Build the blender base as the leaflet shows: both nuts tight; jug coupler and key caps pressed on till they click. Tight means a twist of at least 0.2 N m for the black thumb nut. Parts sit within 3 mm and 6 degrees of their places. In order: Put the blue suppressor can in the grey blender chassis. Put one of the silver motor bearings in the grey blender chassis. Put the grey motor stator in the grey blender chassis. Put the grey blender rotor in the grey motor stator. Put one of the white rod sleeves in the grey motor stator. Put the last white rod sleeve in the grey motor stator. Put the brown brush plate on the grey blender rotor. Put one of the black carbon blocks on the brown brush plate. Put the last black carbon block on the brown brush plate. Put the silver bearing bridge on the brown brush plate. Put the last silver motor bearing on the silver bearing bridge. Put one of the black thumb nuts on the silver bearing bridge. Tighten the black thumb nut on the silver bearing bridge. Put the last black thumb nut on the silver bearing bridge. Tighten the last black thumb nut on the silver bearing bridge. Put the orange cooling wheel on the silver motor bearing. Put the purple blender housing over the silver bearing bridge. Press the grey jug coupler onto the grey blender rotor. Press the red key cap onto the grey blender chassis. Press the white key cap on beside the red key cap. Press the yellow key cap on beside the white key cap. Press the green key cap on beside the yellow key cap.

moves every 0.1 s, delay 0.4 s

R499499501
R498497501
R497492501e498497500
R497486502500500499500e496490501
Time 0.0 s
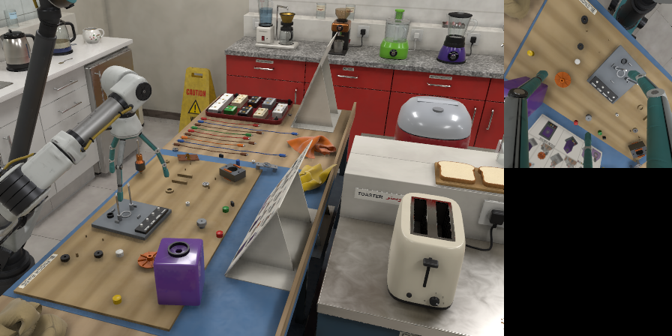C528 R415668547500600500514500599175t500404700i583548700m417548700e368636483

R496480502e493484503
R495475502e493481504
R497472502e493479506
R499470502500500499500e492476507
R498471502e492476507
R498474501e493478506
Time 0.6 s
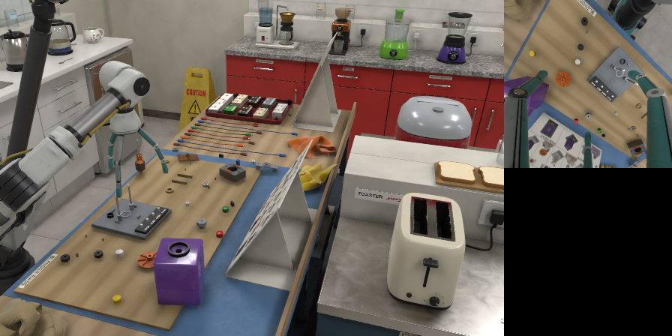C528 R414663547501600500514500599175t500404700i583548700m417548700e366632484

R500478501e494480505
R500479501e494480505
R499478502e494480505
R499478501e494480505
R499478501e495480505
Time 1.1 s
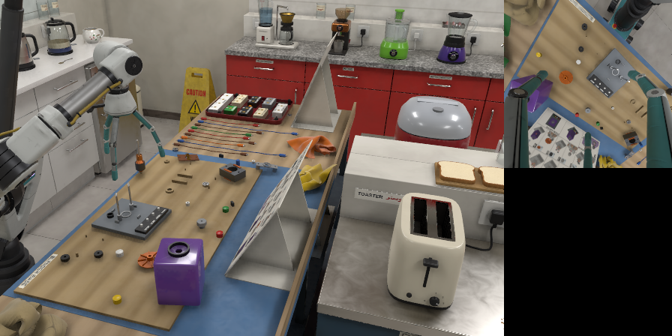C528 R413650547501600500514500599175t500404700i583548700m417548700e362621487

R499477501e495479505
R499475502e494478506
R499476502e495478506
R500477501e495479506
R500478501e496480506
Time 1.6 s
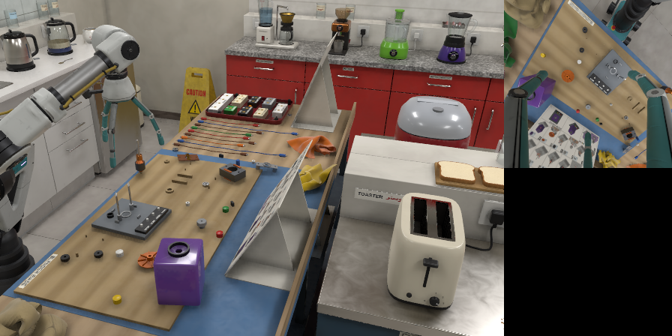C528 R413641547501600500514500599175t500404700i583548700m417548700e358611490

R500480501e496481505
R499480501e496481505
R499481501e497482504
R499480501e498482504
R500479502500500500500e498480505
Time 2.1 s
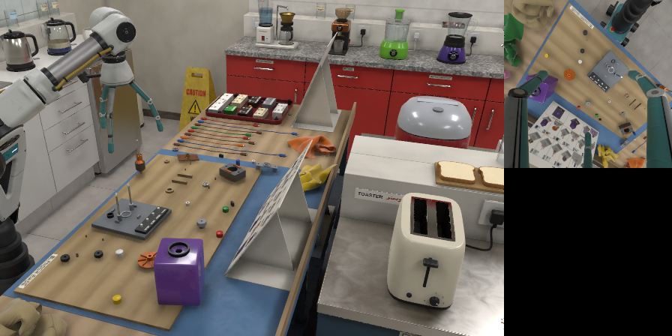C528 R413629547501600500514500599175t500404700i583548700m417548700e355599494

R500476502e497478506
R500477502e497478506
R500479501e498480505
R500480501e498481504
R500480501500500500500e498481504
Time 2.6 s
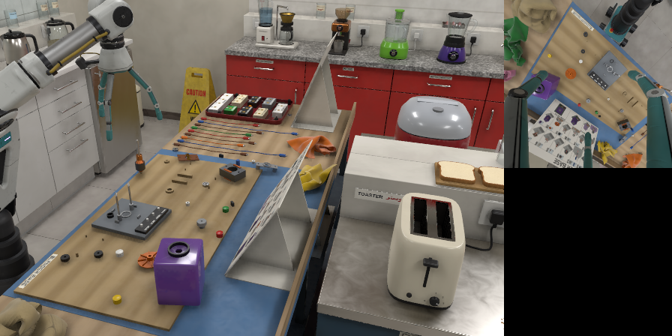C528 R413620547501600500514500599175t500404700i583548700m417548700e353589496

R500479501e499481504
R500481501e499481503
R500484501e499482502
R500489501e500486500
R500494502500500501500e501493500
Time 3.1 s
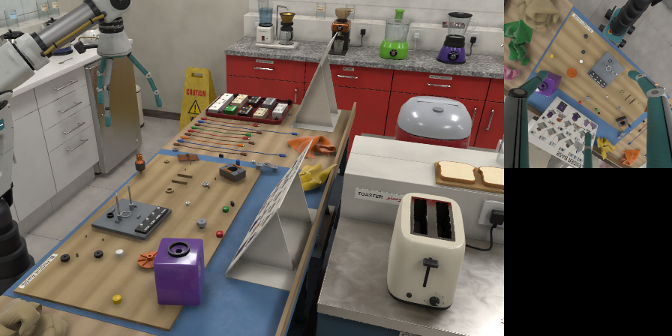C528 R414611547501600500514500599175t500404700i583548700m417548700e351580498

Re502498500
hold
hold
hold
B500501500
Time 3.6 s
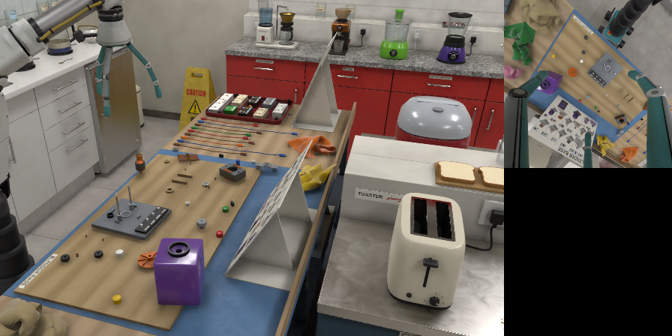C528 R414606547500600500514500599175t500404700i583548700m417548700e351574499

B501504499
B501510499
B502516498
B503522497
B504528497
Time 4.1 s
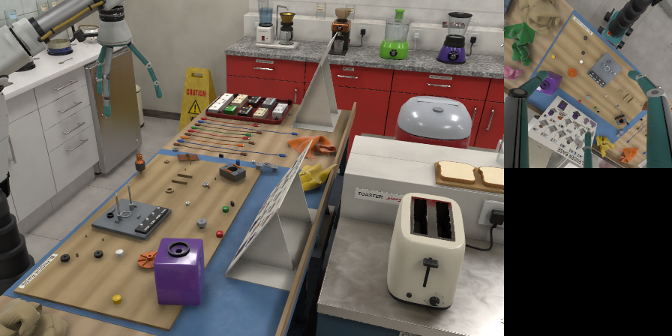C528 R415606547500600501514500599175t500404700i583548700m417548700e351574499

B505534496
B506538495
B506543495
B506547494
B507551493
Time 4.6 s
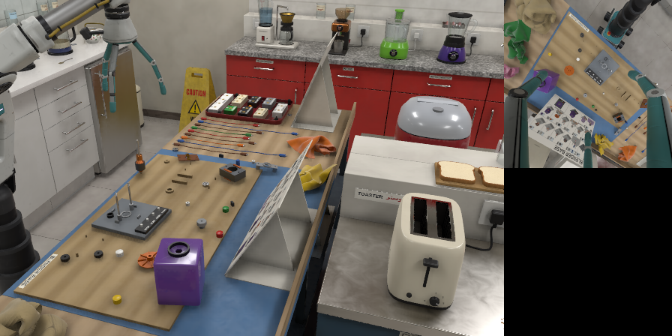C528 R417606555500600501515499599175t500404700i583548700m417548700e354574509

B508556493
B509560493
R500499502 B509563492
B509565492
B510568492
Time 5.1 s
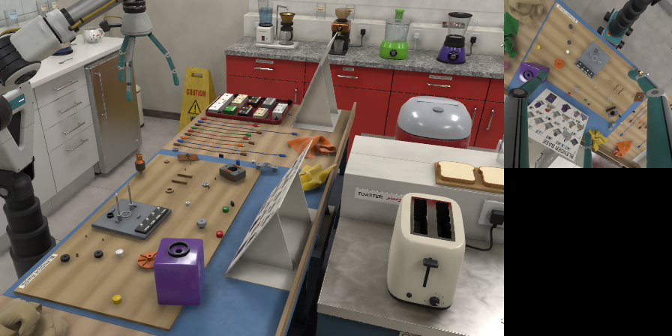C528 R423606576500600501517500599175t500404700i583548700m417548700e359574531

B510570492
B510571491
B511571491
B511572491
B511572491
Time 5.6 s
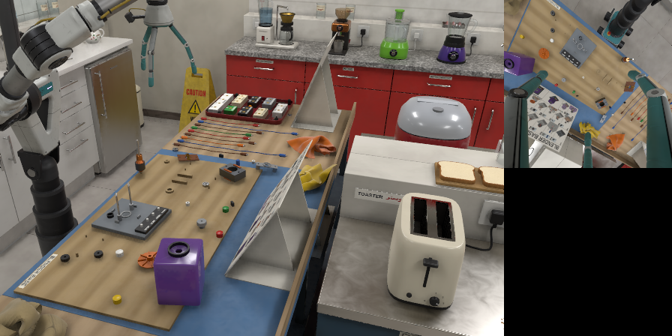C528 R433606605500600500520500598175t500404700i583548700m417548700e367574563

B510572491
B510571491
B510570492
B510567492
B509565492
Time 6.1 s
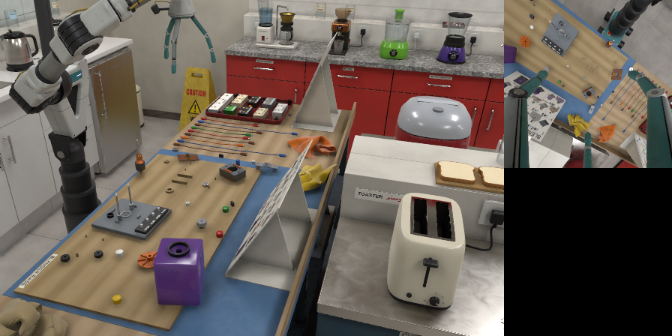C528 R445606638500600501523500597175t500404700i583548700m417548700e378574597

B509562492
B509558493
B508555493
B507551494
B507547494
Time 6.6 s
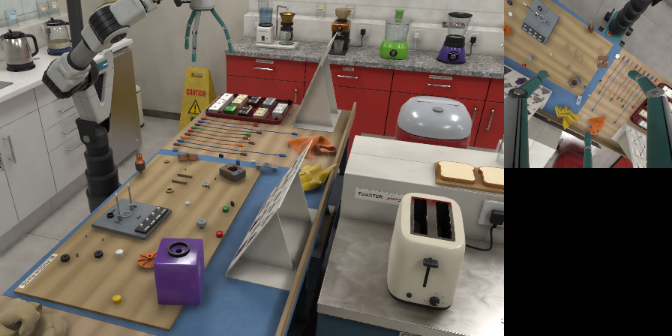C528 R459606672500600500526500596175t500404700i583548700m417548700e391574636

B506542495
B505537495
B504531496
B504526497
B503520498
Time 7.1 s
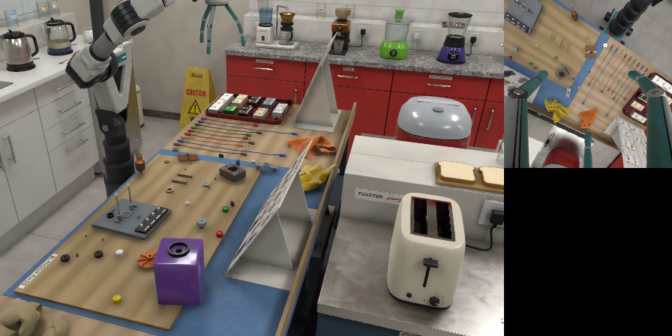C528 R469606695500600500529500596175t500404700i583548700m417548700e400574660

B502515498
B501509499
hold
hold
hold
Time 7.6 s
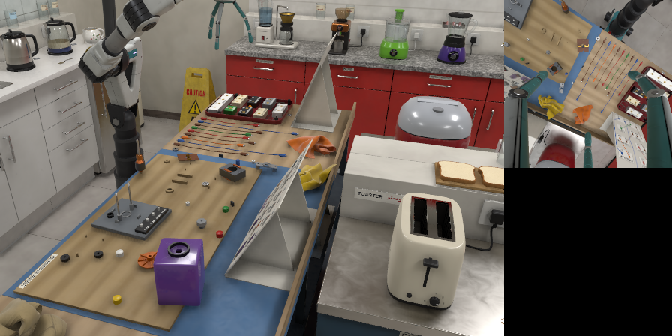C528 R475606707500600500530500595175t500404700i583548700m417548700e404574670

hold
hold
hold
R499499504499500500500
R499499503
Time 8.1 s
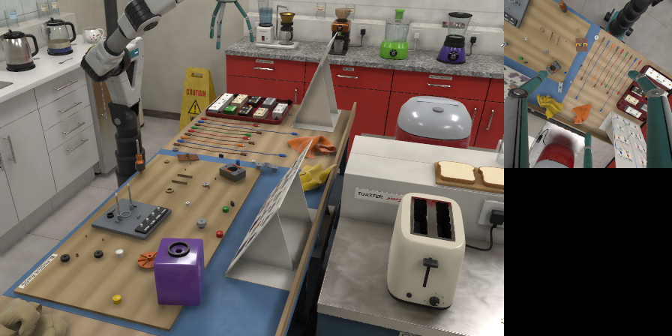C528 R475606708500600501530500595175t500404700i583548700m417548700e405574672

hold
hold
hold
R499500501500499500500
R500501500500497500500
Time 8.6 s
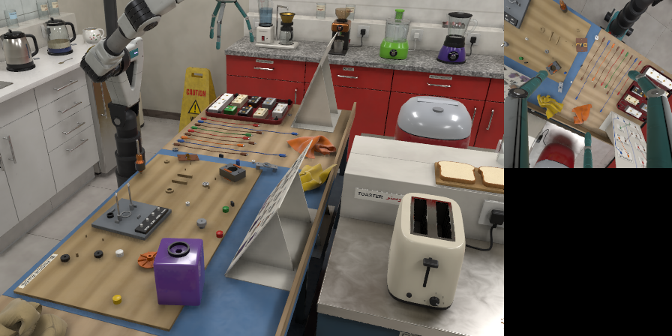C528 R475606708500600500530500595175t500404700i583548700m417548700e405574672

R502504498500493500500
R503507496500490500500
R504510493500486500500
R505512491500483500500
R507514489501479499500
R508517487501476499500
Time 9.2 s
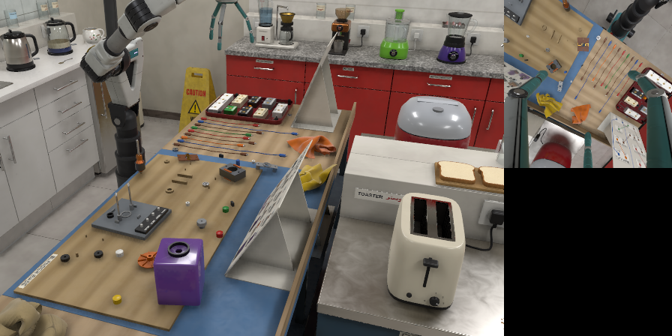C528 R476607708500600500525500597175t500404700i583548700m417548700e405574672

R508520486501473499500e501512487
R508522485500470500500
R508524483500468500500
R509526482500466499500
R509527480500464499500
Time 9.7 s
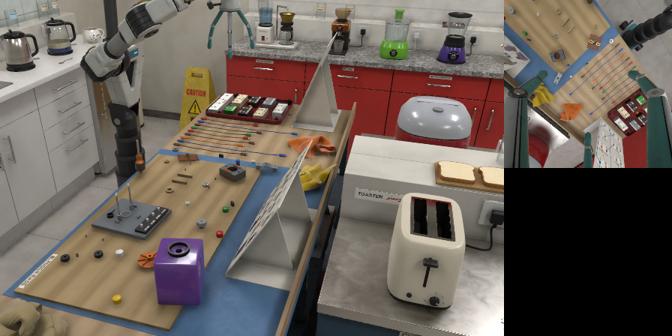C528 R479614702500600501494499600175t500404700i583548700m417548700e406579668

R508529480500463499500
R507530480500462499500e500518485
R507531480500462499500e498517485
R506531479500462499500
R505530480500462499500
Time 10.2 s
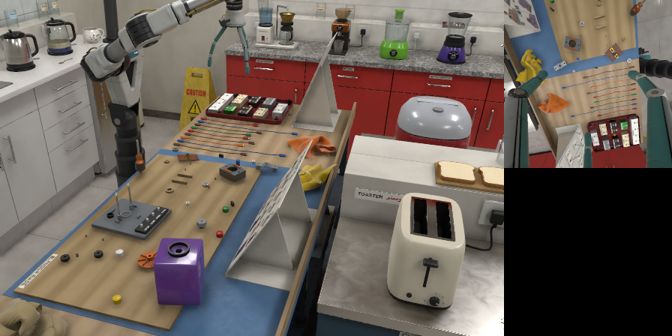C528 R483626693500600502444499583175t500404700i583548700m417548700e407586662

R504531480499462499500
R503530481499463499500
R502529481499465499500
R501527483500466499500
R500525484499469499500
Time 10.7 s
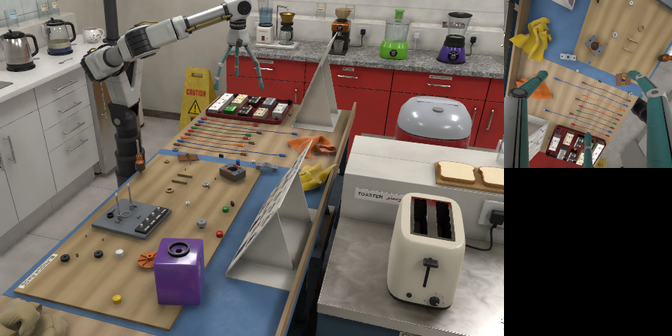C528 R487641683500600502407499536175t500404700i583548700m417548700e406594655

R500524486499471500500
R500521487499474500500
R499519490500477500500
R499515491500481500500
R498512493499485500500
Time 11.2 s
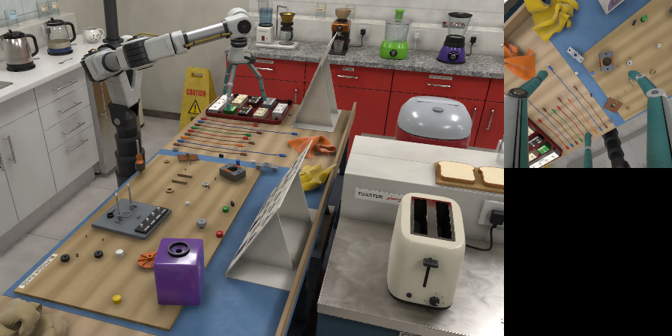C528 R488654674500600501401500483175t500404700i583548700m417548700e404602649

R499509495499488500500
R499506497499492500500
R499502499500496500500
hold
hold
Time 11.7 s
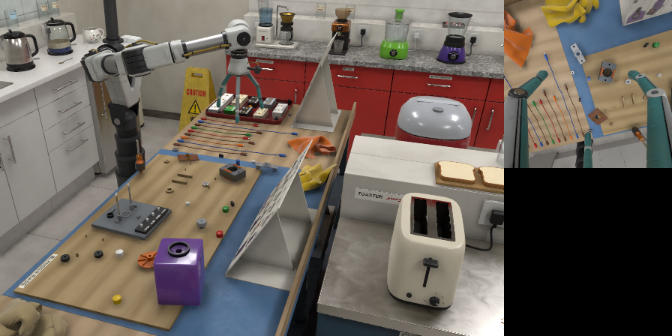C528 R488663669500600500413500451175t500404700i583548700m417548700e403607646

hold
hold
hold
R498498503
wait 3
R499501502
R499507502t500503500i498499500m502499500
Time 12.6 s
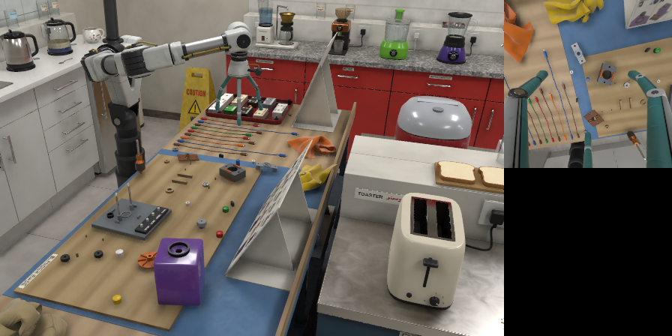C528 R487663668499600500415500448175t500404700i583548700m417548700e403608646

R499524501t500508500i493496500m507496500
R500541501500499499500t500512500i490494500m510494500
R500552501t500511500i490494500m510495500e497522491
R499554501t500511500i491495500m509495500
R499551502t500511500i490495500m510495500
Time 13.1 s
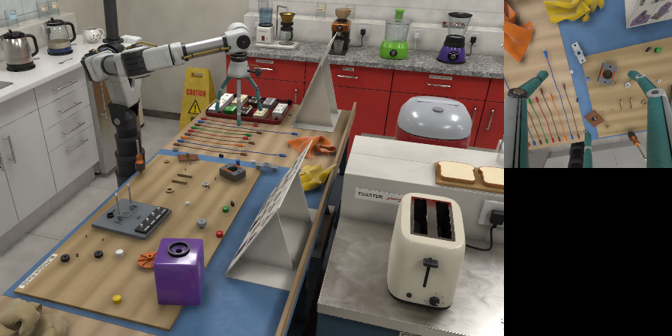C528 R487667669500600500415500448172t500408700i580546700m420546700e403609645

R499548502t500511500i491495500m509494500
R500543501t500511500i491494500m509494500
R499537501t500511500i491494500m509494500
R499530502t500511500i490494500m510495500
R499524502t500511500i490495500m510495500
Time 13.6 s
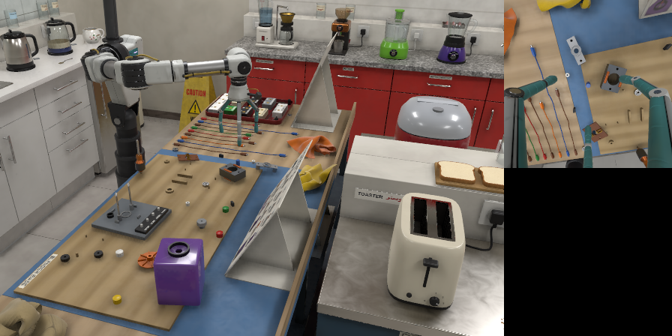C528 R488691669500600500415500447134t500427700i563537700m437537700e402619642

R500518502t500511500i490495500m510495500
R499512501t500511500i490494500m510494500
R499506501t500512500i490494500m510494500
R499502501t500512500i490494500m510494500
Rt500512500i490494500m510494500
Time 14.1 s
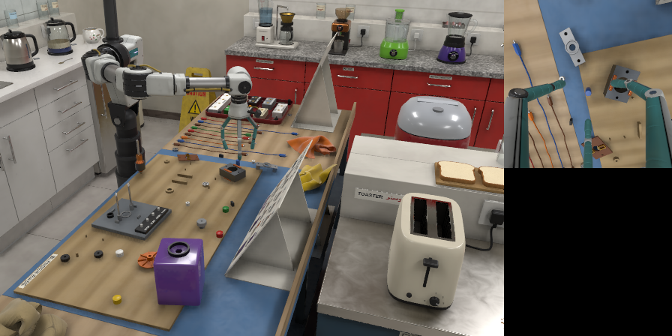C528 R488704669500600500415500447102t500444700i550529700m450529700e402625641

Rt500512500i489494500m510494500
Rt500506500i490494500m510494500
Rt500505500i495497500m505497500
hold
Rt500507498i494496498m506496498
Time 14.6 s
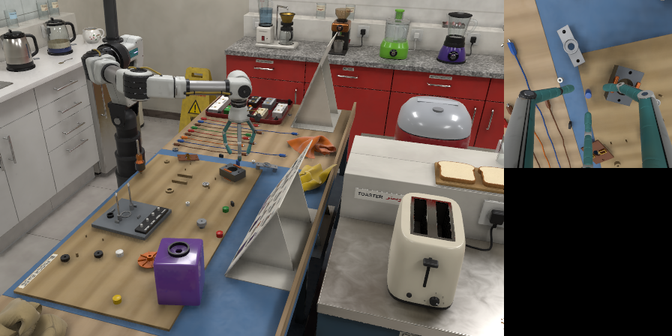C528 R488707669500600500415500447060t500465700i532519700m467519700e402627641

Rt500501500i498499500m502499500
R499499502
R497500504
R495502505t500503500i498499500m502499500
R495505504t500505499i495497499m505497499
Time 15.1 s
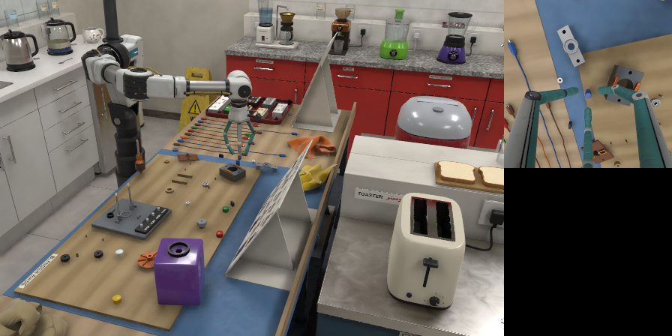C528 R488707669500600500415501447043t500473699i524514699m476514699e402627641

R497509503t500502500i498499500m502499500
R499514502t500501500i499500500m501499500
R500517502t500505499i494497499m506497499
R499514501t500502500i498499500m502499500
R499509501t500503499i496498499m504498499
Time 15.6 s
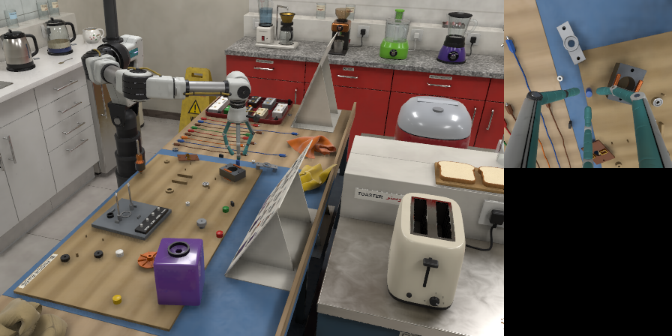C528 R486708670500600500415501447038t500475699i522512699m478513699e402627641

R499503501t500507499i492495498m508495498
Rt500500501i501500501m499500501
Rt500498501i503502501
Rt500501501i500500501m500500501
Rt500505500i496498500m504498500
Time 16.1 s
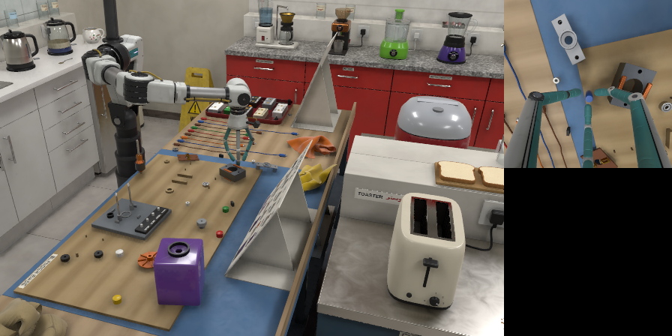C528 R486715670500600500415500447030t500478699i518511699m482511699e402630641

hold
Rt500505500i496498500m504498500
Rt500505500i496498500m504498500
Rt500505500i496498500m504498500
Rt500505500i501500500m501500500
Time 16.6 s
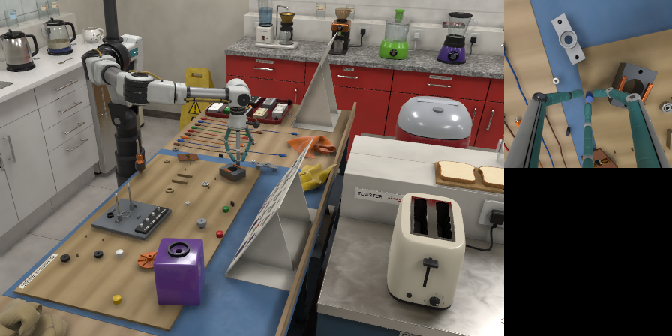C528 R486715670500600500415500447021t500483699i514508699m485508699e402630641

Rt500505500i501500500
Rt500503499i494497498m506497498
Rt500506497i486492495m512492495
Rt500510495i481489492m518489492
Ri482491493m517491493
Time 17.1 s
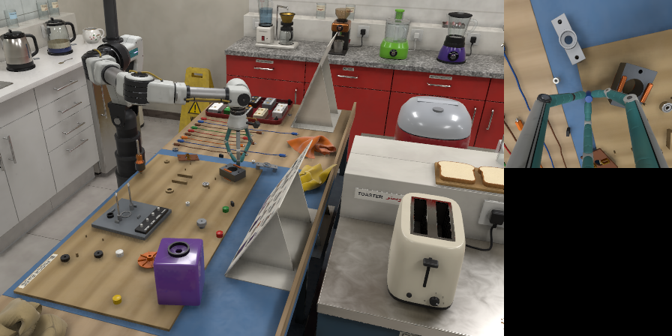C528 R486715670500600500415501447014t500489700i513507700m488508700e402630641

hold
hold
R498490501i483492494
R495481500
R482474495
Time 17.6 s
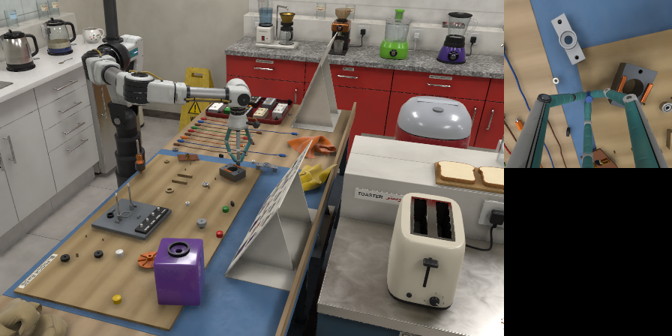C528 R486715670500600500415501447010t500491699i511506699m489506699e402630641

R466473489e470486480
R453474483
R447475480500500501500
R445477478i482492493m517493494
R446479477
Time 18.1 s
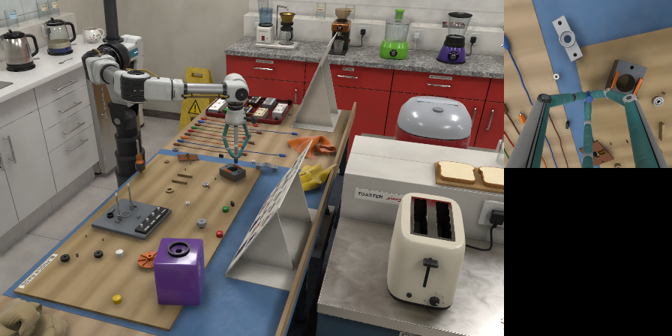C528 R481708668501600500415501447010t500491698i511506699m489506699e397627637

R446480475
R446481474499501501500
R447482471
R448483469
R450483467500500502500
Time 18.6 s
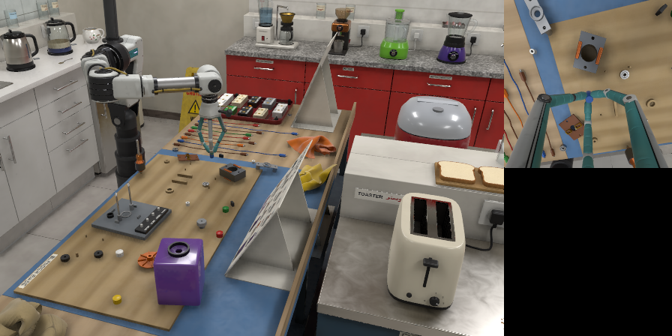C528 R459699658501600500415501447010t500491698i511506699m489507699e378624627

R451484465
R453485463
R454487461t500509497i482493493m518493493
R455488458
R457488456
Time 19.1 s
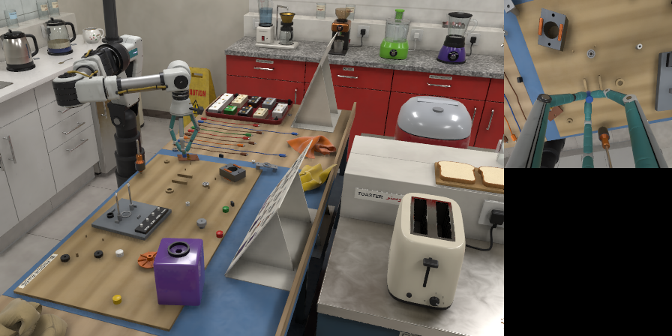C528 R435691644500600499415500447010t500491698i511506699m489507699e352625621

R460489454
R462491453499501501500
R464494451
R465495449e476510506
R467498448e481509505
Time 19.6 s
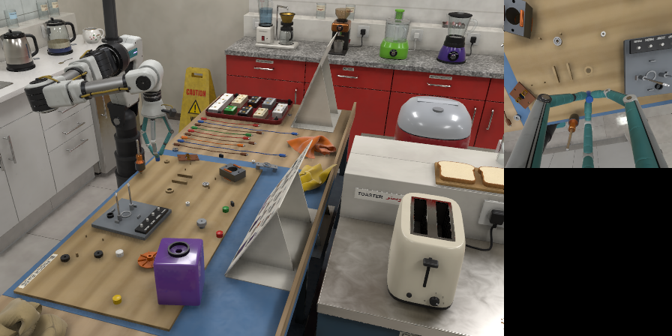C528 R413685623500600500415500447010t500491698i511507699m489507699e326631623

R469500447e486507504
R471505447499500501500e490504503
R472510447e494504502
R476518451
R480525457
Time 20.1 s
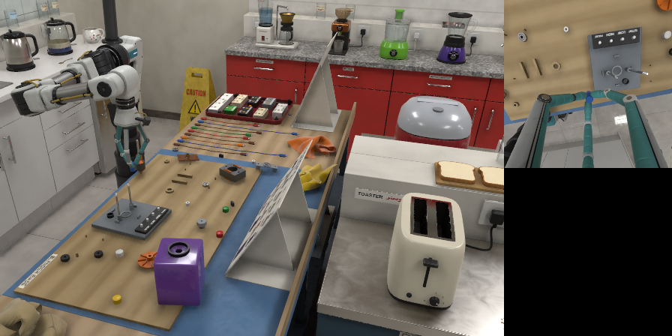C528 R398684601499600500414499448010t500491698i511507699m489507699e316634625

R485532469
R490536482t500508498m518494494
R495534492
R498529498
R498522501
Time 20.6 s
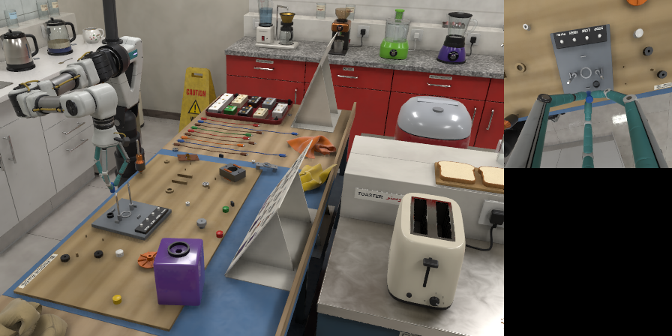C528 R387692578498600500414498448011t500491698i511507699m489507699e313635626

R499516502
R499508502
hold
hold
hold
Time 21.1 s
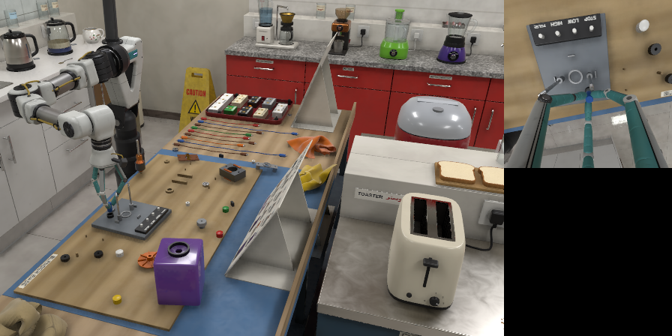C528 R385706574498600499414498448011t500491699i511507699m489507699e312636626

hold
Rt500507497i481493492m519494493
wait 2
R500500501499500501500
R500502501
R500504501
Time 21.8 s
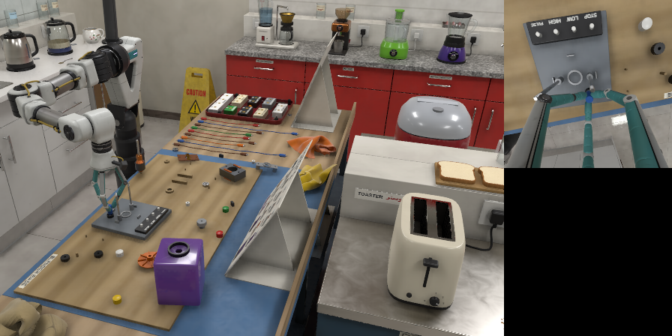C528 R385708575498600499414498448011t500491698i511507699m489507699e312636626

R500504502
R500504502
R500503502
R499502501
hold
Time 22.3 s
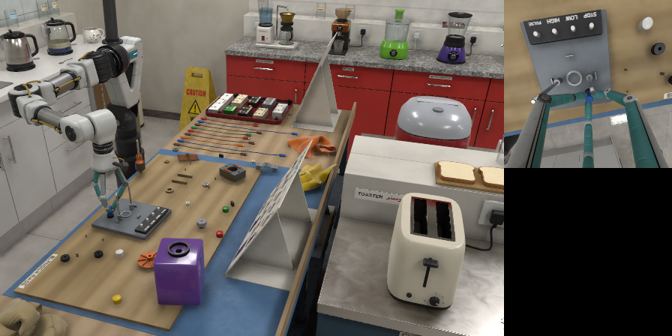C528 R385709574497600498414497448011t500491698i511507699m489507699e312636626

hold
hold
Rt500505499i485495495m514495495
R500498502t500502500i495498499m505498499
Rt500499500i501500500m499500500
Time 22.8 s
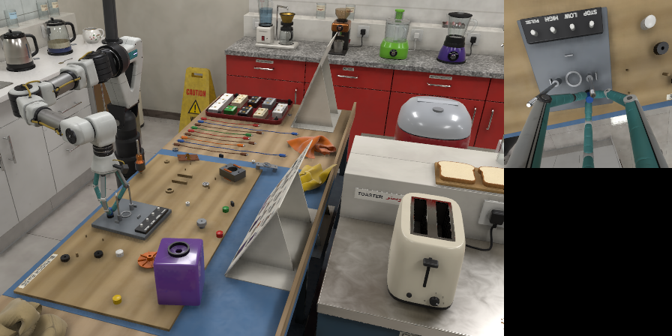C528 R385711574497600498414497448011t500491698i511507699m489507699e312636626

Ri501501500m499501500
Rt500498499i501501499m499501499
Rt500497500i501501500m499501500
Rt500493500i504502500m496502500
Rt500493501i504502500
Rt500493501i503501500
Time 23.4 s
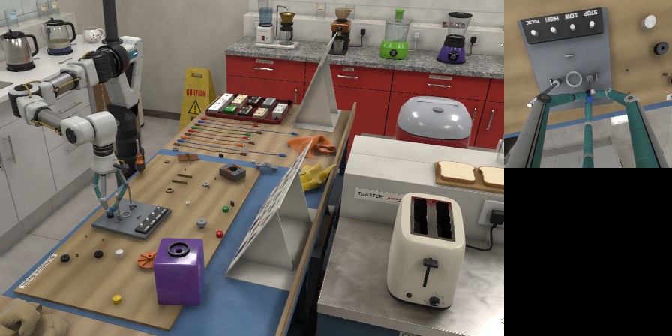C528 R385711574497600498414497448015t500490699i513508700m487508700e312636626

Rt500494501m499500500
Rt500495501i500499500
Rt500495501
hold
hold
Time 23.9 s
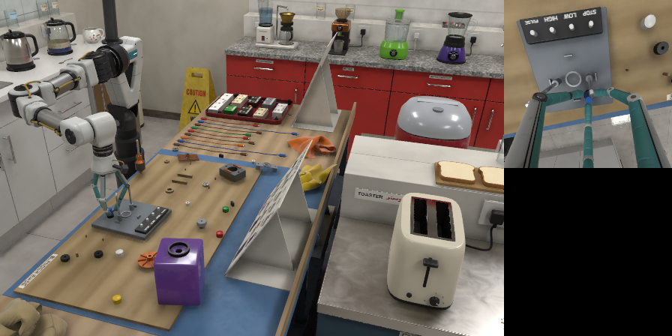C528 R385711574497600499414497449026t500482699i517510699m483510700e312636626

R500495503t500498500
R501483503t500499500
R501468504
R501453504t500501500
R502445504t500502500
R510447509500501500500
R520456518t500500499i501501500m499500500
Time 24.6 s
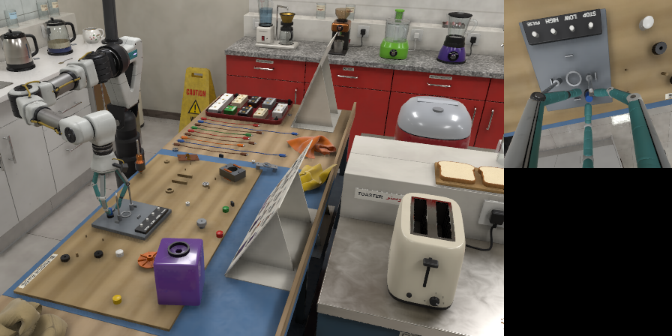C528 R385708574497600499414497449028t500478700i517510699m483510700e312636626

R533472528500502500500
R541487535500503500500t500498500i502501500m498501500
R546498539500503500500t500497500i503501500m497502500
R548503540501503500500i503501500
R548505540501503499500t500496500i504502500m496502500
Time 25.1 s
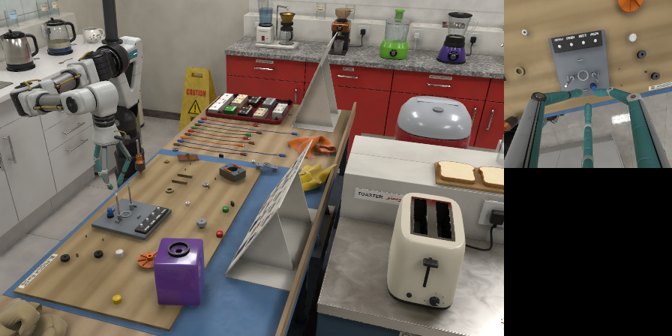C528 R390687578498600498414497449028t500480699i517510699m483510700e316634625

R547507540501503499500i502502500m498501500
R546509541500503499500t500495500i504503500m496502500e532495496
R546510540500503499500t500498500i502501500m498501500e534495497
R547512540t500495500i505503500m495503500e536496498
R546514539501503499500t500498500i502501500m498501500e538497499
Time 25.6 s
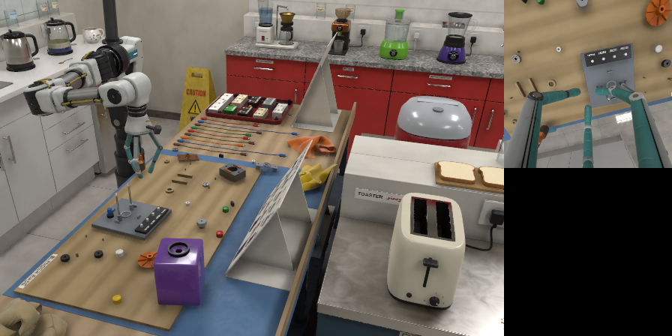C528 R414687597498600499411498454038t500475699i522513700m478513700e331632622

R546516539501503499500t500495500i504502500m496502500e539499501
R545516538501503499500e540501503
R542519537500503499500
R539522534
R533524530500502499500
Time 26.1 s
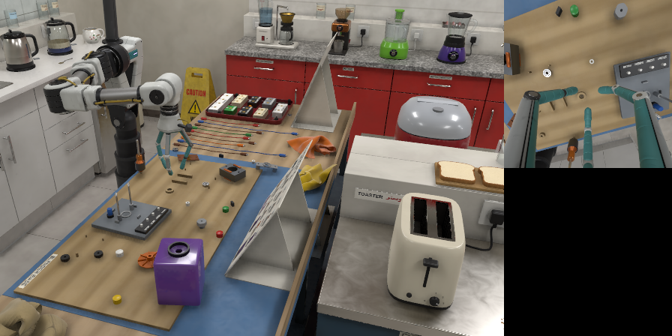C528 R434693613498600499410498457048t500470699i526515700m474515700e345630621

R528524524500502498500
R520523518500502498500
R513522512
R507518507
R503514504
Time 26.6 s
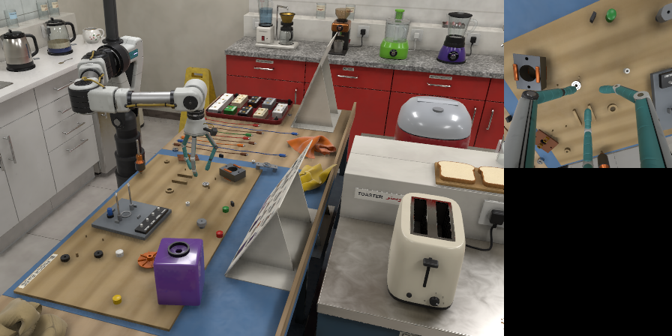C528 R452703627499600500408499461053t500467699i529516700m471516700e363631623

hold
R499502502500501500500
hold
hold
hold
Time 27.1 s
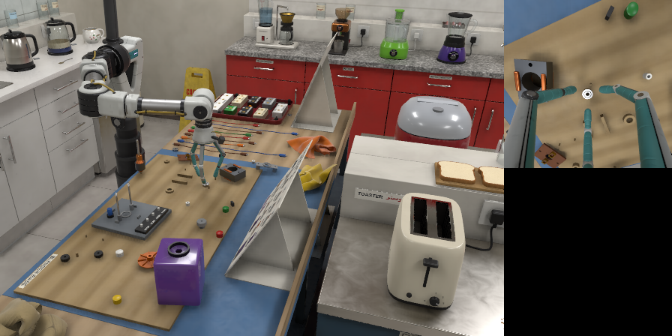C528 R458712631500600500407500462054t500467699i529516700m471516700e369634624

R498504503t500503500i497499500m503499500
R498509504i496498499m505497499
R498514504t500507499i490494498m510494498
R499514502t500503500i497498500m503498500
R499511502t500503500i498499500m503499500
R500507501t500507499i494496499m507496498
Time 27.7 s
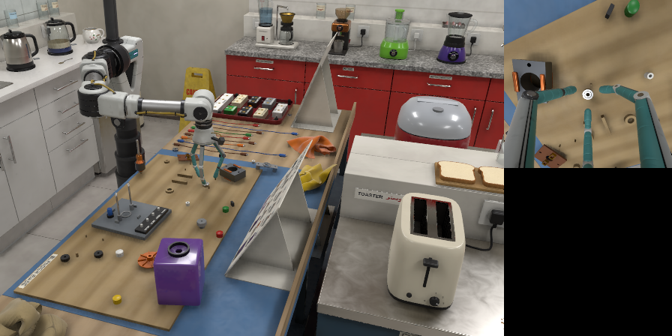C528 R458713632500600500407500463053t500467699i528516700m472516700e369635624

Rt500501500i499500500m501500500
R499500501i502501501m497502501
hold
Rt500504501i497498501m503498501
Rt500504500i496498500m504497500
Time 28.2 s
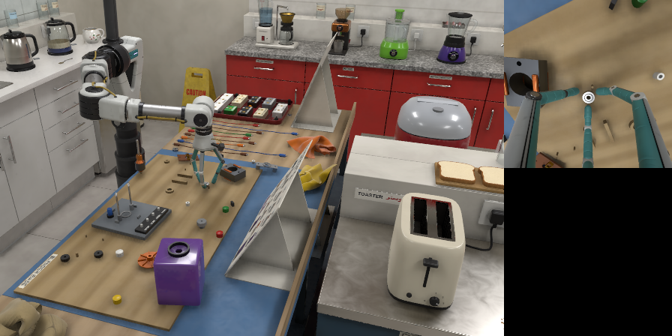C528 R457719632500600500407500463031t500477698i519511698m483510698e369637624

Rt500505500i495497500m504497500
Rt500505500i495497500m505497500
hold
Rt500505500i495497500m505498500
Rt500505500i499500500m501500500
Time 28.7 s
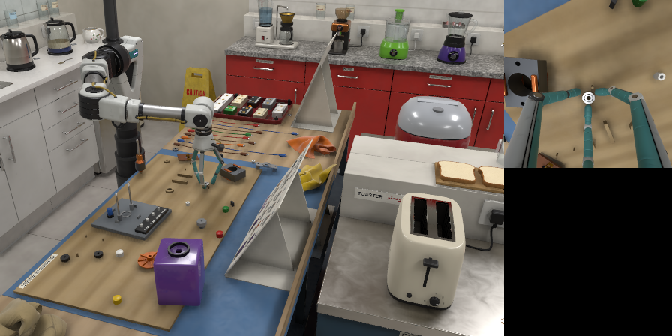C528 R457720632500600500407500463030t500478699i518511700m482510700e369637624

Rt500503499i495498498m505497498
Rt500506497i490494496m511494496
Rt500510496i485491494m516491494
hold
hold
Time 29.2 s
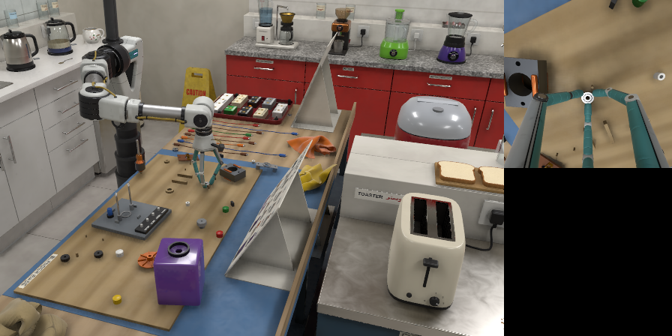C528 R457719632500600500407500463022t500483700i515509700m484509700e369637624

R499490501
R497480499500499500500i486493495
R488470490500497499500
R476466481500496500500
R466466471500495500500
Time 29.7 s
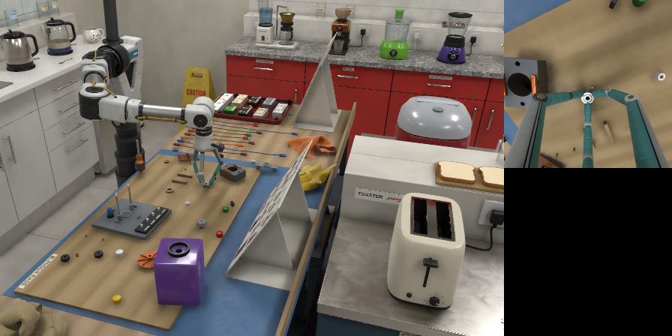C528 R457720632500600500407500463020t500484699i514507699m485508700e369637624

R461467466500494500500
R459470464501494500500
R458471463500494500500
R457473462500494501500
R457473462500494501500
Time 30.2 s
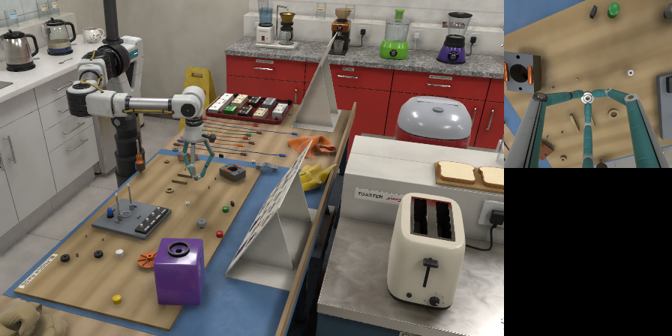C528 R449707624500600500409500458020t500484699i514507699m485508700e361634622

R456474462500494501500
R456475462500494500500
R456476462500494500500i485494495m516491494
R456477461500494500500
R456479461499494501500
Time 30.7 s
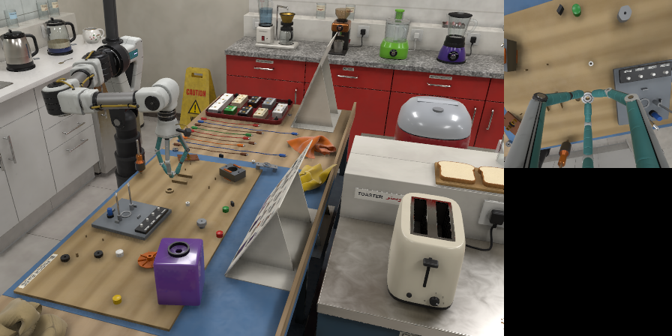C528 R429694606501600500414501450020t500484699i514507699m485508700e343632621

R455482461499494501500
R457491463499494500500
R461504466500495500500
R475525478
R488542491
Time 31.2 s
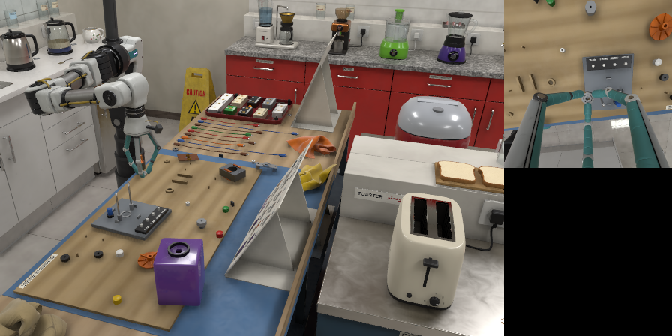C528 R409685588501600501419501441020t500484699i513508699m485508700e329632622

R498550500
R499547502
R499540502
R499533502
R500526502
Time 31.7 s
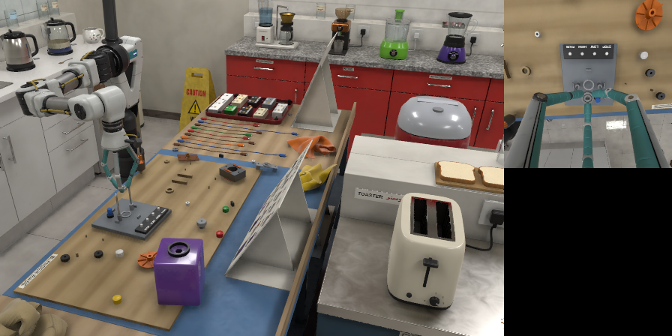C528 R396696577500600501422501437020t500484699i513508699m485508700e320634624

R500519502
R500511502
hold
hold
hold
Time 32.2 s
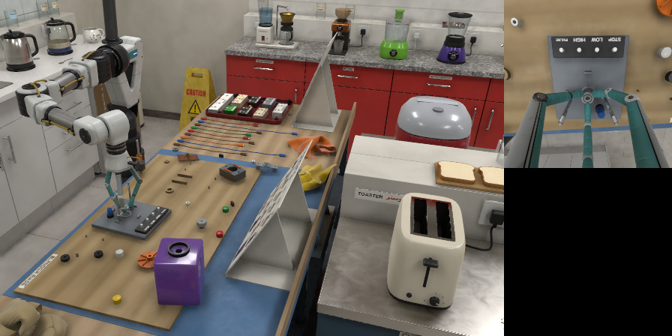C528 R396712577500600501422501437020t500484699i513508699m485508700e319635624

R499498501
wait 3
R499498501499499499500m516493494
R498498500498499498500
R498499500
R498501501
R499503501
R500503501
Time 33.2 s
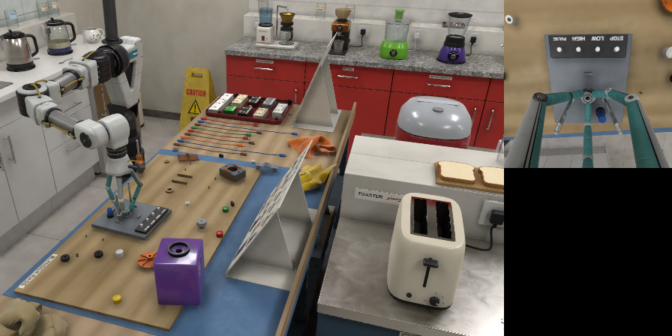C528 R397713577501600500423501437020t500484699i513508699m485509700e319635624

hold
R500500502
hold
hold
R499499502
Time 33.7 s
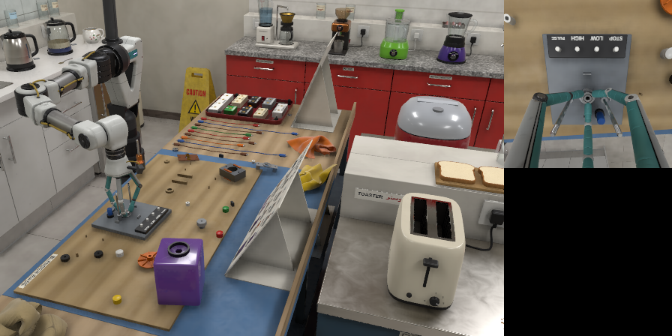C528 R396714576502600499423501437020t500484699i513508699m485509699e318635624

R500498502
hold
R500498503
R499499503
R499500502
hold
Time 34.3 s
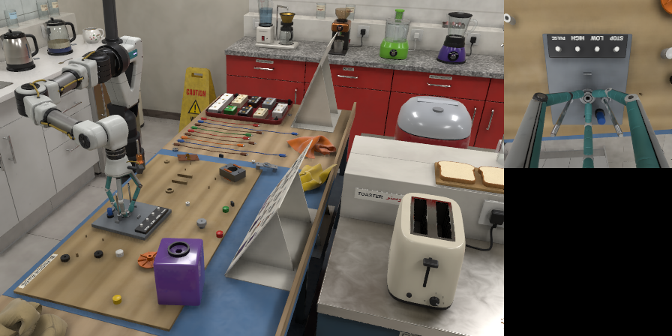C528 R396714576502600499423501437020t500484699i513508699m486509699e318635624

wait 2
Rt500504499i492497498m508495498
Rt500501500i500500501m500500501
Rt500499500i501500500m499501500
Rt500498500i501501500m498501500
Ri502501499
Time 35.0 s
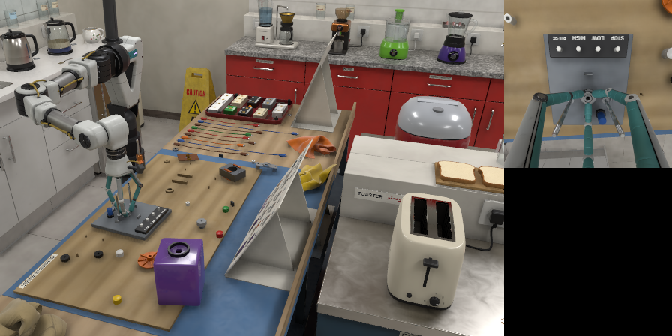C528 R396714577502600499423501437020t500484699i514508699m486509699e318635624

Rt500498500i502502500m497502500
Rt500496500i505503500m495503501
Rt500496500m493504501
Rm493504501
Rm494503501
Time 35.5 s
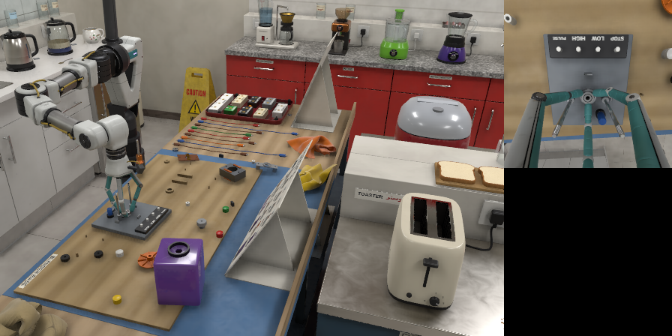C528 R396714577502600499423501437024t500481699i516509699m484509699e318635624

Rm500499500
Rm502498500
hold
Rt500499500
R499490502
R499477502
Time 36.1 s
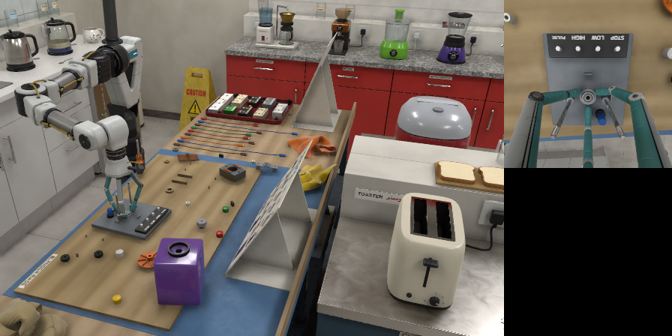C528 R396715577502600499423501437036t500477699i521512700m478513699e318635624

R499460502
R498447502
R498439502
R498436502
R508445509501505500500
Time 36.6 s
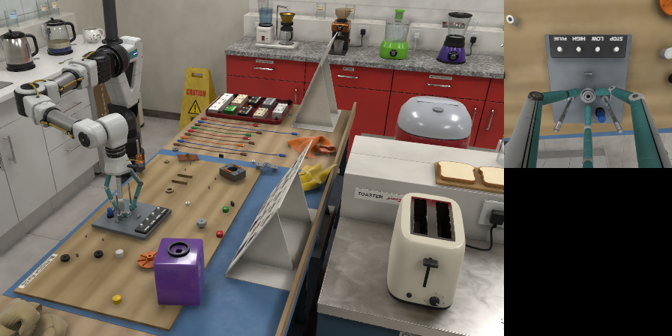C528 R396710577502600499423501437035t500476699i521512700m479512699e317634624

R523462522501512501500
R538481533501518501500t500496500i504502500m496502500
R545493539500521501500
R547500541500522501500t500495500i504503500m496503500
R547503541500522500500t500493500i506504500m494504500
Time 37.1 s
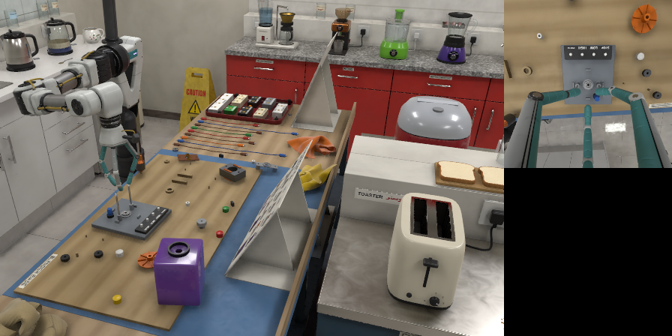C528 R397685578503600499420502439035t500476699i521512700m479512699e321632623

R547505541501522500500t500495500i504502500m496503500e533499496
R547505540501522500500t500492500i507504500m493504500e535498498
R546505540501522500500t500497500i503502500m497502500e537498499
R547507540500522500500t500492500i507504500m493504500
R547508540500522500500t500497500i503502500m497502500
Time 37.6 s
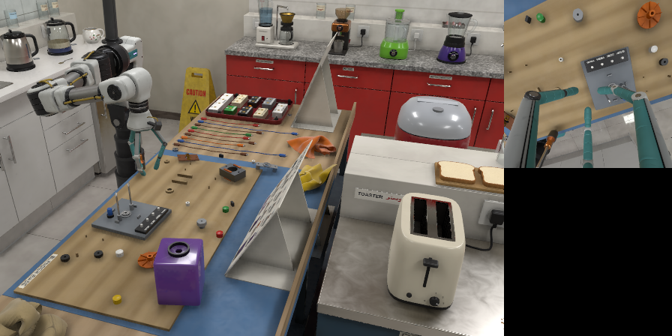C528 R418683595501600499405501469051t500468699i527516700m473516700e336632621

R546508540500522500500t500492500i507504500m493504500
R546509540500522499500t500497500i503502500m497502500
R546510540500522499500t500492500i507504500m493504500
R546510540501522499500t500497500i503502500m497502500
R546511539501522500500t500492500i507504500m493504500
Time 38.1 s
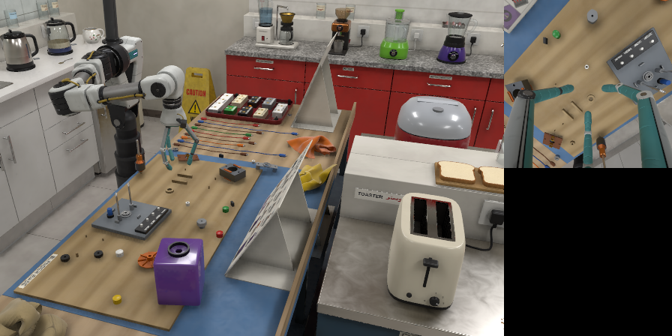C528 R440687613500600499400500503067t500460699i534520700m466520700e355632621

R545512539500522500500t500489500i510506500m490506500
R544513538500522500500t500489500i510506500m490506500
R541512536500520500500
R536512532500518500500e537503518
R530513527500515499500m499500500e528503515
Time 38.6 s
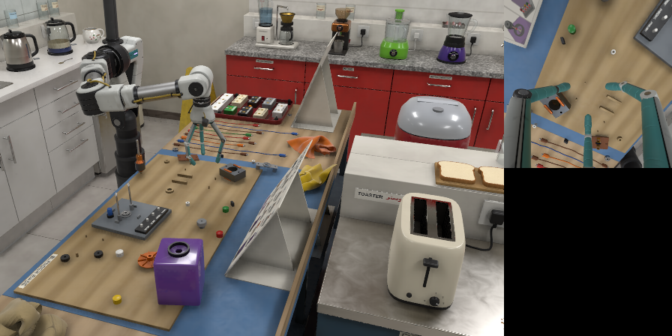C528 R460691628500600500406500534083t500452699i541524700m459524700e372633625

R524513522500513499500
R516512516500509499500
R510511509500506500500
R504508505
R501504502
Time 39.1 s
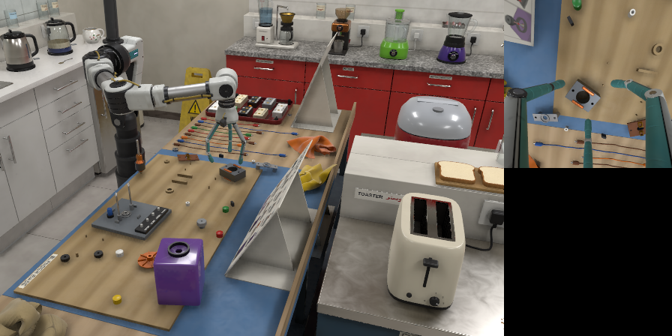C528 R479698643499600500421500561106t500441699i551530700m449530700e390635633

R499501502499501499500
R499499501
hold
R499498501
hold
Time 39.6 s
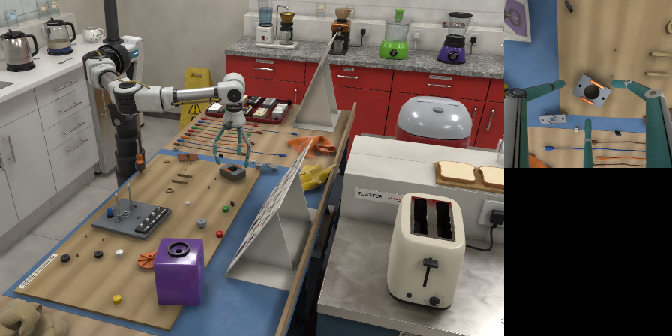C528 R484703647500600500427499568106t500441699i551530700m449529700e395637635

hold
R497504502t500502500i498499500m502499500
R496510501t500507500i492495500m508495500
R496517501t500501500i500499500m501500500
R498519501t500508500i492495500m508495500
R499520502t500500501i501500500m499501500
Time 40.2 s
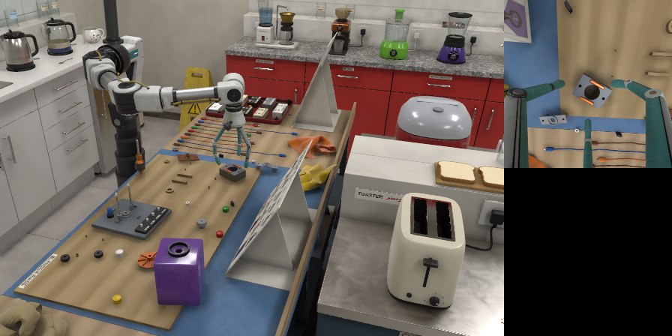C528 R483703647500600500427501569105t500441699i551530700m449529700e395637635

R499519502t500501500
R499514501t500497500m497502500
R499508501
R499503501
hold
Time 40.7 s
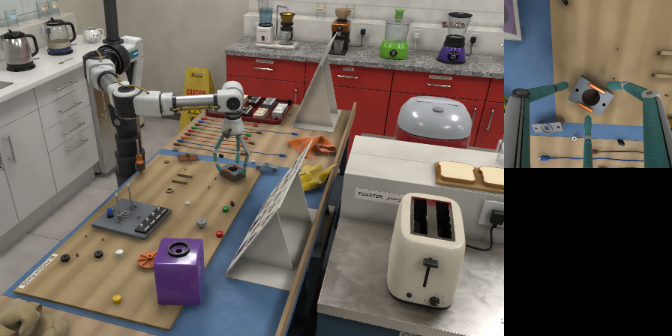C528 R483711647500600500427500569092t500447700i545526700m455526700e394640635

hold
Rt500503500i498499500m502499500
Rt500505500i496498500m504497500
Rt500505500
Rt500505500i496498500m504497500
Rt500505500i496498500m504498500
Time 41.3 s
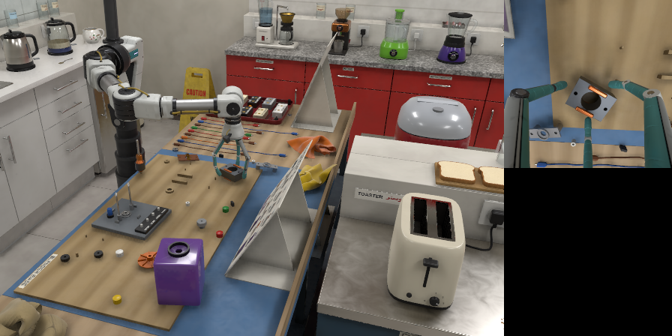C528 R482715647500600500427500569096t500446700i547527700m453527700e394642635

Rt500505500i496498500m504498500
Rt500505500i496498500m505498500
Rt500505500i496498500m504498500
Rt500505500i496497500m504498500
Rt500505500i495497500m504497500
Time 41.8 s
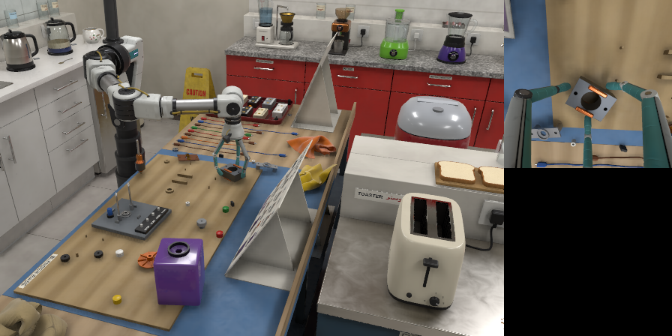C528 R482715647500600500427500569080t500455700i540523700m460523700e394642635

Rt500505500i495497500m504497500
Rt500500499i495497500m501500500
Rt500506499i492496499m508496499
Rt500517496i479488495m521488495
Rt500528493i467482489m534481489
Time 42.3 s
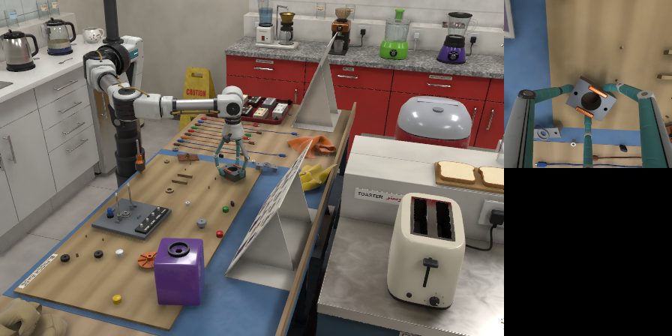C528 R483715647500600500427500569068t500460699i534519700m464520700e394642635

Rt500530492i464480488m537480488
Rt500526493i464482488
R499497502500500500500t500522495i463483488m537483489
hold
Ri463484488m538484489
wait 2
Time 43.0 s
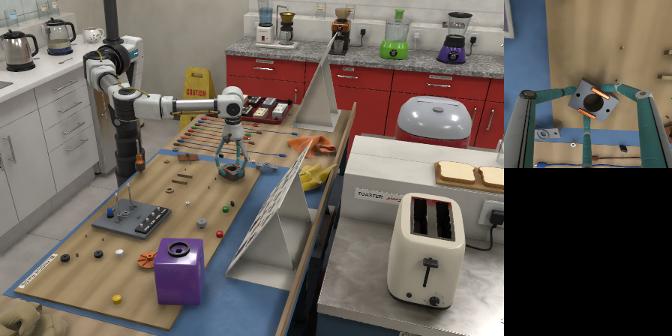C528 R483715647500600500427500569059t500467698i533516699m466517699e394642635

R498489501500501500500
R495480498500502500500i462485488m538485488
R484470488500507499500
R471466477500512499500t500516496i460485487m541484487
R460467468501516500500
R455469464501517501500i459486487m542485487
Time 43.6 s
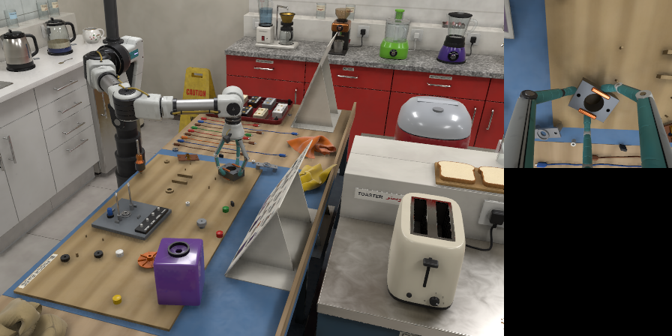C528 R482714647500600500428500569058t500470697i533517699m466518699e394642635

R453472462501518501500t500515496m541486487
R453473461501518500500i460487487m541487487
R452475461501518500500t500514497i460488487
R452477461501518501500
R452478461501518501500t500512498i460489488m540487488
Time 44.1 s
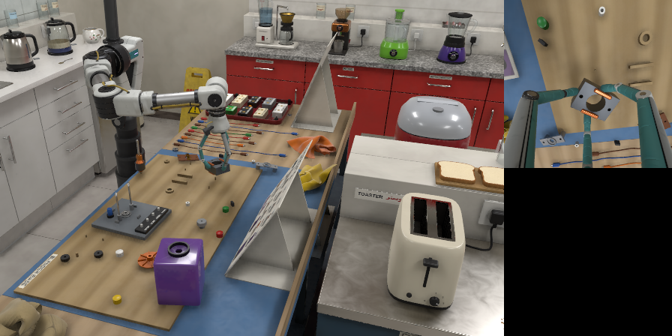C528 R466701632501600500446500584056t500472697i533517699m466518699e376636626

R452479461501518501500
R451479461501518501500
R451480461501518500500t500511497i459489487m541488487
R451480460501518500500
R451481460501518501500t500510497i459490487m541489487
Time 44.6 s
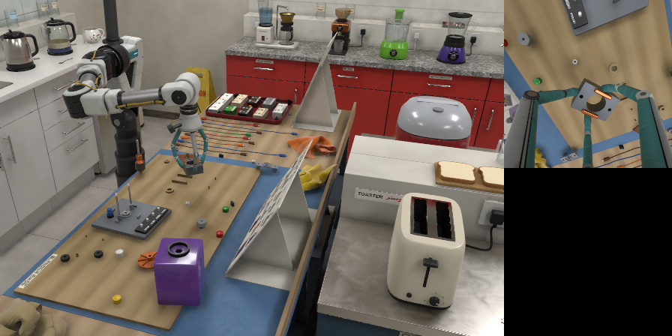C528 R444692614501600501472499596056t500473697i533518699m466519699e355634621

R451482460502518501500m541489488
R451483461501518501500t500509498i459490487
R452484461501518501500t500508498i459491487
R453486463501517501500m541490487
R458488466501516500500t500507499m542490487
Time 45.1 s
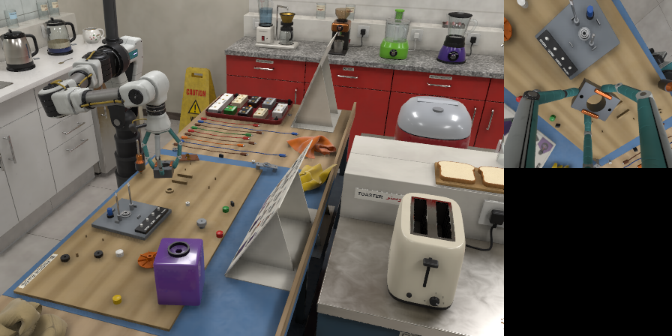C528 R423686597501600502498498600056t500473697i533518699m466519699e340633621

R462491471500514500500i458491487
R469496477500511500500
R476501483500509501500t500506499i458492487m542491487
R486505491
R494507498500503500500m543491487
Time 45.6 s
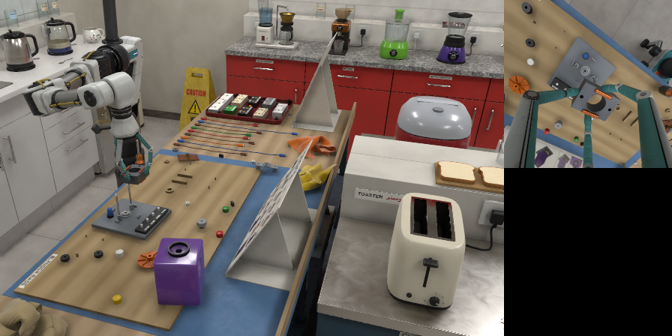C528 R403681579502600504525496597056t500473697i532518699m466519699e328632622

R498504502
hold
hold
hold
hold
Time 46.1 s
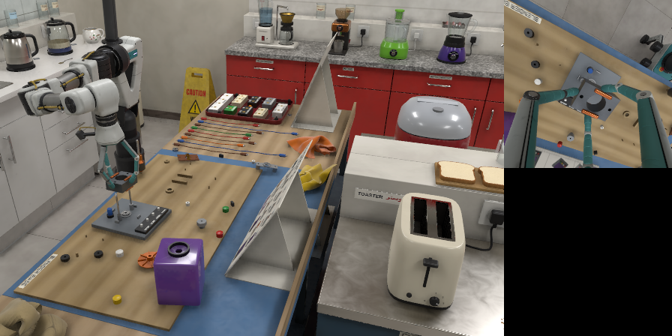C528 R395685573502600504535496593056t500473698i532518699m466519699e323632623

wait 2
R500495502501500500500
hold
R499494501504500499500
R498494499506500498500
R497496499
R498499501
R499500503
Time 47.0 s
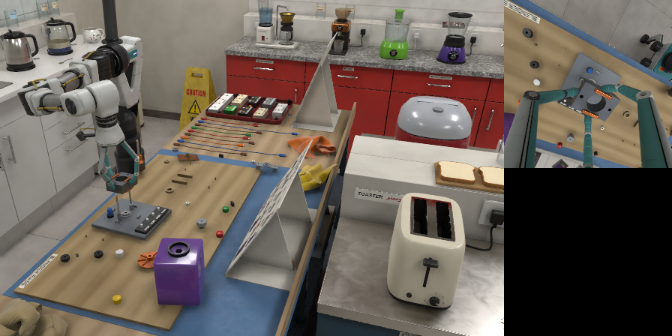C528 R395685573501600504535496593056t500473698i532518699m466519699e323632623

R499500503
R499500502t500505499
R499500502
hold
hold
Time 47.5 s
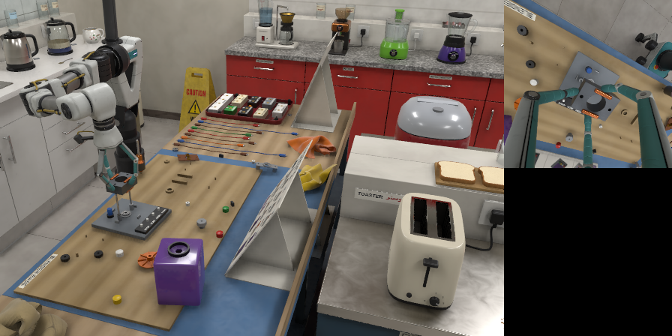C528 R395686572503600509535490593056t500473698i532518699m466519699e325632623

R499496502501500499500
hold
hold
R499504502
R499512502
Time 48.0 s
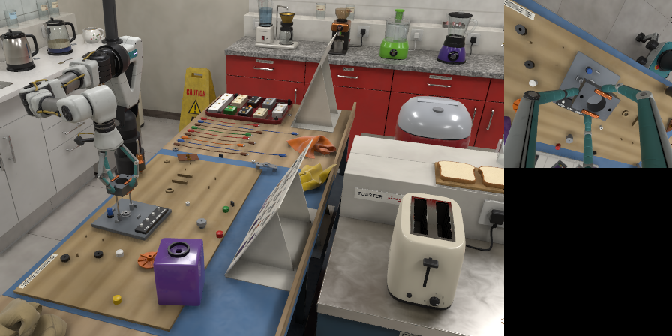C528 R394687572503600509535490593056t500472698i532518699m466519699e324633623

R499519502
R499521502i458491487
R500521502
R499519502
R499519502
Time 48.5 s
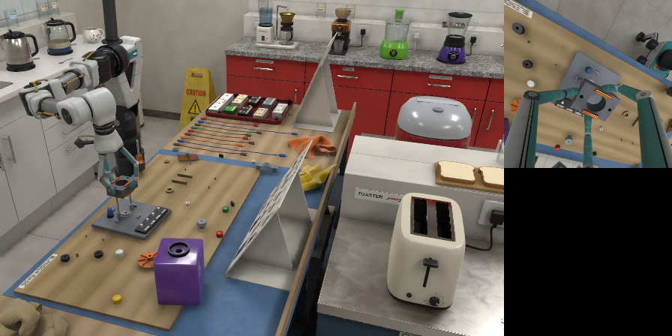C528 R394690572503599510535490593057t500472698i533518699m466519699e324633623

R499519502
R500515502
R499508502
R499502502
hold
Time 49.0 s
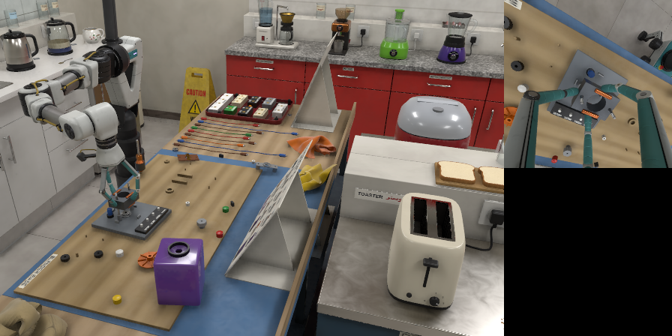C528 R394701572503599510535490593057t500472698i533518699m466519699e322634623

hold
hold
R500499503499500500500t500502499i479494495m521494495
Rt500499500i500500501m500500501
R499498502i501501500m499501500
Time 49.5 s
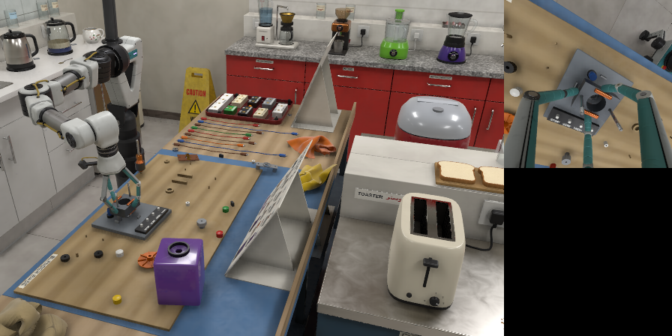C528 R394706572504599510535489593057t500472698i533518699m466519699e322634623

Rt500499500i501502500m499502500
Rt500498500i501502500m499502500
Rt500497500i501502500m499502500
Rt500488501i507505500m493505500
Rt500484501i509506500m491506500
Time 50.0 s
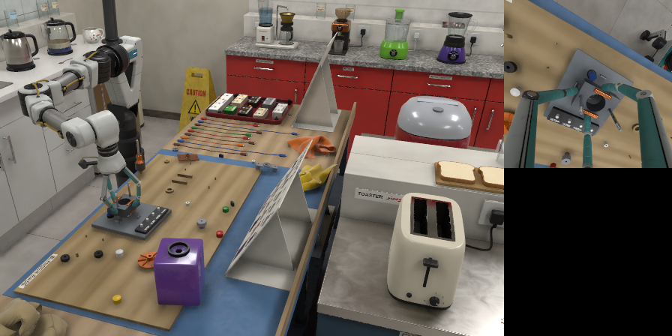C528 R394706572504600509535490593060t500471698i535518700m464519700e322634623

Rt500487501i506504500m493504500
Ri501501500m498501500
Rt500498501m502499500
Rt500499500
Rm502499500
hold
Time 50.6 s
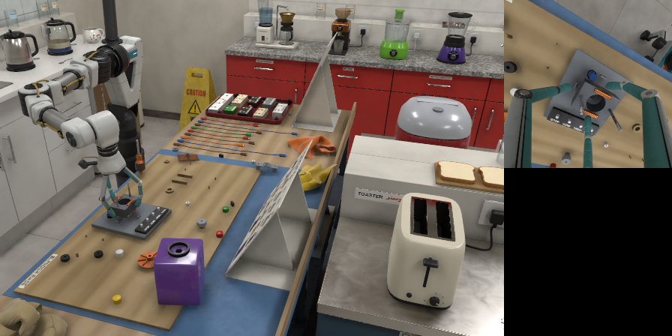C528 R394706572503600509535490593086t500453699i543525700m455526700e322634623

R500498502
hold
R499490501
R499475500
R498459501
R498448506
R497450520499498500500t500502500i497499500m503498500
R498459540499497501500t500507500i491495499m509495499
R497470555498496501500t500504500i496498500m504498500
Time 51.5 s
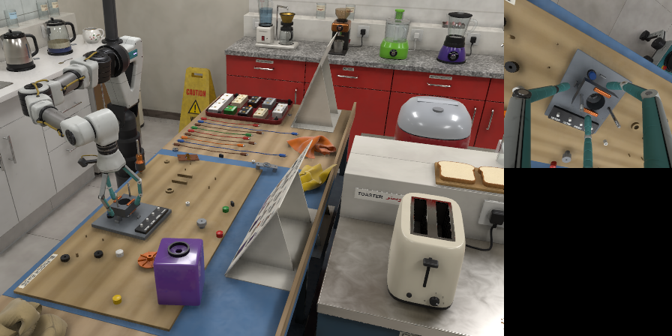C528 R394701572504600509535490593085t500452699i542524700m458525700e322634623

R498478563498495501500t500506499i494496499m506496499
R497483565498495501500t500512498i487492498m513492498
R498486566499495500500t500501500i498499500m502499500
R498488567500496500500t500507500i491495499m509495499e484502505
R498491568500496500500t500498501i504503501m496503501e487502505
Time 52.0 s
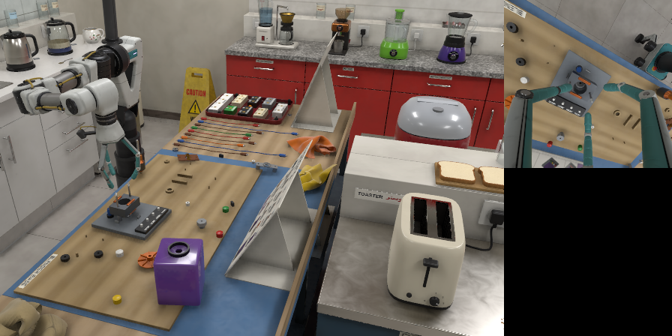C528 R394684583503600507532492594072t500457699i536521699m464521699e317632625

R499493567499495501500t500499501i501501501m499500501
R499496568499495501500t500503500i496498500m504498500
R499498567500495501500t500502500i499499500m501499500
R498502565500496501500t500504499i496498499m504498499
R498506560500496501500t500500501i503501501m497502501
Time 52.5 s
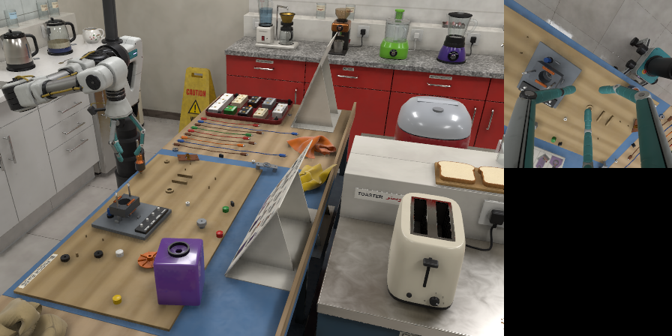C528 R393678613502600504526496597052t500466699i527516698m473516698e308631628

R499510553500496501500i502501501
R499515542500496500500
R499519531500497500500
R498519520
R499516511500499500500
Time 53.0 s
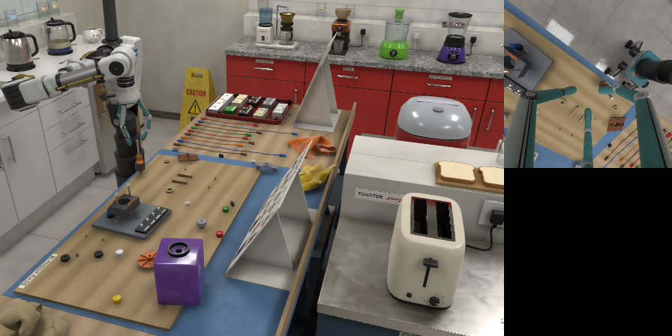C528 R393678642501600501519499598051t500467699i527516699m473516699e309631627

R500511505
hold
hold
hold
hold
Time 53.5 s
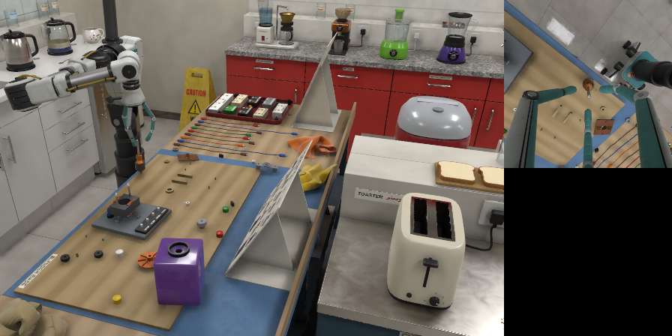C528 R393687654500600500515500599054t500467700i529517700m471517700e310631627

hold
R498505501t500502499i498499499m502499499
R496511501t500507498i492496498m508495498
R496519501t500503500i498499500m502499500e490502504
R498523501t500503501i497498501m503498501
R500526502t500501500i498499500m502499500
R500526502t500510498i488493497m513493497
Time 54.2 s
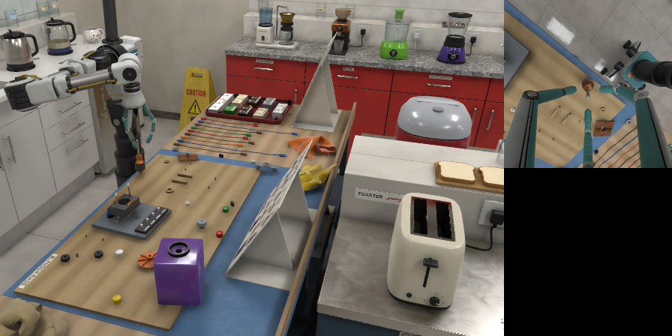C528 R393689655500600500514500599052t500468699i528516699m472516699e309631627

R499519502t500502500i498499500m502499500
R499511501t500507499i492495498m508495498
Rt500496501i506503502m494503502
hold
hold
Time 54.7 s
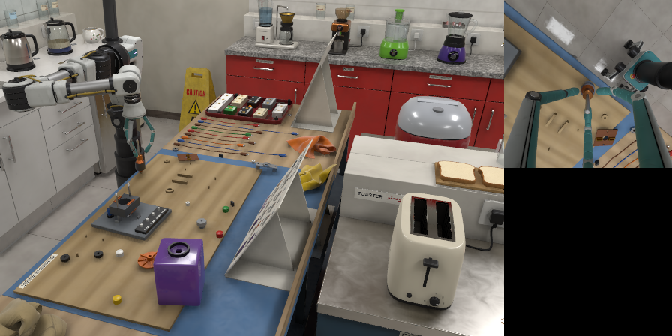C528 R392701655500600500514500599030t500477698i518510698m482510698e308631628

Rt500502500i498499500m502499500
Rt500504500i496498500m504498500
Rt500504500i496498500m504498500
Rt500504500i496498500m504498500
Rt500504500i496498500m504498500
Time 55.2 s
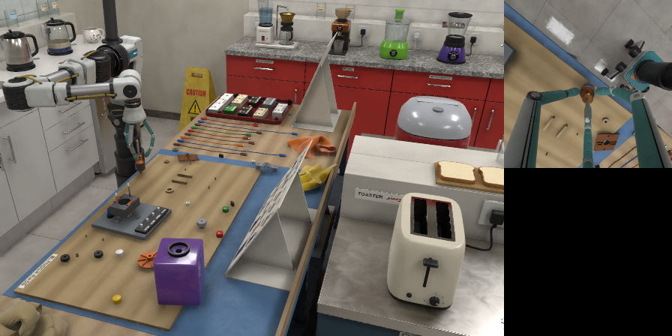C528 R392703655500600500514500599039t500474699i522513699m478513700e307631628

Rt500504500i496498500m504497500
Rt500504500i496498500m504497500
Rt500504500i496498500m504498500
Rt500499500i496498500m501500500
Rt500506498i491495497m509495497
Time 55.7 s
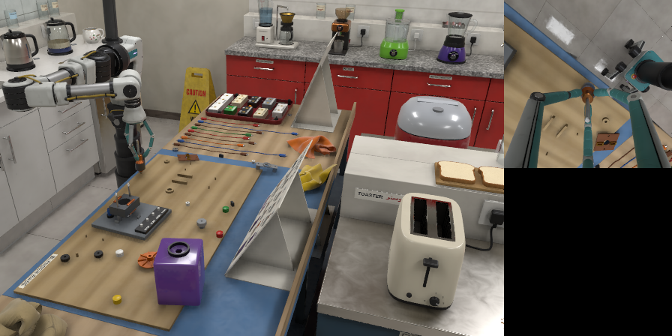C528 R392703655500600500514500599026t500480699i517510699m484510699e307631628

Rt500514495i482489492m519489492
Rt500515495m519489492
hold
hold
R500490501t500513496
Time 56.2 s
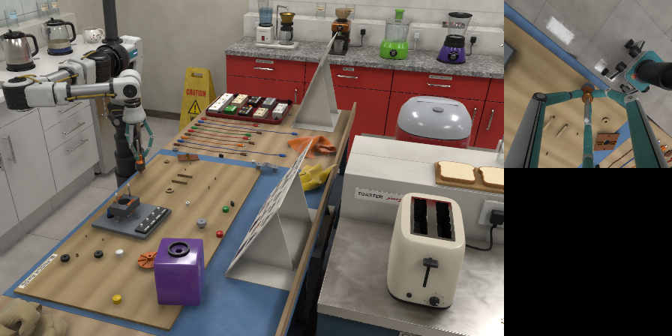C528 R392703655500600500514500599018t500484699i512507699m487508700e307631628

R500480500500499500500m518489492
R500467492500498500500t500514495i483490492m519488491
R501458482500496500500t500516494i480488491m521486490
R501456468500495500500t500518494i477487490m524485489
R502458459500494500500t500519493i476486489m525484488
R502463452500494500500
R503468448500494500500
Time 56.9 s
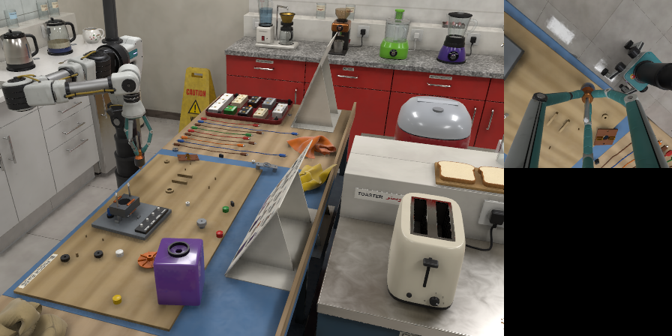C528 R392695653500600500513500599017t500484699i512507699m487508699e307631628

R503472446500494501500e506502497
R503475444500494501500e511504495
R503478444499494500500
R503480443499495500500
R503483442499494500500
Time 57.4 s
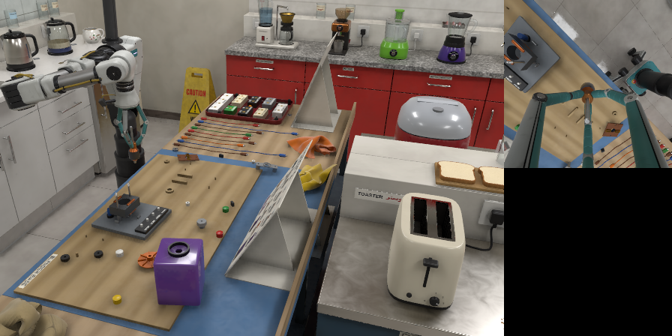C528 R393679632500600501503499600017t500484698i512507699m487507699e307630628

R504486442499494500500
R504490441499494500500
R503496442499494500500
R503506445499495500500
R503516452499495500500
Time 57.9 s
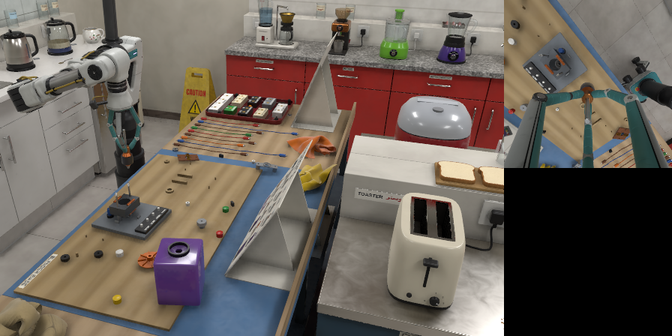C528 R394671605500600503494497600017t500484698i512507699m487508699e314631626

R502527469498496500500m524483488
R500533485
R499533498
R499528502
R500521503
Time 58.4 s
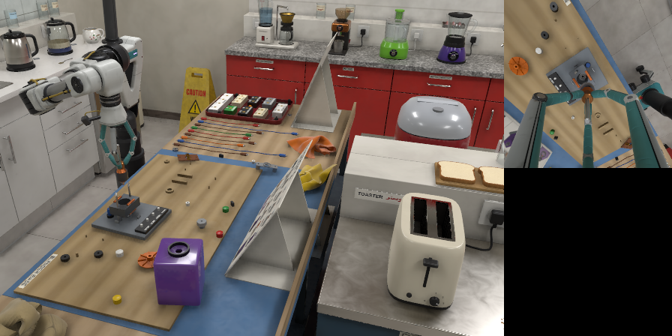C528 R396674579500600504486496599017t500484698i512507699m487508699e325631623

R500515502
R499507502
R499501502
hold
hold
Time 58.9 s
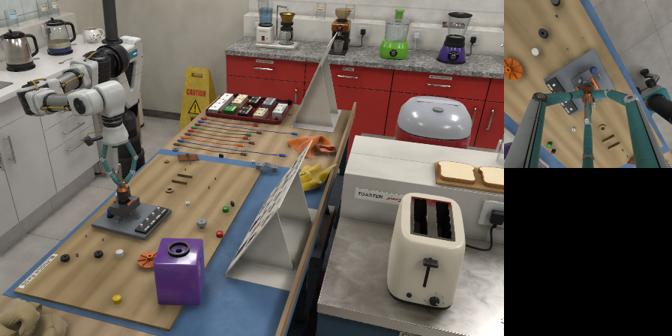C528 R396688577499600502484498599017t500484698i512507699m487507699e322632623

Rm524482488
hold
hold
hold
hold
R500496502
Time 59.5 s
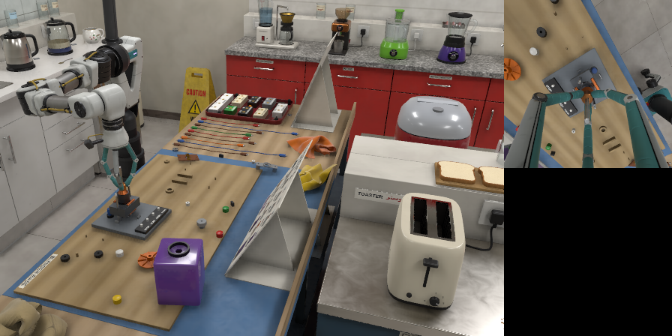C528 R396690577499600502484498599017t500484698i512507699m487507699e322633623

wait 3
R499503502
R499509502499499499500
R499514502
R498514502
R499510502
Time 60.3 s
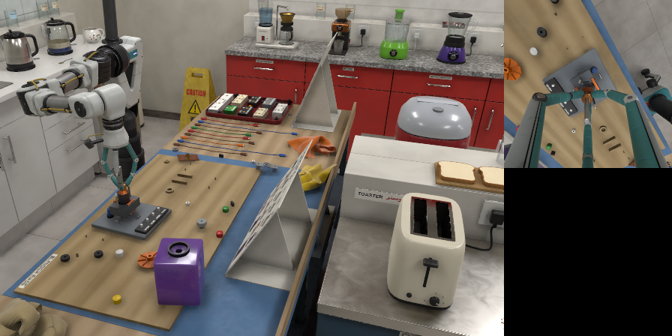C528 R396689577500600502484498599017t500484698i511507699m487507699e322633623

R499505502
R500502502
R499502502
R499502502t499518494m524482488
R499501502
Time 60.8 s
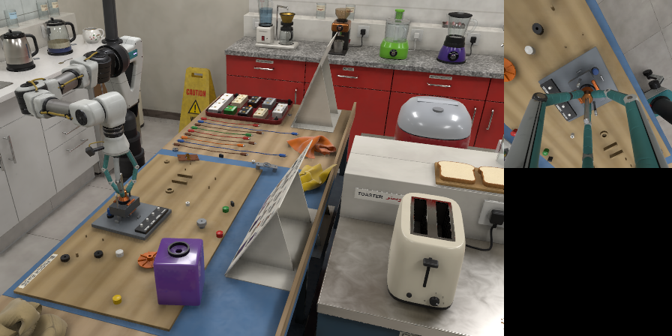C528 R396696577500600501483499599017t500484698i511507699m487507699e320633624

R500499502
hold
hold
hold
R499498501t500509497i489493495m513491495
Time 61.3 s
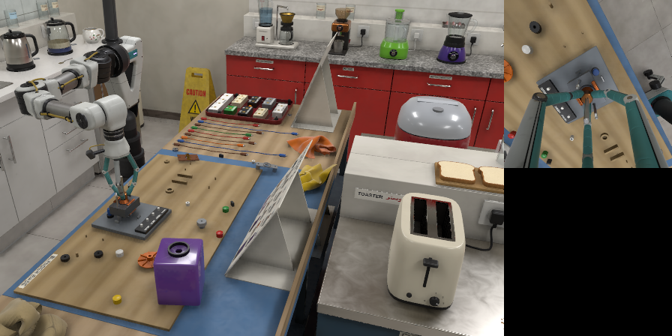C528 R396698577500600501483499599017t500484698i511507699m487507699e320633624

Rt500500499i500500501m500500501
Rt500499500i501500500m499500500
Rt500499500i501501500m499501500
Rt500499500i501501499m499501499
Rt500498500i502501499m498501499
Rt500495501i506503500m495503500
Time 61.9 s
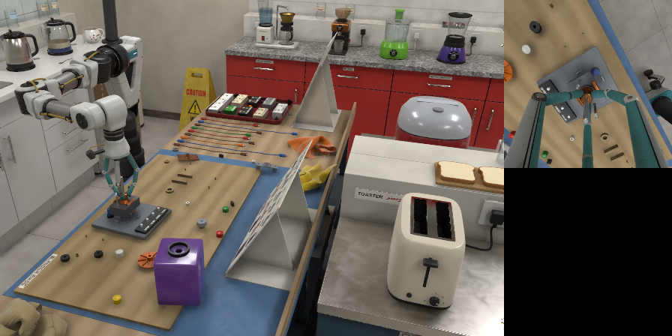C528 R396698577500600501483499599020t500482698i512507700m486507700e320633624

hold
hold
Ri502501500
hold
hold
hold
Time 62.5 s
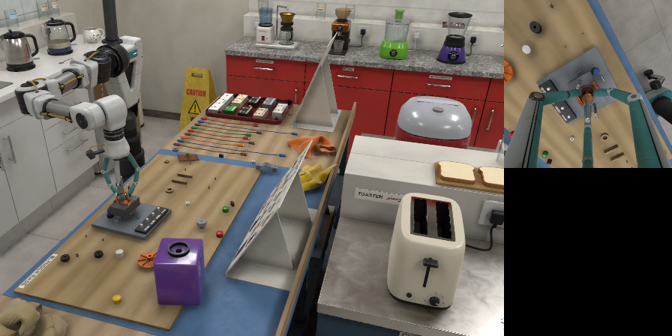C528 R396698577500600501483499599031t500477699i518511699m481511700e320633624

hold
R500491502500501500500
R502478503500503500500
R512467507500506500500t500499500i501501500m499501500
R526465514499510500500
R541473520499512501500t500498500i502501500m498501500
R551484525499513501500m499501500
R554495526500514500500t500498500i502501500m498501500e545502494
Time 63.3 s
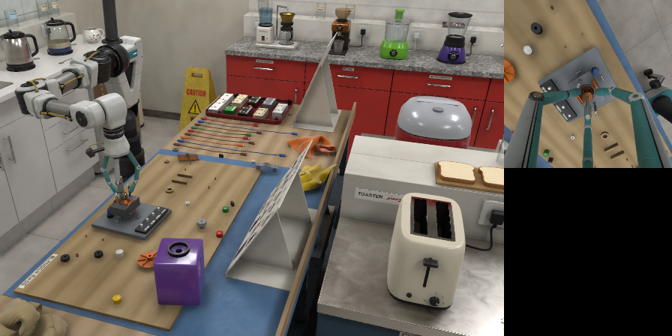C528 R396695577500600501485499599034t500477700i520512699m480511700e320633624

R555502527500514500500
R554508527500514500500t500498500i502501500m498501500
R553513527499514500500t500499500m499501500
R550519525499513500500
R546524523499513499500
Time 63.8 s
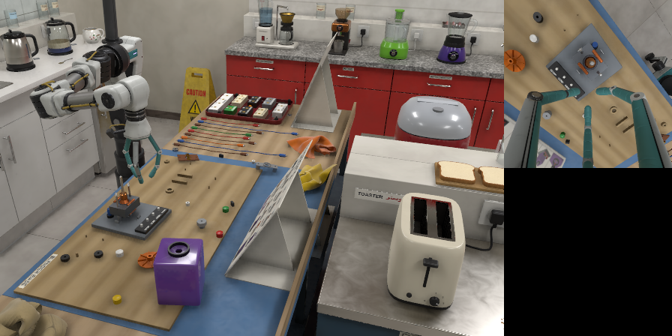C528 R414686585500600501503499600039t500474700i522513699m478513700e335634621

R536530518500511499500
R521534511500507499500
R508535505500504500500
R501532503
R499526502
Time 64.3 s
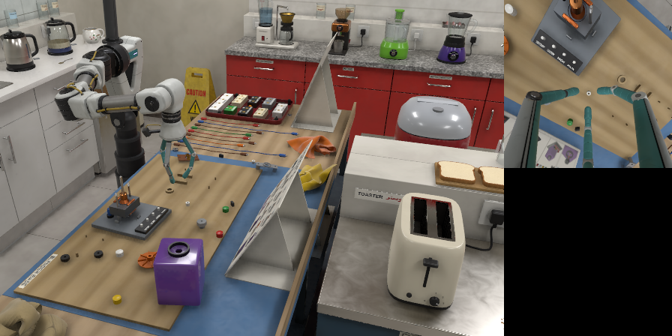C528 R439693596500600500525500597042t500473700i524514699m476514700e355637621

R499519502
R499512501
hold
hold
hold
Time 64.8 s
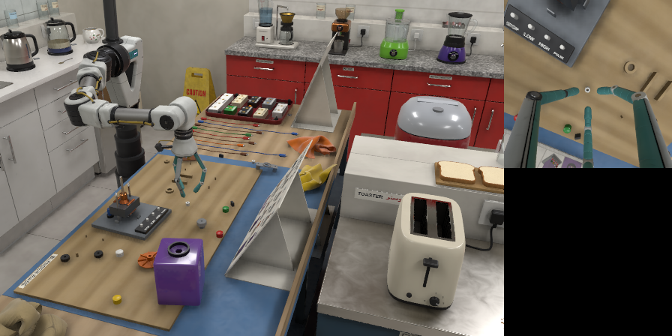C528 R444708598499600500531500595042t500473700i524514699m476514700e359642622

hold
hold
R500504502t500501500m501499500
R500510502t500505499i494497499m507496498
R499515502t500502500i499499500m503499500
R499515501t500505500i497498500m504498500
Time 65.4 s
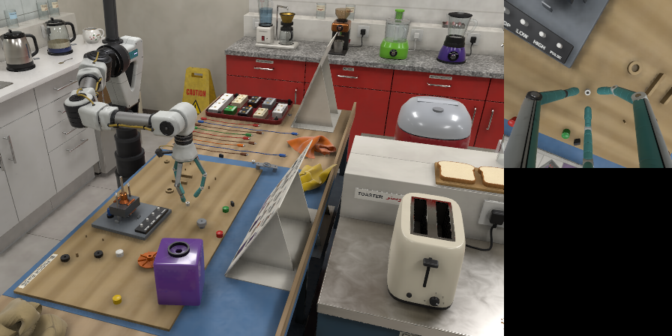C528 R444712598500600500531500595042t500473700i524514699m476514700e358643622

R499512501i497498501
R499507501
Rt500503499i496498499m504497499
Rt500501500i499500500m500499500
hold
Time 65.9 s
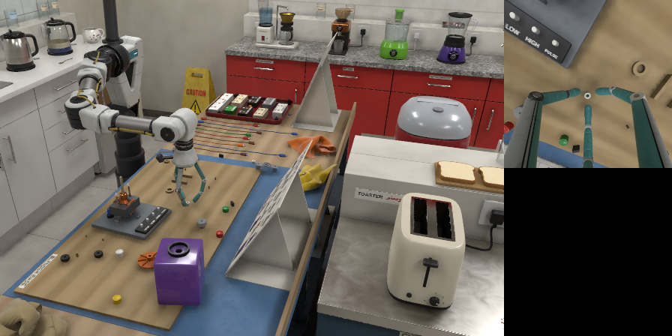C528 R444717598500600500531500595033t500478699i521512699m481511699e358644622

Rt500503501i497498501m503498501
Rt500504500m504498500
Rt500505500i495497500m505498500
Rt500505500i495497500m505498500
Rt500505500i495497500m504498500
Rt500505500i495497500m504497500
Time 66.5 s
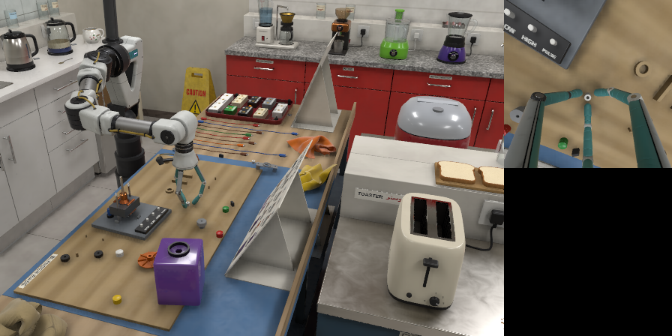C528 R444719598500600500531500595024t500482700i516509700m484509700e358645622

Rt500501500i499499500m505497500
Rt500504499i494497498m505497498
Rt500508497i489494495m510494495
Rt500510496i486493494m512494494
Rt500507497i489494495m509495496
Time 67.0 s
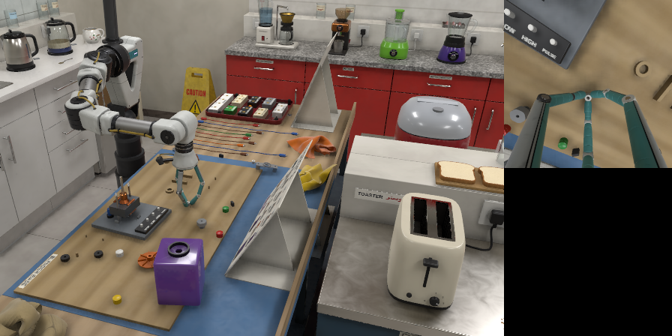C528 R444719598500600500531500595011t500488700i510506700m490506700e358645622

Ri490494496m510495496
hold
Rt500507498
hold
Ri489494496m511494496
R499494502t500508497
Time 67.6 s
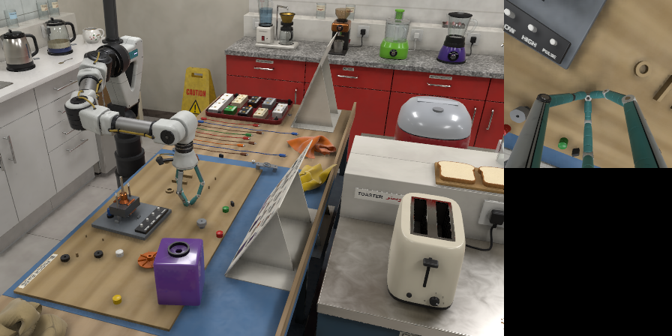C528 R444719598500600500531500595009t500489699i509505699m490506699e358645622

R499485501m512494495
R493473497i488494495
R483462492m512493495
R472456486500501499500i487493495
R464454481
R460454478m513493495
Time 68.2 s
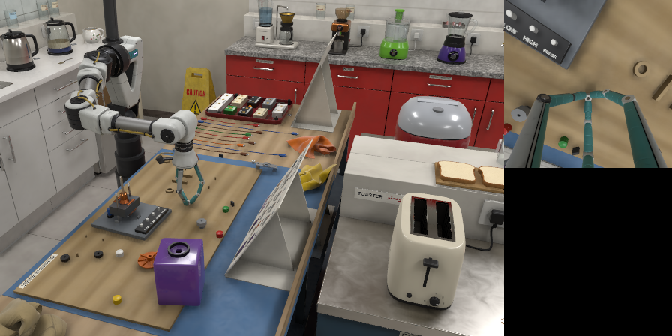C528 R444717598500600500531500595009t500490699i509505700m490506699e358644622

R458456477501501500500t500509497i486493494
R456458476m514492494
R455460476500501501500
R454461475500501501500
R453463474
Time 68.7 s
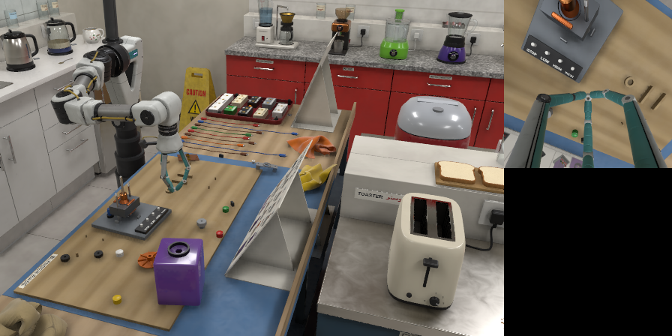C528 R432699591501600500532500595009t500490699i509505699m490506699e348638621

R452468473500501500500
R451473473500501500500
R456487477
R465505482500501501500
R477521489
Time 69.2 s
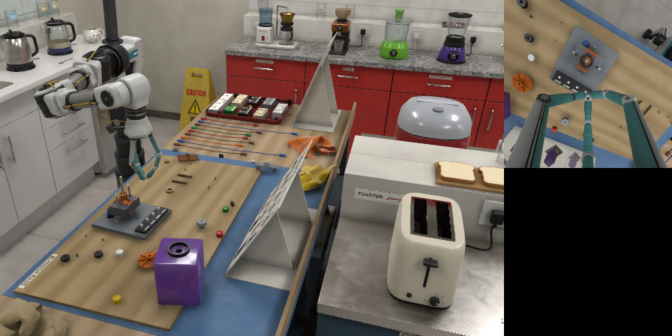C528 R412681579501600501534499594009t500490699i509505699m490506699e336633621

R489527496
R496525500
R499520502
R500513502
hold
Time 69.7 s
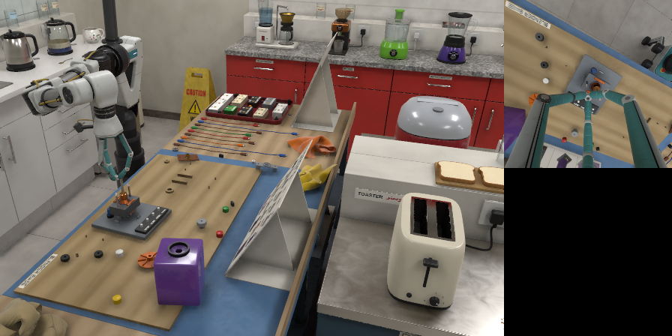C528 R394679569500600502535498594008t500490699i509505699m490506699e326632622

hold
Ri486495494
hold
hold
hold
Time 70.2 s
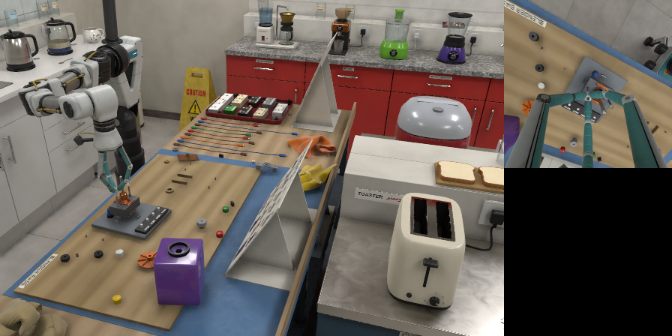C528 R393688569500600501535499594008t500490699i509505699m490506699e324633623

hold
R498500501
R498502501
R498503501
R499503502500500499500
R500503502
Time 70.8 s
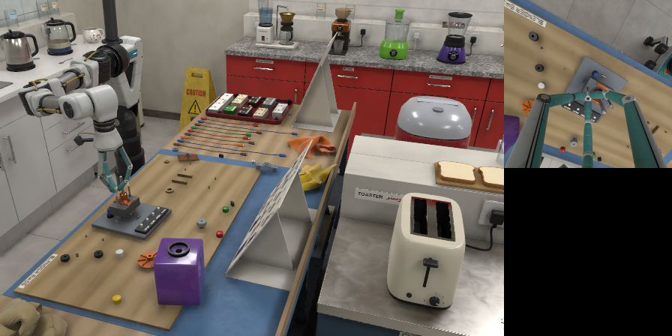C528 R393688569500600501535499594008t500490699i508505699m490506699e324633623

R499503502
hold
hold
hold
R500508502
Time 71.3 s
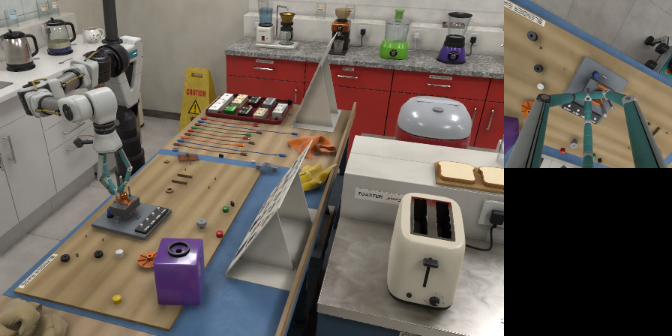C528 R393690569501600502535498594008t500490699i508505699m490506699e323633623

R500518502
R499526502
R499525501
R499519501
R500512501
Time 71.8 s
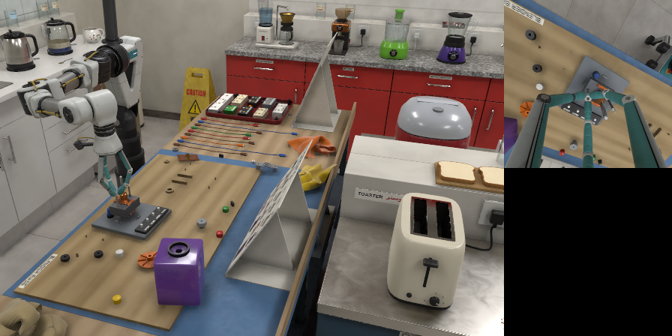C528 R393692569501600501535498594008t500490699i508505699m490506699e322633623

R499505502
hold
hold
hold
Rt500507498i490496497m512494495
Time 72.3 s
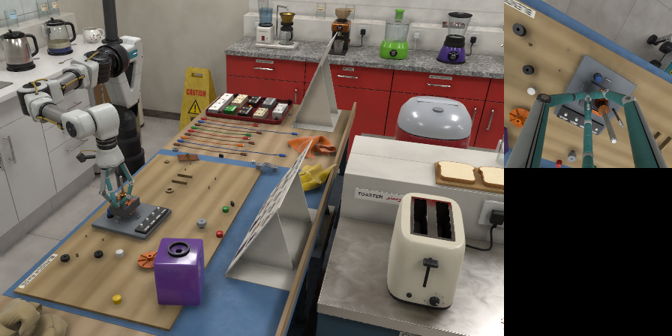C528 R393702569501600502535498594008t500490699i508505699m490506699e321633623

Rt500502499i497499499m504498498
Rt500499500i501500500m499500500
Ri501501500m499500500
Rt500498500i501501500m499501500
Rt500498500i502501500m498501500
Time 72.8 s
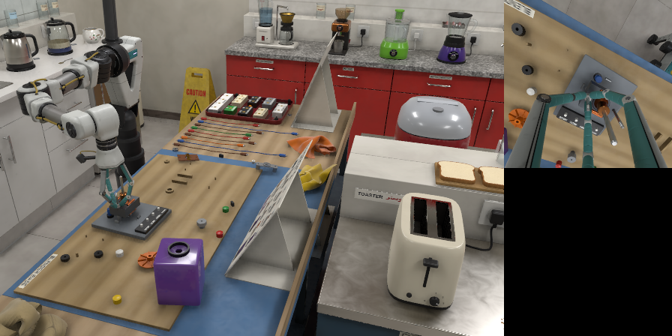C528 R393702569501600501535498594009t500490699i509505699m490506699e321633623

Rt500495500i504502500m496502500
Ri504502500
Rt500496500i503502500
Rt500498501i502501500m499501500
hold
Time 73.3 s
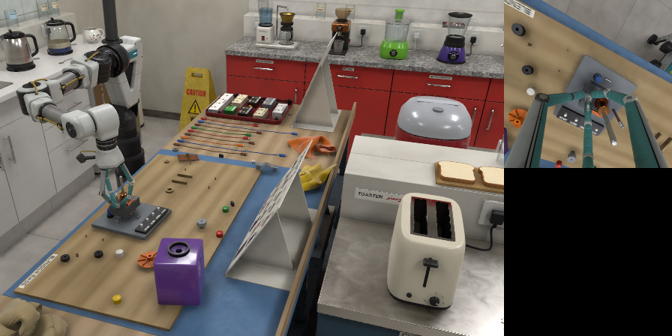C528 R393702569501600501535498594015t500487699i511507699m487507699e321633623

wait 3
R500496501
R499483501
R499468501
R499451501
R501442503
R508443511
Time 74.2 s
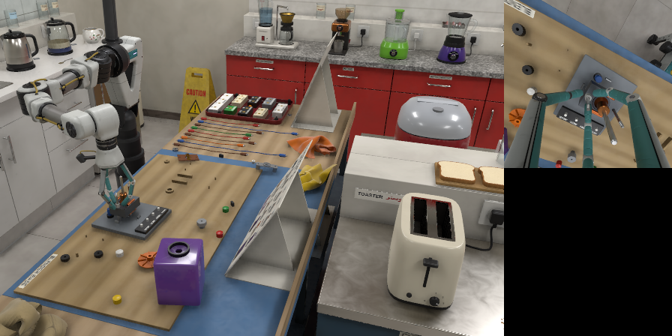C528 R393701569501600502535498594024t500482700i515509699m484509699e321633623

R518451521500499501500
R529468533500498501500
R538485542t500499500i501501500m499501500
R542498547500498500500
R544503549500497500500t500498500i502501500m498501500e519500497
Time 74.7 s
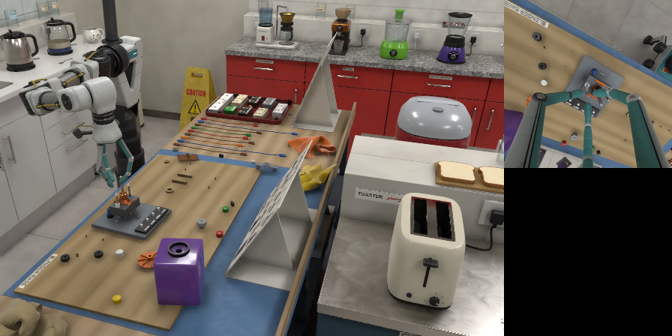C528 R395678571501600502535498594024t500482700i516509699m484509699e326632622

R544506549500497500500e522499497
R544507549500497500500t500498500i502501500m498501500
R543510548
R543510548501498500500t500498500i502501500m498501500
R542511548501498500500
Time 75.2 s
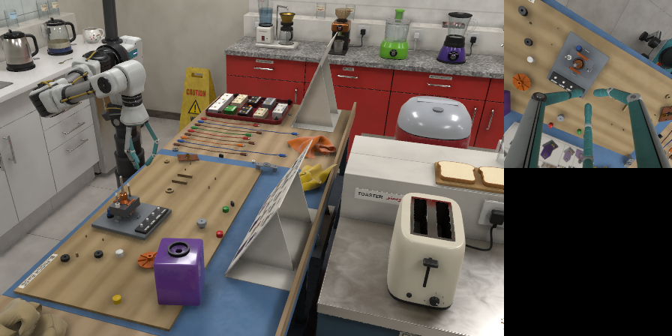C528 R413675589501600501531499595027t500480700i517510699m483510700e333633621

R543512548500497499500t500498500i502501500m498501500
R543514548500497499500
R543514548t500498500i502501500m498501500
R542514547500498500500
R542514547500497500500t500498500i502501500
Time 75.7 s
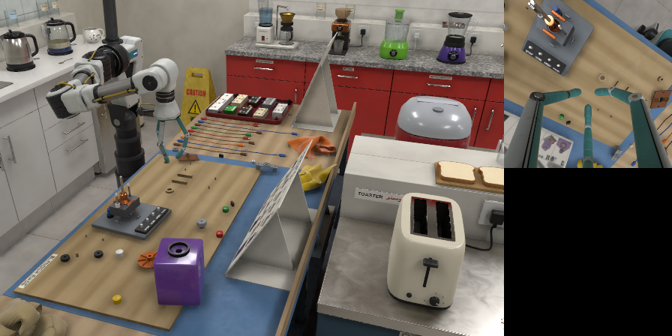C528 R433680610500600501528499596033t500477700i519511699m480512700e347634621

R542515547m499500500e543506511
R542516547500497499500t500498500i502501500m498501500e543506513
R542516547e542506515
R542517547500497499500
R542517547
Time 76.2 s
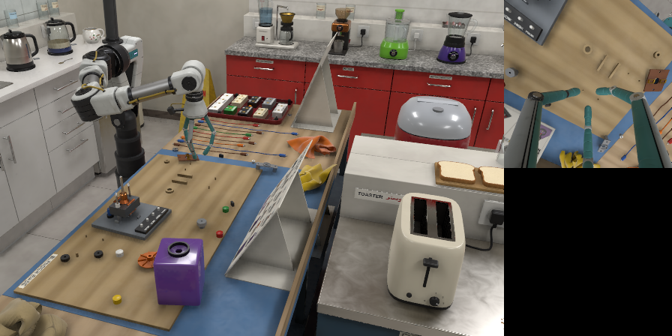C528 R453687631500600501524499597038t500475700i522513700m478513700e365637623

R542518547500498500500
R541518547500498500500
R541519546499497499500
R540519545499497499500
R538519543
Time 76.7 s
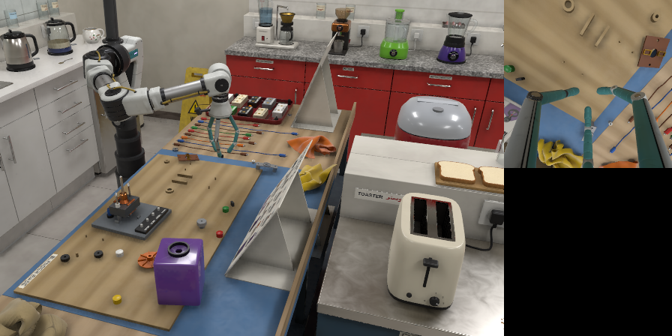C528 R473696652500600501520499598042t500473700i524514700m476514700e386640631

R534519539500498499500
R530518534500498499500
R524516527
R518514522500499499500
R511513515500499499500
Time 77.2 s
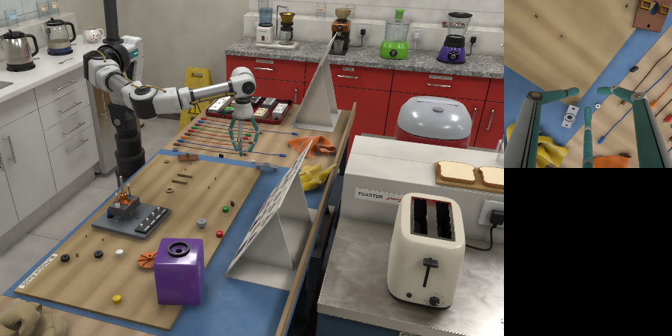C528 R492705672499600500517500599042t500473700i524514700m476514700e406643644

R506511508
R502507503
R500502502
hold
hold
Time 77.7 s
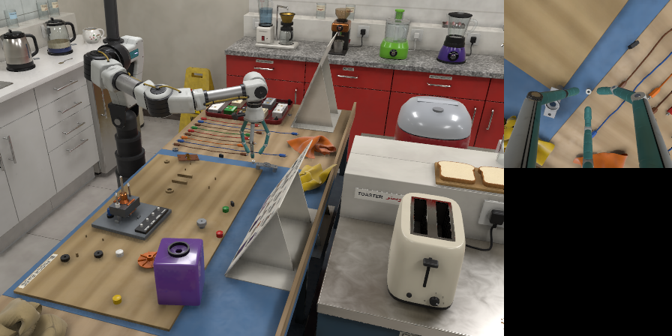C528 R502713682500600500514500599042t500473700i524514700m476514700e417646655

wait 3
R499499501
hold
hold
R498505501t500502499i498499499m502499499
R497511501t500507498i493496498m508496498
R497516501t500503500i498499500m502499500
R498516501t500503501i497498501m503498501
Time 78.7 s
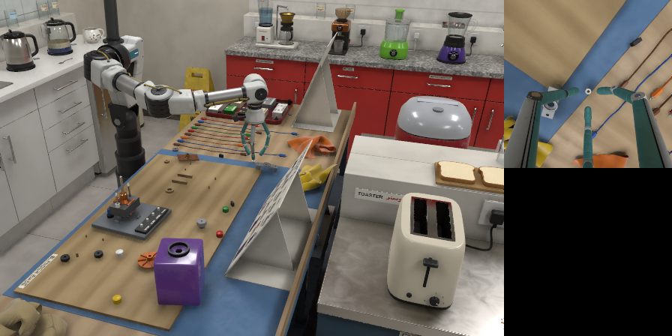C528 R502714682500600500514500599042t500473700i524514700m476514700e417647655

R499512501t500500501i500500501m500499500
R499507501t500506498i492496498m508495498
Rt500501500i499499500m501500500
R499500502t500505499i495497499m505498499
Rt500499501i501500501m499501501
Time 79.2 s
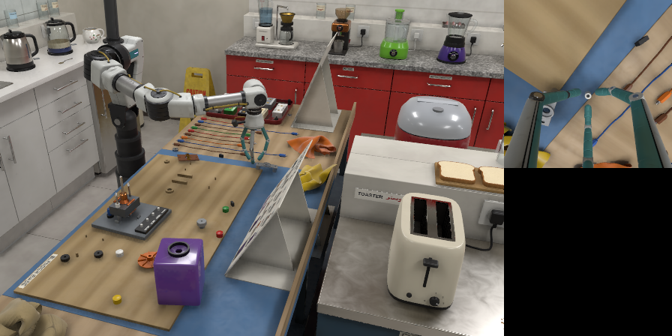C528 R502720682500600500514500599032t500478700i519511699m481511699e416650655

Rt500504501i497498501m502498501
R499499501t500503501i498499501m502499501
Rt500505500i496498500m503498500
Rt500506500i496498500m504498500
Rt500506500i496498500m504498500
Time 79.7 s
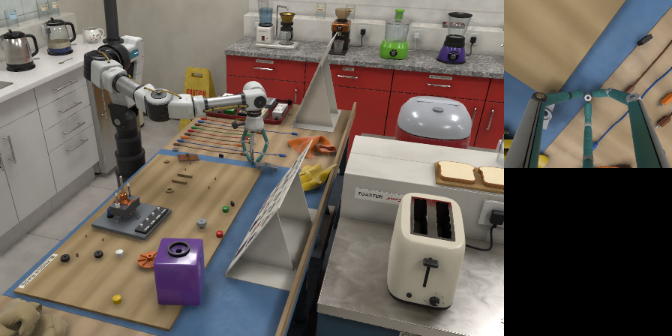C528 R502722682500600500514500599023t500482699i515509699m485509699e416651655

Rt500505500i496498500m504498500
Rt500502499i498499499m502499499
Rt500506497i493496497m507496497
Rt500510496i488493495m512492495
Rt500511496i486492494m514491494
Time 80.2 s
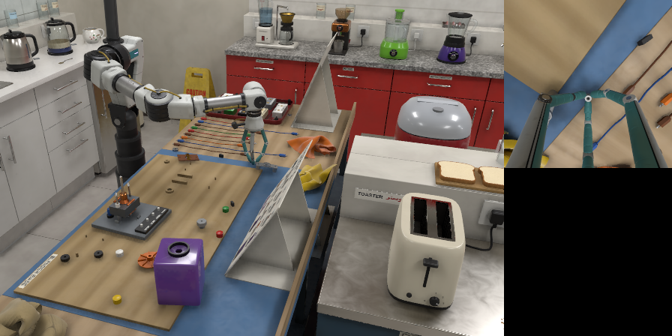C528 R502722682500600500514500599011t500489700i511506700m489507700e416651655

hold
Rm515491494
Ri488493495
hold
hold
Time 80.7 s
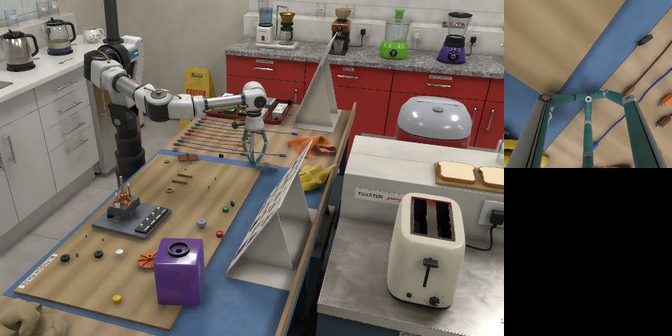C528 R502722682500600500514500599008t500491699i509505699m489506699e416651655

R499490501
R496482498500502500500
R486475489500506500500
R474474477500510500500
R465474467500513500500
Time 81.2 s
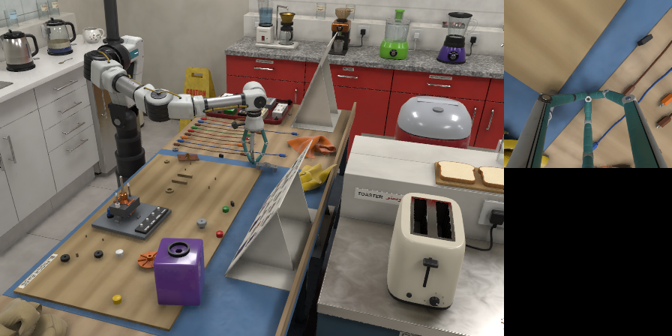C528 R502722682500600500514500599008t500491699i509505699m489506699e416651655

R460476462500514500500
R458478461500515500500
R456480461500515501500
R456481461500515501500
R456482460500515501500i487494495
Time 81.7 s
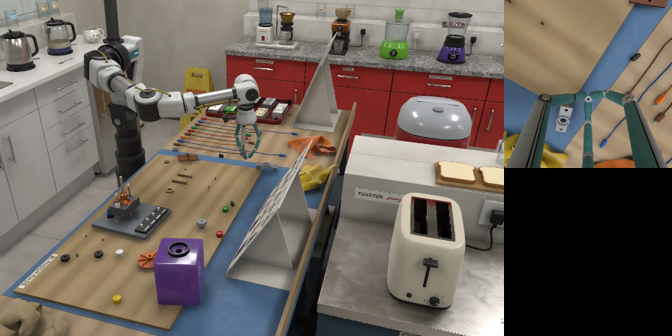C528 R490710671501600500529500596008t500491699i509505699m489506699e405647644

R456482460500515501500
R457482460500516500500
R457483460500516500500
R456484460500515501500
R456484460500515501500
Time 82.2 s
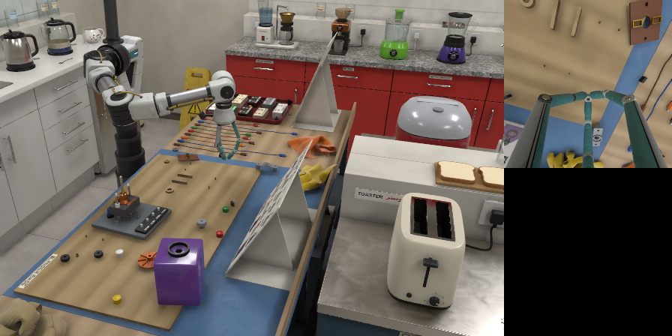C528 R472703655501600500549500587008t500491699i509505699m489506699e389645632

R456484460500515501500
R456485460500515500500
R456485459500515500500
R456486459500515500500
R456486460500515501500
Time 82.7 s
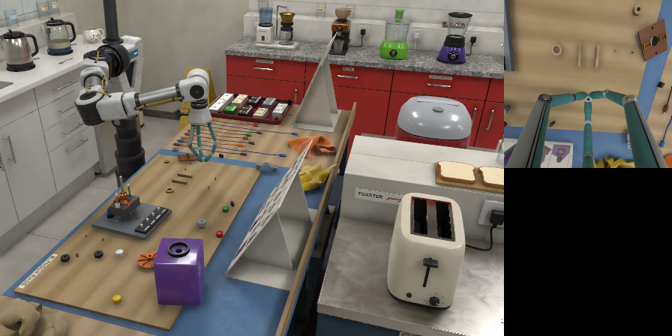C528 R452696636501600500569499572008t500491699i509505699m489506699e367641624

R456486460500516501500
R456486460500516501500
R455487459500515500500
R455488459500515500500
R457489460500514500500
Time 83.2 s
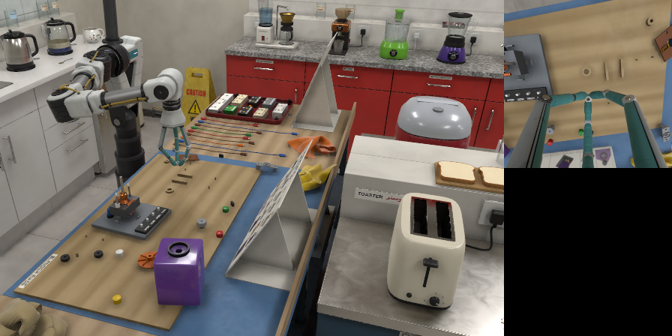C528 R432690616501600500584499554008t500491699i509505699m489506699e346638621

R459491463500514500500
R463493467500513500500
R467496471499511500500
R474500477499509500500t499509497i487495495m515492493
R481504483499507500500
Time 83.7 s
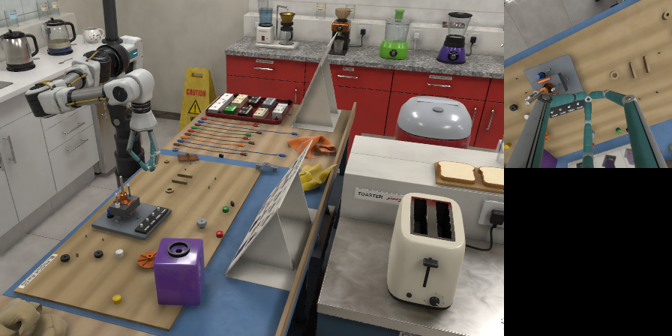C528 R410685596501600501595499530008t500491699i509505699m489506699e327633622

R489507490
R495509497
R498507501
hold
hold
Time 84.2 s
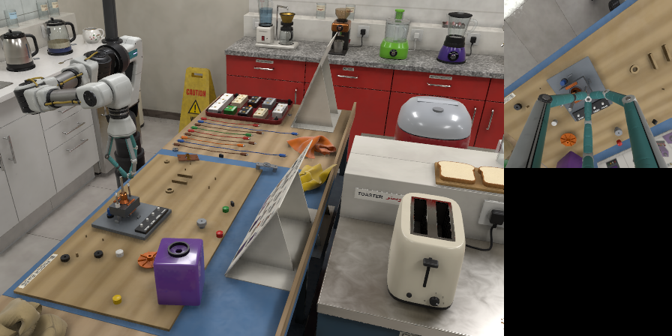C528 R399685585501600500599499517008t500491699i508506699m489506699e320632624

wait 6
R500498502
hold
hold
R500499502501501500500
R500500502
R499502502
R499503502
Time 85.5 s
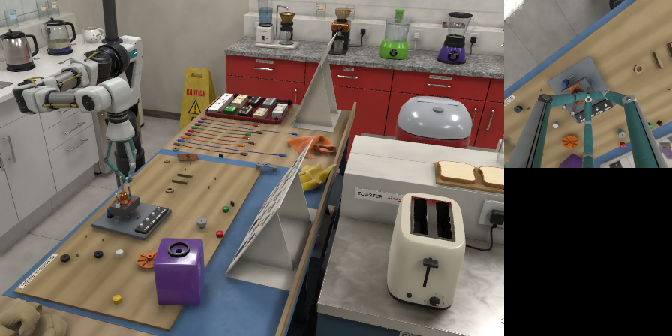C528 R399688585501600500599499517008t500491699i508506699m489506699e318631624

R499503502
R499503501
Rt499508498i488494496m516492494
hold
R500499502
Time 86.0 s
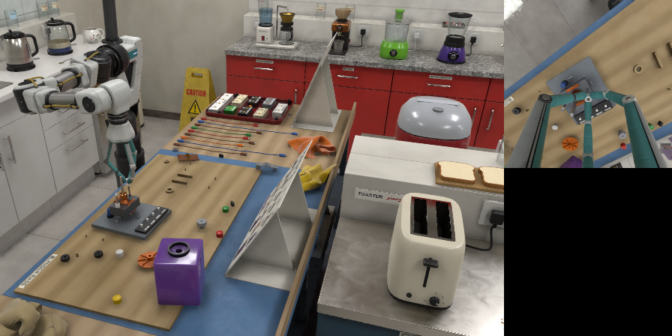C528 R399689585501600501599499516008t500491699i508506699m489506699e319632624

hold
hold
R500508502
R500519502
R499526502
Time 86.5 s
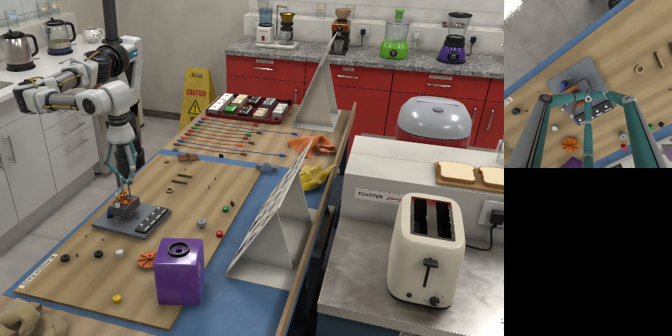C528 R399690585501600501599499516008t500491699i509505699m490506699e318632624

R499526502t499509497
R500519502
R500512502
R500505502
hold
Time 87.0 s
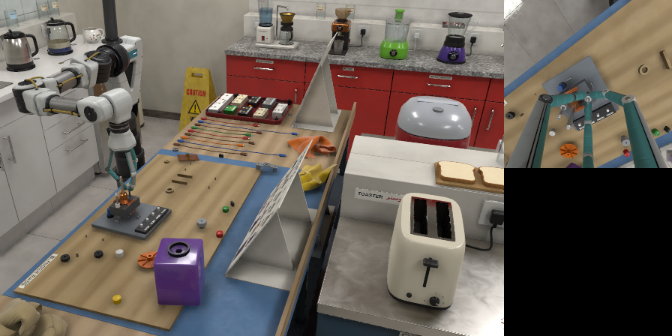C528 R399697585501600501599499516008t500491700i508505699m489506699e318632624

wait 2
Rt500505498i494498498m508496497
Rt500501500i500500501m500500501
Rt500499500i501500500m499501500
Rt500498500i501501500m499501500
Rt500498499i502501499m499501499
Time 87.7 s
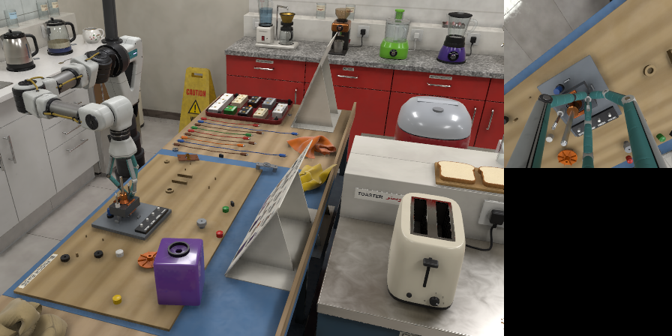C528 R399702585501600501599499516008t500491700i508505699m489506699e317632624

Rt500498500i503502500m498501500
Rt500493500i505503500m495503500
Rt500494500i505502500m496502500
Rm499501500
hold
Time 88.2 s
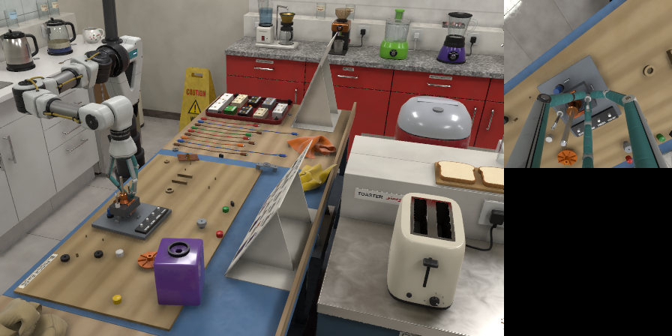C528 R399702585501600501599499516013t500488700i510506699m487507699e317632624

R499498501
hold
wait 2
R499490501
R499476501
R500462504500498500500
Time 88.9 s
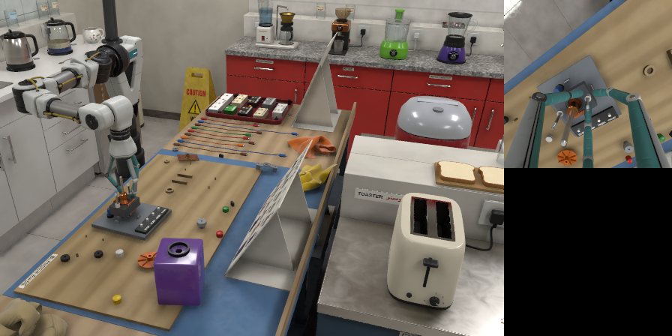C528 R399702585501600501599499516024t500482699i516509699m484509699e317632624

R501453509499496500500
R505459521499491501500
R510475536498486501500
R514491548498481501500t500494500i505503500m495503500
R516500553497479501500
R516503554498478502500
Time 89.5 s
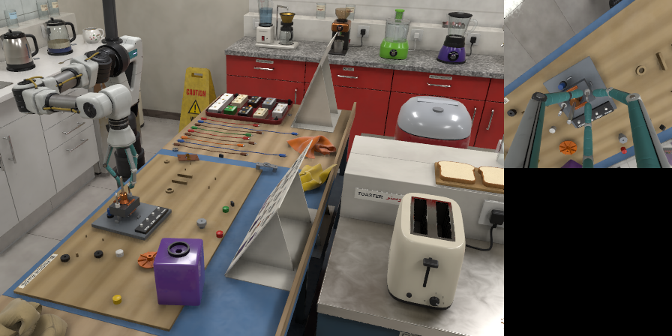C528 R399691586501600500598498518024t500482699i516509699m484509699e318631624

R517506554498478502500t500493500i506504500m494503500
R517507553499478502500t500495500
R516508553498478502500t500491500i508505500m492505500
R515508553498478502500t500497500i503502500m497502500
R516509554499479502500t500493500i506504500m494504500
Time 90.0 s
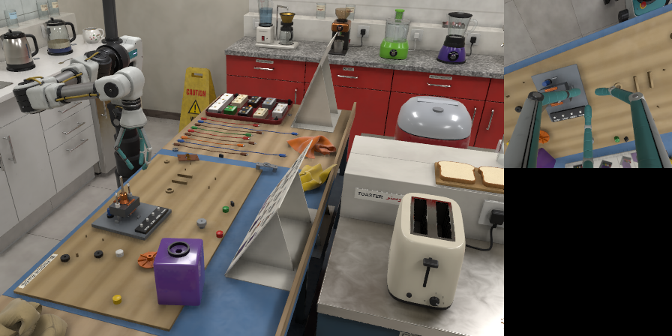C528 R405686605500600496589501545035t500476699i520512699m479512699e319631624

R517509554499479502500t500496500i504502500m497502500
R517510553499479502500t500491500i508504500m492504500e529504496
R516510552498478503500t500497500i503502500m496502500e532503497
R516510552498478503500t500493500i507504500m493504500
R515512553499478503500t500497500i503502500m497502500
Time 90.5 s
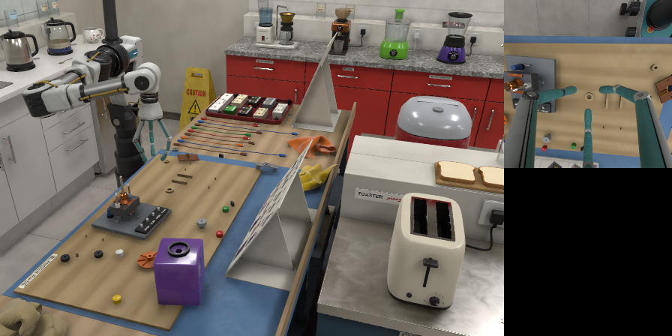C528 R414690631498600492566507575057t500465699i530517699m470517699e331636622

R516512553499479503500t500492500i508504500m493504500
R515512552499479503500t500497500i503502500m497502500
R516513552498479504500t500492500i507504500m493504500
R515514552498479504500t500489500i509505500m490506500
R516515552499479504500t500488500i511506500m489506500e549505512
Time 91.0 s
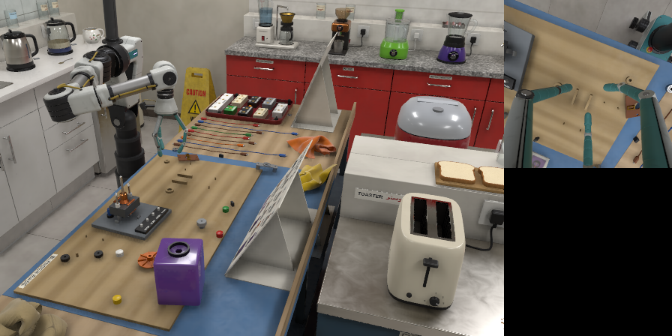C528 R421695652497599489540511591074t500457699i537522699m463522699e346638621

R515515549499480503500e546499514
R513515545499481503500e542497515
R511515539499483503500e536496514
R509514531500486503500e528497513
R506513522500490502500e518500509
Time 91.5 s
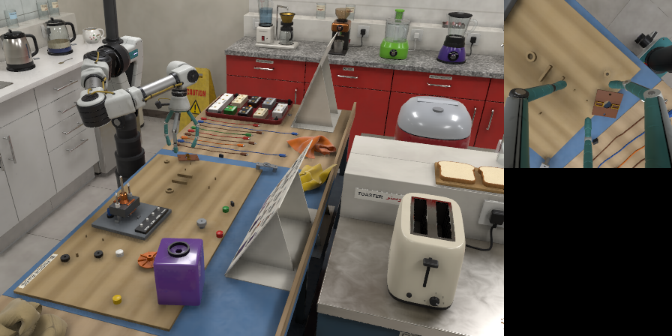C528 R429702675495599485506515599101t500443699i549528700m451529699e370643625

R503512513500493501500
R500509506
R499505502
hold
hold
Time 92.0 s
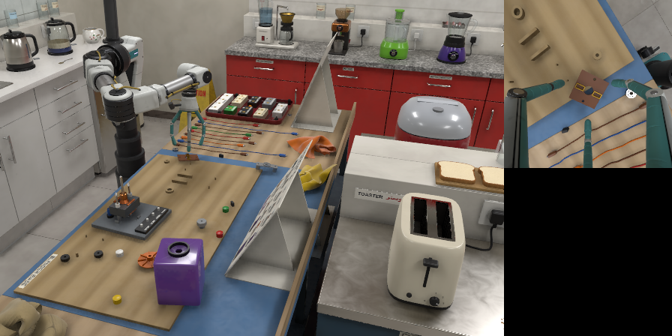C528 R434709691495598482481516597108t500440699i552530699m448530699e388642632

hold
hold
R498504500501499499500t500503500i496498500m504498500
R496511498502498499500t500506500i493496500m507496500
R495517497t500501500i499500500m501500500
R496520497t500506500i494497500m506496500
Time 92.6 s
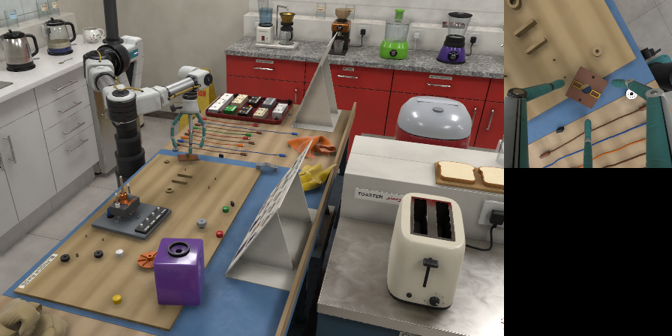C528 R435712692495598482478516596108t500440699i552530699m448530699e389643632

R499516499500500499500t500499500i501501500m499501500
R499510500
Rm497502500
hold
hold
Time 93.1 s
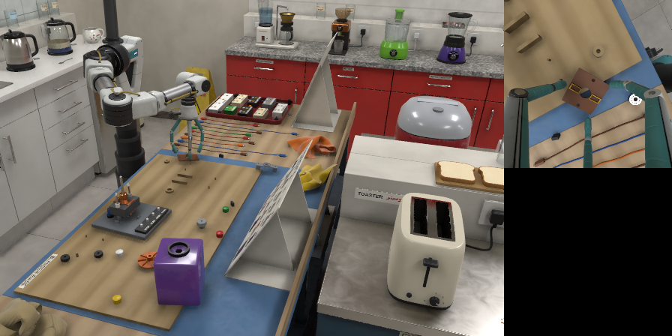C528 R433718691496599484476515596095t500446699i546527699m454527699e385645631

Rt500505500i496497500m504497500
hold
Rt500505500i496497500m504497500
Rt500505500i500501500m500501500
Rt500502500i497499500m503499500
Rt500505500i492496500m508496500
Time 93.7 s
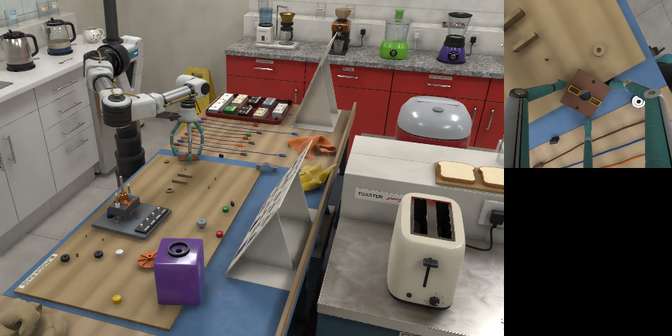C528 R433720691497599484477515596095t500446699i547527699m453527699e385646630

Rt500503500
Rt500504500m508495500
Rt500505499i492496499
Ri491496499
Rm507497500
Rt500504500i493497500
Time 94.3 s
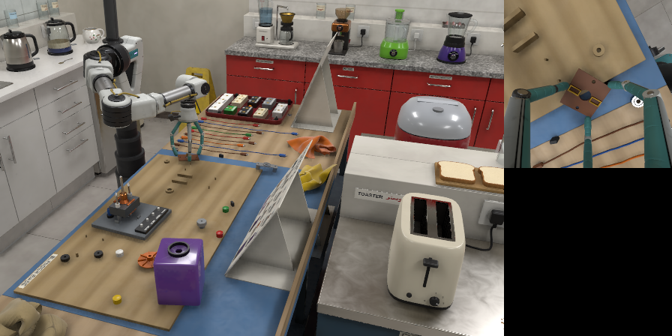C528 R433720691497599484477515596090t500450700i545526700m455525700e385646630

R500498501
R500495502
R500491502
R499486503500499500500
R499482500500498500500
R497479496500496500500
R495476488501495501500
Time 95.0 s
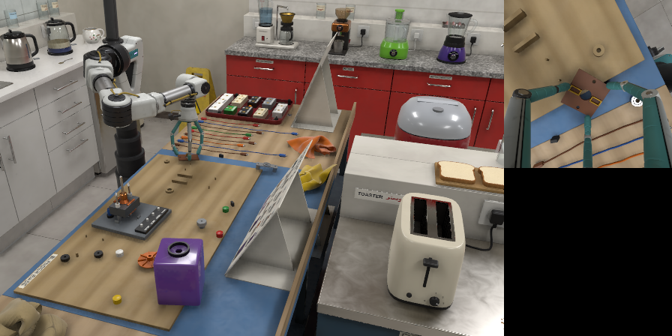C528 R433719691496599484477514596084t500453699i543524699m457524700e385646631

R493475481501493501500
R490475475502492501500
R488476470502491501500
R488476467502491501500
R488478465501491501500
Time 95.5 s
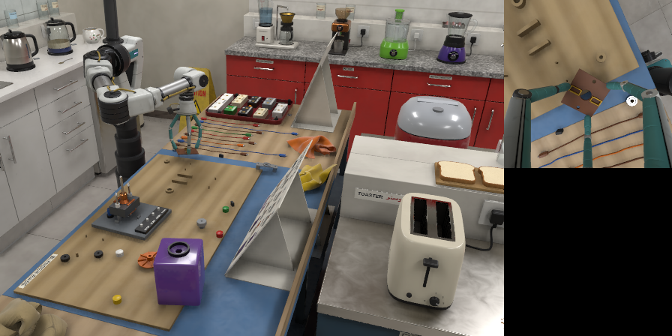C528 R432710688497599485472514595084t500453699i543524699m457524700e383643629

R487480464501491501500
R487481464501491501500
R487482463501491501500
R487483463501491501500
R487483463502491501500
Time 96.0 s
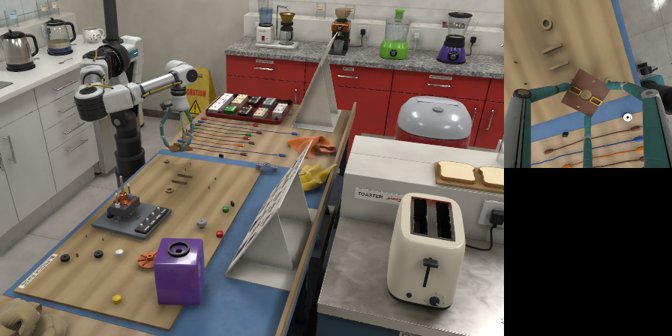C528 R427700672498599488457510590084t500453699i543524699m457524700e363637623

R486484463502491501500
R487484462501491501500
R487485462501491501500
R487486462501491500500
R486486462501491500500
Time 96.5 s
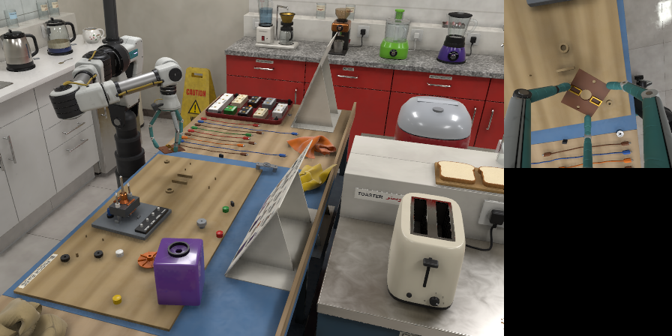C528 R421693656498600491445507584084t500453699i543524699m457524700e348635621

R486486462501490500500
R486486462501490500500
R487487461502491500500
R486487461501491500500
R486488461501491500500
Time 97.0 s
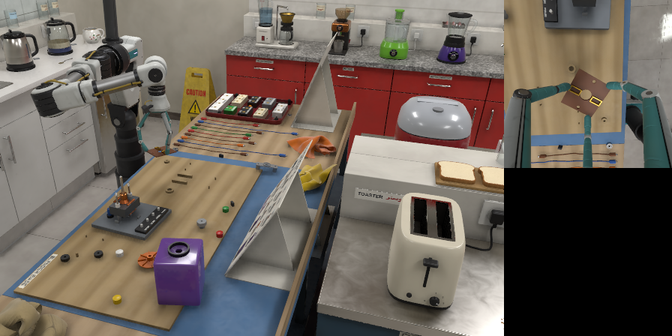C528 R415686637498600493433504574084t500453699i543524699m457524700e332633621

R486488461501491500500
R486489461501491500500
R486489461501491500500
R487490461501491500500
R487490461501491500500
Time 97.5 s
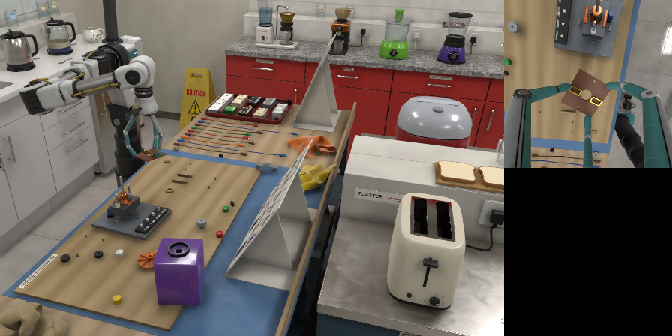C528 R409682620499600496423502564084t500453699i543524699m457524700e324632623

R486490461501491500500
R486491461501491500500
R486492461501491500500
R487493463501491500500
R487495465501491500500
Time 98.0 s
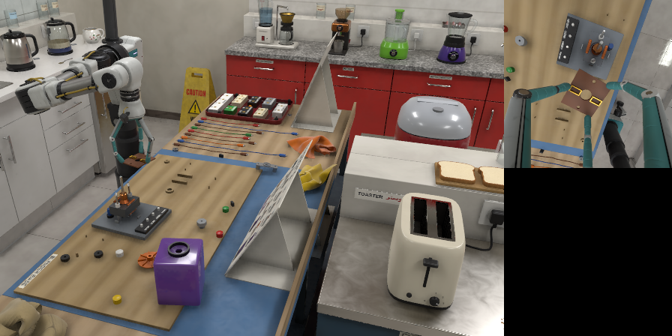C528 R402677600500600499414500551084t500453699i543524699m457524700e321632624

R488497467500492500500
R490503473500493500500
R493511483
R496517492500497500500
R498519498
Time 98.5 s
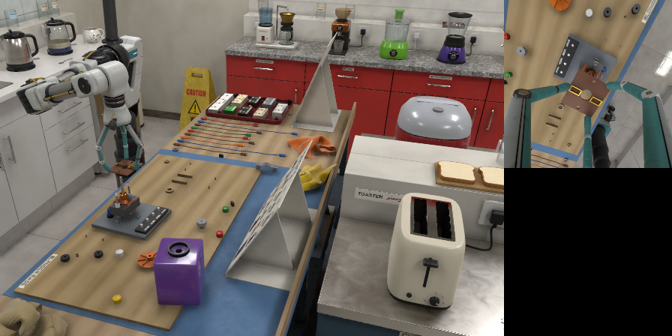C528 R396675582500600502408499538084t500453699i543524699m457524700e323631623

R499518501
R499516502499500499500
R500513502
R499510502
R499507502
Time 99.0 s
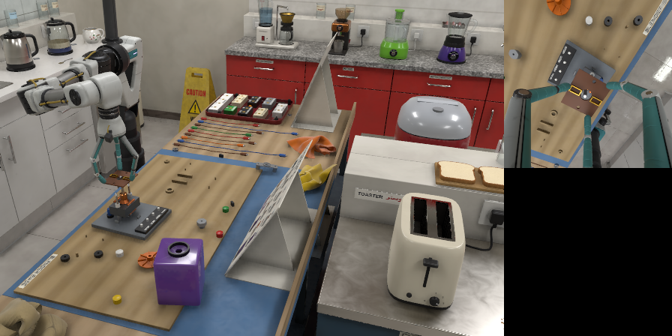C528 R395682577500600503406499534084t500453699i543524699m457524700e323632623

hold
hold
hold
R500498502
hold
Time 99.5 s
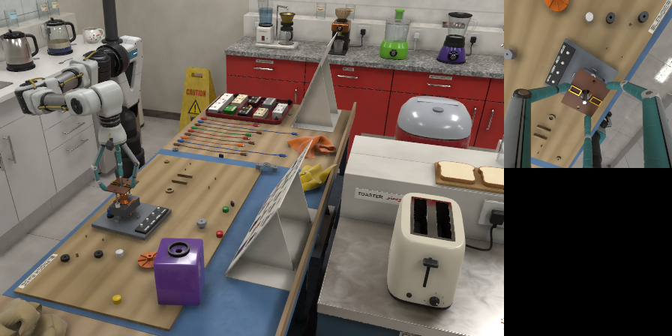C528 R395688577500600502406500534084t500453699i543524699m457524700e320632624

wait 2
R500497502500500502500
R501497502500501503500
R502499502499501503500
R501501502
R499503502
R499503502
R499503502
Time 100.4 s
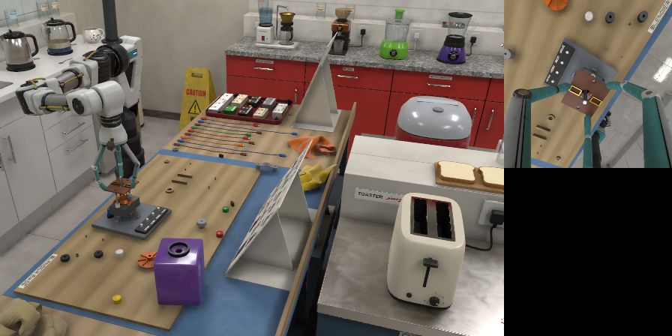C528 R395687577499600502406498534084t500453699i543524699m457524700e322632623

R500503501
hold
hold
hold
R499498502
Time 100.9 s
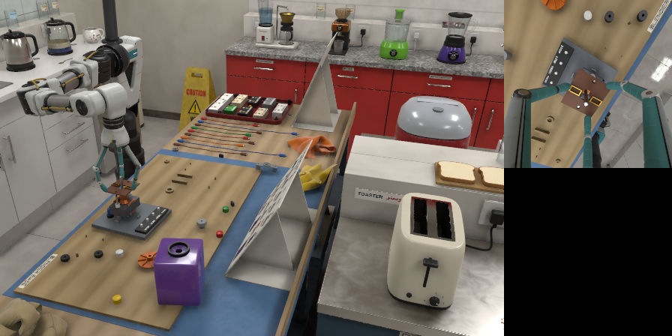C528 R395689577497600501406497535084t500453699i543524699m457524700e322632623

hold
R499499502
R499505502
R499512502
R499517502
R500518501
R499514501
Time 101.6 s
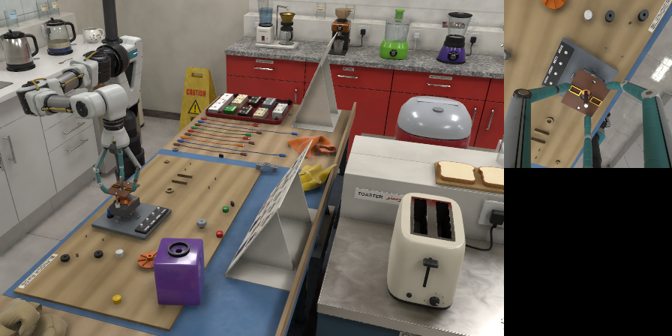C528 R395691577497600501406497535084t500453699i543524699m457524700e322633623

R499510501
hold
hold
hold
Rm506498499
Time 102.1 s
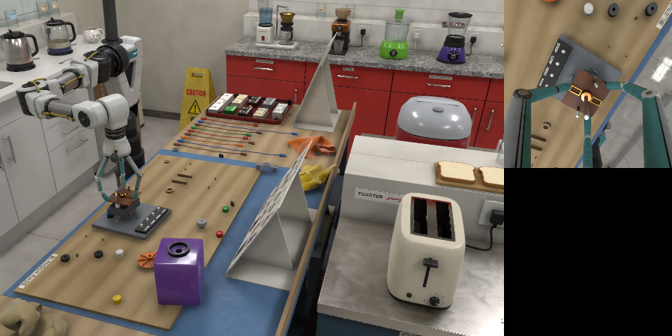C528 R395698577497600501406497535084t500454699i543524700m457524700e321633624

Rt500499500i497499499m503499499
Rt500495501i501501500m499502500
Rt500493500i504503500m496503500
Rt500494500m495504500
hold
Rm499501500
hold
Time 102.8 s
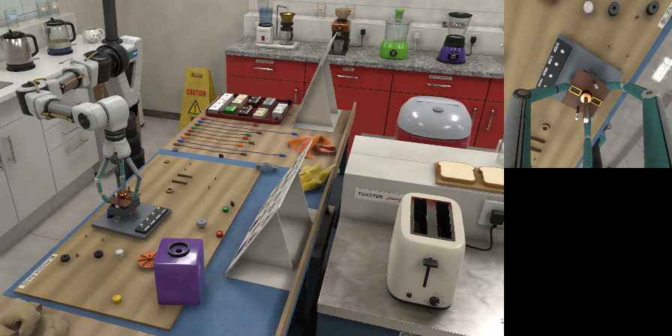C528 R395699577497600501406497535085t500452699i543524699m457524699e321633624

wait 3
R500498502
R500496502
R500483502
R501468501
R507453502500505500500
R515447504500510500500t500503500i497499500m502498500
R531453509500514500500i496498500m504498500
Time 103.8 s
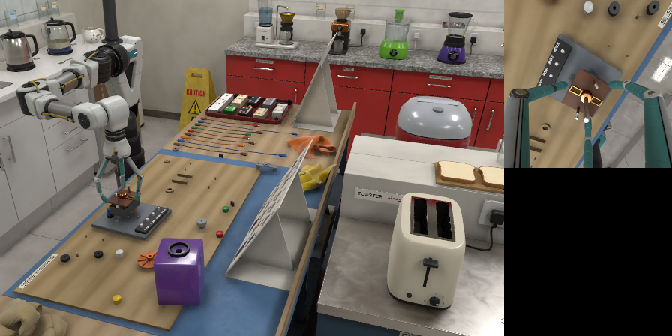C528 R395699577497600501406497535095t500446699i547527699m453527699e321633624

R545466512499515500500t500505500i493496500m507496500
R556482515499516500500t500504500i497498500m503498500
R561495516499516500500t500505500i496497500m504497500
R561506516499516500500t500505500i496497500m504497500e552501501
R561512516499516500500t500507500i493496500m507496500
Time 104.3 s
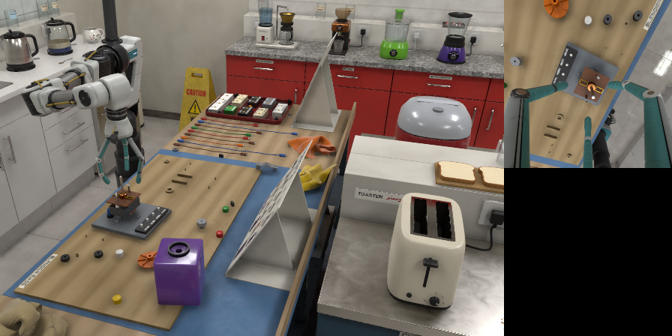C528 R401680578498600502410497544091t500448699i545526699m455526699e329633622

R559516516499516500500i496498500m505498500
R558519516499516499500t500507500i494497500m506497500
R557522516499516499500
R556524516499517499500t500507500i494497500m506496500
R556527516498517499500
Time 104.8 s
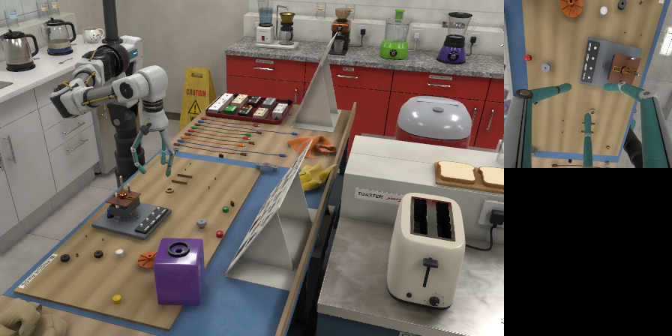C528 R428678584498600501424497565074t500456699i537521699m462521700e353633621

R555528515498516499500t500505500i496497500m505497500
R552529515499515499500t500501500i499499500m501499500
R549529514499515499500t500505499i493496499m507496499
R543528513499514499500t500502500i498499500m502499500
R537526511499512499500t500503499i496498499m504498499
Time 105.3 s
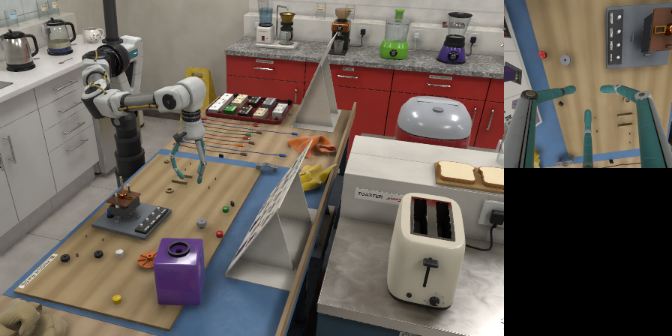C528 R455689590498600501444498583055t500466699i530517700m470517700e376636626

R529523509499510499500t500500501i501501500m499501500
R522520507499508499500
R513516505499506499500
R505512504
R500507503499502499500
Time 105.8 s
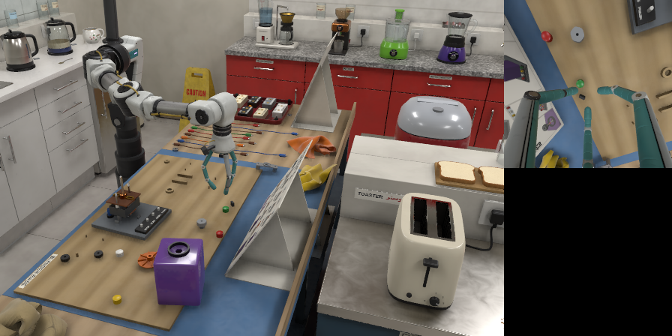C528 R477703595499600501464499593045t500471699i525514699m476514699e398637638

hold
hold
hold
hold
R498499503500495500500
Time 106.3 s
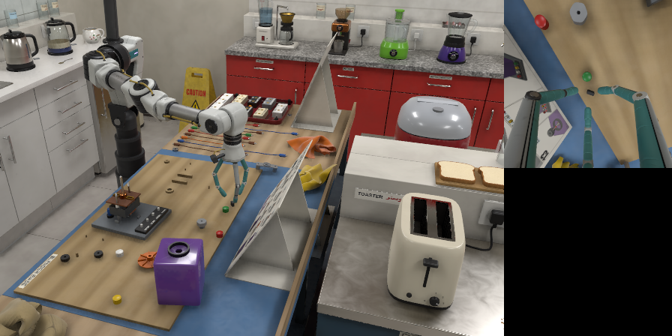C528 R484711597500600500473499596046t500471700i525515699m475514699e407638644

R499499503500491500500
R499500503500488500500
R499500503499488500500t500504500i499499501m502499501
R497503502499492500500t500505500i497498501m504498501
R497507502t500506499i494497500m504498500
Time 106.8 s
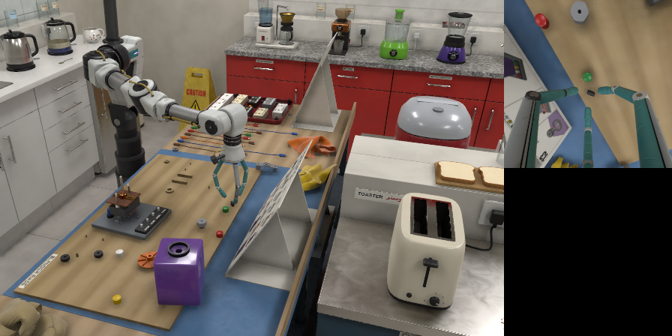C528 R484712597500600500470499595046t500471700i525515699m475514699e407638644

R497511503t500506500i495497500m505497500
R497513504t500505500i495497500m505497500
R497510503t500501500i497498499m503498499
R497507502t500506498i491495497m509495497
Rt500501500i499499500m501499500
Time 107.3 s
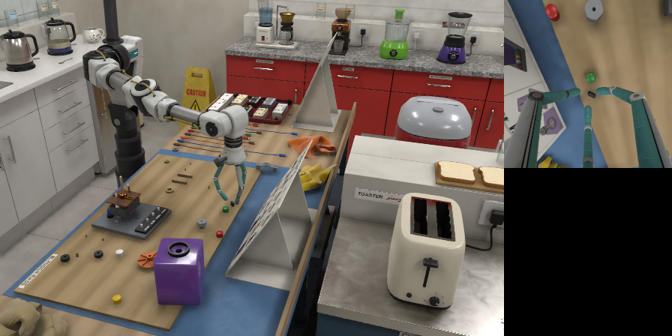C528 R485714596499600500458500591034t500478699i520512700m479512700e409639646

hold
hold
Rt500502500i498499500m502499500
Rt500505500i496498500m504498500
Ri496498500m504498500
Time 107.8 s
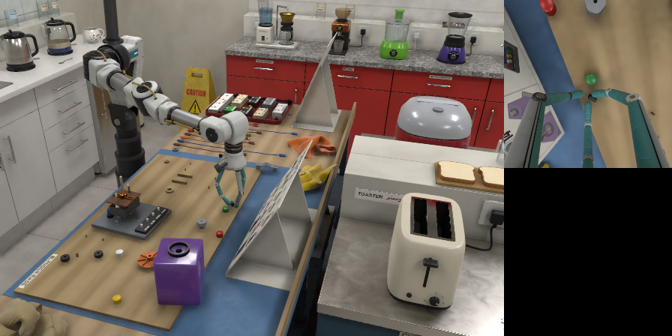C528 R485718596500600500458500591021t500482699i515508699m486508699e409641646

Rt500505500i496498500m504498500
Rt500505500i496498500m504498500
Rt500505500i496498500m504498500
Rt500505500i496498500m504498500
Rt500505500i499500500m501500500
Rt500505500i500501500
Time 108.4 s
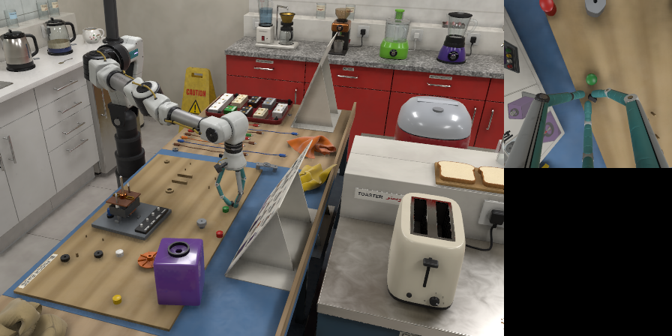C528 R485718596500600500458500591013t500488699i511507699m489506699e409641646

Rt500501500i497499499m503498499
Rt500504498i491495497m509495497
R497498504t500507496i486492494m514492494
Rt500509496i486492494m515493494
hold
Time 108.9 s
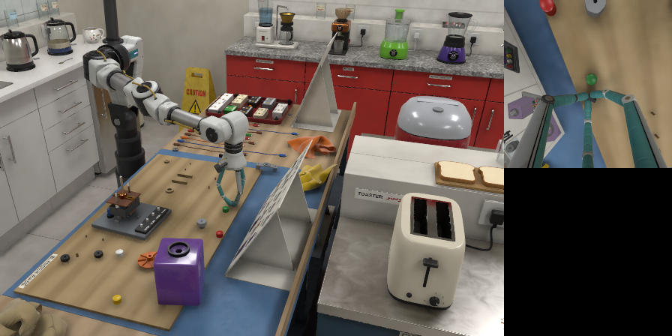C528 R485718596500600500458500591006t500495700i510506700m491505700e409641646

hold
hold
R496489503500499499500
R494480502500498500500
R481472497500494500500
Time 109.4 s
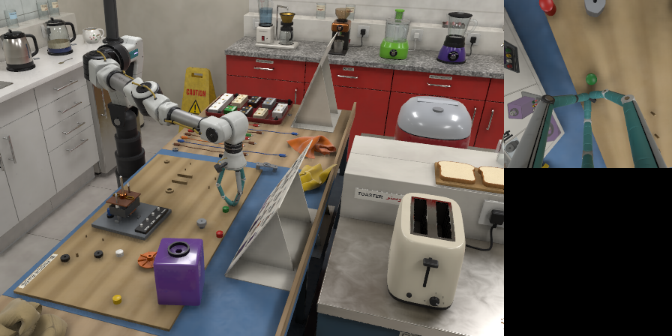C528 R485718596500600500458500591002t500496698i508504699m492504699e409641646

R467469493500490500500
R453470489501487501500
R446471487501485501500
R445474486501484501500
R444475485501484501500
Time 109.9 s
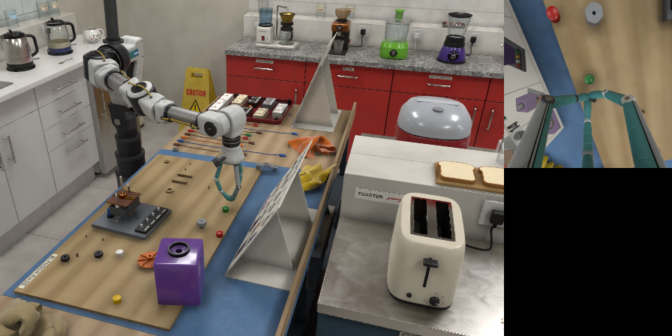C528 R482711596500600500454500589002t500496698i508504699m492504699e405640643

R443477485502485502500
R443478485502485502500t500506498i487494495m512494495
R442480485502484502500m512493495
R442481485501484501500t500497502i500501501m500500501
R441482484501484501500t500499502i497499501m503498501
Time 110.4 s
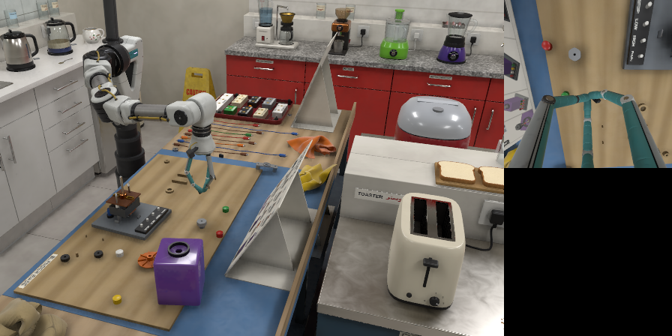C528 R457700589499600500434499575000t500499697i506503698m495503698e379640628

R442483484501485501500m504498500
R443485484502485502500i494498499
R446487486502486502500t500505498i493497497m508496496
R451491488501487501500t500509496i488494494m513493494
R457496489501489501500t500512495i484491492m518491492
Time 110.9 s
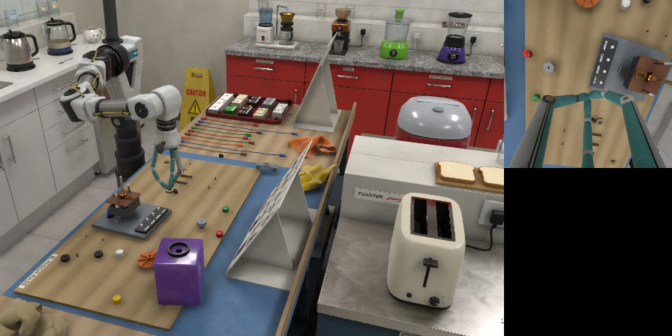C528 R428691580497600501416497554000t500496700i508503701m493503701e352636621

R469506493501492501500i484491493
R481514497501495501500
R491516500
R495513501
R498507502
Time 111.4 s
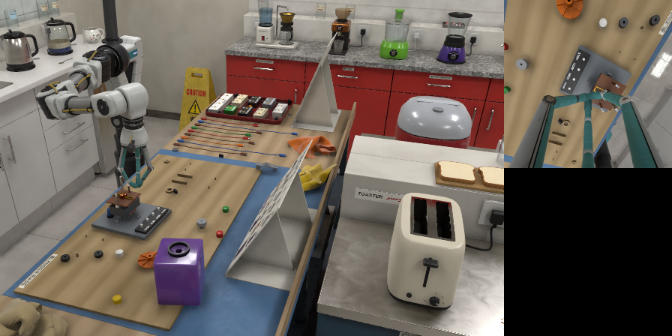C528 R408688575495600502408495538000t500498699i506503700m495504700e339635621

hold
hold
hold
hold
hold
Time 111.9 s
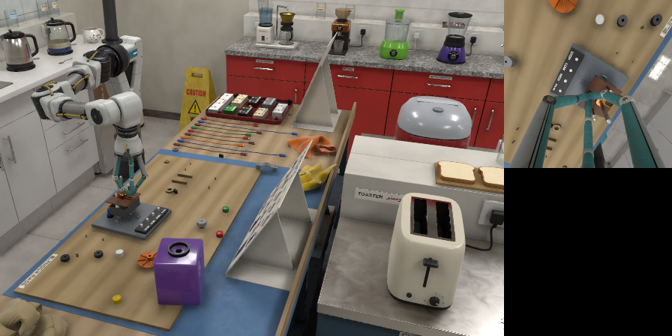C528 R404694574494600502407494535000t500498699i506503700m495504700e334635621

hold
R500501501
R500503501
R500504501
R500503501
R500503502
R499503502
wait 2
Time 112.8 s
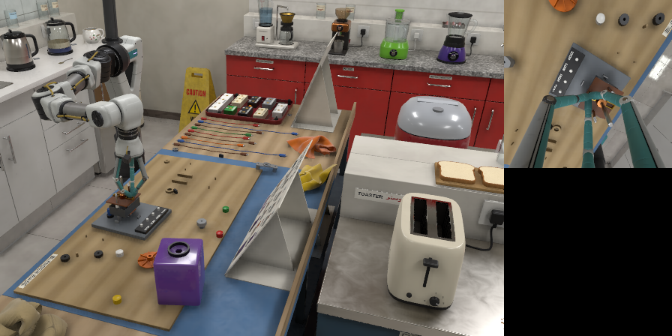C528 R405696574494600503407493535000t500498699i506503700m495504700e334635621

hold
Rm516490493
Rt500505498i490494496m510493495
Rt500495500i500500499m500499498
Rt500488500i506503499m493503499
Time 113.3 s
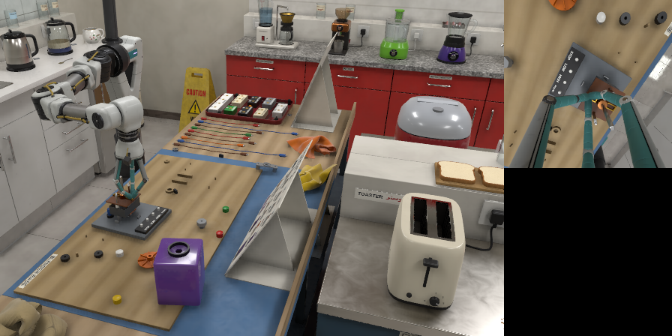C528 R405697574494600502407494535000t500498699i506503700m495504700e334636621

Rt500489501i507504500m493504500
Rt500493501
hold
hold
hold
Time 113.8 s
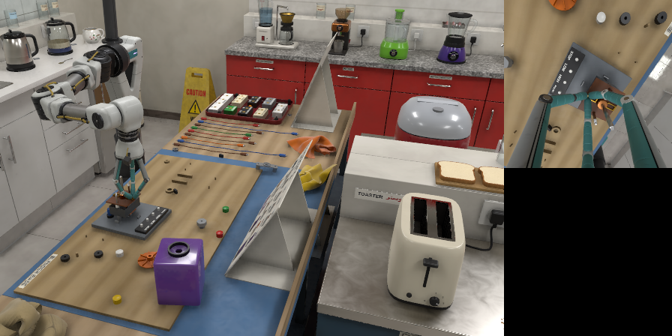C528 R405697574494600502407494535012t500487699i510506699m489505699e334636621

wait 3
R500496502
R503486507
R507475514499501499500t500499500i501501500m499501500
R515470529499502499500
R520472544499503499500t500498500i502501500m498501500
R525476553500504499500t500497500i502501500m498502500
R526479556500504499500t500498500m498501500
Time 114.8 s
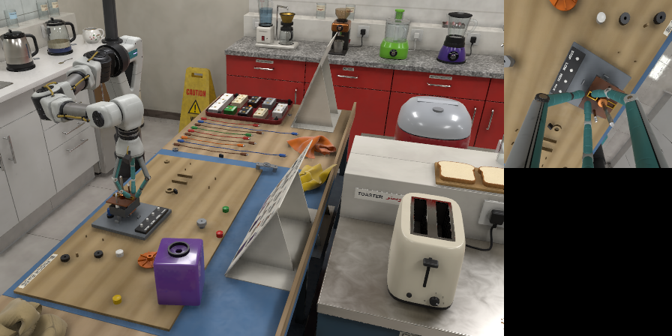C528 R405695575494600502407494536016t500485700i513507700m487507700e334636621

R526482557500504500500t500496500i504502500m496502500
R526483558500504499500t500498500i502501500m498501500
R526484558500504499500t500495500i505503500m496503500
R526484558500504499500t500498500i501501500m499501500
R526485558501504499500t500495500i505503500m495503500e525498500
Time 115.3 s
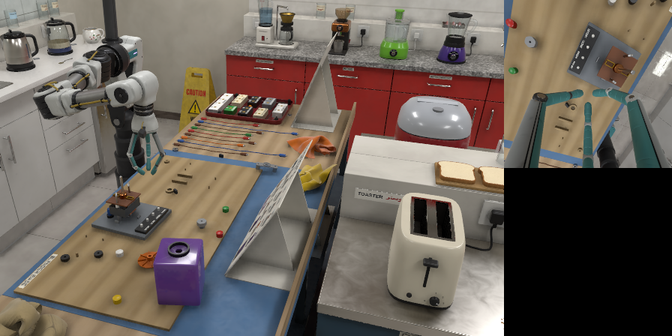C528 R417683597496600501409496541024t500481700i516509700m484509700e337635621

R527487558501504499500t500498500i501501500m498501500e528499501
R526487558500504499500t500494500i505503500m495503500e531499502
R526488559500504499500t500498500i501501500m499501500e532496503
R526489559500504499500t500496500i504502500m496502500e534490505
R526490559500504499500e533483506
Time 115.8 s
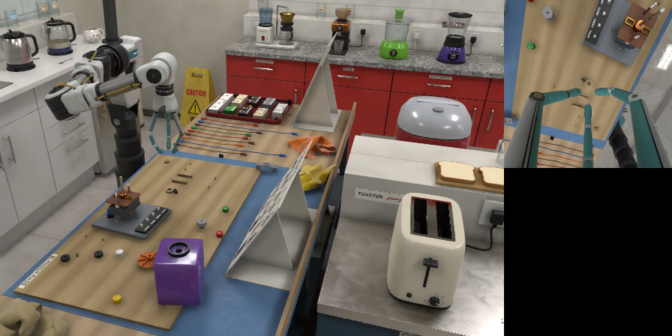C528 R430677623498600501412498547037t500475700i521512700m479512700e348635621

R526492559500504499500e533484507
R526495557500504499500e534483509
R524500553501503499500e530487509
R521504546501503499500e527492509
R512505530
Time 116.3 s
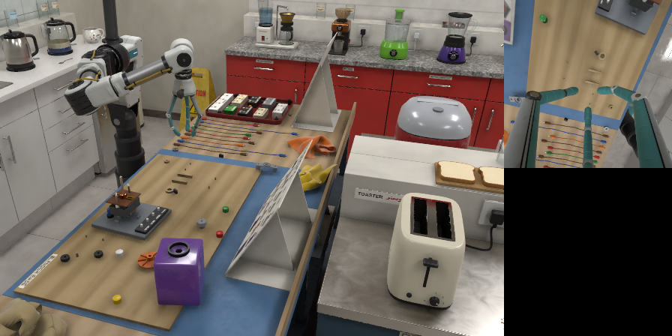C528 R441673647499600500415499552046t500471700i525514700m475515700e361632622

hold
hold
hold
hold
B500501500
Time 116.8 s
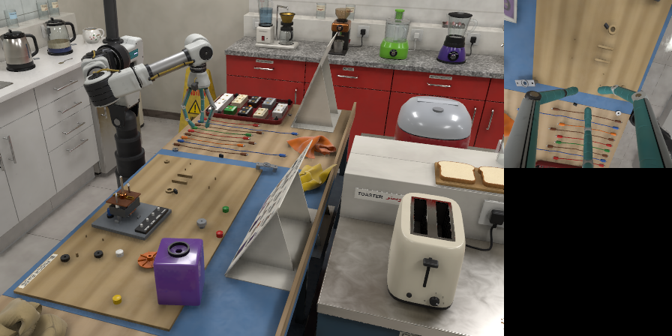C528 R451674667499600500417500556046t500470700i526515700m474515700e376626627

B499510500
B497525500
R501498506499500500500 B495539500
R502496511 B495544500
B496540500
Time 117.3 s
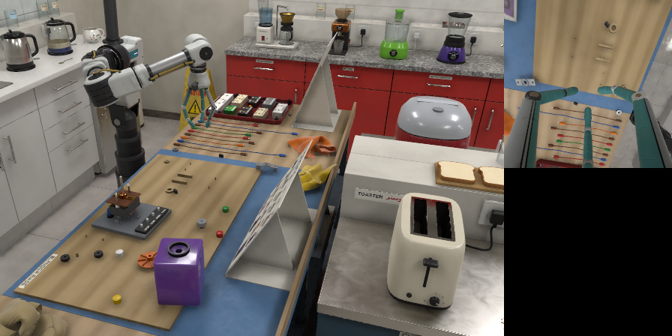C528 R451674667500600500417500556046t500470700i526515700m474515700e376626627

B497526500
B500509500
B511498500
B523496500
B528499500
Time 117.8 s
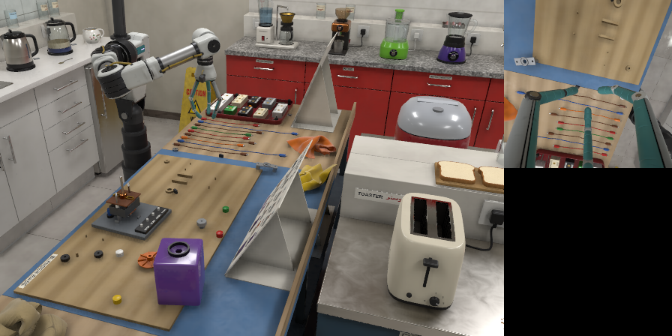C528 R456673691500600499417500556046t500470700i526515700m474515700e382626648

B520502500
hold
hold
hold
hold
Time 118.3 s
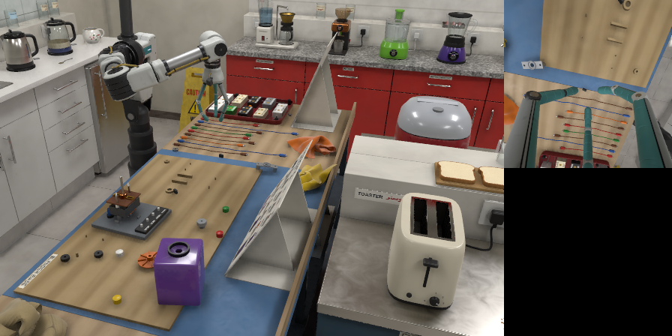C528 R465675682500600501417499556046t500470700i526515700m474515700e389626644

hold
hold
hold
hold
hold
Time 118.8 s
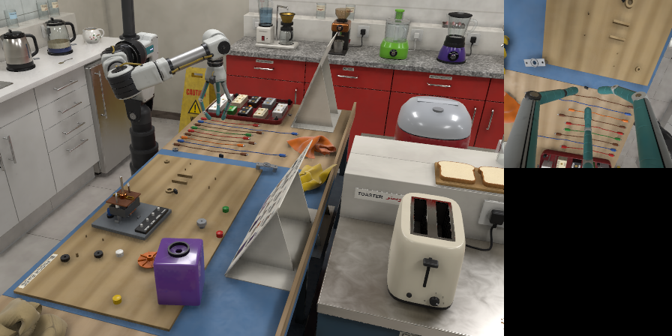C528 R465674685500600500417500556046t500470700i526515700m474515700e390626645

R502514507
R504531512
R506546515
R507551514
R506551514
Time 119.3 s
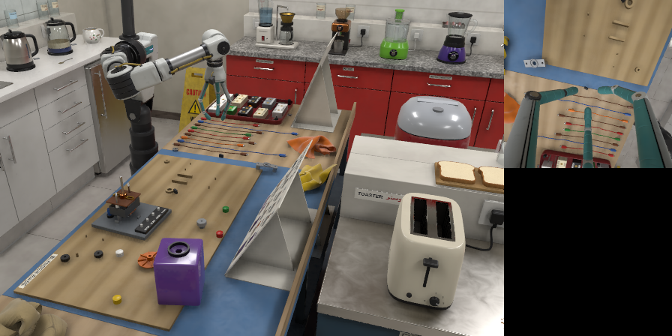C528 R465674685500600500417500556046t500470700i526515700m474515700e390626645

R505548513
R504542511
R503537509
R503531507
R502525506
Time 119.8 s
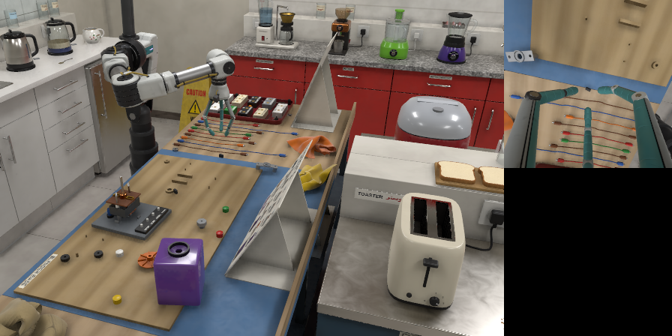C528 R468695690500600500417500556046t500470700i526515700m474515700e392634645

R501518504e499505500
R500513503
hold
R499502502
hold
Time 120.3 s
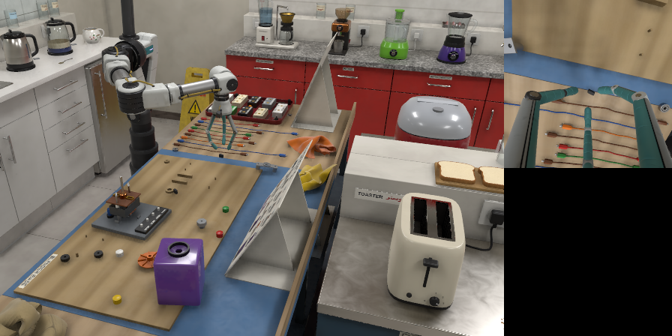C528 R470711694500600500417500556046t500470700i526515700m474515700e395640646

hold
hold
R499504502500497500500t500504500i497498500m503498500
R498510503500495500500t500504499i496498499m504498499
R498515503500495500500t500508498i490495497m510494497
R498515502t500504500i496498500m504498500
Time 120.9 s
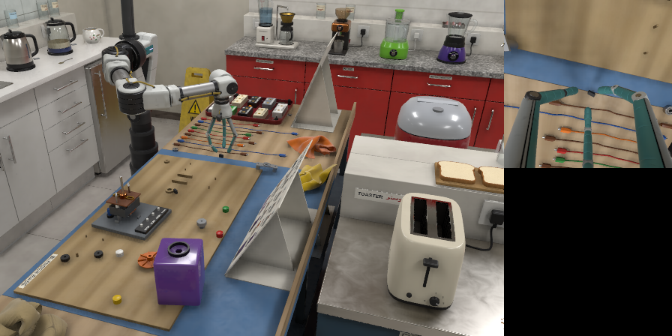C528 R470714694500600500417500556046t500470700i526515700m474515700e395641646

R499512501t500503501i497498501m503498501
R499508501t500503501i499499501m501499501
Rt500504499i496497499m505497499
Rt500502500i499499500m501499500
hold
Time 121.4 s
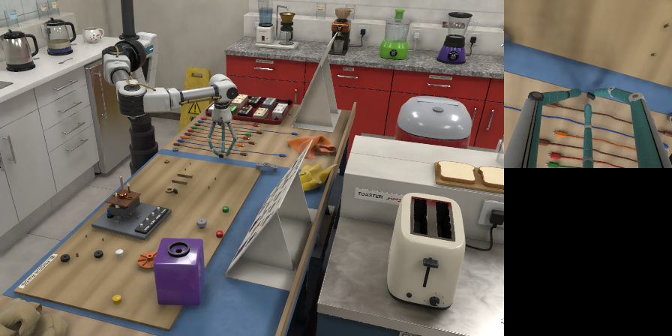C528 R469719694500600500414500551031t500478699i518511699m482511699e395643647

Rt500504501i497499501m503499501
Rt500505500i496498500m504498500
Rt500506500i496498500m505498500
Rt500506500i496497500m505497500
Rt500505500i496498500
Rt500506500i496498500m504497500
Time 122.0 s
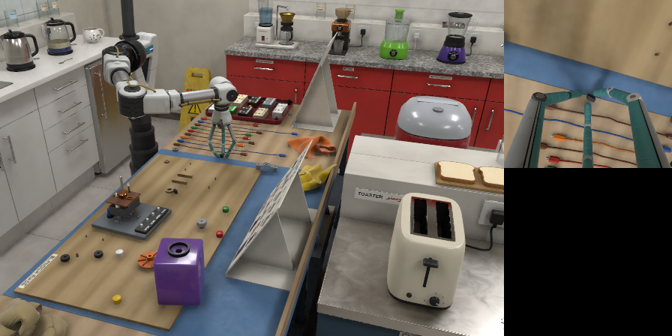C528 R469721694500600500414500551021t500483700i515509700m485508700e394644647

Rt500506500i495498500m505497500
Rt500506500i499500500m501500500
Rt500503498i496497498m505498498
Rt500506496i490494495m510494495
Rt500508496i484491493m516491493
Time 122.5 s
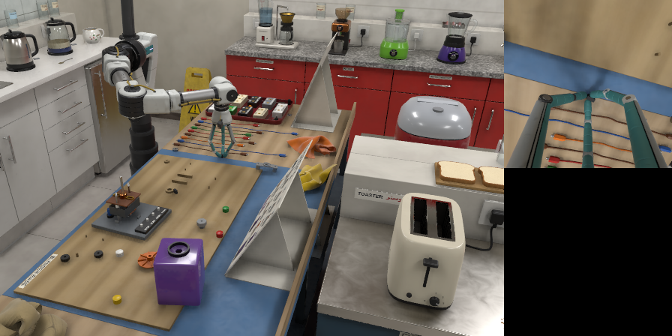C528 R469721694500600500414500551008t500491700i510506700m491505700e394644647

Ri485493494
Rm515493494
Rm515494494
Ri485494494
hold
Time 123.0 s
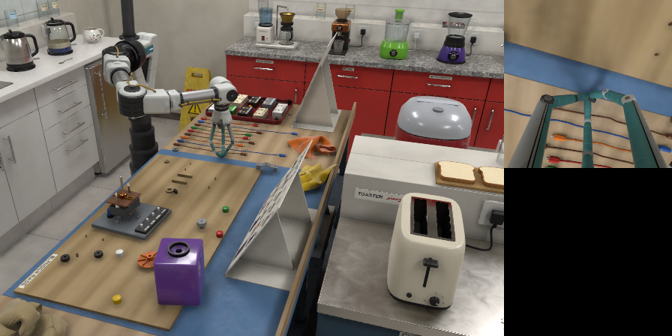C528 R469721694500600500414500551002t500496698i508504699m492503699e394644647

hold
R498490501500502500500
R495482499500504500500
R487477494500510499500
R477479488499517500500
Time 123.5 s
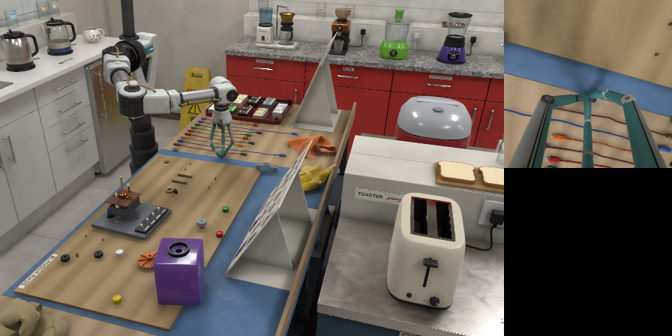C528 R469721694500600500414500551002t500496698i508504699m493503699e394644647

R470483483499521500500
R468485481500522500500i484495494m516495493
R468487480500522500500
R468487480500523500500
R468488480500523500500
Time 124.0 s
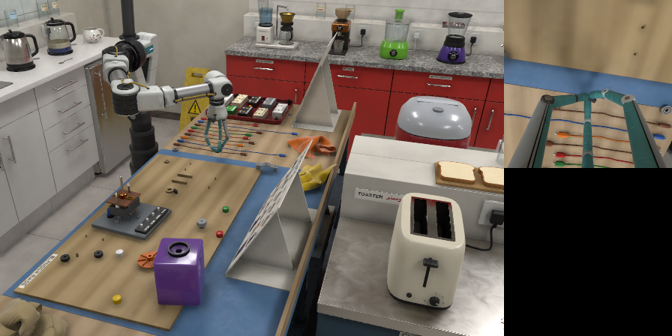C528 R464714691500600500423500564002t500496698i508504699m493503699e390641645

R468488480500523500500
R468489479500522500500
R469489478500522500500
R470489477500522500500
R470489477500522500500
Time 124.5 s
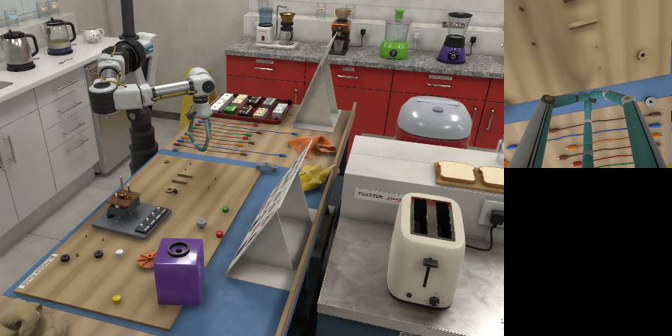C528 R449708682501600500450501587002t500496698i508505699m493504699e372639640

R471490476500522500500
R471490475500523500500t500506498i484496494m516495494
R472490474500523500500
R472490474500522500500
R473490473500522500500
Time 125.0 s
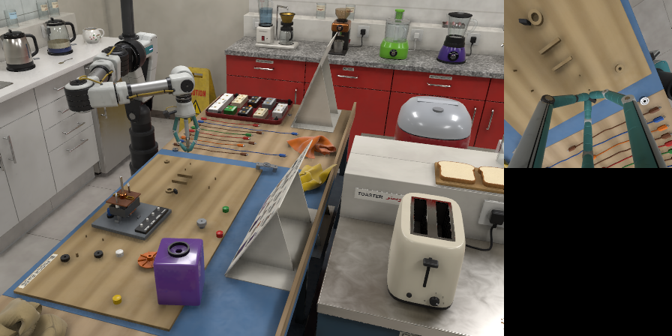C528 R435704671502600499484501599002t500496698i508505699m493504699e353636639

R474491473500522500500
R475491472500523499500
R475491471500522499500e467499509
R476490470500522499500t500505498m517496494
R477490470500522500500
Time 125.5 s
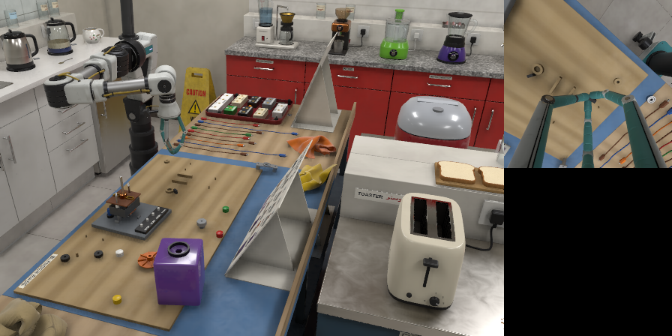C528 R422700658502600499520500598002t500496698i508505699m492504699e336634641

R478491469500523500500
R479492468500523499500
R480492468500522499500
R481492468500522499500
R482492467500522500500t500504499e489501505
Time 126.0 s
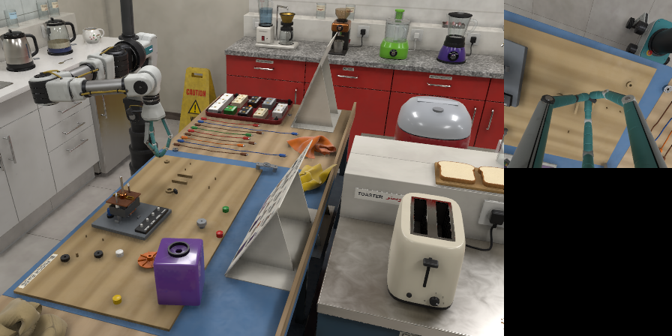C528 R411696644503600499553499585002t500497698i508505699m493505699e322632646

R482492466500523500500e489502505
R483492466500523499500e492501504
R484492465500522499500e494500503
R486492465500522499500t500504499i483496494e498500501
R486493465500522499500m517496493e500500500
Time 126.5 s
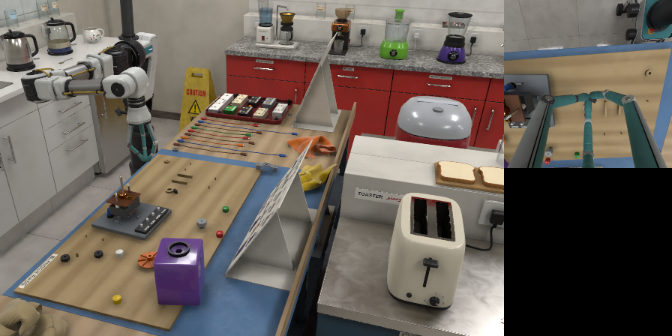C528 R403693629504600499579498561002t500496698i508505699m493505699e314632649

R487493465500523499500e502500499
R487493464500523499500e504500498
R488494464500522500500
R489495463500522500500t500503498
R490495463500522499500
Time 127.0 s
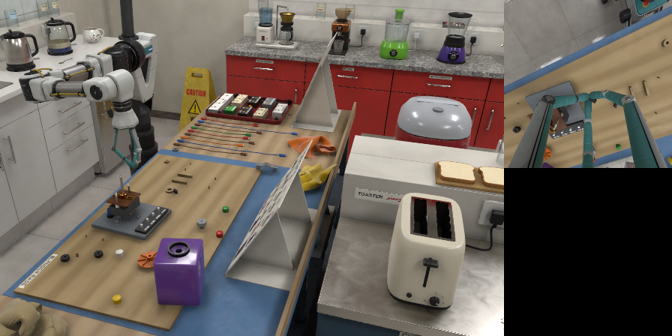C528 R396690612505600498596496529002t500496699i508505699m493505699e312632650

R490496463500523499500t500503499
R491497464500523499500
R492499465500522499500
R494506472500517499500
R496513481500512499500
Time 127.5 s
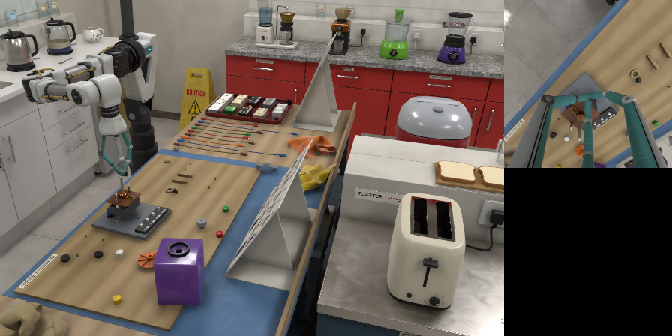C528 R390688593505600498599495490002t500496698i508505699m493505699e316631648

R498515491500507500500
R499513497
R500507501499501500500
R499503502
hold
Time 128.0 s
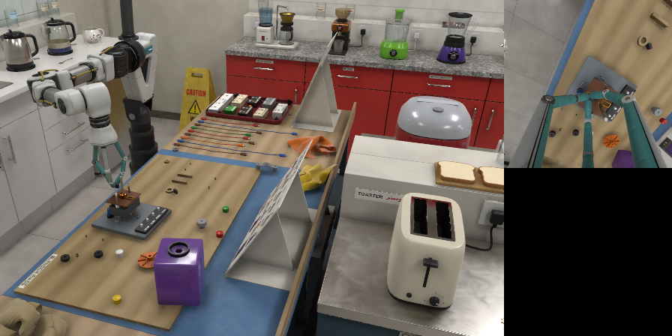C528 R388692580506600498594494465002t500496699i508505699m493505699e321632646

hold
hold
Rt500503499
hold
hold
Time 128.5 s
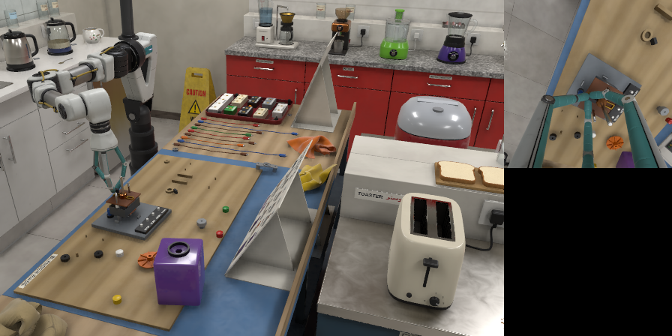C528 R388695580506600497593494465002t500496699i508505699m493505699e321632646

R500498501
R501498501
R501500501
R500502501
R500503502
R500503502
R500502502
R499502501
hold
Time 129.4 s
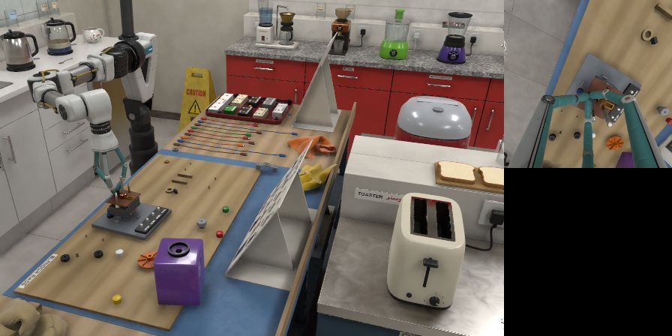C528 R388695580505600497593494465002t500496699i508505699m493505699e321632646

hold
hold
hold
Rt500501500i491498497m509498497
Rt500501500i500500501m500500501
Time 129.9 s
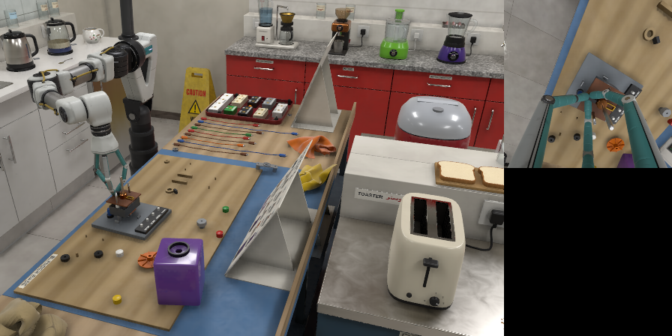C528 R388697580506600497593494465002t500496699i508505699m493505699e321632646

Rt500499500i501501500m499500500
Rt500498500i501501500m499501500
Rt500497500i501501499m499501499
Rt500497500i502501500m498502500
Rt500493500i504502500m496502500
Rt500493500
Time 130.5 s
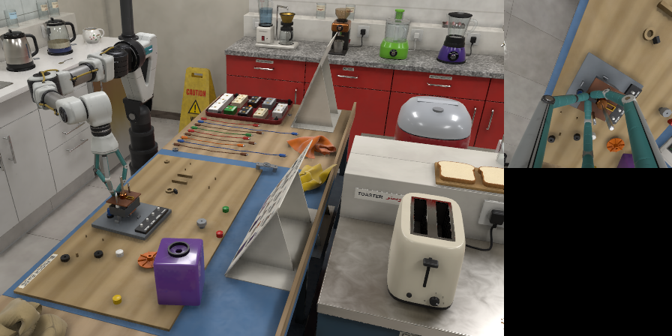C528 R388697580506600497593494465005t500495699i510506700m491505700e321632646

Ri501500500m499501500
hold
hold
hold
Rt500499501
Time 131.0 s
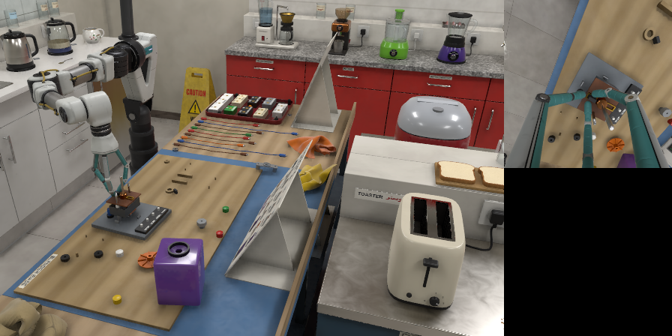C528 R388697580506600497593494465017t500487699i514508700m487508700e321632646

hold
R499490502
R498476503
R498462503500498499500
R497453503500496500500
R499456504500491501500
R503466507499485501500
R508478510499481501500
R511486513499479501500
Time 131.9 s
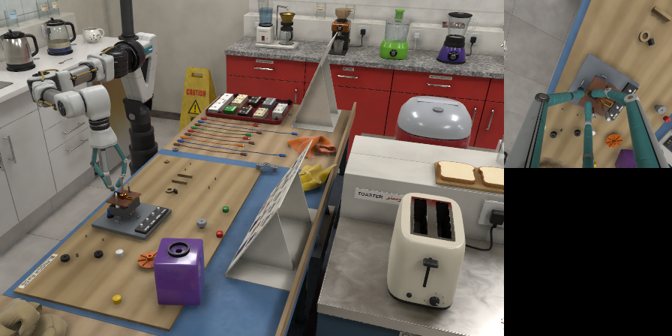C528 R388688580506600497594493466017t500485700i513507699m487508700e321631646

R514493515499478501500t500499500i501501500m498500500
R516498516499478501500
R516502516499478501500t500497500i502501500m497501500
R516504516499478501500i502501500
R516505516499478501500t500497500i503501500m498502500
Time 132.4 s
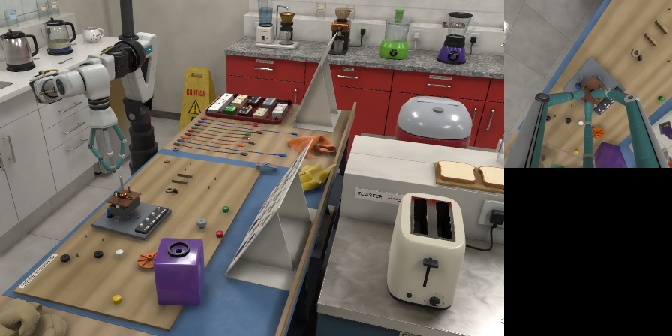C528 R390677583506600498599494487017t500485700i513507699m487508700e324631645

R516506516499478501500i502501500m499501500
R515507515499478501500t500498500i502501500m498501500
R515507515500478501500
R515508514500478501500t500498500i502502500m498501500
R515508514500478500500i502501500
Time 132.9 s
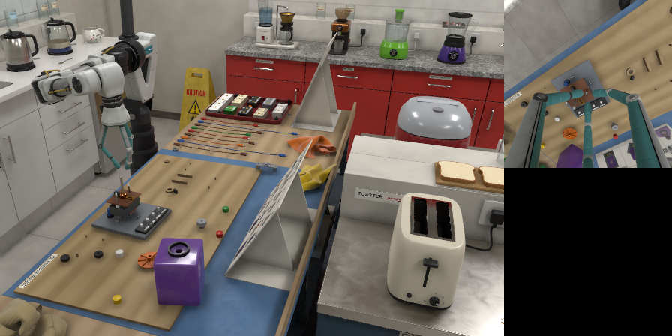C528 R398678590504600498596496526025t500481700i516509700m484509700e326631644

R515509514499478500500t500497500i503502500m498502500
R514509514499478500500i502501500
R514510515499478501500t500497500i502501500m497502500
R514510514500478501500
R515510514500478501500t500498500i502501500m497501500
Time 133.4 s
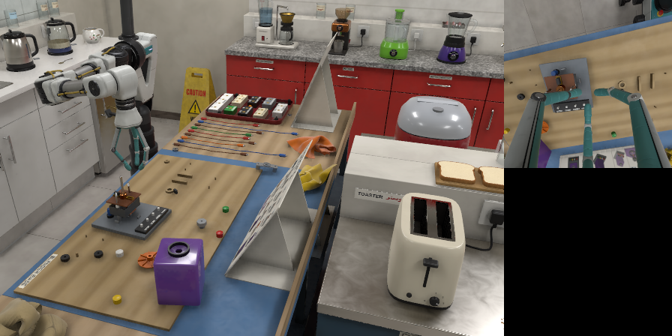C528 R405682595503600499583498555030t500479700i519511700m482510700e329631643

R515510513500479501500
R514511514500479500500t500498500i502501500m498501500
R513511514500478500500i502501500
R513511514499478500500t500497500i503501500m498501500
R514511513499478501500i502501500
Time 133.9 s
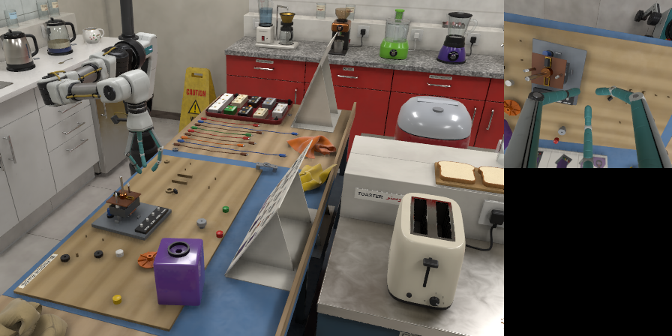C528 R412688602502600499557499582038t500475700i522513700m478513700e332632642

R514511513500478501500
R514512513500478500500
R513512513500478500500
R512512512500478500500
R512513512500478501500
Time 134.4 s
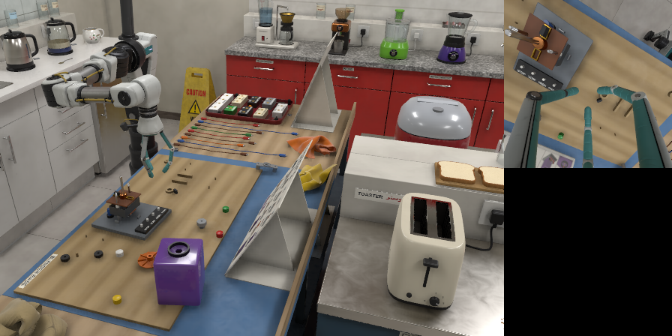C528 R418693607502600499528501596044t500471700i525514700m475514700e335633641

R513513512500478500500
R513514512500478500500
R512514512500479500500
R511515511500479500500e509501498
R510515510500478500500e509501498
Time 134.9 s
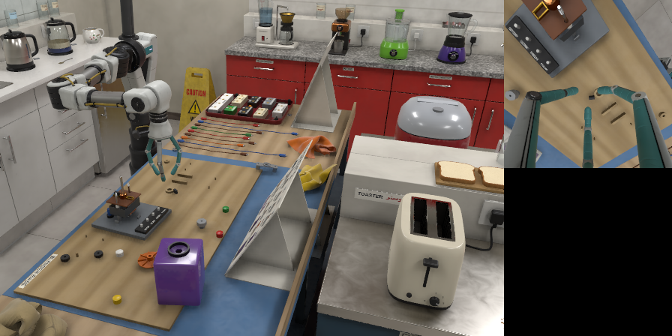C528 R425699611501600500493500600045t500471700i525514700m475514700e339635640

R508514508500481500500e508500498
R505514506500486500500
R502510504499492500500
R500504502499496500500
hold
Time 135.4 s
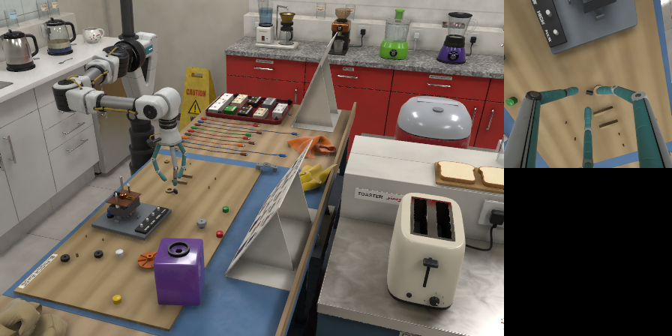C528 R430706616500600500460500592045t500471700i525514700m475514700e344636640

R499499501
hold
hold
hold
R500499502500493500500
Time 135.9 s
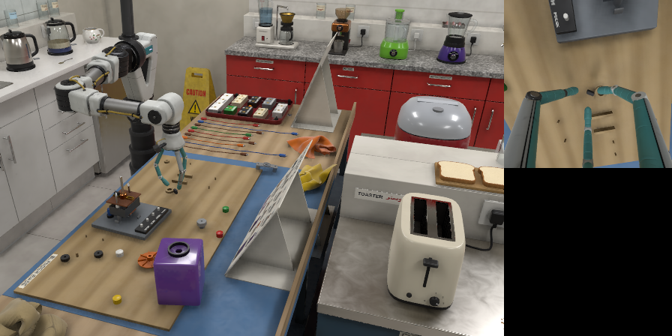C528 R432711617500600500448500585045t500471700i525514700m475514700e345636640

R500501502500488500500t500504500i497498500m503498500
R500505502500489500500t500505499i495498499m505497499
R500509501t500509497i490495497m510494497
R500513501t500505500i497498500m504498500
R500514501t500503501i498498501m503499501
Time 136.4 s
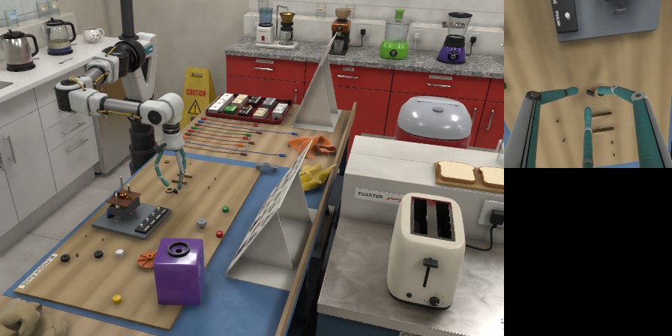C528 R432711617500600500444500583045t500471700i525514700m475514700e345636640

R499512502t500498501i502501501m499501501
R499507502t500504498i493496498m507496498
Rt500502500i498499500m501499500
Rt500504499i497498499m503498499
R500499501t500506499i494496498m507496498
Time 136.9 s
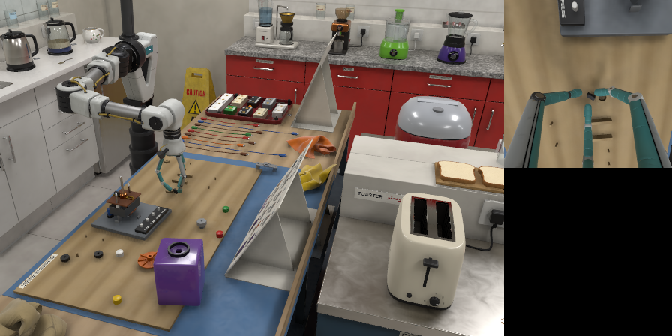C528 R432717617500600500438500578029t500479700i518510699m483510700e345637640

Rt500503501i498499501m503498501
Ri499500502
Rt500502501i500500502m501500502
Rt500505500i496498500m504498500
Rt500505500i496498500m505497500
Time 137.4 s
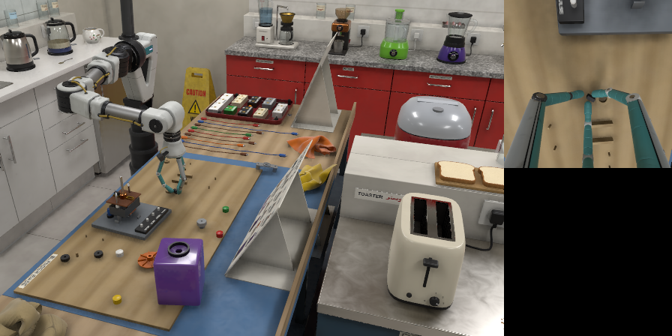C528 R432718617500600500438500578013t500486698i511506697m490506698e345637640

Rt500505500i496498500m504497500
Rt500505500i500501500m500501500
Rt500505500i500501500m500501500
Rt500502499i495497498m506497498
Rt500504497i488492495m513492495
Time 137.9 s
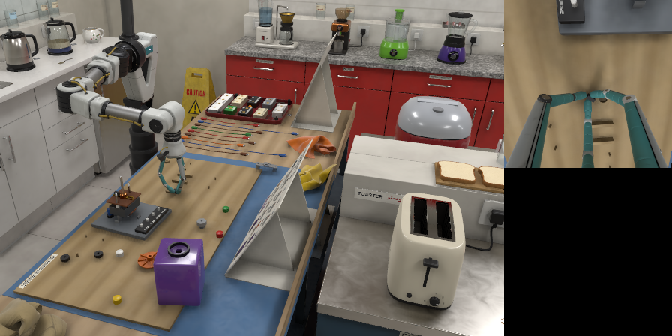C528 R432718617500600500438500578008t500490700i510506700m492504700e345637640

Rt500508496i483490493m517490493
Ri484493493m516493493
Ri484494494
hold
hold
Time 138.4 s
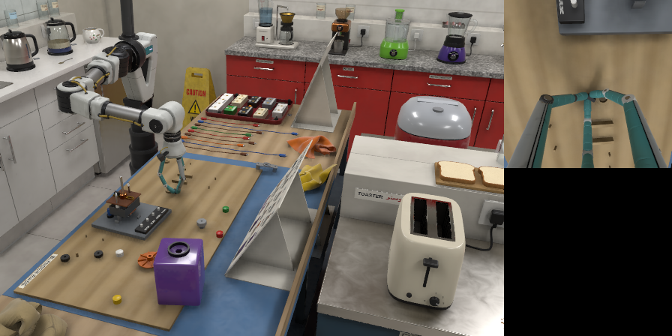C528 R432718617500600500438500578003t500494699i509504699m493502700e345637640

R499490501i484494494
R498481500500499500500
R493471492500495500500
R487466482501490501500
R480464470501487502500
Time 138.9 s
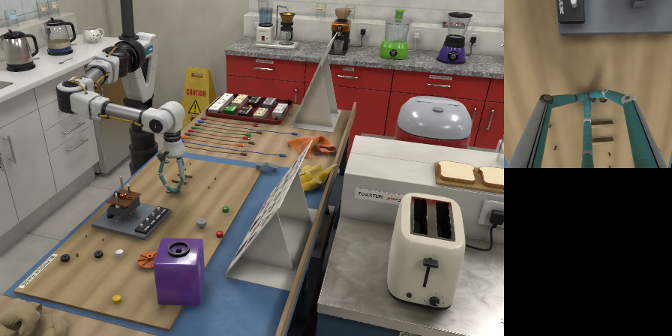C528 R432718617500600500438500578003t500494698i509504699m493502699e345637640

R476465463501486502500i484495494m516495493
R473467460501485502500
R472469459501485501500
R472471457500485501500
R472473457500485502500
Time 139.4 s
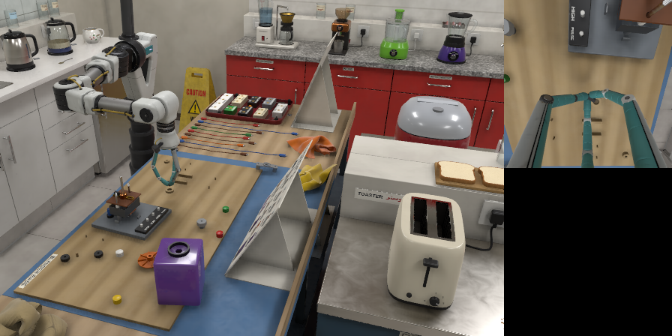C528 R427705609499600501429499570002t500494698i509504699m493502699e344636640

R473476458500485502500
R474480461500486502500
R475486464500488501500
R478493470500490501500m517495493
R484504480500493501500
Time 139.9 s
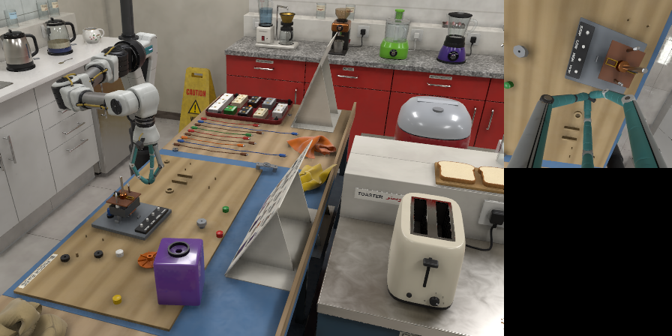C528 R414692589497600502414496551002t500495698i509505699m493503699e344634640

R491513490499495501500
R495516498
R497513501
hold
R500502502
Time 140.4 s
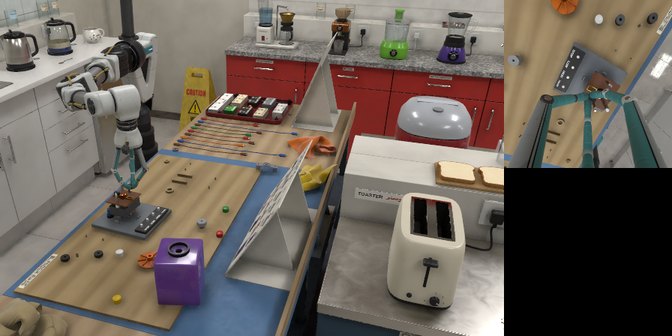C528 R404690575495600503407494536002t500495698i509505699m493503699e348633639

hold
Rt500506498i483495494m517496494
hold
hold
hold
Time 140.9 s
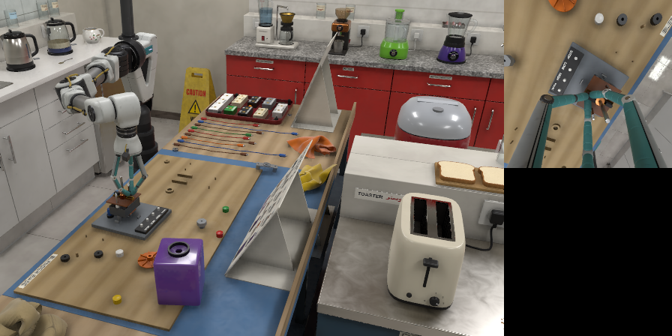C528 R404694575494600502407494535002t500495698i509505699m493503699e347634639

R499498501
R500499500
R500500501
R500502501
R500503502
R499503502
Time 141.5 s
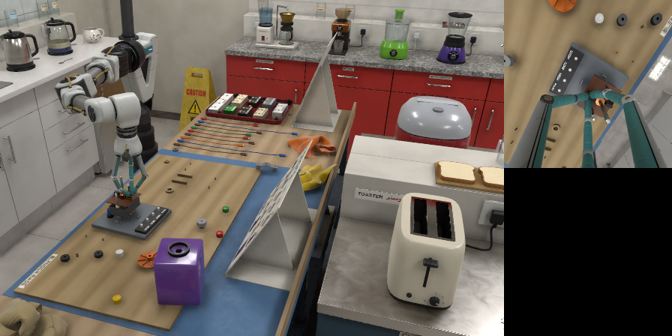C528 R404695574494600502407494535003t500495698i509505699m493504700e347634639

R500503502
R499502502
R499501502t500505499i483495494m518496493
hold
hold
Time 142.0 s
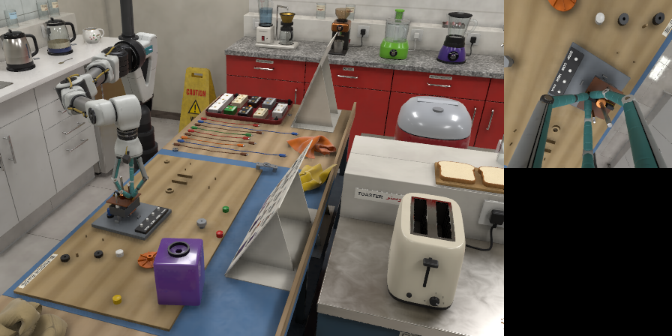C528 R404696574494600502407494535003t500495698i509505699m493504700e347634639

hold
Rt500503498i487497495m513496495
Rt500501500i495499499m505499499
Rt500499500i501500500m499500500
Rt500499500i501501500m499501500
Rt500498500i501501500m499501500
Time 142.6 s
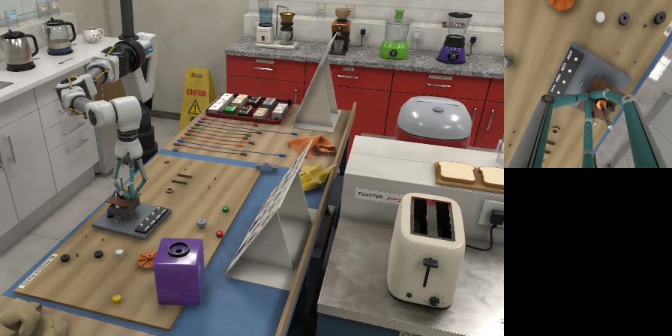C528 R404697574494600502407494535003t500495699i509505699m494504700e347634639

Rt500497500i502501500m498501500
Rt500493500i504503499m495503499
Rt500494500
Rt500495501i501501500m497502500
Ri499499500
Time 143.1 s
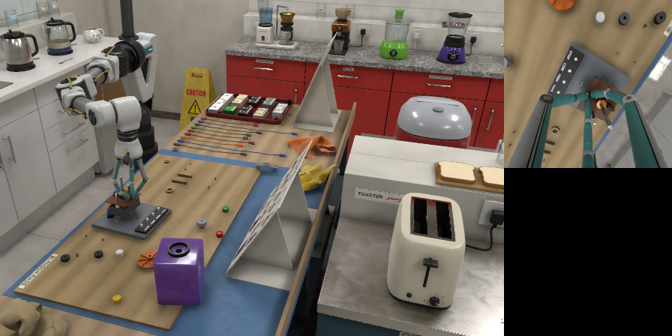C528 R404697574494600502407494535007t500493699i511506700m491505700e347634639

Rt500499500
R500498502i499499500
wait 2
R500496502
R505488506500502500500
R514481512500505500500
R528481524499509501500
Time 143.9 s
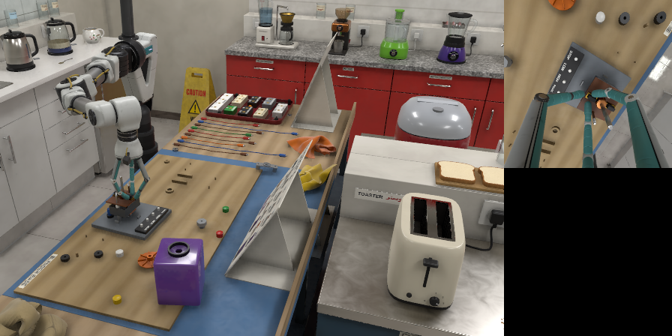C528 R404697574494600502407494535018t500485699i513508699m487508700e347634639

R540487534499512502500t500497500i502501500m499501500e519497499
R547493540499514502500
R549497542499516501500t500497500i502501500m498501500
R548500542499516501500t500497500i503502500m497502500
R549501542499516501500
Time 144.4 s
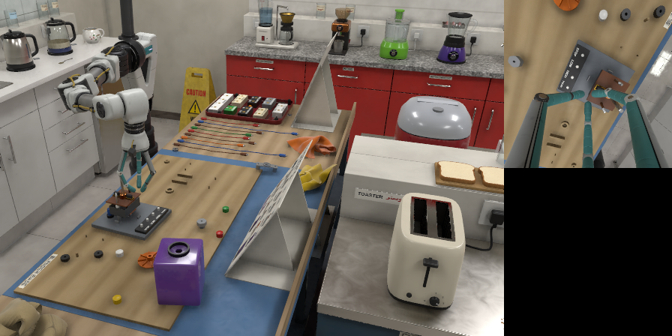C528 R411692579494600502410494542018t500485699i513508699m487508700e349634639

R549501542499515501500t500496500i504502500m496502500
R549501542499515501500
R548502542499515501500t500496500i504502500m496502500
R548503542498515501500
R548503542498515501500t500495500i504503500m496502500
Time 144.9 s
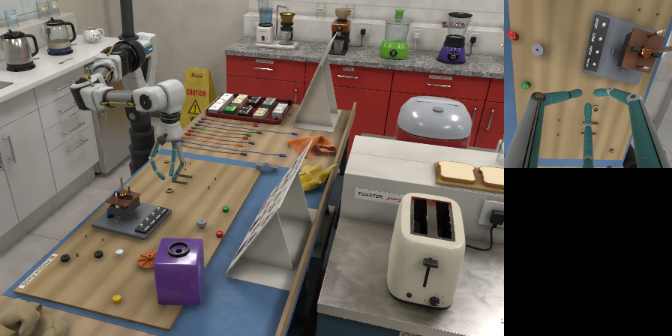C528 R436692599492600501424493565028t500479699i518510699m483510700e363634639

R548503542498516501500t500497500i502501500m498501500
R548504542499516501500t500495500i504503500m495503500
R548505542498515501500t500498500i502501500m497502500
R548505541498515501500t500495500i505503500m495503500
R548505541498515501500t500498500i502501500m498501500e547500521
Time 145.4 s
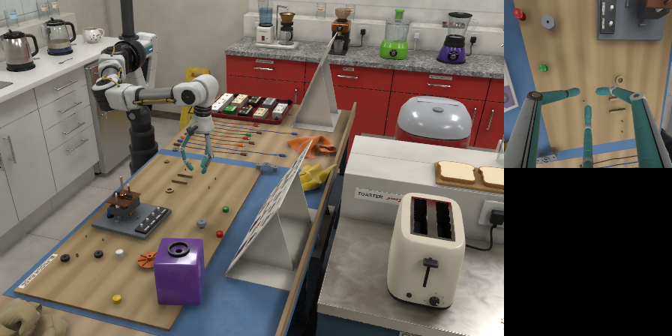C528 R456693615490599501440493580040t500474699i523513699m478513700e377635641

R548506541498515501500t500496500i504502500m496502500e548499524
R548506542498515501500
R548507542497515501500
R547507542497516500500t500499500
R546508541497515500500
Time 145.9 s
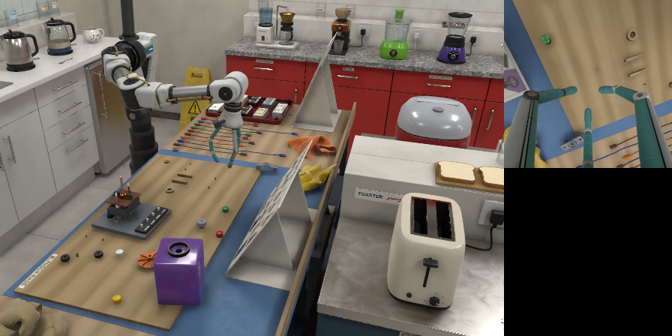C528 R479696634488599501462494592051t500468699i527516700m472516700e398636648

R543508538498514500500
R539509535498512500500
R533509531498511500500
R527509526498509500500
R521509520498508500500
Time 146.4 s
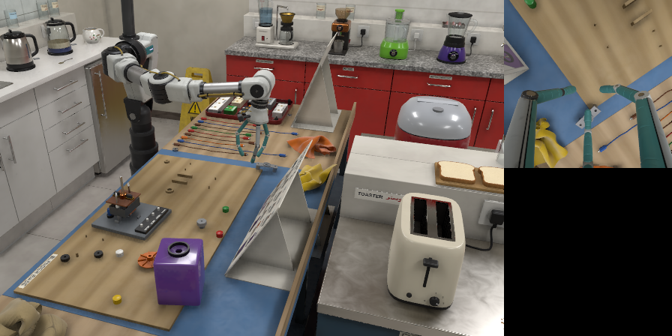C528 R501700652486599501485497599056t500466699i529517700m470517700e420636662

R512510514
R505510508499503500500
hold
R499502502
R498499502
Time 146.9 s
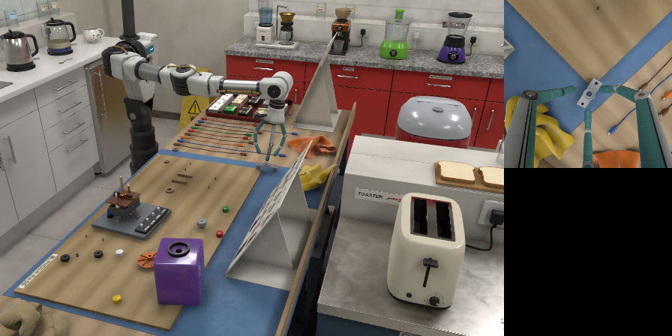C528 R515705663485599501501499600056t500466699i529517700m470517700e437635681

hold
hold
R497504505495500501500t500502500i498499500m502499500
R497509508492499502500t500504500i495497499m506497499
R497513508493499502500t500502500i498499500m503499500
R497513504t500502500i498499500m503499500
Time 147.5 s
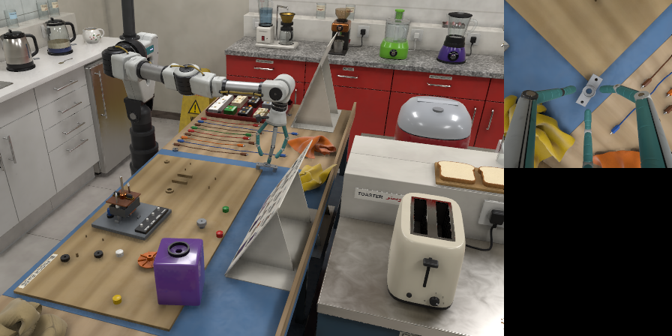C528 R517708664485599501503500600056t500466699i529517700m470517700e439636684

R496511501t500506499i493496499m507496498
R497507501t500501500i498499500m502498500
Rt500500501i501501500m499500500
R498499502t500498501m496502501
hold
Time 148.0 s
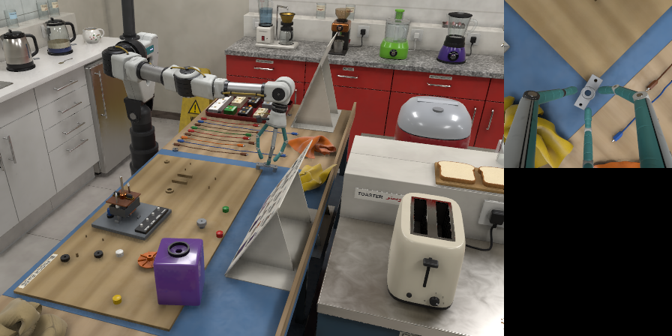C528 R516712666483598493502507600049t500469699i527515699m474516700e439638684

Rt500506499i497498500m504498500
hold
Rt500505500
Rt500504500i497498500m504498500
Rt500504500i497498500m504498500
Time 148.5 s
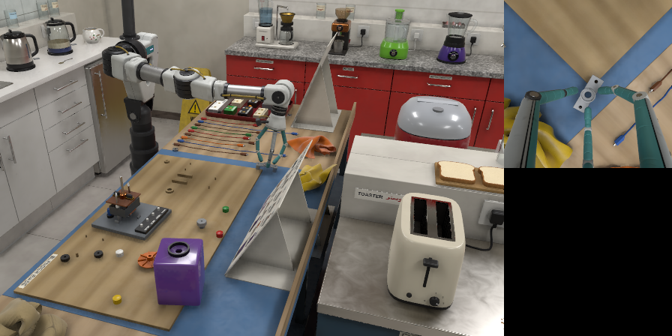C528 R516714665483598493502507600046t500470700i525515699m475514699e439640683

Rt500505500i497498500m504498500
Rt500504500i497498500m504498500
Rt500504500i497498500m504498500
Rt500505500i497498500m504498500
R498499502i497498500m504497500
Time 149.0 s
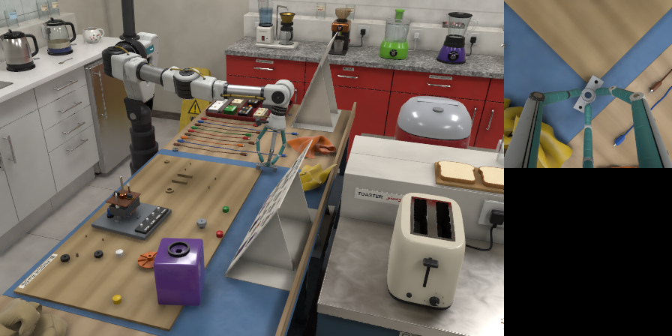C528 R516714665483598493502507600030t500479699i520511699m482511699e439640683

Rt500499500i497498500m499500500
Rt500502499i499499499m502499499
Rt500506498i493497498m507496498
Rt500509497i490495496m510494496
Rt500508498i491495497m509495497
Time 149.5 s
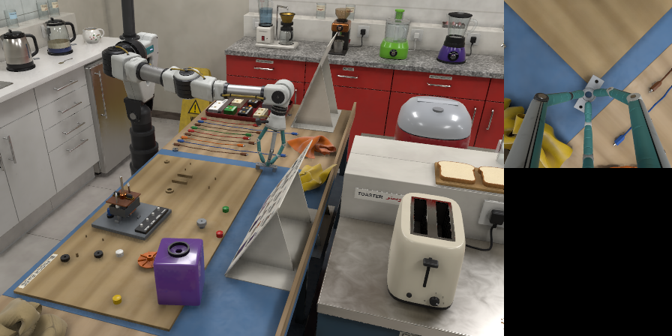C528 R516714665483598493502507600021t500485700i516509699m486508699e439639683

Rt500509498i490494497m510494497
Rt500507498i491495497m508495497
Rt500501499i497498499m502499499
Rt500493500i503502500m494503500
Rt500491500i505503500m492504500
Rt500491501i506504501m491505501
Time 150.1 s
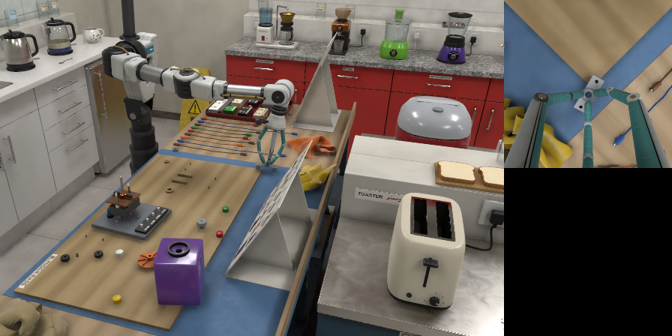C528 R516714665483598493502507600020t500485699i516509699m487508699e439639683

hold
Rt500499500i501501500m499501500
hold
Ri499499500
R498499501
R497500501
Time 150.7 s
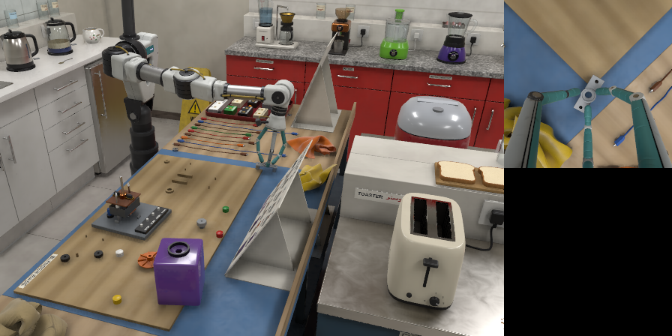C528 R516714665483598493502507600037t500475699i521513699m479512699e439640683

hold
Rt500505500i495497500m503498500
hold
Ri495497500
Rt500499500i501500500m503498501
R499499502t500499500m503498501
Rm504498500
Rm505497500
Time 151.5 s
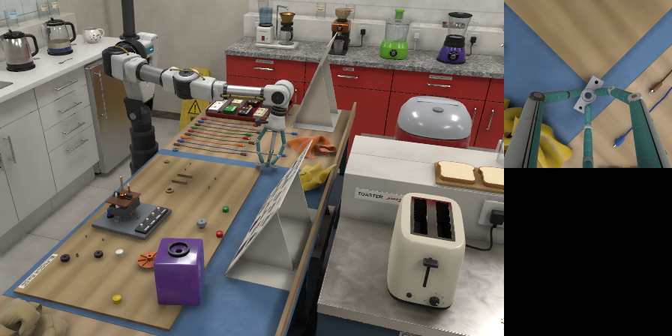C528 R515715665483598493502507600029t500479699i518510700m482511699e438640683

Rm505497500
Rt500502500i496499499m502499500
Rt500506498i491495497m506497497
R498494501t500508498i490494497m507496497
R499486501500499500500t500507498i491495497m507496497
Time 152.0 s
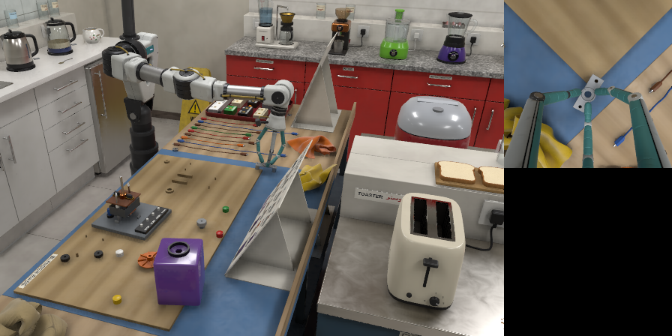C528 R515715665483598493502507600028t500478700i520511700m486508700e439640683

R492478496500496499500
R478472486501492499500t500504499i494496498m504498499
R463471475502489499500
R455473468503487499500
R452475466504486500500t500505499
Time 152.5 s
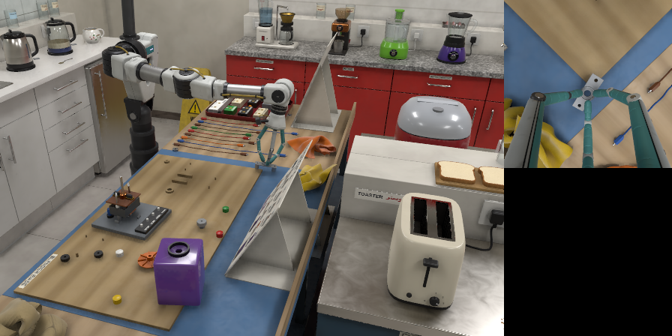C528 R515712665483598493501507600020t500481699i515510699m490506698e438639683

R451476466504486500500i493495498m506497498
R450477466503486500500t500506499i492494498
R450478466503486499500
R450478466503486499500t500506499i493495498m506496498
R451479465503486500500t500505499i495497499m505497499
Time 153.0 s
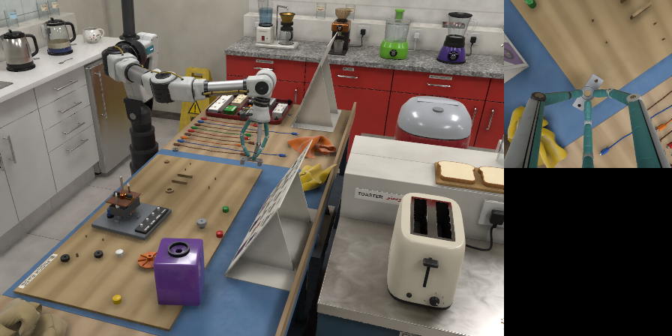C528 R496700651486599494480503598020t500482699i515510699m489506698e417636659

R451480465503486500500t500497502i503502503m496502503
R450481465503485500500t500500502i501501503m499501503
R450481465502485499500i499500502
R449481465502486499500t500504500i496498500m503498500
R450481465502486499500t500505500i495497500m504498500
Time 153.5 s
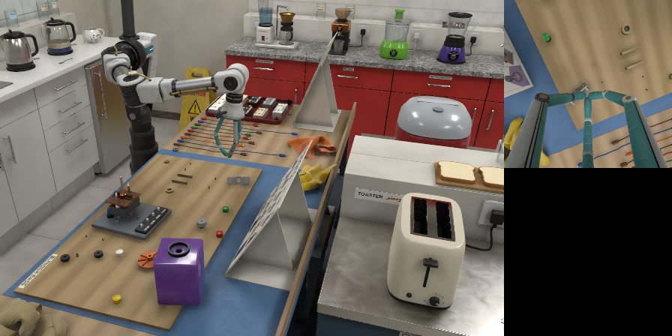C528 R474691635489599495459500591003t500489698i507504698m496502697e394633646

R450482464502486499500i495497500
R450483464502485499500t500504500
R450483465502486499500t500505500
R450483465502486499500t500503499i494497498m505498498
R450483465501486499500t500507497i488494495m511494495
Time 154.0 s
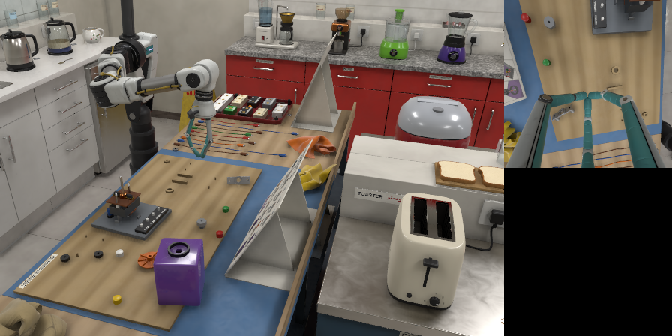C528 R453683620492600497441498580001t500492699i506503700m495502700e376632641

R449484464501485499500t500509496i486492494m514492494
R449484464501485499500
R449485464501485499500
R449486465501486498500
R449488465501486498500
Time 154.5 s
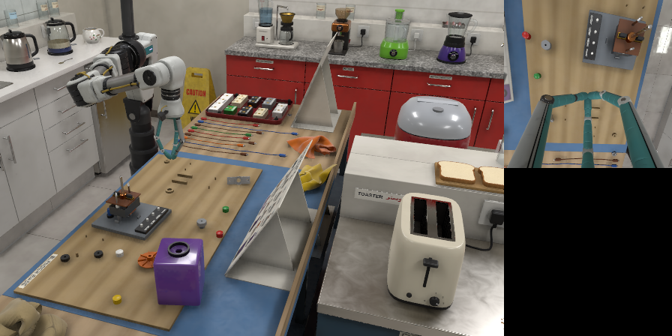C528 R431676603495600498424497565000t500494699i505502700m496502700e357631639

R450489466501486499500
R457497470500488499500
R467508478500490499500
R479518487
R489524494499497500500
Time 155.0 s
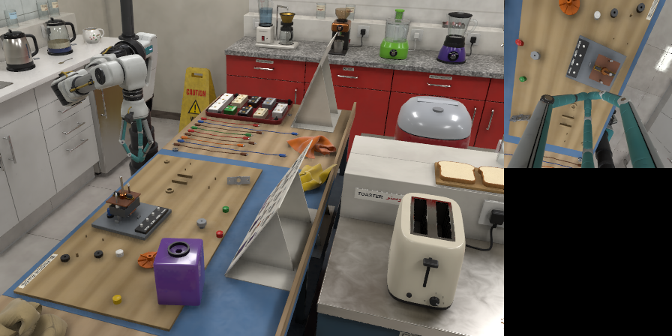C528 R407671586498600500411499546000t500494699i504502700m496502700e345630640

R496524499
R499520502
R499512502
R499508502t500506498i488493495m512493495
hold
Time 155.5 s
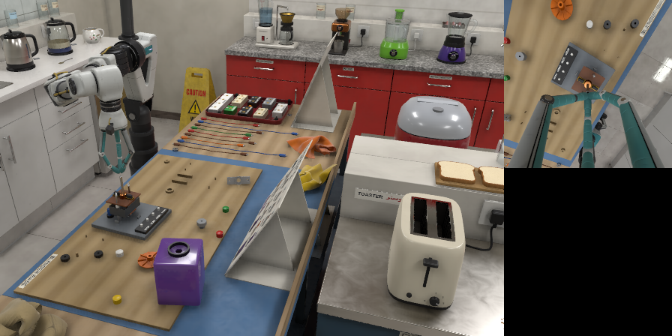C528 R396678577499600500406499535000t500494699i504502700m496502700e337631641

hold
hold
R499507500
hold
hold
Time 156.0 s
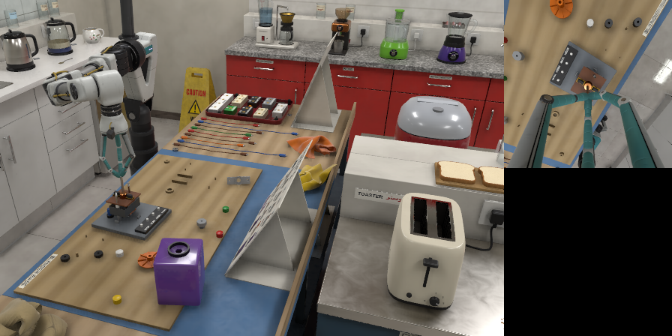C528 R396680578500600499406500535000t500495698i504503700m496503700e336631641

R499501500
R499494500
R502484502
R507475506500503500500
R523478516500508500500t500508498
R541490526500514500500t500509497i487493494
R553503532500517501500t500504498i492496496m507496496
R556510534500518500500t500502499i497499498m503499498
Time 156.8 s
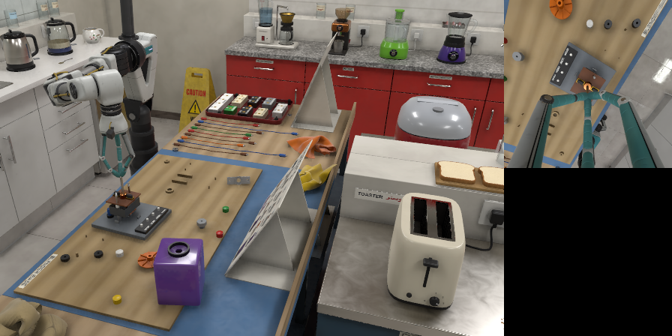C528 R396677577500600500406500535000t500494699i504502700m496502700e338631641

R555514534501519500500t500493500i506504499m494504499e527500497
R554515533501519499500t500498501i503502500m497502500
R554516533500519499500t500493501i507504500m493504501
R554518532500519500500t500497500i503502500m497502500
R554519532500519500500t500492500i507504500m493504500
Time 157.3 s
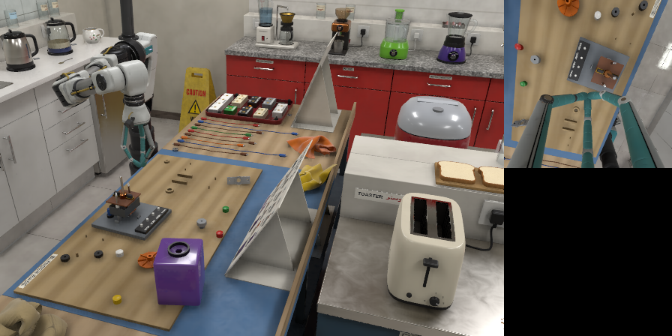C528 R414675587499600500415499553000t500493699i505502700m495502700e347631639

R554519532501519499500t500499500i501501500m499501500
R553520533501518499500t500495500i505503500m495503500
R553520532500518499500t500498500i502501500m498502500e542505505
R553521532500519500500t500492500i507504500m493504500
R553521531500519500500t500489500i510506500m490506500
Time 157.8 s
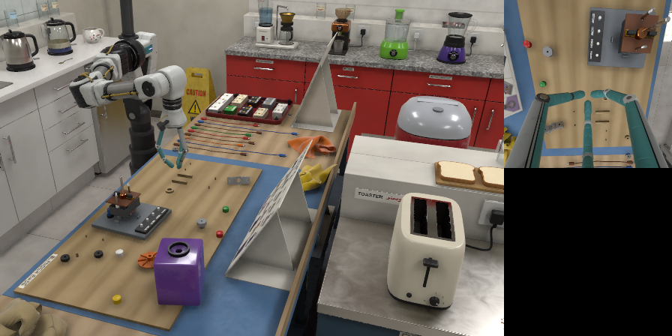C528 R442685603499600500437499578019t500484700i513508700m487507699e365633639

R551522531500518499500t500485500i514508500m486508500
R548523530500517499500t500483500i515509500m485509500
R543522527500516499500t500483500i515509500m485509500
R538520523500514500500t500483500i515509500m485509500
R530519519500512500500t500483500i515509500m485509500
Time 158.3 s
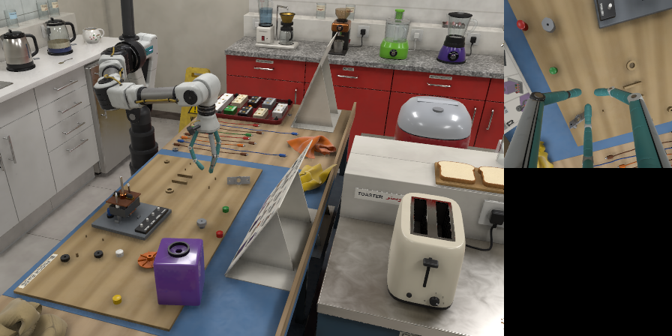C528 R465694615499600501460498592035t500476700i520512700m480512700e381634641

R523517515500510500500t500483500i515509500m485509500
R514515510499507499500t500488500i511506500m489506500
R507512506499504499500
R502507503
hold
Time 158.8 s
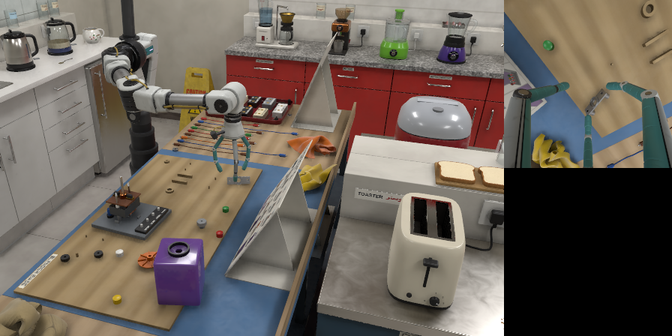C528 R484704626499600502483498599091t500448700i544526700m456526700e398638648

hold
hold
hold
hold
R498508503502501500500t500502500i499499500m502499500
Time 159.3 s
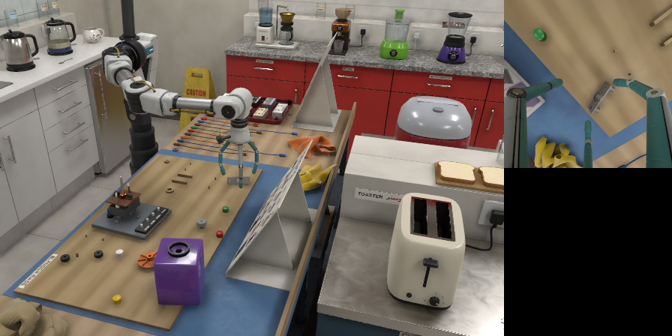C528 R489710628500600501490499599115t500436700i555532700m445532700e402641649

R497516505503502500500i497498500m503498500
R497520504t500507500i490494500m510494500
R498516503501501500500t500503500i497499500m502499500
R499510502t500504500i496498500m505497500
R499506502t500499500i503502500m497502500
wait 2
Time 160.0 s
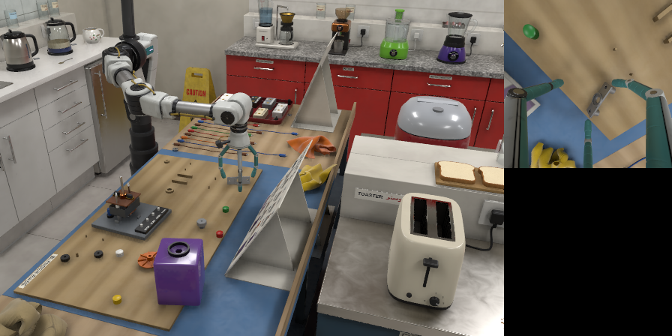C528 R488715629500600504492496600102t500441700i549528700m451528700e401644649

hold
Rt500505500i496497500m505497500
Rt500511500i491494500m510494500
Rt500511500i490494500m510494500
Rt500499500i498499500m502499500
Rt500500499i492497499m508497499
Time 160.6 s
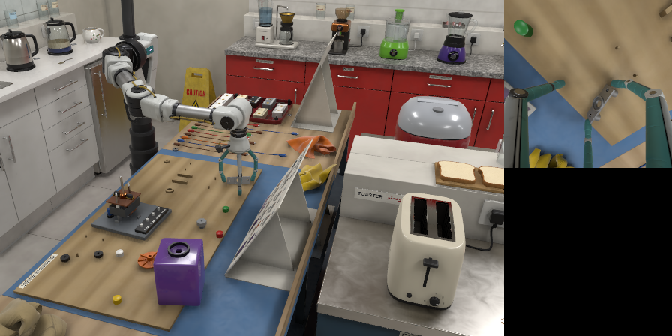C528 R488718629500600504492496600106t500441700i551530700m449530700e401644650

Rt500506499i485494499m515494499
Rt500511499i482492498m518492498
hold
hold
Rt500496501i492502500m507502500
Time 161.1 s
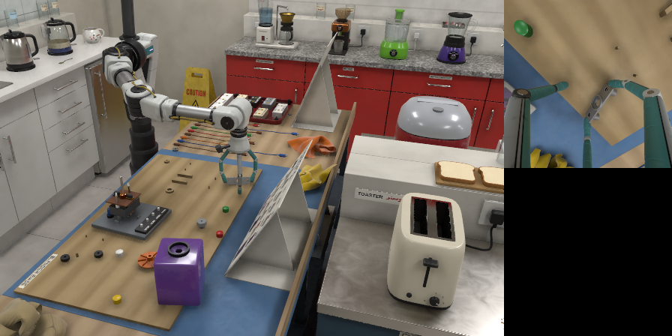C528 R488718629500600504492496600094t500448700i548526700m452525700e401644650

Ri491502500m508503500
Ri490502500m510503500
Ri488501500m512501500
Ri487500500m513499500
Ri486499499m515498499
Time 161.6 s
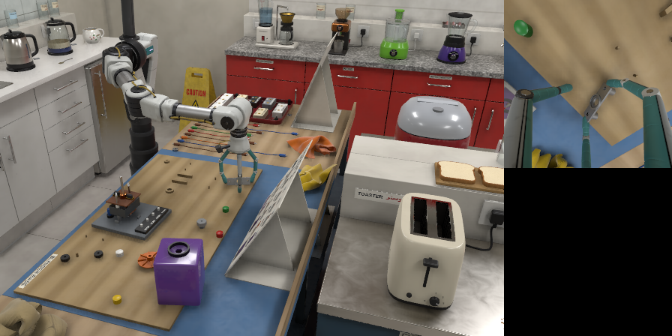C528 R488718629500600504492496600086t500456699i547523700m453522699e401644650

Ri484498499m516497499
Ri483497499m517497499
Ri482497499m519497499
Ri481497498m520496498
Ri479496498m521496498
Ri478496498m522495498
Ri477495498m523495498
Ri476495497m525495497
Ri474495497m526494497
Ri473494497m527494497
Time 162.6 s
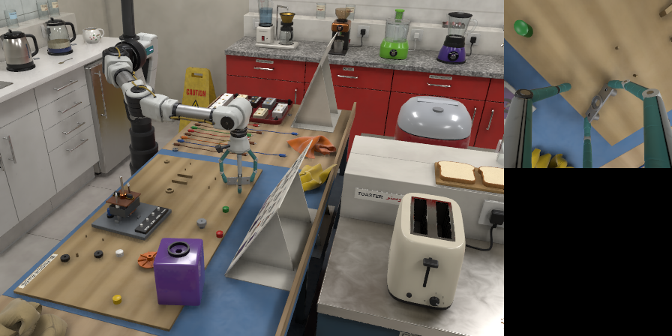C528 R488718629500600504492496600088t500454700i547525700m453525700e401644650

Ri472494496m528494496
Ri471494496m529494496
Ri470493496m531493496
R499497502i469493496m532493496
R499494502i467493495m533493495
R499491503496500500500i466493495m534493495
R499489504490500499500i465493495m535493495
R499488506485500498500i464493494m536493494
R499488507482500498500i463493494m537492494
R499490507482500498500i462493493m538492494
R499492508482500498500i461492493m539492493
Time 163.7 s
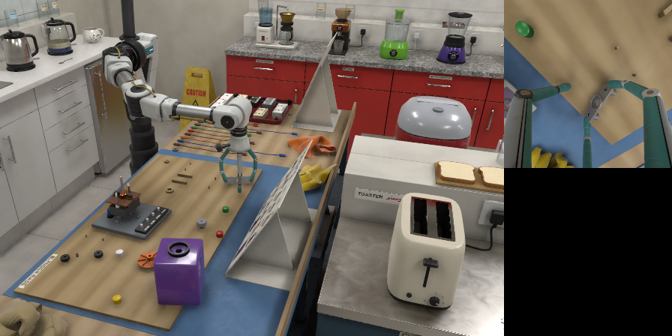C528 R488717629500600503492497600088t500454700i546524700m454524700e401644649

R498495507482500499500i460492493m540492493
R498496507482500499500i459492493m542491493
R499496508482500499500i458492492m543491492
R499496508482500499500i457492492m544491492
R499497508482500499500i456492492
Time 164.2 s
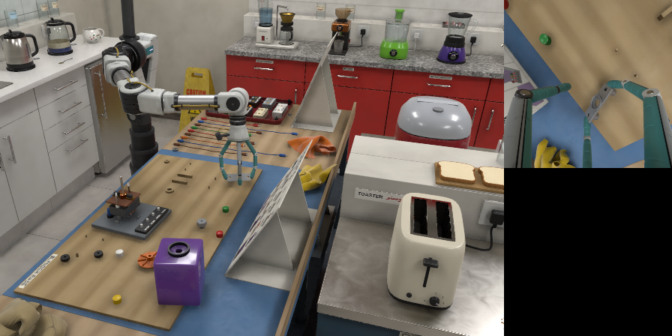C528 R488713630502597477492523597088t500454700i546524699m454524700e397640647

R499498508482500498500i455492491m545491491
R499498508482500498500i454492491m546491491
R498498508481500498500i453492491m547491491
R499499508481500499500m548491491
R499500508482500499500i452492491
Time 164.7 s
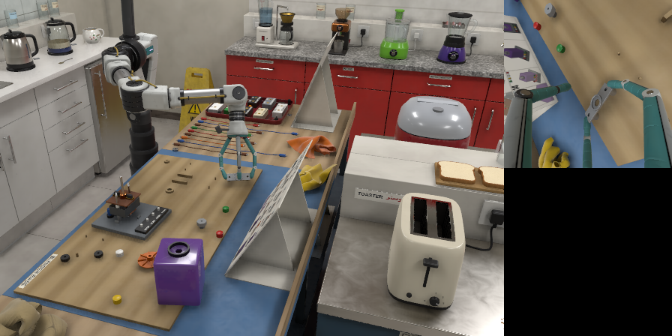C528 R488711631504585448493552585087t500454700i546524700m454524700e399639648

R499500508482500499500e517499510
R498499508482501498500e520494512
R499499508482500498500i451493491m548492491e523492514
R499501508482500498500e523493515
R499500506486500499500m549492491e519496513
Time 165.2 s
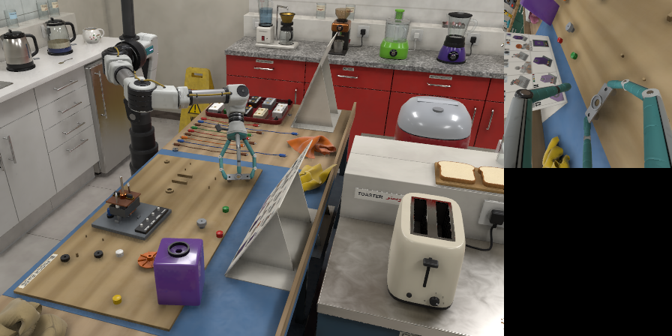C528 R488710632506569427494573568087t500454700i546524700m454525700e403640650

R499499504492500499500e511498508
Ri451493491
Ri451493490m549493490
Ri450494490
hold
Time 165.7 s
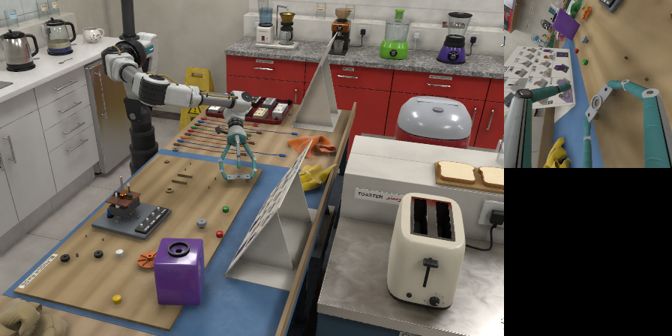C528 R488709634508546412496589546088t500454700i546525700m454525700e413637656

hold
R499499501m550494490
R499501501
R499503501e503499502
R499503502e506496504
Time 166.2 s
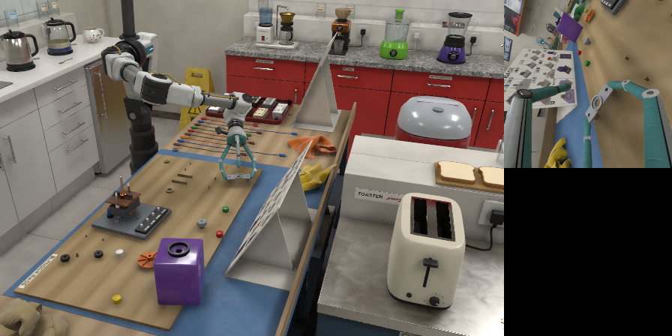C528 R488709634508544411497590544088t500454700i546526700m454525700e414637657

R500502502m550494490e506495504
hold
Rt500494500i455496492m546497492
Rt500488500i459499494m542501494
Rt500488500i462500494m539502494
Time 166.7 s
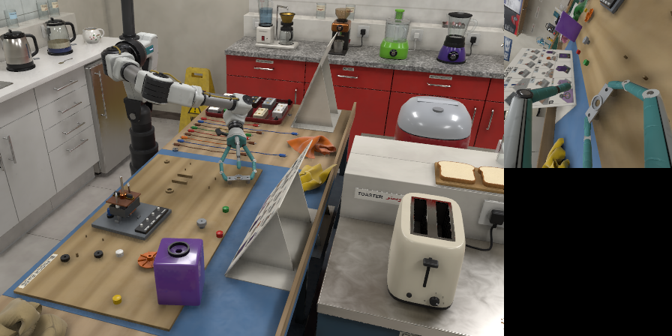C528 R488711634508544411497590544088t500454700i546526700m454525700e415636658

Ri462500494m538501494
Ri463500494m537500494
Ri464500495m536500495
Ri466499495m534497495
R499498501i512500502m492503501
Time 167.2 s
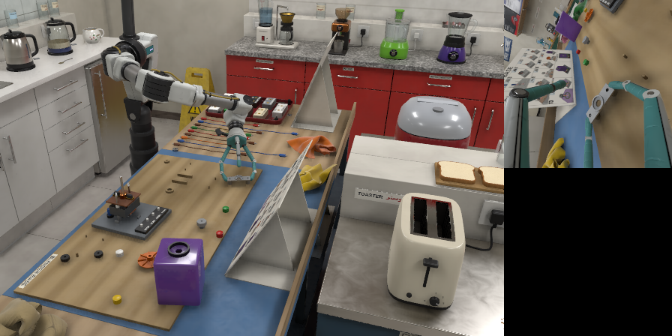C528 R488711634508544410497590544098t500442700i546528700m454529700e416635658

Ri532505504m469504504
Ri533503504m467503504
Ri521500501m476497502
Rm489497500
Rt500499500i504499500m494498500
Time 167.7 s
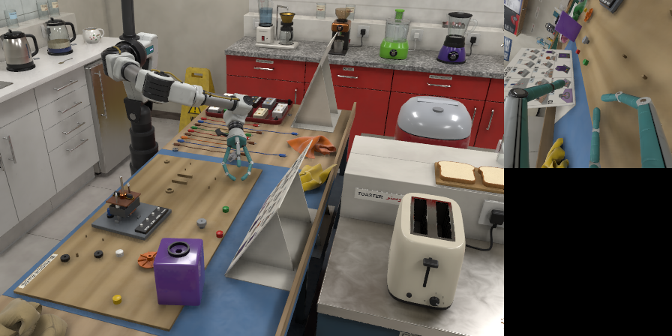C528 R488711634508544411497590544076t500441700i523529697m480531697e415635658

Rt500497500i504501500m496501500
Re502496502
hold
R499497501501500500500t500498500i502501500m498501500
R499496499506500501500m499501500
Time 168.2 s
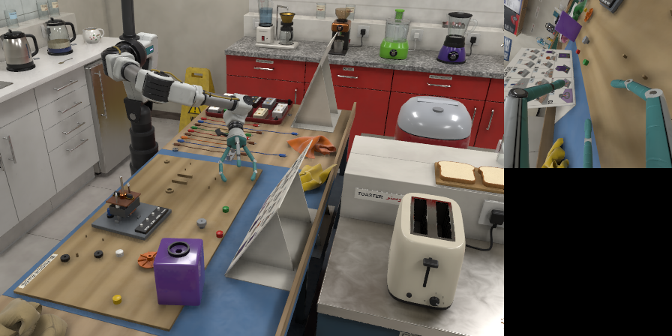C528 R488711634508544411497590544106t500440700i551530700m448530700e415635658

R500493496513500502500
R500492495518501502500
R499491494519501501500
R500492494519500501500
R500492494520499502500
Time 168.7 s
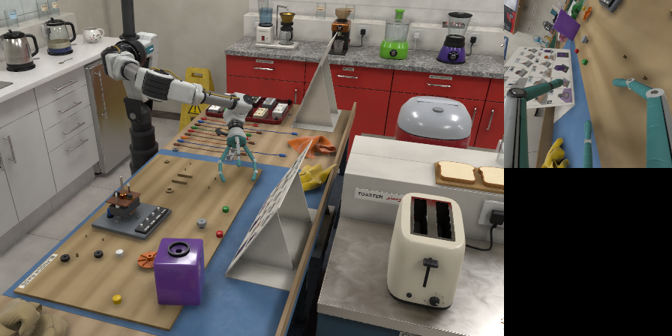C528 R488711634507548413496588548113t500437700i555531700m445531700e415633658

R500492495520500502500
R500493495520500501500
R500494495519500501500
R500494494519500501500
R500494494519500502500
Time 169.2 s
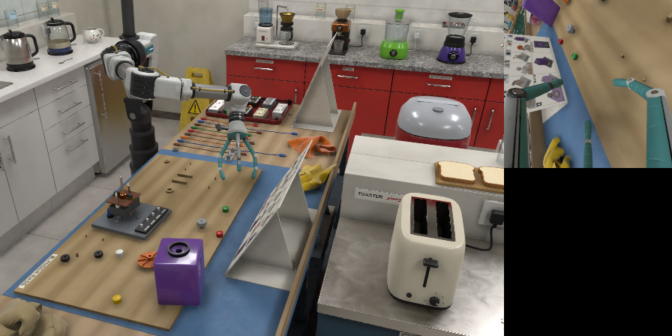C528 R488709632505572431494569572114t500437700i555531700m446531700e405630652

R500495494519500502500
R500497495519500501500
R500499495520500501500
R500501495520500501500
R500502495519500501500
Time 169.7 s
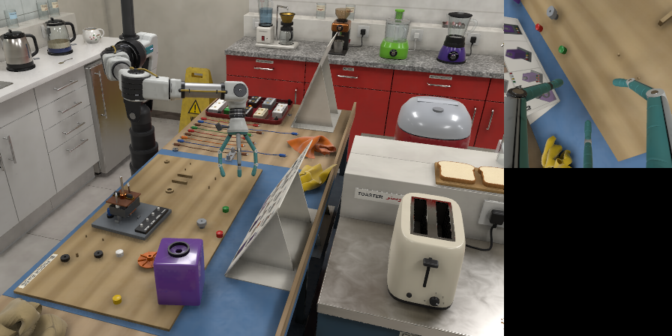C528 R488708631503590456493544590114t500437700i555531700m446531700e399630648

R500502496519500501500
R500502496518499501500
R499501498512499500500
R499500500506500500500
hold
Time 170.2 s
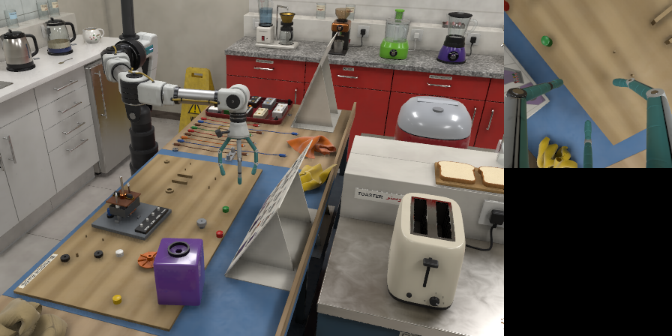C528 R488710630501599486492514599114t500437700i555531700m446531700e398633648

hold
hold
hold
hold
hold
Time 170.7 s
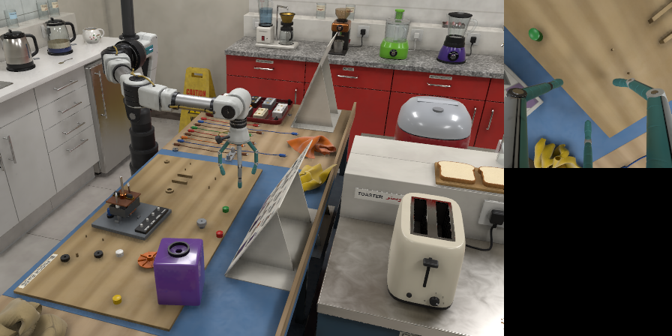C528 R488711630500600501492499600114t500437700i555531700m446531700e400635649

R498498501
hold
hold
R499499501
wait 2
R499489510499494500500
R498481520499487500500
R497479532500481500500
R496484539500479500500
R496490542500478500500e496495498
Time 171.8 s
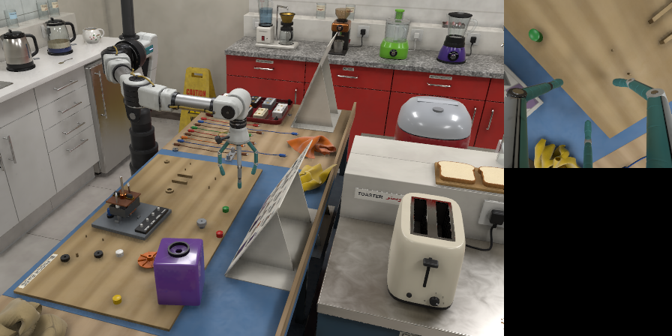C528 R488711629500600500492500600114t500437700i555531700m446531700e400635648

R497492543500478500500i499500500
R496494543500478501500t500505500i493496500m506496500
R496496544501478501500t500499500i499500500m500500499
R496498544501478501500t500499500i501501500m499501500
R496499544501478500500
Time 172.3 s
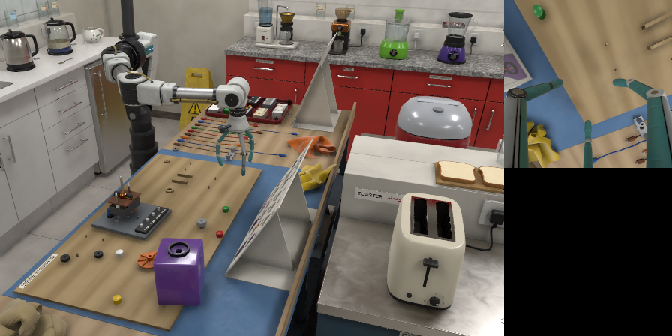C528 R487704644501600499462501593114t500437700i555531700m446531700e397632647

R496499544500477500500
R496500544500477500500
R497502544500478500500t500504500i494496500m506496500
R497504543500478500500t500501500i500500499m500499500
R496505543501478500500i501501500m499500500
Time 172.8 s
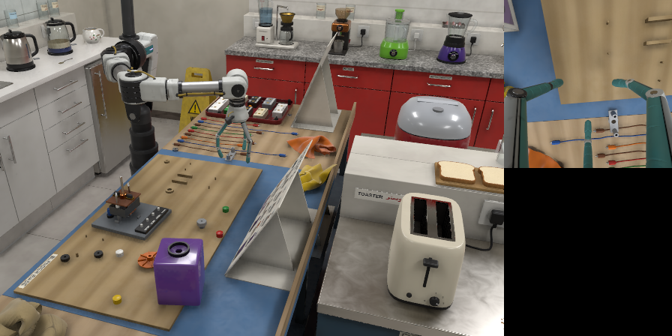C528 R486703664500600500433500574113t500437700i554531700m446532700e398632648

R496506541501479500500
R497508537501481500500e511502506
R498511530500483500500
R498512520500488500500
R498511510500493500500
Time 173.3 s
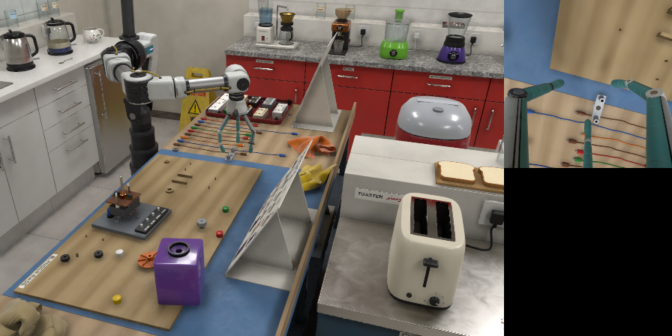C528 R485705681500600499412501548110t500439700i553531699m447530700e402633649

R498507504
hold
R499500501500499500500
hold
hold
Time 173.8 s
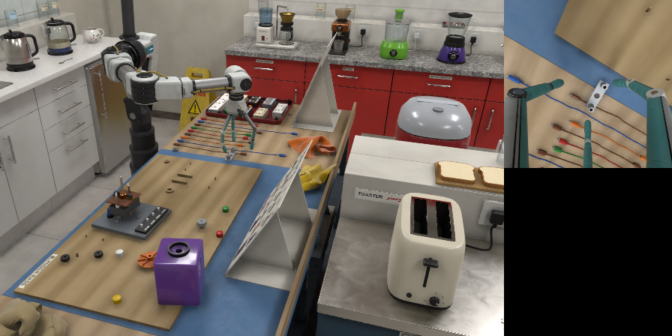C528 R484710693500600500403500526112t500438700i554532700m446531700e405634652

hold
hold
R499506503500499500500t500501500i498498500m502499500
R499513505500498500500t500506500i492495500m508496500
R499516504t500500499i499499500m501500500
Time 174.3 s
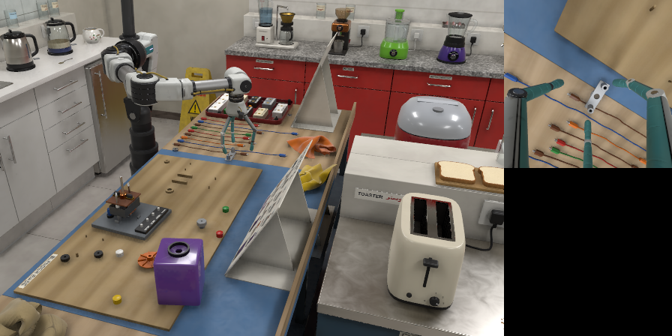C528 R484711693500600500403500525112t500438700i554532700m446531700e405635651

R499513503t500505500i494496500m506497500
R499511502t500499500i502501500m499501500
R499510502t500501500
R499508501
R500505501
Rm499500500
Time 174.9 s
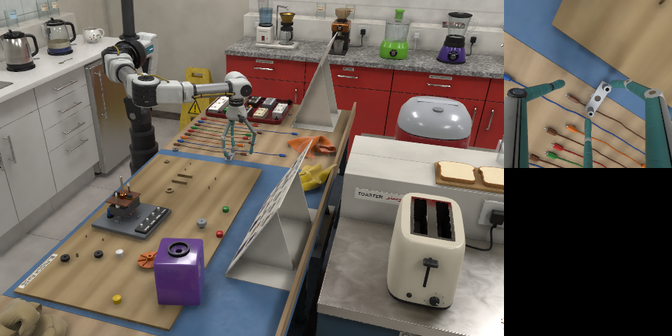C528 R484716694500600500403500523104t500441699i550529700m450529700e406637652

hold
hold
Rt500506500i495497500m505497500
Rt500511500i490495500m510495500
Rt500511500i490494500m510494500
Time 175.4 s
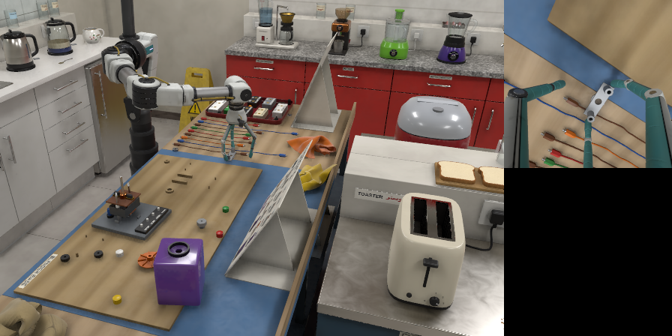C528 R484720694500600500403500523104t500442699i551529700m450529700e406638652

Rt500501500i497499500m503499500
Rt500501499i492497499m508497499
Rt500501500
hold
hold
hold
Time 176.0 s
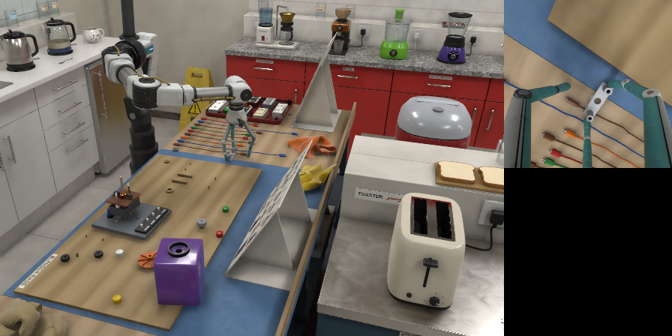C528 R484720694500600500403500523090t500453699i547525700m453525700e406638652

hold
hold
hold
hold
hold
hold
hold
hold
hold
hold
hold
hold
hold
Ri492498500
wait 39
R499496501
R499493501
R499488502
R499484501
R499481496499503497500
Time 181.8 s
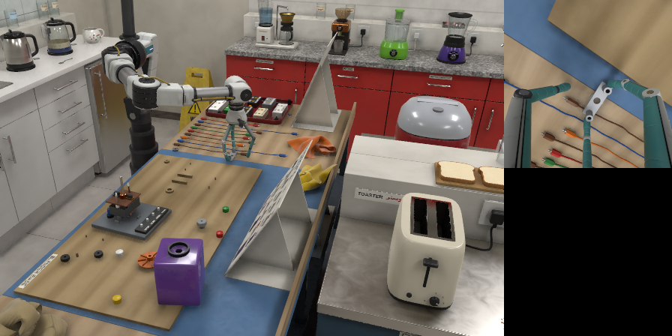C528 R484720694500600500403500523088t500453699i546524700m454524700e406638652

R498481491498506494500
R498484486497509492500
R498487485497511491500
R499490483497512490500
R498492483496512490500
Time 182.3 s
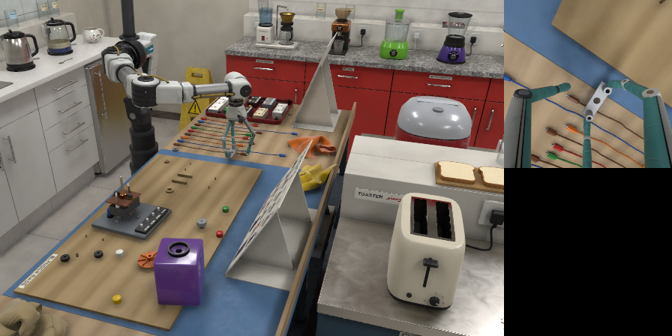C528 R484714693502600499403502525088t500453699i546524700m454524700e403636650

R497493482495513489500
R498494482494514489500
R498495481494514489500
R498496482493514489500
R498497484493512490500
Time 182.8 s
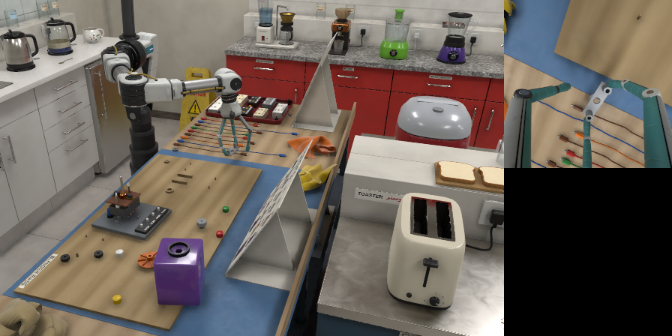C528 R484710686515599494410516540088t500453699i546524700m454524700e396634647

R498497488494510492500e493497498
R498498490495509494500
R498498491495508495500
R498499491495508495500
R499498491495508495500
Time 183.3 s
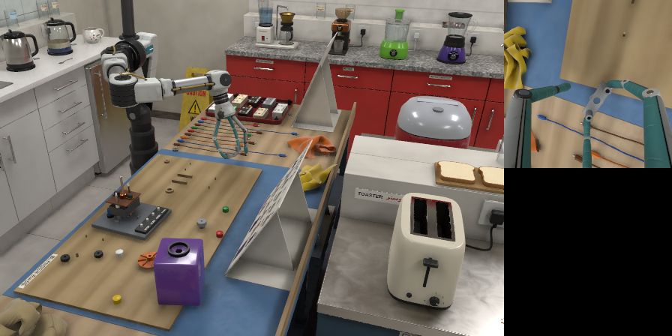C528 R484708675530593478426537556088t500453699i546524700m454524699e388633644

R499499491495508495500
R499499491495508495500
R499499492494508495500
R499499491494509495500
R499499492494509495500
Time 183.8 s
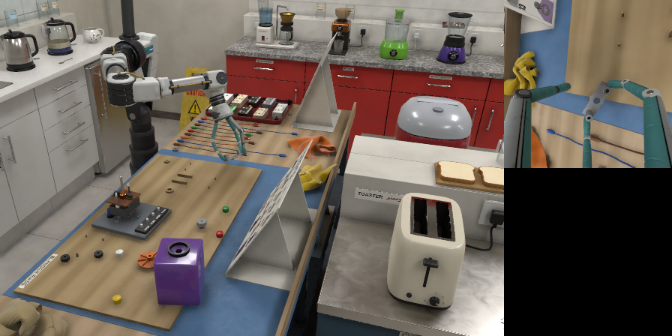C528 R484707670533589468436546561088t500453699i546524700m454524699e387633643

R499499491494508495500
R499499491493508495500
R499500491493508496500
R500500492493509496500
R500500492494509496500
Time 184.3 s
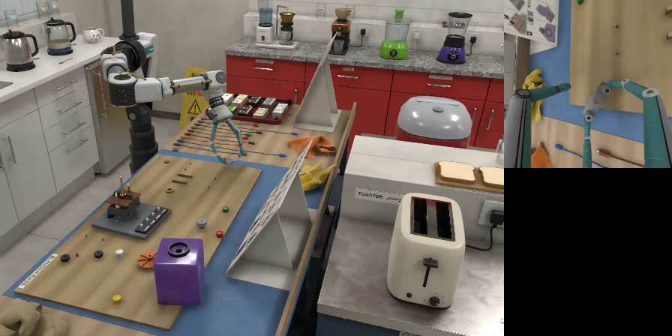C528 R484707664535582455450557565088t500453699i546524700m454524699e389634644

R500500492493509496500
R500500492493508496500
R500500492493508496500
R500500492493508497500
R500500492493508497500e511502505
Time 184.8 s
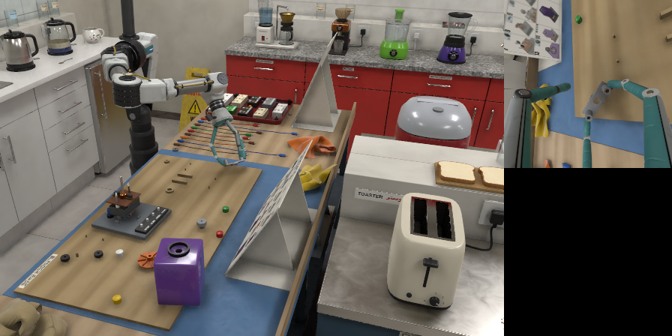C528 R484707659534575443461566564088t500453699i546524700m454524699e392634645

R501500493493508497500e513501506
R501500492493508497500
R500501492493508497500
R500501492493508498500
R500501493493508498500e516499509
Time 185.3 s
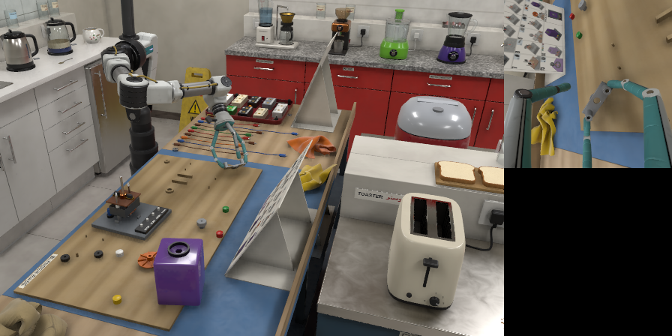C528 R484708653529566431474575561088t500453699i546524700m454524699e398636648

R501501493493508498500e516496509
R502500493493507498500e515496509
R501500493494507498500e514499509
R501501493494507499500e514498509
R501501493494507499500e515499510
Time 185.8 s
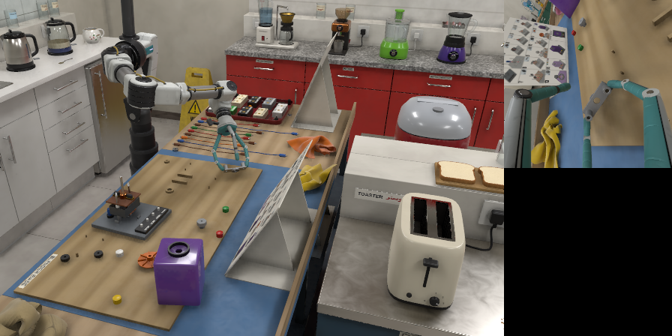C528 R484708648522557421485582555088t500453699i546524700m454524699e405636652

R501501493493507499500e516499511
R501502491491506499500e517497512
R502503489490505498500e517496513
R502503488489503498500e515497512
R501503488489501499500e512499510
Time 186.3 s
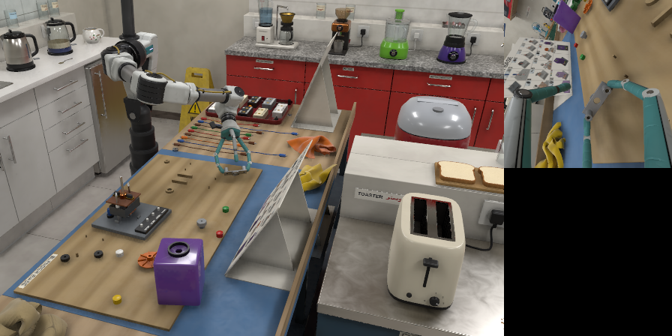C528 R484709644513548413492588548088t500453699i546524700m454524699e413635656

R500504489490500499500e511501509
R501503490492500499500e511501509
R501501494495500499500
R500499498
R499498500499500500500
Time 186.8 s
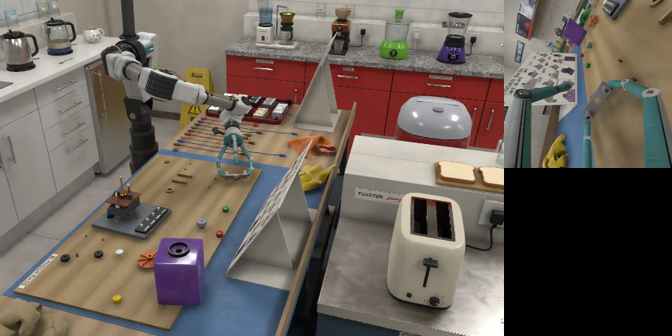C528 R485709638509535407496594535088t500453699i546524700m454524699e419634661

hold
hold
hold
hold
hold
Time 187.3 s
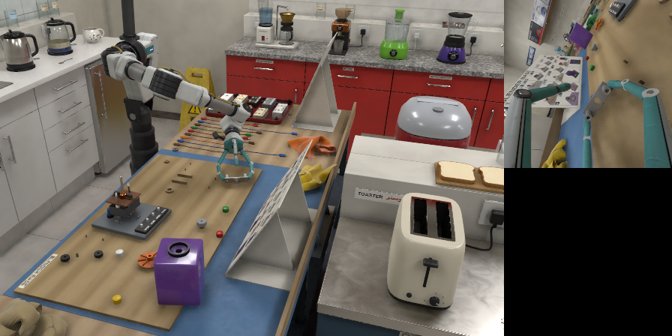C528 R485710635510528404497596528088t500453699i546524700m454524699e422634663

R499501502
R499503501e504499504
Re505496505
R500500502
R499500503
R499501503
R499501503
R499500504
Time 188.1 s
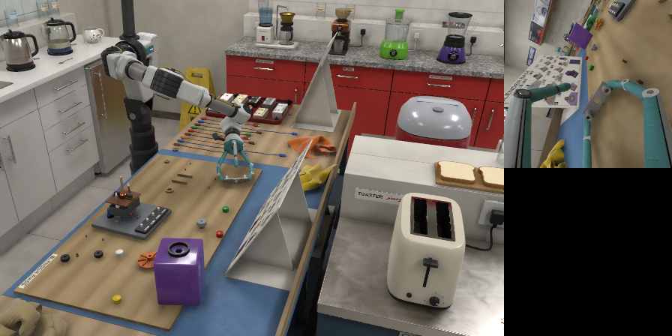C528 R485711635510527404497596527088t500453699i546524700m454524699e423633664

R499500504
R499500504
R499500503
hold
Rt500497500i495500500m505500500
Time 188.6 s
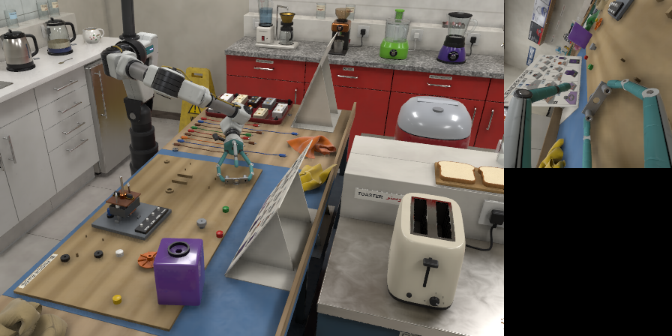C528 R485712636510528404497596527088t500453699i546524700m454524699e424633665

Rt500493500i499503500m500502500
Rt500491500i502504500m497504500
Ri503504500m497504500
Ri503503500m498503500
Rt500498500m498502500
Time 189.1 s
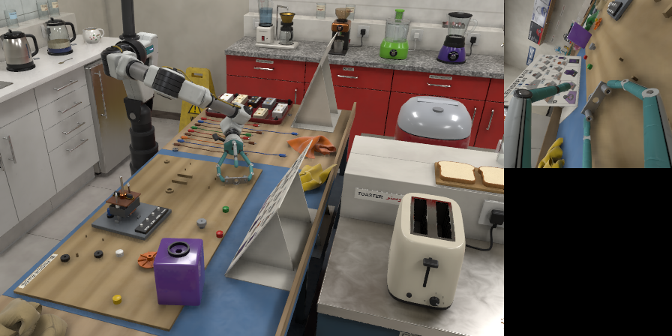C528 R485713637510528404497596527089t500452699i546524700m454524699e424634665

Rt500494500i504503500m496503500
Rt500495500i504502500m496502500
hold
R499498501t500498500i502501500m498501500
R499497501
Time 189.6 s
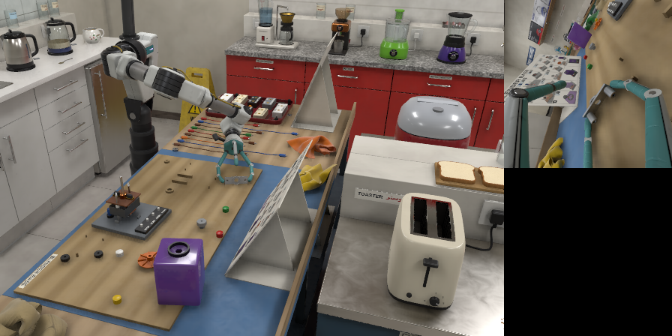C528 R485713637510528404497596527101t500444699i549529700m451529699e424634665

R499496501501500500500
R500494499507500501500e492489493
R500492497514500501500
R499489496518500502500
R499490495520500502500
R500490495520500502500
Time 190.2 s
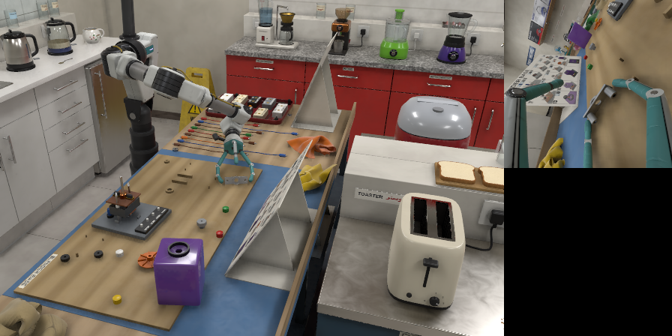C528 R485712637510528404497596528112t500438699i554531700m446531700e424633665

R500491495520500502500
R500491495520500502500
R500492495521500502500
R501492494521500502500
R501492494520500502500
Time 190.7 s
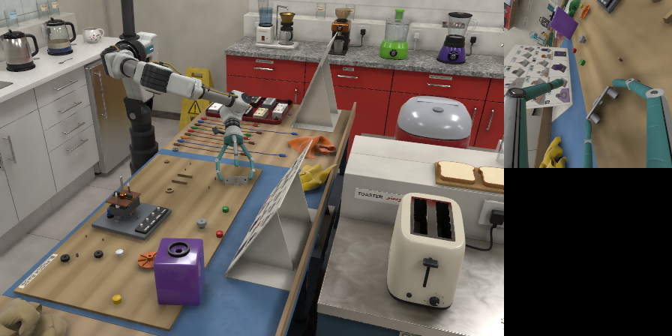C528 R485711635508552415495585552112t500438699i554531700m446531700e414626657

R500492494520500502500
R500493494520500502500
R500494494520500502500
R500495495520500502500
R500497495520500502500
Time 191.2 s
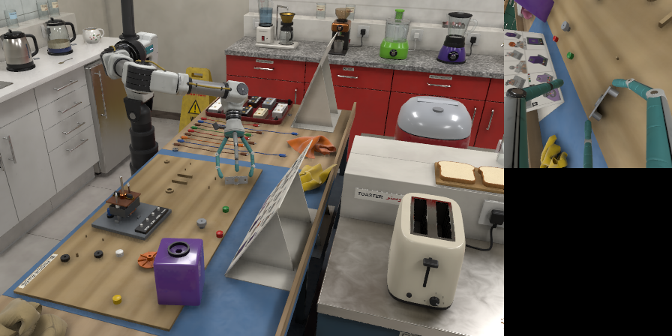C528 R485709634506577436492564576112t500438699i554531700m446531700e402624650

R500498495520500502500
R500501495520500502500
R500501495520500502500
R500501495520500501500
R500502496519500501500
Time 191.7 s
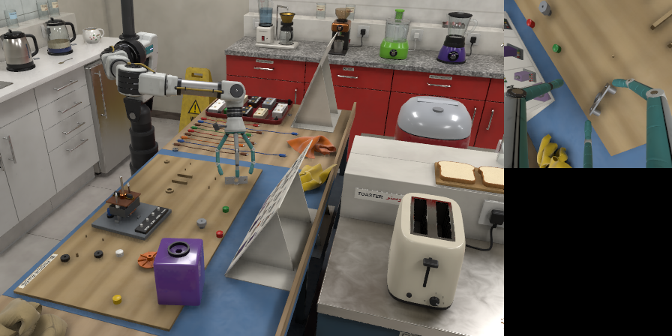C528 R486708632503594466491534594112t500438699i554531700m446531700e396626647

R499501498513500501500
hold
hold
R499498502
hold
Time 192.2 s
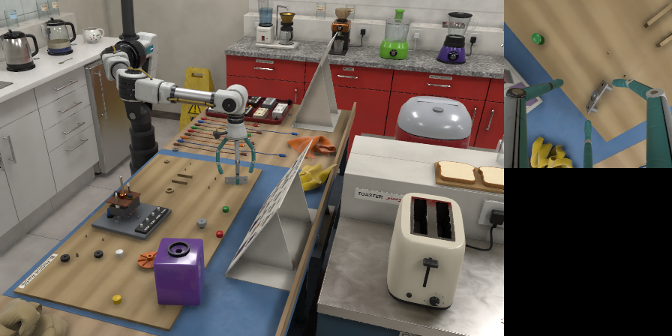C528 R486710632500600495490505599112t500438699i554531700m446531700e397630647

hold
R499507502t500503500i498498500m503498500
R499514503501501500500t500507500i492495500m508495500
R499519503t500503500i497498500m503498500
R500517502t500505500i494497500m506497500
R499512502t500499500i502501500m498501500
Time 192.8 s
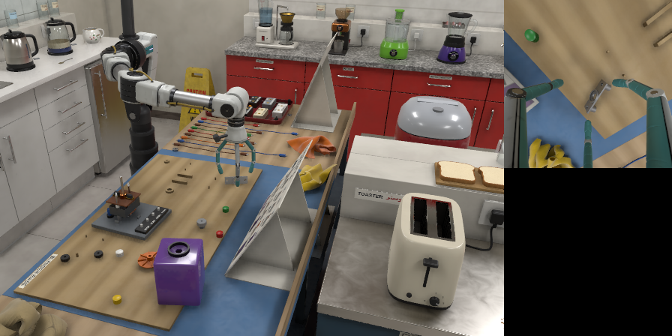C528 R486710632500600500490500600112t500438699i554531700m446531700e398631648

R499506502
Ri503502500
hold
hold
Rt500506500i495497500m505497500
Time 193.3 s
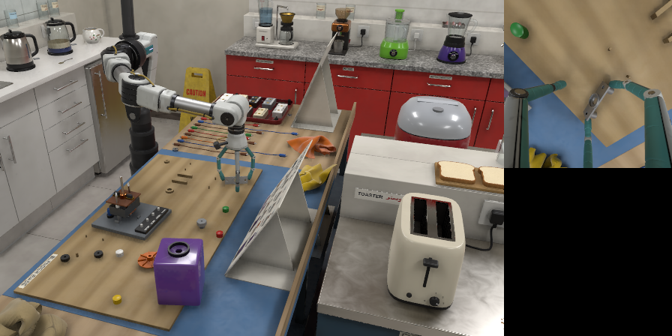C528 R486718632499600501491499600098t500444699i548527700m453527700e398634648

Rt500511500i490494500m510494500
Rt500511500i490494500m510494500
Rt500501500i496498500m504499500
Rt500500499i492497499m508497499
hold
Rt500502500
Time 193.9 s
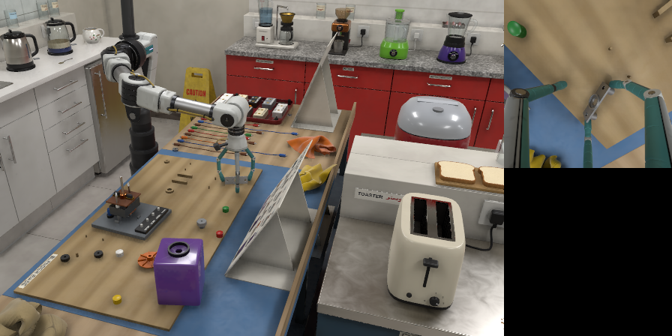C528 R486719632500600501491499600092t500450699i547526700m453525700e398635648

hold
hold
hold
hold
hold
hold
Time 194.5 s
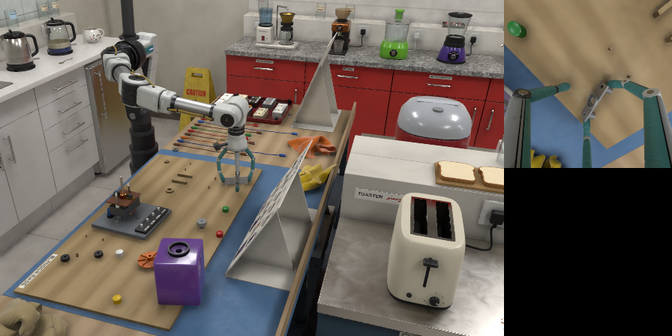C528 R486719632500600501491499600088t500453699i547524699m454523699e398635648

hold
hold
hold
hold
Rm508499500
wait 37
R499497501
R499496502499500500500
R499494503493500499500
R499492506486500498500e496487498
R499491507481500498500
R498492508480500498500
R498495508480500498500
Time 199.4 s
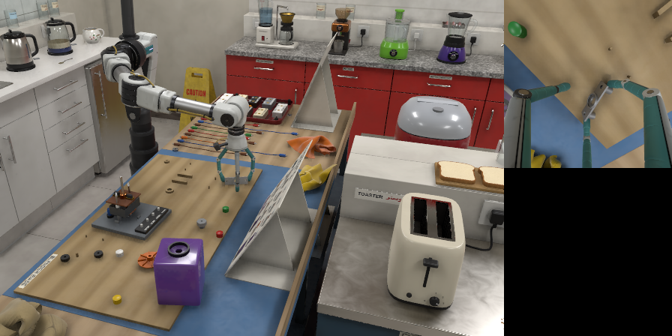C528 R486718632500600501491499600088t500453699i546524699m454523699e398635648

R499496508480500498500
R499496508480500498500
R499496508480500498500
R498497508480500498500
R499497508480500498500
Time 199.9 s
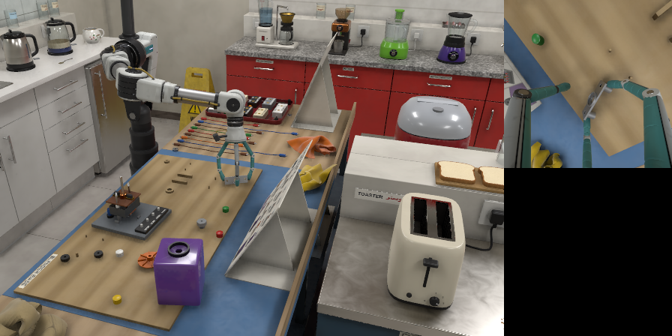C528 R486716633503596471492529595087t500453699i546523699m455523700e396628647

R498498508480500499500
R499498509480500499500
R499499508480500498500
R499499509480500498500e522500513
R498500508480500498500e524502515
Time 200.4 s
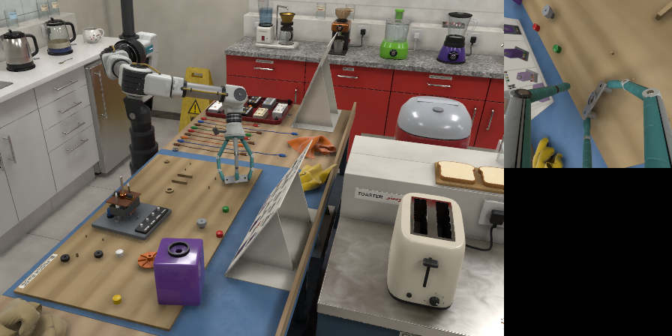C528 R485714634505584446493555583087t500453699i546524699m455524700e400625649

R499500508480500498500e526506517
R499501508480500498500e526508518
R499501507481500498500
R499500505487500499500
hold
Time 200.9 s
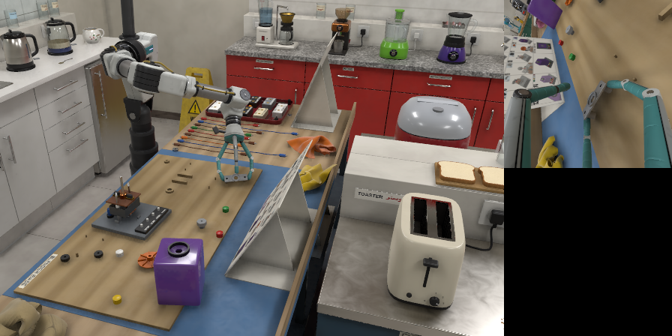C528 R485713635507563422494578562087t500453699i546524699m455524700e410625655

hold
hold
hold
hold
hold
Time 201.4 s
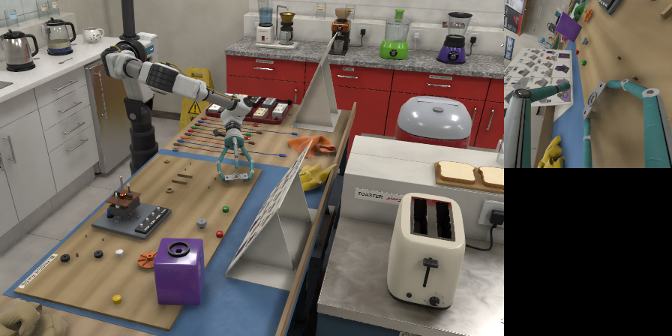C528 R485712637508542410496591542087t500453699i546524699m455524700e419628661

R499500501
R499501502
R499502502
R499501503
R499500503
Ri493499500
Rt500498500i495500500m504500500
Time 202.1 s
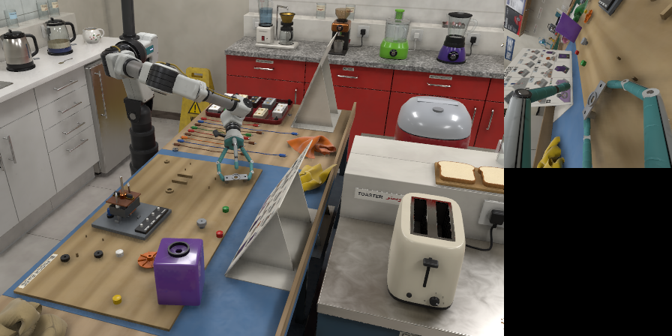C528 R485713636508542410496591542087t500453699i546524699m455524700e419628661

Rt500494500i500503500m500503500
Rt500491500i503504500m497504500
Ri503504500m497504500
Rm497503500
Rt500498500
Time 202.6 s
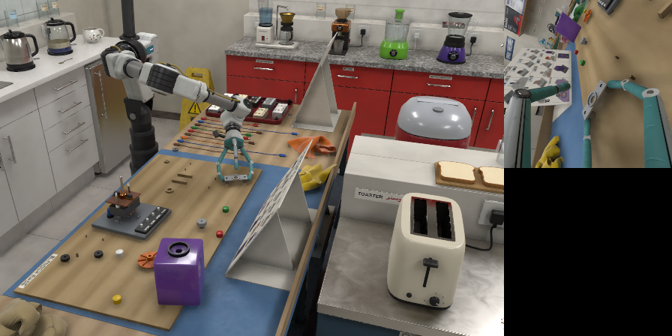C528 R485713637508542410496591542088t500452699i546524699m455524700e420629662

Rt500494500i505503500m494503500
Rm495503500
hold
hold
hold
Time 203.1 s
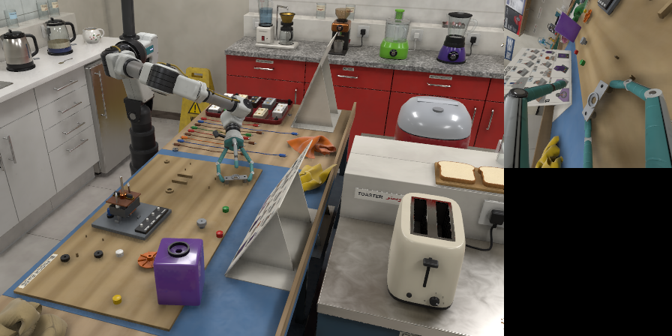C528 R485713637508542410496591542104t500442699i550529699m450529700e420629662

Rt500498500i502501500m497502500
R500498501t500497500i503502500m495503500
R500497501501500500500t500497500
R500494499507500500500m496504499
R499491497513500501500i502501500m497503499
R499489495518500502500i501501500
R499489494519500502500m501499500
R500489494520500502500
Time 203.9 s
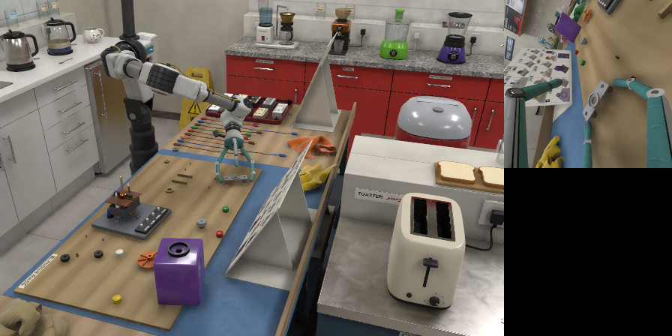C528 R485713637508543410496590542116t500435699i555532699m444531700e420628662

R500490494520500502500
R501490495520500502500
R500491495520500502500
R501491495520500502500m501499500
R500491494520500501500
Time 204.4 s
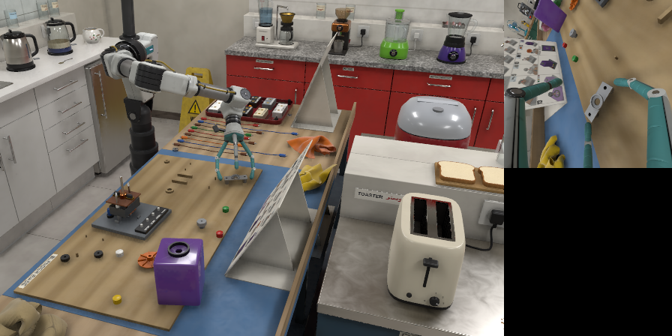C528 R485711635507564424494577564119t500435699i557533699m442534699e409624654

R500492494519500501500
R500493495519500502500
R500493495519500502500
R500494495520500502500e494506497
R500496495520500501500e497506498
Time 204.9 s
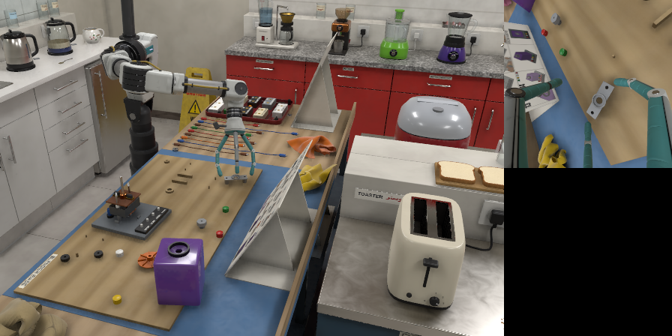C528 R486709634504585448492552585119t500435699i557533699m443533699e399624649

R500498495520500501500
R500501495519500501500
R500502496518500501500
R500501498513500501500
hold
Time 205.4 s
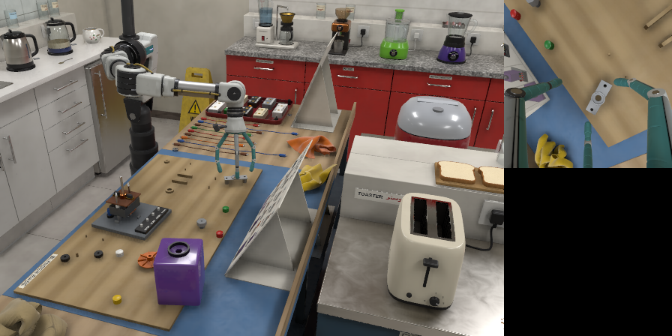C528 R486708633502597476491524597118t500435699i557533699m443533699e395625647

hold
hold
hold
hold
R499504499499496500500t500503500i497498500m504498500
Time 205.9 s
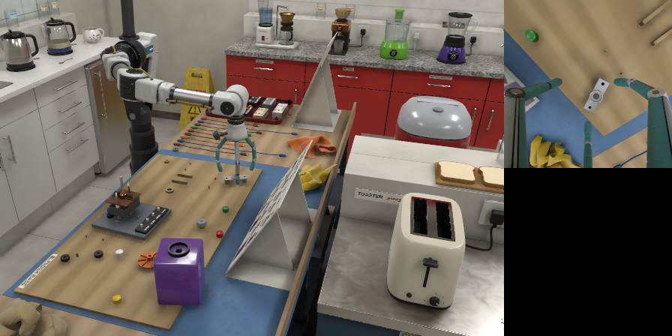C528 R486709633500600500491500600118t500435699i557533699m443533699e397629647

R499509497499493500500t500507501i492495501m509495501
R499513497500493500500t500502500i499499500m502499500
R500513499t500506500i494496500m507496500
R500513501t500499500i502501500m498502500
R499513502t500499500
R499510502i503502500
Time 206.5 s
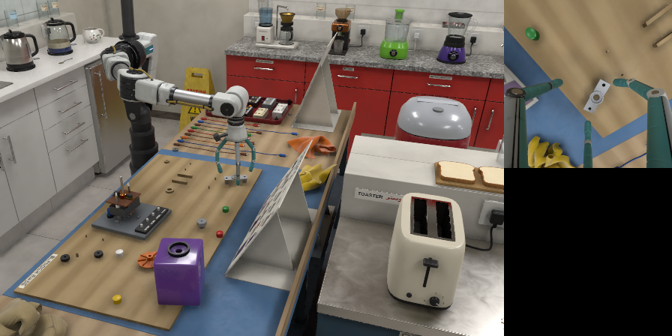C528 R486711632500600500486500599107t500439700i552530700m449529700e398631648

R499506502
Rm499500500
hold
hold
Rt500505500i496498500m505497500
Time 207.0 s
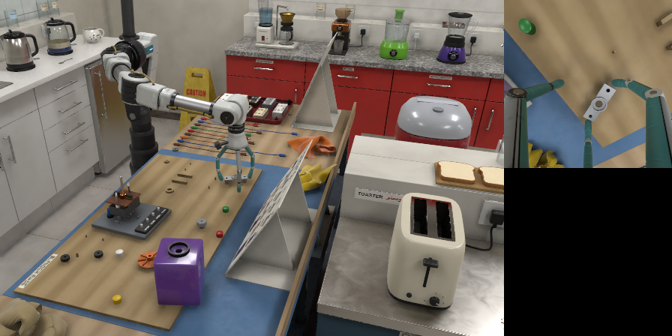C528 R486717631500600500484500599110t500439700i553531700m448531700e398633648

Rt500511500i491495500m510494500
Rt500512500i490494500m510494500
Rt500511500i490494500m509495500
Rt500505500i501501500m500501500
Rt500501500i497499500m504499500
Rt500504499i491496499m510496499
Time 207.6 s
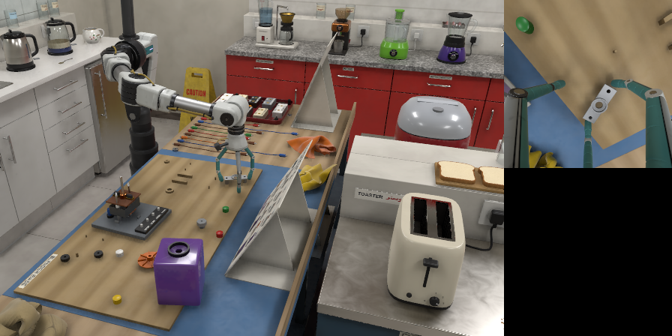C528 R486718632500600500484500599095t500447700i548528700m454527700e398633648

Ri489495499
Rt500506499i488495499m511495499
Rt500503500
hold
Rt500495501i493500500m506500500
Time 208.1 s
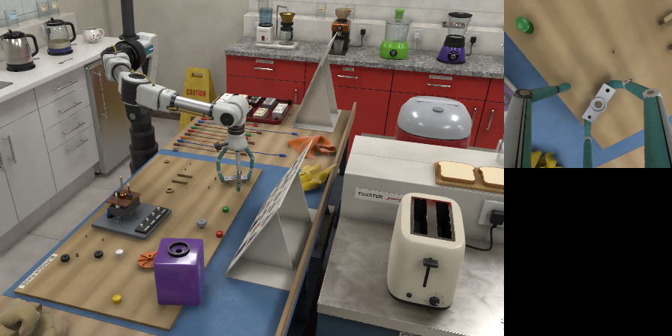C528 R486718631500600500484500599086t500456699i547524700m455524700e398633648

Ri492500500m507501500
Ri490500500m509501500
Ri489499500m510500500
Ri488498500m511499500
Ri486498499m512499499
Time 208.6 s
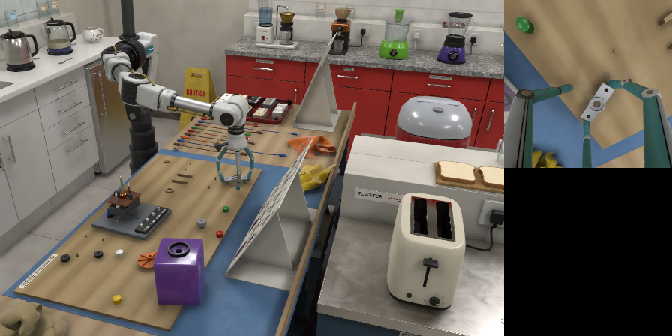C528 R486718631500600500484500599084t500457699i546523700m455523700e398633648

Ri485498499m514498499
Ri485498499m515498499
Ri484497499m516497499
R499496501i483497498m517497498
R499494501i482497498m518497498
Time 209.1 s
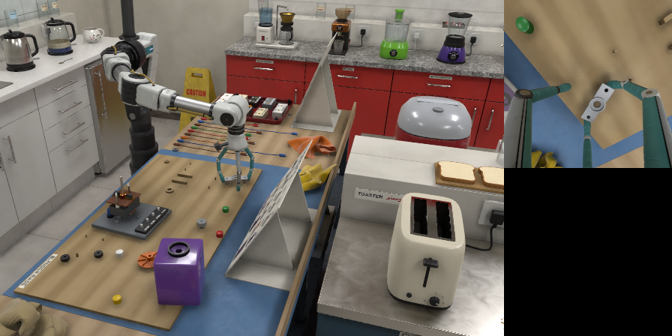C528 R486718632500600500484500599086t500455699i545524700m455524700e398633648

R499491501i481496498m519496498
R499490502i480496498m520496498
R499491502i479496498m521496498
Ri478496497m522496497
Ri477496497m523496497
Ri476496497m524496497
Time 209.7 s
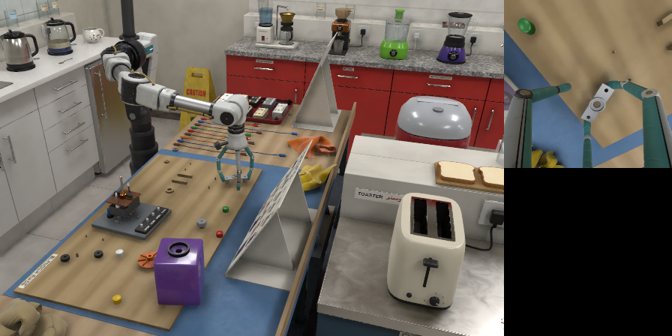C528 R486716631500600500484500599085t500455699i545524700m455524700e398633648

Ri475496497m525495497
Ri474495497m526495497
Ri473495496m527495496
R499497500500499500500i472495496m528495496
R495493497500496500500i471495496m529495496
R489489493500491500500i470495496m530495496
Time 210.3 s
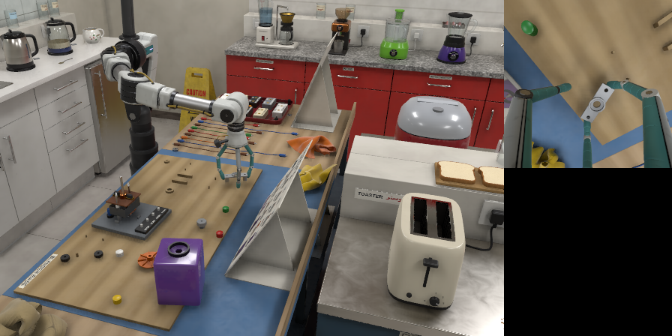C528 R486715631500600500484500599085t500455699i544524700m455524700e398632648

R484489489499487500500m531494496
R481491487499484500500i469495495m532494495
R479494485500482500500i468494495m533494495
R478495483500481500500i467494495
R476496483500480500500i466494495m534494495
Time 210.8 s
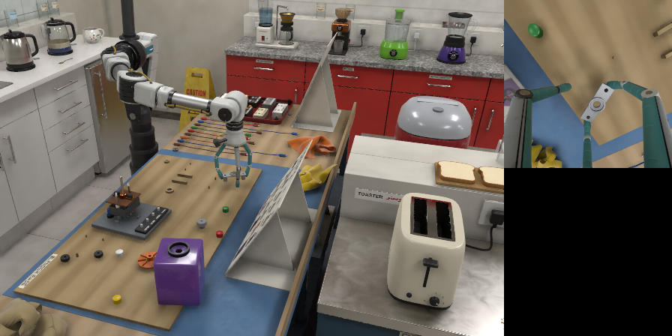C528 R483712629500600500475500597084t500455699i544524700m456524700e395631646

R475496483500479500500i465494494m535494494
R474497482500478500500i464494494m536493494
R474497482500478500500i463494494m537493494
R473498482500478500500i463493493m538493494
R473498483500478500500i462493493
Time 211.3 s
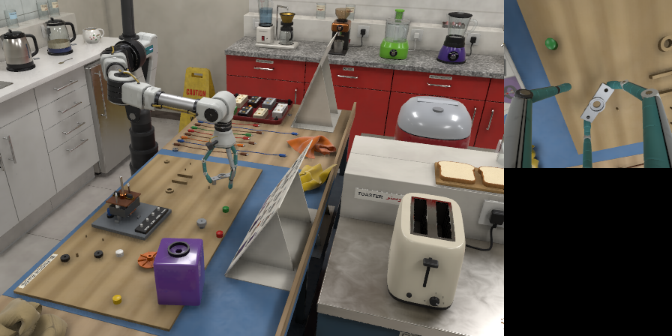C528 R473711621500600500447500585084t500455699i544524700m456524700e386631643

R474499484500479500500i461493493m539493493
R476499485500480500500i460493493m540493493
R477500486500481501500i459493492
R479500487500483501500i458493492m541493492
R481500489500485500500m542493492
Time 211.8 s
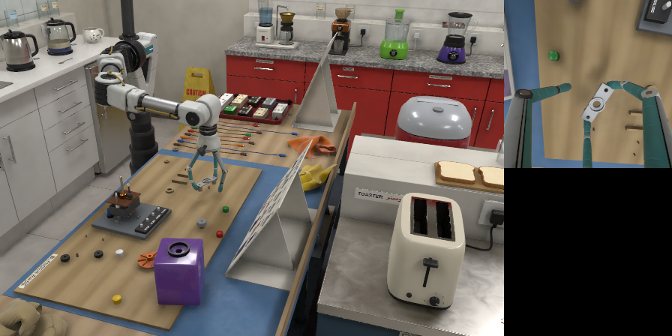C528 R462711613500600500423500563084t500455699i544523700m456523700e377631641

R484500492499488500500i457492491m543492491
R490500496499493500500i456492491
R495499499500497500500m544492491
Ri455492491m545492491
hold
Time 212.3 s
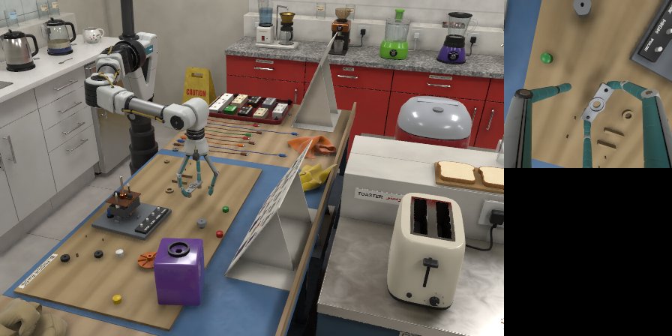C528 R452711606500600500408500538084t500455699i544523700m457523700e368632639

R499498502i454492491m546492491
hold
Ri453493490m546493490
hold
hold
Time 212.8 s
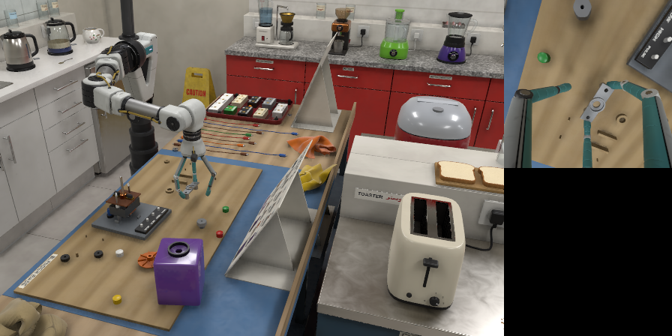C528 R451712605500600500407500536083t500455699i544523699m457523700e367633639

Rm547493490
Ri453493490m547494490
R500502501500500501500
R500509501501500503500i453494490
R500514501i452494490
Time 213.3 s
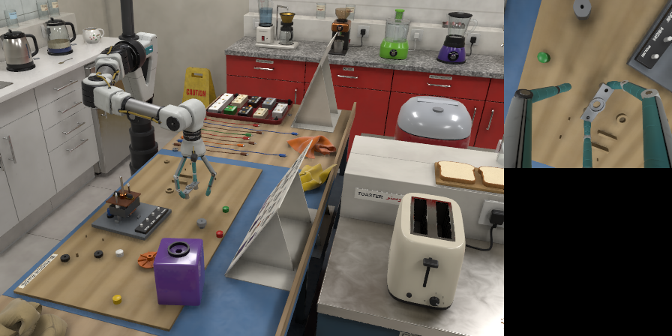C528 R451712605500600500407500536083t500455699i543524699m457523700e367633639

R500515502500500502500m547494490
R499511502
R499506502t500497500i454495491m545495491e504499501
R499502501500500500500t500492500i459498493m541498493e504498501
R500499501m540499493e504499501
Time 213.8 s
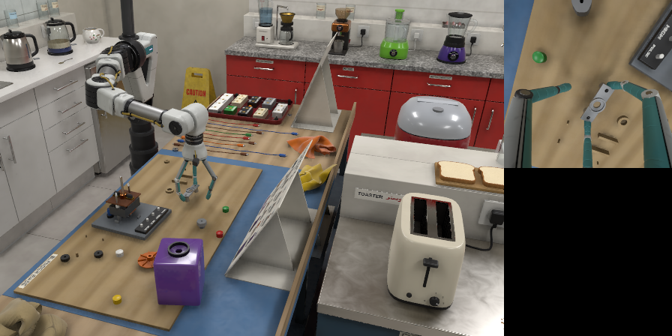C528 R451716605497600501407497536083t500455699i543524699m457524700e370634640

Ri460497493m540499493e505504500
Rm539498493
Ri461496493
hold
Rt500495500i466499494m533499494
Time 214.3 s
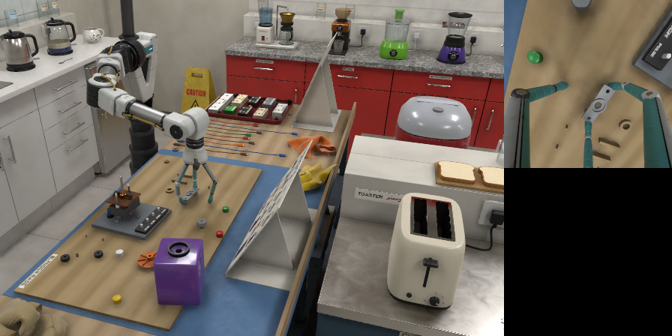C528 R451718605497600501407497536090t500447700i543527700m457526700e371633640

Rt500492500i470501496m529501496
Rt500493500i472501496m527501496
Ri474499497m526499497
Ri476499497m525498497
Ri478498497m523497498
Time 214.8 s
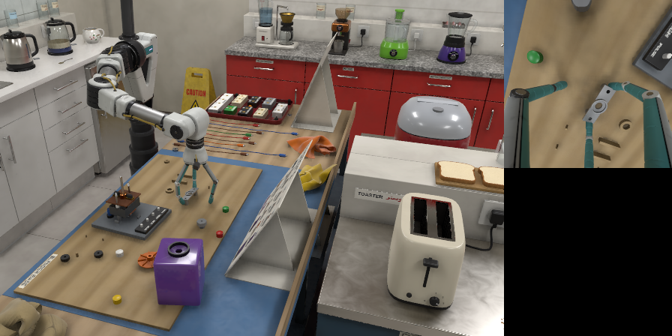C528 R451718605497600501407496536096t500442700i543529700m456530699e371634640

Ri480498498m522497498
Ri481498498m520497498
Ri483497499m518497499
Ri485497499m516497499
Ri486497499m515497499
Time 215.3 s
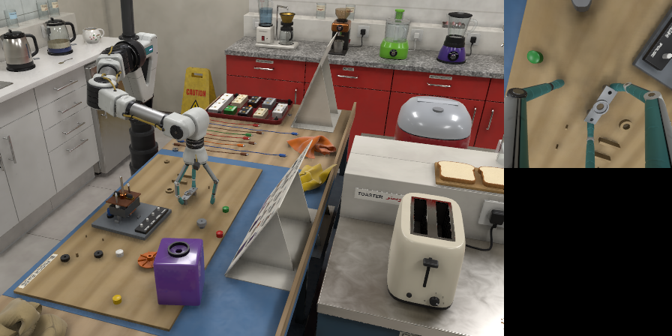C528 R451718605497600501407496536100t500439700i544532699m456532699e371634640

Ri488497499m513496500
Ri490497499m511496500
Ri491497500m509496500
Ri493498500m508496500
Ri494498500m506497500
Ri496498500m505497500
Ri497498500m503498500
Ri499499500m502499500
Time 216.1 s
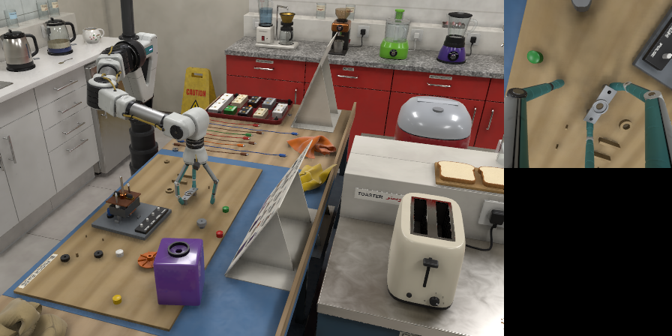C528 R451718605497600501407496536100t500439700i545530699m455531700e371634640

Ri500499500m500499500
Ri501500500m499500500
Ri502501500m497501500
Ri503502500m496502500
Ri505502500m494502500
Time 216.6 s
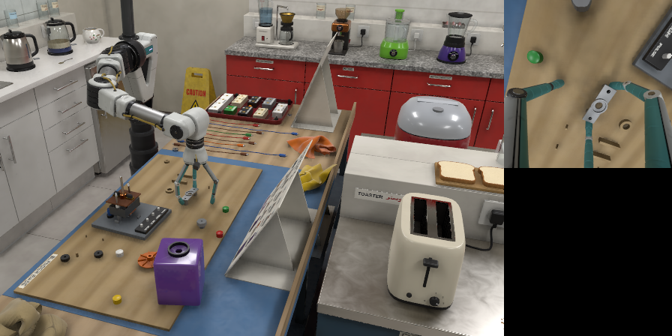C528 R451718605497600501407496536100t500439700i546529700m455529700e371634640

Ri505501500
Rt500501500i503500500
Rt500497500i504502500m496502500
hold
Rt500497500
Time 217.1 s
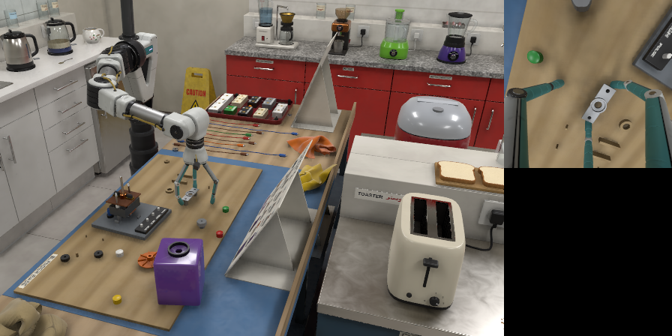C528 R451718605497600501407496536105t500439700i549530700m450530700e371634640

R499497502
R499494502i501500500
R499488502
R499481501500500499500
R499475501499500497500
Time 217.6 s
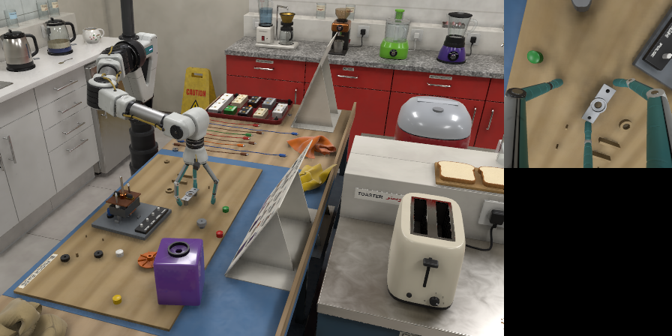C528 R451718605497600501407496536115t500436700i555532700m445532700e371634640

R493475504499500497500t500505500i496498500m503498500
R486478507499500498500m504498500
R485484507t500510500i491495500m508495500
R491489505t500512500i490494500m510494500
Rt500501500i499499500m501500500
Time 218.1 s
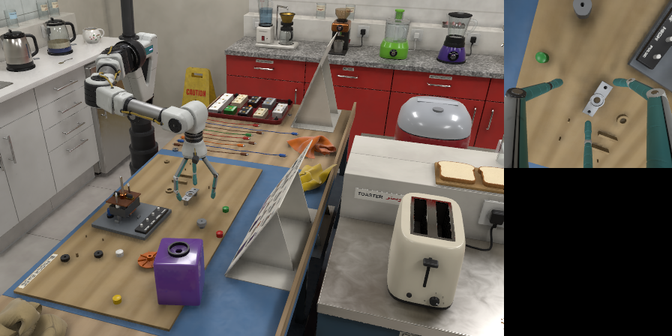C528 R451711606499600500407499536114t500437700i555532700m445532700e368632639

Rt500505500i494497500m506497500
Rt500503500i497499500m502499500
Ri496497500m504497500
Rt500505500i496497500m506496500
Rt500505500i496497500m508495500
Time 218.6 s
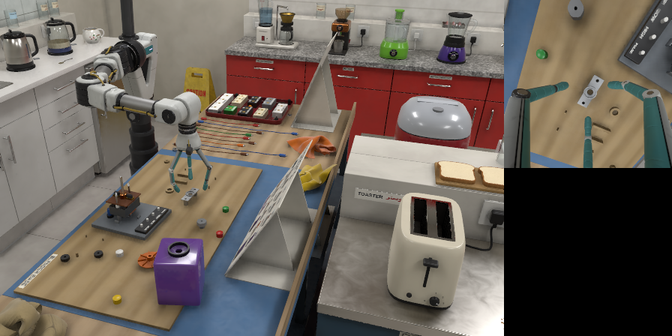C528 R447707607500600500407500536094t500447700i546527700m453527700e363631639

Rt500505500i496498500m504498500
Rt500505500i495498500m504498500
Rt500503499i496498499m504498499
Rt500505499i494497499m507496499
Rt500502500i498499500m502499500
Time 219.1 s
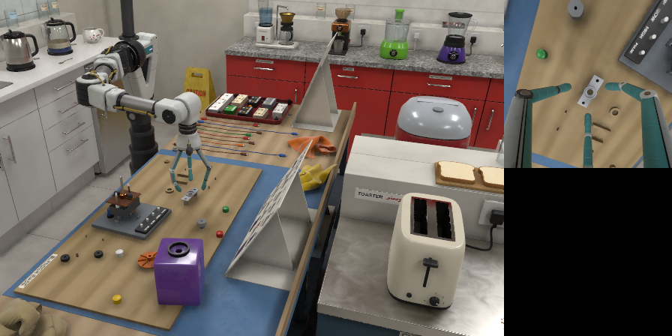C528 R447707607500600500407500536076t500456700i539522700m463522700e363631639

Rt500500501i500500501
Rt500504501i497498501m502499501
Rt500504499i495497499m505497499
Rt500505499i494496499m507496499
Rt500501500i499499500m501499500
Rt500504500i496497500m504498500
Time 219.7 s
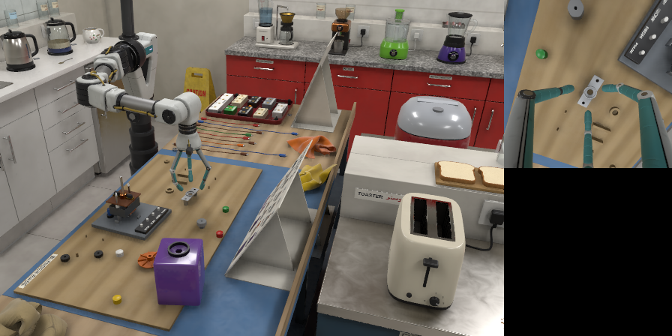C528 R447707607500600500407500536065t500461699i534520699m467519700e363631639

Rt500500501i501501501m497501501
Ri501501500
Rm497502500
Rt500499500
hold
hold
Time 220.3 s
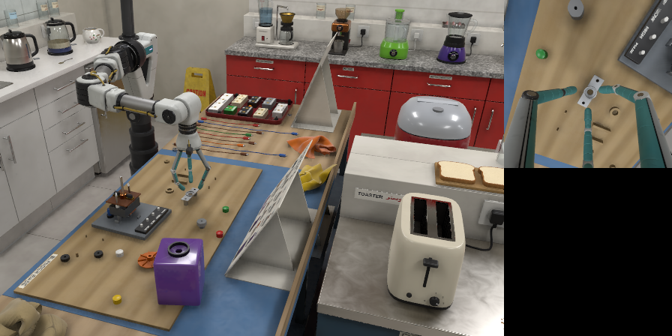C528 R447707607500600500407500536050t500468699i528516699m474515699e363631639

R499499501t500501500
R497506502t500502500i498499500m502499500
R494514503500501500500t500506499i493496499m507496499
R494516503t500505500i496498500m504498500
R497513502t500505500i496498500m504498500
R499508502t500504501i497498501m503498501
R499505502t500507500i494497500m506496500
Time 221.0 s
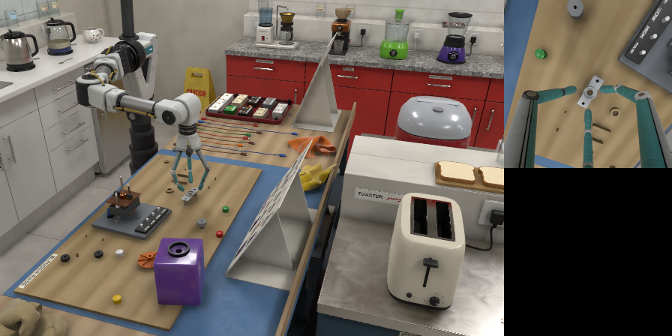C528 R447708607500600500407500536054t500467700i529517699m471517699e363631639

Rt500511500i491494500m509494500
Rt500504499i497498499m503498499
Rt500506498i493496498m507496498
Ri493496498
Rt500506498i493495498m507496498
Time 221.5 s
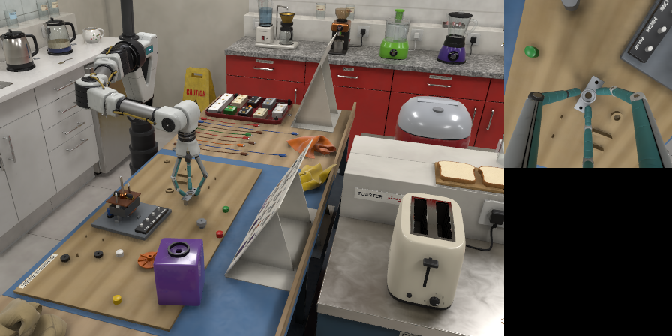C528 R446714608500600500407500536035t500477700i521512699m480512699e362633639

Ri494496499
R500500501t500502500
Ri495497499
hold
R499499501
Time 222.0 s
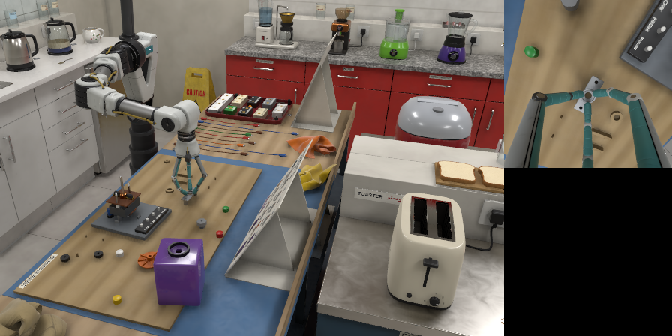C528 R446713608500600500407500537020t500485698i515509698m486508698e362633639

R499491501
R497481500
R488468494
R477460488
R467457482
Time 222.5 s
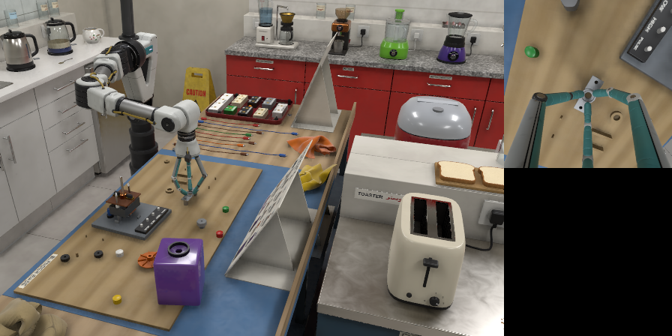C528 R446713608500600500407500536020t500484698i515509699m486508698e362633639

R462457479
R459459476
R457460475500499500500
R456461474
R456462475
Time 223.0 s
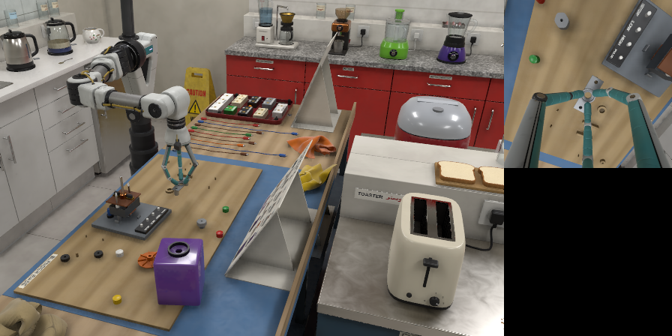C528 R437698602500600500407500537020t500484698i515508699m486508698e356631639

R455464474
R454466473
R454468473
R456474475
R464490480
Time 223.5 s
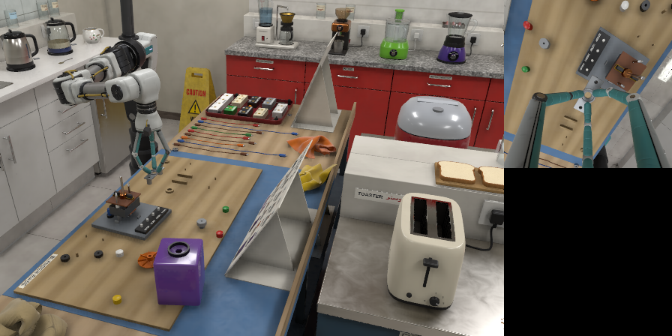C528 R418681590501600500407501536020t500484698i515508699m486508698e346629640

R474507486
R486520493
R493524498499500501500
R498521501
R499516502
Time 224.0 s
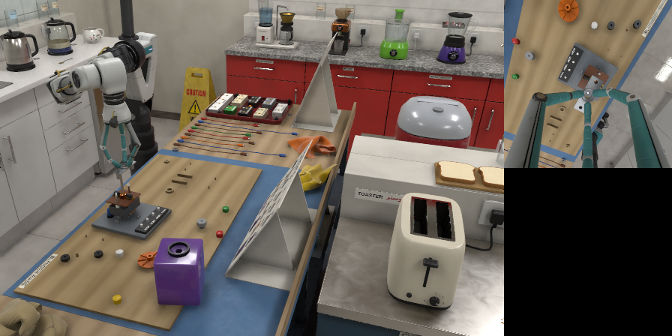C528 R399671578501600501407501536020t500484698i515508699m486508698e341629640

R500508502
R499503502
hold
hold
hold
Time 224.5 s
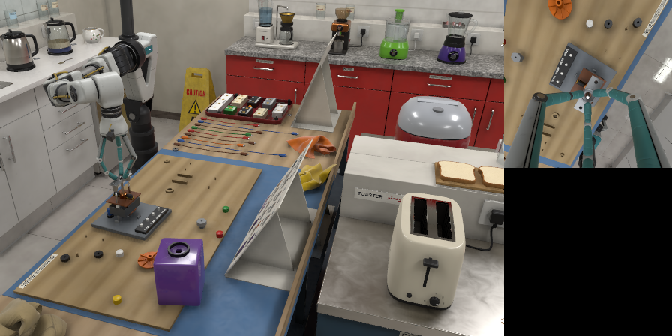C528 R396681577500600500407500535020t500484698i515508699m486508698e337631641

R500498502
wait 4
R500498503
hold
hold
hold
R499499502
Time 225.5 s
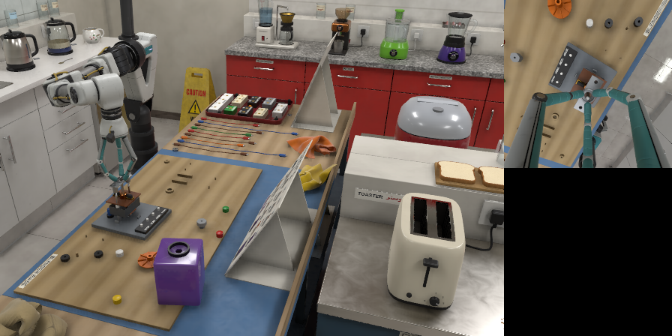C528 R396682577500600500407500536020t500484698i515508699m486508698e337631641

R499501502500501500500
R499502502
R499503502
R499503502
R499503503
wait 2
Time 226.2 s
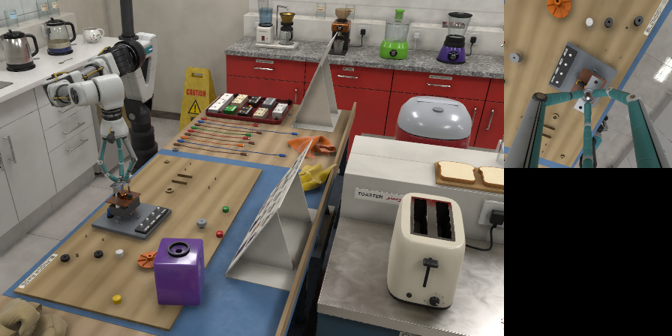C528 R396683577500600500407500536020t500484698i515508699m486508698e336632641

hold
R500505502
R500511502
R499515502
R499515501t500503500i496498499m504498500
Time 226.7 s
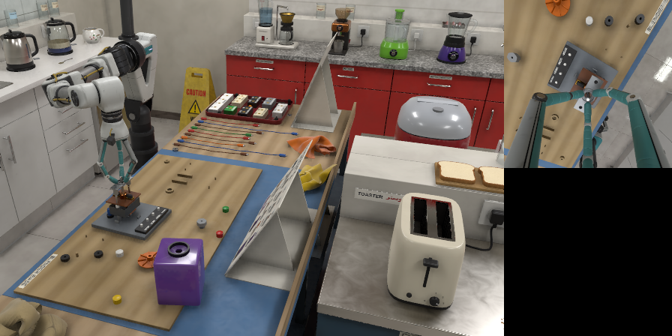C528 R396684577500600500407500536020t500484698i515508699m486508698e336632641

R499512501t500503500i497499500
R499509502t500498501i503502502m497502502
R499504502
hold
Rt500498502m497502502
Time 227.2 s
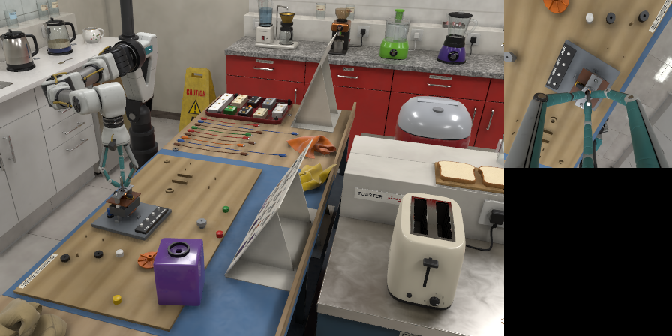C528 R396689577500600500407500536012t500487698i511506697m490506697e335633641

Rt500498502
Rt500497502i502501501m496502502
Rt500494501i503502501m494504502
R499499502t500488500i508505500m488507501
R499497501t500483500i512507500m484509501
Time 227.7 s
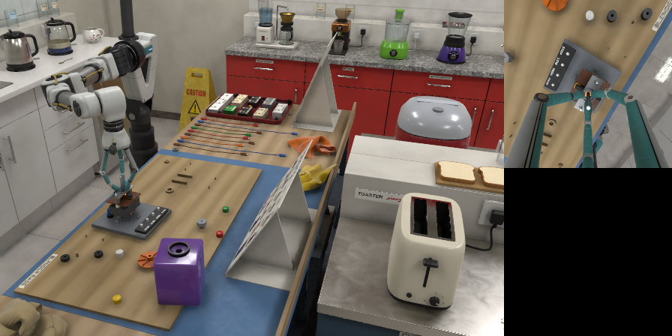C528 R396692577500600500407500536014t500486699i512507699m489506698e334633642

Rt500491499i513507500m492505499
R499496502t500499499i506503500m499501499
Rt500503500i499500500m503498499
R500496503
R501488509i498499500m501499500
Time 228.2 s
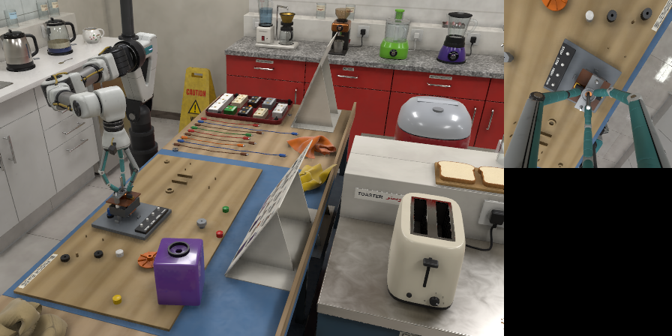C528 R396691577500600500407500536037t500474700i519511699m477513700e334633642

R504479519
R508476536
R512479551
R514484561
R514487564t500499500m499500500
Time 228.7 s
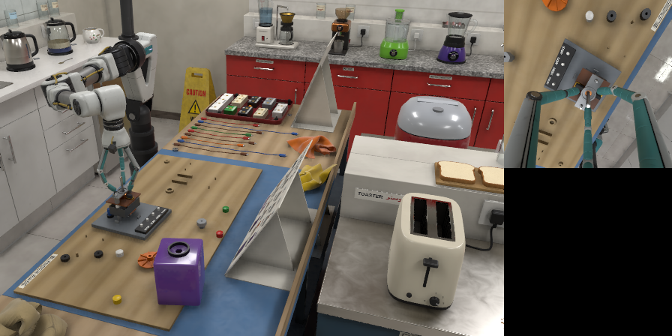C528 R397689579500600500407500537041t500473700i523514699m477513699e333633642

R514489565501499500500
R515490565i501500500m499501500
R515491565t500499500
R515491565t500499500i502501500m499501500e502502498
R515492564e504501498
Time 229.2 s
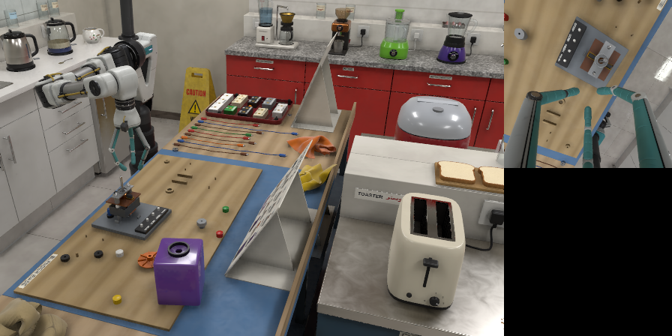C528 R403681602500600499407500536042t500473700i523514699m476513699e326634644

R515492564502499500500t500499500m499501500e507500497
R515492565t500499500e510497497
R515492565t500498500i501501500m499501500
R515493565
R515494564501499500500i501501500m498501500
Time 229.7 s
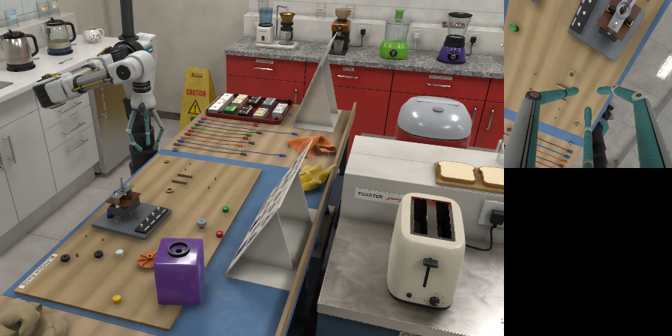C528 R410678631500600499407500536045t500471700i525514699m475514699e327634644

R514494564
R514494564t500499500i501501500e530490496
R514494565e534487496
R515494565t500498500i502501500m499500500
R515495565501499500500t500499500e544485499
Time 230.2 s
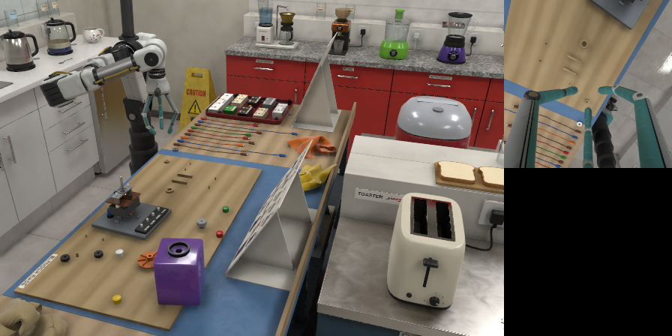C528 R417675657500600499406500535048t500469700i526515699m474515699e335632641

R515495564t500499500m499501500e547484501
R515495564t500499500m499501500e552482505
R514495564e555482509
R514496565e558482513
R514496565500499500500e560481517
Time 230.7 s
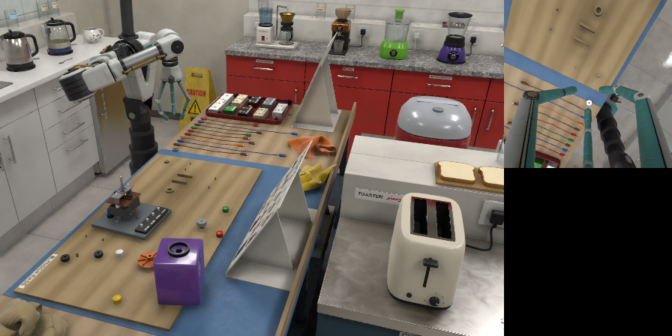C528 R424673686500600500406500534052t500468700i528516699m472516699e355626639

R515496565e561480523
R515497564
R514498564
R514498564
R514499565501499499500
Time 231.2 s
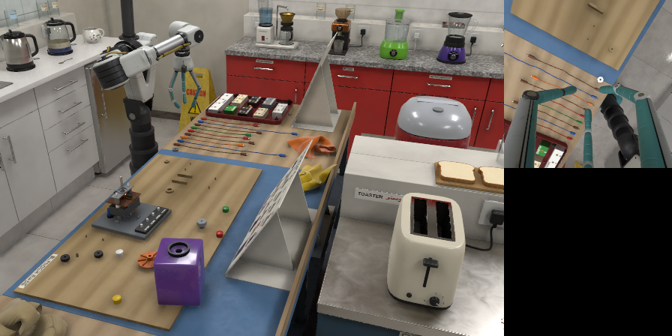C528 R431672715500600499406500533053t500467700i528517699m472517699e383616644

R514501564e548486543
R513505559
R511508550
R507507533
hold
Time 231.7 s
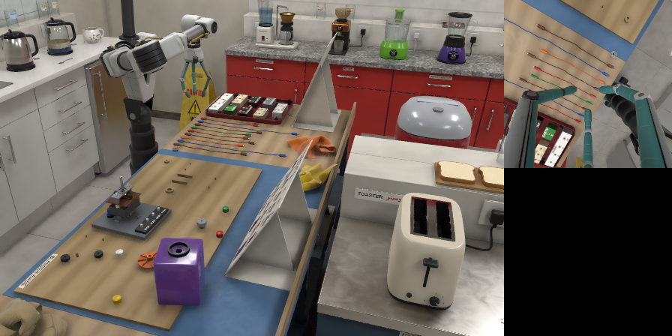C528 R439671744500600499405500532053t500467700i528517699m472517699e413607661

hold
R498499500
hold
hold
hold
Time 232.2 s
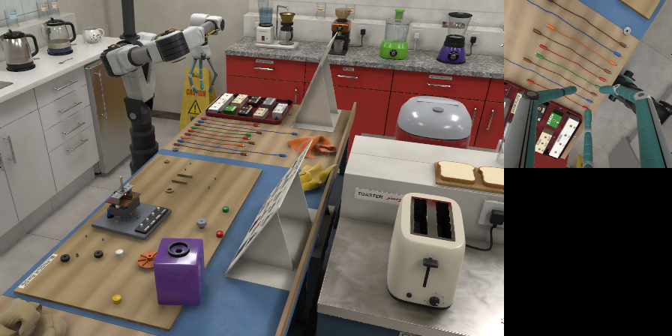C528 R444674763500600499405500532053t500467700i528517699m471517699e428603677

B496500500
B485500500
B475500500
B474500499
B483500499
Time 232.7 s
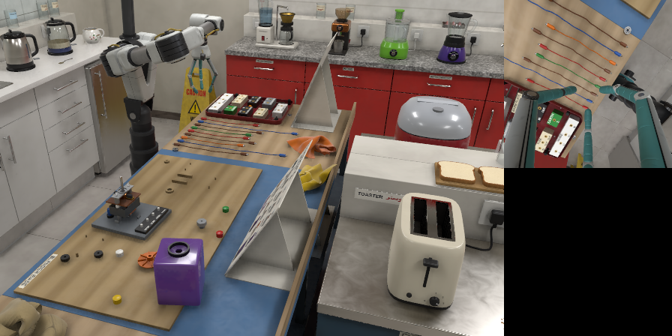C528 R444674763500600500405500532053t500467700i528517699m471517699e428604676

B494496500
B500486500
B502473500
B501461500
B501451500
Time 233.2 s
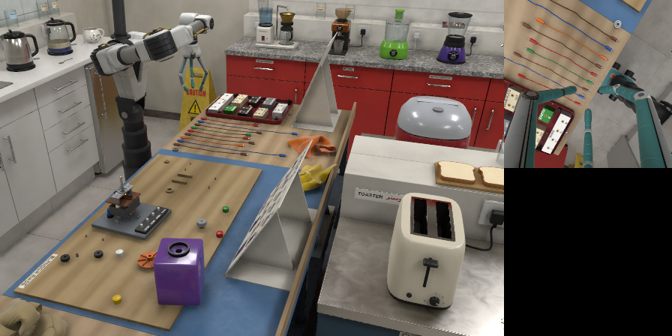C528 R433673766501600500405501532054t500467700i528517699m471517699e418603679

B501444499
B501440499
B501438500
B501438500
B501441499
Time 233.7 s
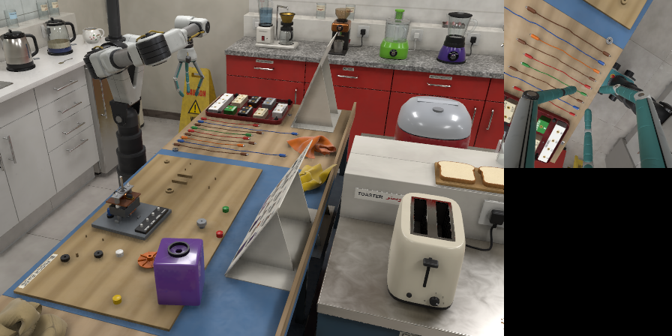C528 R429674748500600499405500532054t500467700i528517699m471517699e412604662

B501446499
B501453500
B500462500
B500474500
B500486500
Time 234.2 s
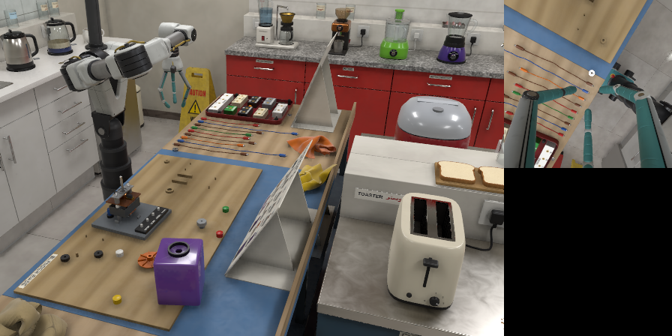C528 R419674714500600500405500532054t500467700i528517699m471517699e403604631

hold
hold
hold
hold
hold
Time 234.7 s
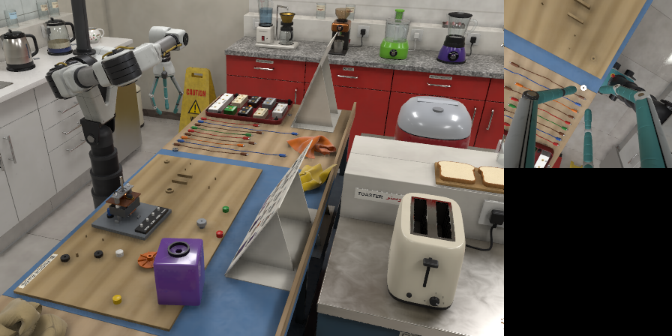C528 R414674700500600500405500532054t500467700i528517699m471517699e399603616

hold
hold
hold
hold
hold
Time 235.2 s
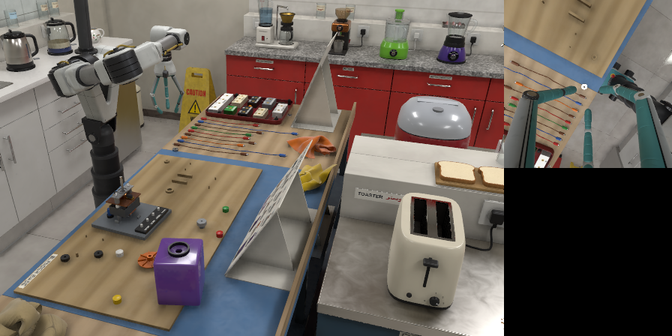C528 R414674701500600500405500532054t500467700i528517699m471517699e398603615

R500516507
R502533512
R503548515
R503552516
R502552515
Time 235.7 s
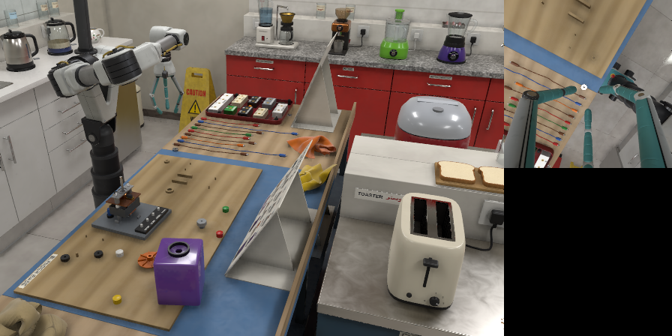C528 R414675701500600500405500532054t500467700i528517699m471517699e398604615

R501550514
R502545512
R501539509
R501532508
R500526506e504513503
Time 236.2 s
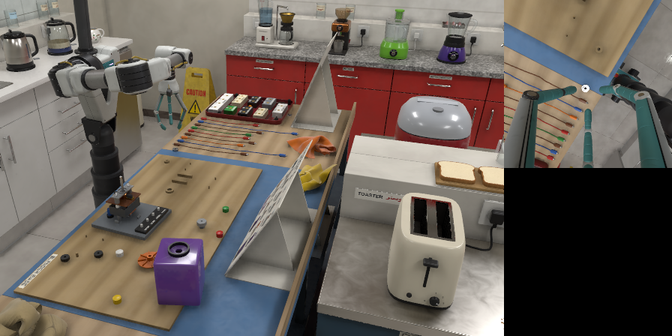C528 R416698707500600500405500532054t500467700i528517699m471517699e407616621

R500520504500499500500
R499514503
R499508502
hold
hold
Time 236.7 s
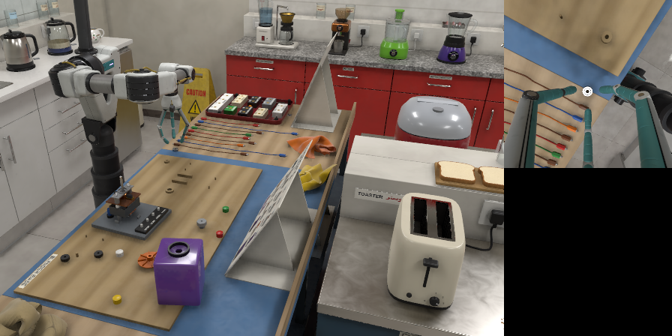C528 R417713710500600500405500532054t500467700i528517699m471517699e410624624

hold
hold
hold
hold
R499499500
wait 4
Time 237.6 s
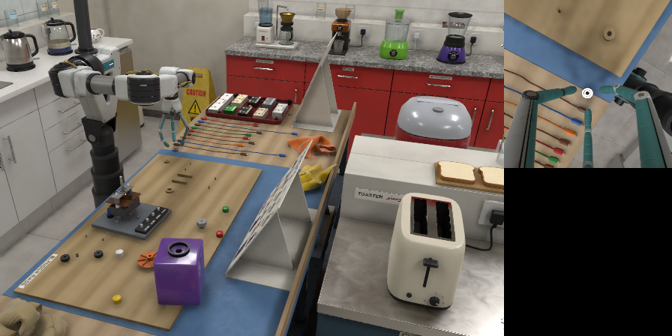C528 R417715711500600500405500531054t500467700i528517699m471517699e411625624

R500505502t500502500i499499500m501499500
R501511503t500506499i493496499m507496499
R501515503t500502500i499499500m502499500
R500515502t500504500i496498500m504498500
R499512501t500503500i497498500m503498500
R499508501t500508498i491495498m509495498
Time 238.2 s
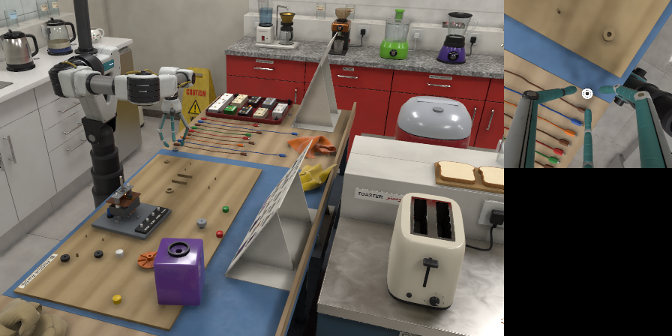C528 R417716710500600500405500531053t500467700i528517699m472517699e411625624

Rt500501500i500500501m500499500
Ri502501501m498501501
hold
Rt500504501i497498501m503499501
hold
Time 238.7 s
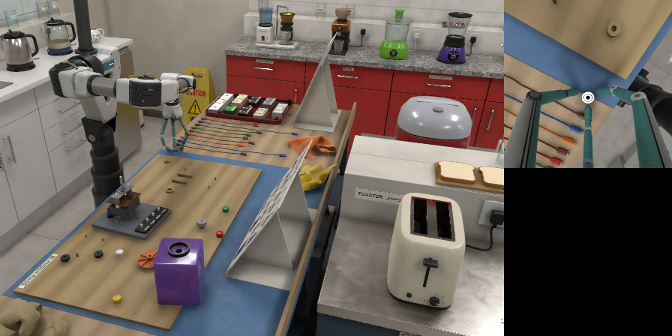C528 R417722711500600500405500531036t500475699i521512698m479512699e411629625

Rt500505500m504498500
Rt500506500i495497500m505497500
Rt500506500i495497500m505497500
Rt500506500i495497500m504497500
Rt500501500i495497500m505497500
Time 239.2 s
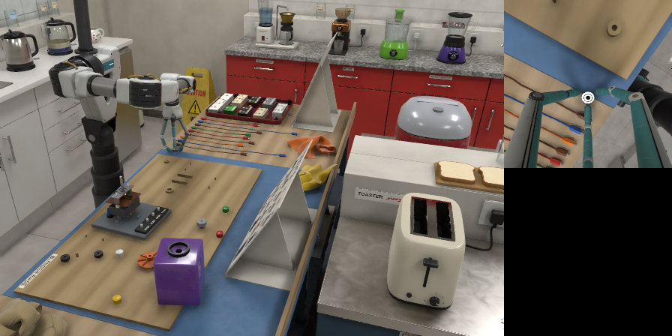C528 R417722711500600500405500531031t500478700i519511700m481511700e411629625

Rt500505498i494497498m505497498
R500496500t500509497i489494496m510494496
R500488499t500510496i488493495m512493495
R498478490t500509497
R495472474
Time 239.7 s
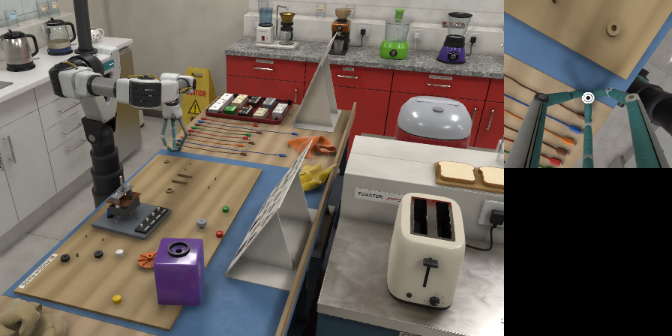C528 R417722711500600500405500531023t500483700i516509700m485509700e411629625

R493470458500501500500i489494496
R491471448e457483447
R490472443500501500500e450486447
R490474442e444489447
R490475442e441492452
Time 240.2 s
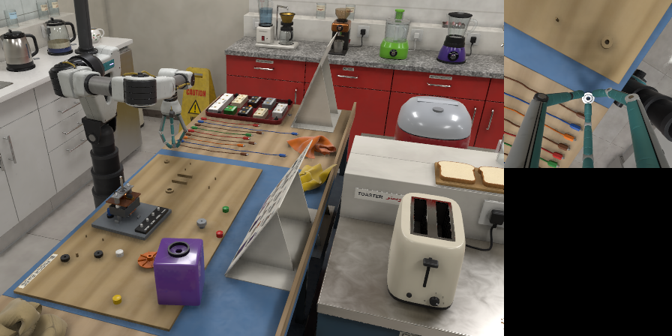C528 R416714705500600500405500531020t500485699i514508699m485509700e408626620

R491476442
R491477442499501500500
R491478442
R491478441
R490478441
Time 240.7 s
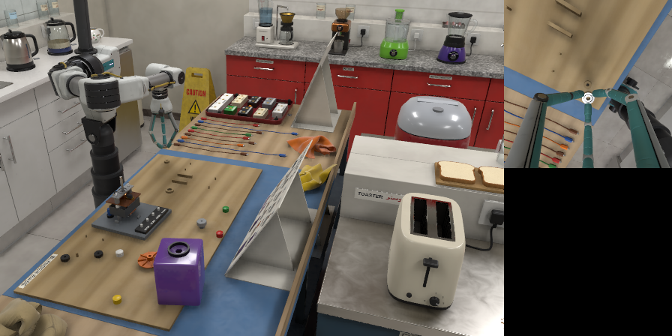C528 R411701675500600501405500532020t500485699i514508699m485509700e379619593

R491479441
R490479441
R491479441499501500500
R490480441
R490480441
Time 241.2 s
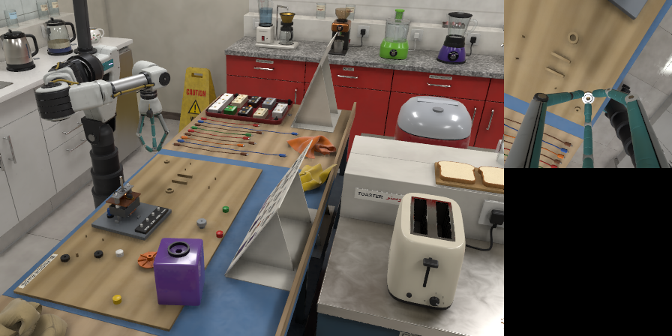C528 R407693650501600501406501533020t500485699i514508699m485509700e355620582

R490481440499501501500
R491481439
R491482440
R491483441
R490484442
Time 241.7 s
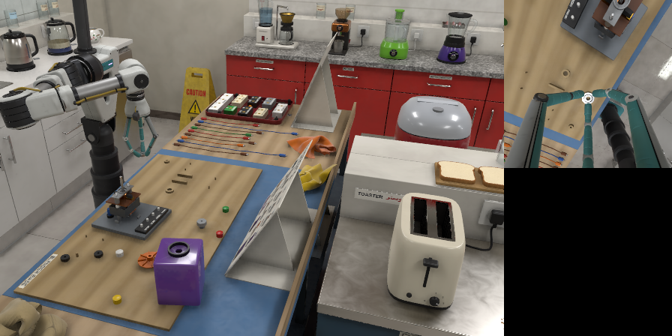C528 R403684622501600501406501534020t500485699i514508699m485509700e329625577

R491486446499501500500
R492489451
R493494459
R495499467
R496504478
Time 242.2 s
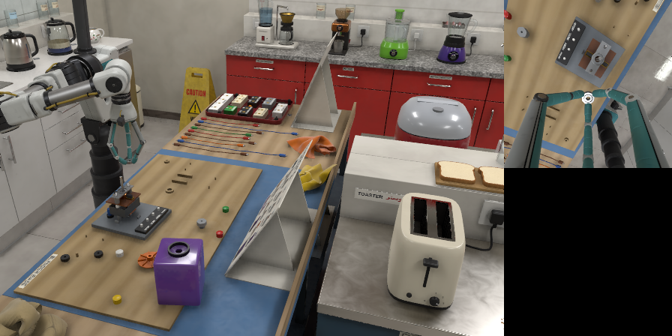C528 R399677594500600501406500535020t500485699i514508699m485509700e316628578

R498508489t500507498i489495496
R499508497
hold
hold
hold
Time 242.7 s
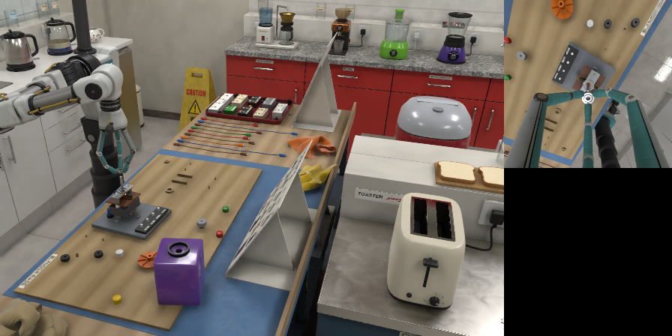C528 R396676578500600501407500535020t500485699i514508699m485509700e311630578

hold
R499499502
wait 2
R500498501
R501498500500500501500i489494496m513493495
R501499500
R501501501
R500502501
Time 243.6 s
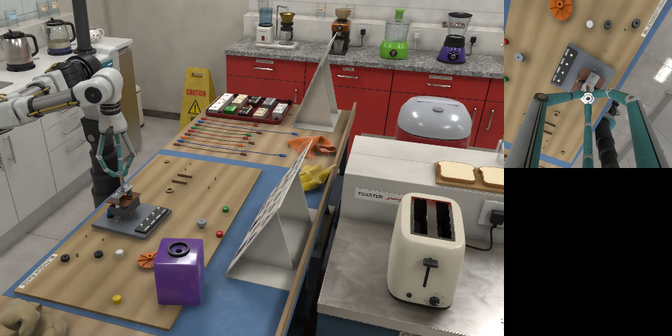C528 R396678577500600500407500536020t500485699i514509699m485509700e310630578

R499503502
R499503502
R499503502
hold
R499500501
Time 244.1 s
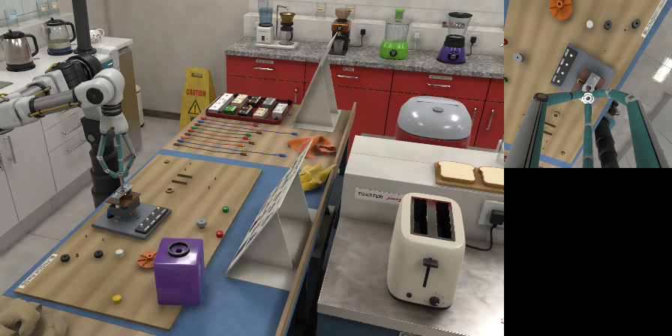C528 R396679577499600500407499536020t500485699i514509699m485509700e311630578

hold
hold
R499508501
R499518501
R499525501
R499525501
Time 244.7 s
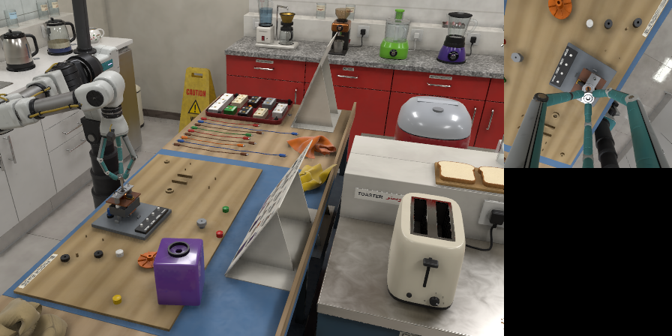C528 R396680577499600500407499535020t500485699i514509699m485509700e311630578

R499519502
R499512502
hold
hold
hold
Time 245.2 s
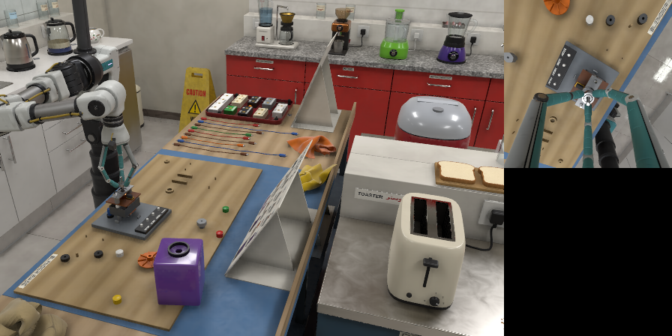C528 R396689576499600500407499536020t500485699i514509699m485509700e309632579

Rt500506499i492495497m510494497
R500500501t500502499i497498499m503498499
Rt500499500i501500500m499500500
Ri501501500m499501500
Rt500499500i501501500m498501501
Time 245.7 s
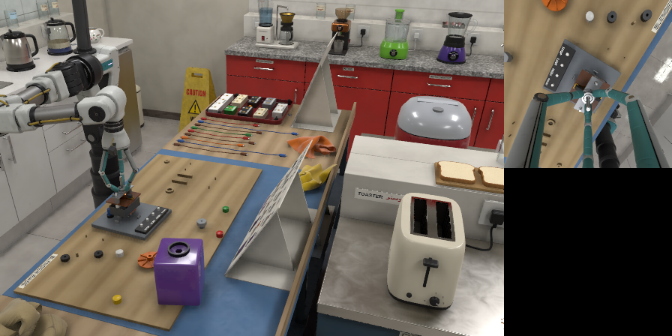C528 R396692577499600500407499536020t500485699i514509699m485509699e309632579

Rt500498500i501502500m497501501
Rt500494500i504503500m494503501
Rm493503501
hold
Rm499500500
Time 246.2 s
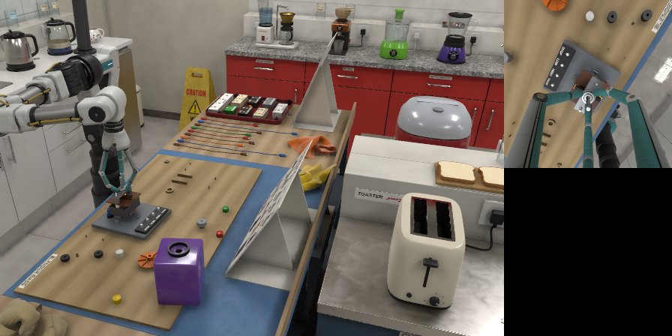C528 R396692577499600500407499536024t500483699i516509700m485510699e309632579

hold
Rm501499500
hold
Rm501500500
R498496501500501500500
R493487498500504500500
R485479493500508500500t500498500i501500500m499501500
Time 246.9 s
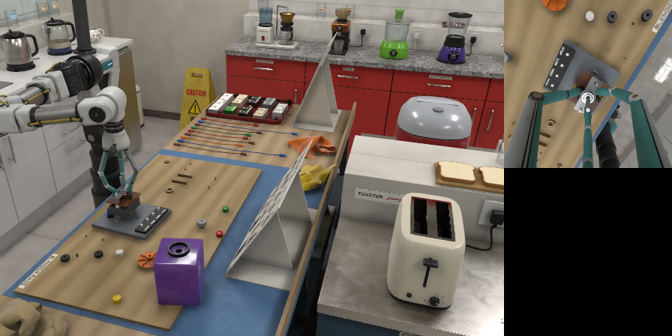C528 R396692577499600500407499536035t500477699i520512700m479512699e309632579

R472480485500514500500
R461489477500519500500t500498500i502501500m498501500
R457497469499522500500t500497500i503502500m497501500
R459503464499522500500t500498500
R468508458500522500500t500496500i504502500m496502500
R478512454500522500500t500498500i502501500m498501500e491504502
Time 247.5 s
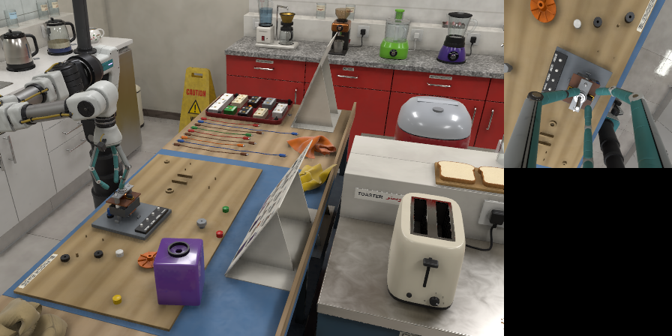C528 R390686573499600500412499547037t500475700i521512700m479513699e305632580

R493516451499523500500t500495500i504502500m496503500e505502498
R505519451499523500500t500498500i502501500m498501500
R515521454499523500500t500496500i504502500m496502500
R521523458499522500500
R523525464498521500500
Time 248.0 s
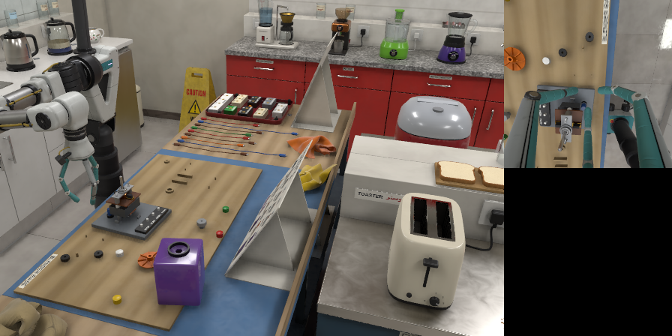C528 R375690554500600501433499575046t500470700i526515700m474515700e293635584

R522526470498519500500
R517526479499516500500
R512524486499513499500
R506520493499509499500
R502515498499506499500
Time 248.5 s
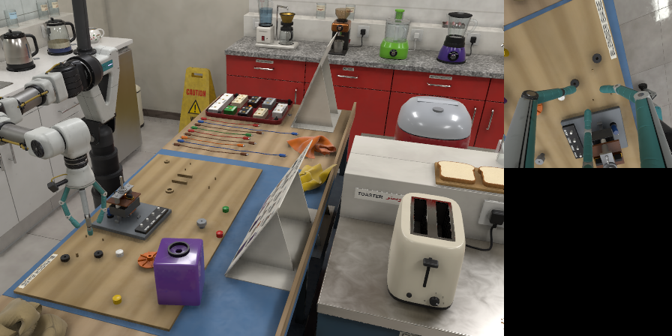C528 R382701534500600501463499593056t500466700i530517700m470517700e304634580

R500508501
hold
hold
hold
hold
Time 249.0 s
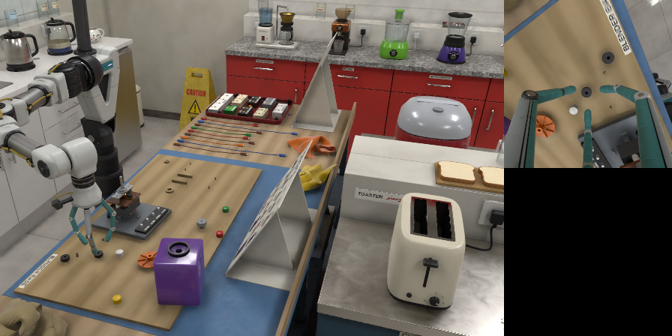C528 R387711528500600500480500598056t500466700i530517700m470517700e312635578

hold
hold
R499497502
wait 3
R501504502t500503500i497498500m503499500e506498498
R502510501t500504499i495497499m505498499e506499499
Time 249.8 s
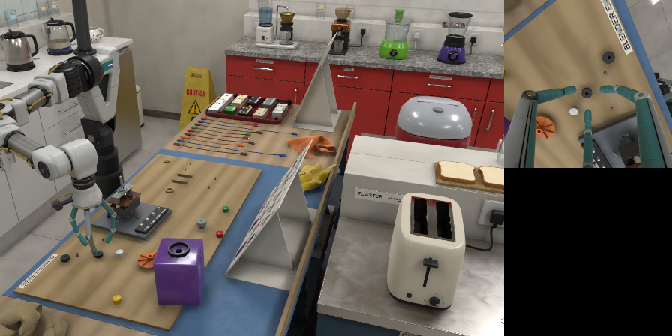C528 R387711528500600500480500598056t500466700i530517700m470517700e311635578

R502515501t500508498i489494497m511494497e508501499
R501517501t500504500i497498500m503498500e506502498
R500513502t500502500i497498500m502499500
R499507502t500507499i492495498m507496499
R499503502t500501500i499500500m501499500
Rt500498501i504502501m497501501
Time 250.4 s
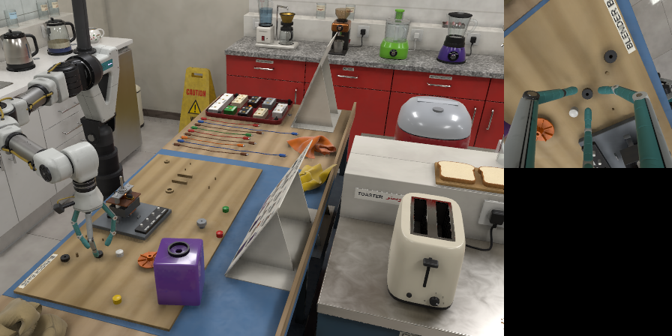C528 R387714528500600500480500598044t500471699i524514699m476514698e312634578

hold
Rt500501501i499499501m501500501
Rt500504500
Rt500505500i496498500m504498500
Rt500505500i495498500m504498500
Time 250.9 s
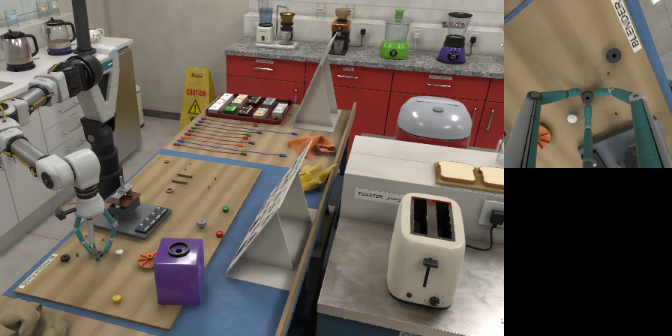C528 R387719528500600500480500598039t500473699i522512699m478512699e313635578

Rt500505500i495498500m504498500
Rt500505500i496498500m504498500
Rt500505500i496497500m504497500
Rt500505500i496497500m504497500
Rt500501499i498499499m501499499
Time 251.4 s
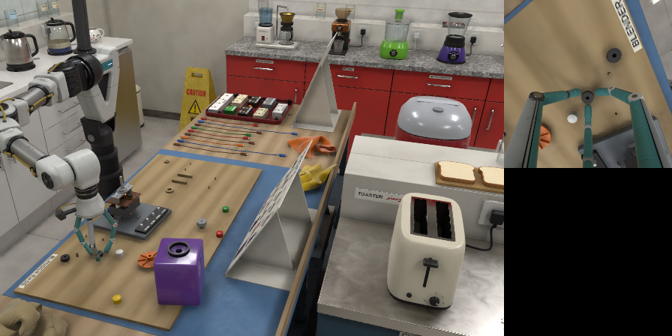C528 R387719528500600500480500598031t500478699i519511699m481511699e313635578

Rt500506498i492495497m508496497
Rt500511496i486491494m514492495
Rt500514495i483489493m517490493
Ri483490493
Rm516491494
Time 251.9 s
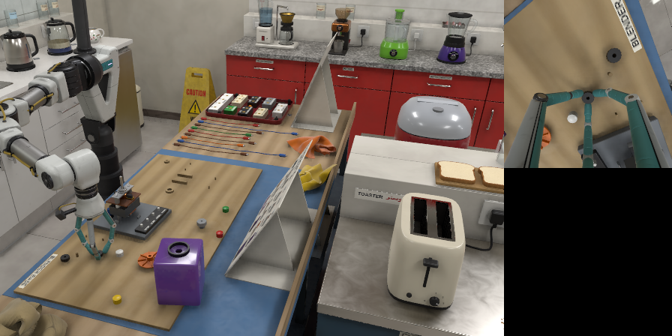C528 R387719528500600500480500598023t500482700i515509700m484509699e313635578

R499496501t500512496i482489493
R499489502
R500480504500501500500
R501470513
R502462523500502500500
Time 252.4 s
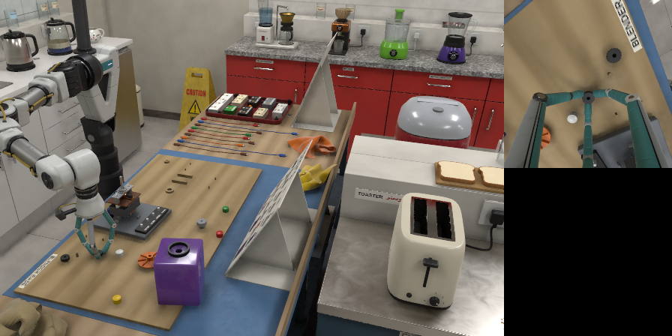C528 R387719528500600500480500598020t500485698i514509699m486508699e313635578

R504458535500503500500
R504457542500504501500
R505458547501504501500
R505460548501504501500
R505464548501503500500
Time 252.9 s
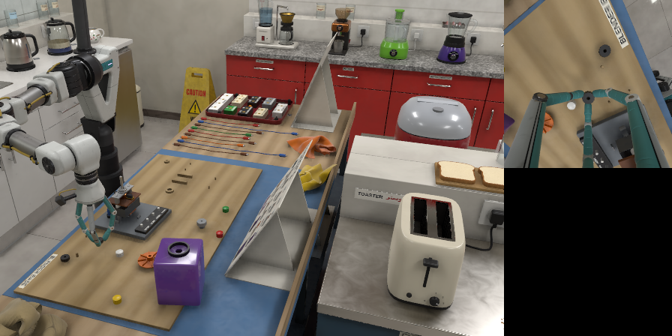C528 R388706534501600500482500598020t500484698i514509699m486508699e309633579

R505468547501503500500
R505474544
R505480539501502501500
R504490532501502501500
R503499525m517493494
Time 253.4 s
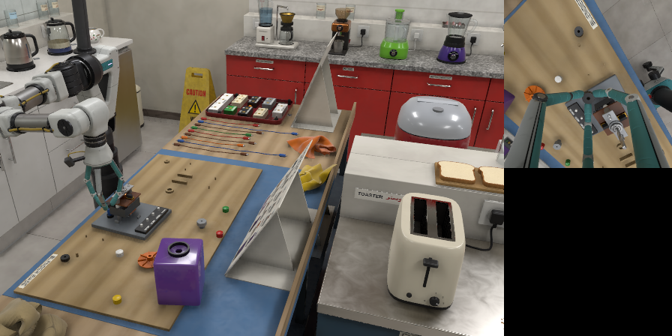C528 R391689556501600500488500599020t500485698i514509699m486508699e306632579

R501506515501501500500
R499509508
R499507503
hold
hold
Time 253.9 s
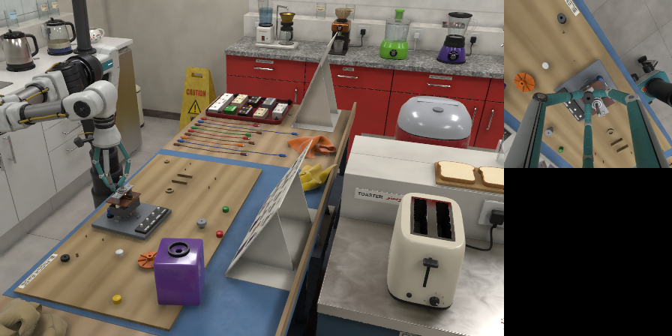C528 R393685569500600500490500600020t500485698i514508699m486509699e307632579

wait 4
R500498501
R501498500500500501500t500511497i481490492m516491494
R501499500
R500501500
R499503501
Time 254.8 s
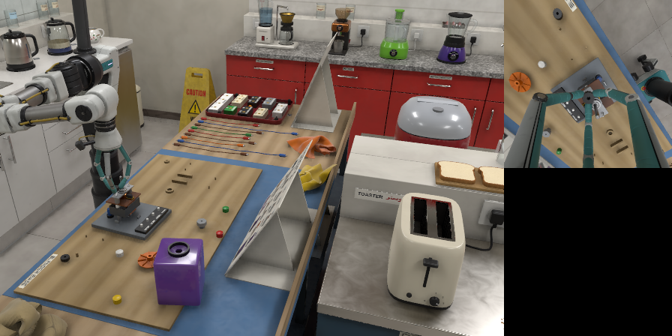C528 R393688569500600501491499600020t500485698i515508700m487509699e306632579

R498503501
R499503502
R500503502
hold
R499500501
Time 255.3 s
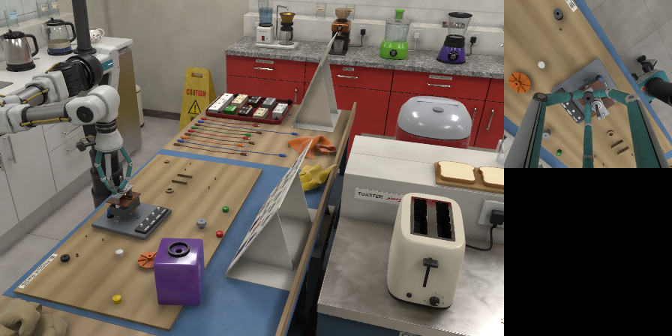C528 R393688569499600501491499600020t500484699i514508699m486508699e307632579

R499499501
hold
Rm517493494
hold
R499501502
R499502502500501500500
R499502502500507500500
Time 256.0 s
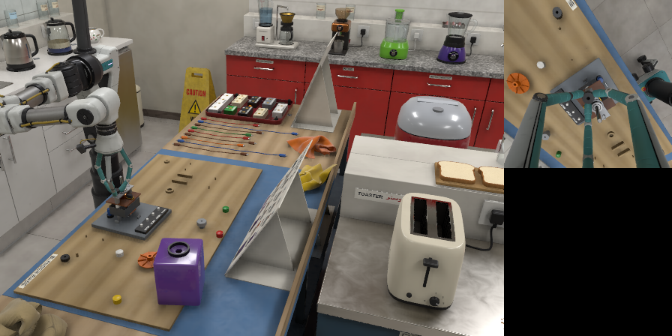C528 R393690569499600501491499600020t500484699i514508699m486508699e307632579

R499500501500514500500
R499499501500519500500
R499499501500521500500
R499499501500521500500
R499499501500520501500
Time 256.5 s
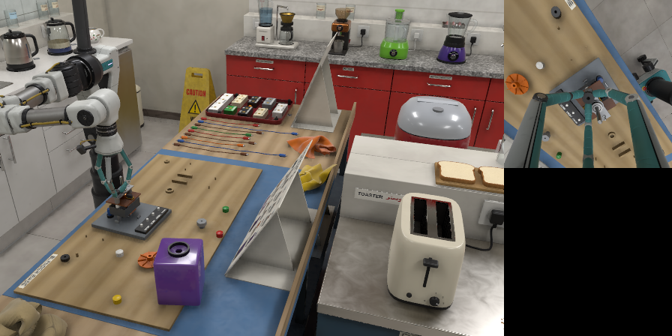C528 R393691569499600501496499600020t500484699i514508699m487509699e307632579

R499499502500520501500
R499499502500520501500
R499499502499520500500
R499499502499520500500
R498499502500520500500t501511497i480491492m516491494
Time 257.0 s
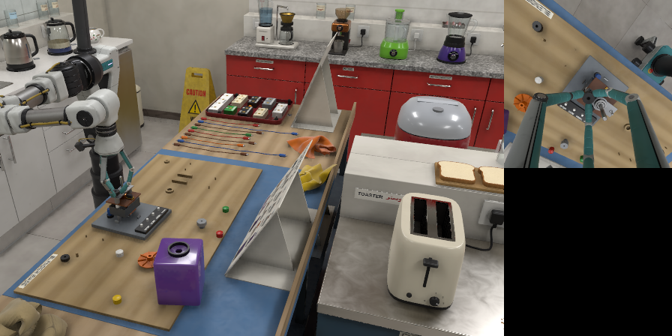C528 R393691569499600502524498597020t500485699i515508699m487509699e307632579

R499499501500521500500
R499499501500521500500
R499499502500519500500
R499499502500513500500
hold
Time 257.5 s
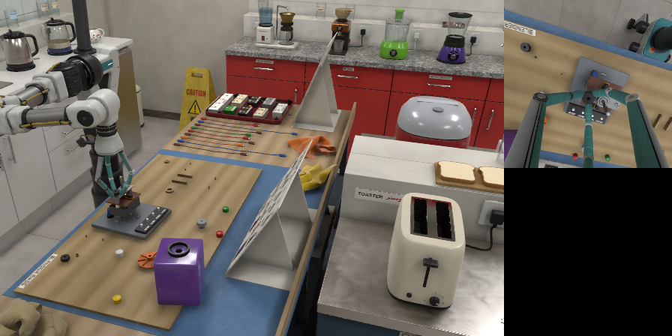C528 R393691569499600502556499583020t500484699i514508699m486509699e306632579

hold
hold
Rt501508498i485493495m512494496
Rt500503499i495497498m504498499
Rt500499500i501500500m499500500
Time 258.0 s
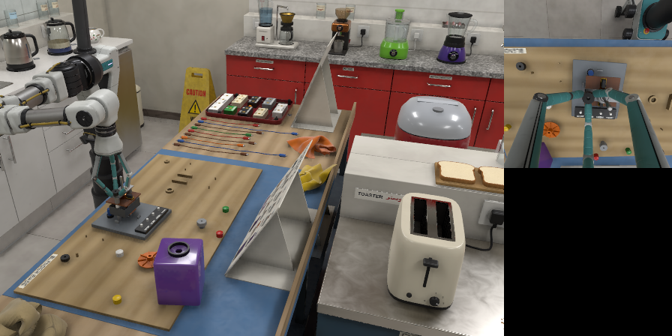C528 R393691569499600502573499568020t500484699i514509699m486509699e306632579

Rt500499500i501501500m499501500
Rt500498500i501501500m499501500
Rt500498500i502501500m498501500
Rt500494500i505503500m495503500
Rt500490500i509505500m491505500
Rt500491500
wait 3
R499498501499499500500t500497500i503501500m497501500
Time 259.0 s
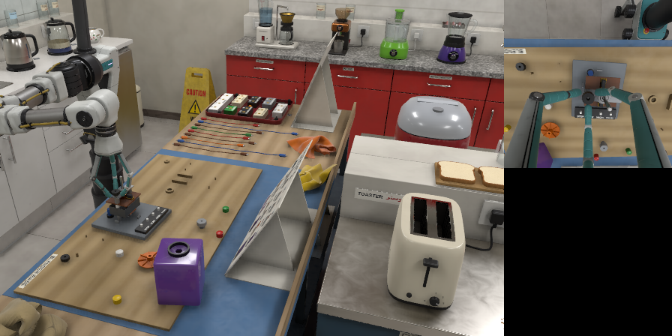C528 R393691569499600502573499569036t500476699i521512699m479513699e306632579

R499499502499492500500t500493500i506503500m494503500
R499499503498485499500t500497500i503501500m498501500
R500499503498480499500t500494500i505503500m495503500
R500499503499478499500t500497500i503502500m497501500
R501499505500478500500t500492500i507504500m492504500
R502499509500480500500t500498500i502501500m498501500
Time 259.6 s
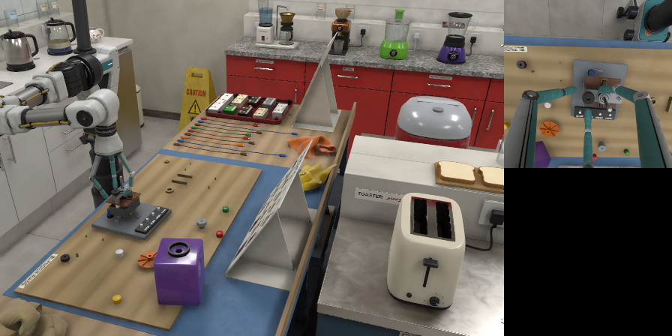C528 R393691569499600501569500573055t500466699i529517700m471517699e306632579

R503498512500485500500t500494500i506503500m494504500
R504498514500490500500t500490500i509505500m491505500
R508498512500494500500t500485500i513508500m487508500
R512499511t500483500i515509500m485509500
R515499510t500488500
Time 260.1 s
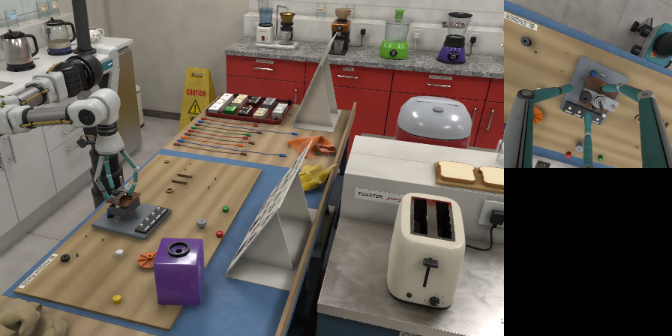C528 R394691571500600500540500592069t500459699i535520699m465520699e306632579

R516499512
R516498518i502501500
R513498523
R502498517
R489499507
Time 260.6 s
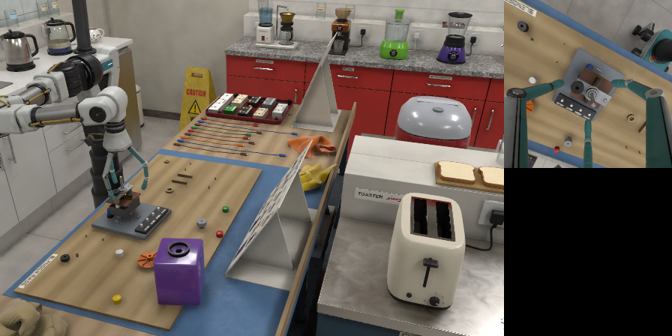C528 R399691575500600500535500594110t500438699i553530700m447531699e310632578

R480499503
R477499507
R478499516
R483498519t500508501
R489498504t500509501
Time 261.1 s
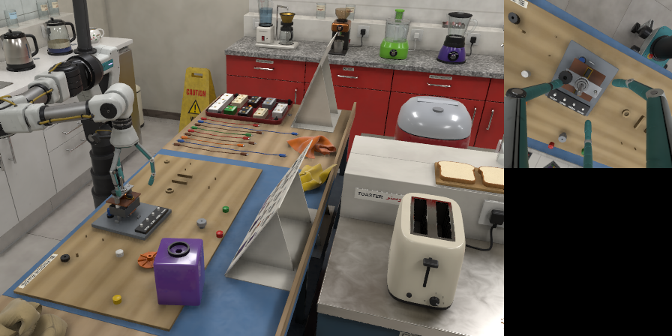C528 R401691581500600500534500594113t500435699i553531700m446531699e312632578

R495498485t500509501
R511498476t500501500
R527499481t500498500
R531499499
R521499514
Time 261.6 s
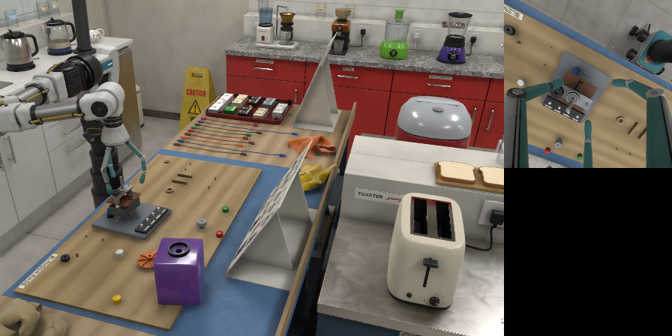C528 R394691584500600500535500594110t500439700i553531700m447531699e306632579

R502498515
R488498507
R481498503
R477499507500501500500
R477498516t500503500
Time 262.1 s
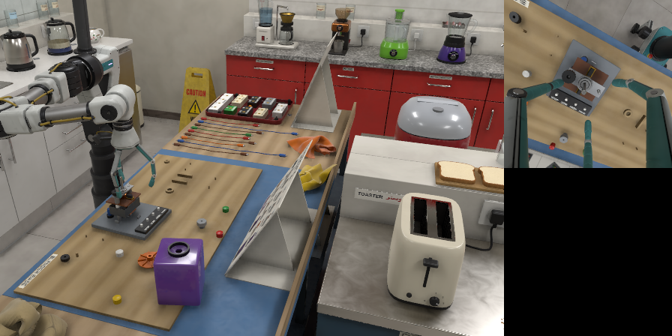C528 R403691580499600500535500594111t500438700i553531700m446531699e315632578

R483498519t500507500
R489498505t500509500
R495498486t500508500
R511499476t500501500
R527499481t500498500
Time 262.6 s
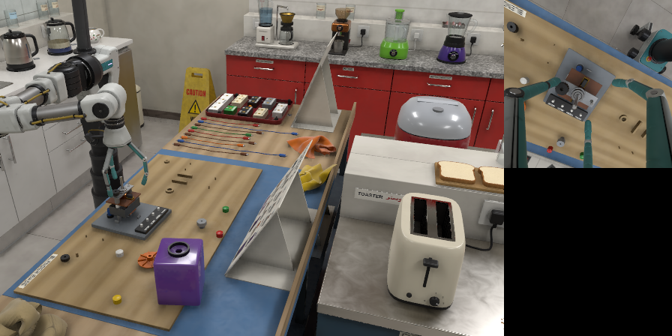C528 R395691584500600500535500594114t500433699i553531700m446531699e307632579

R531500499
R521499514
R502498514
R488497507
R481498503
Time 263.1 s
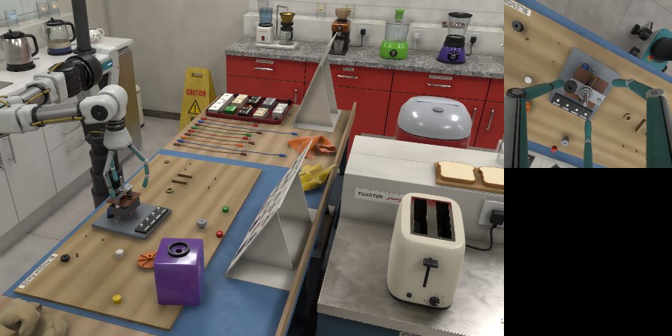C528 R399691578500600500535500594111t500439699i553531700m446531699e310633579

R476499507
R477498516t500503501
R483498519t500507501
R490498505t500508501
R495499486t500508501
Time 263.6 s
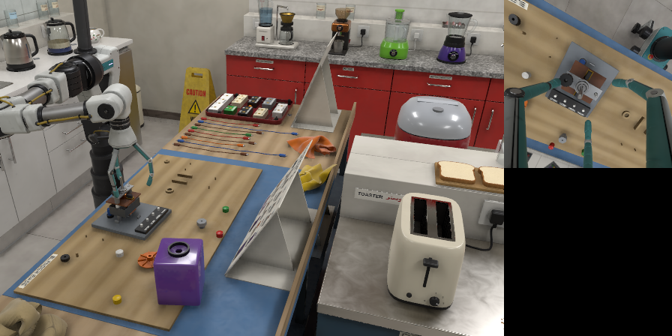C528 R400691581500600500534500594115t500433699i553531700m446531699e312633578

R511499476t500501500
R526499481t500499500
R531499499t500498499e530499494
R522499514
R503497514t500499500
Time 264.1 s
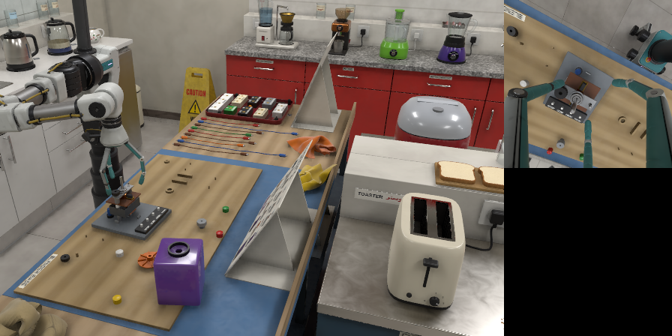C528 R394691581500600500535500594110t500440700i553531700m447531699e306632579

R488498507
R480498503
R476499507
R477499516
R483498519t500507500
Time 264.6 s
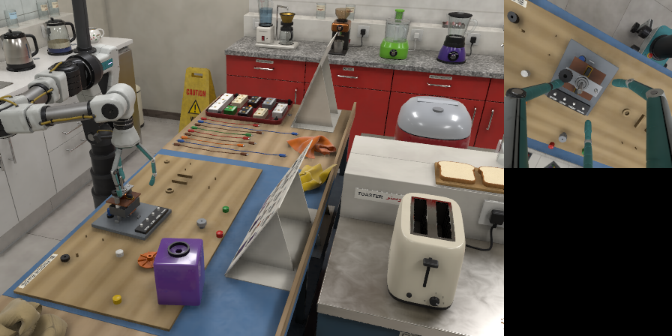C528 R402691581500600500535500594111t500438700i553531700m446531699e314632578

R489498505t500509500
R495498486t500509500
R510499477t500502500
R527499481t500498500
R531499498
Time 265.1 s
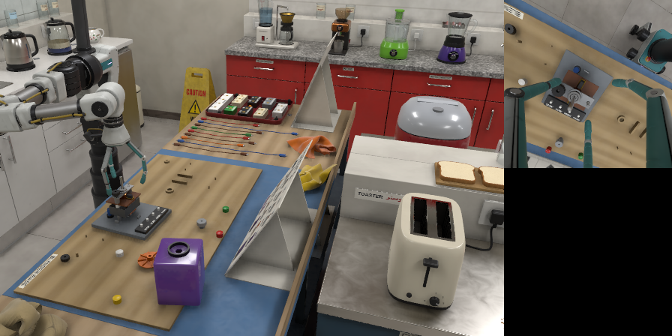C528 R394691585501600500535500594113t500435699i553531700m446531699e307632579

R522499513
R503498514
R488498507
R480498504
R476499507
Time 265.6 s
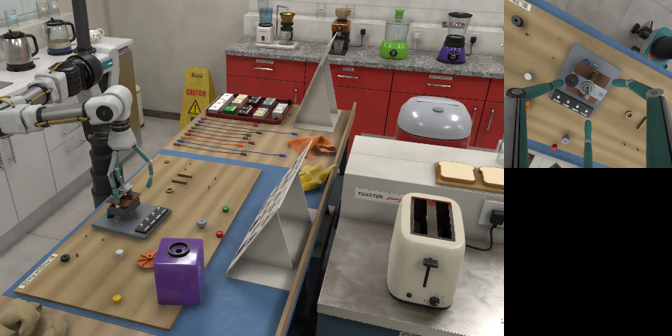C528 R402691579500600501535500593111t500438699i553531700m446531699e313632578

R477499516t500503501
R483498519t500507501
R490498505t500508501
R495498486t500508501
R510499477t500501500
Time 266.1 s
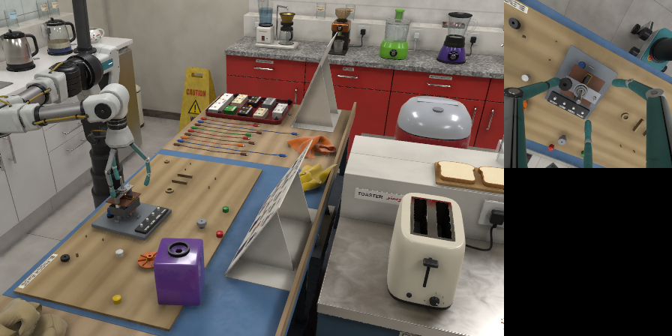C528 R396691582500600500535500594115t500432699i553531700m446531699e308632579

R525499479t500499500
R526499489t500498500
R515499496
hold
hold
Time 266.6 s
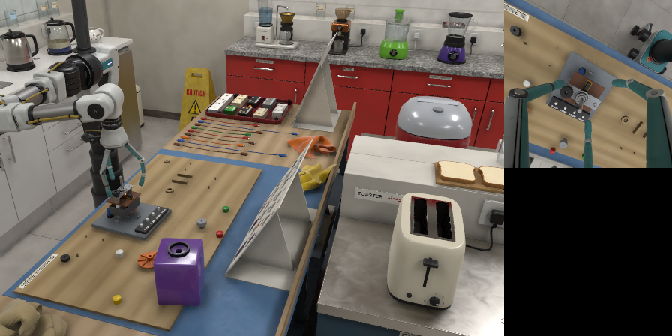C528 R396691579500600500536500593110t500440700i553531700m446531699e306632579

hold
hold
hold
R504498511
R507498519
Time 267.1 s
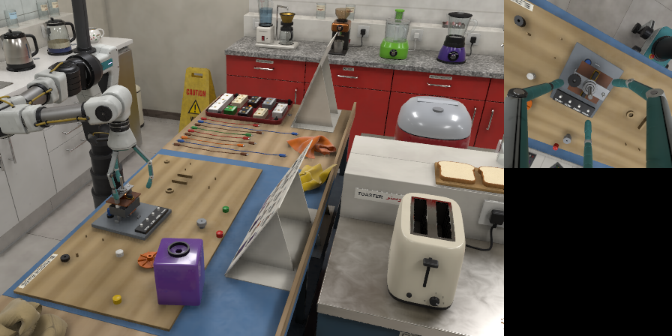C528 R401691577500600500535500593111t500438700i553531700m446531699e313633578

R500499517
R489499508
R480499504
R476499507t500499499
R477498515
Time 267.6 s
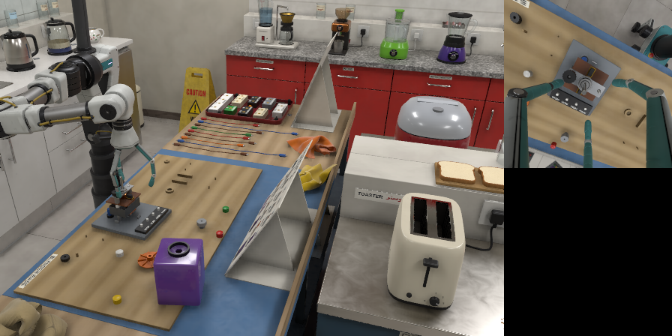C528 R403691580500600500536500593111t500438700i553531700m446531699e315633578

R483498519t500508500
R490498505t500508501
R496498486t500507501
R511498476t500501500
R526499481t500498500
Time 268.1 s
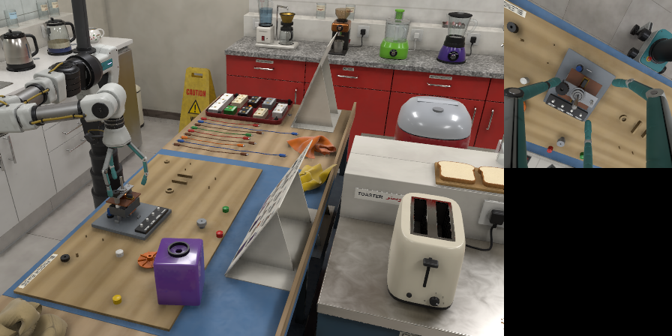C528 R394691584500600500535500594114t500434699i553531700m446531699e307632579

R531499499
R522499513
R503498514
R488498507
R480499504
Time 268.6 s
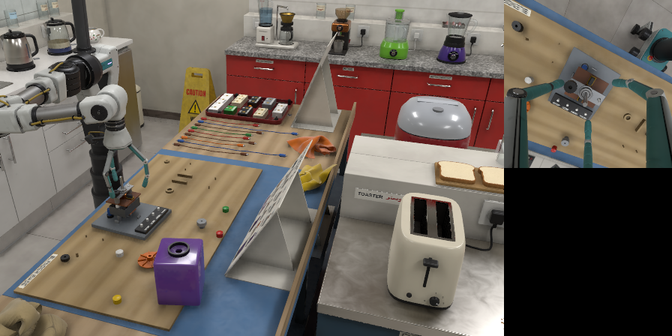C528 R399691578500600500535500594111t500438700i553531700m446531699e310632579

R476499507
R478498516t500504500
R484498519t500508500
R490498505t500509500
R495498486t500508501
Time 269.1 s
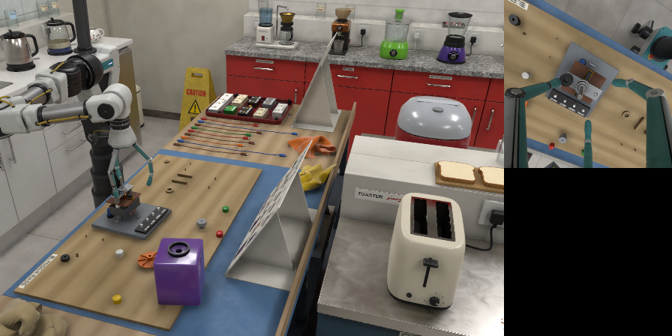C528 R398691581500600500535500594116t500431699i553531700m446531699e310632579

R510498476t500501500
R526499481t500498500
R531500499
R522499514t500498500
R503498514
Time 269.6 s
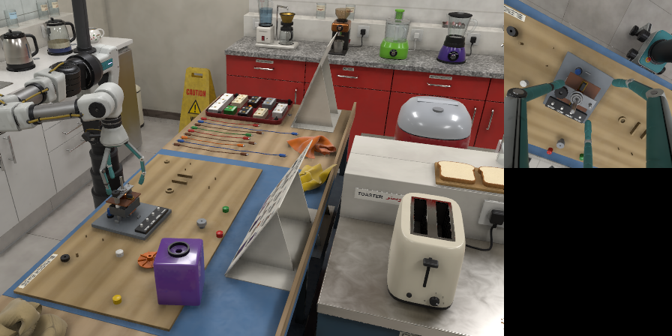C528 R394691581500600500535500593109t500441700i553531700m446531699e306632579

R488498507
R480499503
R477499507
R478498516
R483498519t500508501
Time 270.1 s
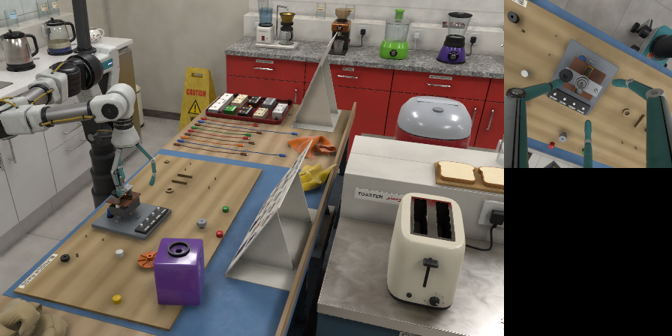C528 R402691581500600500535500594111t500438699i553531700m446531699e314633578

R490498505t500509501
R495498486t500509501
R511498476t500501500
R526499481t500498500
R531500499
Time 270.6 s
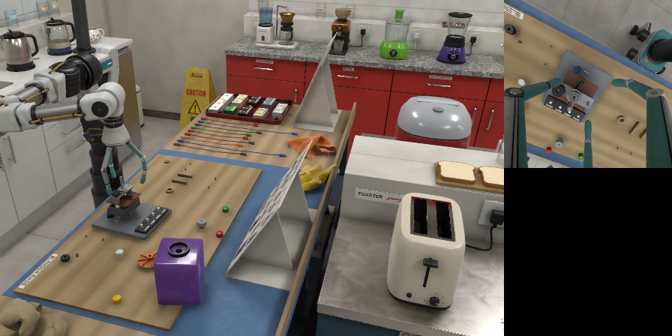C528 R394691585500600500535500594112t500436699i553531700m446531699e307632579

R522499513t500498500
R503498514
R488498507
R480499504
R476499507
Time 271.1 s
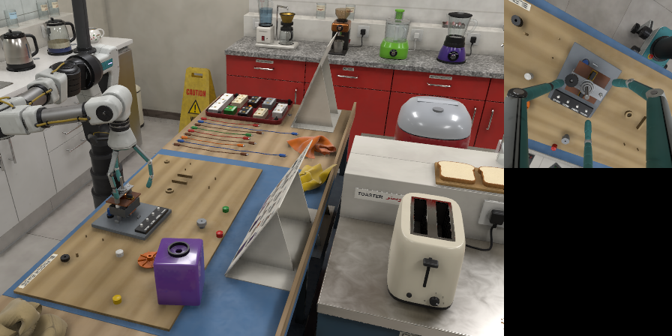C528 R402692579500600501535500593111t500438700i553531700m446531699e313633578

R478498516t500504500
R484498519t500508500
R490498504t500509500
R495498486t500508500
R510498476t500501500
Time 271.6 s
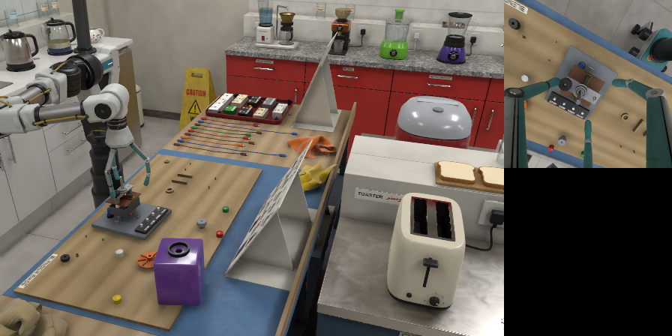C528 R397691582500600500535500594116t500431699i553531700m446531699e310633579

R527499481t500498500
R531500499
R522500514t500498500e521501496
R502498515
R488497507
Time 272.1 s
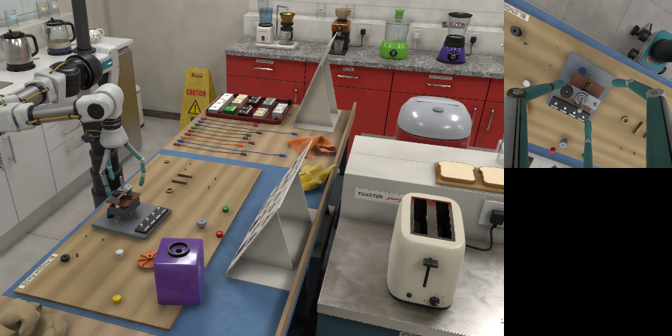C528 R396691579500600500536500593110t500440699i553531700m446531699e306632579

R480498503
R477499507
R478498516
R483498519t500508501
R489498505t500509501
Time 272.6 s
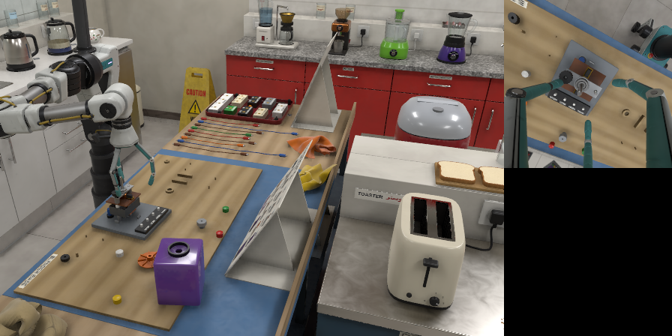C528 R401691581501600500535500594112t500437699i553531700m446531699e313633578

R493499486t500509501
R497499478t500501500
R501499483t500498500
R504499491
R503498496
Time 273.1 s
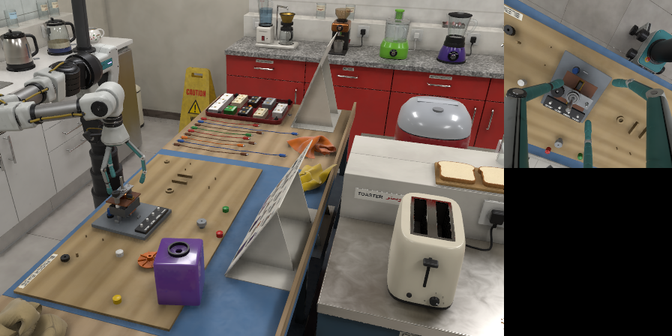C528 R394691584500600500535500594110t500439700i553531700m446531699e306631579

R501498499
hold
hold
hold
hold
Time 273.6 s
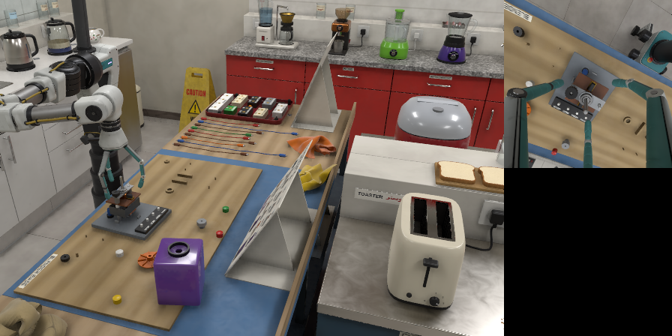C528 R394691577500600500535500593111t500438700i553531700m446531699e306631579

R503499500
R506499499t500502500i498499500m503498500
R504500497t500504500i496498500m505497500
R500499494500499500500t500507500i494496500m507496500
R496499491500496500500t500511500i490494500m509495500
R494498488500491500500t500512500i490494500m511494500
R494499488500485500500t500512500i490494500m510494500
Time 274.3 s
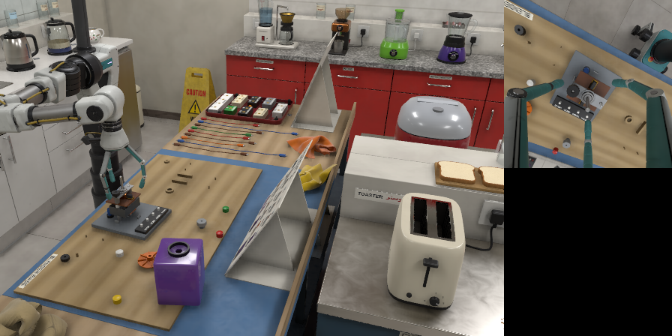C528 R396691576500600500535500593107t500440700i552530700m449530699e308632579

R495498488499481500500t500512500i490494500m510494500
R496498491499479500500t500512500i489494500m510494500
R497498494500478500500t500512500i489494500m510494500
R498499498500477500500t500513500i489494500m510494500
R499499500500479500500t500506500i495497500m504498500
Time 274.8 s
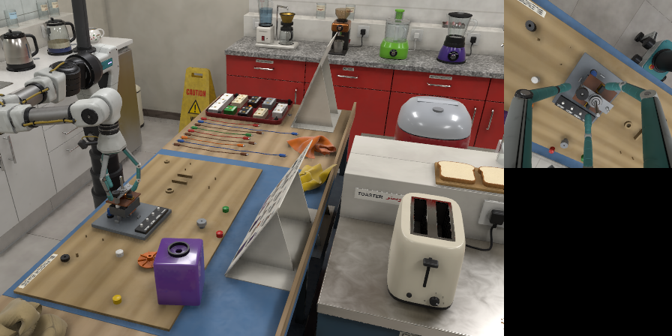C528 R394692572500600500523500597075t500456700i539522700m462522699e306632579

R499498501499486500500t500506500i495497500m504498500
R499498502t500506500i495497500m504498500
hold
Rt500506500i495497500m501501500
R499499501500501500500t500506500i495497500
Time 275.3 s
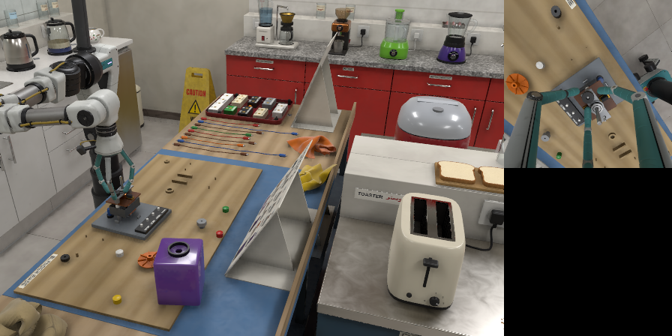C528 R393692569500600500487500599043t500474700i524514700m474514699e306631579

R499499501500504500500t500506500i495497500
R499499502500519500500t500501500i495497500
R499498502500535500500i495497500
R499498503500547500500t500510497i491495497m510495498
R500498502500551499500t500517494i484493493m518490494
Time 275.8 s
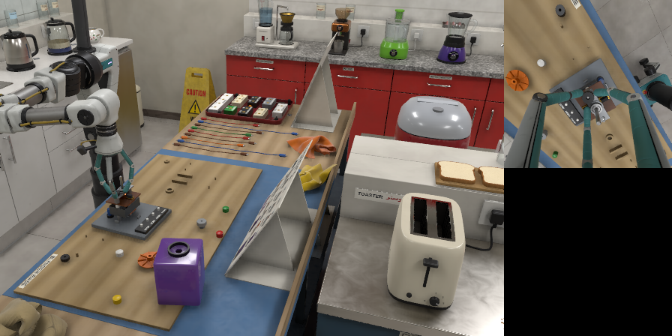C528 R393691569500600500487500599031t500482700i517509700m474513700e306631579

R501499502500553499500i484495493m515491495
R502498503500550499500t500511496i487496495m507496497
R502498503500534500500t500502500i496498499m500499500
R502498502500516500500t500498501i501500501m497501501
Rt500498501i501501501m496502501
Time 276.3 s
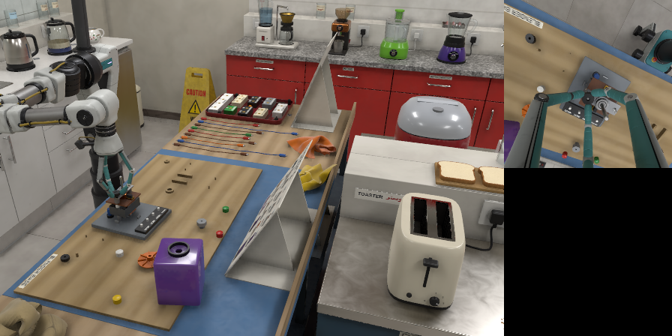C528 R393692569500600500546500589020t500486699i514506699m484510697e305631580

R501498502500497499500t500498500i501502500m495502501
R500498502500481499500t500498500i501502500m496502501
R500498502500464500500t500497499i503503499m496502500
R499499501500452500500t500497499i503502500m499501500
R500499501500448500500i502501500m501499500
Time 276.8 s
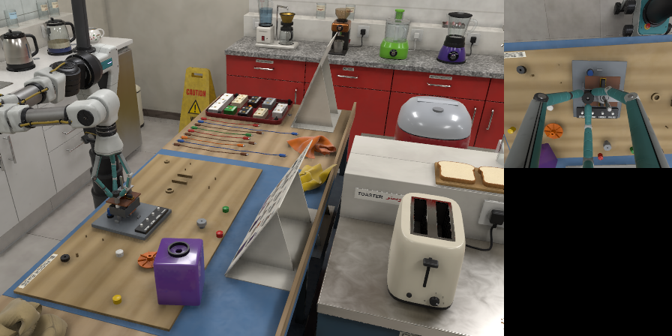C528 R393691569500600500575500566026t500482700i517506700m481512698e306631579

R499499501500447500500t500498500i501501500m503498500
R499498501500450500500t500502500i496500500m500500501
R499498501500466500500t500504500i494499500m503499501
Rm503498501
Rt500504500i499500500m504498500
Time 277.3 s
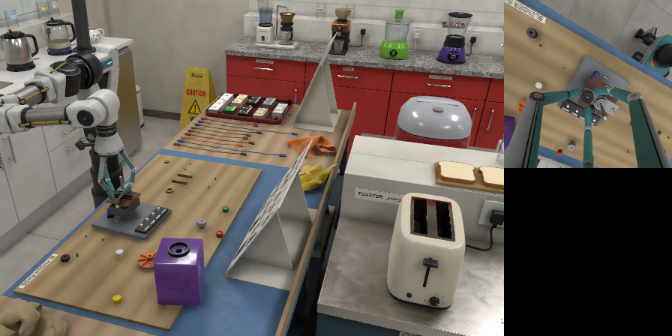C528 R393692569500600500524500597033t500478699i519509700m478512699e305631579

Rt500500501m505498500
R500499502t500499500m505498500
R500499502499504500500m505498500
R500499502499519500500m505497500
R499499502500535500500t500504499i495497498m504497498
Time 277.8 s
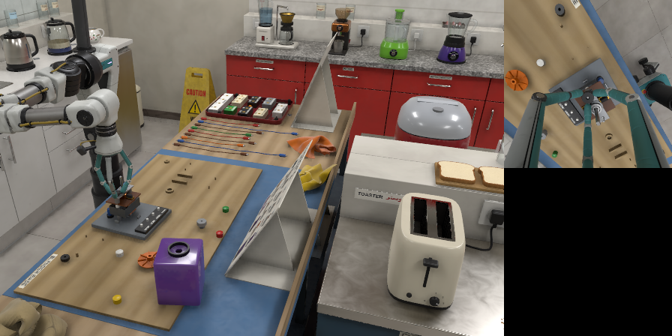C528 R393691569500600500486500599025t500482700i516509700m482510700e306631579

R499499501500547500500t500512496i485492494m513492494
R499498501500552500500t500519493i476487490m522486489
R499498501500553500500t500517494i479488491m521485490
R499498501500550500500t500510497i487493495m512490495
R499498501500534500500t500503500i496498499m504496499
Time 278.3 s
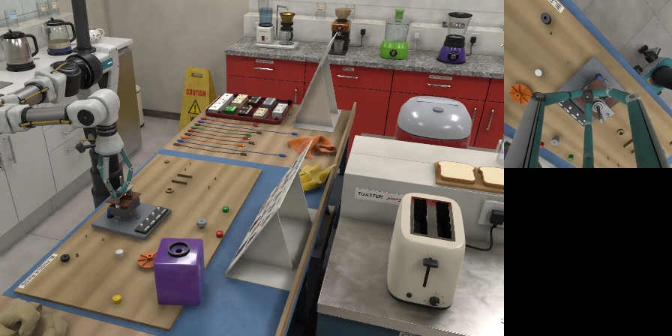C528 R393692569500600500514500599022t500481699i515508699m488509700e306631579

Rt500499500i501500500m499500500
R499498502t500498500i501501500m498500500
R499498502500497500500t500498500i501501500m498500500
R499498502500482500500t500498500i502502500m498500500
R499498501500465500500t500498500m497500500
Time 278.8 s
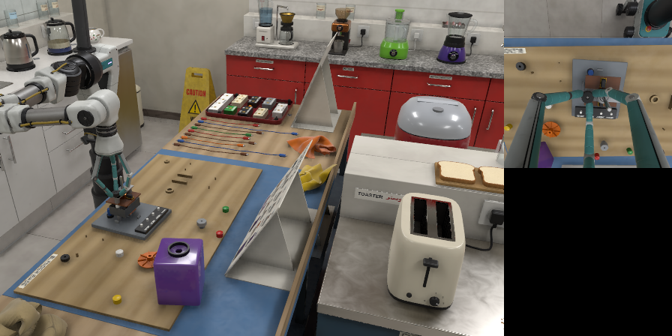C528 R393692569500600500575500566021t500482699i515508699m489511699e306631579

R499498501500452500500t500499500
R499499502500448500500i502501500m496501500
R500499502500447499500t500499500
R500499502500450499500t500501501i498499500m502497500
R500498501499466500500t500503501i496498500
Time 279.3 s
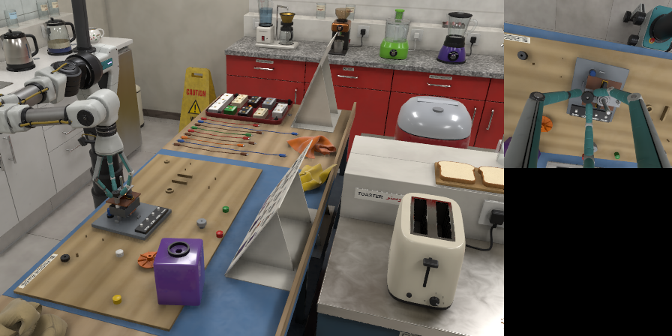C528 R393691569500600500548500588028t500479699i518510699m485511699e306631579

R499498501499484500500
Rt500505500i496498500m504497500
Rt500506500i501500500
R499499502500501500500t500502499i499499499m502499499
R500499502500504500500t500509497i489493496m511494496
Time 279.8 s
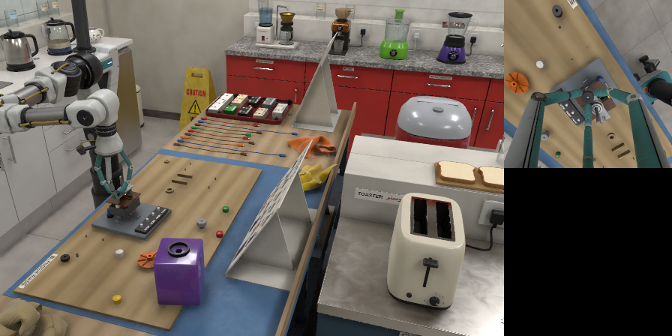C528 R393691569500600500487500599024t500481700i516509699m485509699e306631579

R499499502500519500500t500514494i480488492m518489492
R499498502500535500500t500513496i484491495m515491494
R499498502500547500500t500514495i482490494m517489493
R499498502500552500500i482491493m515488493
R499498502500553500500t500516494i479490492m518486492
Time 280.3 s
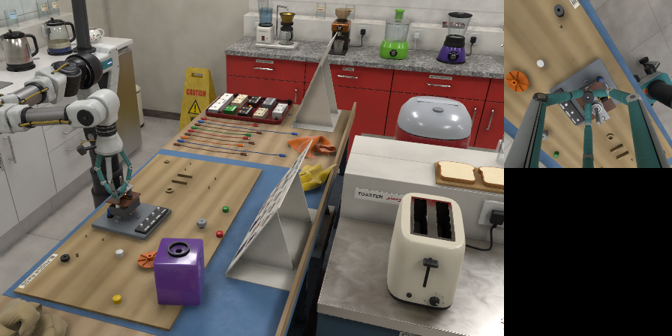C528 R393692569500600500494500600020t500483699i515508699m487509699e305631580

R499498502500550500500t500518493i477489490m520484490
R499498502500534500500t500520493i474488489m522482489
R499498502500517500500t500520493i474489489m521481489
hold
Ri473490489m520480489
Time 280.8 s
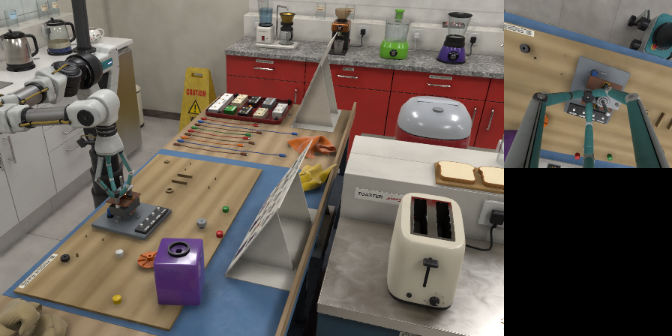C528 R393692569500600500560500580019t500484699i515507699m489510699e305631579

hold
Rt500515495i479492492m515485492
Rt500505499i493497498m505495498
Rt500499500i501500500m500501500
R499498503500499500500t500499500m499501500
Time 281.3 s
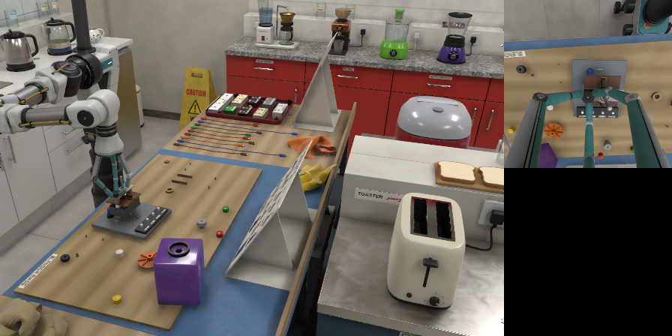C528 R393692569500600500576500565019t500484699i515507699m489510699e306631579

R499498502500496500500t500498500i501501500m499501500
R499498502500481500500t500498500i502501500m498500500
R499498502500464500500t500497500i503502500m497501500
R499498502500452500500m498501500
R500499501500448500500i501502500m496501500
R500499501500447500500t500499500i501502500m497500500
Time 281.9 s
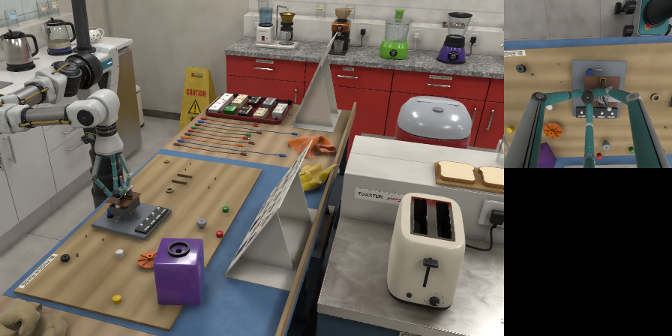C528 R393691569500600500574500567024t500481699i517508699m487512699e306631579

R500499501500450500500t500502500i498500500m501496500
R499498501500466500500t500504500i496498500
Ri496498500m503497500
Rt500504500i496498500m504498500
Rt500504500i496498500m504498500
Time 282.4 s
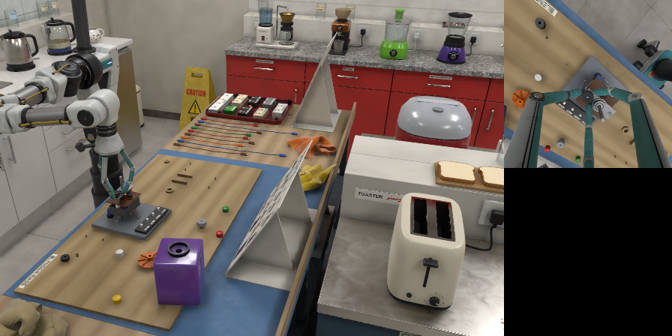C528 R393692569500600500500500600030t500478699i519511699m482512699e306631579

R500499502499501499500t500501500i499500500m501499500
R500499502499502499500t500508497i490494496m510494496
R500499502500508500500t500515494i480488491m519489491
R500499501500515500500t500520492i474485488m525485488
R500498501500520500500
R499498502500522500500m522484490
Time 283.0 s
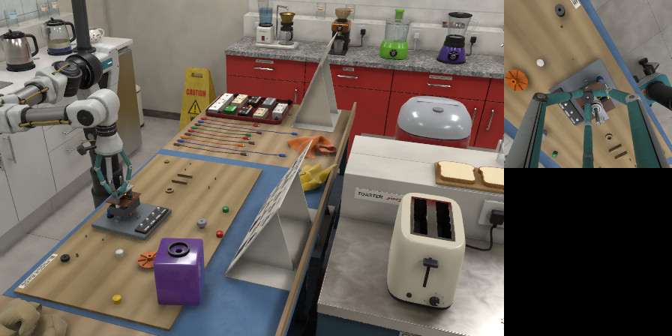C528 R393691569500600500487500599023t500482700i516509700m486509700e305631580

R499498502500522500500m520482490
R499498502500522500500i473488489
R498498502500523500500
R498498502500523500500i472490489m518481490
R498498502500523500500
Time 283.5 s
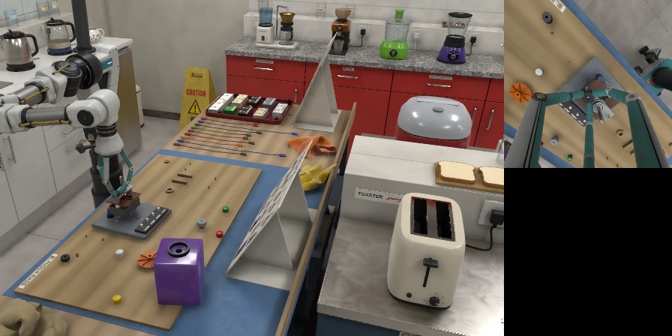C528 R393692569500600500509500600019t500484698i515507699m490510698e306631579

R499498502500523500500m518480490
R499498502500523500500
R499498502500523500500
R499498502500523500500i473490489m517479490
R499498502500522500500
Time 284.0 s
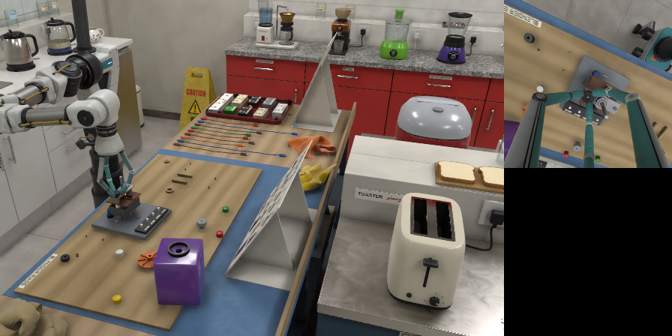C528 R393692569500600500543500590019t500484698i515507699m489510698e305631579

R499498502500515500500
hold
Ri473491489m517478490
hold
hold
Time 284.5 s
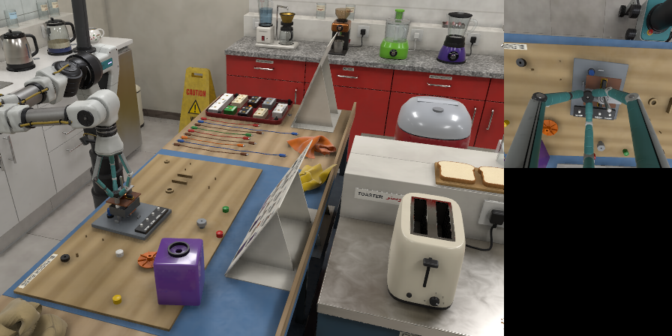C528 R393692569500600500574500567019t500484698i515507699m489509698e306631579

Rt500510497i486495496m509489496
Rt500501500i500500501m501500500
Rt500499500i501501500m499500500
R499498502500496500500t500499500i501501500m499500500
R499498502500481500500t500498499i501501499m498500499
R499498502500464500500t500498500i502501500
R499498502500453500500t500498500i502501500m498501500
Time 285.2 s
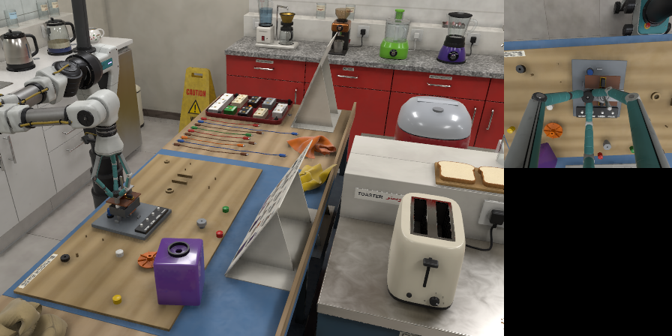C528 R393692569500600500576500565021t500482699i516507699m488510699e306631579

R499499501500448500500t500499500m499501500
R499499501499447500500i501502500m497501500
R500499501499450500500t500501501i498501501m500498501
R500498502500466500500t500502501i496500500m501497501
Rt500503501
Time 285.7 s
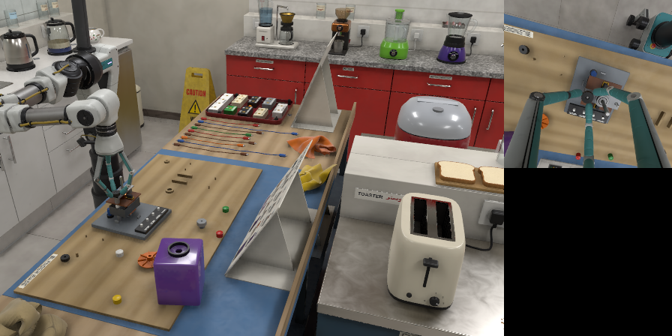C528 R393691569500600500548500588026t500480699i518508699m486511698e306631579

Rt500504500i495498500m504497500
Rt500505500m504497500
Rt500501500i500499500m501499500
R499499501500502500500t500508497i491494496m510494496
R499499501500508500500t500516494i481488491m519489491
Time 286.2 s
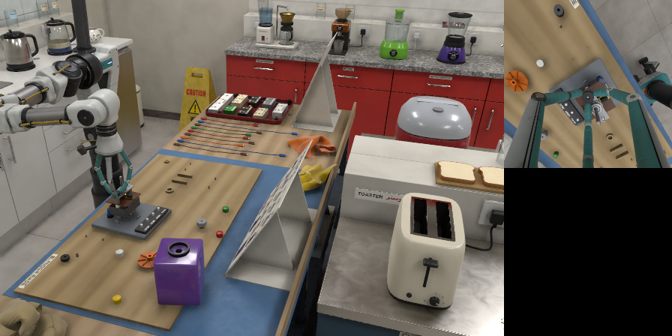C528 R393691569500600500486500599024t500481700i516509699m485509699e306631579

R499499501500515500500t500521492i474485488m526485488
R499498501499520500500
R499498502499522500500m523483489
R499498502500523500500
R499498502500523500500i473488489m520481489
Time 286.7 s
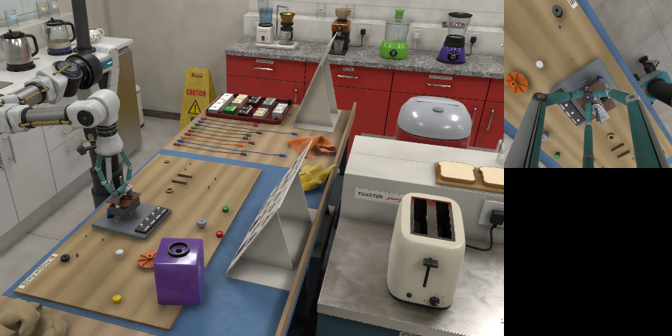C528 R393692569500600500492500600019t500484699i514508699m488509699e306631579

R498498502500523500500i472490489m518480490
R498498502500523500500i471492489m517478490
R498498502500523500500
R498498502500523500500i470492489m516477490
R498498502500523500500
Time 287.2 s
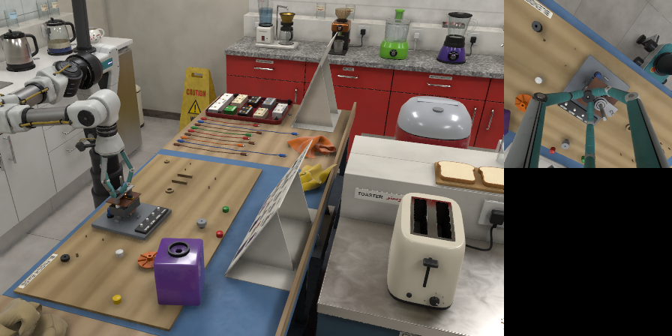C528 R394692569500600500526500597019t500484699i516505699m492511698e306631579

R498498502500524500500i470493489m515476490
R498498502500524500500m515475489
R498498503500522500500i469494488m514474489
R498498503500516500500
Rt501520493i468495488m514473489
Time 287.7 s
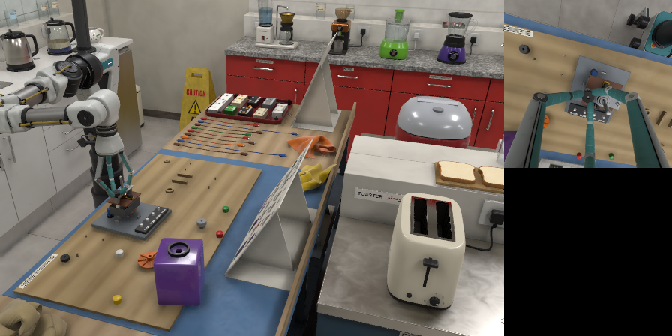C528 R394692569500600500558500582019t500484699i516506699m491511699e306631579

hold
Rt501520493i468496488m513471489
hold
Rt501515495i476496492m514483492
Rt500505499i492499498m504493498
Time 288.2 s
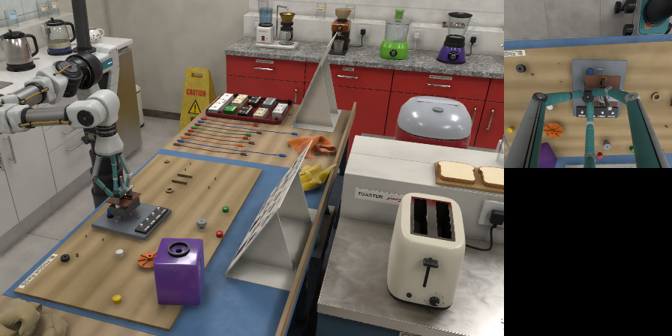C528 R394692569500600500576500565019t500484699i515506699m491511699e305631579

R498498503500500500500t500499500i501500500m500501500
Rt500499500i501500500m499500500
R499498502500496500500t500498500i502501500m499500500
R499498502500481500500t500498500i502502500m499500500
R500498502500465500500t500497500i503502500m498501500
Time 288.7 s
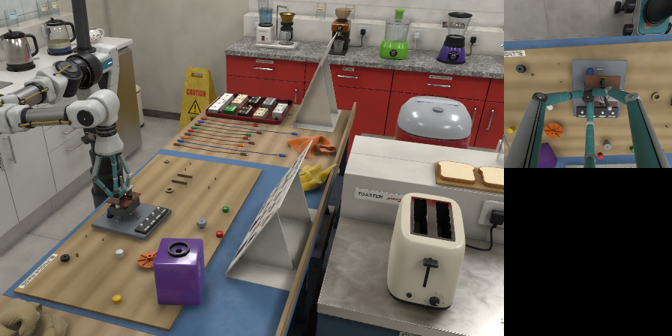C528 R393692569500600500576500565020t500483699i516506699m490511699e305631579

R499498501500453500500m497501499
R500499501500448500500t500499500i501501500m496501500
R500499501500447500500i501502500m495499500
R500499502499450500500t500502500i497501500m499495500
R499498502499466500500t500504500i495500500m502495500
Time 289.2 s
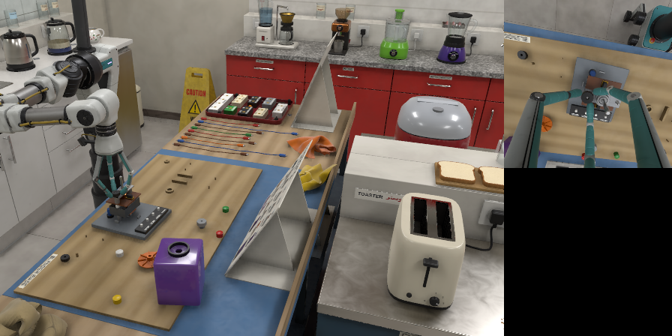C528 R393691569500600500555500584028t500479699i519508699m487513699e305631580

Rt500504500
R499498501t500504500i496498500m503498500
Rt500499500i496498500m503498500
R500499501500501500500t500501500i500499500m501500500
R500499501500502500500t500508497i491494496m510494496
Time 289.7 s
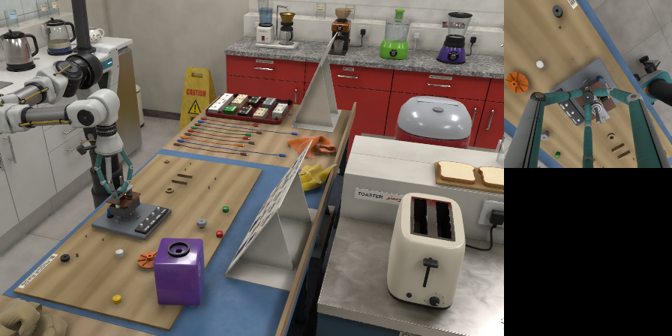C528 R393691569500600500487500599025t500481699i516509699m485509699e305631579

R500499501500508500500t500517495i481489492m519489492
R499499501500515500500t500520492i474485488m525485488
R499498502500520500500t500519493m524484489
R499498502500522500500m522483490
R499498502500522500500i474487489m520482490
R498498502500523500500i472489489m518481491
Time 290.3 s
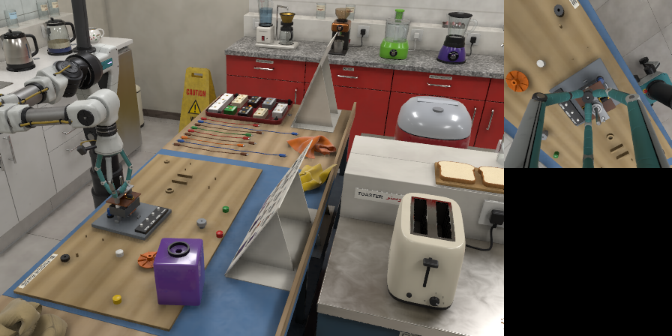C528 R393692569500600500492500600020t500484699i514508699m488509699e306631579

R498498502500523500500i472491489m516480491
R498498502500524500500i471493489
R497498502500524500500i469494489m515480491
R497498503500524500500i468496488m514478491
R499498502500523500500i469497489m516476490
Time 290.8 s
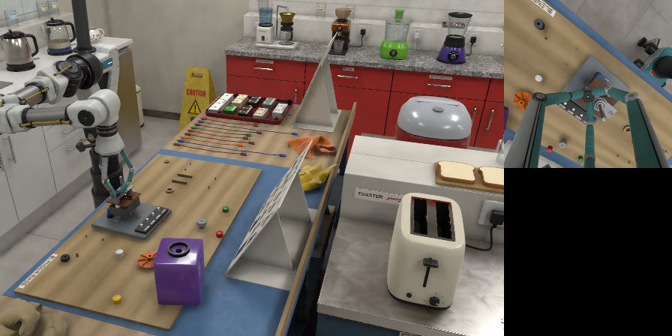C528 R394692569500600500526500597019t500484698i517505699m490510698e306631579

R500498502500523500500i471500489m517474489
R500498502500523500500i470501490m515473489
R500498502500522500500i469503490m514471489
R501498502500515500500i469505490m513469489
Rt501518494i469508490m512467489
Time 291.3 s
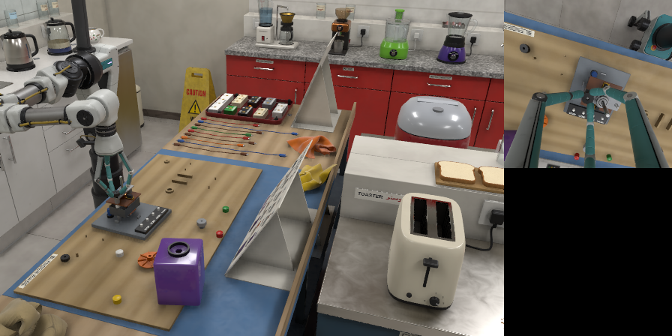C528 R393692569500600500556500583018t500484698i515502698m490512698e305631580

hold
hold
Rt501514495i479500493m514480492
Rt500505498i492502498m503492498
Rt500499500i500501500m499500500
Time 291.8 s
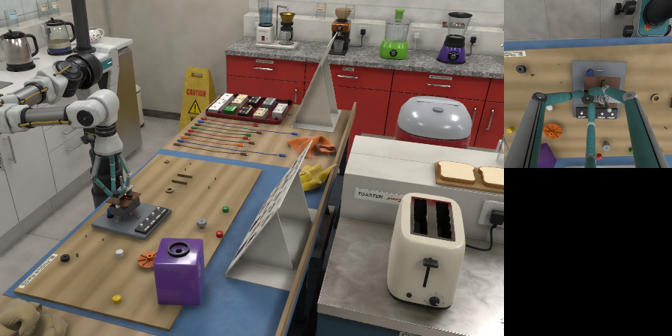C528 R393692569500600500576500566018t500484698i514500698m491513698e305631579

R500497502t500499500i500502500m497500500
Rt500499500i500503500m497500500
Rt500498500i501503500m497501500
Rt500497500i502504500m497502500
Rt500497500m497501500
Rt500499500
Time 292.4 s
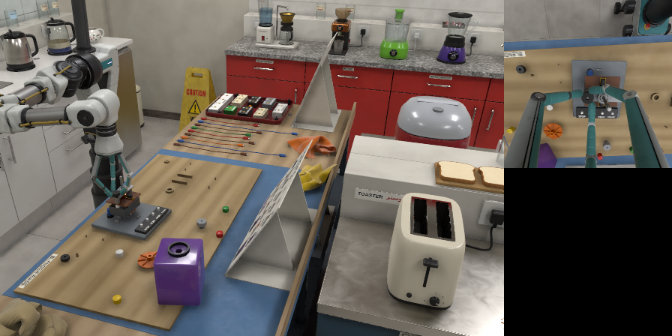C528 R393691569500600500576500565023t500481698i517499698m490515698e306631579

Ri502505501m496498501
Rt500499501i501506501m495497501
Ri501506501m495497501
Ri500504501
Rm498499500
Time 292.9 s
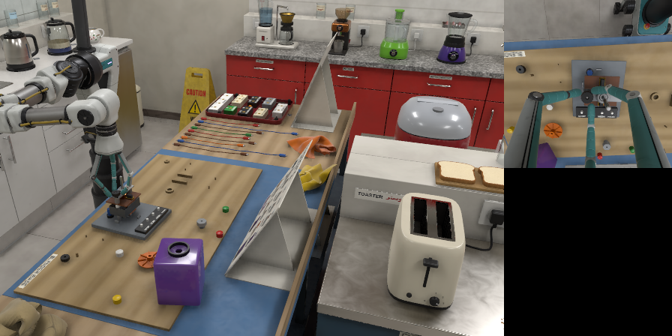C528 R393691569500600500576500565029t500478698i519504698m486515698e306631579

R499497501
R498489498500497500500i500501500
R496482495500492500500
R492483488500486500500t500499500
R487491482500482500500t500498500i502501500m498501500
R484499478499480500500
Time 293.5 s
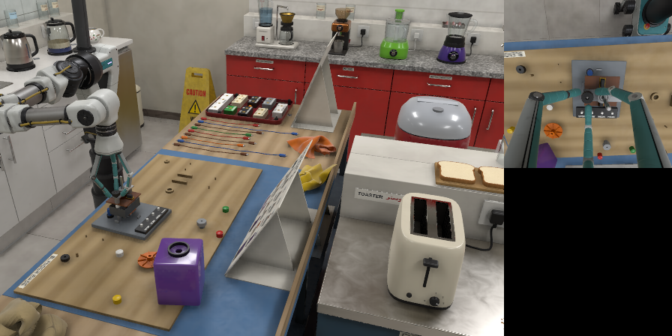C528 R393691569500600500576500565033t500477699i520511700m480512699e306631579

R484503477499479500500t500498500i502501500m497501500
R485505478500479500500t500498500i502501500
R485506478500479500500t500497500i502501500m498501500
R485507478500478500500i502501500m498501500
R485507478499478499500t500498500i502501500m498501500
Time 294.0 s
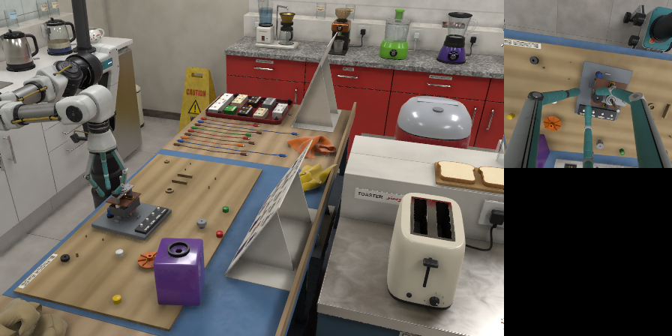C528 R389687563500600500561500580037t500475699i521512700m479513699e303629580

R485508478499479499500t500498500i502501500m498501500
R485508478499479500500t500498500i502501500m498501500e493500502
R485509479500479500500t500497500i502501500m498501500
R486509479500478500500i502501500m498501500
R485510479500478500500t500497500i503502500m497502500
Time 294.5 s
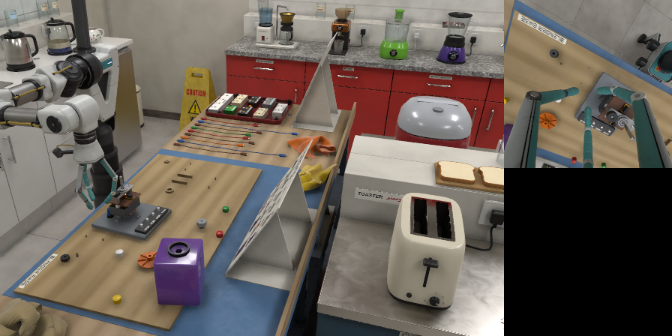C528 R382691551500600500527500596044t500472699i524514700m475514699e297625582

R485511479499479500500
R486511479499479500500t500498500i502501500m498501500
R486511480499479500500
R486512480499478500500t500499500
R486513480499479500500
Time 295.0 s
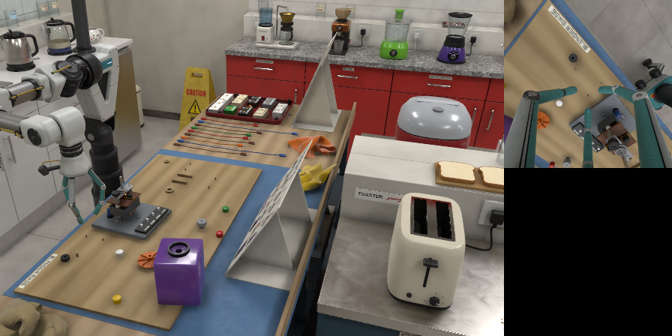C528 R376695541500600501496499600051t500468700i527516700m473516699e296625583

R487513480500479500500
R487514481500479500500
R488516484500479500500
R490517487499481500500
R493515492499485500500
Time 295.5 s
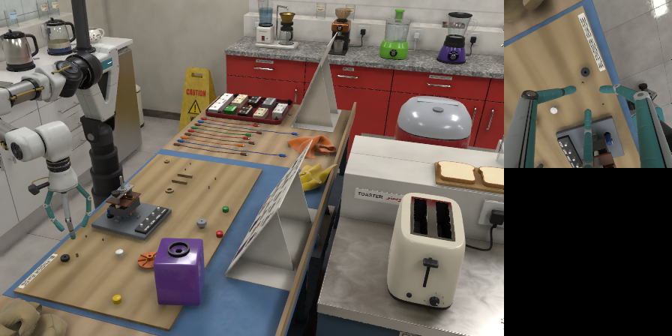C528 R369701531500600500463500593055t500466700i529517700m471517699e295625583

R496512496499491500500
R499506499
R500502501500498499500
hold
R499499502500500500500
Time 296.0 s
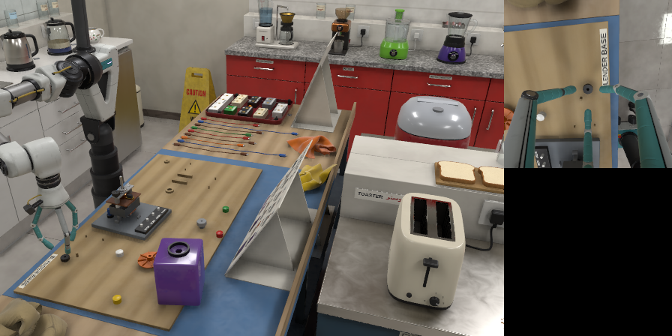C528 R364709524500600500437500577055t500466700i529517700m471517699e297626582

hold
hold
hold
R499504502t500501500i498499499m501499500
R499510501t500506499i492496498m507496499
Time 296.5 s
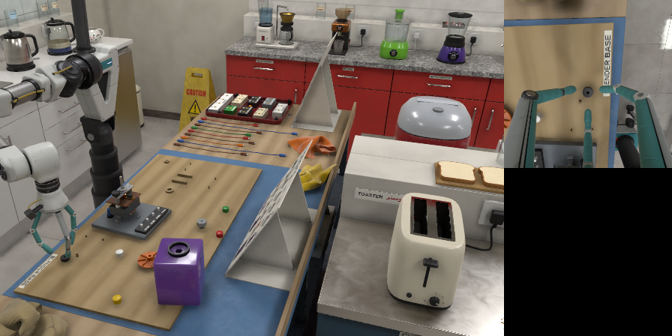C528 R364711523500600500434500575055t500466700i529517700m471517699e297626582

R499515501t500502500i498499500m502499500
R500516501t500505500i497498500m504498500
R500512502t500503500i497498500m504498500
R499507502t500509498i489493497m511494497
R499502501t500501500i499499500m501499500
Ri503502501m497502501
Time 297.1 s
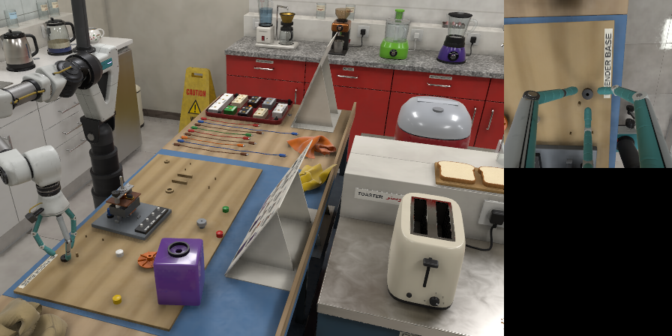C528 R364716523500600500434500575046t500469699i525514699m475515699e298627582

hold
Rt500502501i499499501m501499501
Rt500504500i496498500m504498500
Rt500505500
Rt500505500i496498500m504498500
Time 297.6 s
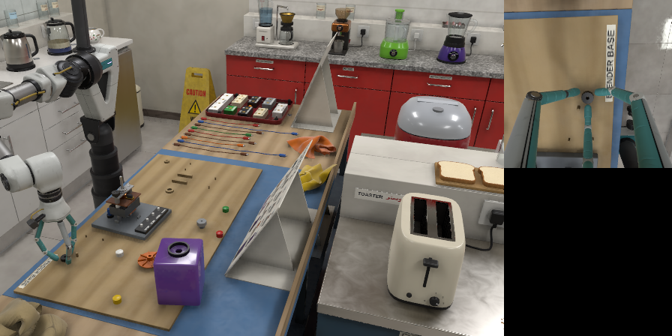C528 R364719523500600500434500575039t500473699i522513699m478513699e298628582

Rt500505500i496498500m504498500
Rt500505500i496498500m504498500
Rt500505500i496498500m504497500
Rt500505500i496498500m504497500
Rt500502499i498498499m502498499
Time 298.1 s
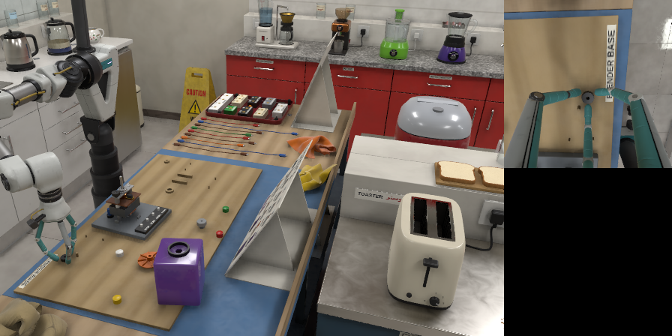C528 R364719523500600500434500575031t500479699i519511699m481511699e298628582

R499499502t500507497i491495496m509495496
Rt500512496i485491494m516491494
Rt500514495i483490493m518490493
hold
Rt500512496i483491494m517489493
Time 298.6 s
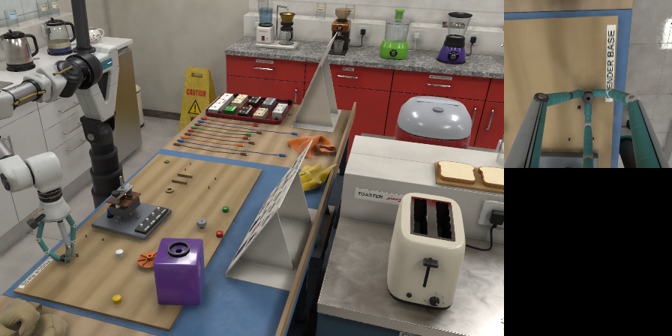C528 R364719523500600500434500575022t500483700i515509700m485509700e298628582

R500497501
R500490502500499500500i483492494
R500482503500496500500
R502476507500490500500
R504474512500484500500
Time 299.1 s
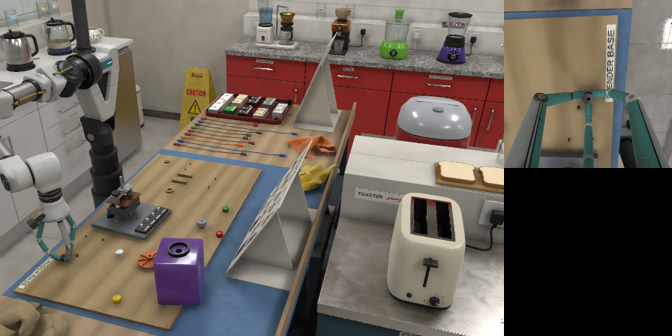C528 R364719523500600500434500575019t500485698i514508699m486509699e298628582

R507475515500480500500
R508476517500478500500
R509477518500478500500
R509478519500478500500
R509479520500479500500
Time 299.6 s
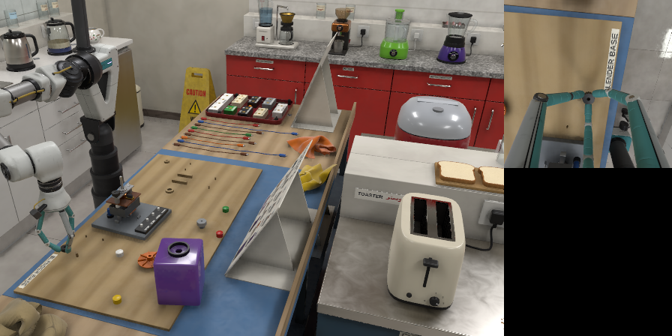C528 R365711525500600500424500565019t500485698i514508699m486509699e296626582

R509480520500479500500
R510480520500479500500e500503500
R510480520500478500500e501506499
R511480521500478500500i483493494e502504499
R510480521500478500500e502503499
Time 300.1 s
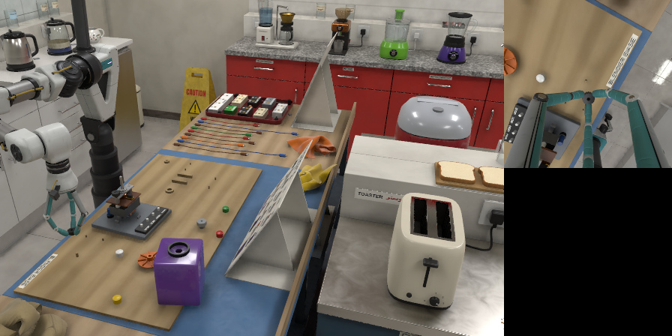C528 R370701533500600500406500535019t500485698i514508699m486509699e295624583

R510481522501479500500e503502499
R510481521501479500500
R510482521500479500500
R511482522500478500500
R511482522500478500500
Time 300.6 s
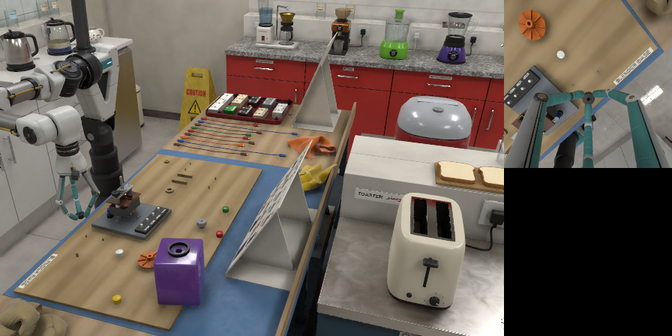C528 R375693542500600499400500501019t500485698i514509699m485509699e294625583

R511483522500478500500
R511483522500479500500
R510483523500479500500
R511484523500479501500
R512485523500478500500
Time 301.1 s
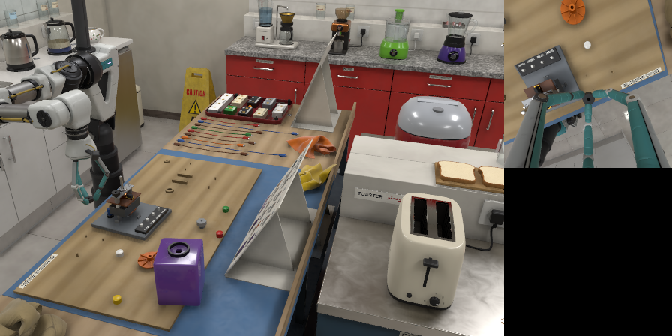C528 R380685551500600499406500467019t500485698i514509699m485509699e296625582

R512486524500478500500
R511486524500478500500
R511487525500478501500
R512488524500479501500
R513490525500479500500
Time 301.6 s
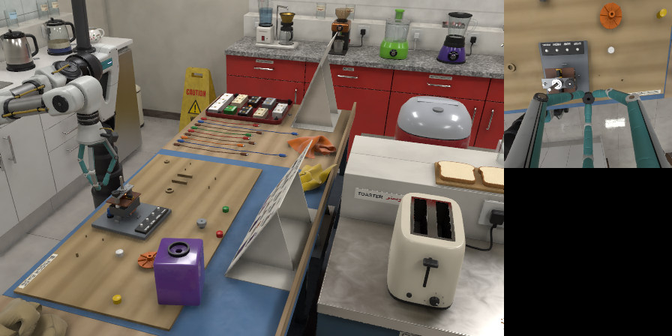C528 R385678561500600499422500437019t500485698i514509699m485509699e300628581

R513492525500479500500t500510497i483493494m518490493
R512494526500478500500
R513498526500478500500
R512504525500478500500
R511510523500479500500
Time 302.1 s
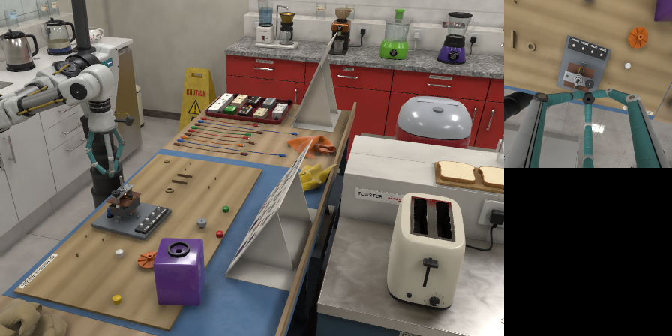C528 R392673572500600499451499413019t500485698i514509699m485509699e308631579

R509516519501479501500
R507520515501479501500
R504524509500479500500
R502524506500481499500
R500519503500487499500
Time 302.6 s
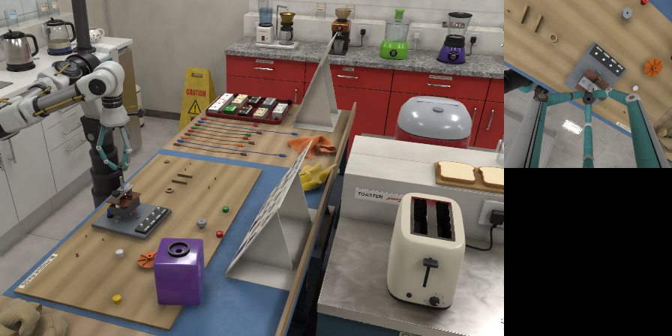C528 R398676583500600499484499401019t500485699i514509699m485509699e314635578

R500514502
R500508501
hold
hold
hold
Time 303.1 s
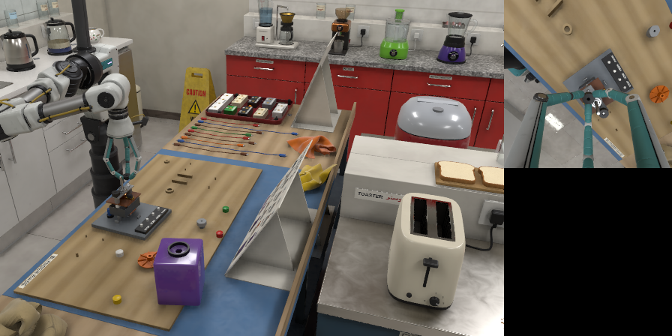C528 R399686585500600499508499400019t500485699i514509699m485509699e313635578

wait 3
R500499503499500501500
R501499504
R501500504
R500501503500500501500
R499503502
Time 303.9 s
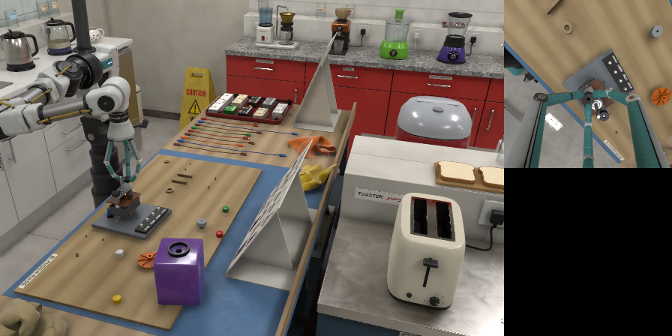C528 R399687585500600499508499400019t500485699i514509699m485509699e313635578

R500503501
R500503501i482493493m519490492
R499503501
hold
hold
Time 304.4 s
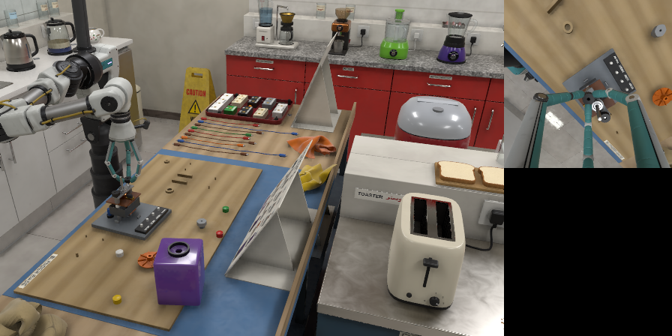C528 R399689585499600499509499400019t500485699i514509699m485509699e314636578

R500499502
hold
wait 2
R499501501
R499502501500501500500
R499502501500507500500
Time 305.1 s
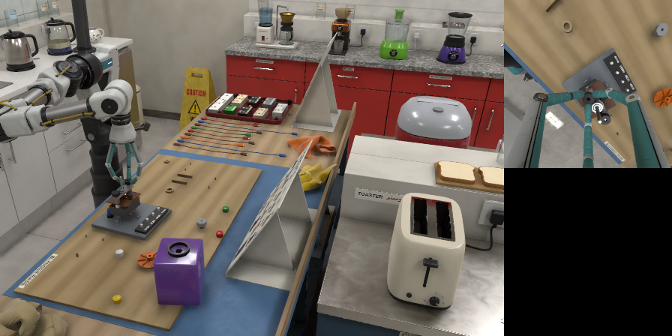C528 R399690585499600499508499400019t500485699i513509699m485509699e314636578

R500500502500514499500
R500500502499519499500
R500500502499520500500
R500500502500520500500t499509498i482494494
R500500501500520500500
R500500501500521499500
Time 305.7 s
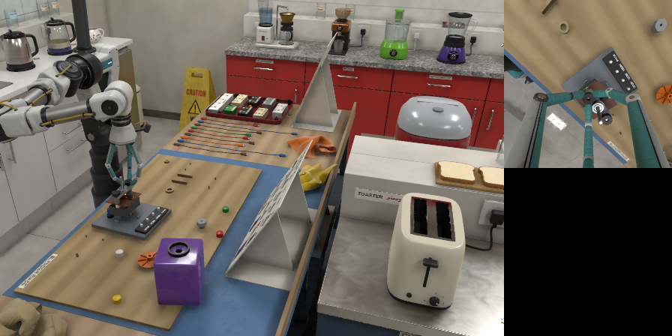C528 R399691585499600499501499400019t500486698i514509699m486510699e313636578

R500500502500521500500
R500500502500521500500
R500500502500520500500
R500500501499520499500
R500500501499521499500
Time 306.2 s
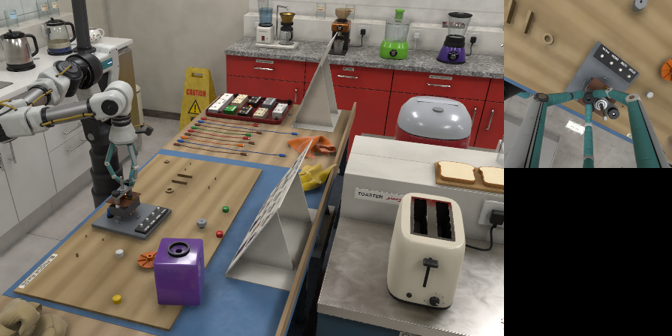C528 R399691585499600499469498405019t500485699i514509699m486510699e314636578

R500500501500521500500
R500500502500520500500
R500500502500513500500
hold
R499500502500502500500
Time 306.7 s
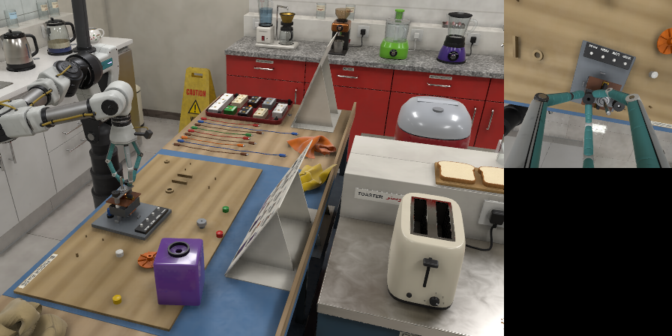C528 R400691585499600498441498420019t500486699i514509699m486510699e314636578

hold
Rm518488492
Rt500507498i486496496m514491495
Rt500502500i495499499m505497499
Rt500499500i501500500m500501500
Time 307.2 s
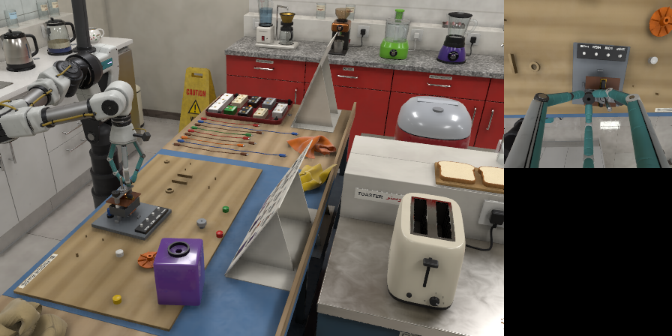C528 R400691585499600499427498432019t500486699i514509699m486510699e314637578

Rt500499500i501501500m499501500
Rt500498500i501501500m498501500
Rt500498500i501501500m498501500
Rt500493500i505503500m495502500
R500498501t500488500i509505500m491504500
Rm493503500
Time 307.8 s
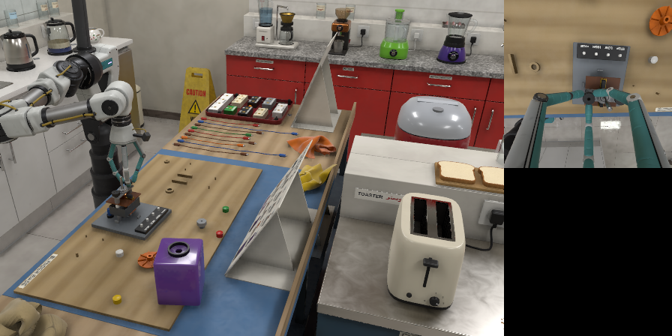C528 R400691585499600499427498432023t500484699i516510699m484511699e314636578

hold
hold
Rm499500500
R499498502500499500500t500497500i503501500m497501500
R498499501501492499500t500493500i506503500m493503500
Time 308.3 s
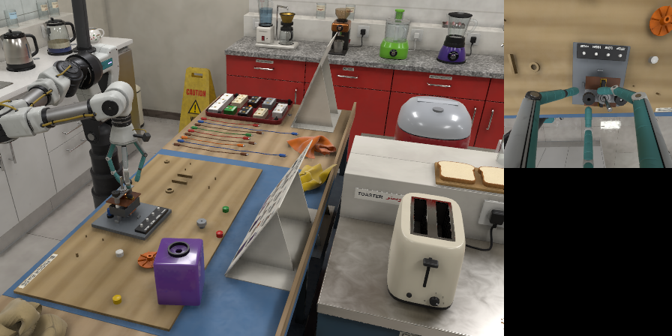C528 R400691585499600499427498432045t500471699i525515699m476515699e314637578

R498499501501485499500t500497500i502501500m497501500
R498499500501480499500t500494500i505503500m495503500
R498499500500478500500t500497500i503501500m498501500
R498499498500478500500t500492500i508504500m493504500
R497499495500480500500t500498500i502501500m497501500
R495499491500485500500t500494500i506504500m494504500
R494499489500490500500t500490500i508505500m491505500
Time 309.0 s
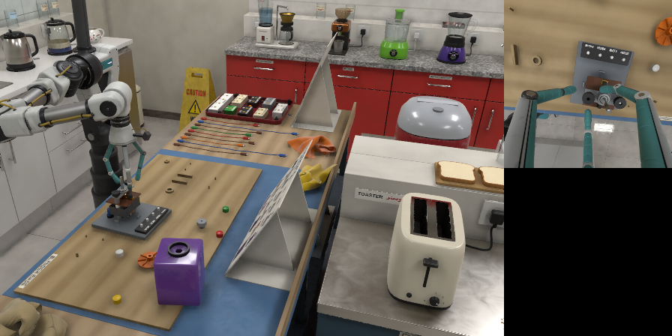C528 R399691585500600500438500422056t500465699i530517699m470517699e313636578

R491498490500494500500t500485500i513508500m487508500
R488498493t500483500i515509500m485509500
R484498493t500488500m489506500
R483499492
R482499485i502501500m498501500
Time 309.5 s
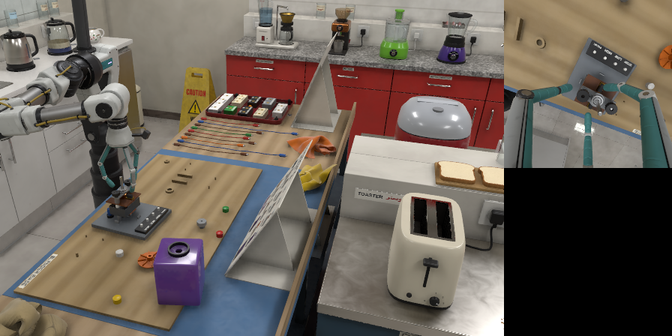C528 R398691581500600500462500408077t500455699i539522699m462522699e310635578

R485498480
R497498486
R510498496
R519499500
R522498495
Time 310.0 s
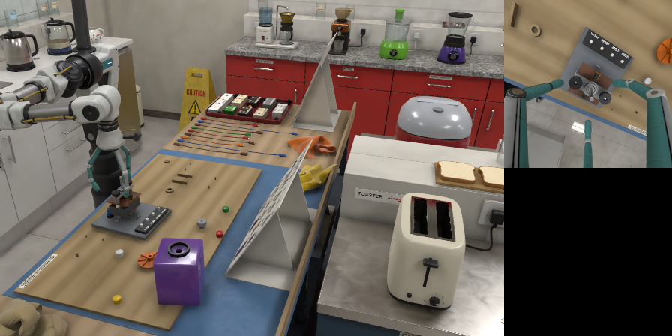C528 R391691576500600500464500407111t500438699i553531700m446531699e302628581

R519499487
R514499484t500507500
R509498499t500508501
R504498517t500508501
R489498527t500502500
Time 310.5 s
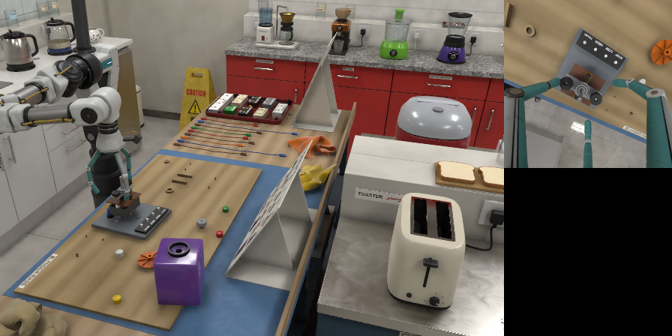C528 R394691573500600500465500406115t500432699i554531700m446531699e307632579

R472498523t500498500
R468498505
R477498490t500498500
R496499489
R511499495
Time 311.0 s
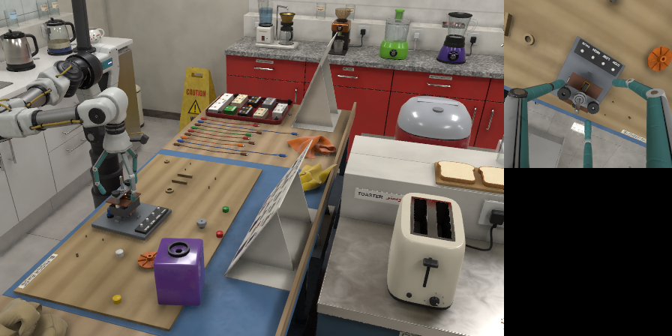C528 R397691575500600500464500407110t500440700i554531700m446531699e307632579

R519499499
R522498495
R520498487
R514499484t500507500
R509498499t500508500
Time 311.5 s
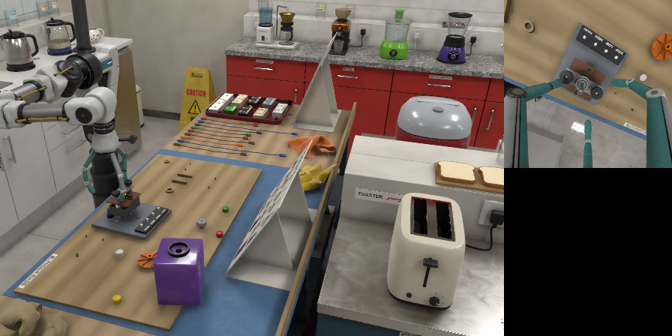C528 R391691573499600500465500406112t500436700i554531700m446531699e305630580

R504498517t500508500
R489498527t500502500
R472498523t500498500
R468498505
R477498490e475483506
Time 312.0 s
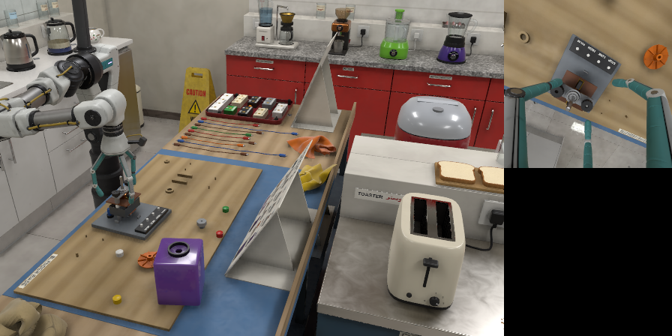C528 R398691569500600500464500407111t500438699i554531700m446531699e311635578

R496499489
R511499496
R519499499
R522498495
R519498487t500503501
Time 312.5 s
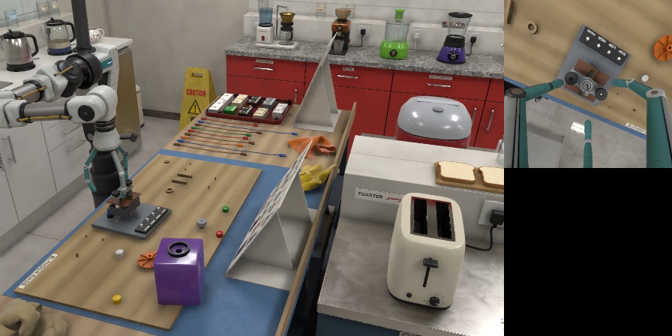C528 R390691574500600499464499407111t500438699i554531700m446531699e301628581

R514499484t500506501
R509498499t500508501
R504498517t500508501
R489498527t500503500
R472498522t500499500
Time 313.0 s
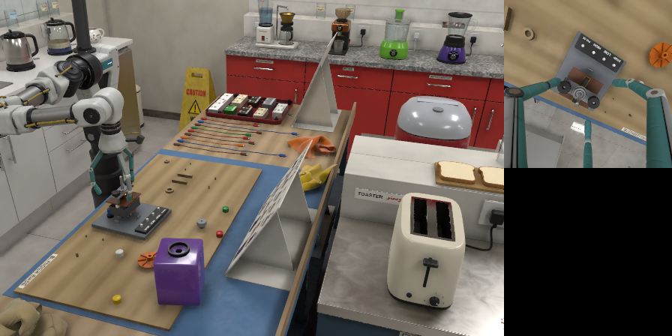C528 R396691572500600500465500406115t500432699i554531700m446531699e309634579

R468498505t500497499
R477498490
R496499489t500499500
R511500495
R519499499
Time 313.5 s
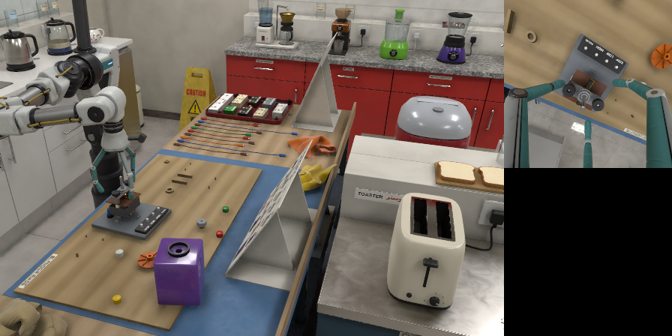C528 R393691576500600499464499407110t500439700i554531700m446531699e303630580

R522498495
R519498487
R514499484t500507500e514507496
R509498499t500508500
R504498517t500508500
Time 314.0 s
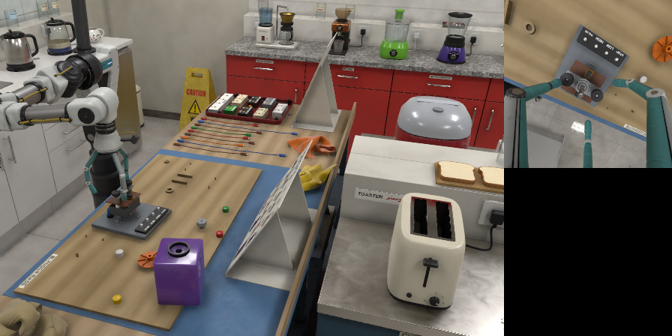C528 R392691573500600500465500406114t500434699i554531700m446531699e305631580

R488499527t500502500
R472498522t500498500
R468497505
R478497490
R497499489
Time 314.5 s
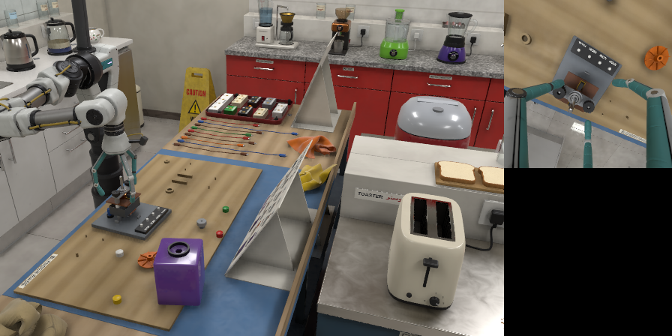C528 R399691573500600500464500407110t500440699i554531700m446531699e310634578

R511500495
R518499499
R521498495
R519498487
R515499484t500506501
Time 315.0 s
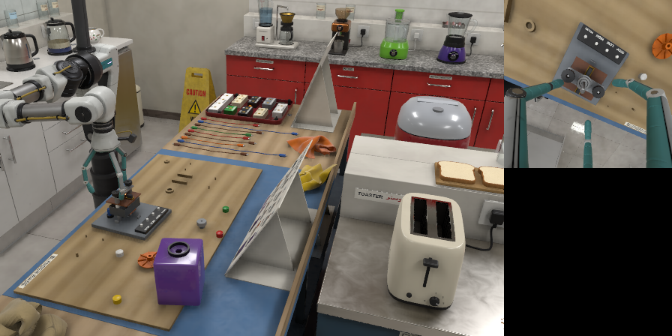C528 R390691573500600500464500407111t500438699i554531700m446531699e303629580

R509498499t500508501
R504498517t500508501
R489498527t500502500
R473498524t500499500
R473498515t500498500
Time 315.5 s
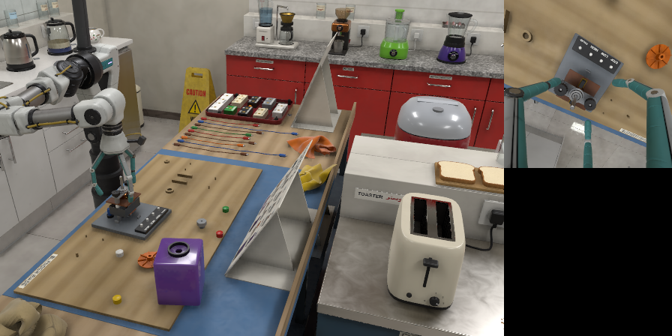C528 R398691570500600500465500406115t500433699i554531700m446531699e310634579

hold
hold
hold
hold
hold
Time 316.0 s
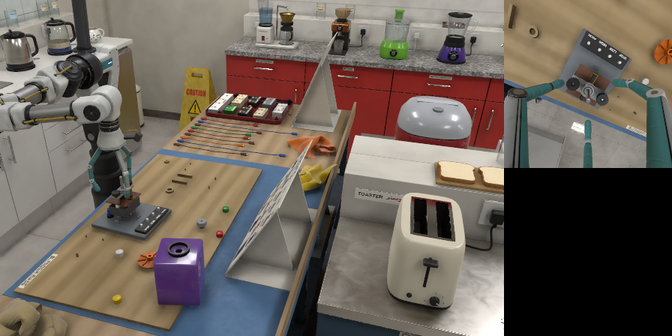C528 R392691577500600499464499407111t500439700i554531700m446531699e304630580

hold
R494498491
R491498483
R497498486
R510499496
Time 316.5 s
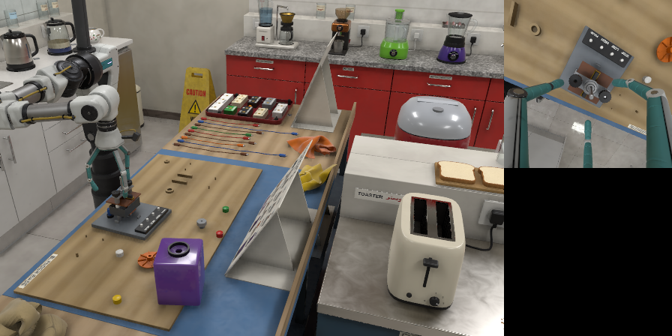C528 R391691577500600500464500407111t500438700i554531700m446531699e303629580

R519499500
R522499496
R519498487t500503500
R515498484t500506500
R510498499t500508500
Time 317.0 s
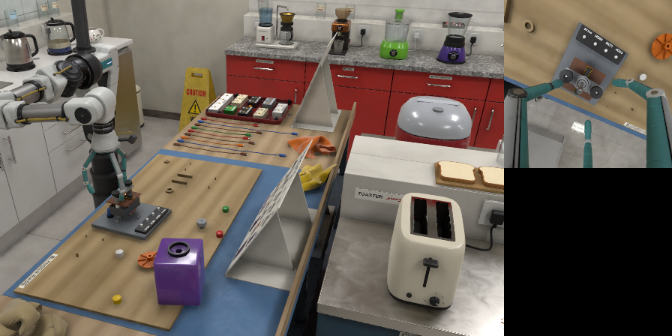C528 R391691573499600500465500406112t500437700i554531700m446531699e305631580

R504498517t500508500
R488498527t500502500
R472498522t500499500
R468498505t500498500
R477498490t500498500
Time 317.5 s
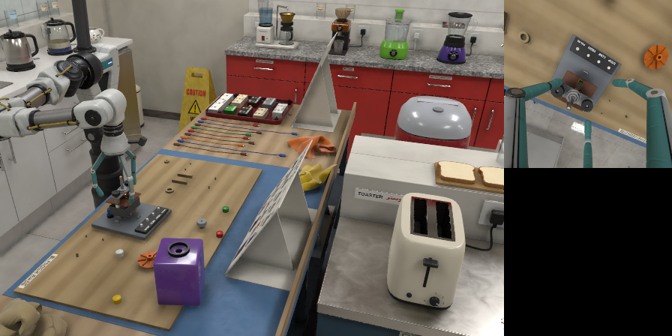C528 R398691569500600500464500407112t500438699i554531700m446531699e311635578

R496499489
R511499496
R519499499
R522498495
R519499487
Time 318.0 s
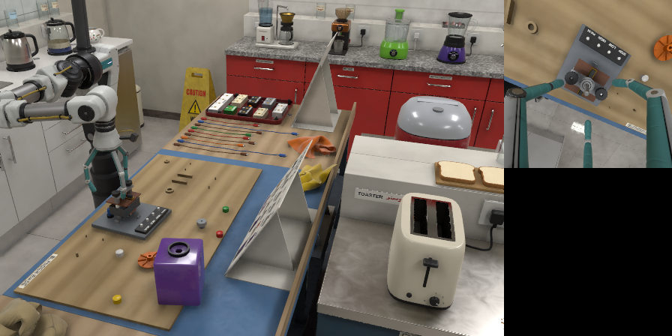C528 R389691574500600499464499407111t500438699i554531700m446531699e301628581

R514499484t500506501
R509498499t500508501
R504498517t500508501
R489498527t500502500
R472498522t500499500
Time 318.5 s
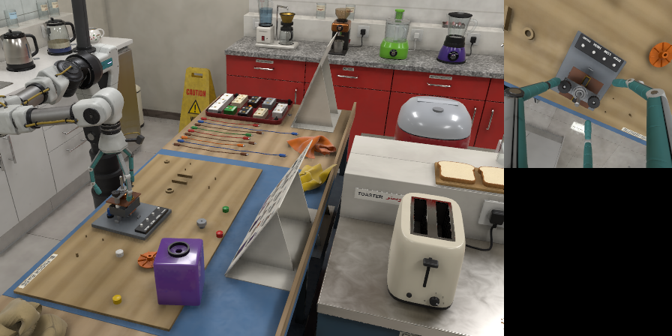C528 R397691571500600500465500406115t500432699i554531700m446531699e310635579

R468498505t500498499
R477498490
R497499489t500499500
R511499495
R519499499
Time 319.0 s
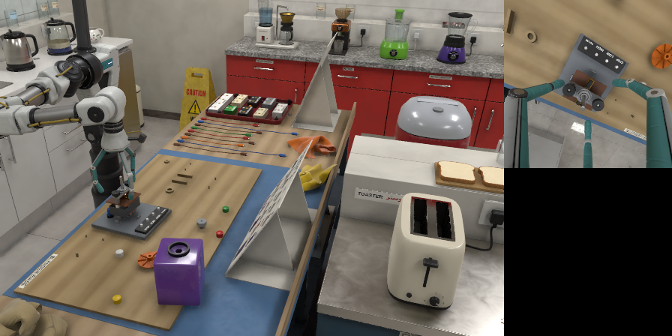C528 R395691576500600499464499407111t500439700i554531700m446531699e307632579

R521498495
R520498487
R514498484t500507500
R509498499t500508500
R504498518t500508500
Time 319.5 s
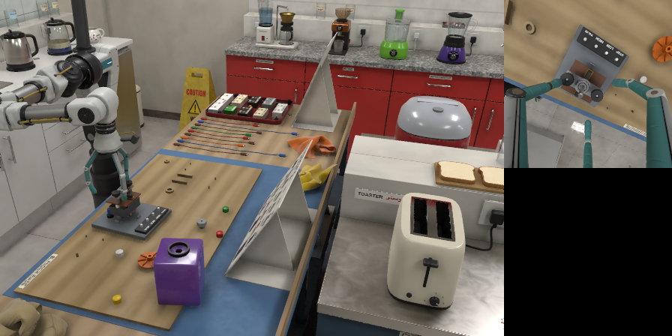C528 R393691573500600500465500406115t500433699i554531700m446531699e307632579

R489498527t500502500
R472498522t500499500
R468498505t500498500
R477498490t500498500
R496499489
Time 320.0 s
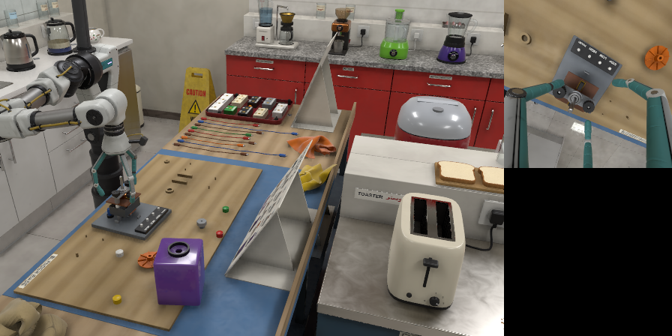C528 R399691571500600500464500407110t500440699i554531700m446531699e312636578

R511500495
R519499499
R522498495
R520498487
R514498484t500506501
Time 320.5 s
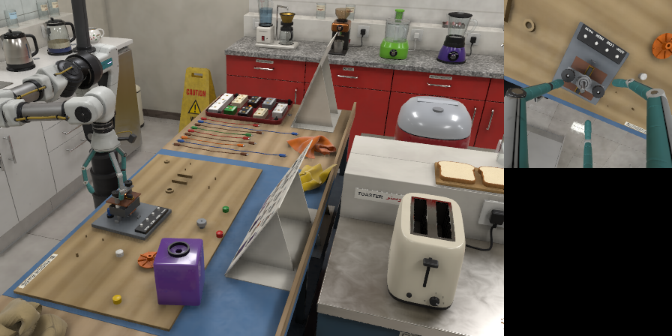C528 R390691573500600500464500407111t500438699i554531700m446531699e301627581

R509498499t500508501
R504498517t500508501
R489498527
R472498522t500499500
R468498505
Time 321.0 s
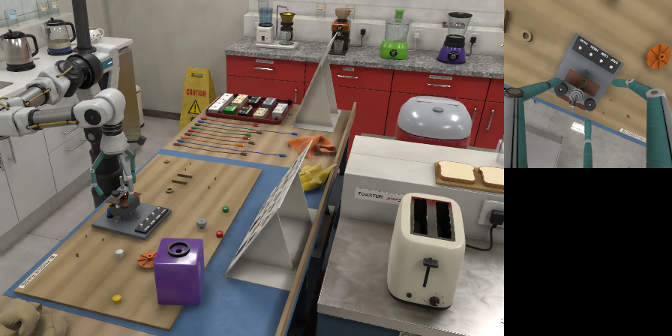C528 R397691570500600500465500406115t500433699i554531700m446531699e310635579

R477498490t500498500e476481506
R496499489e496498501
R511499496
R519499499
R522498495t500499499
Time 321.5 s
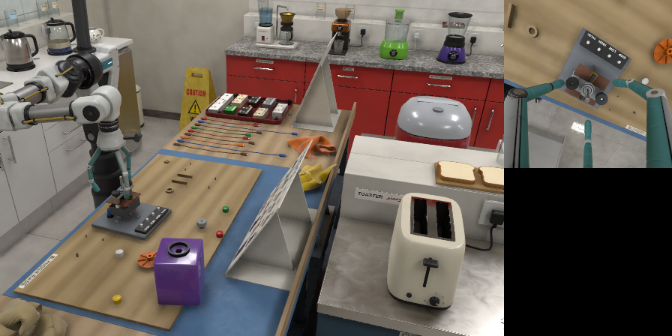C528 R390691575500600499464499407111t500439700i554531700m446531699e301627581

R520499487
R515499484t500506500
R509498499t500508501
R506498517t500508501
R502498525t500501500
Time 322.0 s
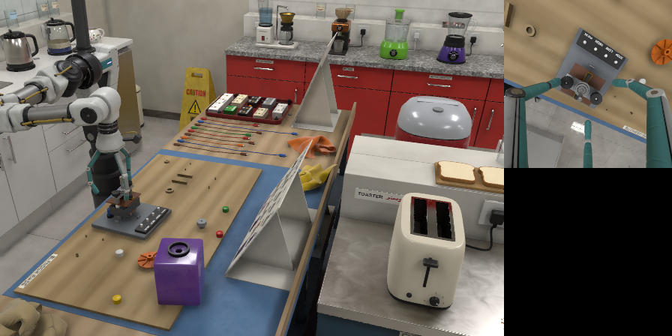C528 R394691573500600500465500406115t500432699i554531700m446531699e307632579

R497498520
R495498512t500498500
R496499507
R498499505t500499500
hold
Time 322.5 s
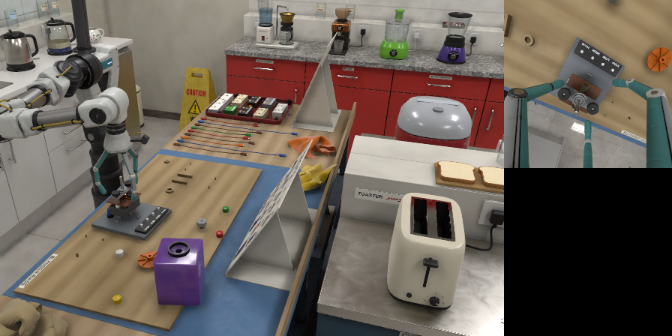C528 R399691574500600500464500407110t500440700i554531700m446531699e312636578

hold
hold
hold
R497499502
R494499504t500503500i498499500m503499500
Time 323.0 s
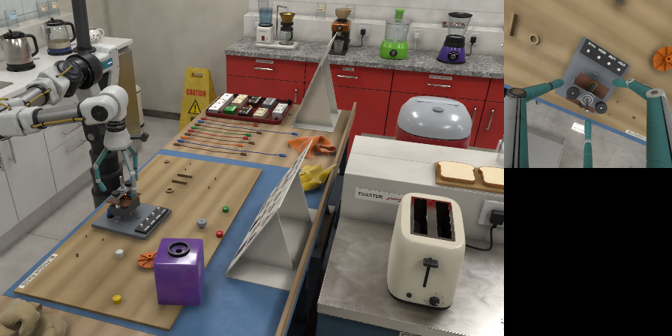C528 R398691577500600500464500407112t500438700i554531700m446531699e310635578

R495499506t500505500i496497500m504498500
R498498509t500507500i494496500m507496500
R502499512500496500500t500511500i490494500m510494500
R504499515500491500500t500512500i489494500m510494500
R505498515500485500500t500512500i490494500m510494500
R505498515500481500500t500512500i490494500m510494500
R504498512500479500500t500512500i490494500m510494500
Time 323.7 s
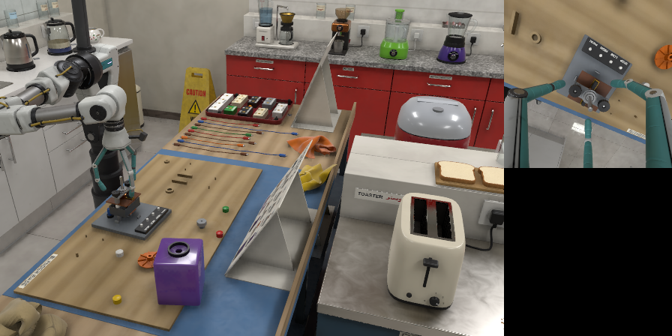C528 R397691578500600500464500407102t500443699i550529700m450529699e309634579

R502499508500478500500t500512500i489494500m510494500
R501498505500477500500t500512500i489494500m510494500
R500499503500479500500t500505500i495498500m504497500
R500499502500486500500t500505500i495497500m504497500
Rt500505500i496497500m504498500
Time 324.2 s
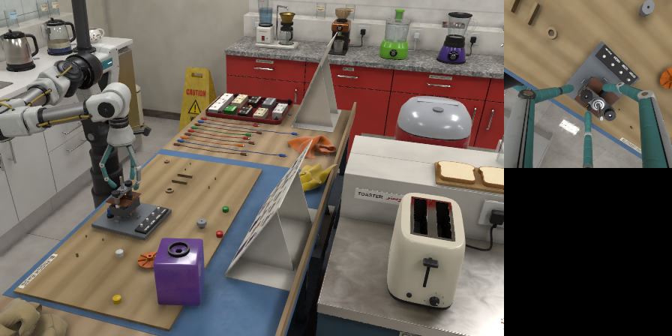C528 R399692584500600500487500401064t500463700i534519700m467519699e312636578

Ri496497500
Rt500505500i495498500m505499500
R499498501500501500500t500505500i495498500m505498500
R499498501500504500500t500505500i495498500
R499498501500519500500t500505500i496497500m504498500
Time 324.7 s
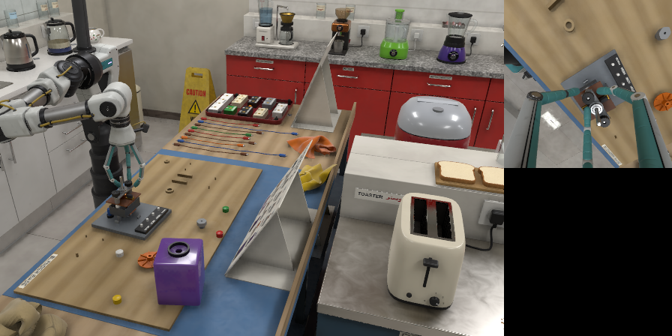C528 R399692585500600500513500401039t500475700i522513700m476512699e312636578

R500499502500535500500t500501500i496497500m504498500
R500499502500547500500i500499500m504498500
R499499501500552500500m501500500
R499499501500553500500t500509497i489496496m509494496
R499499502500550500500t500512496i484493495m513491495
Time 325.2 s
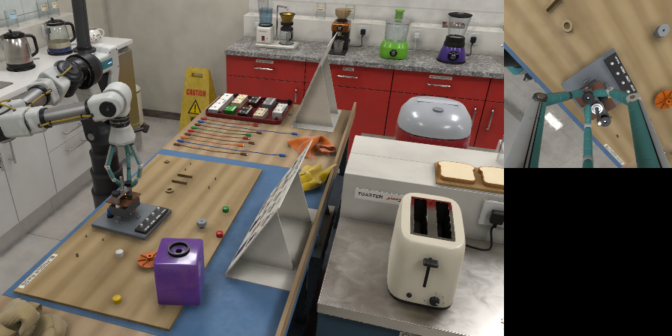C528 R399691585500600500505500400025t500482700i516509700m483510699e312636578

R500498502500534500500t500508498i490495497m508493497
Rt500499499i498500499m500498499
Rt500493500i504503500m495501500
R500498502499497500500t500493500i505504500m494501500
R500498502499481500500i505504500m495502501
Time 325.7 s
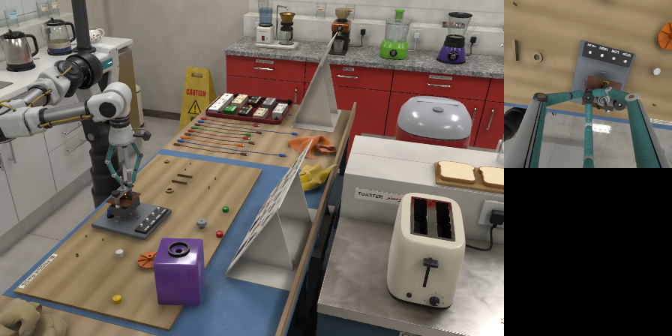C528 R399692585500600500434500425021t500484699i515508699m486510699e312636578

R499499502500464500500i502502500
R499499501500452500500m500501500
R499499501500448500500i499499500
R500498501500447500500
R500498502500450500500t500502500i498499500m502498500
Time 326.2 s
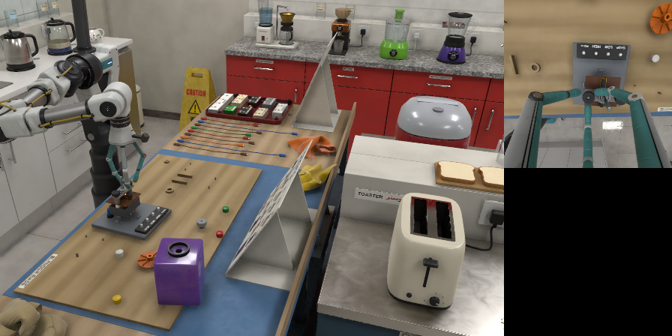C528 R399691585500600500429500430033t500477699i520511699m480511699e313637578

R500498502500466500500t500504500i496498500m504497500
R499499502i496498500
R499499501t500504500i496498500m504498500
Rt500504500i496498500m499500500
R500499501500501500500i496497500m499500500
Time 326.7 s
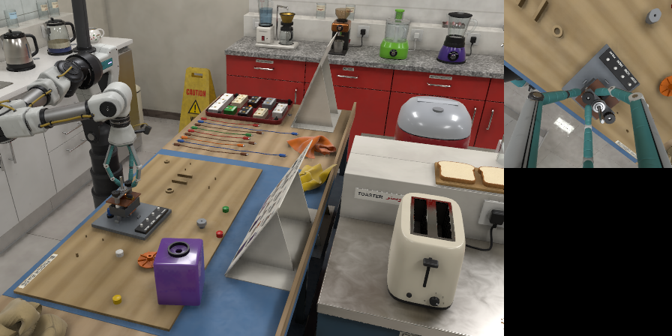C528 R399691585500600500506500400031t500478699i519511699m481511699e313637578

R500499502500504500500t500504501i501500500
R499499502500519500500t500505498i492495497m509495497
R499499501500535500500t500511496i484491493m517490494
R499499501500547500500t500513495i480489492m519489493
R500498501500552500500m517489494
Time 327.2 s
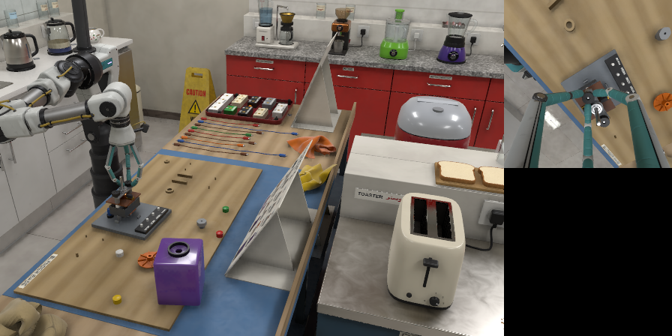C528 R399691585500600500513500401024t500483699i515509700m483510700e313637578

R500498502500553500500i480491493m516490494e497494499
R500498501499550500500t500509497i485493495m512493496
R499498501499534499500t500503499i495498499m504498499
Rt500499500i501500500m499500500
Rt500499500i501501500m499500500
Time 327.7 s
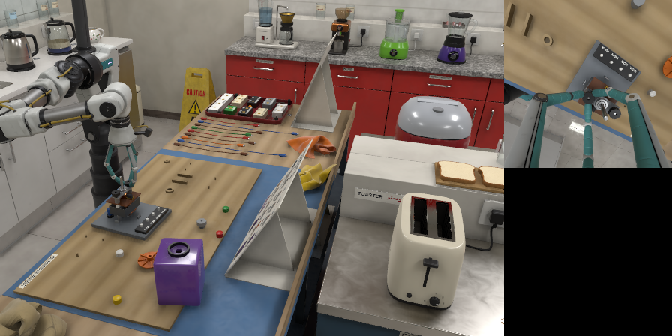C528 R399692585500600500461500408020t500485699i515507699m486508699e313637578

R500498501500498500500t500498500i501502500m498501500
R500498502500482500500t500498500i501502500m498501500
R500498502500464500500t500497500i503502500m497502500
R499499502500452500500
R499499501500448500500t500498500
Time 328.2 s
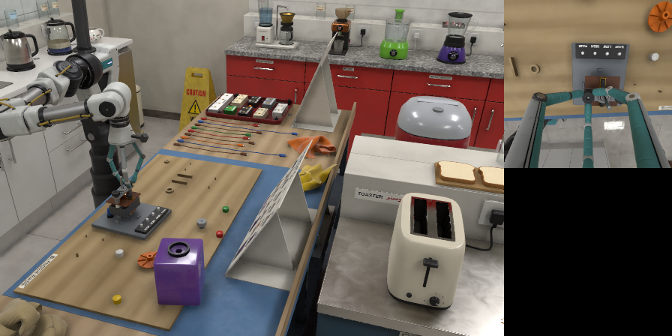C528 R399692585500600500424500435023t500483699i517508700m484509699e312635578

R500499501500447500500t500498500i500501500
R500498501500450500500t500502500i497499500m502498500
R500498502500466500500t500504500i495498500m504497500
hold
Rt500504500i495498500m504498500
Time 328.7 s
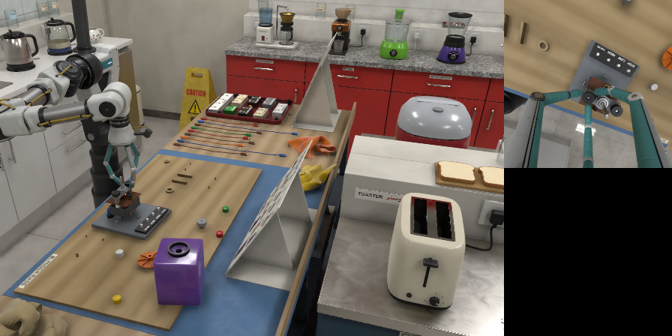C528 R399692585500600500475500403031t500479699i520510700m481511699e312635578

Rt500504501i495497500m500501500
Rt500500501i499500500
R499499501500504500500t500506498i490494496m511494496
R499499501500519500500t500512494i483489492m520488492
R499499501500536500500t500512495i484490493m516490494
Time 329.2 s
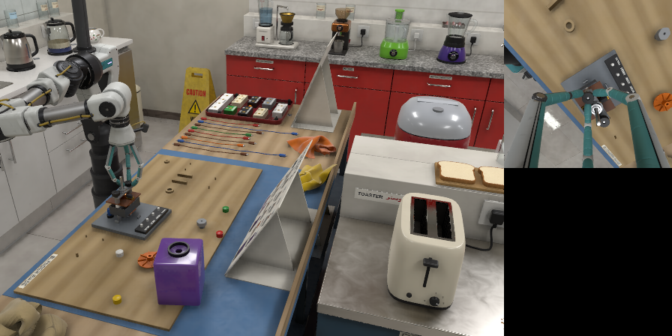C528 R399691585500600500513500401023t500483699i515509700m484509700e312635578

R499498502500547500500t500513495i481490492m516489494
R500498502500551500500t500514496m515487494
R500498502500553500500t500514495i480491492
R500498502500550500500i479491492m515486493
R499498502500535500500
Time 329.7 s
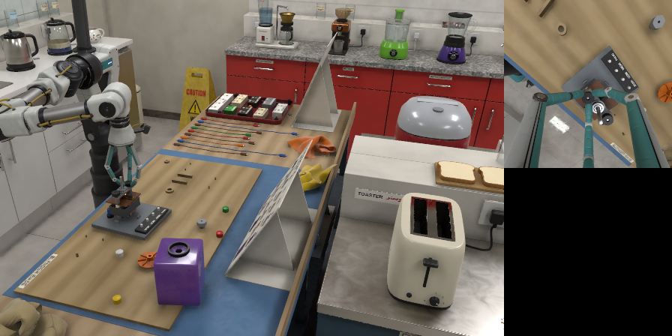C528 R399692585500600500492500400020t500484698i514507699m486510699e312635578

Rt500516494i476490490m517483492
Rt500518494i472490489m519481491
Rt500519493i470490488m520481490
hold
Rt500514495i477493492m515486493
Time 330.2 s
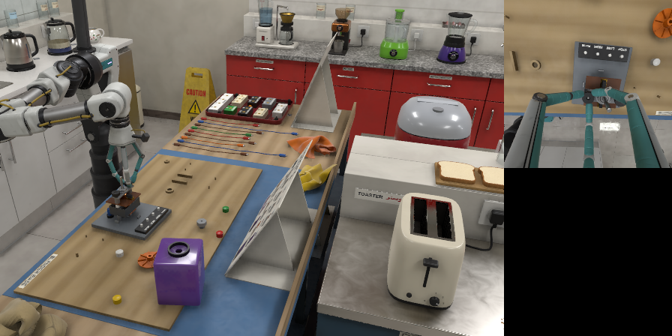C528 R399692585500600500425500434020t500485698i516506699m487510699e312636578

Rt500505499i492497498m505495498
Rt500499500i501500500m499500500
Rt500499500i501501500m499501500
R500498501500497500500t500498500i501501500m498501500
R500499501500481500500t500498500i501501500m498501500
R500499502500464500500t500497500i502502500m498501500
R500499502499452500500t500498500
R500498502499448500500t500498500i502503500m498500500
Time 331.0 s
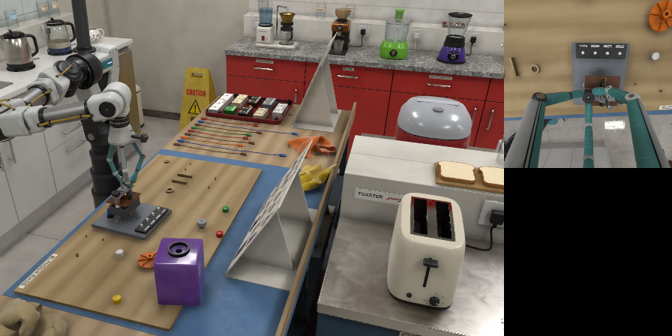C528 R399691585500600500424500435023t500483699i518506700m486511699e312636578

R499498501500447500500m498500500
R499499501500450500500t500501501i495500500m501498501
R499499501500466500500t500503501i494499500m503497501
Rt500504500m504497500
Rt500505500i495497500m505497500
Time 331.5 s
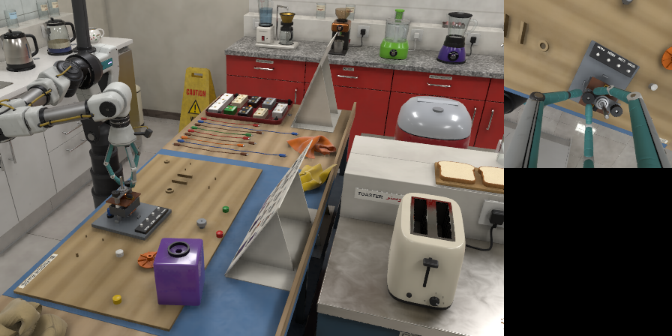C528 R399691585500600500467500406029t500479699i520509700m483512699e312636578

Rt500505500i495497499m501499499
R500499502500501500500t500501500i497498499m503498499
R500499502500503500500t500508497i488493495m513492495
R499499502500508500500t500515494i480488491m522487491
R499499502500514500500t500514495i481489492m521488492
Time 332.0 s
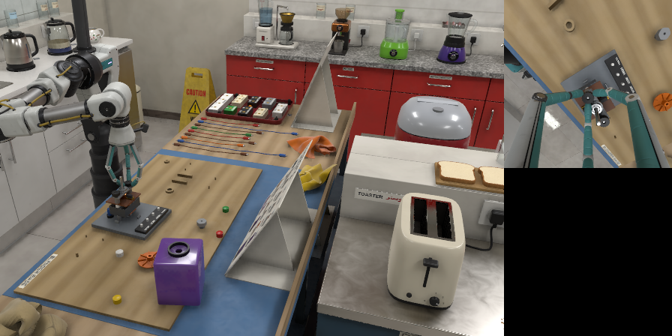C528 R399691585500600500513500401022t500483700i515509700m484509700e312636578

R499498502500519500500m519488492
R500498502500522500500m518487492
R500498501500523500500i478490491m518486492
R500498501500523500500t500516494i474490490m520484491
R500498501500523500500t500518493i471490488m521482490
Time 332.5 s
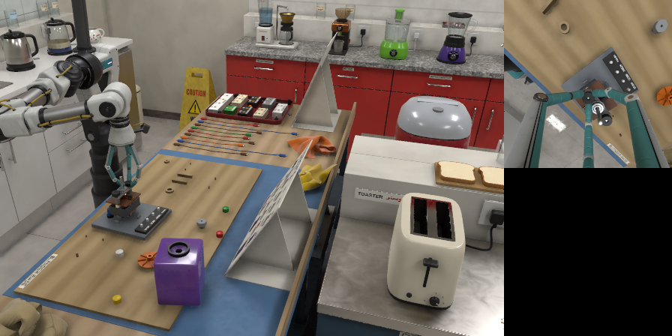C528 R399692585500600500498500400020t500485699i515507700m486510700e312636578

R501498501500523500500t500519492i469490487m522481489
R501498501500523500500t500519493i470490488
R500498501499523500500
R500498501499523500500
R500498501500523500500i469492488m520479489
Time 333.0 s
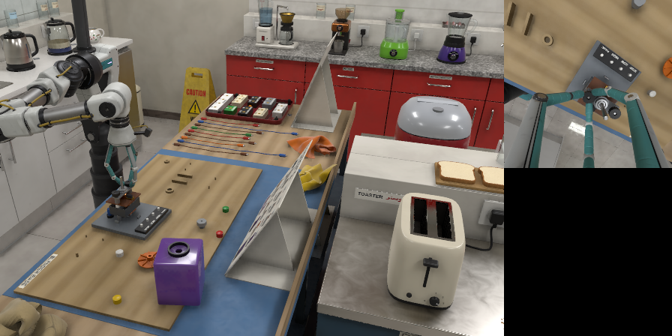C528 R399692585500600500466500406019t500485699i515506700m488510699e312636578

R500498501500523500500i468493487m520477489
R499498502500522500500i468496488m519476489
R499498502500515500500i468498488m519474488
Ri468500488m518472488
hold
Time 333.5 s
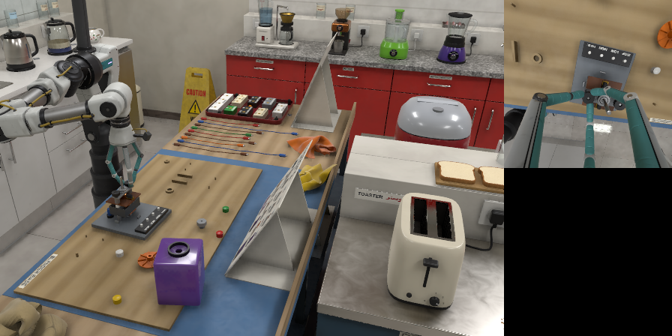C528 R399692585500600500435500424018t500485698i515503699m489512699e313636578

Ri467501488m517471488
hold
Rt500514495i477495492m517483492
Rt500505499i491500498m505492498
Rt500499500i500501500m499500500
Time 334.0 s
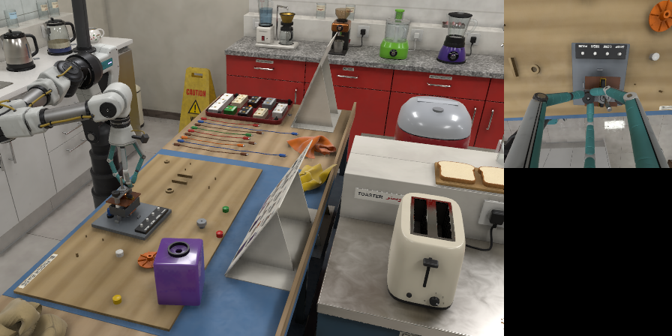C528 R399692585500600500424500435018t500485698i515503699m489512699e313636578

Rt500499500i501501500m498500500
R499498502500497500500t500498500i501502500m498500500
R499498501500482500500t500498500m498500500
R499498501500464499500t500496500i502503500m497501500
R499499501500452499500t500498500i502503499
R500499502499448500500m497501500
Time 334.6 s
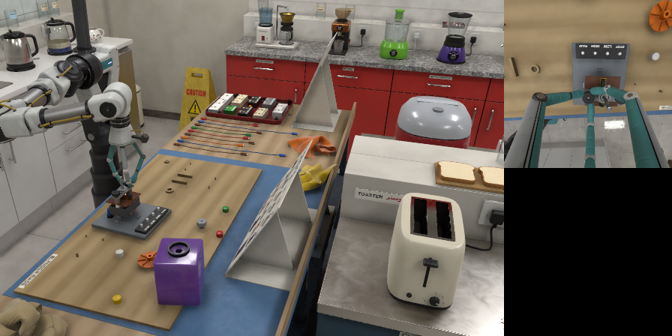C528 R399692585500600500424500435022t500484699i517502699m488514699e313636578

R500499502499447500500t500499500i501504500m497499500
R500499502500450500500t500500501i496503501m500494500
R499498501500466500500t500503501m502494500
R499498501i495500500
Rt500505500i495498500m504497500
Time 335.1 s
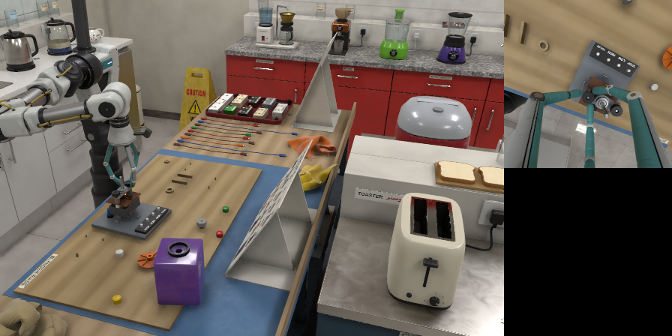C528 R399691585500600500467500406029t500480699i520506699m484515699e312636578

Rt500505500m501500500
R500499502500501500500t500504499i496497499m505497499
R500499501500502500500t500511496i486492494m515491494
R499499501500508500500t500517493i478487490m524486490
R499499501500515500500t500517493
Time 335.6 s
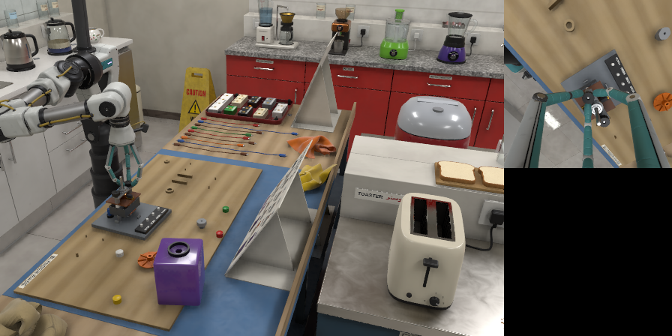C528 R399691585500600500513500401022t500483700i515509700m485509700e312636578

R499498501500520500500i478489491m523486490
R500498501500522500500i476490491
R500498501500522500500t500517494i475491490m522484490
R500498502500523500500t500518493i472492488m522481488
R500498501500523500500i470494489m521479489
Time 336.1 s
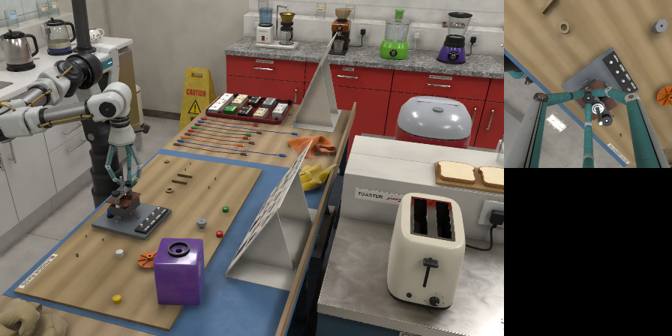C528 R399692585500600500498500400019t500485698i515506699m487510699e312636578

R500498501500523500500i469496489m519478489
R500498501500523500500i469497489m519476489
R500498501499523500500i468499489m518475489
R500498501499523500500
R500498501500523500500i467500489m517474489
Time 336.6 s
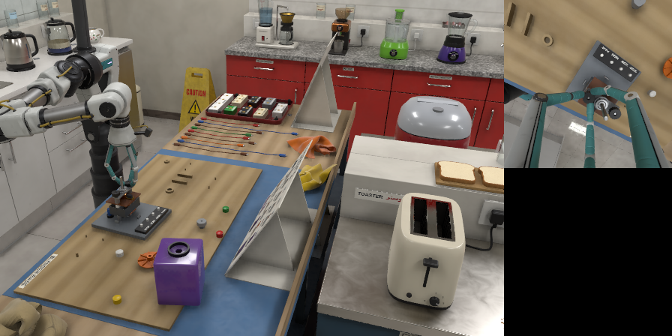C528 R399692585500600500466500406019t500486698i516503699m489512699e312636578

R499498501500524499500i467501488m517473488
R499498501500522499500i466502488m516472488
R499498501500515500500
R499498501500508500500t501518494i466504488m516470488
hold
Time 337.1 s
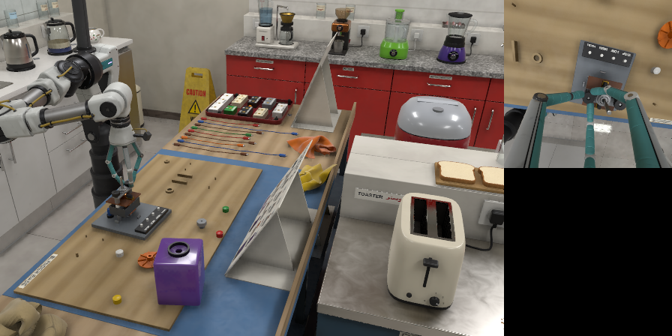C528 R399692585500600500436500423019t500486698i516503699m489512699e313637578

Rt501517494i466504489m515469488
hold
Rt501514495i477496492m516481491
Rt500505499i491500498m504492498
R500498502500500500500t500501500i503496500m499501500
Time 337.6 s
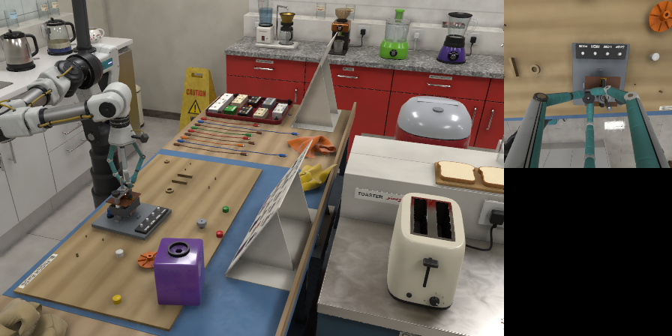C528 R399692585500600500424500435019t500485698i516503699m489512699e312636578

Rt500500499i503496500
R501498502500497500500t500499499i503497499m497501500
R500498502500482500500t500499499i503497499m497501500
R500498502500465500500t500497500i503500499m496502500
R499499502500452500500m497501500
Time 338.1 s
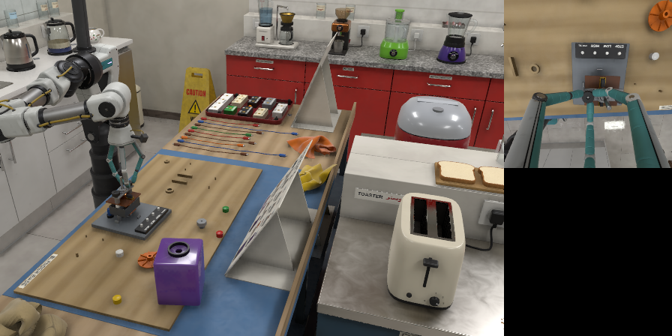C528 R399691585500600500424500435022t500483699i516508699m489513699e312636578

R499499501500448500500t500498501i501503501m497500501
R499499501500447500500t500498501i500504501m497498500
R500499501499450500500t500500501i497504501m500495500e498495499
R500499502499466500500t500503501i495501500m503495500
Ri495499500
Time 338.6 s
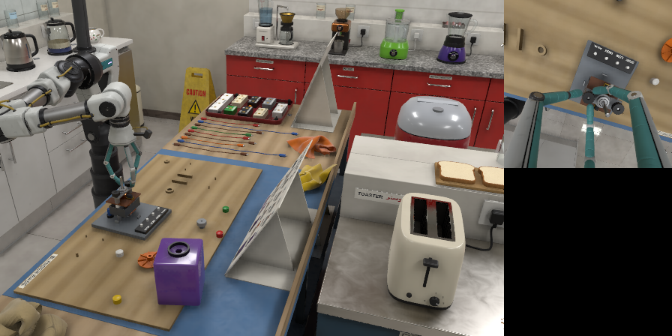C528 R399691585500600500459500409029t500480698i520506698m484515699e312637578

Rt500505500i496498500m504497500
Rt500506500i496498500m499500500
Ri501500500m499500500
R499498501500502500500t500505498i494496498m508495497
R499499501500508500500t500511495i485491494m518489493
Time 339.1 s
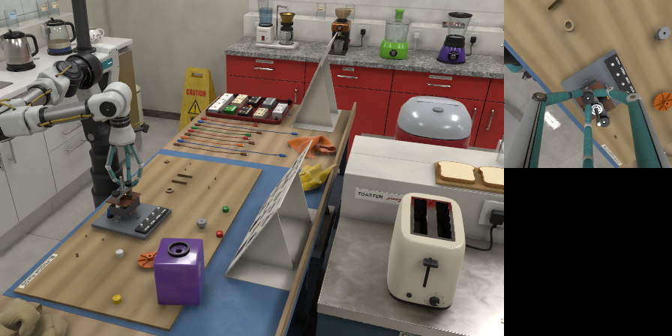C528 R399691585500600499513499401024t500483700i516509700m484510700e312636578

R499499501500515500500t500514494i480489492m521487492
R500498502500520500500m519488493
R500498502500522500500
R500498502500523500500t500515495i478491492m518484492
R500498501500523500500t500517494i475490490m519481491
R501498501500523499500t500520492i471491488m520479489
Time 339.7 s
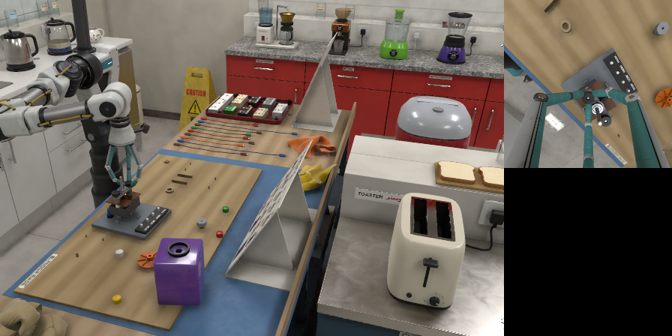C528 R399692585500600500501500400020t500485699i515508699m487510699e312636578

R501498501500523499500i469492488m519479489
R501498501500523499500i469494489m518479490
R501498500500523500500t500519493i468496489m517477490
R500498501500523500500m518474489
R499498501500523500500i470499489
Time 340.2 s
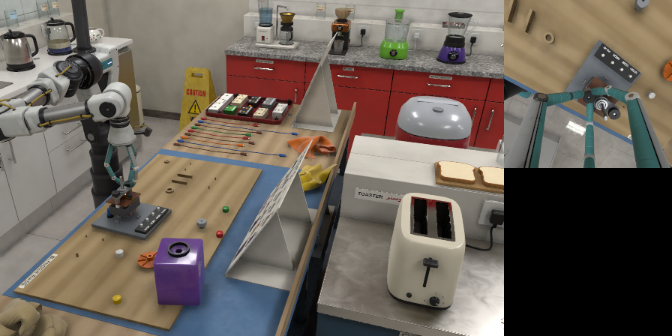C528 R399692585500600500470500405019t500485699i517504699m489511699e312636578

R499498502500523500500i470501489m517471488
R498498502500522500500i469503489m515469488
R498498502500516500500i469505489m514467488
Ri468507490
hold
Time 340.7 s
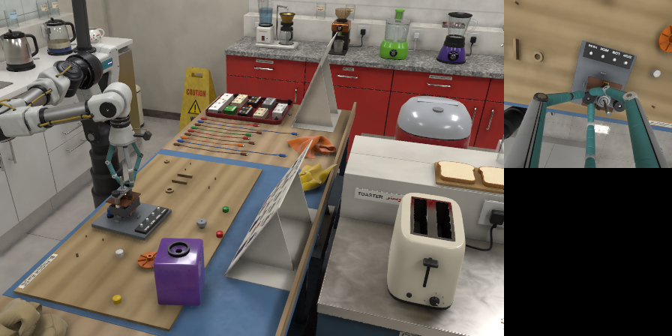C528 R399692585500600500438500421018t500486698i515501698m490514699e312636578

hold
Rt501514495i478500493m514479492
Rt500505498i492501498m504492498
Rt500499500i500501500m499500500
R499497501t500499500i500502500m497500500
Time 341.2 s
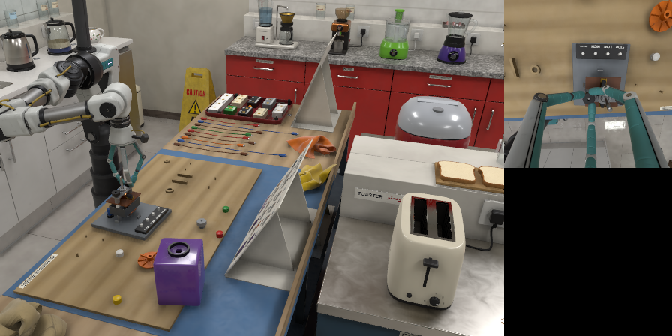C528 R400692585500600500424500435018t500486698i515499698m491515698e312636578

Rt500499500i500503500
Rt500498500i501503500m497500500
Rt500495500i504506500m495501500
Rt500493501i504510501m493499501
Rt500496501i502510501m494497501
Rt500498501i500506501m495497501
Rm497498500
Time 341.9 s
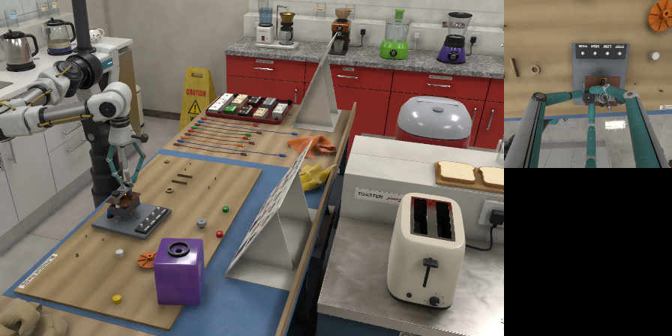C528 R399691585500600500423500436024t500482698i518500698m488516698e312636578

Rm498499500
hold
hold
R500497502
R502487503
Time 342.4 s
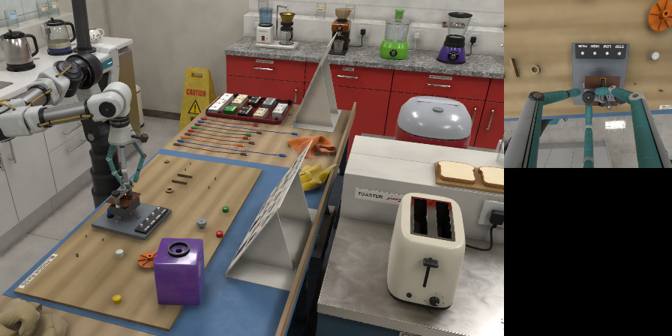C528 R399691585500600500423500436034t500477700i521511699m480513699e312636578

R506476504t500497500i502502500m497501500
R519469509499499500500t500493500i505504500m494503500
R532468515t500498500i502502500m498501500
R542471519t500495500i505503500m495503500e556511499
R546474521500499500500t500498500i502501500m498501500e557499502
R547477522t500492500i507504500m493504500e553487504
R548481522500499500500t500498500i502501500m498501500e550480506
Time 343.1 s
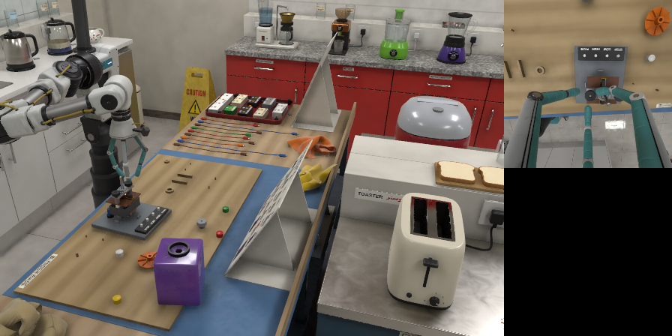C528 R402685586500600500423500436040t500473700i523513700m477513699e317638578

R549485522t500494500i506503500m495503500e547476508
R549489521t500490500i508505500m492505500e543475510
R544497520499499499500t500485500i513507500m487507500e535478510
R536505516t500485500i513508500m486508500e525486508
R521506511i509505500
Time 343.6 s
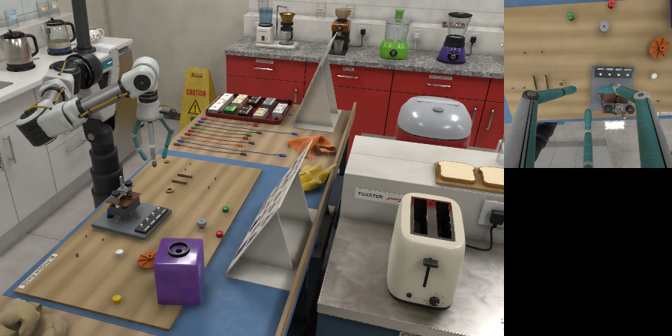C528 R425673595499600500424500435055t500466700i529517700m471517700e348635579

R509503505
hold
hold
hold
hold
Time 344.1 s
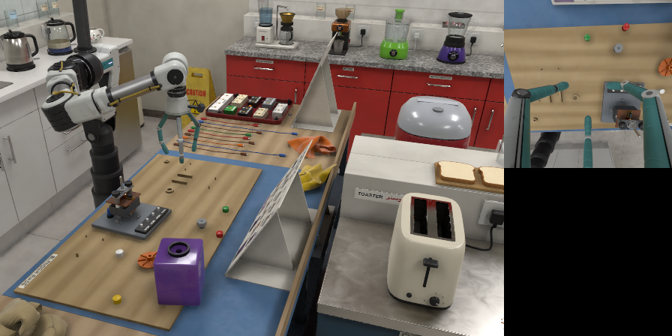C528 R442674602499600500425499434091t500448700i545526700m455526700e360628582

hold
R500499501
hold
hold
R499499502
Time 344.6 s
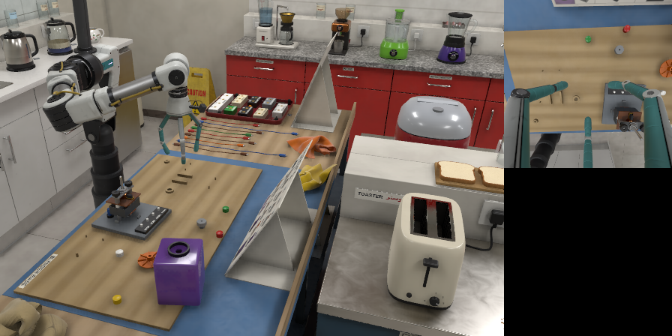C528 R442674602500600500425500434093t500447700i546526700m454527700e360628582

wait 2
B500497500
B500491500
B500482500
B500472500
B501462500
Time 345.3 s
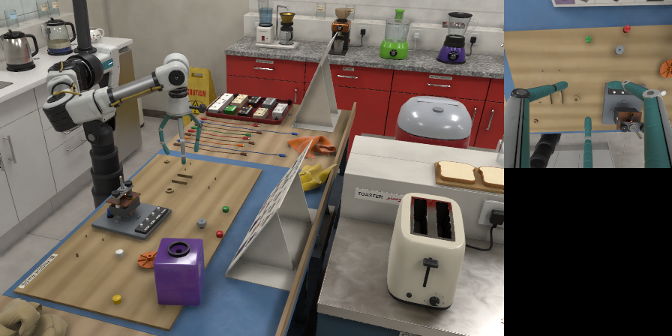C528 R442674602500600500425500434093t500447700i546526700m454527700e360629582

B501455500
B501449500
B501445500
B501441500
B501439500
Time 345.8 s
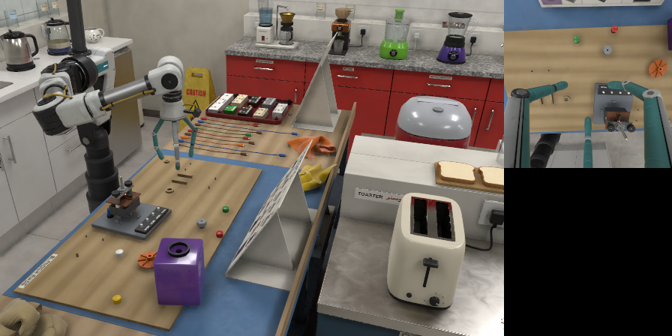C528 R438674586500600499425500434093t500447700i546526700m454527700e354629566

B501438500
B501439499
B500441499
B500445500
B501450500
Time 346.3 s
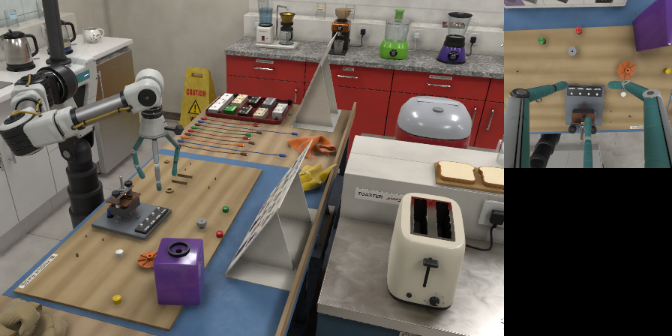C528 R428674554500600500425500434093t500447700i546526700m454527700e345629535

B501457500
B501465500
B500474500
B500483500
B500492500
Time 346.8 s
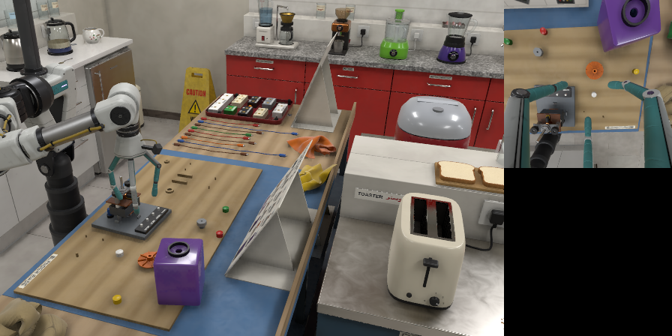C528 R419674526500600500425500434093t500447700i546526700m454527700e337628508

hold
hold
hold
hold
hold
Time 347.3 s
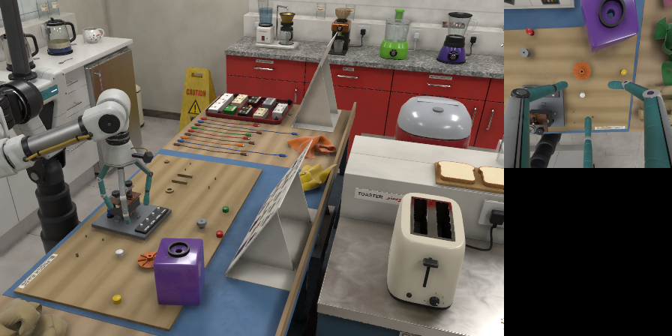C528 R417674519500600500425500434093t500447700i546526700m454527700e335628500

R504517500
R511534502
R514548504
R514550504
R511547504
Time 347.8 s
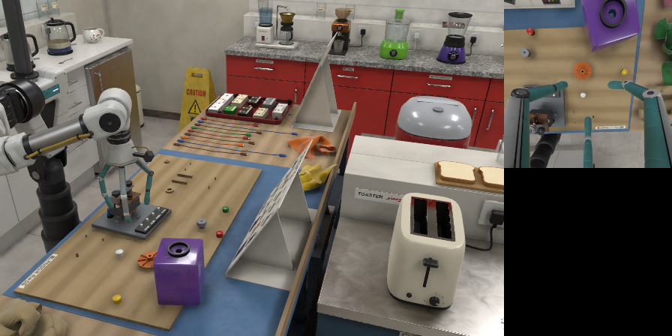C528 R417674519500600500425500434093t500447700i546526700m454527700e335628500

R510542503
R508535503
R506529502
R503521502
R501514502
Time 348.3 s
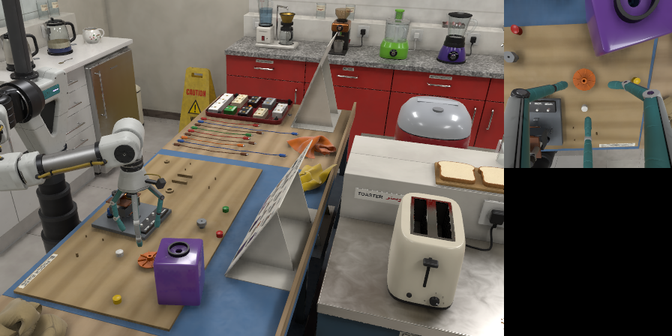C528 R423695520500600500425500434093t500447700i546526700m454527700e337636501

R500507502
hold
R499499501
hold
hold
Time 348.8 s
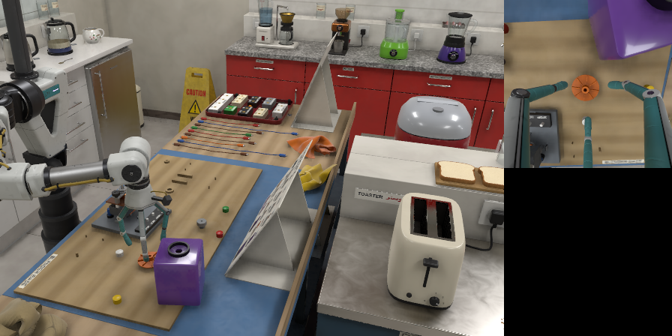C528 R425707520500600500425500434093t500447700i546526700m454527700e339641501

hold
hold
R500498502
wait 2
R502500504
R504502505501500500500t500502500i498499500m502499500
R504505505t500504500i495497500m505497500
R502509503t500502500i498499500m502499500
R500518502t500502500i498499500m502499500
R499525501t500508499i491495499m509495499
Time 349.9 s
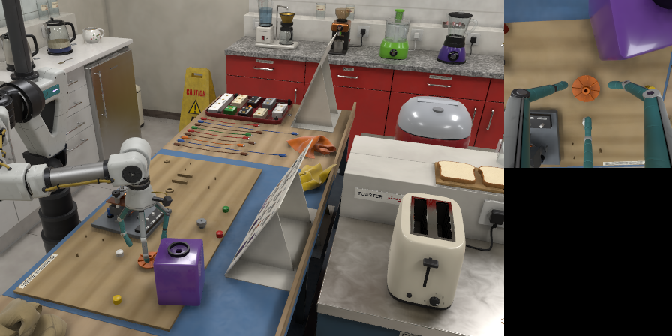C528 R426708521500600500425500434093t500447700i546526700m454527700e339641502

R499522501t500502500i497498500m503498500
R499513501i502501500m499501500
hold
Ri503502500
Rm499500500
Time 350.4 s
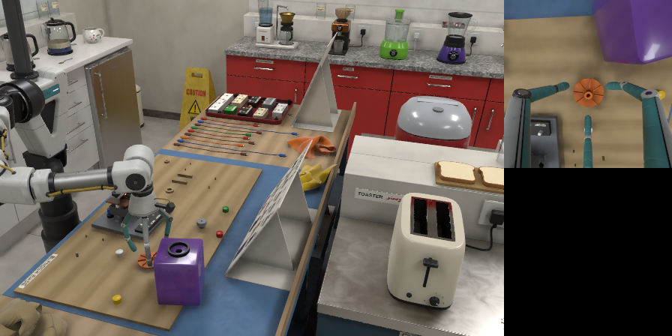C528 R427715522500600501425500434076t500455699i538522699m462522699e340645502

Rt500505500i496498500m504497500
hold
Rt500505500i496497500m504498500
Rt500505500i496497500m504498500
Rt500505500i496497500m504498500
Rt500505500i496498500m504498500
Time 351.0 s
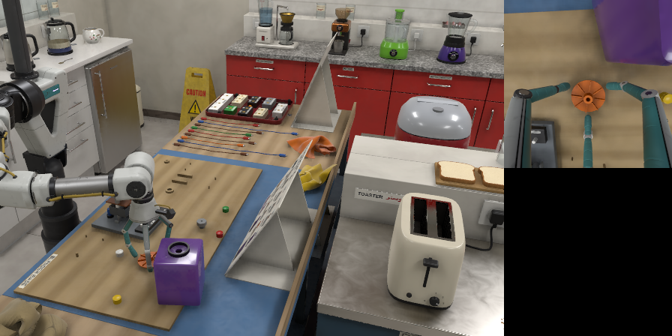C528 R427718522500600501425500434082t500453700i541524699m459524699e339645502

Rt500505500i495498500m504498500
Rt500501500i499500500m501500500
Rt500506499i492495499m508495499
Rt500512497i485490497m515491497
Rt500515496i481488495m519489495
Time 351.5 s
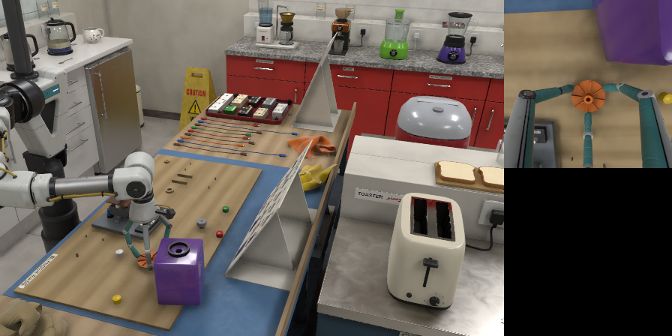C528 R427718522500600501425501434067t500461700i535520700m465520699e339645502

Rt500505499i490495498m510495498
Rt500507499i490494498m509495498
Rt500508499i489493498m511494498
Rt500509498i487492497m512493497
Rt500510498i486491497m514493497
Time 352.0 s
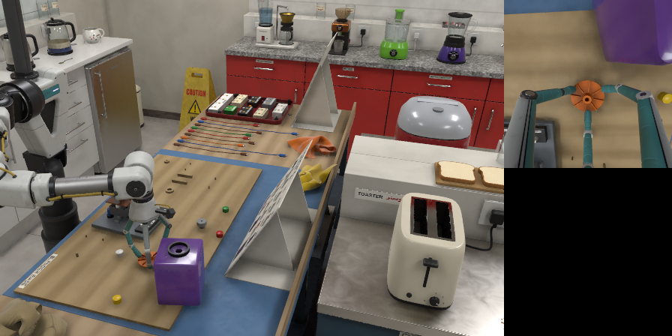C528 R427717522500600501425501434058t500466699i531519699m470517699e339645502

Rt500512498i485490497m515492497
Rt500513498i483489496m517491496
R499496502
R499487502
R497474506
R493460512
R488453522499501500500
R483451531e496482497
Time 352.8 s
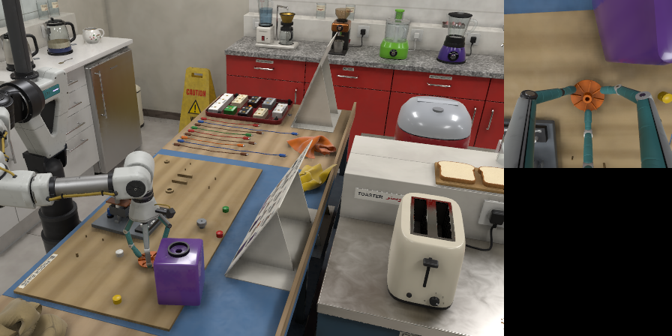C528 R427716522500600501425500434056t500466699i529518699m470517699e339645502

R479454538e498483498
R476458542500501501500e499485499
R474461545
R474463547
R473465548500501501500
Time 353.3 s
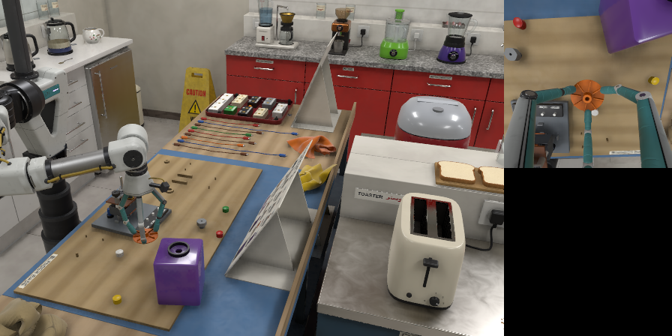C528 R421697532501600500424500434056t500466699i529518699m470517699e338637501

R473468549e505481502
R473471550e508478504
R473474549e507471505
R474478546500501501500e509478506
R476482542e509483506
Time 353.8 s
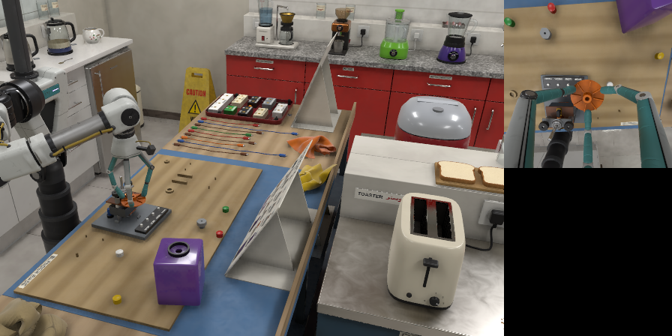C528 R410681552500600499423500436056t500466699i529519699m470517699e341631502

R479490535501501501500
R484498528
R489505519
R494510511
R497509505
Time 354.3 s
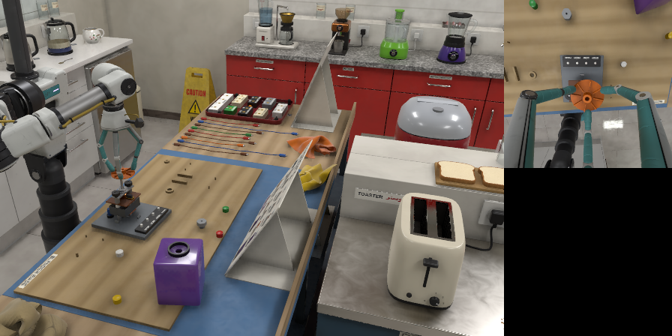C528 R399672572500600499423499437056t500466699i528519699m470517699e346621506

R499505502
hold
hold
hold
hold
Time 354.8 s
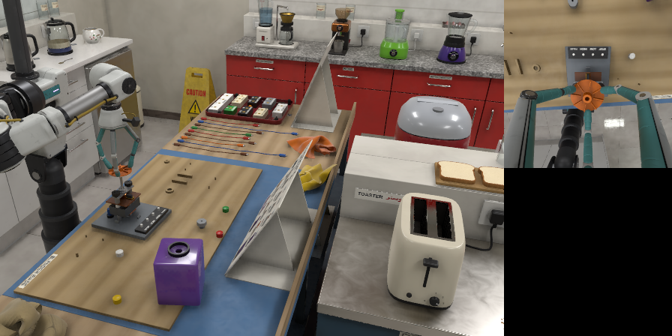C528 R396675577499600500423499437056t500466699i528519699m470517699e348622506

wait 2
R499499500
R499500499500500499500
R499501499
R499502500
R499503501
R499504502
R499504502
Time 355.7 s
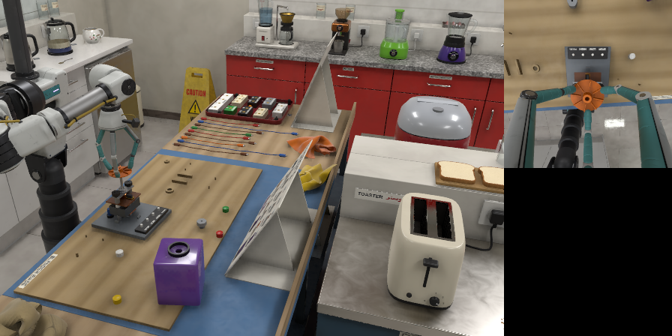C528 R396675576500600500423500437056t500466699i528519699m470517699e347623506

R499503502
hold
hold
hold
R500507501
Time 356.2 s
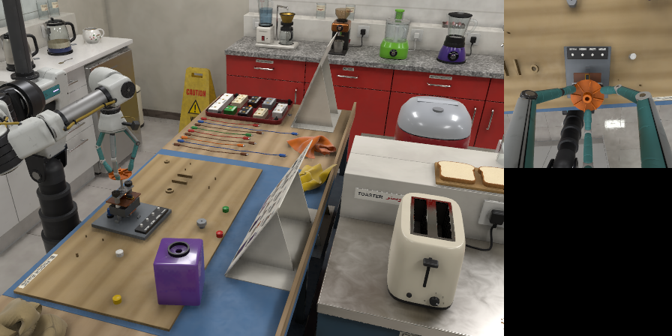C528 R396677576500600500423500437056t500466699i528519699m470517699e347623506

R500515501
R499521501
R499521501
R499517502
R499511502
R499505501
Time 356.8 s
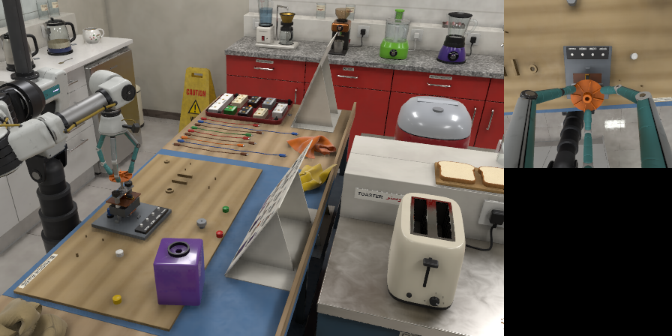C528 R396680576500600500423500437056t500466699i528519699m470517699e347625505

R499501501
hold
hold
Rt500511498i488491497m513492497
Rt500502499i497496499m504498499
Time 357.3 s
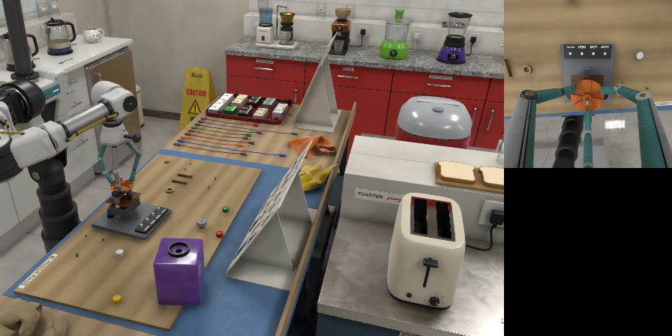C528 R396688577500600500423500437056t500466699i528519699m470517699e346628505

Rt500492501i508502501m493504501
Rt500488501i512505501m490506501
Rt500488501i513506501m488507501
Rm494503500
Rt500499500i501501500m498501500
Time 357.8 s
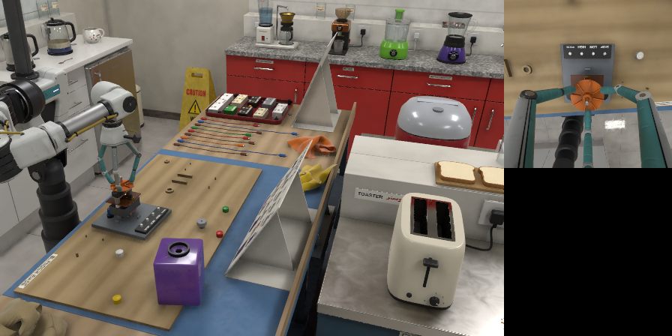C528 R396688576500600500423500437056t500465699i529518699m470517699e346629505

hold
Rt500501500i499499500
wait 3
R502492498
R506482492
R514475481
R523477466e486491494
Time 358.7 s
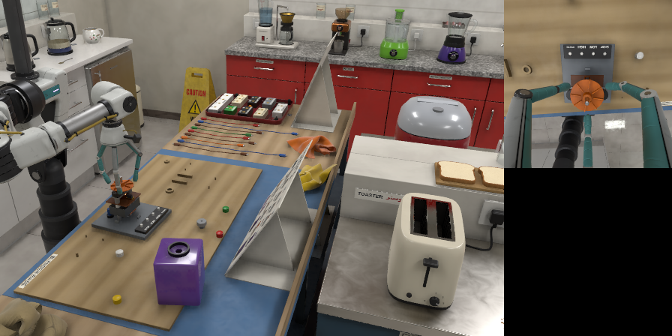C528 R396688576500600500423500437081t500453700i541523700m459523700e346629505

R531482455
R535486449500499500500
R536489448t500499500i501501500m499501500
R536491447
R536492447499499499500t500498500
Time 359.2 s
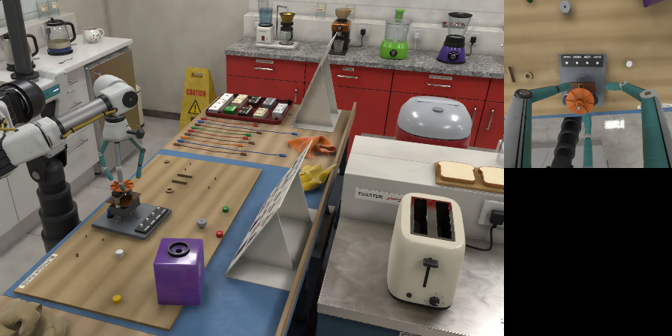C528 R402680567500600500423500437081t500453700i541523700m459523700e344626504

R536493447t500499500
R536494448t500499500i501501500m499500500
R536495448
R536496448499499499500t500499500i501501500m499501500
R536497448
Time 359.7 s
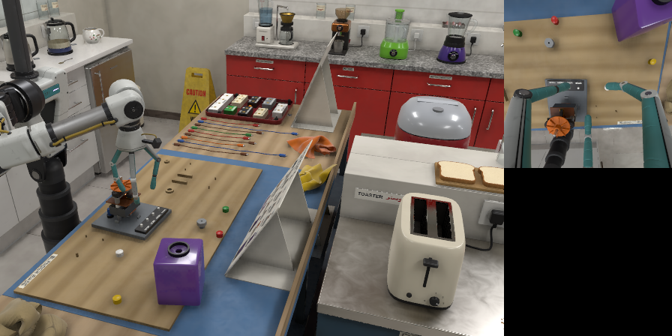C528 R419676543499600501424500436083t500452700i541524700m459524700e342625503

R536499448i501500500
R535500449
R533501453
R529502458498499499500
R525503465
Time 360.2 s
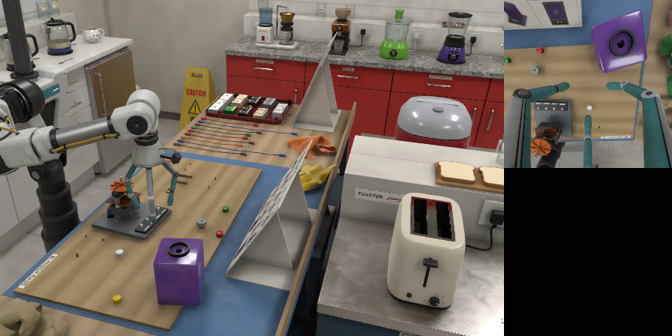C528 R435674518499600502424501435085t500451700i542525700m458525700e348623506

R520505472
R514508480
R508510489
R503508496
R500504500
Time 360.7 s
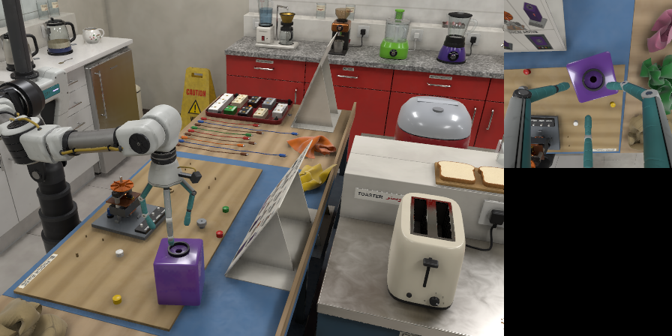C528 R449676497499600501425500434086t500451700i543525700m458525700e362621516

hold
hold
hold
hold
hold
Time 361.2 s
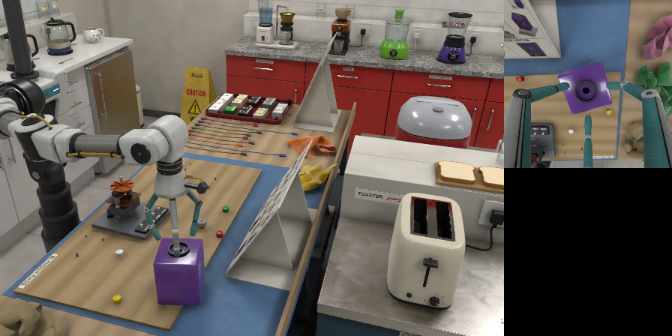C528 R452680492500600500425500434086t500451700i543525700m458525700e368621521

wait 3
R501500504
R503502505t500502500i498499500m502499500
R503504505t500505499i494497499m506496499
R501506503t500502500i498499500m502499500
R499509502t500503500i497498500m503498500
R499511502t500501500i500500501m500500501
R499509502
R498506502
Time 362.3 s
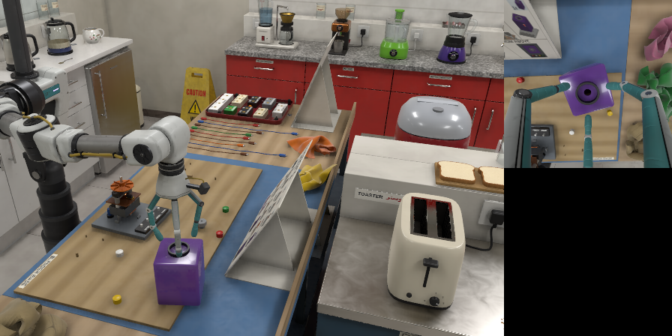C528 R454681493500600500425500434081t500453699i541523699m460524699e369622522

R498502502
R498500502
hold
Rt500505500i495497499m504497499
hold
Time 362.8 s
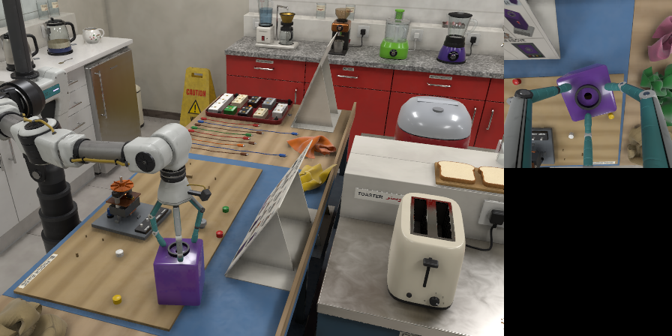C528 R454685493500600500425500434077t500456699i539522700m462522700e369624521

Rt500505501m504497500
Rt500505500i496498500m504498500
Rt500505500i496498500m504498500
Rt500505499i496498500m504498500
Rt500505500i496498500m504498500
Rt500505500i496498500m504498500
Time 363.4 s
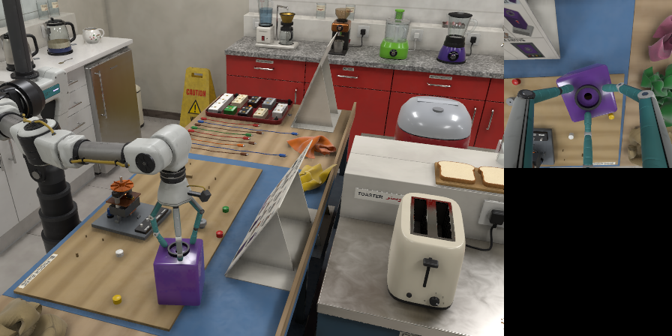C528 R454686493500600500425500434067t500461699i534520699m465520699e369624521

Rt500504500i496498500m504498500
Rt500499500i496498500m499500500
Rt500504499i496497499m505497499
Rt500514497i484491496m517490496
Rt500524493i474485491m529483490
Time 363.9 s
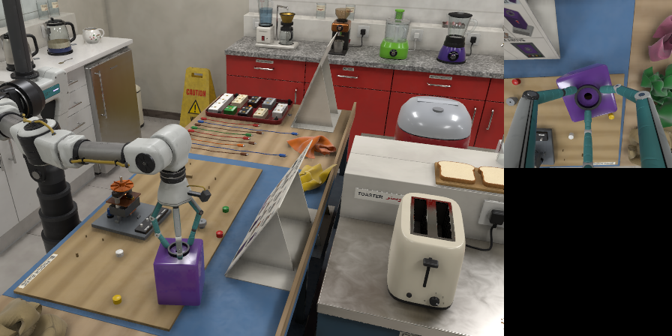C528 R454686493500600500425500434052t500469699i528516699m471517700e369624521

Rt500526492i470482489m532481488
Rt500524493i470482489
Rm531481489
R498494502
R498485502
R495473507500501500500
R489463516500502500500
R481458527500504500500
R474458535500505500500
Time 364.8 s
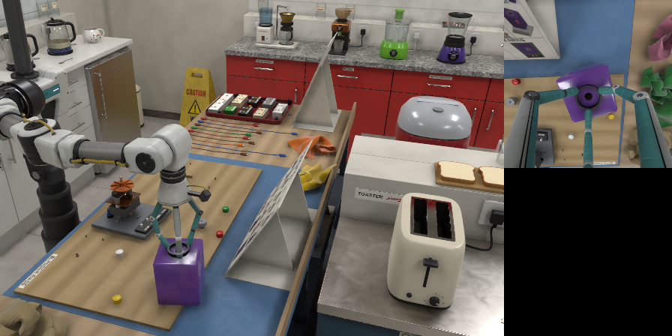C528 R454685493500600500425500434048t500471698i526516699m473517699e369624521

R470462541500505500500
R469466545501505500500
R468469547501505501500e478491487
R467471548501505501500e477484489
R466473549501505501500e479477492
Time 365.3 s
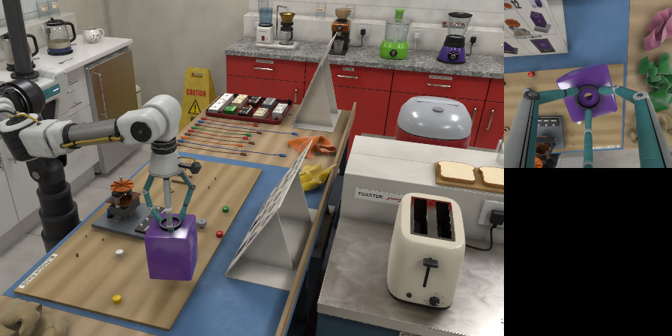C528 R446668504501600499421500438048t500471698i526516699m473517699e359618514

R466475550501506501500e478475494
R466476550501506501500e482479496
R466477550501505501500e484482497
R466478551501505501500e485480499
R465480551501505501500e487482500
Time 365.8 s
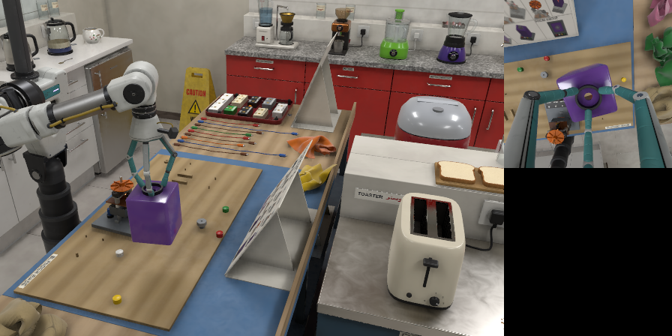C528 R433657523501600499417500444048t500471698i526516699m473517699e350612509

R465481551501506501500e490485501
R465482551501505501500
R466483549501505501500
R467485548500505501500
R470488545500505501500i469482489m531480489
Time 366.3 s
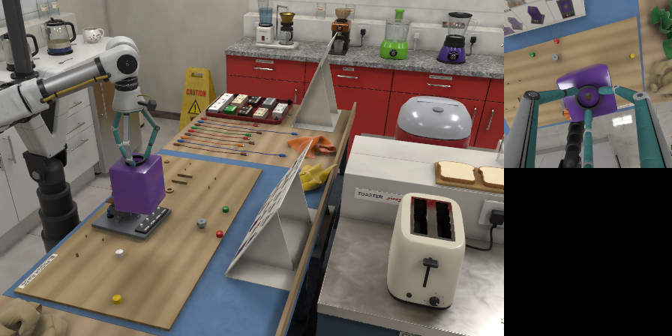C528 R418647546500600499413500451048t500471698i526516699m473517699e342602508

R473491541500504501500
R476494535501503501500
R480498528501503500500
R485503520e498498500
R491507512e497499499
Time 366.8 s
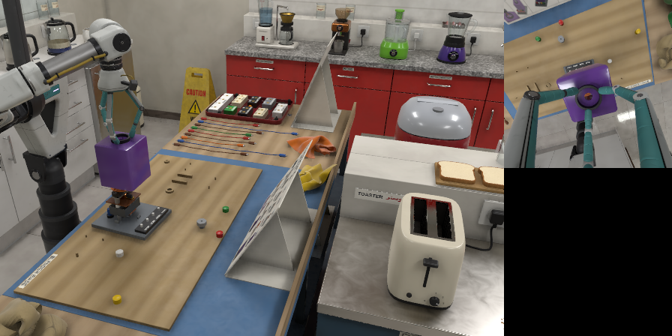C528 R403641567500600499409499459048t500471698i526516699m472517699e341596510

R496507506e498504497
R499504502e498504497
hold
hold
hold
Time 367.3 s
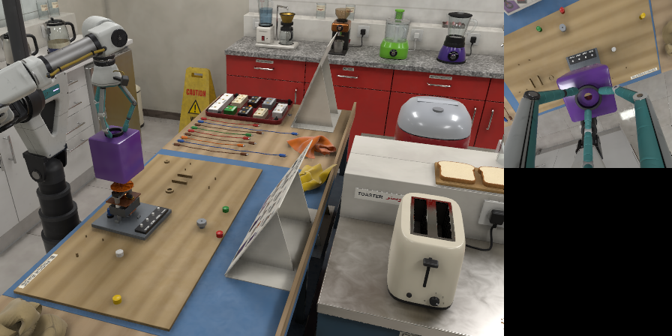C528 R396642577500600500408500462048t500471698i526516699m472516699e342594512

hold
hold
hold
hold
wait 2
R500499501t500523494i470481488m532481488
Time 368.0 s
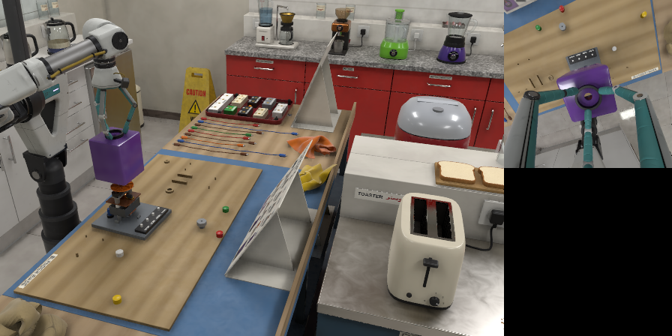C528 R396643577500600500408500462048t500471698i526516699m472516699e342594512

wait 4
R499498502
R499500502500499501500
R499512502
R499527502
R499538502
R499542501
R499542502
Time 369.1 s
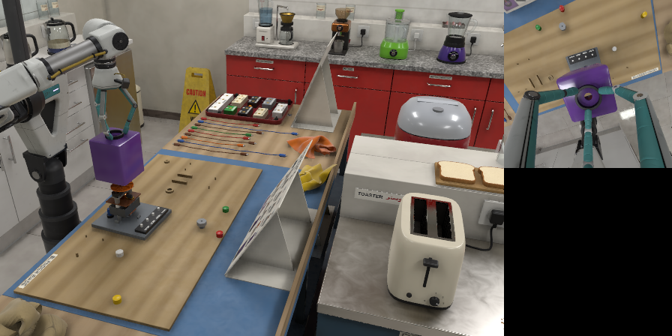C528 R397644577499600500408499461048t500471698i526516699m473516699e342594512

R499540502e498518492
R499533502e498514494
R499526501e497512494
R500522501e498512495
R499520502e498509496
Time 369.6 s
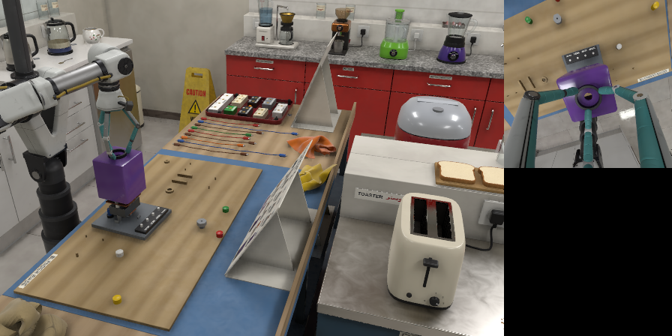C528 R397664577499600500408499461048t500471699i526516699m473516699e343603508

R499515502
R499508502
R499504502
R499503501
hold
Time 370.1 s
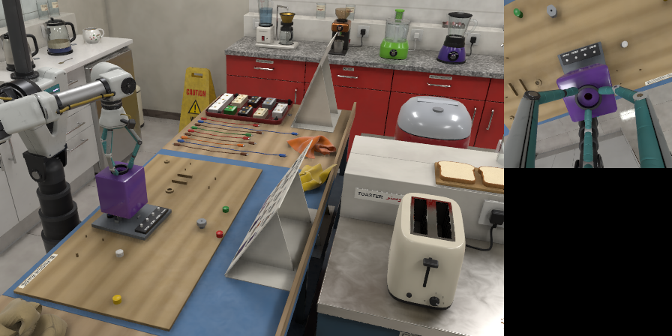C528 R397675577499600500408499461048t500471699i526516699m473516699e343607507

hold
hold
hold
hold
R500500502
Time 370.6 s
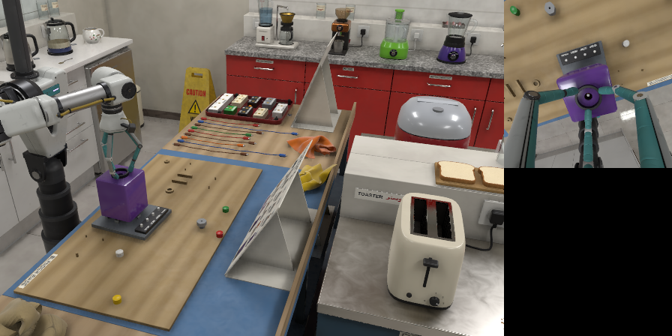C528 R397677577499600500408499461048t500471699i526516699m473516699e343608507

R500501502
R499503502
R499503501
R499503501
R499503502
R499504502
R499504502
R499504501
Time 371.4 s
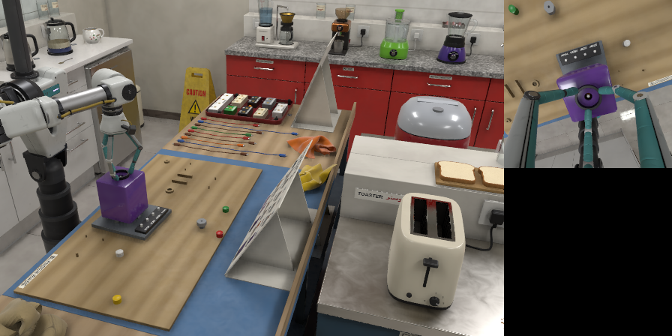C528 R397679577499600500408499461048t500471699i526516699m473516699e344609507

R499503501
hold
hold
R500499502
hold
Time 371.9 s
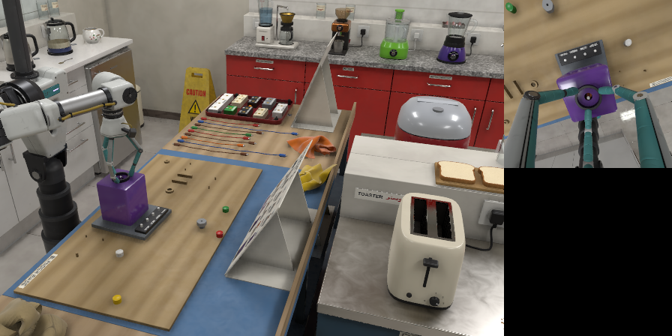C528 R397681577499600500408499461048t500471699i526516699m473516699e344610507

hold
R499499501t500517496i477485492m524485492
Rt500506499i492495498m508495498
Rt500499500i501500500m499500500
Rt500499500i501501500m499501500
Rt500499500i501501500m499501500
Rt500498500i502501500m499501500
Rt500494500i505503500m496502500
Rt500490500i507504500m493504500
Ri506503500m495503500
Rm498501500
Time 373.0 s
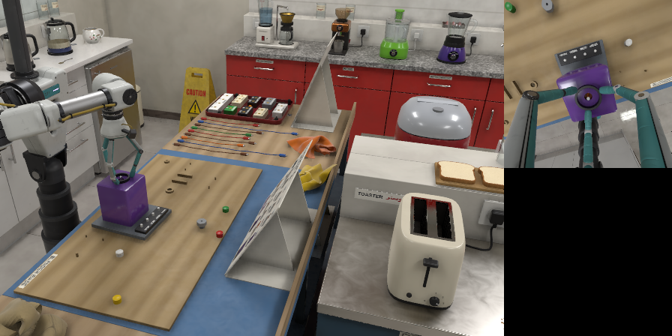C528 R397682577499600500408499461053t500469699i528517699m470518699e344610507

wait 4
R500497502
R505488501
R512480500i500499500
R529481497t500501500
R544489494500501500500m501499500
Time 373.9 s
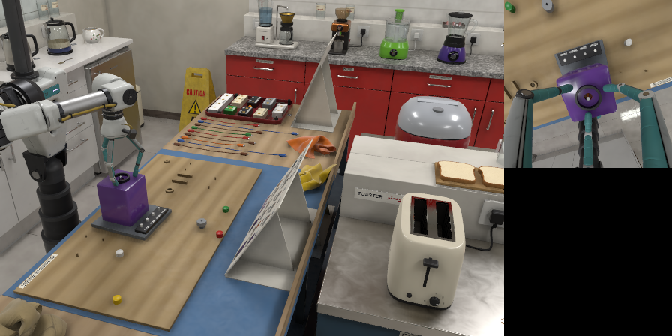C528 R397682577499600500408499461070t500459699i535521699m464521699e344610507

R555499493t500504500i495497500m505496500e524500514
R557505492500501499500t500501500i498499500m501499500
R557509492t500503500i496498500m504498500
R556511492t500499500i500500501m501500500
R556515492t500501500m500500501
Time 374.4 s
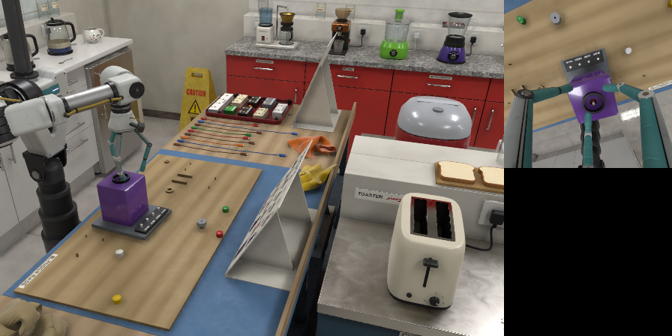C528 R406676575498600500408499461069t500459699i535520699m465521699e348608509

R555517493499501498500t500500501m499500500
R553521493t500501501
R551524493
R546529494
R539532495
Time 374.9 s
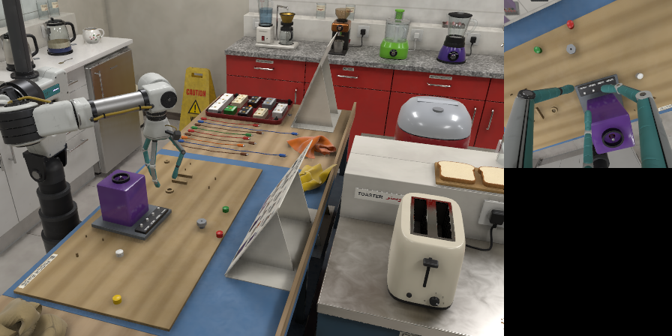C528 R435681570498600501407499462063t500462699i532519700m468519700e365612520

R528534496
R518533498500501498500e512517510
R508531499
R503526501
R500520501
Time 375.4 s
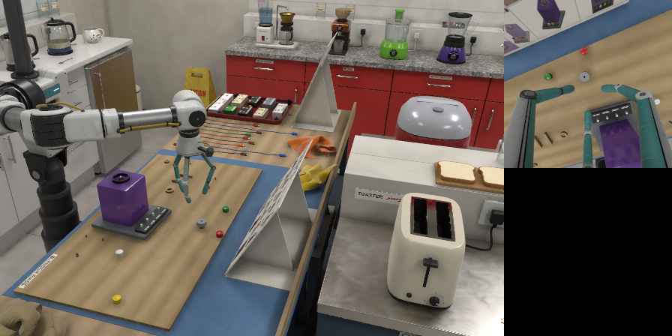C528 R455693567499600500407499463062t500462700i532519700m468518699e375618529

R499514501
R499508501
hold
hold
hold
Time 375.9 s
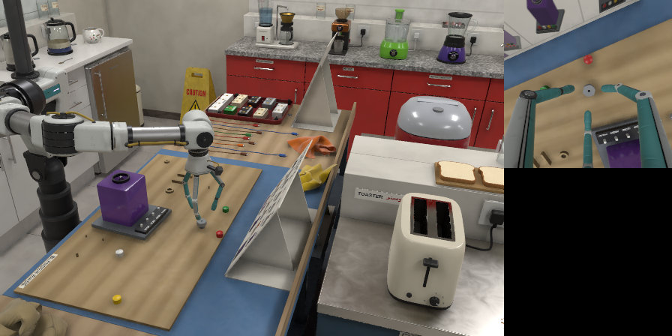C528 R460707566500600501407500464062t500462700i532519700m468518699e378625531

hold
R498504501t500502499i498499499m502499500
R498510501t500506499i492496498m507496499
R498517500t500502500i498499500m502499500
R499518501t500504500i497498500m504498500
R499514501t500503500i497498500m504498500
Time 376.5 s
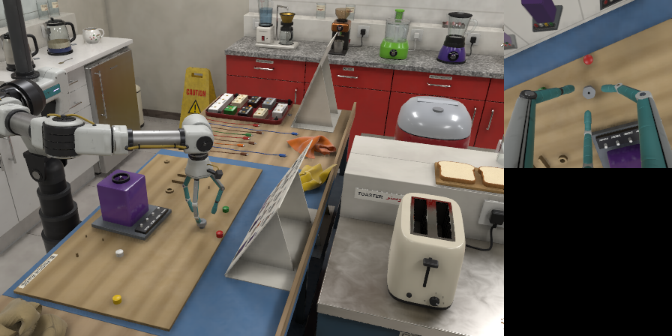C528 R460709566500600501407501464062t500463700i532518700m468518699e378626531

R499508502t500509499i489494498m511494498
R500503501t500501500i499500500m501500500
Rm497502501
Rt500497501
Rt500502501i498499501m502499501
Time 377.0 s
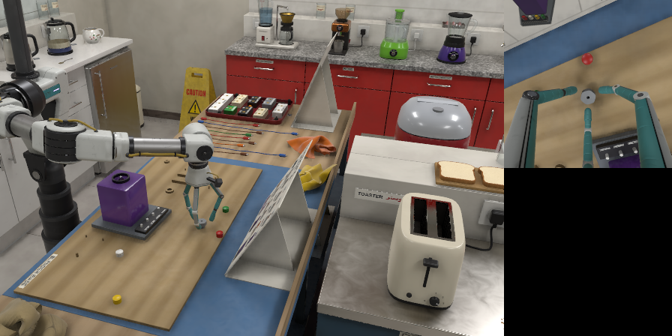C528 R460716566500600501407500464044t500471699i524514699m476514699e378630531

Rt500504500m504497500
Rt500505500i496497500m505497500
Rt500506500i496497500m505497500
Rt500505500i496497500m505497500
Rt500505500i496498500m505497500
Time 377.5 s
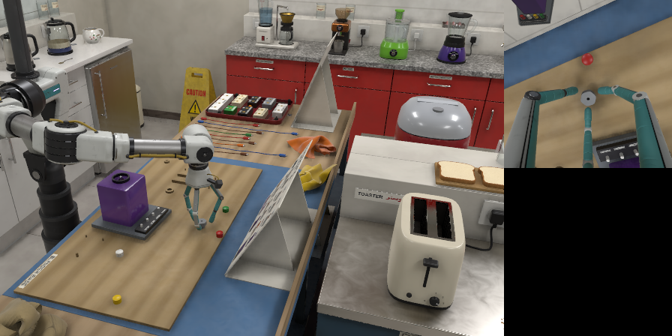C528 R460717566500600501407500464042t500472700i523514700m477514700e378630531

Rt500505500i496498500m505497500
Rt500505500i499500500m501500500
Rt500503499i496498499m505497498
Rt500507497i489493496m512493495
Rt500512495i482489493m518489493
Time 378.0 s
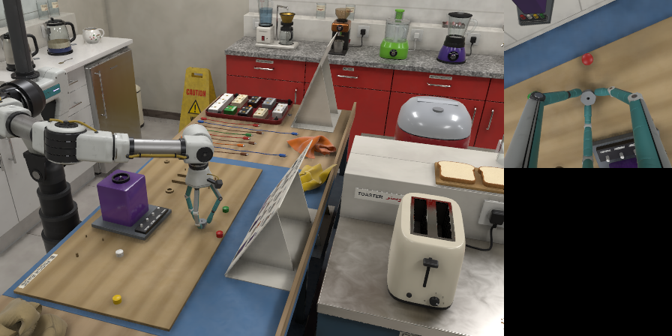C528 R460717566500600501407501464030t500479700i519511700m482510700e378630531

Rt500513495i481489493m518489493
Rt500513496
hold
hold
R499490502
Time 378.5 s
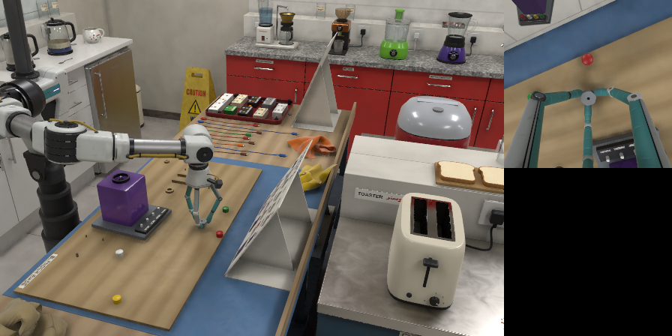C528 R460717566500600501407501464026t500481699i518510699m484509699e378630531

R497479502
R490465503
R481456504499499501500
R469453506
R460453508t500510498i485491495m516492495
R453457509500499501500t500508498i487493496m513493496e474476477
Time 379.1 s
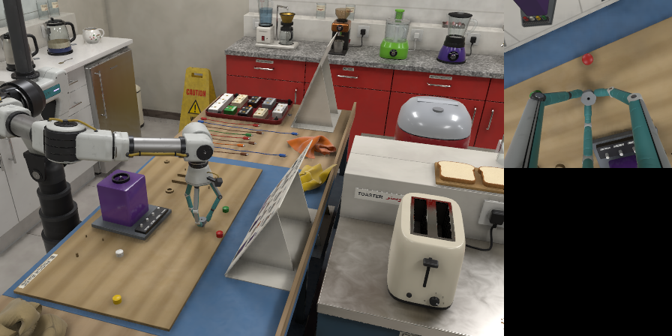C528 R460712566500600500407501464026t500481698i517510699m484509699e377627530

R451460509t500509498i485492495m515492495e471477477
R448463510500498501500t500511497i483491494m516491494
R447465511t500513496i482490493m518490493
R445468511
R444471511500499502500
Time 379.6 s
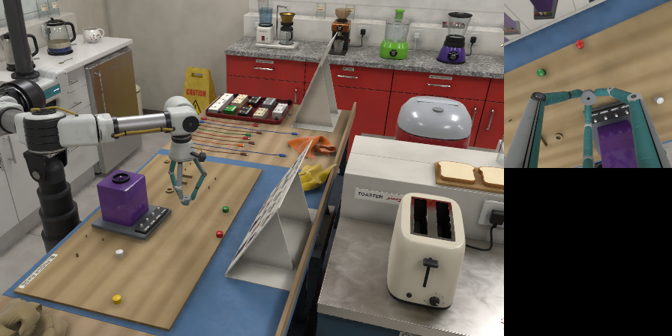C528 R444692569500600500407500462026t500481699i518510699m484510699e366615521

R444473511
R447476510
R451481510500499501500e475491488
R456487509
R464495508
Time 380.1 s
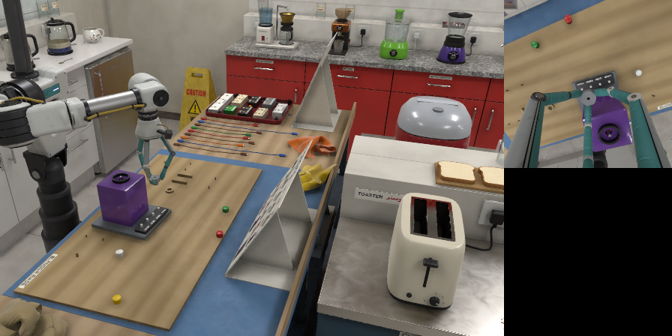C528 R419678573500600500408500460026t500481699i518510699m484510699e353608512

R473502506t500508498i487494496m512493496
R484508504
R492510502
R498507502500499501500m513493496
hold
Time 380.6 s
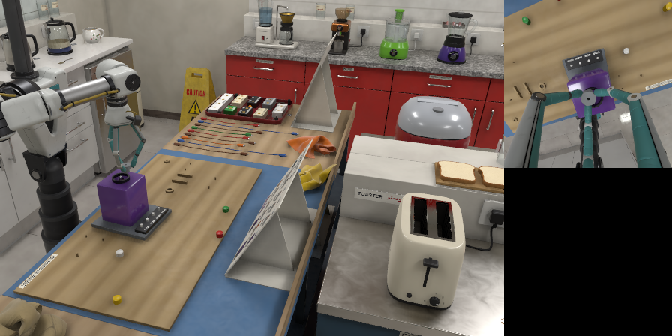C528 R399672577500600499409500459026t500481699i518510699m484510699e344606508

R500500502
hold
hold
hold
hold
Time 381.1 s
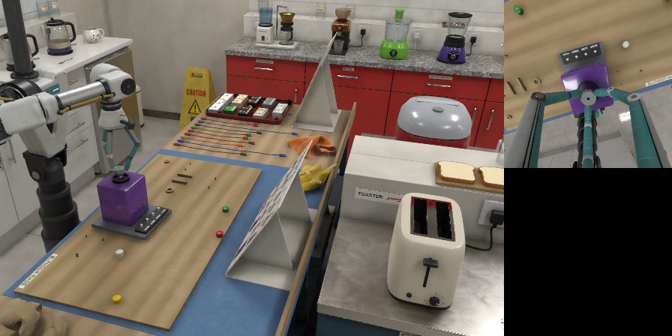C528 R396675577499600500409499459026t500481699i517511699m483509699e344607507

R499500501
R499502500501500499500
R499504500
R499504501
R499503502
R499503502
hold
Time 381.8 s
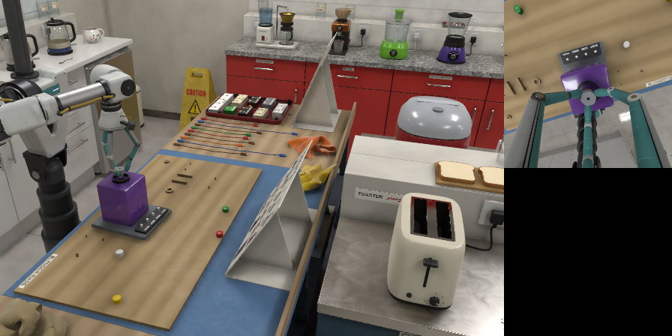C528 R396676577499600500409500459026t500481699i517511699m483509699e343608507

hold
hold
R500501501t500509498i485492495m516493495
R500504501t500511497i484491494m517492494
R499505501
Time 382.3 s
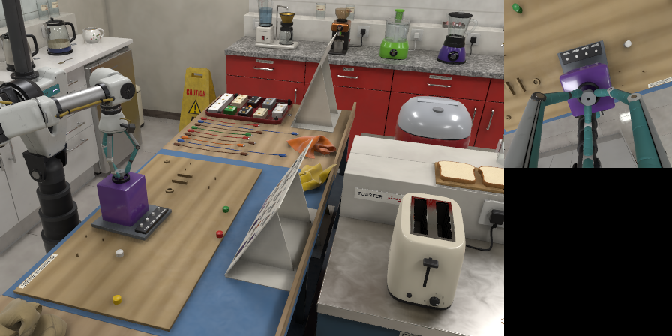C528 R396678577500600501409500459026t500481699i517511699m483509699e343609507

R499505502m517491494
R499506502t500513496i481489493m519490493
R500506501t500514495i479488492m521489492
Rt500516495i477487491m523487491
hold
hold
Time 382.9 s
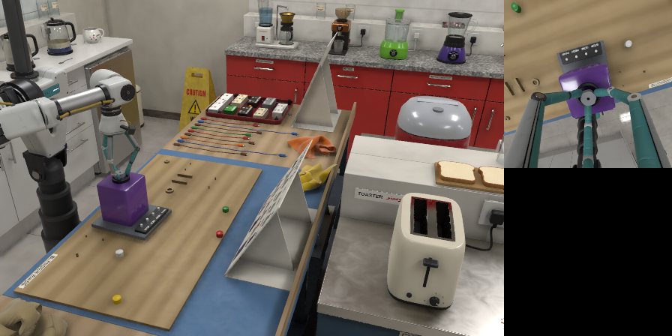C528 R396679577500600501409500459026t500481699i517510699m484510699e343610506

R499503501
R499500501
R499499501
R499497501
hold
Rt500513496i480490493m520490493
Rt500511497i484492494m517492494
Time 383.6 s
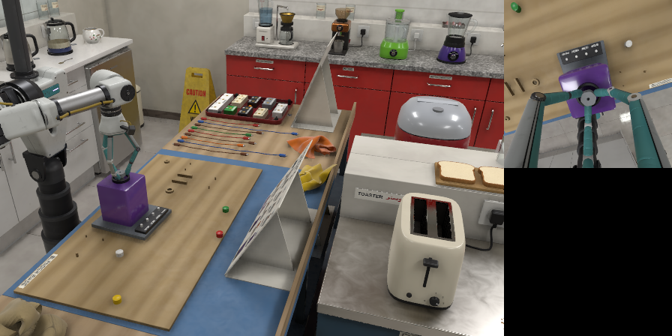C528 R396679577500600501409500459025t500482698i517510699m484509699e343610506

hold
Rm517491494
Rt500508498i487493496m513493496
R500499502t500503499i496498499m504498499
R500501502t500499500i501500500m499500500
Rt500499500i501501500m499501500
Rt500498500i501501500m499501500
R499500501t500498500i502501500m498501500
R500497501500501500500t500494500i505503500m494503500
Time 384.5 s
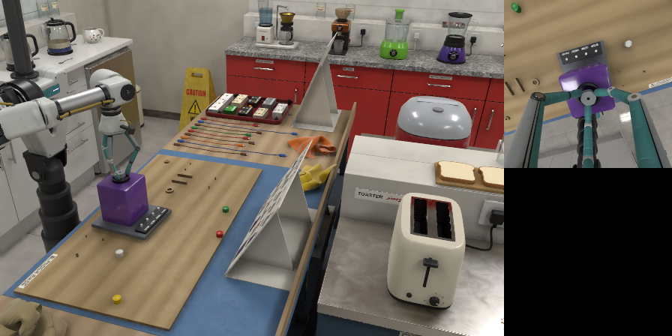C528 R396679577500600501409500459027t500481699i518511699m483510700e343610506

R502486500500502500500t500494500
R508475499500504500500e498490502
R524476494500508500500i501500500m498501500e505490506
R542486489500511500500t500498501i501500500m498501500e513494509
R554501486500513501500e521501511
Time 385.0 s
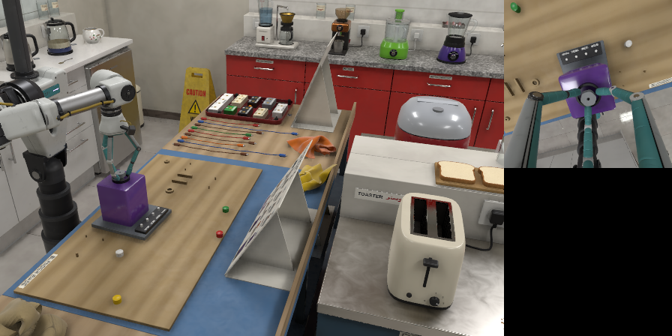C528 R396679577500600501409500459038t500475699i522513699m478513700e343610506

R557510485500514501500t500498500i502501500m498501500e524506512
R555517485499514501500e525508513
R554520485499514500500t500498500i502501500e525509514
R554523485499514500500
R553525486499514499500t500498500i501501500m499501500
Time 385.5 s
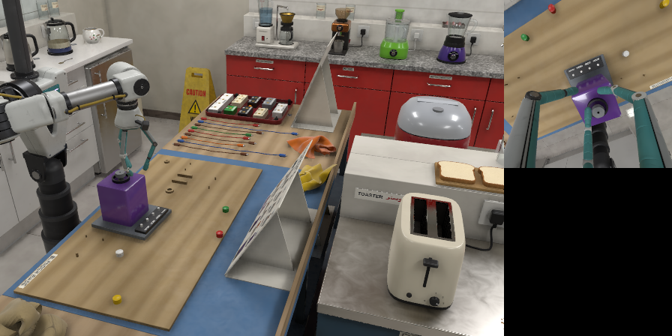C528 R412673572499600501404499473046t500471700i525514699m475515700e348606510

R552526486499514499500
R552527486499514499500t500499500i501501500m498501500
R551528486499513500500m499500500
R550530487499513500500
R548530487499513500500
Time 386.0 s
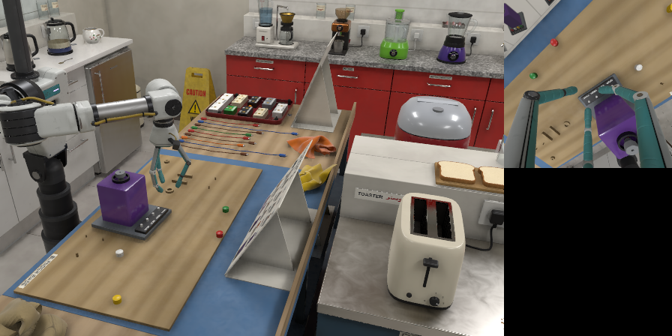C528 R437683565497600501400497495050t500468699i527516699m473516700e361611518

R545529488499513499500
R539527490499512499500
R533525492499510499500
R525523494499508499500
R519520496499506499500
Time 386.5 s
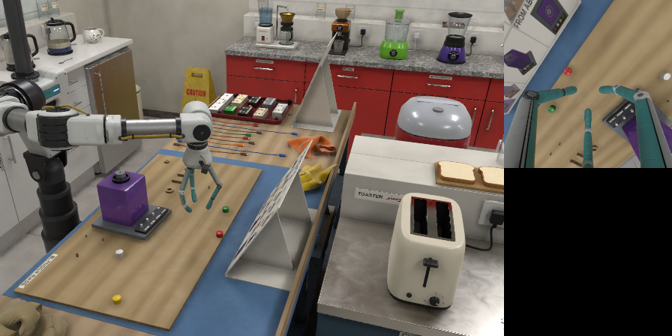C528 R460697557495600502401495516052t500468700i528516699m472516700e376619530

R511516498499504499500
R505512500499503499500
R501507500
hold
hold
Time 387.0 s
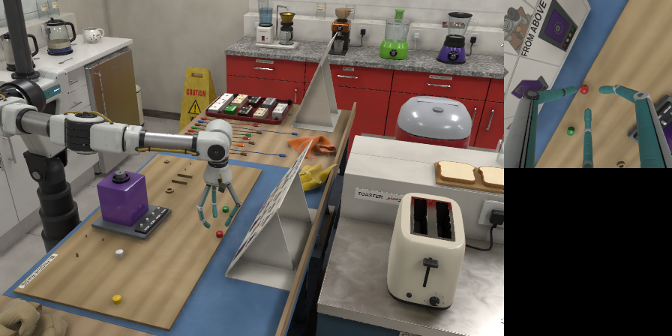C528 R474708554495600502405495530052t500468700i528516699m472516700e387629544

hold
hold
R500504504t500501500i499499500m502499500
R501510505t500505499i494496499m507496498
R500515505t500502500i498499500m502499500
R499515503t500505500i496498500m504498500
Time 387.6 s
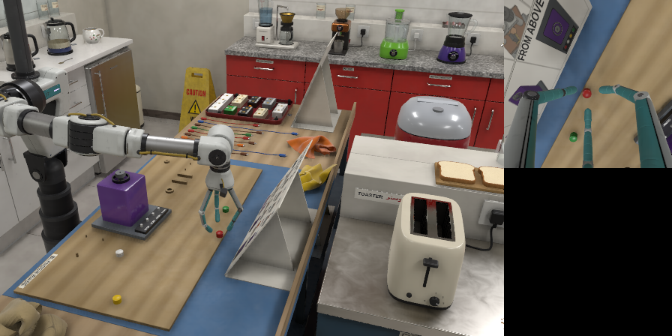C528 R475711553496600501405496532052t500468700i528516699m472516700e388631546

R498511501t500501500m501499500
R498508501t500506499i492495498m508495498
Rt500501500i500499500m501500500
Rt500504499i496498499m505498499
Rt500499500i503502501m497502501
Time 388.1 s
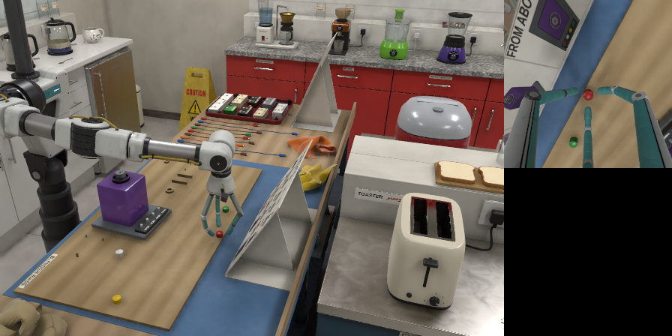C528 R475717554496600501405496532041t500473699i523513699m477513699e389635547

Rt500503501i497499501m502498501
Rm502499501
Rt500504501
Rt500505500i496497500m504498500
Rt500506500i496497500m504498500
Rt500506500i496497500m504497500
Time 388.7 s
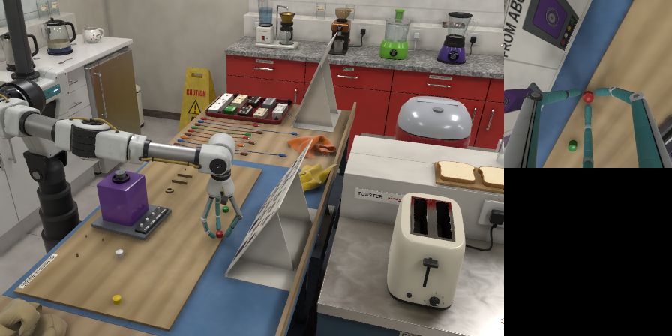C528 R475719554496600501405496532035t500476699i521512699m480512699e389635547

Rt500506500i496498500m504497500
Rt500502500i498499500m501499500
Rt500505498i493496498m506496498
Rt500509496i488493495m512493495
Rt500511496i485491494m515492494
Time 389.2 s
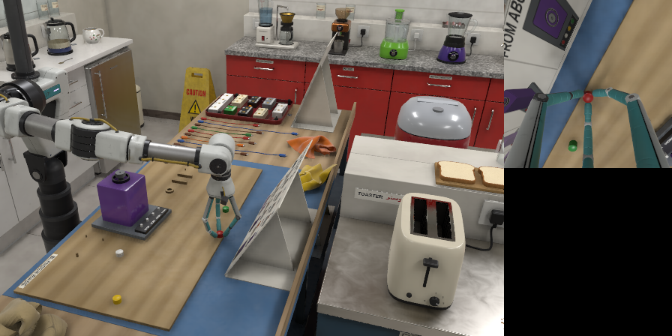C528 R475718554496600501405496532021t500484700i515508700m486508700e389635547

hold
hold
Ri486492494
hold
hold
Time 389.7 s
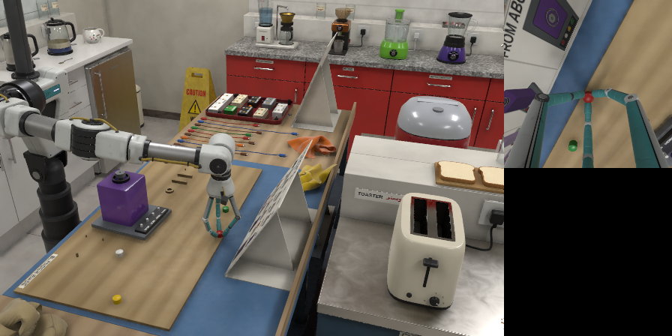C528 R475718554496600501405496532017t500486699i513508699m487508699e389635547

R499490501
R496482501
R484474502
R468473502500501500500
R453474501
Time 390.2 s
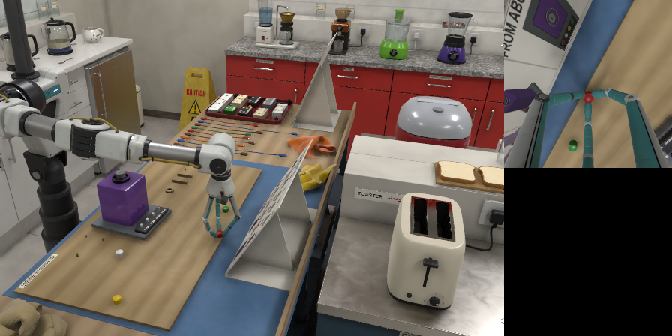C528 R475718554496600501405496532017t500486699i513507699m487508699e389635547

R444479502501501501500e463478451
R440483503
R439486503501501502500
R439489503
R439491503
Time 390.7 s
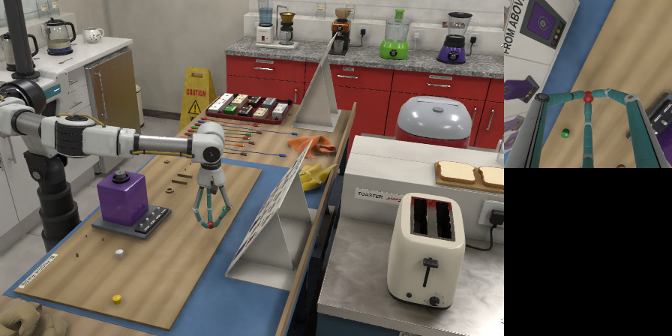C528 R464708554497600501406497533017t500486699i513507699m487508699e377625530

R441494503501501502500
R445496503
R450500503t500509497i486493495m515493494
R457502503500501501500
R467507503e480502488
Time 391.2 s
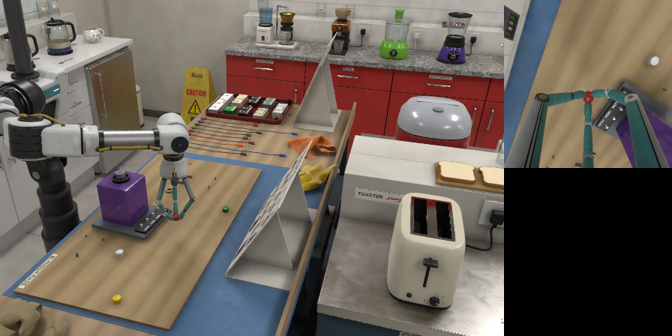C528 R436703555496600501406496534017t500486699i513507699m487508699e358620513

R476511502e486503492
R486513502
R494511502
R497507502500500501500
hold
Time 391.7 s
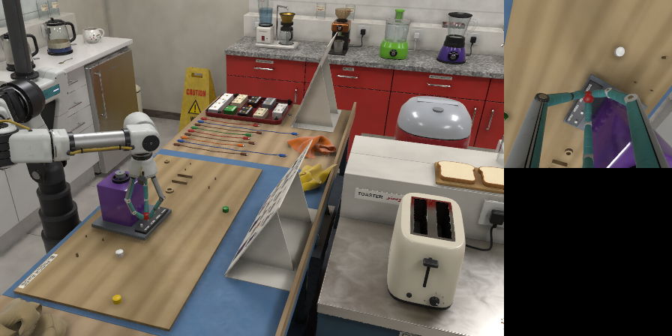C528 R417704556496600502406496535017t500486699i513508699m487508699e347620506

hold
hold
R500499501
hold
hold
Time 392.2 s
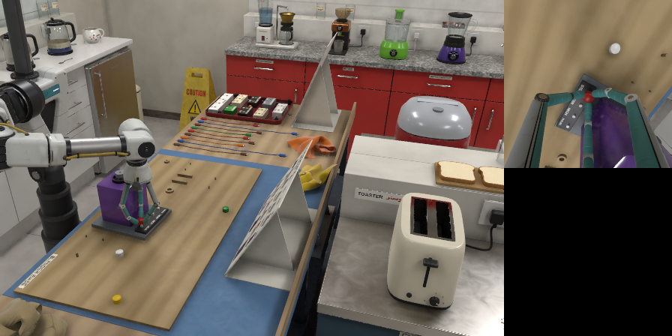C528 R414708557495600502407494535017t500486699i513508699m487508699e346621505

hold
R499500501501500499500
R499502501501500498500
R499503501
R500503501
R500503501
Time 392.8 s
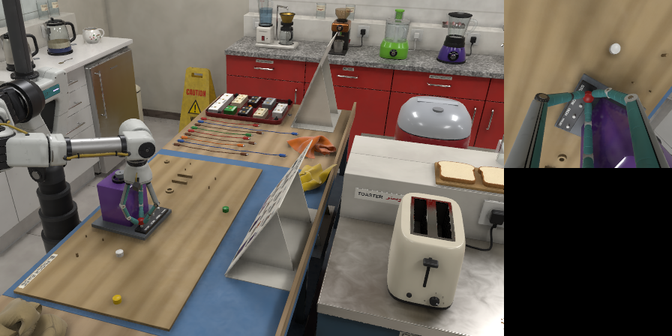C528 R414709556495600502407494535017t500486699i513508699m487508699e345621505

R500504501
hold
hold
hold
hold
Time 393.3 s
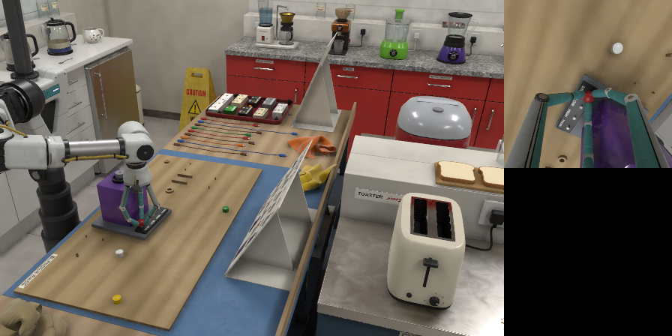C528 R414710556496600503406496535017t500486699i513508699m487508699e345622505

R499500501t500510497i482492493m518492493
R500502501t500513495i478490491m521490491
R499504501t500514495i478489491m522489491
R500505501
R499505501t500513496
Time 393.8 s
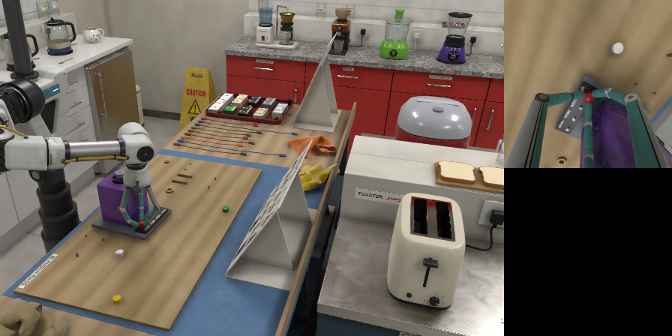C528 R414711556496600503406496535017t500486699i513508699m487508699e345623505

R499506501
hold
hold
R499502501
R499500501
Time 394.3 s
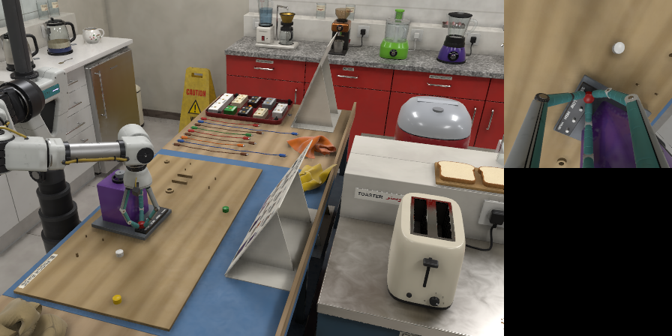C528 R414712556497600503406496535016t500487698i513508699m487509699e345623505

R499498501
R499497501
hold
hold
hold
hold
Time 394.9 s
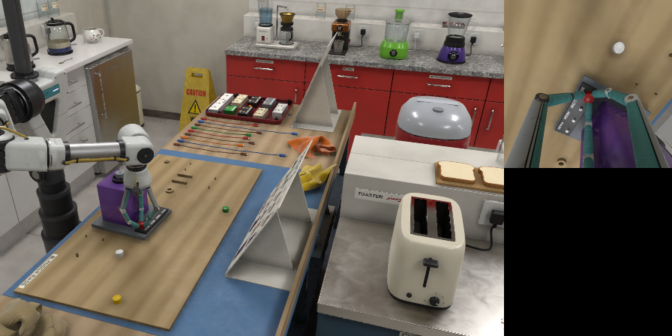C528 R414712556496600503406496535016t500487699i513508699m487508699e345623505

R500497501
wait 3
R500496501
hold
hold
R499498501t500509497i483492493m517492493
R499499501t500503499i494497498m506497498
Rt500499500i501500500m499500500
Rt500499500i501500500m499500500
Rt500498500i502501500m499501500
R500497500t500498500i502501500m499501500
R504488497t500497500i503501500m498501500
R509480490i501501500
R519479477t500494500i504502500m495502499
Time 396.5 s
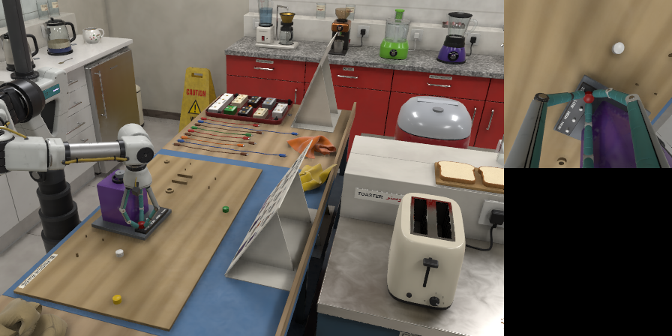C528 R414712556496600503406496535021t500485699i515510700m485510700e345623504

R527485464500499500500t500496500i502500500m498500500
R523491453t500492500i506503500m494503500e498499499
R512496450499498500500t500496500i503501500m498501500
R488500457t500492501i507504500m494503500
R468503470t500493501i506503500m494503500
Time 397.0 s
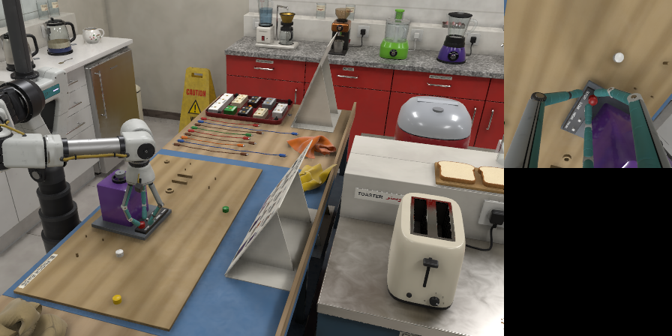C528 R419706550497600503406496535030t500480699i518511700m481512699e345622505

R458505483499499500500t500494500i505503500
R458505492499499500500
R465507497
R472508500
R482509501
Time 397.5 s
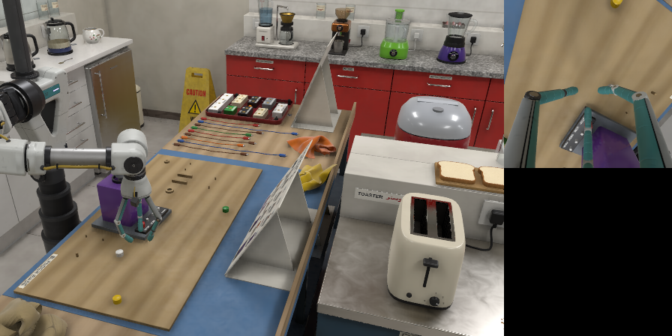C528 R415706531496600503406496533051t500468700i527516700m473516699e334623500

R490509501
R496506501
hold
hold
hold
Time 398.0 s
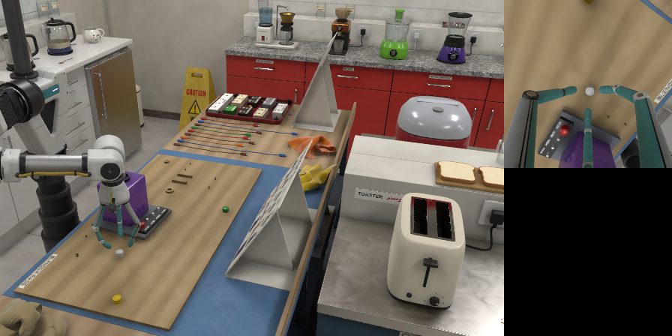C528 R403710530496600502405496532052t500467699i528516700m472516699e324625497

hold
R499505502i499499500m501499500
R498510502t500505499i493496498m507496498
R497515502t500502500i498499500m502499500
R498515501t500504500i496498500m504498500e501504500
R498512501t500503501e500501500
R500507501t500504500e500501500
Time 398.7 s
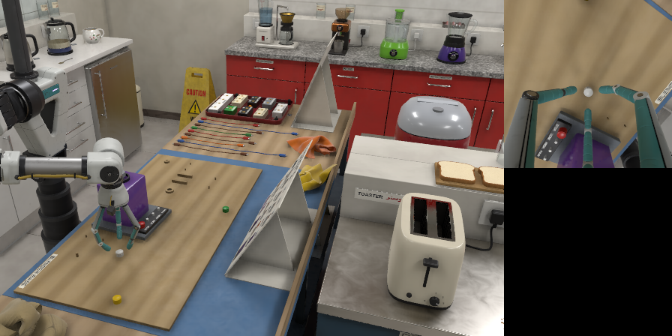C528 R403712530496600502405496532052t500467699i528516700m472516699e324626497

R499503501t500503499i495497499m505497499
Rt500501500i499500500m500500501
Rt500503499i496498499m504498499
Rt500501501i499499501m501500501
Rt500503501i497498501m504498501
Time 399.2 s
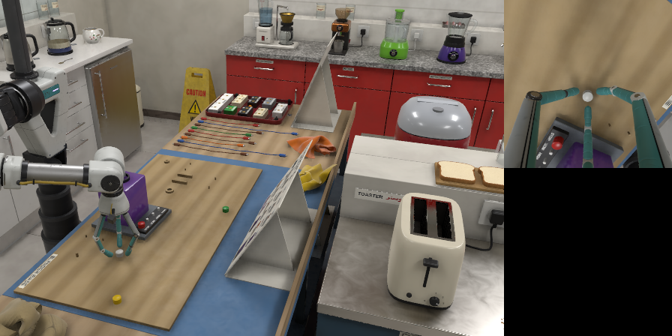C528 R402718530496600502405495532040t500474699i522513699m478513699e324627497

Rt500503501i497498501m503498501
Rt500505500i496497500m504497500
Rt500506500i495497500m505497500
Rt500505500i495497500m505497500
Rt500505500i495498500m505497500
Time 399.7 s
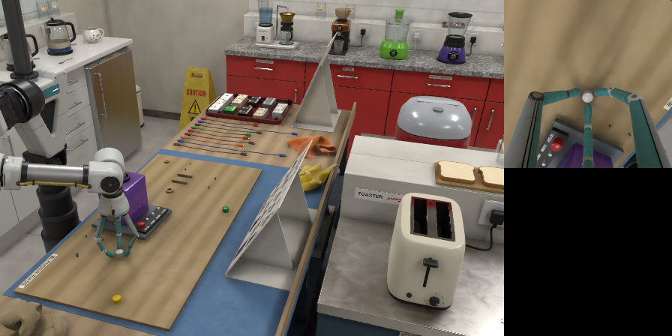C528 R402718530496600502405496532030t500477700i518510700m482511700e324627497

Rt500503499i497498499m504498499
Rt500507497i492495496m509495496
Rt500510496i487492494m514492494
Rt500511496i485492494m515491494
Rm514491494
hold
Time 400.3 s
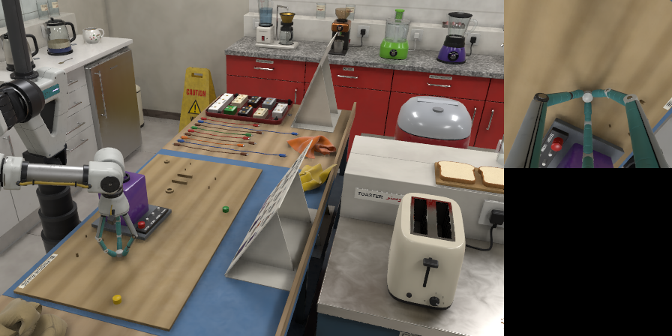C528 R402718530496600502405496532019t500483700i513508700m486508701e324627497

hold
R500489502
R501478502
R503462505
R504451509
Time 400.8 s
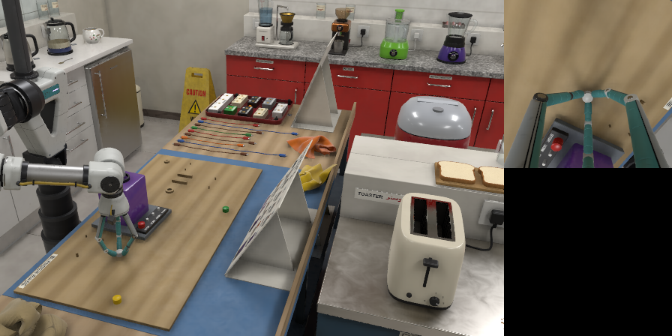C528 R402718530496600502405496532017t500485699i512507699m488508700e324627497

R509446519
R513449530500501501500e522480509
R518460544e531480512
R521475552e539484516
R521493556500501501500e542491518
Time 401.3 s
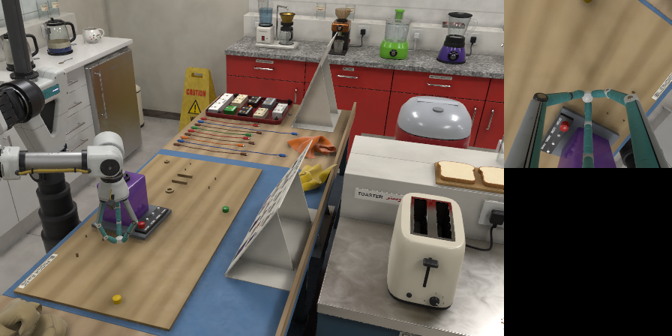C528 R404702532497600502405496532017t500485699i512507699m488508700e325622497

R520508554
R515521546500501500500
R511527535500501500500
R505530523
R502528513
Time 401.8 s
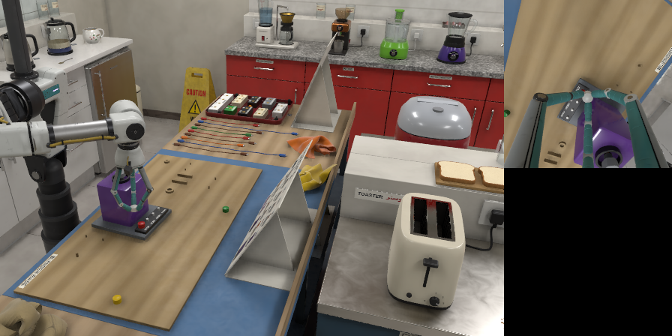C528 R413692552495600502406495534017t500485699i512507699m488508700e339616503

R500523506
R499516503m514490494
R499508502
hold
hold
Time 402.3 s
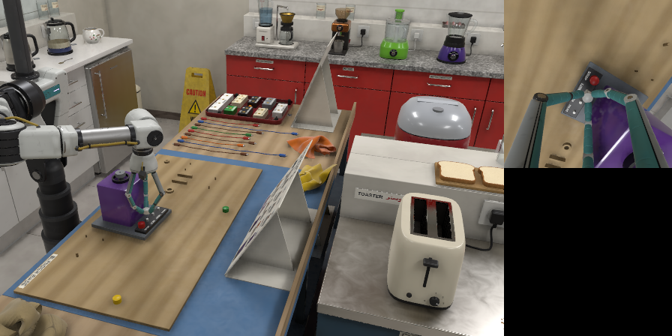C528 R417706564494600502406494535017t500485699i512507699m488508700e352620509

R499499501500501500500
hold
hold
hold
R499499501501500500500
R499499500502500500500
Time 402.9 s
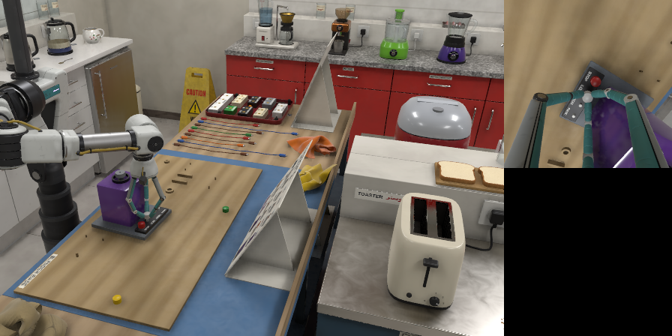C528 R417708565495600502406494535017t500485699i512507699m487507700e352621509

R499500500
R499502501
R499503501
R499503501
R499503501
R499503501
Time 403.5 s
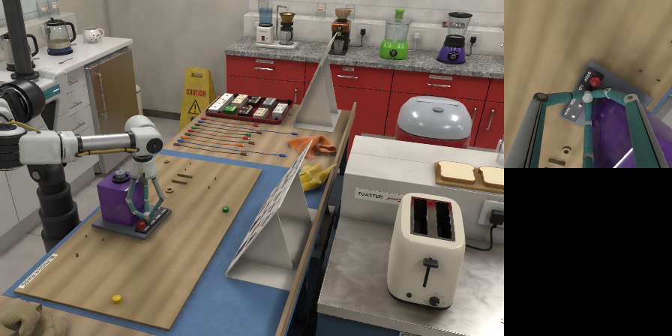C528 R416708564495600504407494535017t500485699i512507699m487507700e351622508

hold
hold
hold
R499501502t500511496i484491493m517488492
R499503502t500514495i480489491m520486490
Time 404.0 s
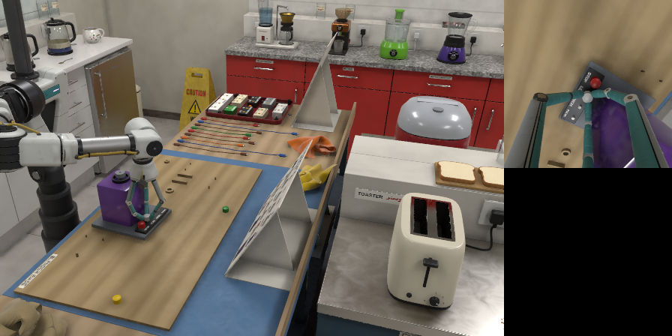C528 R416710564495600504407494535017t500485699i512507699m487507700e351623508

R499505501t500515495m521486490
R500505501
R500505501
R500506501
hold
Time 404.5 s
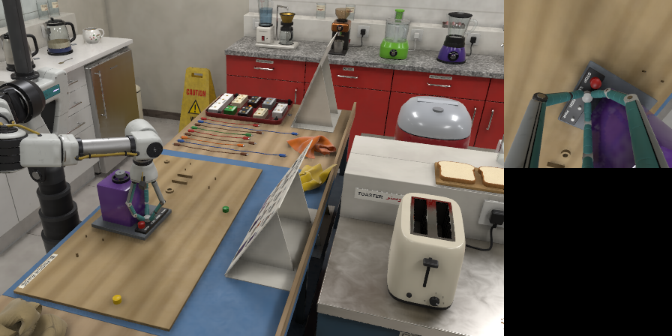C528 R416712564495600504407494535016t500484699i512507699m487507699e351623508

hold
R499502501
R499500501
R499498501e499496500
R500497501e499496500
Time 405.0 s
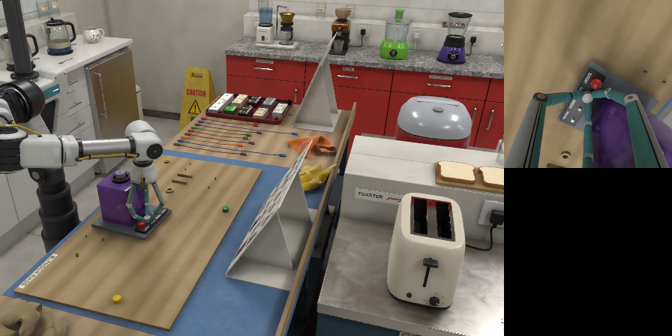C528 R416712564495600504407494535016t500485698i512507698m488507699e351624508

hold
R499497501
hold
hold
hold
R500497501i481488492
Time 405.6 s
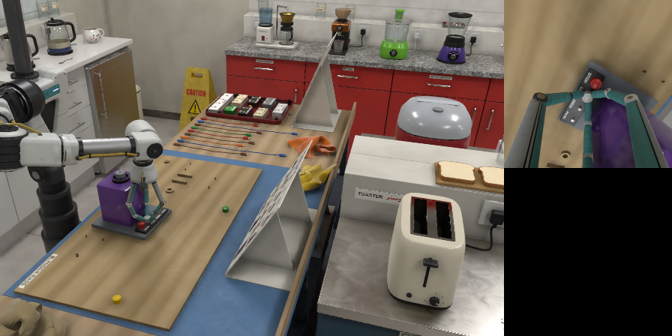C528 R416712564495600504407494535016t500485698i511507699m487507699e351622508

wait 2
R499498501t500507498i490494497m511493496
R499499501t500499500i499500500m500499500
Ri501500500m499500500
Rt500499500i501501500m499501500
Rt500498499i502501499m499501499
R500498500t500498499m499501499
R500488495t500498500
R500479487i502501500m498501500
R499477470499499500500
R498482454t500498500i505503500m496502500
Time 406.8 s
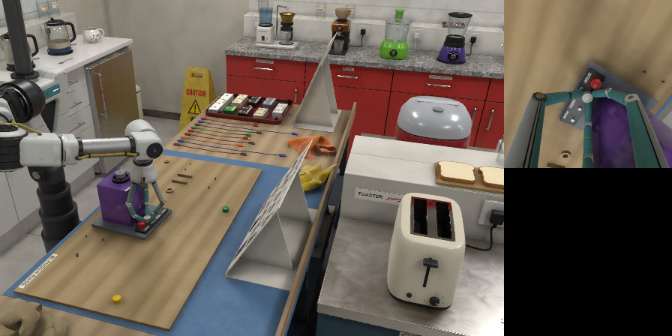C528 R416712564495600504407494535021t500482699i514508699m485509700e351622508

R498488443t500496501i505503501
R498491439500499499500m497502500
R497495439t500495501i504502501m496503501
R497497440t500497500m497502500e477502490
R497499440499499500500t500495500i505503500m495503500
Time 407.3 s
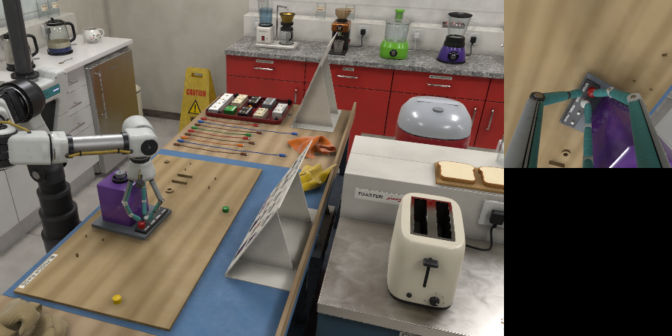C528 R416705552495600503406494535030t500479699i518511699m481511699e343621504

R498499440498499500500t500498500i502501500m498501500
R497501439t500495500i505503500m495502500
R497502440t500496500m497502500
R497503442499499499500
R498504445
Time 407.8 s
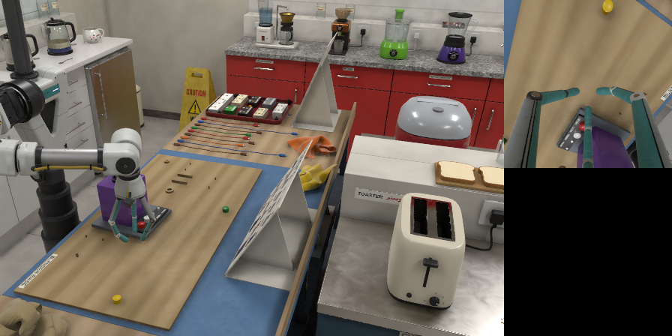C528 R415703526495600504406494534041t500473699i523513700m477514699e333622500

R498505451
R498507458
R498508467e502502501
R498509474
R498510484498499500500
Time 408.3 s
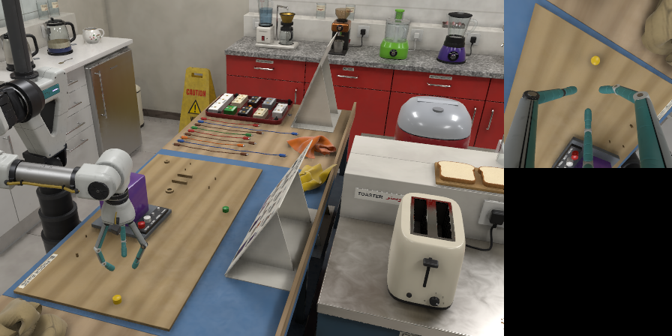C528 R414705498496600503406495532052t500468700i528516700m472516700e328625498

R498510493
R499506498
hold
R499499502
R499499502
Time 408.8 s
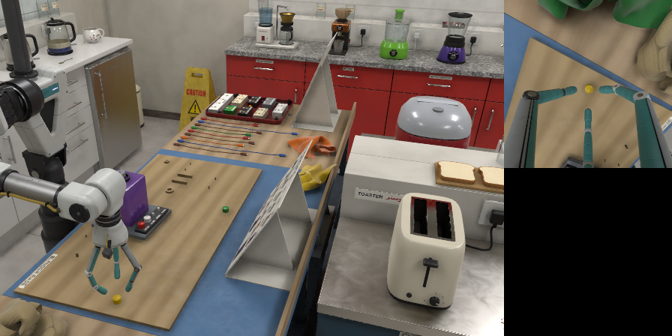C528 R413709483496600502405495532052t500468700i528516700m472516700e329626498

hold
hold
R498504502t500503500i497498500m502498500
R497509503t500504499i495497499m504497499
R497514503t500508498i490494497m510494497
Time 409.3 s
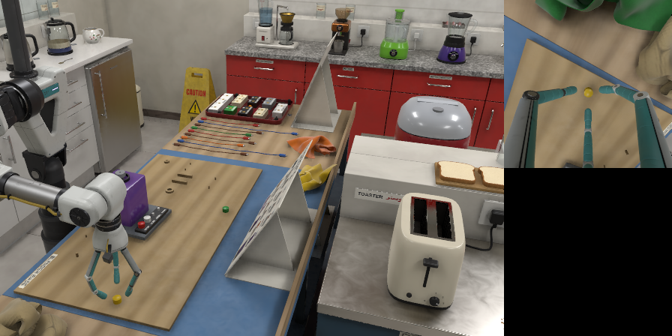C528 R413711482496600501405495532052t500468700i528516700m472516700e329626498

R498515502t500503500i497498500m503498500
R499512502500500499500i498499500m501499500
R499507502t500505499i494497499m505497499
R499503502t500500501i499500500m500500501
Rt500504499i495497499m505498499
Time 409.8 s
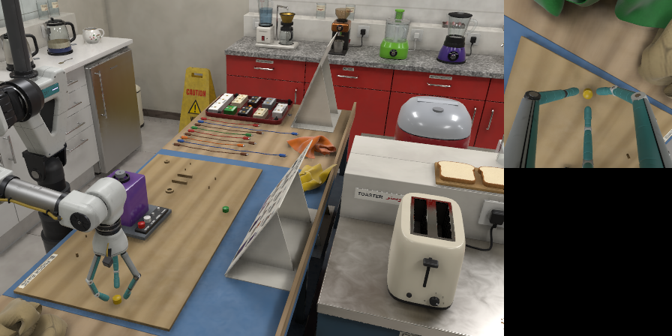C528 R413715482495600501405495532037t500474698i521512698m479512698e329628498

Rt500498501i505502502m496502502
Rt500502500i500500501m501500501
Rt500503501i498499501m502499501
hold
Rt500504500i496498500m504498500
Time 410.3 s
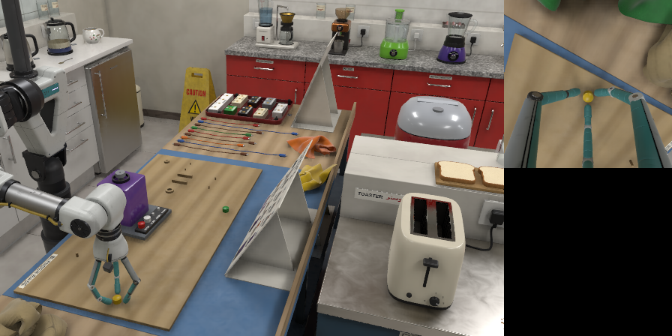C528 R413719482496600501405496532033t500476699i519511699m480511699e328629498

Rt500505500i496498500m504498500
Rt500505500i496498500m504498500
Rt500504500i496498500m504498500
Rt500501499i498499499m502499499
Rt500505498i493496497m507496497
Rt500509497i488493495m512493495
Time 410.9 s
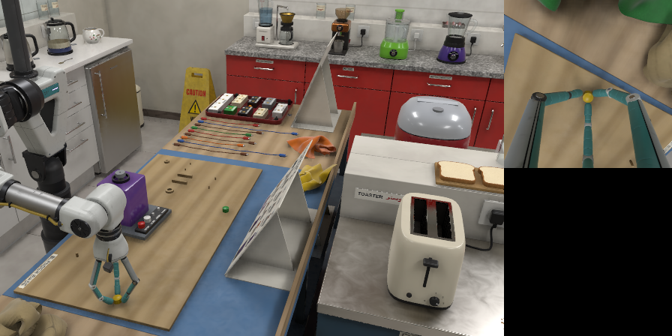C528 R413719482496600501405496532021t500483699i514508699m485509699e328629498

Rt500511497i487492495m513492495
hold
Rm513492495
hold
hold
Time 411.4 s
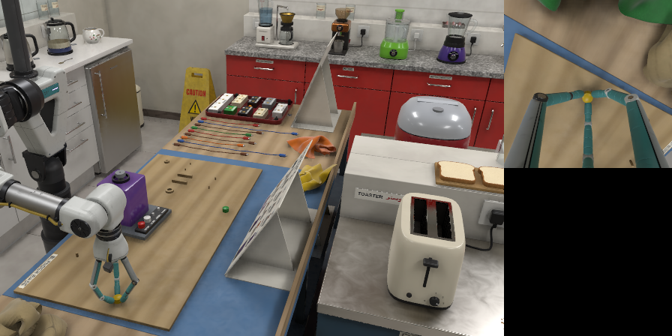C528 R413719482496600501405496532018t500484699i512507699m487508699e328629498

R499490502
R500481505
R502475520
R502475538500501501500
R504478553
R504481560
R504485563e508491503
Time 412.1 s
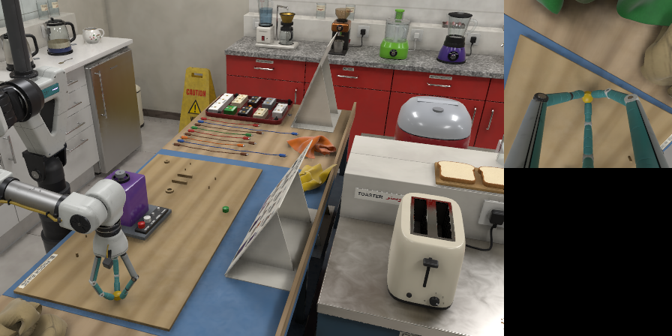C528 R413715483496600501405496532017t500485699i512507699m487508699e328628498

R503488564501501500500
R503490564
R503490564501501501500
R504491564
R504492565
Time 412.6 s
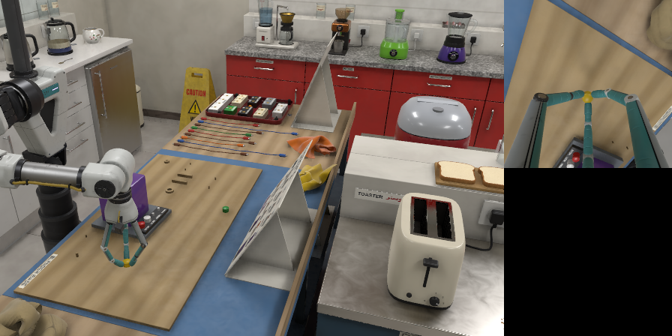C528 R415707507496600501406496533017t500485699i512507699m487508699e329624498

R503494565500501500500e525494511
R503496564e527494513
R503497562501501500500e527494514
R503498560
R502500554501501500500
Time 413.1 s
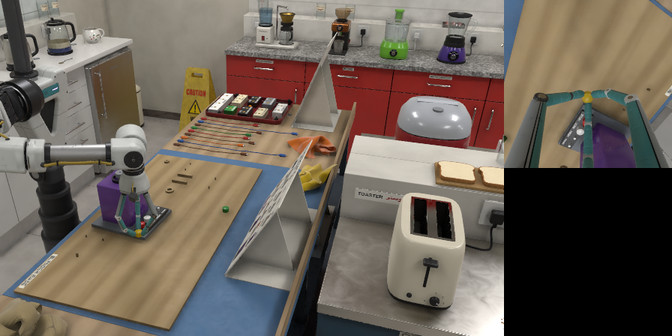C528 R417703536495600501406495534017t500485699i512507699m487508699e338622502

R501503547
R501507537
R500510528
R499512517
R499511508
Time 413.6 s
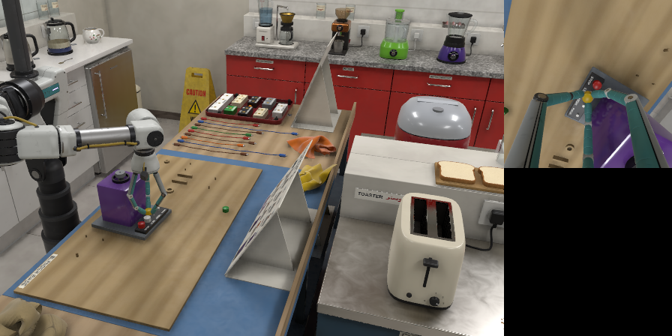C528 R419703565495600502407495535017t500485699i512507699m487508699e353619510

R499507503
hold
Rm512491495
hold
hold
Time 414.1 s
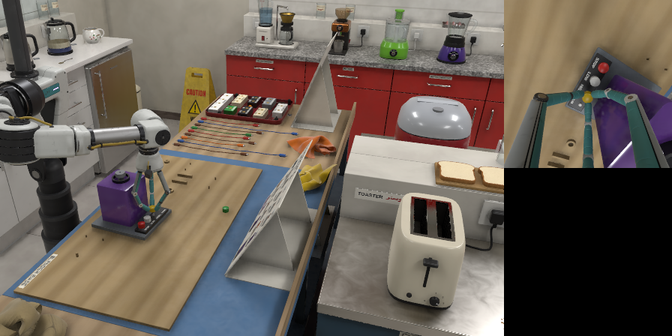C528 R420708572495600502407495535017t500485699i512507699m487508699e358620513

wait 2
R499501501
R499502500
R499504500
R499504501
R499504501
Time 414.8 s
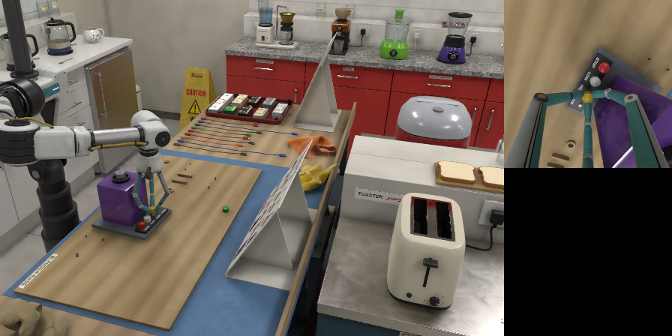C528 R420708572495600502407495535017t500485699i512507699m487508699e358621512

R500503501
hold
hold
hold
R499501501t500512496i487491495m516490494
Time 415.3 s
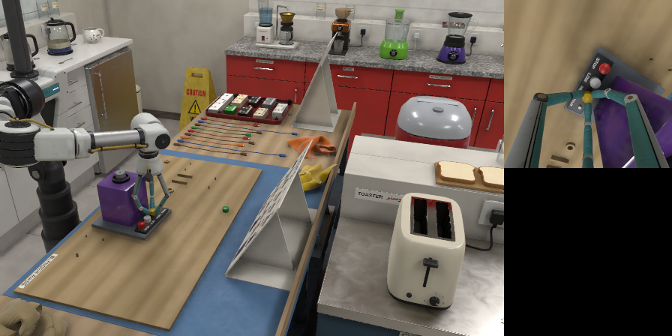C528 R419710572495600502407495535017t500485699i512507699m487508699e358622512

R499503501t500515495i483489493m519488492
R499505501i483488492m520488491
R499505501t500515494
R499505501m520487492
R499506501
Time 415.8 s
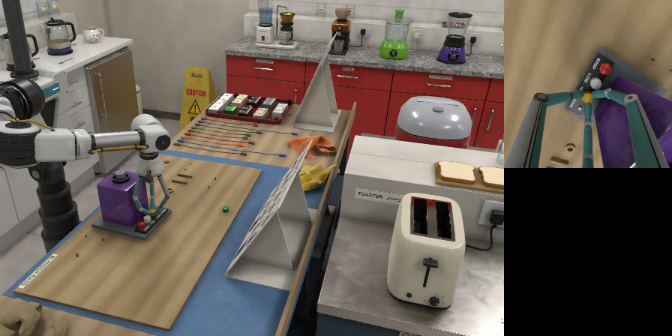C528 R419711572495600502407495535017t500485699i511507699m487508699e358622512

hold
R500505501500500501500
R499502501
R499499501
R499498501
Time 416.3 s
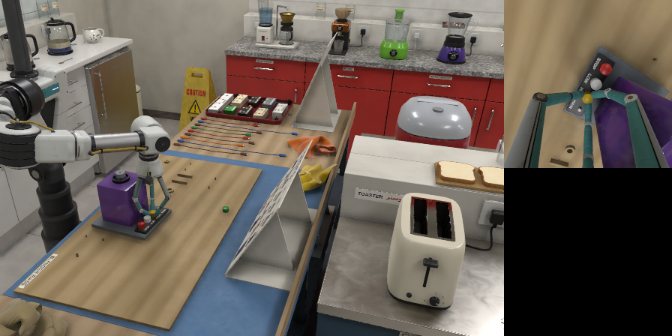C528 R419712572496600502407495535016t500485698i511507698m487508699e358623512

R499497501
R499497501
hold
hold
R499498501t500507498i491494497m510493496
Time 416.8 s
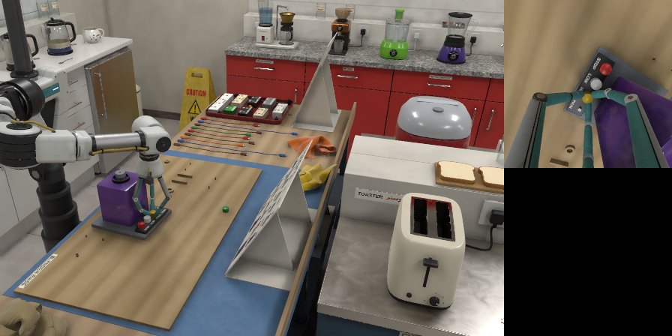C528 R419712572495600502407494535016t500485698i511507698m487508699e358623513

R499499501t500500499i499500500m501500500
Rt500499500i501500500m499500500
Rt500499500i501501500m499501500
Rt500499500i501501499m499501499
R500497502
R505488503i501500500
R514477505t500497500i503501500m498501500
R531475510t500499500
R546480515500499499500t500497501i505502501m496502501e531493527
R556489519t500494501i507504501m494503501e539496536
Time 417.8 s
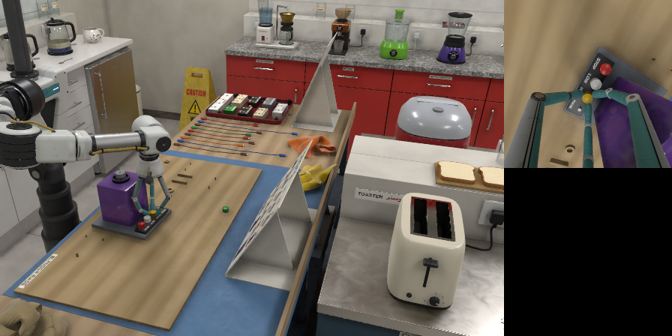C528 R420711572495600502407494535022t500483698i514509698m485509698e358623513

R560493520t500495501i505503501m496502501
R560497520499499499500t500492500i507504500m494503500
R559499520t500497500i503501500m498501500
R557502519t500493500i506503500m494503500
R555504518500499498500
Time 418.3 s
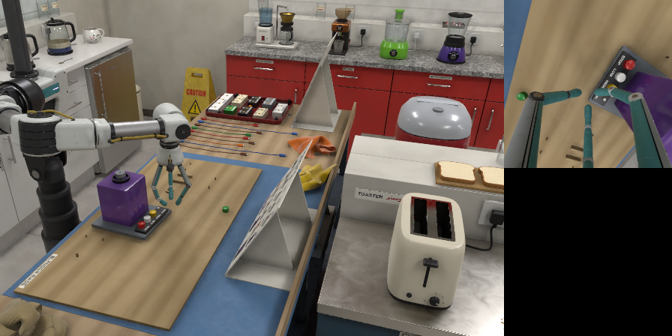C528 R440703578495600502406494534036t500476699i521512699m479513700e372620525

R549506517t500496501
R543507515499499498500
R534510512499499498500
R526511509
R515512506
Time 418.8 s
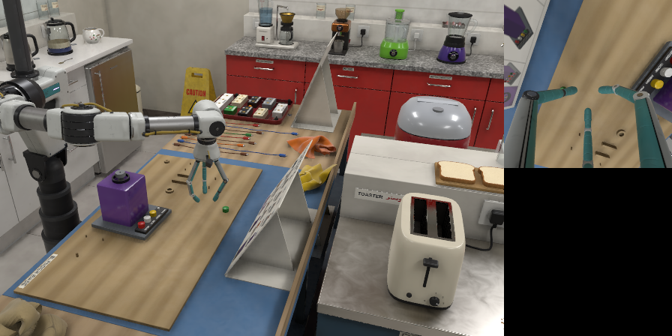C528 R464704585494600502406494533051t500468699i528516699m473516700e386623544

R507511503
R501507502
hold
R499499501
R499499501
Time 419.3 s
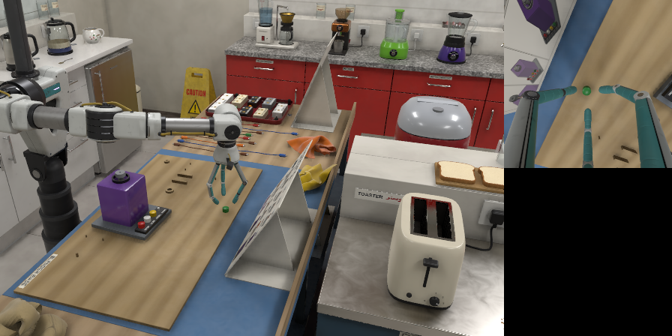C528 R478710589495600502405495532052t500467700i528516699m472516700e395630563

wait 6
R498499501
hold
hold
hold
R499504502t500504500i498499500m503499500
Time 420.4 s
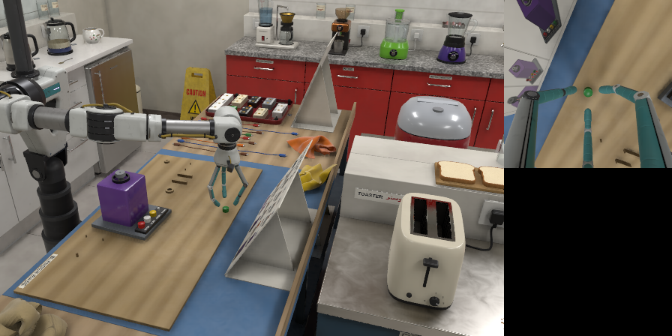C528 R478711589496600502405496532052t500467700i528516699m472516700e395631563

R498510502t500504499i496498499m504498499
R498515502t500508498i491495498m510495498
R498516501t500504500i497499500m503498500
R498513501t500500501i501500501m500500501
R498508501t500504500i496498500m504497500
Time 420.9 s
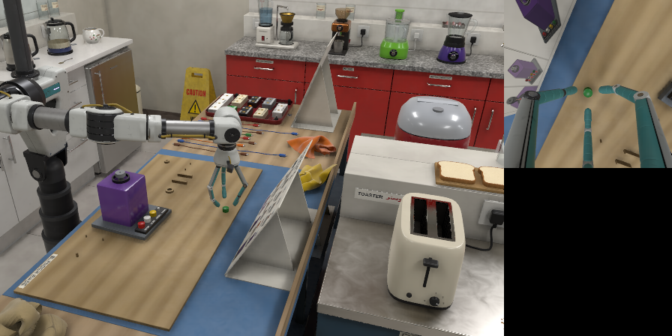C528 R478713589496600502405496532047t500470700i526515699m474515699e395632563

R499503501t500501500i499500501m500500501
Rt500503499i497498499m504498499
Rt500498501i502501501m497502501
Rt500502500i499499500m502499500
Rt500504501i497498501m503498501
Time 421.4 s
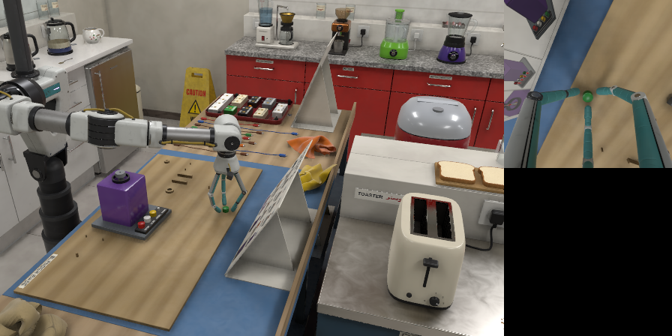C528 R478718589496600502405496532035t500476699i521512699m480511699e395634563

Rt500505500
Rt500505500i496498500m505497500
Rt500506500i496498500m505497500
Ri496498500m505497500
Rt500505500i496498500m505497500
Rt500502499i498499499m503498499
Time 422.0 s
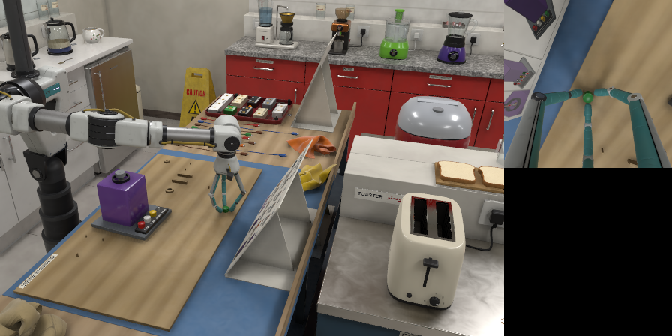C528 R478719589496600502405496532027t500480700i518510700m483510700e395635564

Rt500506497i493496497m508495496
Rt500510496i487492495m513492494
Rt500511496i486492495m515492494
R498499502i486492495
hold
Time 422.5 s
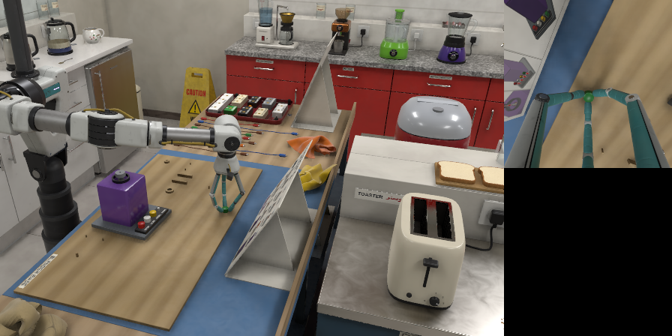C528 R478718589496600502405496532019t500485700i515509700m487508700e395635564

Rt500510497
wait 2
R499489501
R496480500
R481472497
R464471495500500501500
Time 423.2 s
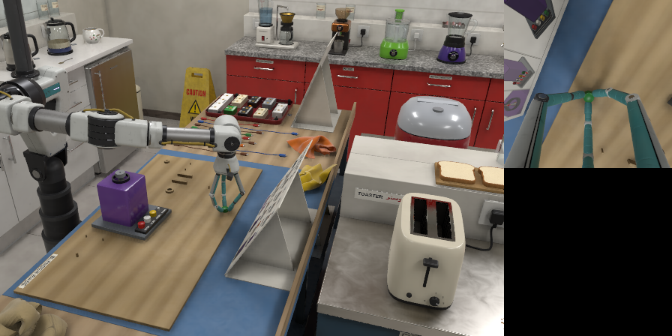C528 R478719590496600502405496532017t500486699i515508699m488507699e395635563

R449474491500501501500i485493494m514491494
R441478491
R437483491501501501500
R436486491501501501500e466484451
R437490491
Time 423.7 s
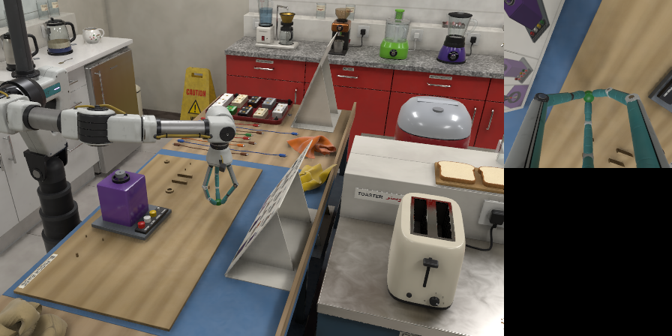C528 R468708588496600501406496533017t500486699i514508699m488507699e389626549

R439492492500501502500
R445497493500501502500
R452501494
R462507496500501502500
R472511497t500509497i487492495m515493494
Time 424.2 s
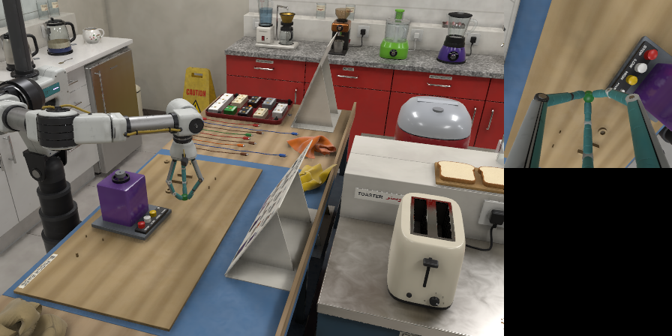C528 R439703583497600502406497534017t500486699i514509699m488507699e373619526

R483514499
R492513500
R497508502
hold
hold
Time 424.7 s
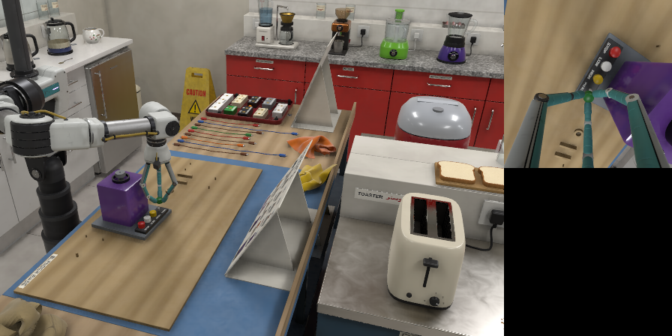C528 R424705581496600502406495535017t500486699i514508699m488507699e365619519

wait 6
R500499501
hold
hold
R500499502
hold
hold
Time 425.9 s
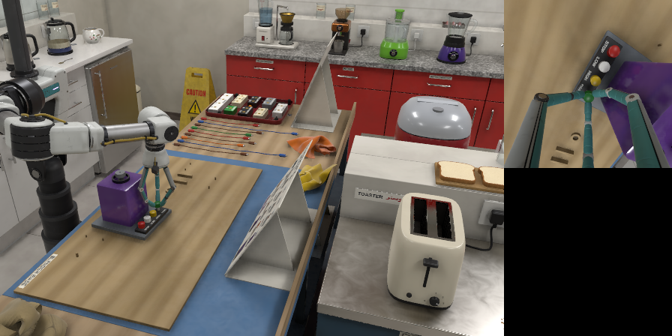C528 R423709581495600502407495535017t500486699i514508699m488507699e364621518

R500499500501500500500t500509498i485493495m514492494
R500499499502500500500
R500500499
R500501501
R500503501
R500504501
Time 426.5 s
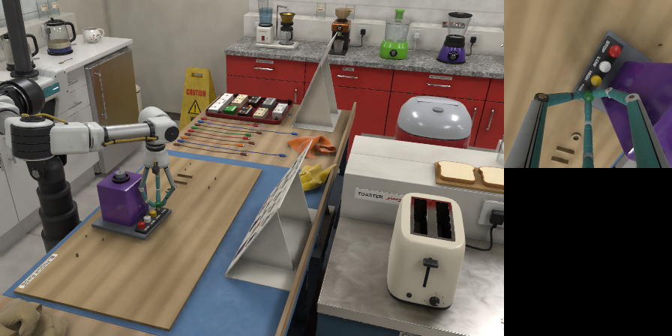C528 R423709581495600502407494535017t500486699i514508699m488507699e365621518

R499504501
R499503501
R499502502
hold
hold
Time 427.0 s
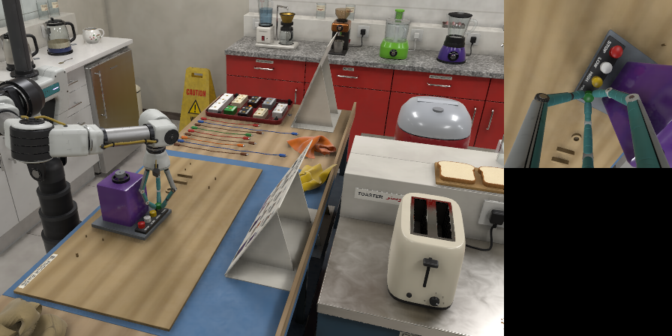C528 R423710581495600504407494535017t500486699i514508699m488507699e364622517

hold
R500501501t500514495i480489492m520490492
R500503501t500515495i479488491m521489491
R500504501
R499505502m521488491
R499505501
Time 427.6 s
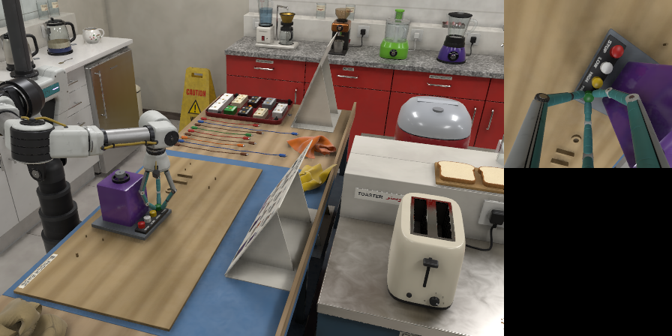C528 R423711581495600504407494535017t500486699i514508699m488507699e364623517

R499506501
hold
hold
R500502501
R500500501
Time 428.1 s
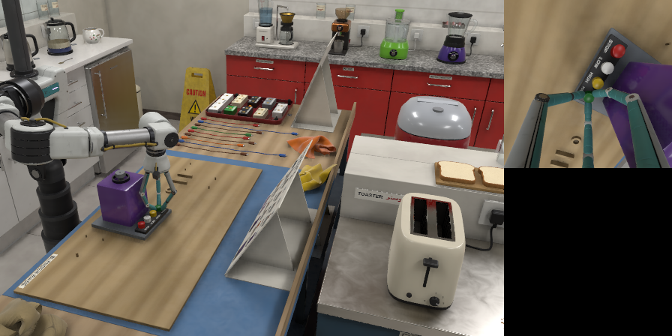C528 R423712581495600504407494535016t500487699i514508699m488507699e364623517

R500498501
R500497502
hold
hold
Rt500510497i483492494m516491494
R499500502t500504499i494497498m505497498
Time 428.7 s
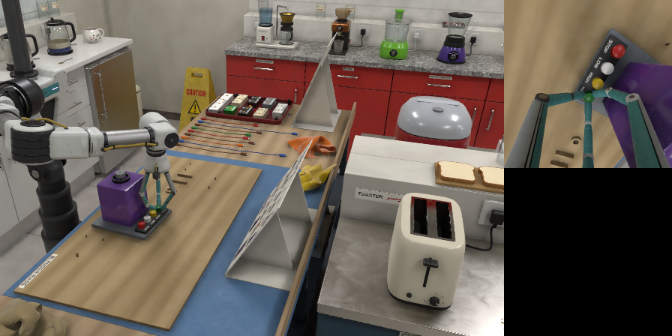C528 R423712581495600504407494535016t500487699i514508699m488507699e364623517

Rt500499500i501500500m499500500
Rt500499500i501500500m499500500
Rt500498500i501501500m498501500
R500497501t500498500i501501500m498501500
R501484501t500497500i502501500m497501500
R504467501m498501500e497483500
R507451501t500498500m498501500
R510441502t500498500i499500500
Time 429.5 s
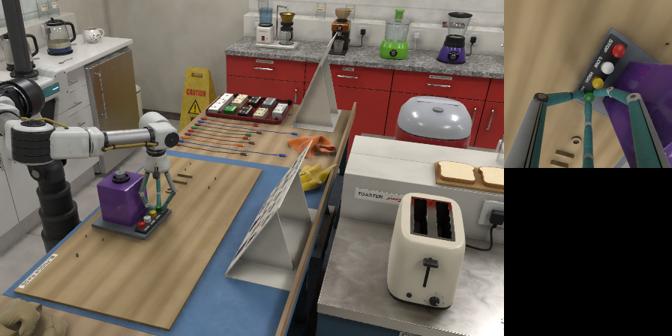C528 R423712581495600504407494535022t500484699i517510699m486509699e364623517

R512437503m499501500
R514435504m499500500
R514436504m499500500
R513439504
R512448504
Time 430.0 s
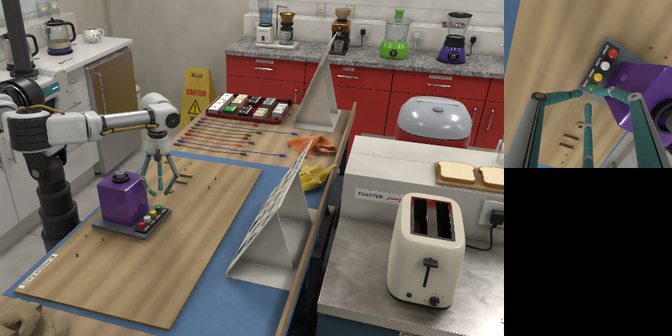C528 R427691581495600504407494535027t500480699i518510699m483510699e364613519

R510459504
R506475503
R502488502
hold
hold
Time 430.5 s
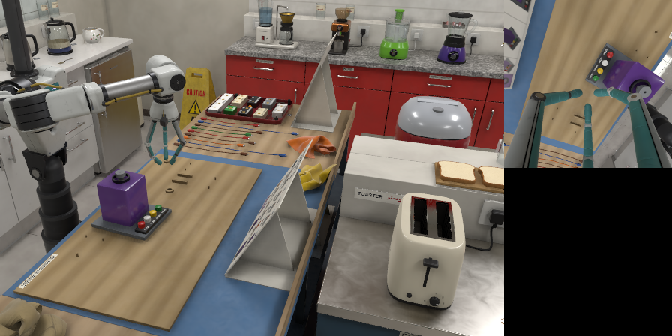C528 R433668582495600504407494535028t500480699i517510699m482510700e366604524

hold
hold
hold
hold
hold
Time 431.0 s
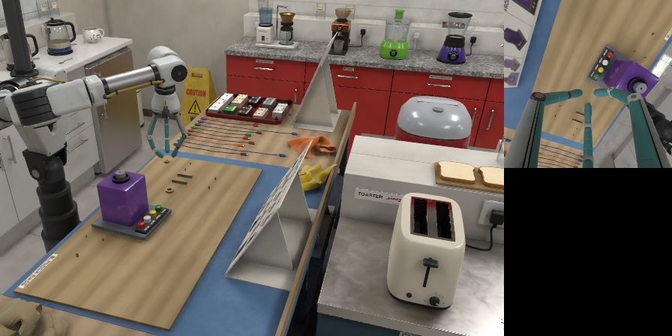C528 R434663582495600504407494535028t500480699i517510699m482510700e367602526

hold
hold
hold
hold
hold
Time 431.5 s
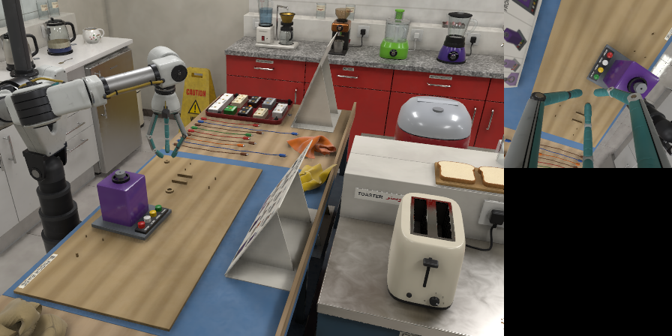C528 R434663582495600504407494535028t500480699i517510699m482510700e367602526

done
